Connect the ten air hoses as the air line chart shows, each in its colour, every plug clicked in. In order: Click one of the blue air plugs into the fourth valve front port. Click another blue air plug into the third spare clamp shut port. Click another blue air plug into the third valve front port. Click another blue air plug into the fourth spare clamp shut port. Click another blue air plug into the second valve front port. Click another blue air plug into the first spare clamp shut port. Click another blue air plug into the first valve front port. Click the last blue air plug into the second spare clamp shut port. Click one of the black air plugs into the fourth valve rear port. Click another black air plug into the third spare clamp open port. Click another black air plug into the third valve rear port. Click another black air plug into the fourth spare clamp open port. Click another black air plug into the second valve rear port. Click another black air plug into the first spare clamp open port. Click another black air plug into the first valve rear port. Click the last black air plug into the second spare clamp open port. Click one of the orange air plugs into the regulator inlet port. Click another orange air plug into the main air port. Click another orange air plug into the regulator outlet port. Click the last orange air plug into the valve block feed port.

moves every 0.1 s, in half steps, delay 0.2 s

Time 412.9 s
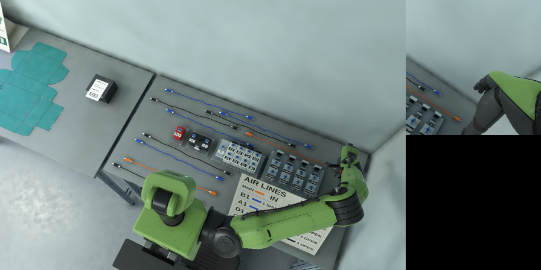C568 R622858368500600500542500591096t515488623i521606624m504606625r487607622e586757303

hold
E491497
E467491
E432481
E398472
E373465
E363462
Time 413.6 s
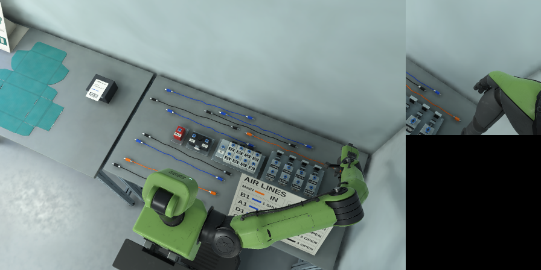C568 R622858368500600500542500591096t515488623i521606624m504606625r487607622e586757303

E370464
E392470
E427480
hold
hold
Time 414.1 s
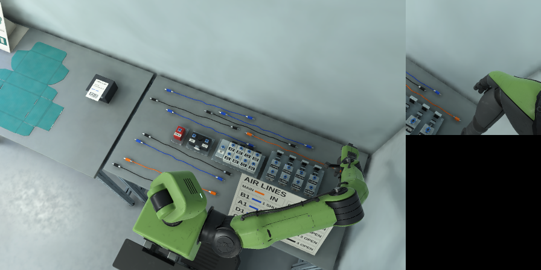C568 R622858368500600500542500591096t515488623i521606624m504606625r487607622e586757303

hold
hold
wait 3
Rm500497500
Ri498500500m500480498r500487501
Ri496500500m501453483r500460494
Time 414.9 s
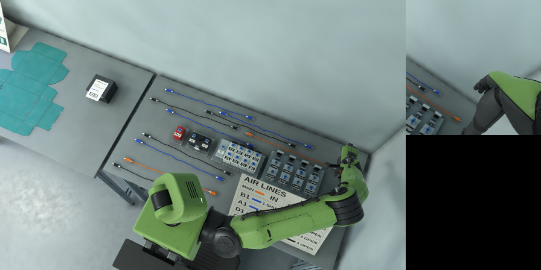C568 R622858368500600500542500591096t515488623i521606624m504606625r487607622e586757303

Ri495500500m502445459r502440468
Rm502462455r503450451
Ri498500500m501486468r503477454
hold
hold
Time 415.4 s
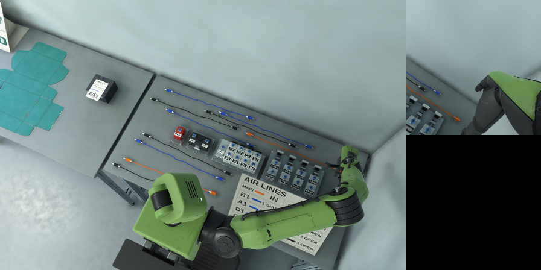C568 R622858368500600500542500591071t515488623i516604624m506544578r490540575e586757303

R513470498516508491500t500501500i500498500
R525438494535516481500t500510501i500490501r500500499
R525420490542522477500t500514501i500487501
R516418487544522478500t500514499i500485494
R507418492542524479500t500512493i500486487
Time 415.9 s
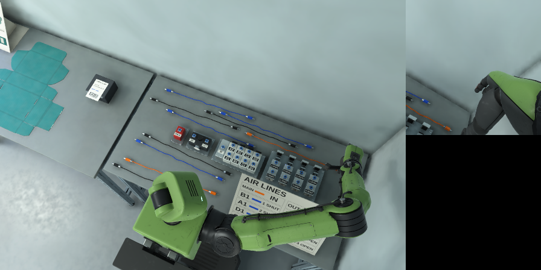C568 R626848369511598518549479584058t515497624i515596625m506544574r490540566e588757289

R496416499541526481500t500513485i500487484
R487414500542528483500t501510485i501490489
R478412496542526483500t501511489i501490495
R473422492535524485500t501511495i501491499
R471436492529520485500t501509498i501495500
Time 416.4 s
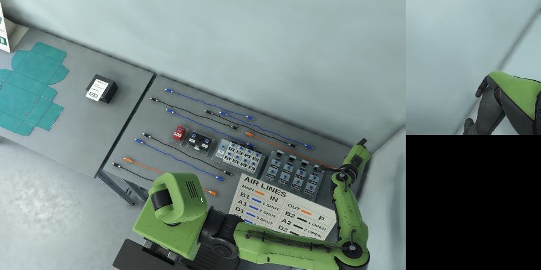C568 R625823369536580549559440554025t516518607i517572608m506544574r490540566e588772264

R473454499521518484500t501504500i501495500
R476502508504514484500t500499500i500498499
R479552516482510485500t500500499i501494498m501500498r500500498
R479588518467502490500t500502500i500499500m501500500r500501500
R475602510465496496500t500504500r500500501
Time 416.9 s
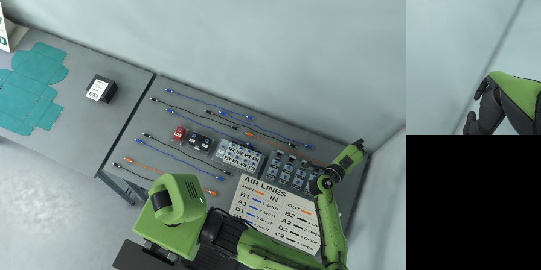C568 R620821368551572547558431543016t517524606i518566607m506544574r490540566e581815261

R472610496467492498500t500504499i500497499m499500500r499500500
R469614485470488502500t500501500i500501500m499500500r500499500
R467614475473486503500
R464614470475486504500t500500501m500500501
R469594474480488503500r500501500
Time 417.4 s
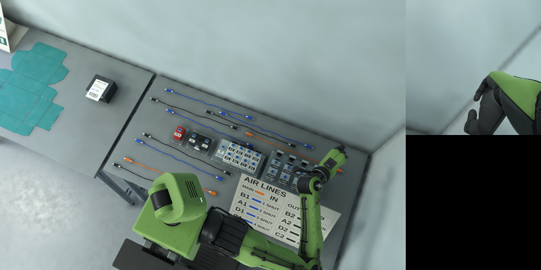C568 R613848367549582530553445565012t517528606i518566607m506544574r490540566e570836263

R480552486489494502500
hold
R496502499
hold
B499500502
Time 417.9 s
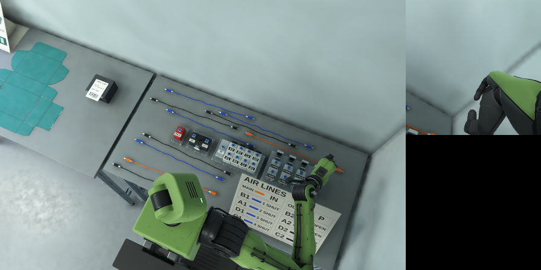C568 R609861363546585524550453573012t517528607i518567607m506544574r490541566e566839260

B496500508
B491500518
B486500529
R497498501 B481499539
B476499548
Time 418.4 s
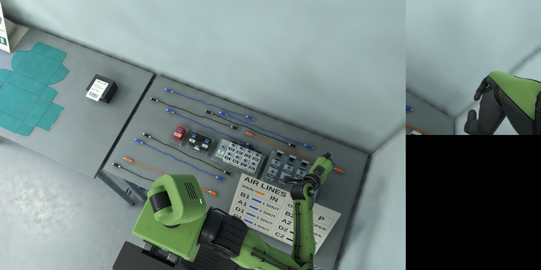C568 R603861368545585527546453575012t517528607i518567607m506544574r490541566e566839261

R497498501 B472499555
B468498562
R498500499 B465498571
B462497576
R497500501 B460497580
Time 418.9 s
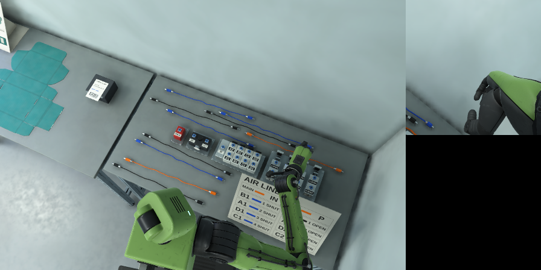C568 R580861381539585535530453583012t517528607i518567607m506544574r490541566e564839270

B458497583
B458497584
B457496586
B457496585
B458497581
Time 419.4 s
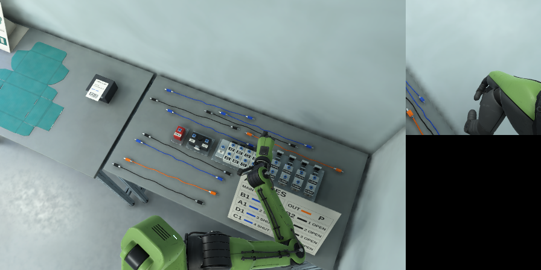C568 R542861392527585545505453588012t517528607i518567607m506544574r490541566e559840281

B460497578
B463497575
B465497570
R501500502 B469498561
B472498553
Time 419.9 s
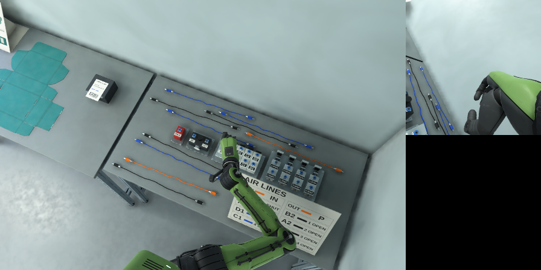C568 R504861391513585550480453586012t517528607i518567607m506544574r490541566e551840289

B477498546
R502502499 B481499538
B486499527
R501502502 B491499517
R502500501
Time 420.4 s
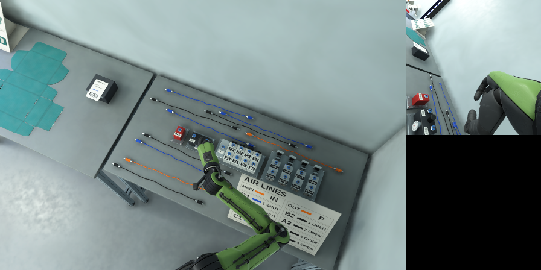C568 R485861385506585552467453582012t517528607i518567607m506544574r490541566e547839293

B505499502
B514499500
B525499501
B535499502
B545500502
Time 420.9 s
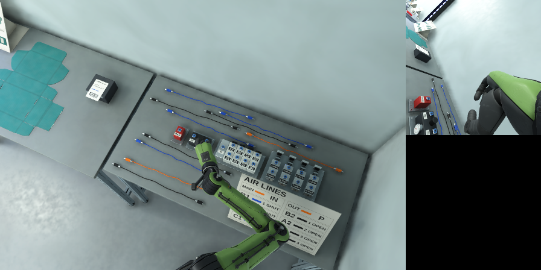C568 R484860388505585552467452582012t517528607i518567607m506544574r490541566e545839296

B553500501
B560500499
B565500498
B570500497
B572500496
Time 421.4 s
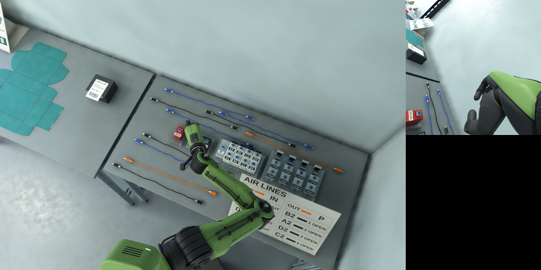C568 R470861412506585552468452582012t517528607i518567607m506544574r490541566e532839319

B573500495
B571500496
B569500495
B565500495
B559500495
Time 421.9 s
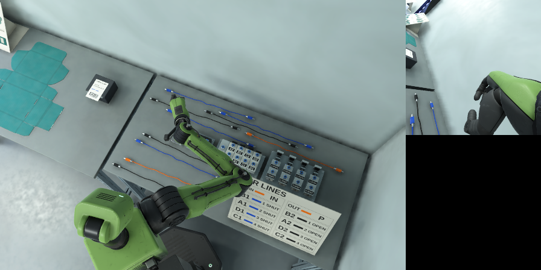C568 R454861444507585551469453583012t517528607i518567607m506544574r490541566e514839349

B552500496
B544500497
B535500497
B525500498
B514500499
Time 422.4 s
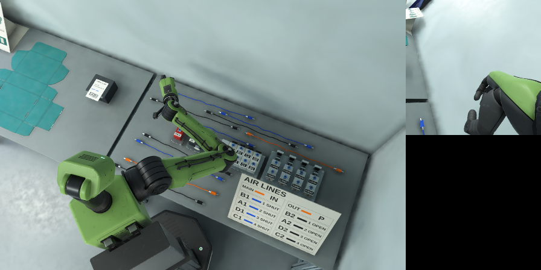C568 R444861466508586551471453583012t517528607i518567607m506544574r490541566e503839370

hold
hold
hold
hold
hold
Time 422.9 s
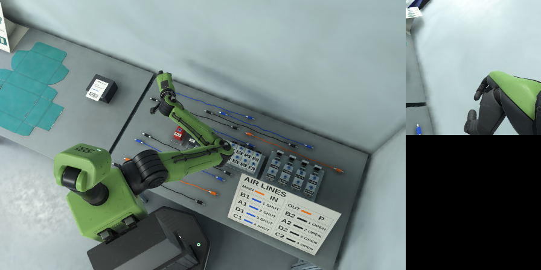C568 R442861468507585552471453583012t517528607i518567607m506544574r490541566e501839373

hold
hold
hold
hold
hold
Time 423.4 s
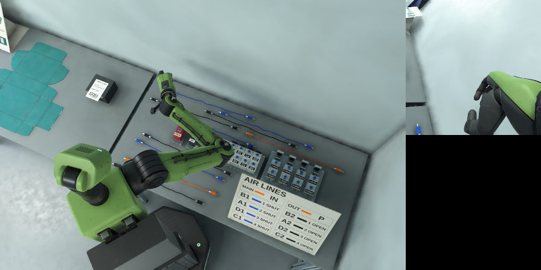C568 R443861468508585551471453583012t517528607i518567607m506544574r490541566e501839373

R508550506490510507500t500499500
R515600510479520514500
R517628508473526516500
R514628506475524513500
R509628502474522512500
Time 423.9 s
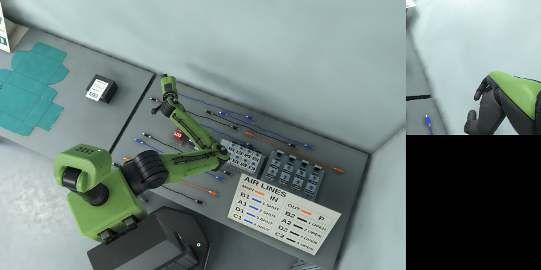C568 R445877469506591540484461591013t517527607i518567607m506544574r490541566e493847370

R503626497474522512500
R498618494474522510500
R495610491475520507500
R495600489477518507500
R495588491479516506500
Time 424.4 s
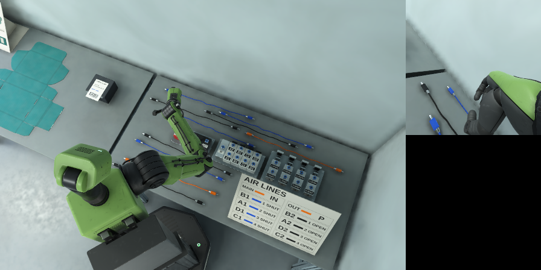C568 R446912467502599515506485599013t517527607i518567607m506544574r490541566e476858369

R498576494483514505500
R499562496487510504500
R499536498
hold
R502498501500500500500
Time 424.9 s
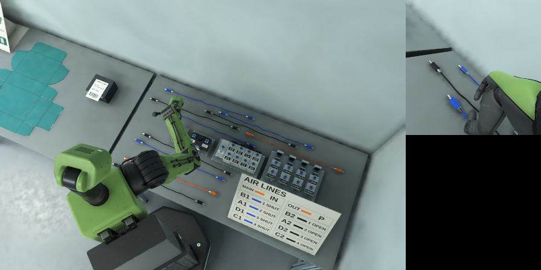C568 R445928466499600503516497599013t517527607i518567607m506544574r490541566e466860373

R502498499
hold
hold
R501480502499500498500
R501460504501500498500
R501440510505498495500
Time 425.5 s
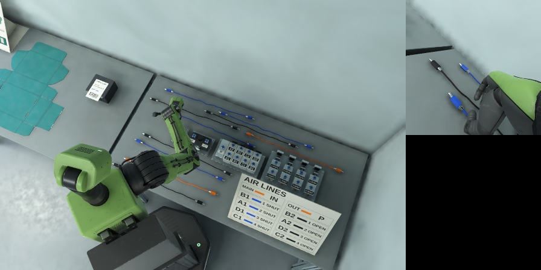C568 R445927466500600503516497599013t517527607i518567607m506544574r490541566e467860373

R501430518508494491500
R505412532511488488500
R506410536513488486500
R503440524507492490500
R501476510
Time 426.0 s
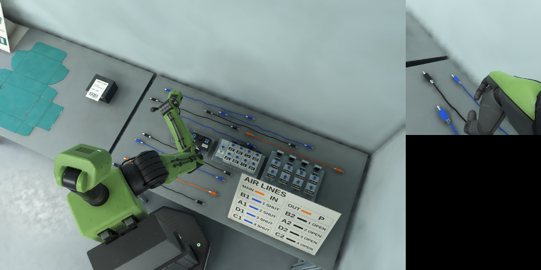C568 R446909471507599510510489599013t517527607i518567607m506544574r490541566e472857375

hold
R500500500
hold
B495500502
B490500504
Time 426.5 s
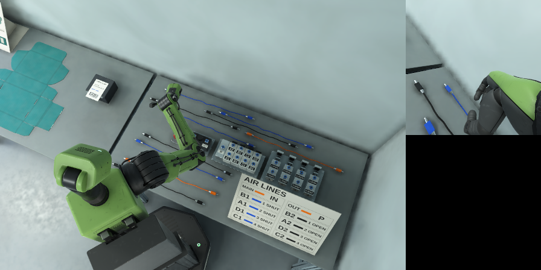C568 R446904473509599512507487599013t517527607i518567607m506544574r490541566e472857376

B490500504
B495500503
B499500503
B500500505
hold
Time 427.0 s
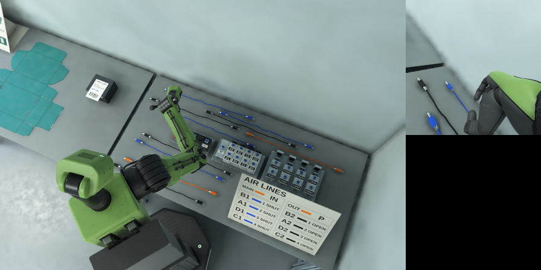C568 R446904470509599512506487599013t517527607i518567607m506544574r490541566e473857374

hold
hold
hold
hold
hold
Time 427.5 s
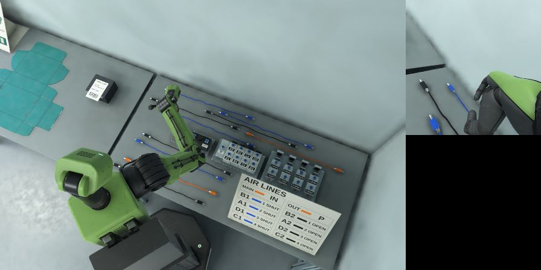C568 R445904471509599512506487599013t517527607i518567607m506544574r490541566e473857374

R499538490497504505500
R501572479492508510500
R500588475491510513500
R499576480493508512500
R499568488492508508500
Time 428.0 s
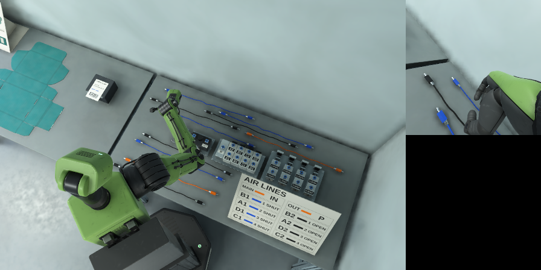C568 R445916468504600508511492599013t517527607i518567607m506544574r490541566e470858372

R498558494491508506500
R499532498
R499512498
hold
hold
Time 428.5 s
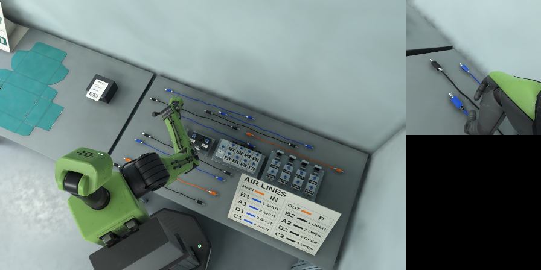C568 R444928466500600503516497599013t517527607i518567607m506544574r490541566e466859373

R485510504498498501500
R469522508497496503500
R467528507
R478528504497498503500
R490524501
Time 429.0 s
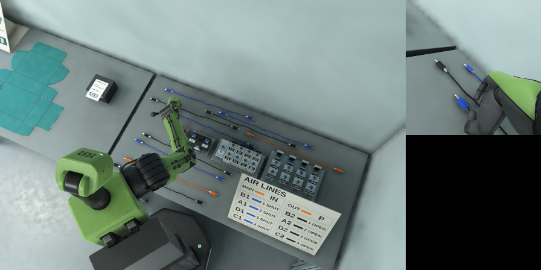C568 R440931467498600501514499599013t517527607i518567607m506544574r490541566e461859375

R498518499501500502500
hold
R500502500
hold
hold
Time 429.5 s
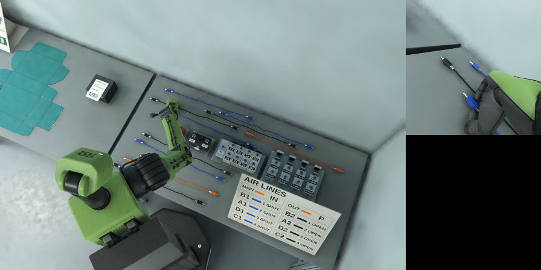C568 R439935467497600501514500599013t517527607i518567607m506544574r490541566e458859377

R500504500
R500506500i499500501
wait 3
Rt501505500i501495501
hold
hold
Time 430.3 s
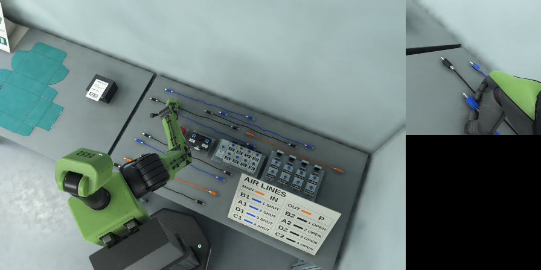C568 R439935467496600501513499599011t517528607i517566608m506544574r490541566e458859377

Rt500502500i500495500
Ri500495500
Rt500499500i500499500
Rt500504497i501494497m500500499r500500499
Rt501511494i502488494m500500497r500500497
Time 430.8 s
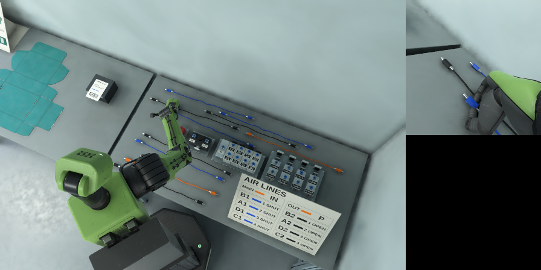C568 R439935467496600501514499599005t518531607i518560608m506544574r490541566e458859377

Rt502515492i503485491
Ri503486493m500500497r500500497
Rt502514494m500500497r500500497
Rm500500497
Rt502514493m500500497r500500497
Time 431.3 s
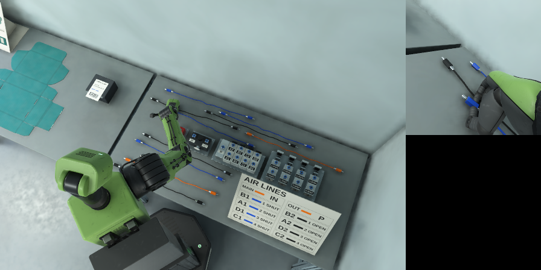C568 R439935467496600501514500599001t518534605i519557606m506543570r490541562e458859377

Rt502515492i503487493m500500497
Ri503486493m500500497r500501497
hold
Rm500501497r500501498
hold
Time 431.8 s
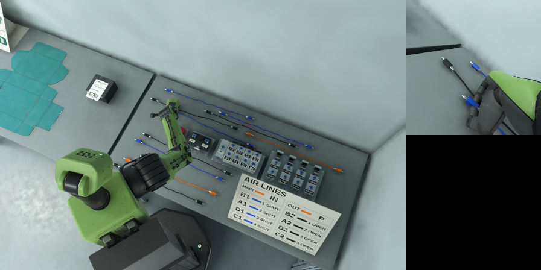C568 R439935467496600501514500599001t518535606i519557606m506543565r490542558e458859377

hold
Rm500501499r500501499
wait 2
R499484498
R499462498501500498500
R501436502510494497500
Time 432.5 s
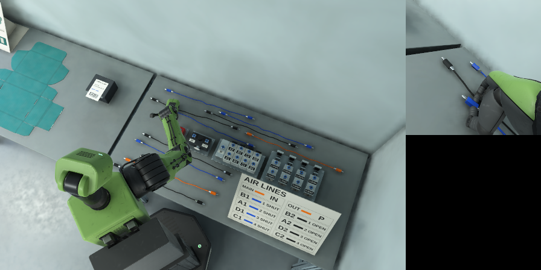C568 R439934467497600501514500599001t518535606i519557607m506545563r490543556e459859376

R501422502514492496500
R502404506512498497500
R501392510506508500500
R501382510504516501500
R501378504501520502500
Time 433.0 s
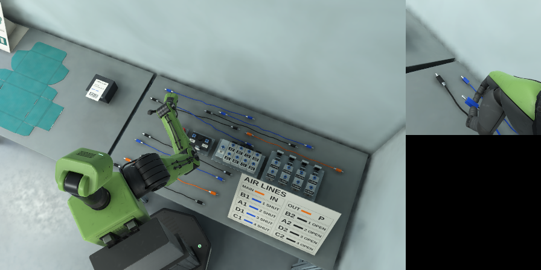C568 R439913468499600509513491599001t518534606i519557607m506545563r490543556e468859373

R501374498501522502500
R501372496502522501500
R497372497504520501500
R492374500505518503500
R487376506507514504500
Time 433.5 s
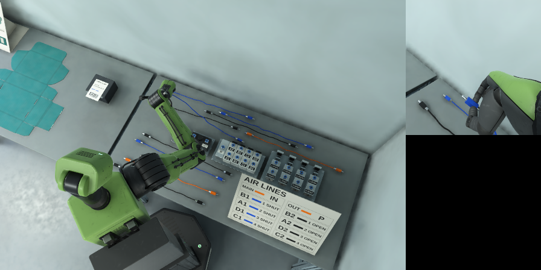C568 R439881468499599512531488594001t518534606i519557607m506545563r490543556e473854379

R486374508509510504500
R486374508512508505500
R486374508514506505500
R487374506516504506500
R486376504517502508500
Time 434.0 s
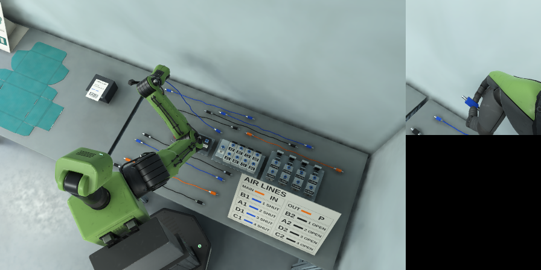C568 R436849470496598522540481590001t518534606i519557607m506545563r490543556e469847391

R485380504519500509500
R483386505523498508500
R483398505523496508500
R486410504521496509500
R488420501520496507500
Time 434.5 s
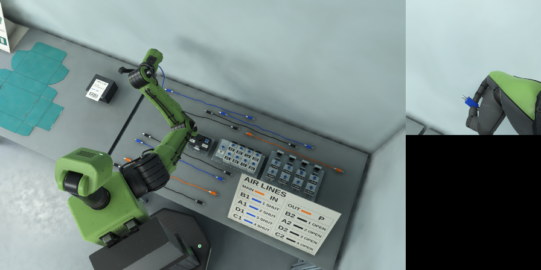C568 R432819472489591539542469585001t518534606i519557607m506545563r490543556e465839401

R492432500518496506500
R494460500
R498486501
hold
R500500500
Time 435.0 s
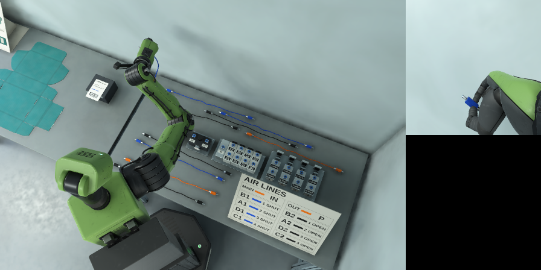C568 R429805472485586549541461582001t518534606i519557607m506545563r490543556e462834405

hold
hold
hold
hold
hold
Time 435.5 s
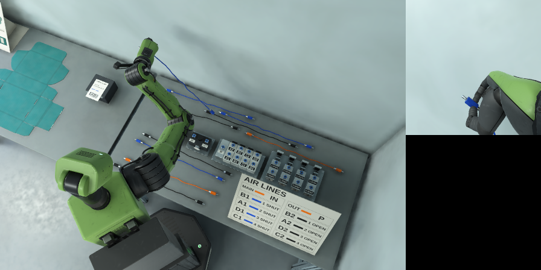C568 R430805472485586549541461582001t518534606i519557607m506545563r490543556e462834405

hold
hold
hold
hold
hold
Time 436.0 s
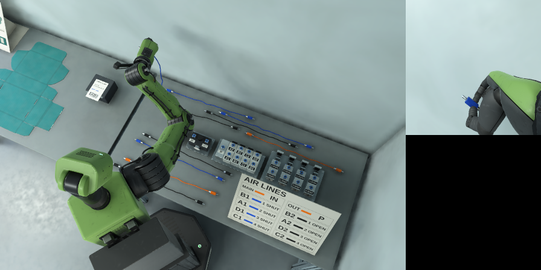C568 R430805472485586549541461582001t518534606i519557607m506545563r490543556e462834405

hold
hold
hold
hold
hold
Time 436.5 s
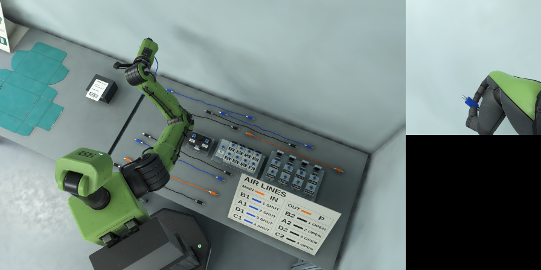C568 R430805472485586549541461582001t518534606i519557607m506545563r490543556e462834405

hold
hold
hold
hold
hold
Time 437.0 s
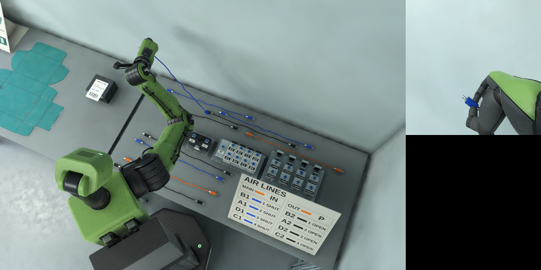C568 R430805472485586549541461582001t518534606i519557607m506545563r490543556e462834405

hold
hold
hold
hold
hold
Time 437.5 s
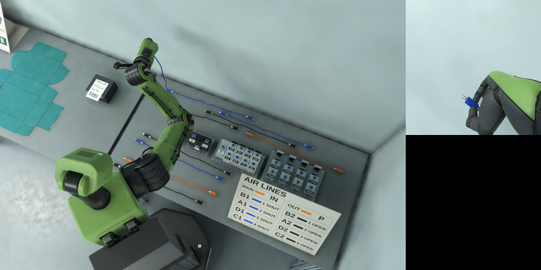C568 R430805472485586549541461582001t518534606i519557607m506545563r490543556e462834405

hold
hold
hold
hold
hold
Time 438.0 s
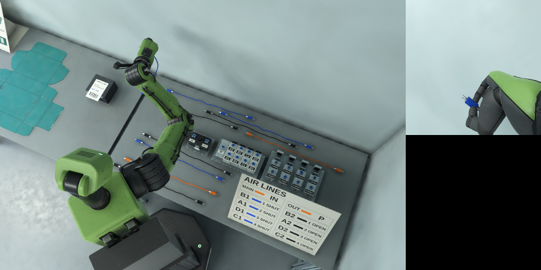C568 R430805472485586549541461582001t518534606i519557607m506545563r490543556e462834405

hold
hold
hold
hold
hold
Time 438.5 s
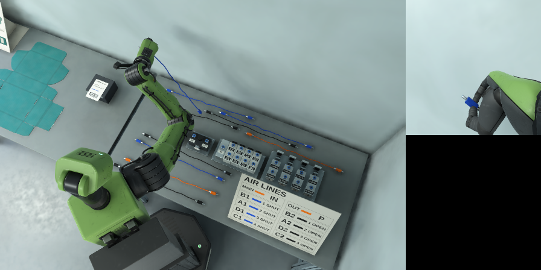C568 R430805472485586549541461582001t518534606i519557607m506545563r490543556e462834405

hold
hold
hold
hold
hold
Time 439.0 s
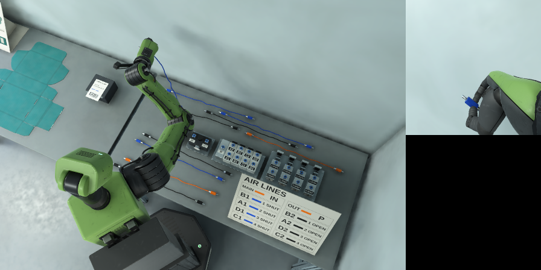C568 R430805472485586549541461582001t518534606i519557607m506545563r490543556e462834405

hold
hold
hold
hold
hold
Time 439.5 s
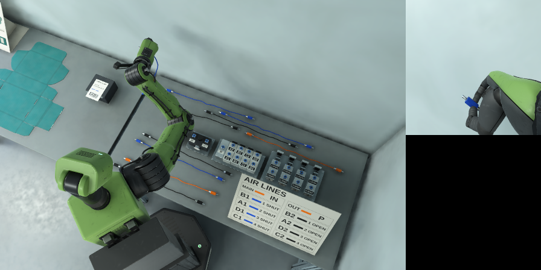C568 R430805472485586549541461582001t518534606i519557607m506545563r490543556e462834405

hold
hold
R500502500
R500518500
R500532500
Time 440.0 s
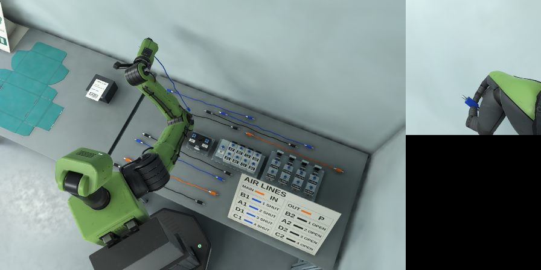C568 R430805472485586549541461582001t518534606i519557607m506545563r490543556e462834405

R500538500
R500534500
R499528498501500502500
R498522499
R498518499
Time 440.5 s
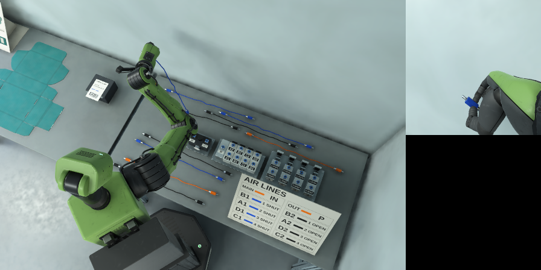C568 R430813473484586549541461582001t518534606i519557607m506545563r490543556e466839401

R500514500
R500512500
R500510500
R498512501500498500500
R498512501
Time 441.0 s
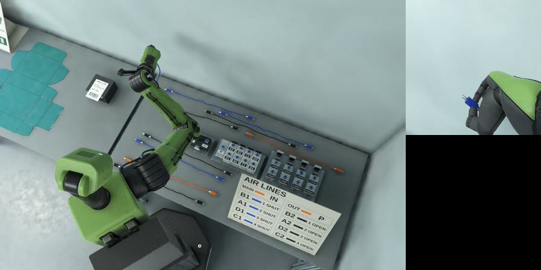C568 R430817472484586549541461582001t518534606i519557607m506545563r490543556e468840399

R499512498
R499512498
R500512500
R500514500
R500516500498500501500
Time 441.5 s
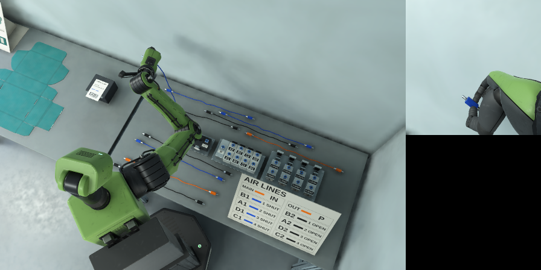C568 R430820472483586549540461583001t518534606i519557607m506545563r490543556e470842397

R504518499498500499500
R525522491493502488500
R549526483487504475500
R572532477482508463500
R586540473477510461500
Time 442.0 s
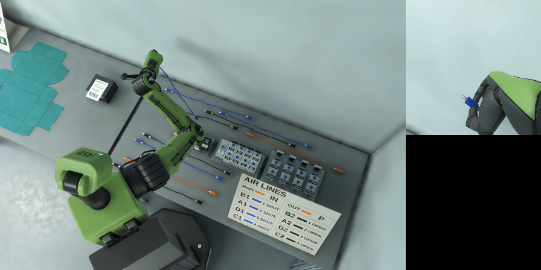C568 R435826471491589544538462584001t518534606i519557607m506545563r490543556e474842394

R593558477472514464500
R596574480471518468500
R597584484472522472500
R599584484473524476500
R601582481475524478500
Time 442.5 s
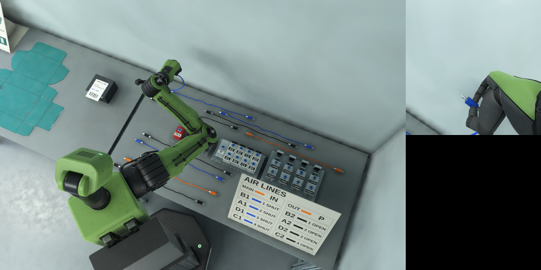C568 R459842465524595522539470587001t518534606i519557607m506545563r490543556e488838389

R602578479475524478500
R606572478475526478500
R610566477474528480500
R612564476474528480500
R613560474474530480500
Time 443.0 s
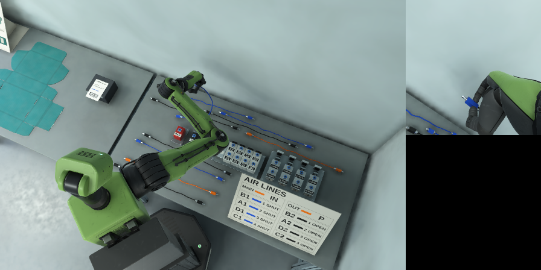C568 R487862458543590493554481582001t518534606i519557607m506545563r490543556e497835383

R615554467473530482500
R613552459471532483500
R611548452471534485500
R611544443469534485500
R607540434470534487500
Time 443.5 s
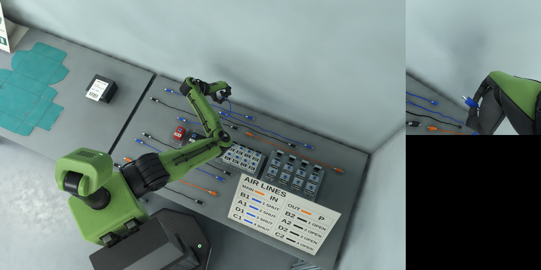C568 R516876448549577458573490568001t518534606i519557607m506545563r490543556e500833382

R602536425468536488500
R595530415468536490500
R589528406468536490500
R578526396467536492500
R564528390465536495500
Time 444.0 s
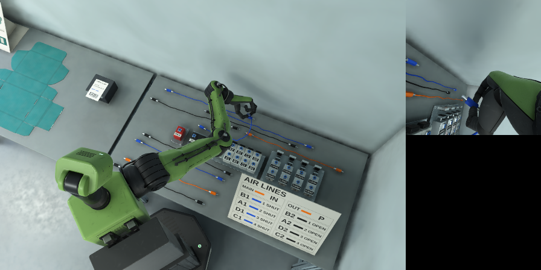C568 R544885424534553423592499540001t518534606i519557607m506545563r490543556e500833382

R542534385463534502500
R520542387464530505500
R493548398468524511500
R474550412472518510500
R466550428482510503500
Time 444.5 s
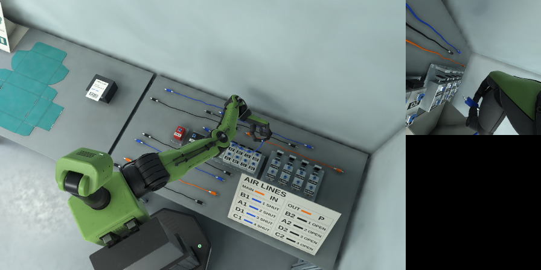C568 R550893398511529405599509515001t518534606i519557607m506545563r490543556e496837382

R468548442494504491500
R472542456504498484500
R476536465507494481500
R484522479507496488500
hold
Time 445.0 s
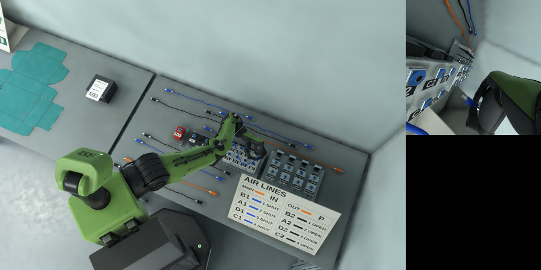C568 R543904384511524403599503511001t518534606i519557607m506545563r490543556e494845373

hold
hold
hold
hold
R498510499504498501500
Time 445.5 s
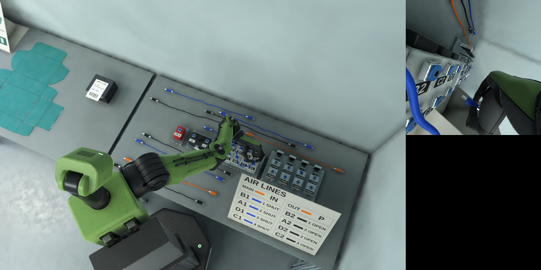C568 R542905383511525404599500512001t518534606i519557607m506545563r490543556e494845372

R495522497506498500500
R495526495506500500500
R498520499504500501500
R500514500504500501500
R500508500
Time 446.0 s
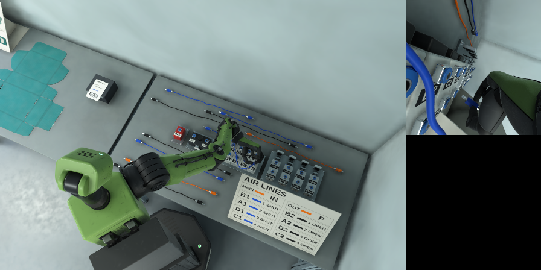C568 R541909382512529405599500512001t518534606i519557607m506545563r490543556e492846372

R500508500502500501500
R499508498502500501500
R499506498502500499500
R500504500502500499500
R500504500
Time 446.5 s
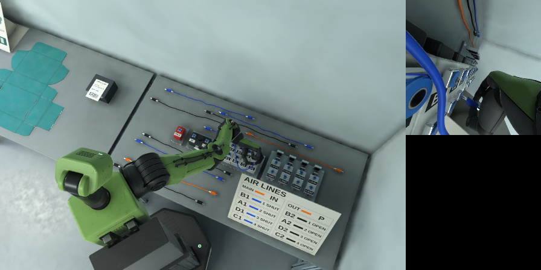C568 R541912382511531406599501512001t518534606i519557607m506545563r490543556e492847373

hold
hold
hold
hold
R501500504501498502500
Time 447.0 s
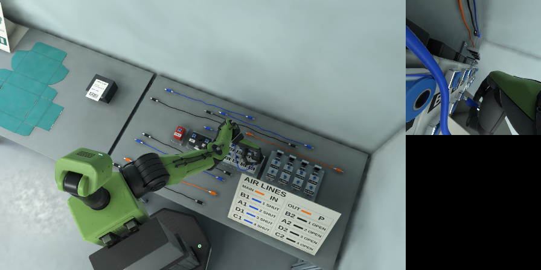C568 R541912382511532406599501512001t517534606i519557607m506545563r490543556e491847373

R502502508
R501502510501498504500
R501502510501498504500
R501502510501498504500
R501504510501498504500
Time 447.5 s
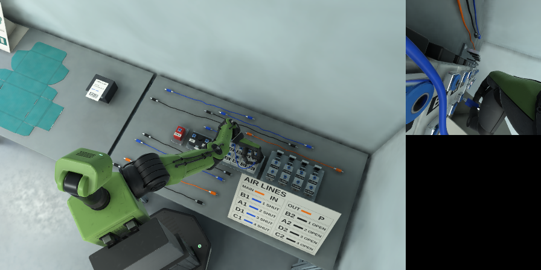C568 R541912384512532406599503513001t517535606i519557607m506545563r490543556e491847374

R500504508
R499504504501500502500
R499506502502500501500
hold
hold
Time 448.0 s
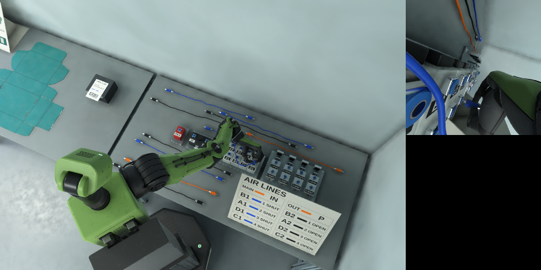C568 R542913385512533406599504514001t516535606i518557607m506545563r490543556e491846375

hold
R501498502498500501500t502508496i502492496
R501494502t500500501i500499500
R501492502t500498500i500501500
R500490500498500499500t499497501i499503500
R498482501494500500500t500498500
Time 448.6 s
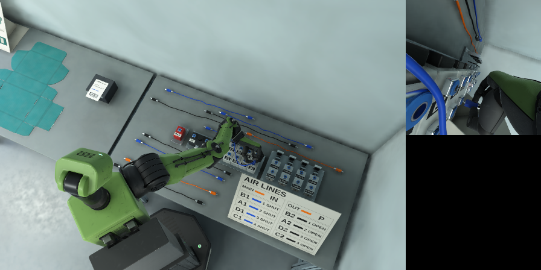C568 R542913385512533406599505514003t516533607i519558608m506545563r490543556e491846375

R496478499492500500500t500499499
R498484499t500501499
Ri500501499m500499504r500499503
R500498500t501500500m500499506r500499505
Rt501500500i500501500m500500506r500499505
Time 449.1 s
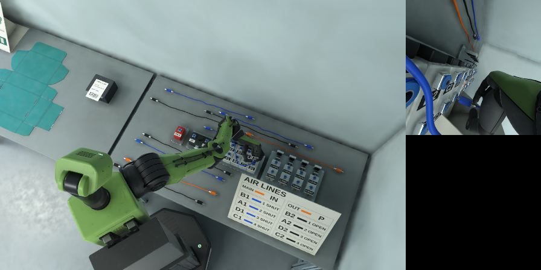C568 R541909385512529405599505514006t516532606i518560608m506545563r490543556e492846374

Rm500500506r500499506
Rm500500502r500499505
Rm500500502r500499504
Rm500500502
hold
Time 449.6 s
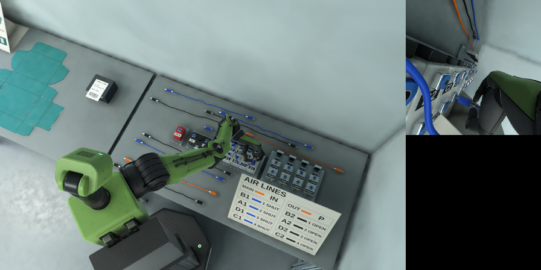C568 R541909385512529405599505514006t517532606i518562608m506544571r490541565e492846374

Rm500500502
hold
Rm500500502
Rt500505500i500495500
R502500499
Ri501495500
R502500499i501495500
R500502500502500499500i501495500
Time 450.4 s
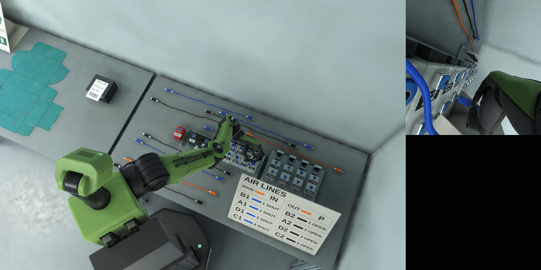C568 R542909385512529405599505514000t517536606i518558608m506544574r490540566e492846374

Rt501497500i500499500
R498506499t502505496i501494495m500500498r500500499
R497508497t502513492i502488491m500500497r500500497
R498508499502500499500t502514492m500500497
R498510501t502514492i503486491m500500497r500500497
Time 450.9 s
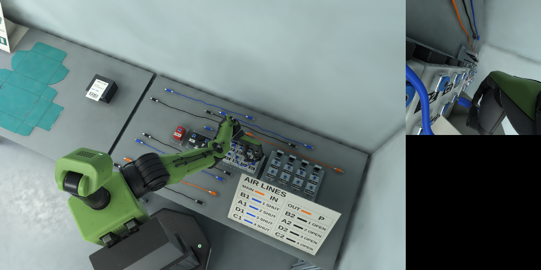C568 R542909385512530405599505514000t518536605i519554607m506544573r490540565e492846374

R498510501502498501500t502516490i503484489m500500497r500500497
R498512501t503518489i504482488m500500497
R498510501t503518489i504482488m500500497r500500497
Rm500500497
Rt503519488i504481487m500500497r500501497
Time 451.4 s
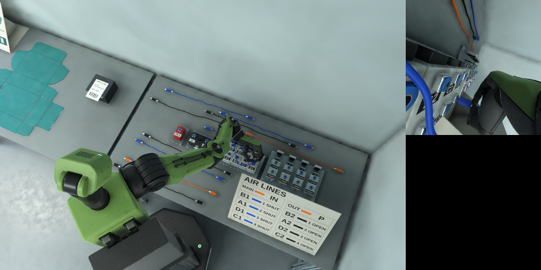C568 R542910385512531406599504514000t517537605i519554608m506544569r490540560e492846374

hold
Rm500500497r500501498
R496510501501500502500
R495510505502500501500
R495512505502500501500m500501499r500501499
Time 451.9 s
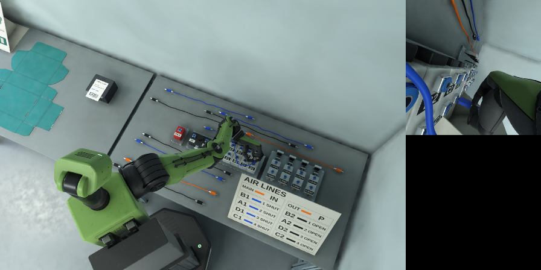C568 R542910385512532406599504514000t517538606i519554608m506544564r490542557e492846375

Rt503519487i504480485
hold
hold
R498504501
R498502499498498501500
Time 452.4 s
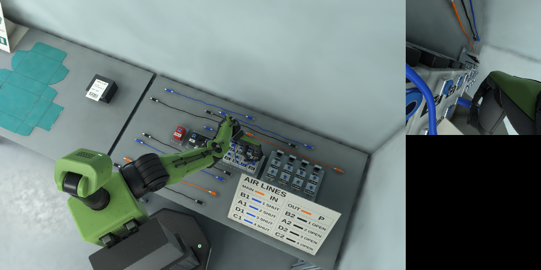C568 R542911386512533406599504514000t517538606i519554609m506545563r490543556e491846375

R497500497496500501500
R499500496
R499498496498500501500
Rt503518489i504482487r500501500
Rt502517489
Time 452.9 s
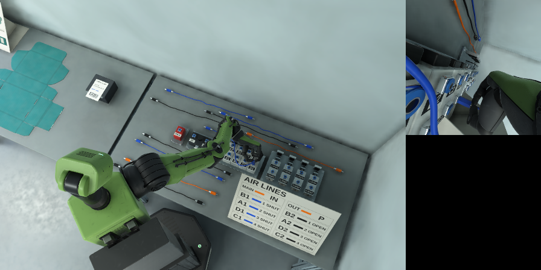C568 R542911385512531406599505514000t518538606i519554609m506545563r490543556e491846374

Rt502513493i503486491
hold
Rt501512493i503487491
Rt500506496i501496495m500500502r500498503
Rt500496500i500507498m500499507r500499506
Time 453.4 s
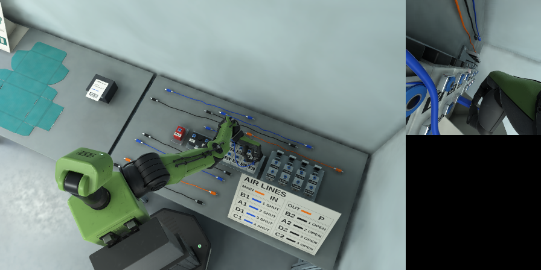C568 R541911385512531406599505514000t518537606i519553609m507545563r490543556e491846374

Rt500491500i499512499r500498507
Rt499490501i498513501r500499506
Ri499507501m500500506r500499505
Rr500499503
hold
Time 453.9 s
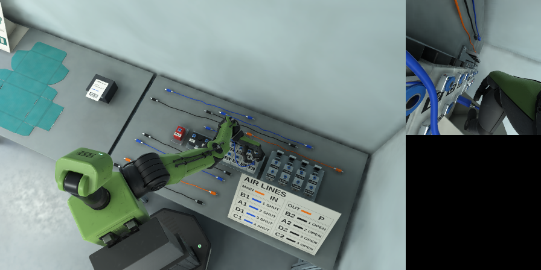C568 R541911385512531406599505514012t517528606i517567608m507544571r490541565e491846374

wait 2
R499496502
R497492511
R497488519502500501500
R496484530
R496482530503498503500
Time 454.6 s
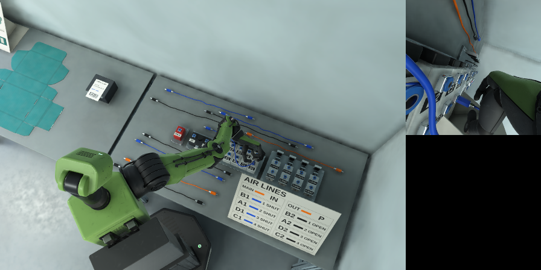C568 R541910387512531406599505514013t517527607i518567608m507544574r490540566e492845375

R497488519
R499494504502500499500
hold
hold
R487496514501500502500
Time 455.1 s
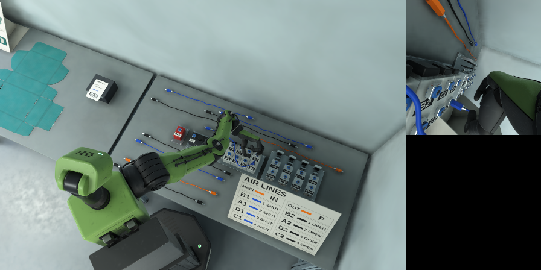C568 R541907391512533406599506515013t517527607i518567608m507544574r490540566e492844377

R474490528503500503500
R459486542503496505500
R449484549506490507500
R435486561509478512500
R425486568511468518500
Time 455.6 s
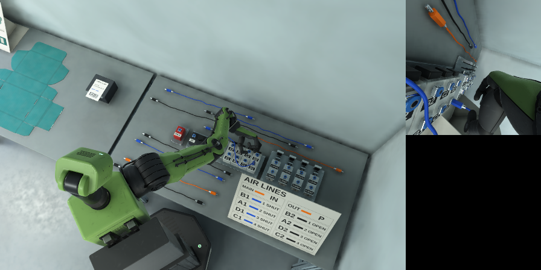C568 R535905397513536407598508517013t517527607i518567608m507544574r490540566e491844378

R414486566512460522500
R406486558514456523500
R399490550515456525500
R393494541515458527500
R387500534516460529500
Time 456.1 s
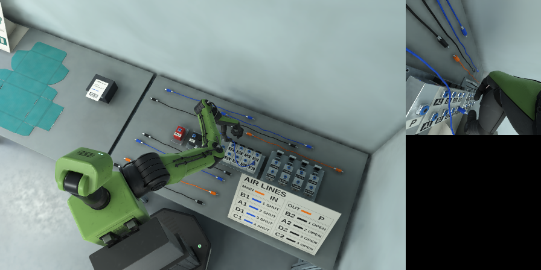C568 R515902414534550420585520549013t517527607i518567608m507544574r490540566e492846372

R382502532517460531500
R379502526517462533500
R378500522519464534500
R377496520519464534500
R375494519519464534500
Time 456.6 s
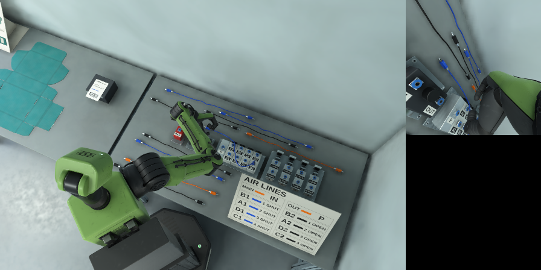C568 R486902423543571443555529578013t517527607i518567608m507544574r490540566e488852366

R376490517521466534500
R377486514522468536500
R379482514524468535500
R379478512524468535500
R381474511526468535500
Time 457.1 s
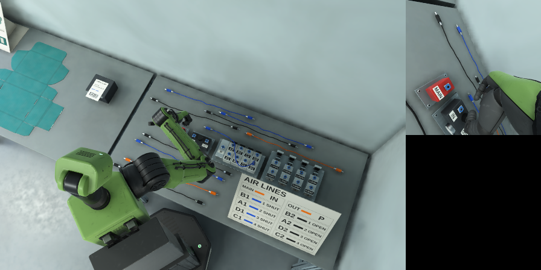C568 R452899429530592473516523596013t517527607i518567608m507544574r490540566e480859360

R390472509525472533500
R429482505516482521500
R469494502506494509500
hold
hold
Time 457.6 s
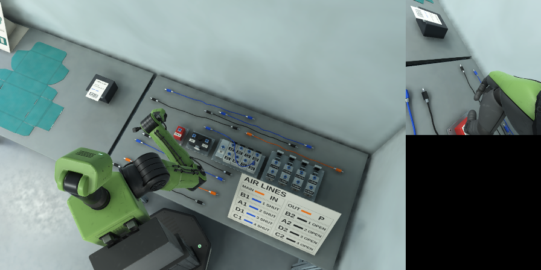C568 R430894431513599493493508599013t517527607i518567608m507544574r490540566e472863356

hold
hold
R499502498500500500500
hold
R500502500
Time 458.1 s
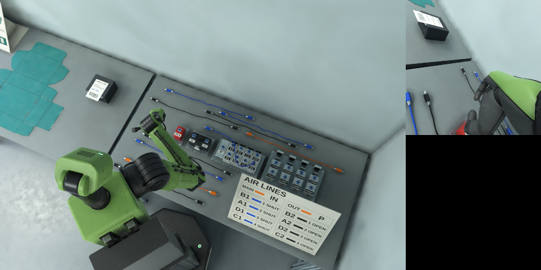C568 R430894431512599493494508599013t517527607i518567608m507544574r490540566e472863355

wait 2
R500500500
R500496500
R500486500e500486500
R500474500e500474500
R500472500e500470500
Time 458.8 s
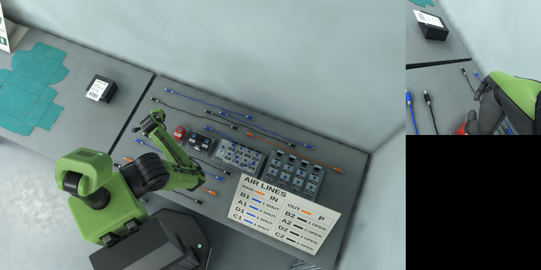C568 R430894431512599493494508599013t517527607i518567608m507544574r490540566e472862355

R499484498e500482500
R500494500
R500500500
hold
hold
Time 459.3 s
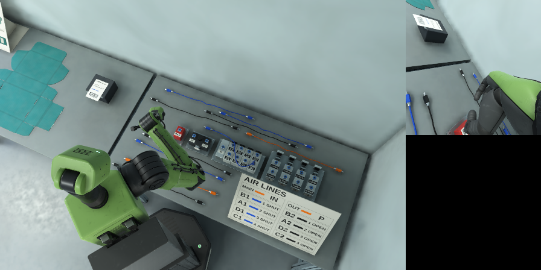C568 R430890431512599493494508599013t517527607i518567608m507544574r490540566e472858355

hold
B495500500
B484500500
B470500500
B457500500
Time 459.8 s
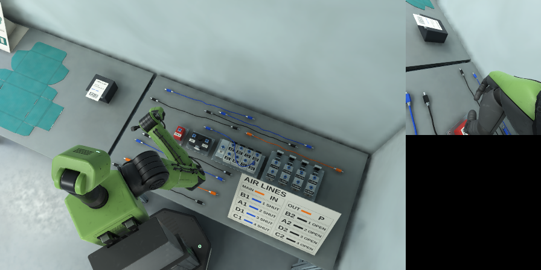C568 R431890430513599493494508599013t517527607i518567608m507544574r490540566e473858353

B447500500
B439500500
B435500500
B434500500
B436500500
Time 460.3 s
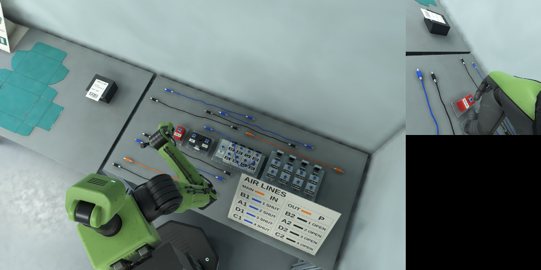C568 R445890406512599493493508599013t517527607i518567608m507544574r490540566e487858330

B442500499
B450500499
B461500500
B474500500
hold
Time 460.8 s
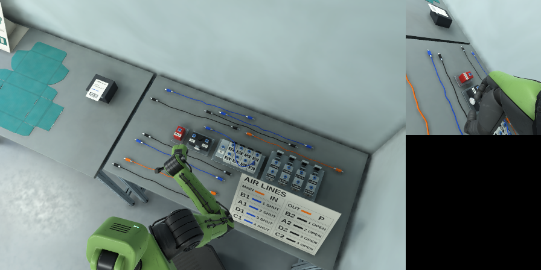C568 R460889380512599493494507600013t517527607i518567608m507544574r490540566e501858305

B500500494
B509500483
B515500468
R502500499 B522499454
B527499442
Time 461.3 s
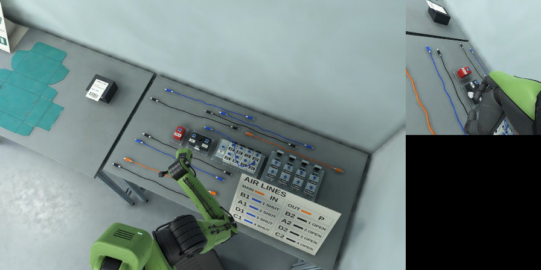C568 R464890381512599493498508600013t517527607i518567608m507544574r490540566e503858303

B531498433
R501502502 B534498426
B536497421
B537497421
B537497422
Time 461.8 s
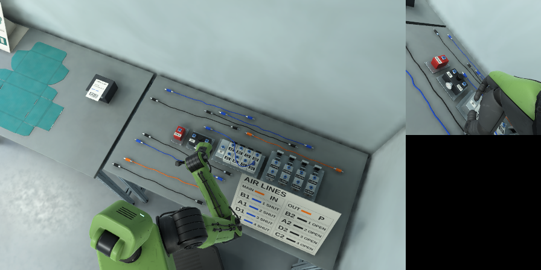C568 R489890387510599490522508597013t517527607i518567608m507544574r490540566e508858302

B535498427
B532498433
B528498441
B523499451
R500498500 B516499465
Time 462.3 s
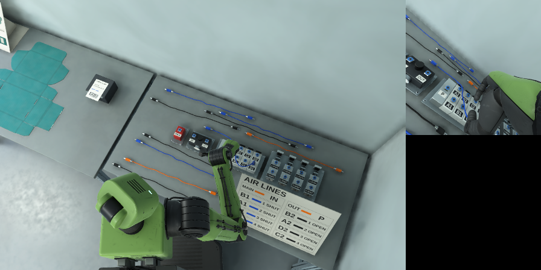C568 R516890388507599488546508589013t517527607i518567608m507544574r490540566e513858301

B510499478
B505500493
R498498499 B507500510
B514500527
R499500504 B525501543
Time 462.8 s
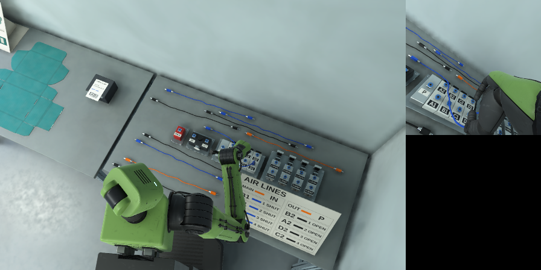C568 R522890389506599487551508586013t517527607i518567608m507544574r490540566e514858302

R499504510 B533501557
R497504511 B540502568
B543503574
B544503577
R496498498 B543503573
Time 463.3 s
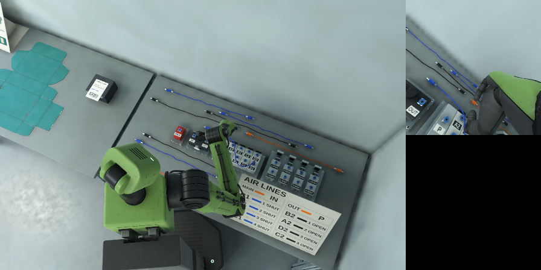C568 R501890421508599489533508594013t517527607i518567608m507544574r490540566e509858334

B539502566
B533502557
R501498497 B525501543
B516501527
R503498492
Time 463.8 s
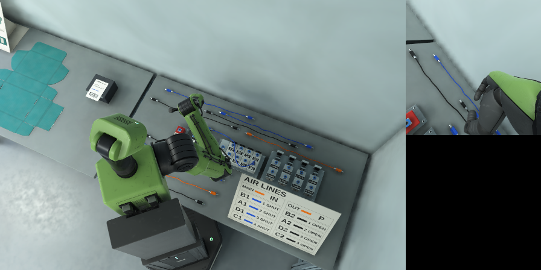C568 R468890452511599491511508599013t517527607i518567608m507544574r490540566e497858367

R506498493
hold
hold
hold
hold
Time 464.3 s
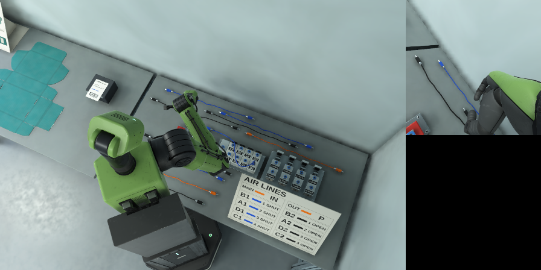C568 R468890451511599491510508599013t517527607i518567608m507544574r490540566e497858370

hold
hold
R508538464505498506500
R518578434510498513500
R541598426514498516500
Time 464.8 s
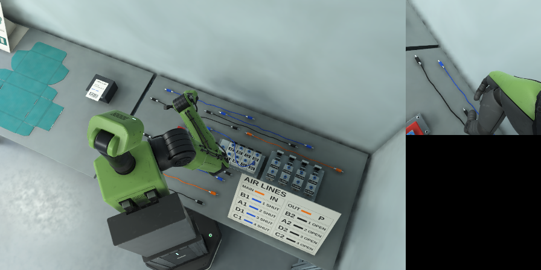C568 R468892450510599492510507599013t517527607i518567608m507544574r490540566e498858367

R559592442516500515500
R575582468511500510500
R584570492508502503500
R583560504504504500500
R574554504503506501500
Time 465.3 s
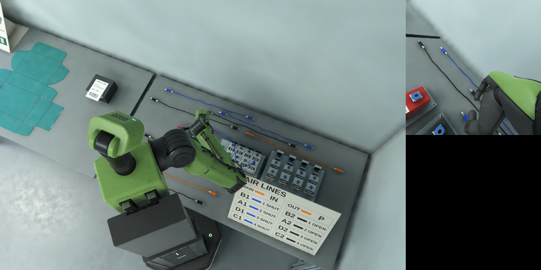C568 R483914438501600503509497600013t517527607i518567608m507544574r490540566e516849350

R552552503502510504500
R529550500498512505500
R510534502
hold
hold
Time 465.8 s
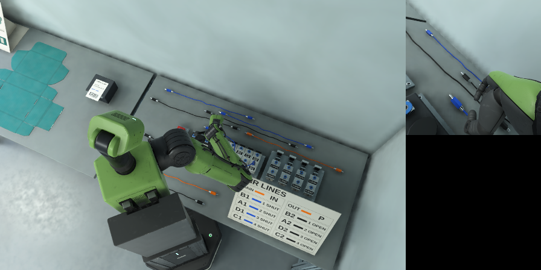C568 R494927439498600503516498599013t517527607i518567608m507544574r490540566e517848351

hold
hold
hold
R501498502
R503498501
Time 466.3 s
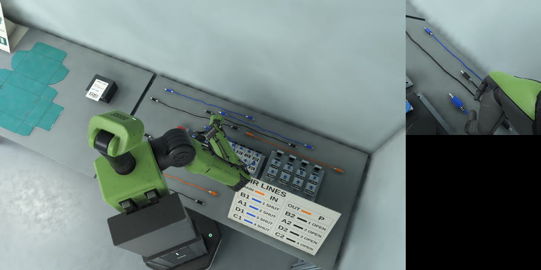C568 R495927439498600503516498599013t517527607i518567608m507544574r490540566e517848351

R503498501
hold
hold
R484512503498502501500
R468526508496502502500
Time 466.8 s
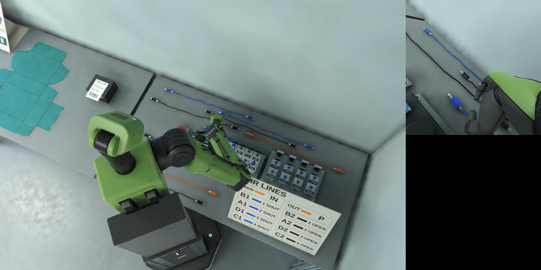C568 R495927439498600503516497599013t517527607i518567608m507544574r490540566e517848351

R467532509496500502500
R477528506
R487524501498500501500
R496518500
R500510500
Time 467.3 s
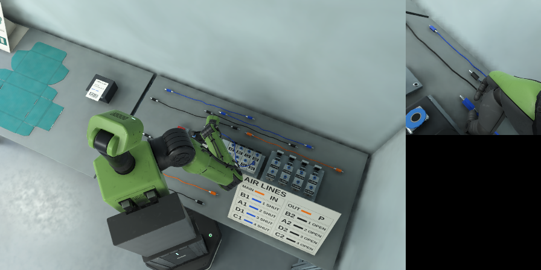C568 R489934440497600500517500599013t517527607i518567608m507544574r490540566e509853353

Rt501500500
R501504497500500500500t501500500
R504504498
Rt502503500i500496500
Rt502503501i500495500
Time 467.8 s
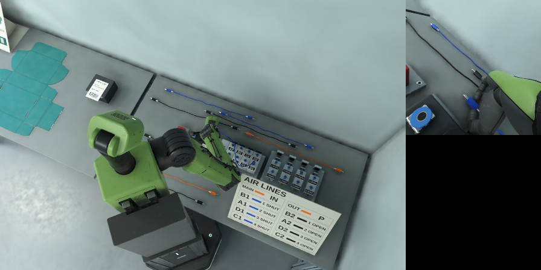C568 R488934440497600500516501599011t515530606i518567608m507544574r490540566e508854353

R507502501t502503501i500495500
Ri501495500
Rt501498500i500498499
Rt501505496i501493496m500499498r500500498
Rt501511494i502489494m500500497r500500497
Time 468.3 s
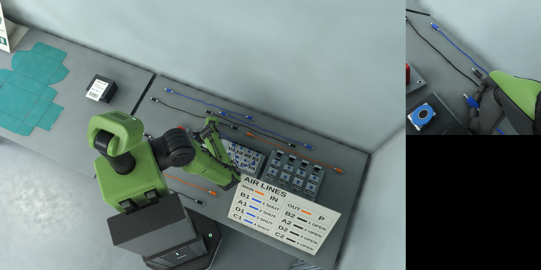C568 R489935440497600500517501599005t517532606i518561608m507544574r490540566e508854353

Rt501507497i501494497m500500497r500500497
Ri501496499m500500497r500500497
Rm500500497r500500497
Rm500500497r500500497
Rt501506498i501494499m500500497r500500497
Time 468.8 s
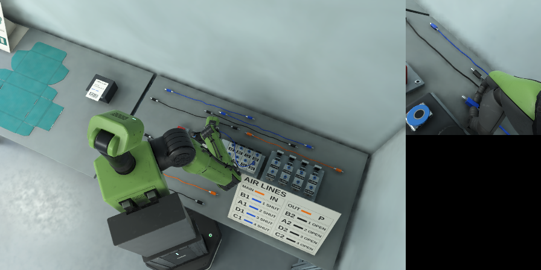C568 R489935440497600500517501599002t517534605i519558607m507544570r490540561e508854353

hold
Ri501494498m500500497r500501497
hold
Ri500494497m500500497
R500498500t501507497m500501498r500501499
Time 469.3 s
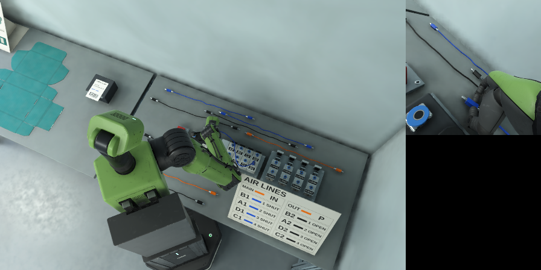C568 R489935440497600500517501599001t517534606i519558608m507544565r490541557e508854353

R500496500
R500494500
Rr500501499
R498496501
hold
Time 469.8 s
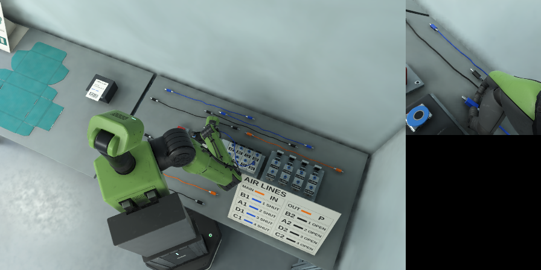C568 R489934440497600500517501599002t517534606i518558608m507545563r490542556e509853353

hold
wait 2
R502478499502498499500
R504456498503496497500
R515438495503488488500
R528432494502480479500
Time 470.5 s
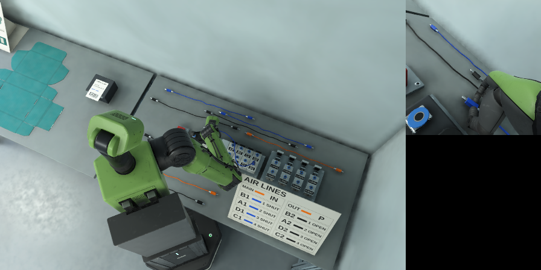C568 R489931440497600501516499599002t517534606i518558608m507545563r490543555e511852352

R547434503493482466500i501493497
R563440513482490455500t501509495i502492496
R572440518477500449500t500508496i501493497m500500499
R575438516473504451500t501509495i502492496
R579434506471508452500t501511495i501491495
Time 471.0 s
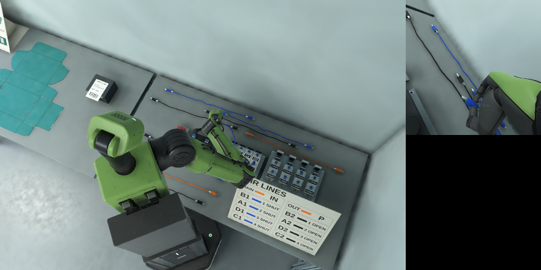C568 R501914441524597495505504600002t517535606i519558608m507545563r490543555e522844357

R585434494470510452500t502512494i502489494
R595440481466514454500t502513493i502488493
R601450471465518457500t503515492i503487492
R608460462466520458500
R613466453467520460500
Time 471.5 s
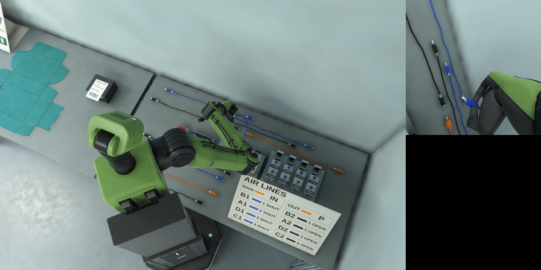C568 R524898439559575468519525595001t516535605i518558607m507545562r490543555e527839368

R614468446467522462500
R613466444470524463500
R611466440473526464500
R607468436473528466500
R605474426476532467500
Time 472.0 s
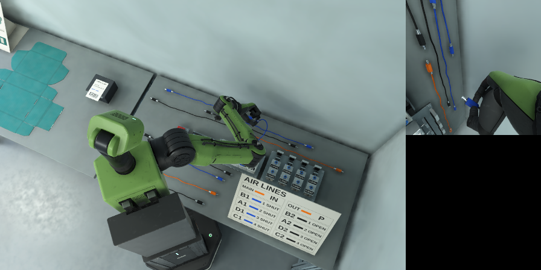C568 R553889425569540439547539579001t517535605i518558607m507545562r490543555e533831372

R601482419481536469500
R596488412486536469500
R590494404489536472500
R581502397494536472500
R569512392496534473500
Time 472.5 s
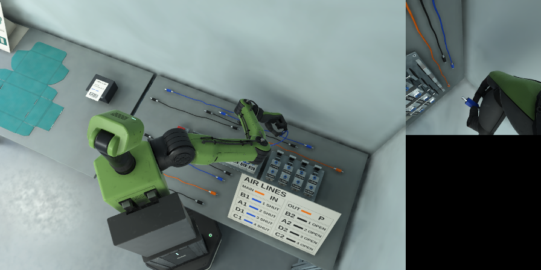C568 R578883404553510416578534553001t517535605i518558607m507545562r490543555e536828371

R551528391503530477500
R534544392509526481500
R519552401514522483500
R509554413515518484500
R503554430518514487500
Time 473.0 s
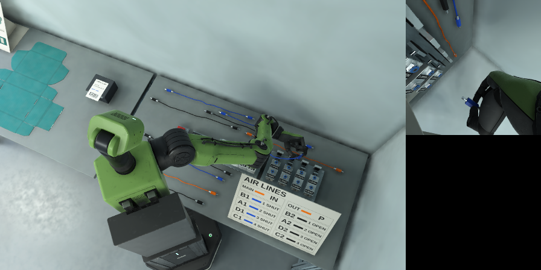C568 R592889377529503404595516529001t517535605i518558607m507545562r490543555e533832367

R502552446519510489500
R501548460520506491500
R499540470516504493500
R499524483511504495500t502510495i502491496
Rt501506497i501495498
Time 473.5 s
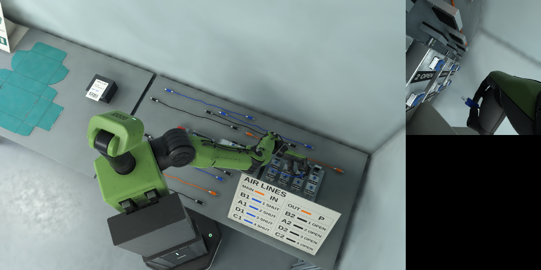C568 R592902361519516403598502520001t517535605i519558607m507545562r490543555e529837364

R500502500
Ri500494497
hold
hold
hold
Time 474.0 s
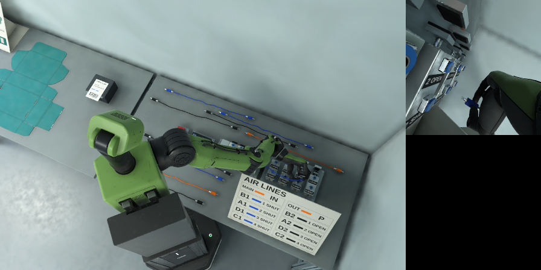C568 R592904360518518403598500518001t516535606i518558608m507545562r490543555e528838365

R497500499
hold
hold
hold
R500516500507500501500
R501530502512500503500
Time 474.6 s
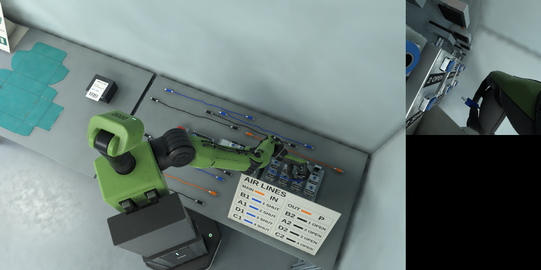C568 R592904360518518403598500518001t516535606i518558608m507545562r490543555e528838364

R500530500512500503500
R500520500510498502500
R501514497
R501510497504500500500
R500508500
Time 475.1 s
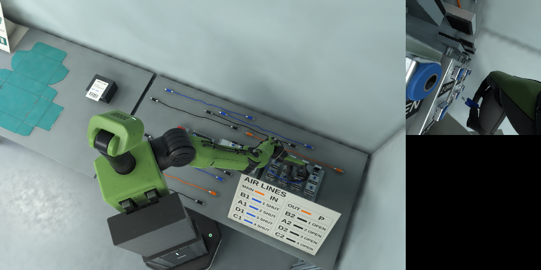C568 R592910360518527405598500519001t516535606i518558608m507545562r490543555e526840365

R498508501503500501500
R500506500503500501500
R500506500
hold
hold
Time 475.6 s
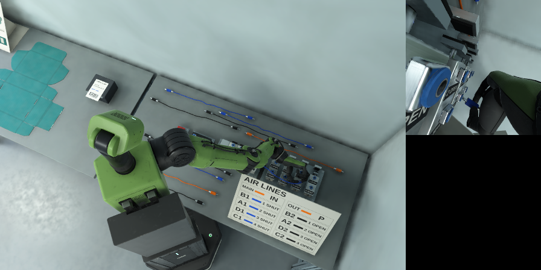C568 R592912360518529406598500518001t516535606i518558608m507545562r490543555e526840366

Rt502507497i501493497
Rt503509496i502492496
Rt503511494i502490494
R500502504502500499500t503513493i503488493
R500504509504500500500t503514493i503487493
R499504512504500500500t503514493i501486492
R494506511504500500500
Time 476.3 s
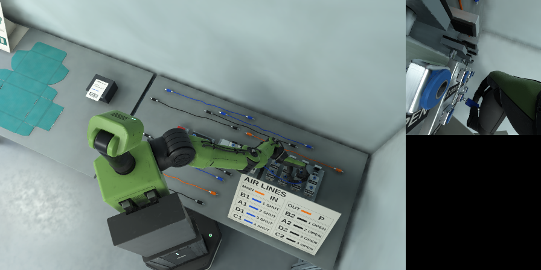C568 R592912360518530406598499518000t517536605i524558608m507545562r490543555e526840367

R493506510i496485490
R498504505503498501500i503486491
hold
R501506502503500501500
hold
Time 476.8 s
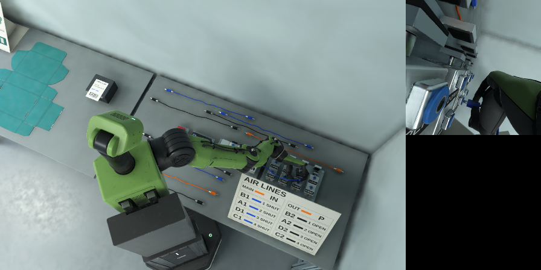C568 R592913362518533407598499518000t514537605i519558608m507545562r490543555e525841367

R497504503
hold
Rt507513493
hold
R496504502
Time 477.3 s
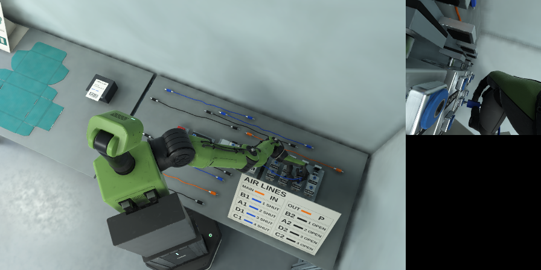C568 R592914362517533407598499518000t514537605i520558608m507545562r490543555e525841368

R494506501
hold
R494506501
R496506500
hold
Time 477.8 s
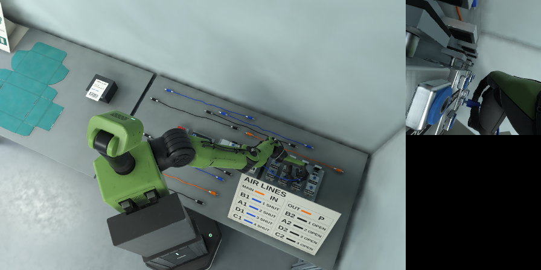C568 R592914362517533407598499518000t515536605i520558608m507545562r490543555e525841368

hold
R498500501t505511495i501488493
R500498500498500501500t502504498i500495497
R503496501t500499500i499500500
R503492501496500500500t499498500i499502500
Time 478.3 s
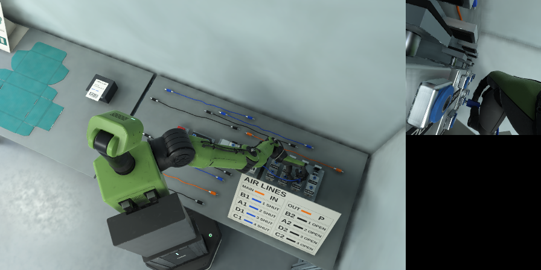C568 R592914361518533407598498518000t516536605i522558608m507545562r490543555e525841367

R501478502491500500500t500497501i500503499
R498470501488500497500
R497476499t500499500i500501500
Ri499501500m500499504r500499503
R500498500498500501500t501500500i498501500m500498507r500497506
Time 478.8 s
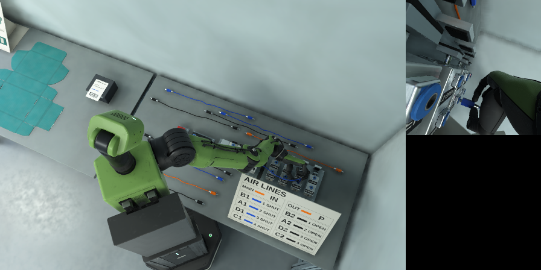C568 R592909362518527405598499518006t516532606i520562608m507545562r490543555e527839366

Rm500499509r500498508
Ri499500500
Rt501500500m500501505r500500504
Rr500500503
Rt501505500i500495500
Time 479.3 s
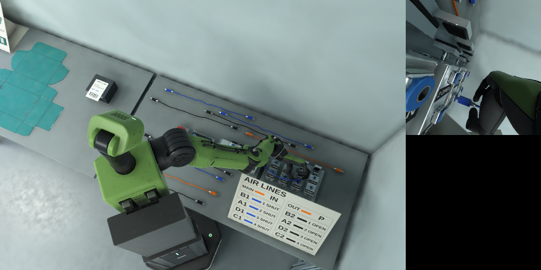C568 R592909362518526405598499518005t516532606i518562608m507543572r490540564e527839366

R503500501502500499500
Ri500495500
R503502501i501495500
Rt500496500i501495500
R498504501i501495500
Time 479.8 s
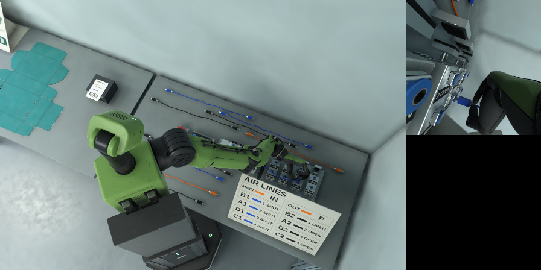C568 R592909362518527405598499518000t518537606i518557608m507544574r490540566e527839367

R497506499502500499500t501505496i501495496m499500499r500500499
R497508497503500501500t502515492i502490492m500500497r500500497
R497510497t503521488i504484487
R498512501503500501500t503519490m500500497r500500497
R499512503503500501500m500500497r500500497
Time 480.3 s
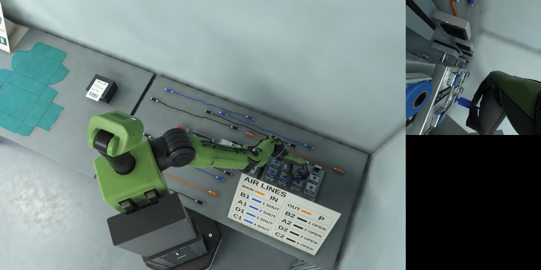C568 R592910362518528406598499518000t517537605i519553607m506544572r490540564e526840367

R499512503t503518489i504483488m500500497
R496512502503498501500i504482488m500500497r500500497
R496512502t504518488m500500497
Rm500500497r500501497
hold
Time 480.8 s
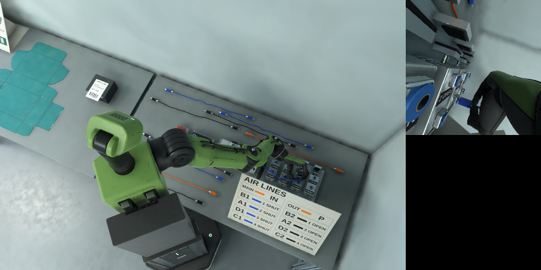C568 R592911362518530406598498518000t517538606i519553607m507544567r490540560e526840367

Rt503519488i504482487m500500497r500501498
hold
R497504499498500501500
R497502499m500501499r500501499
R497500499498500501500
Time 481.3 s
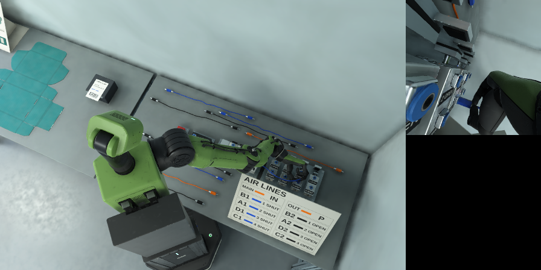C568 R592911362518530406598498518000t517538606i519553608m507544563r490542557e526840367

R497498499498500501500
hold
Rt503517489i504483488r500501500
Rt503513492i503486491m500500499r499501499
Rt502510495i502489494
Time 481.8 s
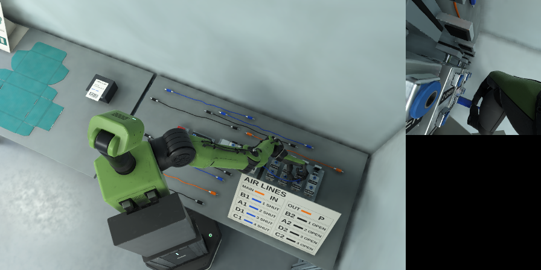C568 R592911362518529406598499518000t517538606i519553608m507545562r490543556e526840367

Rt502509495i502490495
hold
Rt501508496i501492495m500500501r500499501
Rt501502498i501500497m500499505r501498504
Rt500494501i499509499m499500508r501496507
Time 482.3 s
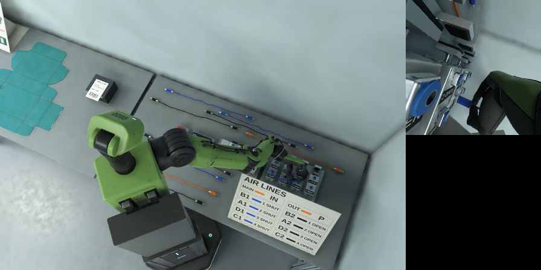C568 R592911362518529406598499518000t517537606i519553608m507545562r489543555e526840367

Rt500491500i498512500m500499507r500499506
Rt500490501i498511501r500499506
Rt500495500m500500502r500500505
Ri500502500m500500504
hold
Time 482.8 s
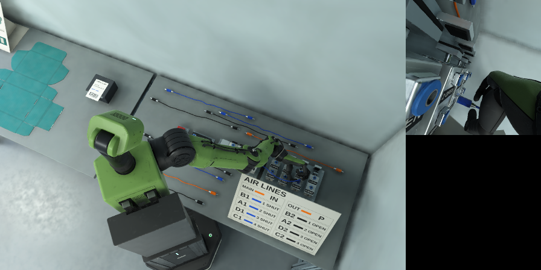C568 R592911362518529406598499518012t517528607i517566608m507544570r490540565e526840367

Ri500499500m500500503
hold
R500496504
R497492512
R495486522497500499500
R494484529
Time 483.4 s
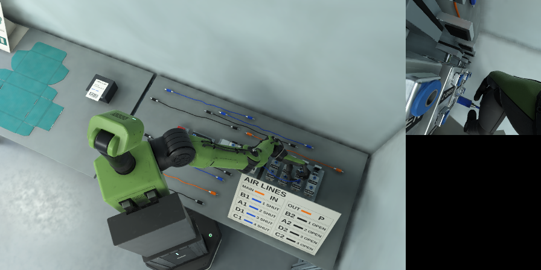C568 R592910362518529406598499518012t517528607i517566608m506544574r490540566e526840367

R494484529
R497492517500500500500
hold
hold
hold
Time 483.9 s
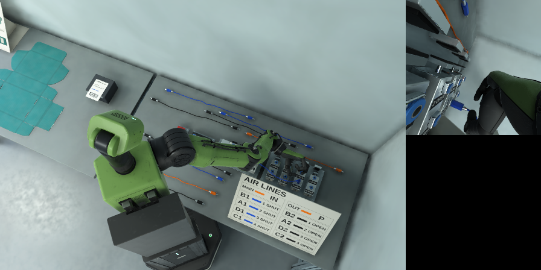C568 R591908368518528406598499518012t517528607i517566608m506544574r490540566e527839369

R496494520t500499500i500501500
R492488541503500501500
R493482562507494501500
R498480573513488499500
R501476590523480496500
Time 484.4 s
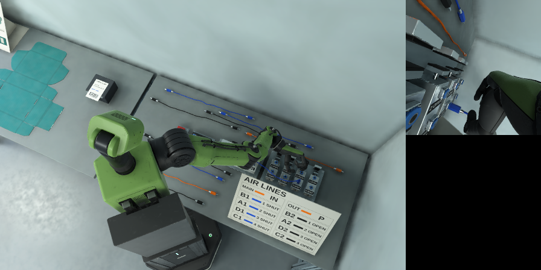C568 R590906375519530407598499520013t517527607i517567608m506544574r490540566e527838371

R501474603531474495500
R492472613538468496500
R481470617539464498500
R465470615540462501500
R449470611539462504500
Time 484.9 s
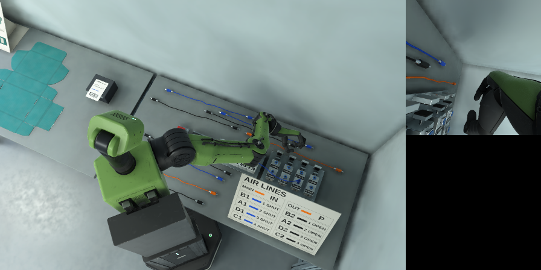C568 R589900402541552425590488541013t517527607i517567608m506544574r490540566e533831371

R432474601537464509500
R421478591534466513500
R408484584532468518500
R401490576530470522500
R394496566529474526500
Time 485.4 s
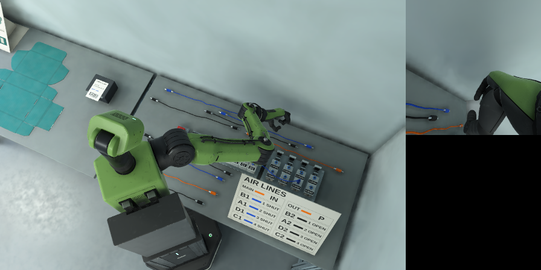C568 R572894429553575462576478562013t517527607i517567608m506544574r490540566e539823370

R391498561528478529500
R387498556527480530500
R386496554526482532500
R385492552526484532500
R386486548527484534500
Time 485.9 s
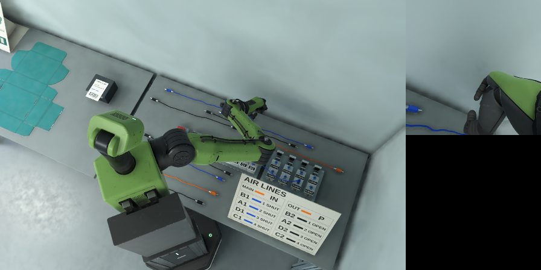C568 R543893446537593492567479571013t517527607i517567608m506544574r490540566e538824370

R385480546527486534500
R387476541527486536500
R387470541528488538500
R389464537528488538500
R389458535527490540500
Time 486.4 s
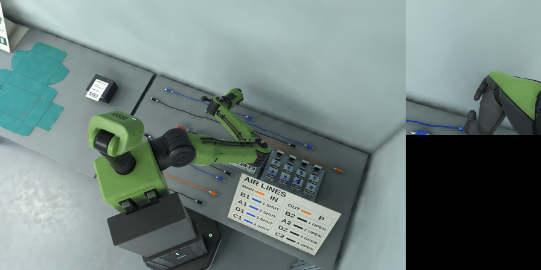C568 R513888458507598518564482575013t517527607i517567608m506544574r490540566e534830370

R390454533527490540500
R393448531527490540500
R397442529527488540500
R398436527527488540500
R407436523525490539500
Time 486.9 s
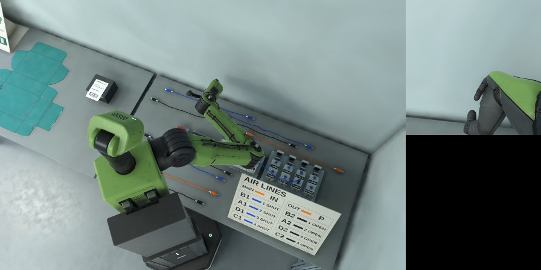C568 R484875468471587539563486576013t517527607i517567608m506544574r490540566e528837370

R442458513516494526500
R478482505
hold
hold
R500502500
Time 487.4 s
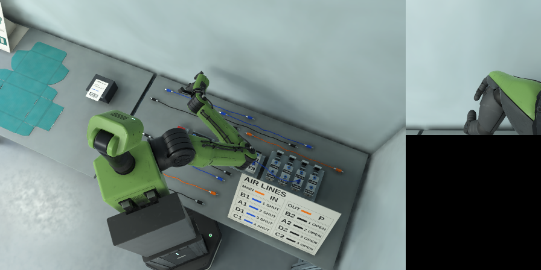C568 R471865471454575547562489578013t517527607i517567608m506544574r490540566e524842371

hold
B497500497
B488500487
B474501475
R506496490 B461501466
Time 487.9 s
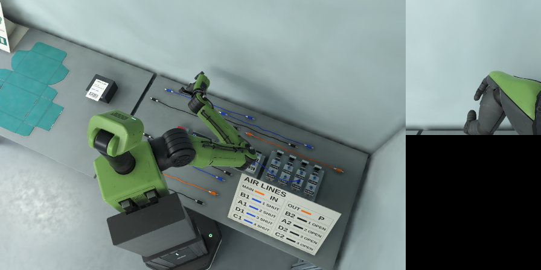C568 R475866470456576548563489576013t517527607i517567608m506544574r490540566e525842367

B450501461
R503494489 B441501451
B435502443
R499498498 B434502438
B436502438
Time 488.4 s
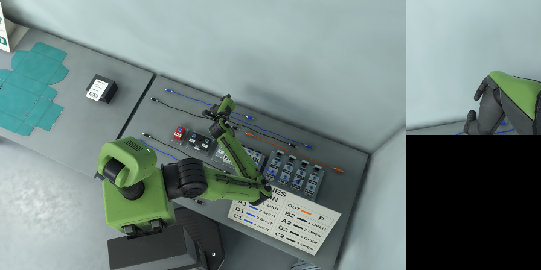C568 R507866433465575556576489563013t517527607i517567608m506544574r490540566e538841324

B441501441
B448501447
B458500456
B471499469
R498502509 B485499483
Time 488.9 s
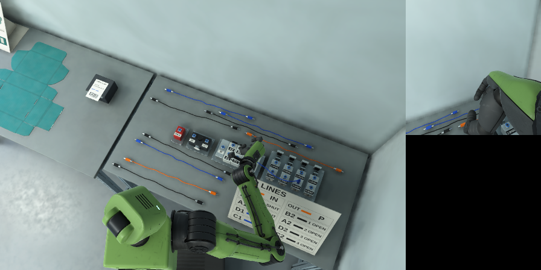C568 R534865387477575562588488547013t517527607i517567608m506544574r490540566e543841275

R497504513 B494499496
B494499510
B488498525
B481498539
R497496492 B476498551
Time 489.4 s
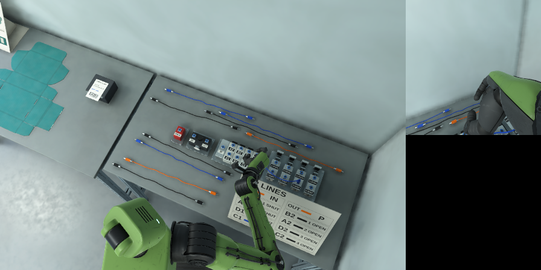C568 R533866384476575561587489548013t517527607i517567608m506544574r490540566e541842270

B471497560
R499500501500498500500 B467497569
B464496574
R500500500 B462496577
R499498498500500500500 B462496577
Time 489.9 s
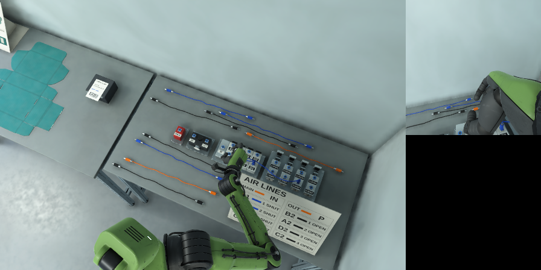C568 R504866386463575554574488566013t517527607i517567608m506544574r490540566e538842277

B463497574
B465497571
B468497565
R501500502 B473497557
B478498545
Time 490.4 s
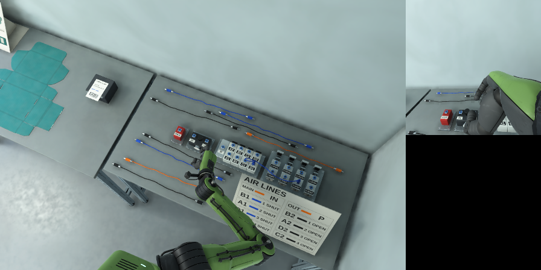C568 R471865379450575543553488584013t517527607i517567608m506544574r490540566e533842284

R502500499 B484498532
B490499519
R502502501 B498499507
B507499500
R500502502 B518499497
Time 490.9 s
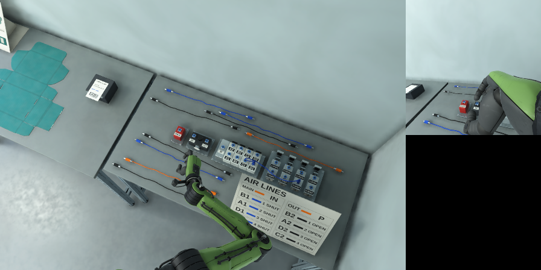C568 R460865374446575538545488589013t517527607i517567608m506544574r490540566e531842286

B529499496
B539499495
B549499493
B557499489
B563499486
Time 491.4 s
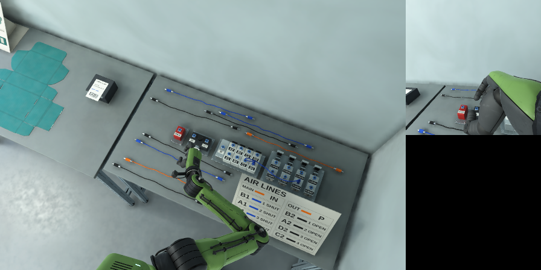C568 R460865387447575540549488586013t517527607i517567608m506544574r490540566e527841296

B567499484
B571500482
B572500481
B571500479
B568500478
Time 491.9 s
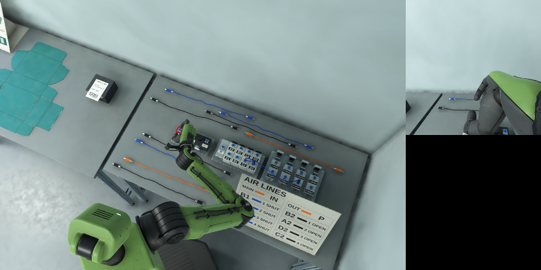C568 R455865417451575544555488583013t517527607i517567608m506544574r490540566e515841320

B563500479
B557500481
R503498497 B550500483
R501498497 B541500486
B530500488
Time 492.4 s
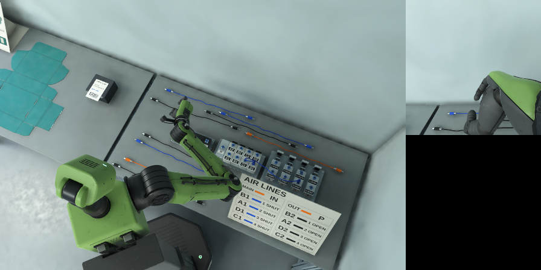C568 R453866444454575547561488579013t517527607i517567608m506544574r490540566e506841343

B519500492
hold
hold
hold
hold
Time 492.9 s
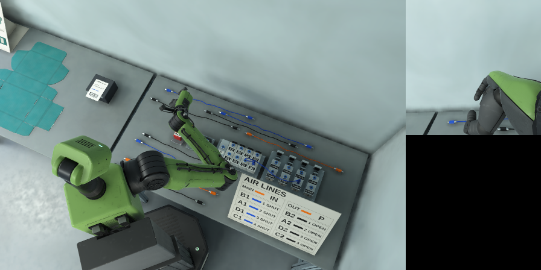C568 R452866451455575548562488577013t517527607i517567608m506544574r490540566e504841350

hold
hold
hold
hold
hold
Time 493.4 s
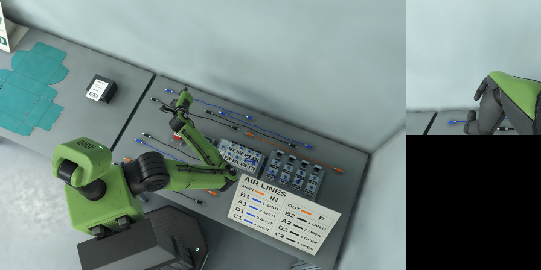C568 R453865451455575548562488577013t517527607i517567608m506544574r490540566e504841349

hold
hold
R529532510494500487500
R561564520488500475500
R580582524484502468500
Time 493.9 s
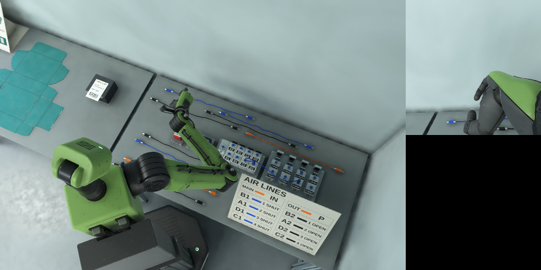C568 R455867451457577547562487577013t517527607i517567608m506544574r490540566e504841349

R582582523485502469500
R583580520484502472500
R583578516483502473500
R584576513483504473500
R584576513482504476500
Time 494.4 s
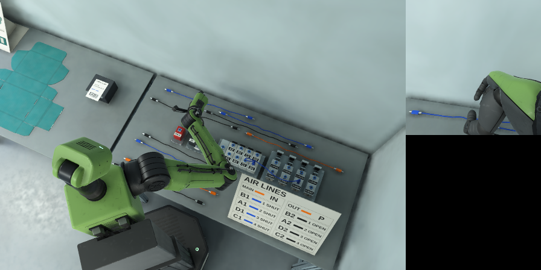C568 R477889456480591535559482579013t517527607i517567608m506544574r490540566e502842351

R585578510481506478500
R583578507480508481500
R577572503480510485500
R570568502481510487500
R562564499480512492500
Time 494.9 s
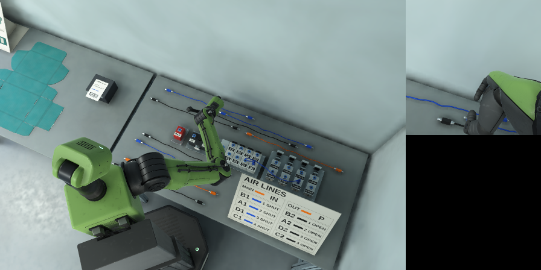C568 R498910457498598519560486578013t517527607i517567608m506544574r490540566e496846358

R550560498482512495500
R531556496485514501500
R517548498488514503500
R505530497493510503500
hold
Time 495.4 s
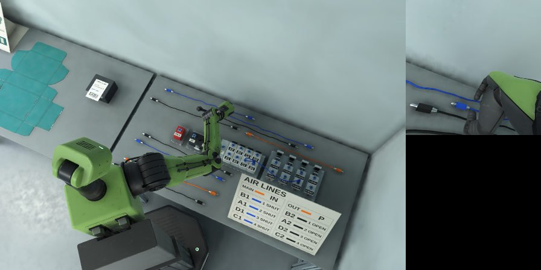C568 R508926456501600504568496573013t517527607i517567608m506544574r490540566e487848369

hold
R502498499
hold
hold
hold
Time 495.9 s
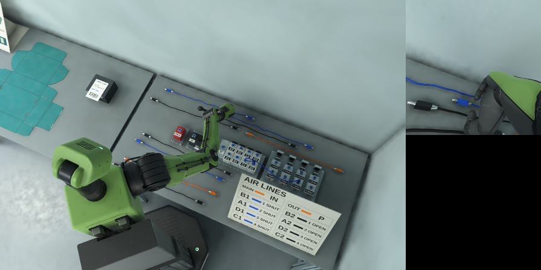C568 R509927456501600503570497572013t517527607i517567608m506544574r490540566e486848370

hold
R502512513501500502500
R503524525500500504500
R501530526
R501526515499500503500
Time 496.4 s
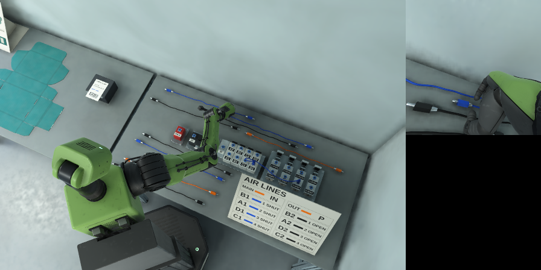C568 R509930459499600504570498572013t517527607i517567608m506544574r490540566e483847375

R500522504499500503500
R499514498
R501506497
hold
hold
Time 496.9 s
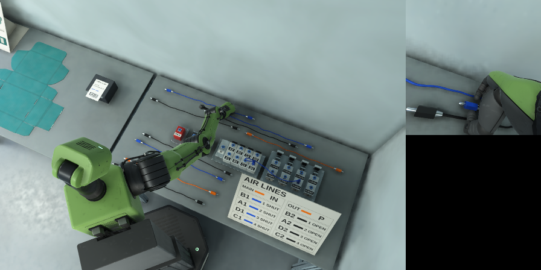C568 R509934461497600503570500572014t517527606i517567608m506544574r490540566e478844383

Rt500504500i500496500
R499500498t500505500
Ri500496501
Rt500503500i501495501
Ri501495500
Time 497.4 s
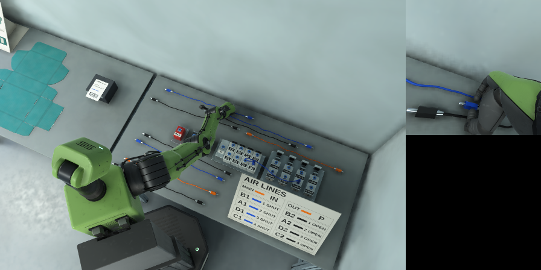C568 R509934461497600503570500572008t518531607i518564608m506544574r490540566e478844382

Rt500502500i501495500
Rt500502500i500495500
R499502498t500499500i500499500
Rt501503498i501495498m500500499r500500499
Rm500500498r500500498
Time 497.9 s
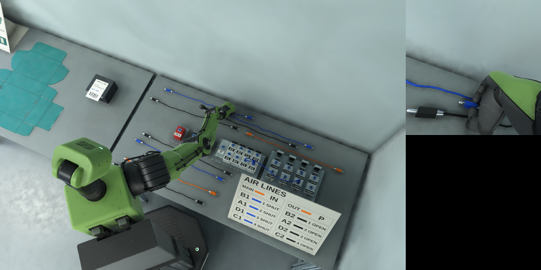C568 R509934461497600503570500572004t517533607i518559608m506544574r490540566e478844382

Rm500500497r500500497
R499502498t500504498i500495498m500500497
Rt500505498r500501498
Rt500506498i501494498m500500498r500501498
Rt500506497i501493497m500500498r500501498
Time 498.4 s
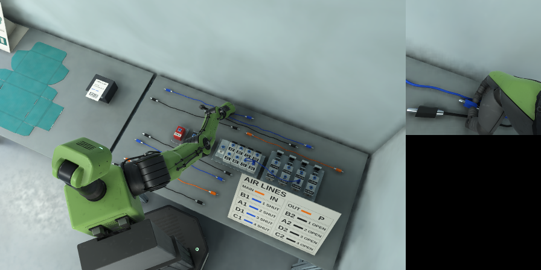C568 R509934461497600503570500572002t518533606i518558608m507544571r490540563e478845382

hold
R499498498t500508497i501492496m500500498r500500499
R499496498
Rt500509496i502490495r500500498
R501494502
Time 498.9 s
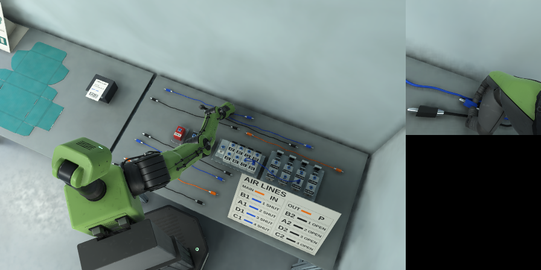C568 R509934460498600503570500572002t518534606i518558608m507544568r490541561e479845381

Rt500510495i502489494m500500499
R500498500
Rt501511494i503488493m500500498r500501499
hold
Rt501513493i501487492r500501499
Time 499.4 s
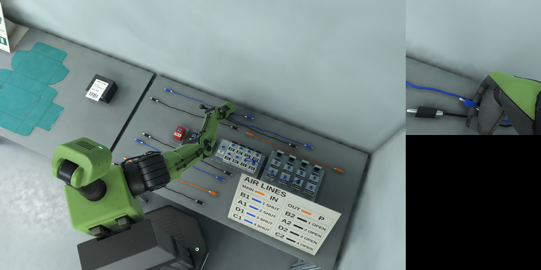C568 R509933461498600503570500572001t518534606i520557609m507544566r490542559e479845381

hold
Rt503515492i497488492m500501499r500500499
hold
Rt502516491i503486491m500501498r500500499
hold
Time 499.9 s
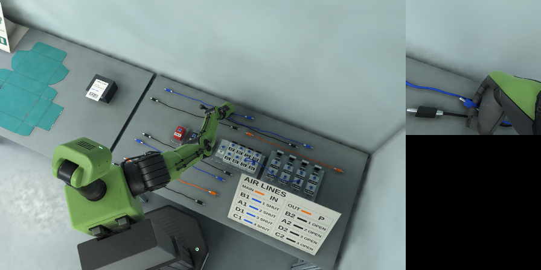C568 R509933461498600503570500572001t518534607i518557608m507545565r490542557e479845381

Rt501510495i502491495
R500504500t500502499i500498499m500500501
R500506500t500499500i499501500
R498508501t500497501i499503500
R500506500t500496500i499504500
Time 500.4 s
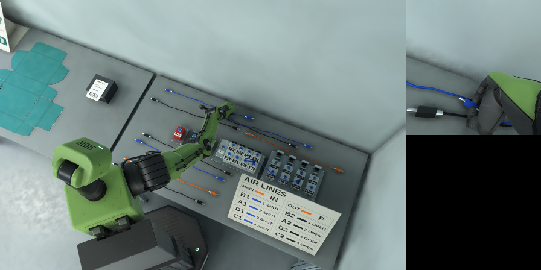C568 R509934461497600503570500572003t518534607i518557608m507545564r490543557e479845382

R500506500
Rt500497500i499503501
Rt501500500i499505501m500499503r500499503
Rt500501500i499506502m500499505r500499505
Ri499506502m500500506r500498506
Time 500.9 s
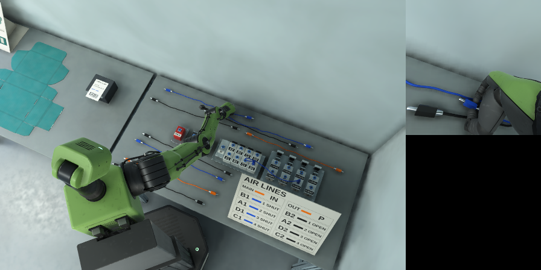C568 R509934461497600503570500572008t518529607i518559607m507545565r490542558e478844383

Rt499501500i499505502m500500506r500499505
Rt499502500i499502502m499499505r500499504
Rt499505500i500497501
Rt500505500i500496501
Ri500496501
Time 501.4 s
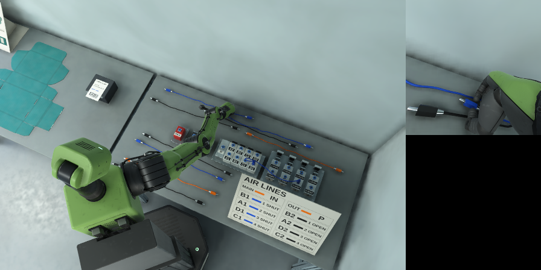C568 R509934461497600503570500572005t517532607i518562607m506543574r490540565e478844383

Rt500498500i500499500
Rt501502498i501496498m500500499r500500499
R498506496m500501498r500500498
hold
Rm500500498r500501498
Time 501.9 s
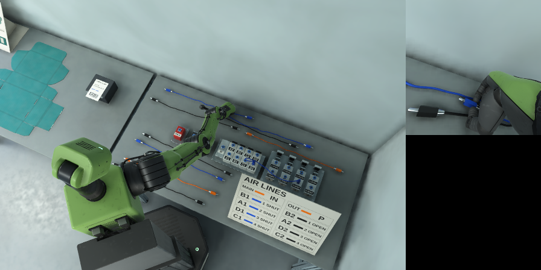C568 R509934461497600503570500572002t518534606i519560607m506544572r490540564e478844383

hold
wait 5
R499506498
hold
hold
hold
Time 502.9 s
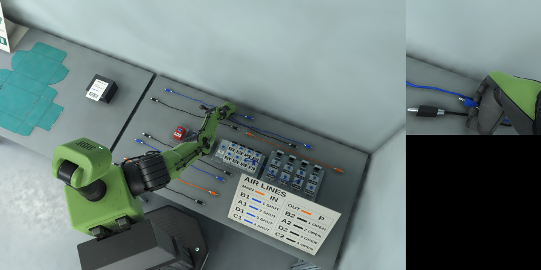C568 R509934461497600503570500572002t518534606i519559607m506543571r490541563e478844383

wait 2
R498500496
R498494496
R499492498
R500492500t500504499i500496499m500500499r500500499
Rt500505498
Ri501495498m500501498r500500499
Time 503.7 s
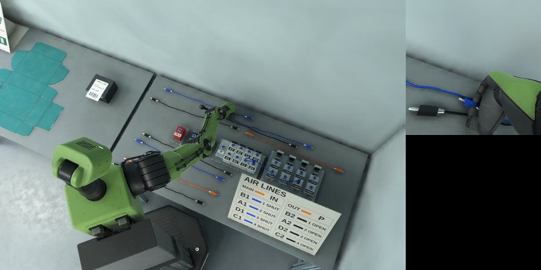C568 R509933461498600503570500572002t518534606i519559607m506543571r490541563e479845381

Rt500506497i501494497r500500499
R500498500t500506497i501493496r500500499
Rt500507497i501492496m500500499r500500499
Rr500500499
Rt501508496i502491495m500500499r500500499
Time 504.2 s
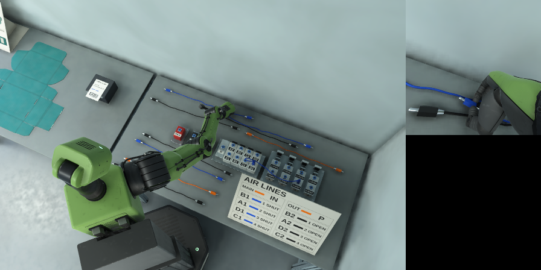C568 R509933461498600503570499572001t518535606i518559608m506544569r490541561e480845380

hold
R500498500500500500500t501510495i502490494m500500498r500501499
R500488500
R499478498501500497500t500511495i502489494r500501498
R494472487501500497500
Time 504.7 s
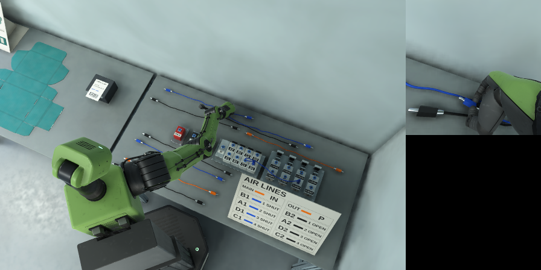C568 R509933461498600503570499571001t518535606i518559608m506544567r490542560e480846379

R489472477501500497500t501512494i503488493m500500499
R490482480t501512493i503487492r500500499
Rt501513493i501486491m500501498
R498500501
Rt503515491i495487492r500501499
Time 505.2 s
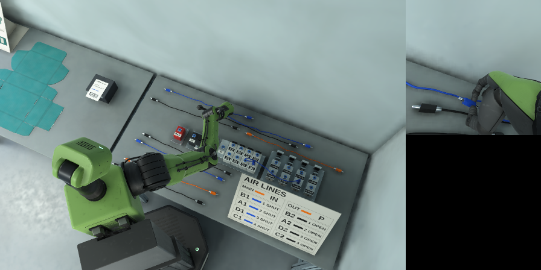C568 R508927457500600504570497571000t518535606i526557608m506544565r490542558e485848371

hold
B500500504
B500500517
R498500501 B500500536
R495500503 B500500553
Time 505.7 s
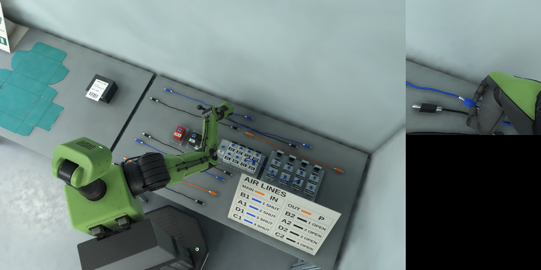C568 R507927458500600504570497572001t518536606i519558608m506545564r490543557e484848372

B500500560
R496498501 B500500557
B500500544
B500500525
R504500499
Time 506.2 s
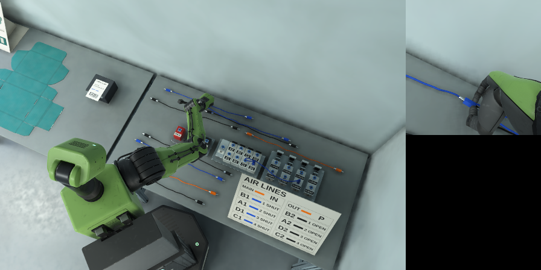C568 R477927473499600504555497583001t518536606i519558608m506545564r490543557e471848384

R506502499
hold
hold
hold
R499514496
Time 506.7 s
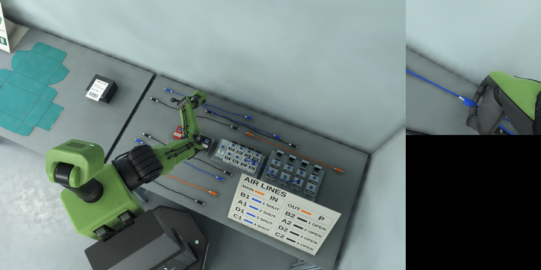C568 R473927474499600504553497585001t518536606i519558608m506545564r490543557e470848385

R499528494499500502500
R498532492497500503500
R497524495499498502500
R499514496
R500506498
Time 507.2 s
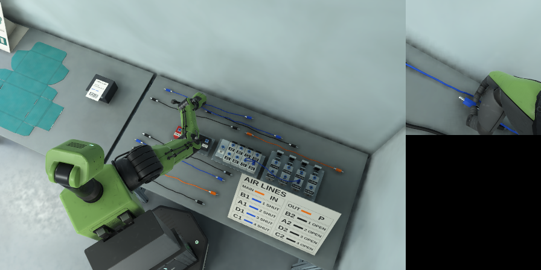C568 R473932473498600502553499585001t518536606i519558608m506545564r490543557e467848387

hold
hold
R498500500
hold
Rt501508496i501492496
R500502500t500501500i500499500
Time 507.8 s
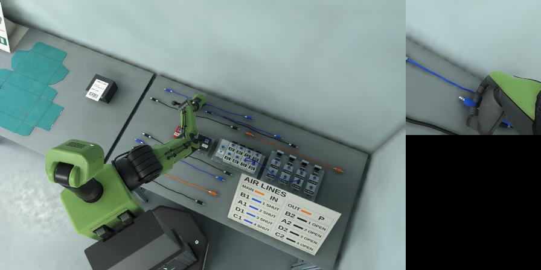C568 R473933473497600502552499585001t518536606i519558608m506545564r490543557e466848387

R498506500t500499500i500501500
R498508500498500500500t500497500i500503500
R498508500t500496500i500504500
hold
Rt501497501i500503500
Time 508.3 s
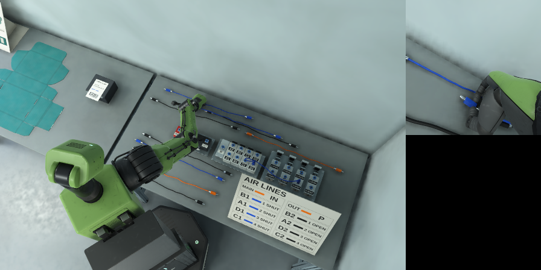C568 R472935473497600501552500585005t518532606i518561608m506545564r490543557e465848388

R502500500t500499500
Rt500500499
hold
Rt500501500
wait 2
R500502502
Ri499501501
Ri499501501
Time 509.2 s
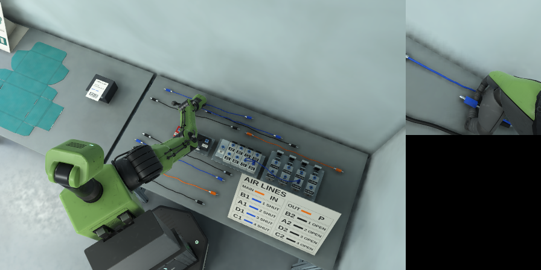C568 R473935473497600501552500585008t518531606i518564608m506545564r490543557e464848388

hold
hold
Rt499504500i500495500m500499511r500497510
R500504500
Rt500504500i501495500
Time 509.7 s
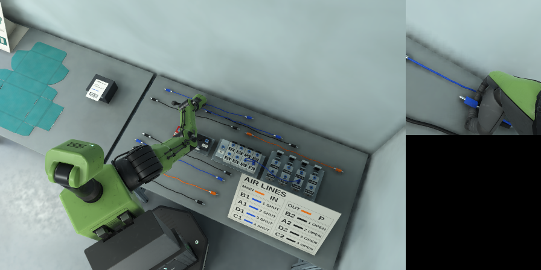C568 R473935473497600502552500585006t518532607i518563608m506544566r490542559e464848389

Rt500500499i500498499m500500502r500500502
Rt501506496i501493496m500500498r500500498
Rt502511493i503488493m500500497r500500497
R498502499t502513493i503488494m500500497r500500497
Rt501511494i501490495m500500497r500500497
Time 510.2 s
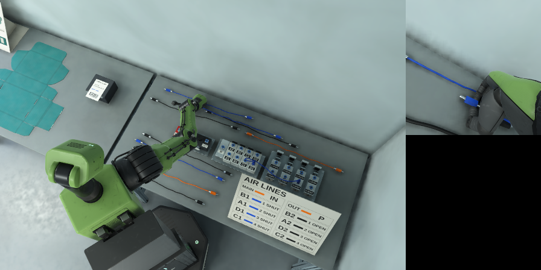C568 R473935473497600501552500585000t518537604i520556605m506544572r490540564e464847389

Rt501510495i499491496m500500497r500500497
Rt501508497i500493497m500500497r500500497
Rt501504499i500496500m500500497r500500497
Rt500503499i497498500m500500497r500501497
Rt500504499m500500497r500501497
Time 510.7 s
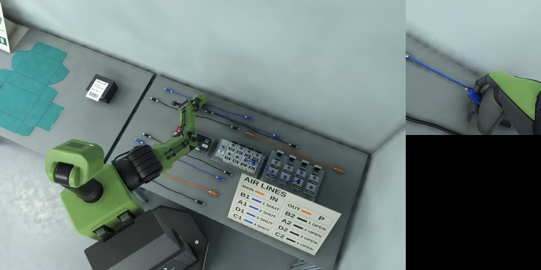C568 R473935473497600501552501585000t518541604i524551605m506544567r490540560e464848389

Ri499496499
Rt501505498m500501498r500501498
Rt501506497i501495498
Ri501494498r500501499
Rt501505497i501496498m500500501r500501501
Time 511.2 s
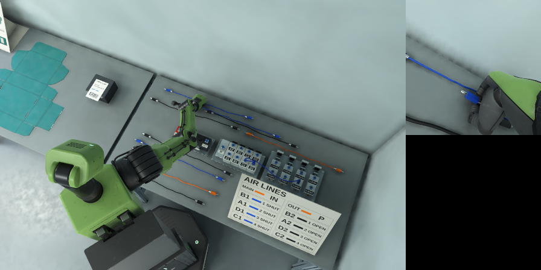C568 R472935473497600501552500585000t517541605i519551606m506545563r490542556e464848389

Rt501498500i500503500m500498503r500499504
Rt500491502i498511501m500498507r500497507
Rt500489501i498513502m500498508r500498507
Rt500490502i498513502m500500505r500499506
R502502500t500492501i499509501
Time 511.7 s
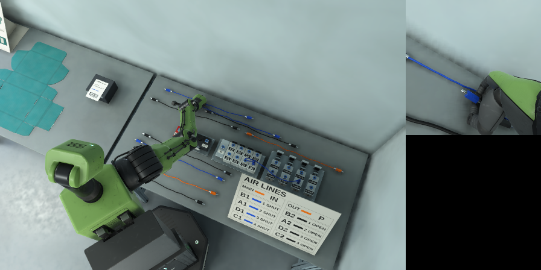C568 R472935473497600501552500585001t518534606i518559607m506542569r490540562e464848389

Rt500495501i499507501m500500502
Rt500496501i499504501m500501503
Rt499499500i499502501
Rt500505498i500495499m500501500r500501499
Rt501512496i502489496m500500497r500500497
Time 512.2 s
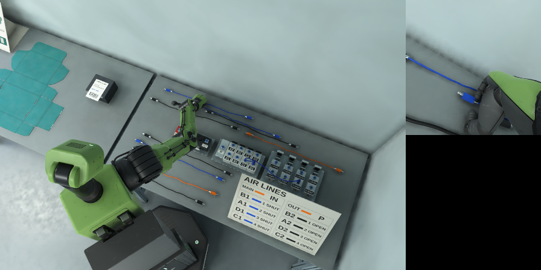C568 R473935473497600502552500585013t518527606i517568607m506543574r490540566e464847389

Rt502515494i503485494
Rt501511496i502490496m500500497r500500497
Rt499490504i498508505m500500502r500500503
Rt499487504i498511505
Rt499486504i497511504
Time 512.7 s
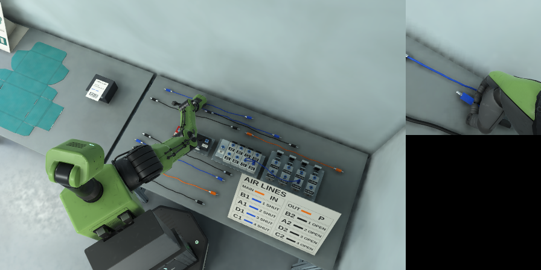C568 R473936473497600501552501585000t518538603i519558605m506543571r490540563e464848389

R500502500500500500500t500496501i498508503m500500502
R500502502
R495500505500496500500t500502500
R492498510501492498500
R490500511500494500500i499502502
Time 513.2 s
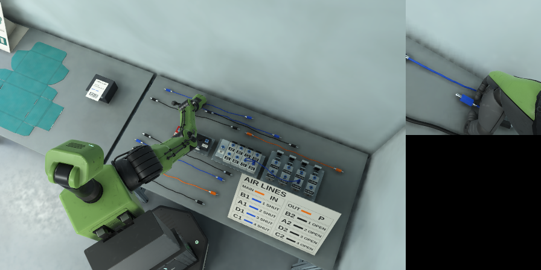C568 R472935474497600502551500586013t517527607i517567608m506543574r490540566e464847389

R492502508t500501500
R493502506i499499501
Ri500499501
R498502500i500499500
Ri500498500
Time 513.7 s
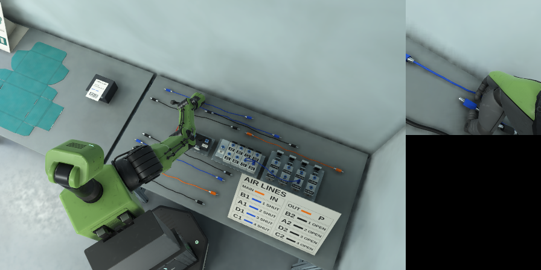C568 R471934476497600502549500587012t517529607i517568609m506543574r490540566e462847391

hold
Rt500503500i501494499
Rt500504500i501494499
Ri501494499
Ri501494500
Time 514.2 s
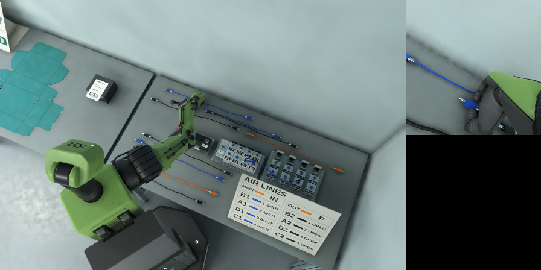C568 R471935476497600502549500587007t517531607i518563608m506543574r490540566e462847391

Rt500502500
Rt500499499i500498499
Rt501507496i501492495m500500498r500500498
Rt502513493i503486492m500500497r500500497
Rt502516492i503485491m500500497r500500497
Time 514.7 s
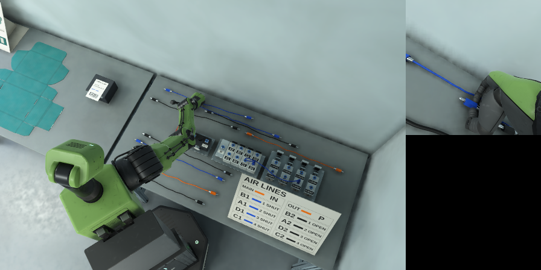C568 R471935476497600502549500587003t517532606i518558608m506543574r490540566e462847391

Ri503486492m500500497r500500497
Rm500500497r500500497
Rm500500497r500500497
Ri503485492m500500497r500500497
hold
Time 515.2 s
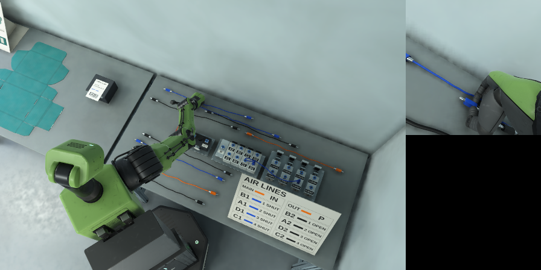C568 R471935476497600502549500587000t518535606i519557607m507543569r490540561e462847391

Rt501515492i503485491m500500497r500501497
hold
hold
Rt502515492m500501498r500501499
hold
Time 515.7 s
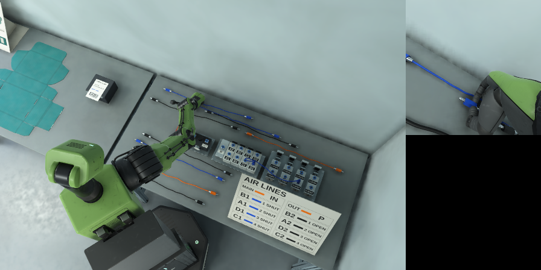C568 R471935476497600502549500587001t518535606i519557608m507544564r490541557e462847391

hold
R502480500501498498500i503484491m500501499r500501499
R502456501505496495500
R497432505512484491500
R485422508516474490500
R465412518515478494500
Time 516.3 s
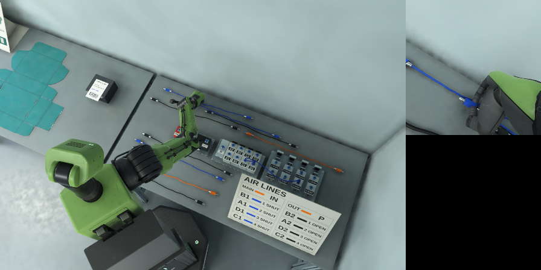C568 R471927476500600506545495589001t518535606i518557609m507545563r490543555e469848385

R445406529512490497500
R433400536509498502500
R431396537507502503500
R433390530507504504500
R436386523507504504500
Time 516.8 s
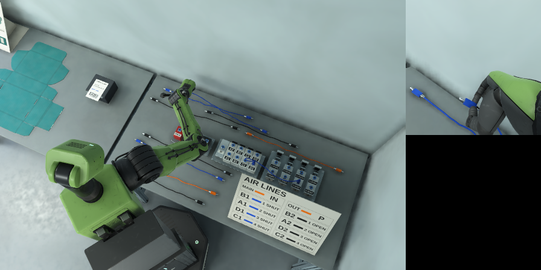C568 R458902483502599516536485592001t518535606i518557609m507545563r490543555e475846384

R438384517507502504500
R437384513508502506500
R436384509510500508500
R440386506510500508500
R445386501512498507500
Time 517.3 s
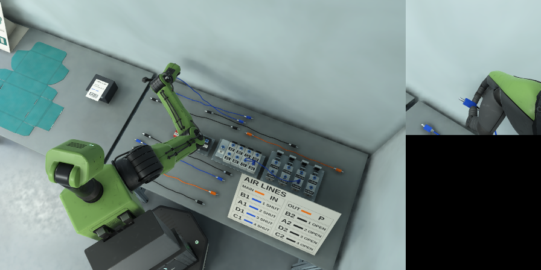C568 R442872488497597524540479589001t518535606i518557609m507545563r490543555e471843390

R448388498512498509500
R457396492512498507500
R468404487511498504500
R481412482510498500500
R493420477509498496500
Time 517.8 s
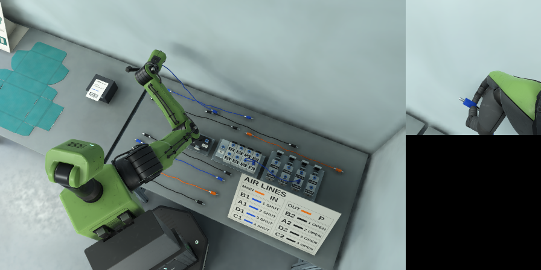C568 R430844487491594534540472587001t518535606i518557609m507545563r490543555e467840397

R502428473508496492500
R507436470507496488500
R513442466507498486500
R516446463507498484500
R519452460504498483500
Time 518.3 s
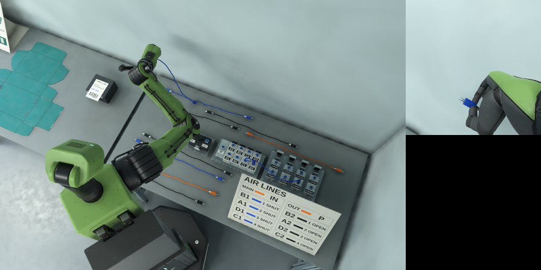C568 R431826480497591541535463586001t518535606i518557609m507545563r490543555e469836400

R523460460504498481500
R530474460501498477500
R535494459498500474500
R541516466492500473500
R543532473490502474500
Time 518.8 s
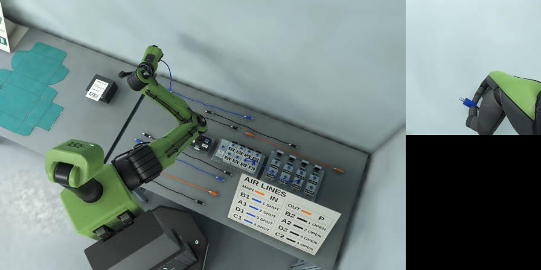C568 R438818470513590543526455586001t518535606i518557609m507545563r490543555e478831400

R541540482486502477500
R541546484484502477500
R542548486485504479500
R547550489486508483500
R550552492487512487500
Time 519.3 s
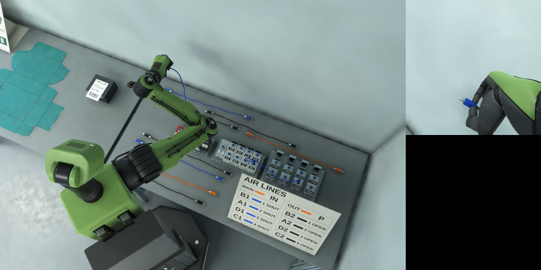C568 R450828464532589532518461590001t518535606i518557609m507545563r490543555e488828394

R554554493485516487500
R561556496485520489500
R565560497488524491500
R573562495488528493500
R580564491490530492500
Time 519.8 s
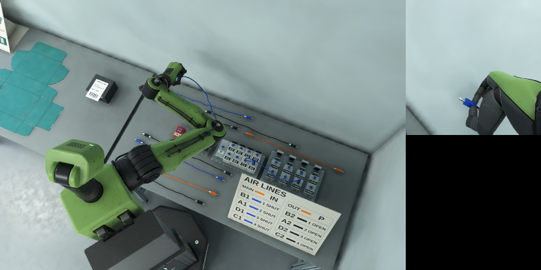C568 R465843462545588515528470591001t518535606i518557609m507545563r490543555e495826389

R588564489490534492500
R595564486492536492500
R604562480491538488500
R609560476489538486500
R614556471486540485500
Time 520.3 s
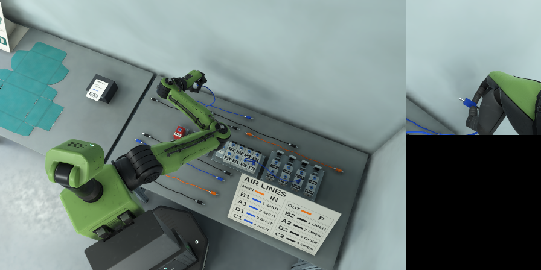C568 R489859458553585493553474581001t518535606i518557609m507545563r490543555e499824385

R613552467484540485500
R614548459480540484500
R612548451478540485500
R605546440473540488500
R598546429469540491500
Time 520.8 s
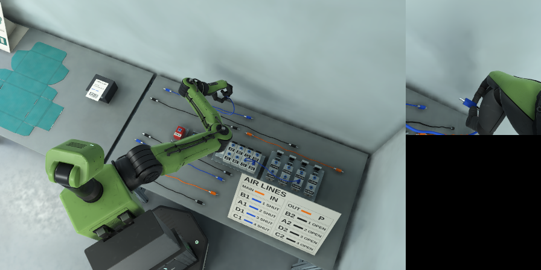C568 R518873448555574460575477562001t518535606i518557609m507545563r490543555e499825384

R589544417466540494500
R581544407466540494500
R564544398465540498500
R548544390462540503500
R523548388461538507500t501515492i503484489
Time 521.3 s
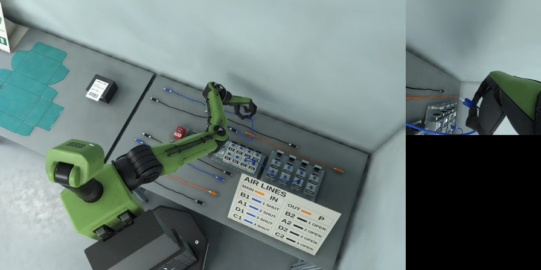C568 R540884425537553424592487536001t518535606i518557609m507545563r490543555e495829385

R500552389462534511500
R479552402466528514500
R468550415471522515500
R464548433480512509500
R464546445490502500500
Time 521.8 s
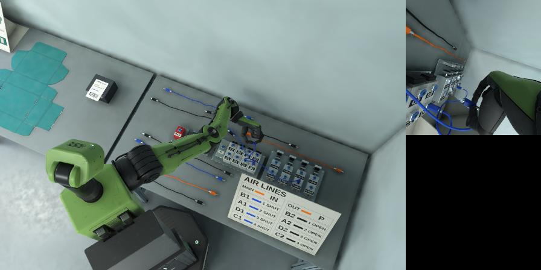C568 R539895398509528404599504510001t518535606i520557609m507545563r490543555e487836387

R469540458498496492500
R476534467504492489500
R485520481504494493500
hold
hold
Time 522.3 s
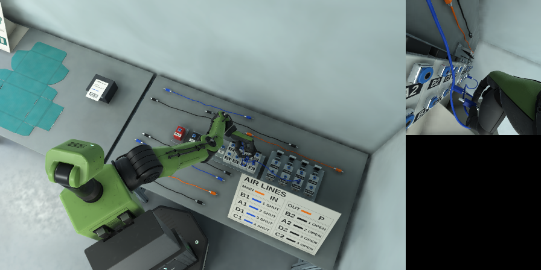C568 R532905387512525404599500513001t518535606i520557609m507545563r490543555e486843378

hold
R500500500
hold
hold
R502510500506502499500
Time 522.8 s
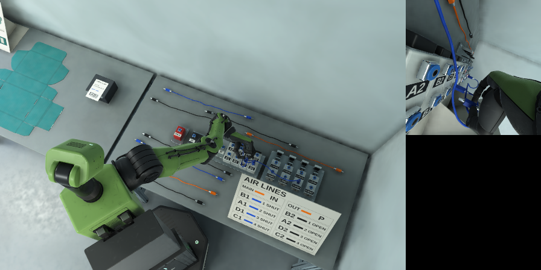C568 R532905387512525404599500512001t518535606i520557609m507545563r490543555e486843378

R504520501512502497500
R502522500512500497500
R501518498508500498500
R500514498504500501500
R500510500502500501500
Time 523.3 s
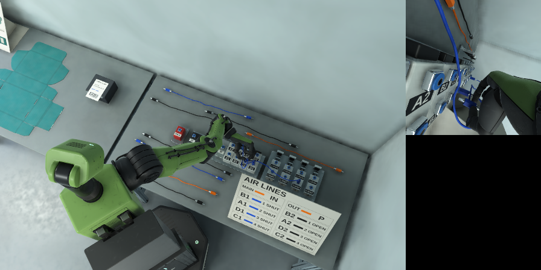C568 R533909387512531406599498512001t518535606i520557609m507545563r490543555e484843379

R498508500502498501500t502515492i502484488
R500506500504500499500
R500506498
R500506498
hold
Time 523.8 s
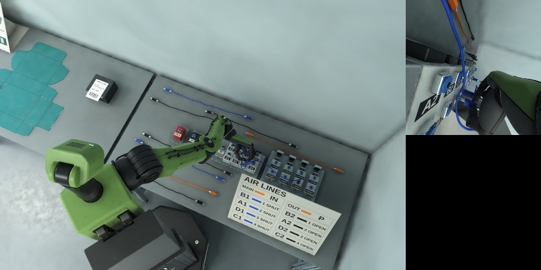C568 R533911387511534407599498511001t517535606i519557609m507545563r490543555e483843379

hold
hold
R499502504503500497500
R497502507507502494500
R496502509509504494500
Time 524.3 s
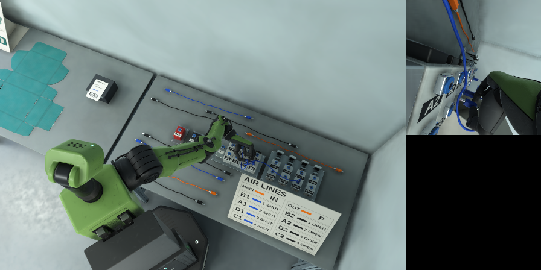C568 R533912387512535407599497511001t517535606i519557609m507545563r490543555e483844379

R496502511511504493500
R497502513511504493500
R497502513509502494500t503516491i503483489
R498504511507500496500
hold
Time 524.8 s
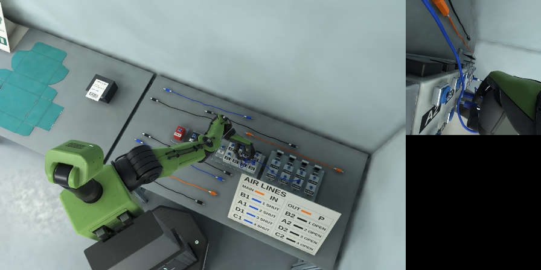C568 R532912389511541410599490507001t516534607i519557609m507545563r490543555e482843380

R499506504
R499506504502500500500
hold
hold
hold
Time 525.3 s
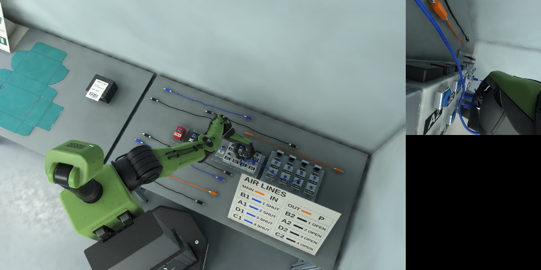C568 R532913390511543411599489507001t515535607i519557609m507545563r490543555e482844380

R500498502498500500500t502509496i501491495
R502496500t499500500i500499500
R501492498496500499500t500498500i500501500
R501490498496502499500t500497501i501503500
R499484496494502499500t500496500i500505500
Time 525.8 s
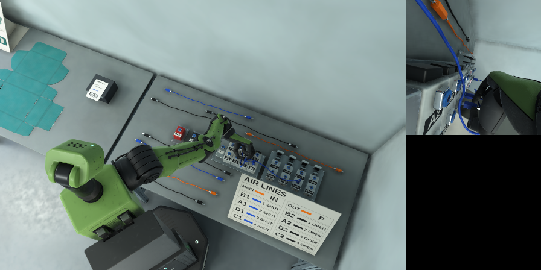C568 R532912390511542410599490508003t515533607i519557610m507545563r490543555e482843380

R497482497494500499500t500496501i500504500
R498488499t500499499i499504499m500499502r500499502
R500496500498500500500t501502499i499502499m500499506r500499505
Rt502502499i499500499r500499506
Rm500500506r500499505
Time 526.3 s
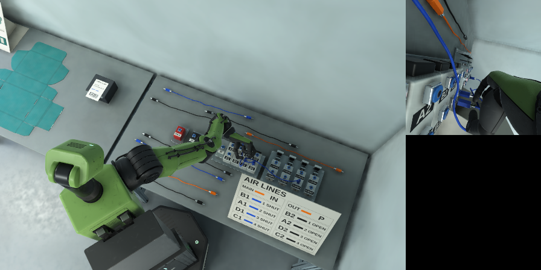C568 R532909389511538408599490508008t515530607i518563609m507544565r490542558e484843379

Rt502501500m500500506r500499505
Rr500499504
hold
R498498500m500500501
Rr500500501
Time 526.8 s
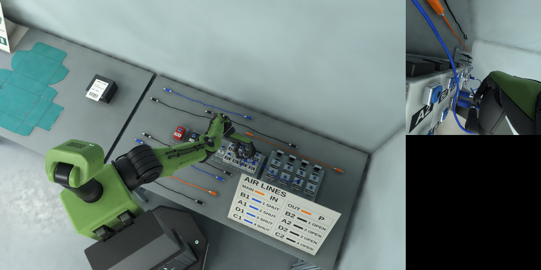C568 R532909389511538408599490507006t518532607i518563608m507544573r490540565e483843380

hold
R500500498
hold
Rt500504500i501494500
R501500496
R501502496t500504500i501494500
R499502496500500500500i501494500
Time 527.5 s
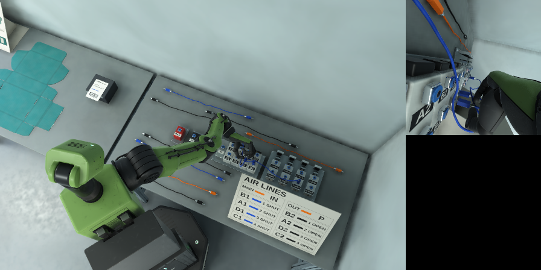C568 R532909389511538408599490507001t518535607i518558609m507544574r490540566e484843379

Ri501494499
R498502500502500500500t500498500i500498499
R500506500t501507496i501491495m500500499r500500498
R500508500t502515491i503485490m500500497r500500497
R500508500502500501500t503520487i504481486r500500497
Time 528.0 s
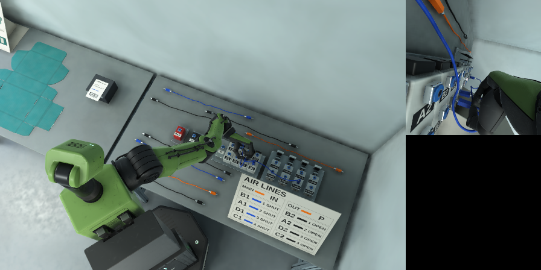C568 R532910389511539408599489507000t517535606i519553608m507544573r490540566e483843379

R499510502m500500497r500500497
R499512502502498501500m500500497r500500497
R499512502502498501500t504520487m500500497r500500497
Ri504481486m500500497r500500497
Rm500500497r500501497
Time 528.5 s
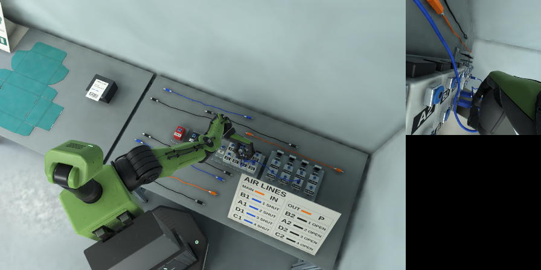C568 R532910389511540409599489507000t516537606i519553608m507544568r490540561e483843380

hold
Rm500500497r500501498
hold
R499508502502500501500
R497508507m500501499r500501499
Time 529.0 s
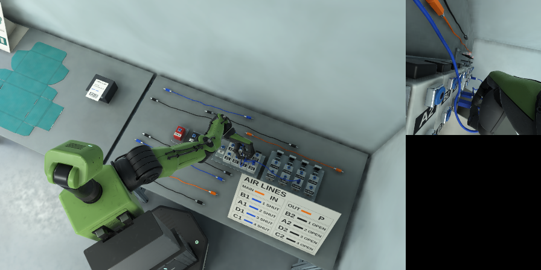C568 R532911389511541409599489507000t516537606i519552608m507544564r490542557e483843380

R498506509504498501500
hold
hold
hold
R497504505500500500500
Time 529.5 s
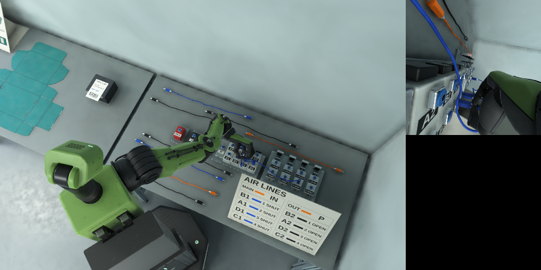C568 R532911390511542410599489507000t516537607i519552608m507545563r490543556e483843380

R497502503498500500500
R498500500
R498498499496500501500
hold
hold
hold
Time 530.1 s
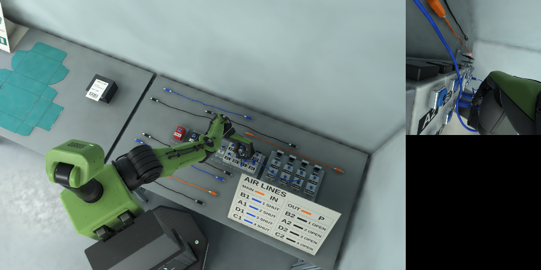C568 R532911389511540409599489507000t516537607i519552608m507545563r490543556e483843380

Rt504518489i504483488
Rt502509495i501495494m500499504r500499504
Rt501496499i499509499m500499505r500500507
Rt501492501i499514500m499499509r500500507
Rt500490502i498514501r500499505
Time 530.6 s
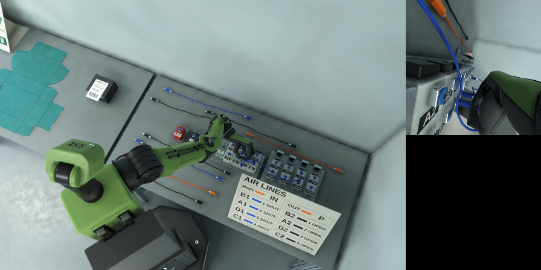C568 R532911389511540409599489507000t517537606i519553607m507544565r490542558e483843380

Ri499507501m500500505r500498504
Rt500497499
Rt500500499i500499500
Rm500500501
hold
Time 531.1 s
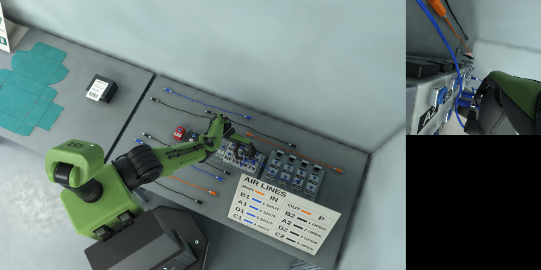C568 R532911389511540409599489507012t517528607i517566608m507543574r490540566e483843380

R499496504
R498490511
R497484521
R495478530502500501500
R496480528
hold
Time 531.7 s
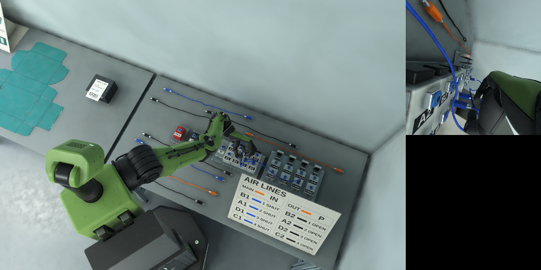C568 R531908393511541409599490507012t517528607i517566608m507543574r490540566e483842381

hold
hold
R486494511500500502500t500499500i500501500
R473488527503500503500
R460484540503500505500
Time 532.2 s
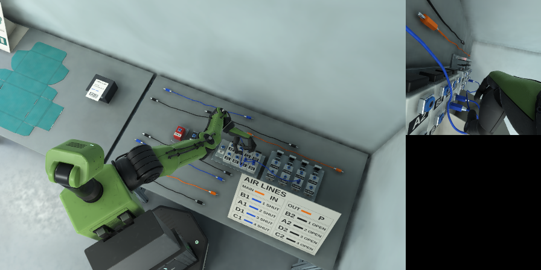C568 R530906396510541410599490507012t517528607i517567608m507543574r490540566e483841382

R452482548504502507500
R440480559502504516500
R432480568501504522500
R423480574501502531500
R416482578500498535500
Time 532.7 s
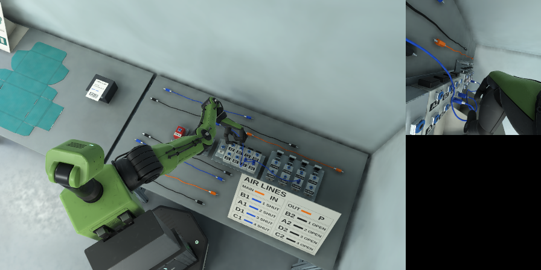C568 R517902409504545411600501505013t517527607i517567608m506543574r490540566e478840390

R408488579503490538500
R405496576505482538500
R403500574507476537500
R403500574509472537500
R401500575511468537500
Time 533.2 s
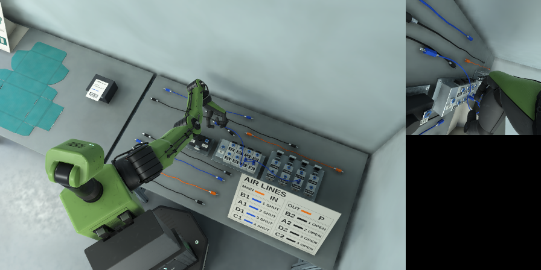C568 R494900429499547412593532516013t517527607i517567608m506543574r490540566e467837401

R398500573512466534500
R398498571514466534500
R398496571516464531500
R398492571518462531500
R397490568519462528500
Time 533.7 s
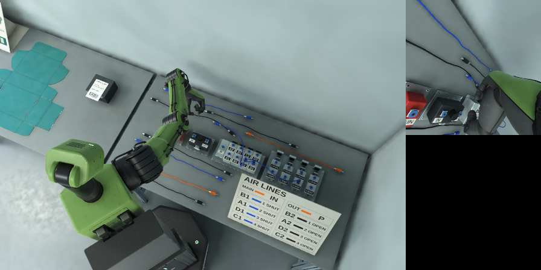C568 R468900448510557419570554547013t517527607i517567608m506543574r490540566e455837405

R396486566521462526500
R401486560520466524500
R435492540514478515500
R473498517
hold
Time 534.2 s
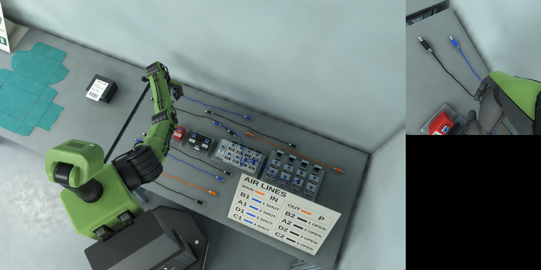C568 R445897463519572433540556572013t517527607i517567608m506543574r490540566e444836407

hold
hold
hold
hold
R500500500
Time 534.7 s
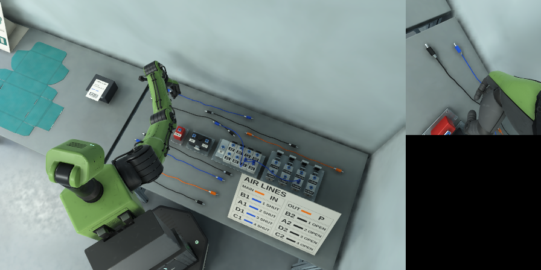C568 R445897464518573434540556573013t517527607i517567608m506543574r490540566e444836407

hold
hold
B497500504
R500500500 B488500514
B474499529
R499496494 B460498544
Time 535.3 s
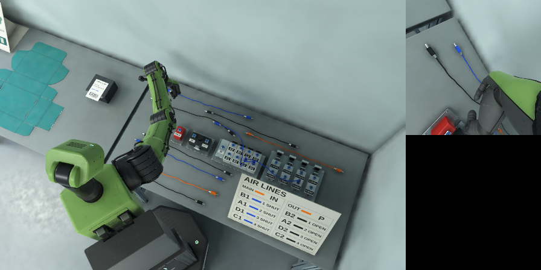C568 R444898464519572434539556573013t517527607i517567608m506543574r490540566e444836406

B449498555
R501496492500498500500 B441497563
B436496570
B434496573
R498500502500500500500 B436496569
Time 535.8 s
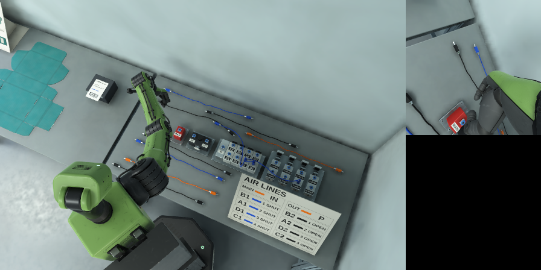C568 R429897447531572438525557579013t517527607i517567608m506543574r490540566e439836390

B441496564
B449497555
R499502504 B460498541
B474499527
R499504506 B488499512
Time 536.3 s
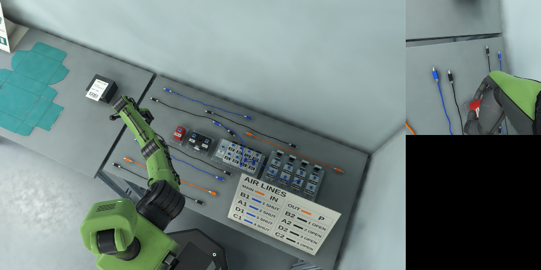C568 R416897423544573447506557582013t517527607i517567608m506543574r490540566e438836371

R497504505 B495500495
B493500479
R500500502500502500500 B486500463
R509496498 B480501449
B475501436
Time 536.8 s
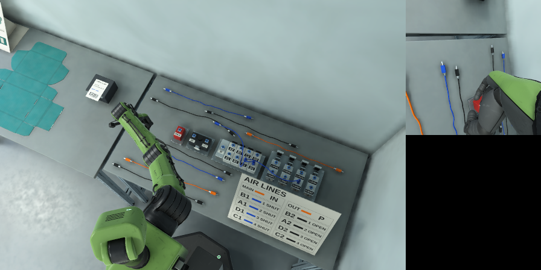C568 R420898421544572447507557582013t517527607i517567608m506543574r490540566e446836368

R508498499 B472501428
R500500500500500500500 B470502424
B471502422
B472502427
B475502435
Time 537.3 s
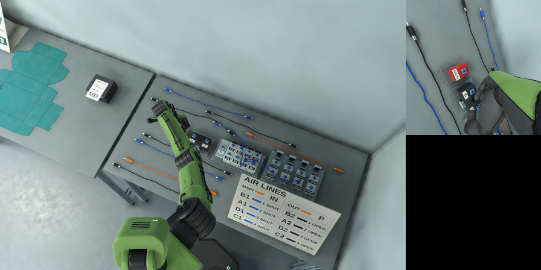C568 R470897416530572438526557578013t517527607i517567608m506543574r490540566e482836359

B479501446
R496500501 B484501460
B490500476
R494500501 B498500489
R494500502 B508500489
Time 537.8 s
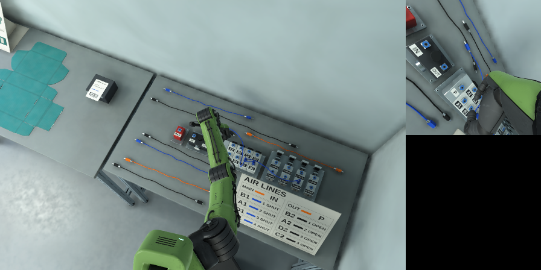C568 R509897402517572433541557571013t517527607i517567608m506543574r490540566e506836346

B520500476
B531499458
R504504505 B541498444
B548497434
B552497428
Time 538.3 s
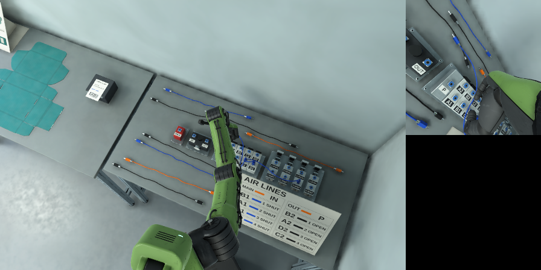C568 R517897406511573432547556568013t517527607i517567608m506543574r490540566e512836352

B554497425
B554497426
B551497430
B544498439
B535498451
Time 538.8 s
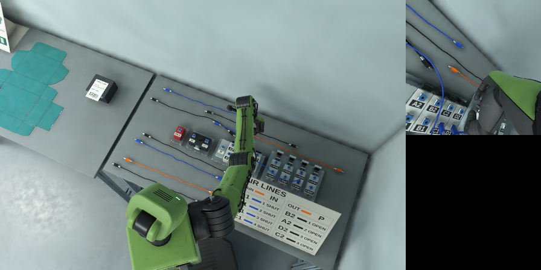C568 R546897414493572431563557553013t517527607i517567608m506543574r490540566e527836363

B525499465
R498496494 B513499481
R496496496
R494496497
hold
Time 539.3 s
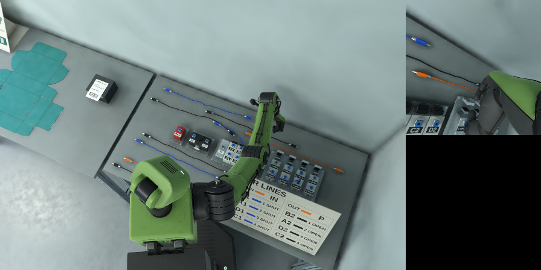C568 R562898416484572433570557544013t517527607i517567608m506543574r490540566e534836367

hold
hold
R460518528508482506500
R418534552518464511500
R393542564525456513500
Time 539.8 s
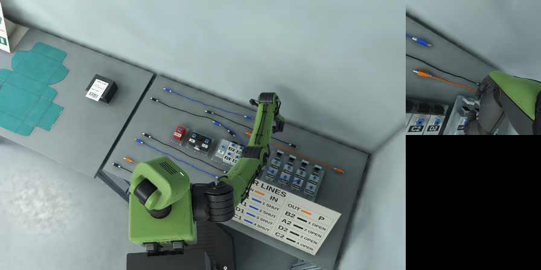C568 R561898416484573433569557545013t517527607i517567608m506543574r490540566e532836367

R395540562528460510500
R395540562531464510500
R395540562533468510500
R395538557536470510500
R394536553538472509500
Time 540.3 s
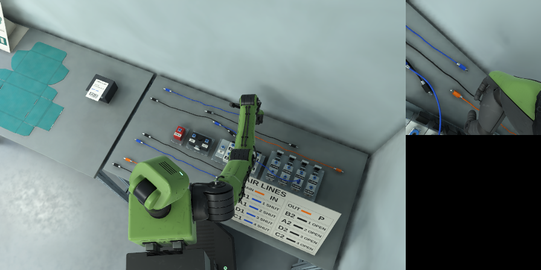C568 R536908432498586448542548577013t517527607i517567608m506543574r490540566e518843365

R398532546541474509500
R407530538542476508500
R431534522547480504500
R453540507548484502500
R476550497535492503500
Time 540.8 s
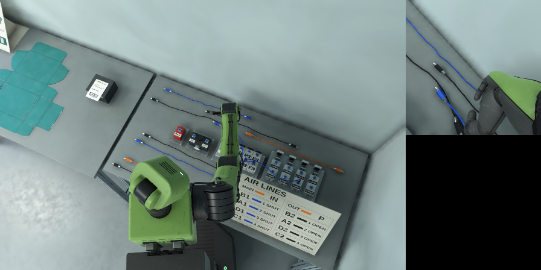C568 R511917445500598480518520596013t517527607i517567608m506543574r490540566e508851357

R489552497518496502500
R497536500
hold
hold
R500500497
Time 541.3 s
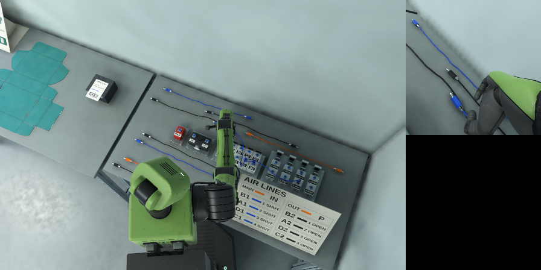C568 R507927446499600501512499599013t517527607i517567608m506543574r490540566e506854352

hold
hold
hold
hold
hold
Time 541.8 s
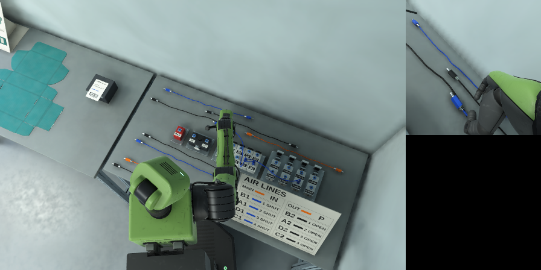C568 R507927446499600501512499599013t517527607i517567608m506543574r490540566e506854352

R484506501500498503500
R469514504
R464520505500498506500
R474520504500498503500
R487520501
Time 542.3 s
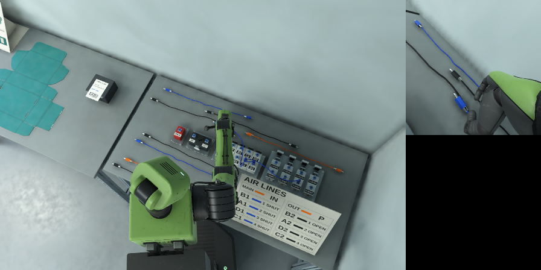C568 R503929446498600500511500599013t517527607i517567608m506543574r490540566e504854354

R494518500
R496512493
R491504487500498500500
R488500481
R487500477500496500500
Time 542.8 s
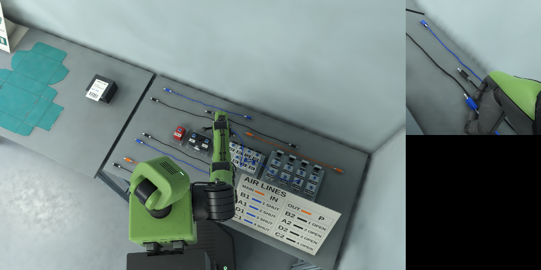C568 R500934446496600500510500599013t517527607i517567608m506543574r490540566e502853355

R486500475
R486500475500496500500
R487500479
R491500484500498500500
R496500496
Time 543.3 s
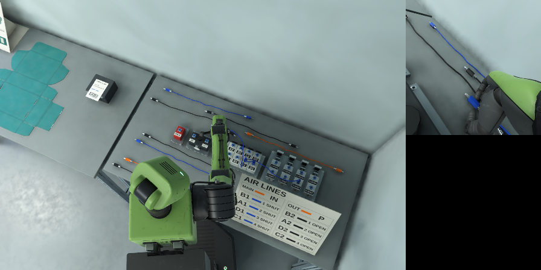C568 R497933440496600500507500600013t517527607i517567608m506543574r490540566e501857348

R503500506
hold
hold
hold
hold
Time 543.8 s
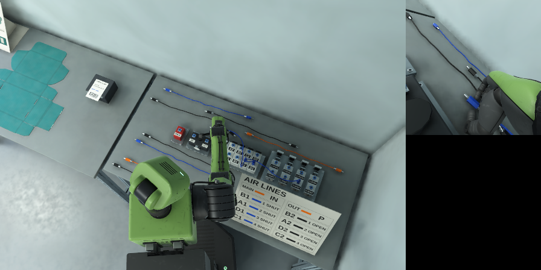C568 R496934440496600500507500600013t517527607i517567608m506543574r490540566e501857348

hold
hold
R503504506
R505508509
R505508509500502500500
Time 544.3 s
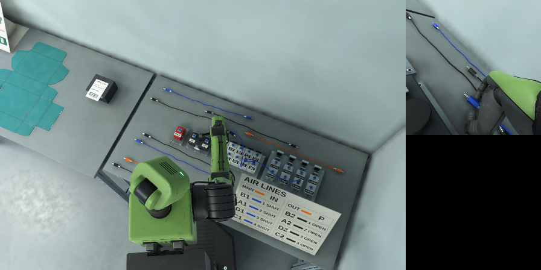C568 R496934440496600500507500600013t517527607i517567608m506543574r490540566e501857348

R504506504
R503502503
hold
hold
Rt500504500i500497500
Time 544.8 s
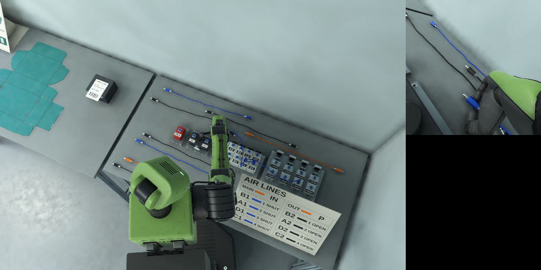C568 R497935441496600500507500600013t517527607i517567608m506543574r490540566e502856351

Rt500505500i500495500
hold
Ri500495500
Rt500501500i500495500
Rt500502500
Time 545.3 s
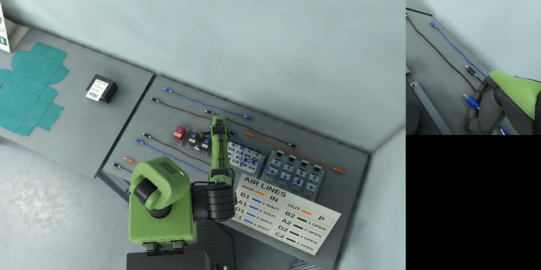C568 R497935441496600500507500600007t517531607i518563608m506543574r490540566e502856351

Rt500503500i500495500
Rt500503500i500495500
Rt501504497i501495497m500500499r500500499
Rt501510494i502489494m500500497r500500497
Rt502516491i503485491
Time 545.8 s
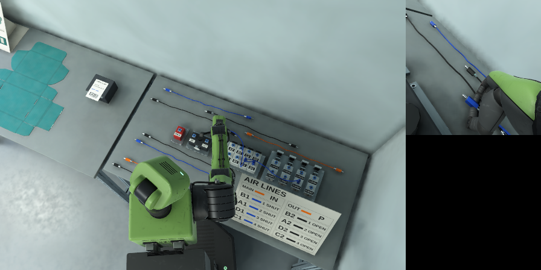C568 R497935441496600501508500600002t517533607i518559609m506543574r490540566e502856351

Rt502515492m500500497r500500497
Rm500500497r500500497
Rm500500497r500500497
Ri502486492m500500497r500500497
Rm500500497r500501497
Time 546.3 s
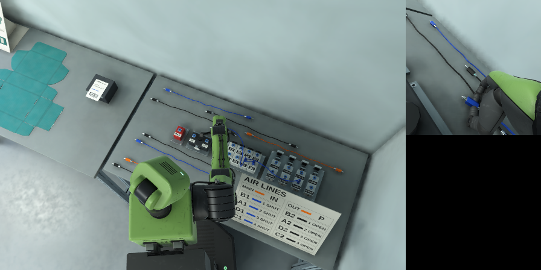C568 R497935441496600500508500600000t517535605i519557607m507544570r490540561e502856350

hold
Rm500500497r500501498
hold
Rm500501497r500501498
hold
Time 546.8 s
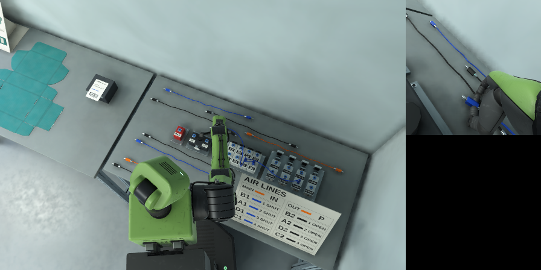C568 R497935441496600500508500600000t517536606i519557607m507544565r490541558e502856350

hold
R500482500
R501460499501500499500
R506438492509500498500
R508426479514500498500
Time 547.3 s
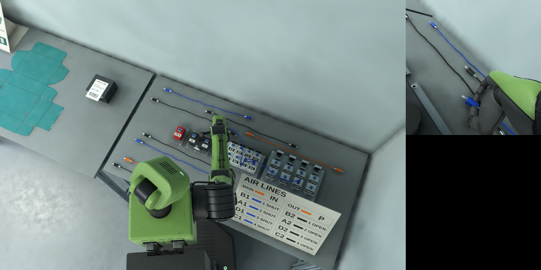C568 R497931441497600501507500600000t517536606i519557607m507545563r490542556e502857348

R505412463507502499500
R500402455497506503500
R501398445487508504500
R508402437484508501500
R528408432485508495500
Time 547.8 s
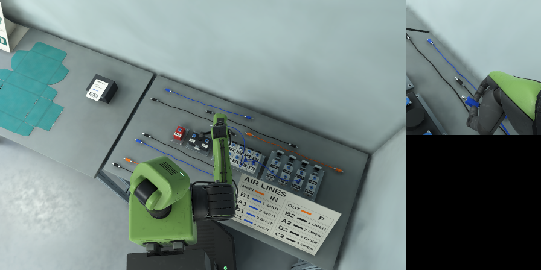C568 R499909432496600503511497599000t517536606i519557607m507545563r490542556e505862333

R549414432488508489500
R570424437490506482500
R584434443491504478500
R593446448490504474500
R602458451489506470500
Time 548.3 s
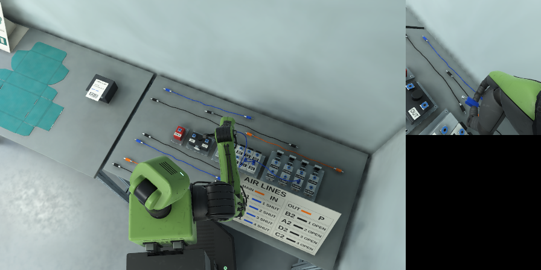C568 R512888415507600494516505599000t517536606i519557607m507545563r490542556e516862325

R609468453487508468500
R613472458487508468500
R614472462486508467500
R614472462486508467500
R614470465485506465500
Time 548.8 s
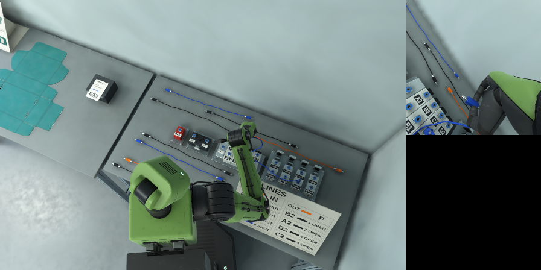C568 R540879403532593483524509597000t517536606i519557607m507545563r490542556e539854321

R612470466483504464500
R612464469483502464500
R605464470483502467500
R567472482488500478500
R526488493495500491500
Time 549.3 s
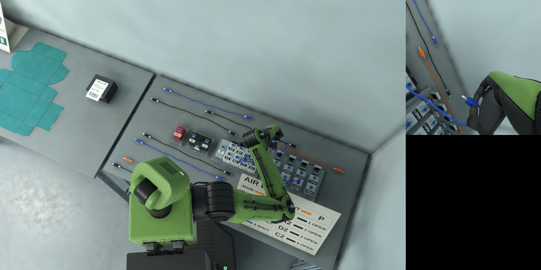C568 R569870394557576470531514594000t517536606i519557607m507545563r490542556e559840317

hold
hold
hold
hold
R501500499 B503500503
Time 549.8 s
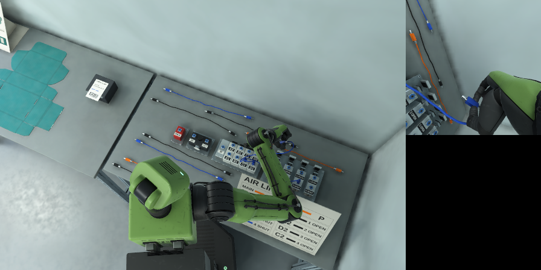C568 R573869393560573468532515594000t517536606i519557607m507545563r490542556e561838317

B514500513
B531501529
R498502510 B546502549
R496504520 B553504559
B553504559
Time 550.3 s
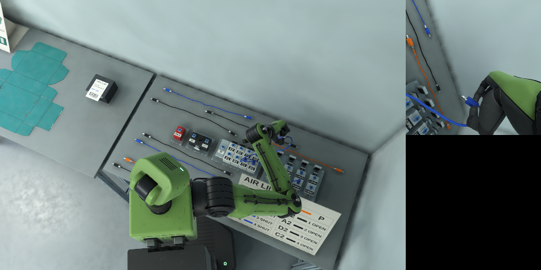C568 R568868407561574472527514595000t517536606i519557607m507545563r490542556e559838333

B546504551
B532503536
B515502519
R503496486
hold
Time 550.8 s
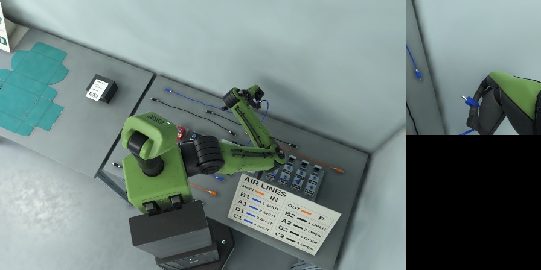C568 R547869445565573480513516598000t517536606i519557607m507545563r490542556e550838367

hold
hold
hold
hold
hold
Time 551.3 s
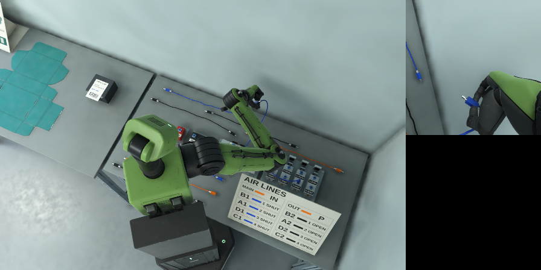C568 R548869443565573480513515598000t517536606i519557607m507545563r490542556e551838366

hold
hold
hold
B500500500
R510506494496504498500
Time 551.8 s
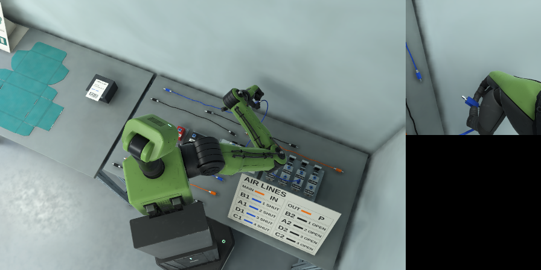C568 R548869443565573480514515598000t517536606i519557607m507545563r490542556e551838366

R531522479490510495500
R554538465483516491500
R570546453478520487500
R581548444475524485500
R588546433471526483500
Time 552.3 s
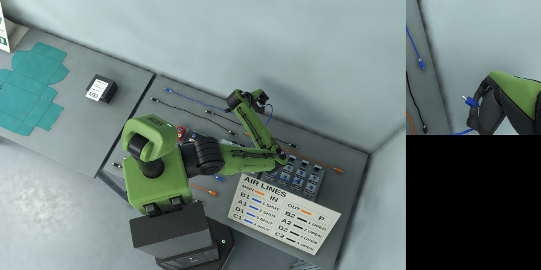C568 R558875436566567466524524594000t517536606i519557607m507545563r490542556e553837364

R593542425472528482500
R595534417471528480500
R593526414471530480500
R591520410473530479500
R589514404473530479500
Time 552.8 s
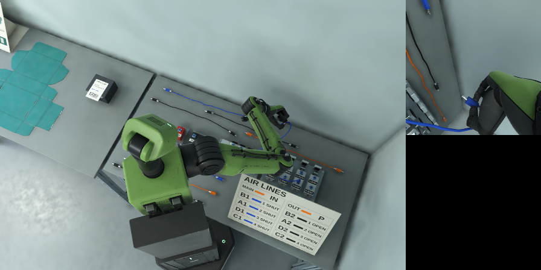C568 R581885415563543435551540576000t517536606i519557607m507545563r490542556e556833360

R585506402475530478500
R581502397477532477500
R576500393480534475500
R564508389484538474500
R547520388493542474500
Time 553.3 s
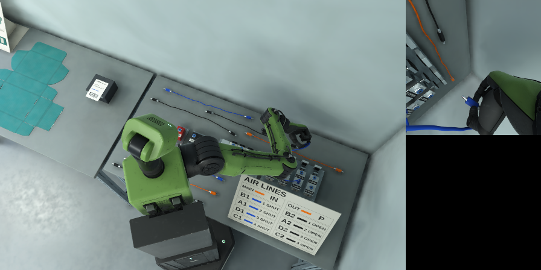C568 R602886389546516413578540549000t517536606i519557607m507545563r490542556e559830357

R525534391501544474500
R508544402508542474500
R499550417514538473500
R497552434518534472500
R495548449521528473500
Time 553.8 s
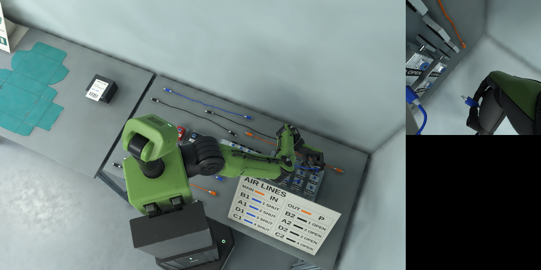C568 R607894362514510401597519515000t517536606i519557607m507545563r490542556e555835355

R496544463522522475500
R496534474516516481500
R497518488508508490500
hold
hold
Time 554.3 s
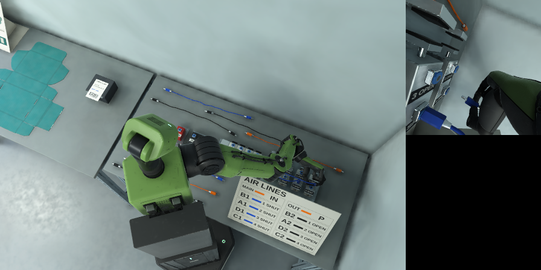C568 R606904353498524403600500498000t517536606i519557607m507545563r490542556e550840358

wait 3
R501498502
hold
R501500502502500499500
hold
hold
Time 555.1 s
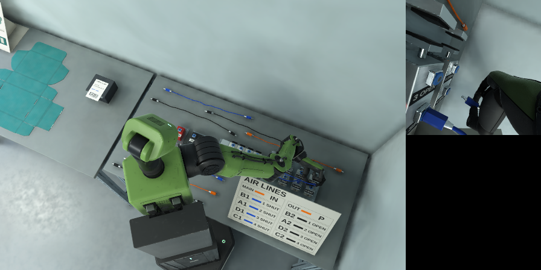C568 R606904353499524403600500499000t517536606i519557607m507545563r490542556e550840358

R498514497504510500500
R498528492509518499500
R496530493510516501500
R498522497507506500500
R499514498504500500500
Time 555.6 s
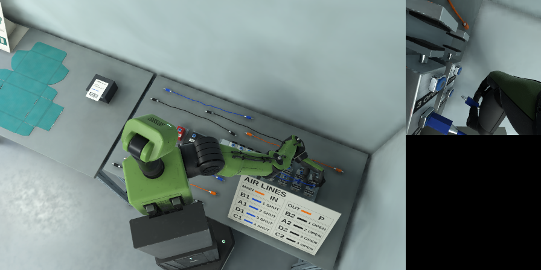C568 R605908353491528404600500491000t517536606i519557607m507545563r490542556e547841365

R499510498504498500500
R499508498
R500508500504500500500
R500506500
R500506500
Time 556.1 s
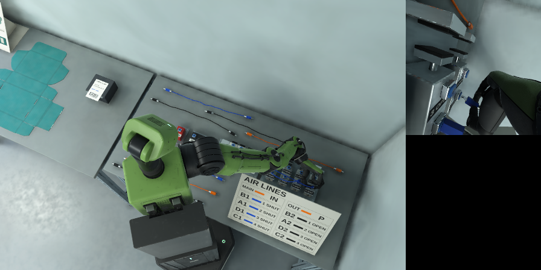C568 R605911352491532406600500490000t517536606i519557607m507545563r490542556e546842365

hold
hold
hold
hold
R501502506503500501500
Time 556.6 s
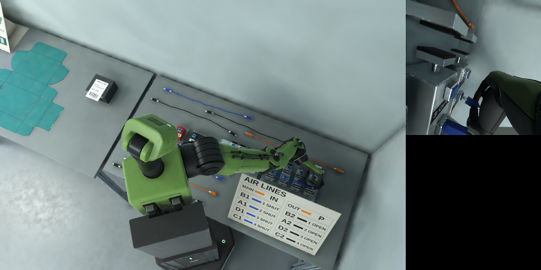C568 R605912352490533406599500490000t517536606i519557607m507545563r490542556e546842366

R503502512504500500500
R504504514506500499500
R504504514
R502506511504500500500
R501506509
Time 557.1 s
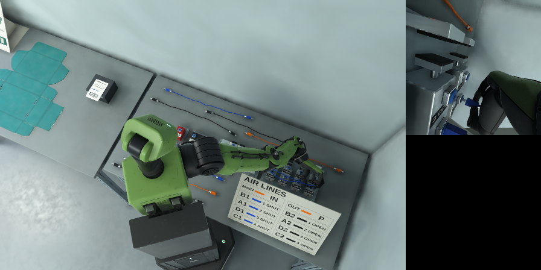C568 R606913354490536407599499489000t516536605i519557608m507545563r490542556e546842367

R499508505503500501500
hold
hold
R499504503
hold
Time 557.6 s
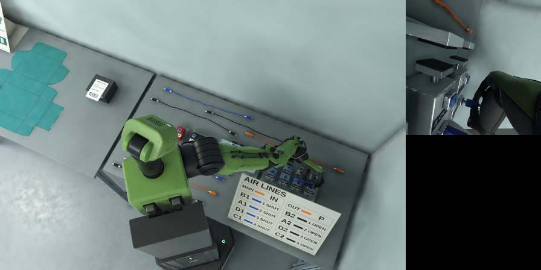C568 R606913355490537408599500489000t516536605i519557608m507545563r490542556e546842368

hold
R500500504t503511495i502488494r500501500
R502496503498498501500t501504498i501496498r500501500
R502494503t500499500i500501500r500499500
R503490501496500500500t500498500i500502500r500499500
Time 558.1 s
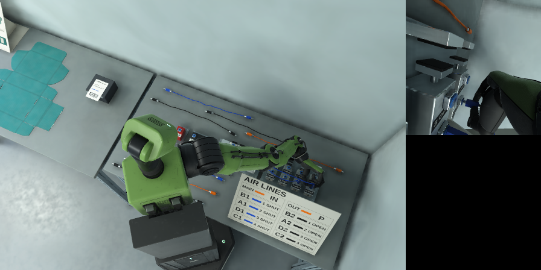C568 R606913355490537408599500490001t516535606i518558608m507545563r490543556e546842368

R500482500494500501500t500497501i500503499
R498478501491500501500
R496484500t500499500
R498492501t500500499i500501500m500500502r500500502
Rt501501499m500499506r500499505
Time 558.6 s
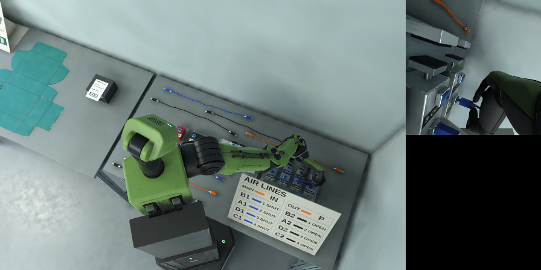C568 R606909355491532406599500490006t516532607i518561608m507545563r490542556e547841366

Rt501500500m500498507r500499505
Rm500499507r500499506
Rm500500505r500499505
Rt501500500m500501504
Rt501505500i500495500r500500502
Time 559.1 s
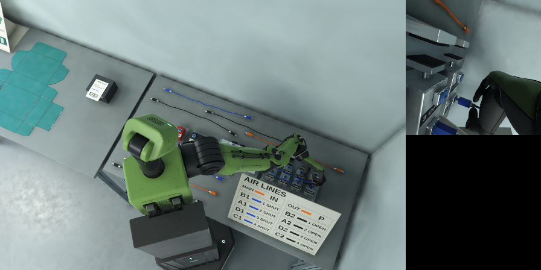C568 R606909355490532406599500490005t517532606i518562608m507543572r490540564e547841366

R498502501
R498502504i500495500r500500501
Rt500497500i501495500
R500502500i500495500
R501504497i500499500
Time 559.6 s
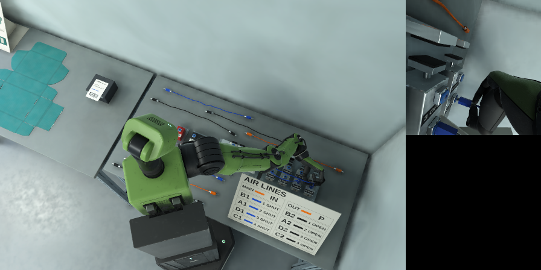C568 R606909356490532406599500490000t517535606i519556608m507544574r490540566e547841367

R501506497502500499500t501507497i501494496m500500499r500500499
R501508497t502515492i503488491m500500497r500500497
R499510498503500501500t503519489i504484488
R499512498t503518490i504484489m500500497r500500497
R498514501503500501500m500500497r500500497
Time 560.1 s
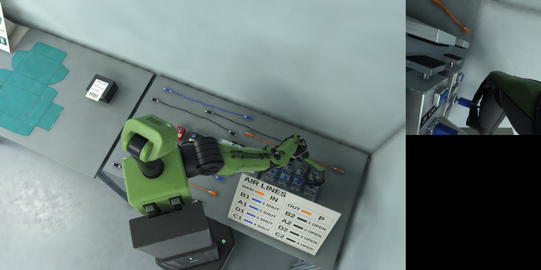C568 R606910355490533406599499490000t518537604i519553606m507544572r490540564e547841367

R498514501503500501500m500500497r500500497
R498514501t503517490i504483489m500500497r500500497
Rm500500497r500501497
hold
Rt503518489m500500497r500501498
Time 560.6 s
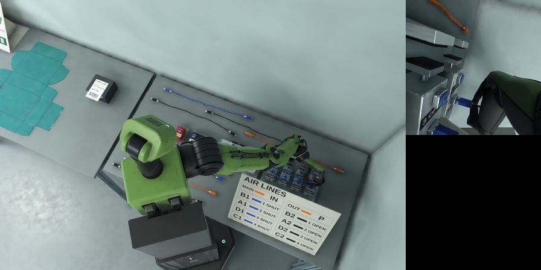C568 R606910355490535407599499489000t517538605i519553607m507544567r490541558e547841368

hold
hold
R497514502501498502500i504482488m500501498r500501499
hold
hold
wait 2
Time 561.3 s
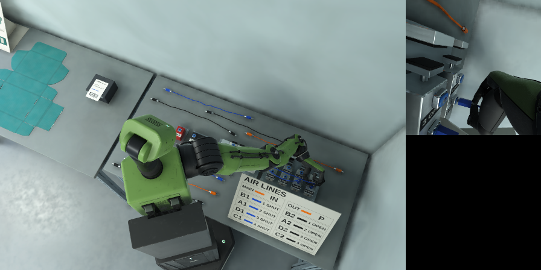C568 R606910355490535407599499489000t517538605i519553607m507545563r490542556e547841368

R496516500
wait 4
R494518501
R494518501502500503500
hold
hold
hold
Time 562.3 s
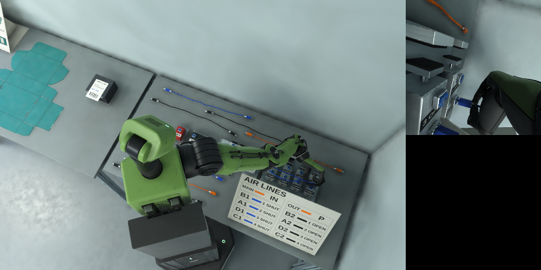C568 R606911355490536407599499489000t517538605i519553607m507545563r490542556e546841369

R497512502
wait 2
R496508500498498504500
R496504500497498502500
R498502501497498502500
R498500501
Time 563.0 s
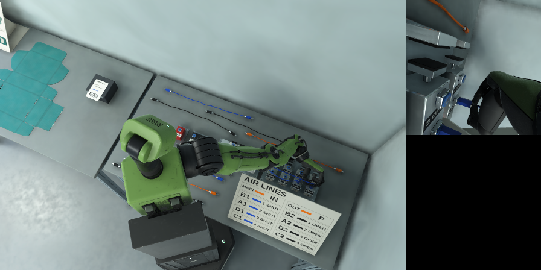C568 R606911355490535407599499489000t517538605i519553607m507545563r490542556e547841368

hold
hold
Rt503516490i504484489m500500501
Rt501506496i501495496m499499505r500499504
R498500501t501495501i499508500m499499507r500497507
R499498503t500491502i498513500m500499509r500497507
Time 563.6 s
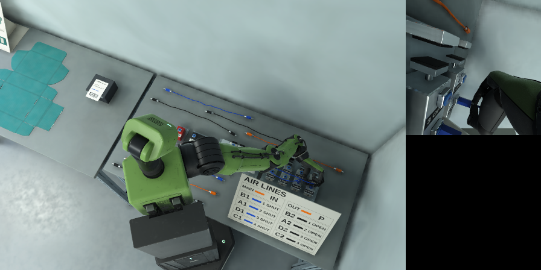C568 R606911355490534407599500490000t517538605i519553607m507545563r490542556e547841367

R501494509t500490503i498513501r500499506
R500488516t500491502i499507501m500500504
R502482527t500497499i500501500
R503480531t500500499
R502486522501500502500m500500501
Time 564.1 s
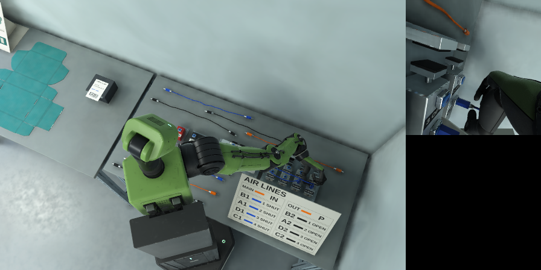C568 R606910357491534407599500490014t517526608i517567608m506543573r490540566e547841368

hold
hold
hold
hold
hold
R497500499
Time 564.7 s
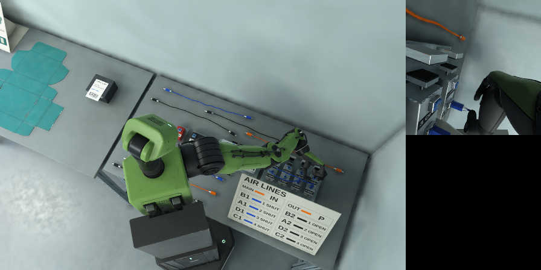C568 R606907361490535407599501490012t517527607i517566608m506543574r490540566e548840369

hold
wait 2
R500488512
R503476524499500498500
R507464535
R512456539500498496500
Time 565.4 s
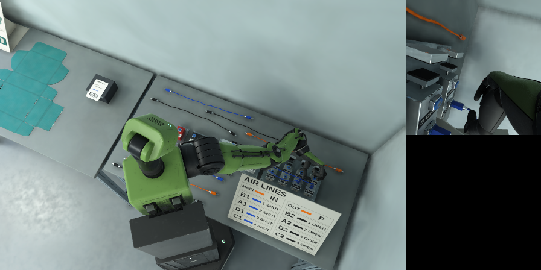C568 R606906363490534407599500490012t517527607i517566608m506543574r490540566e548839370

R527444540504494488500
R543436537506488480500
R557428536509482473500
R562424537512476469500
R560420541514470468500
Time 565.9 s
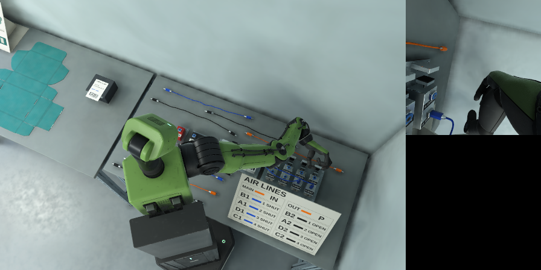C568 R614893372500538408599490496012t517527607i517566608m506543574r490540566e555833367

R555418544512466469500
R548416548508464471500
R541420548508464474500
R524448532504476484500
hold
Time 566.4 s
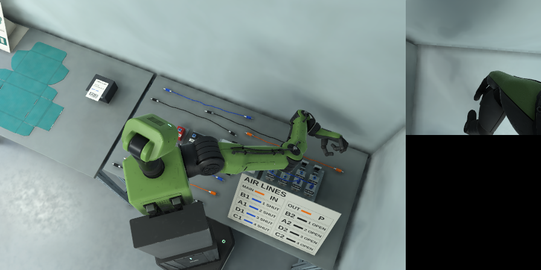C568 R629872384536543417591464521012t517527607i517566608m506543574r490540566e566818361

hold
hold
hold
hold
B495500504
B486500510
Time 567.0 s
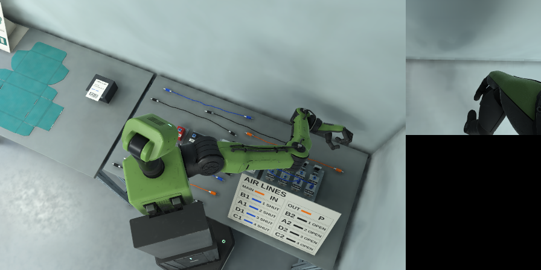C568 R632868387544542420587459527012t517527607i517566608m506543574r490540566e567816360

B474500517
B464499524
R500498493 B454499531
B447498536
B440498540
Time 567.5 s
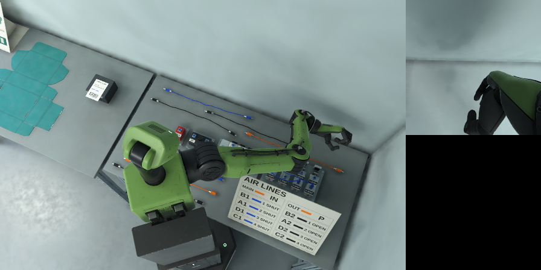C568 R631868386548542423586460532012t517527607i517566608m506543574r490540566e568816354

R501500502 B434497544
B430497545
B428497547
R499500498 B427497547
B429497547
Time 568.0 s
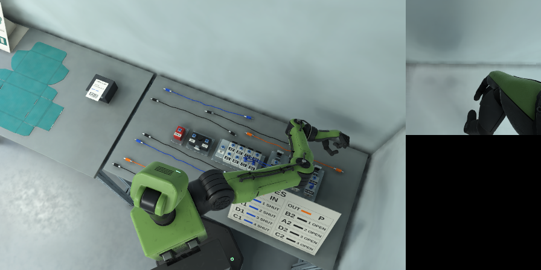C568 R629868381559542431580460544012t517527607i517566608m506543574r490540566e572816340

B432497545
R501500502500500500500 B437497542
B442498538
B450498532
B459499526
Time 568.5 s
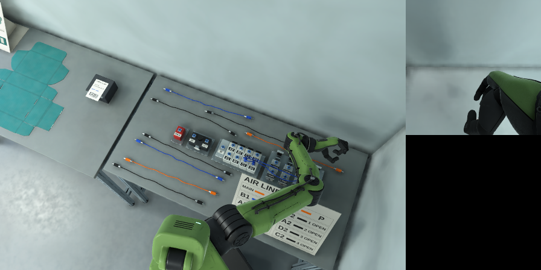C568 R629868375569542442572459556012t517527607i517566608m506543574r490540566e579816326

R498502502 B469499520
B480499513
R498502502 B490499507
B499499506
R498500502 B504500515
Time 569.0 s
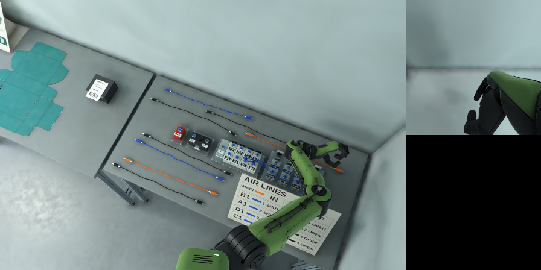C568 R629868372574542447567460562012t517527607i517566608m506543574r490540566e582816320

B508500530
R494498505 B511500544
B514500554
B516500565
R496498502 B517501573
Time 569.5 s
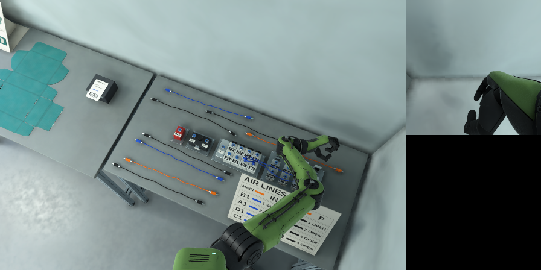C568 R615868386578542454562460567012t517527607i517566608m506543574r490540566e570816332

R496498500 B519501579
B520501582
B521501583
B520501583
B520501580
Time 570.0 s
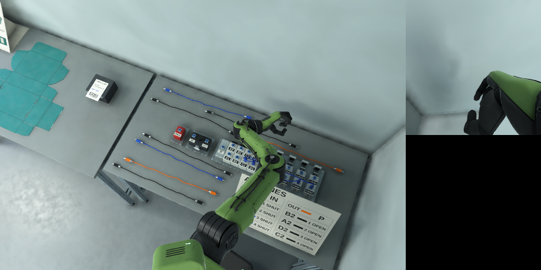C568 R566868418587542475542460581012t517527607i517566608m506543574r490540566e536816355

B518501574
B516501566
B513501555
B511500542
R505500499 B508500529
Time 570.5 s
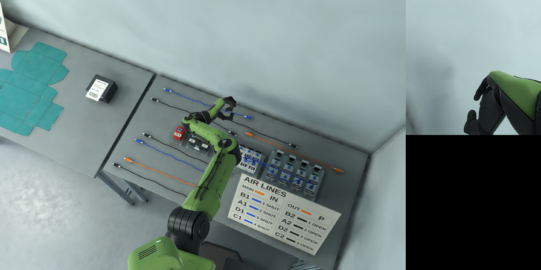C568 R511868436591542498520460589012t517527607i517566608m506543574r490540566e500816367

B504500516
R507500500 B504500502
B509500488
R503500499 B519500475
R497500501 B529499465
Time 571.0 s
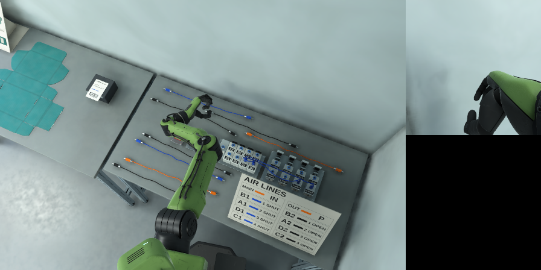C568 R496868438591542505514459590012t517527607i517566608m506543574r490540566e491816369

B539499455
R495500502 B547498447
B554497438
R502502501 B559496429
R504502500500500500500 B564496424
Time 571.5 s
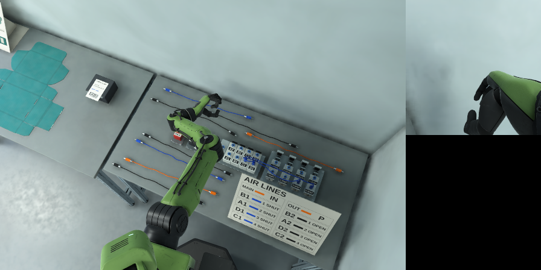C568 R507868438590542491528459587012t517527607i517566608m506543574r490540566e492816370

B567495421
B570495418
B570495416
B569495418
B566495420
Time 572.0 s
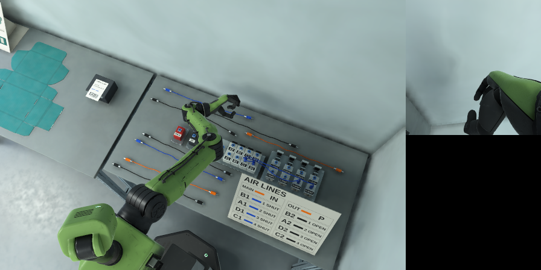C568 R526868433584542466551459576012t517527607i517566608m506543574r490540566e493816372

B563495426
B557496433
R500498500 B551497441
B543497450
R500498498 B535498459
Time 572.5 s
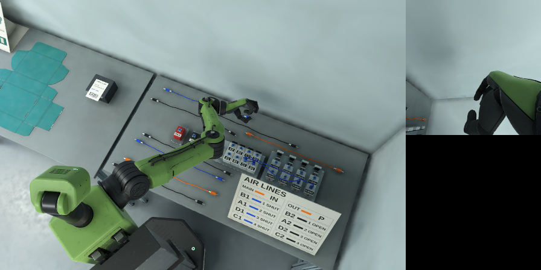C568 R543868424572542445569459560012t517527607i517566608m506543574r490540566e494816374

B525499471
R502500498 B516499483
R500498498
R498498499
hold
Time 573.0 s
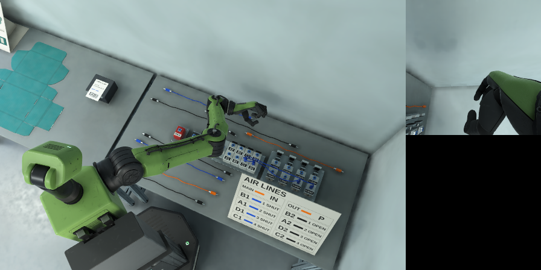C568 R548868420565542437576459551012t517527607i517566608m506543574r490540566e494816376

hold
hold
hold
hold
hold
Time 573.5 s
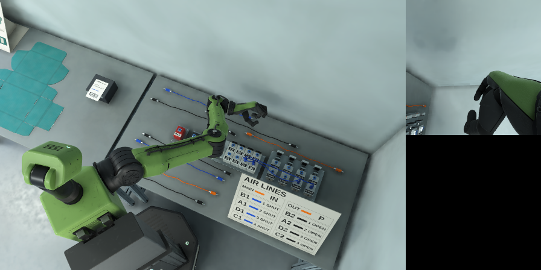C568 R548868420565542437576459551012t517527607i517566608m506543574r490540566e494816375

R500500498
R500510500e500510500
R500524500e500526500
R498542500e500540500
R500552502e500548498
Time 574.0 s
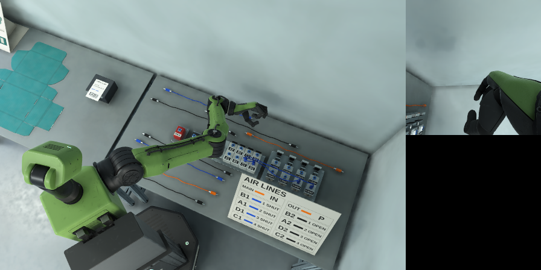C568 R548869419565542437576459551012t517527607i517566608m506543574r490540566e495818375

R500560500e498552499
R499556502e498550499
R497550503e500548500
R499548502e500546500
R499548502e500546500
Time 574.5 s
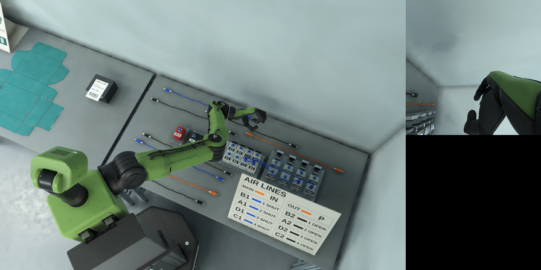C568 R548883419565543437576460551012t517527607i517566608m506543574r490540566e494831375

R500542502e500544502
R500526502e500532502
hold
hold
R498500499
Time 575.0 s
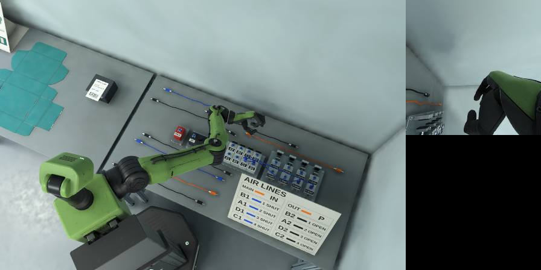C568 R548892420565542437576459551012t517527607i517566608m506543574r490540566e495840375

R499502496
hold
R488510509500498506500
R453530535501490518500
R421546555502482531500
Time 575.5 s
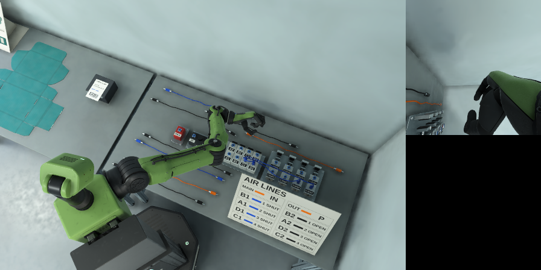C568 R548892420565542437576460551012t517527607i517566608m506543574r490540566e494841375

R405550565504480534500
R406550567504480534500
R406546567506480533500
R406544567508480533500
R404540568512482532500
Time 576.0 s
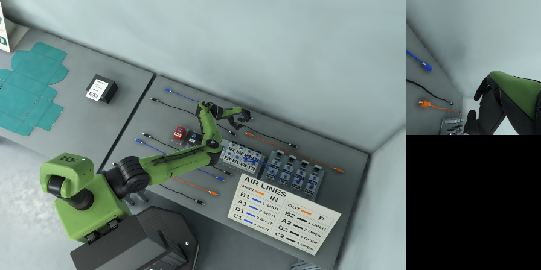C568 R528904434560560448575478562012t517527607i517566608m506543574r490540566e488849378

R402536568512482532500
R400532569514480532500
R398530569514480530500
R400526569516482529500
R400524569516482529500
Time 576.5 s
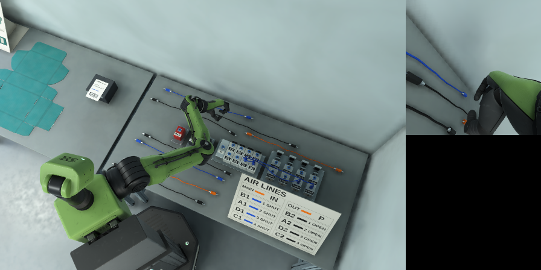C568 R503914452548580464568491573012t517527607i517566608m506543574r490540566e478857382

R398522569516482529500
R397518567517482527500
R397512565517482527500
R395510566517482527500
R394510564517480525500
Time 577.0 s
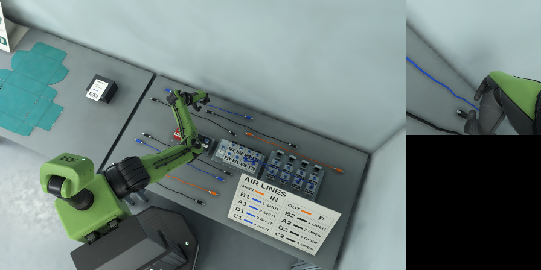C568 R476920470531593482557497582012t517527607i517566608m506543574r490540566e465864388

R396508561517482525500
R401506558516482523500
R410506552516484521500
R416506544513486517500
R431510536508490516500
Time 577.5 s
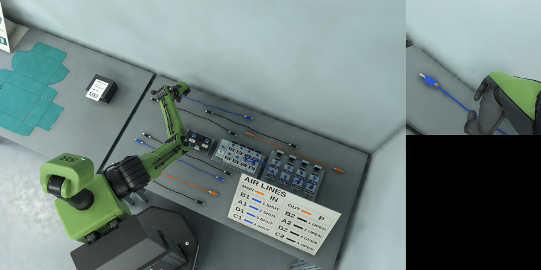C568 R449922487512599499544495590012t517527607i517566608m506543574r490540566e451867394

R453526526501498514500
R475534515498502509500
R489522505497502505500
hold
hold
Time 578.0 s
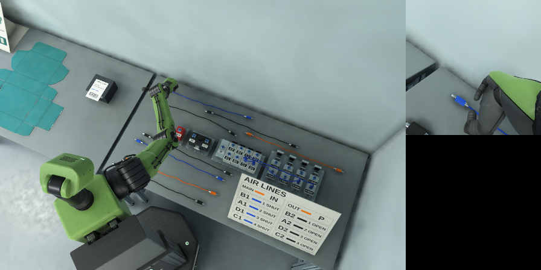C568 R436927494501600503540497591012t517527607i517566608m506543574r490540566e441866399

hold
hold
R500500502
hold
hold
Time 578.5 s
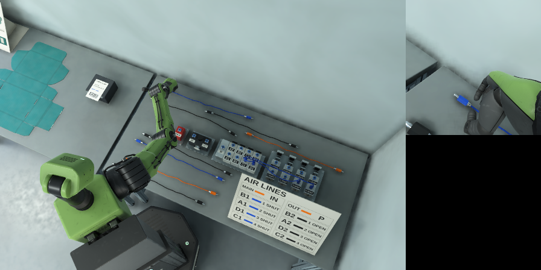C568 R436927494500600502541498591012t517527607i517566608m506543574r490540566e441866399

hold
R497512513500498502500
R496524526499498504500
R494530526499498504500
R496528516499498504500
R497522503
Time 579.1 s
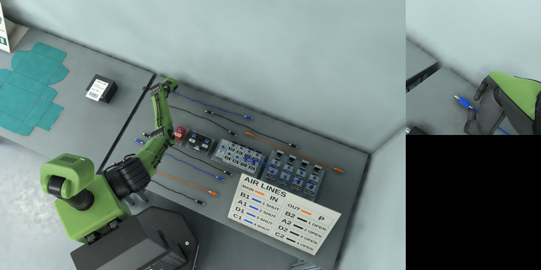C568 R435931497498600502540499592012t517527607i517566608m506543574r490540566e436862404

R500514498500498502500
R501508498
hold
hold
Rt500504499i500496500
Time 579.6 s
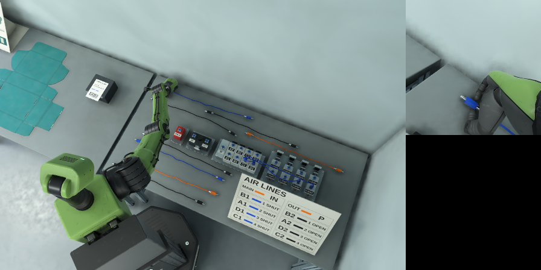C568 R435935498497600502539500592012t517527607i518566608m506543574r490540566e434860406

Rt500504500i500495500
hold
Rt500503500i500496500
Ri500496500
Ri500496500
Ri500498499
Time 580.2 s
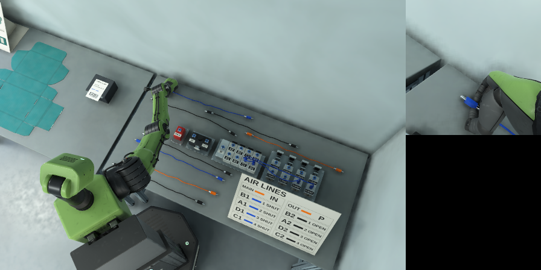C568 R435935498497600502539500592005t517532606i518561607m506543574r490540566e434860406

R500502500t501506496i501493496m500500497r500501498
Rt502512493i503489493r500500497
R498500500t502513493i503488493m500500497r500500497
Rt502514494i502487494m500500497r500500497
Rm500500497r500500497
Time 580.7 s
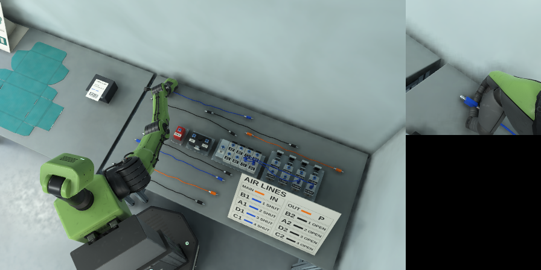C568 R435935498497600502539500592001t518534605i520558606m506543572r490540564e434860406

Rt502515493m500500497r500500497
Rt503515492i501488494m500500497r500500497
hold
R502492500500500498500m500500497r500501497
R502476500
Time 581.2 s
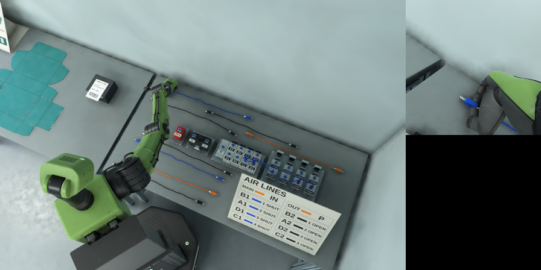C568 R435935499497600502539500592001t517534606i519557607m506543567r490540559e434860406

R502458501505498495500
R502446501515490492500m500501498r500501499
R498446499520480489500
R488452495521470486500
R479464497521464484500
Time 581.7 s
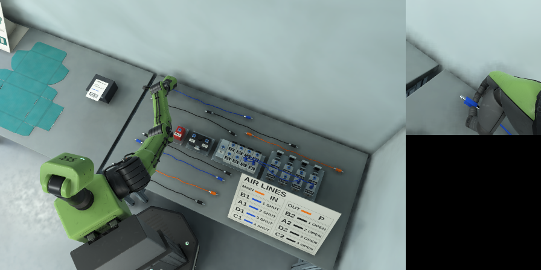C568 R435926499501600508534492594001t518534606i519557607m506544564r490542556e442865399

R471476501518462483500
R474486502513470486500
R484494500
R494498500502496500500
hold
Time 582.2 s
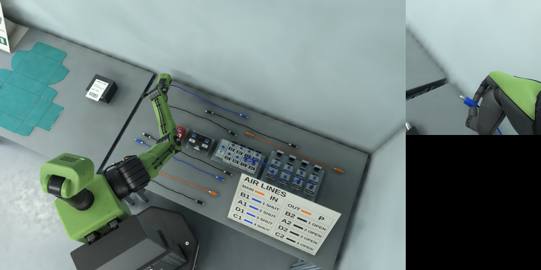C568 R431919499509597524505475597001t518534606i519557607m506544563r490542556e446869393

hold
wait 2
R500490500e500490500
R502474500e502474500
R502456500e504458499
R502446500e504452499
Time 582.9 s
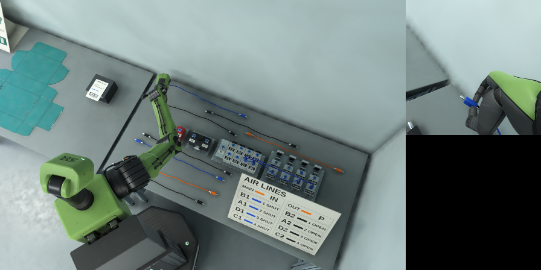C568 R430918499509597524505475597001t518534606i519557607m506544563r490542556e446867393

R502444500500500500500e504452499
R500450500e502454500
R500464500e498456500
R500480500e496472501
R500494500
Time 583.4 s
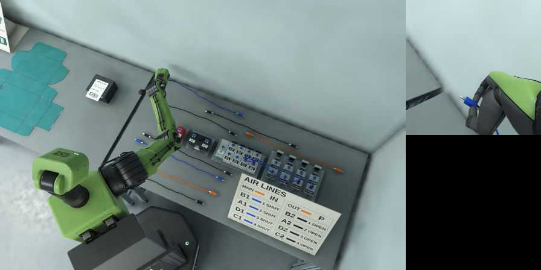C568 R431905499509596525505475597001t518534606i519557607m506544563r490542556e447854393

hold
R498500500
R498498500
R496496501
R487476505501504504500
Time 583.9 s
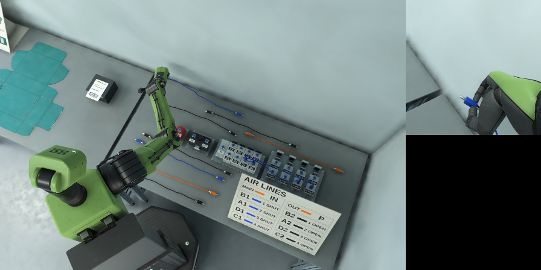C568 R431903499509597525505475597001t518534606i519557607m506544563r490542556e446853393

R474452513501510510500
R461424518500516516500
R453408518501520520500
R450394513501520522500
R448384507501520522500
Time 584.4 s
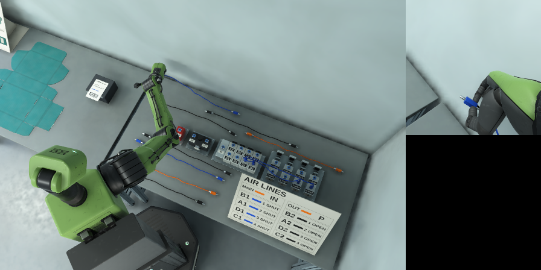C568 R425892502503597524515475596001t518534606i519557607m506544563r490542556e444851397

R451376500501518520500
R457374494502516518500
R461380485504512516500
R466386480505510513500
R475396473507508511500
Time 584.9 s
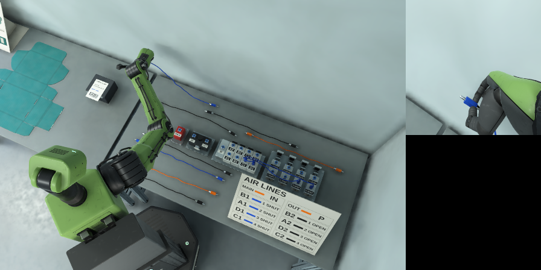C568 R411859502489595528536478591001t518534606i519557607m506544563r490542556e439846404

R482402471506506509500
R491414471505504505500
R495422470507504502500
R501430471506502500500
R507434469508502500500
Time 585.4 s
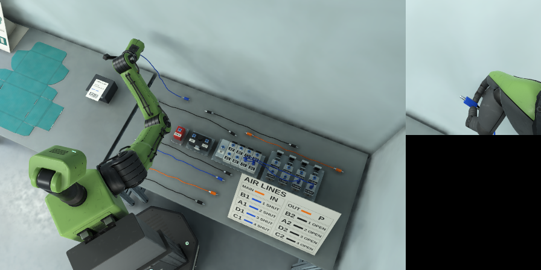C568 R407837496484593534542476588001t518534606i519557607m506544563r490542556e438842407

R509438469508500498500
R508442467508500498500
R512446466507500496500
R515452463509502494500t501515491i502488494r499501500
R523466459506502490500
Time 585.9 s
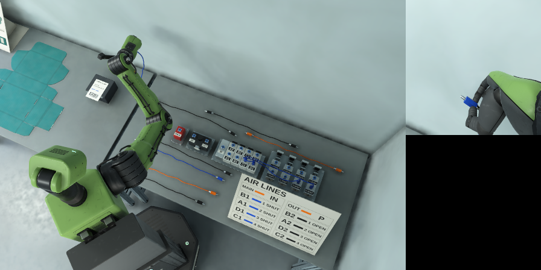C568 R409820488485590541543469585001t518534606i519557607m506544563r490542556e440839409

R533484459502502485500
R539508465498502482500
R541528473495502481500
R540542480491502480500
R541546483490502478500t505514492
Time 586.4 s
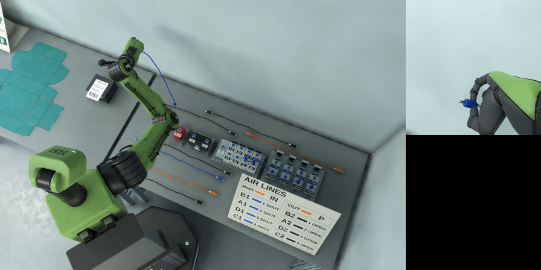C568 R417816478496590543540462583000t516535605i524556607m506544563r489543556e450838407

R542546485489502480500
R542548487487504481500
R544550487487506483500
R547552488487506483500t505514491i497488493
R551554489485508483500
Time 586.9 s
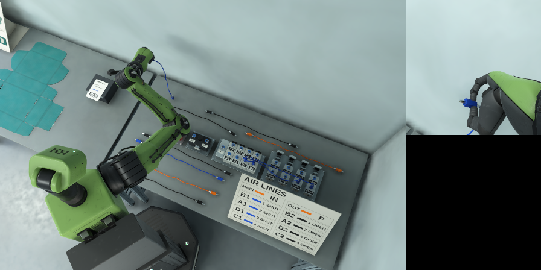C568 R429828474514593535535463586000t516535606i524556607m506544563r489543556e461839401

R557558488483510482500
R563562486483512482500i503489494
R568564485483514482500
R576564481481516480500
R583564477481518480500i496487492
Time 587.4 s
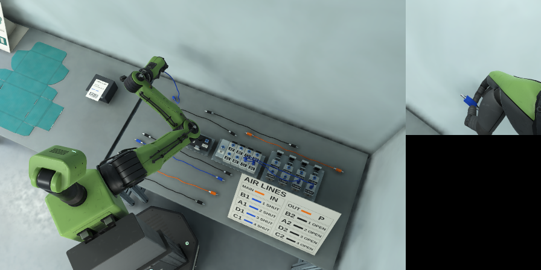C568 R444843470531593520537469587001t520535606i523557607m506544563r489543556e471838394

R591566477478520479500
R599564477478524479500
R606562478476526479500t503514492i501488493
R612558478477530481500
R615556475475532482500
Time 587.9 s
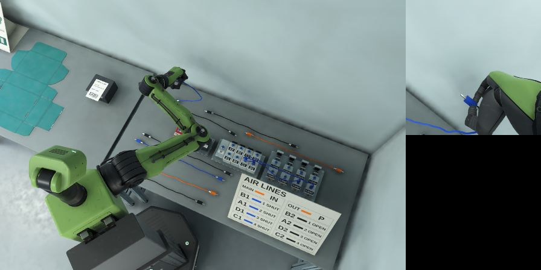C568 R467860464548587496548477585001t520535605i519557607m506544563r489543556e480835388

R618554470475536484500i495487491
R616550462476538485500
R614548453476538485500
R611544443474540488500t503514492i499487493
R609542433474540488500
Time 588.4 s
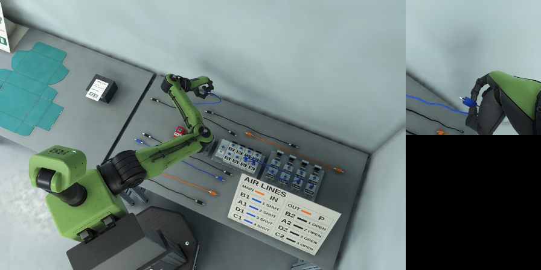C568 R497874455553575462570487570001t520535605i521557607m506544563r489543556e481834387

R602538423473542490500
R593536413471542491500
R581534403471542493500
R570532394470540495500
R550534388467538498500
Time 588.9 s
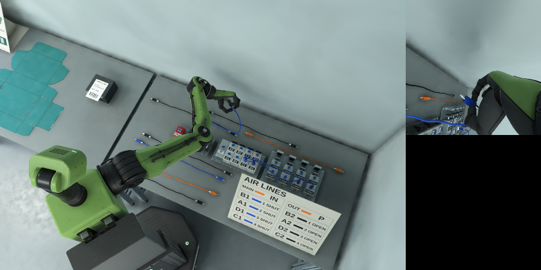C568 R523884435538557428590494543001t520535605i522557607m506544563r489543556e480834388

R531540385466534502500
R503546396467528508500
R483550407470524512500
R469552425477514508500
R466550440485504500500
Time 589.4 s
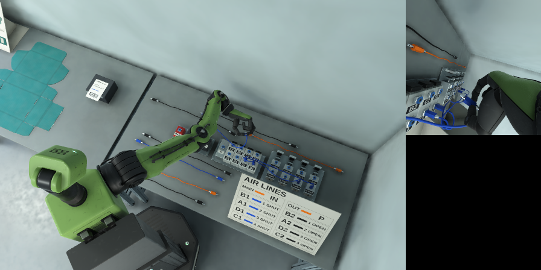C568 R531893406512534407599504514001t520535605i522557607m506544563r489543556e476839389

R470544454494496491500
R472536464501494487500
R482524478503494489500
hold
Rt502514493i499486492
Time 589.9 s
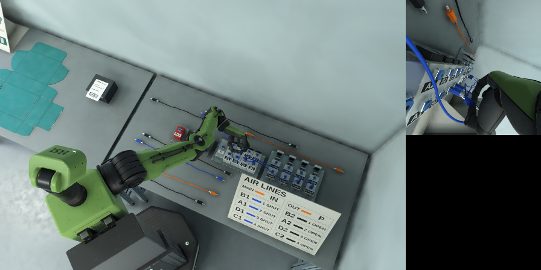C568 R524904393512525404599501513001t520535605i522557607m506544563r489543556e475847379

hold
R500500500
Ri501488493
hold
R497508495
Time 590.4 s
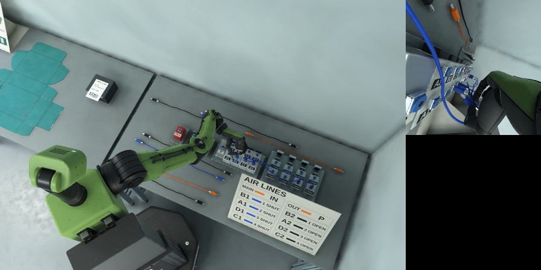C568 R523905393513526404599500513001t521534606i520557607m506544563r489543556e475847379

R495518487
R495522487502500500500
R496520493504500501500
R498514499504500501500
R500510500
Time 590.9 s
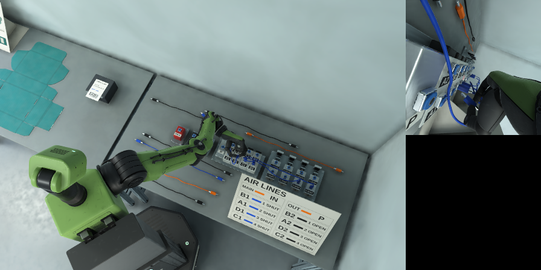C568 R523908390513527405599500513001t522535606i519557607m506544563r489543556e474848378

R500508500502500500500
R500508500502500500500
R500508500502500500500
R500506500502500500500
hold
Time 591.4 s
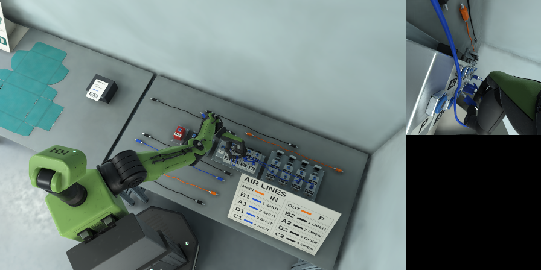C568 R522911390513529405599500513001t521535606i519557607m506544563r489543556e473849379

hold
hold
R500500502t500514492m500501500
R499496502
R498496500500500498500
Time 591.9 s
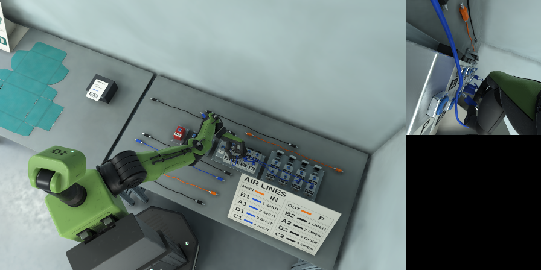C568 R522911390513530406599500513001t521535606i519557607m506544563r489543556e473849379

hold
R496498499498500500500
R492498500
hold
R498500499
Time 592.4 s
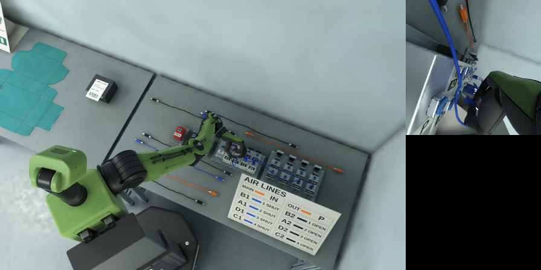C568 R522910391513530405599499513001t521535606i519557607m506545563r489543556e473849378

R501504498
R501506498502500500500
R500506500
R498506500502500500500
Rt499514493
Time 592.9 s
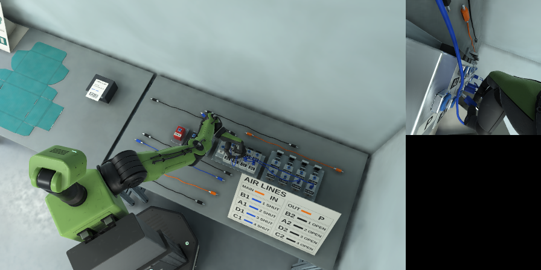C568 R522911390513530406599499513001t521535606i519557607m506545563r489543556e472849378

R500504500
hold
hold
hold
R500502506499498504500
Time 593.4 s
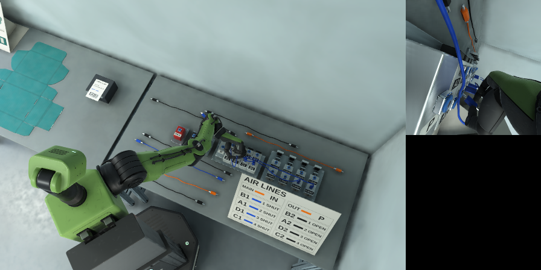C568 R522912390513531406599499513001t519535606i519557607m506545563r489543556e472849378

R502502510498496509500
R503502514497496511500
R503502512495496512500
R503504514495496512500
R501504512497496511500
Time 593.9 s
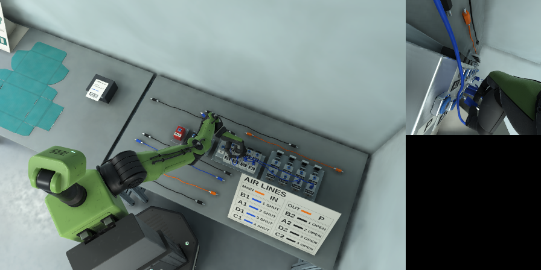C568 R522911392513530405599504515001t518535606i519557607m506545563r489543556e472848380

R501506510
R499506504501498504500i503487492
R499506502
R497506503
hold
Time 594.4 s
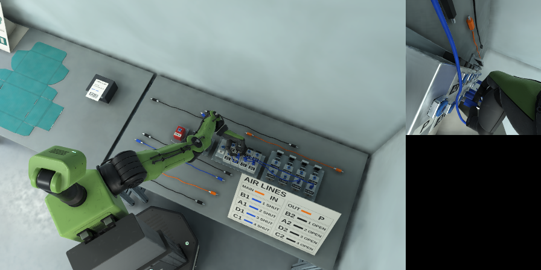C568 R523912394513529405598511517001t517535606i518557608m506545563r489543556e471848382

hold
R497500503t501507497i501493496
R499498502498500500500t499500500i500499500
R499494502t500498500i500501500
R498492500496500499500t500497501i500502500
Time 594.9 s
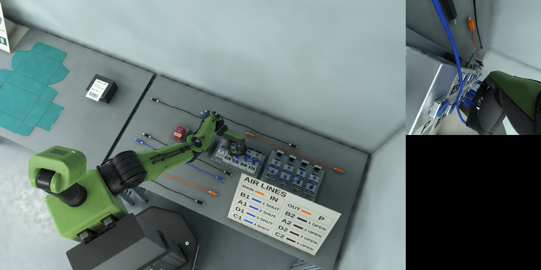C568 R523912394513529405598511517002t518535606i518558608m506545563r489543556e471848382

R498486500496500499500i500502499
R498482499494500500500t500498500
R498486499t500500499i500502500m500500501
Rm500499505r500498504
Rm500498507r501497506
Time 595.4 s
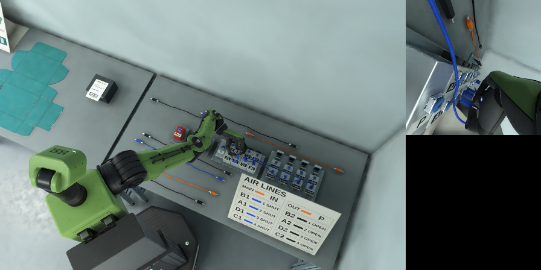C568 R522909394513526404598511516007t518531607i518560607m506545563r489543556e472847381

Rm500499508r501497507
Rr500499506
Rm500500504r500500504
hold
R498498500
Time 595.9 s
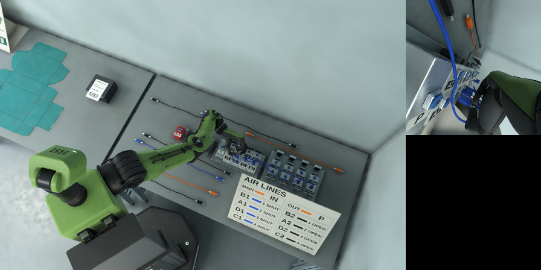C568 R522909394513525404598511516006t518532606i518562608m506544572r490540565e472847381

hold
hold
hold
R500500498t500505500i500495500
hold
R500502498i500495500
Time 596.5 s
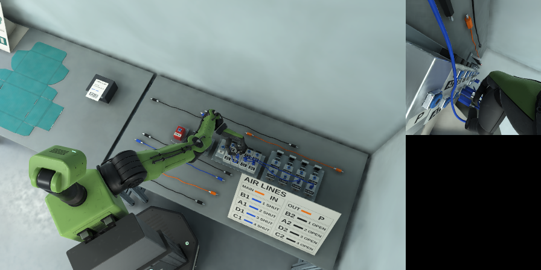C568 R522909394513525404598511516004t518532606i518561608m506543574r490540566e472847381

Ri501495500
R500504500t500501500i501495500
R500504500502500500500t500499500i501495499
R498506500t501503498i501495497m500500499r500500499
R498508500502500500500t502510494i502491493m500500497r500500497
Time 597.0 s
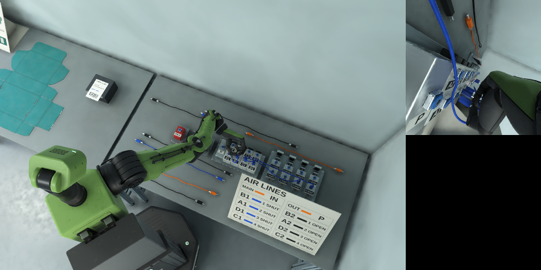C568 R523909394513526404598511516000t517536607i519554609m507543574r490540566e472847382

R498510500502500501500t502515492i503487491
R498512500i502486490m500500497r500500497
R496514501t501514492i501485490m500500497r500500497
R498512500500498502500t502514492i503485490m500500497
Ri504484489m500500497r500500497
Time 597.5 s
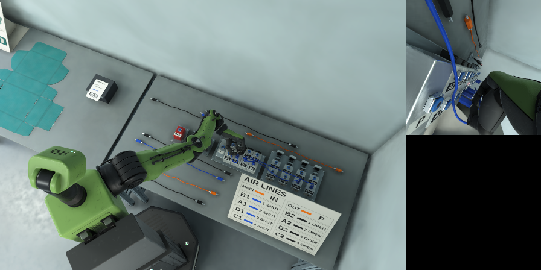C568 R523910394512528405598510516000t517538605i519554608m507544570r490540562e472847382

Rt503515491i504483489m500500497r500501498
hold
Rt503517490i504482487m500500497r500501498
hold
Rt503518489i504481486m500501498r500501498
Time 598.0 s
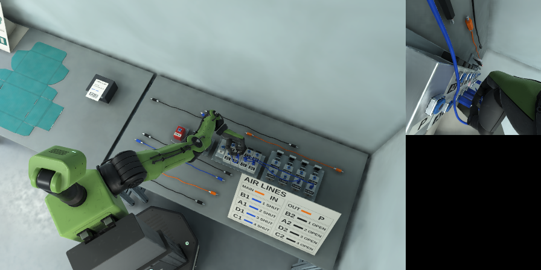C568 R523911394513528405598511516000t517538606i519554609m507544565r490541558e471848382

R496504499
R496502499t504519488i505480485m500501499r500501499
R498502499498500500500
hold
hold
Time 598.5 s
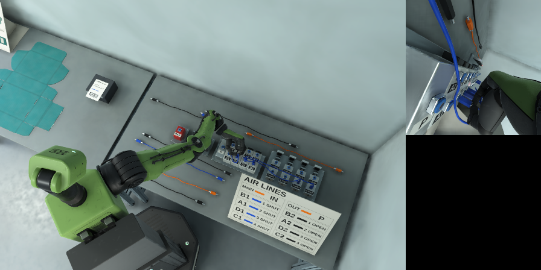C568 R523911394513528405598511516000t517538606i519554609m507545563r490542556e471848382

R498502500
hold
Rt503518488r500501500
Rt502512492i503487490m500500502r500500502
Rt501501498i501501496m500499507r500498506
R498500500t500492500i499511499m500499506r500499507
Rt500489502i498513499m499499508r500499506
R498496507t500489503i498512501r500499505
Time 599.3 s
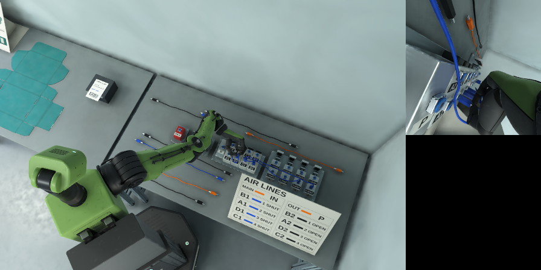C568 R522911394513528405598511516002t518534605i519560607m507544569r490541562e471848382

R498490515502500501500t500495501i499504501m500500504
R497484528505498503500t500499500
R494482533505498503500t500501499i500498500
R496486524
hold
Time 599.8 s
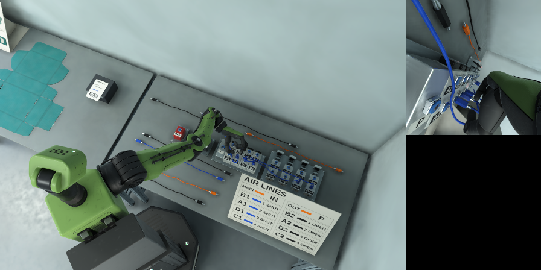C568 R522908399513530405598512518013t518527607i517567608m506543574r490540566e472846384

R500500500
hold
R499502496t500503500i501497500
R500506485498500499500t500504499i501495498m500500499r500500499
R504512474494498500500t500502500i500498500m499500500r500500499
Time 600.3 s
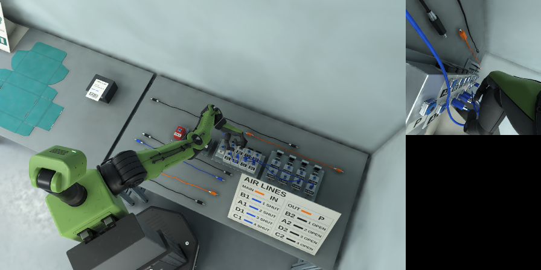C568 R521908400513530406598512518011t518528606i517566608m506543574r490540566e472846384

R505514470494498500500t500504498i500495498m500500499
R505512472496500499500t501510496i502490496m500500497r500500497
R502508483498500499500t500501500i500498500m500500501r500500501
Rt500496502i499505502
Rr500500502
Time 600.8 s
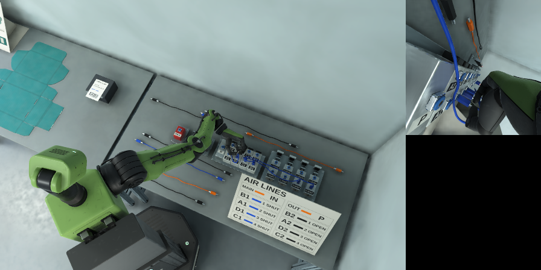C568 R523910394514526405598512518000t518537603i519556605m506543572r490540564e472848381

hold
Rt500503501i501496501
Rt500504500
Rt500504500i501495500
R500502500t500503500i500495500
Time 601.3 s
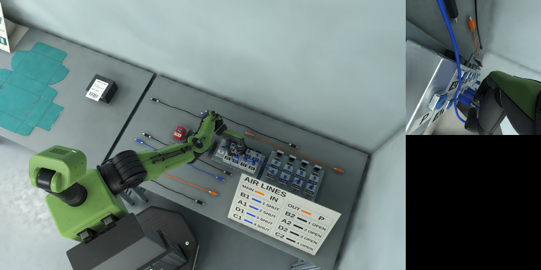C568 R522910394514526405598512518003t518533607i519560608m506543574r490540566e472848381

Ri500495500
Ri500495500
R498502500500500500500t500498499i500499499
R500504500t501505496i502493495m500500498r500500498
R500504498t501513491i503487490m500500497r500500497
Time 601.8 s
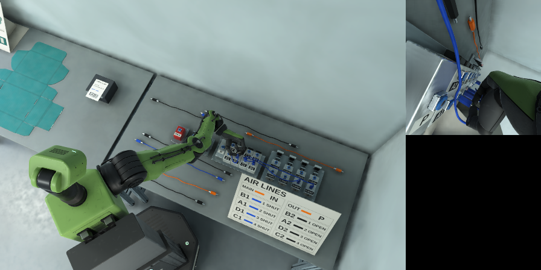C568 R523911394514527405598512518000t518535607i519555609m506543574r490540566e472848381

R498506500502500500500t502519489i504482487m500500497r500500497
R498508500m500500497r500500497
R499508502500500502500i504483489m500500497r500500497
R499508502500500502500m500500497r500500497
Ri504482488m500500497r500500497
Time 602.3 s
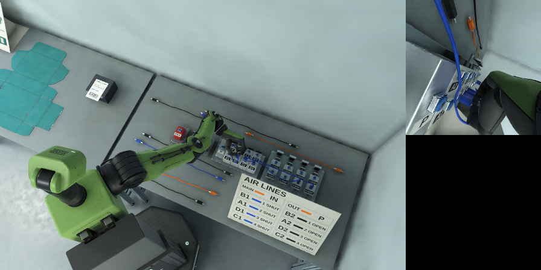C568 R523911394514528405598512518000t518538605i519554607m506543569r490540561e472848381

Rt503518489m500500497r500501497
hold
Ri504482487m500500497r500501498
hold
R498506500
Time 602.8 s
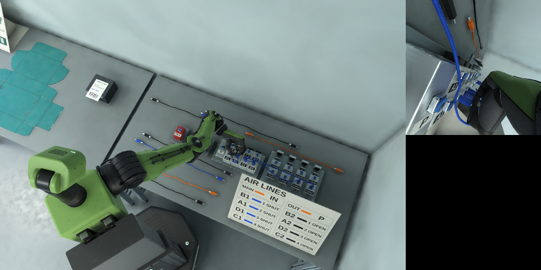C568 R523911394514528405598512517000t517538605i519553608m506543565r490541557e471848382

R498506499i504481487m500501498r500501499
hold
R498504499
R496502499498498500500
R496500501
hold
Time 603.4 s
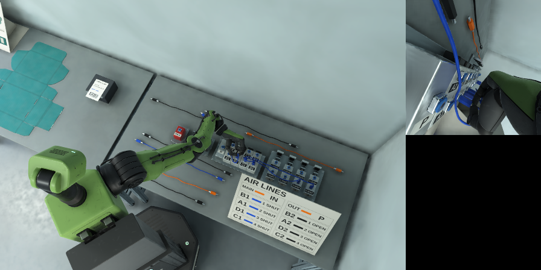C568 R523911394514528405598511518000t518538605i519553608m506544563r490542556e472848381

R498500499499500502500
hold
hold
R498500500500500500500m500501500r500501500
Rt502512493i503488491m500500503r500500502
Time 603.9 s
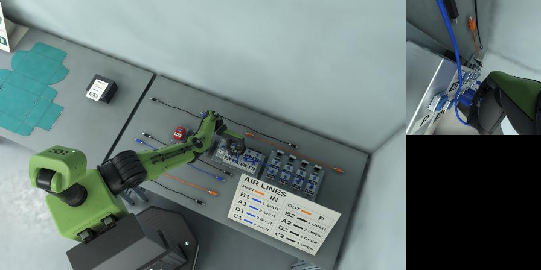C568 R523911394514527405598512518000t518538606i519553608m506545562r490542556e472848381

Rt500501498i500502497m500499506r500498506
Rt500491501i499512500m500498507r500498506
Rt499489502i498513500m500499508r500499506
R500500500t499489503i498512501r500499505
Rt499496500i499504500m500501504
Rt500500499
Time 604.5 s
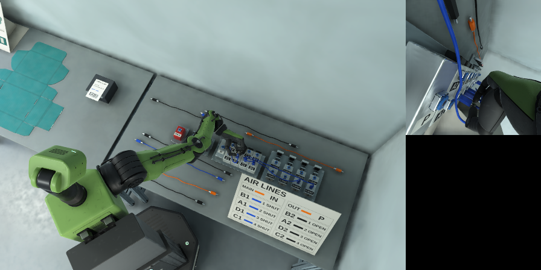C568 R522911394514527405598512518009t518529607i517565608m506543572r490541563e472848381

Rt500501499i500498500
hold
R500498500
R500494506
R498490517502500501500
R495486528505498503500
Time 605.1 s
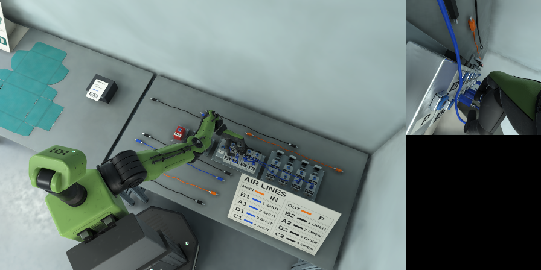C568 R522910394514527405598512518012t517527606i517566608m506544574r490540566e472848381

R494484533505498503500
R496486524
hold
hold
hold
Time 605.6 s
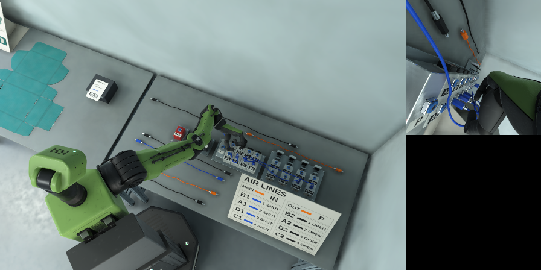C568 R521908400515530406597513519012t517528606i517566608m506544574r490540566e472846384

hold
R486496512500500502500
R472490528503498503500
R459482543507498502500
R455478552513496501500
R454474569522492499500
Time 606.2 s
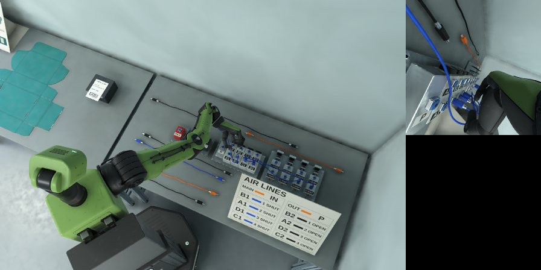C568 R517906405515532406597515520012t517528606i517566608m506544574r490540566e471846385

R455472584532488498500
R452472595541484498500
R444472599546482501500
R438474598548482502500
R435476593550484504500
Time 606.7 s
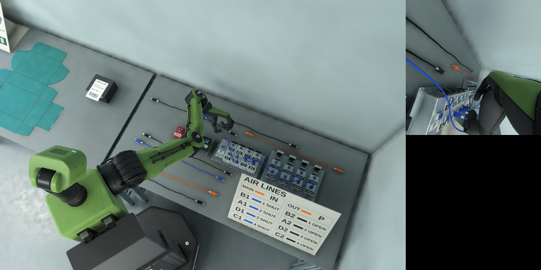C568 R505900427525558422594505535012t517528606i517566608m506544574r490540566e472844387

R434478589551484506500
R433480585549484508500
R432478581550484510500
R429474578549484513500
R426470576549484514500
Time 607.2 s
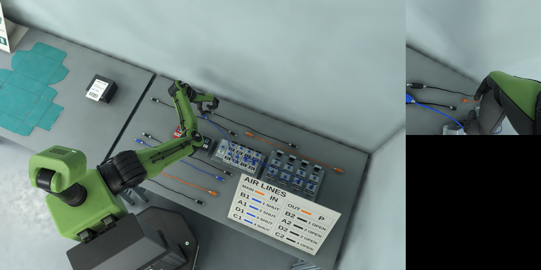C568 R488895451530586459588492547012t517528606i517566608m506544574r490540566e471844387

R429470571546484517500
R452482545530490511500
R480494517512496505500
hold
hold
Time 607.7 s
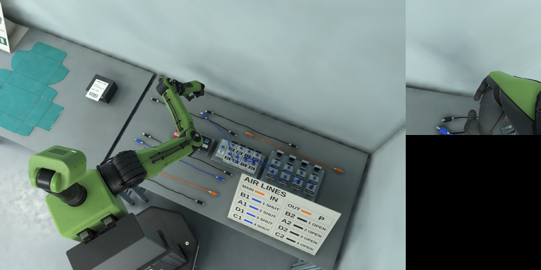C568 R474890466523597490584486553012t517528606i517566608m506544574r490540566e470845388

hold
hold
B500500496
B500500484
B500500472
R504500499 B500500470
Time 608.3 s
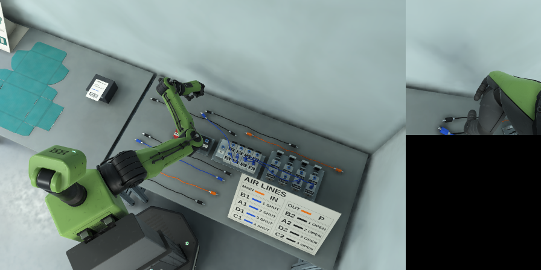C568 R477890465522597490584486552012t517528606i517566608m506544574r490540566e471845386

B500500481
B502500484
B505500475
B508500460
B509500455
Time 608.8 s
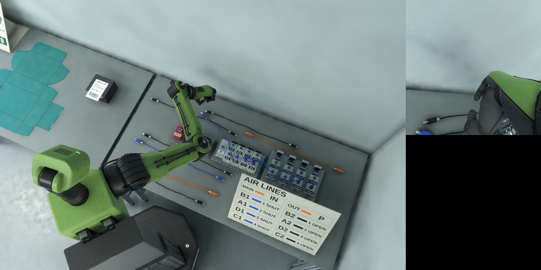C568 R491890458521597488589486544012t517528606i517566608m506544574r490540566e478844380

B507500463
B503500481
hold
hold
R497498499
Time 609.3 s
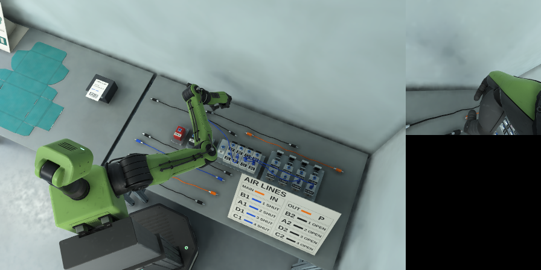C568 R505890450520597486593486535012t517528606i517566608m506544574r490540566e484845374

hold
hold
hold
hold
hold
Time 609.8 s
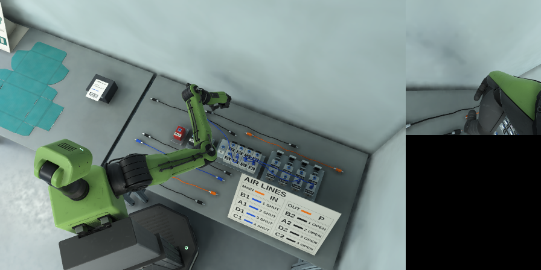C568 R505890450520597486593486535012t517528606i517566608m506544574r490540566e484845374

hold
hold
R500502500
R500514500e500514500
R499532498e500532500
R500546500e500546500
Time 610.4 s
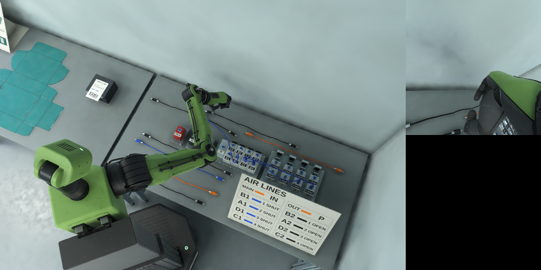C568 R505890450520597486593486535012t517528606i517566608m506544574r490540566e484845374

R499550503e498548501
R499548503e498548501
R497538499e500542500
R499518498
hold
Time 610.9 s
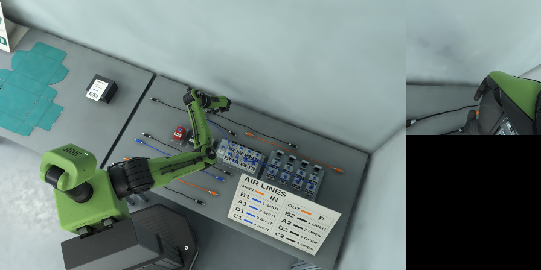C568 R505902450520597485593486535012t517528606i517566608m506544574r490540566e484857374

R500498500
hold
hold
R468530507507484505500
R435558512515468513500
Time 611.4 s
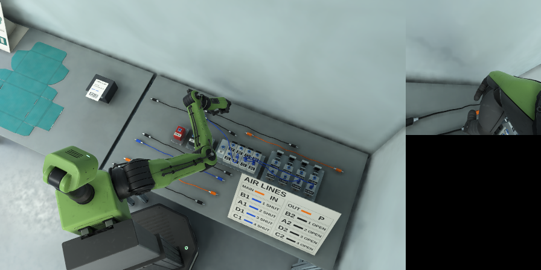C568 R505903450520597486593486535012t517528606i517566608m506544574r490540566e484858374

R420568510517464516500
R425560510517468516500
R433554508515474517500
R442554504512480516500
R462552503504492513500
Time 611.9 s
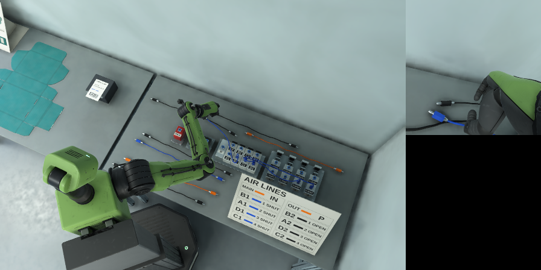C568 R486919453508600503581492558012t517528606i517566608m506544574r490540566e481865365

R483550502499502512500
R495532503
R498514501499502503500
hold
R499500498
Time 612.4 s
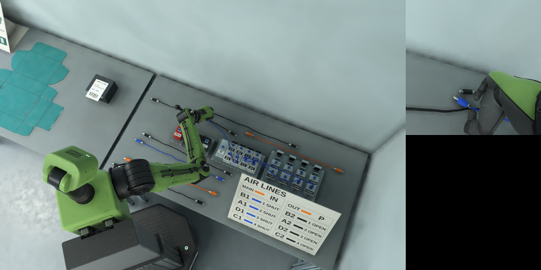C568 R482927454501600504581497558012t517528606i517566608m506544574r490540566e476869364

hold
hold
hold
R503500501
hold
hold
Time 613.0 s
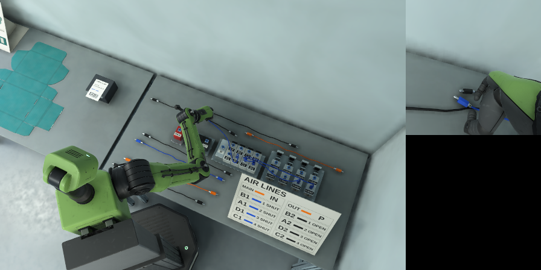C568 R482928453501600504581497558012t517528606i517566608m506544574r490540566e476869364

hold
R500512513499502503500
R501524524500502504500
R499530521500500504500
R499524507499500503500
R500514500
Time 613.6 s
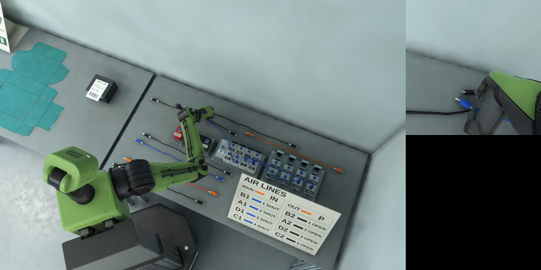C568 R482931457499600503582499557012t517528606i517566608m506544574r490540566e473869368

R501504497500500500500
hold
R500504500
Rt500503500i500496500
Rt500504500i500496500
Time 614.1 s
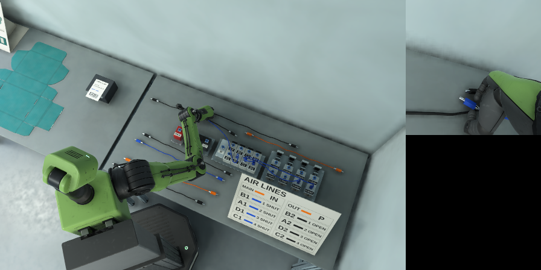C568 R482933457498600503582500558012t517528606i517566607m506544574r490540566e472870368

Ri500495500
Rt500503500i500495500
Ri500495500
Rt500502500i500501500
Rt500503500i500502500
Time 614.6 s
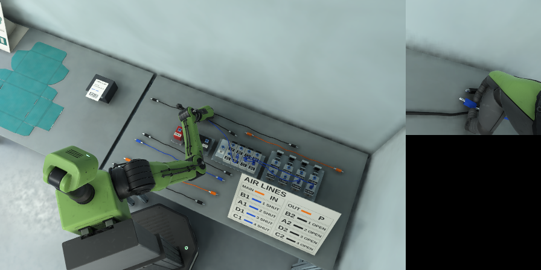C568 R482933457498600503582500558004t517532606i518560608m506544574r490540566e472870368

Rt500503500
Rt500503500
Rt500503500
Rt500500499i500498499
Rt501502498i501495498m500500498r500501498
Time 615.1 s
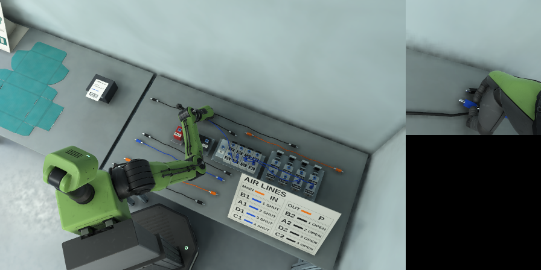C568 R482933457498600503582500558002t517536607i518561608m506544574r490540566e472870368

Rm500500497r500500497
Rm500500497r500500497
Ri500497499m500500497r500500497
R500502500m500500497
Rm500500497r500501498
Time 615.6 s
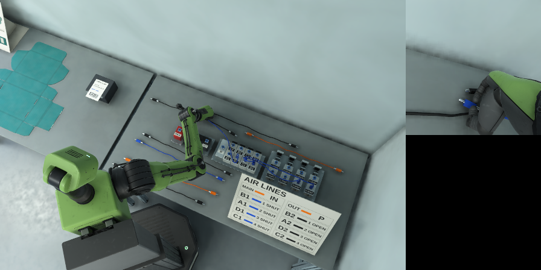C568 R482933457498600503582500558001t518536606i519559607m506544571r490540563e472870368

hold
hold
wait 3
R499492494
R499482485501502497500
R495482467t500503499i500497499m500500499r500500499
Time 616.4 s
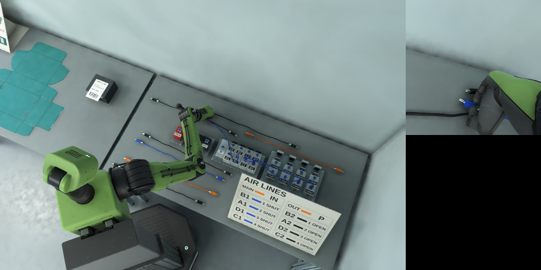C568 R482933457498600503582500558001t518536606i518559607m507544568r490541560e472870368

R491492451i500497499
R491500449500502500500t499500502i500499502m500500507r500499506
R493502468t499501502i500497502
Rt500502501i500497501
Rt500504500i500496500
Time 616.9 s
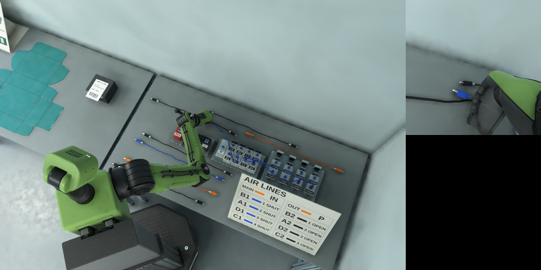C568 R481930447500600504583498556000t517538606i519555607m507543571r490540563e478869359

R500500500t500502500i500499500
Rt500499500i500502500
Rt500493500i499507499
Rt500489501i499511499
Rt500489500i499511500
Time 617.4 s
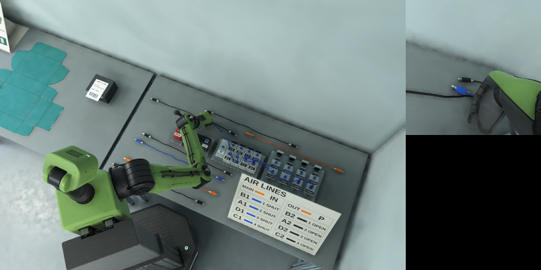C568 R481931447500600503583498556000t517540607i519554608m507544574r490540566e478869359

hold
hold
hold
hold
hold
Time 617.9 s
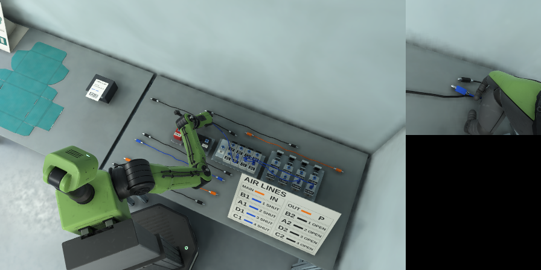C568 R481931447500600503583498556012t517528606i518566608m507544574r490540566e478869359

R503502525500494500500
R509506549502490499500
R508510554500490500500
R506514539500492500500
R503516521500494500500
R501516506501496502500
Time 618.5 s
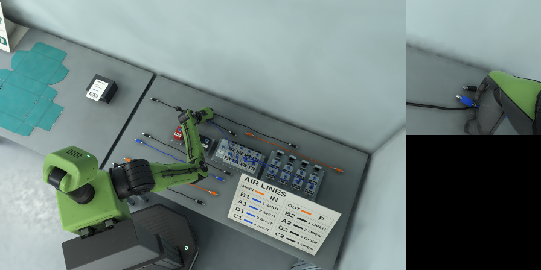C568 R482933456499600503579498561012t517528606i518566608m507544574r490540566e474870366

R500510500
hold
R502504499
hold
Rt501503501i500496500
Rt501504501i500495500
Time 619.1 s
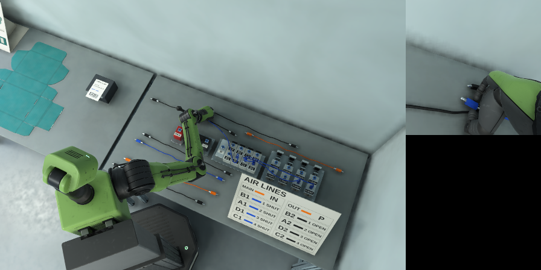C568 R482935457499600504578499563012t517528605i518566608m507544574r490540566e473870367

Ri501495500
Ri500495500
R504502500t500502501i500495500
Rt500499500i500498499
Rt501505498i501493496m500500498r500500498
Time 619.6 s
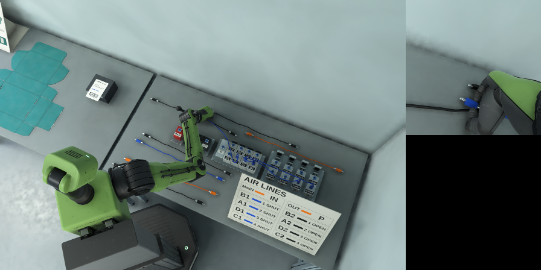C568 R482935457499600504578499563005t517532606i518560608m507544574r490540566e472870367

Rt501512495i502488493m500500497r500500497
Rt502515494i503486492m500500497r500500497
Rt502514494m500500497r500500497
Rt502514493i503487493m500500497r500500497
Rt502514493m500500497r500500497
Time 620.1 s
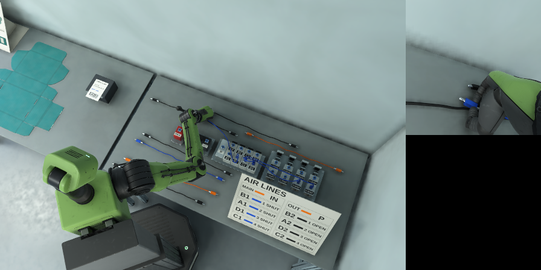C568 R482935457499600504578499563001t518534605i519557606m507544571r490540563e472870367

Rm500500497r500500497
Rt501514493i503486492m500500497r500501497
hold
Rm500500497r500501498
hold
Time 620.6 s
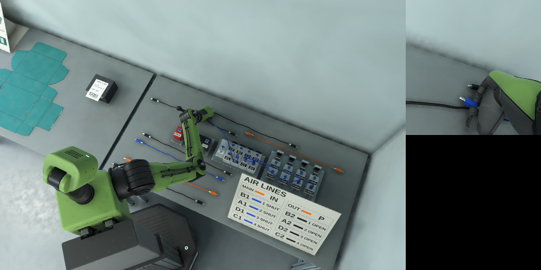C568 R482935457499600504578499563001t518535605i519557607m507544566r490541558e473870367

hold
R504488498499502498500i503485492m500501498r500501499
R504472498500502496500
R502458499504496494500
R501452497505490493500
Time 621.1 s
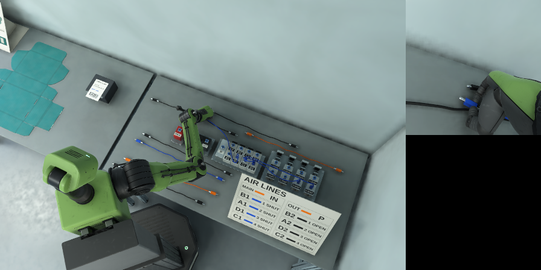C568 R482932457500600504578498562001t518534606i519557608m507545563r490542556e474869367

R498450496507486492500
R496454497507484492500
R495472498506488495500
hold
R500500500
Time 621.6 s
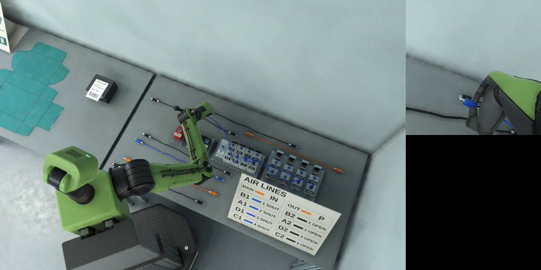C568 R482921457506599510571489570001t518534606i519557608m507545562r490543556e481866362

hold
hold
hold
R513482498494500492500
R528464498488502484500
R541444498480502477500
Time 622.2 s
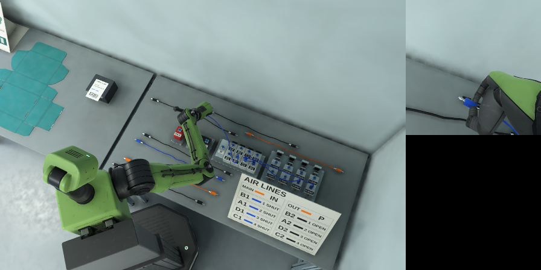C568 R483921457506599510570489570001t518534606i519557608m507545562r490543556e481866363

R549434491476504474500
R558420483472506469500
R569414473466510468500
R584418463463514469500
R599432456461518470500
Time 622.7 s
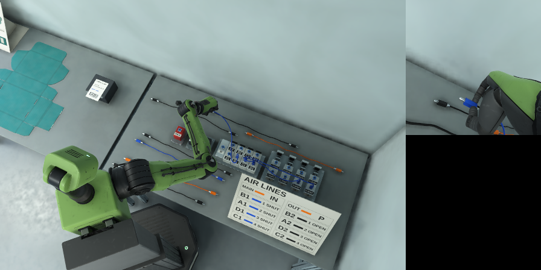C568 R496905453528595490570487570001t518534606i519557608m507545562r490543556e486858369

R608450452461522475500
R614460446464524477500
R614464442467524478500
R613464436468526480500
R607468428467528483500
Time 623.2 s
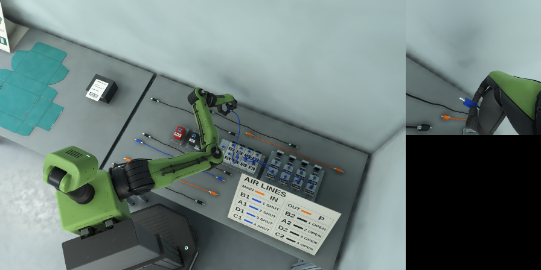C568 R522890441543578455579492560001t518534606i519557608m507545562r490543556e493848374

R601472419468528485500
R595482411469526486500
R591494404469524486500
R583508397470522488500
R573524395473520491500
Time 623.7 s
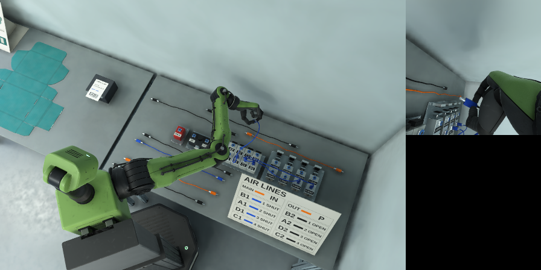C568 R548883420537555426591495542001t518534606i519557608m507545562r490543556e498841373

R554550402478512495500
R537574411482504500500
R522580418487502502500
R514570420489506501500
R507550423489510501500
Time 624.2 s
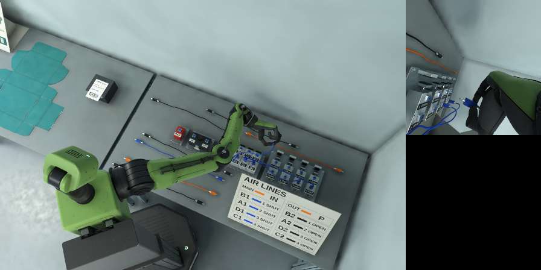C568 R563893394530537412595498531001t518534606i519557608m507545562r490543556e499844367

R501534428488514499500
R497520439490514498500
R495514449492512497500
R497506470495508498500
hold
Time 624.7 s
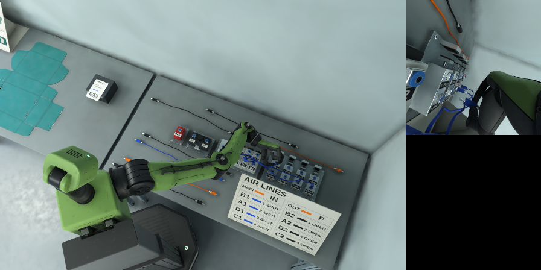C568 R564903376521528406598500522001t518534606i519557608m507545562r490543556e497849363

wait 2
R500500500
hold
R499504498502500499500
R503518496507500501500
R505530496510500502500
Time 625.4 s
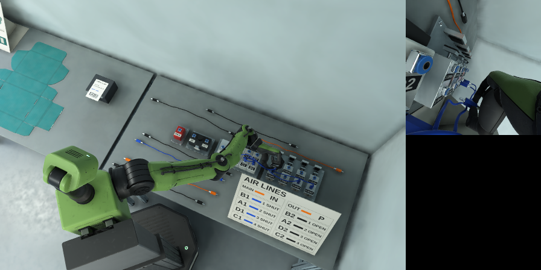C568 R564904373519527405598500519001t518534606i519557608m507545562r490543556e497849363

R504528498510500502500
R502518499507498501500t502515492i503485491r500501500
R500512500
R499508498503500501500
R500508500503500501500
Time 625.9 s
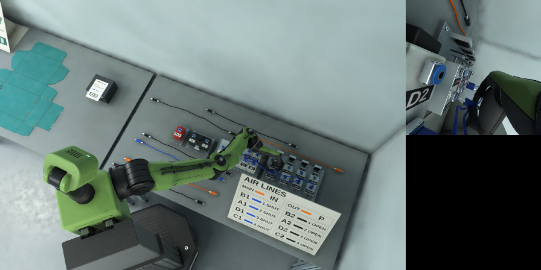C568 R565910373519533407598500520001t518534606i519557608m507545562r490543556e495851363

R500508500503500501500
R500508500
R499504498502500499500
hold
R500502500
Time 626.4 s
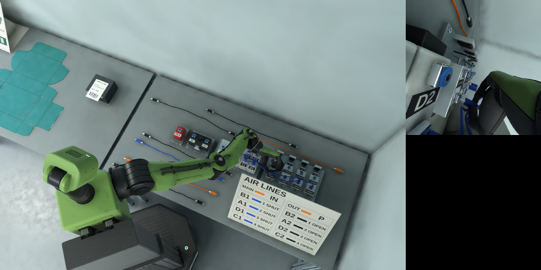C568 R565912373518535408598500519001t517535606i519557608m507545562r490544556e495852364

hold
hold
hold
R497502504505502496500
R496504506510502493500
R495504509512504492500
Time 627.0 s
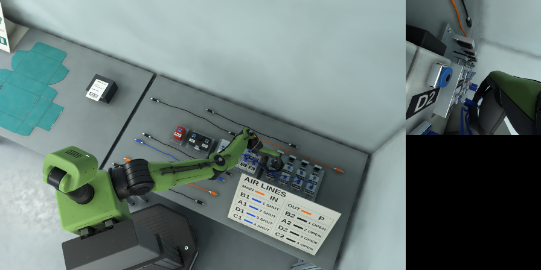C568 R565912373518535408598499519001t517535606i519557608m507545562r490544556e495852364

R495504509512504492500
R494504510512504492500
R494504510510504493500
R495506507506502495500
R496506506504500498500
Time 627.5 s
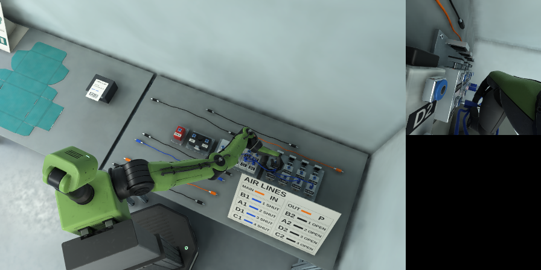C568 R564912374518542411598490515001t516535606i519557608m507545562r490544556e494852364

R497508504
R498508505503500501500
hold
hold
hold
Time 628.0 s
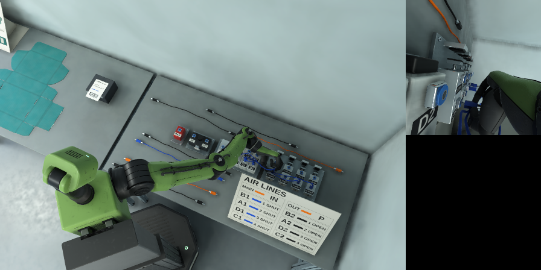C568 R564913375518545412598488514001t515535606i519557608m507545562r490544556e494852364

R499500503t504514493i503486492m500500501r500499500
R499498503497498499500t503508496i501494496m500499505r500498504
R499494503t503500500i500502499m500499506r500499506
R498490501497500499500t502497500i499505500m500498508r500498508
R498484501496502500500t502497500i499505500m499500507r500498507
R497480499493502499500i499504500r500499504
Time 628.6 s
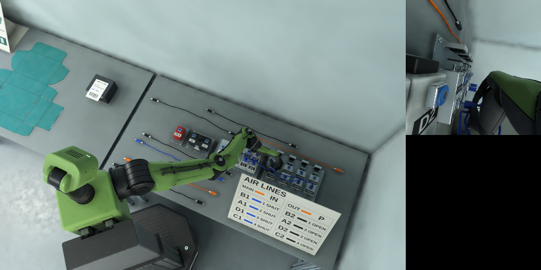C568 R564913375519543412598488515002t516534607i518559608m507544568r490542561e495852364

R497486499t501499500i500501500m500500502
Rm500500501
Rm500500501
hold
hold
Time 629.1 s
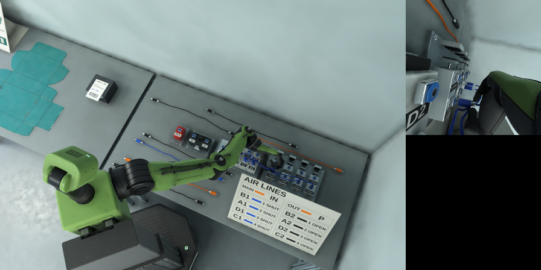C568 R563910375518540410598488514007t518531606i518563608m506543574r490540566e495851364

hold
R501500502t500505500i501495500
R502500504503500501500
Ri500495500
R501502502t500499500i500495500
R499504498t500497500i500495500
R498504496t501501498i501497498
R499506494t501511494i502490493m500500498r500500498
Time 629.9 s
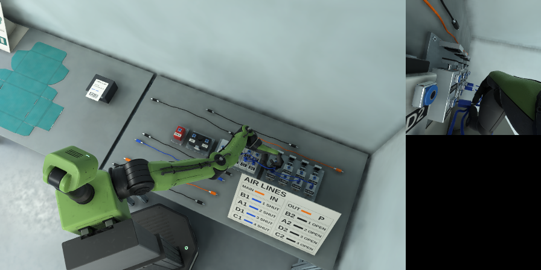C568 R564910375518541411598488514001t517534607i518556608m506543574r490540566e495851364

R500508496t502519490i503484489m500500497r500500497
R498510496t503520488i504481487m500500497r500500497
R499510498503498501500t503520488m500500497r500500497
R500512500t503520488i504480486m500500497r500500497
R500514500m500500497r500500497
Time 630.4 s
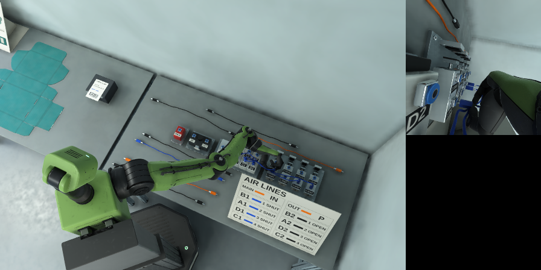C568 R564910375518542411598488514000t517535606i519557609m506544571r490540563e495851364

R499512498501500502500m500500497r500500497
hold
Rm500500497r500501497
hold
Rm500500497
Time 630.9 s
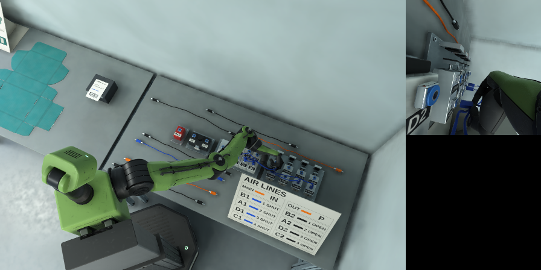C568 R564911375518543412598488514000t515536606i518557609m506544567r490541559e495851364

R497512499m500501498r500501499
R496512502501498502500
R495514504
R495514503501500502500
R496514502
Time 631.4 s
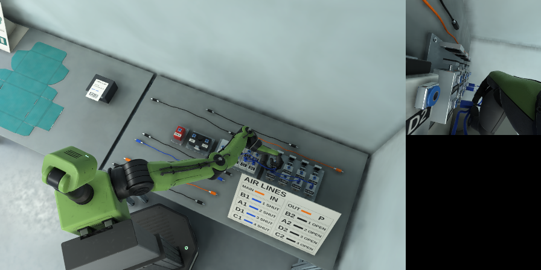C568 R564911375518543412598487514000t515536605i518557610m506545563r490542556e495851364

hold
hold
R495514503501498502500
R494516505
Rt505519489i505478484r500501500
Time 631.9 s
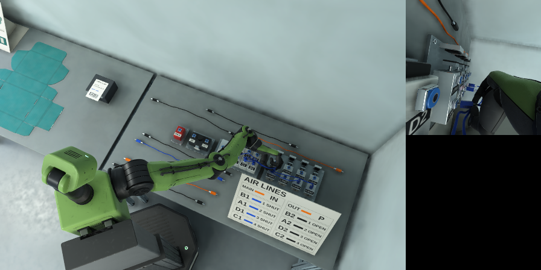C568 R564911376518544412598487514000t515536605i518558610m506545563r490542556e495851365

hold
R496516500
hold
hold
R496518500
R493520499
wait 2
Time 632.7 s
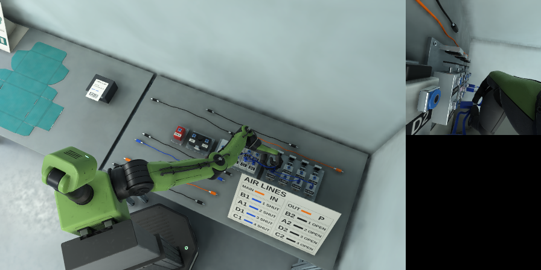C568 R563911376519545413598487514000t515537605i518558610m506545563r490543556e495851364

hold
R496520502502500504500
R495522504
R494522505502498504500
hold
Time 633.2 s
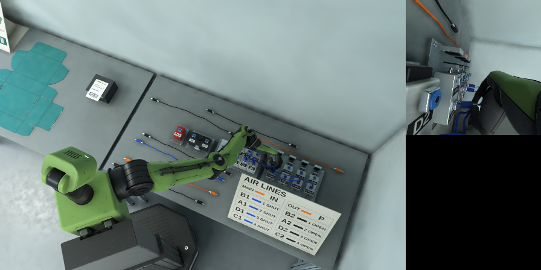C568 R563911377518546413598487513000t515538605i518559611m506545563r490543556e494851365

hold
R494522501
R493524499
hold
R493524499
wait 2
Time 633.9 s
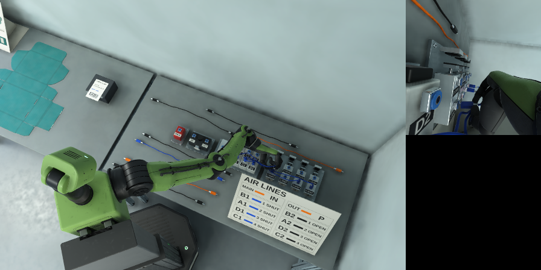C568 R563911377519546413598486514000t515538605i518559611m506545563r490543556e495851365

R497524499
R499526498
R499526498
hold
hold
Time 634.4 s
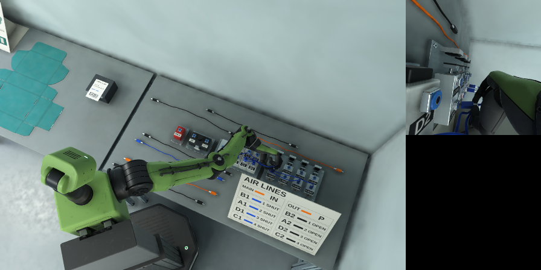C568 R563911377519547414598486514000t514538605i518559611m506545563r490543556e494851365

R496516495495500504500
R494510492491500504500
R494508492
R496506491495500503500
R499504489496500502500
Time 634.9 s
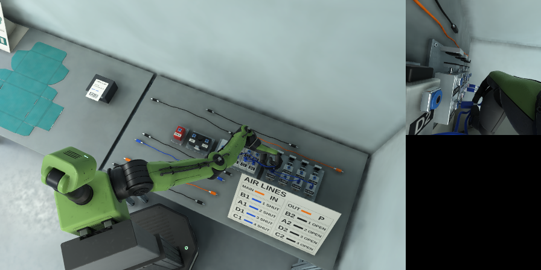C568 R563911377518544412598487514000t515538605i518559611m506545563r490543556e495851364

R504502489
R505504491
hold
hold
R505498496496500502500
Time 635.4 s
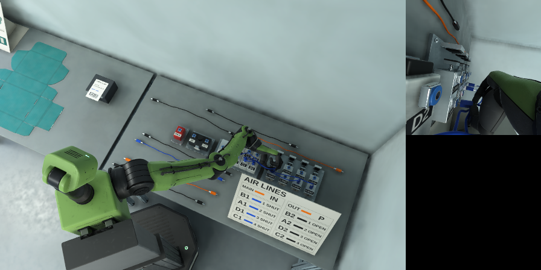C568 R563911375518543411598488514000t516537605i518558611m506545563r490543556e495851364

R507492496
R505492497497500499500
hold
R503496496
R503498496500500500500
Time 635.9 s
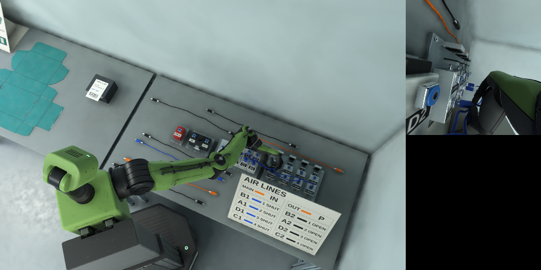C568 R564910375518541411598489514000t517536606i518557611m506545563r490543556e495851364

R501500497
R498502496
R496504497
R495508498
R495510498502500499500
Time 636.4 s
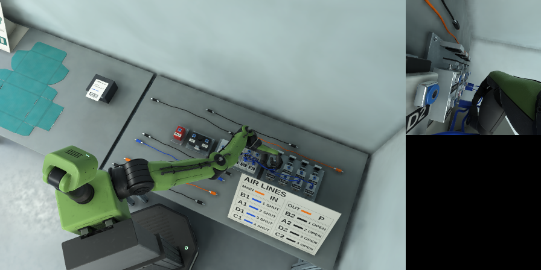C568 R564910375518541411598489514000t518537606i518555610m506545563r490543556e495851364

R496512500
R497514499501500502500
hold
R497516499501498502500
hold
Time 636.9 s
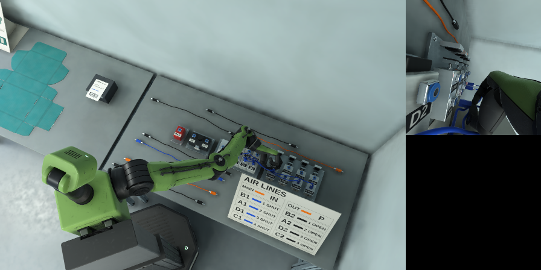C568 R563910375518542411598488514000t518537606i518556610m506545563r490543556e495851364

hold
hold
R499516503
R498516505502500504500
R497516504
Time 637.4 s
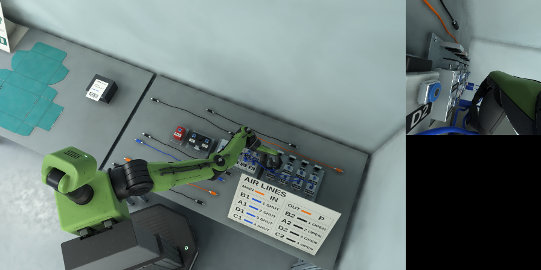C568 R563910375518543411598487514000t518537606i518556610m506545563r490543556e495851364

R496516502
Rt502520488i505479484
hold
hold
hold
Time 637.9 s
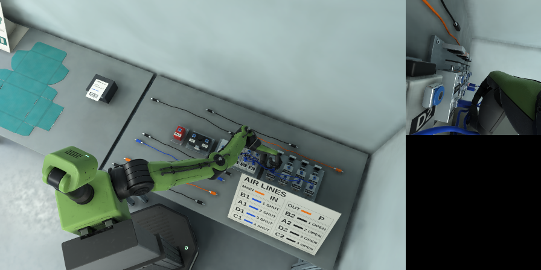C568 R563911376518543412598488514000t518537606i518556610m506545563r490543556e495852364

R499506498
hold
R498506496498500501500
R502502495
R505500491496500500500
R506500490
hold
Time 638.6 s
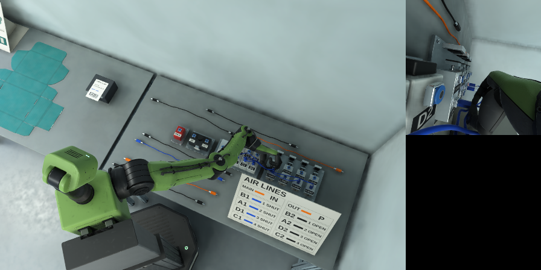C568 R563911376518543411598488514000t518537607i518556610m506545563r490543556e495852364

hold
R503500496t502520487
Rt501514492i503485489m500500502r500499502
Rt500502498i501499494m500499507r500499505
R501498497t499492501i499509497m500499509r500496507
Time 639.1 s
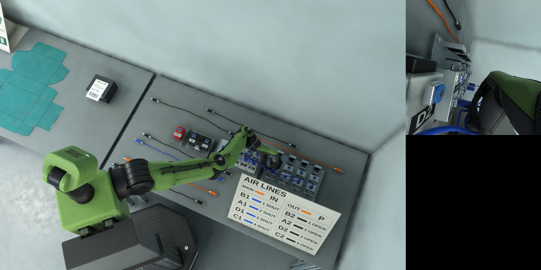C568 R563911375518542411598489514000t518537606i518556610m506545564r490543557e495851364

R500494504t499490502i499510498m500500506r500498507
R498488514500500500500t499489503i498510501m500500502r500499505
R494482525t499493500i499504501m500500502
R493478530503498501500t500496499m500500503
R495484522t500500499i500499500m500500502
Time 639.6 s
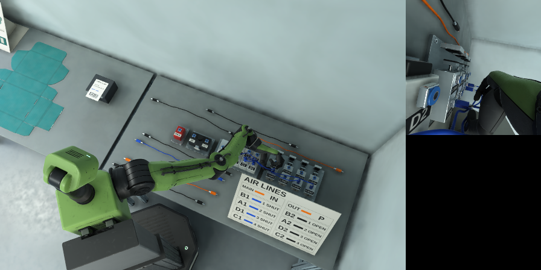C568 R563909377518542411598489514014t517526608i517567608m506544572r490540566e495851365

R497492508500500500500t500502499
Rt500503500
Rt500502500
Rt500501500
Rt500498500i500502500
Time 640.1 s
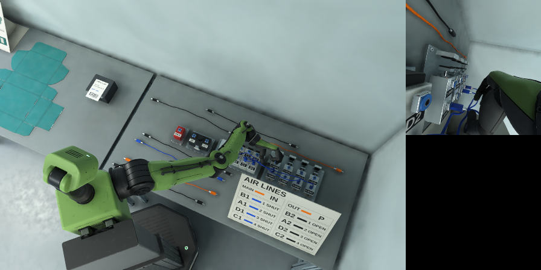C568 R562907380518543411598489515012t517528607i517566608m506544574r490540566e495850366

R497496512503498501500
R494492529505498502500
R492486548511494504500
R497484562516492501500
R506482575527488496500
R515480586539486492500
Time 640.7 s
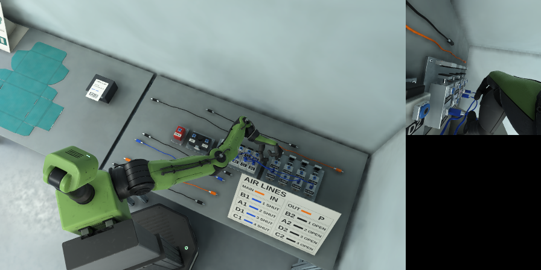C568 R561905389521549415598489518015t517526607i517568608m506544574r490540566e495848368

R521480592544486490500
R522478596548486490500
R519474598550486489500
R516468597551484491500
R508464598549484491500
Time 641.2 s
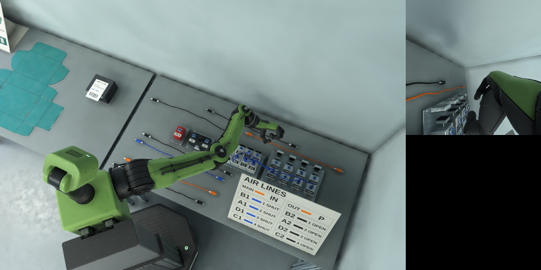C568 R567900414534574443594474522015t517526607i517568608m506544574r490540566e497844373

R499460598550484493500
R465472573531488496500
R420488537505490497500
R388504504490492498500
R379510486488492499500
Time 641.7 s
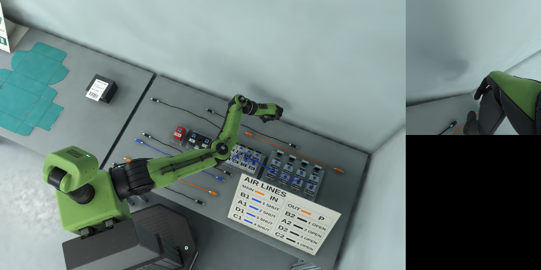C568 R561893435543586472590462523015t517526607i517568608m506544574r490540566e498841373

R412510483491496500500
R459504489
R492502497496500502500
hold
hold
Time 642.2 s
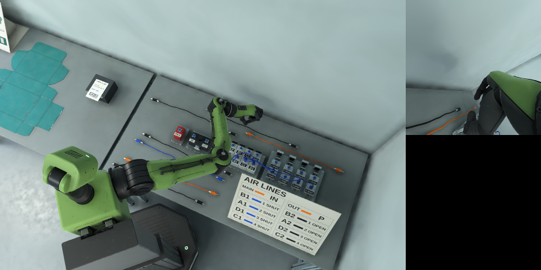C568 R543894432545584469588463529015t517526607i517568608m506544574r490540566e499844368

B496500505
B485500516
B471499531
R500498496 B458498546
R499496494 B448497557
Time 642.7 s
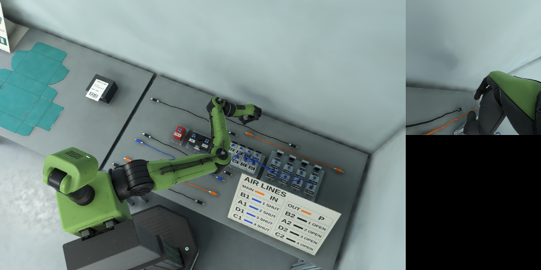C568 R540895434546583470587464533015t517526607i517568608m506544574r490540566e498844367

B439497564
R498498501 B435496568
B434496571
B436496569
B441496562
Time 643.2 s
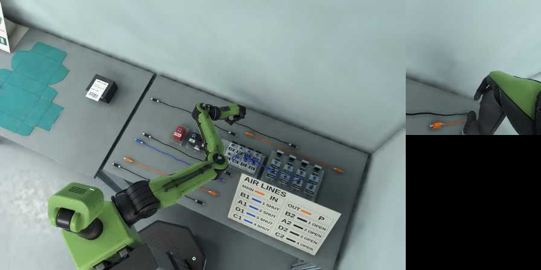C568 R521894435551584482578464552015t517526607i517568608m506544574r490540566e495844361

R500502502 B449497554
B461498541
B474499525
R498502504 B489499512
R500502504 B505500508
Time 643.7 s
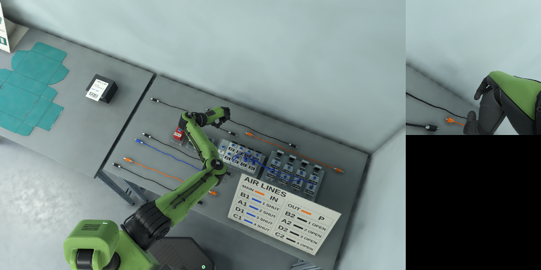C568 R507894433554584491567464564015t517526607i517568608m506544574r490540566e494844356

B521500515
B536500527
R490502504 B549501537
R490500504 B558502545
B561502547
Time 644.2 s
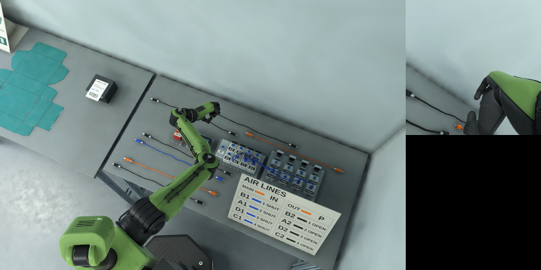C568 R488895446554584494563464569015t517526607i517568608m506544574r490540566e479844368

B558502544
B551502538
B539501530
B524501518
R509500496 B510500505
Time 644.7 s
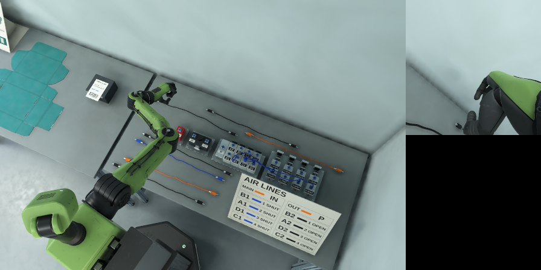C568 R438895472555584502553464577015t517526607i517568608m506544574r490540566e443844393

B505500488
B508500469
R502500500 B514500453
B519499441
R497502504500502500500 B522499432
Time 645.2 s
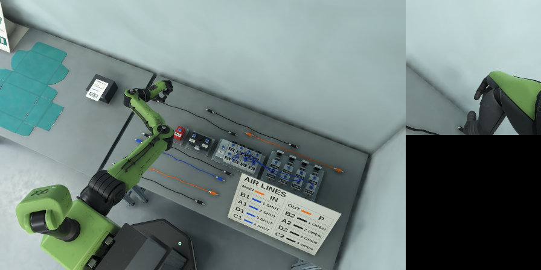C568 R446894471555584499557464574015t517526607i517568608m506544574r490540566e444844393

B524499427
B524499428
B523499430
B520499438
B516499450
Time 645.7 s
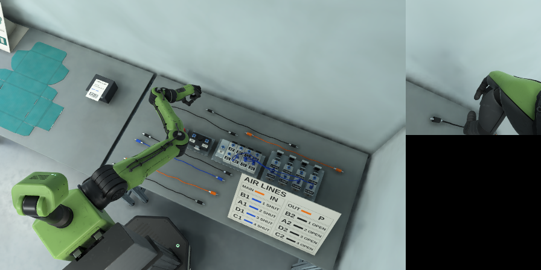C568 R481895461553584485574464557015t517526607i517568608m506544574r490540566e460844385

B511500465
R498498498 B506500482
R498498498500498500500
R496498499
hold
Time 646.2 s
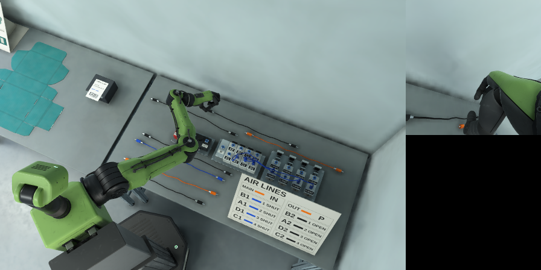C568 R495895454551584480580464549015t517526607i517568608m506544574r490540566e466844380

hold
hold
R456522495493482504500
R409542487484462510500
R385554478483452514500
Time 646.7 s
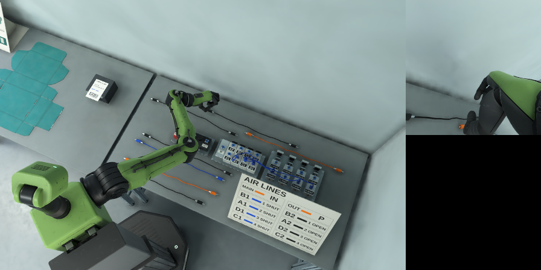C568 R492896454551584481577465553015t517526607i517568608m506544574r490540566e467845379

R386550476485452516500
R388552474487454517500
R387548472488454519500
R384546466490456521500
R383542462493458524500
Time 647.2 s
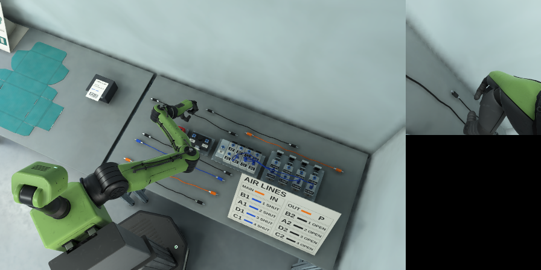C568 R464909448546588490552483584015t517526607i517568608m506544574r490540566e467852370

R384540458495460526500
R386536456496462528500
R387530453498464527500
R389526451498466529500
R393522452500468529500
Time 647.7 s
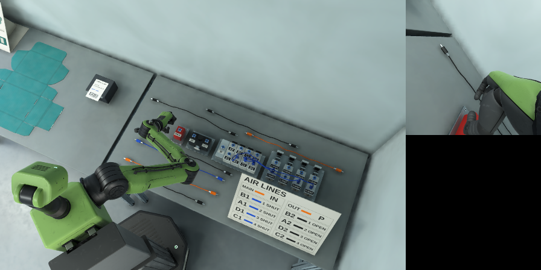C568 R434918437528596499522494597015t517526607i517568608m506544574r490540566e465859359

R399518453502472528500
R411514458504476526500
R422514462503480524500
R445526473500490520500
R467538483497500515500
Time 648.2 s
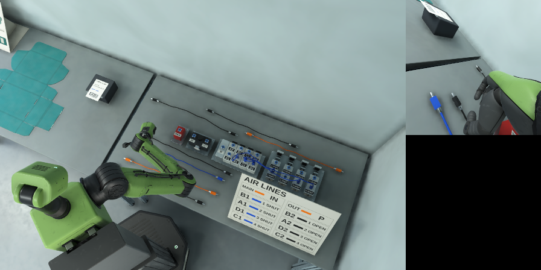C568 R410922427505600505499495600015t517526607i517568608m506544574r490540566e461866348

R486532493
R495514497498502502500
hold
hold
R482512500498500502500
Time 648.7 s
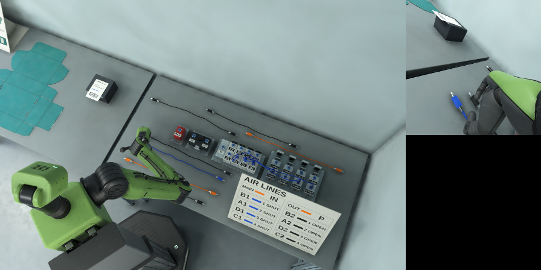C568 R405927425499600504499496600015t517526607i517568608m506544574r490540566e457870344

R466524501495498503500
R464528504
R474526504496498501500
R488524501
R498520498498500502500
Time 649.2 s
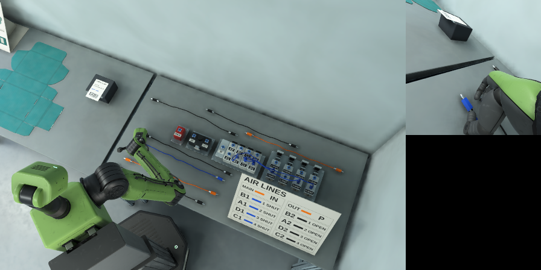C568 R399932425497600501498499600015t517526607i517568608m506544574r490540566e449875343

hold
R500504498
hold
hold
Rt500504500i500496500
Rt500505500i500495500
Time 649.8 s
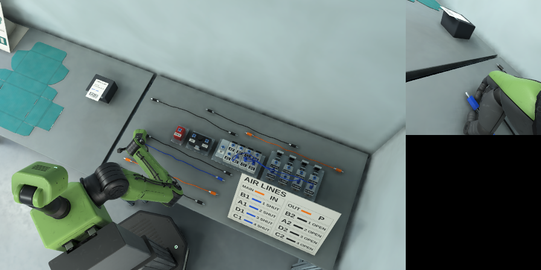C568 R398935425496600500498500600015t517526607i517568608m506544574r490540566e447876343

hold
Ri500495501
hold
Rt500502500i500495500
Rt500503500i500499500
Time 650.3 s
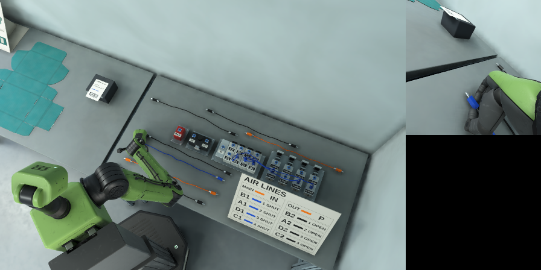C568 R398935425496600500498500600007t517530607i518562608m506543574r490540566e447876343

Rt501504498i501495498m500500499r500500499
Rt501509495i502490495m500500497r500500497
Rt502513492i503486491
Ri503488493m500500497r500500497
Rt502514493i502488494m500500497r500500497
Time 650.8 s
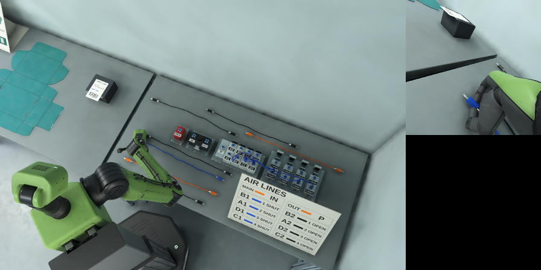C568 R399935425496600500498500600002t517533605i519557606m506543571r490540563e447876343

Rt502514494i500488495m500500497
Rm500500497r500500497
R500500502m500500497
Rt505513493i497488494m500500497r500501497
hold
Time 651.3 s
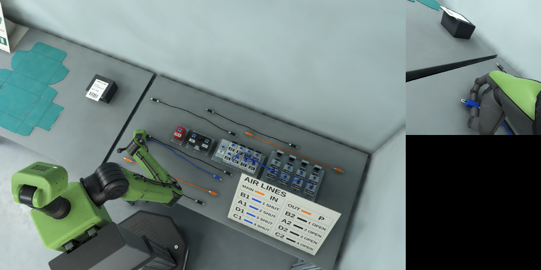C568 R398935425496600500498500600000t515535606i524556606m506544567r490540559e447876343

Rm500501497r500501498
hold
hold
R500480500502500500500m500501499r500501499
R498454500503498497500
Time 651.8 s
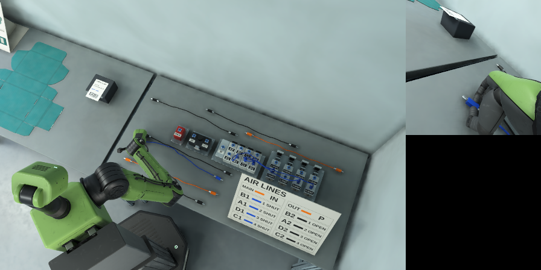C568 R399935425496600500498500600001t517535606i519557607m507545563r490542557e447876343

R493430504508494498500
R481420508510494500500
R460412521506508507500
R436408535499524513500
R420404538494532520500
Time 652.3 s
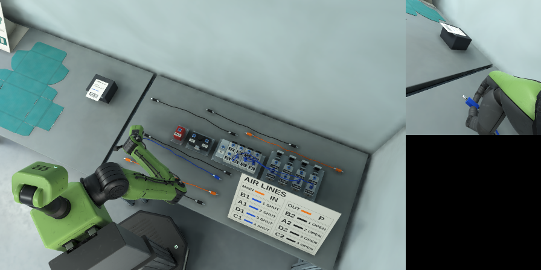C568 R395918427496600506498494600002t518534606i519557607m506545562r490542556e450874347

R417400533493532522500
R423396529495528524500
R427394531498522527500
R432394534504518528500
R434392535508514529500
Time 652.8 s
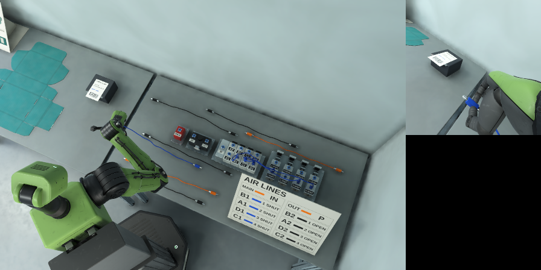C568 R375892436477597505524501597002t518534606i519557607m506545562r490542556e426880362

R438390534512510528500
R441388531514508528500
R447386528514506528500
R452388525514506528500
R462394523514506526500
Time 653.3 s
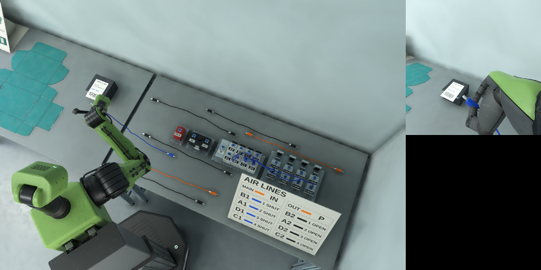C568 R358863445454587517533498595002t518534606i519557607m506545562r490542556e408876377

R469400519513506524500
R477408517513504520500
R483416516512504518500
R489422517511504514500
R494428518511504512500
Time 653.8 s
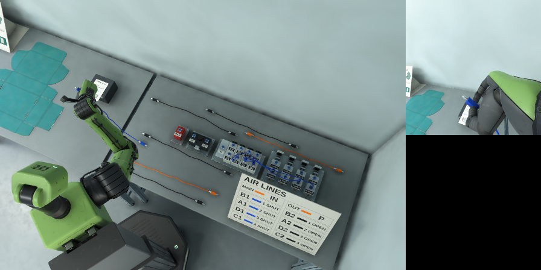C568 R350838450440574529538494592002t518534606i519557607m506545562r490542556e397868388

R498432517511504512500
R502436518510504510500
R506438517512506508500
R508440519512506508500
R510440518510506508500
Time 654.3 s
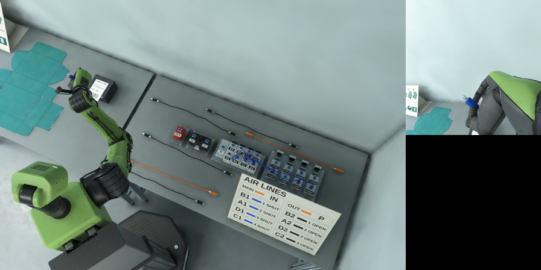C568 R350820455434565538542489590002t518534606i519557607m506545562r490542556e394860397

R512436518510506508500
R516432519512508508500
R521428522511508506500
R533426530513510503500
R545430535514512499500
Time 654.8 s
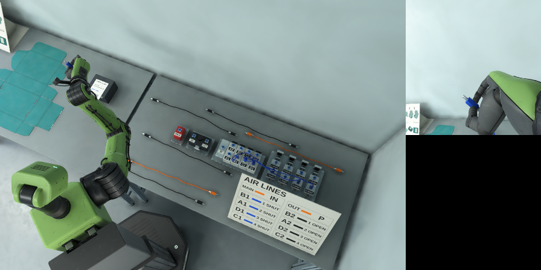C568 R353803460433557548548484586002t518534606i519557607m506545562r490542556e394851405

R561448544510516492500
R572466550507516484500
R579482552503518479500
R583494549501516475500
R586508545497516470500
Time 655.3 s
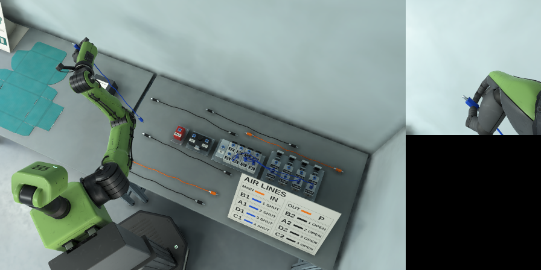C568 R369791472445558560557473578002t518534606i519557607m506545562r490542556e404840413

R588518538495514466500
R585528530492514465500
R581532523490512465500
R571530517489510468500
R562526513490508472500
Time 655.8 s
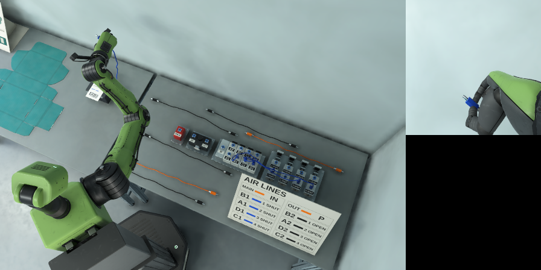C568 R391797482472573562556460573002t518534606i519557607m506545562r490542556e419837413

R551520509491506477500
R541514507492506481500
R525508503
R510502500
hold
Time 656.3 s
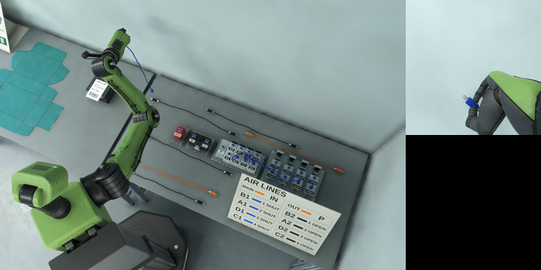C568 R404802484489582557552456573002t518534606i519557607m506545562r490542556e427836412

hold
hold
hold
hold
hold
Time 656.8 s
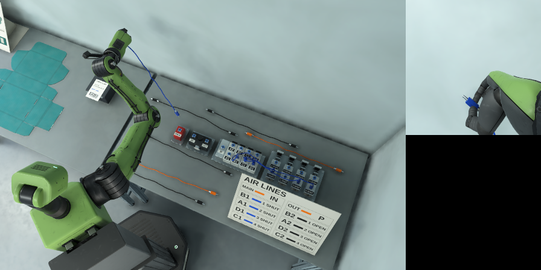C568 R404802484490581557552456573002t518534606i519557607m506545562r490542556e428836412

hold
hold
hold
hold
hold
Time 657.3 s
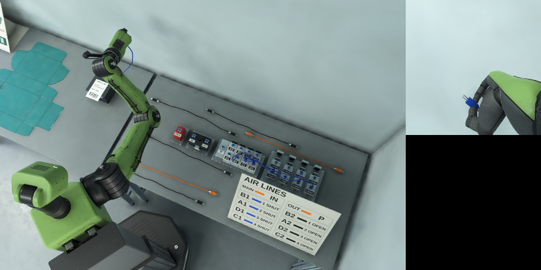C568 R404802484490581557552456573002t518534606i519557607m506545562r490542556e428836412

hold
hold
hold
hold
hold
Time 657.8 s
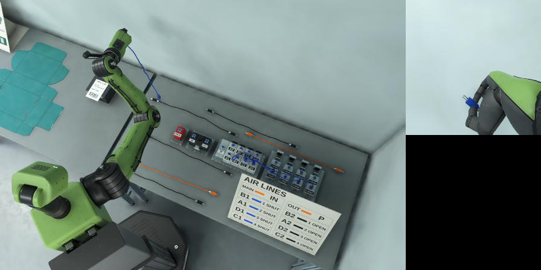C568 R404802484490581557552456573002t518534606i519557607m506545562r490542556e428836412

hold
hold
hold
hold
hold
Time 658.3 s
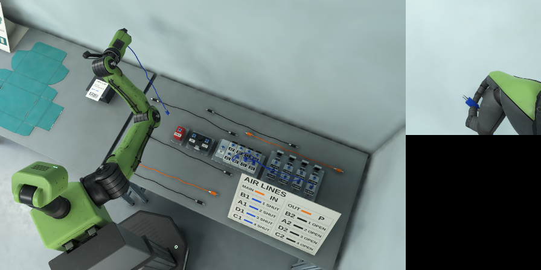C568 R404802484490581557552456573002t518534606i519557607m506545562r490542556e428836412

hold
hold
hold
hold
hold
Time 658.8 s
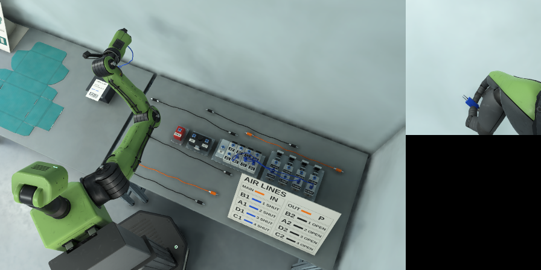C568 R404802484490581557552456573002t518534606i519557607m506545562r490542556e428836412

hold
hold
hold
hold
hold
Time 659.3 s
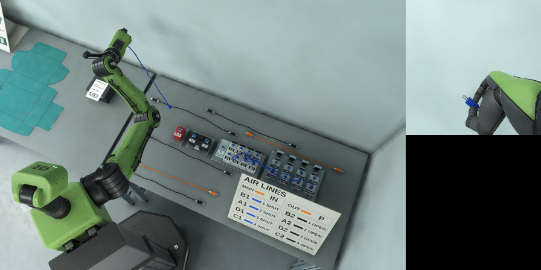C568 R404802484490581557552456573002t518534606i519557607m506545562r490542556e428836412

hold
hold
hold
hold
hold
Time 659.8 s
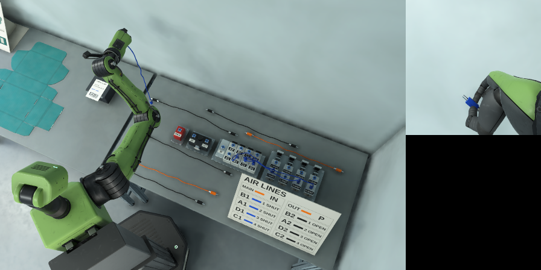C568 R404802484490581557552456573002t518534606i519557607m506545562r490542556e428836412

R500502500500500498500
R500518500
R500534500
R500538500
R500534498
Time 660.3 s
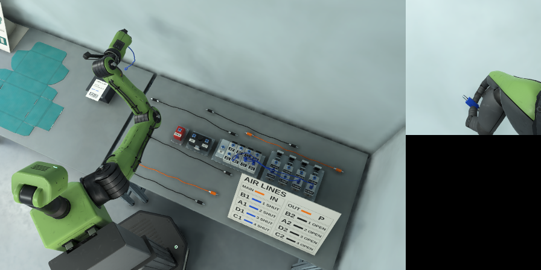C568 R404805484490582557552455573002t518534606i519557607m506545562r490542556e429838411

R500528498500500500500
R500522498
R500516500
R498512500
R500510500500500500500
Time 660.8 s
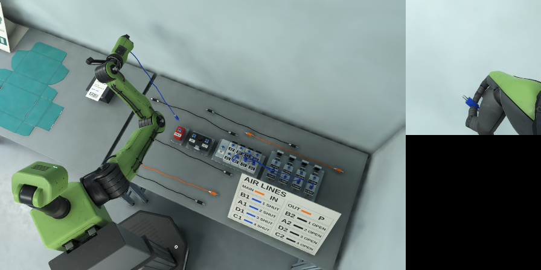C568 R404812484491582557552455573002t518534606i519557607m506545562r490542556e432841408

R500508500
R500508500
R498506498
R500506498
R500506500
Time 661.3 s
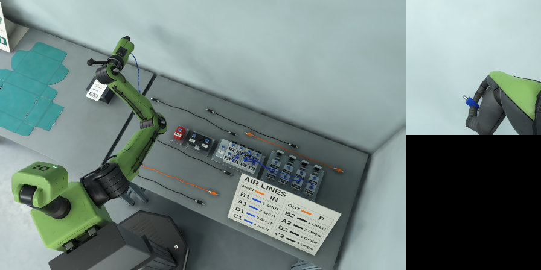C568 R404814484491582557552455573002t518534606i519557607m506545562r490542556e433843407

R500508500
R500508500
R500506498
R500506498
R498506500
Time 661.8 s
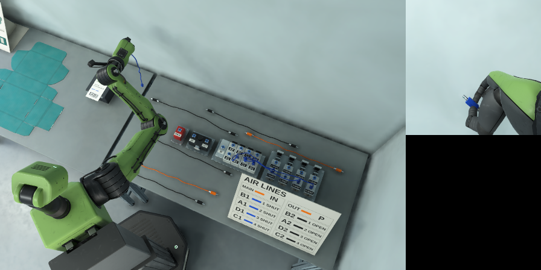C568 R404816484491582557552455573002t518534606i519557607m506545562r490542556e434843406

R498506500
R500508500
R500510500
R500510500
R500510498
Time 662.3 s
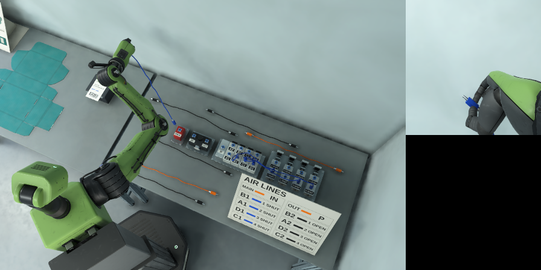C568 R404818484491582557552455573002t518534606i519557607m506545562r490542556e435844405

R500506498
hold
hold
hold
hold
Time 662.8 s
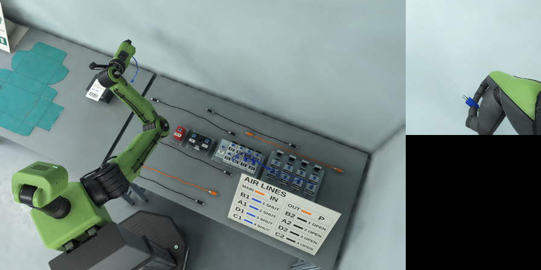C568 R404820484491582557552455573002t518534606i519557607m506545562r490542556e436845404

hold
hold
hold
hold
hold
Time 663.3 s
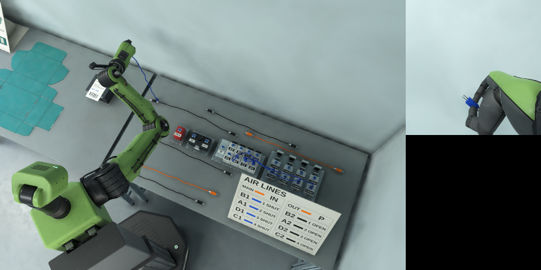C568 R404820484491582557552455573002t518534606i519557607m506545562r490542556e436845404

hold
hold
hold
hold
hold
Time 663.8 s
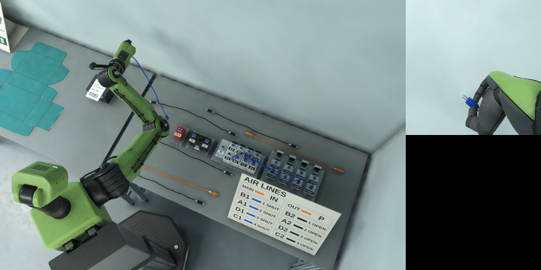C568 R404820484491582557552455573002t518534606i519557607m506545562r490542556e436845404

hold
hold
hold
hold
hold
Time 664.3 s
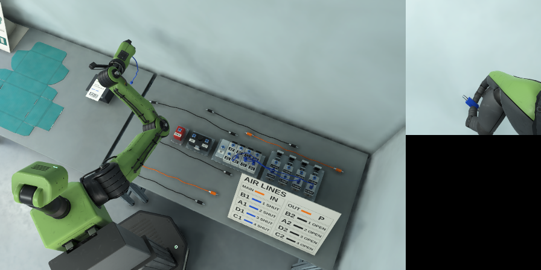C568 R404820484491582557552455573002t518534606i519557607m506545562r490542556e436845404

hold
hold
hold
hold
hold
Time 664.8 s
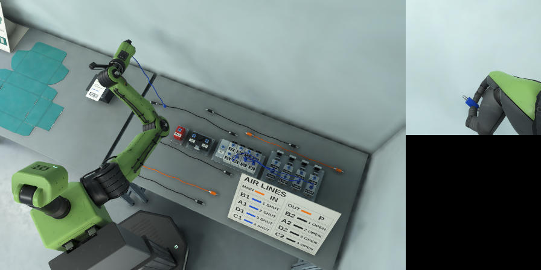C568 R404820484491582557552455573002t518534606i519557607m506545562r490542556e436845404

hold
hold
hold
hold
hold
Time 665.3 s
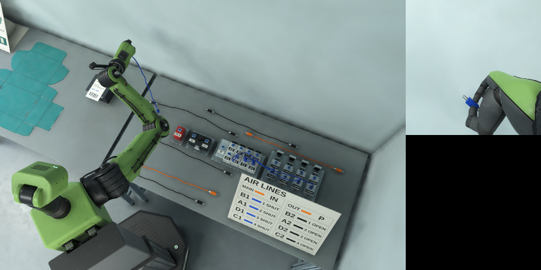C568 R404820484491582557552455573002t518534606i519557607m506545562r490542556e436845404

R498504500
R500510500
R500512500
R500510500
R500508500
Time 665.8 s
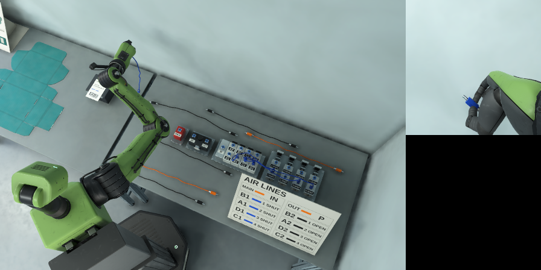C568 R404821484491582557552455573002t518534606i519557607m506545562r490542556e436846404

R500510500
R498510498
R498510498
R500508500500500500500
R500508500
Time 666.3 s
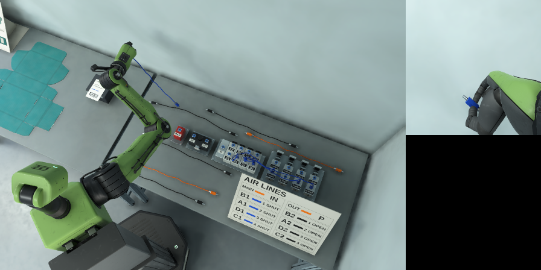C568 R404824484490582557552455573002t518534606i519557607m506545562r490542556e437847402

R500510500
R500510500
R500510500
R498510500
R498506498500500500500
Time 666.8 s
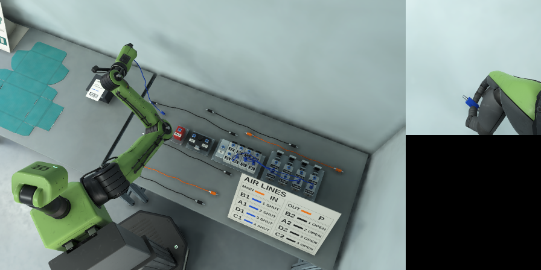C568 R405826484490582557552455573002t518534606i519557607m506545562r490542556e439847401

hold
hold
R500500500
hold
hold
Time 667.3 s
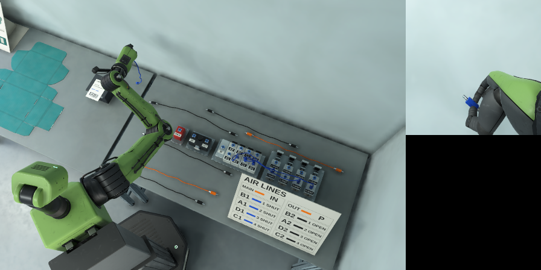C568 R404827484490582557552455573002t518534606i519557607m506545562r490542556e439848401

hold
R500500500
hold
hold
hold
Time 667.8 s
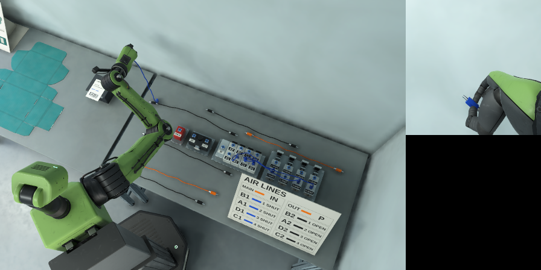C568 R404827484490582557552455573002t518534606i519557607m506545562r490542556e439848401

hold
hold
R500484498
R499470494
R498460492
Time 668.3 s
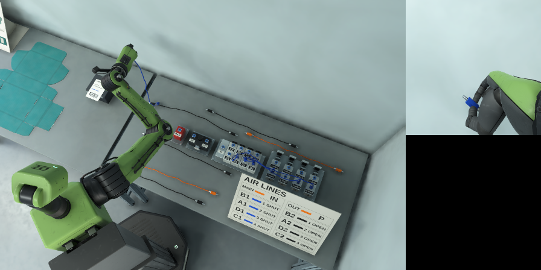C568 R405826484490582557552455573002t518534606i519557607m506545562r490542556e439847401

R498460492500502500500
R502462491
R504470489502502498500
R508484488502502498500
R510500490
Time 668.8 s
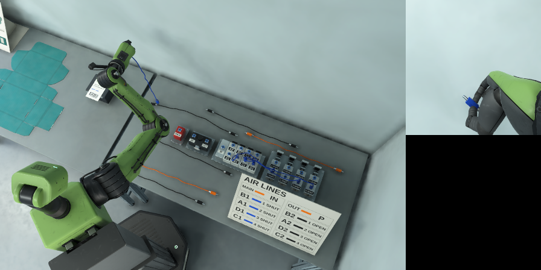C568 R405817482492582557553455572002t518534606i519557607m506545562r490542556e436844405

R512518491502504498500
R512530491
R516538490502504498500
R521542491499504496500
R532542495488506484500
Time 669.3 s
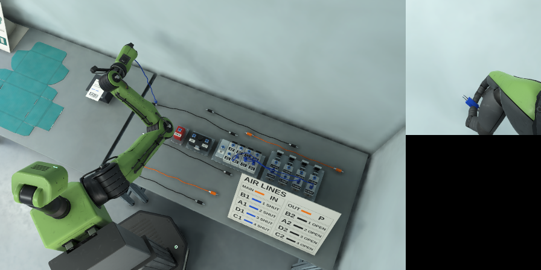C568 R408822480495581559554453570002t518534606i519557607m506545562r490542556e442845401

R543540501474506475500
R549540501466506469500
R553544499464506469500
R558548493465508473500
R563552490470510476500
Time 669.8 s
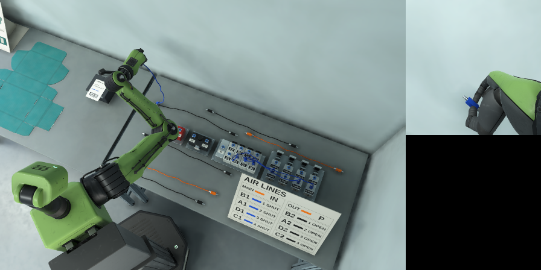C568 R420833479515590541548457577002t518534606i519557607m506545562r490542556e445844400

R569556487474512477500
R573558486474512477500
R580560482476514477500
R585560479478516476500
R595560475478518476500
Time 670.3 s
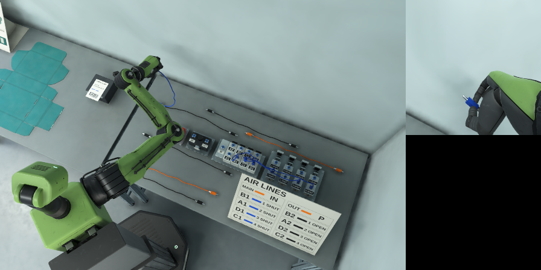C568 R438848474537592516548467581002t518534606i519557607m506545562r490542556e452843396

R602558471476520475500
R610558470474524477500
R614556469475526479500
R615554466473528481500
R617554462474530483500
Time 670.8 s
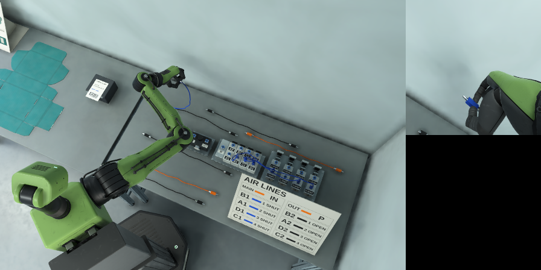C568 R466863467555582488557473577002t518534606i519557607m506545562r490542556e462840389

R615552454475534487500
R614552448475534489500
R607550439475534491500
R603546430475536491500
R599542421474536492500
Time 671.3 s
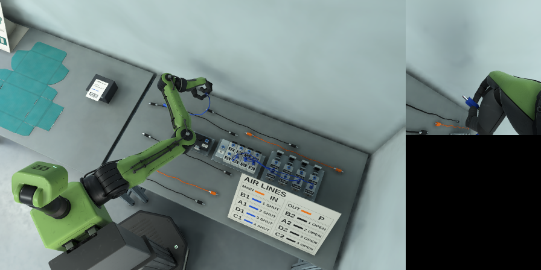C568 R495876453555569454576482563002t518534606i519557607m506545562r490542556e464839387

R593540412474536493500
R585538403474536493500
R573536396472536496500
R555538389469536499500
R535542388468536505500
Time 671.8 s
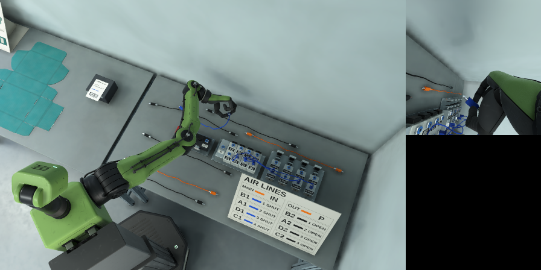C568 R518886429538552423592490539002t518534606i519557607m506545562r490542556e464840387

R506548396468532511500
R482552410469528515500
R468552427475518510500
R467548442484512502500
R470544455490504494500
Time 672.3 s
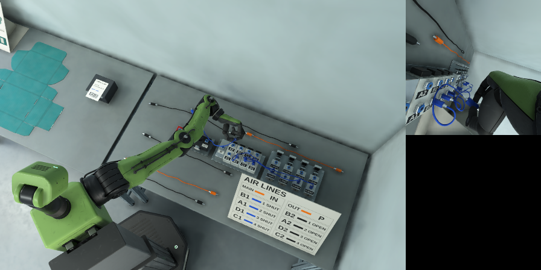C568 R518897404513530406599504514002t518534606i519557607m506545562r490542556e460846386

R476538466496500491500
R485522481
R494508493
hold
hold
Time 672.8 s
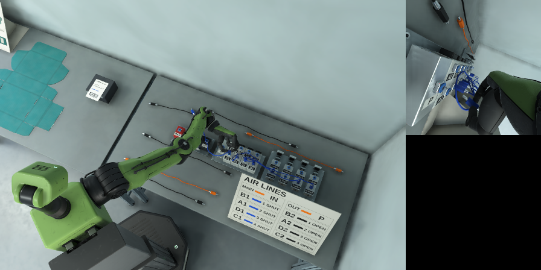C568 R513904396512526404599500513002t518534606i519557607m506545562r490542556e459852381

hold
R498514498501498506500
R494530499500496510500
R494532499502496510500
R498522498505498503500
R500512498
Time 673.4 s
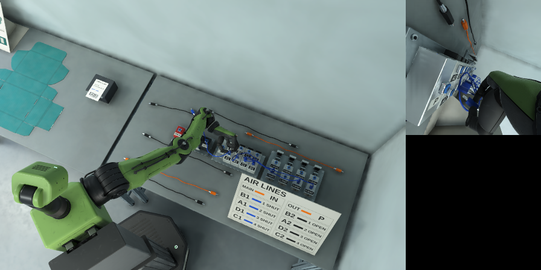C568 R513908396513527404599505514002t518534606i519557607m506545562r490542556e457853382

R500508498t501514491i502488493r500501500
R500506500502500502500
R500508500504500501500
R500508500
R500506500t505513493i497488493
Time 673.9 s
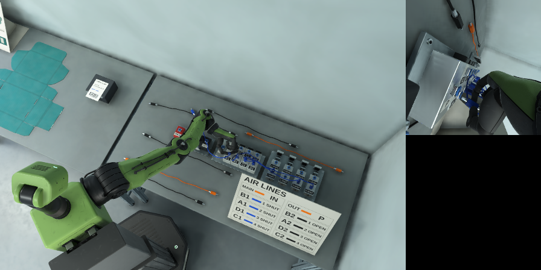C568 R513911396513529405599505515000t516535605i524556607m506545562r490543556e456854383

hold
hold
hold
hold
R501504504502500502500
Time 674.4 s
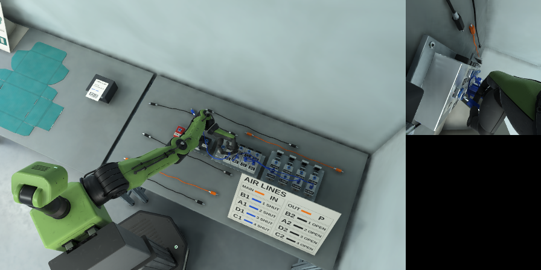C568 R513912396513531406599505515001t516535605i518557608m506545562r490543556e456854383

R500504508502498502500
R500504510503498503500
R500506510503498503500
R500506510
R500508508502498502500
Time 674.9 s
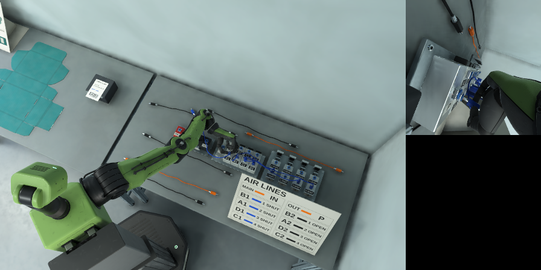C568 R513912397513533406599506515001t516535605i518557608m506545562r490543556e455853384

R499510506502498502500
hold
R497510503500500502500
R498512502500500502500t507512493
hold
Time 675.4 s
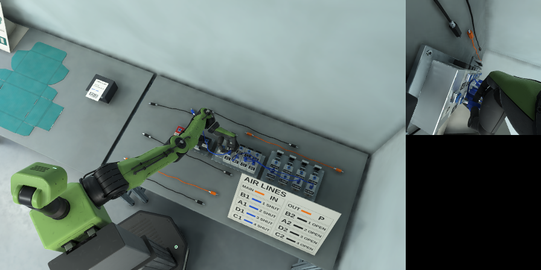C568 R513913398513535407598507516001t515535605i518557608m506545562r490543556e455853385

hold
hold
R498502502498498500500
R501494504496500499500
R500494502
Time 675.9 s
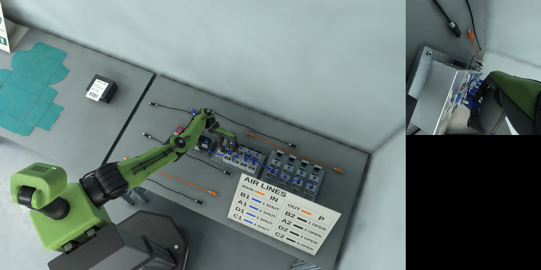C568 R513913398512535407599507516001t516535605i518557608m506545562r490543556e455853385

hold
R500496498
Rt501513494
hold
R502500498
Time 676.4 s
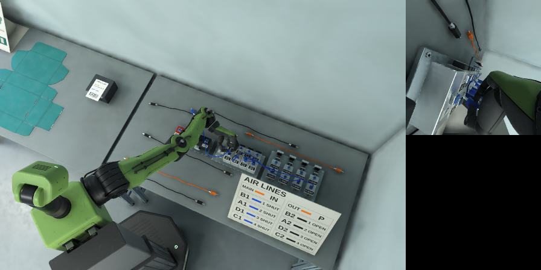C568 R513912399512533407599507516001t521535605i519557607m506545562r490543556e455853385

hold
R496498493493498504500
R493494487485496507500
R495494487487496505500
R499498494
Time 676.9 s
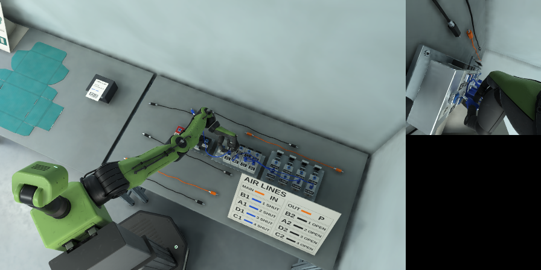C568 R513912398513530406598509516001t521535605i519557607m506545562r490543556e456853384

R500504498500500500500t500512494i503487492
R500506500502502502500
R498506500
R498506500502500500500
hold
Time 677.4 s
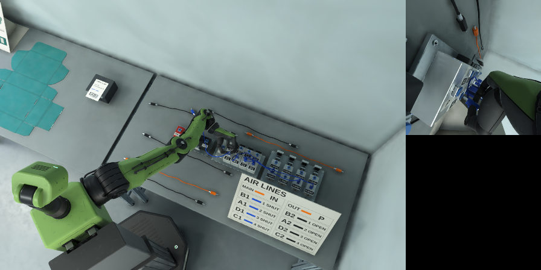C568 R513912397513528405598511516001t520535605i519557607m506545562r490543556e455853384

hold
hold
hold
R500502502500500502500
R501502506501498504500
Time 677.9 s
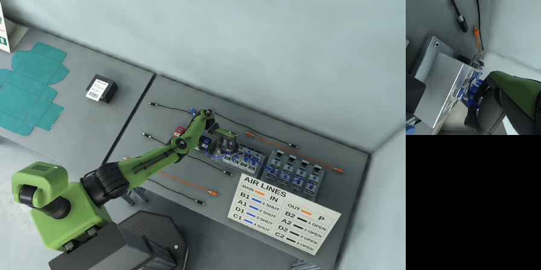C568 R513912397513528405598511517001t520535605i519557607m506545562r490543556e455854384

R502504508501498506500
R502504508501498506500
R501506506
hold
R498506502
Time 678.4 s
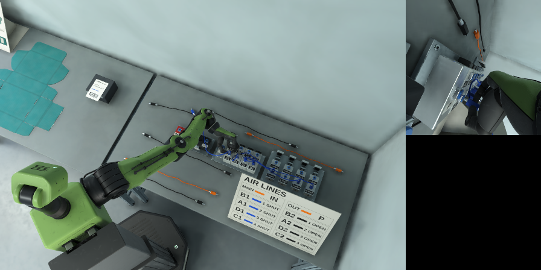C568 R513913398513530405597514518001t519535605i518557607m506545562r490543556e454853385

R498506502502500502500t501512494i503486491
hold
hold
hold
R498502500
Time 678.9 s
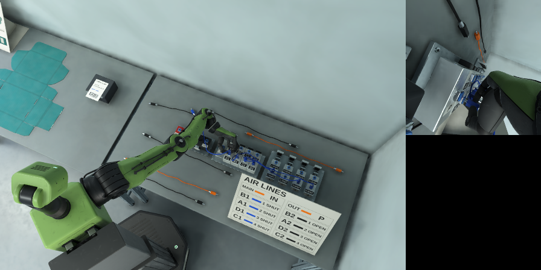C568 R513914398513531406597515518001t519535606i519557607m506545562r490543556e454853386

Rt501511496i503487492
R498500500498500500500t500505498i501494497
R498496502t500499500i501500500
R500494502498500498500t500499499i500502500
R500490502498500498500t500497500i500503500
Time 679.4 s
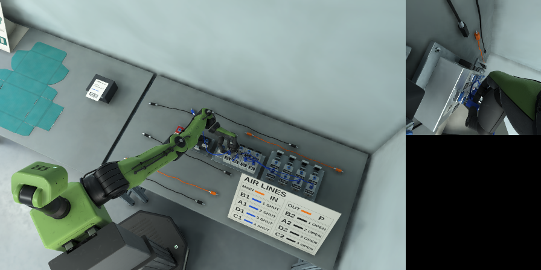C568 R513914398513530406597515518002t518534606i518557608m506545562r490543556e454853386

R498484500493498497500t500498499
R496476501491498498500
R498478500491500498500t500501500
R500488500t500501500
R500498500498500500500i499501500m500499504r500498504
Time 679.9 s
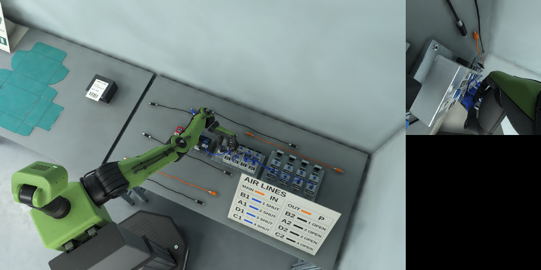C568 R513909399514525404597514518007t519531606i518561608m506545562r490543556e456853384

Rt499500501m500498507r500497506
Rt499501501i500498500m500499511r500497509
Rt499505501i501495500r500499507
R500500500502500500500i501495500
Ri501495500
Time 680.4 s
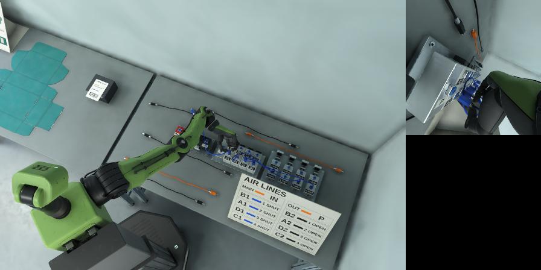C568 R513909399514525404597515518004t518532607i518560608m507543572r490540564e456853384

Ri500495500
R498502500t500497499i500495499
Rt501502497i501496497m500500499r500500499
Rt501511493i502489493m500500497r500500497
R500502498502500502500t502515492i503487491
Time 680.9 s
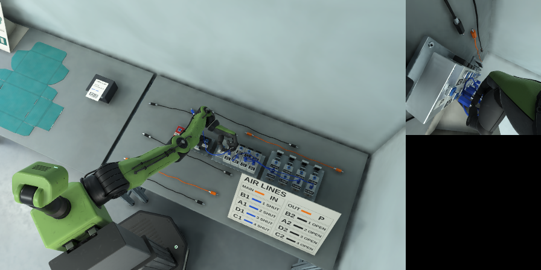C568 R513909399514525404597514518000t517534607i519554608m507544574r490540566e456853384

R500506498t501513494i502488493m500500497r500500497
R498510500502500502500t501514493i502486491m500500497r500500497
R498510502t502516492i503485490m500500497r500500497
R498512502502500502500t503518490i504483488m500500497r500500497
Rt503518489i504482487m500500497r500501497
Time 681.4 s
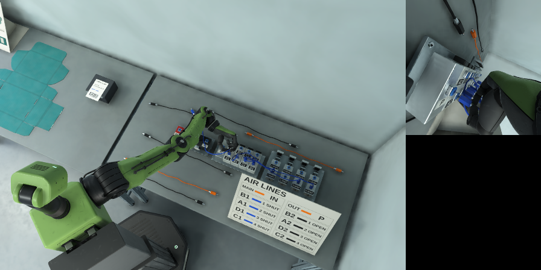C568 R513910399514528405597514518000t517538605i519553608m507544569r490540561e456852385

R498512500i504481486m500500497
Rt503518488m500500497r500501498
hold
Rm500501498r500501498
hold
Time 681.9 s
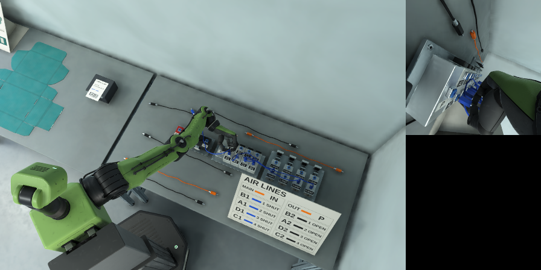C568 R513910399513528405597514518000t517538605i519553608m507544565r490542558e455852385

hold
R496512499
R495514497
hold
hold
hold
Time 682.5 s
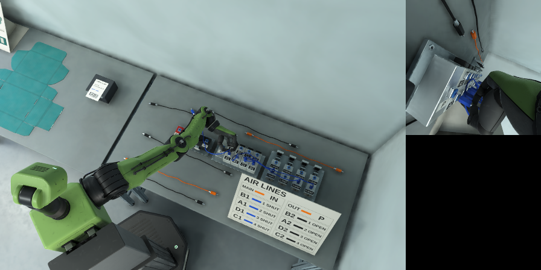C568 R513911399513528405597514518000t517538605i519553608m507545563r490542556e455853385

hold
R496506499
R496506499498500500500
hold
R496504499
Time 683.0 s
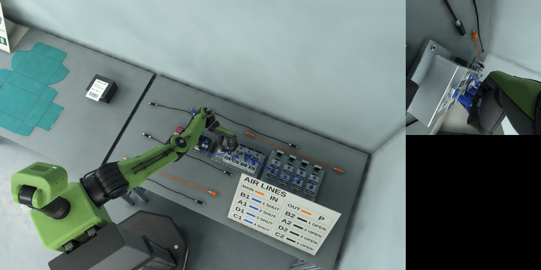C568 R513911398513528405597514518000t517538605i519553608m507545563r490542556e455852385

R498502500
R500500500498498502500
R500498500
hold
hold
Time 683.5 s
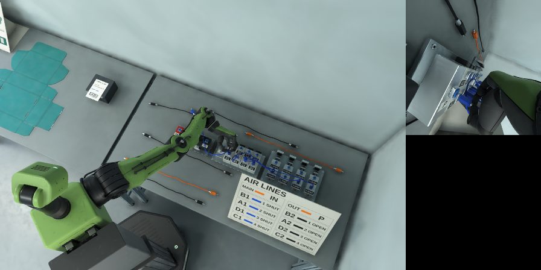C568 R513911398514527405597515518000t518538605i519553608m507545563r490542556e455852385

hold
R498500500t503517490i504483488
Rt501508496i501493494m500499504r500499504
Rt500496501i499507499m500500506r500500507
R498498502t500490501i499513499m499499509r500499507
R498494509t500489501i499513500r500499506
R497488515502498500500t500492502i499508501m500499504
R497480521t500497500i500502500m500500502r500499502
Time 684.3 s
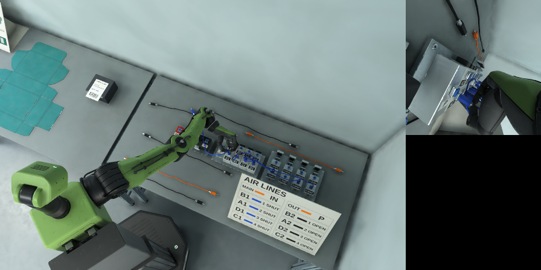C568 R513910399514527405597515518006t518532606i518562607m506544571r490541563e455852385

R497474523i500499500
R497480515t500501499
hold
hold
hold
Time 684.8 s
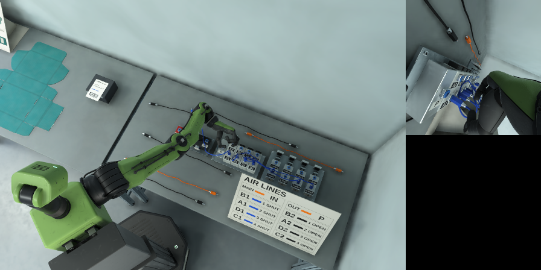C568 R512906403515528405597515519012t518527606i518566607m506544574r490540566e456851386

R487494513500500502500t500499500i500501500
R470488529502498502500
R455480549509496502500
R450476560514494499500
R445470578526490496500
R440470589534486497500
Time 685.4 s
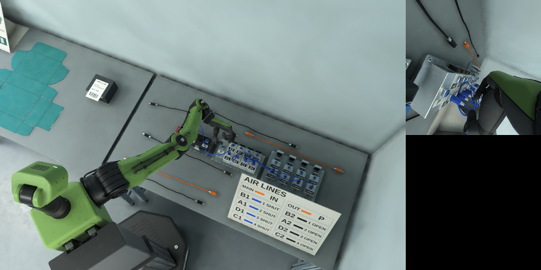C568 R506903410516533407596515522013t518527606i518567608m506544574r490540566e456850387

R429480596543484499500
R416494594546482502500
R408504592548480506500
R407506588549480510500
R404508587552482513500
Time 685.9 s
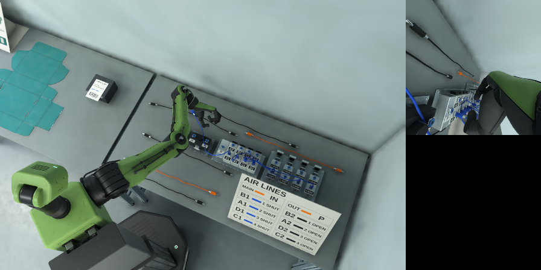C568 R488900434528562427592504539013t518527606i518567608m506544574r490540566e454851388

R404504585552484515500
R402502583553488517500
R408498576547490520500
R437498549532492513500
hold
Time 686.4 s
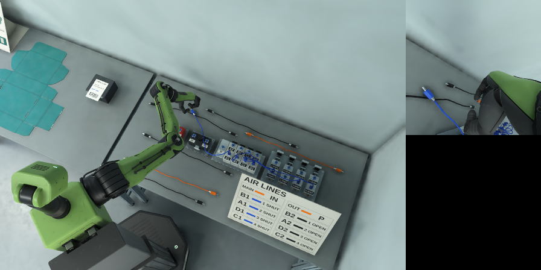C568 R464902457526590466586494551013t518527606i518567608m506544574r490540566e448855389

hold
hold
hold
hold
R498500500 B499500502
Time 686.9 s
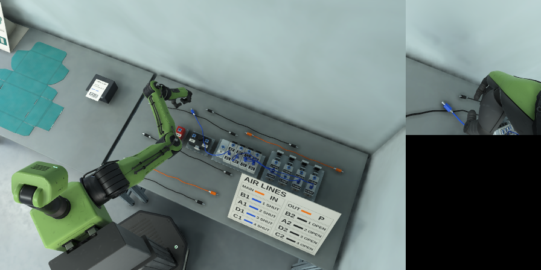C568 R459902462523594476585493553013t518527606i518567608m506544574r490540566e447855388

B496500509
B492500519
B487500530
R498498498500500500500 B483499541
B479499551
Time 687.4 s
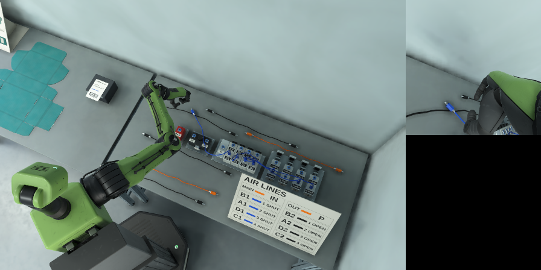C568 R454902463524594476583493555013t518527606i518567608m506544574r490540566e445855389

B475499559
B472498565
R500500498 B469498573
B467498578
R498500500 B464497581
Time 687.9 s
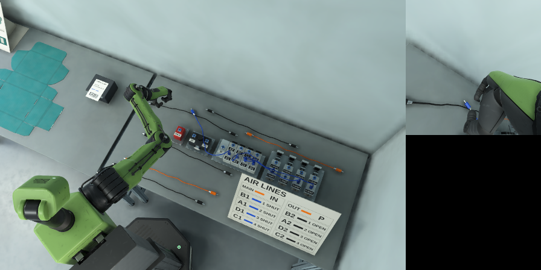C568 R428902464528594481570493571013t518527606i518567608m506544574r490540566e432855390

B463497586
B463497587
B463497586
B463497585
B464497583
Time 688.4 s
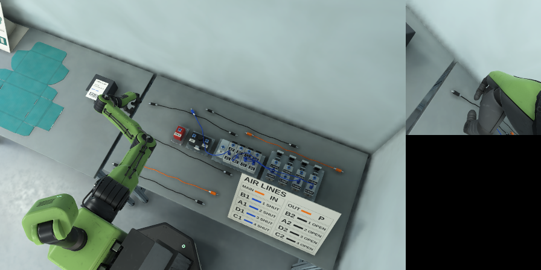C568 R390902457532594490547493588013t518527606i518567608m506544574r490540566e415855387

B466497580
B468497574
B470498567
B473498559
B477498551
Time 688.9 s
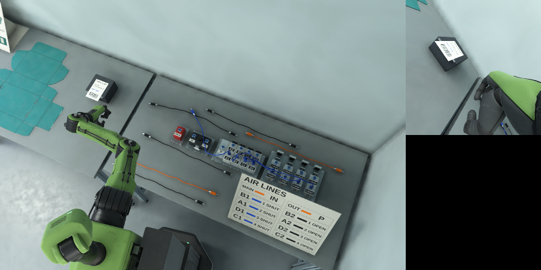C568 R357902439534594500520493598013t518527606i518567608m506544574r490540566e401855380

R500500500 B481498543
B485499533
R499500501 B490499523
B494499513
R500502503 B496499504
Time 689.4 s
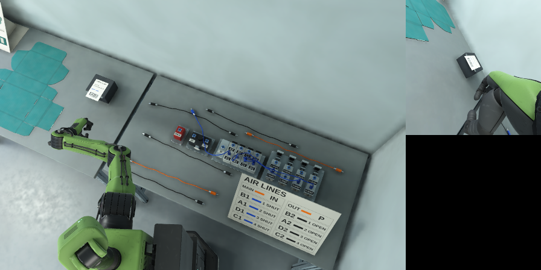C568 R341902426533594505504493600013t518527606i518567608m506544574r490540566e395855375

B491499498
B481499494
B468500489
B457500482
B448501479
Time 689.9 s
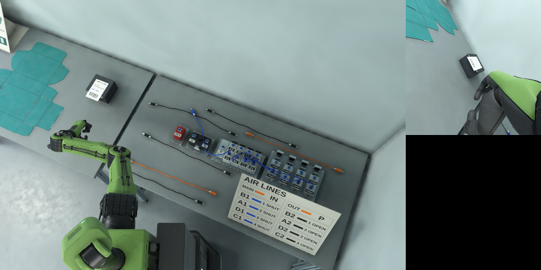C568 R344902425534594506503493600013t518527606i518567608m506544574r490540566e402855375

R506498500 B441501478
B435501476
B431501475
B429502474
B430502474
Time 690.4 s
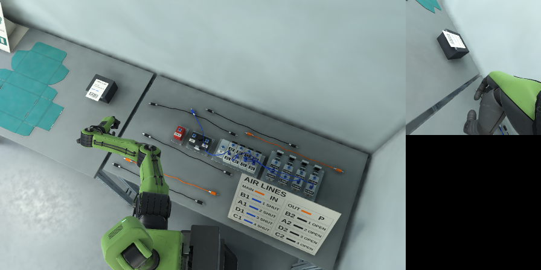C568 R385902429534594503510493599013t518527606i518567608m506544574r490540566e440855376

B432502476
B437502478
B443502481
B451501484
B460501488
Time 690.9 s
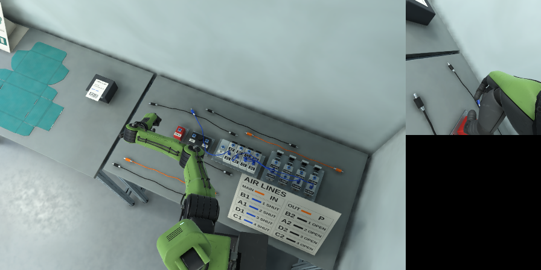C568 R433902431534594501518493598013t518527606i518567608m506544574r490540566e483855373

R496500499 B471501491
B483501495
B496501498
B510501491
B525500477
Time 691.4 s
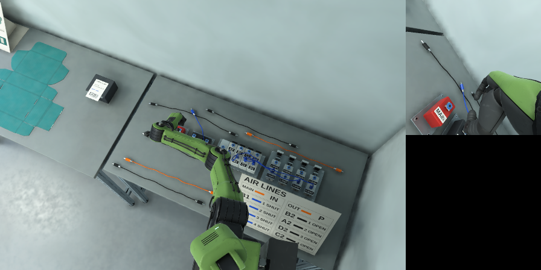C568 R455902431533594499522493597013t518527606i518567608m506544574r490540566e499855371

R497502501 B538499461
B550498449
R500502504500502500500 B558498441
B564497434
B564496431
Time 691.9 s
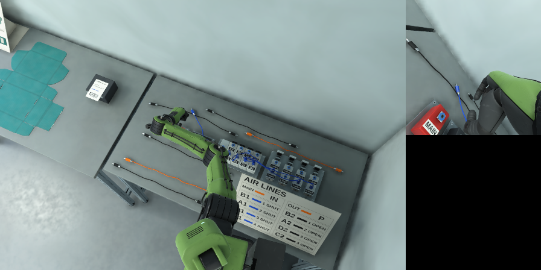C568 R458902441534594496533493594013t518527606i518567608m506544574r490540566e495855378

B563496433
B557497441
R502500499 B548498451
B536499462
B523499477
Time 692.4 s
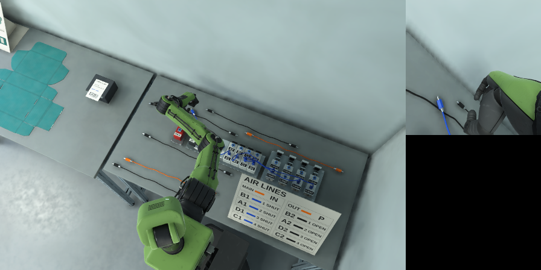C568 R470902459532594488554493584013t518527606i518567608m506544574r490540566e492855389

R503496495
R501496496
hold
R500498498
hold
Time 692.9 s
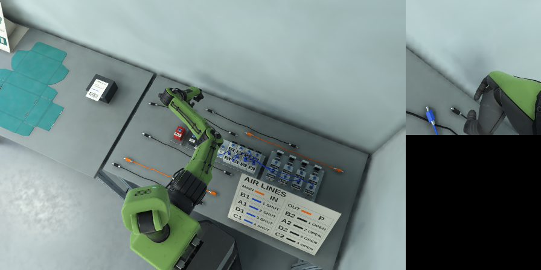C568 R474902463531594486559493581013t518527606i518567608m506544574r490540566e491855391

hold
hold
hold
R498540487518504511500
R496580477535508523500
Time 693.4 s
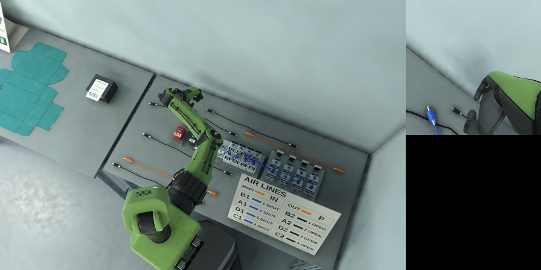C568 R473902463531594486558493581013t518527606i518567608m506544574r490540566e491855391

R497596469539512531500
R499584473532516534500
R499574482517518528500
R497562491503518517500
R496538501497512508500
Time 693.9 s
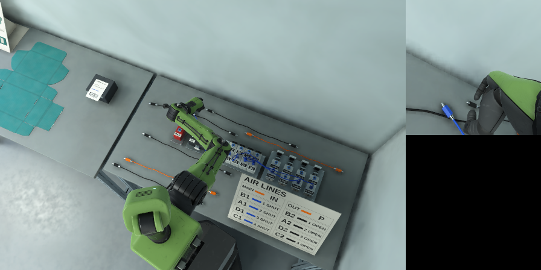C568 R472920458509599509568487572013t518527606i518567608m506544574r490540566e500862381

hold
R500500500
hold
R500500500
R490512512497500504500
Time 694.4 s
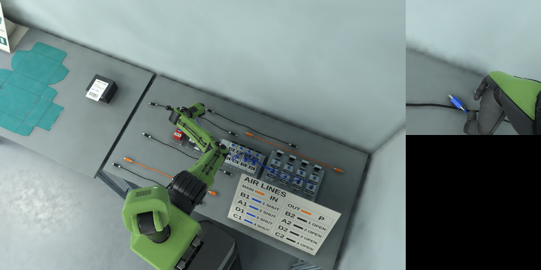C568 R472927458505600507574492567013t518527606i518567608m506544574r490540566e497864381

R479524525495500507500
R480528523495500507500
R487526514497500506500
R495522505497500504500
R500518500499500504500
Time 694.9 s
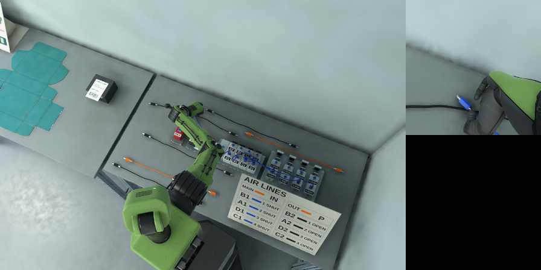C568 R469932462501600504574497567013t518527606i518567608m506544574r490540566e490864383

R500510500
hold
hold
hold
hold
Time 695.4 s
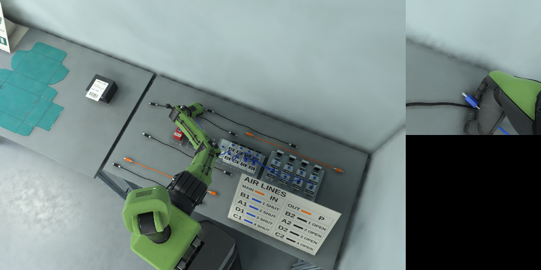C568 R468935462498600504574499567013t518527606i518567608m506544574r490540566e488865383

Rt500504500i500496500
Rt500505500i500495500
Ri500495500
Ri500495500
Rt500501500i501495500
Rt500501500i501495500
Rt500503500i500497500
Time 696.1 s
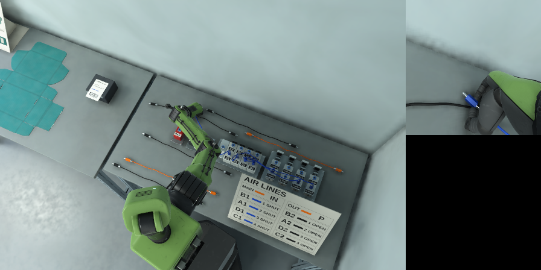C568 R468935462498600504574499567005t518532606i518560608m506544574r490540566e488865383

Rt500502498i500497498
Rt501508496i501492495m500500497r500500498
Rt502513493i503487492r500500497
Rm500500497r500500497
Rt502514493i503486492m500500497r500500497
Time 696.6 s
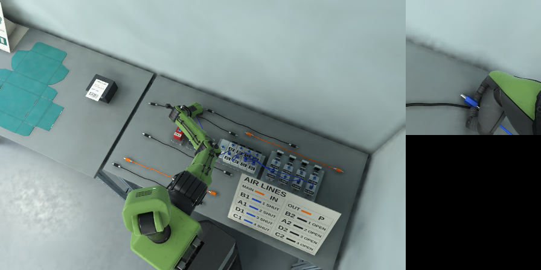C568 R468935462498600504574499567001t517534605i519557607m506544572r490540564e488865383

Rm500500497r500500497
Rm500500497r500500497
Rt502514494m500500497r500500497
hold
Rt502514493i503485491m500500497r500501498
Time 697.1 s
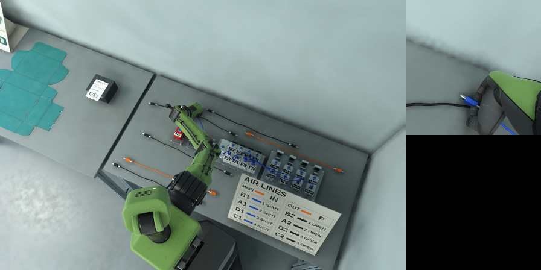C568 R468935462498600504574499567000t517535605i518557607m506544567r490540559e488865383

R498500500
hold
Rm500501498r500501499
hold
hold
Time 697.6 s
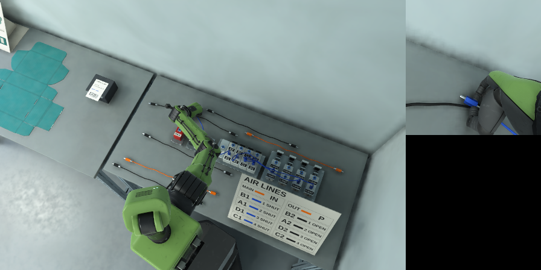C568 R468935462498600504574499567000t517535605i519557607m506544563r490542557e488865383

R502478498503498496500r499501499
R502456498505494493500
R507438493510480490500
R508434481512466488500
R501442472504458480500
R492454466492456474500
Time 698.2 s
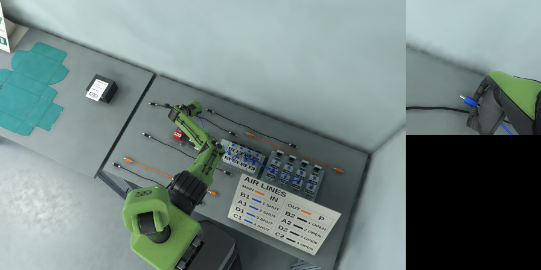C568 R469926461503600509567491574000t517535605i519557607m506545563r489543556e499863381

R486464467483458469500
R482466466480460466500
R482466464478462465500
R484466463478462465500
R486466463476462465500
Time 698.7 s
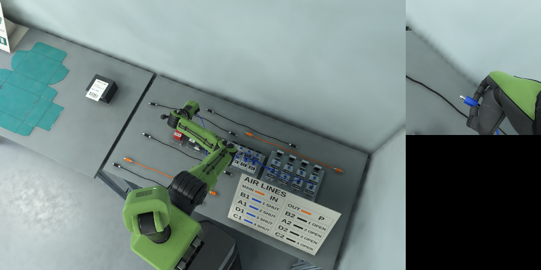C568 R468914453525597504532487594000t517535605i519557607m506545563r489543556e506860380

R486464463475462467500
R485464461475462467500
R486468463477464469500
R492478476485476481500
R497492491493492493500
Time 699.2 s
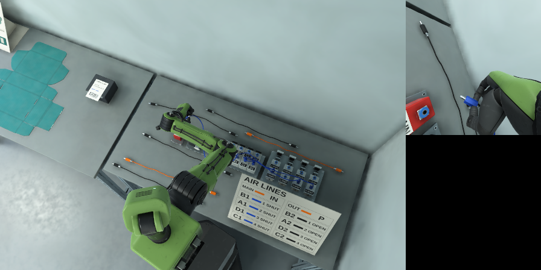C568 R465904443552585499497503600000t517535605i519557607m506545563r489543556e505861380

hold
hold
R498500500500500500500
hold
hold
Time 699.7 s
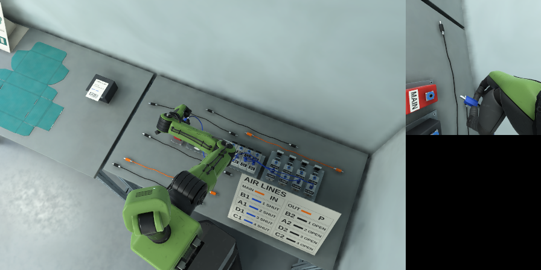C568 R465903441557582498491508599000t517535605i519557607m506545563r489543556e504861380

R500498500
R500488500e500488500
R500472500e500472500
R500456500e500458500
R500444498e500452502
R500442498e502450502
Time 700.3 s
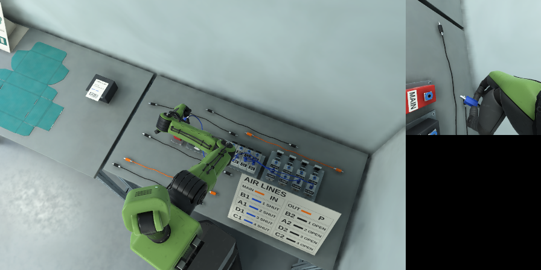C568 R465899441557582498491508599000t517535605i519557607m506545563r489543556e504856381

R500446500e500452502
R502450500e500452502
R502452500e500454500
R500460500e500456498
R500474500e501466496
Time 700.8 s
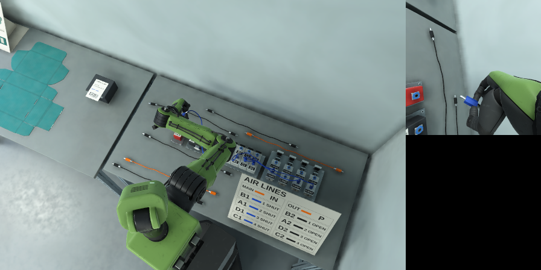C568 R465885441557582499491508599000t517535605i519557607m506545563r489543556e504843381

hold
hold
hold
hold
hold
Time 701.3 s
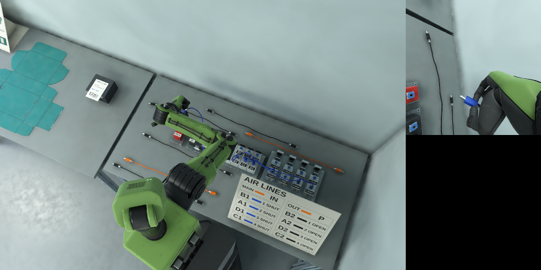C568 R465881441557582498491508599000t517535605i519557607m506545563r489543556e504839380

hold
B503500494
B508500483
B514500470
R500502502 B520499459
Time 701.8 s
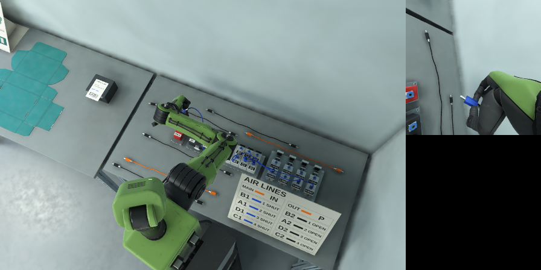C568 R468880441557582497493508599000t517535605i519557607m506545563r489543556e506839380

B525499449
R500502500 B529499441
R500500500 B532499435
B534498428
R502500500 B535498424
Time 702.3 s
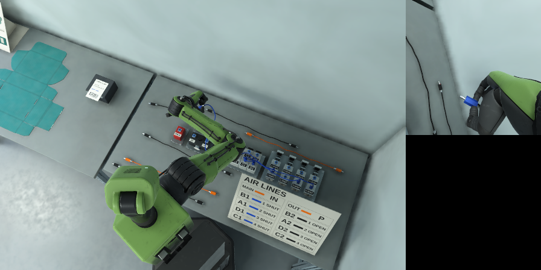C568 R490881446555582486514508599000t517535605i519557608m506545563r489543556e515839378

B535498423
B534498426
B532498431
B528499439
B523499449
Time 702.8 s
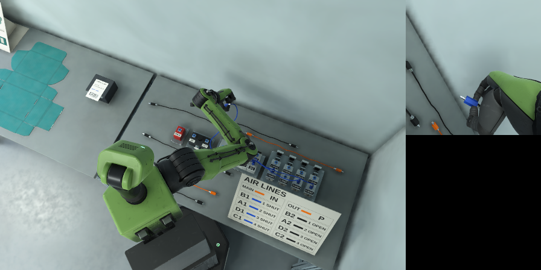C568 R521881445549582471540508591000t517535605i519557608m506545563r489543556e526839373

R499498498 B518500459
R499498498 B513500470
B507500483
R498498501
hold
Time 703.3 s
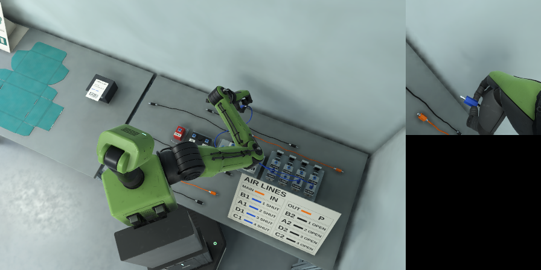C568 R534881442545582465551508585000t517535605i519557608m506545563r489543556e530839370

hold
hold
hold
hold
hold
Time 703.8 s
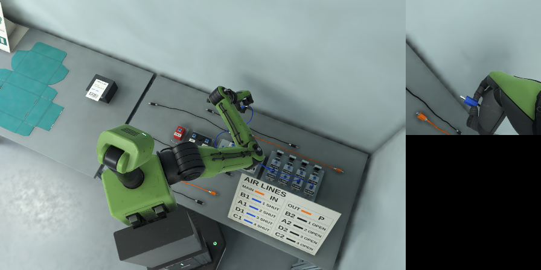C568 R534881442545582465552508585000t517535605i519557608m506545563r489543556e530839370

R503500496
R522508480495504494500
R543518461488506488500
R565522441483510484500
R576522429481510480500
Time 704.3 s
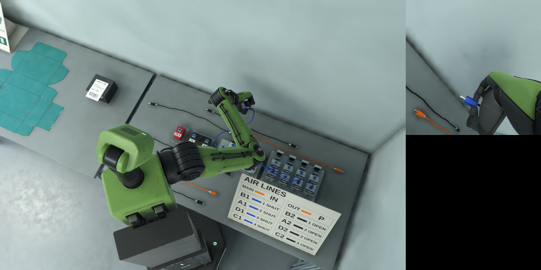C568 R539882438547579460554510584000t517535605i519557608m506545563r489543556e532838368

R585518420478512478500
R592512414476512474500
R594504411475512472500
R595498408477512471500
R594496406479514470500
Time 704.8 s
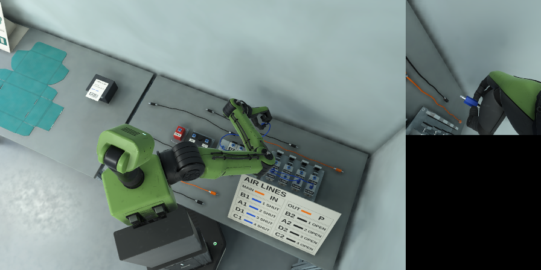C568 R561886417556559442564513575000t517535605i519557608m506545563r489543556e541830360

R589498405482516473500
R568522404493520481500
R545548402505526488500
R524568408514534493500
R513574418515540495500
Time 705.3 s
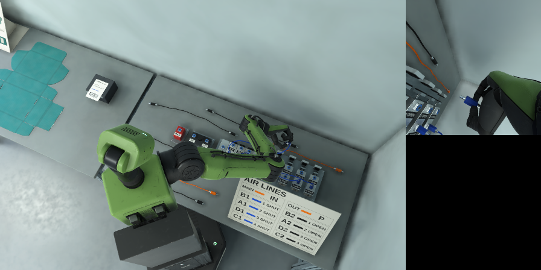C568 R581890392555541427578506562000t517535605i519557608m506545563r489543556e546825352

R511560432505546493500
R514542442493550490500
R506524450484552490500
R492516453479552495500
R477510458478546500500
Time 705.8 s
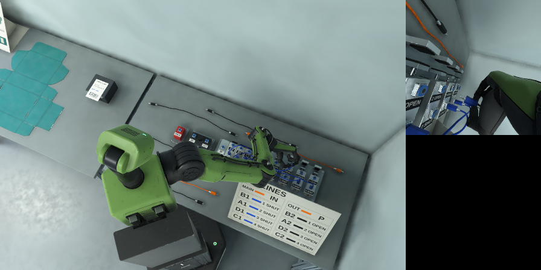C568 R583903373524538411597498526000t517535605i519557608m506545563r489543556e537837354

R470506466480538501500
R479502479489522501500
R492500493496508500500
R499500498
R500500500500500500500
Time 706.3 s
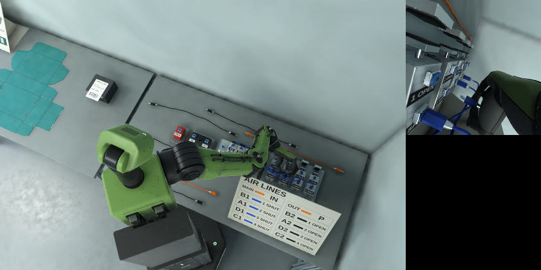C568 R577904366499526403600500499000t517535605i519557608m506545563r489543556e530842363

R500500500
hold
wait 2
R499512498503508501500
R498524496506514499500
R496526497506512499500
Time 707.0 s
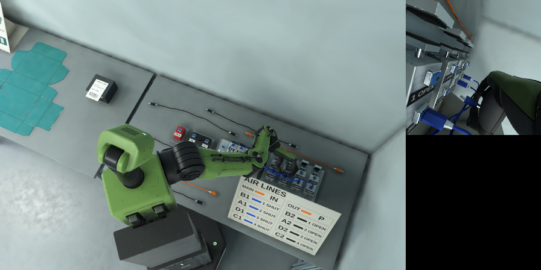C568 R577904366498526404600500498000t517535605i519557608m506545563r489543556e529842364

R497520499506504499500
R497514499504500500500
R499510498504500500500
R500508500
R500508500
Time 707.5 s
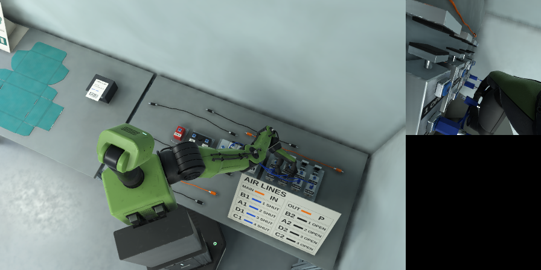C568 R577910366492531405600500491000t517535605i519557608m506545563r489543556e526843369

R500506500502500499500
R500506500502500499500
hold
hold
hold
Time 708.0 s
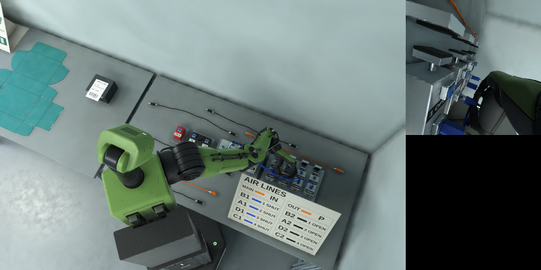C568 R577911366492533406600500491000t517536605i519557608m506545563r489543556e525843369

R500502504503500496500
R500502509506502495500
R500504509507504492500
R500504509507504492500
R499506507506500495500
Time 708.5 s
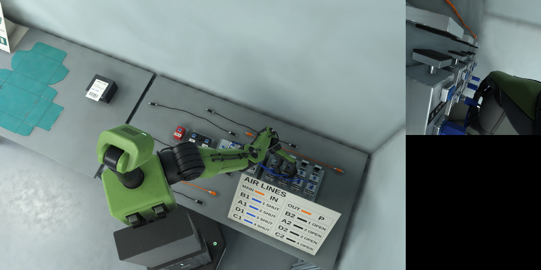C568 R577912366492536407599498490000t516536605i519557608m506545563r489543556e525843370

R500506504
R499506503
R499504503
hold
hold
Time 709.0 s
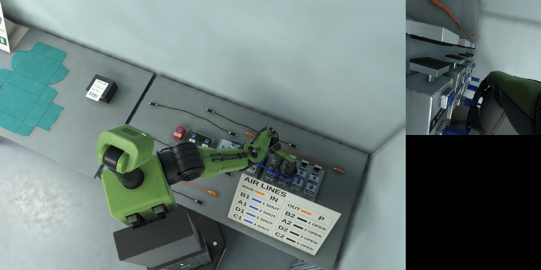C568 R577913367492539408599495489000t516536605i519557608m506545563r489543556e525843370

R500500504t503512495i502486492m500500501
R503496505t503506498i501493496m500499505r501499504
R503494505498500501500t502499501i499502499m500498508r500500507
R503492505t502496502i499505500m500500506r501498509
R500484504496502500500i499505499m500500506
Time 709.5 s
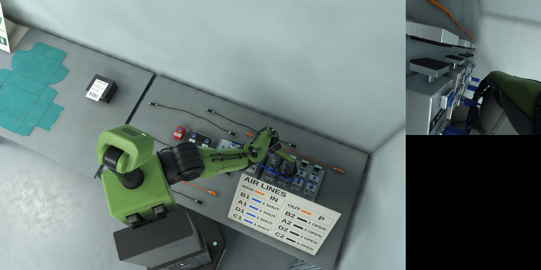C568 R577912368492539408599495489001t516535605i519558608m506543567r490542560e525843370

R497482504494502501500t501497501m500500502
R498486501i499501500m500500503
R499494498t500500499i500499500m500500502
Ri500499500
hold
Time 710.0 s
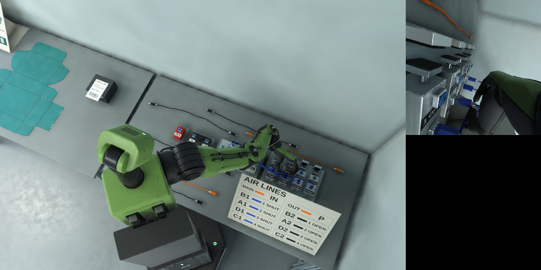C568 R577909368491536407599495489007t518531607i518563608m506543573r490540566e526842370

hold
hold
hold
R497500499
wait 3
R501500502t500504500i501495500
R502500504502498499500
R502500504i501495500
Rt500502500i500495500
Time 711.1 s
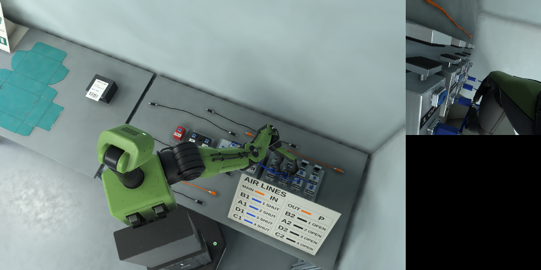C568 R577909368491536407599495489003t518533606i518560608m506543574r490540566e526842370

Rt500502500i500495500
R500502500i500495500
Rt501502499i501496498
R499504498t501510494i502489493m500500498r500500498
R499506498502500499500t503518489i504483488m500500497r500500497
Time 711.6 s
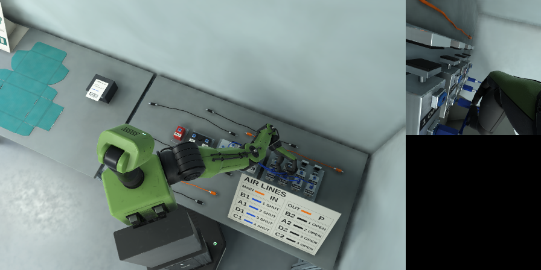C568 R577909369492537407599495489000t517536607i519554609m506543574r490540566e526842370

R499510498t503519488i504482487m500500497
R497512499503500501500t503519488i503481486m500500497r500500497
R498512501t504520488m500500497r500500497
R498512501503500501500m500500497
Rm500500497r500500497
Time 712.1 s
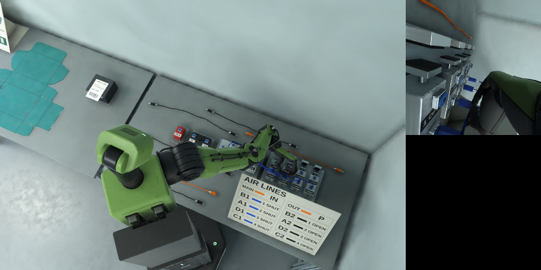C568 R577910368492538408599494489000t516537606i519553608m506543570r491540562e526842371

hold
Rt504520487m500500497r499501497
hold
hold
R497506499m500501498r500501499
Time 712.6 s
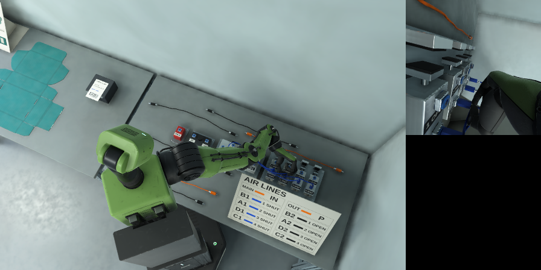C568 R577911368492539408599494489000t516537606i519554608m507544566r490541557e526843371

hold
hold
hold
R497502499
R497500499498500501500
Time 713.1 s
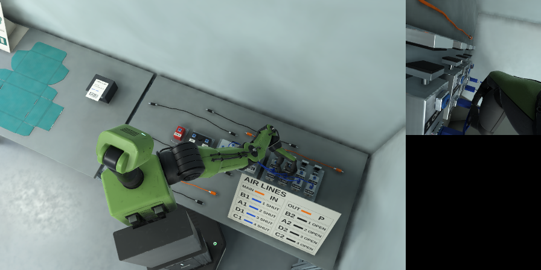C568 R577911368492539408599494489000t516537606i519554608m507545563r490542556e526843371

hold
R497500499498500501500
Rt504518488i504482487m500501499r500501499
Rt504517489i504482488
Rt503515491i503485490
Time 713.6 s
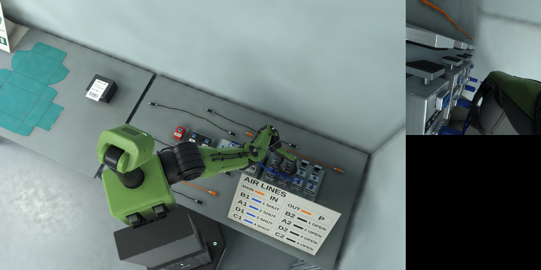C568 R577911368492538408599495489000t516537607i519554608m507545563r490543556e526843370

Rt502510494i502491493m500500502r500499502
Rt501500498i500503497m500498507r500497506
Rt500492501i498512499m500499507r500499507
Rt500490501i497512500m500498508r500500507
Rt500489502i498510501m500500506r500499505
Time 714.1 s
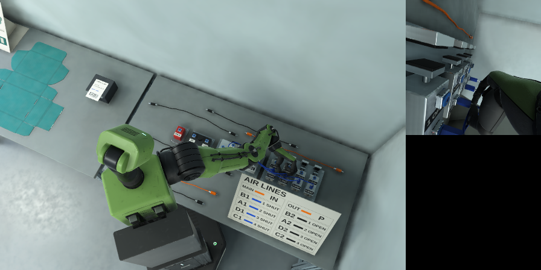C568 R577911368492538408599495489000t517536606i519558607m507544568r490541561e526843370

Rt500492500i499503500
hold
Ri500499500r500500501
hold
R500498500t500501500
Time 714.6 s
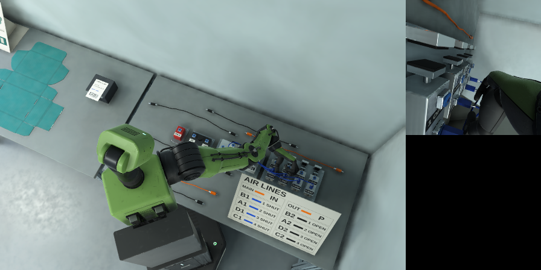C568 R577911368492538408599495489016t517524606i517566608m507544574r490540566e525843370

R501492506
R501488515t500502500
R502482526503500501500t500502500
R503480532t500502500
R503484523
hold
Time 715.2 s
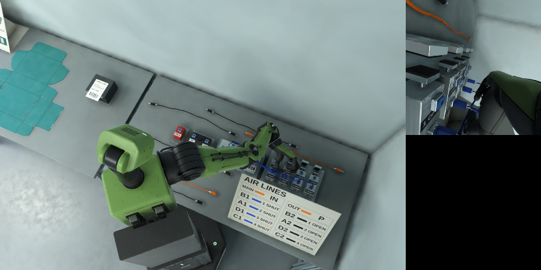C568 R577908373491539408599495489013t517527606i517566608m507544574r490540566e526841372

hold
hold
R500488513t500499500i500501500
R502474530501498502500
R508464547504496500500
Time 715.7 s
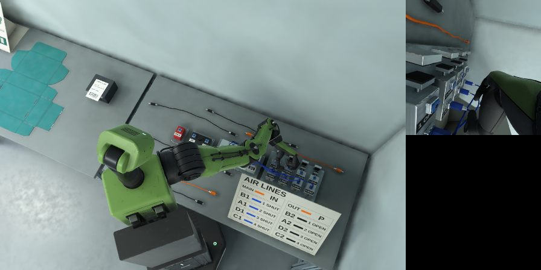C568 R577906375491539408599496489013t517527606i517566608m507544574r490540566e527841373

R511462559510494497500
R520464577521486494500
R523468591530478492500
R523468605538472490500
R514472609540472491500
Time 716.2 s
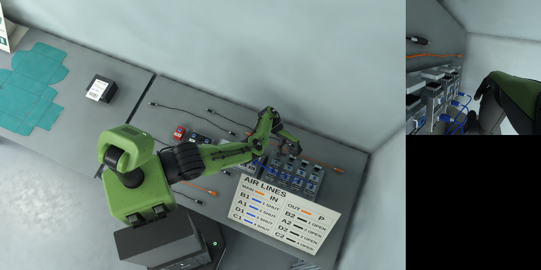C568 R582898392502551414600493498014t517527606i517567608m507544574r490540566e531836375

R486490603536472500500
R454514587529476508500
R424536567522484514500
R413546550517492516500
R438534528511496513500
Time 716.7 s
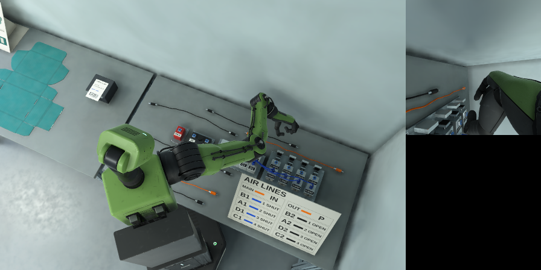C568 R576898417517574434598493517014t517527606i517567608m507544574r490540566e530836376

hold
hold
hold
hold
hold
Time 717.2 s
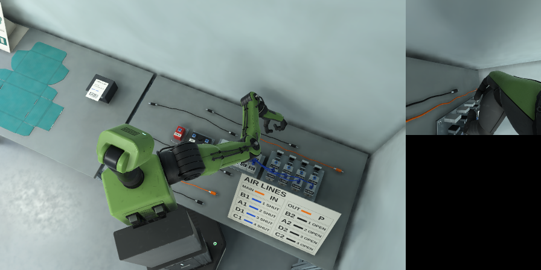C568 R568903420514577438598497518014t517526606i517567608m507544574r490540566e527838377

B497500504
B488500514
B474499529
R500498496 B460498544
R499496494 B449497556
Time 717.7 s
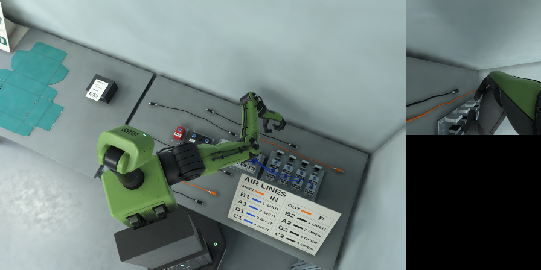C568 R566903421516577438598497522014t517526606i517567608m507544574r490540566e526838375

B441497563
R499498498 B436496569
B434496571
B435496570
B440496563
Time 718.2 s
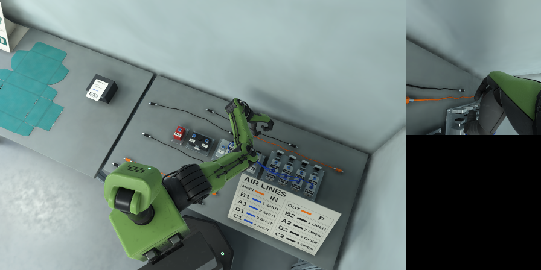C568 R551903419529577444590497543014t517526606i517567608m507544574r490540566e523839366

B448497556
B459498542
B473499528
B487499514
R500502504 B503500504
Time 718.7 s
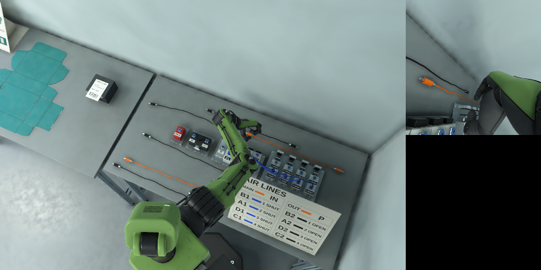C568 R541903415539578450581497559014t517526606i517567608m507544574r490540566e523839358

B520499501
B536500503
B549500507
R492502506 B557500509
B560500507
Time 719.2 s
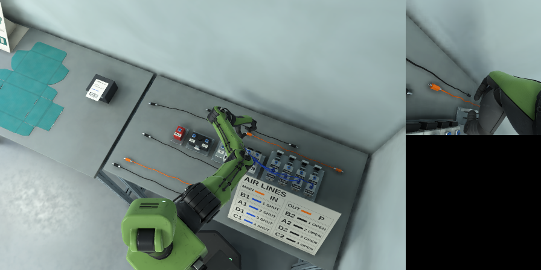C568 R532903424539578451580497560014t517526606i517567608m507544574r490540566e513838367

B558500508
B550500507
B537500505
B521500503
B511500496
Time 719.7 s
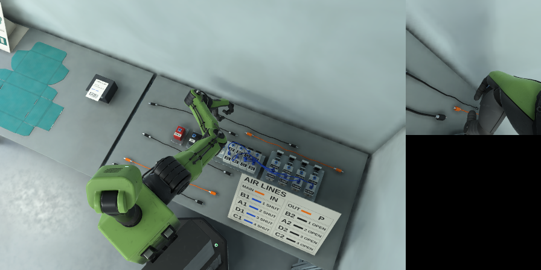C568 R508903445541577451579497562014t517526606i517567608m507544574r490540566e492838387

B515500479
R506498496500502500500 B528499460
B539498446
R492504510 B542498445
B537498453
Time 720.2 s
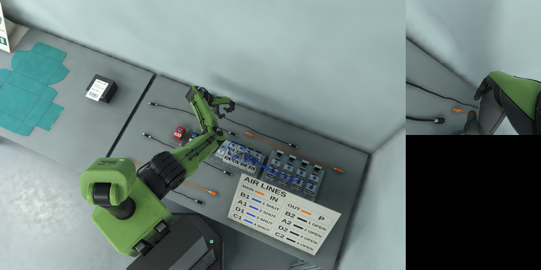C568 R515902445535577448585497553014t517526606i517567608m507544574r490540566e492838391

B525499469
hold
R503496491
hold
hold
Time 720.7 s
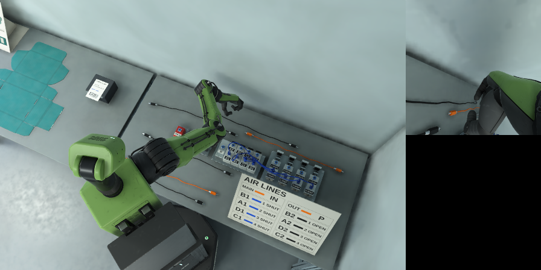C568 R521903447530577444589498545014t517526606i517567608m507544574r490540566e494838394

hold
hold
hold
hold
hold
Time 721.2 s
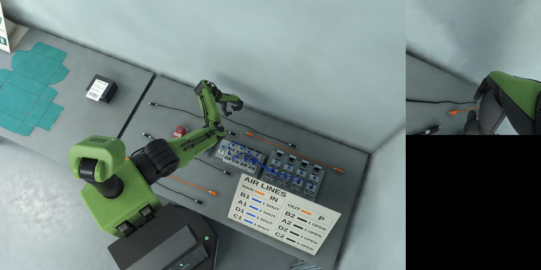C568 R521903447530577444589498545014t517526606i517567608m507544574r490540566e494838394

hold
R452520518500486512500
R407538536500470526500
R379542543501462532500
R377538543503460532500
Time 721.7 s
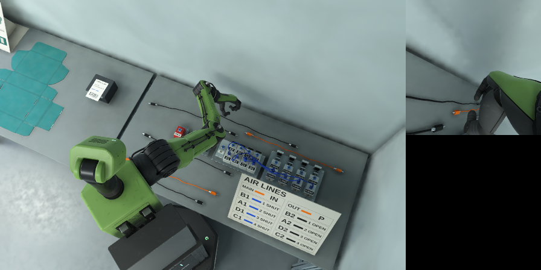C568 R512907450529580447584505554014t517526606i517567608m507544574r490540566e491841393

R377538541505460530500
R377536543507458529500
R376532543509458529500
R373528542511456529500
R373524540513454526500
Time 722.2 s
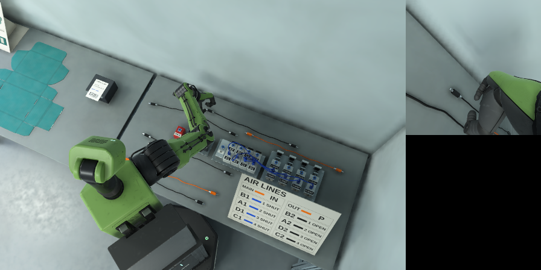C568 R481916461523589460556521580014t517526606i517567608m507544574r490540566e479847393

R373520538517454526500
R372516536518454525500
R374514534522456525500
R377510531524458522500
R385508528526462522500
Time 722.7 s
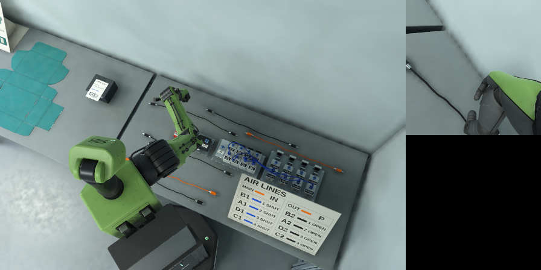C568 R449921472515597482514516598014t517526606i517567608m507544574r490540566e467851391

R396504524524470520500
R410508519521476519500
R437524513513486514500
R463538506504494510500
R482528503499500504500
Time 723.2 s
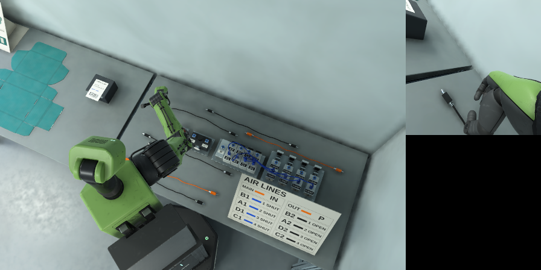C568 R424924479501600502488498599014t517526606i517567608m507544574r490540566e457853390

R494512501
hold
hold
hold
hold
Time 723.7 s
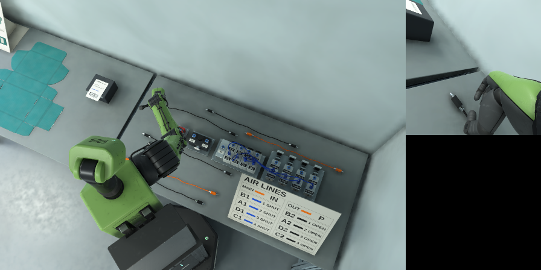C568 R421927479499600502488498599014t517526606i517567608m507544574r490540566e453852392

hold
R500502500
hold
R500500500
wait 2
R482510499498498502500
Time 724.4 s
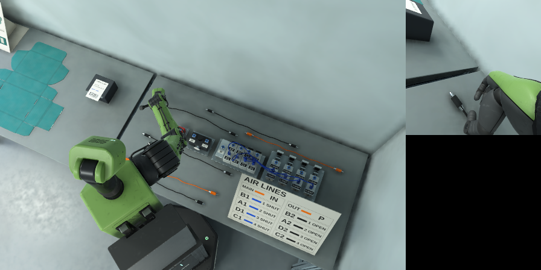C568 R422928479499600502488498599014t517526606i517567608m507544574r490540566e453852392

R467520499499498504500
R465526498497498505500
R477528498498498502500
R487524498
R498518498
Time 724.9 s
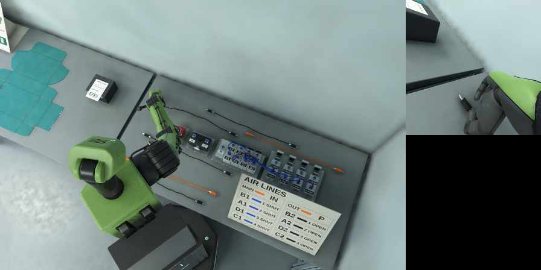C568 R416932479497600500487500599014t517526606i517567608m507544574r490540566e447850395

R500508500500500500500
R500504498
hold
hold
R500502500
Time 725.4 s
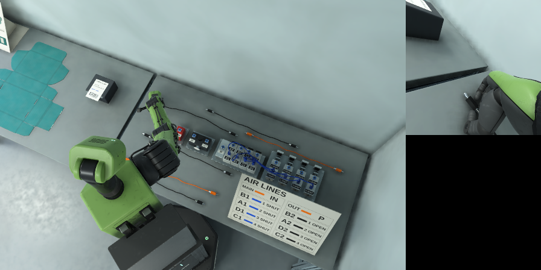C568 R415935479496600500486500599014t517526606i517567608m507544574r490540566e445848397

R500504500
R500504500
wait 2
Rt500504500i500497501
Rt500505500i500496501
Ri500496500
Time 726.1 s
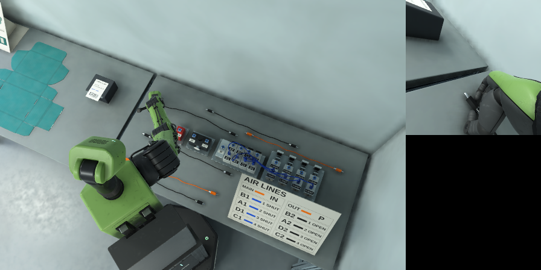C568 R415935479496600500486500599014t517526606i517566607m507544574r490540566e445848397

Rt500503500i500495500
R502504498
Rt500502500i500496500
Rt501502498i501496498m500500499r500500499
Rt501508495i501491495m500500497r500500497
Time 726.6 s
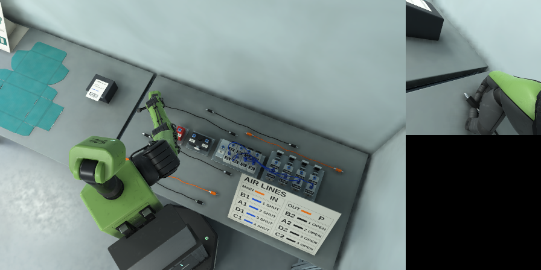C568 R415935479496600500486499599006t517532606i518561607m507544574r490540566e444848397

Rt502513493i503488493
Rm500500497r500500497
Rt502514495i502489496m500500497r500500497
Rt502513495i500489496m500500497
Rm500500497r500500497
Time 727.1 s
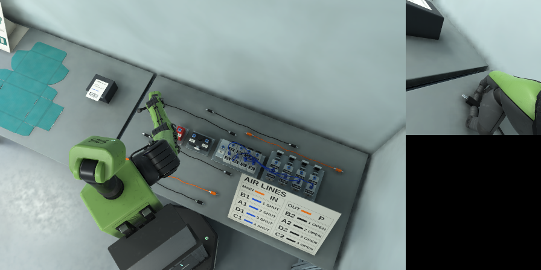C568 R415936479496600500486500599000t517535604i521556605m507544570r490540563e444848397

Rt503513493i500488494m500500497r500501497
hold
Rt503514493m500500497r500501497
hold
hold
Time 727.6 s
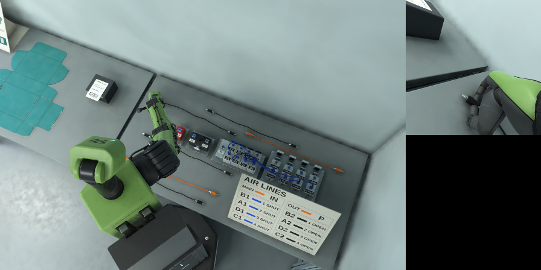C568 R415935479496600500486500599000t518536605i519556606m507544566r490541558e444848397

Rm500501498r500501499
hold
hold
hold
hold
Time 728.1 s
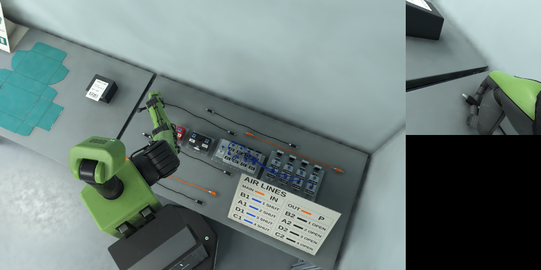C568 R415935479496600500486500599000t518537605i519556606m507545562r490542556e444848397

hold
hold
hold
hold
hold
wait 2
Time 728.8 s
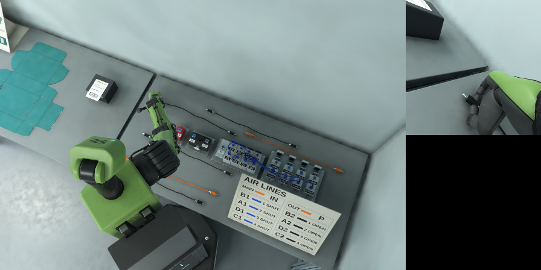C568 R415935479496600500486500599000t518537605i519556606m507545562r490542556e445848397

hold
hold
hold
hold
hold
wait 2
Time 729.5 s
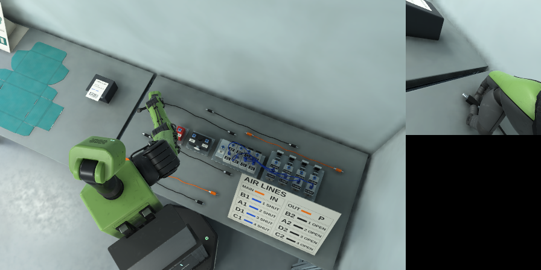C568 R415935479496600500486500599000t518537605i519556606m507545562r490542556e445848397

hold
hold
hold
hold
hold
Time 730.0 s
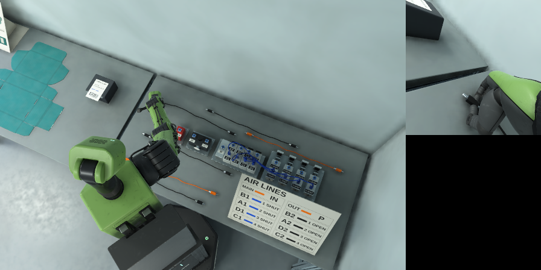C568 R415935479496600500486500599000t518537605i519556606m507545562r490542556e445848397

hold
hold
hold
hold
hold
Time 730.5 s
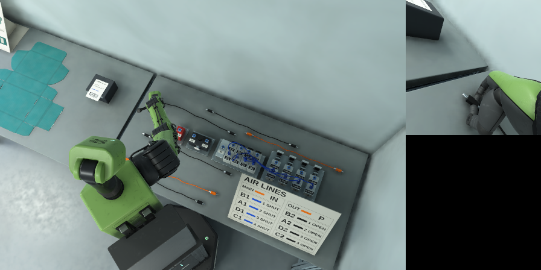C568 R415935479496600500486500599000t518537605i519556606m507545562r490542556e445848397

hold
hold
hold
hold
hold
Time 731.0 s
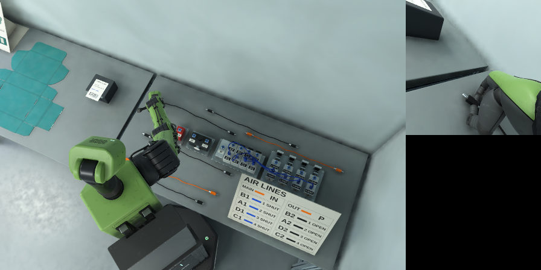C568 R415935479496600500486500599000t518537605i519556606m507545562r490542556e445848397

hold
R500498500
R500494500
R500490500
R500486500
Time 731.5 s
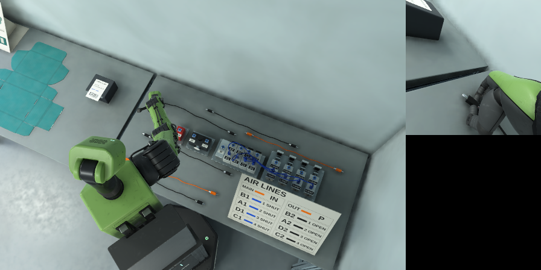C568 R415935479496600500486500599000t518537606i519556607m507545562r490542556e445849397

hold
hold
hold
Rt501514492i503486492r500501500
hold
hold
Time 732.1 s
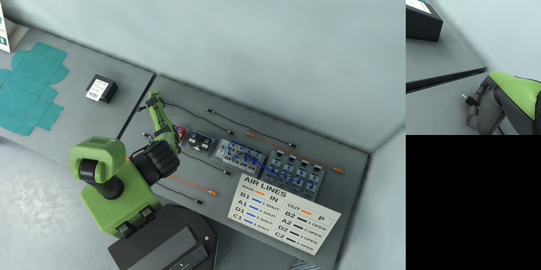C568 R415933479497600500486500599000t518536606i518557608m507545562r490543556e446850395

R500476500506498499500
R498452502510496500500
R492432499513498506500
R482418499513506514500
R468404505506518523500
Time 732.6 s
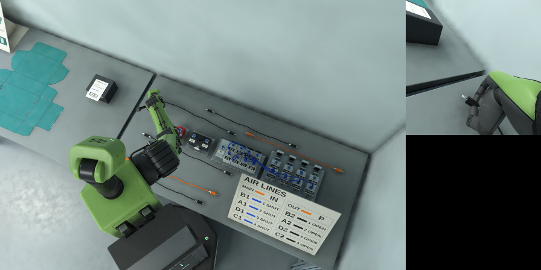C568 R415927479496600504485495599000t517536606i518557608m507545562r490543556e452853390

R460392515499530529500
R461382521497534531500
R467374522499532529500
R476370516500528526500
R481368509502526526500
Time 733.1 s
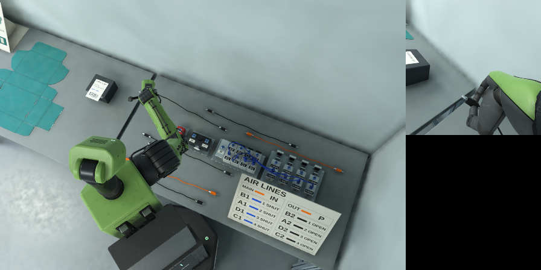C568 R406900482476596510507491599000t517536606i518557608m507545562r490543556e455853389

R485368505504524526500
R486368502506520523500
R490370502509516519500
R494376501511512514500
R498384498510508512500
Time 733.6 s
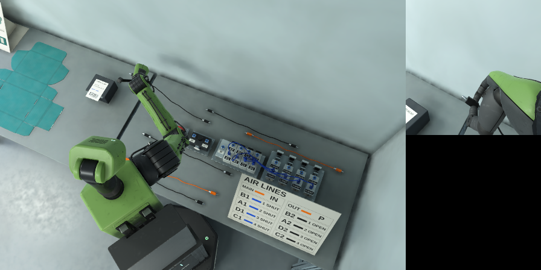C568 R402866485459589521530491595000t517536606i518557608m507545562r490543556e456850394

R501394496512506508500
R507406491511504506500
R512416488511504502500
R520426484510502496500
R526434483509500490500
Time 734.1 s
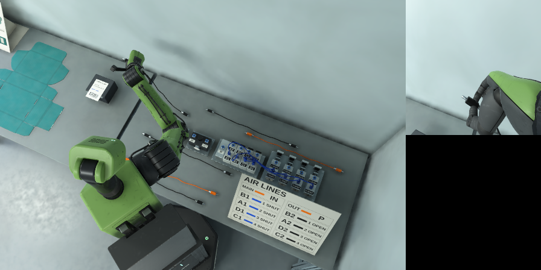C568 R402838484453582533537485592000t517536606i518557608m507545562r490543556e456846401

R529440481510498486500
R535446478509498484500
R538452475509498480500
R540456473506498477500
R540462473506496475500t503514492i503485490
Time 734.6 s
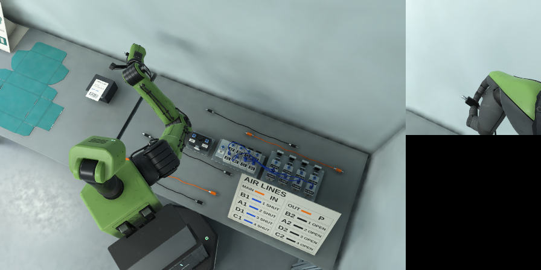C568 R410822479461583539535474590000t517536606i518557608m507545562r490543556e461842405

R542470471506496473500
R546484470501498471500
R548500472499498468500
R545522476495496468500
R540540483491496471500
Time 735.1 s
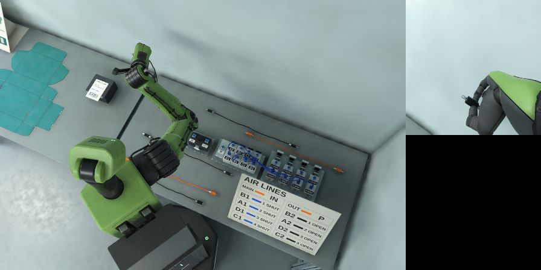C568 R422815472480589542525463589001t518535606i520557608m507545562r490543556e469838407

R536550488489498473500
R535554490487498474500
R537556490486500476500
R539556491486502480500
R543558491487504482500
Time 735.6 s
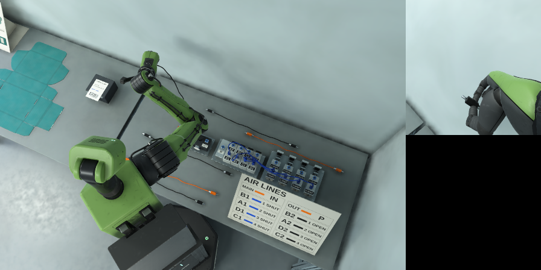C568 R433826468502594534513466593001t518535606i520557607m507545562r490543556e478839403

R549560490487506482500
R557562486485510482500
R562566485484512480500
R570568484484514480500
R578570483484516480500
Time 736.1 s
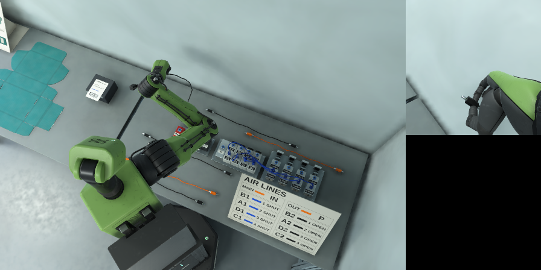C568 R446842464520596522514475596001t518535606i520557607m507545562r490543556e490839396

R588570479484520478500
R596570478484520476500
R604570480482522475500
R611568485479524473500
R614564489477528473500
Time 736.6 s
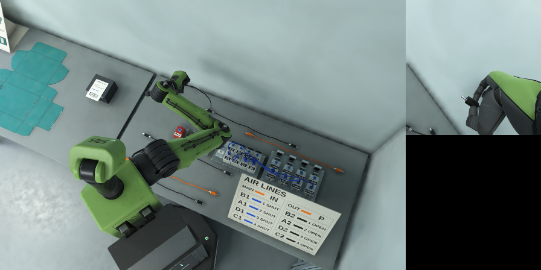C568 R469860459540592504525485596001t518535606i520557607m507545562r490543556e503834390

R616560488477528473500
R619558486475530474500
R622552479473530474500
R621548471471532474500
R622544463472534476500
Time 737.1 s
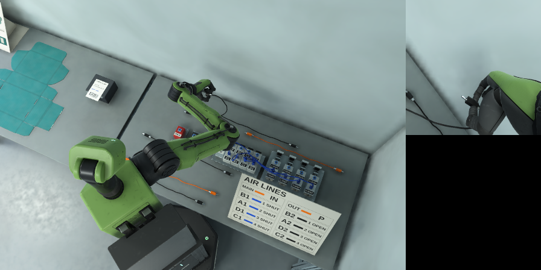C568 R499876454557578473546496588001t518535606i520557607m507545562r490543556e507831388

R618542454470534479500
R616538444468534479500
R610532433466536481500
R606526421466538481500
R596520411467538483500
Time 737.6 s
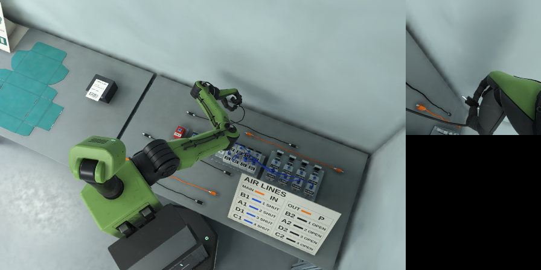C568 R530886442557554438571506570001t518535606i520557607m507545562r490543556e506832388

R589516402467538485500
R575512394467538487500
R561512390468538489500
R528524400476532492500
R494540416487526494500
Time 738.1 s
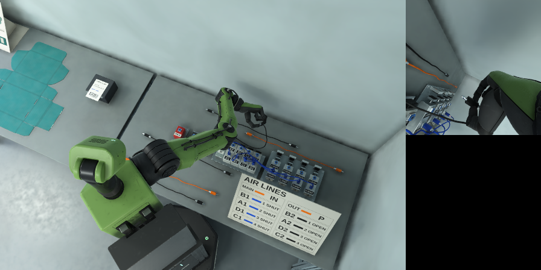C568 R552889416535524409592512538001t518535606i520557607m507545562r490543556e504834389

R473552436501514492500
R468556453510504488500
R471550462516496487500
R478540467516494487500
R488522480
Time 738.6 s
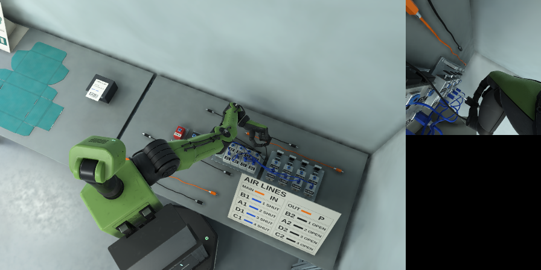C568 R550900398522519404597506524001t518535606i520557607m507545562r490543556e500841383

R495508493
Rt503514493
hold
hold
hold
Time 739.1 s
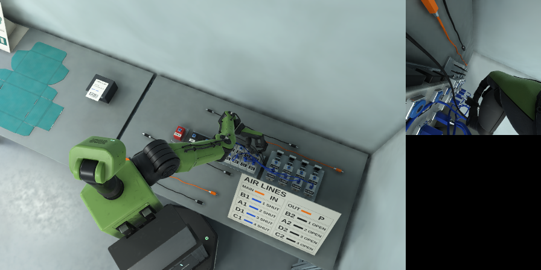C568 R548904395525523406597500526001t518535606i520557607m507545562r490543556e501842380

R499514496504500501500
R501528492508500501500
R499530492508500501500
R499520496506500501500
R500514500504500501500t501515491i502485491
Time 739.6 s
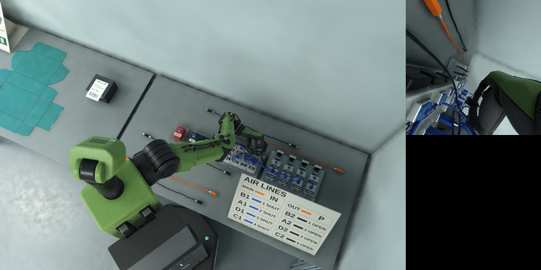C568 R548908394525527407597500526001t518535606i520557607m507545562r490543556e499843380

R500510500504500501500
R500508500
R500508498
R500506498502500500500
R500506500
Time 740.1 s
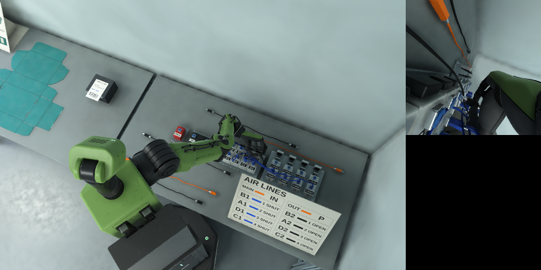C568 R548911393525530408597500526001t517535606i519557607m507545562r490543556e498844380

R500504500502500500500
hold
hold
hold
R499502504504500499500
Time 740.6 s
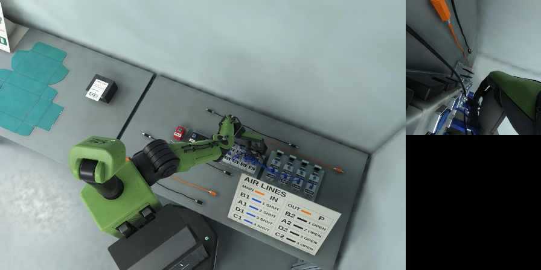C568 R548912393525532408597499526000t517535606i519557607m507545562r490543556e498844380

R497504509506500499500
R496504511508500499500
R496504511508500497500
R496504511506500499500
R496504511506502499500
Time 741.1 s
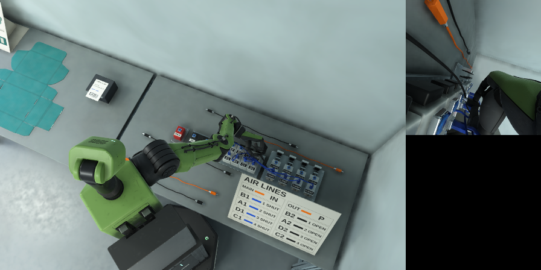C568 R548913394525535410597497525000t516536606i519557608m507545562r490543556e498844381

R495506509
R497506505504500499500
hold
R498504502
hold
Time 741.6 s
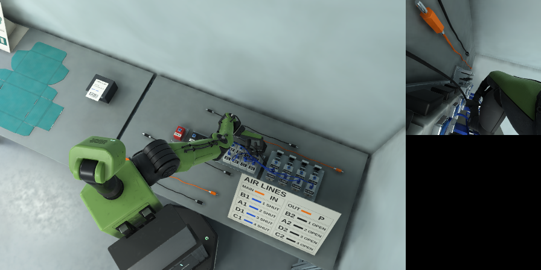C568 R547914396524538411597495524000t515536605i519557608m507545562r490543556e497844382

hold
R498502502t504513494i503486492m500500501r500499501
R498498502498500500500t503506497i501493495m500499505r500498504
R500494502t502499501i500502499m500498508r500499505
R501492504496500501500t502496501i500505499m500500506r500498507
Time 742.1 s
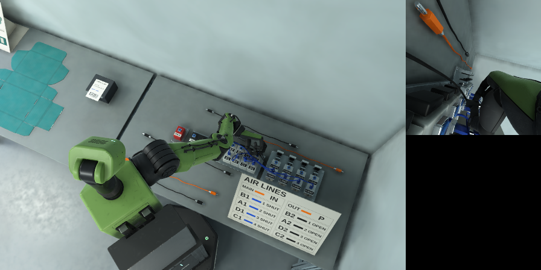C568 R547914396524539411597495524000t515536605i518557608m507545563r490543557e497844382

R498482502494500499500m500500505r500499507
R496476501491500497500t501497500i499503500m499501504
R498482498t500499500m499500504r500500502
Rm500500502
Ri500499500
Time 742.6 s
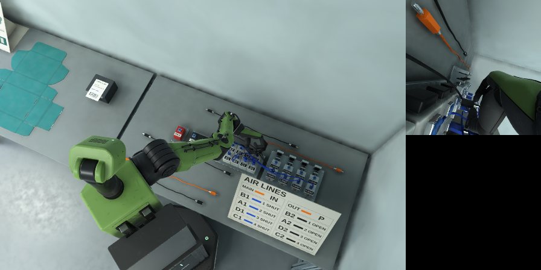C568 R547910397525534409597495525007t518531606i518563607m506544573r490541566e499843381

hold
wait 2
R500500502t500505500i501495500
R501500504
R501500504502500500500i500495500
Rt500502500i500495500
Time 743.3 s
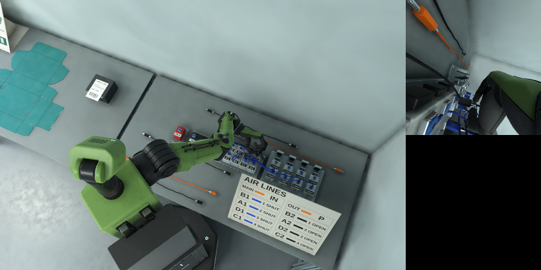C568 R547909397524534409597495524001t517535607i519559608m506544574r490541566e499843382

R500502502t500497499i500495500
Rt501500498i501497498
R500502498t502509494i502492494m500500498r500500498
R500504498t502517491i503487491m500500497r500500497
R499506496500500500500t502515492m500500497r500500497
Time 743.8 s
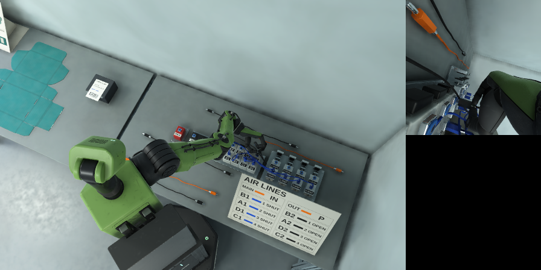C568 R547910397524535410597495524000t518534606i519555607m507544573r490541566e498843382

R498508498502500502500t502517491i503485491m500500497r500500497
R498510498t503519489i504483489m500500497r500500497
R498512498t503520487i504482488m500500497
R498512498502498502500t503520487m500500497r500501497
R498512498m500500497
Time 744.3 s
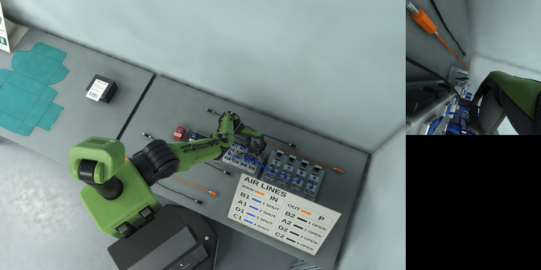C568 R547910397524536410597495524000t517535607i519555607m507544568r490541561e498843382

Rt503521487m500500497r500501497
hold
Rt504521486i504482488m500501498r500501498
hold
hold
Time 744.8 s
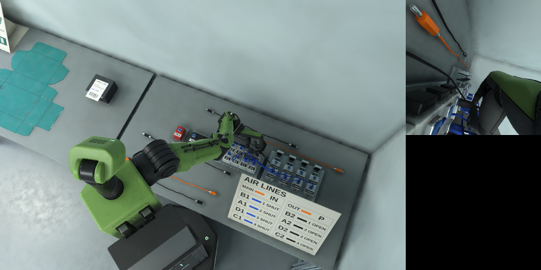C568 R547911397525537410597495525000t517535608i519554607m507544564r490542557e498843382

hold
R499506496
hold
hold
R499502496498500500500
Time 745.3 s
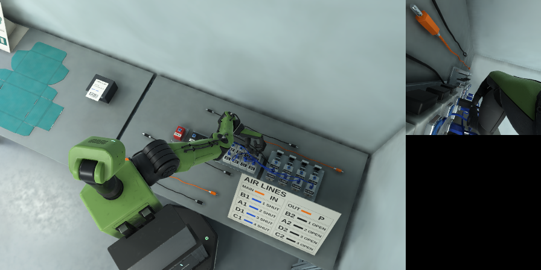C568 R547911397525537410597495525000t517535608i519554607m507545564r490543556e498843382

R499500496
hold
R499500496498500500500
hold
hold
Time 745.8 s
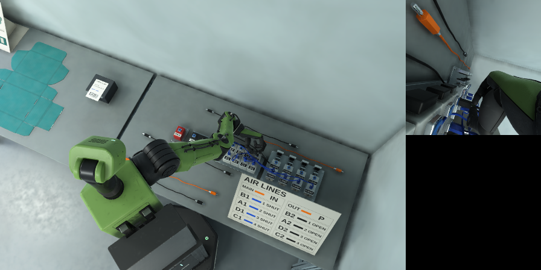C568 R547911397525536410597495525000t517535608i519554607m507545564r490543556e498843382

Rt502517489i503486491m500500499
Rt501506497i501495498m500500499
Rt500499500i500501500m500500501
Rt500498500i500502500m500500501
Rt500496500i499504500
Rt500495500i499505500
Rt500493499i498512500m500499504r500499504
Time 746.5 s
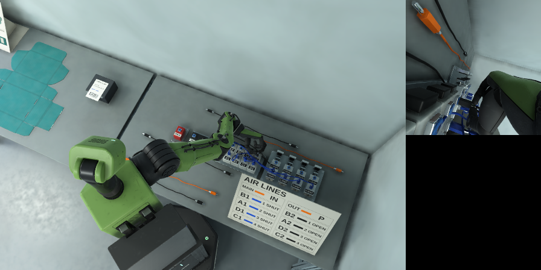C568 R547911396525536410597495525002t517533608i519556607m507545564r490543556e498843381

Rt500495499i499509500m500500506r500499505
Rt500498499m500500506r500499505
Rm500500506r500499505
Ri500500501r500499505
Rm499499503
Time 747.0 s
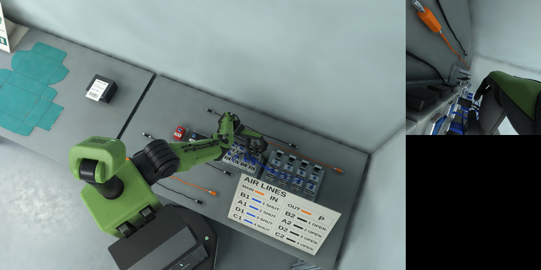C568 R547911396525536410597495525013t517528606i517566607m507544571r490541562e498843381

R498498502
R497492509
R494488515
R492482526
R491480530502500502500
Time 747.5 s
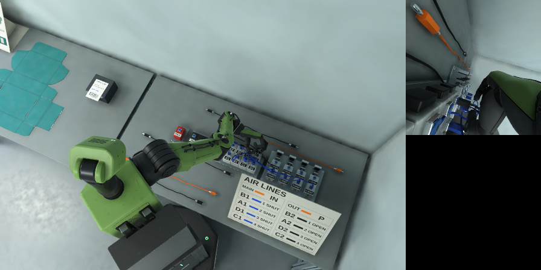C568 R547910398525536410597495525012t517528606i517566608m506543574r490540566e498843382

R493486521
R497494509
hold
hold
hold
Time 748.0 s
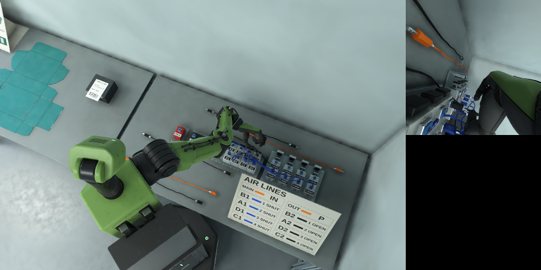C568 R545907402525537410597496525012t517528606i517566608m506543574r490540566e498842384

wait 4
R494494515502500502500t500499500i500501500
R490488534505498505500
R487484555511494506500
R487484565515488506500
R486488573525476504500
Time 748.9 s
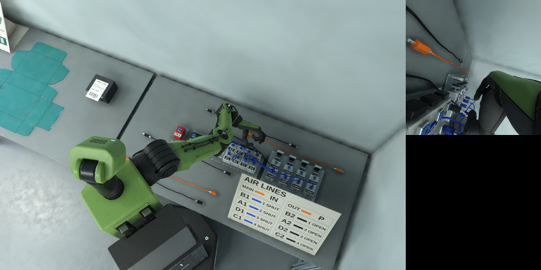C568 R544906408525540412596497526013t517527606i518567608m506543574r490540566e498840387

R486492571531466503500
R478496563535460504500
R471496554537460506500
R465500543538462508500
R465504530539466512500
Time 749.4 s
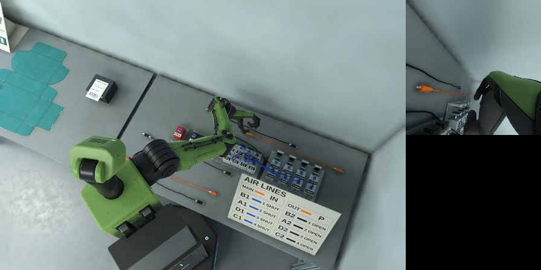C568 R540904426545563436585490551013t517527606i518567608m506543574r490540566e506837381

R467510518541470515500
R466514506542474519500
R463518496541476526500
R460520493538480532500
R457522487535484537500
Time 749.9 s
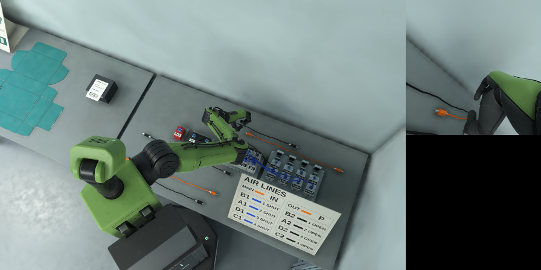C568 R531907432546585476572480567013t517527606i518567608m506543574r490540566e518830371

R457522483531486541500
R456522479526490546500
R462524478522498547500
R473536482517512540500
R486544488511522529500
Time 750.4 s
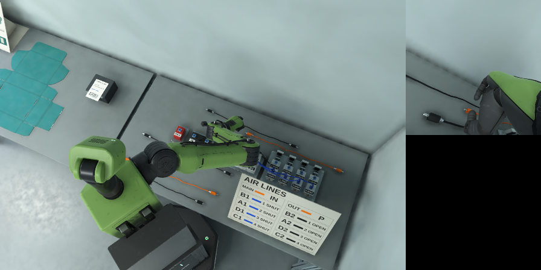C568 R519913429513599504571488569013t517527606i518567608m506543574r490540566e527818366

R493532493507518515500
R497512496
hold
hold
hold
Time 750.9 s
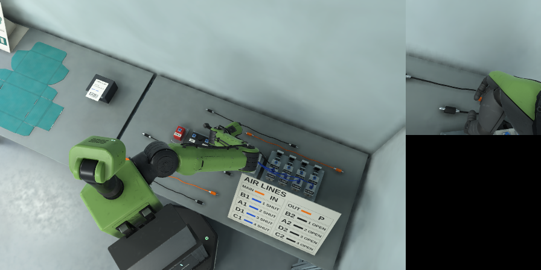C568 R516919428500600508579495561013t517527606i518567608m506543574r490540566e525822362

R500500500
R500500502
hold
hold
R500500500
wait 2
R498524512498504500500
R494546523496510501500
R486554525496510501500
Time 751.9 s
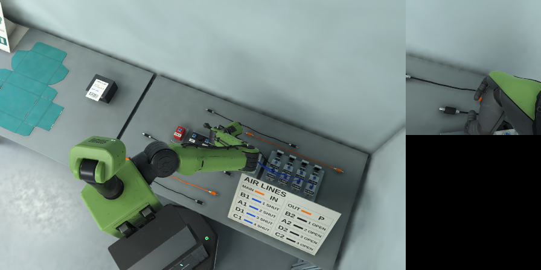C568 R516923429500600508580495559013t517527606i518567608m506543574r490540566e524825362

R483546519494506501500
R484538513494504503500
R489532506
R494524503496502503500
R498518500
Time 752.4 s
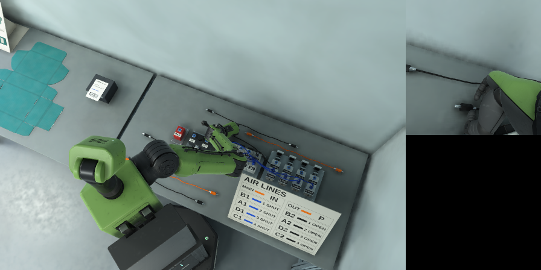C568 R513933433499600504583499555013t517527606i518567608m506543574r490540566e512839362

hold
hold
Rt499493502
Rt497491503
Rt497490503i499501502
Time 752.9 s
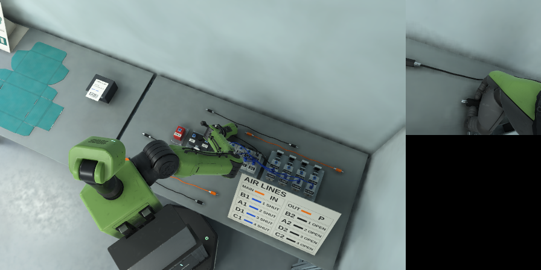C568 R512935433498600503584500555007t519533605i518566606m506543574r490540566e510841362

Rt498498502i500497502
hold
Rt498499501i500496501
Rt498501501i500496501
Rt499503500i500496500
Ri500496500
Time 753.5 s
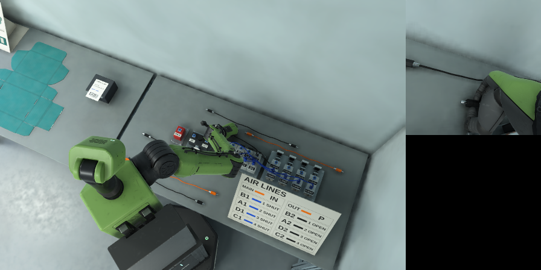C568 R512935433498600503584500555006t519532606i518563607m506543574r490540566e510841362

Ri500500501
Rt500502498i501496498r500500499
Rt501508495i502491495m500500497r500500497
Rt502513492i503487492
Rt501512494i502489494m501500497r500500497
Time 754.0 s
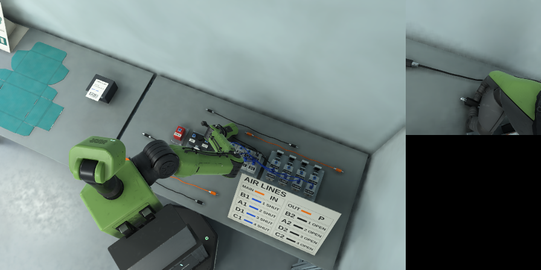C568 R512935433498600503583500555002t518534605i519559607m506543574r490541565e510840362

Rt501513495i500488494m501500497r500500497
Ri499487494m500500497
R500500500t502512495m500500497r500500497
Rt502512493m500500497
Rt502513493i503487492m500500497r500501497
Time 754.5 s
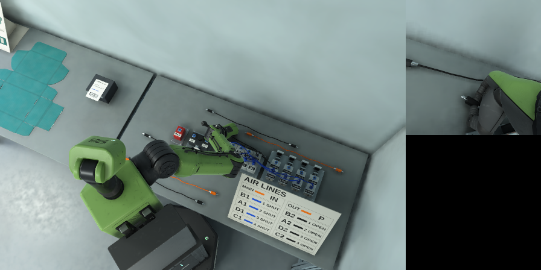C568 R512935433498600503583500555000t517536605i518558607m506543568r490541561e510840362

hold
Rm500501498r500501498
hold
hold
Rm500501499r500501499
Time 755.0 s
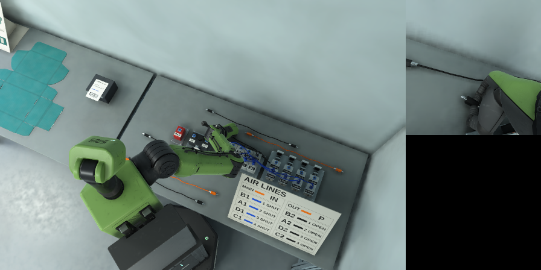C568 R513935433498600503583500555000t518536605i518558607m506544564r490542557e510840362

hold
hold
hold
hold
hold
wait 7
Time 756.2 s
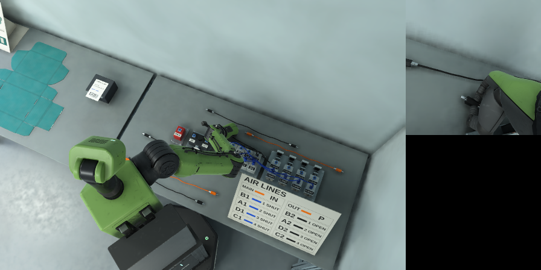C568 R513935433498600503583500555000t518536605i519558607m506545563r490543556e510840362

hold
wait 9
R500496500
R502480500502498498500
R504460499503494495500
R509446494501480492500
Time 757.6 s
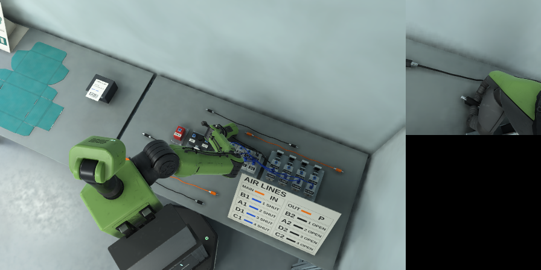C568 R513934433499600503583499555000t518536605i519558607m506545563r490543556e511839362

R517440491496468487500
R534448498487470474500
R552458509481482463500
R566468517476498455500
R572468518474510454500
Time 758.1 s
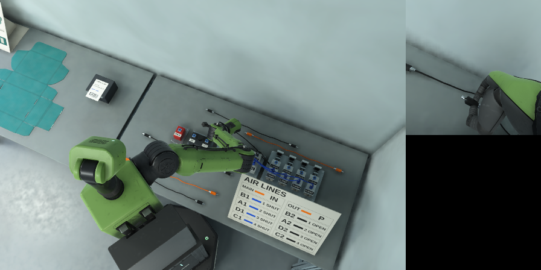C568 R520920432516599498570490571000t518536605i519558607m506545563r490543556e521828364

R567470513473518458500
R564468507469522463500
R559464500466524467500
R558460494462526470500
R559458488461528474500
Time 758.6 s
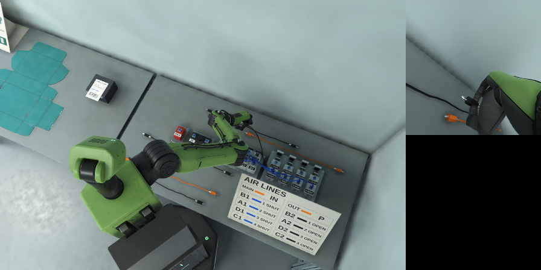C568 R539912434547583469574483564000t518536605i519558607m506545563r490543556e513833374

R562456481460530478500
R568452468460530482500
R574446455461532484500
R577442442463534484500
R571442437465532488500
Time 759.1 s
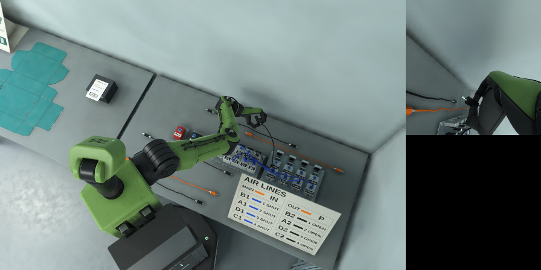C568 R555900427546556431587488548000t518536605i519558607m506545563r490543556e506834386

R543462454477520494500
R517482481491508497500
hold
hold
hold
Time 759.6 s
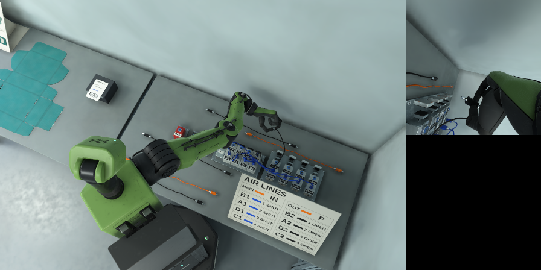C568 R565892417536541416593490535000t518536605i519558607m506545563r490543556e506831390

B497500502
B487500506
B473500512
Rt502513494 B459500514
B448500517
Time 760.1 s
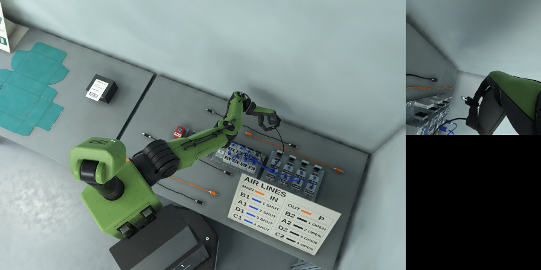C568 R563892419539541418592490539000t518536605i519558607m506545563r490543556e506831388

R505500491 B440500522
R500500498 B435499526
B435499528
B438500527
B445500524
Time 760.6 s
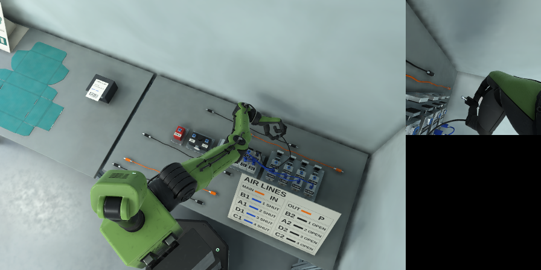C568 R572892406547542422588490547001t519536606i519558607m506545563r490543556e517831372

B455500521
B468501517
R498500504 B482501508
B497501501
R496500504 B512501491
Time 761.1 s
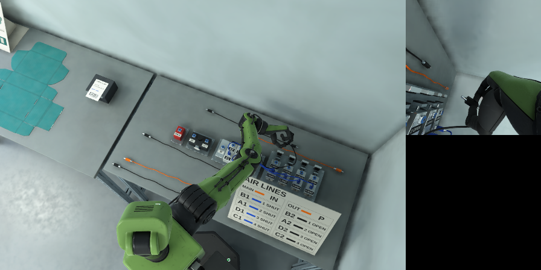C568 R580892398551542425585490552001t519536606i519558607m506545563r490543556e526831361

B526501479
R496500502 B538500465
B549499453
R500500500 B558498443
B564497437
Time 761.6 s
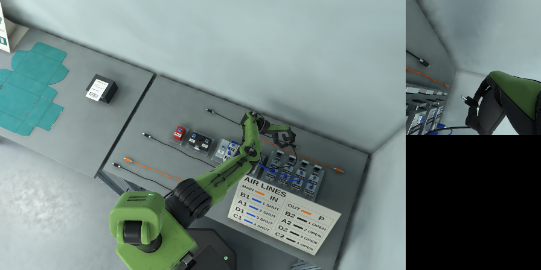C568 R581892397544542421589490544001t519536606i519558607m506545563r490543556e525831365

B567497433
R500500500500500500500 B567497433
B565497436
B559497440
B551498448
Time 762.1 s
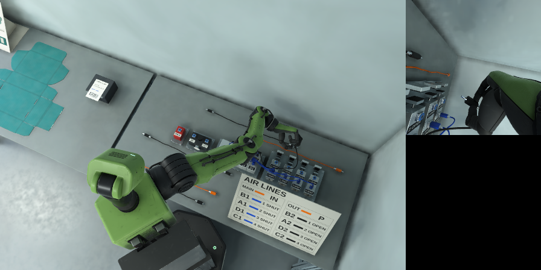C568 R586892394525541412597490523001t519536606i519558607m506545563r490543556e524831375

R501500497 B541498458
B529499470
R499498498 B515500484
hold
hold
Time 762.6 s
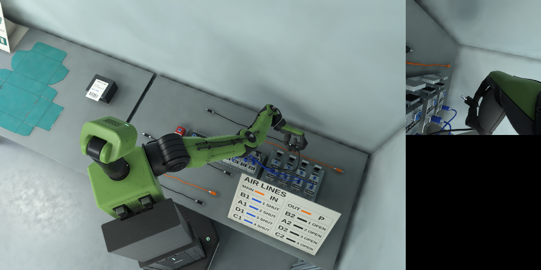C568 R589892391513541410599490510001t519536606i519558607m506545563r490543556e524831380

hold
hold
Rt501514492
hold
hold
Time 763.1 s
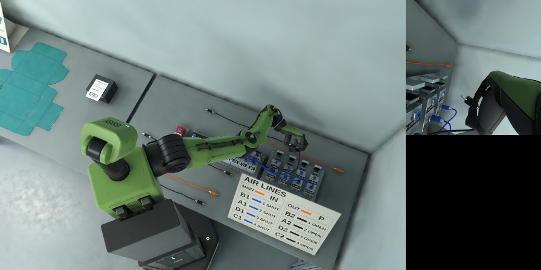C568 R589892391513541410599490510001t519536606i519558607m506545563r490543556e524831380

hold
hold
R498502501
R498514501e500514500
R500530500e500530500
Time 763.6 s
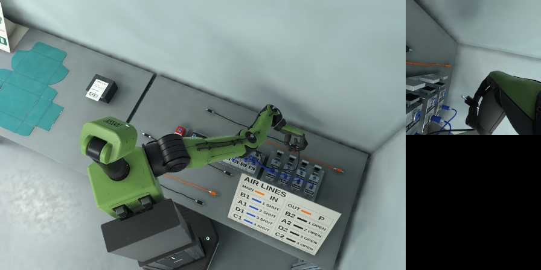C568 R588892391514541410599490510000t519537605i519557606m506545563r490543556e524831380

R500536500e500538500
R501528502e500530500
hold
hold
R499498498
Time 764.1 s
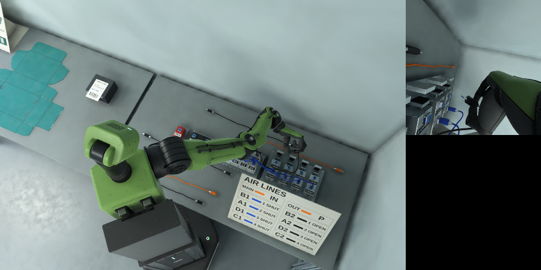C568 R589898391514541410599490510000t519536606i519558607m506545563r490543556e524838380

hold
hold
R522506490500488500500
R540514477498478501500
R547518459492474502500
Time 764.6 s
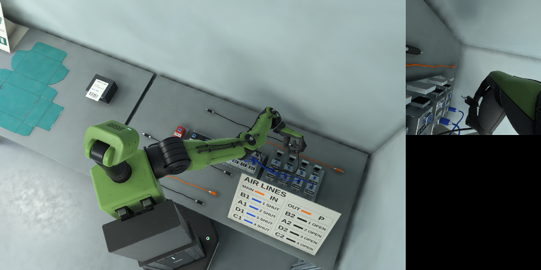C568 R590899390516541410599490513000t519536606i519558607m506545563r490543556e525838379

R539522447486474504500
R523522441485482505500
R508520441483490506500
R500514447485494505500
R498510457486496504500
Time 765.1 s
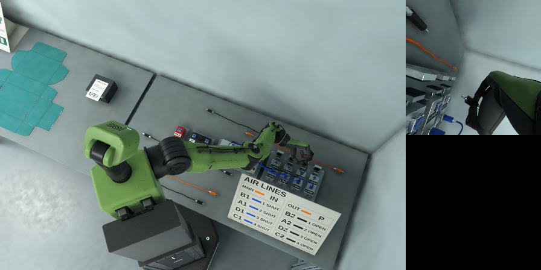C568 R599903377530532410595496531000t519536606i519558607m506545563r490543556e528838368

R497506475
hold
R499500498500500500500t500513493
hold
R499502498
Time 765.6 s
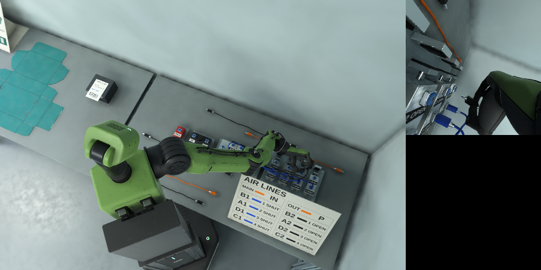C568 R598905371532527409594500533000t519536606i519558607m506545563r490543556e528839364

R501514493503500501500
R502526486508500503500
R501526488508500503500
R500520496508500503500
R500512500
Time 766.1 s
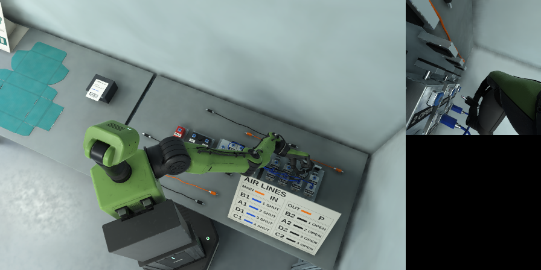C568 R599909369531531410594500533000t518536606i519558607m506545563r490543556e527840364

R500510500504500500500
R500508500
R499508498503500501500
R499506498503498501500
R500504500503500503500
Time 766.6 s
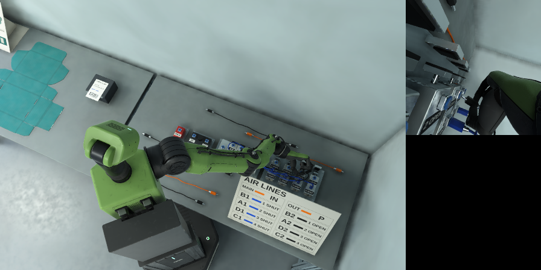C568 R599912369531534411594500533000t518536606i519558607m506545563r490543556e527841364

hold
hold
R499502498
hold
hold
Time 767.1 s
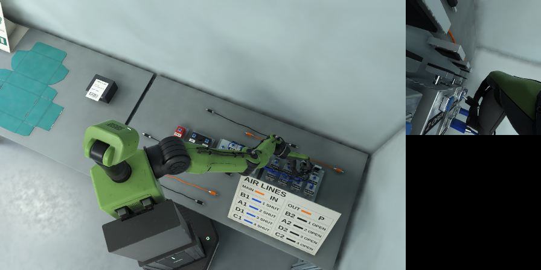C568 R599912369530536412594500533000t518536606i519558607m506545563r490543556e526841365

hold
R498502505504500498500
R497502508505502497500
R496502511507502497500
R494502511507502497500
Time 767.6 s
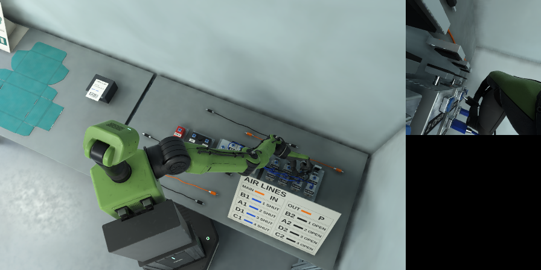C568 R599913369530538412595499532000t517536606i518558607m506545563r490543556e526841365

R492502512506502495500
R492504512505502497500
R494504511505502497500
R494504511507500497500
R495506509505500497500
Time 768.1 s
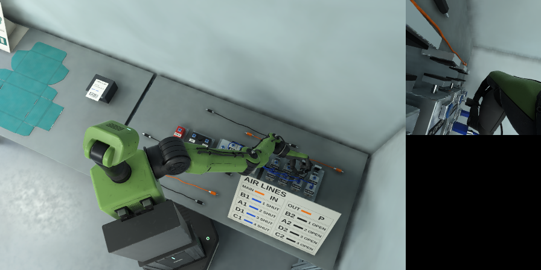C568 R598913371529542414595494529000t516537606i518558607m506545563r490543556e526841366

hold
R497508503
hold
R497504503501500502500
hold
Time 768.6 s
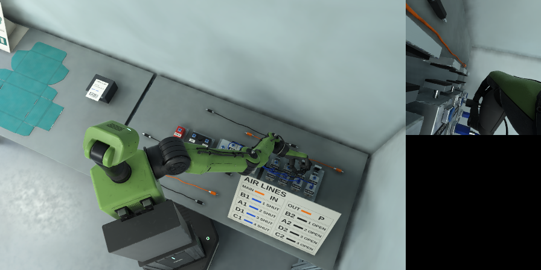C568 R598914372530543415595492529000t516537605i518558607m506545563r490543556e526842365

hold
hold
R499500503t503509495i502490494
R502496504497498499500t501503498i501496498
R502494504t500499500i500501500
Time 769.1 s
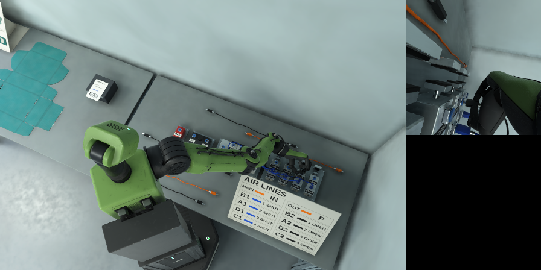C568 R598914372529544415595492529000t516536606i518558607m506545563r490543556e526841366

R502490504497500499500t500498500i500502500
R499482503494502496500t500498501i500502500
R496476502492502497500
R497482499492500497500t500500499
Rt500500499i500501500m500499503r500499503
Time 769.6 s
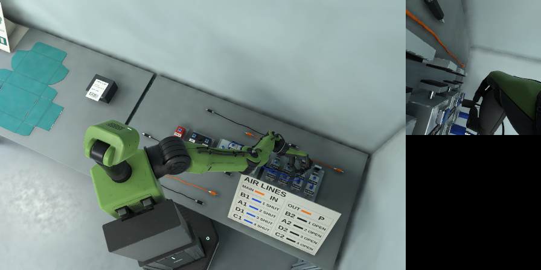C568 R598910373530540413595492529005t516533607i518561607m506545563r490543556e527840365

Rt500499500m500499507r500498506
R500500500t501499500m500498507r500497507
Rt501504501i500496501m500500508r500499507
R501500502500500500500
R503500503i500495500
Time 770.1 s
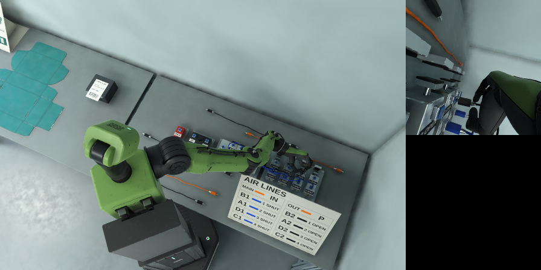C568 R597909373530538413595492530003t517533606i518561608m507543571r490540563e527840365

R503502503t500502500i500494500
R501502502502500499500i501494500
Rt500497499i500499499
Rt502507495i502492494m500500498r500500499
R499502498501500502500t502515491i503485490m500500497r500500497
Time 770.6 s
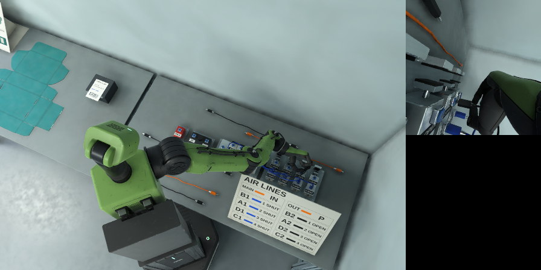C568 R598910373530539413595492529000t517536607i519555609m507544574r490540566e527841366

R497504499t502513494i502488493m500500497
R497506499t502509496i502491496m500500497r500500497
R497510499503500503500t502511494i502489494m500500497r500500497
R497512499t503513493i503487492m500500497
R497512499503500503500t503515491i503485490m500500497r500501497
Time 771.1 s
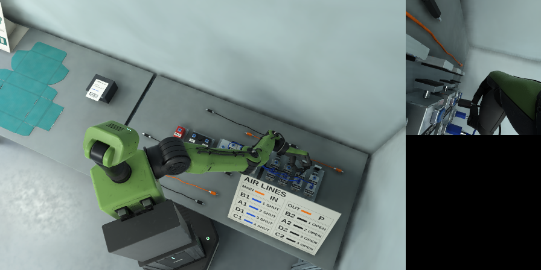C568 R598910373530539413595492529000t516537606i519553607m507544570r490541562e527841366

R497514499503498503500t504517490i504484489m500500497
R498514501503498503500t504519488i504482487m500500497r500501497
Rm500500497
Rm500500497r500501498
Rm500501498
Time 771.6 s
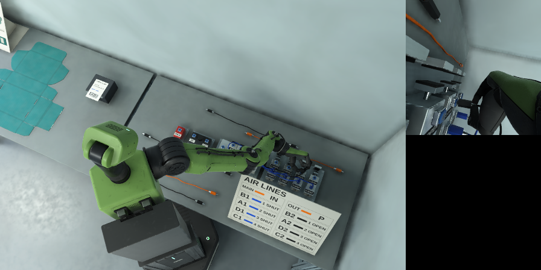C568 R598910373530541414595491529000t516538606i519553607m507544565r490542557e527841366

hold
R496512500
R495514498
R493516499
hold
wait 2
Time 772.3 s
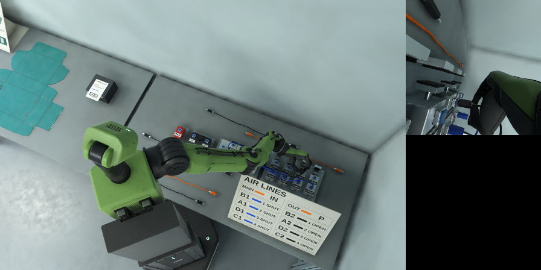C568 R598911373530541414595491529000t516538606i519553607m507545563r490543556e527841366

R497508497
R496506495499500503500
hold
hold
R497502499498500501500
R499498503
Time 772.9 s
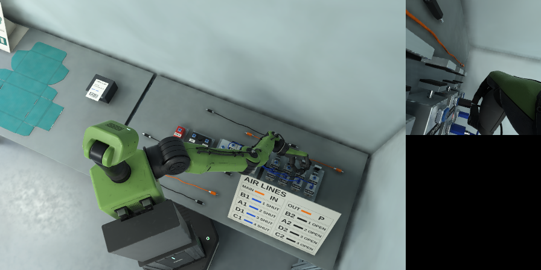C568 R598911373530541414595492529000t516538605i519553607m507545563r490543556e526841366

hold
hold
hold
Rt503516490i503485490m500500501
Rt502506496i501495496m500499505r500499504
R498500501t501495500i499508499m500498508r500498508
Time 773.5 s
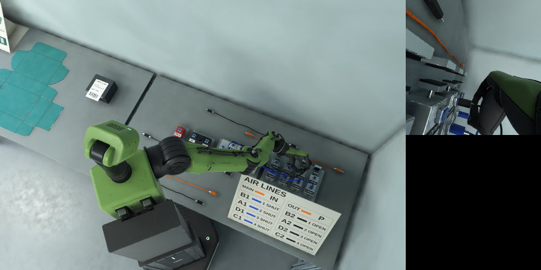C568 R598911373530541414595492529000t517538606i519553607m507545563r490543556e526841366

Rt501490501i498513501m500499506r500498508
Rt500490501i498513501
Rt500491501i499507501m499500502r500500503
Rt500497500m499500504
Rt500501500i500499500
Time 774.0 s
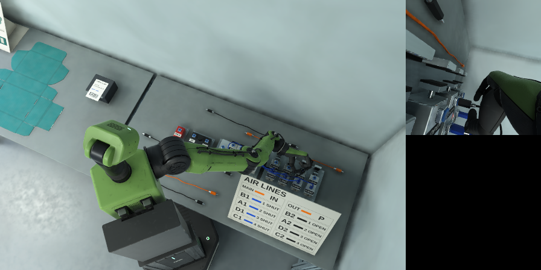C568 R598911373530541414595493529013t517527606i517567608m507543571r490540565e526841366

Rt500502500
R499498498499500498500t500501500
R497496503
R496490511
R492486521497500499500
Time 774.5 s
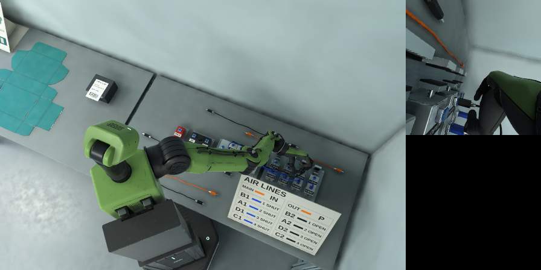C568 R597911373530541414595492529012t517528606i517566608m506543574r490540566e526840365

R489480529
R490482527
R494488516499500498500
hold
hold
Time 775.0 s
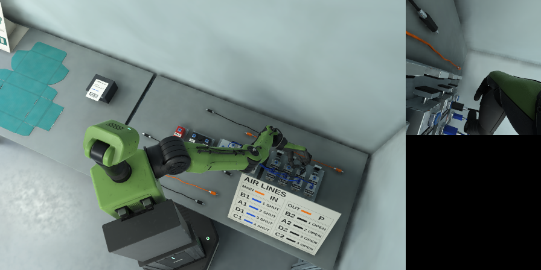C568 R595907379530539413595492529012t517528606i517566608m506543574r490540566e527839367

hold
hold
R493496519500500500500t500499500i500501500
R487490539503500501500
R489482562510498502500t500499500
R498476576516496501500
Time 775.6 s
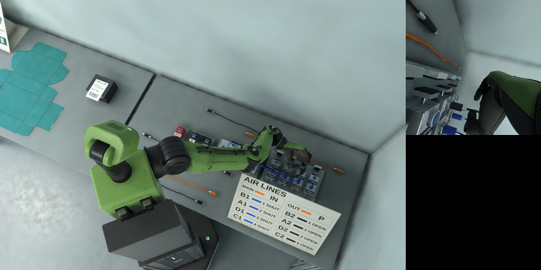C568 R595907381530539413595492529013t517527606i517567608m506543574r490540566e527840368

R512474593528494498500
R524474605538492496500
R531470607547494492500
R526468594551498487500
R504480557551510481500
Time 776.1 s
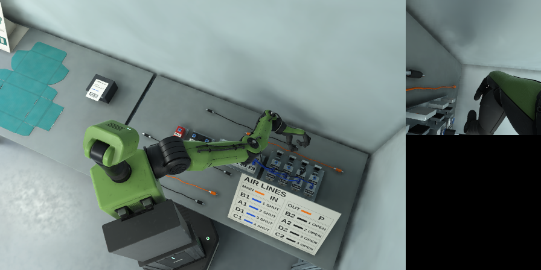C568 R597901404534558426594484531013t517527606i517567608m506543574r490540566e527835378

R477498517546520476500
R444516475540530473500
R427524452533532472500
R444518460519522480500
R476506482
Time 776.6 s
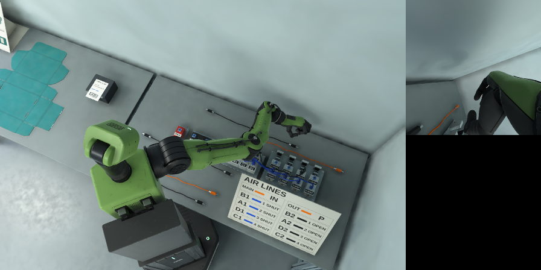C568 R592901412539576448591458505013t517527606i517567608m506543574r490540566e528836374

hold
hold
R500500500
R499490498e500494500
R497478499e500480500
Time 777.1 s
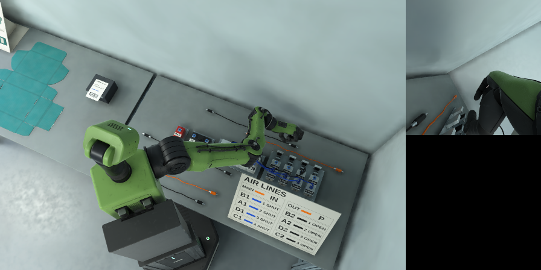C568 R588902408540577450588453497013t517527606i517567608m506543574r490540566e528836372

R500470500e500472500
R500478500e498476501
Re498490501
hold
R500500500
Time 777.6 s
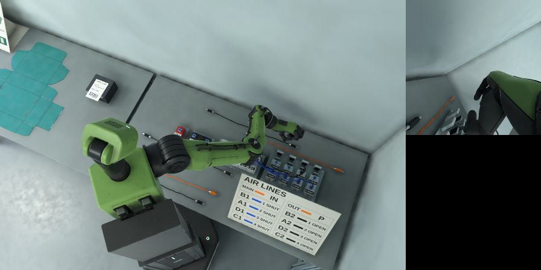C568 R588897408540577450588452497013t517527606i517567608m506543574r490540566e528832372

hold
hold
B498500503
B489500512
B476499527
R498498496 B462498544
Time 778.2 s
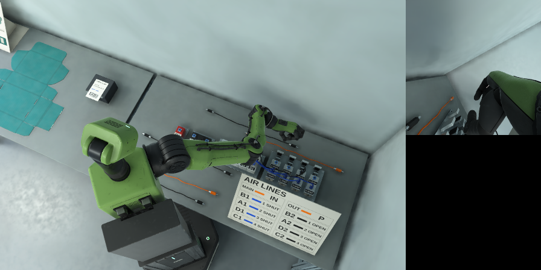C568 R588897408540577450588452497013t517527606i517567608m506543574r490540566e529832372

B450497558
R499498496 B441496565
B436496571
B434495574
B435495573
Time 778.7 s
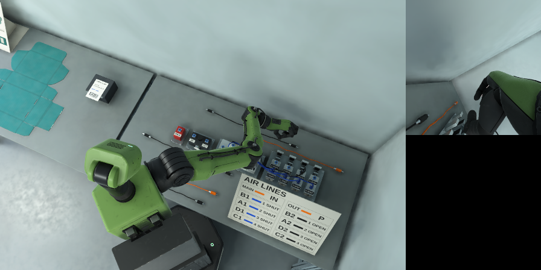C568 R580897413548577458587452512013t517527606i517567608m506543574r490540566e528832367

B439495568
B446496557
B457497545
B469498531
R500502504 B484499516
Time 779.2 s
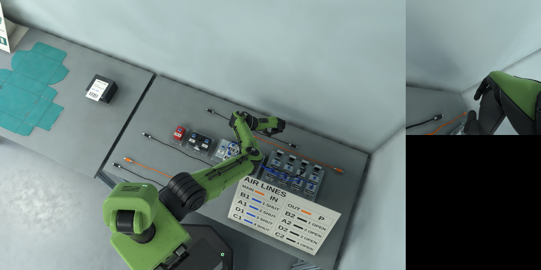C568 R568897418556577470582452532013t517527606i517567608m506543574r490540566e528832362

R500502502 B500499507
B519499511
B536500524
R490498508 B547501536
B551501539
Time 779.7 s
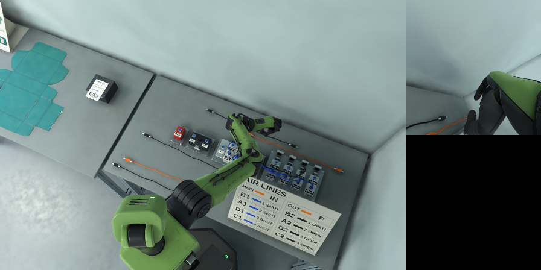C568 R562897422558577474580452537013t517527606i517567608m506543574r490540566e522832367

R492498503500500500500 B546501534
B533500525
B516500512
R514498490 B511500493
B518499472
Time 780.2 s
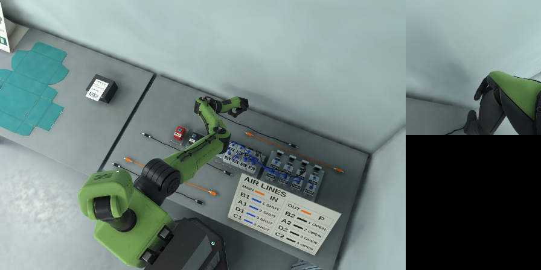C568 R526897448561577480575452545013t517527606i517567608m506543574r490540566e497832385

B533498453
R495502507 B543497443
R491502507 B550497438
B550497437
B545497441
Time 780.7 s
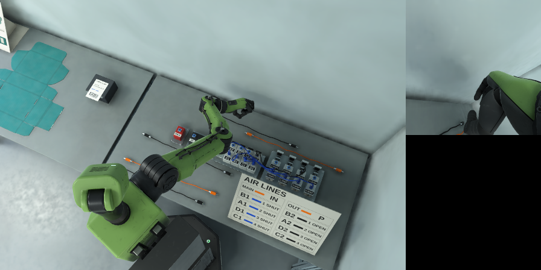C568 R539897443558577472581452534013t517527606i517567608m506543574r490540566e500832386

B535498452
B522499471
R500498498 B509499490
R496496499
hold
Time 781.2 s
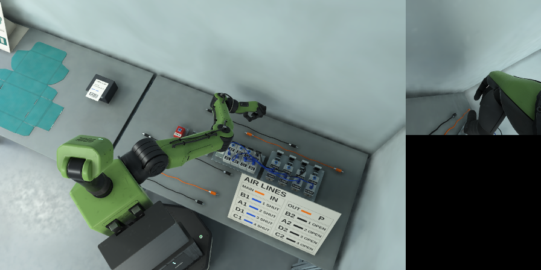C568 R549898438552577463585452521013t517527606i517567608m506543574r490540566e501832387

hold
hold
hold
hold
hold
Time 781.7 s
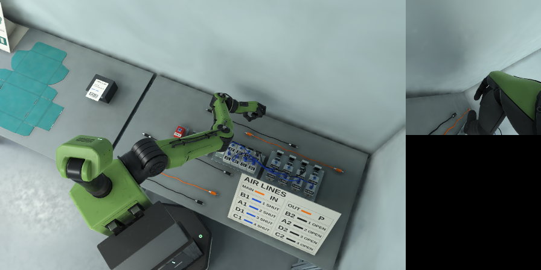C568 R548897438552577463585452521013t517527606i517567608m506543574r490540566e501832387

R462520518504488512500 B500500500
R427542538506476523500
R404554548509468529500
R402550546511468531500
R400548544513470530500
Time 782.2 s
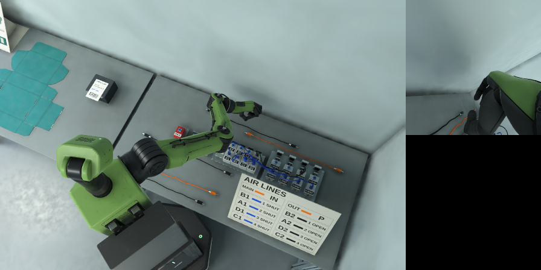C568 R539903443548583470587460529013t517527606i517567608m506543574r490540566e500835385

R399544542513470530500
R399542542515470532500
R399540540515470532500
R402534536515474530500
R408530531515476530500
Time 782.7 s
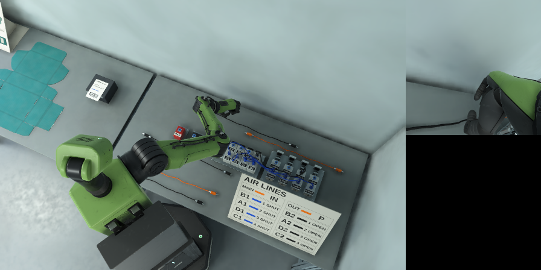C568 R513915454529595491585479549013t517527606i517567608m506543574r490540566e497840382

R417526527515478528500
R430528521512484524500
R454536513507496519500
R475542506500506514500
R488530504499508508500
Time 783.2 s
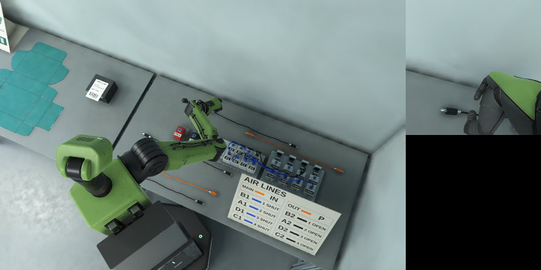C568 R491922462506600506578492562013t517527606i517567608m506543574r490540566e492845380

hold
hold
hold
hold
R509514507498500500500
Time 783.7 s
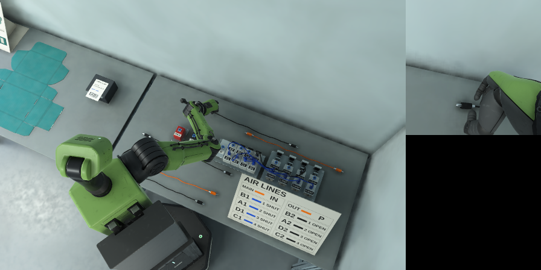C568 R489927463501600506581496559013t517527606i517567608m506543574r490540566e488847381

R516528512498498500500
R514532512496498503500
R509528507
R504522501498500502500
R502514498
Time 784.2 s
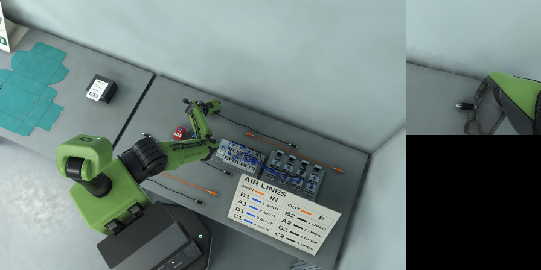C568 R491933465500600503580498560013t517527606i517567608m506543574r490540566e484848384

R500506498
R500502500500500500500
hold
hold
Rt500504500i500496500
Rt500505500i500495500
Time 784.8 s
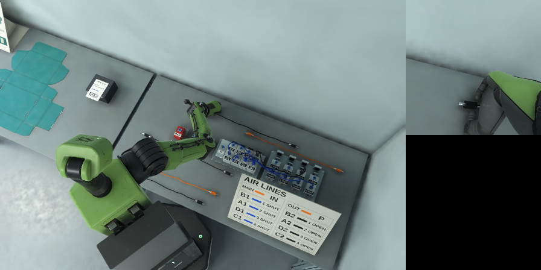C568 R492935465499600503580499560013t517527606i517567608m506543574r490540566e482849385

hold
Ri500495500
Ri500495500
Rt500502500
Rt500500499i500498499r500500499
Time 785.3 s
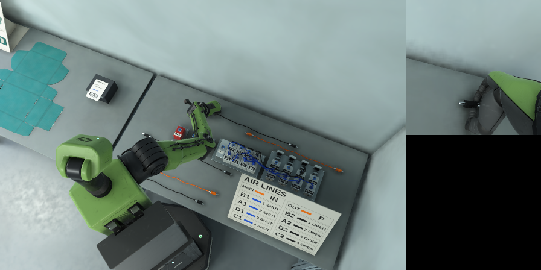C568 R492935465499600503580499560006t517532606i518561608m506543574r490540566e482849385

Rt501507496i501493496m500500497r500500497
Rt502512494i503488493
Rt502509496i502491496m500500497r500500497
Rt501505499i501495499m500500497r500500497
Rm501500497
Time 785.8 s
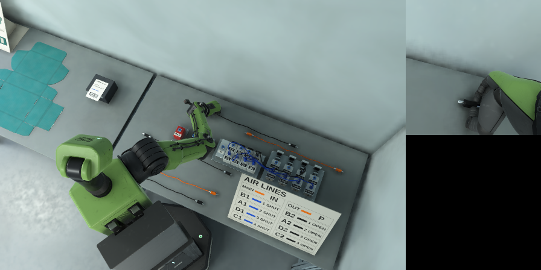C568 R492935465499600503580499560002t518534605i520558606m506543571r490541563e482849385

Rt500505498m501500497r500500497
Rt500507496i500494497m500500497
Rt501509495i501492496m500500497r500501497
Rt501510495i501491496m500500497r500501497
Rt501505497i501495498m500500497
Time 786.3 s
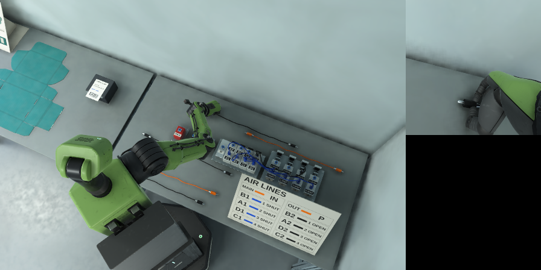C568 R492935465499600503580499560002t518534606i519558606m506543566r490541559e482849385

Ri500495498m500501498r500501498
hold
Rm500502499r500501499
Rt500505498
Rt500506497i501494498r500501500
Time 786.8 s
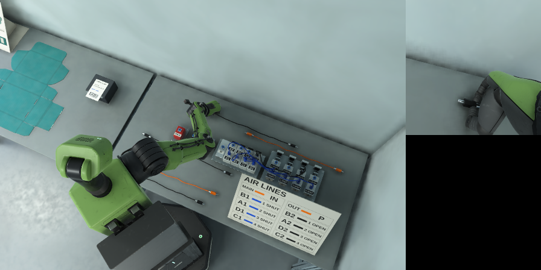C568 R492935465499600503580499560002t518534606i518558607m507545563r490542556e482849385

Rt501508496i502492497
Rt501507497i501494497
Rt500502499i500498499
Rt500499500i499501500r500499500
Rt500497501i500502500
Rt500496500i500503500
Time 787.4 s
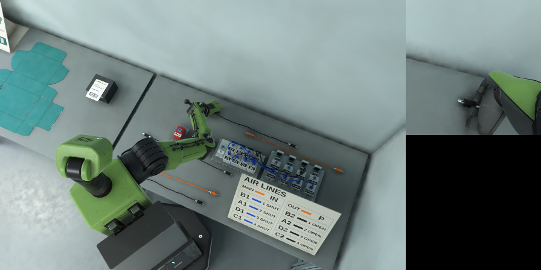C568 R492935465499600503580499560004t518534606i518559607m506546562r490543556e482849385

Rt500496500i500504500
Rt500496500
hold
Rt500498500
hold
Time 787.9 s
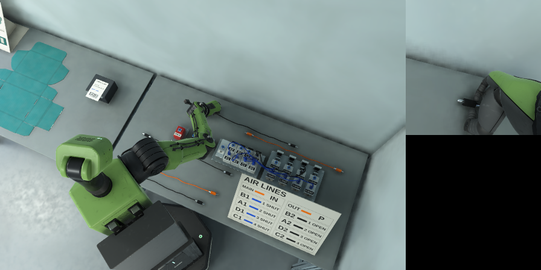C568 R492935465499600503580499560011t518528606i518564607m507546562r490542556e482849385

hold
R497500505500498500500
R493500509500496500500
Rt500500501
R498500502
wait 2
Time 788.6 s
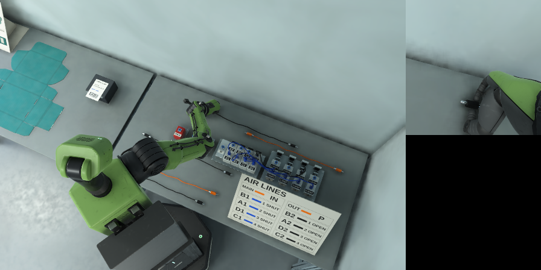C568 R491935466499600503579499561012t518528606i518564607m507546562r490542556e481849386

Rt500505500i500496501m500498512r500498510
R502502500
Ri500496501
hold
Rt500503498i501496498m500500499r500500499
Rt501509496i502491495m500500497r500500497
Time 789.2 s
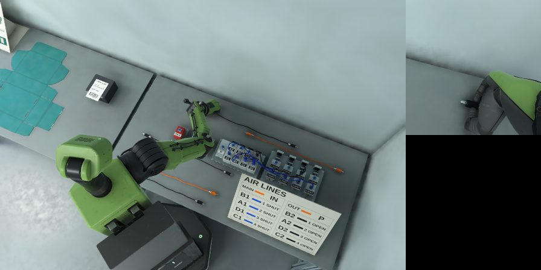C568 R491935466499600503579499561005t518532606i518560608m507543574r490540566e481849386

Rt501513493i502487492
Rm500500497r500500497
Rt501514494i502487494m500500497r500500497
Rm500500497
Rm500500497r500501497
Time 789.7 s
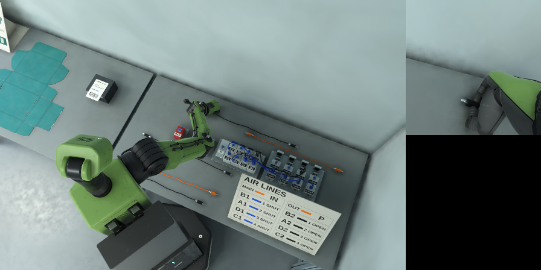C568 R491935466499600503579499561002t518534605i518558606m507543570r490540562e481849386

Rt503514493i495489494m500500497
hold
Rt505514492i496488493m500500497r500501497
hold
R500502500
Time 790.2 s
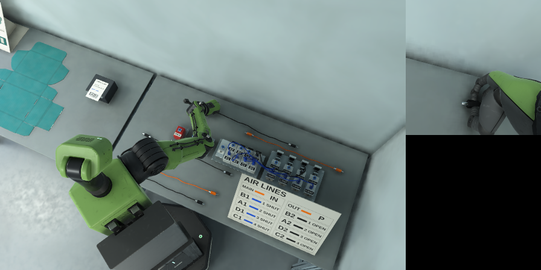C568 R491935466499600503579499561000t516536606i521557607m507543566r490542558e481849386

Ri502487493m500501498r500501499
hold
Rt502511495i501491496m500501500
R500500500t500503499i500497499m500499501r500499500
R500498500t500499500i500501500
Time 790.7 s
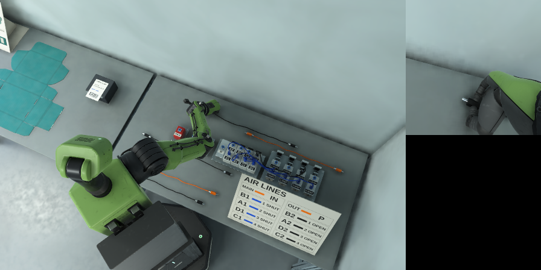C568 R491935466499600503579499561001t518535606i519557607m507544563r490543556e481849386

Rt500498500i500502499
Rt500497500i500502500
Rt500496500i500504500m500500501r500500501
Rt499492500i499508500m500500505r500499505
Rt499494500i499507500m500500506r500498506
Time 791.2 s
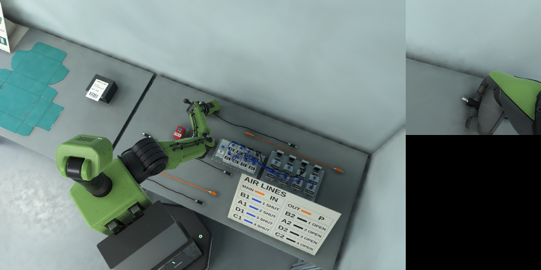C568 R491935466499600503579499561005t518532606i519560607m507543564r490542556e482849386

Rt500498500m500500506r500498506
Rm500500505r500499505
Ri500500501m500500504r500500504
hold
hold
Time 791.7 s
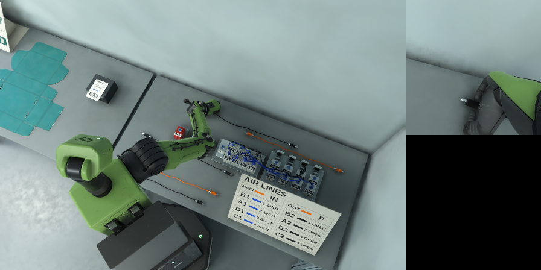C568 R491935466499600503579499561014t518526606i518567607m507543572r490540564e482849386

hold
R502500500502486498500
R506502499502476498500
R506502497502480498500i499500500
hold
Rt499500501
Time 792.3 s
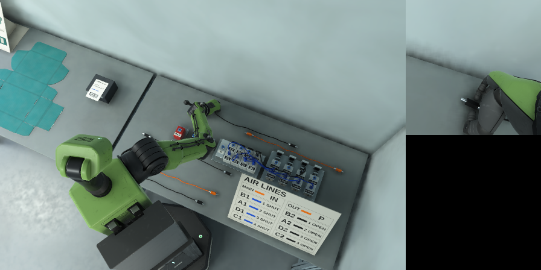C568 R492935466500600504572498569013t518527606i518567608m507543574r490540566e484848384

hold
Rt499504500i500496500
Rt500505500i500495500
Ri501495500
Ri501495500
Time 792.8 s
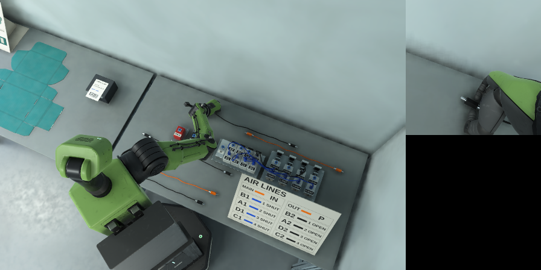C568 R491935466500600504571497570010t517529606i517565608m507543574r490540566e484848384

Ri500495500
Rt500501500i500495500
Rt500500499i500498499
Rt501506497i501494496m500500498r500500498
Rt502512494i502489493m500500497r500500497
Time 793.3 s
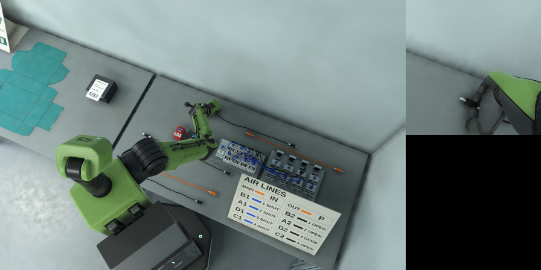C568 R492935466500600504571497570004t517532606i518559608m507543574r490540566e484848384

Rt502513494i503488493m500500497
Rt502514494i503487494m500500497r500500497
Rt501514493m500500497r500500497
Rt502515493m500500497
Ri503487493m500500497r500501497
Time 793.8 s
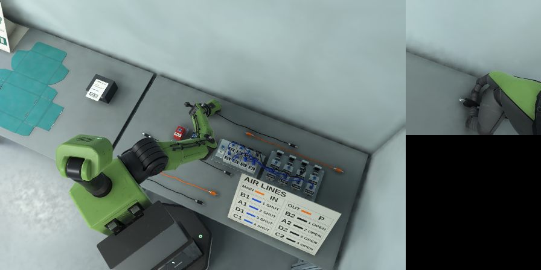C568 R492935466500600504571498570001t517534606i520557606m507543570r490540562e484848384

Rm500500497
hold
Rt502514492m500500497r500501498
hold
hold
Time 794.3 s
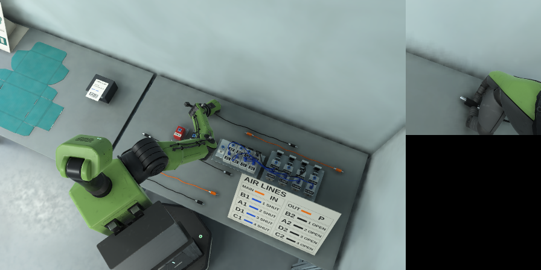C568 R492935466500600504571498570001t518534606i519557607m507543565r490541558e484848384

Rm500502499r500501499
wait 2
R502478502502498498500
R501454504505494495500
R495436505507480491500
R479434507507468491500
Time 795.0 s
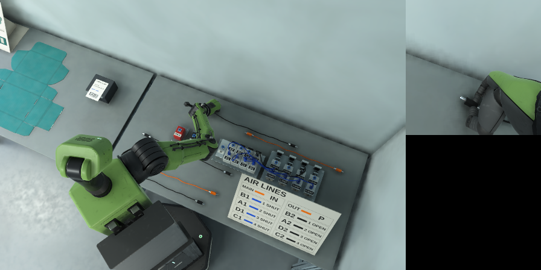C568 R492931466501600506570495571002t518534606i519557607m507545563r490543556e488846382

R445444523506474497500
R412460542505486507500
R391464554506496511500
R389456556506496511500
R393444553506496511500
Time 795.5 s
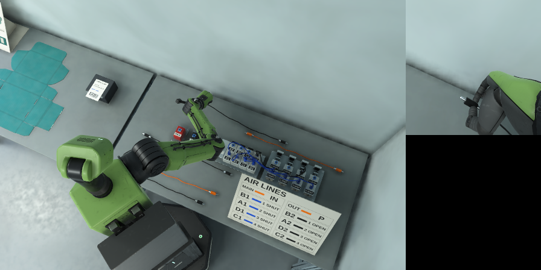C568 R476918474500599511557491582002t518534606i519557607m507545563r490543556e489845383

R398436548508494511500
R402428546508494511500
R406422543507492509500
R407414541509492509500
R413410536510492511500
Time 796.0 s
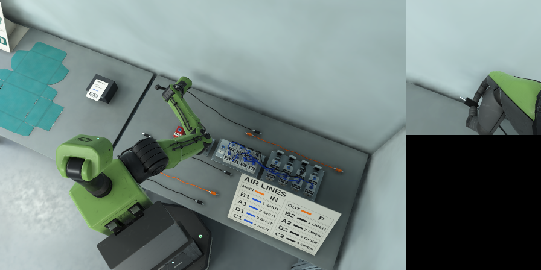C568 R450900487490598517554491584002t518534606i519557607m507545563r490543556e477848392

R416406532510492511500
R417402527509492509500
R421396523509490509500
R426394518511490508500
R431394509509492509500
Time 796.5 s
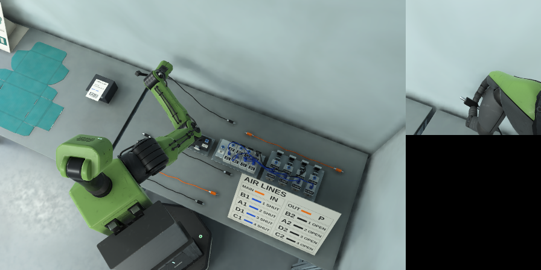C568 R429875495481595525548487587002t518534606i519557607m507545563r490543556e466847400

R436392504509492507500
R445394499511492506500
R452402493511492506500
R464408488509492503500
R475414486508492499500
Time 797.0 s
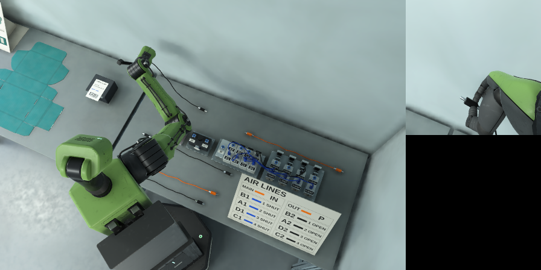C568 R413848496473591532543482588002t518534606i519557607m507545563r490543556e457844407

R489422481509492494500
R501430478508490489500
R512436472508490485500
R522442470507490481500
R529452467506492477500
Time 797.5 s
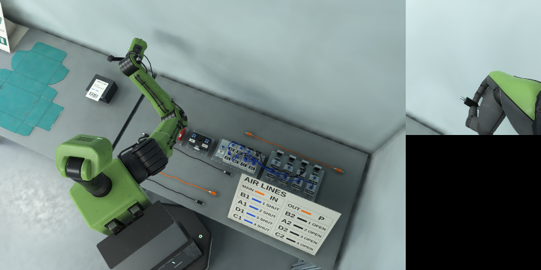C568 R411829491477590537535472590002t518534606i519557607m507545563r490543556e456840411

R533458466506492475500
R535464464506492473500
R537470464503492469500
R541484463501492467500
R543500465497494466500
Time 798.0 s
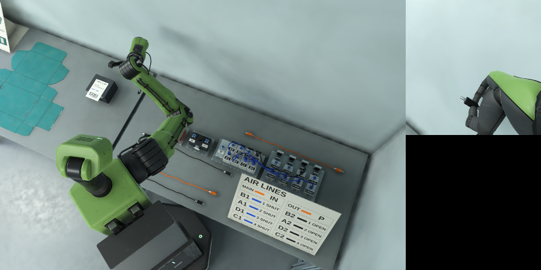C568 R420818482495591541520461590002t518534606i519557607m507545563r490543556e463836413

R542522473493496469500
R540538484488498474500
R537550490486500476500
R537552492486502478500
R539554492485504480500t501514491i503487493
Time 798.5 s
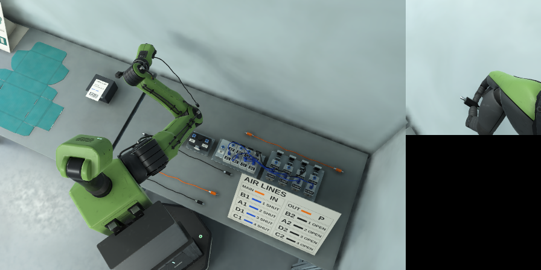C568 R432824476518592535507463593002t518534606i519557607m507545563r490543556e472836409

R543556491485506482500
R549558490485510484500
R555562489486512486500
R561564488488516488500
R567566487488518488500
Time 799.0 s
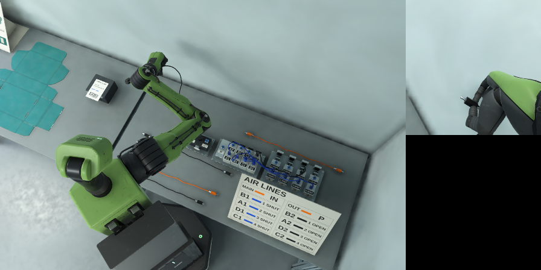C568 R444839473534592521509474596001t518535605i518557607m507545563r490543556e481836404

R576566484488522486500
R584568479487524484500
R594566477489526483500
R600564478489528481500
R608562479487532482500
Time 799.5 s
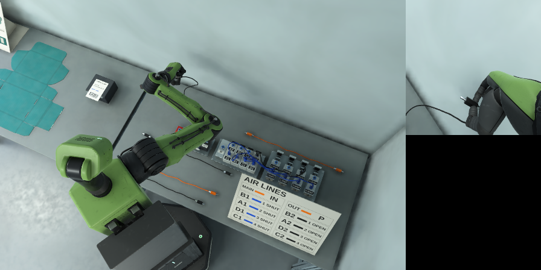C568 R465857468548588504525482595001t518535605i519557607m507545563r490543556e493832397

R610562481487534480500
R615558482485536480500
R617554482485538480500
R616554476483540482500
R614554468481540483500
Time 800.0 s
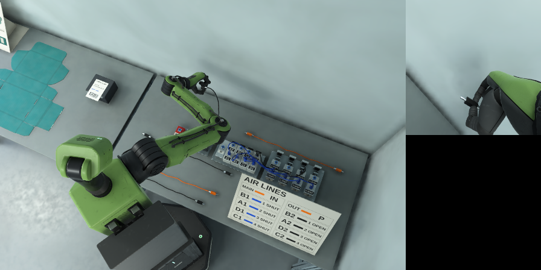C568 R494872462559577477550487586001t518535605i519557607m507545563r490543556e499829394

R611554456477542485500
R607550447475544486500
R599548434473544486500
R593546421472542488500
R583542410472542488500
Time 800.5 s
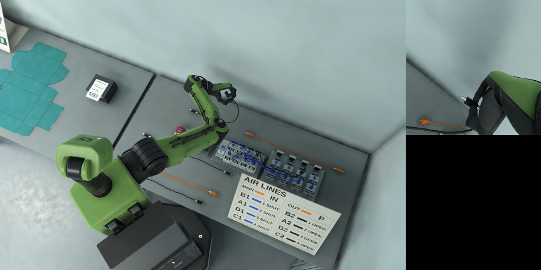C568 R522885449553561441578494563001t518535605i519557607m507545563r490543556e496832394

R575538399470542491500
R560534393468540491500
R547530389468536493500
R530526396469530497500
R517526402471524498500
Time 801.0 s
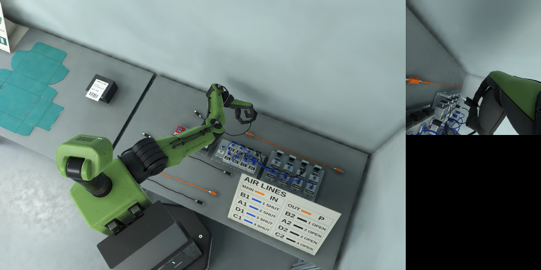C568 R540894422530537412595499532001t518535605i519557607m507545563r490543556e491836395

R503530418479512497500
R491536431485502496500
R484538450495492497500t500514492
R482534462501488496500
R489520480
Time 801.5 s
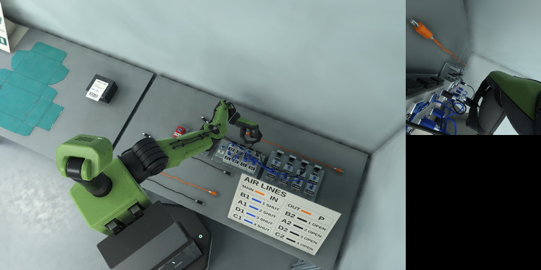C568 R540901402522521405597501523001t518535605i519557607m507545563r490543556e490842388

R495508493
hold
hold
hold
hold
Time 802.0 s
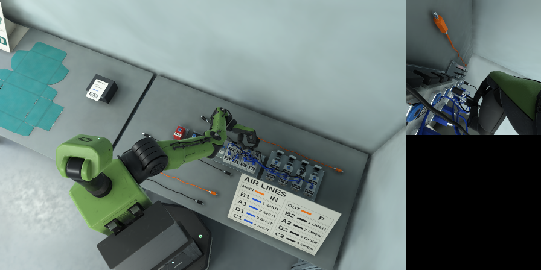C568 R539904400526522406596500527001t516535605i519557607m507545563r490543556e491843385

hold
R499514496508500499500
R501528494514502496500
R501530492514502498500
R499522496
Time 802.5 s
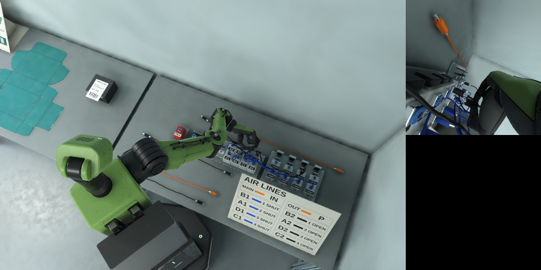C568 R539907399526526407597497526001t516535605i519557607m507545563r490543556e490844384

R500512498504500501500
R500508500504500499500t503514493i503485492
R500506500504500499500
R500508500
R500508500502500502500
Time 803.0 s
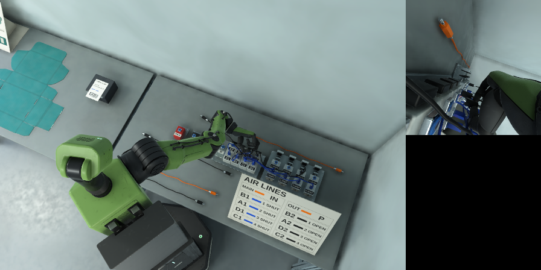C568 R539911398525531408597496525001t517535606i519557607m507545563r490543556e489845385

R500506500
hold
hold
R498502502506500497500
R497502507511502494500
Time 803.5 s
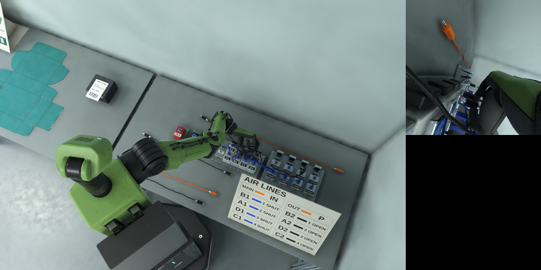C568 R539912398525532409597496525001t517535606i519557607m507545563r490543556e488845385

R495502509513504492500
R493500509513504492500
R493502507511504492500t504516491i503485491
R495504507511504492500
hold
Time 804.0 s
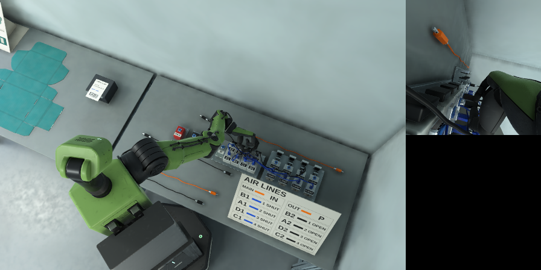C568 R538912400525539411597488521001t516535606i519557607m507545563r490543556e488845385

R497506505504502499500
hold
R496506503502500500500
R498504502
hold
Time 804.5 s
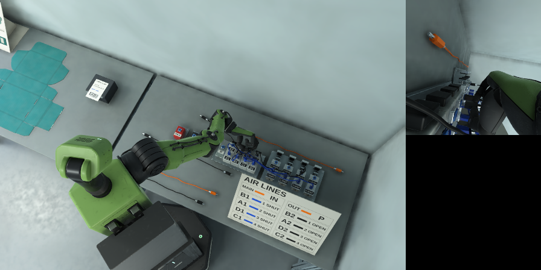C568 R538913401524542412597485519001t515535606i519557607m507545563r490543556e487845386

hold
hold
R498498502t504514493i503487493m500499501
R498496502498500500500t503507496i501494496m500499505r500499504
R500492502496500501500t503500500i500502500m499499506r500499505
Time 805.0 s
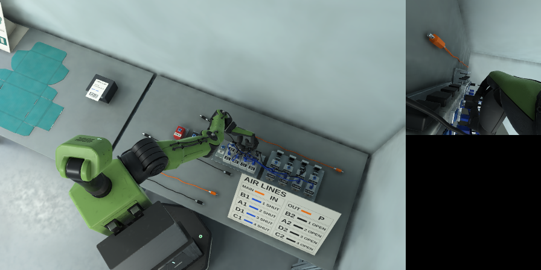C568 R538913401524542413597485519001t515535606i519557607m507545563r490543556e487845386

R500490500t502497500i499505500m499499508r500497507
R498484500496500499500i499505500m500500505r500498507
R496480501494502499500i500504500m500501503
Ri500501500m500500502
R500494500m500500502
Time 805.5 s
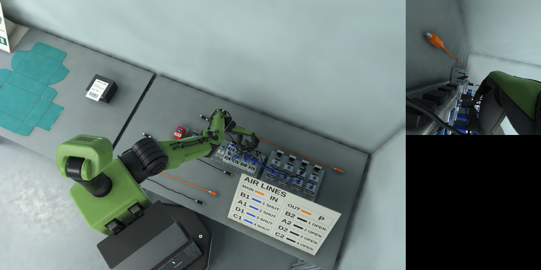C568 R537910401524539411597485520007t517532606i518563608m506544572r490540566e488844386

R500498498
Rm500500501
Rt500504500i500496500
R502500500t500505500i500495500
R503500504i501495500
R503500504502498500500i501495500
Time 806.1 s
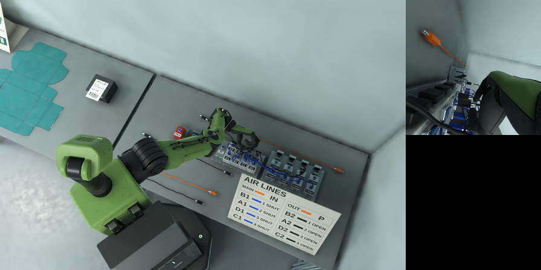C568 R537909401524538410597485519004t517533606i518561608m506544574r490540566e488844386

Rt500497500i500495500
R500502500t501501498i501497498
Rt502511494i502489493m500500498r500500498
R498504498t502518490i503485489m500500497r500500497
Rt503519490i504484490m500500497
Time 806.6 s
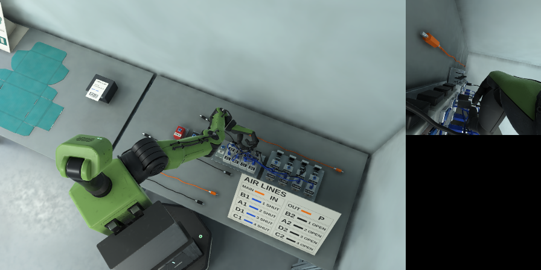C568 R538910401524539411597485520001t517534606i519555608m506544574r490540566e489844386

R500506498502500500500t504521487i504484490m500500497r500500497
R500508498m500500497r500500497
R498510498t504521486i503485491m500500497
R496512499502500502500m500500497r500501497
R496514501
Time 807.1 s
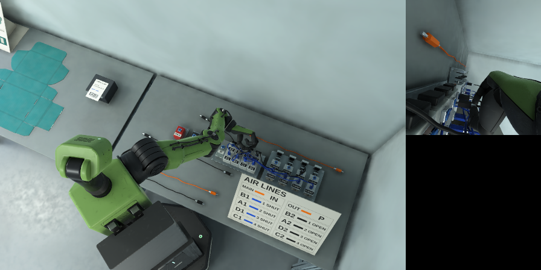C568 R538910401524540411597484519000t516536607i519552605m506544569r490540561e488844386

Ri503484491m500500497r500501497
R496512501
hold
Rt505520486m500501498r500501498
hold
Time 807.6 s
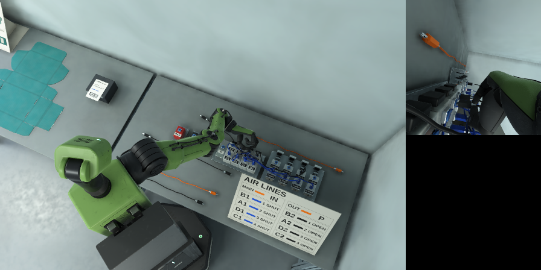C568 R538910401524541412597484519000t516537607i519553606m507544565r490541557e488844387

R496512499
hold
R495514497
hold
hold
Ri504483490r500501500
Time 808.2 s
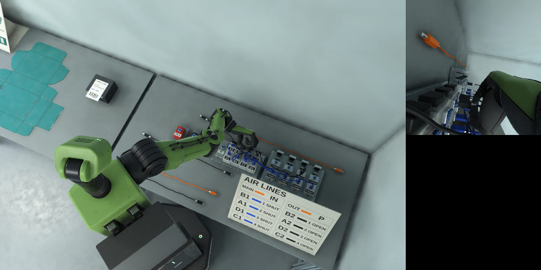C568 R538911401524541412597484519000t516537607i519553606m507545563r490542556e488844386

hold
hold
R496506499
R495506497
hold
R496504499
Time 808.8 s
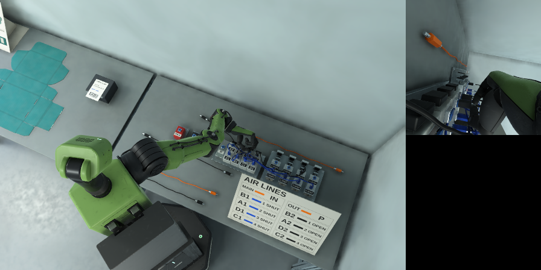C568 R538911401524541412597484519000t516537607i519553606m507545563r490543556e488845386

R496502501
R496500503498498502500
hold
hold
R500500500500500500500
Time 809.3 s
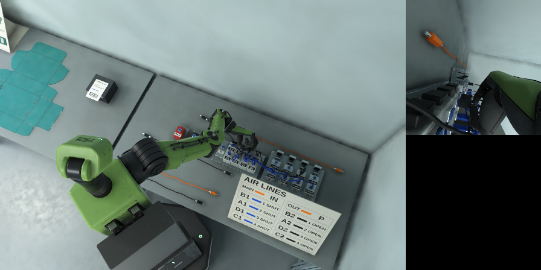C568 R538911401524540412597485520000t516537607i519552606m507545563r490543556e488845386

hold
hold
hold
R500500500
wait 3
Rt505521485i504483489
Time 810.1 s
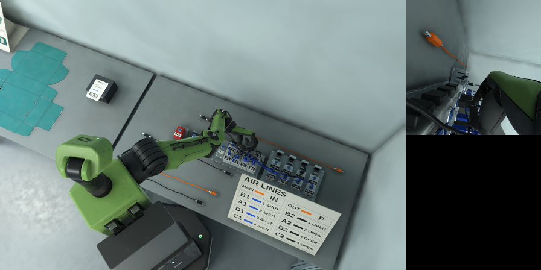C568 R538911401524540412597485520000t516537607i519552606m507545563r490543556e488845386

R498500500t504518488i503486491m500500501r500500501
R496500501t503508495i501498497m500500504r500498505
R496500501498500500500t502495498i499510501m500499509r500499505
R496498503t501491500i498514502m500499506r500497507
R496492511t501489501i497514502m500500506r500499506
R495486517500500500500t500494501i498507501m500500504
R494482525i500501500
R493480530502500502500t500501499r500500501
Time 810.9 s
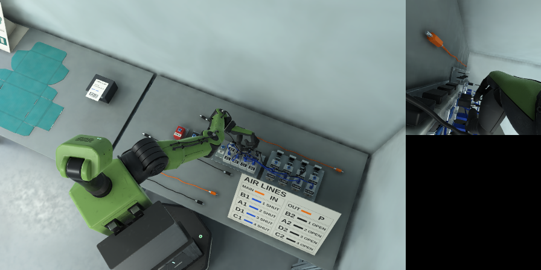C568 R537910402524540411597485520013t517528607i517567608m507544572r490540565e488844386

R493486521
hold
R500498500
hold
hold
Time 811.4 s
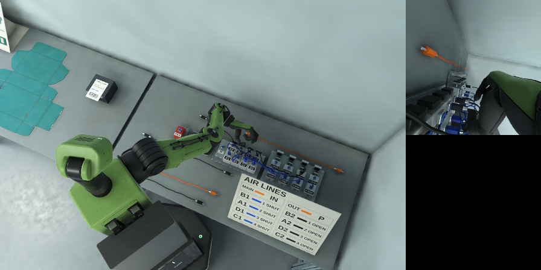C568 R536907407524541412597486520012t517528606i517566608m507543574r490540566e488843388

hold
hold
R498500498
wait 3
R495494517502500502500t500499500i500501500
R490488538505498505500
R483478561511496506500
R478474576515490508500
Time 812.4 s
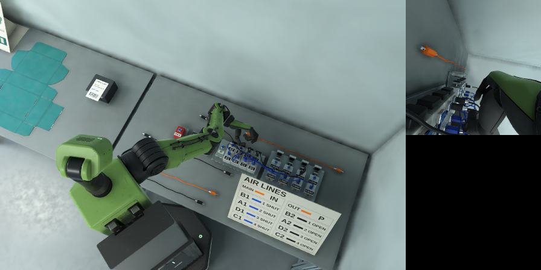C568 R535906410524542413597487520013t517527606i517567608m507544574r490540566e488842390

R463474589521480507500
R448476593530472507500
R425488589536466510500
R404500582539466516500
R392508572540466522500
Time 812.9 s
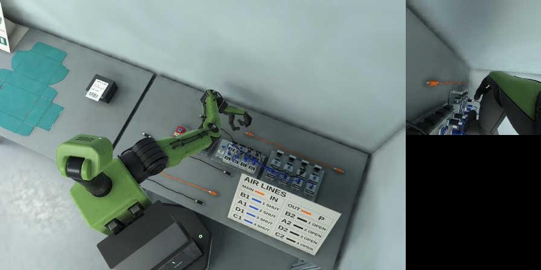C568 R526901430533559426594488533013t517527606i517567608m507544574r490540566e490840392

R387506568540466524500
R384502563541468528500
R391498556537472529500
R429500536523482519500
R472502513
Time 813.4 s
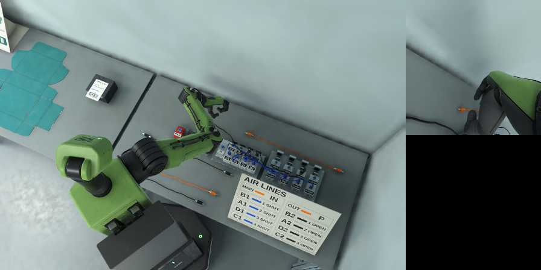C568 R499903450535586463583490556013t517527606i517567608m507544574r490540566e490842387

hold
hold
R500502500500500500500
hold
R498496500
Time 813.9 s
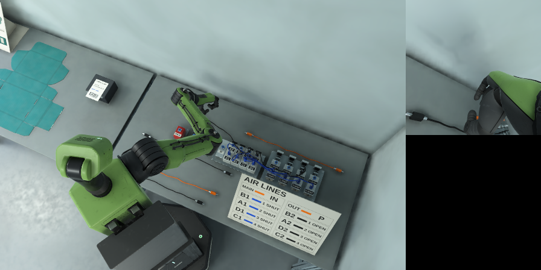C568 R492903453532590471580491559013t517527606i517567608m507544574r490540566e490843387

R500484500e500484500
R500472500e500472500
R502470500e500468500
R500484498e500482500
hold
hold
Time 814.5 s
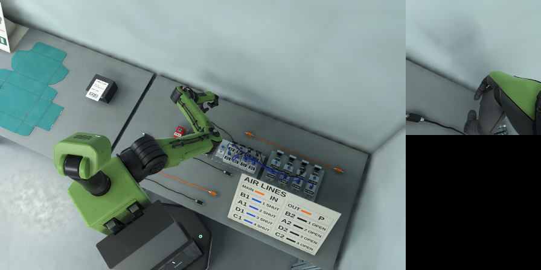C568 R492898453532590471580491559013t517527606i517567608m507544574r490540566e490838387

R500500502
hold
hold
B500500506
B500500519
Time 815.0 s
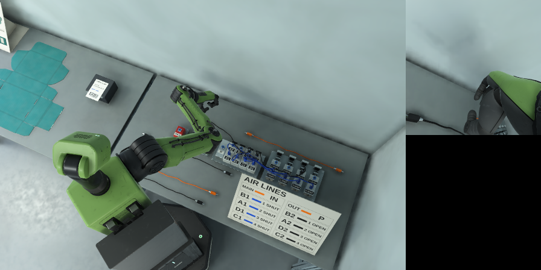C568 R492898453532590471580491559013t517527606i517567608m507544574r490540566e490838387

B500500535
R496498501 B500500550
R494498501500500500500 B500500562
B500500571
B500500575
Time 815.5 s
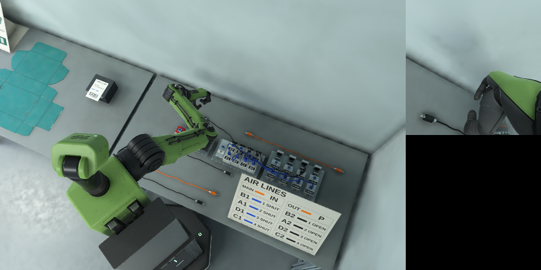C568 R477898460535590475573491568013t517527606i517567608m507544574r490540566e479838396

B500500576
R500500500 B500500573
B500500566
B500500556
B500500543
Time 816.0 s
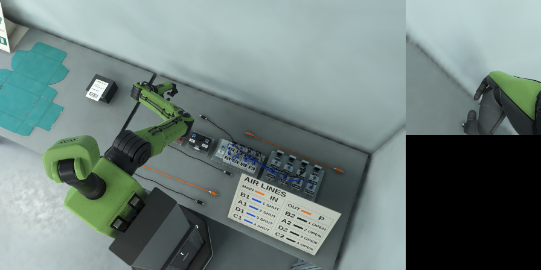C568 R436898470540590485553491584013t517527606i517567608m507544574r490540566e455838408

R502500499 B500500528
B499500512
R504500499 B493500502
B482500499
B468500499
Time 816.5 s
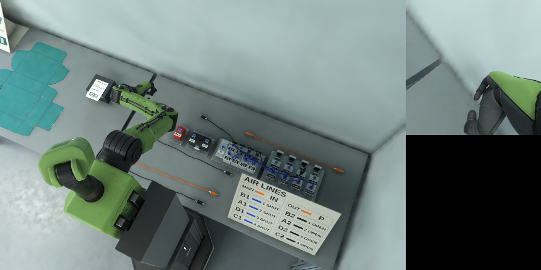C568 R418898471542590489543491590013t517527606i517567608m507544574r490540566e447838411

B456500499
B446500499
B439500500
B434500500
B433500500
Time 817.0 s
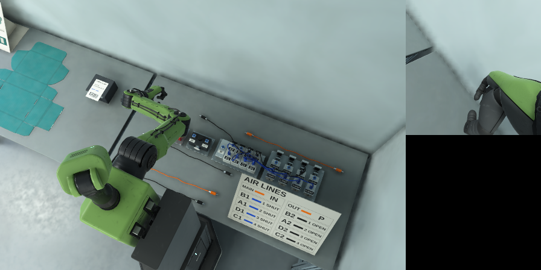C568 R437898462542590489543491590013t517527606i517567608m507544574r490540566e468838401

B435500500
B440500500
B448500500
B459500500
B471500500
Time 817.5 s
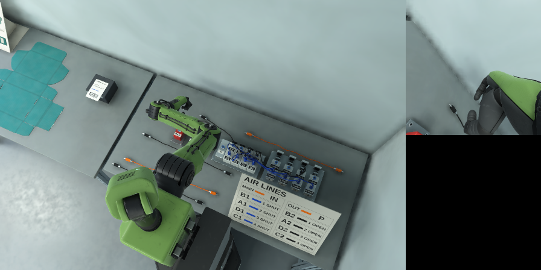C568 R467898447541590489543491590013t517527606i517567608m507544574r490540566e497838387

B484500500
B495500495
B501500482
B501500463
R502500501 B500500446
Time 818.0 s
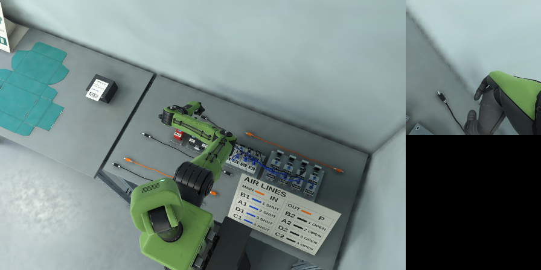C568 R477898442541590489544491589013t517527606i517567608m507544574r490540566e505838383

R509500498 B500500435
B500500431
B500500434
B500500443
B500500456
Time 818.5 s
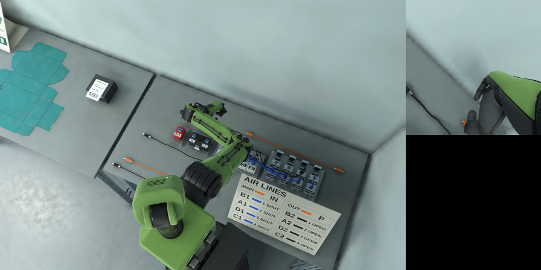C568 R513898438538590480563491577013t517527606i517567608m507544574r490540566e526838374

B500500474
R498498500
hold
hold
hold
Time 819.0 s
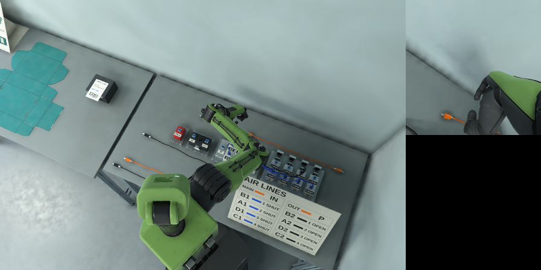C568 R526898434536590477570491571013t517527606i517567608m507544574r490540566e534838369

hold
hold
R464522524502482514500
R426546548504464528500
R406558560508456534500
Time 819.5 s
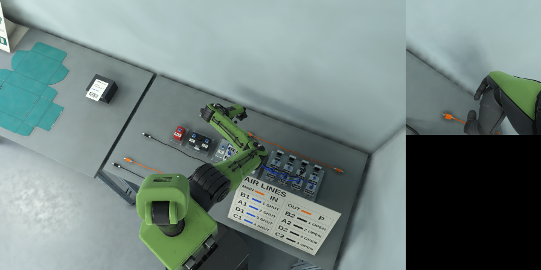C568 R525898435536591477569491572013t517527606i517567608m507544574r490540566e533838369

R404556558510454532500
R406552554514456532500
R410552546516458532500
R420554534516462528500
R432556520514468526500
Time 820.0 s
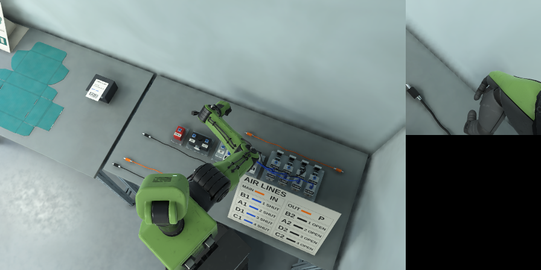C568 R502912450515599494538500592013t517527606i517567608m507544574r490540566e523844369

R454560508508482520500
R476556504500496512500
R492536502498502506500
R496514500
hold
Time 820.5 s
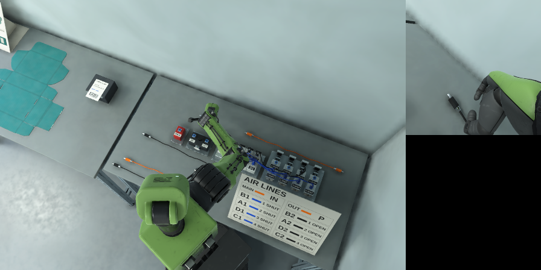C568 R489926454499600501522499598013t517527606i517567608m507544574r490540566e513847369

hold
hold
hold
R500500502
R502500504
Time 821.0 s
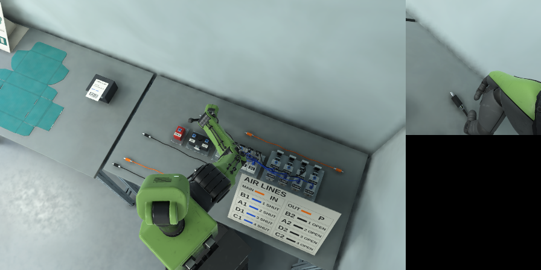C568 R489927454498600501522499597013t517527606i517567608m507544574r490540566e513847369

hold
hold
hold
R482512504496500502500
R468524508494500502500
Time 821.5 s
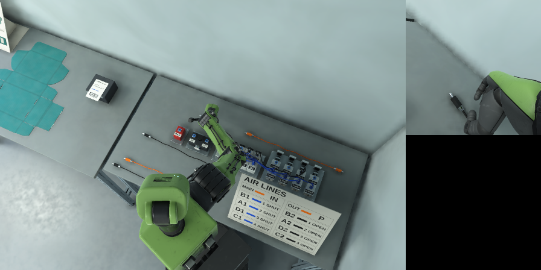C568 R489927454498600501522499597013t517527606i517567608m507544574r490540566e513847369

R464530508494498504500
R476528506
R490522502498498502500
R498516500
R502508498
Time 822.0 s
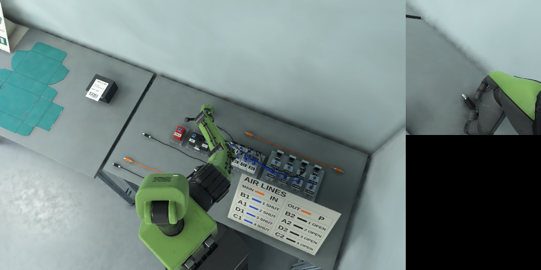C568 R482934456496600497521504598013t517527606i517567608m507544574r490540566e502847374

R500504500500500500500
R500502498
hold
hold
Rt500504500i500496500
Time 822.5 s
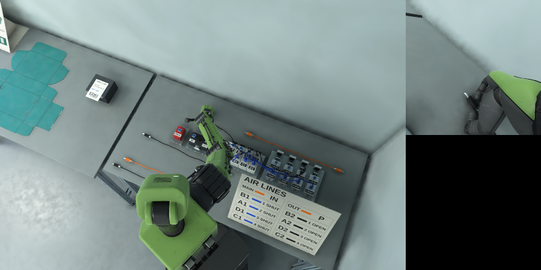C568 R482935456496600497521504598013t517527606i518567607m507544574r490540566e501846374

R500502500t500505500i500495500
hold
Ri500496501
Rt500501500i500496501
Rt500502500i500496501
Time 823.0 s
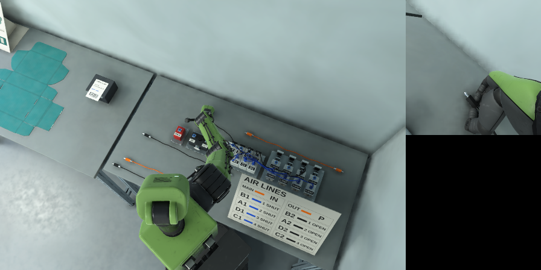C568 R483935456496600497521504598006t517532606i518562607m507544574r490540566e501846374

Rt500500499i500498499
Rt501506496i501493496m500500498r500500498
Rt502512493i503489493m500500497r500500497
Rt502513493i502488493m500500497
Rt502514494i502488494m500500497r500500497
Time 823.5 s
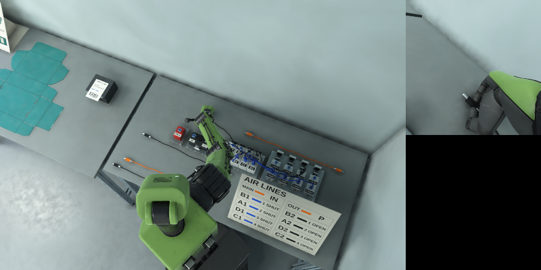C568 R483935456496600497521504598002t517534605i519558606m507544572r490540564e501846374

Ri502488495m500500497r500500497
Rm500500497
Rm500500497r500501497
Rm500500497
hold
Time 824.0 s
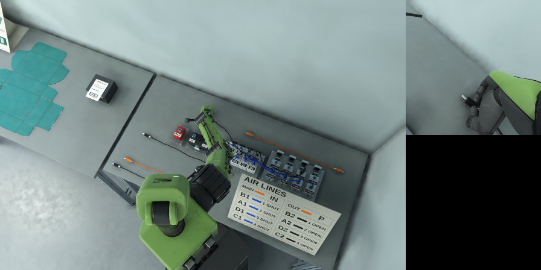C568 R482935456496600497521504598001t517535605i519557607m507544568r490541560e501846374

Rm500500497r500501497
hold
hold
Rt502513493m500501499r500501499
hold
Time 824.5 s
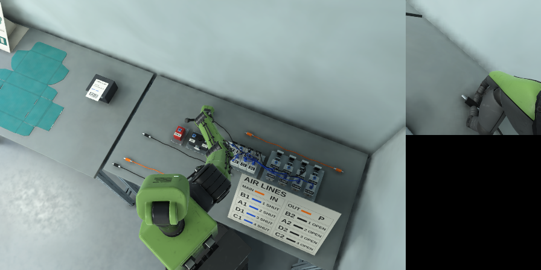C568 R482935456496600497521504598001t517535605i519557607m507544563r490543556e501846374

hold
R502482502502500498500
R504462502504498498500
R510444496512486494500
R516434486516474492500
R526424480512472482500
R534416480506478472500
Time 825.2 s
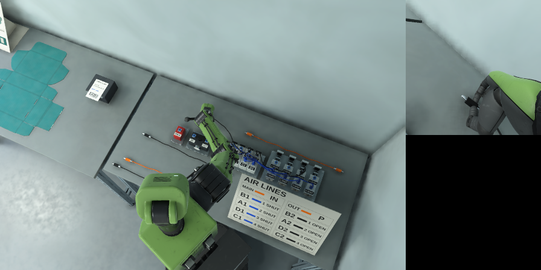C568 R484927456499600502515498599001t517535605i519558607m507545563r490543556e513848368

R542412478498484462500
R548410472492490456500
R550408464490492452500
R548408458488494452500
R546410452486494454500
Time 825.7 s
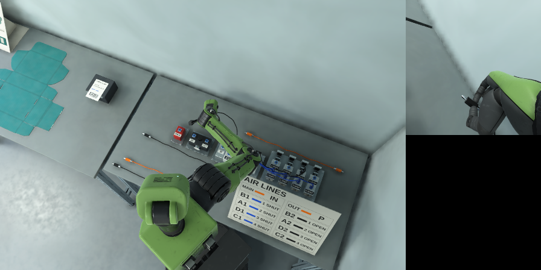C568 R496904450527596505498496600001t517535605i519558607m507545563r490543556e531841367

R546412450486496454500
R546412446486496454500
R542418448486496458500
R528448466490496472500
R512478486
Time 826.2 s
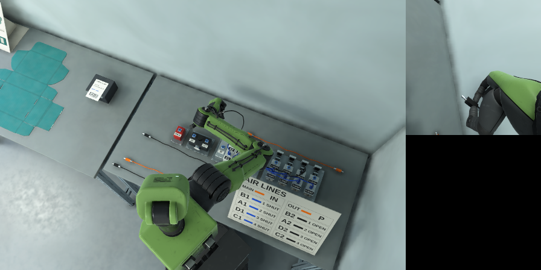C568 R509881437561579498493508599001t517535605i519558607m507545563r490543556e541832369

hold
R500500502498502498500
hold
hold
hold
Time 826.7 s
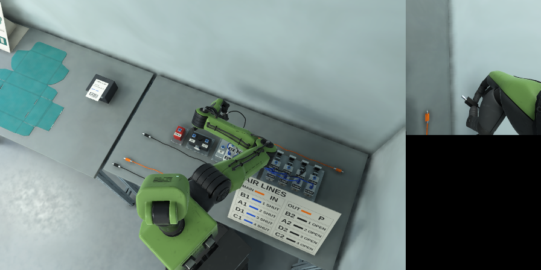C568 R511876434568573496493512599001t517535605i519558607m507545563r490543556e541832370

B502500497
B507500488
B515500473
B523499457
R500502502 B531498444
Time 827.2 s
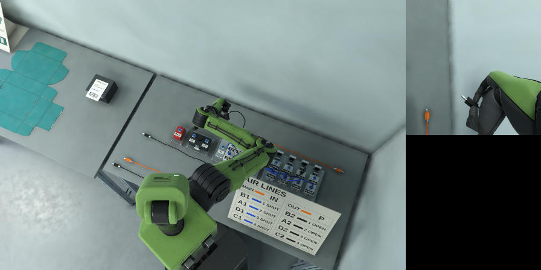C568 R515876434568573494496512599001t517535605i519558607m507545563r490543556e542832370

B536498434
B540497428
B542497424
R502500500 B543497424
B541497428
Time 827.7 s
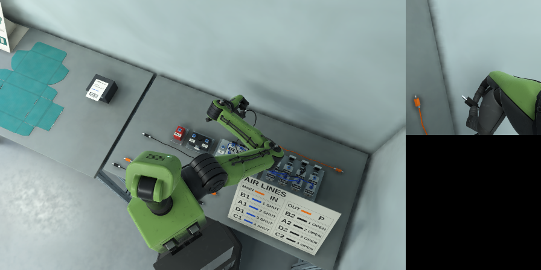C568 R537876435565573478519512597001t517535605i519558607m507545563r490543556e549831366

B537498433
B531498444
B525499456
R499498498 B517499469
B508499485
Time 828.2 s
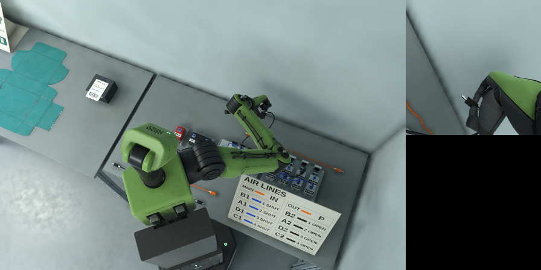C568 R558876432558573464540512591001t517535605i519558607m507545563r490543556e554831361

R497498499
hold
Rt503513493
hold
hold
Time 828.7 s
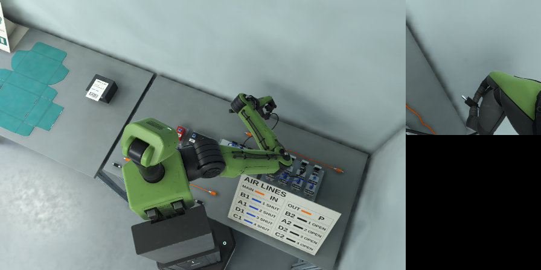C568 R560876431557573463543512590001t517535606i519558607m507545563r490543556e555832361

hold
R500504500
R499518498e500518500
R499536498e500538500
R498548501e500550500
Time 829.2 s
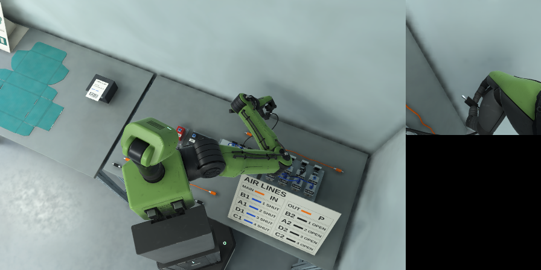C568 R561878431557573463543513590001t518535606i519557607m507545563r490543556e555833361

R499546503e498548501
R498538501e498540501
R497522499e500524500
hold
hold
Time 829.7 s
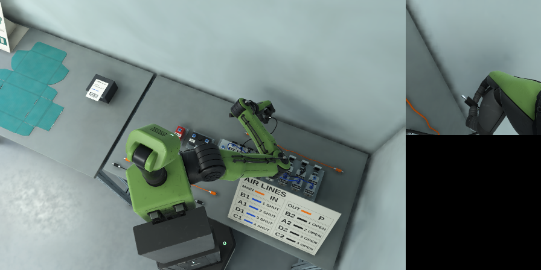C568 R560888431557573462543513590001t518535606i519557607m507545563r490543556e555843361

hold
hold
R528508489493508495500
R558514477487516489500
R583514465481522483500
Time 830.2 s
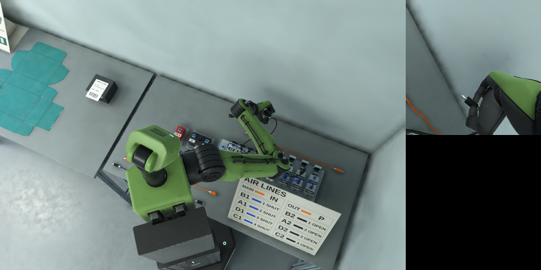C568 R562888430558572460544513589001t518535606i519557607m507545563r490543556e555843361

R596512455478524481500
R608506444474528478500
R613500436473532476500
R613492427475534475500
R610486422475534475500
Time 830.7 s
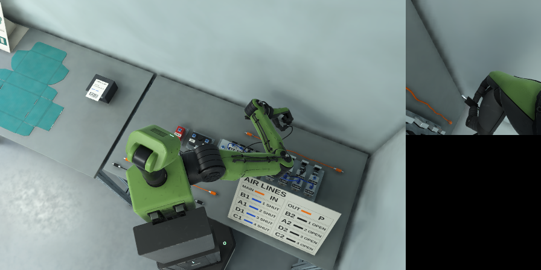C568 R587890417556551434567520572001t518535606i519557607m507545563r490543556e558839362

R605486413477536476500
R595494408481538479500
R570522403490540483500
R545550406499538489500
R521566410504536491500
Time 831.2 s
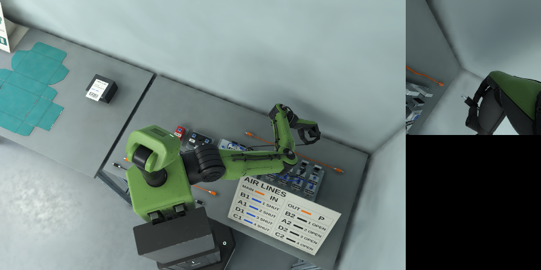C568 R611889394537528411589516542001t518535606i519557607m507545563r490543556e560836363

R506564416507532492500
R498550423505528488500
R495534427502526487500
R496522436499522487500
R496514447499518489500
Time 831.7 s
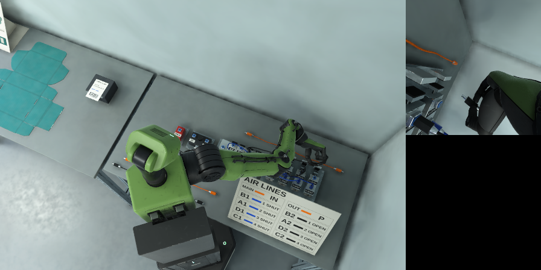C568 R613903373513528405599506515001t518535606i519557607m507545563r490543556e555843362

R497506470501510493500
R498502488501504497500
hold
hold
hold
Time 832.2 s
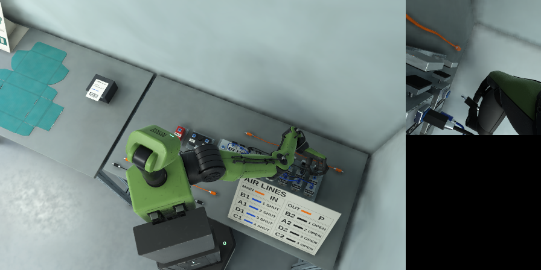C568 R612905366506527404600500507001t518535606i519557607m507545563r490543556e554844361

R498512497501510506500
R496524493501518511500
R493526492502516512500
R495520496504510507500
R498512497
hold
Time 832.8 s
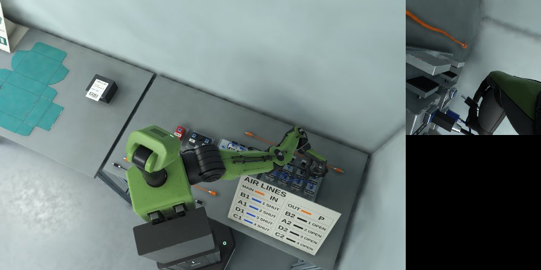C568 R610909364495528404600507497001t518535606i519557607m507545563r490543556e550846369

hold
hold
hold
R500502500
R500504500503500501500
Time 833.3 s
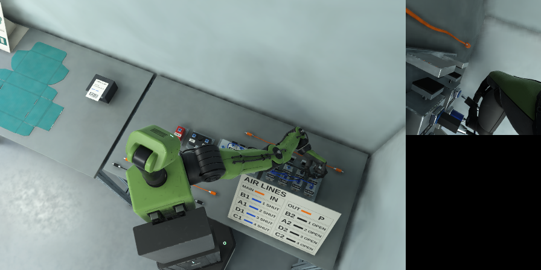C568 R610910364494529404600507496001t518535606i519557607m507545563r490543556e550846369

R499508498
R500508500504500500500
R500506500
R500504500t501515492i503486492
hold
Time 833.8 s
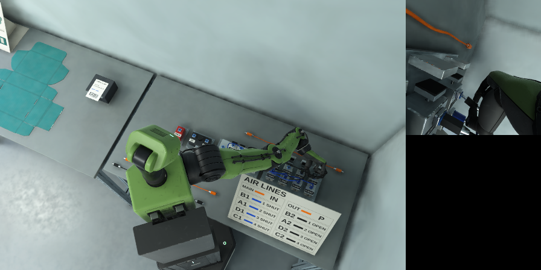C568 R610912364494531405600507496001t518535606i519557607m507545563r490543556e549846370

hold
hold
R500500504502498503500
R503502510501498506500
R504502511502498508500
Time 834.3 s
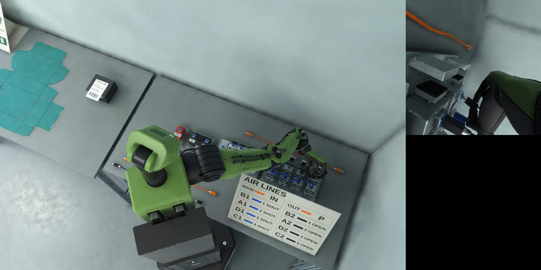C568 R610912364494531405600507496001t518535606i519557607m507545563r490543556e549846371

R505504509502498508500
R502504508
R500506504
hold
R499506503503500501500
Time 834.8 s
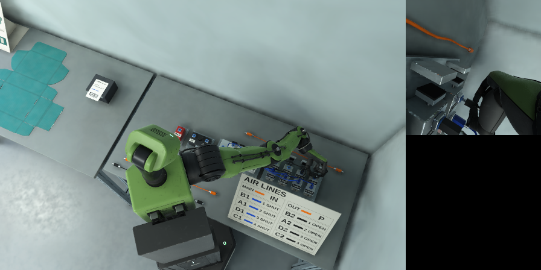C568 R611912366494533406599512497001t517535606i518558607m507545563r490543556e549845373

hold
R499502503
hold
hold
R501500502498500501500t502508496i502492496
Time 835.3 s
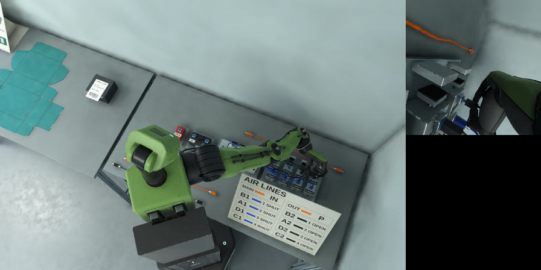C568 R611913366493534406599512497001t516535606i518558607m507545563r490543556e548845374

R501496502497500499500t500501500i500499500
R501494502497500499500t500498500i500501500
R501490502496500500500t499497501i499503500
R498484501493498499500t500498500i500502499
R497480499491498500500t500499499
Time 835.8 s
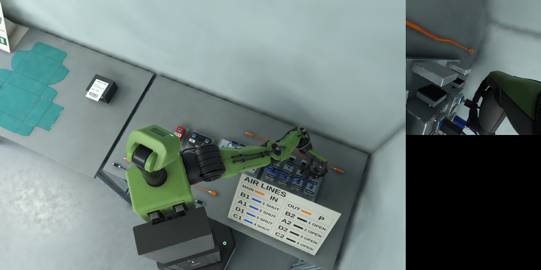C568 R611912366494532406599513498004t517533606i518559608m507545563r490543556e549845373

R497486499493500499500
R500492500i499501501m500499504r500498504
Rt501500501m500500506r500499505
R500498500m500500506r500499505
Ri500501500m499500506r500499506
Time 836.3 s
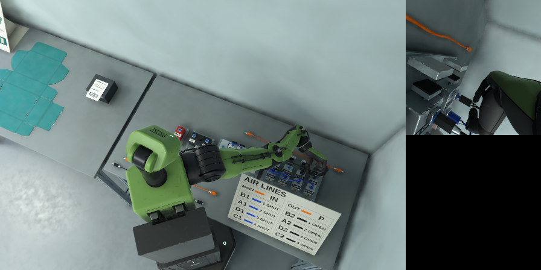C568 R611909367494528404599512498006t517532606i518561608m507544565r490542558e550845371

Rm499499505
Rr500499504
Rm500500502
hold
Rt500505500i500495500
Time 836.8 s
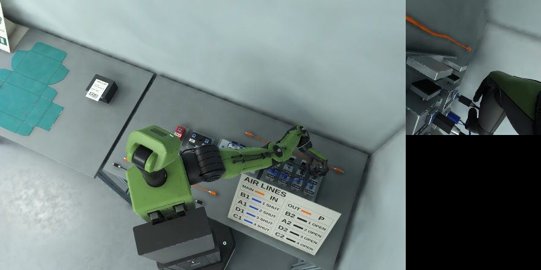C568 R611909367494528404599512498006t518532607i518563608m506543573r490540566e550845371

R500500500
R501500502503500501500i501495500
Ri501494500
Rt500496500
R500500500i500494499
R500502500t501504497i501495496r500500499
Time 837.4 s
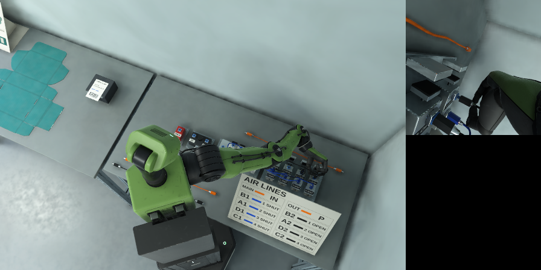C568 R611909367494528404599512497000t517536607i519556609m506543574r490540566e550845372

R499504498t501513494i502490493m500500497r500500497
R497504499502500499500t501514493i502490493
R497508502503500501500t501514493i502487492m500500497r500500497
R497512502503500501500t502514493i502485490m500500497r500500497
R497512502503500501500t502516491i502483488m500500497
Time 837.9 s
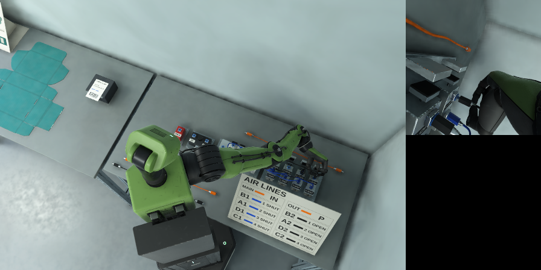C568 R612909366494529405599512497000t518537605i520554608m506543571r490540563e550845372

R498514501503500501500t503517490i504482487m500500497r500500497
R498514501504500503500t503517490m500500497r500501497
R497514502m500500497
Rm500500497r500501498
hold
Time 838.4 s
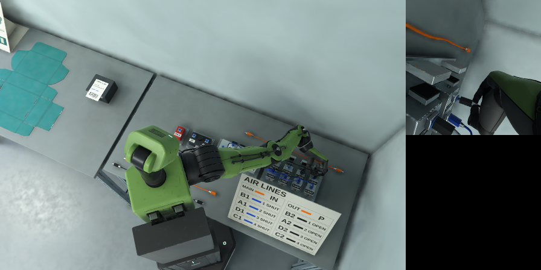C568 R612910367493532405599511497000t516538604i519554608m506544566r490541559e549845373

Rm500501498r500501498
R494514501
hold
R490514499499498503500
R489516497497498504500
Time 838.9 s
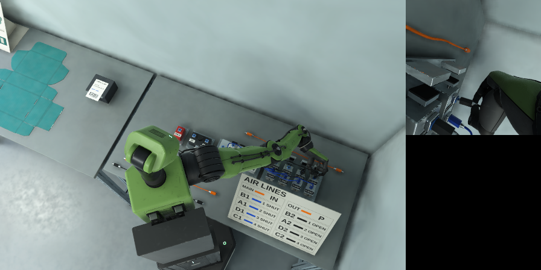C568 R612910367493532406599511497000t516538604i519554608m506545563r490542556e549845374

hold
hold
hold
R488516495497500502500
R486516492495498503500
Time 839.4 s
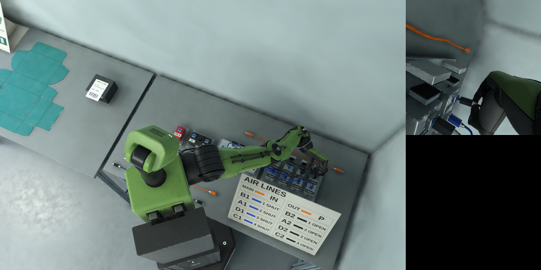C568 R612910367494532406599511498000t516539604i519554608m506545563r490542556e549844373

hold
hold
R491518496497500504500
hold
hold
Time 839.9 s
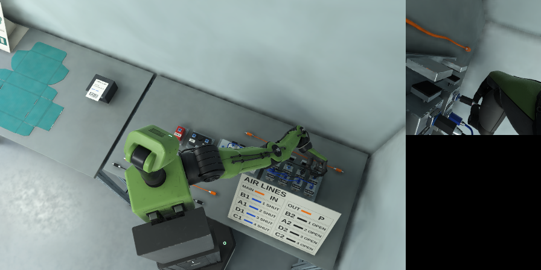C568 R611910366494531405599511497000t516539604i519554607m506545563r490542556e549845372

hold
R488518495
R487518493497498504500
R487518493
R490516494
hold
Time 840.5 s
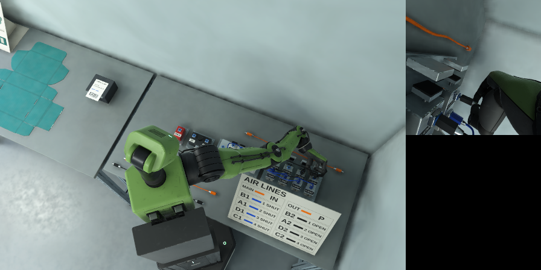C568 R611911365494530405599510497000t517539603i519554607m506545563r490542556e549846371

hold
R492508498497498504500
R491506496496498505500
hold
R494504501
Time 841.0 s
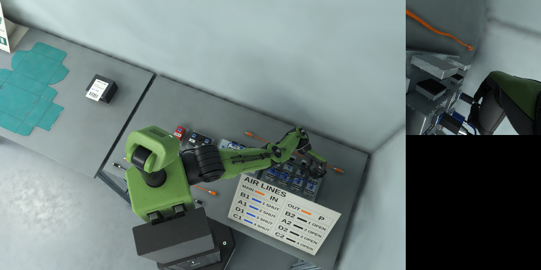C568 R610911365494529405599511497000t517540603i519554608m506545563r490542556e549846371

R503502514504500503500t503514493i504483488r500501500
R510500522507500501500t503515492
R510500522507498501500t503516491i504483488
Rt503517489i504483486
Rt503518489
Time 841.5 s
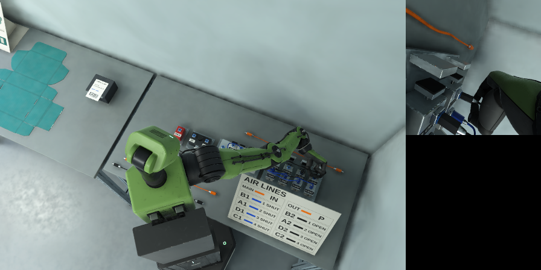C568 R611911365493530405599512497000t517541604i519549608m506544563r490543556e549846372

R502502512i505482484
Ri505483485
R499502510t503511493i503490490m500500502r500499502
R498502508500500500500t502497499i500505498m500499504r500499505
R498502508498500501500t501489501i498516500m500499509r500497509
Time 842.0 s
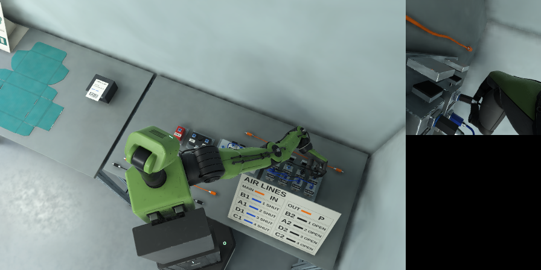C568 R611911366494531405599512497000t516542605i519549608m506544563r490543556e549845372

R499500510t500486502i498515500m500500506
R501496513t500489502i498513500m500500504r500499505
R503488517503498501500i499505500m500500503
R500484525t500499500i500501500m500500504
R501480530504498500500
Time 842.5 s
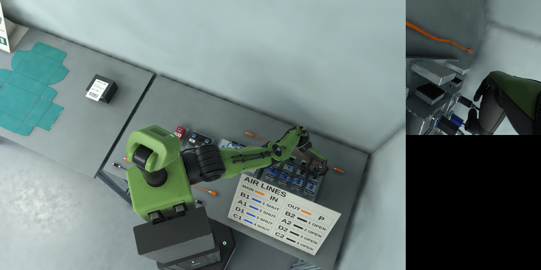C568 R611911368494530405599512498012t517528607i517567608m506543571r490540566e549845373

R498488522i500499500m500500501
R500494509
hold
R499500498
R498496501t500499500i500501500
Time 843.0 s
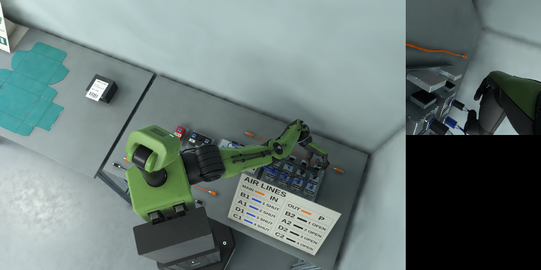C568 R612908373495532405599512499012t517528606i517567608m506543574r490540566e550844374

R499486514
R501474530501498502500
R496466550502494503500
R488464564505486504500
R470468581506474506500
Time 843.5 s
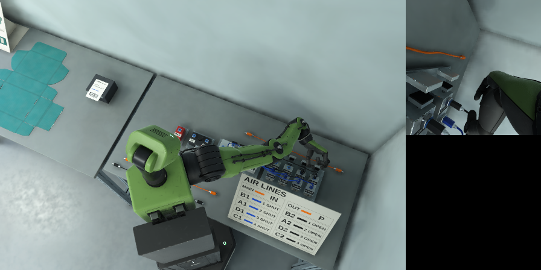C568 R612904377496533406599513500013t517527606i517568608m506543574r490540566e551842375

R450472590505464509500
R426476592507456512500
R409476588506452515500
R396476577507452517500
R389474567510454517500
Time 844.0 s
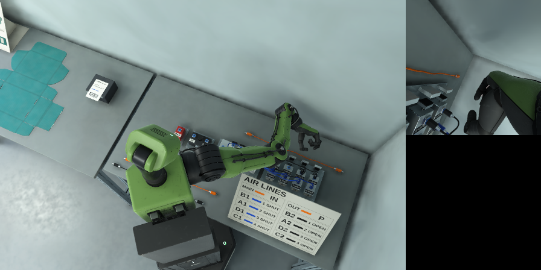C568 R601897399520539410593520530013t517527606i517568608m506543574r490540566e553842369

R386476562514458517500
R386478562518464520500
R388478566521468520500
R391476571524472523500
R394472573526474522500
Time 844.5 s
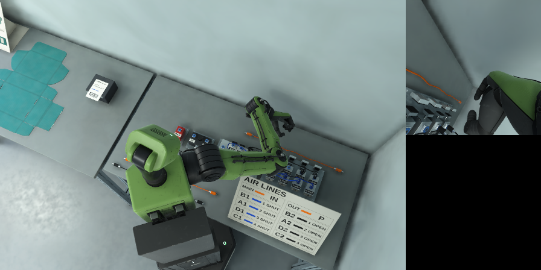C568 R574891417545554429571527565013t517527606i517568608m506543574r490540566e552845365

R398468576529478523500
R402462574531480522500
R403456573531480522500
R405450567531480522500
R406446565532482521500
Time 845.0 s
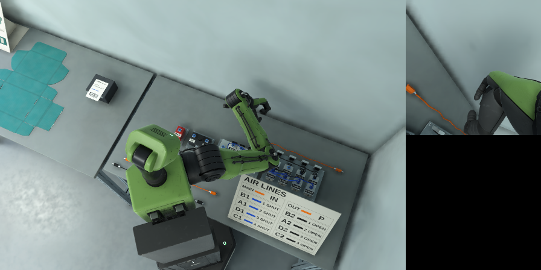C568 R548883436544578455550520584013t517527606i517568608m506543574r490540566e543851371

R403444559533484523500
R401442556532484524500
R399442548530484524500
R396446543527486528500
R389458535522490531500
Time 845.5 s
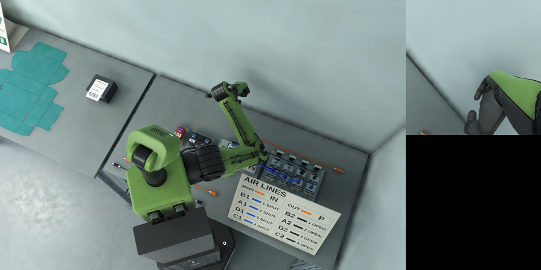C568 R523869453532594486534503594013t517527606i517568608m506543574r490540566e531855380

R383468529517494534500
R380472524514494538500
R377472519514494538500
R380468510517494539500
R382464502519496542500
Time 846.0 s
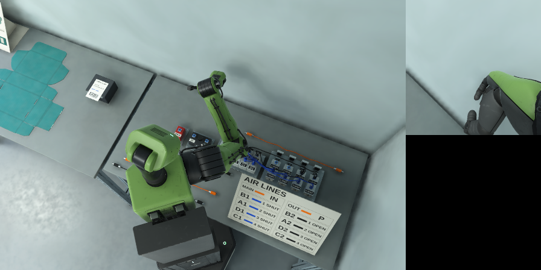C568 R493860461504600504527495596013t517527606i517568608m506543574r490540566e510861387

R384456494523498545500
R394456491523500545500
R433470492515500531500
R472488495
hold
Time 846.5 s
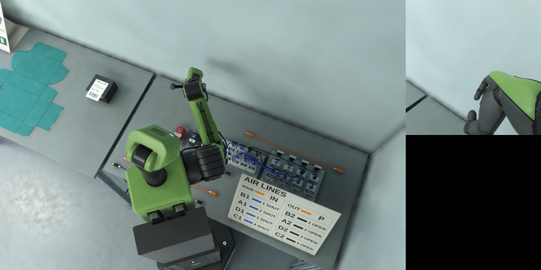C568 R464849462468592521528488595013t517527606i517568608m506543574r490540566e492864384

hold
hold
hold
R497500499
R497502499
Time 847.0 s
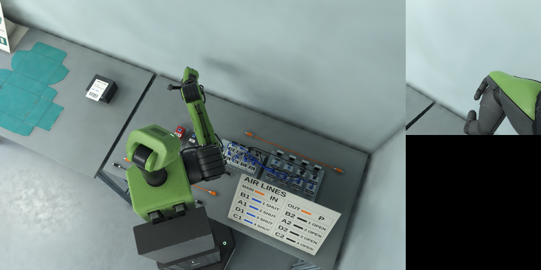C568 R462849462465591522528487595013t517527606i517568608m506543574r490540566e491865384

hold
R499502498500500500500
hold
hold
R500498500 B497500502
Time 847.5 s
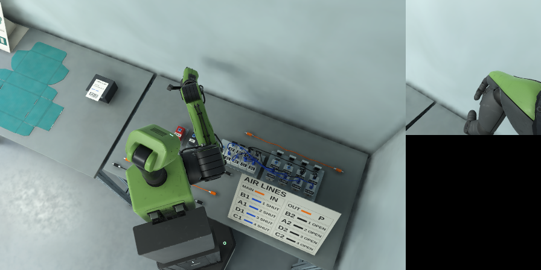C568 R462849462465591522528488595013t517527606i517568608m506543574r490540566e491865383

B490500507
B480500513
B469500515
B459500517
B450500523
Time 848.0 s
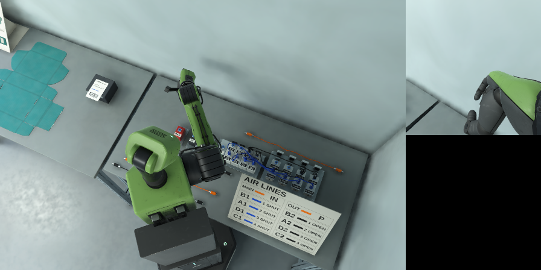C568 R457849458464591520523488596013t517527606i517568608m506543574r490540566e489865378

B442500531
R499500498 B436499536
B432499541
B430499544
B428499546
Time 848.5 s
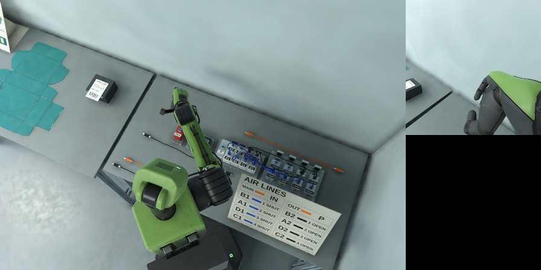C568 R449849430462591516511488599013t517527606i517568608m506543574r490540566e492865354

B429499548
B432499547
B437499545
R498500502500500500500 B443499542
B450499537
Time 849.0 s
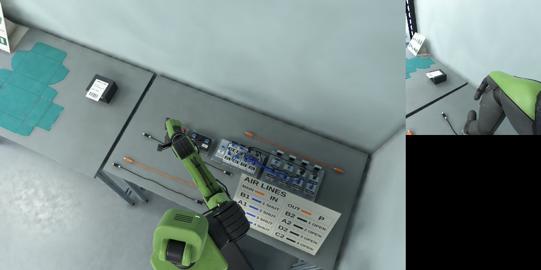C568 R445849393460591510495487599013t517527606i517568608m506543574r490540566e498865326

B459500531
B468500523
B479500516
R498504506 B490501510
B499501508
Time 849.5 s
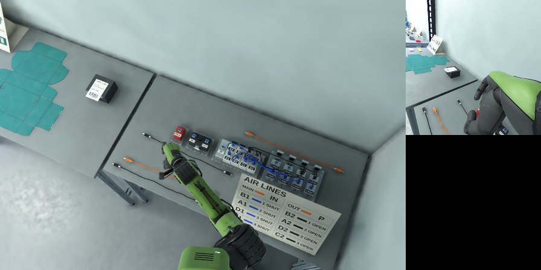C568 R444848370459591505485487598013t517527606i517568608m506543574r490540566e503865312

R496504504 B505501514
B508501526
R496500498 B511501538
B514501549
B517502559
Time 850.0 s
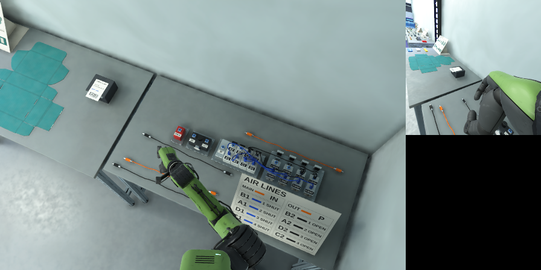C568 R436849368459591503479487597013t517527606i517568608m506543574r490540566e497865313

R496500502 B519502567
B521502572
R496500499 B523502576
B524502580
B524502582
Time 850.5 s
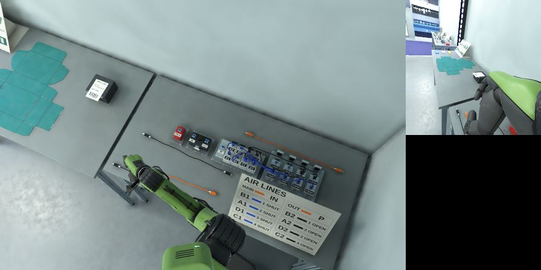C568 R400849356459591493457488589013t517527606i517568608m506543574r490540566e471865317

B523502581
B522502578
B521502574
B520502568
B518502560
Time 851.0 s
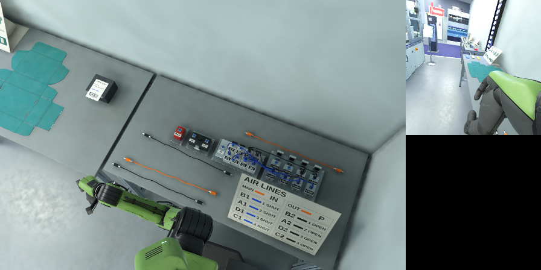C568 R361849330463591482433488573013t517527606i517568608m506543574r490540566e440865313

B515502551
R503500500 B511501541
B508501529
B505501518
R504498501 B503501507
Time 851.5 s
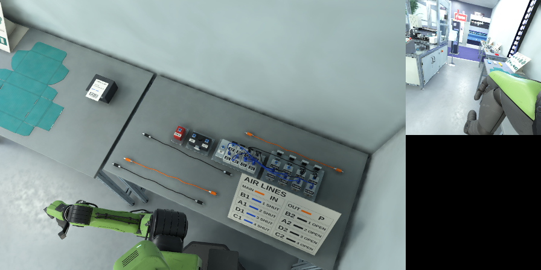C568 R340849308467591475421488560013t517527606i517568608m506543574r490540566e423865307

B505501495
B513501483
R499500502 B522500470
B531500456
B539499444
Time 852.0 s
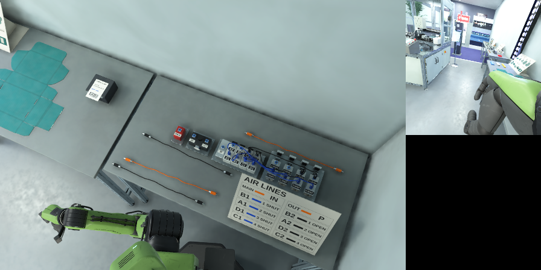C568 R337848309467591475421487560013t517527606i517568608m506543574r490540566e419865309

R498502503 B546498434
B551497424
R501500503500502500500 B556496418
R501500503 B560495414
B564494411
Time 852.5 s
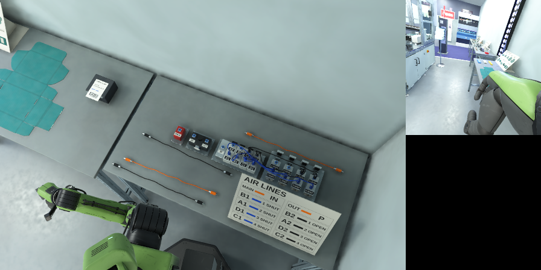C568 R329849337463591483434487574013t517527606i517568608m506543574r490540566e409865322

R499502502500500500500 B566493409
B567493410
B566493412
B565493416
B562494420
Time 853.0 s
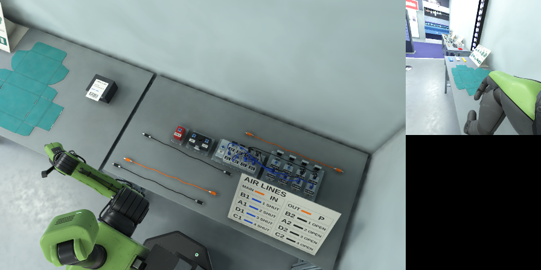C568 R329849383459591495460487591013t517527606i517568608m506543574r490540566e401865344

B559494427
B553495434
R502498500 B548496442
B541496452
R502498498 B534497460
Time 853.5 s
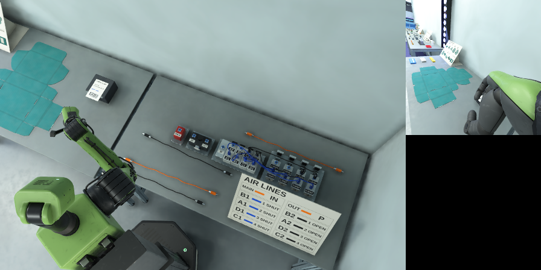C568 R340849423459591506486488598013t517527606i517568608m506543574r490540566e400865365

B525497470
R501498496 B517498482
B509498491
R499498494
hold
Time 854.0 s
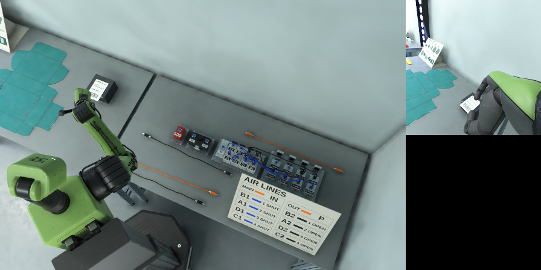C568 R348849440460591511498488599013t517527606i517568608m506543574r490540566e399865374

hold
hold
R500500502500500500500
hold
hold
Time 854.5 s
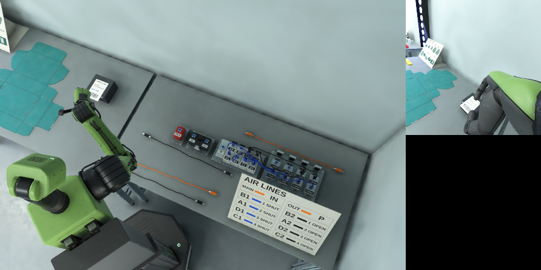C568 R348849439460591511498487599013t517527606i517568608m506543574r490540566e399865373

hold
hold
hold
R500502500 B500500500
R500512500e500512500
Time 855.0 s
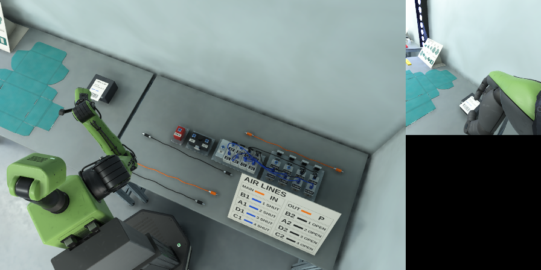C568 R348849439460591511498487599013t517527606i517568608m506543574r490540566e400865373

R500528500e500530500
R500546500e502544498
R500554500e503548493
R500552500e503546495
R500546500e502544498
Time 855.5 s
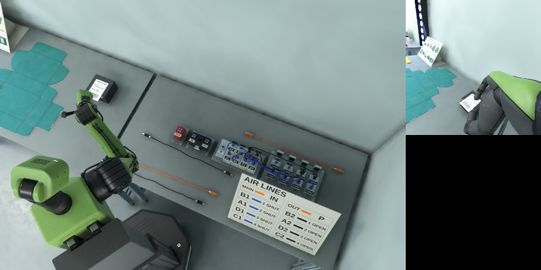C568 R348857439460591511498488599013t517527606i517568608m506543574r490540566e400872373

R500542500e498542500
R500532500e493540508
hold
hold
hold
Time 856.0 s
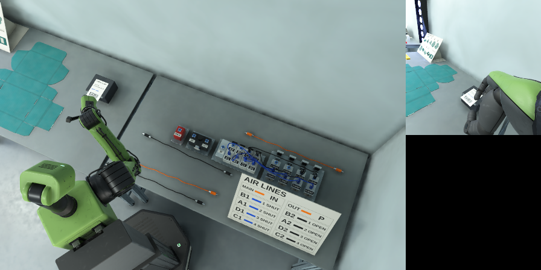C568 R348867439460591511498488599013t517527606i517568608m506543574r490540566e400882373

hold
hold
R535536499498504490500
R569572500496508482500
R591590497496512478500
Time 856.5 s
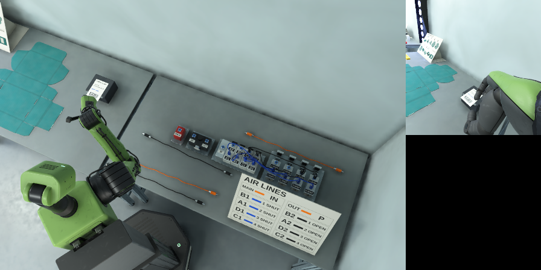C568 R350868439462592511499488599013t517527606i517568608m506543574r490540566e402882373

R593588497496510478500
R593586495498510478500
R593584495498510480500
R596584492498508480500
R600582490498508482500
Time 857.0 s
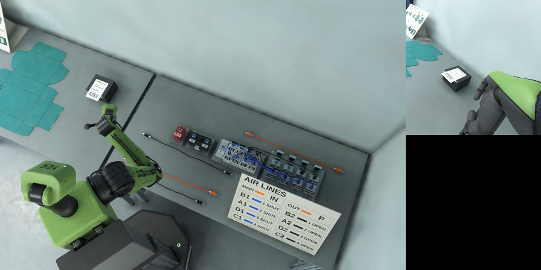C568 R374891438481598510506491599013t517527606i517568608m506543574r490540566e429884364

R600578488499506484500
R599576486499504486500
R595570484499502486500
R589566484500500488500
R578558484498500490500
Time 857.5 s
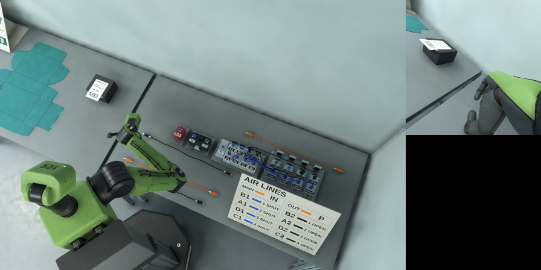C568 R400911435495599510509491599013t517527606i517568608m506543574r490540566e456875356

R569554486496502493500
R547552490496506499500
R525552495494510501500
R510534498495508503500
R502512500
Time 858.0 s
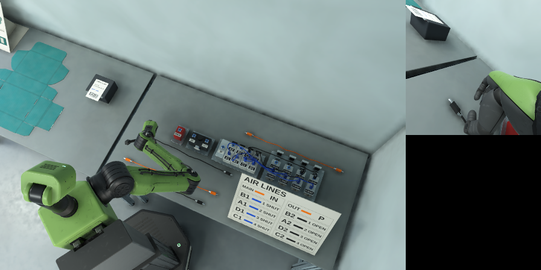C568 R415926432499600506512494599013t517527606i517568608m506543574r490540566e465869353

R500500500
hold
hold
hold
hold
R500500502
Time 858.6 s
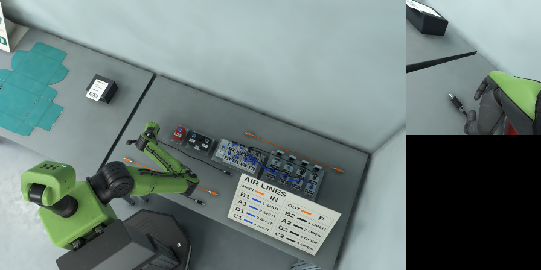C568 R415927432499600505513495599013t517527606i517568608m506543574r490540566e465869352

hold
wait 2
R484510503496506501500
R470522504490512502500
R468528505489512504500
R478528503493506504500
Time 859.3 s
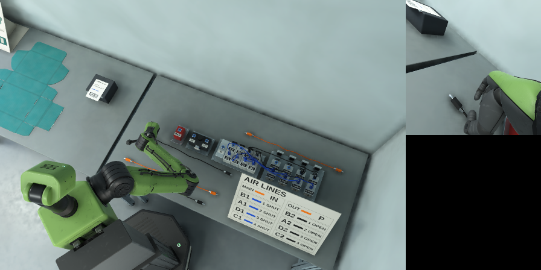C568 R413929432498600503516497599013t517527606i517568608m506543574r490540566e460873352

R490524500
R498516498498500500500
R502508500
R500504500
hold
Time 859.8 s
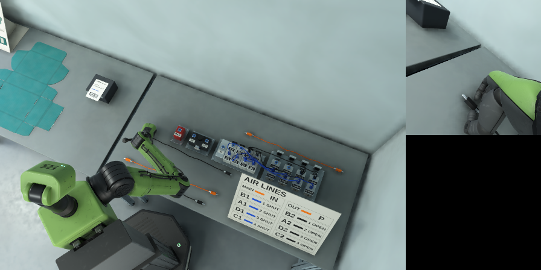C568 R410935432496600498520503598013t517527606i517568608m506543574r490540566e454877352

hold
Rt500504500i500496500
Rt500505500i500495500
hold
Ri500495500
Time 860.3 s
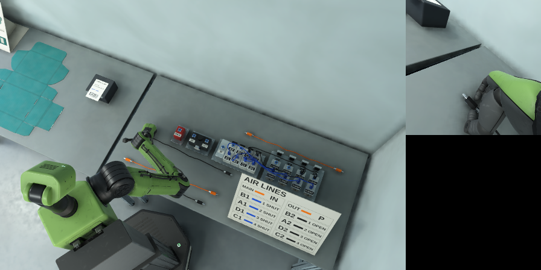C568 R410935432496600498520503598009t517530606i518564608m506543574r490540566e454877352

Ri500495500
Rt500501500
Rt500498500i500499500
Rt501505497i501495497m500500498r500500499
Rt502511494i502490494m500500497r500500497
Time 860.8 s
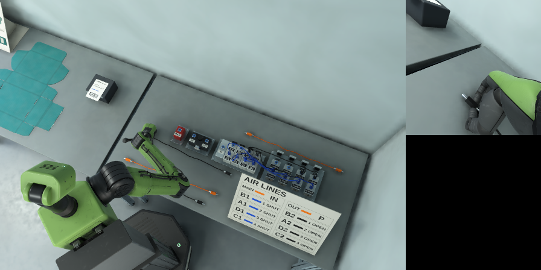C568 R410935432496600498520503598005t517531607i518560608m506543574r490540566e454877352

Rt502515493i503488493m500500497
Rt501512494m500500497r500500497
Rt501514494i501488495m500500497r500500497
Rt502513494m500500497
Rt503513494i498487494m500500497r500500497
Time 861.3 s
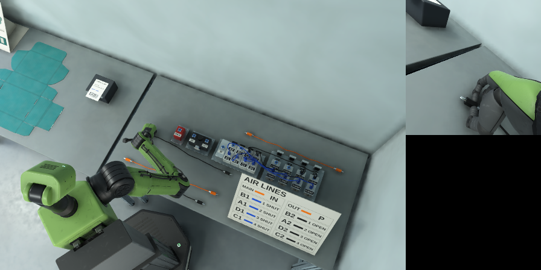C568 R410935432496600498520503598000t516535605i523557606m506543569r490540562e454877352

Rt504513493m500500497
Rm500500497r500501497
hold
Ri500487492m500501498r500501498
hold
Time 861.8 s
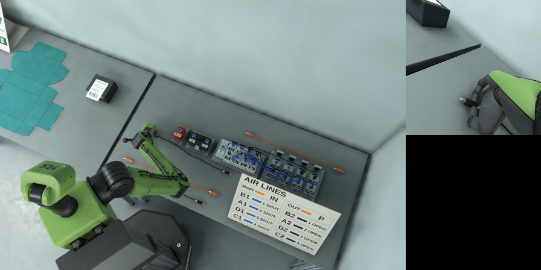C568 R410935432496600498520503598000t516535606i521557607m506543565r490541558e454877352

hold
Rm500501499r500501499
R500496500
R500480500502500500500
R498458500505498497500
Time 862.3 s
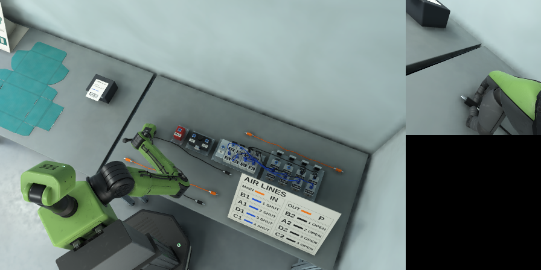C568 R410935432496600498520503598001t518535606i519557607m506545563r490542556e454877352

R494438501509492496500
R487424507511488496500
R469416517509494496500
R448412527504504499500
R435410530501510504500
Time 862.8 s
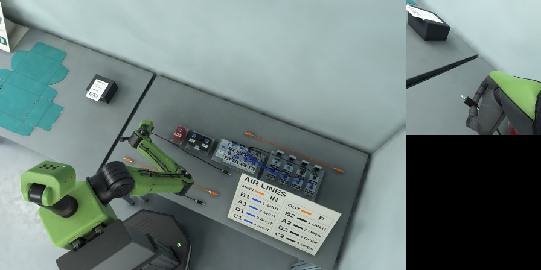C568 R407919434499600505515495599001t518535606i519557607m506545563r490543556e458874355

R433410524497512507500
R440414516495512507500
R449420509495510507500
R458430505495506505500
R465442501495504505500
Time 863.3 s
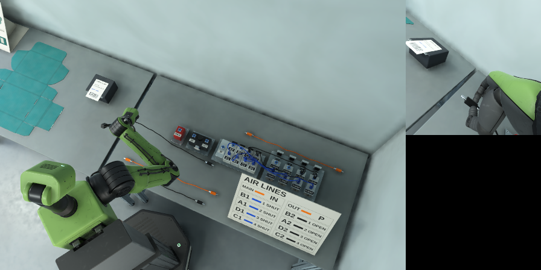C568 R392897439494600504524498597001t518535606i519557607m506545563r490543556e439880368

R477466499
hold
R500498500
hold
R500500500
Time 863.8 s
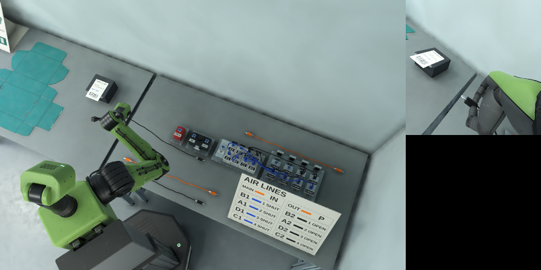C568 R387889439492600501526501597001t518535606i519557607m506545563r490543556e432880373

R498504500
R498516498e498518500
R500534498e498536502
R500546500e498548502
R500542502e498544502
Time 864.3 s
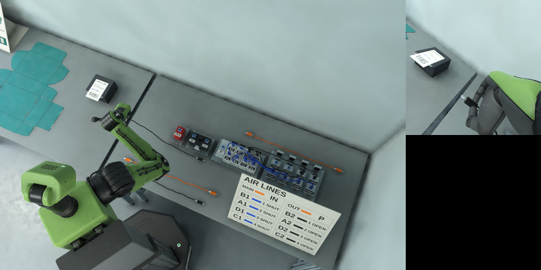C568 R387892439492600501526501597001t518535606i519557607m506545563r490543556e432884373

R500532500e498534502
R500516498
hold
hold
hold
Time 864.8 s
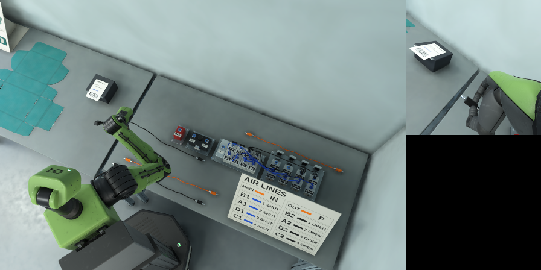C568 R387899439492600502526501597001t518535606i519557607m506545563r490543556e432891373

hold
R484478511506502507500
R468452523511502512500
R455430532516502519500
R450418535519502521500
R446406536519502525500
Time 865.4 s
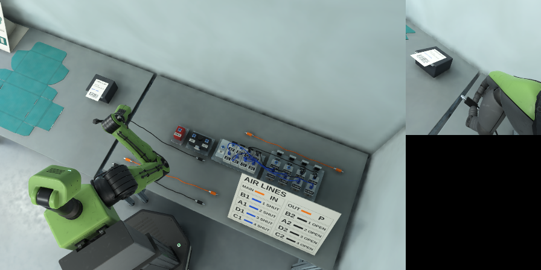C568 R383893442486599506527498596001t518535606i519557607m506545563r490543556e427890377

R446396534522502526500
R450388533524502528500
R456386534524502526500
R469392539523502522500
R485400548522504516500
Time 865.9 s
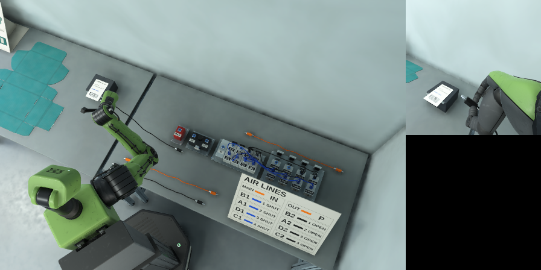C568 R369867452465590525530486594001t518535606i519557607m506545563r490543556e414884390

R504412556520506508500
R519424561517508503500
R531440561516510499500
R539450559513510495500
R544456556511510494500
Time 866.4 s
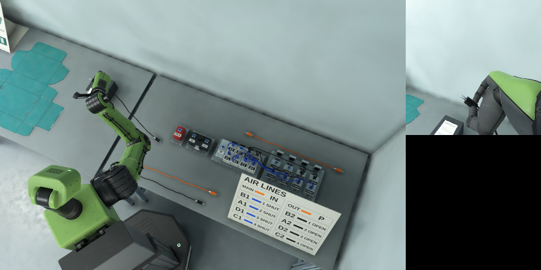C568 R368843466459581541536473589001t518535606i519557607m506545563r490543556e412873402

R545458552511510494500
R548464543509510492500
R552466536508510488500
R557470529507508486500
R560474522505508485500
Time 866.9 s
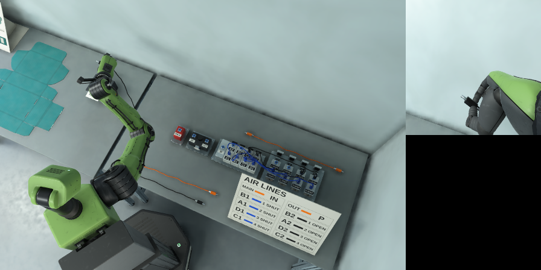C568 R379833480467580551542464583001t518535606i519557607m506545563r490543556e419864408

R561476516502508481500
R561478510500508480500
R562482505499508478500
R564486501499508476500
R565486497497508476500
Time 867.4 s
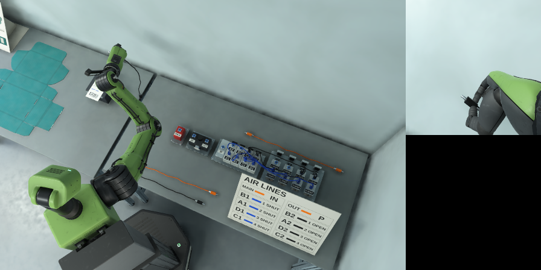C568 R395826485484582555541455579001t518535606i519557607m506545563r490543556e428858411

R562486495497510476500
R562486495495510476500
R562492493495510476500
R562496493493510477500
R562504491489510476500
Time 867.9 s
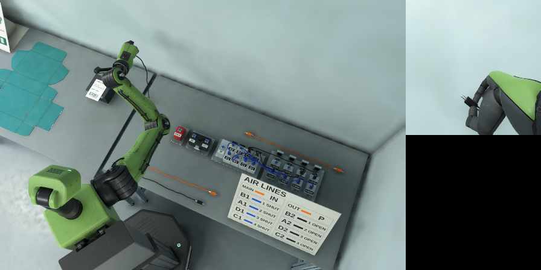C568 R413823484508585553536448578001t518535606i519557607m506545563r490543556e438852411

R558516492487510476500
R556528493485510479500
R554536495484512481500
R553540497482512483500
R553546497482512483500
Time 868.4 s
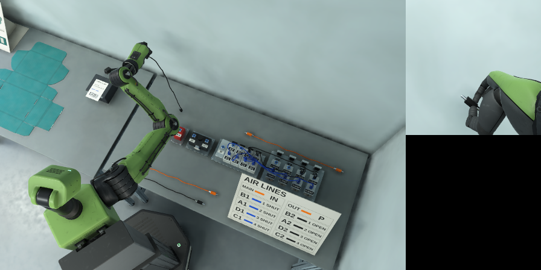C568 R427827482527586543533450580001t518535606i519557607m506545563r490543556e448850408

R555550499480514484500
R559554498479516486500
R563556497479516486500
R569560496478518484500
R576562492476520484500
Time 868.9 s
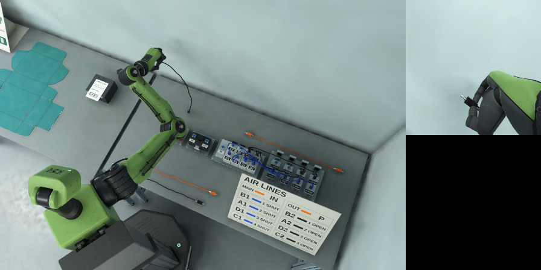C568 R443840481542588523537460584001t518535606i519557607m506545563r490543556e455849404

R583562487474522485500
R590562481474524483500
R597564476474526483500
R603564473474528485500
R603564466475532489500
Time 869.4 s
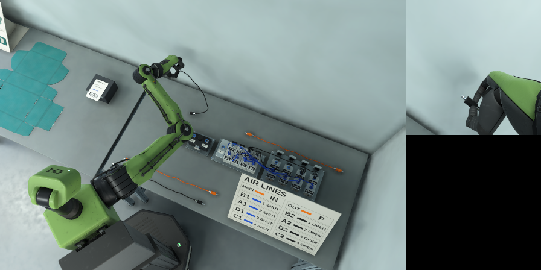C568 R464856477556583495548472583001t518535606i519557607m506545563r490543556e462848399

R604562460478534490500
R603562454478538492500
R601560446480538492500
R598560439480540494500
R594558430481542496500
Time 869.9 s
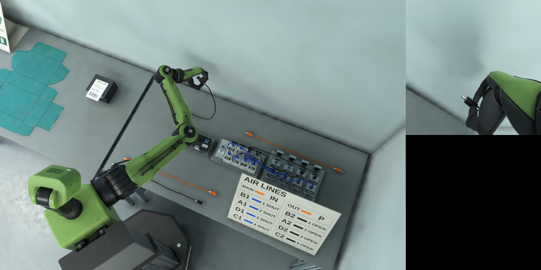C568 R491872466556573461569484570001t518535606i519557607m506545563r490543556e466847396

R588556423481542496500
R583552416480542494500
R577550407480540492500
R571544400478536492500
R562540397472532494500
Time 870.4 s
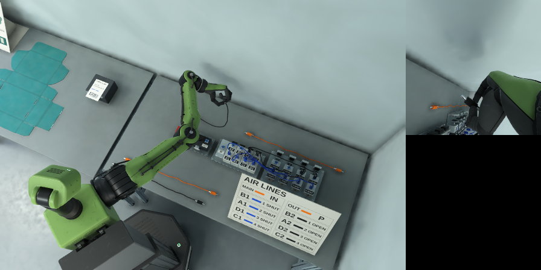C568 R514886445539562432590490543001t518535606i519557607m506545563r490543556e467848394

R554536397469526496500
R545534401465518497500
R536532409463510499500
R521534422465502501500
R507538437469498500500
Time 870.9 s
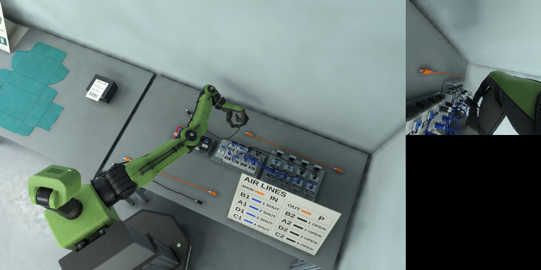C568 R528895419523539411597495523001t518535606i519557607m506545563r490543556e468852390

R494540452477494499500
R489536466484494499500
R490524482492496500500
Rt502515492i503486492r500501500
hold
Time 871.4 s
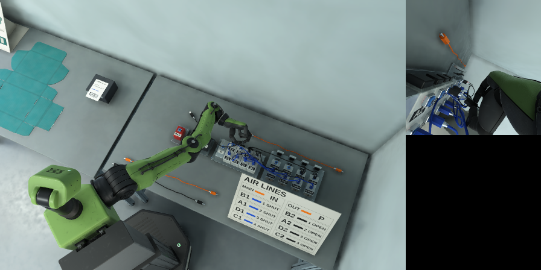C568 R529904405526519405597500526001t518535606i519557607m506545563r490543556e469859384

hold
R497514496502500502500
R496526491
R496528491504500501500
R499520496504500501500
R500514500504500501500
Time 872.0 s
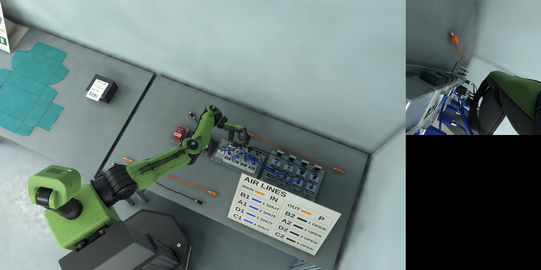C568 R528908404526520405596500526001t518535606i519557607m506545563r490543556e468861383

R500510500
R500506500
R500506498502500500500
R500506500
R500506500502500502500
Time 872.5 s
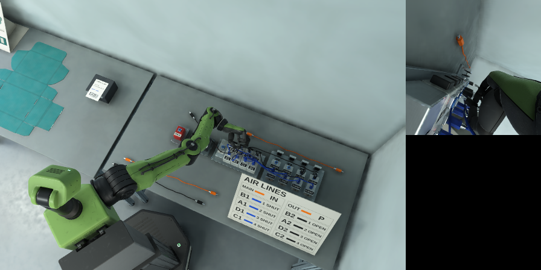C568 R528911403526523406596500527001t518535606i519557607m506545563r490543556e467862383

hold
hold
hold
R501502504500498502500
R500502510503498504500
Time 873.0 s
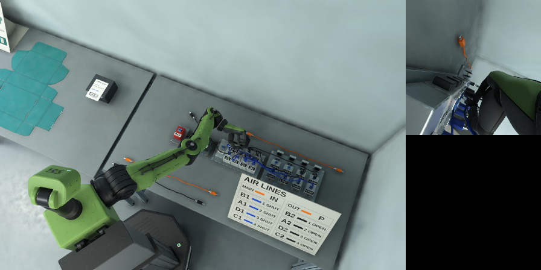C568 R528911403526524406596500526001t518535606i519557607m506545563r490543556e467862383

R500504512503500505500
R500504512503500505500
R500506508
R499506504500498502500
R498508502500500502500
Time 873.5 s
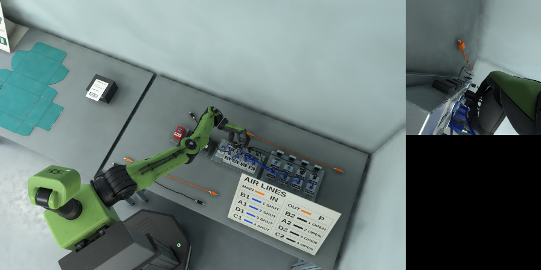C568 R528912405525527407596503527001t517535606i518557607m506545563r490543556e466861385

hold
hold
hold
R500500502t503514493i503487493m500500501r500499501
R500496502t502507496i501494496m500499505r500498504
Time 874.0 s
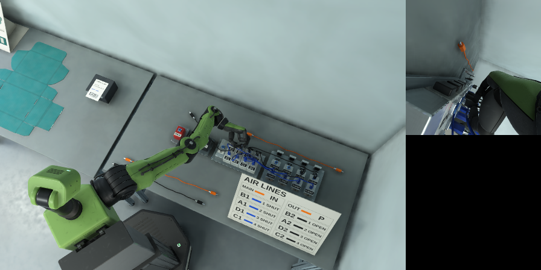C568 R528913405525527407596504527001t516535606i518557607m506545563r490543556e465861386

R500494502498500498500t501500500i500502499m500498508r500499506
R498490500496500499500t501497501i499505500m500499506r500498508
R498484498495500497500t501497501i499505500r500498506
R496480499493500497500t501497500m500500502r500499504
R498486498t500499500i500501500m500500502
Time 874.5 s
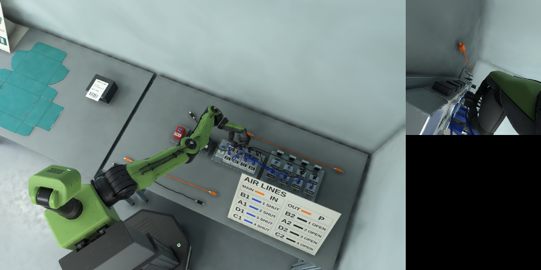C568 R528911406525525407596504527004t517533607i518561607m506543570r490541564e466861385

R500494500i500499500m500500502
Rm500500502
Rm500500502
hold
hold
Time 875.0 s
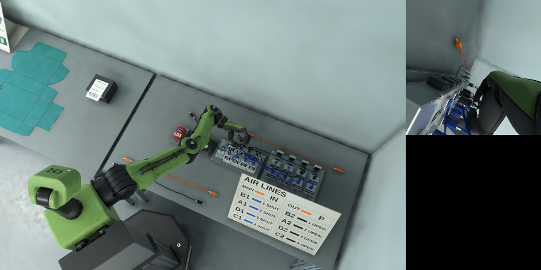C568 R528909406526523406596504527006t517531607i518562608m507543574r490540566e467860385

R502500500t500505499i500495500
hold
R502502500502500500500t500504500i500495500
Ri500495500
Rt500501500i501495500
R500500500t500502500i501495500
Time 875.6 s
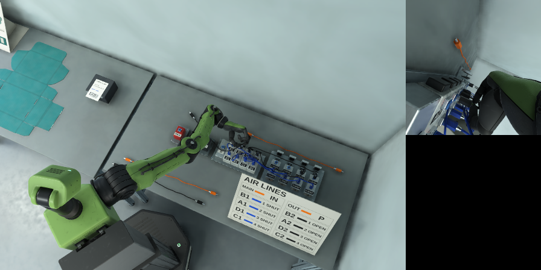C568 R528909406526524406596503527000t517536606i518556608m507543574r490540566e467860385

R500502500t501501498i501496498
R498504500500500502500t501509495i502490494m500500498r500500497
R496506501502500502500t502516490i503484489m500500497
R496510503t502519488i503482486m500500497r500500497
R496512503502500502500t503519488i503481486m500500497r500500497
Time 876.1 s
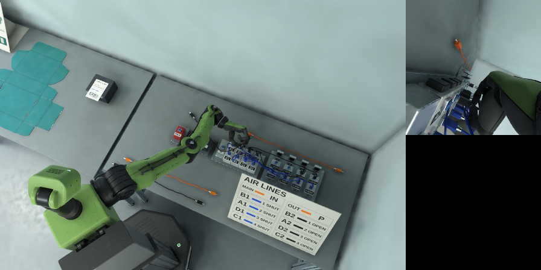C568 R528909406525525406596503527000t518537606i520553608m507543572r490540564e467860385

R496514503502500502500t503519488m500500497
Rm500500497r500500497
R498514500m500500497r500501497
hold
Rt504519488m500500497r500501497
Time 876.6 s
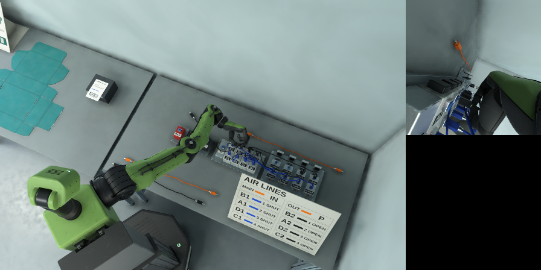C568 R528910406525526407596503527000t517537606i519553608m507543568r490541559e466860386

R498512502500498502500
hold
Rm500501498r500501499
R496510501
R496510501
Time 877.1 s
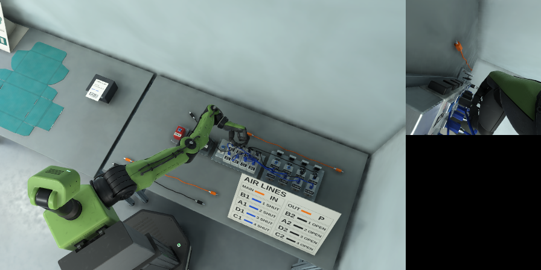C568 R528911406525527407596503527000t517538606i519553608m507544564r490542556e466861385

hold
R498508502500500502500
hold
R496508503
hold
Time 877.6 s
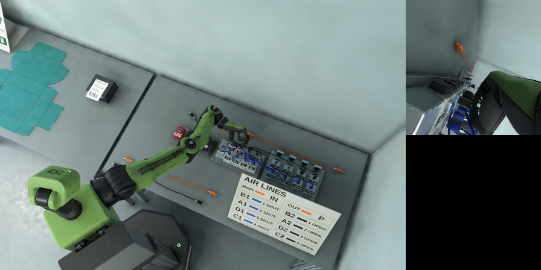C568 R528911406525527407596503527000t517538606i519553608m507544563r490543556e466861386

hold
R496508501
hold
R496506501498500500500
hold
R498504498498498500500
R500500498496498501500
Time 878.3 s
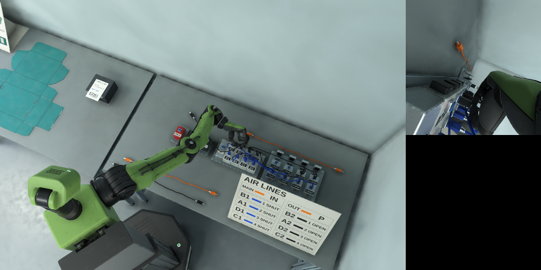C568 R528911406525526407596503527000t517538606i519553608m507544563r490543556e466861385

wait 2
Rt503518489i504482487m500501499
Rt503517489i504483488r500501499
Rt502513493i503486492
Rt501509495i502490494
Rt502508496i502492495
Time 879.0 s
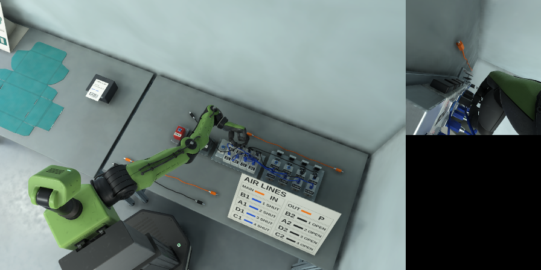C568 R528911406526525407596504527000t517538606i519553608m507545562r490543555e466861385

Rt501501498i500500497m500499505r500498504
Rt500493500i498509499m500498510r500496507
R498502500500500500500t499491501i497512499m499499508r500498507
R497498505t499490502i498512500m499500506r500499506
R496492509502500500500t500495500i499506500r500500505
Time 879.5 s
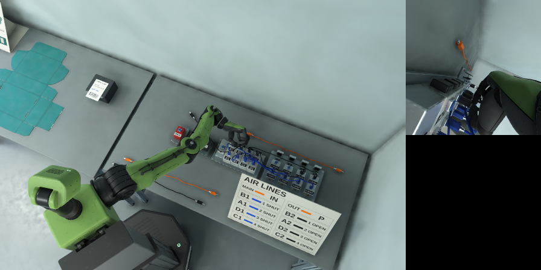C568 R528911406526525407596504527002t518534606i519558607m507543569r490540560e466861385

R494486520504498501500i500501500m500500502
R490482531505496503500m500500502
R490484529505496503500
R495492515
Rt500501500
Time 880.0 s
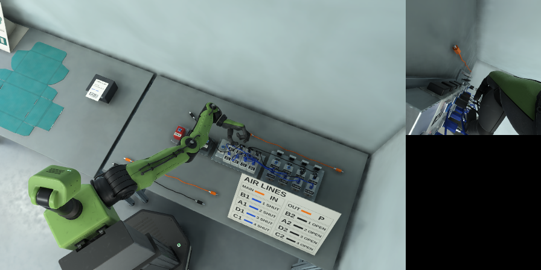C568 R526908410527528408595505529013t518527606i517567608m506544574r490540566e466859387

hold
hold
hold
R484494511500498502500
R468488525502498502500
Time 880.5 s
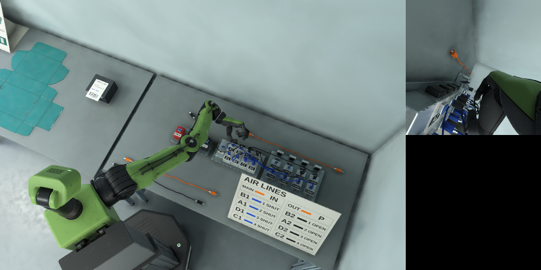C568 R526908411527528408595505530012t518528606i517566608m506544574r490540566e466859387

R455478540507496503500
R453470551511492502500
R461466569520484500500
R475468585530476498500
R483472597538470498500
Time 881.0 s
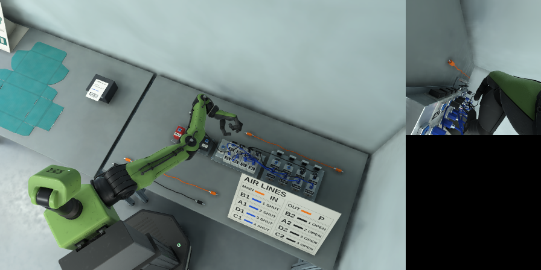C568 R517903423533536413593503537012t518528606i517566608m506544574r490540566e466857388

R485478595539470500500
R488488562527480501500
R495496524
hold
R502500500
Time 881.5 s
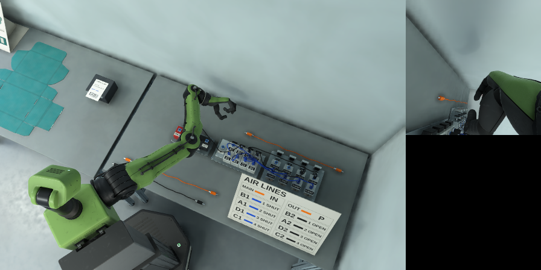C568 R514899441548555432584491553012t518528606i517566608m506544574r490540566e467854389

B499500501
B493500507
B482500520
R500500498 B468499535
R499498496 B455498549
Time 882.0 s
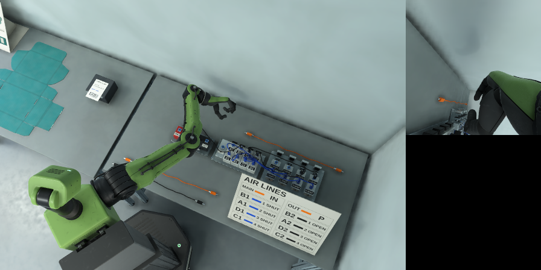C568 R513899442550555433583491555012t518528606i517566608m506544574r490540566e467854389

B444497559
B438496566
R500500500500500500500 B435496570
B435496570
B437496566
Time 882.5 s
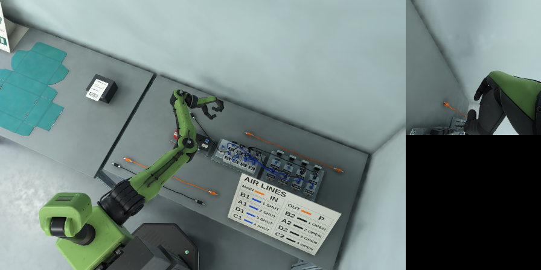C568 R498899444563556445570491571012t518528606i517566608m506544574r490540566e464854382

B444497559
B453498549
R500502502 B465498537
B478499524
R500502502 B492499506
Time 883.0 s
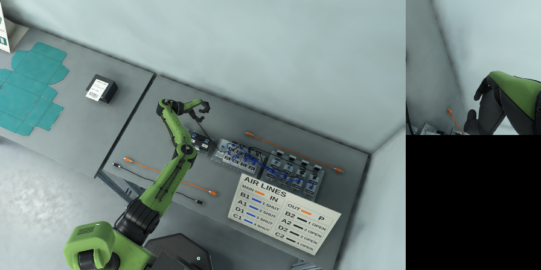C568 R484899442572556459554492584012t518528606i517566608m506544574r490540566e464854376

B499500487
R500500502 B501500469
R504500501 B500500452
B500500439
B500500434
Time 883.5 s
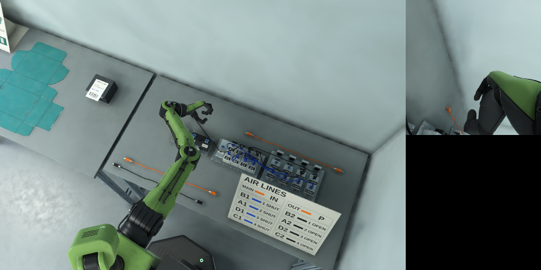C568 R497899438570555454559491580012t518528606i517566608m506544574r490540566e473854372

B500500437
B500500446
B500500461
B501500480
B506500490
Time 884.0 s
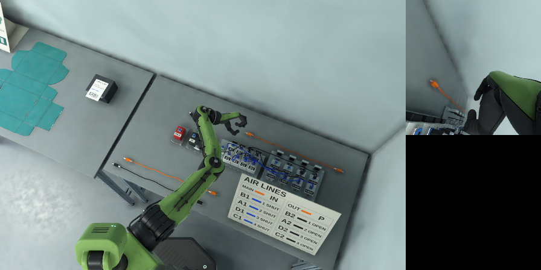C568 R532899420559556441574492566012t518528606i517566608m506544574r490540566e494854361

R494498500 B516499486
B530499472
R498500502 B544498461
R500502504 B555498452
R500502504500502500500 B561497444
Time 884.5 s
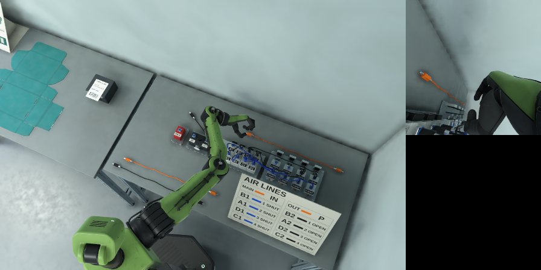C568 R538899419554556437579491560012t518528606i517566608m506544574r490540566e495854363

B564496440
R502500498 B564496439
B560497445
B553497452
B543498461
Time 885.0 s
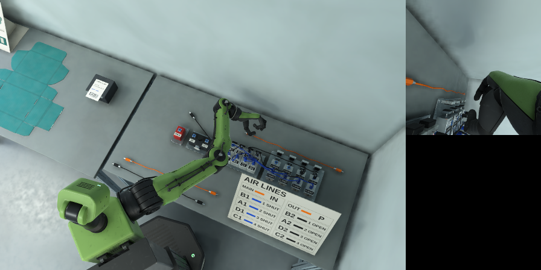C568 R550899418539556427591491541012t518528606i517566608m506544574r490540566e496854373

R499498498 B530499472
B515499487
R498498496500498500500
hold
hold
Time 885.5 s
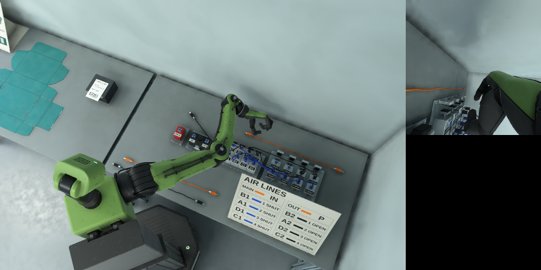C568 R554899419533556424594492534012t518528606i517566608m506544574r490540566e497854377

hold
hold
hold
hold
R461504530506488504500 B500500500
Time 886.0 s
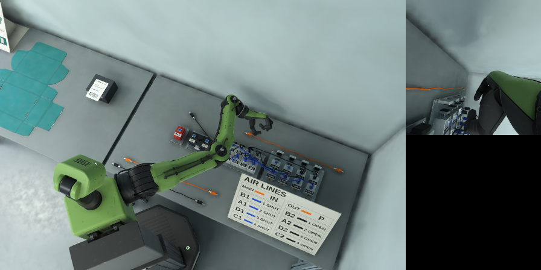C568 R554899418533555424593492534012t518528606i517566608m506544574r490540566e497854377

R422510560512474508500
R397514574517468510500
R394512568520468511500
R396512561523472512500
R394516557528476514500
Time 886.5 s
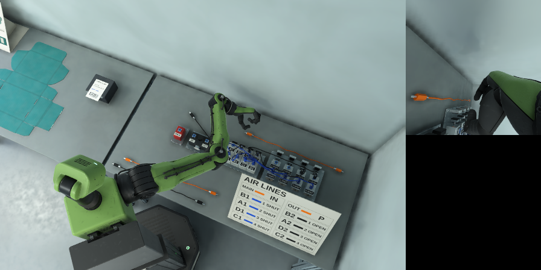C568 R536901432543565438585492552012t518528606i517566608m506544575r490540566e495858375

R393516555531480517500
R390516553534480518500
R387518547536482522500
R389522540536486523500
R387530532538490527500
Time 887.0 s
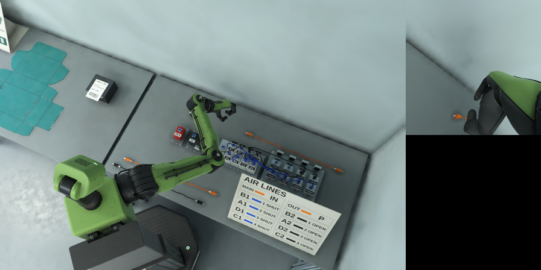C568 R509906446542585468575487564012t518528606i517566608m506544575r490540566e491866374

R391534526537492530500
R397540519533494531500
R407542512529496531500
R419546505524498529500
R433548501518500527500
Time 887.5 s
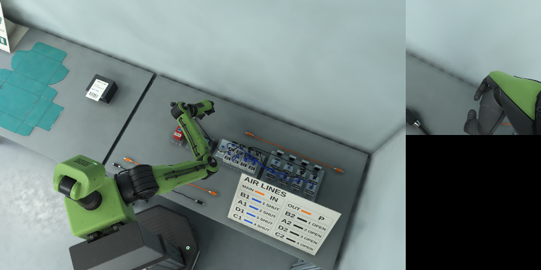C568 R482915453520598498575486565012t518528606i517566608m506544575r490540566e484875369

R456554500507504521500
R476554500500506515500
R489534500
R496514500
hold
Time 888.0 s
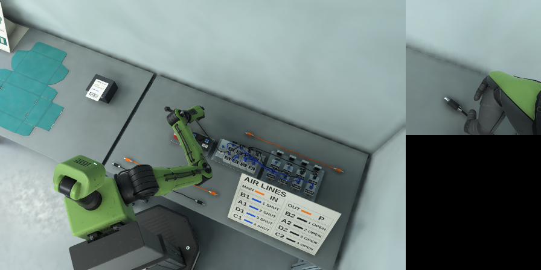C568 R471927453504600505578494562012t518528606i517566608m506544575r490540566e478881366

hold
R491512515497500503500
R483524527496500506500
R482530528497498508500
R488528518
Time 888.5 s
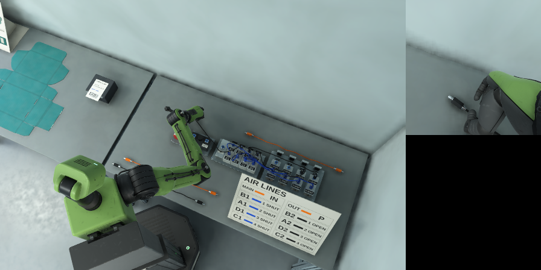C568 R469930457500600503578498563012t518528606i517566608m506544575r490540566e474883368

R494524507500498504500
R498516501
R500508500
R500504500
hold
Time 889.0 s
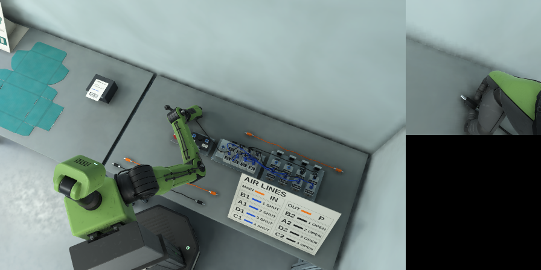C568 R467935458498600502577500564012t518528606i518566608m506544575r490540566e471884369

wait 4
R499502498
hold
hold
hold
Rt500504500i500495501
hold
Rt500504500
Ri501495500
R500502500t500502500i501495500
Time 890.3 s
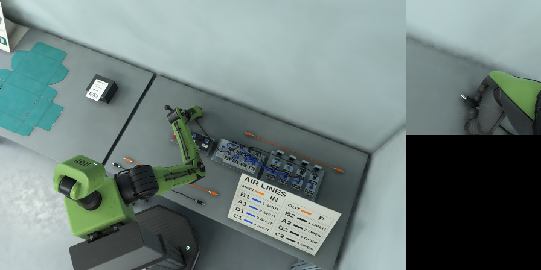C568 R467935458498600503577500564006t518531606i518562608m506544574r490540566e471884369

Rt500502500i500498500
Rt500503498i500496498m500500499r500500499
Rt501509495i501491495m500500497r500500497
Rt502513492i503487492
Rm500500497r500500497
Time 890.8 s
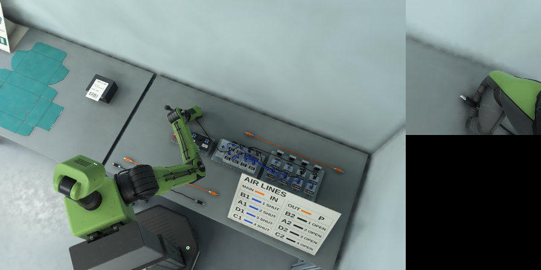C568 R467935458498600503577500564003t517533606i518559607m506544574r490540566e471884369

Rt502514493i502487494m500500497r500500497
Rm500500497
Rm500500497r500500497
Rm500500497
Rt502514492m500500497r500501497
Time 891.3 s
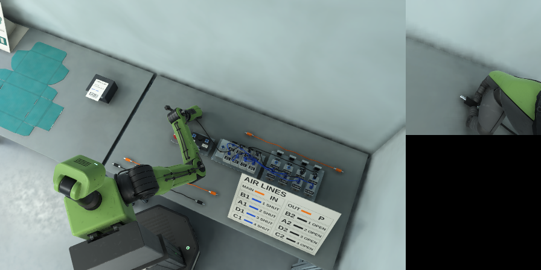C568 R467935458498600502577500564001t518535606i519557607m506544569r490540561e471884369

hold
Rm500500497r500501498
hold
Rm500501498r500501498
hold
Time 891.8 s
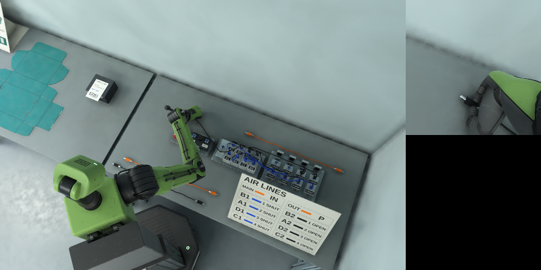C568 R467935458498600503577500564001t518535606i519557607m506544564r490541557e471884369

hold
R500480500501500497500
R500458500502500495500
R499436498507492490500
R498426495507482486500
R494420492497472479500
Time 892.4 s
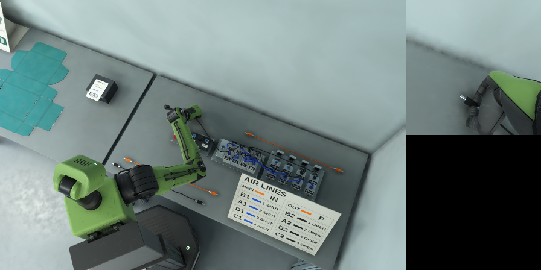C568 R468930458500600504577498564001t518535606i519557607m506545563r490542556e474883369

R491420489486466473500
R490420487476466471500
R489422485474466470500
R487414490476462469500
R487406499483458470500
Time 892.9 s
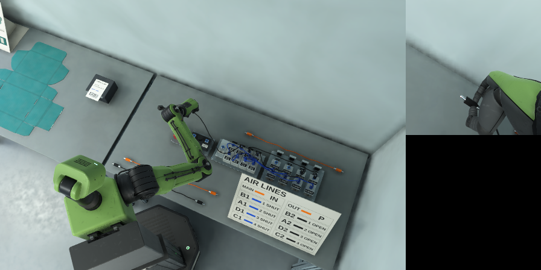C568 R467909455520598498556490582001t518535606i519557607m506545563r490542556e478878372

R483394512490458472500
R482390519494458472500
R493386523497460469500
R512390523497466464500
R542406521496478465500
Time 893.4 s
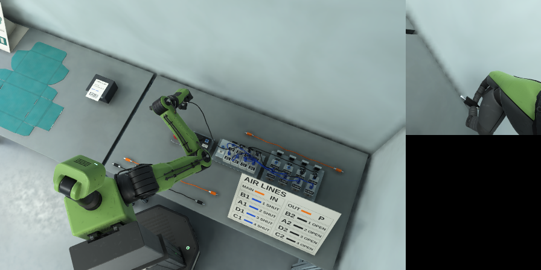C568 R464883457546589500520490597001t518535606i519557607m506545563r490542556e478873381

R567426519492492466500
R579446516492502471500
R577460512492508477500
R572474506492510482500
R564484502492512486500
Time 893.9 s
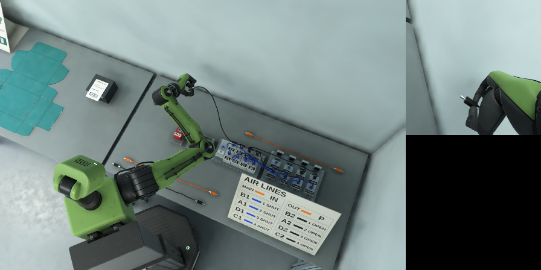C568 R478862462569572501506492600001t518535606i519557607m506545563r490542556e484862387

R539492500494508492500
R515496500
hold
hold
hold
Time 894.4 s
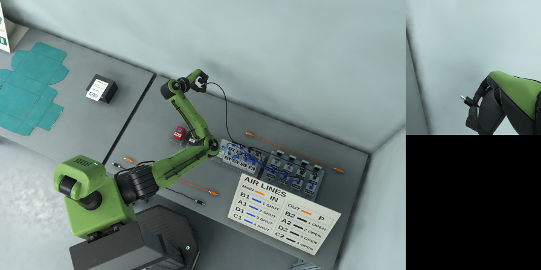C568 R489859462574567493512497599001t518535606i519557607m506545563r490542556e487858387

R527502497494506496500
R559504494487514490500
R582510488482520488500
R595516483480524489500
R605524471477530488500
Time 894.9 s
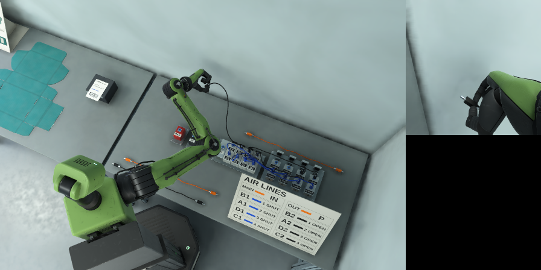C568 R497860461576563485518502598001t518535606i519557607m506545563r490542556e490855386

R615526463477534488500
R615524454478538490500
R615524448480540494500
R610526441484542494500
R605530436489546496500
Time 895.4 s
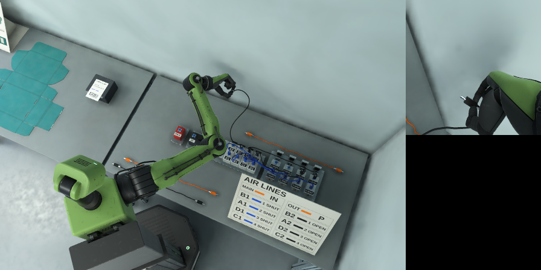C568 R525865451572550452546517587001t518535606i519557607m506545563r490542556e495849384

R599536431496550500500
R592544427500552500500
R581550421504552498500
R571554412503552497500
R559560406499546492500
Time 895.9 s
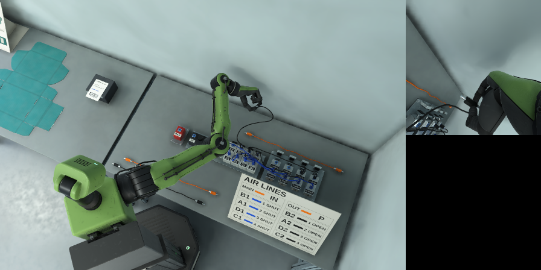C568 R551876430541545421581522554001t518535606i519557607m506545563r490542556e497846384

R551562401494536485500
R542562401487524480500
R537556401481514478500
R533550407481508478500
R530544415485504480500
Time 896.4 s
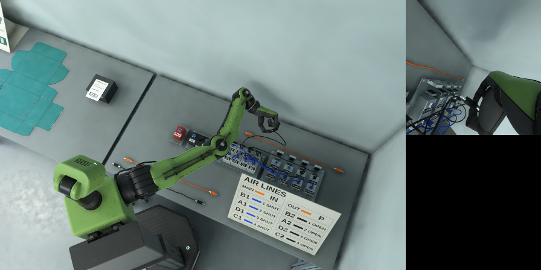C568 R563889407521537410595514528001t518535606i519557607m506545563r490542556e498850379

R523542429488500483500
R516542443494498485500
R509542457498496490500
R505538467499496494500
R504524483501498497500
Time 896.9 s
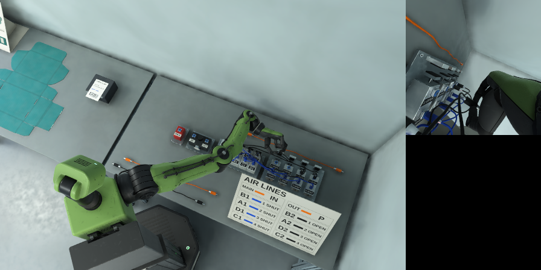C568 R569900388524524406597501525001t518535606i519557607m506545563r490542556e500855370

Rt502515492i503486492r500501500
hold
R498500501
hold
hold
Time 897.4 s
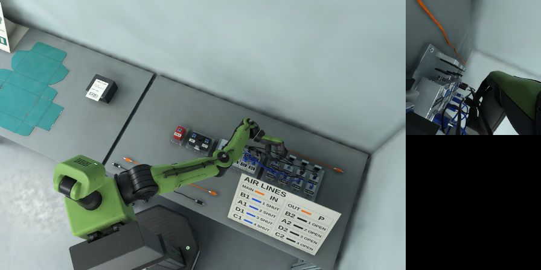C568 R570904385526523406596500527001t518535606i519557607m506545563r490543556e500857369

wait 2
R502504505505500502500
R506510513510500502500
R505516511512500503500
R502520505510500502500
R499518498
R497512493500498500500
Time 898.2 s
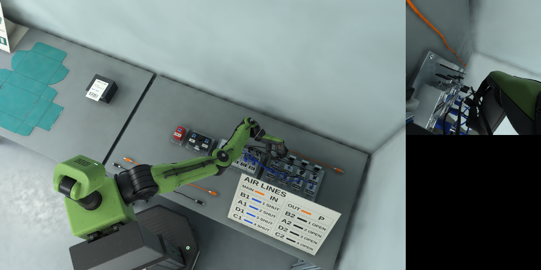C568 R571907387525530408596500526001t518535606i519557607m506545563r490543556e498857371

R494508485495500498500
R490504482492500497500
R492500486
hold
hold
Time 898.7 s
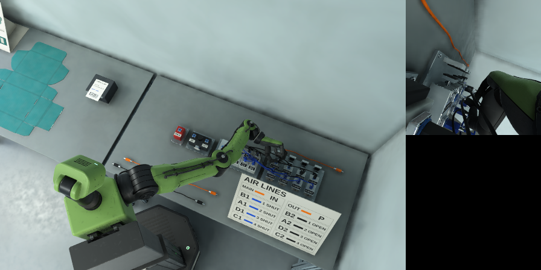C568 R570909384526527407596500527001t518535606i519557607m506545563r490543556e499859368

hold
R501486502496500500500
R502470505493500499500
R505458511493500499500
R504458514495500498500
R505466515
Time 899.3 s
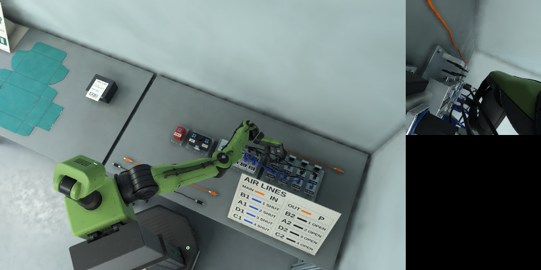C568 R570906385526524406596500527001t518535606i519557607m506545563r490543556e500857368

R507478516503500501500
R510492518508500503500
R509504516512500503500
R507518510512500503500
R504528505512500503500
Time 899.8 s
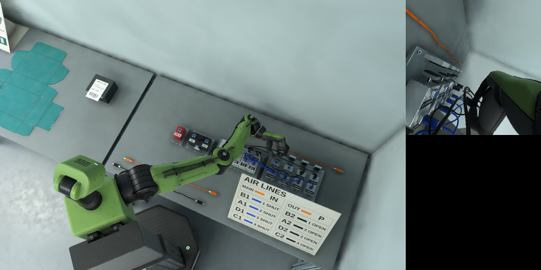C568 R572900389526526407596500527001t518535606i519557607m506545563r490543556e500854371

R502536499512500503500
R500534496510500502500
R500524496
hold
R500500500502500499500
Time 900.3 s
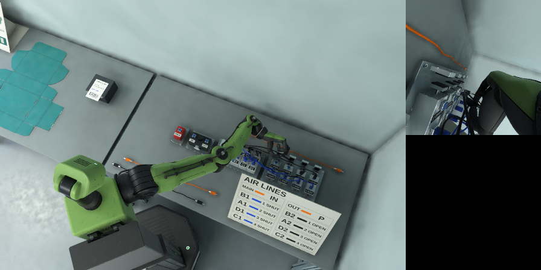C568 R572908389525535410596500526001t518535606i519557607m506545563r490543556e498857373

hold
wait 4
R498498501
hold
hold
hold
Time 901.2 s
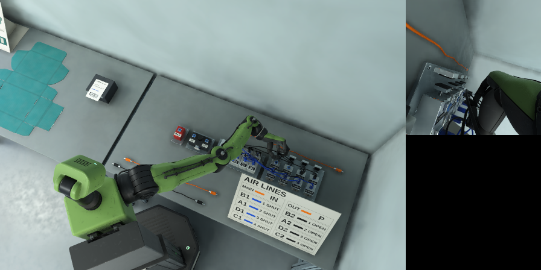C568 R572908390525536410596500526001t518535606i519557607m506545563r490543556e498857373

R498504495498500501500
R495510489497500499500
R491510484495500498500
R488504481490500498500
R487500480488500497500
R489502479489500496500
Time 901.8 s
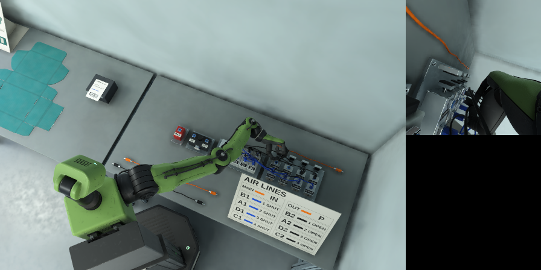C568 R571909387525532409596500526001t518535606i519557607m506545563r490543556e498858371

R492502486493500499500
hold
hold
hold
hold
hold
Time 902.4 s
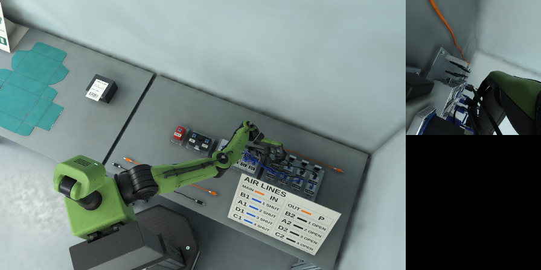C568 R569910384526527407596500527001t518535606i519557607m506545563r490543556e498859368

R500502500502500499500
R500504500
R499508498503500501500
R499508498
R499506498
R500502500502500499500
hold
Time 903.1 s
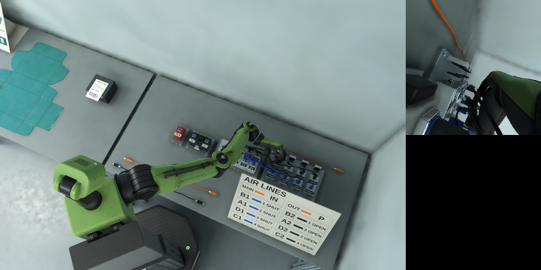C568 R569911384525528407596500526001t518535606i519557607m506545563r490543556e498859368

hold
R500502504503500501500
R498502510504500500500
R497502514506500499500
R497504514506500499500
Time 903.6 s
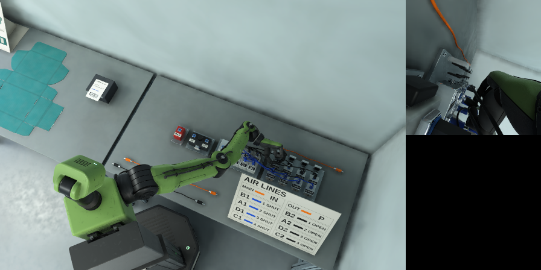C568 R569911384525530408597500526001t517535606i519557607m506545563r490543556e498859369

R498506510504500500500
R498506505503500501500
R499506503
hold
R498506501
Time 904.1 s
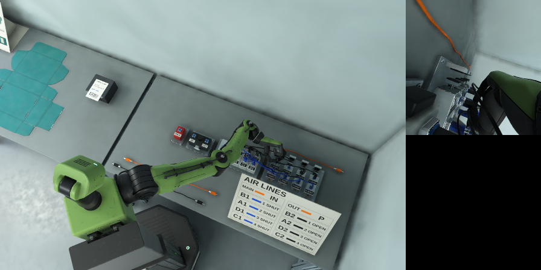C568 R569912386525534409597498526001t516535606i519557607m506545563r490543556e497859370

hold
hold
R500504500500500500500
R498502501
Rt503515492
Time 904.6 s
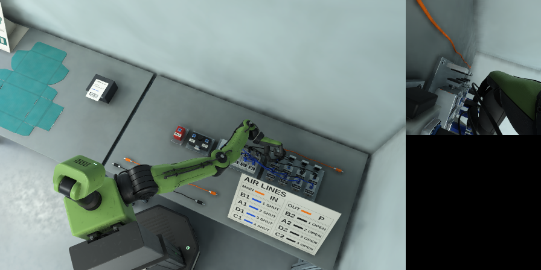C568 R569912386525534409597499526001t516535606i519557607m506545563r490543556e497859370

R498498501t502511494i502490495m500500502r500499502
R500494500498500501500t502503498i501498498m500499507r500497506
R500492500497500499500t501497501i499504501m500499507r500498506
R500490500497500499500t501497501i499505501r500499506
R497484499495500498500t500497500m500500502r500500505
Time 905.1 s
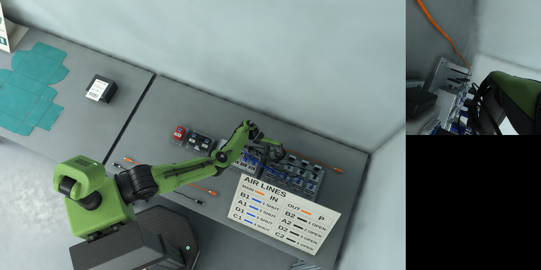C568 R569912386525533409597499526002t517534606i519558607m506544567r490541560e497859370

R496482500m500500502
R497488499496500500500t500500499m500500502
Rt500501500m500500502
R500498500m500500502
Rm500500502
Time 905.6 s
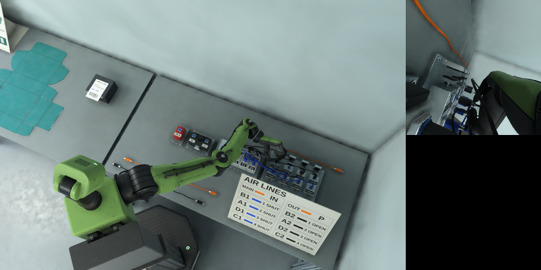C568 R569909386525530408597499526007t517531606i518563608m506543572r490541566e498858369

hold
hold
R501500502502500499500t500504500i501494500
hold
R503500501503500501500i501494499
R501502502t500502500i500494500
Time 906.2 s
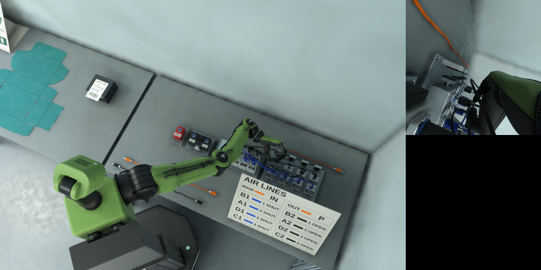C568 R569909387525530408597498526001t517535606i518559609m506543574r490541566e498858370

Ri500495500
Rt500502500i500497500
R499502498t501501498i501496497
R498504496t501509493i502490492m500500498r500500498
R498506496t502518488i504482487m500500497r500500497
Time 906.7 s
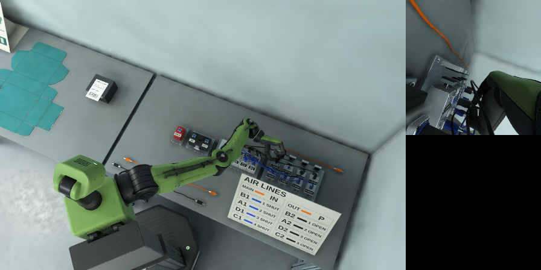C568 R569909387525531408597499526000t517536607i519554609m506543574r490541566e498858370

R497510499503500501500t503519489i503481487m500500497
R497514499m500500497r500500497
R498512501503500501500m500500497r500500497
R498512501t504519488m500500497
R498514501m500500497r500501497
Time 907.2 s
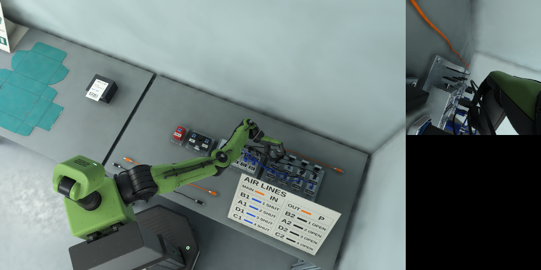C568 R569910387525533409597498525000t516537606i519553608m506543569r490541561e498858370

hold
Rm500500497r500501497
hold
hold
R498514501501500502500i504481486m500501498r500501499
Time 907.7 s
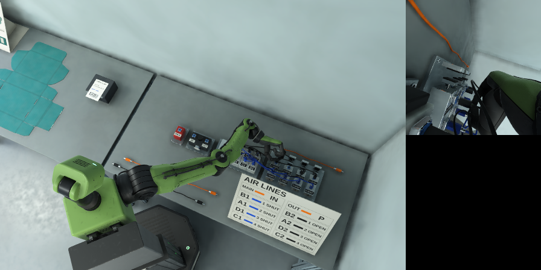C568 R569910387525533409597498526000t516538606i519553608m506543565r490542557e498859370

hold
R498516501
hold
hold
hold
hold
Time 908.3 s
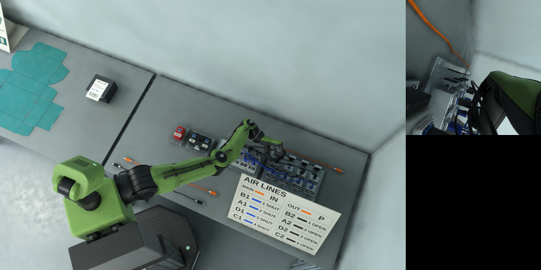C568 R569911387524534409597498525000t516537606i519553608m506544563r490543556e497859370

R497506499
R497506499498498501500
hold
R497504499498500501500
R497502499498500501500
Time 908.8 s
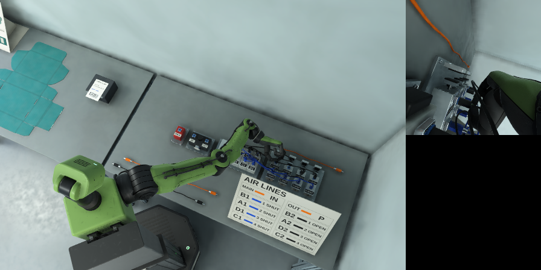C568 R569911387525533409597498526000t516537606i519553608m506544563r490543556e498859370

R497498499496500500500
hold
hold
hold
R498498501500500500500t503517490i503484488m500500501
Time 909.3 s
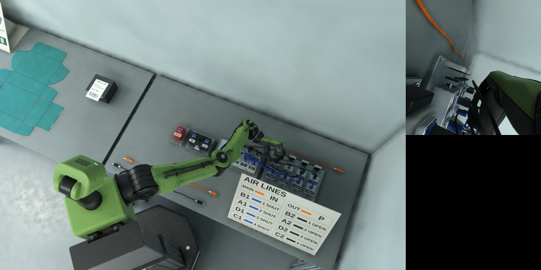C568 R569911386525532409597498526000t517538606i519553608m506544563r490543556e498859370

Rt502507495i501495494m500499505r500499504
R498500501t501496500i499508499m500501507r500499505
Rt500490501i498513500m500499509r500497507
Rt500490501i498514501m500500505r500498507
R500500500t500492501i499508501m500499504
Rt500498500i500502500
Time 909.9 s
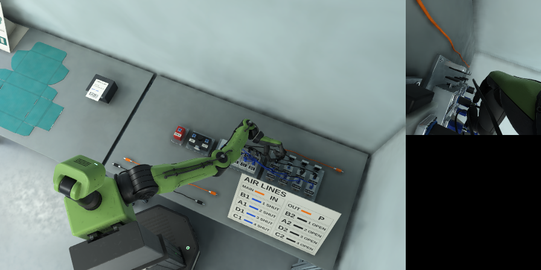C568 R569911386525532409597498526009t517530606i518565608m507543572r490540564e498859370

Ri500499500
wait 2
R497496503
R496490511
R494486520503498501500
R491482530503498503500
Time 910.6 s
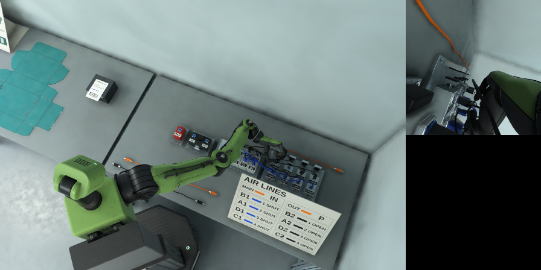C568 R569910387525532409597499526012t517528606i517566608m507543574r490540566e498859370

R490484528503498503500
R494490516
hold
hold
hold
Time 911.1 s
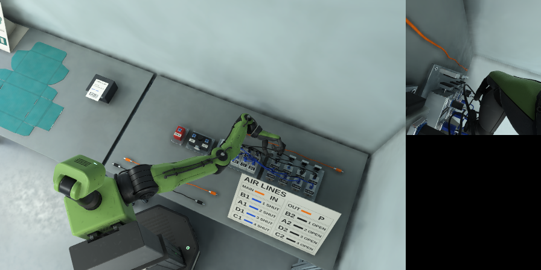C568 R567907392526534410596499527012t517528606i517566608m507543574r490540566e498857371

R500498500
R498496510501498502500
R492492526503496503500
R490486546512494501500
R494480561520492500500
R502478575531490497500
R514478581542490492500
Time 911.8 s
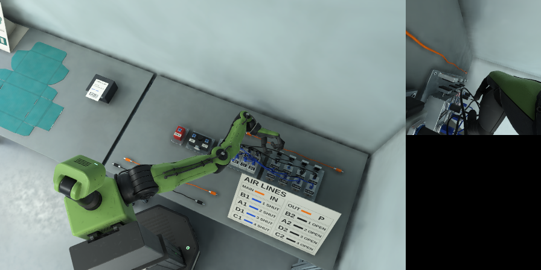C568 R566905399528539412595499530012t517528606i517566608m507543574r490540566e498856374

R523476582552490488500
R526474578553492488500
R522474575553494488500
R521470574555496487500
R513476555552500484500
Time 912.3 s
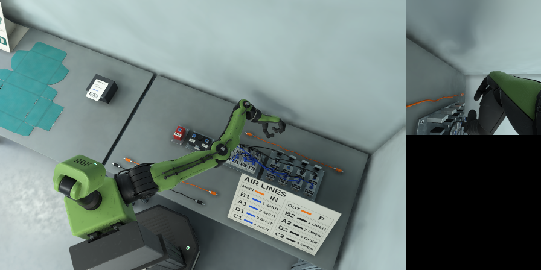C568 R571900420539567436592479533012t517528606i517566608m507543574r490540566e498851378

R501488522548510479500
R487508480538524477500
R479526442529536476500
R479530437517534484500
R488518464508520492500
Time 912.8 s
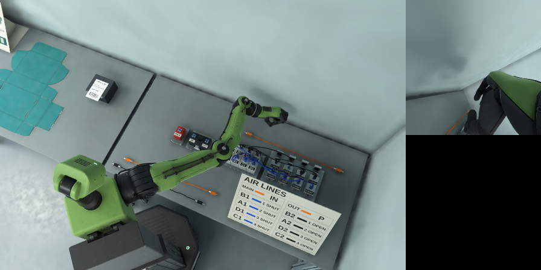C568 R571898427547580462588453511012t517528606i517566608m507543574r490540566e500851374

R495504489
hold
hold
hold
B500500501
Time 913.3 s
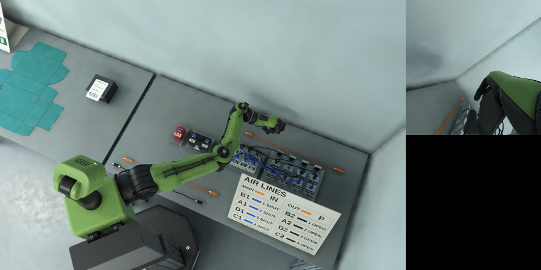C568 R569902420547579461585448497012t517528606i517566608m507543574r490540566e500852373

B496500506
B489500516
B480500528
R499498498 B472499540
R497498499500498500500 B465498551
B459498560
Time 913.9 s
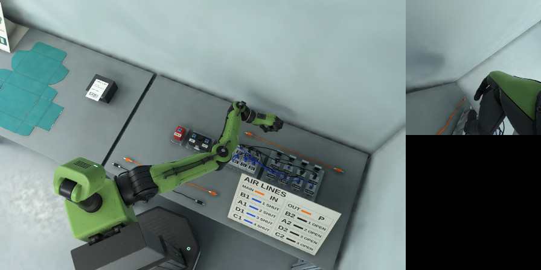C568 R565902424549579463586448501012t517528606i517566608m507543574r490540566e498852373

B453497566
B449497573
R500498500 B445496579
B443496582
R498500500 B442495584
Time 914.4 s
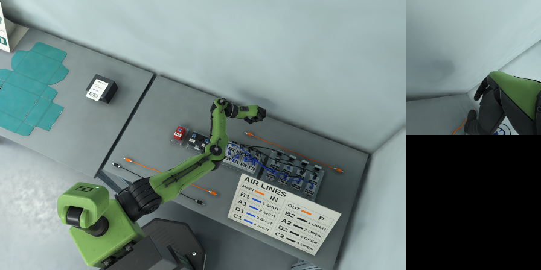C568 R544902439556579476583448522012t517528606i517566608m507543574r490540566e491852374

B443495582
B444496579
B446496574
B450497570
B456497564
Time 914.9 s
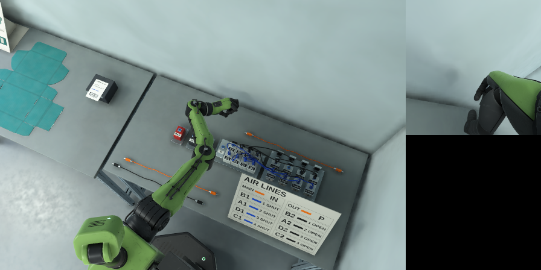C568 R514901450561579493573448545012t517528606i517566608m507543574r490540566e482852373

B462498555
R499502502 B469498545
B476499533
R502500501 B484499522
B492499511
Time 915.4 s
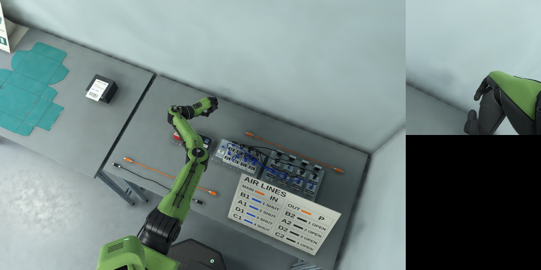C568 R492902453561579506562448559012t517528606i517566608m507543574r490540566e477852371

R501500503 B498499511
B500499525
R496500500 B501499545
B500499559
R495498497 B500499562
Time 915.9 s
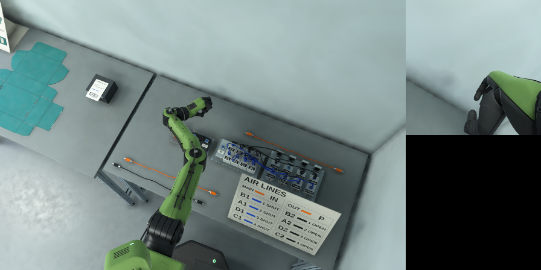C568 R482902454560579510558448563012t517528606i517566608m507543574r490540566e469852371

B500499556
R501498498 B500499542
R503500499 B500499523
R504500501
R506500502
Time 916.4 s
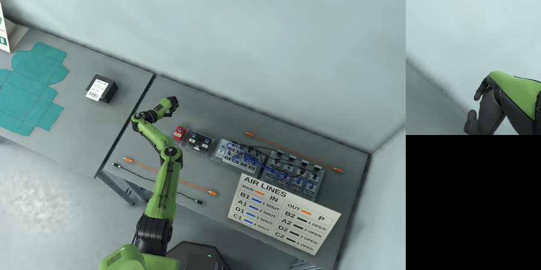C568 R443902455558579521545448573012t517528606i517566608m507543574r490540566e449852372

hold
hold
hold
R461516472498494503500 B500500500
R425532443496490509500
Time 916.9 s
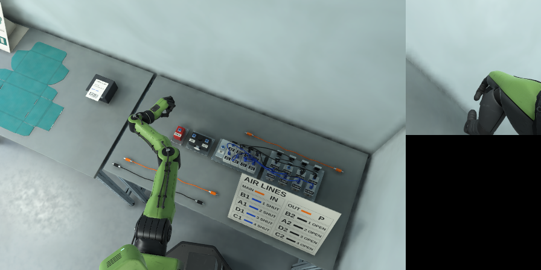C568 R443902456558579521545448573012t517528606i517566608m507543574r490540566e449852372

R406540425493486513500
R409536421492486514500
R410534420491486516500
R412532417491488519500
R413530415490488520500
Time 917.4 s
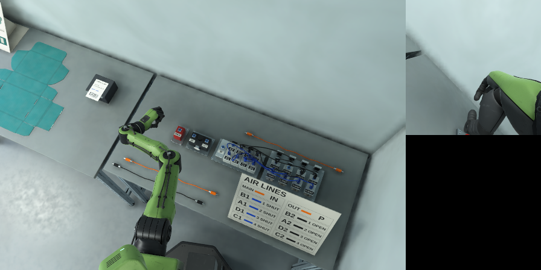C568 R424910441548585522542455579012t517528606i517566608m507543574r490540566e449859368

R415528413489488522500
R415526413488486523500
R416524412490486525500
R419520411488488526500
R419518411488490526500
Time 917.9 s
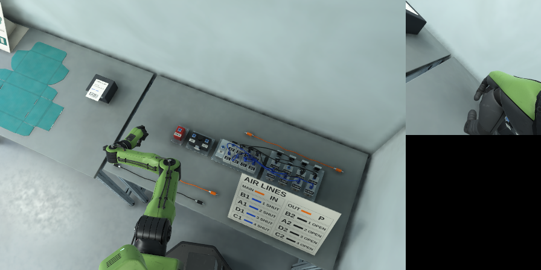C568 R399917416526595519538472588012t517528606i517566608m507543574r490540566e448868362

R423516415487490525500
R427514420487492525500
R436512429488494523500
R444514437488496521500
R462526457488500513500
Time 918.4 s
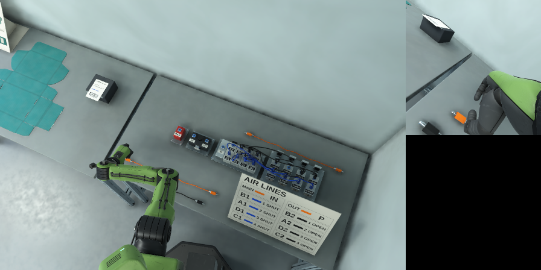C568 R382921397505599511536488593012t517528606i517566608m507543574r490540566e443878354

R476538475488504506500
R490530490
R496514495
hold
hold
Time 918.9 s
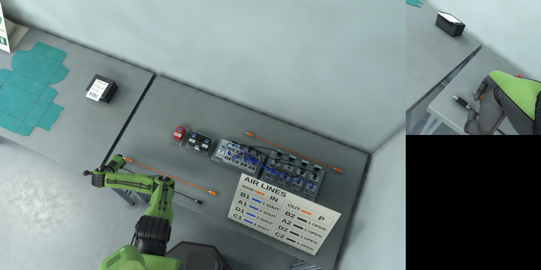C568 R374927389498600503537498593012t517528606i517566608m507543574r490540566e439882349

R496512512
R491526523497500500500
R492532521
R496528512
R499520504499500502500
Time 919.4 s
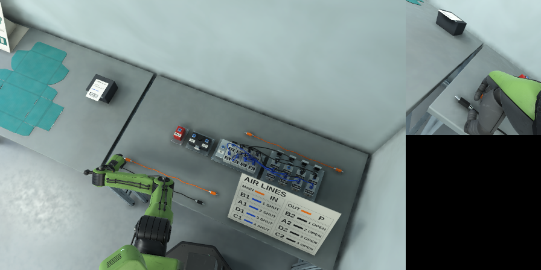C568 R373931391497600501537500593012t517528606i517566608m507543574r490540566e437882348

R500514500499500502500
R500508500
hold
hold
hold
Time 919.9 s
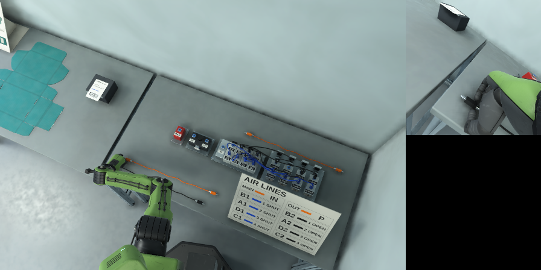C568 R373935392496600500537501593012t517528606i517566607m507543574r490540566e437882348

hold
R500502500
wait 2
Rt500504500i500496500
hold
Rt500504500i500496500
Ri500496501
Rt500502500i500496501
Rt500502500i500496500
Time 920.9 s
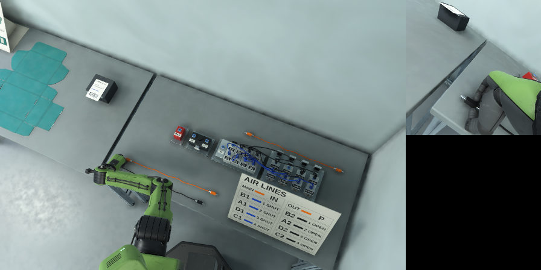C568 R373935393496600500537501593006t517532606i518562607m507543574r490540566e437882348

Rt500499500i500499500
Rt501504497i501495497m500500499r500500498
Rt502510494i502490494m500500497r500500497
Rt502514492i503487492r500500497
Rt501513494i502488494m500500497r500500497
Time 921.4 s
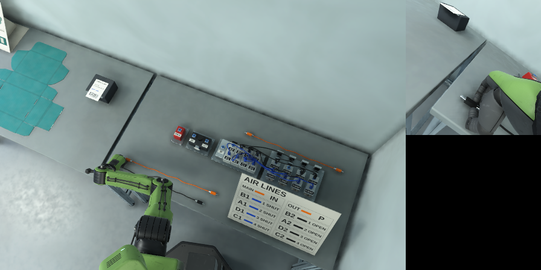C568 R373935392496600500537501593003t517533606i518559607m507543573r490540565e437882348

Rt501514494i501488495m500500497r500500497
Rm500500497r500500497
Rt502514493m500500497r500500497
Rt502514492i502488493m500500497r500501497
hold
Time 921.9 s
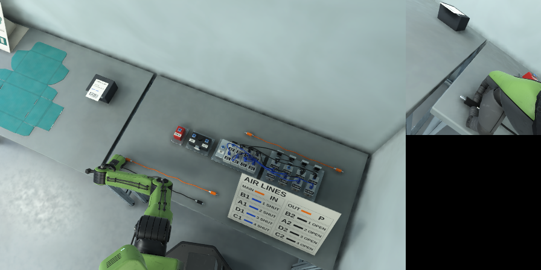C568 R373935392496600500537501593001t517534606i519557607m507543568r490540560e437882348

Rm500500497r500501498
hold
hold
Rt505513493i494490495m500501499r500501499
hold
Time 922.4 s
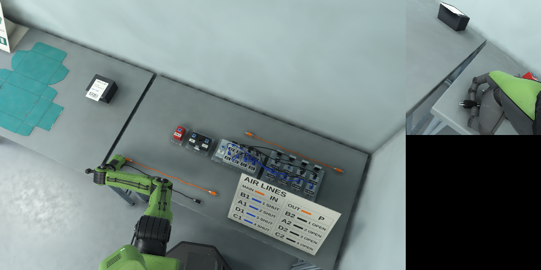C568 R373935392496600500537501593000t515536605i527555606m507543564r490541557e437882348

Rt506513493i494489494m500501499r500501499
hold
hold
hold
Rt504513493r500501500
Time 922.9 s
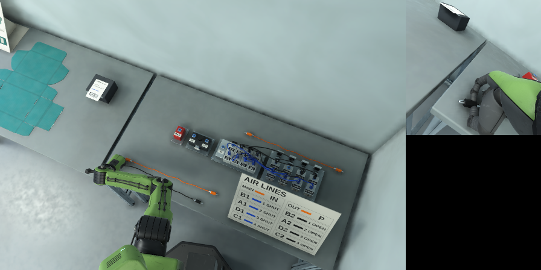C568 R373935392496600500537501593000t517535606i523557607m507544563r490543556e437882348

Rt502506497i499494497
Rt499500500i501500500r500499500
Rt500499500i501501500r500499500
Rt500497501i501502500
Rt500496501i500503500
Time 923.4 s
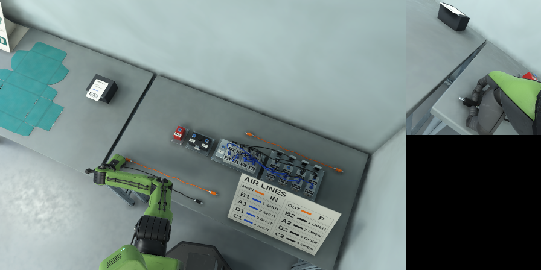C568 R373935392496600500537501593002t518534606i523558607m507545563r490543556e437882348

Rt500493501i500507500m500499504r500499503
Rt500493501i497506500m500499507r500499505
Rt499494501i495505501m500499507r500499505
Rt499496500i496502501m500500506r500499506
Rm500500504r500499505
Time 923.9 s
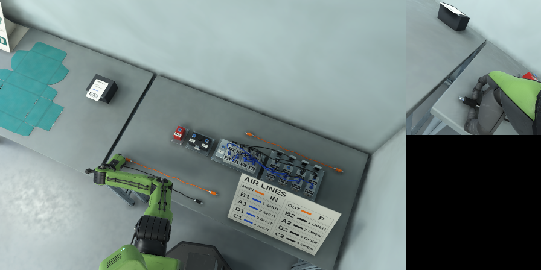C568 R373935392496600500537501593012t518527606i521565607m507543568r490541560e437882348

Rt500500499i498500500m500500503r500499504
Rt500505499i499497499m500500501r500500501
R500500500t501509498i501493498m500500497r500501498
R500496500t501511497i502491497r500500497
R500490500t500499501i499503501m500500502r500500501
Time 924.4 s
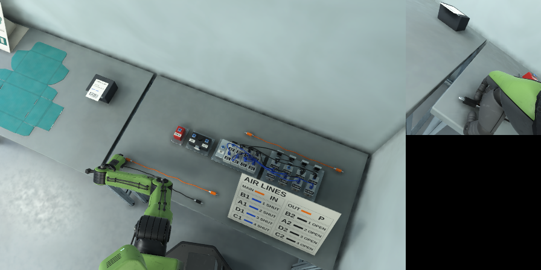C568 R373935392496600500537501593011t517527606i518564607m507543573r490540565e437882348

R500484500501500498500t500495502
R500482500t500493502i498508502
R500482500503500500500t500497501i500503501r500500501
R500488500
R500494500t500501500i500499500
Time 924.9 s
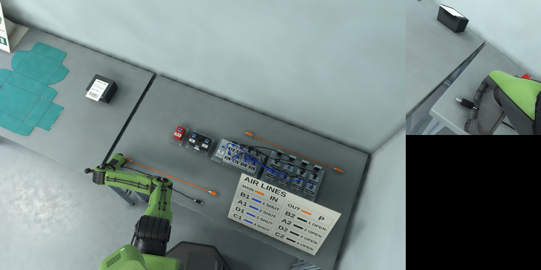C568 R373932392497600501537500593012t517527606i517567608m507543574r490540566e437882349

hold
hold
R542490483507502497500
R584480467514504495500
R598474457515502493500
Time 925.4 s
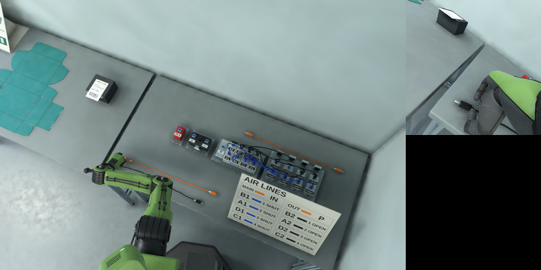C568 R373931392497600502537499593012t518528607i517566608m507543574r490540566e440881349

R585474458512500494500
R569476459509500494500
R556480464508500496500
R534486477
hold
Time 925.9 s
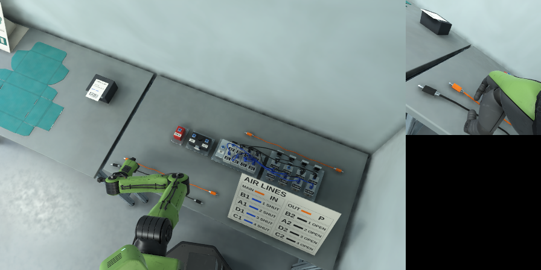C568 R395924383502599513538487592012t517528607i517566608m507543575r490540566e460876352

hold
hold
hold
hold
R480500510497498500500
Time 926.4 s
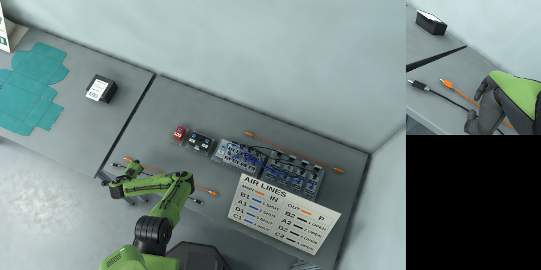C568 R398923381502599514538486591012t517528607i517566608m507543575r490540566e461876353

R458500521496498502500
R447500526496500502500
R453500520496500502500
R475500511
R492498504
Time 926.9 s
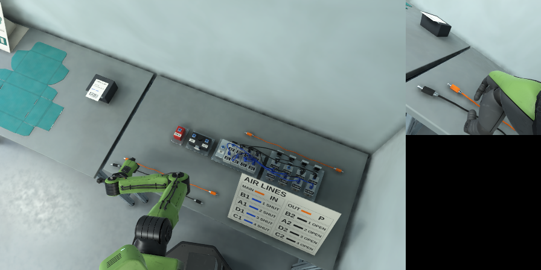C568 R390924385501599512538489592012t517528607i517566608m507543575r490540566e453878352

hold
hold
R472516514497482500500
R444530529494464501500
R436534533494458501500
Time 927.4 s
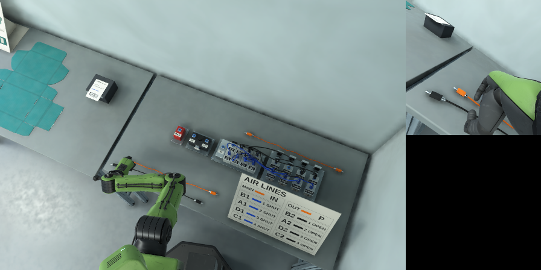C568 R387923386501599511537490593012t517528607i517566608m507543575r490540566e452879352

R443530528496462502500
R456528520498470503500
R468526514499478502500
R483522507499486502500
R493520503499494502500
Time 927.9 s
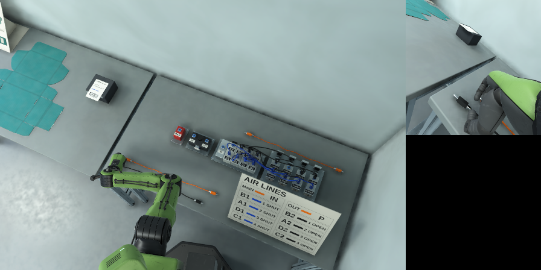C568 R374932393497600506506494600012t517528607i517566608m507543575r490540566e447880351

hold
R500504500
R500502500500500500500
hold
Rt500503500i500496500
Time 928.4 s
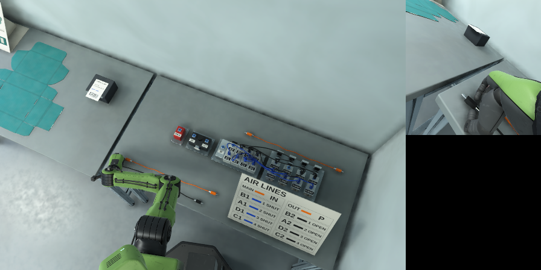C568 R372935393497600505502495600011t517528606i517566608m507543575r490540566e446881350

Rt500504500i500495500
Ri500495500
Ri500495500
Rt500502500i500495500
Rt500499500i500499499
Rt501503498i501495497m500500498r500500499
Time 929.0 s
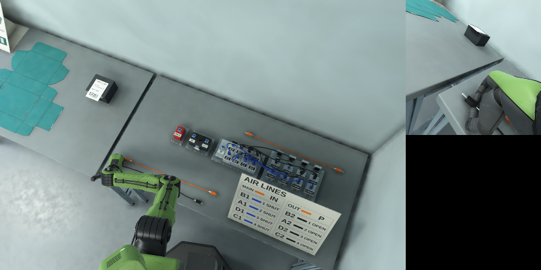C568 R372935393496600505502495600005t517532606i518560608m507543574r490540566e446881350

R500500500t501509495i502490494m500500497r500500497
Rt502514493i503487492m500500497
Ri502488493m500500497r500500497
Rt502514494i502487494m500500497r500500497
Rm500500497
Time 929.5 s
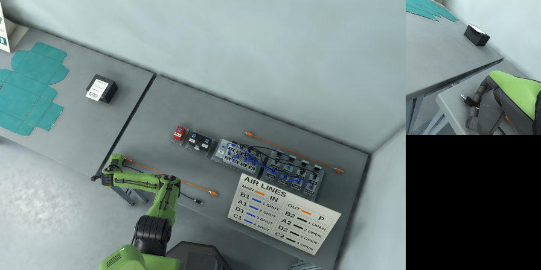C568 R372935393497600505502495600001t518534605i520557606m507543571r490540563e446881350

Rm500500497r500500497
Rm500500497
Rt502514492m500500497r500501497
hold
Rm500501497r500501498
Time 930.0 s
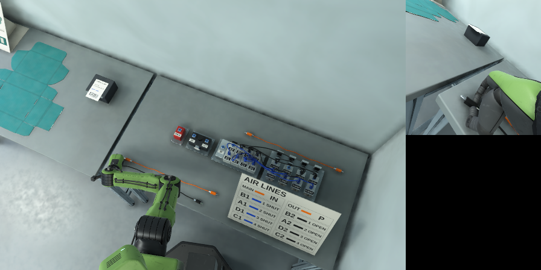C568 R372935393497600505502495600001t518534606i519557607m507543566r490541558e446881350

hold
hold
R500478500503500500500m500501499r500501499
R500454500507498500500
R496428502513490502500
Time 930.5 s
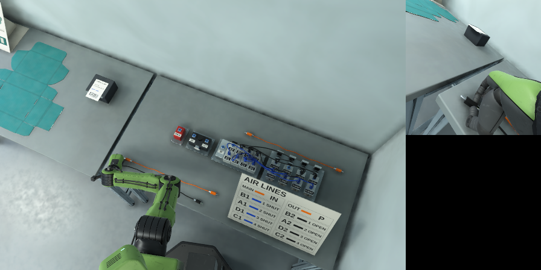C568 R372932393497600506502494600001t518534606i519557607m507545563r490542556e446881350

R488416503516484505500
R467404508514492508500
R448396514509502511500
R437388519508508513500
R440382518507508515500
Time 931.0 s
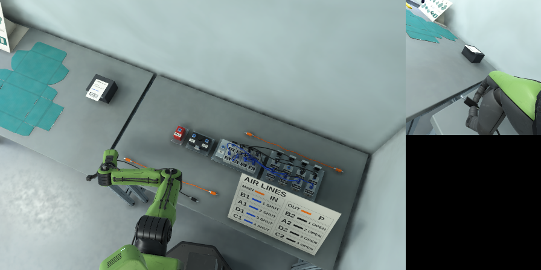C568 R366912396490598517497483599001t518534606i519557607m507545563r490543556e445874357

R448376517508506516500
R455374514509502514500
R463372510511500515500
R469372509511498515500
R475374507512498514500
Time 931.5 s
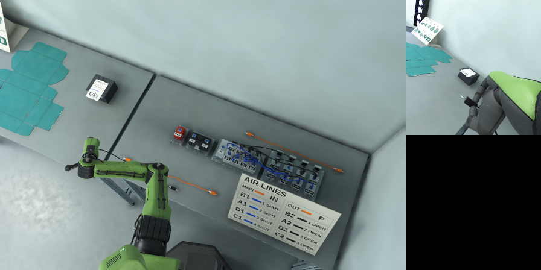C568 R352880400478595524504476597001t518534606i519557607m507545563r490543556e431868362

R483378507511498515500
R485390507511500515500
R491404506509500514500
R494418505508500513500
R495430504506500512500
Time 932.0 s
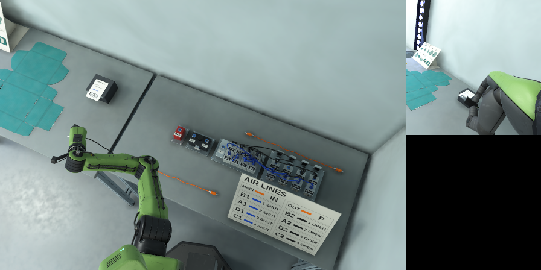C568 R347850402466588532506468594001t518534606i519557607m507545563r490543556e423859366

R495442504505500511500
R496452505505500511500
R499460504503500510500
R500464503504500508500
R500466503503500507500
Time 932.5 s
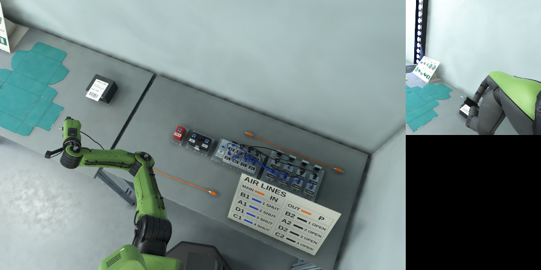C568 R346836403458583536510465593001t518534606i519557607m507545563r490543556e419854368

R499466502503500507500
R499466502501502508500
R500466503504502508500
R503466502504500508500
R502464501504500508500
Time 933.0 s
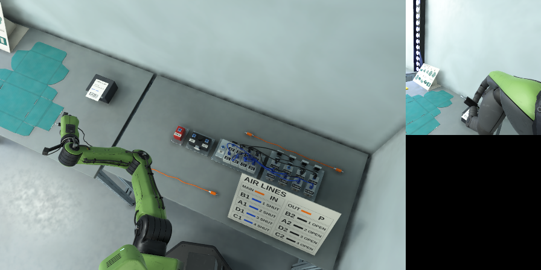C568 R345827404453579538513463592001t518534606i519557607m507545563r490543556e417850369

R503458502503500510500
R503450502503502510500t502514491i502488494r500501500
R506444502503502512500
R508442503505502514500
R506460502
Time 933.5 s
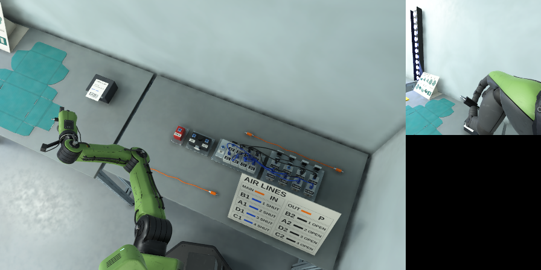C568 R346815405447574541517462591001t517535605i524557607m507545563r490543556e415846370

R503484500502500504500
hold
hold
hold
Rt504513493i496487493 B502500498
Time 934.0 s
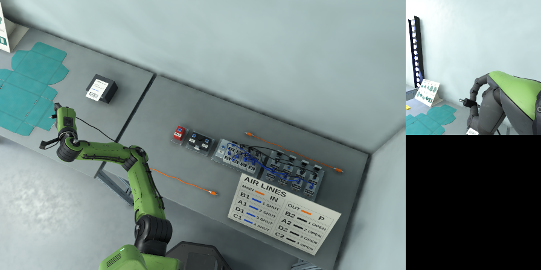C568 R346810405443571542519461590000t516536605i525556607m507545563r490543556e415844371

B507500490
B515500479
R498502503t505513492 B523499467
B531499457
R498502503 B539498447
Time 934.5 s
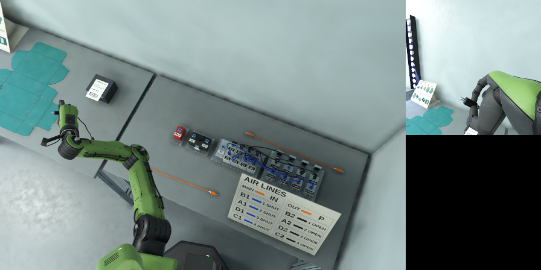C568 R350810411446571545523461589001t518535605i522557608m507545563r490543556e416844374

B545498439
R500500500 B550497431
R501500503498500499500 B554496425
B558496420
R501502503500500500500 B560496418
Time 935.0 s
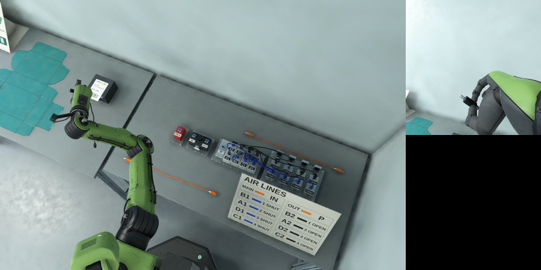C568 R366810437458571556543461581001t519535605i522557608m507545563r490543556e422844385

R500502500 B561495417
B561495416
B560495419
B556496424
B553496428
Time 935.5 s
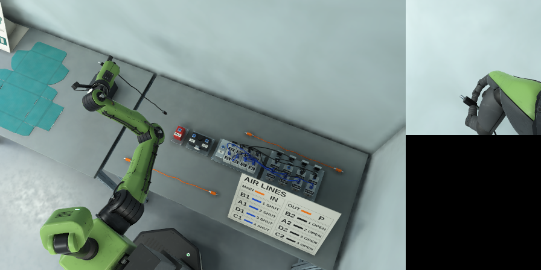C568 R395810464476571566565461565001t519535605i522557608m507545563r490543556e433844398

B548497434
R502498498 B543497442
B536498452
B529498462
R499498496 B520499473
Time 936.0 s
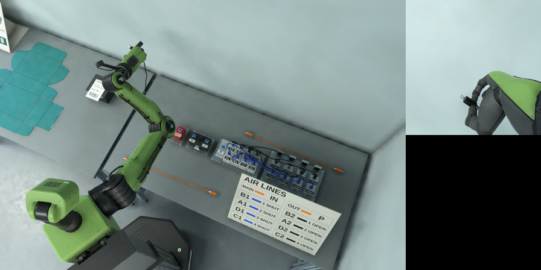C568 R422810478492571570578461549001t519535605i522557608m507545563r490543556e444844405

R499498496 B512499483
R497498497
R499498496500500500500t503513493i500486491
hold
hold
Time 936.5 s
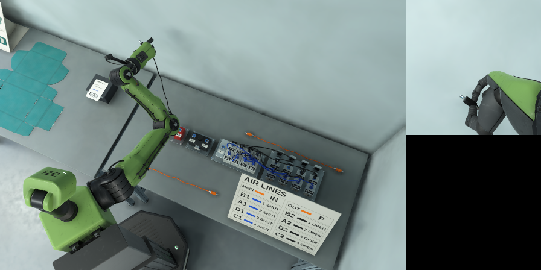C568 R427810481495571570580461545001t520535605i521557608m507545563r490543556e446844407

Ri502488494
hold
hold
hold
hold
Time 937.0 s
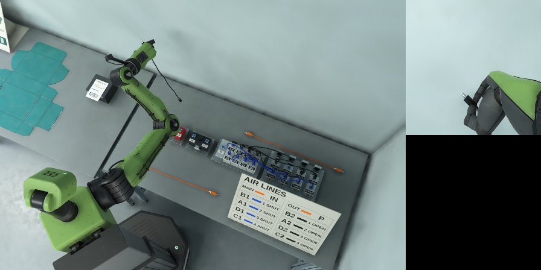C568 R428810481495571570581461545001t521535605i518557608m507545563r490543556e446844407

hold
hold
hold
hold
hold
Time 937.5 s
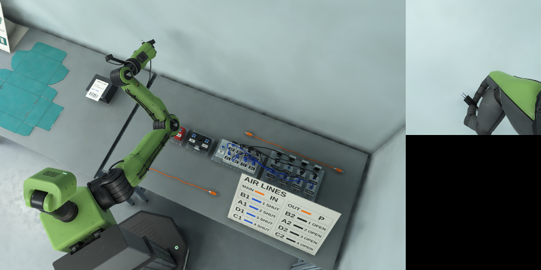C568 R428810481495571570581461545001t521535605i518557608m507545563r490543556e446844407

hold
hold
hold
hold
Rt500513493i503488493
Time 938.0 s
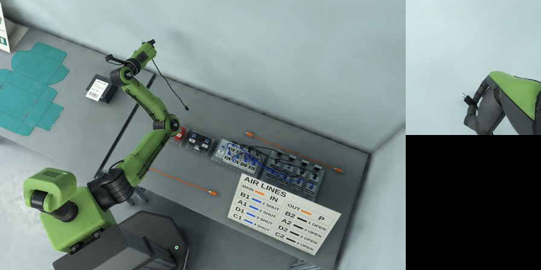C568 R428810481495571570581461545001t521535605i518557608m507545563r490543556e446844407

hold
hold
hold
hold
hold
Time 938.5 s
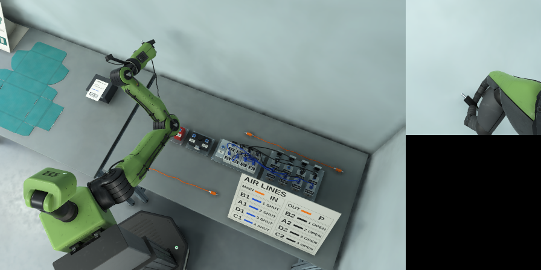C568 R428810481495571570581461545001t521535605i518557608m507545563r490543556e446844407

hold
hold
hold
hold
hold
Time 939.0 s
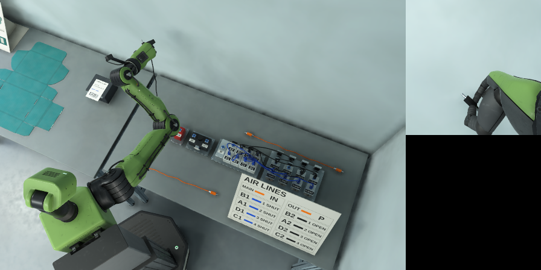C568 R428810481495571570581461545001t520535605i519557608m507545563r490543556e446844407

hold
hold
Rt500513493
hold
hold
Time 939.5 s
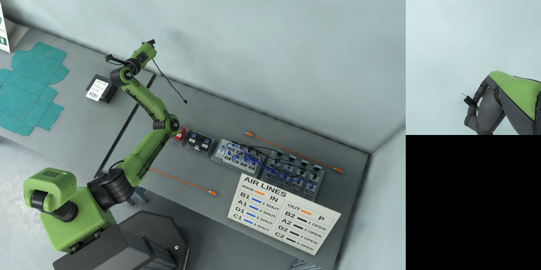C568 R428810481495571570581461545001t520535605i519557608m507545563r490543556e446844407

hold
hold
hold
hold
hold
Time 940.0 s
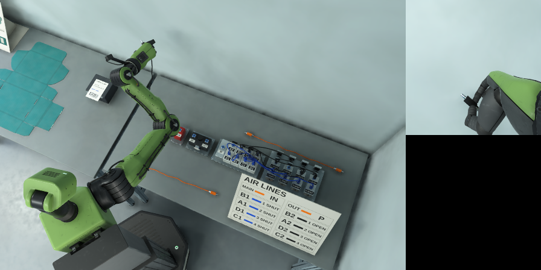C568 R428810481495571570581461545001t520535605i519557608m507545563r490543556e446844407

hold
Rt500513493i503487492
hold
hold
hold
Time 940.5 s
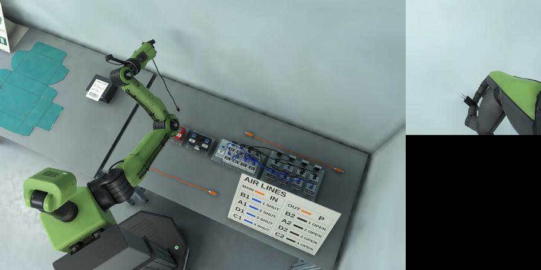C568 R428810481495571570581461545001t519535605i519557607m507545563r490543556e446844407

hold
hold
hold
hold
hold
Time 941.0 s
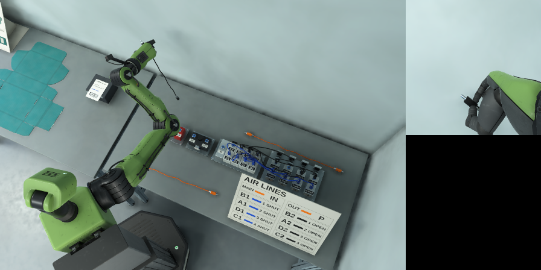C568 R428810481495571570581461545001t519535606i519557607m507545563r490543556e446844406

hold
hold
hold
hold
hold
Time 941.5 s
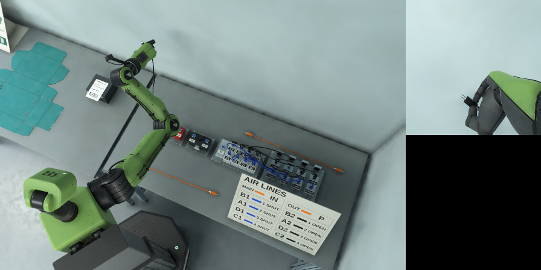C568 R428810481495571570581461545001t519535606i519557607m507545563r490543556e446844406

hold
hold
hold
hold
hold
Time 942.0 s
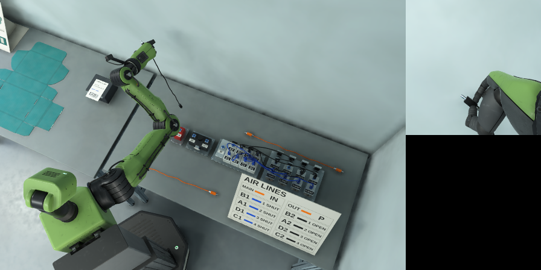C568 R428810481495571570581461545001t519535606i519557607m507545563r490543556e446844406

hold
hold
hold
hold
hold
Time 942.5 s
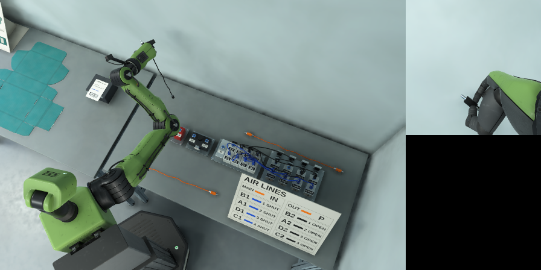C568 R428810481495571570581461545001t519535606i519557607m507545563r490543556e446844406

Rt500513492
hold
hold
hold
hold
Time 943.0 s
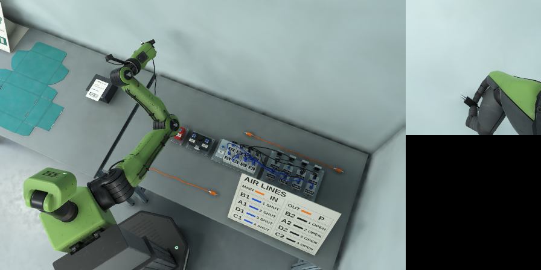C568 R428810481495571570581461545001t518535605i519557607m507545563r490543556e446844406

hold
hold
hold
hold
hold
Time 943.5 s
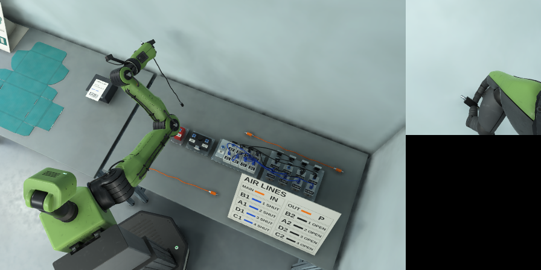C568 R428810481495571570581461545001t518535605i519557607m507545563r490543556e446844406

hold
hold
hold
hold
hold
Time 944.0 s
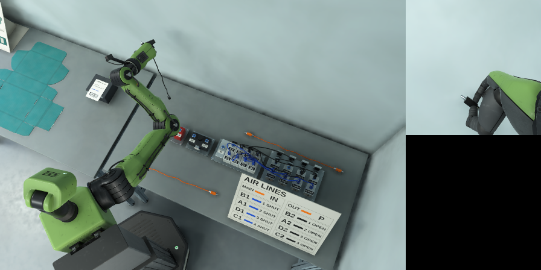C568 R428810481495571570581461545001t518535605i519557607m507545563r490543556e446844406

hold
hold
hold
hold
hold
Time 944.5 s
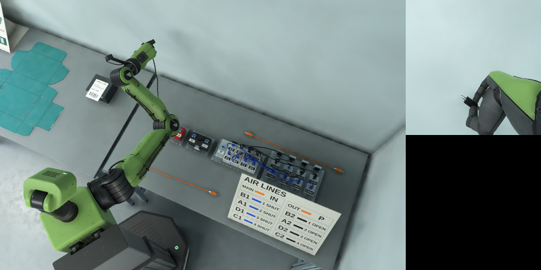C568 R428810481495571570581461545001t518535605i519557607m507545563r490543556e446844406

hold
hold
hold
hold
hold
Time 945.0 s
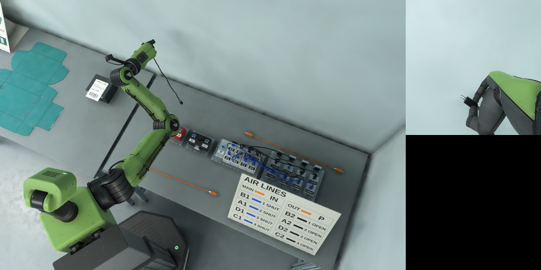C568 R428810481495571570581461545001t518535605i519557607m507545563r490543556e446844406

hold
hold
hold
R489514505500498502500
R480530511500496502500
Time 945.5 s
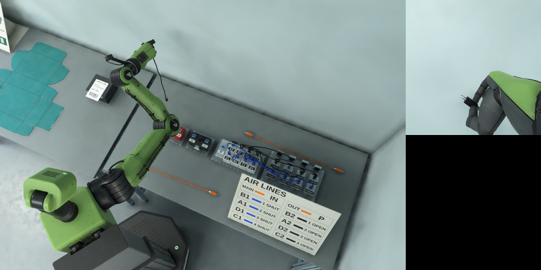C568 R428810481495571570581461545001t518535605i519557607m507545563r490543556e446844406

R471544517499494502500
R470546519499492504500
R469544518499492504500
R473540515499492504500
R478532511
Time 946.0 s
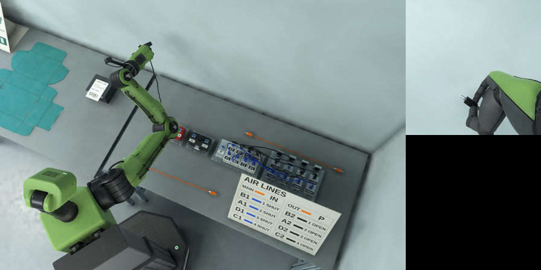C568 R422820484489571569579464549001t518535605i519557607m507545563r490543556e445850405

R486528510499496502500
R491520506
R498516500498498499500
R511516495488498482500
R526518490475494465500
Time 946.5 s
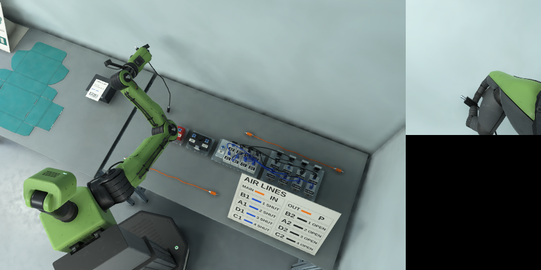C568 R418827486486572568578465552001t518535605i519557607m507545563r490543556e444853403

R534520486467492456500
R538522485465492457500
R544530486466494459500
R552538486465498463500
R558548486466502467500
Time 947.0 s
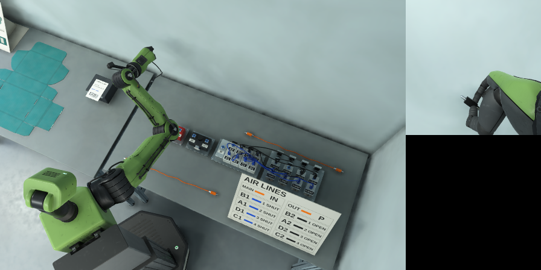C568 R428833483511588547561457567001t518535605i519557607m507545563r490543556e446852403

R563550489468504470500
R569556488471508474500
R574556485474510475500
R582556481472512476500
R590556479471514474500
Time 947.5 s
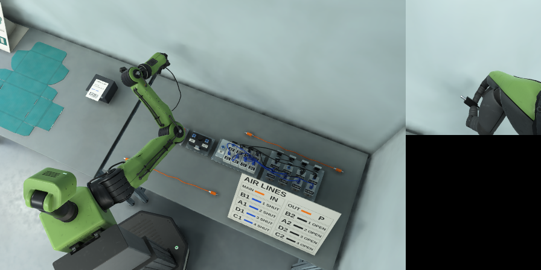C568 R445847478535591520554462576001t518535605i519557607m507545563r490543556e453851399

R595556476470518476500
R598558473470520478500
R601560468471524482500
R604562463472528484500
R603564459475532489500
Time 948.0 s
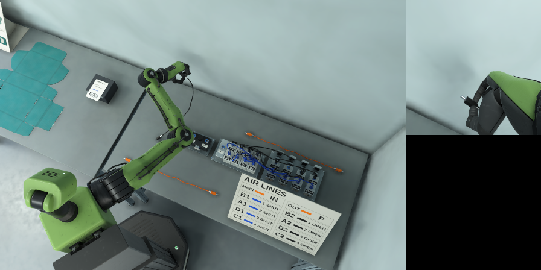C568 R471862471553584490559472575001t518535605i519557607m507545563r490543556e462848393

R602564453478536493500
R596566446478538495500
R593566439479540497500
R587564432481540496500
R583562425480538494500
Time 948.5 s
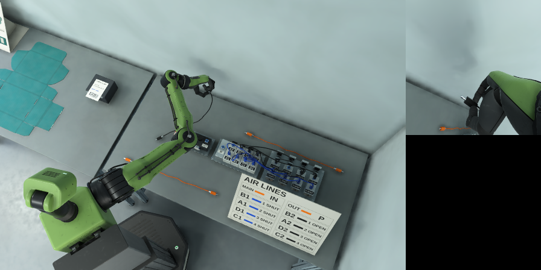C568 R496878457549575456579482558001t518535605i519557607m507545563r490543556e464849391

R579558416478536495500
R575552408476536495500
R566544404470532497500
R557540402467526498500
R545534405465520500500
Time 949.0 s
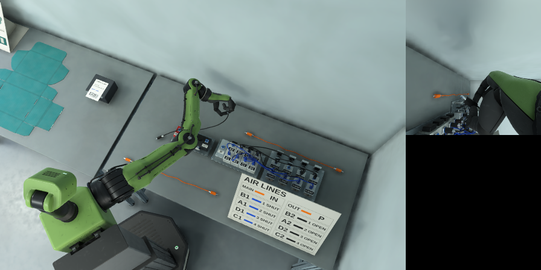C568 R516892434533561428594488533001t518535605i519557607m507545563r490543556e465851389

R535532412464514502500
R515534425466508504500
R497538437470502503500
R483536455476498502500
R478532468484494500500
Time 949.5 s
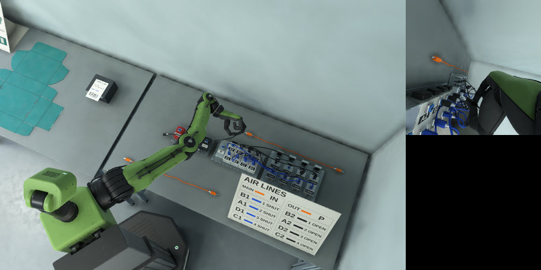C568 R522901413523537410597498524001t518535605i519557607m507545563r490543556e465855385

R484520483
hold
R498500500500500500500t502515493i503485492
hold
hold
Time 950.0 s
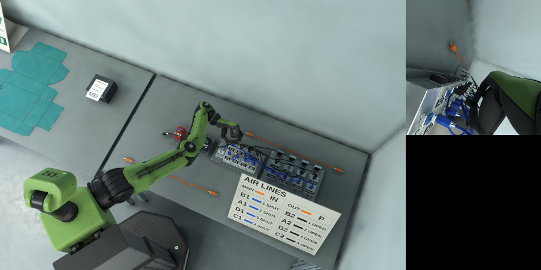C568 R519905408526530408596500527001t518535605i519557607m507545563r490543556e466859381

hold
hold
R494484528511504504500
R487468557525508509500
R482450580536512512500
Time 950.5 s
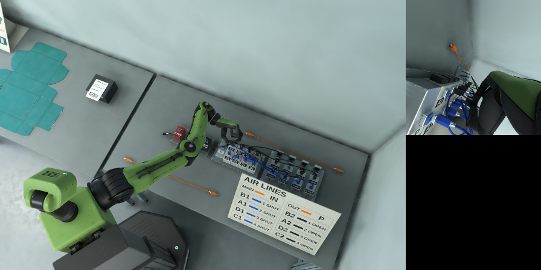C568 R519904410525532409597500526001t518534606i519557608m507545563r490543556e465858382

R477442588541514515500
R477428596545512518500
R473426597546508520500
R464426601543496517500
R452434604539482509500
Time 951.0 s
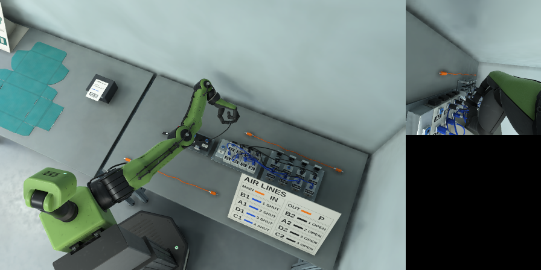C568 R513890433509565425598506517001t518534606i519557608m507545563r490543556e460846396

R440438604533470502500
R431440599531464499500
R419440591528460496500
R408442581525456494500
R397446569523454494500
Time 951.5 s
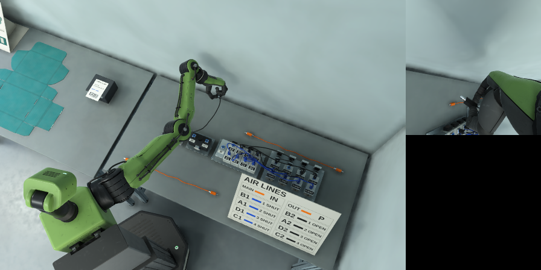C568 R498874460522584451590501543001t518534606i519557608m507545563r490543556e458843400

R391446559523454494500
R384446548525454494500
R381448536525454494500
R380452522524458496500
R381454511522460499500
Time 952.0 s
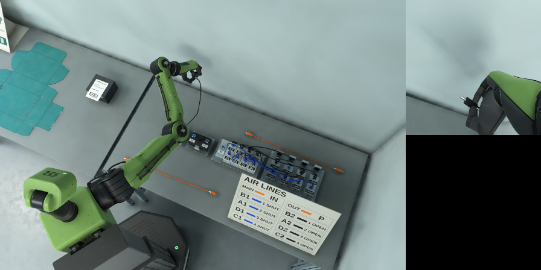C568 R471860475542589484566483574001t518534606i519557608m507545563r490543556e455848399

R384458505521462501500
R389460499521466503500
R392462495522470507500
R397464491523474511500
R400466493523476517500
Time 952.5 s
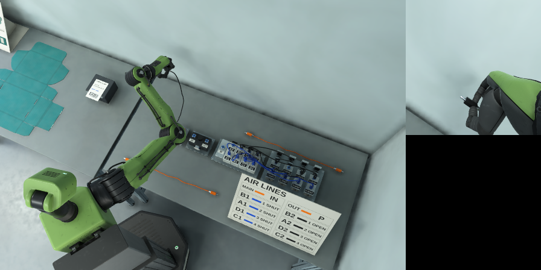C568 R442849477541590516540467586001t518534606i519557608m507545563r490543556e451853399

R404468496520480522500
R410468501519486526500
R413470506518488531500
R418468509516490533500
R422466510516492531500
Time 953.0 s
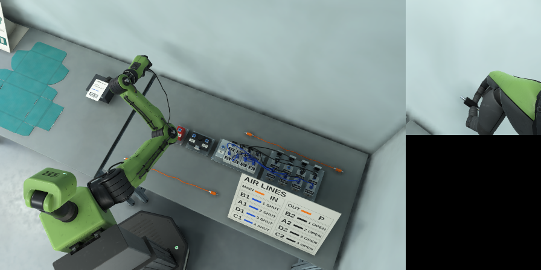C568 R417841478519591537534458584001t518534606i519557608m507545563r490543556e440858402

R429464513513492530500
R437464519513494528500
R448464531512494526500
R461468544511496522500
R480474556510498516500
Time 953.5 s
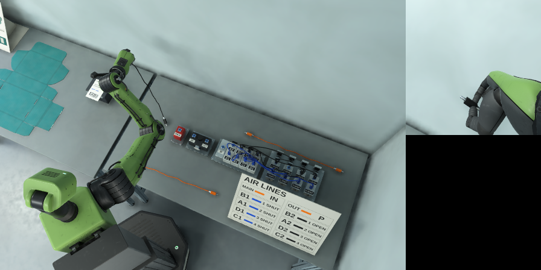C568 R399832483493587548540458582001t518534606i519557608m507545563r490543556e427858407

R498480560509500510500
R519480547507502503500
R537476526505504495500
R546472495503506487500
R546474469500506484500
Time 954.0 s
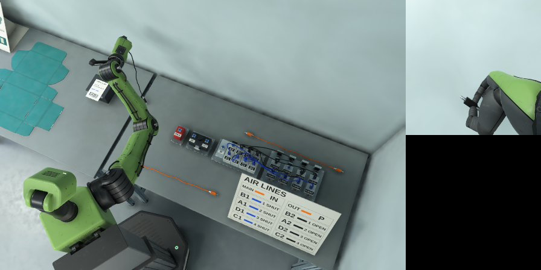C568 R400826495488583554543456579001t518534606i519557608m507545563r490543556e423853411

R548482458497506480500
R550494458495506479500
R551506465491508478500
R555516473489510478500
R557524478487510478500
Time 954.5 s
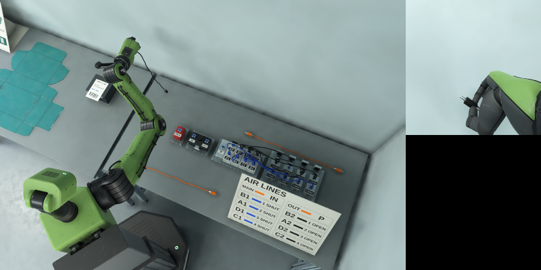C568 R413822486505586552539451578001t517534606i519556608m507545563r490543556e433851409

R557528480485510479500
R556532485483510479500
R556538487481512482500
R557546491482514484500
R560550492482514486500
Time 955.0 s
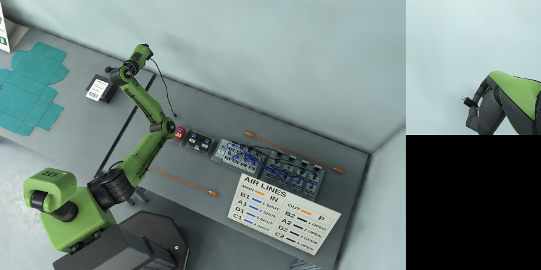C568 R428830481525589538538455581001t517534606i519557608m507545563r490543556e443851405

R564554491482514484500
R568556490480516484500
R573558487478518485500
R579562486478520485500
R588562481477522483500
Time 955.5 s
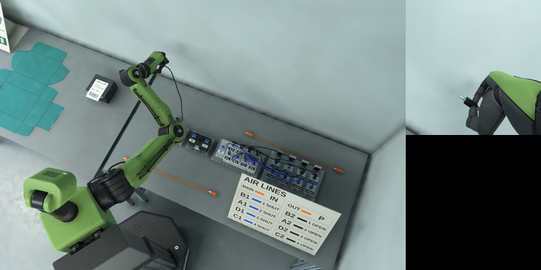C568 R445844478541589518543463582001t517534606i519557608m507545563r490543556e453850400

R595562478477524483500
R602564472477528483500
R605566467476530485500
R606566463477534489500
R605568459477536491500
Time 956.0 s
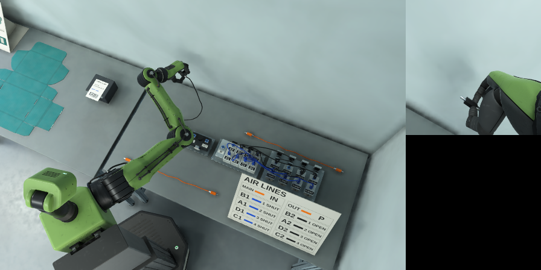C568 R471861471555583489557472577001t517534606i519557608m507545563r490543556e462848393

R604570451478538493500
R600570444478540495500
R596568436481542496500
R592568427481542496500
R584564419480540494500
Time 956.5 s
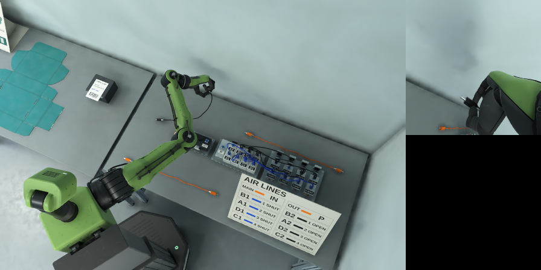C568 R497878457549575455580482558001t518534606i519557608m507545563r490543556e464848391

R580560411480538494500
R574554404478536493500
R567550400474532494500
R553546403472526496500
R541542412471520499500
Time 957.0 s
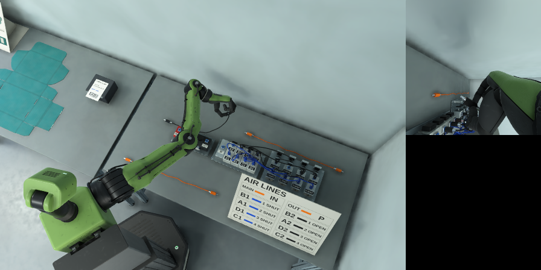C568 R517893433533561428594487531001t518534606i519557608m507545563r490543556e465851389

R525542422472510503500
R512544436473504506500
R501544451475498508500
R494544465478496509500
R494526483
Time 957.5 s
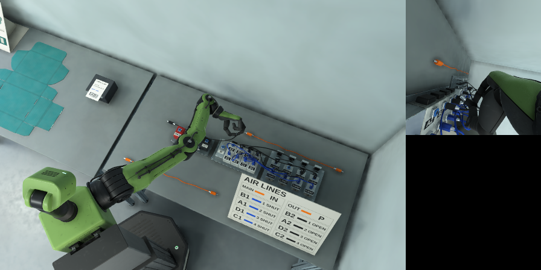C568 R522904414524542413597496525001t518534606i519557608m507545563r490543556e464856385

R497510497495498503500
hold
hold
hold
hold
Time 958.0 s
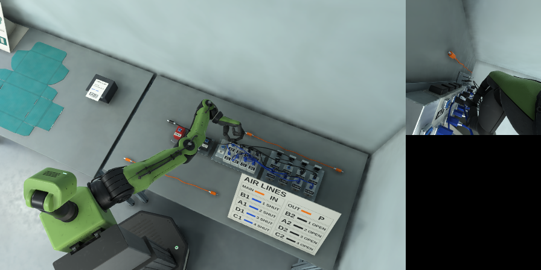C568 R522907411525537411596501527001t518534606i519557608m507545563r490543556e464858384

hold
hold
hold
hold
hold
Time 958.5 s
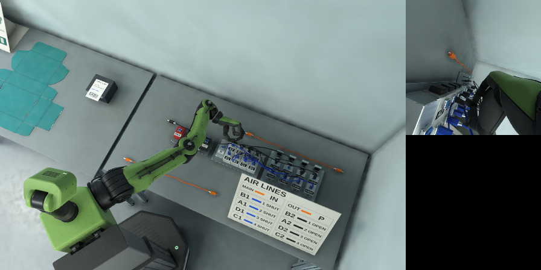C568 R522907411525537411596501527001t518534606i519557608m507545563r490543556e464858384

hold
hold
hold
hold
hold
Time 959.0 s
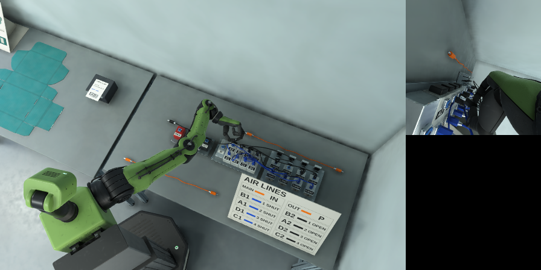C568 R522907412525537411596501527001t518534606i519557608m507545563r490543556e464858384

hold
R498508499502500500500
R495514497504500501500
R492516494500500500500
R491508488496500499500
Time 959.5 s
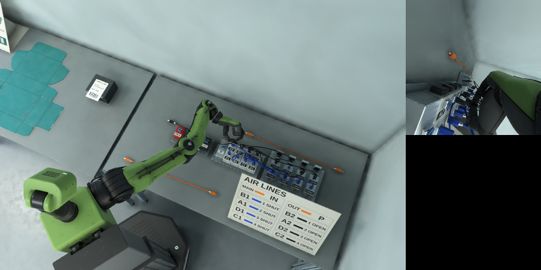C568 R521909411525539411596501527001t518534606i519557608m507545563r490543556e463859384

R487506480491500498500
R487500480489500496500
R490500484
hold
R500496500
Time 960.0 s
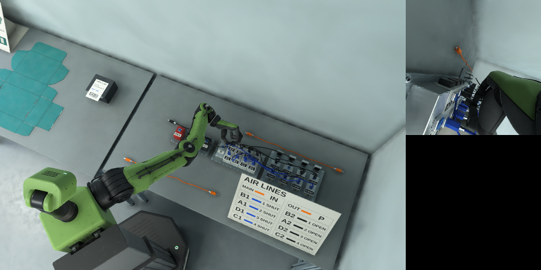C568 R519910407525532409596500527001t518534606i519557608m507545563r490543556e464862381

hold
R500500498
hold
R501502498
R501506498
R501510498502500501500
R500510498
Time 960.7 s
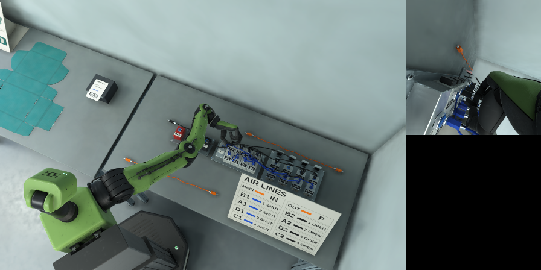C568 R519910407525532409596500527001t518534606i519557608m507545563r490543556e464861381

R500506498502500501500
hold
hold
R499502502504500501500
R499502506
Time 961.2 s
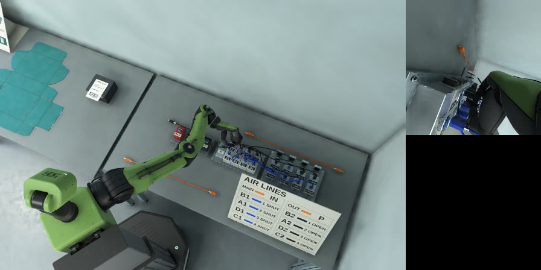C568 R519912407525533409596501526001t517534606i519557608m507545563r490543556e464862381

R498502509506502501500
R498504511506502501500
R497502513506500501500
R496504511504500501500
R497504507504500501500
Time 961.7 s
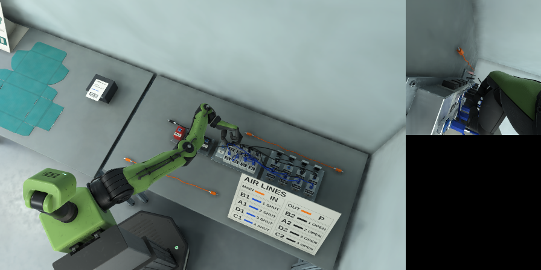C568 R519912409523538410597500525001t516535606i518557608m507545563r490543556e463861383

R499506504
hold
R499506502
R499504502
hold
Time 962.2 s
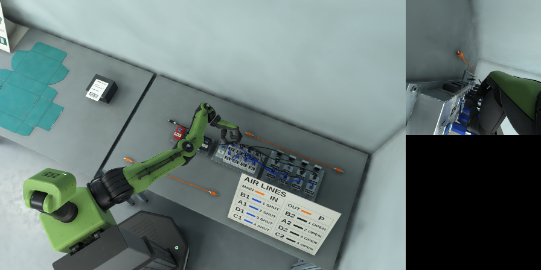C568 R519913410523540411597500525001t516534606i518557608m507545563r490543556e462861383

hold
R499500502t502508496i502492496
R499498502t500499500i500499500
R500494502498500499500t500498500i500501500
R500490500t500497500i499502499
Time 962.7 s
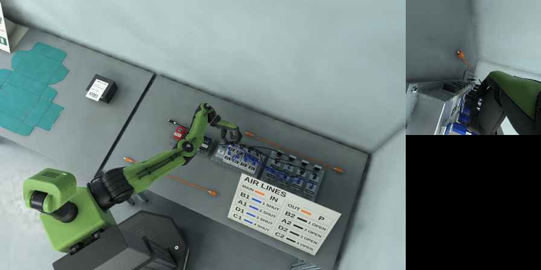C568 R519913410523540411597500525002t516534606i519557608m507545563r490543556e462861383

R500484498496500499500t500497500i500503499
R496480499496500499500
Rt500500499i500503500m500500501r500499501
Rt501501500m500499505r500498505
Rm500498507r500497506
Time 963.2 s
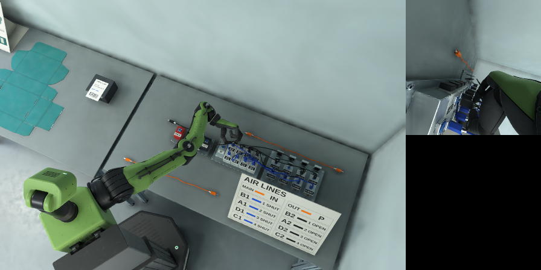C568 R518909410524537410597499525008t516530607i518561608m507545563r490543556e463860383

Rt501501500m500498508r500498507
Rm499500506r500499505
Rm499501504
Rt500505500i500495500m500501503r500500502
hold
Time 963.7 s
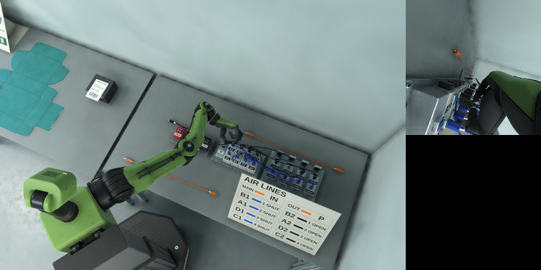C568 R518909410524537410597499525006t517531606i518562608m506543572r490540564e463860383

Ri500495500m500500501
Rt501502500i501495500
Ri501495500
Rt501501500i501495500
Rt500501498i500496497
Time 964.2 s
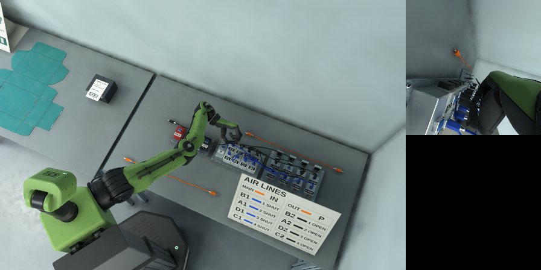C568 R518909410523537410597499525000t517536607i519556609m506544574r490540566e463860383

Rt501509494i502490493m500500497r500500498
Rt502516490i503485489r500500497
Rt502513493i503488492m500500497r500500497
Ri502487492m500500497r500500497
Rt501509496i502491495m500500497r500500497
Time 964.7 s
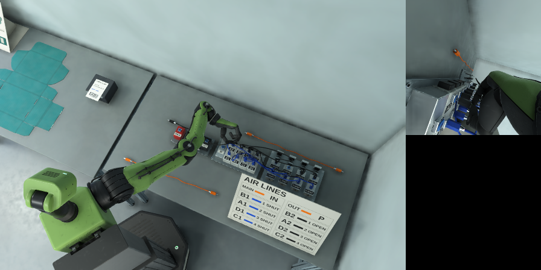C568 R518909410523537410597499525000t518536606i519554608m506544572r490540563e463860383

R500502500m500500497r500500497
Rt501511494i502488493m500500497r500501497
R498506500t501513493i501486491m500500497r500501497
R498506500t502515491i502484489m500500497
R500506500t503517490i504483488m500500497r500501498
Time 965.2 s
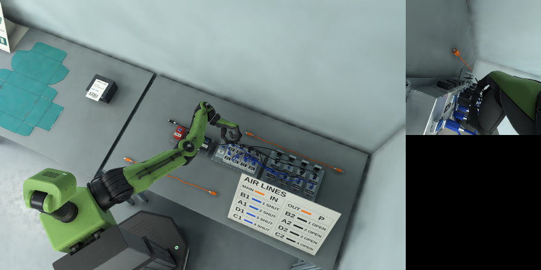C568 R518909410524537410597499525000t517537606i519553608m506544567r490541559e463860383

R500508500502500501500t503519488i504482486
R500512502i504481486m500501498r500501499
R500514502502498501500r500501499
R500514502
hold
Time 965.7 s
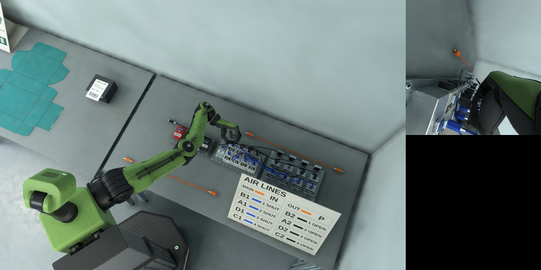C568 R519910410523538410597499525000t516538606i519553608m506545563r490542556e463860383

R499514502500500502500
hold
hold
hold
R498506500
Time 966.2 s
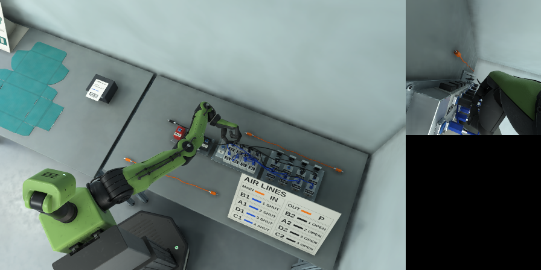C568 R519911410523539411597499525000t516538606i519553608m506545563r490543556e463861383

hold
R498508500
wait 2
R498506500
R498502500498500500500
R498500500
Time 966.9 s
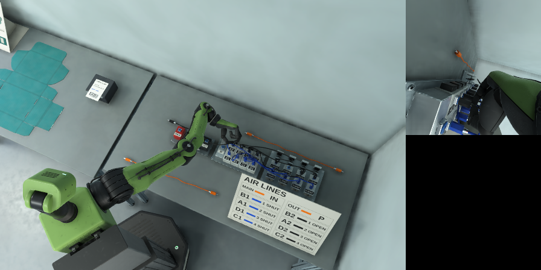C568 R519911410523539411597499525000t516538606i519553608m506545563r490543556e463861383

Rt504520487
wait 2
Rt504517489i504483487m500500501r500500501
Rt502508496i501494494m500499505r500499504
Rt501495499i499508498m500499509r500497507
Rt501491501i499513499m500499505r500499506
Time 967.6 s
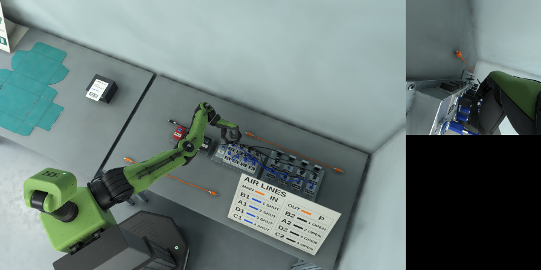C568 R519911410523538410597499525000t516538606i519553608m506544564r490542557e463861383

Rt501489502i498513500m500500502r500499506
Rt500493501i499507501m500500502
Ri500501501m500500505
Rt500500499m500500504r500500501
Ri500499500
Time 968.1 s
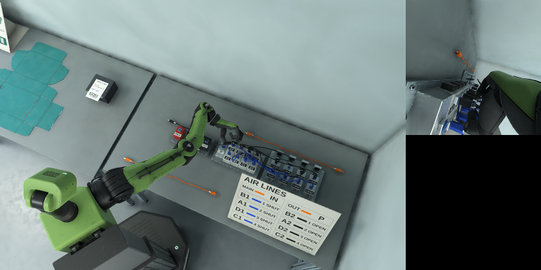C568 R518911410523538410597500525013t517527607i517567608m506543572r490540565e463861383

hold
R499496502
R496490509502498500500
R492484520504498501500
R490480529505496503500
R492482527505496503500
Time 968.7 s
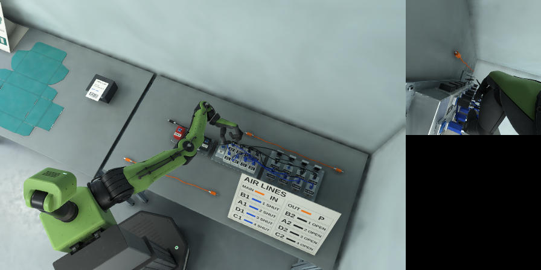C568 R518910412524539411597499526012t518528606i517566608m506543574r490540566e463860383

R495490514
hold
hold
hold
hold
R486494511500500502500
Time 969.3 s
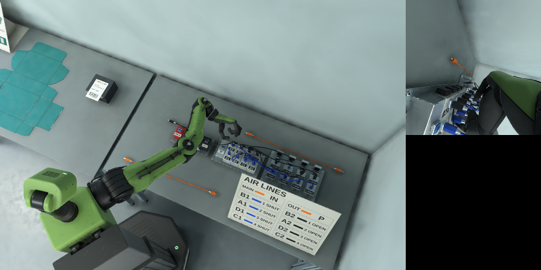C568 R517907415525541412596500528012t518528606i517566608m506543574r490540566e463859384

R471488523503498503500
R455482535505494505500
R445480544508490506500
R435478556512484507500
R429478566514478509500
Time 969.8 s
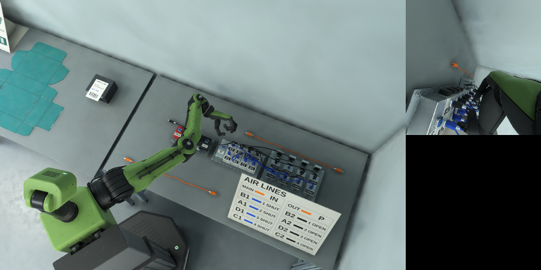C568 R509904422527545415595502532012t518528606i517566608m506543574r490540566e462859386

R420480572519472512500
R411484576522472515500
R410492579527474518500
R410500581530478522500
R410504579530480522500
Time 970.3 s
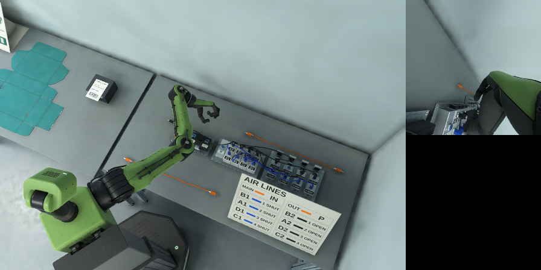C568 R489901441539563433585505553012t518528606i517566608m506543574r490540566e459860388

R410504579530480522500
R407500577532480521500
R407496577534480521500
R407494575534478521500
R412494570533480519500
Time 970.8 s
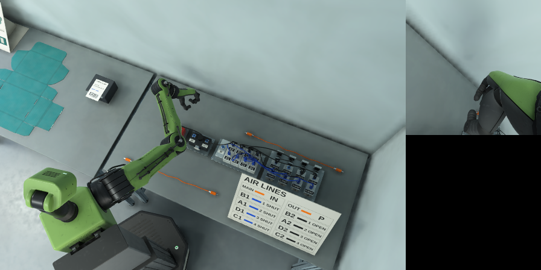C568 R465902462534585460573503569012t518528606i517566608m506543574r490540566e450864393

R443496546522488513500
hold
R497502503
hold
hold
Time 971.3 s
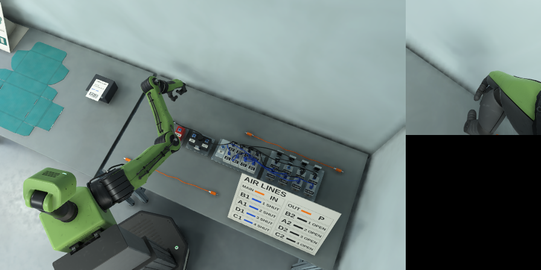C568 R453901472528593477566499575012t518528606i517566608m506543574r490540566e445866394

hold
B499500502
B496500509
B492500519
B488500528
R498496498 B483500536
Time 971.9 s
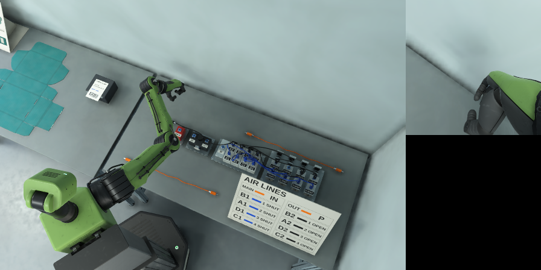C568 R448901473529593477563499577012t518528606i517566608m506543574r490540566e442866395

B479499544
R498498498502498500500 B476499552
B473499558
R498500500500500500500 B470499564
B467498570
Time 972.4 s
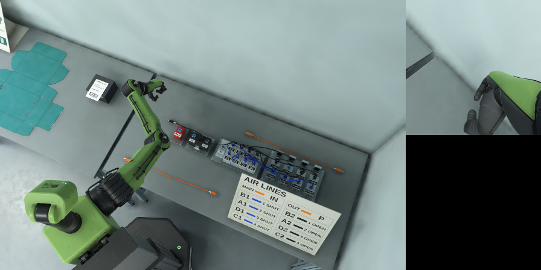C568 R421901474533593484547498588012t518528606i517566608m506543574r490540566e431866395

B466498576
B465498579
B464498580
B464498581
B465498582
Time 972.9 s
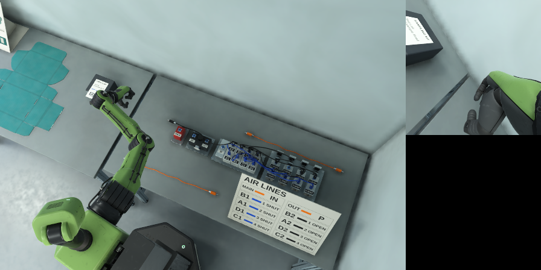C568 R382901464536593493521499598012t518528606i517566608m506543574r490540566e413866392

B466498580
B467498576
B469498572
B472498566
B475499559
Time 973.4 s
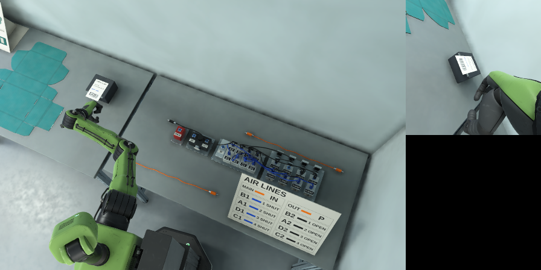C568 R347901444536593504493499600012t518528606i517566608m506543574r490540566e397866384

B479499550
B482499542
R499500502 B486500534
B490500523
R501500501 B495500514
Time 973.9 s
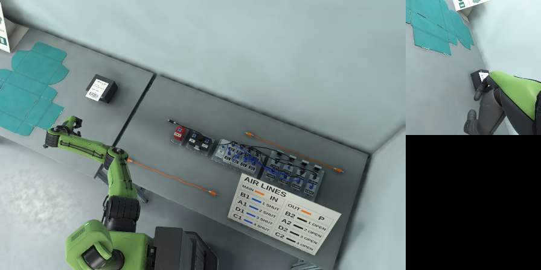C568 R329901428535593510476499597012t518528606i517566608m506543574r490540566e389866376

R500502503 B495500507
B487500502
R500500500 B472500500
B458500496
B446500493
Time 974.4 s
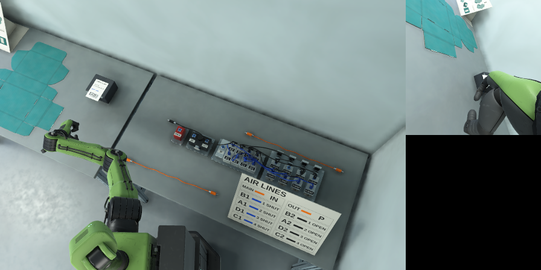C568 R330902425536593511473499596012t518528606i517566608m506543574r490540566e392866375

B439501493
B437501493
B440501494
B447501496
B457500497
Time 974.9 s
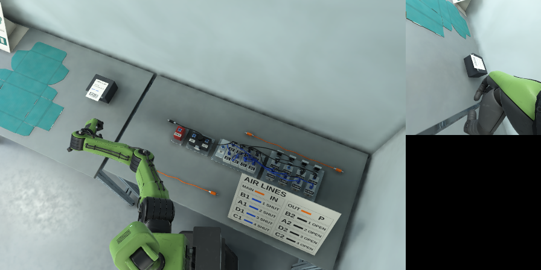C568 R364901426535593511475498597012t518528606i517566608m506543574r490540566e424866375

B471500499
B486500499
B496500492
B498500481
B496501465
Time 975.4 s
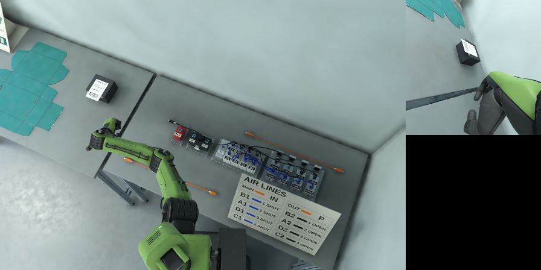C568 R380901427535593510476498597012t518528606i517566608m506543574r490540566e439866375

R509498502 B493501450
B491501438
R504500501500502500500 B490501430
B489501426
B490501426
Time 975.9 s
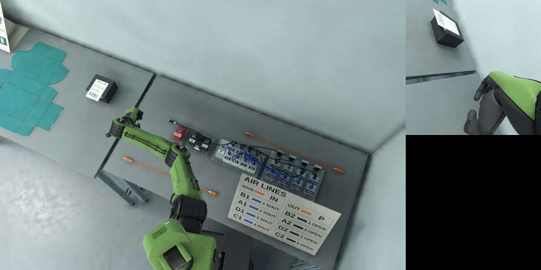C568 R414901442537593503495498600012t518528606i517566608m506543574r490540566e463866380

B490501431
B491501439
B493501452
B496501466
R494498498 B498500483
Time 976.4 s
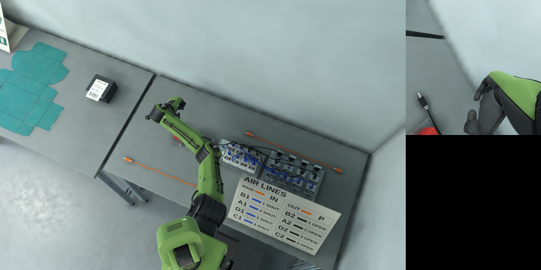C568 R461901452536593495518499598012t518528606i517566608m506543574r490540566e493866380

R494500498500498500500
R496500499
hold
hold
hold
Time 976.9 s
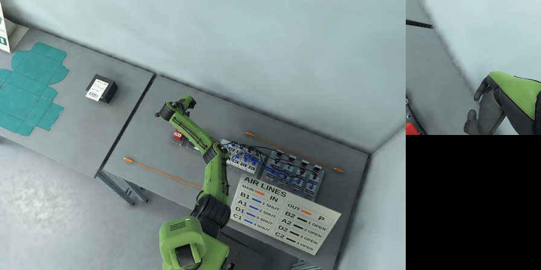C568 R466901452536593494520499598012t518528606i517566608m506543574r490540566e497866380

R470526498509496513500
R440552493517494528500
R428564490519494537500
R432556491517496536500
R442552492512500532500
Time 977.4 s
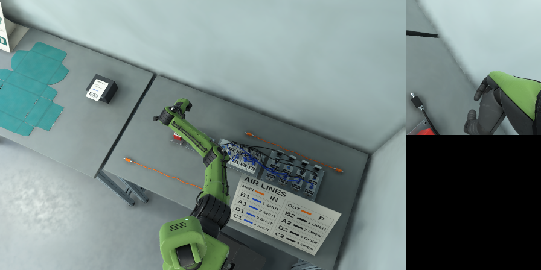C568 R456910451522598503518493598012t518528606i517566608m506543574r490540566e497870376

R452550493504502528500
R468550497499504518500
R484548499495506509500
R494530500495504505500
R498512499498502501500
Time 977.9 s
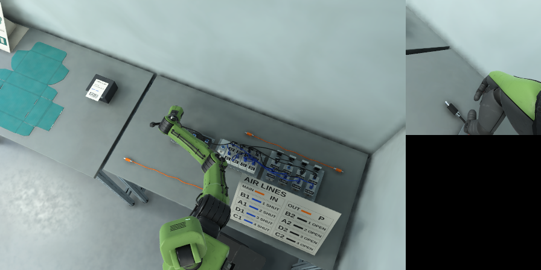C568 R445923450502600506522494597012t518528606i517566608m506543574r490540566e494875371

hold
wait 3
R502498501
hold
hold
hold
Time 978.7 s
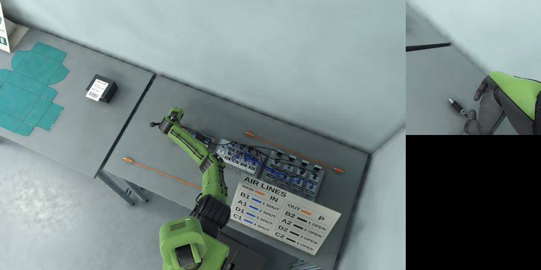C568 R445924450501600505523495597012t518528606i517566608m506543574r490540566e493875371

R491520504497498503500
R482540505495498505500
R480546505494498507500
R485538502496498505500
R494528500
R498520499499498502500
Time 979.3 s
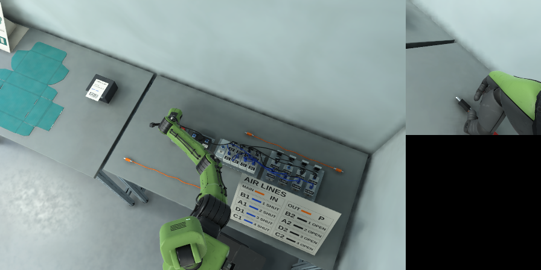C568 R442931451498600501522499598012t518528606i517566608m506543574r490540566e487876371

R500510500
R500504500
hold
hold
Rt500505500i500496500
hold
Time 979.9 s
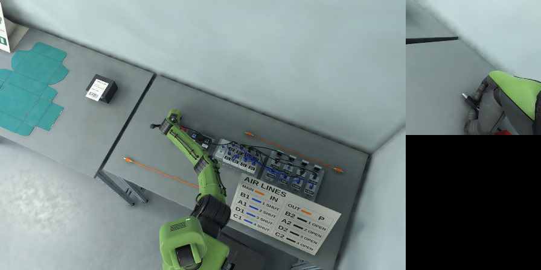C568 R441935451497600501521500598012t518528606i517566607m506543574r490540566e487876370

Ri501496500
Rt500502500i500496500
Ri500496500
Rt500499500i500500501
Rt501503498i501496498m500500499r500500499
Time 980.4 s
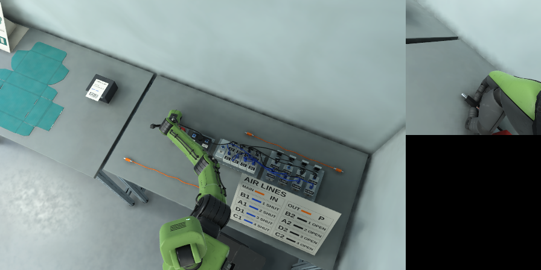C568 R442935451497600501521500598004t517532606i518561608m506543574r490540566e487876370

Rt501510495i502491495m500500497r500500497
Rt502514492i503487492
Rt501512494i502489494m500500497r500500497
Rt502514493i501488495m500500497r500500497
Rm500500497
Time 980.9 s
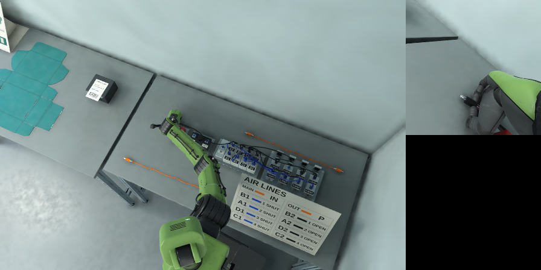C568 R442935451497600501521500598001t518534605i522557605m506544571r490540563e487876370

Rt502514493m500500497r500500497
Rm500500497
Rt502514492m500500497r500501497
hold
Rm500500497r500501498
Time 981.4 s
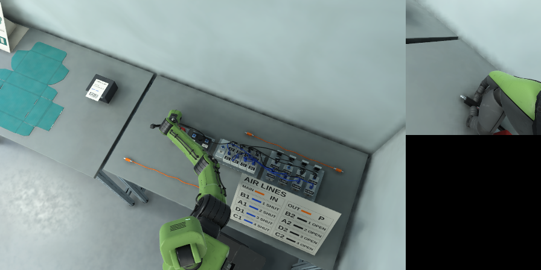C568 R441935451497600501521500598001t517535606i519558607m507544566r490541558e487876370

hold
hold
Rm500501499r500501499
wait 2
R502478501502500499500
R502454499507498496500
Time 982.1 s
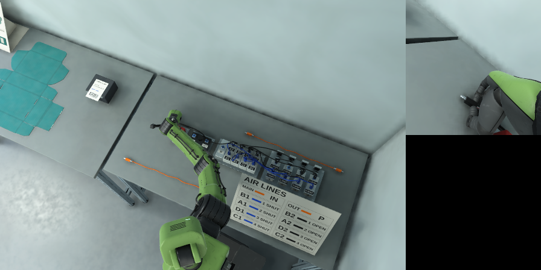C568 R441935451497600501521500598001t517535606i519558607m507545562r490543556e487876370

R509432490514484494500
R510428474520470489500
R501440454512460479500
R486456440502456470500
R474466432494454463500
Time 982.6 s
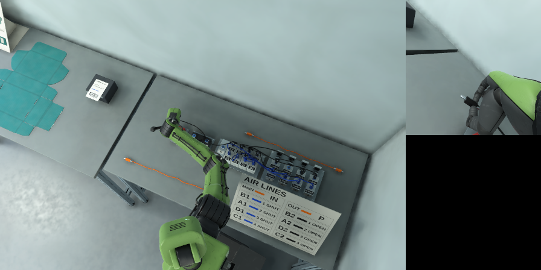C568 R443920447504599512503487599001t517535606i519558607m507545562r490543556e499877370

R473470428492454462500
R476468424491454464500
R480468424491454464500
R480466424490454464500
R480464424489454466500
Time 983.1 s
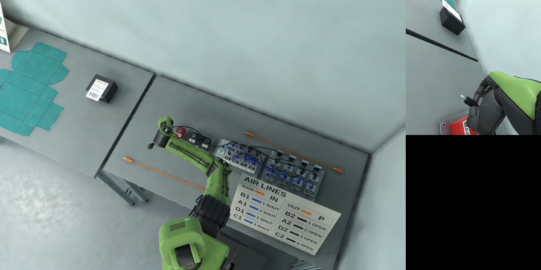C568 R439911429530594515460498592001t517535606i519558607m507545562r490543556e499880366

R480464424488454468500
R485466429490456470500
R490478454493470481500
R495492482496488493500
hold
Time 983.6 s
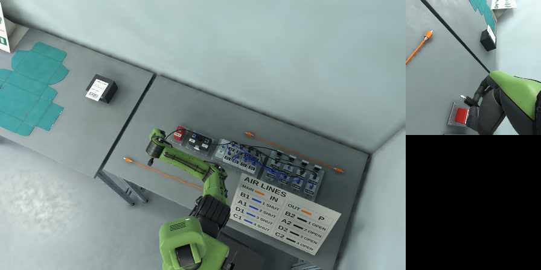C568 R436903412547585523432518571001t517535606i519558607m507545562r490543556e494884361

hold
hold
hold
R501492498e500492500
R500478500e500478500
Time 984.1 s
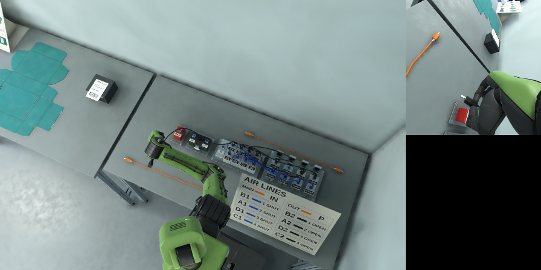C568 R436903412547585523431520570001t517535606i519558607m507545562r490543556e493884361

R500462500e500462500
R500450500e498454501
R501440498e497450503
R500442500e497450503
R500448500e499452502
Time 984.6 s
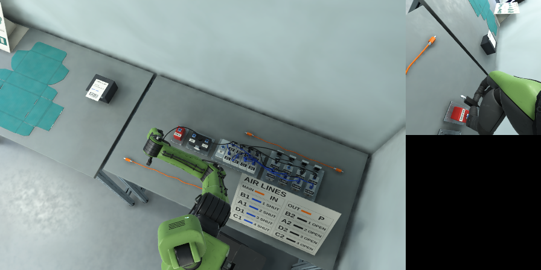C568 R436892411547585523432520570001t517535606i519558607m507545562r490543556e493875361

R502454501e500454500
R502454501e500454500
R502454501e500454500
R500458500t503514492r500501500e501454498
R500468500e503458497
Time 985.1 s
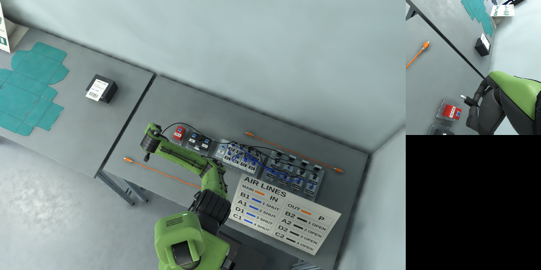C568 R436880412548585523432519570001t517535606i519558607m507545562r490543556e493862361

R500482500
hold
hold
hold
hold
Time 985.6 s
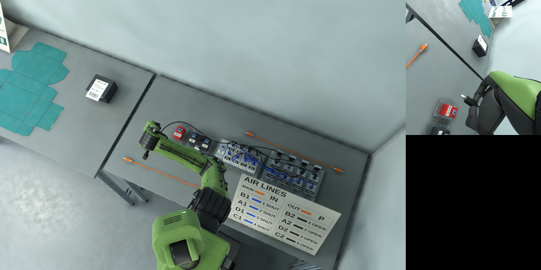C568 R436876412547585522432520570001t518535606i519557607m507545562r490544556e493857361

hold
B503500496
B509500487
B519500474
B528499462
R497504503 B536498451
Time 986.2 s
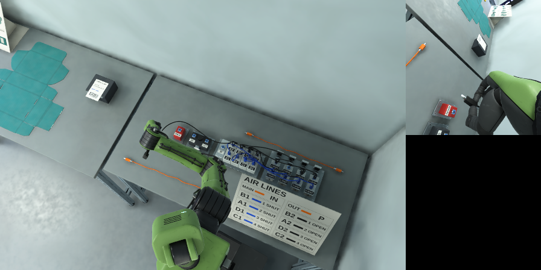C568 R438875413548585522433519572001t518535606i519557607m507545562r490544556e493857363

B543498441
B549497434
R502500502 B554496427
R502500502 B557496421
B560496420
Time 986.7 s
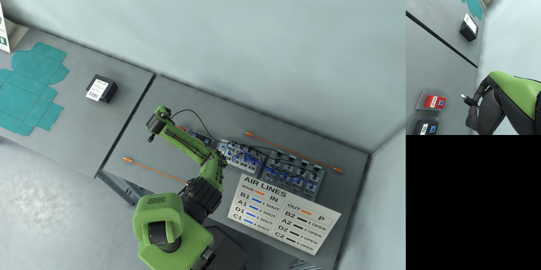C568 R451875433551585512449519584001t518535606i519557607m507545562r490544556e496857372

R502500502500500500500 B560495419
R502500500 B560495418
B557496423
B553496430
B548497435
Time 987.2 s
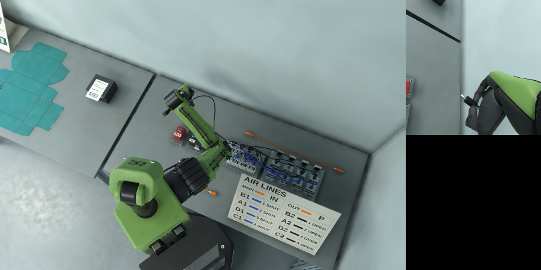C568 R477876455553585496475519595001t518535606i519557607m507545562r490544556e502857384

B542497443
R501498497 B535498454
B526499465
R499498498 B517499478
R498496496500500500500 B508499488
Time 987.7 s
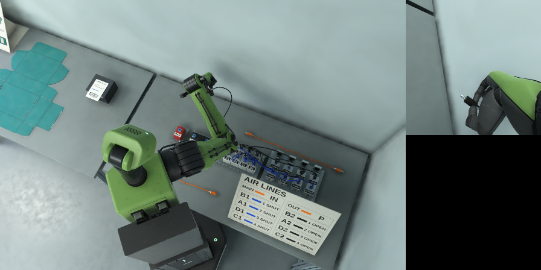C568 R498876466551585485495520598001t518535606i519557607m507545562r490544556e508857390

R498496496
hold
hold
hold
hold
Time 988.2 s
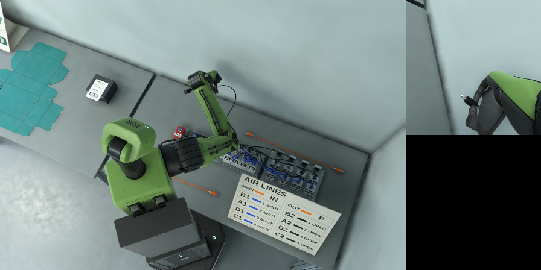C568 R501875467550585484498520598001t518535606i519557607m507545562r490544556e508857391

hold
hold
R524510485495502494500
R549520473489506488500
R571528459485510483500
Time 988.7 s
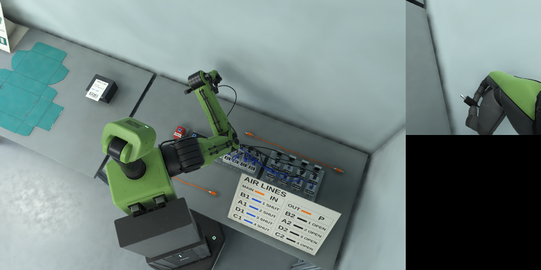C568 R501876467550585484498520598001t518535606i519557607m507545562r490544556e509857391

R582528453483510480500
R593526445481512476500
R601524439479512473500
R607522436477516473500
R608522438477518473500
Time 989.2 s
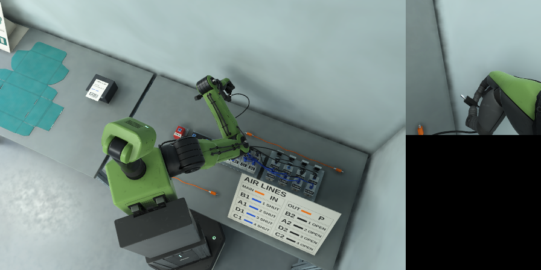C568 R522882455562571467512533594001t518535606i519557607m507545562r490544556e522852383

R608522438477520473500
R609522437478522475500
R607518436478524475500
R607514433480526474500
R607508432480528474500
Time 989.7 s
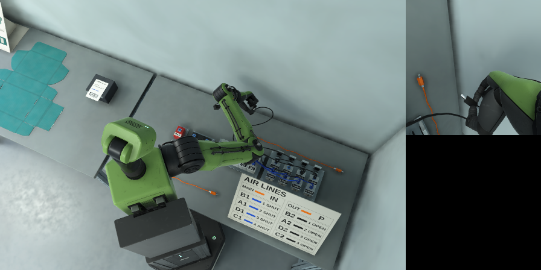C568 R552887436567545441539546580001t518535606i519557607m507545562r490544556e534845377

R606502430483528475500
R603498425483528475500
R600494419485528474500
R592496412486532473500
R579502405487534475500
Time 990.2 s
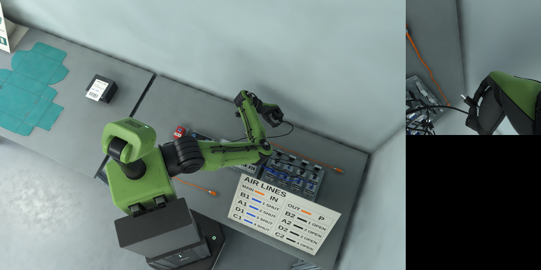C568 R576888419558522422564546561001t518535606i519557607m507545562r490544556e540838374

R556518404492534480500
R533532407495534482500
R512538413503536480500
R500532426510538477500
R491524444517538471500
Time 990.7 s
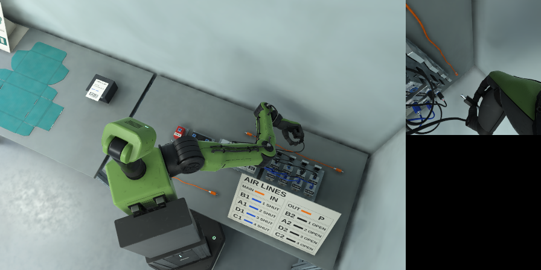C568 R591891394534506406587536534001t518535606i519557607m507545562r490544556e540840371

R485518458519538468500
R479514468520536465500
R478512475518534466500
R486506485511522478500
R495502494504508491500
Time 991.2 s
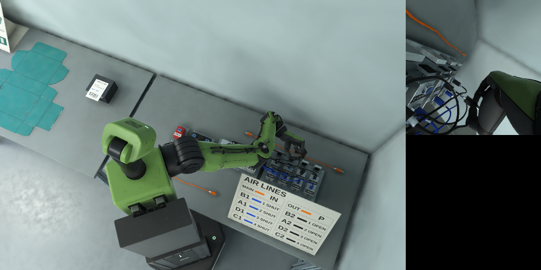C568 R586897381502518402600504503001t518535606i519557607m507545562r490544556e536844374

hold
hold
hold
R500498500
hold
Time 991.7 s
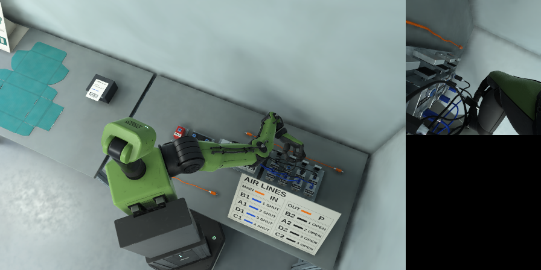C568 R586898380499520402600500499001t518535606i519557607m507545562r490544556e535844374

R498498501
R498498501
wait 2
R508504503504514500500
R516510501512526501500
R513526500515522499500
R503544496515508499500
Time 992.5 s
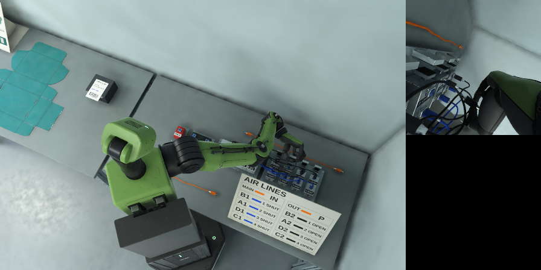C568 R586898380493522403600500493001t518535606i519557607m507545562r490544556e533844380

R488546490511500499500t501515492i502486493
R478538484
R472524485497500499500
R472514490494500501500
R481506494
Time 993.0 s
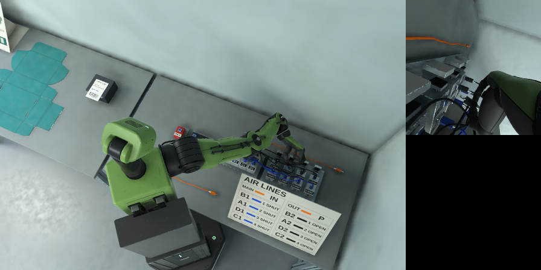C568 R585908378487530405599500486001t517535606i520557607m507545562r490544556e529847382

hold
hold
hold
hold
hold
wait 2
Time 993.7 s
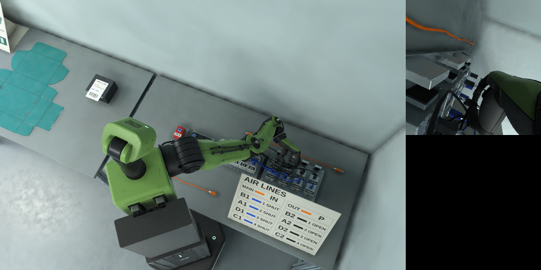C568 R582909377487527405599501486001t517535606i521557607m507545562r490544556e529848381

R503502496503500496500
R505506493504500494500
R504506494504500494500
R500506496
R499506498502500499500
R499508498503500501500
R500508500
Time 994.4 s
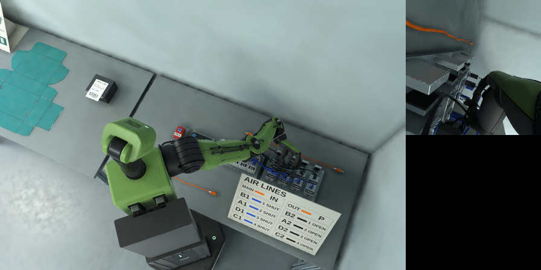C568 R582910376488530405599497486001t517535606i521557607m507545562r490544556e529848381

R499506498502500499500
R500504500502500499500
hold
hold
R497502504504502495500
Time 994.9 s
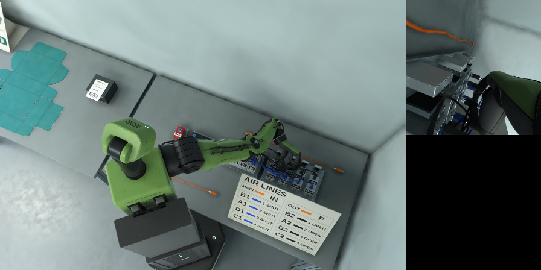C568 R582912376487531406599498486000t516535606i521557607m507545562r490544556e528848381

R497502508506502490500
R497502511508502489500
R497502511508502489500i501486492
R495504512510504488500
R497504511508504489500
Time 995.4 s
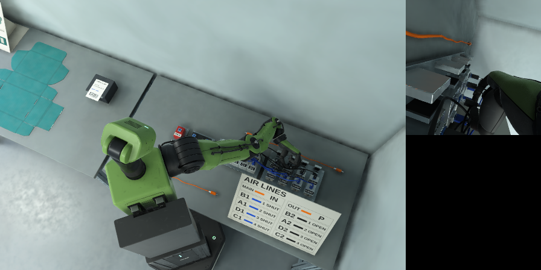C568 R582912377488536408598492484000t516535606i520557607m507545562r490544556e528848382

R498504510505502493500
R499506507504500498500
R500506504
R499506503502500499500
hold
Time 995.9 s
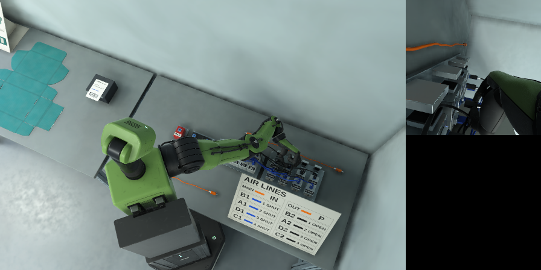C568 R582913379488542410597487481000t515535606i518557608m507545562r490544556e528848382

hold
R500502500
hold
hold
R501500502
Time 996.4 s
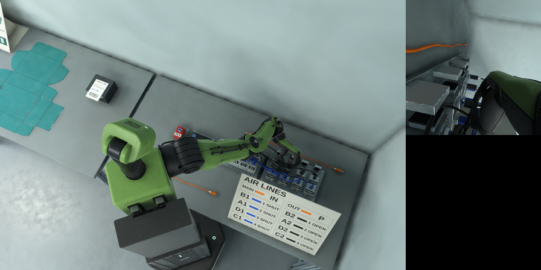C568 R582913379488542410597486481000t515535606i518557608m507545562r490544556e528848382

R501496502498500501500t504512494i502489494m500500502r500499502
R501492502t503504498i501497498m500499507r500499505
R501490502496500502500t502497501i499504500m500500508r500497507
R501484502496500500500t502497501i500505500m500500509r500499506
R498480501494500501500t501497500i499505500r500499505
Ri500502500r500499503
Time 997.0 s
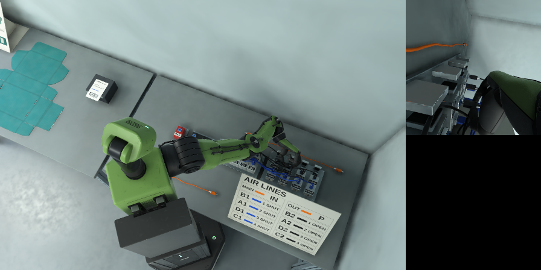C568 R582912379488540409597487481003t517533607i518560608m507544570r490541562e528848382

R498494501r500499502
Ri500499500
hold
hold
hold
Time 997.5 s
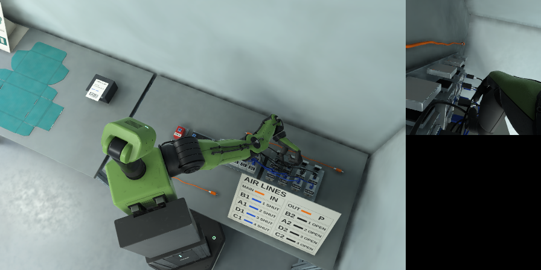C568 R582909380488538408597487482007t518531606i518563608m507544574r490540566e529847381

R500500500t500505500i501495500
R501502502502500499500
Ri501495500
Ri500495500
Rt500500498i500497498
R500502500t501509495i502490494m500500498r500500498
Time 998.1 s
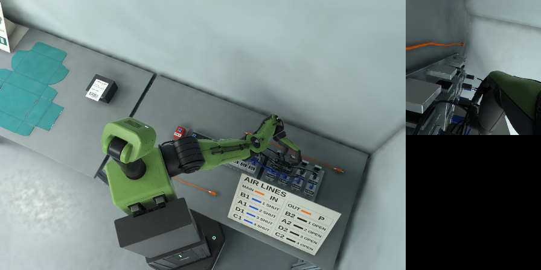C568 R582910380488539409597486481000t518535607i519557609m507544574r490540566e529847382

Rt502517490i504484489m500500497r500500497
R499504498t503519488i504482488m500500497r500500497
R499506498502500499500t503520487m500500497r500500497
R499508498i504483489m500500497r500500497
R499510498503500501500t504521486m500500497r500500497
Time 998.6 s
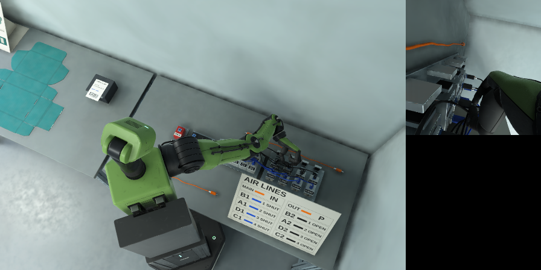C568 R582910380488539409597486481000t517535607i519554606m507544570r490540562e529847382

R499512498m500500497r500500497
R500512500
R500512500502498499500t504522485i504483490m500500497r500501498
hold
Rm500500497r500501498
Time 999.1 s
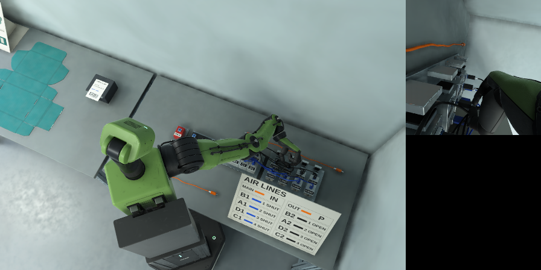C568 R582910380488541410597486481000t516535608i519553606m507544566r490540558e529847383

hold
hold
Rt505522484i504483489m500501499r500502499
R496506500
hold
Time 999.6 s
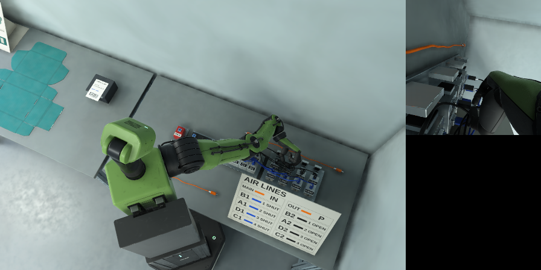C568 R582911380488541410597486481000t516535608i519553606m507544563r490542556e528848382

hold
R498506501501500502500
R498508501
hold
hold
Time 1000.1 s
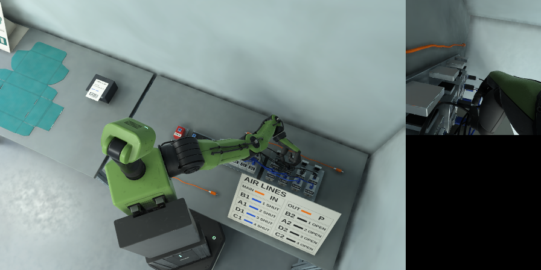C568 R582911380488542410597486481000t516536608i519553607m507545563r490543556e528847383

hold
R498510501
R500510500
hold
hold
hold
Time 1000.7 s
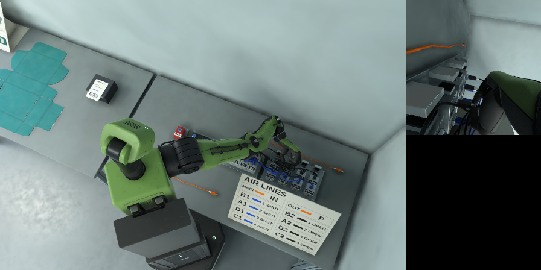C568 R582911380488542410597486481000t516536608i519553607m507545563r490543556e528847383

R498512501502498499500
hold
hold
hold
hold
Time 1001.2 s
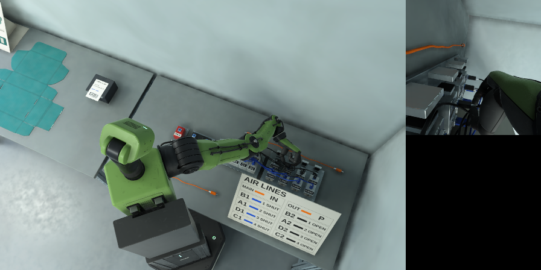C568 R583911380489543410597485481000t515536608i519553607m507545563r490543556e528847383

R498514501
R497516499
hold
hold
hold
R497518499
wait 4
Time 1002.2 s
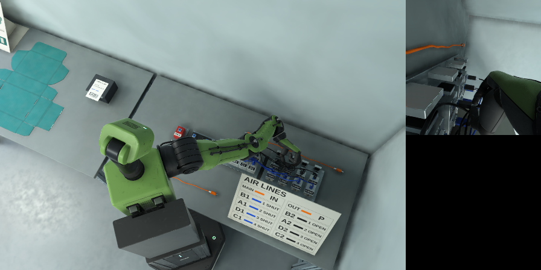C568 R583911379489543411597485481000t515536608i519553607m507545563r490543556e528847383

R495520498
hold
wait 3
R494514496496500505500
R492508493492500506500
R492506493
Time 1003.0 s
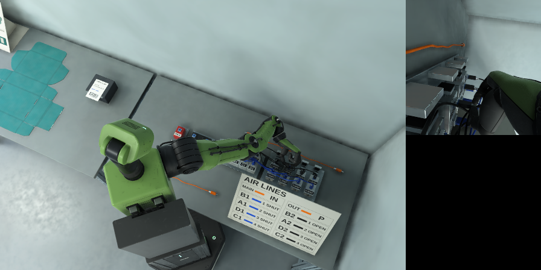C568 R582911379489543410597485481000t516536608i519553606m507545563r490543556e528848383

R492504493
R493502499
R496500505
hold
R498500505500500500500
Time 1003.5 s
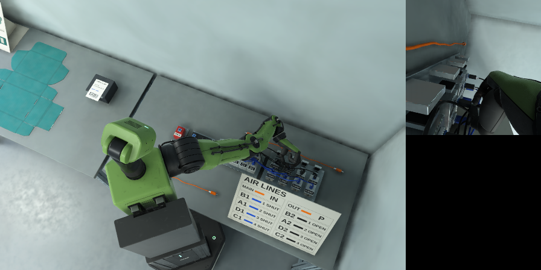C568 R582911379488540409597487481000t516536607i519553607m507545563r490543556e528848382

hold
hold
R497498504
R497496504
R496494502497500499500
R496492502
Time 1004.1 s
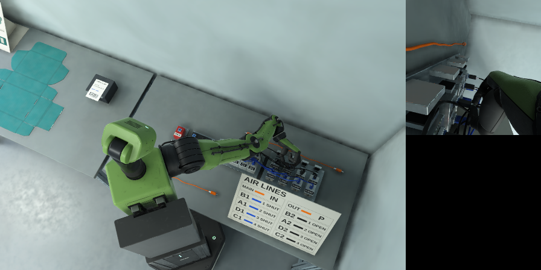C568 R582911379487540409597487481000t516536608i519552607m507545563r490543556e528848382

Rt503520487i503484490
R498494501500500500500t503520487i504483489
Rt503521486i504483488
R498496501i504482488
hold
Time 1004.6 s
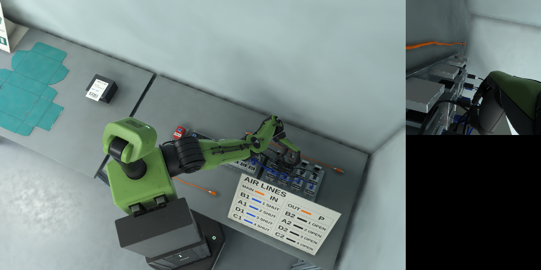C568 R582911379488539409597487481000t518537607i519552607m507545563r490543556e529848381

hold
hold
R499496503
R500494504
R500492504
R497492504500500500500
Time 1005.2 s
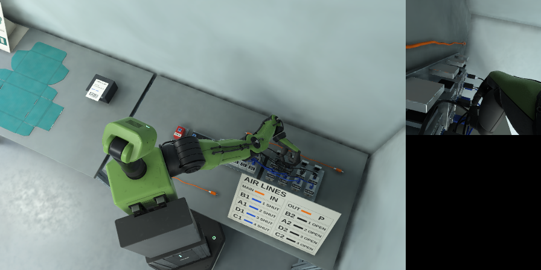C568 R582910379488539409597487481000t518536607i519551607m507545563r490543556e529848382

hold
hold
R499496503
hold
hold
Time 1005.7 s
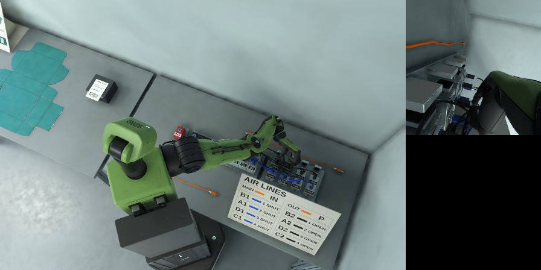C568 R582910379487538408597487481000t518536607i519551607m507545563r490543556e529848382

Rt503522485
Rt502516490i503489492m500500502r500499502
Rt501505497i500502498m500498506r500497506
Rt500496499i499511500m499499507r500498506
Rt500494500i499512501r500498507
Rt499493500i498510501m500500503r500499505
Rt499496500i499503501m500500502r500500504
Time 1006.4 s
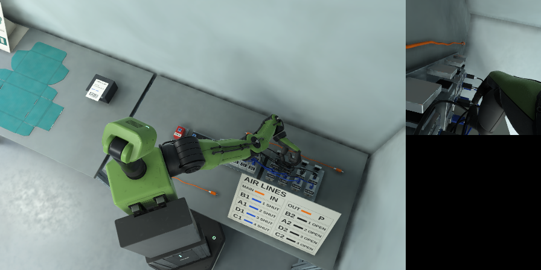C568 R582909380487538408597486481001t518535606i519558607m506544569r490541561e529847382

Rt500499499m500500504
Rm500500502
R498506496i500499500m500500502
R497514495503500501500m500500502
R498516496504500500500
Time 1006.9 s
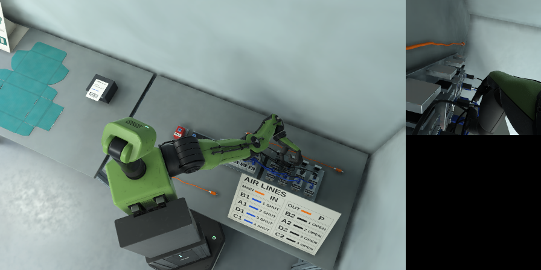C568 R582909380487538409597487481008t518531606i518564608m506544573r490540566e529847382

R499514498505498497500t500500501m500500501
R500512500504498498500
hold
R500502500
R500502500
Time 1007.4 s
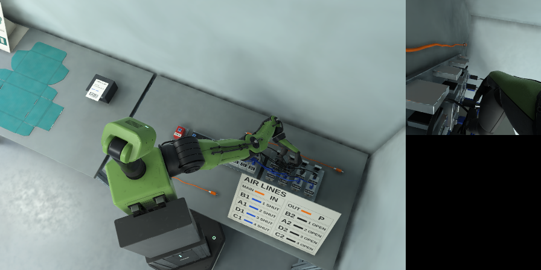C568 R582913379488542410597487481008t517531606i518564608m506543574r490541566e528848382

R500502500500500500500
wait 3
Rt500505500i501495500
hold
Ri500494500
Rt500501498i500497498
Rt502507496i502491495m500500497r500500497
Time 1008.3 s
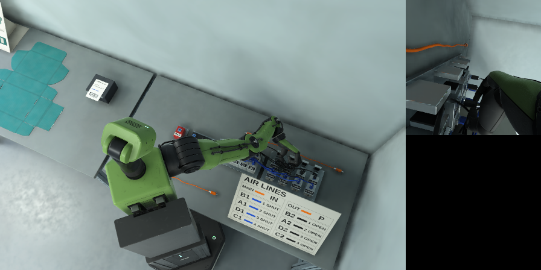C568 R582913379488542410597487481003t517534607i518560609m506543574r490541566e528848382

Rt502513492i503486491
Rt502515492i503485491m500500497r500500497
Rm500500497r500500497
Rm500500497r500500497
Rt502514493m500500497r500500497
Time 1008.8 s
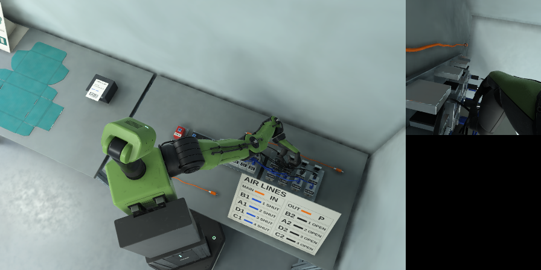C568 R582913379488542410597487481001t517535605i519558607m506543571r490541563e528848382

Rm500500497r500500497
hold
Ri503485492m500500497r500501497
hold
hold
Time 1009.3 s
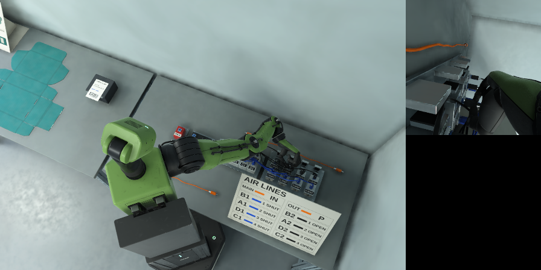C568 R582913379488542410597487481000t517535605i519558607m506543566r490541558e528848382

Rt502515493i503485491m500501498r500501499
hold
hold
R500498500
R500494500
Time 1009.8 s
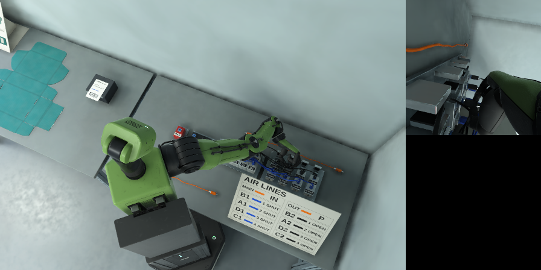C568 R582913379488542410597487481001t517536606i519558608m506544563r490542556e528848382

R500490500498500501500
R500488500496502500500
R500484500496502500500
R500486500496500500500
R500482500496500502500
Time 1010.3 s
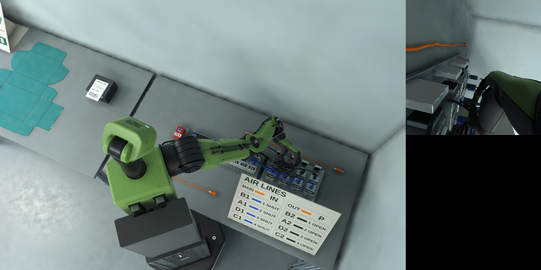C568 R582912379488540409597487481001t518536606i519558609m506544563r490542556e528848382

R500484500495500503500
R500488500
hold
R500498500499502498500
hold
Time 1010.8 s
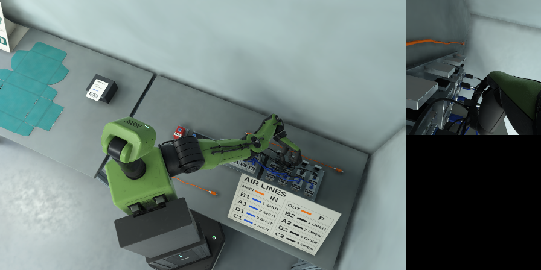C568 R582908379487537408597487482001t518536606i519558609m506544563r490542556e529847381

hold
R498500501
hold
R497506499500500500500
R499512498502498499500
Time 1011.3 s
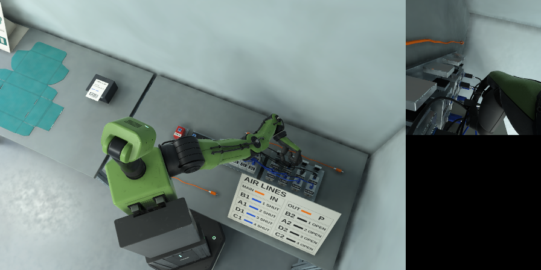C568 R582908379487537408597487481001t518536606i519558609m506544563r490542556e529847382

R500516500504498500500
R500516500
R500512500504500498500
R499508498
hold
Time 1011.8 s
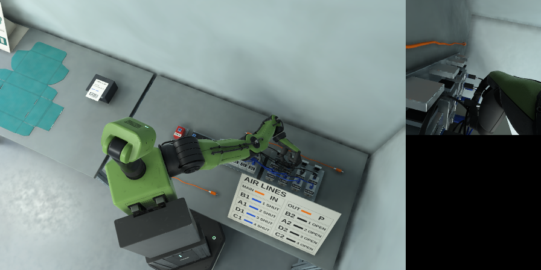C568 R582911379488539409597487481001t518536606i519558609m506544563r490542556e528848382

R499502498
hold
hold
R497504499503502496500
R497504499505502493500
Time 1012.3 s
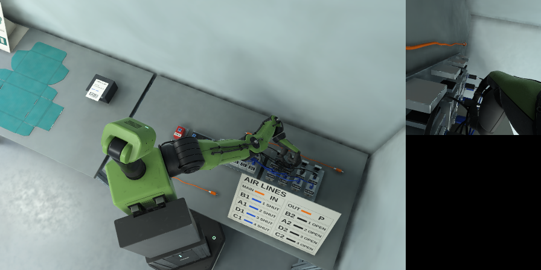C568 R582912379488540409597487481001t517536606i519558609m506544563r490542556e528848382

R497506499
R499506498504500498500
R499506498
R500506500502500499500
hold
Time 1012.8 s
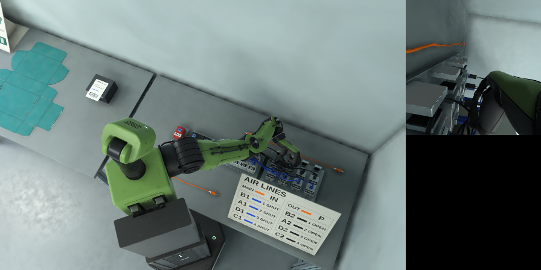C568 R582913379488543410596483480000t517536606i519558609m506544563r490542556e528848382

hold
R497502499
hold
hold
R500498500t503514492i502484490r500501500
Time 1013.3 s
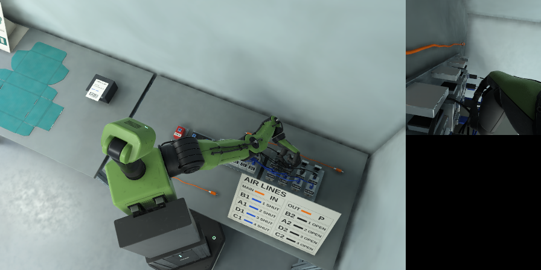C568 R582913379489543411596483479000t517536606i519558609m506544563r490542556e528848382

R502496499498500501500t502511494i501488492m500500502r500500502
R503492501t501503498i500496496m500500506r500499505
R504490500498500501500t500497501i500503499m500499509r500497509
R500484500496500502500t500496501i500504499m500499508
R497480499494502501500r500499505
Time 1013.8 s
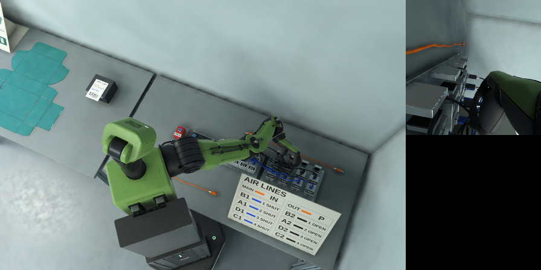C568 R582912379488542410597483480002t518534606i518559608m506544569r490541561e528848382

Rm500500502
R498494501m500500501
hold
Rt500501500
Rt500504500i500496500
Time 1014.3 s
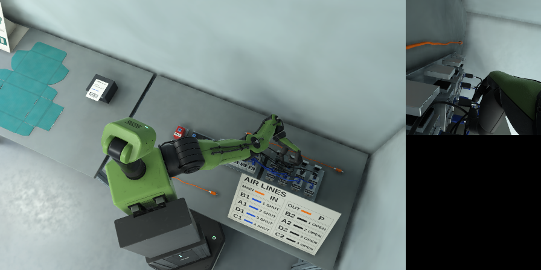C568 R582909379487539409596483479006t517531606i518562607m506543574r490540566e529848382

R502500499t500505500
R503500501503500501500i500495500
R503502501i500495500
Rt500501500i500495500
Rt501501498i501497498
Rt502510494i502489494m500500498r500500498
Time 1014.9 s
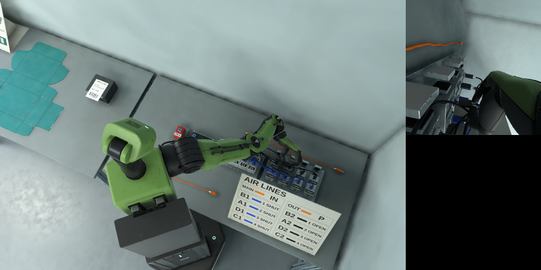C568 R582909380487540409596484479000t517535607i518557608m506543574r490540566e529847382

R497502499t503518489i504484489m500500497r500500497
R497504499t503520488i504483489m500500497r500500497
R499506498502498499500i504483489m500500497r500500497
R499508498t503520487m500500497r500500497
R497510499m500500497r500500497
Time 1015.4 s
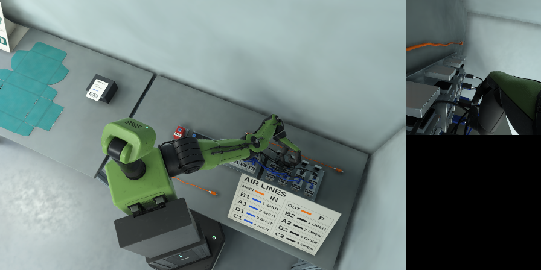C568 R582910379487540409596484479000t516536607i519553605m507543571r490540563e529848382

R498512501503500501500t504521486m500500497r500500497
R499512503504500500500
Rm500500497r500501497
R496510502
hold
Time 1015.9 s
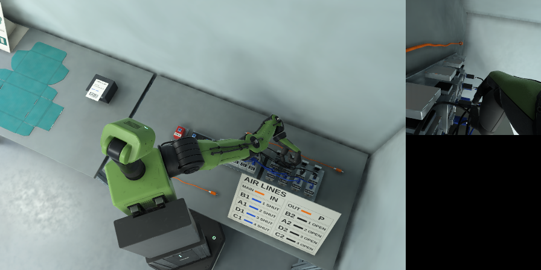C568 R582910379488542410596483479000t515537607i519553605m507543566r490540559e529848382

Ri503484491m500501498r500501499
R496510502
hold
R496512502i503483490m500501499r500501499
hold
R497514499
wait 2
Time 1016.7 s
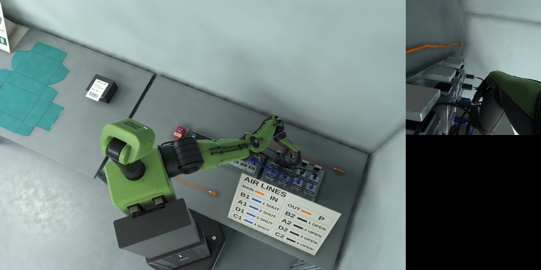C568 R582910379488543410596482479000t515537607i519553606m507545562r490543555e529848383

R496508502
R496506502
hold
hold
R496506500
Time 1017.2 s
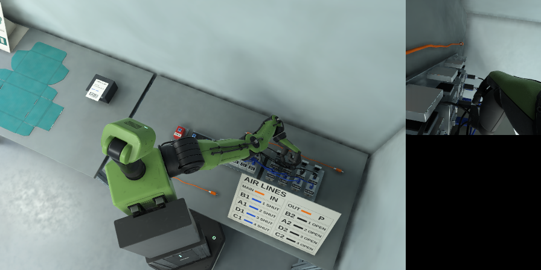C568 R582911379488543410596483479000t515537608i520553606m507545562r490543555e528848382

hold
R495504498
R496504500499498503500
R496502500
R496500502498500501500
R496498502
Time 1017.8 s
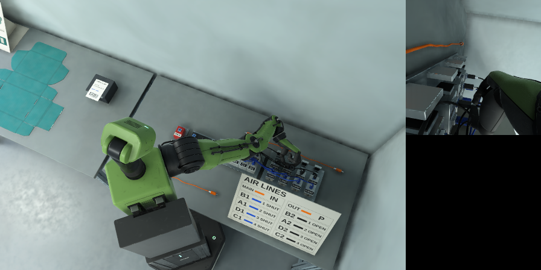C568 R582911379488543410596483479000t516537608i520553606m507545562r490543555e528847382

R496498502498500501500t505521485
hold
R496500502
hold
R497498504
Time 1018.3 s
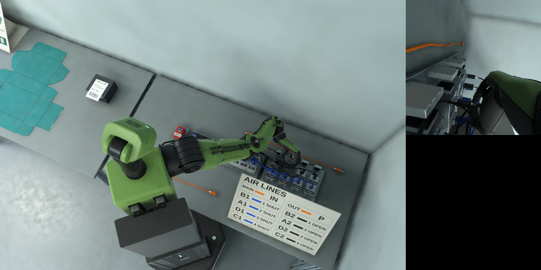C568 R582911379488542410597484480000t516537607i520552606m507545562r490543555e528847382

R497496504497500499500
R499492503i503483488
R498490501498502501500
R498490501498502501500
hold
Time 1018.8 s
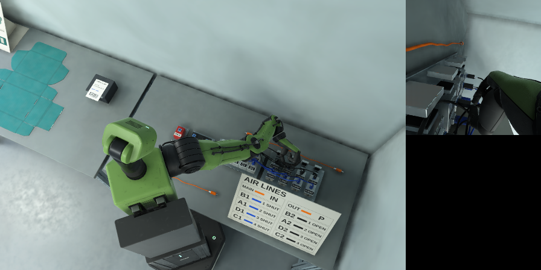C568 R582910379487540409596484479000t517537607i520552606m507545562r490543555e529848382

R499494503
hold
hold
hold
R497500504502498499500
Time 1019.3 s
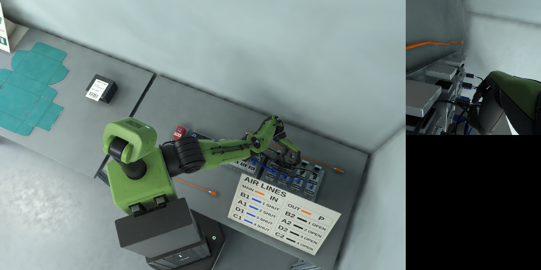C568 R582910379487539409596484479000t518537607i520551606m507545562r490543555e529848382

R496502505
R495504503504500500500
hold
hold
R499504503
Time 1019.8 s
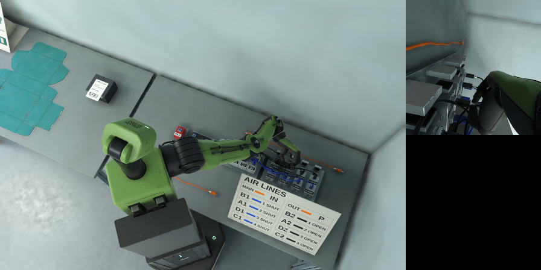C568 R581910379487541410596484479000t518537607i520552606m507545562r490543555e528847382

hold
R498504501
R500506500
hold
R500508500500498500500
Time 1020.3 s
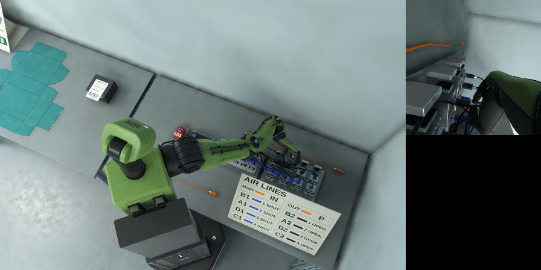C568 R582910379487542410596484479000t517537607i520552606m507545562r490543555e528847382

R498508501502498499500
R498510501
hold
hold
hold
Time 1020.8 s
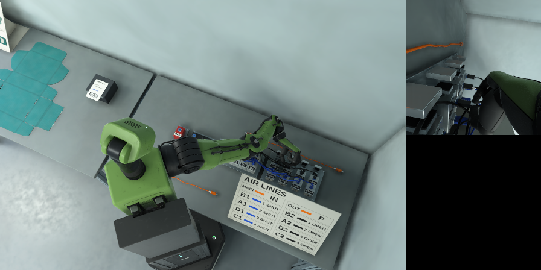C568 R582911379488543410596483479000t516538607i520552606m507545562r490543555e528847382

hold
R497508499
hold
R497504499496500502500
R496502497
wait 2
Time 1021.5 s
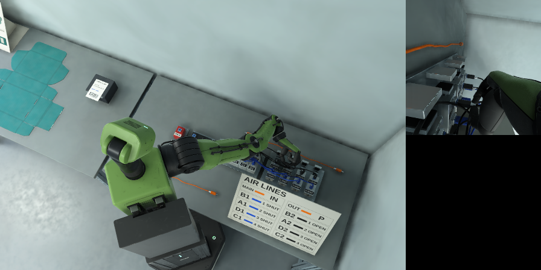C568 R582911379488542410596483479000t516538607i520552606m507545562r490543555e529848382

R500500500500500500500 B500500500
hold
hold
hold
R500500500
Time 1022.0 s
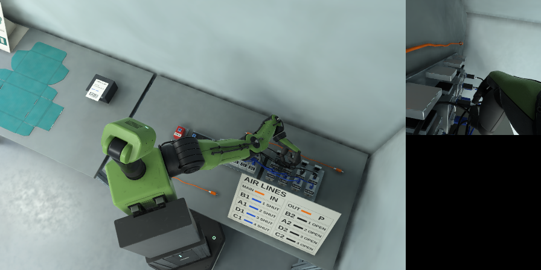C568 R582911379488541410596483479000t516538607i520552606m507545562r490543555e529848382

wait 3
Ri503483489
R498500501t504518488i503487491m500500502r500500501
R496502500t502507496i500498498m500499506r500499505
R496504500t501495499i498510501m500499507
Rt501490501i498513502m499499509r500497507
Rt501488502i498513502r500498507
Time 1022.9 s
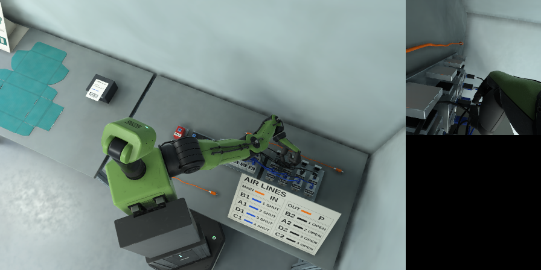C568 R582911379488541410596483479000t516537606i519555606m507544567r490542559e529848382

R500500500498500501500t501490501i499507501m500499503r500499505
Ri500502500m500500502
Rt500497499i500499500
Rt500499499
Rt500500499
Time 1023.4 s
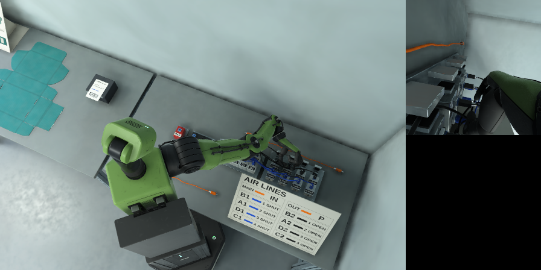C568 R582911379488541410596484479015t518524606i517567608m506543574r490540566e528848382

R500496504500500500500t500501500
R502490513t499502500
R503484523503498501500t499502500
R505480531504498500500t500502500
R503482528503498501500
hold
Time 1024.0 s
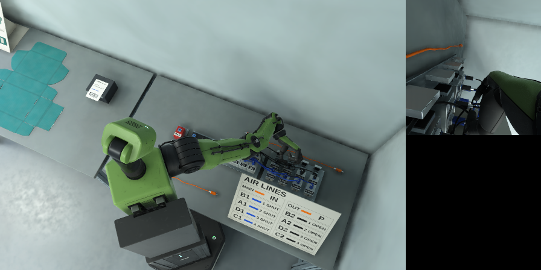C568 R582908384488543410597484480013t517527606i517566608m506543574r490540566e529847383

R499498503
hold
Ri500499499
R499504494i500498499
R498510483496500502500t500506498i501493497m500500498r500500499
R497514477t500504500i501496500m500501500r500501500
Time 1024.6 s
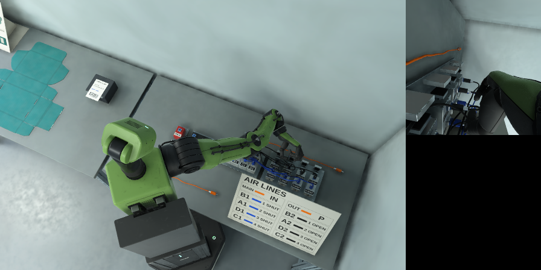C568 R583907385489543410597485480012t518528606i517566608m506543574r490540566e530846384

R497514477496502502500t500505499i501496499m500500499r500500499
R497512481t501511496i502491496m500500498r500500497
R498508487499500498500t500499500i500498500m500500501r500500501
Rt500504498i500494498m500500499r500500499
Rt499494503i498506503m500500502r500500502
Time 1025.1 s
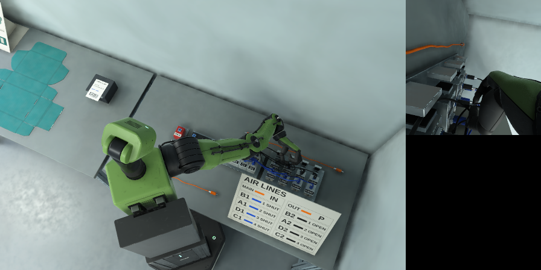C568 R582910380488541409597485480000t518537604i519556605m506543572r490540564e529848382

hold
Rt500496502
hold
Rt500503500i500497500
Rt500504500i501495500
Rt500504500
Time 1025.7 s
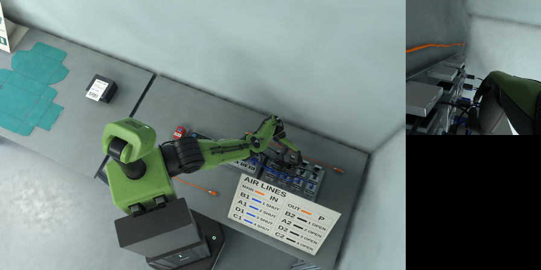C568 R582911380488541409597485480005t518533606i518562608m506543574r490540566e529848382

Rt500498500i501495500
R499502498i500495500
Rt500501499i500498499
Rt501511495i501492494m500500498r500500498
R500502500t502518491i503486490m500500497r500500497
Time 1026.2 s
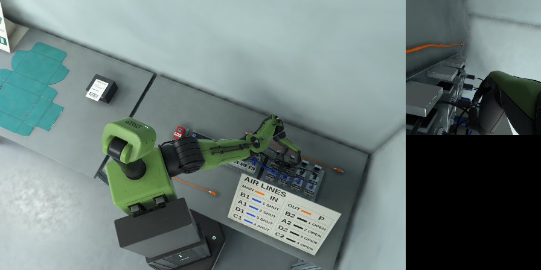C568 R582911380488541409597485480001t517533606i519555608m506543574r490540566e529848382

R500504500t503520488i504483488m500500497r500500497
R501506497502500499500t503520488m500500497r500500497
R501508497i504482488m500500497r500500497
R502508499m500500497r500500497
R502508499503498501500t504521487i504482488m500500497r500500497
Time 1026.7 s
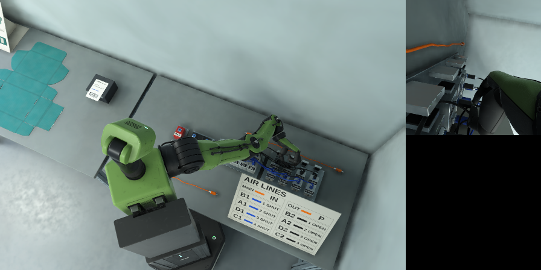C568 R582911380488541410597484480000t516535607i519555607m506543570r490540561e529848382

hold
Rt505522486i504482488m500500497r500501497
hold
Rm500500497
Rm500501498r500501499
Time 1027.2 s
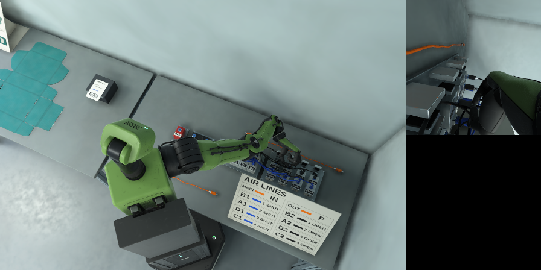C568 R582911380488542410597484480000t515535607i519555607m506544565r490541557e529848382

hold
Rr500501500
R499504498t504516489i503487491m500500502r500500502
R499502498498500501500t503505496i501500498m500497504r500499505
R499500498t502495499i499510500m500498507r500498508
Rt502492501i498512501m500500508r500498507
R500496500t501490502i498512502m500501506r500499505
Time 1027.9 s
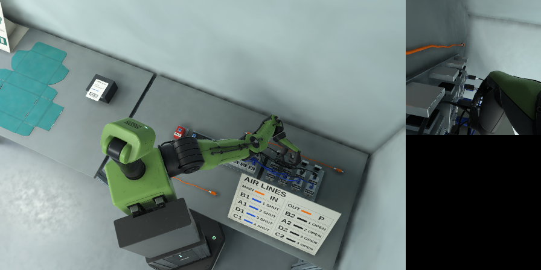C568 R582912380488541410597485480000t516535607i519556606m507542566r490541560e529849382

Rt500494500i499504500m500501504
R498492505t500496499
R500486513501500502500t500498499
R502480526504500503500t500501500i500499500
R503478532505498502500t500502500
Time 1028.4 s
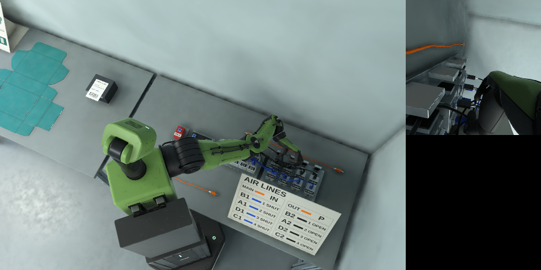C568 R582911381488541409597484480014t518526606i517567607m507543574r490540566e529848382

R503484523
R500492509
Rt500501500
hold
R498500501t500502500i500497500
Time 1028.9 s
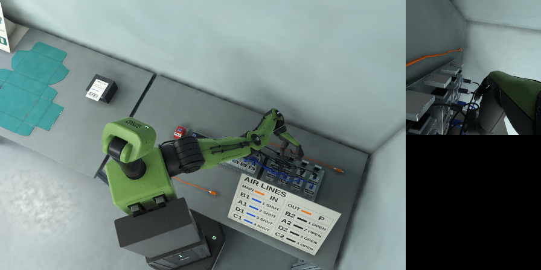C568 R583907386489543410597486481013t518527606i517566608m507543574r490540566e530846384

R492496515500500500500t500504500i501495500
R483490533504500500500t500504500
R483484554513494498500i501495500
R488478569520486494500t500502500i500495500
R501482576528476488500t500502500i500495500
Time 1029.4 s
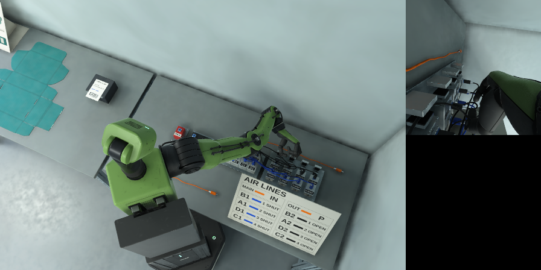C568 R580906392490546412597486482006t518532607i518561608m507543574r490540566e530846385

R515486578534468483500t500503500i500495500
R519488576537464481500t500503500i501495500
R511490569540464482500t500503500i501495500
R500502538537462481500t500503500i501496500
R495514503534462483500t500503500
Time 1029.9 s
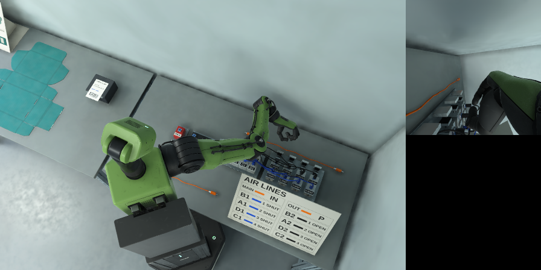C568 R584902412520570431597475503000t518536607i519553608m507543574r490540566e535843379

R493516486521474489500t500503500i500499500
Rt500504500
Rt500505500
Rt500502499i500498499
Rt500502498i500497498m500500498r500501498
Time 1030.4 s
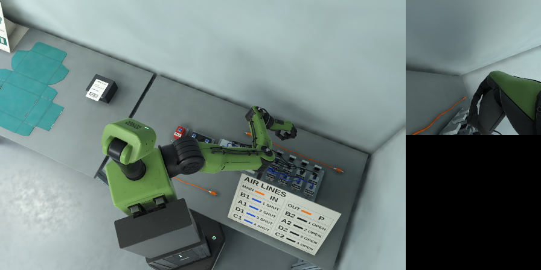C568 R583905412537577448593466516000t518540607i519552608m507543574r490540566e540840368

Rm500500497r500500497
R500500496m500500497r500500497
Rm500500497r500500497
R500502500m500500497
Rr500501498
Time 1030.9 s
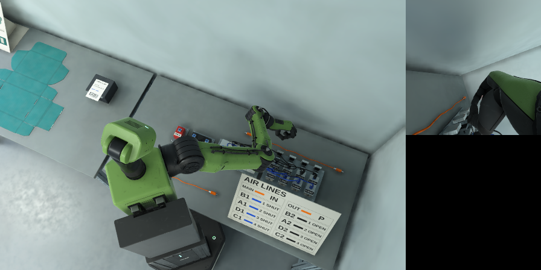C568 R583905412537577448593466515000t517540606i519551608m507543571r490540562e540840368

hold
hold
R499496498
R498484501e502486499
R498468501e502468499
R500456500e502456499
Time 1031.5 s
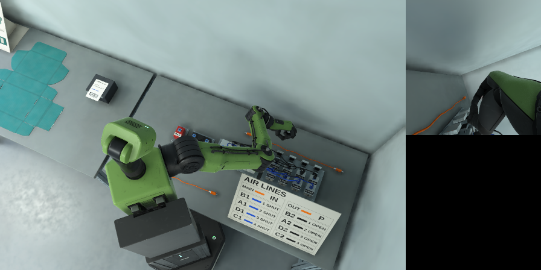C568 R583905412537577448593466515000t517540606i519551608m507543569r490541561e540840368

R499458498e501456497
R499470498e499468498
Rt500501499
hold
Ri501498499
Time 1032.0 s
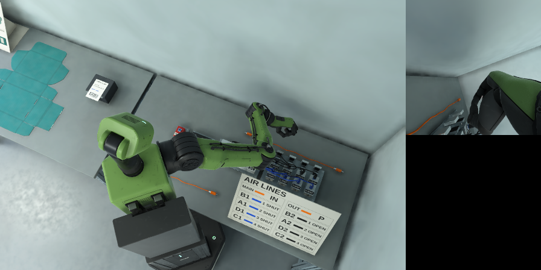C568 R583896412537577448593466515000t517540606i519551608m507543569r490541561e540831368

hold
R500498500
B500500503
B500500514
B500500529
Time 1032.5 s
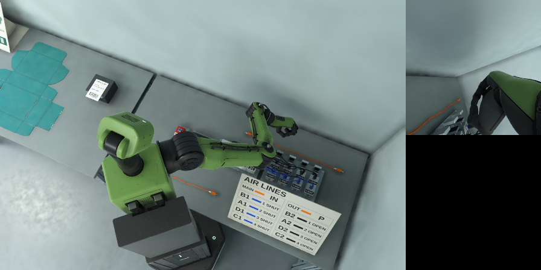C568 R583896412537577448593466515000t517539606i520551608m507543569r490541561e540831368

R497500504500498500500 B500500536
B500500527
R497498499
R502500495
hold
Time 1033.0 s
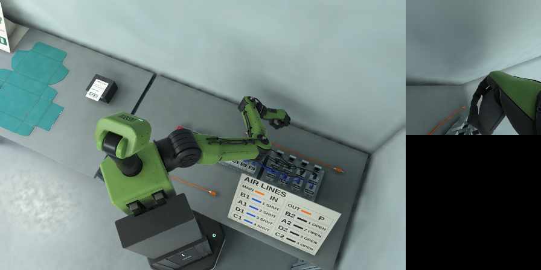C568 R575896425541577452591466524000t517539606i520551608m507543569r490541561e536831376

hold
hold
hold
R486502519504478505500
R476504536507456512500t501502499
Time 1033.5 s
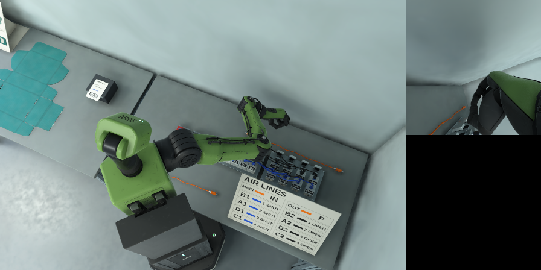C568 R576896424541577452591466524000t517539606i520551608m507543569r490541561e536831376

R469506541508446514500
R466506538506444515500
R459510532502444516500t500502499
R457512526501444517500
R458516519498446520500
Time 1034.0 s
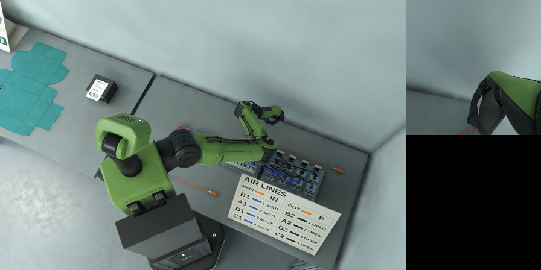C568 R569897433548584473578473556000t518539606i520551608m507543569r490541561e544823370

R461520512496446521500
R467524503491448521500
R468526496489448522500
R465526488487450525500
R462526481485452526500
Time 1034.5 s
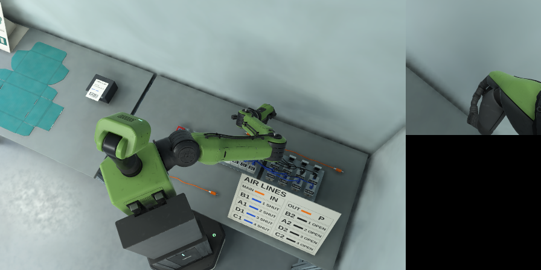C568 R559902437541591491546488588000t517539606i520551608m507543569r490541561e550809369

R461526473481454527500
R467526466482458529500
R485534469493484531500
R503546475507512532500
R506556482516534528500
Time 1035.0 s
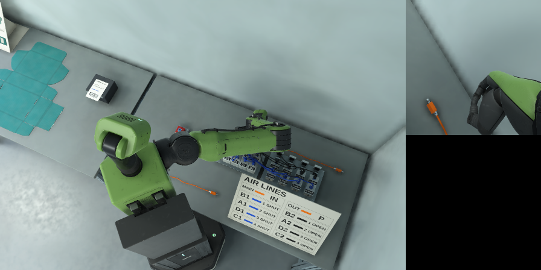C568 R550909431522597490509508599000t517539606i520551608m507543569r490541561e553800372

R500562489515544522500
R486564493514542518500
R478558494509534516500
R482536499504520509500
R492514501
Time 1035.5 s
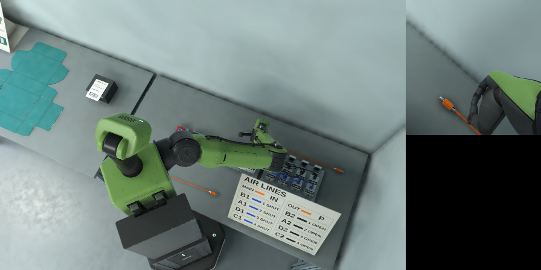C568 R548924428499600499537501593000t517539606i520551608m507543569r490541561e545822357

R501502502500502500500
hold
R500500500
R494502502t500499500i499502500m500500501r500500501
R488508507t500493501i499510500m500500504r500499504
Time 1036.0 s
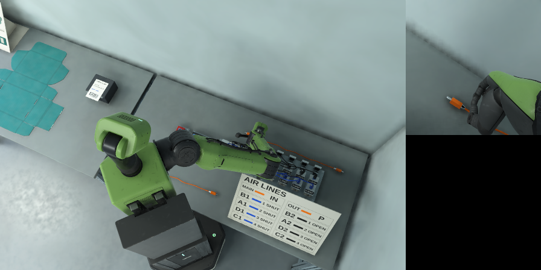C568 R547927428496600500543501590000t517539606i520551608m507543569r490541561e543825356

R482516509502500499500t500490500i498514500m500500505r500499505
R479520511t500490500i498512500
R480524510r500500502
R485526506
R493522503
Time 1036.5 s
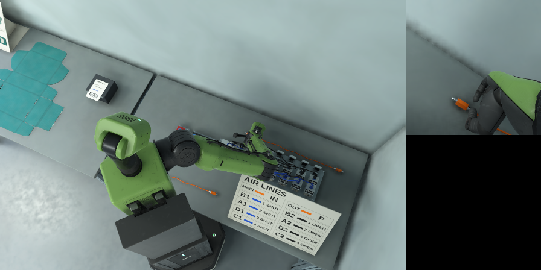C568 R543931430497600501543500590010t517529606i518565608m507543574r490540565e539831355

R498516501
hold
hold
R498500501
hold
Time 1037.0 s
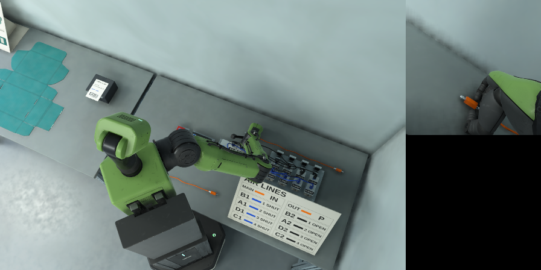C568 R542935430497600501543500590012t518528606i517566607m507543574r490540566e536835355

Rt500504500i500496500
R500502500t500505500
Ri501495500
Ri500496501
Rt500502500i500496501
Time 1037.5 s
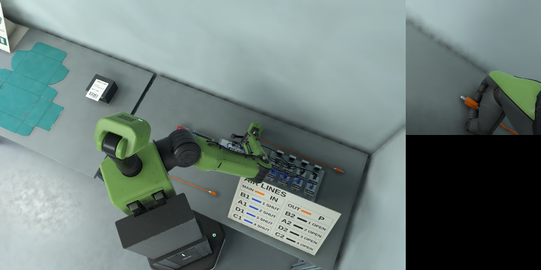C568 R541935430497600501543500590006t518532606i518562607m507543574r490540566e536835355

Rt500502500i500498500
Rt501503498i501496498r500500499
Rt501508495i502491495m500500497r500500497
Rt502513492i503487492
Rt501512493i502488493m500500497r500500497
Rt501514493i501487493m500500497r500500497
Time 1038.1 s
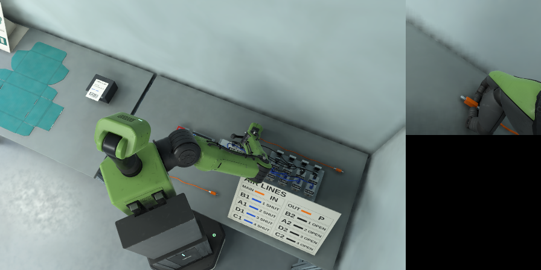C568 R542935430497600501543500590002t518534605i519558607m507543572r490540564e536835355

R500500500i500488495m500500497
Rt502514493m500500497r500500497
Rm500500497
Rm500500497r500501497
R500498500
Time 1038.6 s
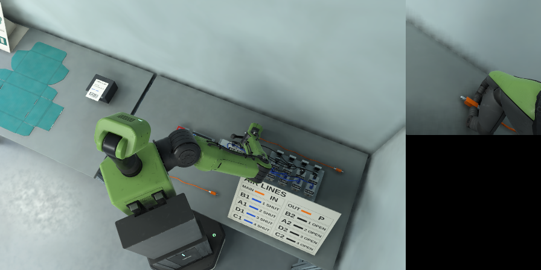C568 R541935430497600501543500590001t518534606i519557607m507544567r490540560e536835355

R499480503500498500500m500501498r500501498
R493460509503496501500
R478448524505490502500
R459444536508484503500m500501499r500501499
R439442547509480505500
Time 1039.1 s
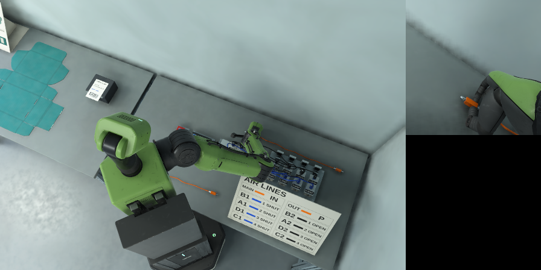C568 R541930432496600502541500591001t518534606i519557607m507544564r490542557e540830356

R424440553512476508500
R411442556515476511500
R402444556516478513500
R397446553519480514500
R396446552521478513500
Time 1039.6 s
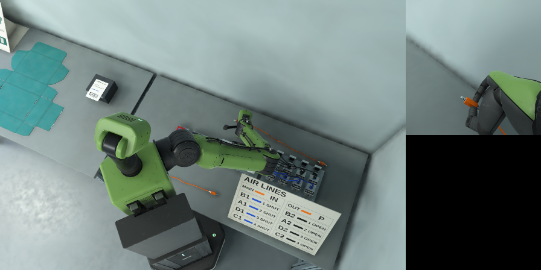C568 R522915445489599511524492597002t518534606i519557607m507545563r490543556e543826361

R392448542522474511500
R387452529523470508500
R379458517525466503500
R378462507529462497500
R377460501534460493500
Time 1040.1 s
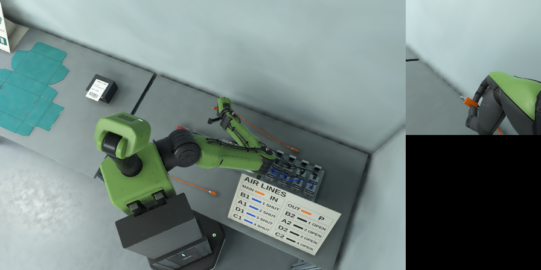C568 R494902456476594525503475597002t518534606i519557607m507545563r490543556e536834361

R382458497539462488500
R396462493541466483500
R415466488540468477500
R440476479538472471500
R456484473536474468500
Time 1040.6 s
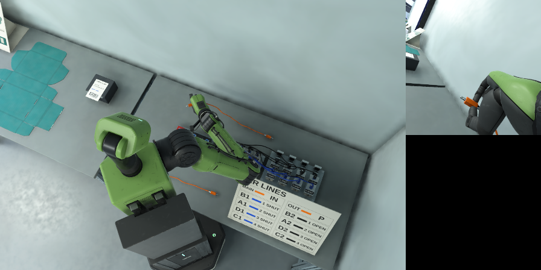C568 R465892456475585546469448580002t518534606i519557607m507545563r490543556e521848354

R475498465534476462500
R486504460533478458500
R496510458530480457500
R502510458530482457500
R507510458529482455500
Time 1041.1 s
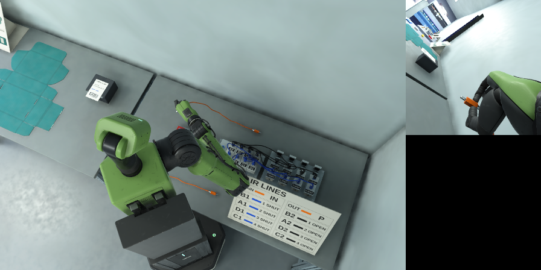C568 R456889450489573567437443552002t518534606i519557607m507545563r490543556e515851344

R509510459528484454500
R514510460527484454500
R519514462524484453500
R532522463519484451500
R542530465514482451500
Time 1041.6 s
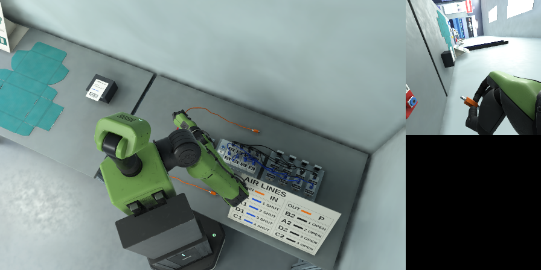C568 R459891440504556583411463529002t518534606i519557607m507545563r490543556e515848334

R547540468511484452500
R543546474509488459500
R525550483507496475500
R508546492504504490500
R497530499
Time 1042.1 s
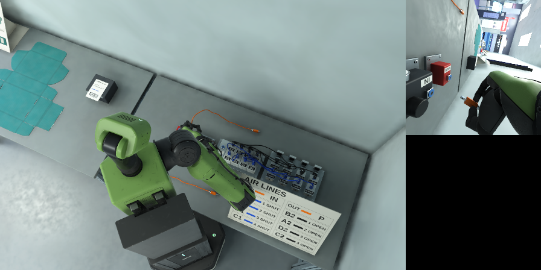C568 R470900432512542590401499514002t518534606i519557607m507545563r490543556e519844330

hold
hold
hold
hold
hold
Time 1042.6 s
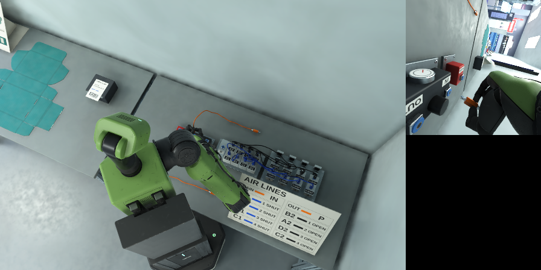C568 R470905432515541590401500516002t518534606i519557607m507545563r490543556e516846330

R497510497521496498500
R497520493540492497500
R497524488543494495500
R497520486534498494500
R498512490520500496500
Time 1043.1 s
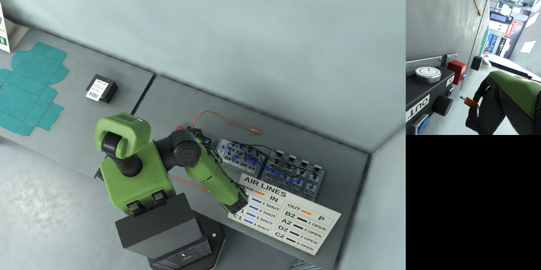C568 R470907431512524596401499513002t518534606i519557607m507545563r490543556e510850329

hold
hold
hold
R500500500
hold
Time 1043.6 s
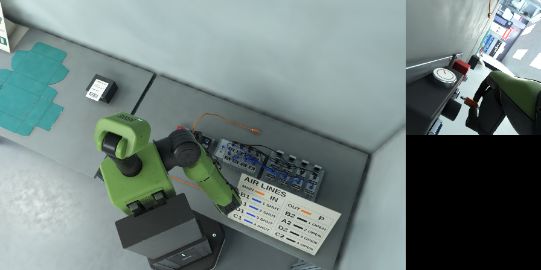C568 R469909430512512598401500513002t518534606i519557607m507545563r490543556e507851329

R500502500
hold
R499506503
R498510501500502500500
R500510500
R500508500
hold
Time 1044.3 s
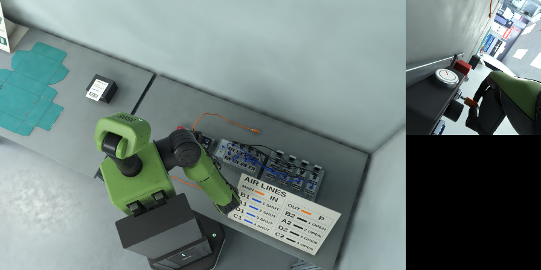C568 R469910430513512598401500513002t518534606i519557607m507545563r490543556e506852330

hold
hold
R500504496499500503500
R501508493499500507500
R503510492
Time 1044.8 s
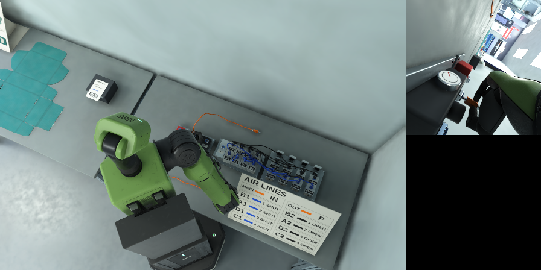C568 R469911430513512598401500514002t518534606i519557607m507545563r490543556e505852330

R502510495
R503510497500500500500
R502508499
hold
hold
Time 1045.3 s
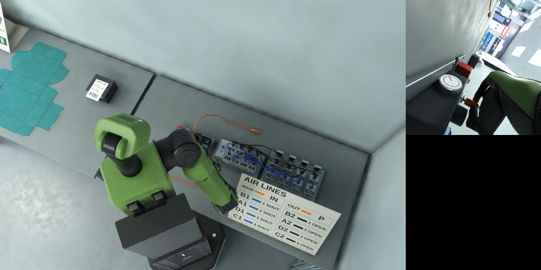C568 R469912429513512598401496514002t517534606i519557607m507545563r490543556e505853330

R503508497
hold
Rt503511494i502491495
R502502499t501504498i501496498
R502498499t500499500i500501500
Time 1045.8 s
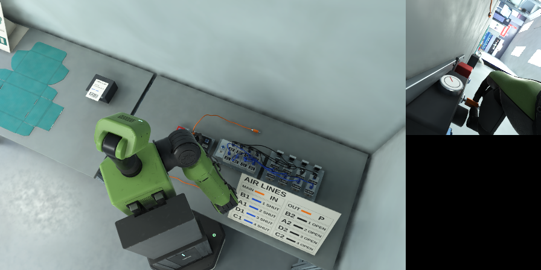C568 R469912429514512598401496514002t517535606i519557607m507545563r490543556e504853330

R500496500t500498500i499502500
R498492501t500497500
R500484500500498500500i500501500
R501480497500496500500
R501484497t500501500
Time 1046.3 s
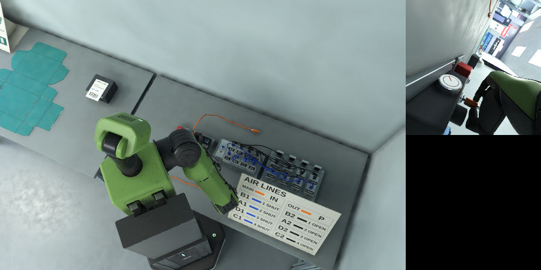C568 R469911429513513598401496514006t517532606i518560607m507545563r490543556e506852329

Ri500501500m500499503r500499503
Rm500499506r500499505
Ri500501500r500499505
Rm499500506r500499506
Rt501500500m499499505r500499505
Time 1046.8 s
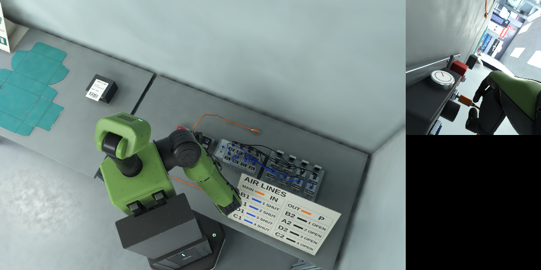C568 R470908428512513598401496512005t517532606i518561607m507544567r490541560e507851329

R501500502m500499504
Rm500500502r500500502
Rm500500501
hold
Rm500500501
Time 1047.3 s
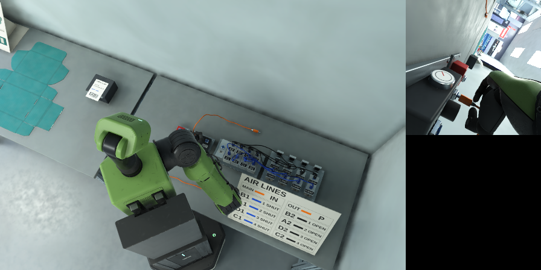C568 R470909429512513599401496512005t518532606i518562607m506543574r490540566e507851329

hold
Rt500505500i500496500
hold
Ri500495500
R497502499i501495500
Ri501495500
Rt500497500i500500499
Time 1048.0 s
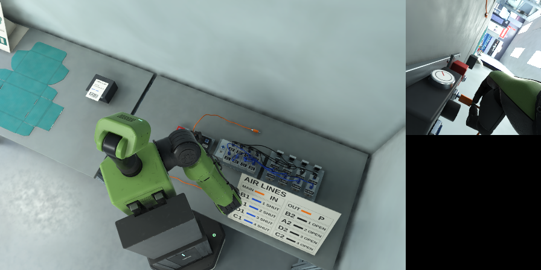C568 R470909429512513598401496512000t518537606i519557608m506543574r490540566e507851329

R500502500500500500500t501505496i501494496m500500498r500500499
R502504499t502513491i502488491m500500497r500500497
R504508498t502518489i503484489m500500497
R504514498t502518490i503484490m500500497r500500497
R506518498m500500497r500500497
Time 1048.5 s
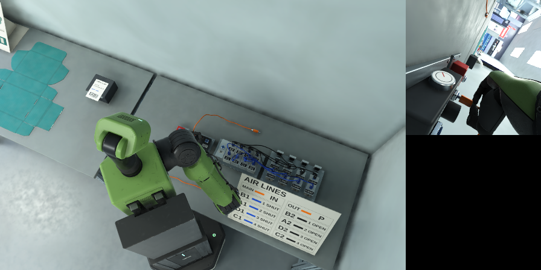C568 R469909429512512599401496512000t518538604i520554606m506543572r490541564e507851329

R507522497497502499500m500500497
R509522496t504517489i504482489m500500497r500500497
R509522496m500500497
Rt504517489m500500497r500501497
R507518497
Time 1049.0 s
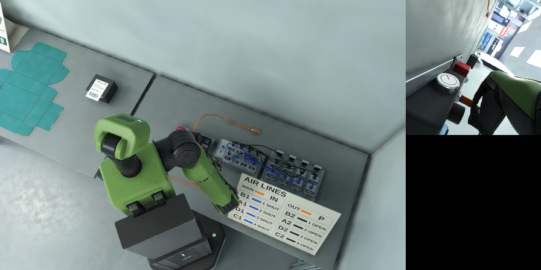C568 R470911428513512599401495513000t516539605i519554607m506544567r490541559e506852330

Rt504518489m500501497r500501498
hold
Rt504518488r499501499
R508516499
R506514500
R506512500
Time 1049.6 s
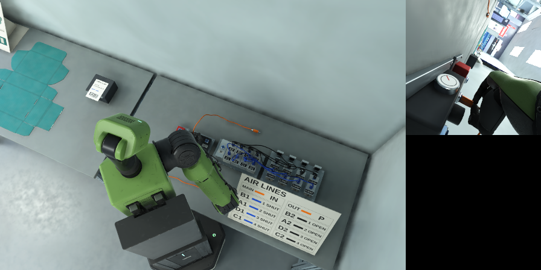C568 R469911428513511599401495513000t516539606i519554607m506545563r490542556e505852330

hold
R505506502
R502498504
R500496504
hold
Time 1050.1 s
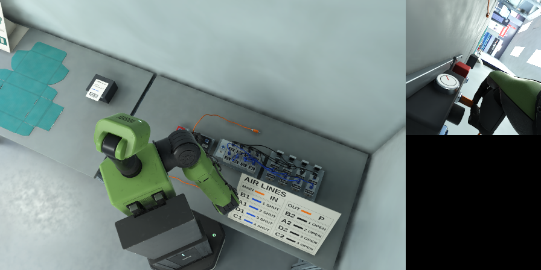C568 R469911428513513598401496513000t516539606i519554607m506544563r489543556e506852329

R501496502
hold
hold
R500498500t503516489i503484489m500500501
R500500500t502506496i501495495m500500502r501499504
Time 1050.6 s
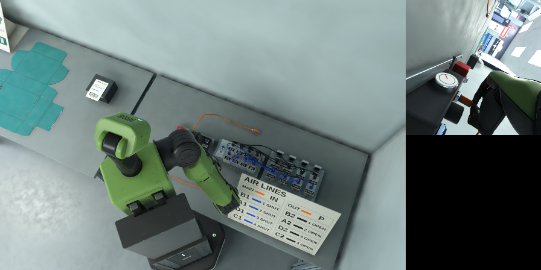C568 R469910429513513598401496513000t517539606i519553607m506544563r489543556e506852329

Rt501494500i499508500m500500506r501497507
R501500497500500500500t500490502i498512501m500499510r500499506
R499496492t500489502i498513501r500499506
R499494481i499507501
R497492471t500497499i500502500m500500502
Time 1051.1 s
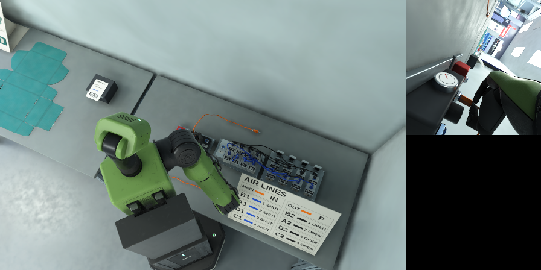C568 R470910428512512598401496513006t517532607i518563608m506543571r490541563e506851329

R496490465500500500500t500500499i500499500
R496492476
hold
R500500500
hold
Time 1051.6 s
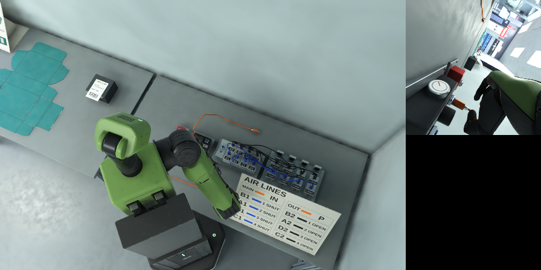C568 R469908422512513598401496513012t517528606i517566608m506543574r490540566e506849324

hold
hold
hold
R502500499
hold
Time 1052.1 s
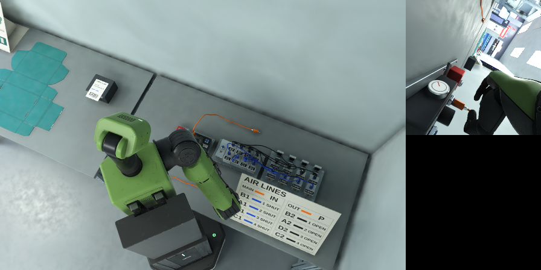C568 R469908422512513598401496513012t517528606i517566608m506543574r490540566e506849324

hold
hold
R499482492500498500500
R499464487500494500500
R498454501492492501500
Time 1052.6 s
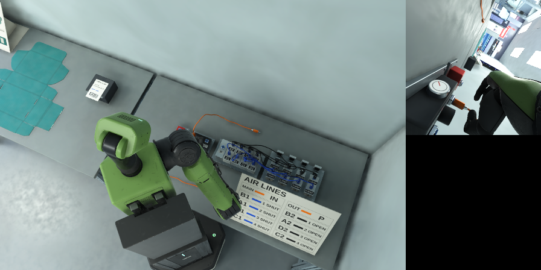C568 R469908422512513598401496513012t517528606i517566608m506543574r490540566e507848323

R498452520482492503500
R496456538471494503500
R496460547467496503500
R496458549463502504500
R500458548459508506500
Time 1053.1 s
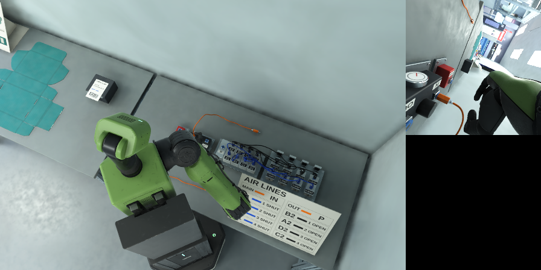C568 R468897426506527596400496507012t517528606i517566608m506543574r490540566e520842326

R509472548456518509500
R523488551457528511500
R534504557460538514500
R542514560464544517500
R547520561469548519500
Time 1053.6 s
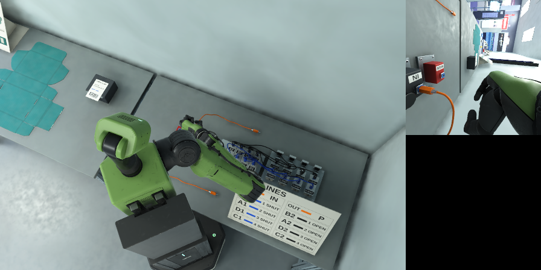C568 R471892438514561578403493523012t517528606i517566608m506543574r490540566e531839343

R550520557474548521500
R553518556479550522500
R558518552481550523500
R568522543482550525500
R578528533485550526500
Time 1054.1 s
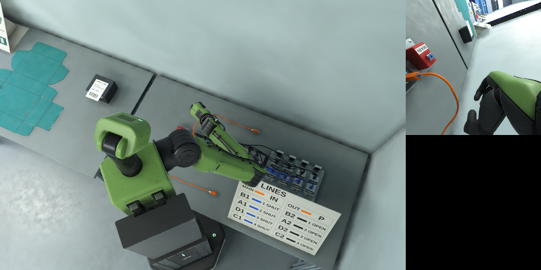C568 R485897451529581551423487563012t517528606i517566608m506543574r490540566e532839356

R596534517485548528500
R611540502486544529500
R624542486485540528500
R626540476485538528500
R625534468485540528500
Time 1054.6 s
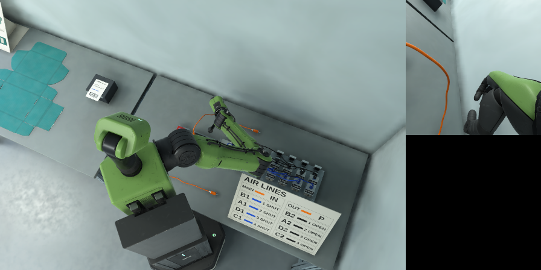C568 R509906455523593527459484590012t517528606i517566608m506543574r490540566e540829363

R623530462487544525500
R611530459487548521500
R596534454489554515500
R577536451490556513500
R565538447492554508500
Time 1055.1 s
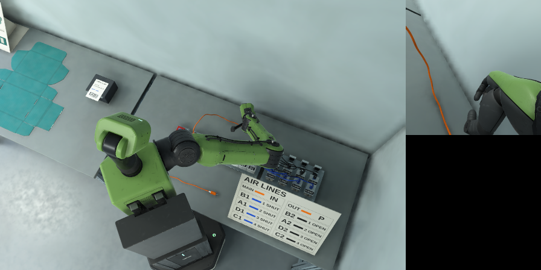C568 R539915445509599509499491600012t517528606i517566608m506543574r490540566e546819364

R553534450493548505500
R543528456494540502500
R523516473496524502500
R509506490
R499500498500502500500
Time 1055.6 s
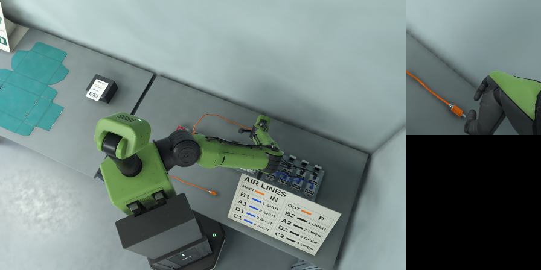C568 R554924433504600501540498591012t517528606i517566608m506543574r490540566e545822360

R498500501
R494504502
R480520510
R464536517502500499500
R461542520
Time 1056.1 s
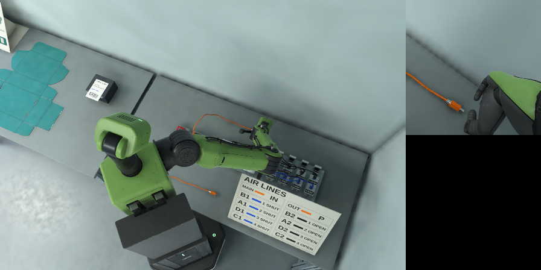C568 R553925433504600501542498591012t517528606i517566608m506543574r490540566e543825359

R468538517
R482530509
R493522503
R497512499
hold
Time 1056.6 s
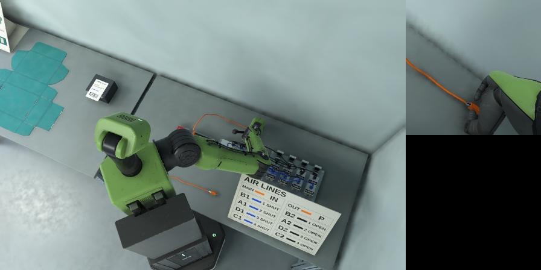C568 R546934436504600501542497591012t517528606i517566608m506543574r490540566e534836359

R500500500
hold
Rt500504500i500496500
Rt500505500i500495500
Ri501495500
R500500500i501495500
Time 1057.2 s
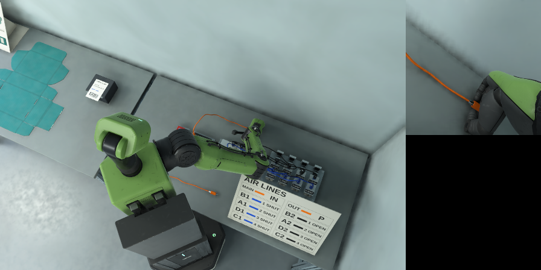C568 R546935436504600501542497591008t517531606i518563608m506543574r490540566e534837359

Ri501495500
Rt500499500i500499500
Rt501503497i501496497m500500499r500500499
Rt501510495i501491494m500500497r500500497
R500500500t501514493i502487492
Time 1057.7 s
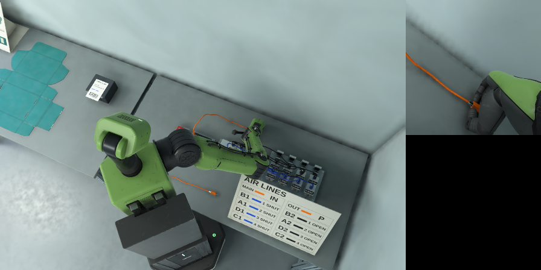C568 R546935436504600501542497591004t518532606i519559608m506543574r490540566e534837360

Rt501512494m500500497r500500497
Rt502514494i503487494m500500497r500500497
Rm500500497
Rm500500497r500500497
Rt502514493m500500497
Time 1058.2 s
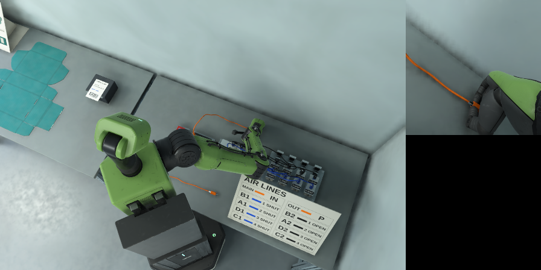C568 R546935436504600501542497591001t518534605i518557607m507543569r490540561e534837360

Rm500500497r500501497
hold
Rm500500497r500501498
hold
hold
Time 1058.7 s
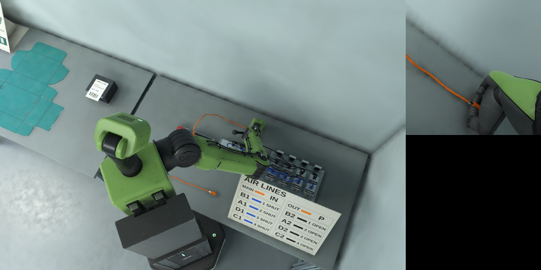C568 R546935436504600501542497591001t518535605i518557607m507543565r490541557e534837360

R497482503m500501499r500501499
R493462509503498501500
R479450524507496506500
R463450537511494511500
R446444548515492515500
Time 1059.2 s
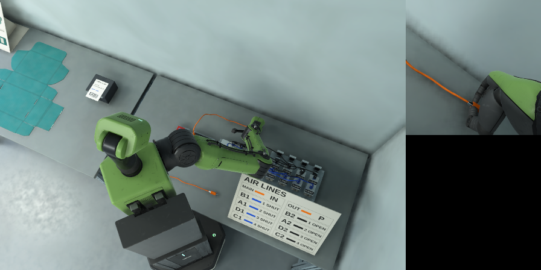C568 R544929438503600503541496591001t518535606i518557607m507544563r490542556e538832360

R434438555517490519500
R424436557519488525500
R419436555520486533500
R424440546520484539500
R432444539521482545500
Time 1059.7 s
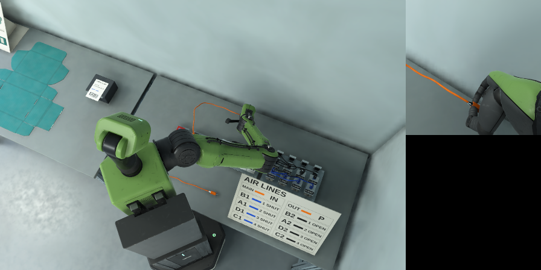C568 R526913452483597518534489593001t518535606i518557608m507544563r490542556e543826364

R443450530518480549500
R455450521514480550500
R467452509510482550500
R483452501506484552500
R503454492501486554500
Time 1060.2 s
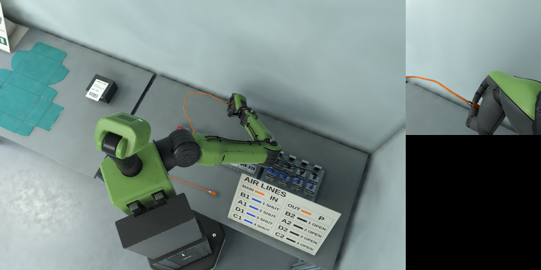C568 R511899459442578524523488596001t518535606i518557608m507544563r490542556e545821368

R519456483499488555500
R525460477497490555500
R524466469499492555500
R516476459502494553500
R508484456505494550500
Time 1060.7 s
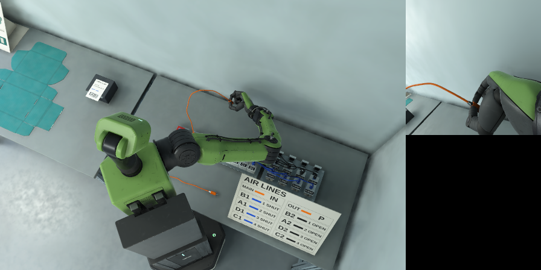C568 R514887455411542516517498598001t518535606i519557608m507544563r490542556e544822369

R502492469503498533500
R499496487502498514500
hold
hold
R500500500500500500500
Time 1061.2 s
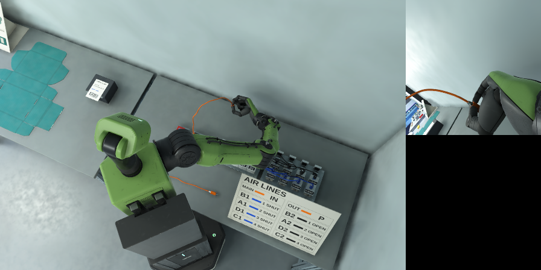C568 R515884449403519515515500599001t518535606i519557608m507544563r490542556e540829368

hold
hold
B497500506
B492500516
B486500529
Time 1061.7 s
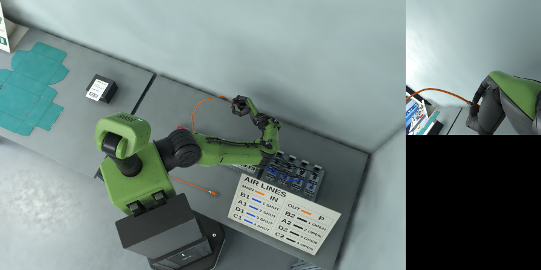C568 R515884449403519515515500599001t518535606i519557608m507544563r490542556e540829368

R497498497 B481499541
B475499553
R497498499i503486492m500501500r500501500 B471498562
B467498569
R498498500 B464497575
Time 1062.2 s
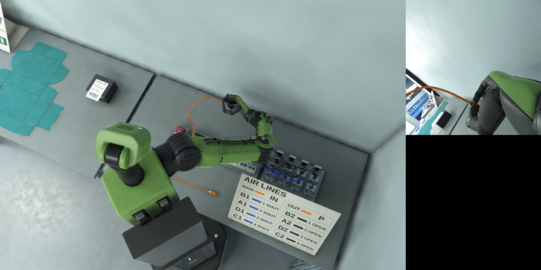C568 R499884450402519499499500600001t518535606i518557608m507545563r490542556e537829374

B462497579
B461497582
B461497581
B461497580
B464497575
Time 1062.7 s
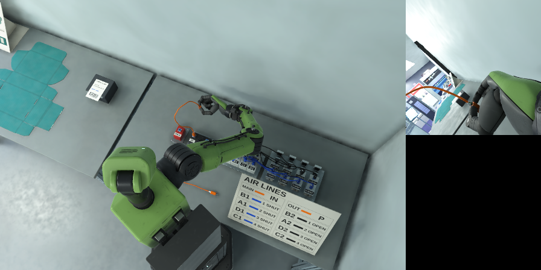C568 R471884445406519472471500596002t518535606i518557608m507545563r490543556e529829382

B466498569
B471498561
B475498552
R500500500 B480499542
R499502502 B486499528
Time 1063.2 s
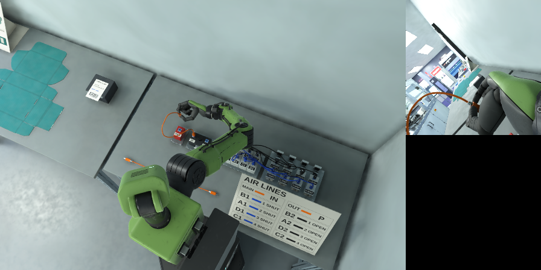C568 R450884435415519450449500586002t518535606i518557608m507545563r490543556e521829388

B492499516
R502500501
hold
hold
R500500500
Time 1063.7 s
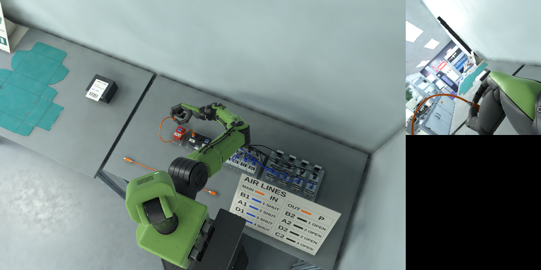C568 R446884432418519446445500583002t518535606i518557608m507545563r490543556e519829389

hold
hold
hold
B500500500
R500508500e500508500
R500522500e500522500
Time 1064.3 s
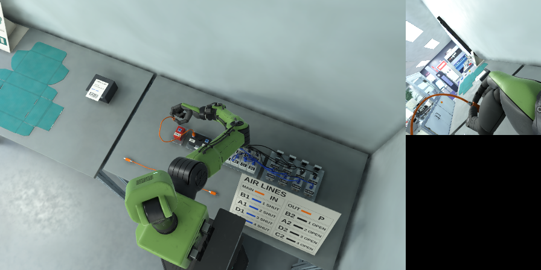C568 R446884432418519446445500583002t518535606i518557608m507545563r490543556e519829389

R500538500e500538500
R500550500e499548497
R500560500e499554496
R499558502e499552496
R497552501e499550497
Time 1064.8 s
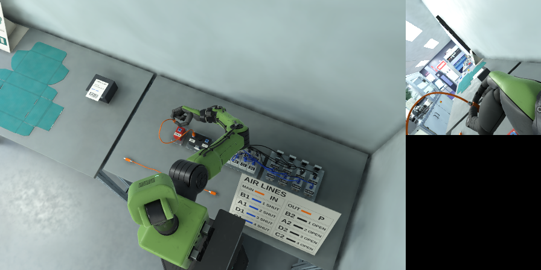C568 R446894432418519446445500584002t518535606i518557608m507545563r490543556e519839388

R497550501e500548500
R499548502e500546500
R499542502e501542503
R499530502e501534504
hold
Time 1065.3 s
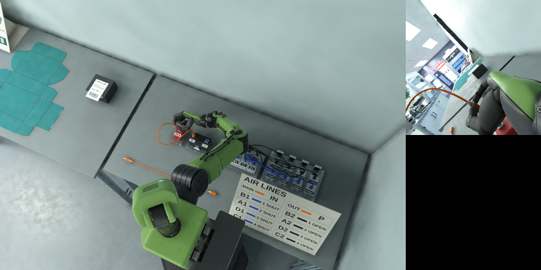C568 R446907432418519446445500584002t518535606i518557608m507545563r490543556e519851388

hold
Rt501513493i503486490
R501502498
R501502498
hold
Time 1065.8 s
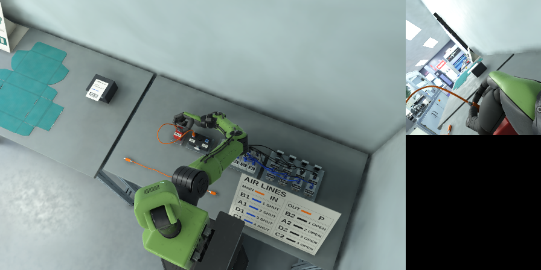C568 R446908432418519446445500583002t518534606i519557608m507545563r490543556e519853389

hold
R506508500500502500500
R515514501500504500500
R513514500500504500500
R504510499
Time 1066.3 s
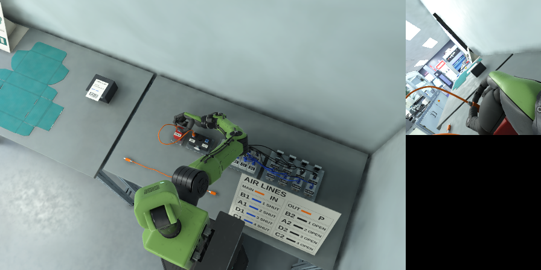C568 R448910432417519447446500584002t517534606i519557608m507545563r490543556e519854388

R500508500500502500500
R500508500
R500506500500504500500
R500506500
hold
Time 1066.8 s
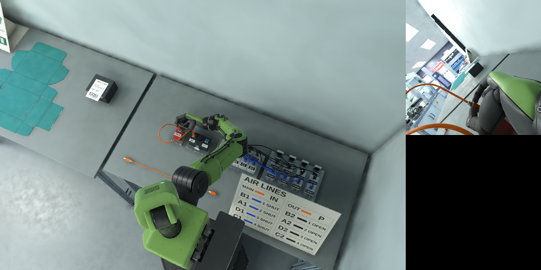C568 R448912432416519449448500585002t517534606i519557608m507545563r490543556e518856387

hold
hold
hold
R504500501
R507500505498502499500
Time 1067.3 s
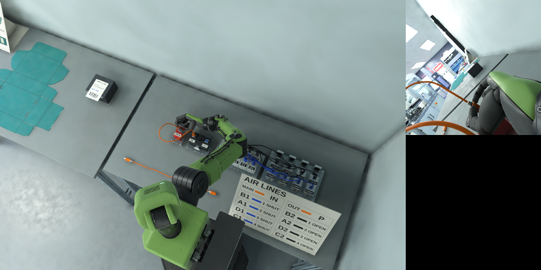C568 R448912432416519449449500586002t518534606i519557608m507545563r490543556e518856387

R509502505497502497500
R509502505497502497500
R507504505498504499500
R503506503
R502506501
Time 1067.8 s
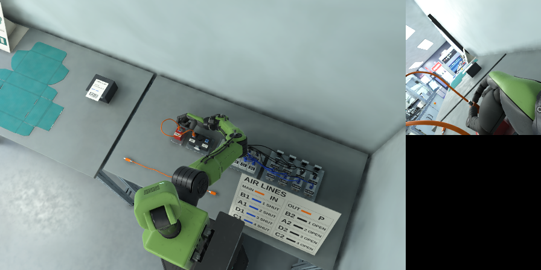C568 R450913433416519450449502586002t518534606i519557608m507545563r490543556e518856387

R504506501
hold
hold
hold
hold
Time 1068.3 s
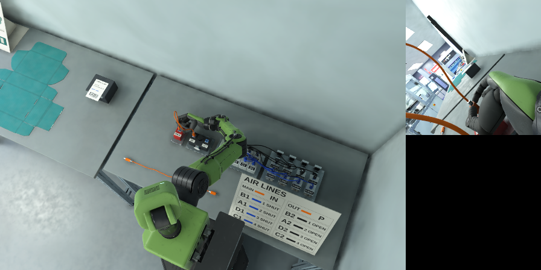C568 R450913434415519451450502587002t518534606i519557608m507545563r490543556e518857387

hold
R500498500t501511495i501488493
R498494499501498498500t500504498i500495497
R496490499t500499500i499501500
R496488499500496500500t500498500i497503500
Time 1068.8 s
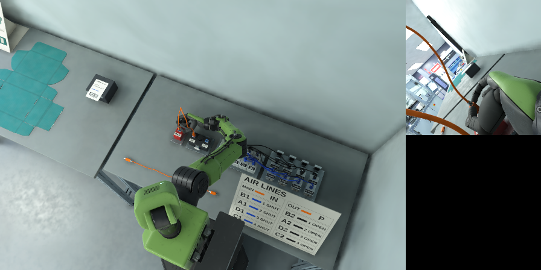C568 R450913433415519451450502587002t518534607i523556608m507545563r490543556e518856387

R499486496499494502500t501497500i500503500
R501486496500494500500i499502500
Rt500500499i499502500m500500501
R500496500t500501500i499502500m500499505r500498505
R501498498500500500500t499501500i499502500m500500506r500497506
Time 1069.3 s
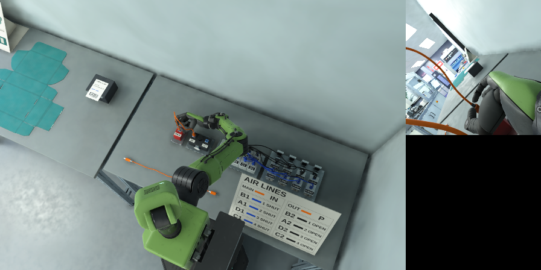C568 R450910433417519447447502584007t518531606i519561608m507545563r490543556e519854388

Ri499501500m500500506r500497507
Rm500500505r500499505
Rm500499505r500500504
hold
hold
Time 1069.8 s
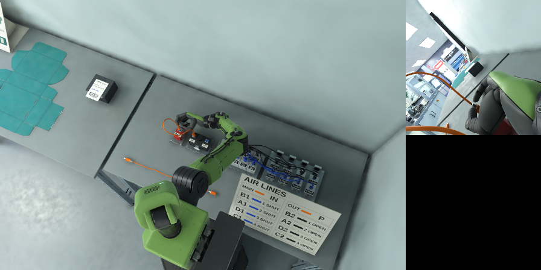C568 R450910433418519447446502584006t517532606i518562608m507544572r490540565e519854388

hold
hold
hold
hold
hold
hold
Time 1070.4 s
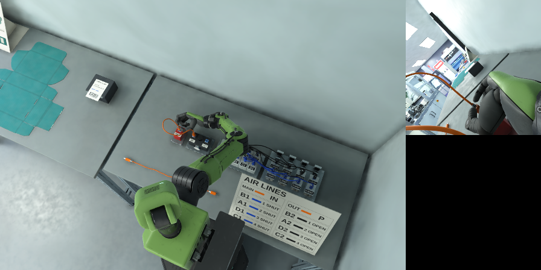C568 R450910433418519447446502584006t517532606i518562608m507544574r490540566e519854388

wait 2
R499500497t500502500i500498500
R497500497t500505500i500495500
hold
Ri500495500
R501502498i501495500
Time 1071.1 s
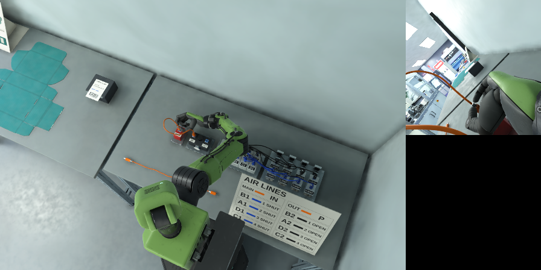C568 R449910433418519447446502584000t517536606i518558608m507544574r490540566e519854388

Rt500501500i501495500
R502502501500502500500t500497499i500499499
R501504503t501505496i501494495m500500499r500500499
R501508503500504500500t502513492i503488491m500500497r500500497
R501510503500504500500t503519489i504484489
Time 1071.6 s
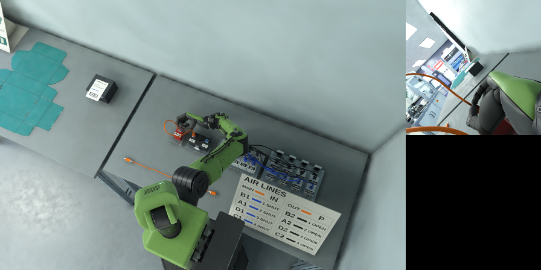C568 R449910433417519447447502585000t517535606i519555608m507544574r490540566e519854388

R504512501500506500500i504483488m500500497r500500497
R506514502i504482488m500500497r500500497
R506514502499504497500m500500497
R507514505499504497500m500500497r500500497
hold
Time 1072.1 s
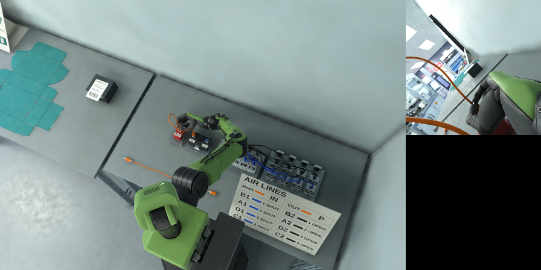C568 R449912433416519450449501586000t519538605i519553607m507544569r490540561e518856387

Rt502518489i504482487m500500497r500501497
R504506499498502499500
Rm500500497r500501498
hold
hold
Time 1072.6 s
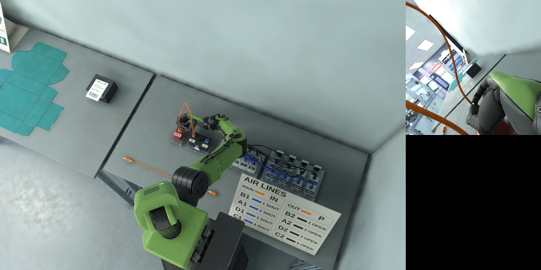C568 R449912433415519450450502586000t519538605i519553608m507544565r490541557e518856387

R504506499m500501499r500502499
hold
hold
R503504499500500500500
R503498497500498500500
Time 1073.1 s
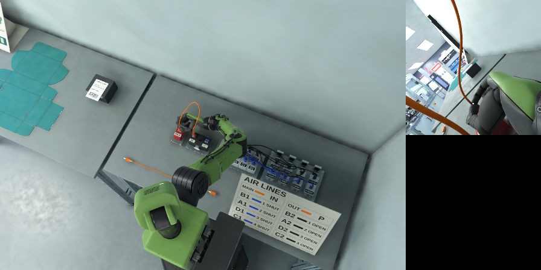C568 R449912433415519450450502586000t519538605i519553608m507545563r490543556e518856387

R501496496
R501496498498498499500
Rt502518489i504482487
Rt501514492i503485490
Rt502516491i503484489
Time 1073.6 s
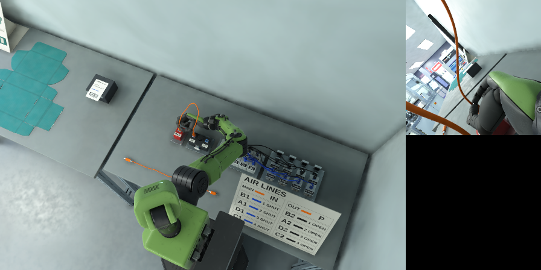C568 R449912433416519449449503586000t518538605i519553608m507545563r490543556e519855387

Rt503517490i504483488
Rt502513493i502488491m500500502r500499502
Rt501502498i500500497m499499506r500498506
Rt500492500i498511499m500497509r500498506
R502498501t500490501i498513500m500499508r500499506
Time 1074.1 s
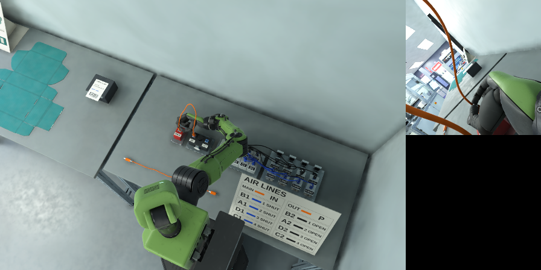C568 R449912433416519449449503586000t517538606i519553608m507545564r490543557e519855387

R507498505t500489502i498512500m500500505r500499505
R514496509t500495501i499504500r500499504
R522492516m500500502
R527488518500498500500m500500501
R522490514
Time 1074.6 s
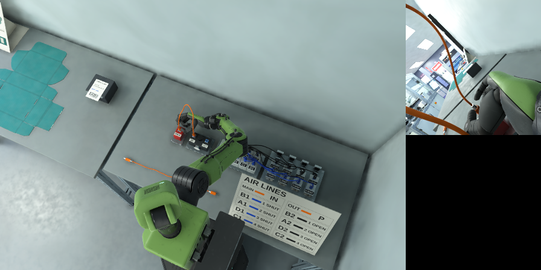C568 R451911434416519449448503586013t517527607i517567607m506543573r490540566e518854388

hold
Rt500501500
hold
hold
hold
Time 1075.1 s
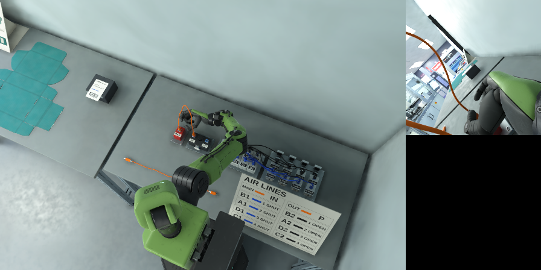C568 R455909436416519449448503585012t517528607i517566607m506543574r490540566e518853389

hold
R495488519503500499500
R490476539506502496500
R487462559510502495500
R484456569513504494500
R475440576517504495500
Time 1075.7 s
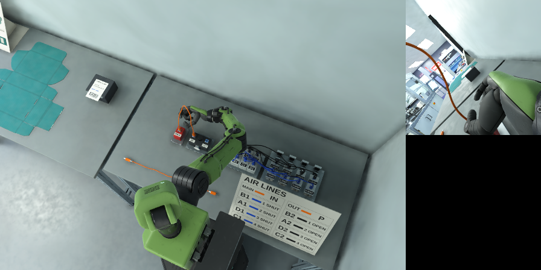C568 R453905443416523450449501586012t517528607i517566607m506543574r490540566e517851392

R463430574520502497500
R447426558525498501500
R438428535530492506500
R434432517531490509500
R435438509530488511500
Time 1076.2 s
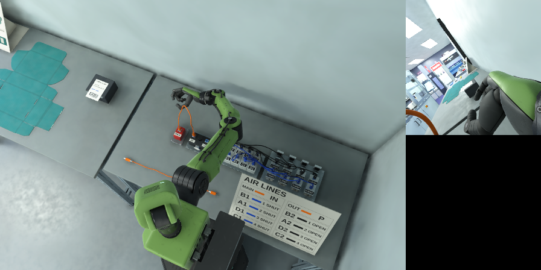C568 R443888459417533455448484584012t517528607i517566607m506543574r490540566e512842401

R437440498528488510500
R439442493528488512500
R440442489529490513500
R443444486529490513500
R446440485529488513500
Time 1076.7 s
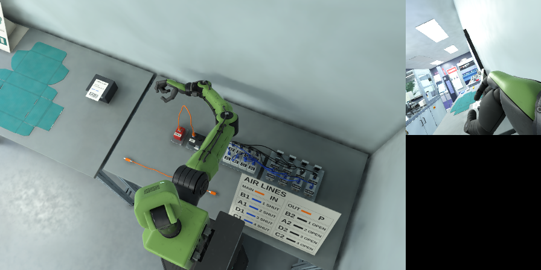C568 R427873459418536456443458571012t517528607i517566607m506543574r490540566e508839405

R449440484529490513500
R447440481529490513500
R445440476528492512500
R439442469529492515500
R433444463529496515500
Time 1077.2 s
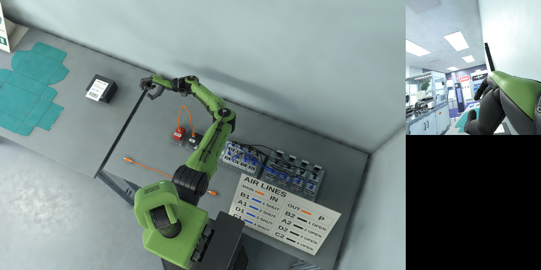C568 R413858454418539458443436552012t517528607i517566607m506543574r490540566e506837407

R420448450527500514500
R410456436523504513500
R403476420514512507500
R405494410503520503500
R411508400496526501500
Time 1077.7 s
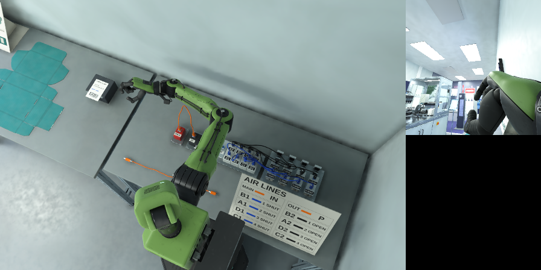C568 R392846441413538468452421537012t517528607i517566607m506543574r490540566e503840407

R421512395491530501500
R434518395491532501500
R443522399492532499500
R447524400492532497500
R445522399493528495500
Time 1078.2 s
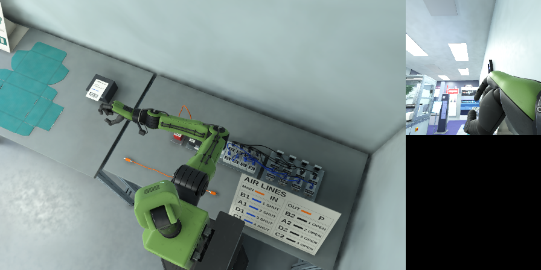C568 R373850416407536489464423552012t517528607i517566607m506543574r490540566e496864392

R447512394490524492500
R451500387490518488500
R467494414491510488500
R489498460
hold
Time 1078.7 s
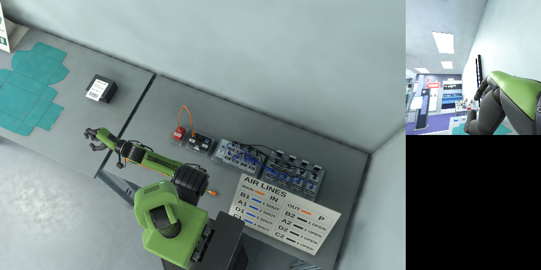C568 R359851390409542504470430565012t517528607i517566607m506543574r490540566e471886354

hold
hold
hold
R498500495
R497502497
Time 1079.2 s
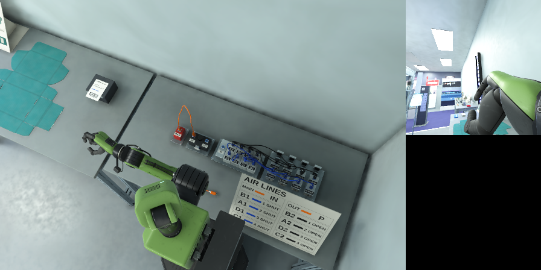C568 R360852390410543504469430565012t517528607i517566607m506543574r490540566e471887353

hold
hold
hold
hold
R501500498 B505500499
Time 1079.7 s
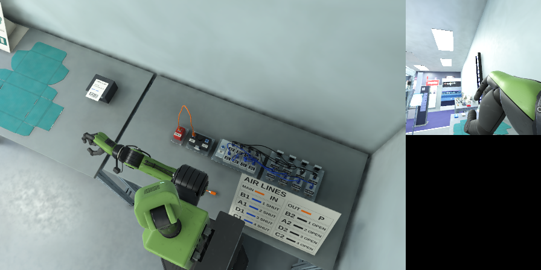C568 R360852390410543504469430565012t517528607i517566607m506543574r490540566e471887352

B515500498
B530500496
B543500495
B554500493
B561500492
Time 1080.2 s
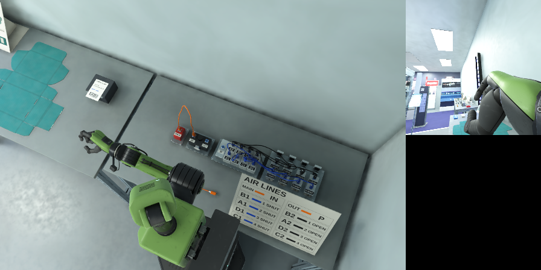C568 R352852395410543505470430565012t517528607i517566607m506543574r490540566e462887357

B565499491
B564499491
B561499492
B554500494
B543500495
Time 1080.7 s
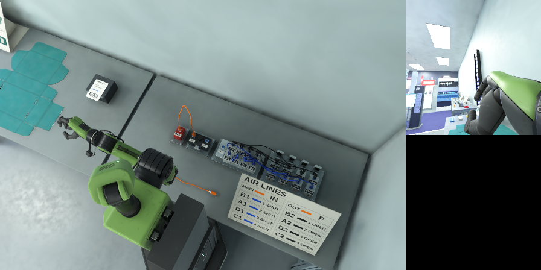C568 R326852413410543507472430566012t517528607i517566607m506543574r490540566e435887371

B530500496
B515500497
B504500496
B499500489
B499500478
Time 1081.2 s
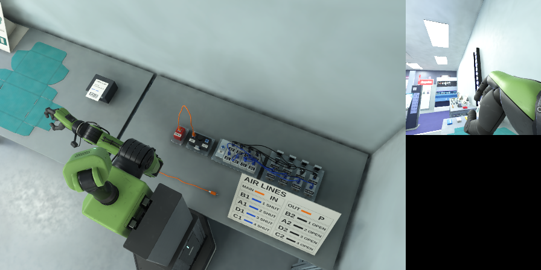C568 R315852421410543508473430566012t517528607i517566607m506543574r490540566e424887377

R499500502 B499500467
B499500457
R501500502 B499500448
B499500440
B498500433
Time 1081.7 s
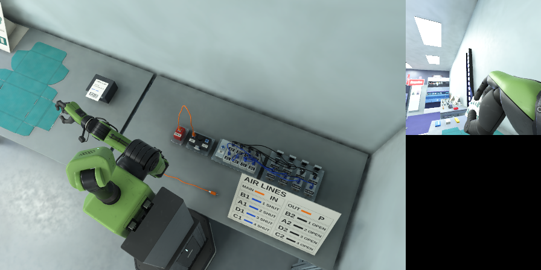C568 R329852433412543519481430569012t517528607i517566607m506543574r490540566e433887377

R502500500 B498500427
B498500421
B498500417
B498500415
R500498500 B498500415
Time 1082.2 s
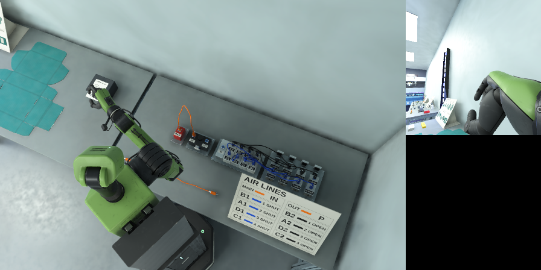C568 R365852453420543542500430572012t517528607i517566607m506543574r490540566e450887372

B498500415
B498500417
B498500420
B499500425
B499500431
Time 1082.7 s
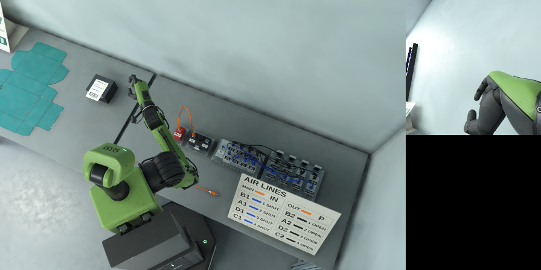C568 R409852463436543563521430569012t517528607i517566607m506543574r490540566e467887361

B499500438
B498500446
R497500499 B499500456
B499500465
R496500501 B500500475
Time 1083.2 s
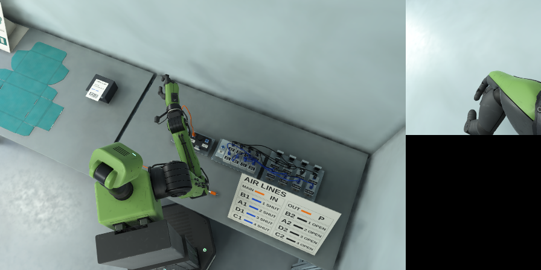C568 R442852462450543576535430563012t517528607i517566607m506543574r490540566e476887350

B499500486
R497500502 B497500494
B489500492
B477500481
R501496494500500500500 B463501469
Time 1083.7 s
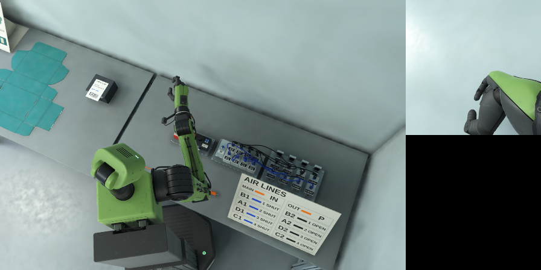C568 R449853460455543578538430561012t517528607i517566607m506543574r490540566e477887346

B451502459
R504494489 B442502452
B436503448
B434503445
B434503446
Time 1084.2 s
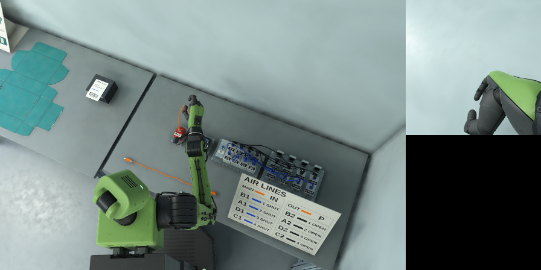C568 R473852429467543584547431555012t517528607i517566607m506543574r490540566e484887313

B438503450
B444502455
B454502463
R498502506 B465501472
B479501483
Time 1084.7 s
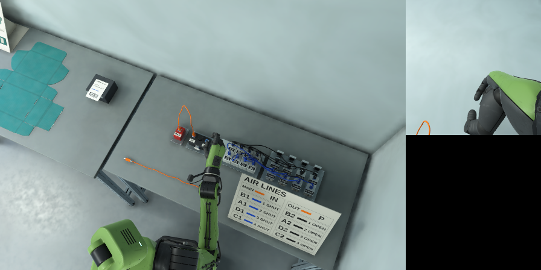C568 R493852388481543588555430546012t517528607i517566607m506543574r490540566e485887273

R496504509
hold
R499504509
hold
hold
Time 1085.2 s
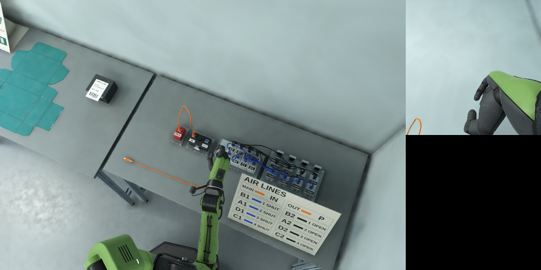C568 R496852383484543589557431544012t517528607i517566607m506543574r490540566e483887266

hold
hold
hold
R504548490479502492500
R506592475460504482500
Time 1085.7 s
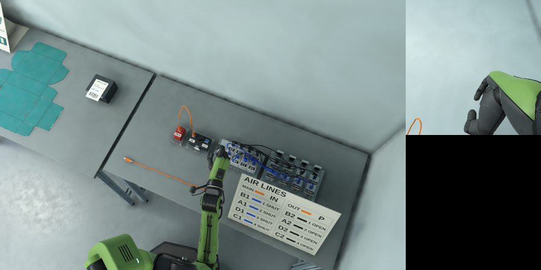C568 R496852382484543589557430544012t517528607i517566607m506543574r490540566e483887266

R507614467448504477500
R505612465447500479500
R504612464446498477500
R503610462446496477500
R502606459446492480500
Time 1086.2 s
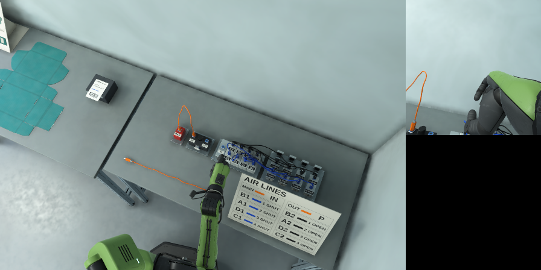C568 R498880374496577564546445569012t517528607i517566607m506543574r490540566e482887259

R502604456447490483500
R500600455446488485500
R500596455447486486500
R501588458453486489500
R502580463459488493500
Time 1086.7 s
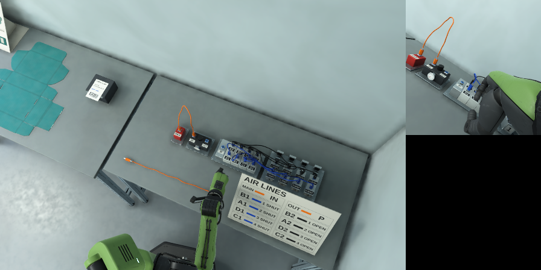C568 R499907361506597522532477592012t517528607i517566607m506543574r490540566e479888258

R501572477469492497500
R500562488479494499500
R499538494490498501500
hold
hold
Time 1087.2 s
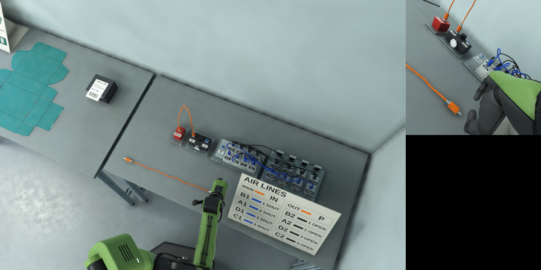C568 R499924355509600498525500597012t517528607i517566607m506543574r490540566e478888260

hold
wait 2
R502500501
R503498502
hold
hold
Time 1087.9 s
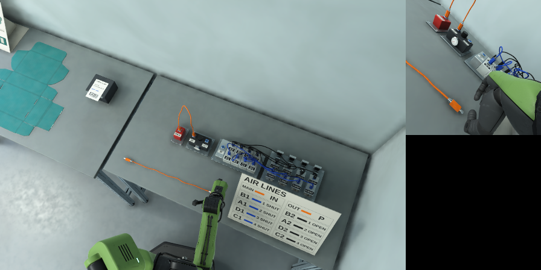C568 R499924354508600498525499597012t517528607i517566607m506543574r490540566e478888260

hold
R479520503500498504500
R460536508500496507500
R456544510500494507500
R467538507501496506500
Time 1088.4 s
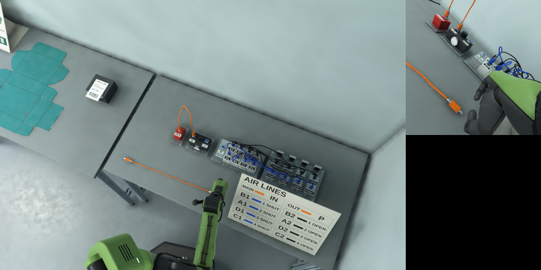C568 R497927355507600498525500597012t517528607i517566607m506543574r490540566e475888261

R482530503
R493522500
R500514500
hold
R500500500
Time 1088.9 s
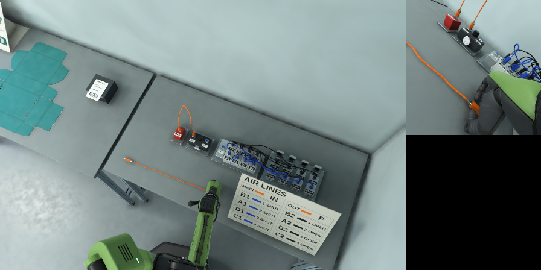C568 R491935356503600499522500597012t517528607i517566607m506543574r490540566e472888261

Ri500500501
Rt500503500i500497501
Rt500504500i500496501
Rt500504500i500495500
Rt500503500i500495500
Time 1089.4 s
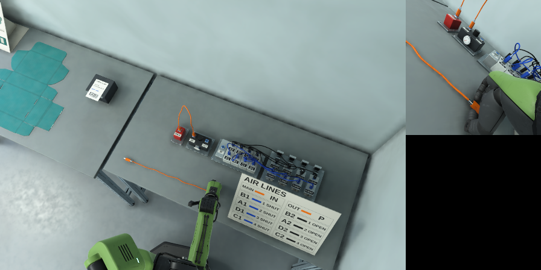C568 R491935356503600499522500597008t517530607i518564608m506543574r490540566e472888261

Ri500495500
Rt500499500i500499500
Rt501503497i501496497m500500499r500500499
Rt502509494i502491494m500500497r500500497
Rt502514492i503487492
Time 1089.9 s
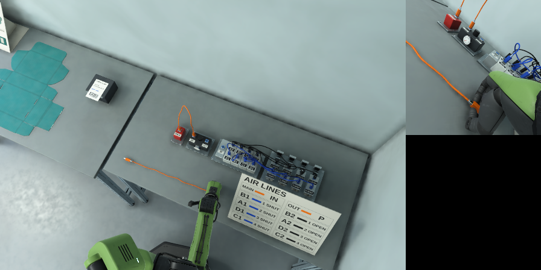C568 R491935356503600499522500597004t517532606i518560607m506543574r490540566e472888261

Rt501512494i502489494m500500497r500500497
Rt501513494i501488495m500500497r500500497
Rt502513494m500500497r500500497
Rt502514493i502487494m500500497r500500497
Rm500500497r500501497
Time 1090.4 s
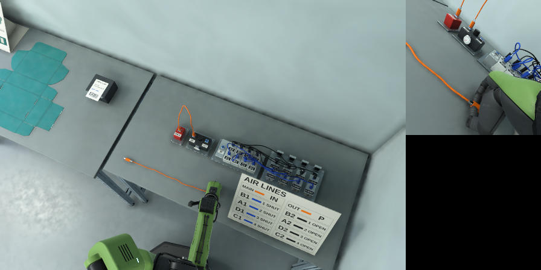C568 R491935356503600499522500597001t518535605i519557606m507543569r490540561e472888261

hold
Rm500500497r500501498
hold
hold
R499478502m500501498r500501499
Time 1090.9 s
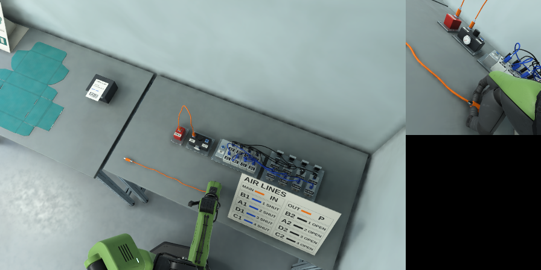C568 R491935356503600499522500597000t517535606i521557607m507543565r490541557e472888261

R499454502503500499500
R498432511513504501500
R495428518523508505500
R491442544532518513500
R489462566534526524500
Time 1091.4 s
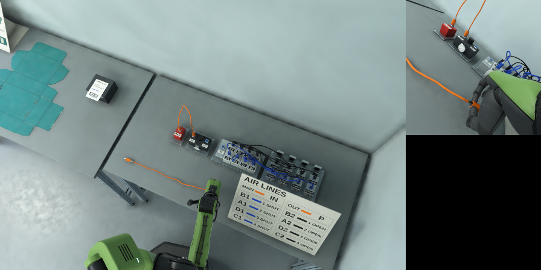C568 R491923359503600507525492596001t517535606i521557607m507544563r490542556e472889260

R487474580536530532500
R488478582537530535500
R489480578536528537500
R489478574538526538500
R488478571536526540500
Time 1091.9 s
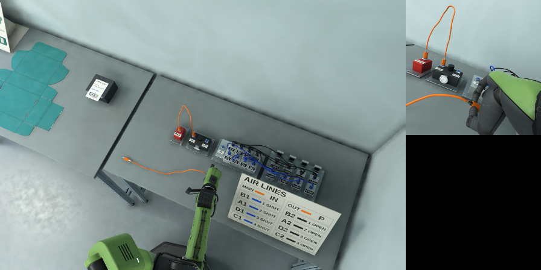C568 R487915379483590539552475581001t517535606i521557607m507544563r490542556e469888268

R489480569535524541500t504514493m500501500r500501499
R491480567534522543500
R492482566534520543500
R493484560533518545500
R494488555533516545500
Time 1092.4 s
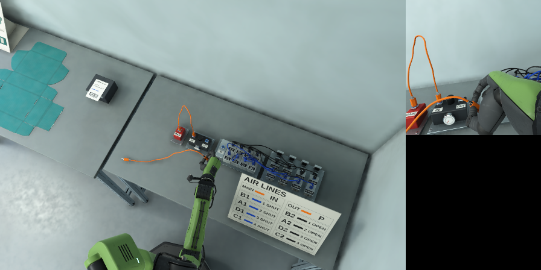C568 R483909398465563569577477560001t518535606i521557607m507545563r490543555e468886277

R497492550532514546500
R501500548529512547500
R505510553525510539500
R508518559518506531500
R510520559511502516500
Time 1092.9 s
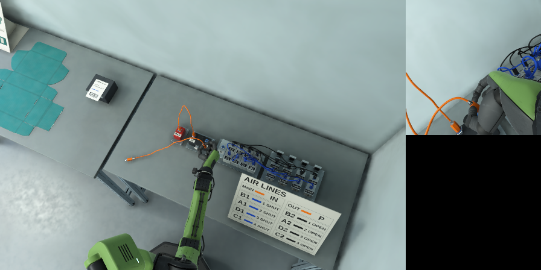C568 R482907412456526586589496546001t519535606i521557607m507545563r490543555e468883289

R511516550
R508510529
hold
R501500498
R501498498
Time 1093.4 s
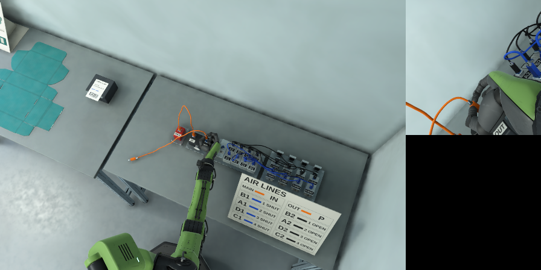C568 R484910422455519587589500545001t519535606i521557607m507545563r490543555e472876303

hold
hold
R500502500
hold
hold
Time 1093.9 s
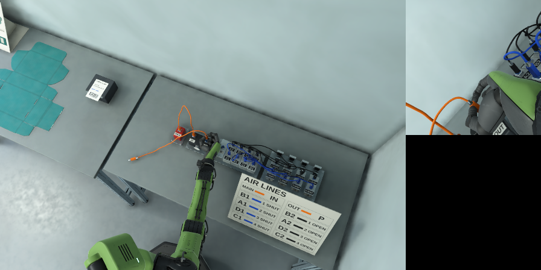C568 R484910422455519587589500545001t519535606i521557607m507545563r490543555e472876303

hold
R500506500
R498510499
R498514499
R498514499
R500512500
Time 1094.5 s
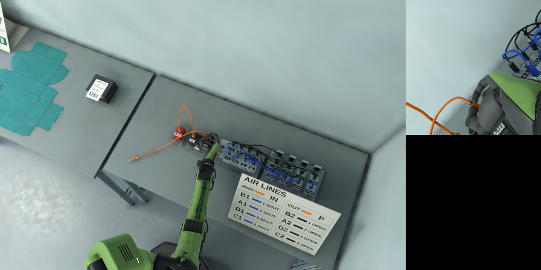C568 R484911422455519587589500545001t519535606i521557607m507545563r490543555e472875303

R500510500
hold
hold
hold
R501504498498500496500
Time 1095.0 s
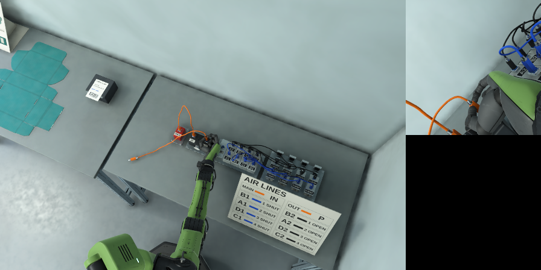C568 R484913422455519587589500546001t519534606i521557607m507545563r490543555e473874305

R503506495497500493500
R504506493498500492500
R505508492498500492500
R503510495
R500514496
R499514497498500499500
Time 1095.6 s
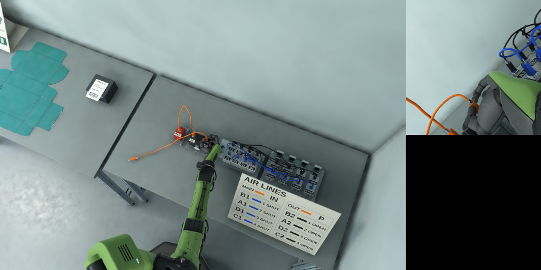C568 R485914421456522587589496546001t520534606i521557607m507545563r490543555e473875303

R499514497
hold
hold
hold
R500506500t501508496i500493496
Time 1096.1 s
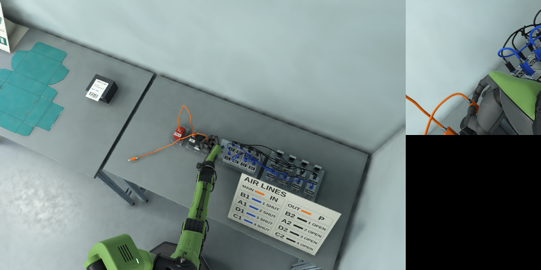C568 R485914421456523587589495546001t521535606i521557607m507545563r490543555e473875304

R500504500t499500500i500499500
R500500500t500498500i500501500
R500494500t500497500i500502500
R498482499
R498470499i500501500
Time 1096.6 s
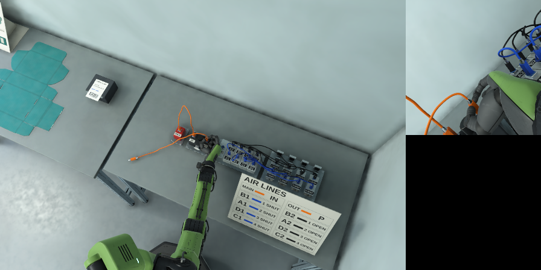C568 R485914421456524587589495546004t521533607i521558607m507545563r490543555e473875303

R497476498i500501500
Rt498501500i499502500m500499504r500499503
Ri498502500m500499506r500499505
Rt497501500m500500506r500499505
Rm500500506r500499505
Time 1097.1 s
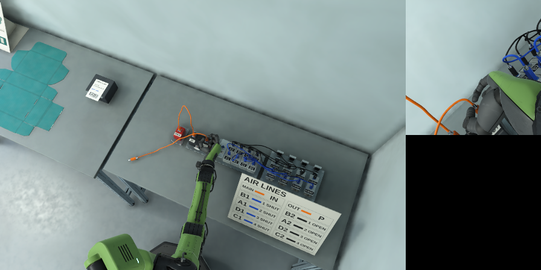C568 R484910420456524587589495546006t520531606i520561607m507544565r490543557e472877300

Ri499501501m500499505r500499505
R500498500m500499504r500499504
Rr500499503
hold
hold
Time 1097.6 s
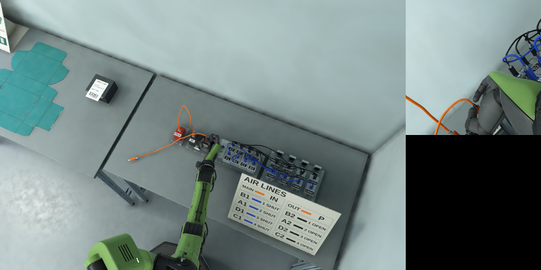C568 R484910420456523587589495546006t518532606i518562608m507543573r490541565e472877300

Rt500505500i501495500
hold
Ri501494500
Ri500494500
Ri500495500
Rt500497500i500499499
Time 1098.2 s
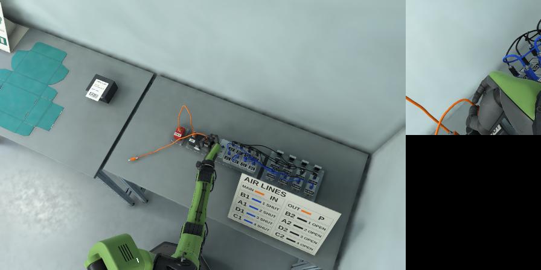C568 R485910420456523587589495546000t518536606i519557608m507543574r490540566e472877300

Rt501507496i502492495m500500499r500500499
Rt501515491i503485490m500500497r500500497
Rt502520488i503482487
Rm500500497r500500497
Ri503482487m500500497r500500497
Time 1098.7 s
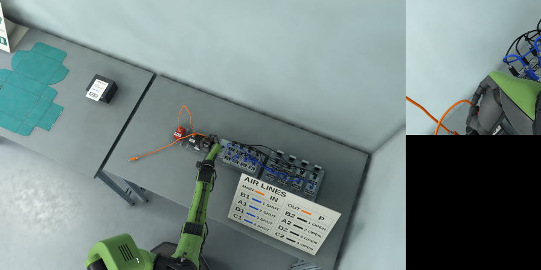C568 R485910421456523587589495546000t518537606i520552607m507543572r490540564e472877300

Rm500500497
R500502500m500500497r500500497
Rt503519488m500500497
R500504500i504482486m500500497r500501497
R498508499
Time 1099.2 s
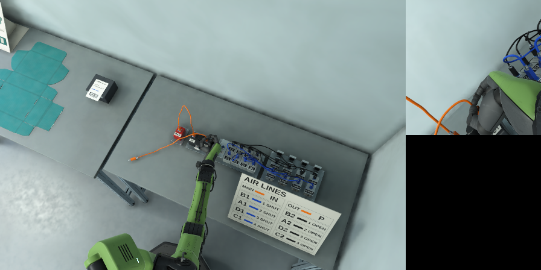C568 R484910421456523587589495546000t518537606i520552608m507544567r490540560e472877301

R498516499m500501498r500501498
R499524497
R499532494m500501498r500501499
R499538494
R499540494
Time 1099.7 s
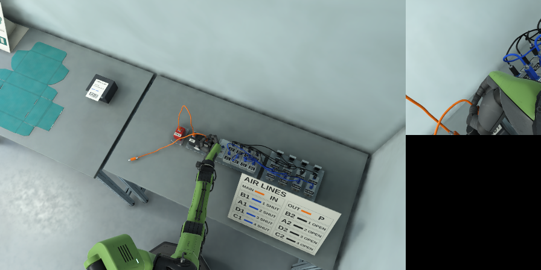C568 R484911421456522587589494546000t518538606i519552608m507544564r490542557e472876302

R500536496
R500538493
hold
R497536493
hold
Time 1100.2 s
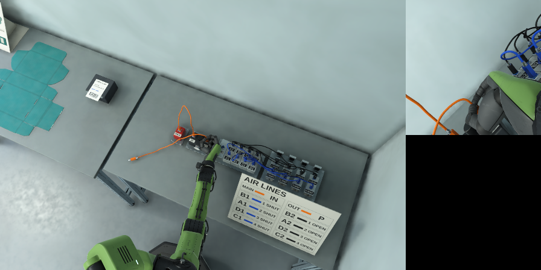C568 R485912421456521587589494546000t520538605i519552608m507545563r490542556e473875304

hold
R497528493
R499524494
R498522496
R498518496
R498506496
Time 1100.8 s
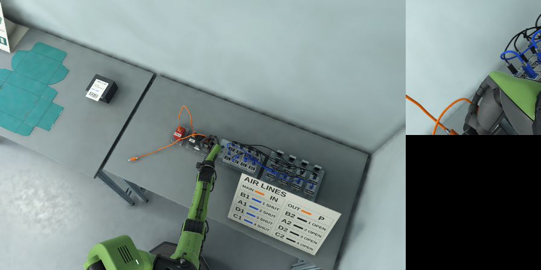C568 R485912421456522587589494546000t521538605i519552608m507545563r490542556e473875303

R499494497
R499492497
hold
hold
hold
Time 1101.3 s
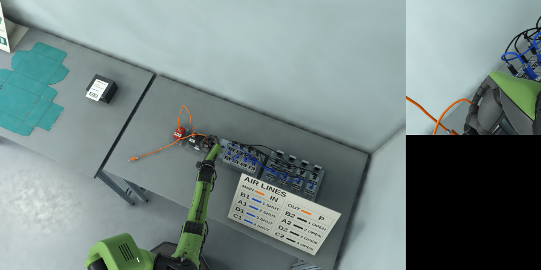C568 R485912421456524587589496546000t519538605i519552608m507545563r490542556e472877301

R498498499t501517490i504484488m500500501
R498500499t500507496i502495494m500499505r500499504
Rt499495501i499509499m500499510r500500507
R501498498t498491501i498513500m499500508r500499507
R505496492t499489501i498513500m499500506r500499505
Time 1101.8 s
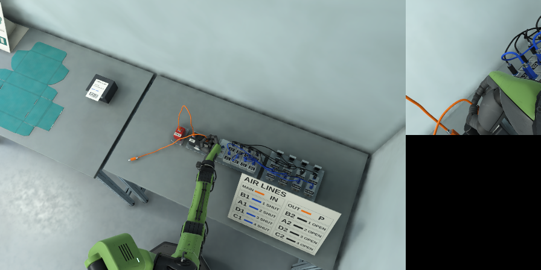C568 R484912421456523587589495546000t518536605i520557607m507543570r490542561e472877301

R508494484t499492501i498507501m500500503r500499504
R513490473500502500500t500497500i499502500
R515484469
R512490477500502500500t500501500i500499500
hold
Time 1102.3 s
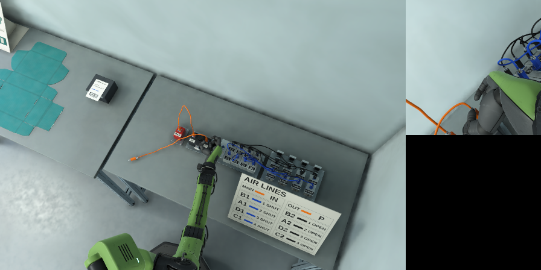C568 R487909416457523587589495545013t517527606i517567608m506544574r490541566e472880294

hold
hold
hold
R498500499
hold
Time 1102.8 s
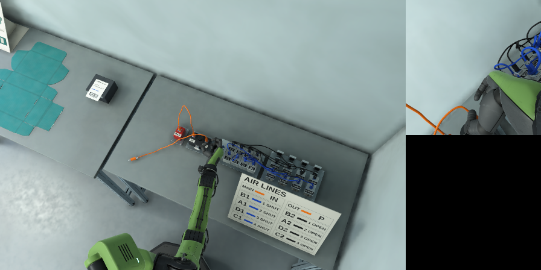C568 R488909415457523587589495545012t517528606i517566608m506544574r490541566e472881293

R498502499
hold
hold
hold
R496494483
R493490467
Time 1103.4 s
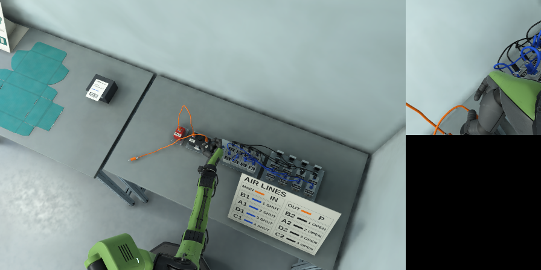C568 R487909415457523587589495545012t517528606i517566608m506544574r490541566e472881293

R488484448498500496500
R484478440496498491500
R480480442488496478500
R477484450480492464500
R477486457477488457500
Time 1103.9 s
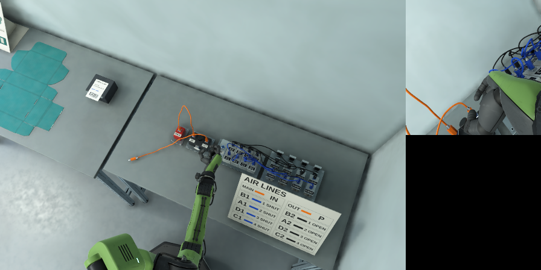C568 R484905402458530586588491546012t517528606i517566608m506544574r490541566e468886279

R478486460475486458500
R479486458475484458500
R481486459475484461500
R487492473484490476500
R494496491494496491500
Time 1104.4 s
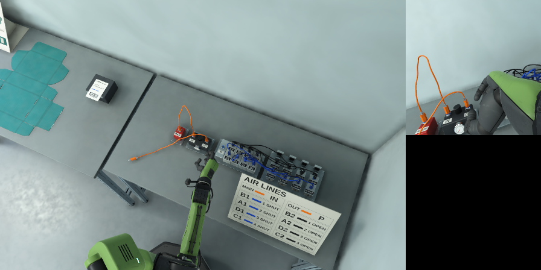C568 R480903390466562571574472560012t517528606i517566608m506544574r490541566e463888269

hold
hold
hold
hold
R499500502
hold
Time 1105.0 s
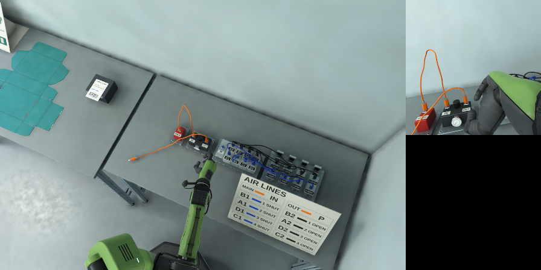C568 R479903389467565568572471563012t517528606i517566608m506544574r490541566e462888269

hold
hold
R500498500 B500500501
B500500507
B500500519
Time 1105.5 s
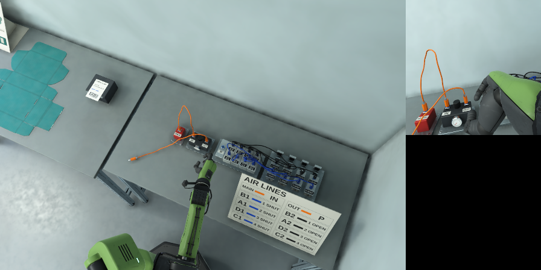C568 R479903389467565568572471563012t517528606i517566608m506544574r490541566e462888269

R499500502 B500500535
B500500549
R496502502 B500500560
B500500568
R497500500 B500500574
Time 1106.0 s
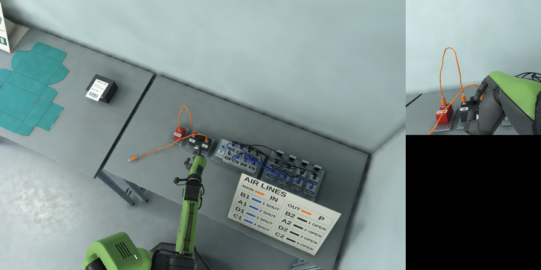C568 R460903396458565564563471572012t517528606i517566608m506544574r490541566e459888275

B499500578
B499500579
B499500577
B499500572
B499500564
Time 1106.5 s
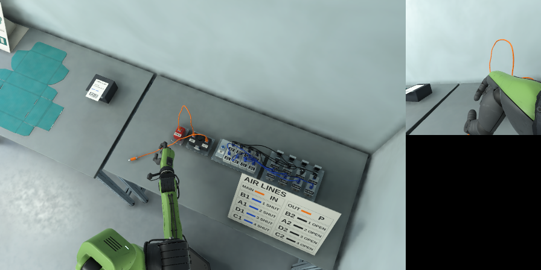C568 R419903401443565550542471586012t517528606i517566608m506544574r490541566e451888284

B499500553
R502500499 B500500541
B500500526
R502500499 B499500512
R503500501
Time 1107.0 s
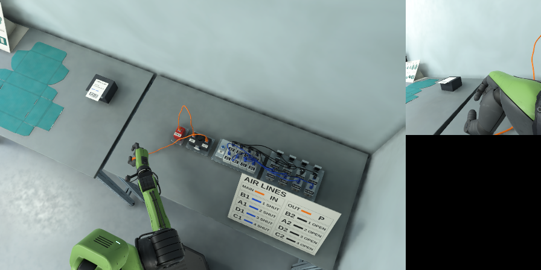C568 R393903398435565539526471592012t517528606i517566608m506544574r490541566e445888288

hold
hold
hold
hold
R501514506497492479500
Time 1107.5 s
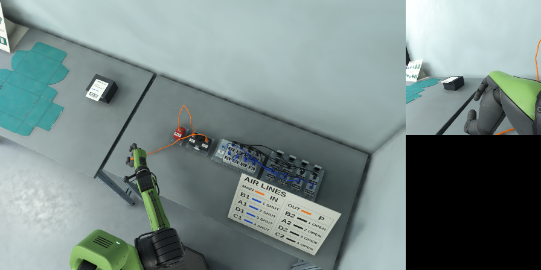C568 R393903398435565539526471592012t517528606i517566608m506544574r490541566e445888288

R502530514494484461500
R505538520491480451500
R505538520489478452500
R506534517489476452500
R507530515490474454500
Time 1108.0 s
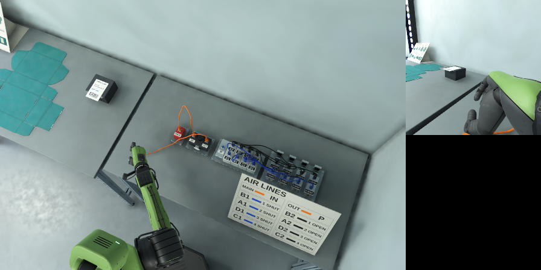C568 R394911400453584528505471596012t517528606i517566608m506544574r490541566e444887296

R510530513488472455500
R511530515485472456500
R511530515483470457500
R511532515483472462500
R509540509485478472500
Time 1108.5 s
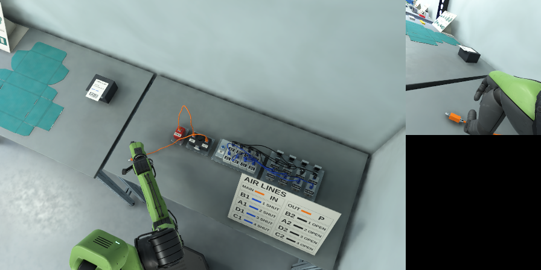C568 R398919403485599509472487595012t517528606i517566608m506544574r490541566e441883309

R504546505488488483500
R503534501492494493500
hold
hold
hold
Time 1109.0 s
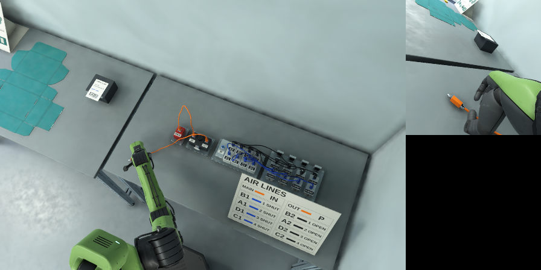C568 R400928405500600499460500592012t517528606i517566608m506544574r490541566e440879316

R484512494499500503500
R468524488498498505500
R468530488
R479528492501498502500
R489522496
R497518497
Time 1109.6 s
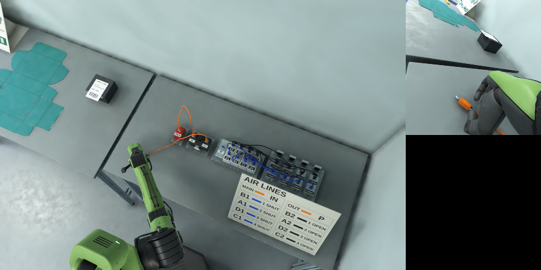C568 R395932403497600498459500591012t517528606i517566608m506544574r490541566e437879315

hold
R499504498
hold
hold
Rt500504500i500495500
R500502500
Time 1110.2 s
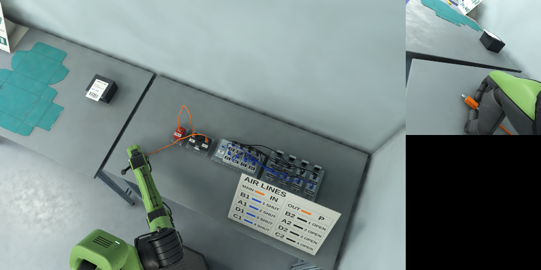C568 R394935402497600499459500591012t517528606i517566608m506544574r490541566e437879315

R500502500500500500500
Rt500502500i500495500
Rt500502500
Rt500502500i500498500
Rt501503498i501496498m500500499r500500499
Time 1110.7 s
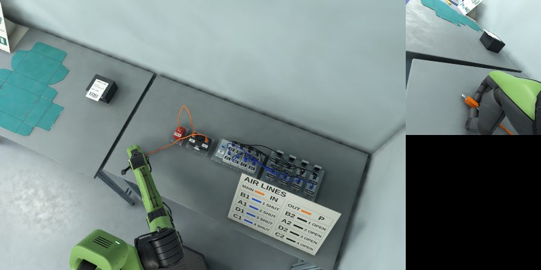C568 R394935402497600499459499591004t517532607i518560608m507544574r490541566e437879315

Rt501509495i502491495m500500497r500500497
Rt502514492i503487492
Rm500500497r500500497
Rt502514493i501487493m500500497r500500497
Ri498488495m500500497r500500497
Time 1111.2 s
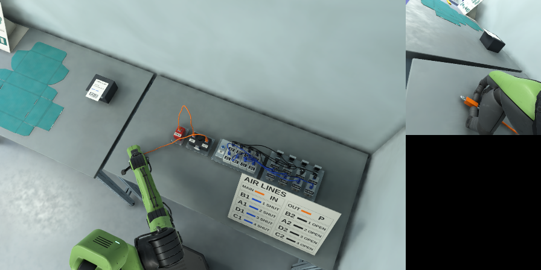C568 R394935402497600499459500591001t517534605i523557605m507544571r490541563e437879315

Rm500500497r500500497
Rm500500497r500500497
hold
Rt503514492m500500497r500501497
hold
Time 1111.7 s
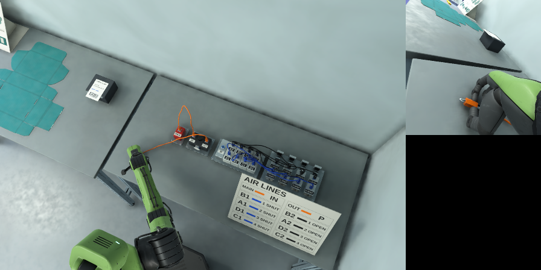C568 R394935402497600499459500591001t517534606i523556606m507544566r490541559e437879315

hold
Rt504514492i498488493m500501498r499501499
hold
hold
R500482500
R500462500501500502500
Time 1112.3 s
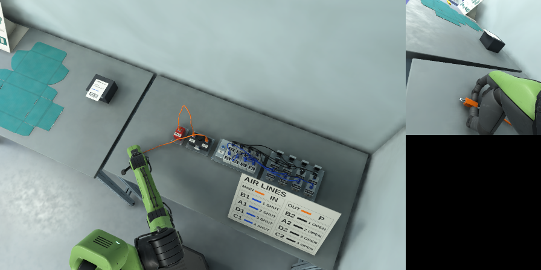C568 R394935402497600499459500591001t517535606i523556606m507545563r489542556e437879315

R500440500506500504500
R504430494513498505500
R520432482525488497500
R537442470532480488500t505515491r500501500
R547450463537474481500
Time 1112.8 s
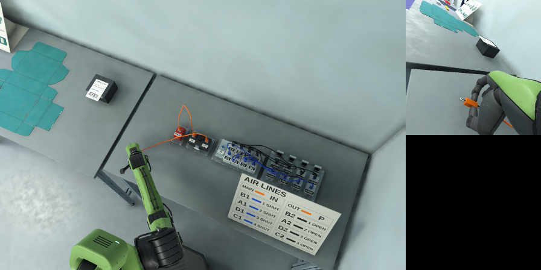C568 R394923402494600506458493591001t517534606i523556606m507545562r489543556e439882309

R547452463538474476500
R549456463536474473500
R547454463535476471500
R548454461534476469500
R545456464530478469500
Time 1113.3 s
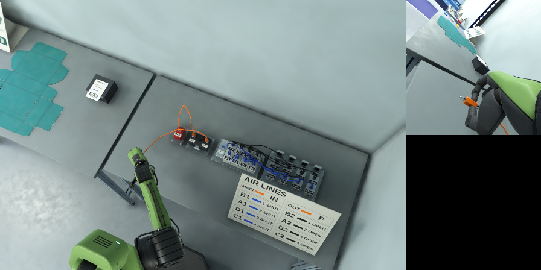C568 R407909394508592537436476573001t519534606i523556606m507545562r489543556e447887292

R530472478519486478500
R512490492
hold
hold
hold
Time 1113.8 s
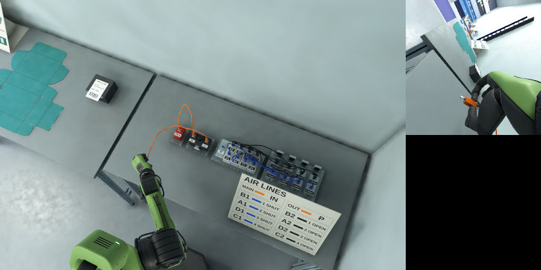C568 R414902388518582555423477560001t519534606i523556606m507545562r489543556e451888285

hold
hold
B502500495
B505500484
B510500469
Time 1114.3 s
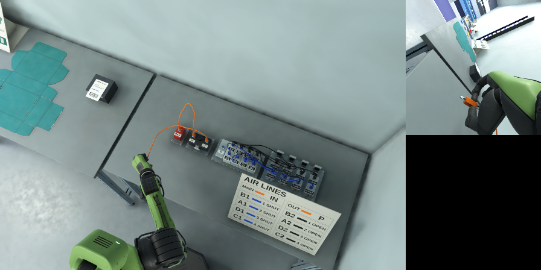C568 R415902389518582554424477560001t519534606i523556606m507545562r489543556e452888285

R501500502 B514499455
R503500501 B518499443
Rt505515491 B520499434
B522498427
B524498421
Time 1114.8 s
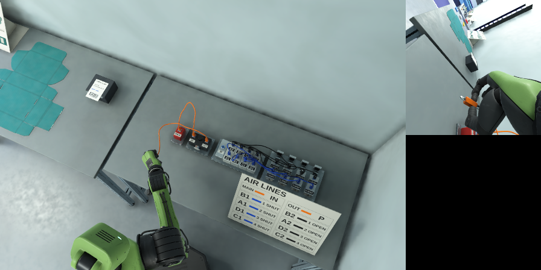C568 R432902394525582551433477570001t519534606i523556606m507545562r489543556e455888287

R503500500 B526498419
B526498419
R501502501 B525498421
B523498425
B521498433
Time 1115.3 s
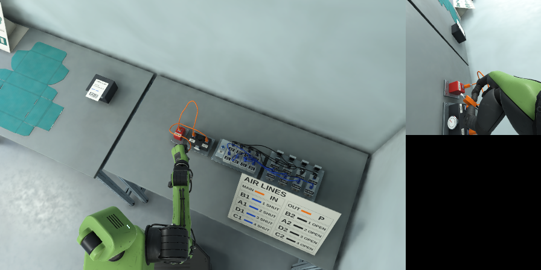C568 R469902399538582542455477586001t522534606i523556607m507545562r489543556e461888289

B518499442
B515499454
B511499466
R497498501 B507499479
hold
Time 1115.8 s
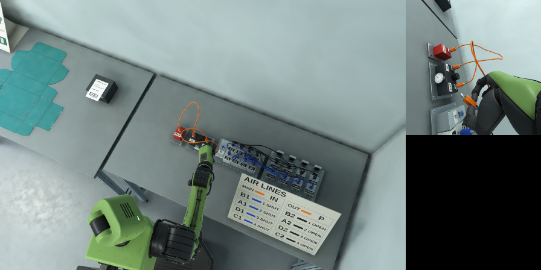C568 R497902395546582533474477594001t522534606i523556607m507545562r489543556e466888289

R497498501
hold
hold
hold
B500500500
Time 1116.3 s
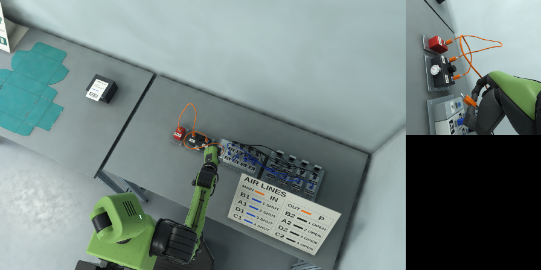C568 R499902394547582532476477594001t522534606i523556607m507545562r489543556e466888290

Rt498516492i499487493
hold
hold
hold
hold
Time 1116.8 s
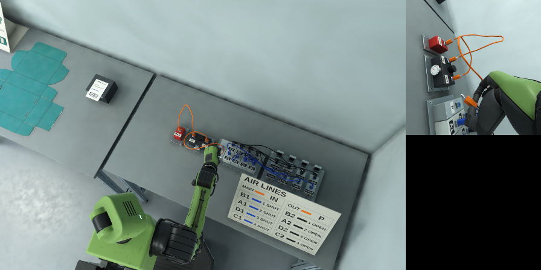C568 R499902394547582532476477594001t519534607i519557607m507545562r489543556e466888290

hold
R499502515503488481500
R499504531506478460500
R500506538507474449500
R501506539505474448500
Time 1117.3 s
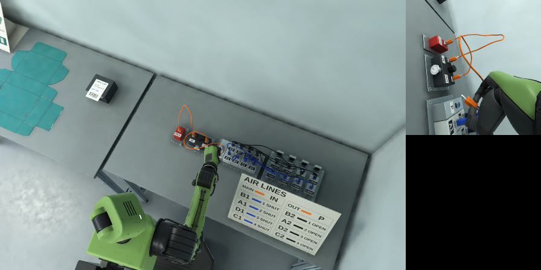C568 R499902396552578536469478592001t519534607i519557607m507545562r489543556e464888290

R501504537505476448500
R504504539505480448500
R518510542502486458500
R534516543499492472500
R543518539499498486500
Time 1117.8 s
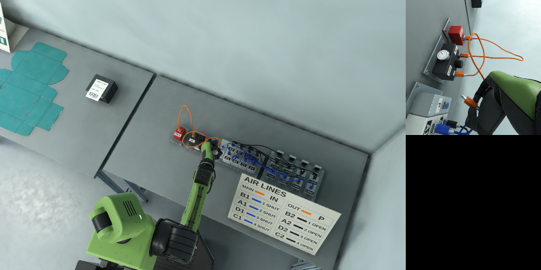C568 R501902407572547552444494583001t519534607i519557607m507545562r489543556e462888294

R539516528
R524508515500502500500
R509502505
hold
hold
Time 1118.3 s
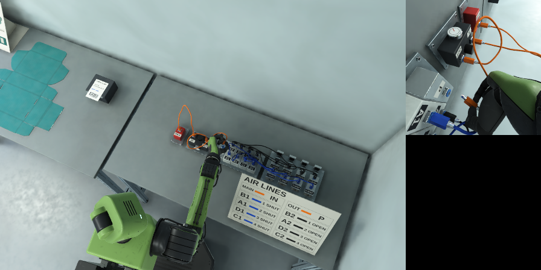C568 R510905414575541552443500582001t519534607i519557607m507545562r489543556e469887300

hold
R495510497512496482500
R489518494526494464500
R487526486528494461500
R488520484523498467500
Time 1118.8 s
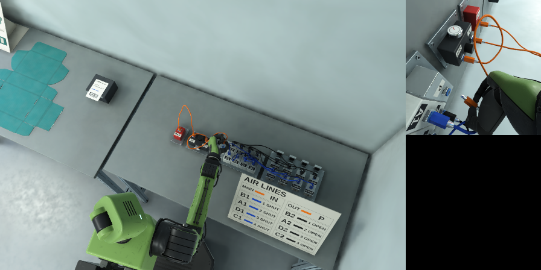C568 R509906414577532555442500581001t519534607i519557607m507545562r489543556e467888297

R492514489512500482500
R497506496504500493500
hold
hold
hold
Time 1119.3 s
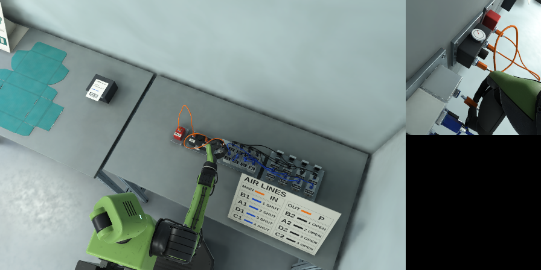C568 R508909412580509559440501580001t519534607i519557607m507545562r489543556e465888295

hold
R502500501
R503502499
R501506498
R500508500
R500510500
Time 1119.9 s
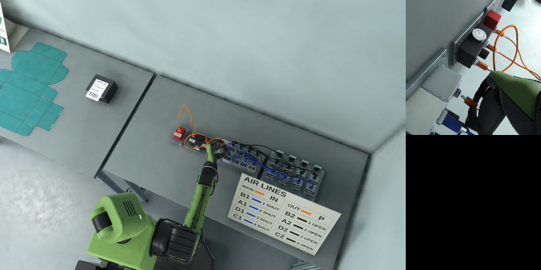C568 R508909412580509559440501580001t519534607i519557607m507545562r489543556e466888295

R500508500
hold
hold
hold
R497506501496500495500
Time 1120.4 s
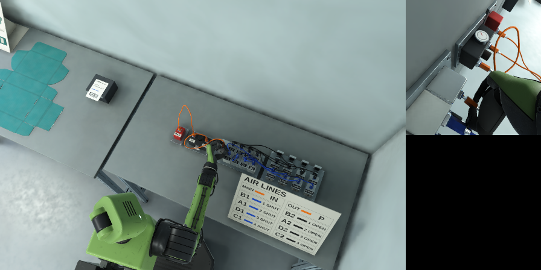C568 R508911412580509559440501580001t518534607i519557607m507545562r489543556e466888295

R495508502490498493500
R495512502
R496514500
R498514499
R500512500
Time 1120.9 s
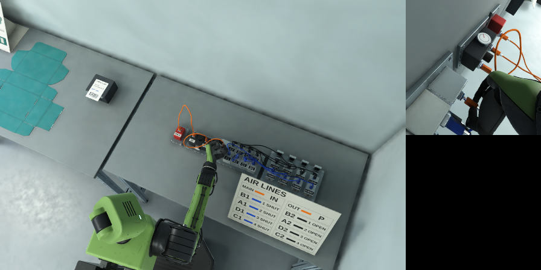C568 R507912412580508560440506580001t518534607i519557607m507545562r489543556e465888295

hold
hold
R499510497
hold
Rt502512493i502489494
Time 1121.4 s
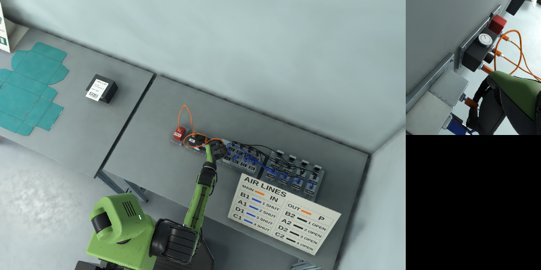C568 R507912412580508560440505580001t517534607i519557607m507545562r489543556e465888296

R500506500t501504498i501496498
R500502500t500499500i500501500
R500500500t500498500i500502500
R500494500t500497500i500502500
R498484499
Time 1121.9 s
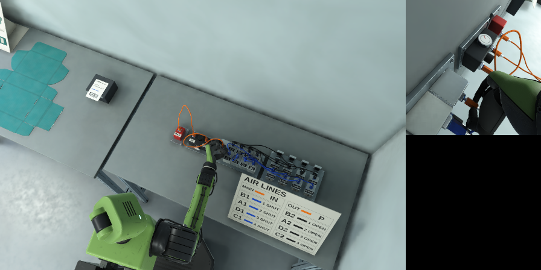C568 R507912412580509560440506580004t517533607i518559608m507545562r489543556e465888295

R499476497i500501500
R499482497t500501500
R501492498i499501500m500500501r500499501
Rm500499506r500498505
Ri500501500r501497507
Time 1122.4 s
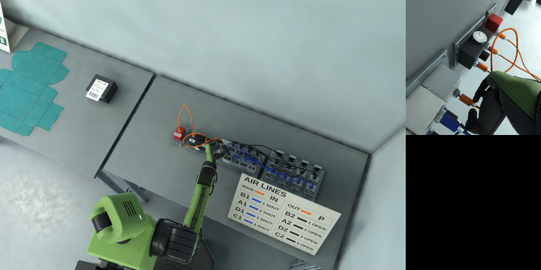C568 R507908411580509560440506580006t517531607i518561607m507545563r489543556e465888294

Ri500501500m500500506r501498507
Rm500500506r500499505
Rr500500503
Rt501503499i500498500m500500504r500500502
R499500502t501505499i501495500
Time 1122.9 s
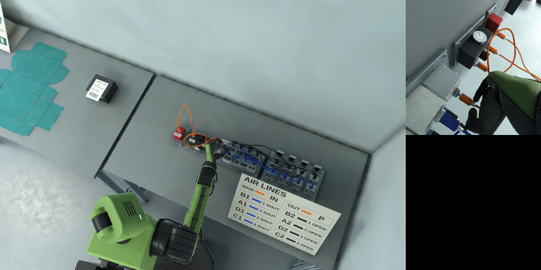C568 R507908411580509560440506580006t517532607i518562608m507544572r490540565e465888294

hold
Rt500503500i500495500
Ri500495500
Ri500498500
Rt500500499i500497499
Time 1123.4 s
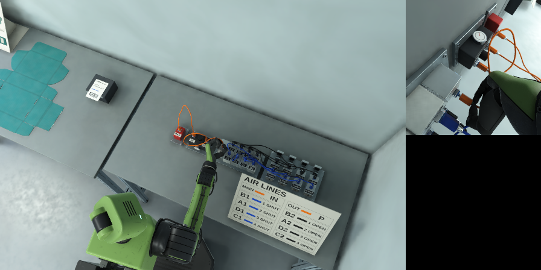C568 R507908412580509560440506580000t518537606i519556608m507544574r490540566e465888295

Rt501509495i502490494m500500498r500500498
Rt502516490i504484489m500500497r500500497
Rt502519488i504482487m500500497r500500497
Rt502518489m500500497r500500497
R500502500m500500497r500500497
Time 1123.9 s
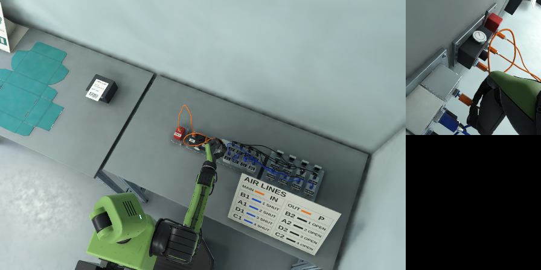C568 R507908412580509560440506580000t518538605i519553607m507544572r490540563e465888295

Rm500500497r500500497
Ri504482488m500500497r500500497
R500504500
R501506498m500500497r500501497
R501510498
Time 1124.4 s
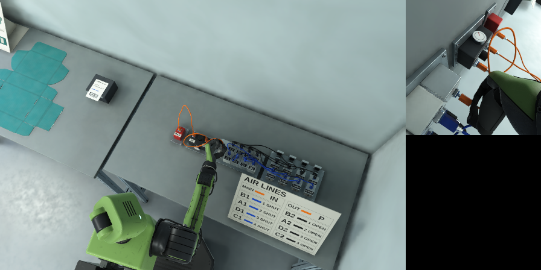C568 R507908412580509560440506580000t518539605i519553608m507544567r490540559e465888295

R501518498t503518488i504482487m500500497
R501524498m500501498r500501499
R502530496
R500536496
R500536496m500500499r500501499
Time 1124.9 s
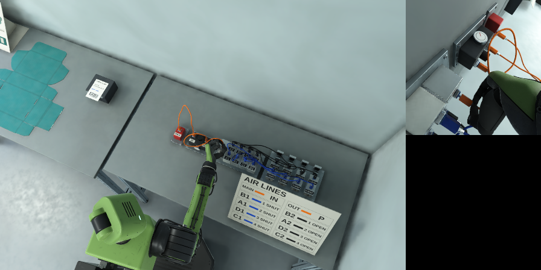C568 R507909412580508560440505580000t517539605i519553608m507545563r490542556e465888295

R502536496
hold
hold
hold
R504528497
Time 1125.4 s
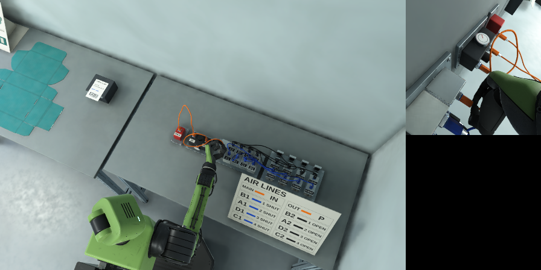C568 R507910412580507560440504580000t515539606i519553608m507545563r490543555e465888296

R504524497
R503522499
R503520499
R503508499
R503496499
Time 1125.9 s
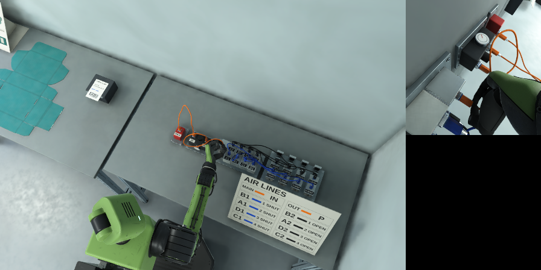C568 R507910412580508560440505580000t516539606i519553608m507545562r490543555e465888295

R503496499
R503496499
hold
hold
hold
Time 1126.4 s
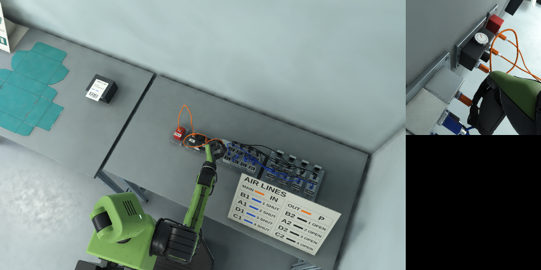C568 R507910411580509560440506580000t517539606i519553608m507545562r490543555e465888294

R502500501t503516490i504484489m500500501r500500501
R502502501t501506496i501495495m499499505r500499505
Rt500495500i499508499m499499509r500498508
R500500500t500489501i498513500m500499506r500500507
R494498494t500489501i498513501r500499505
R485494490i499507501m500500502r500499503
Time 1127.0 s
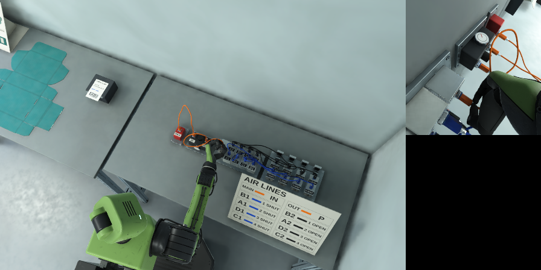C568 R507910411580509560440506580002t517534605i518560607m506543570r490541563e465888295

R475492482t500498500i500501500m500500504
R470490479
R479494484
hold
hold
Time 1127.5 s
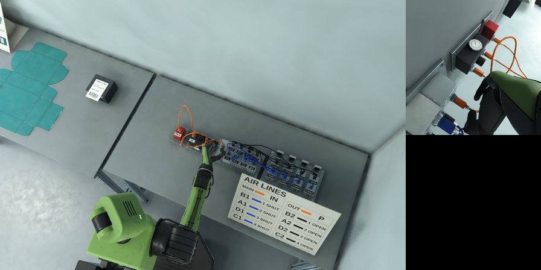C568 R502908408580509560440506580012t517528606i517566608m507543574r490540566e460888291

hold
hold
hold
R498492487495502518500t499492502i499508500
R497484476490504535500t498491501i498510500
R494476465489506546500t499491500i499508500
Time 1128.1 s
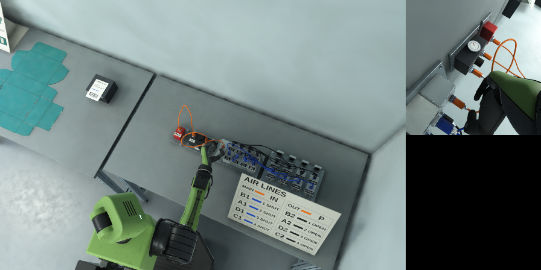C568 R502908408580510559440506580012t517527606i517566608m507543574r490540566e459888290

R492476459486508547500t500496499
R489472453484510546500i500501500
R487470448483510543500
R486470442483512541500
R485470440482512538500
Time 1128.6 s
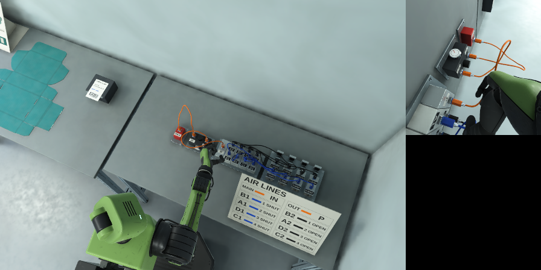C568 R499903397572547551446492584027t516518607i516576608m507543574r490540566e458888284

R484474441482512533500
R486478449486512526500
R492488468491508516500
hold
hold
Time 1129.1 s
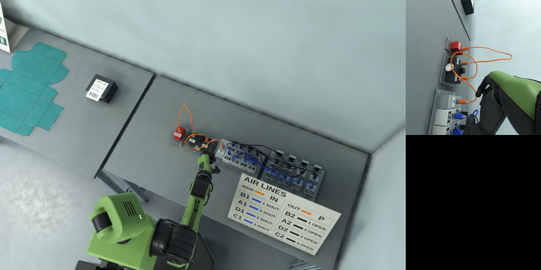C568 R495897383559572536457490590027t516518606i516576608m507543574r490540566e458888280

hold
R500500500500500500500
hold
hold
hold
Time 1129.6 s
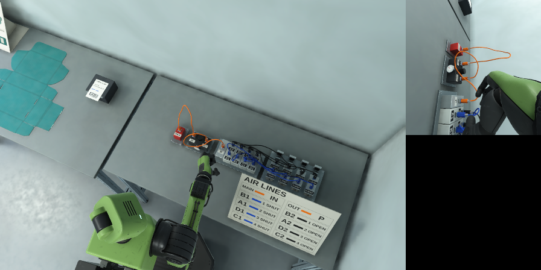C568 R495897382558573535458490590027t516518606i516576608m507543574r490540566e458888280

hold
hold
hold
hold
hold
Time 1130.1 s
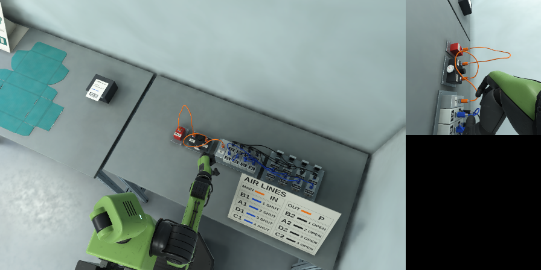C568 R495897382558573535458490590027t516518606i516576608m507543574r490540566e458888280

hold
hold
hold
hold
hold
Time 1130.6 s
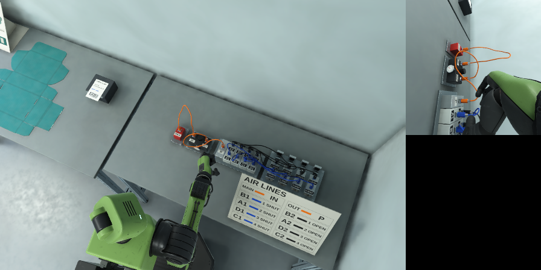C568 R495897382558573535458490590027t516518606i516576608m507543574r490540566e458888280

done
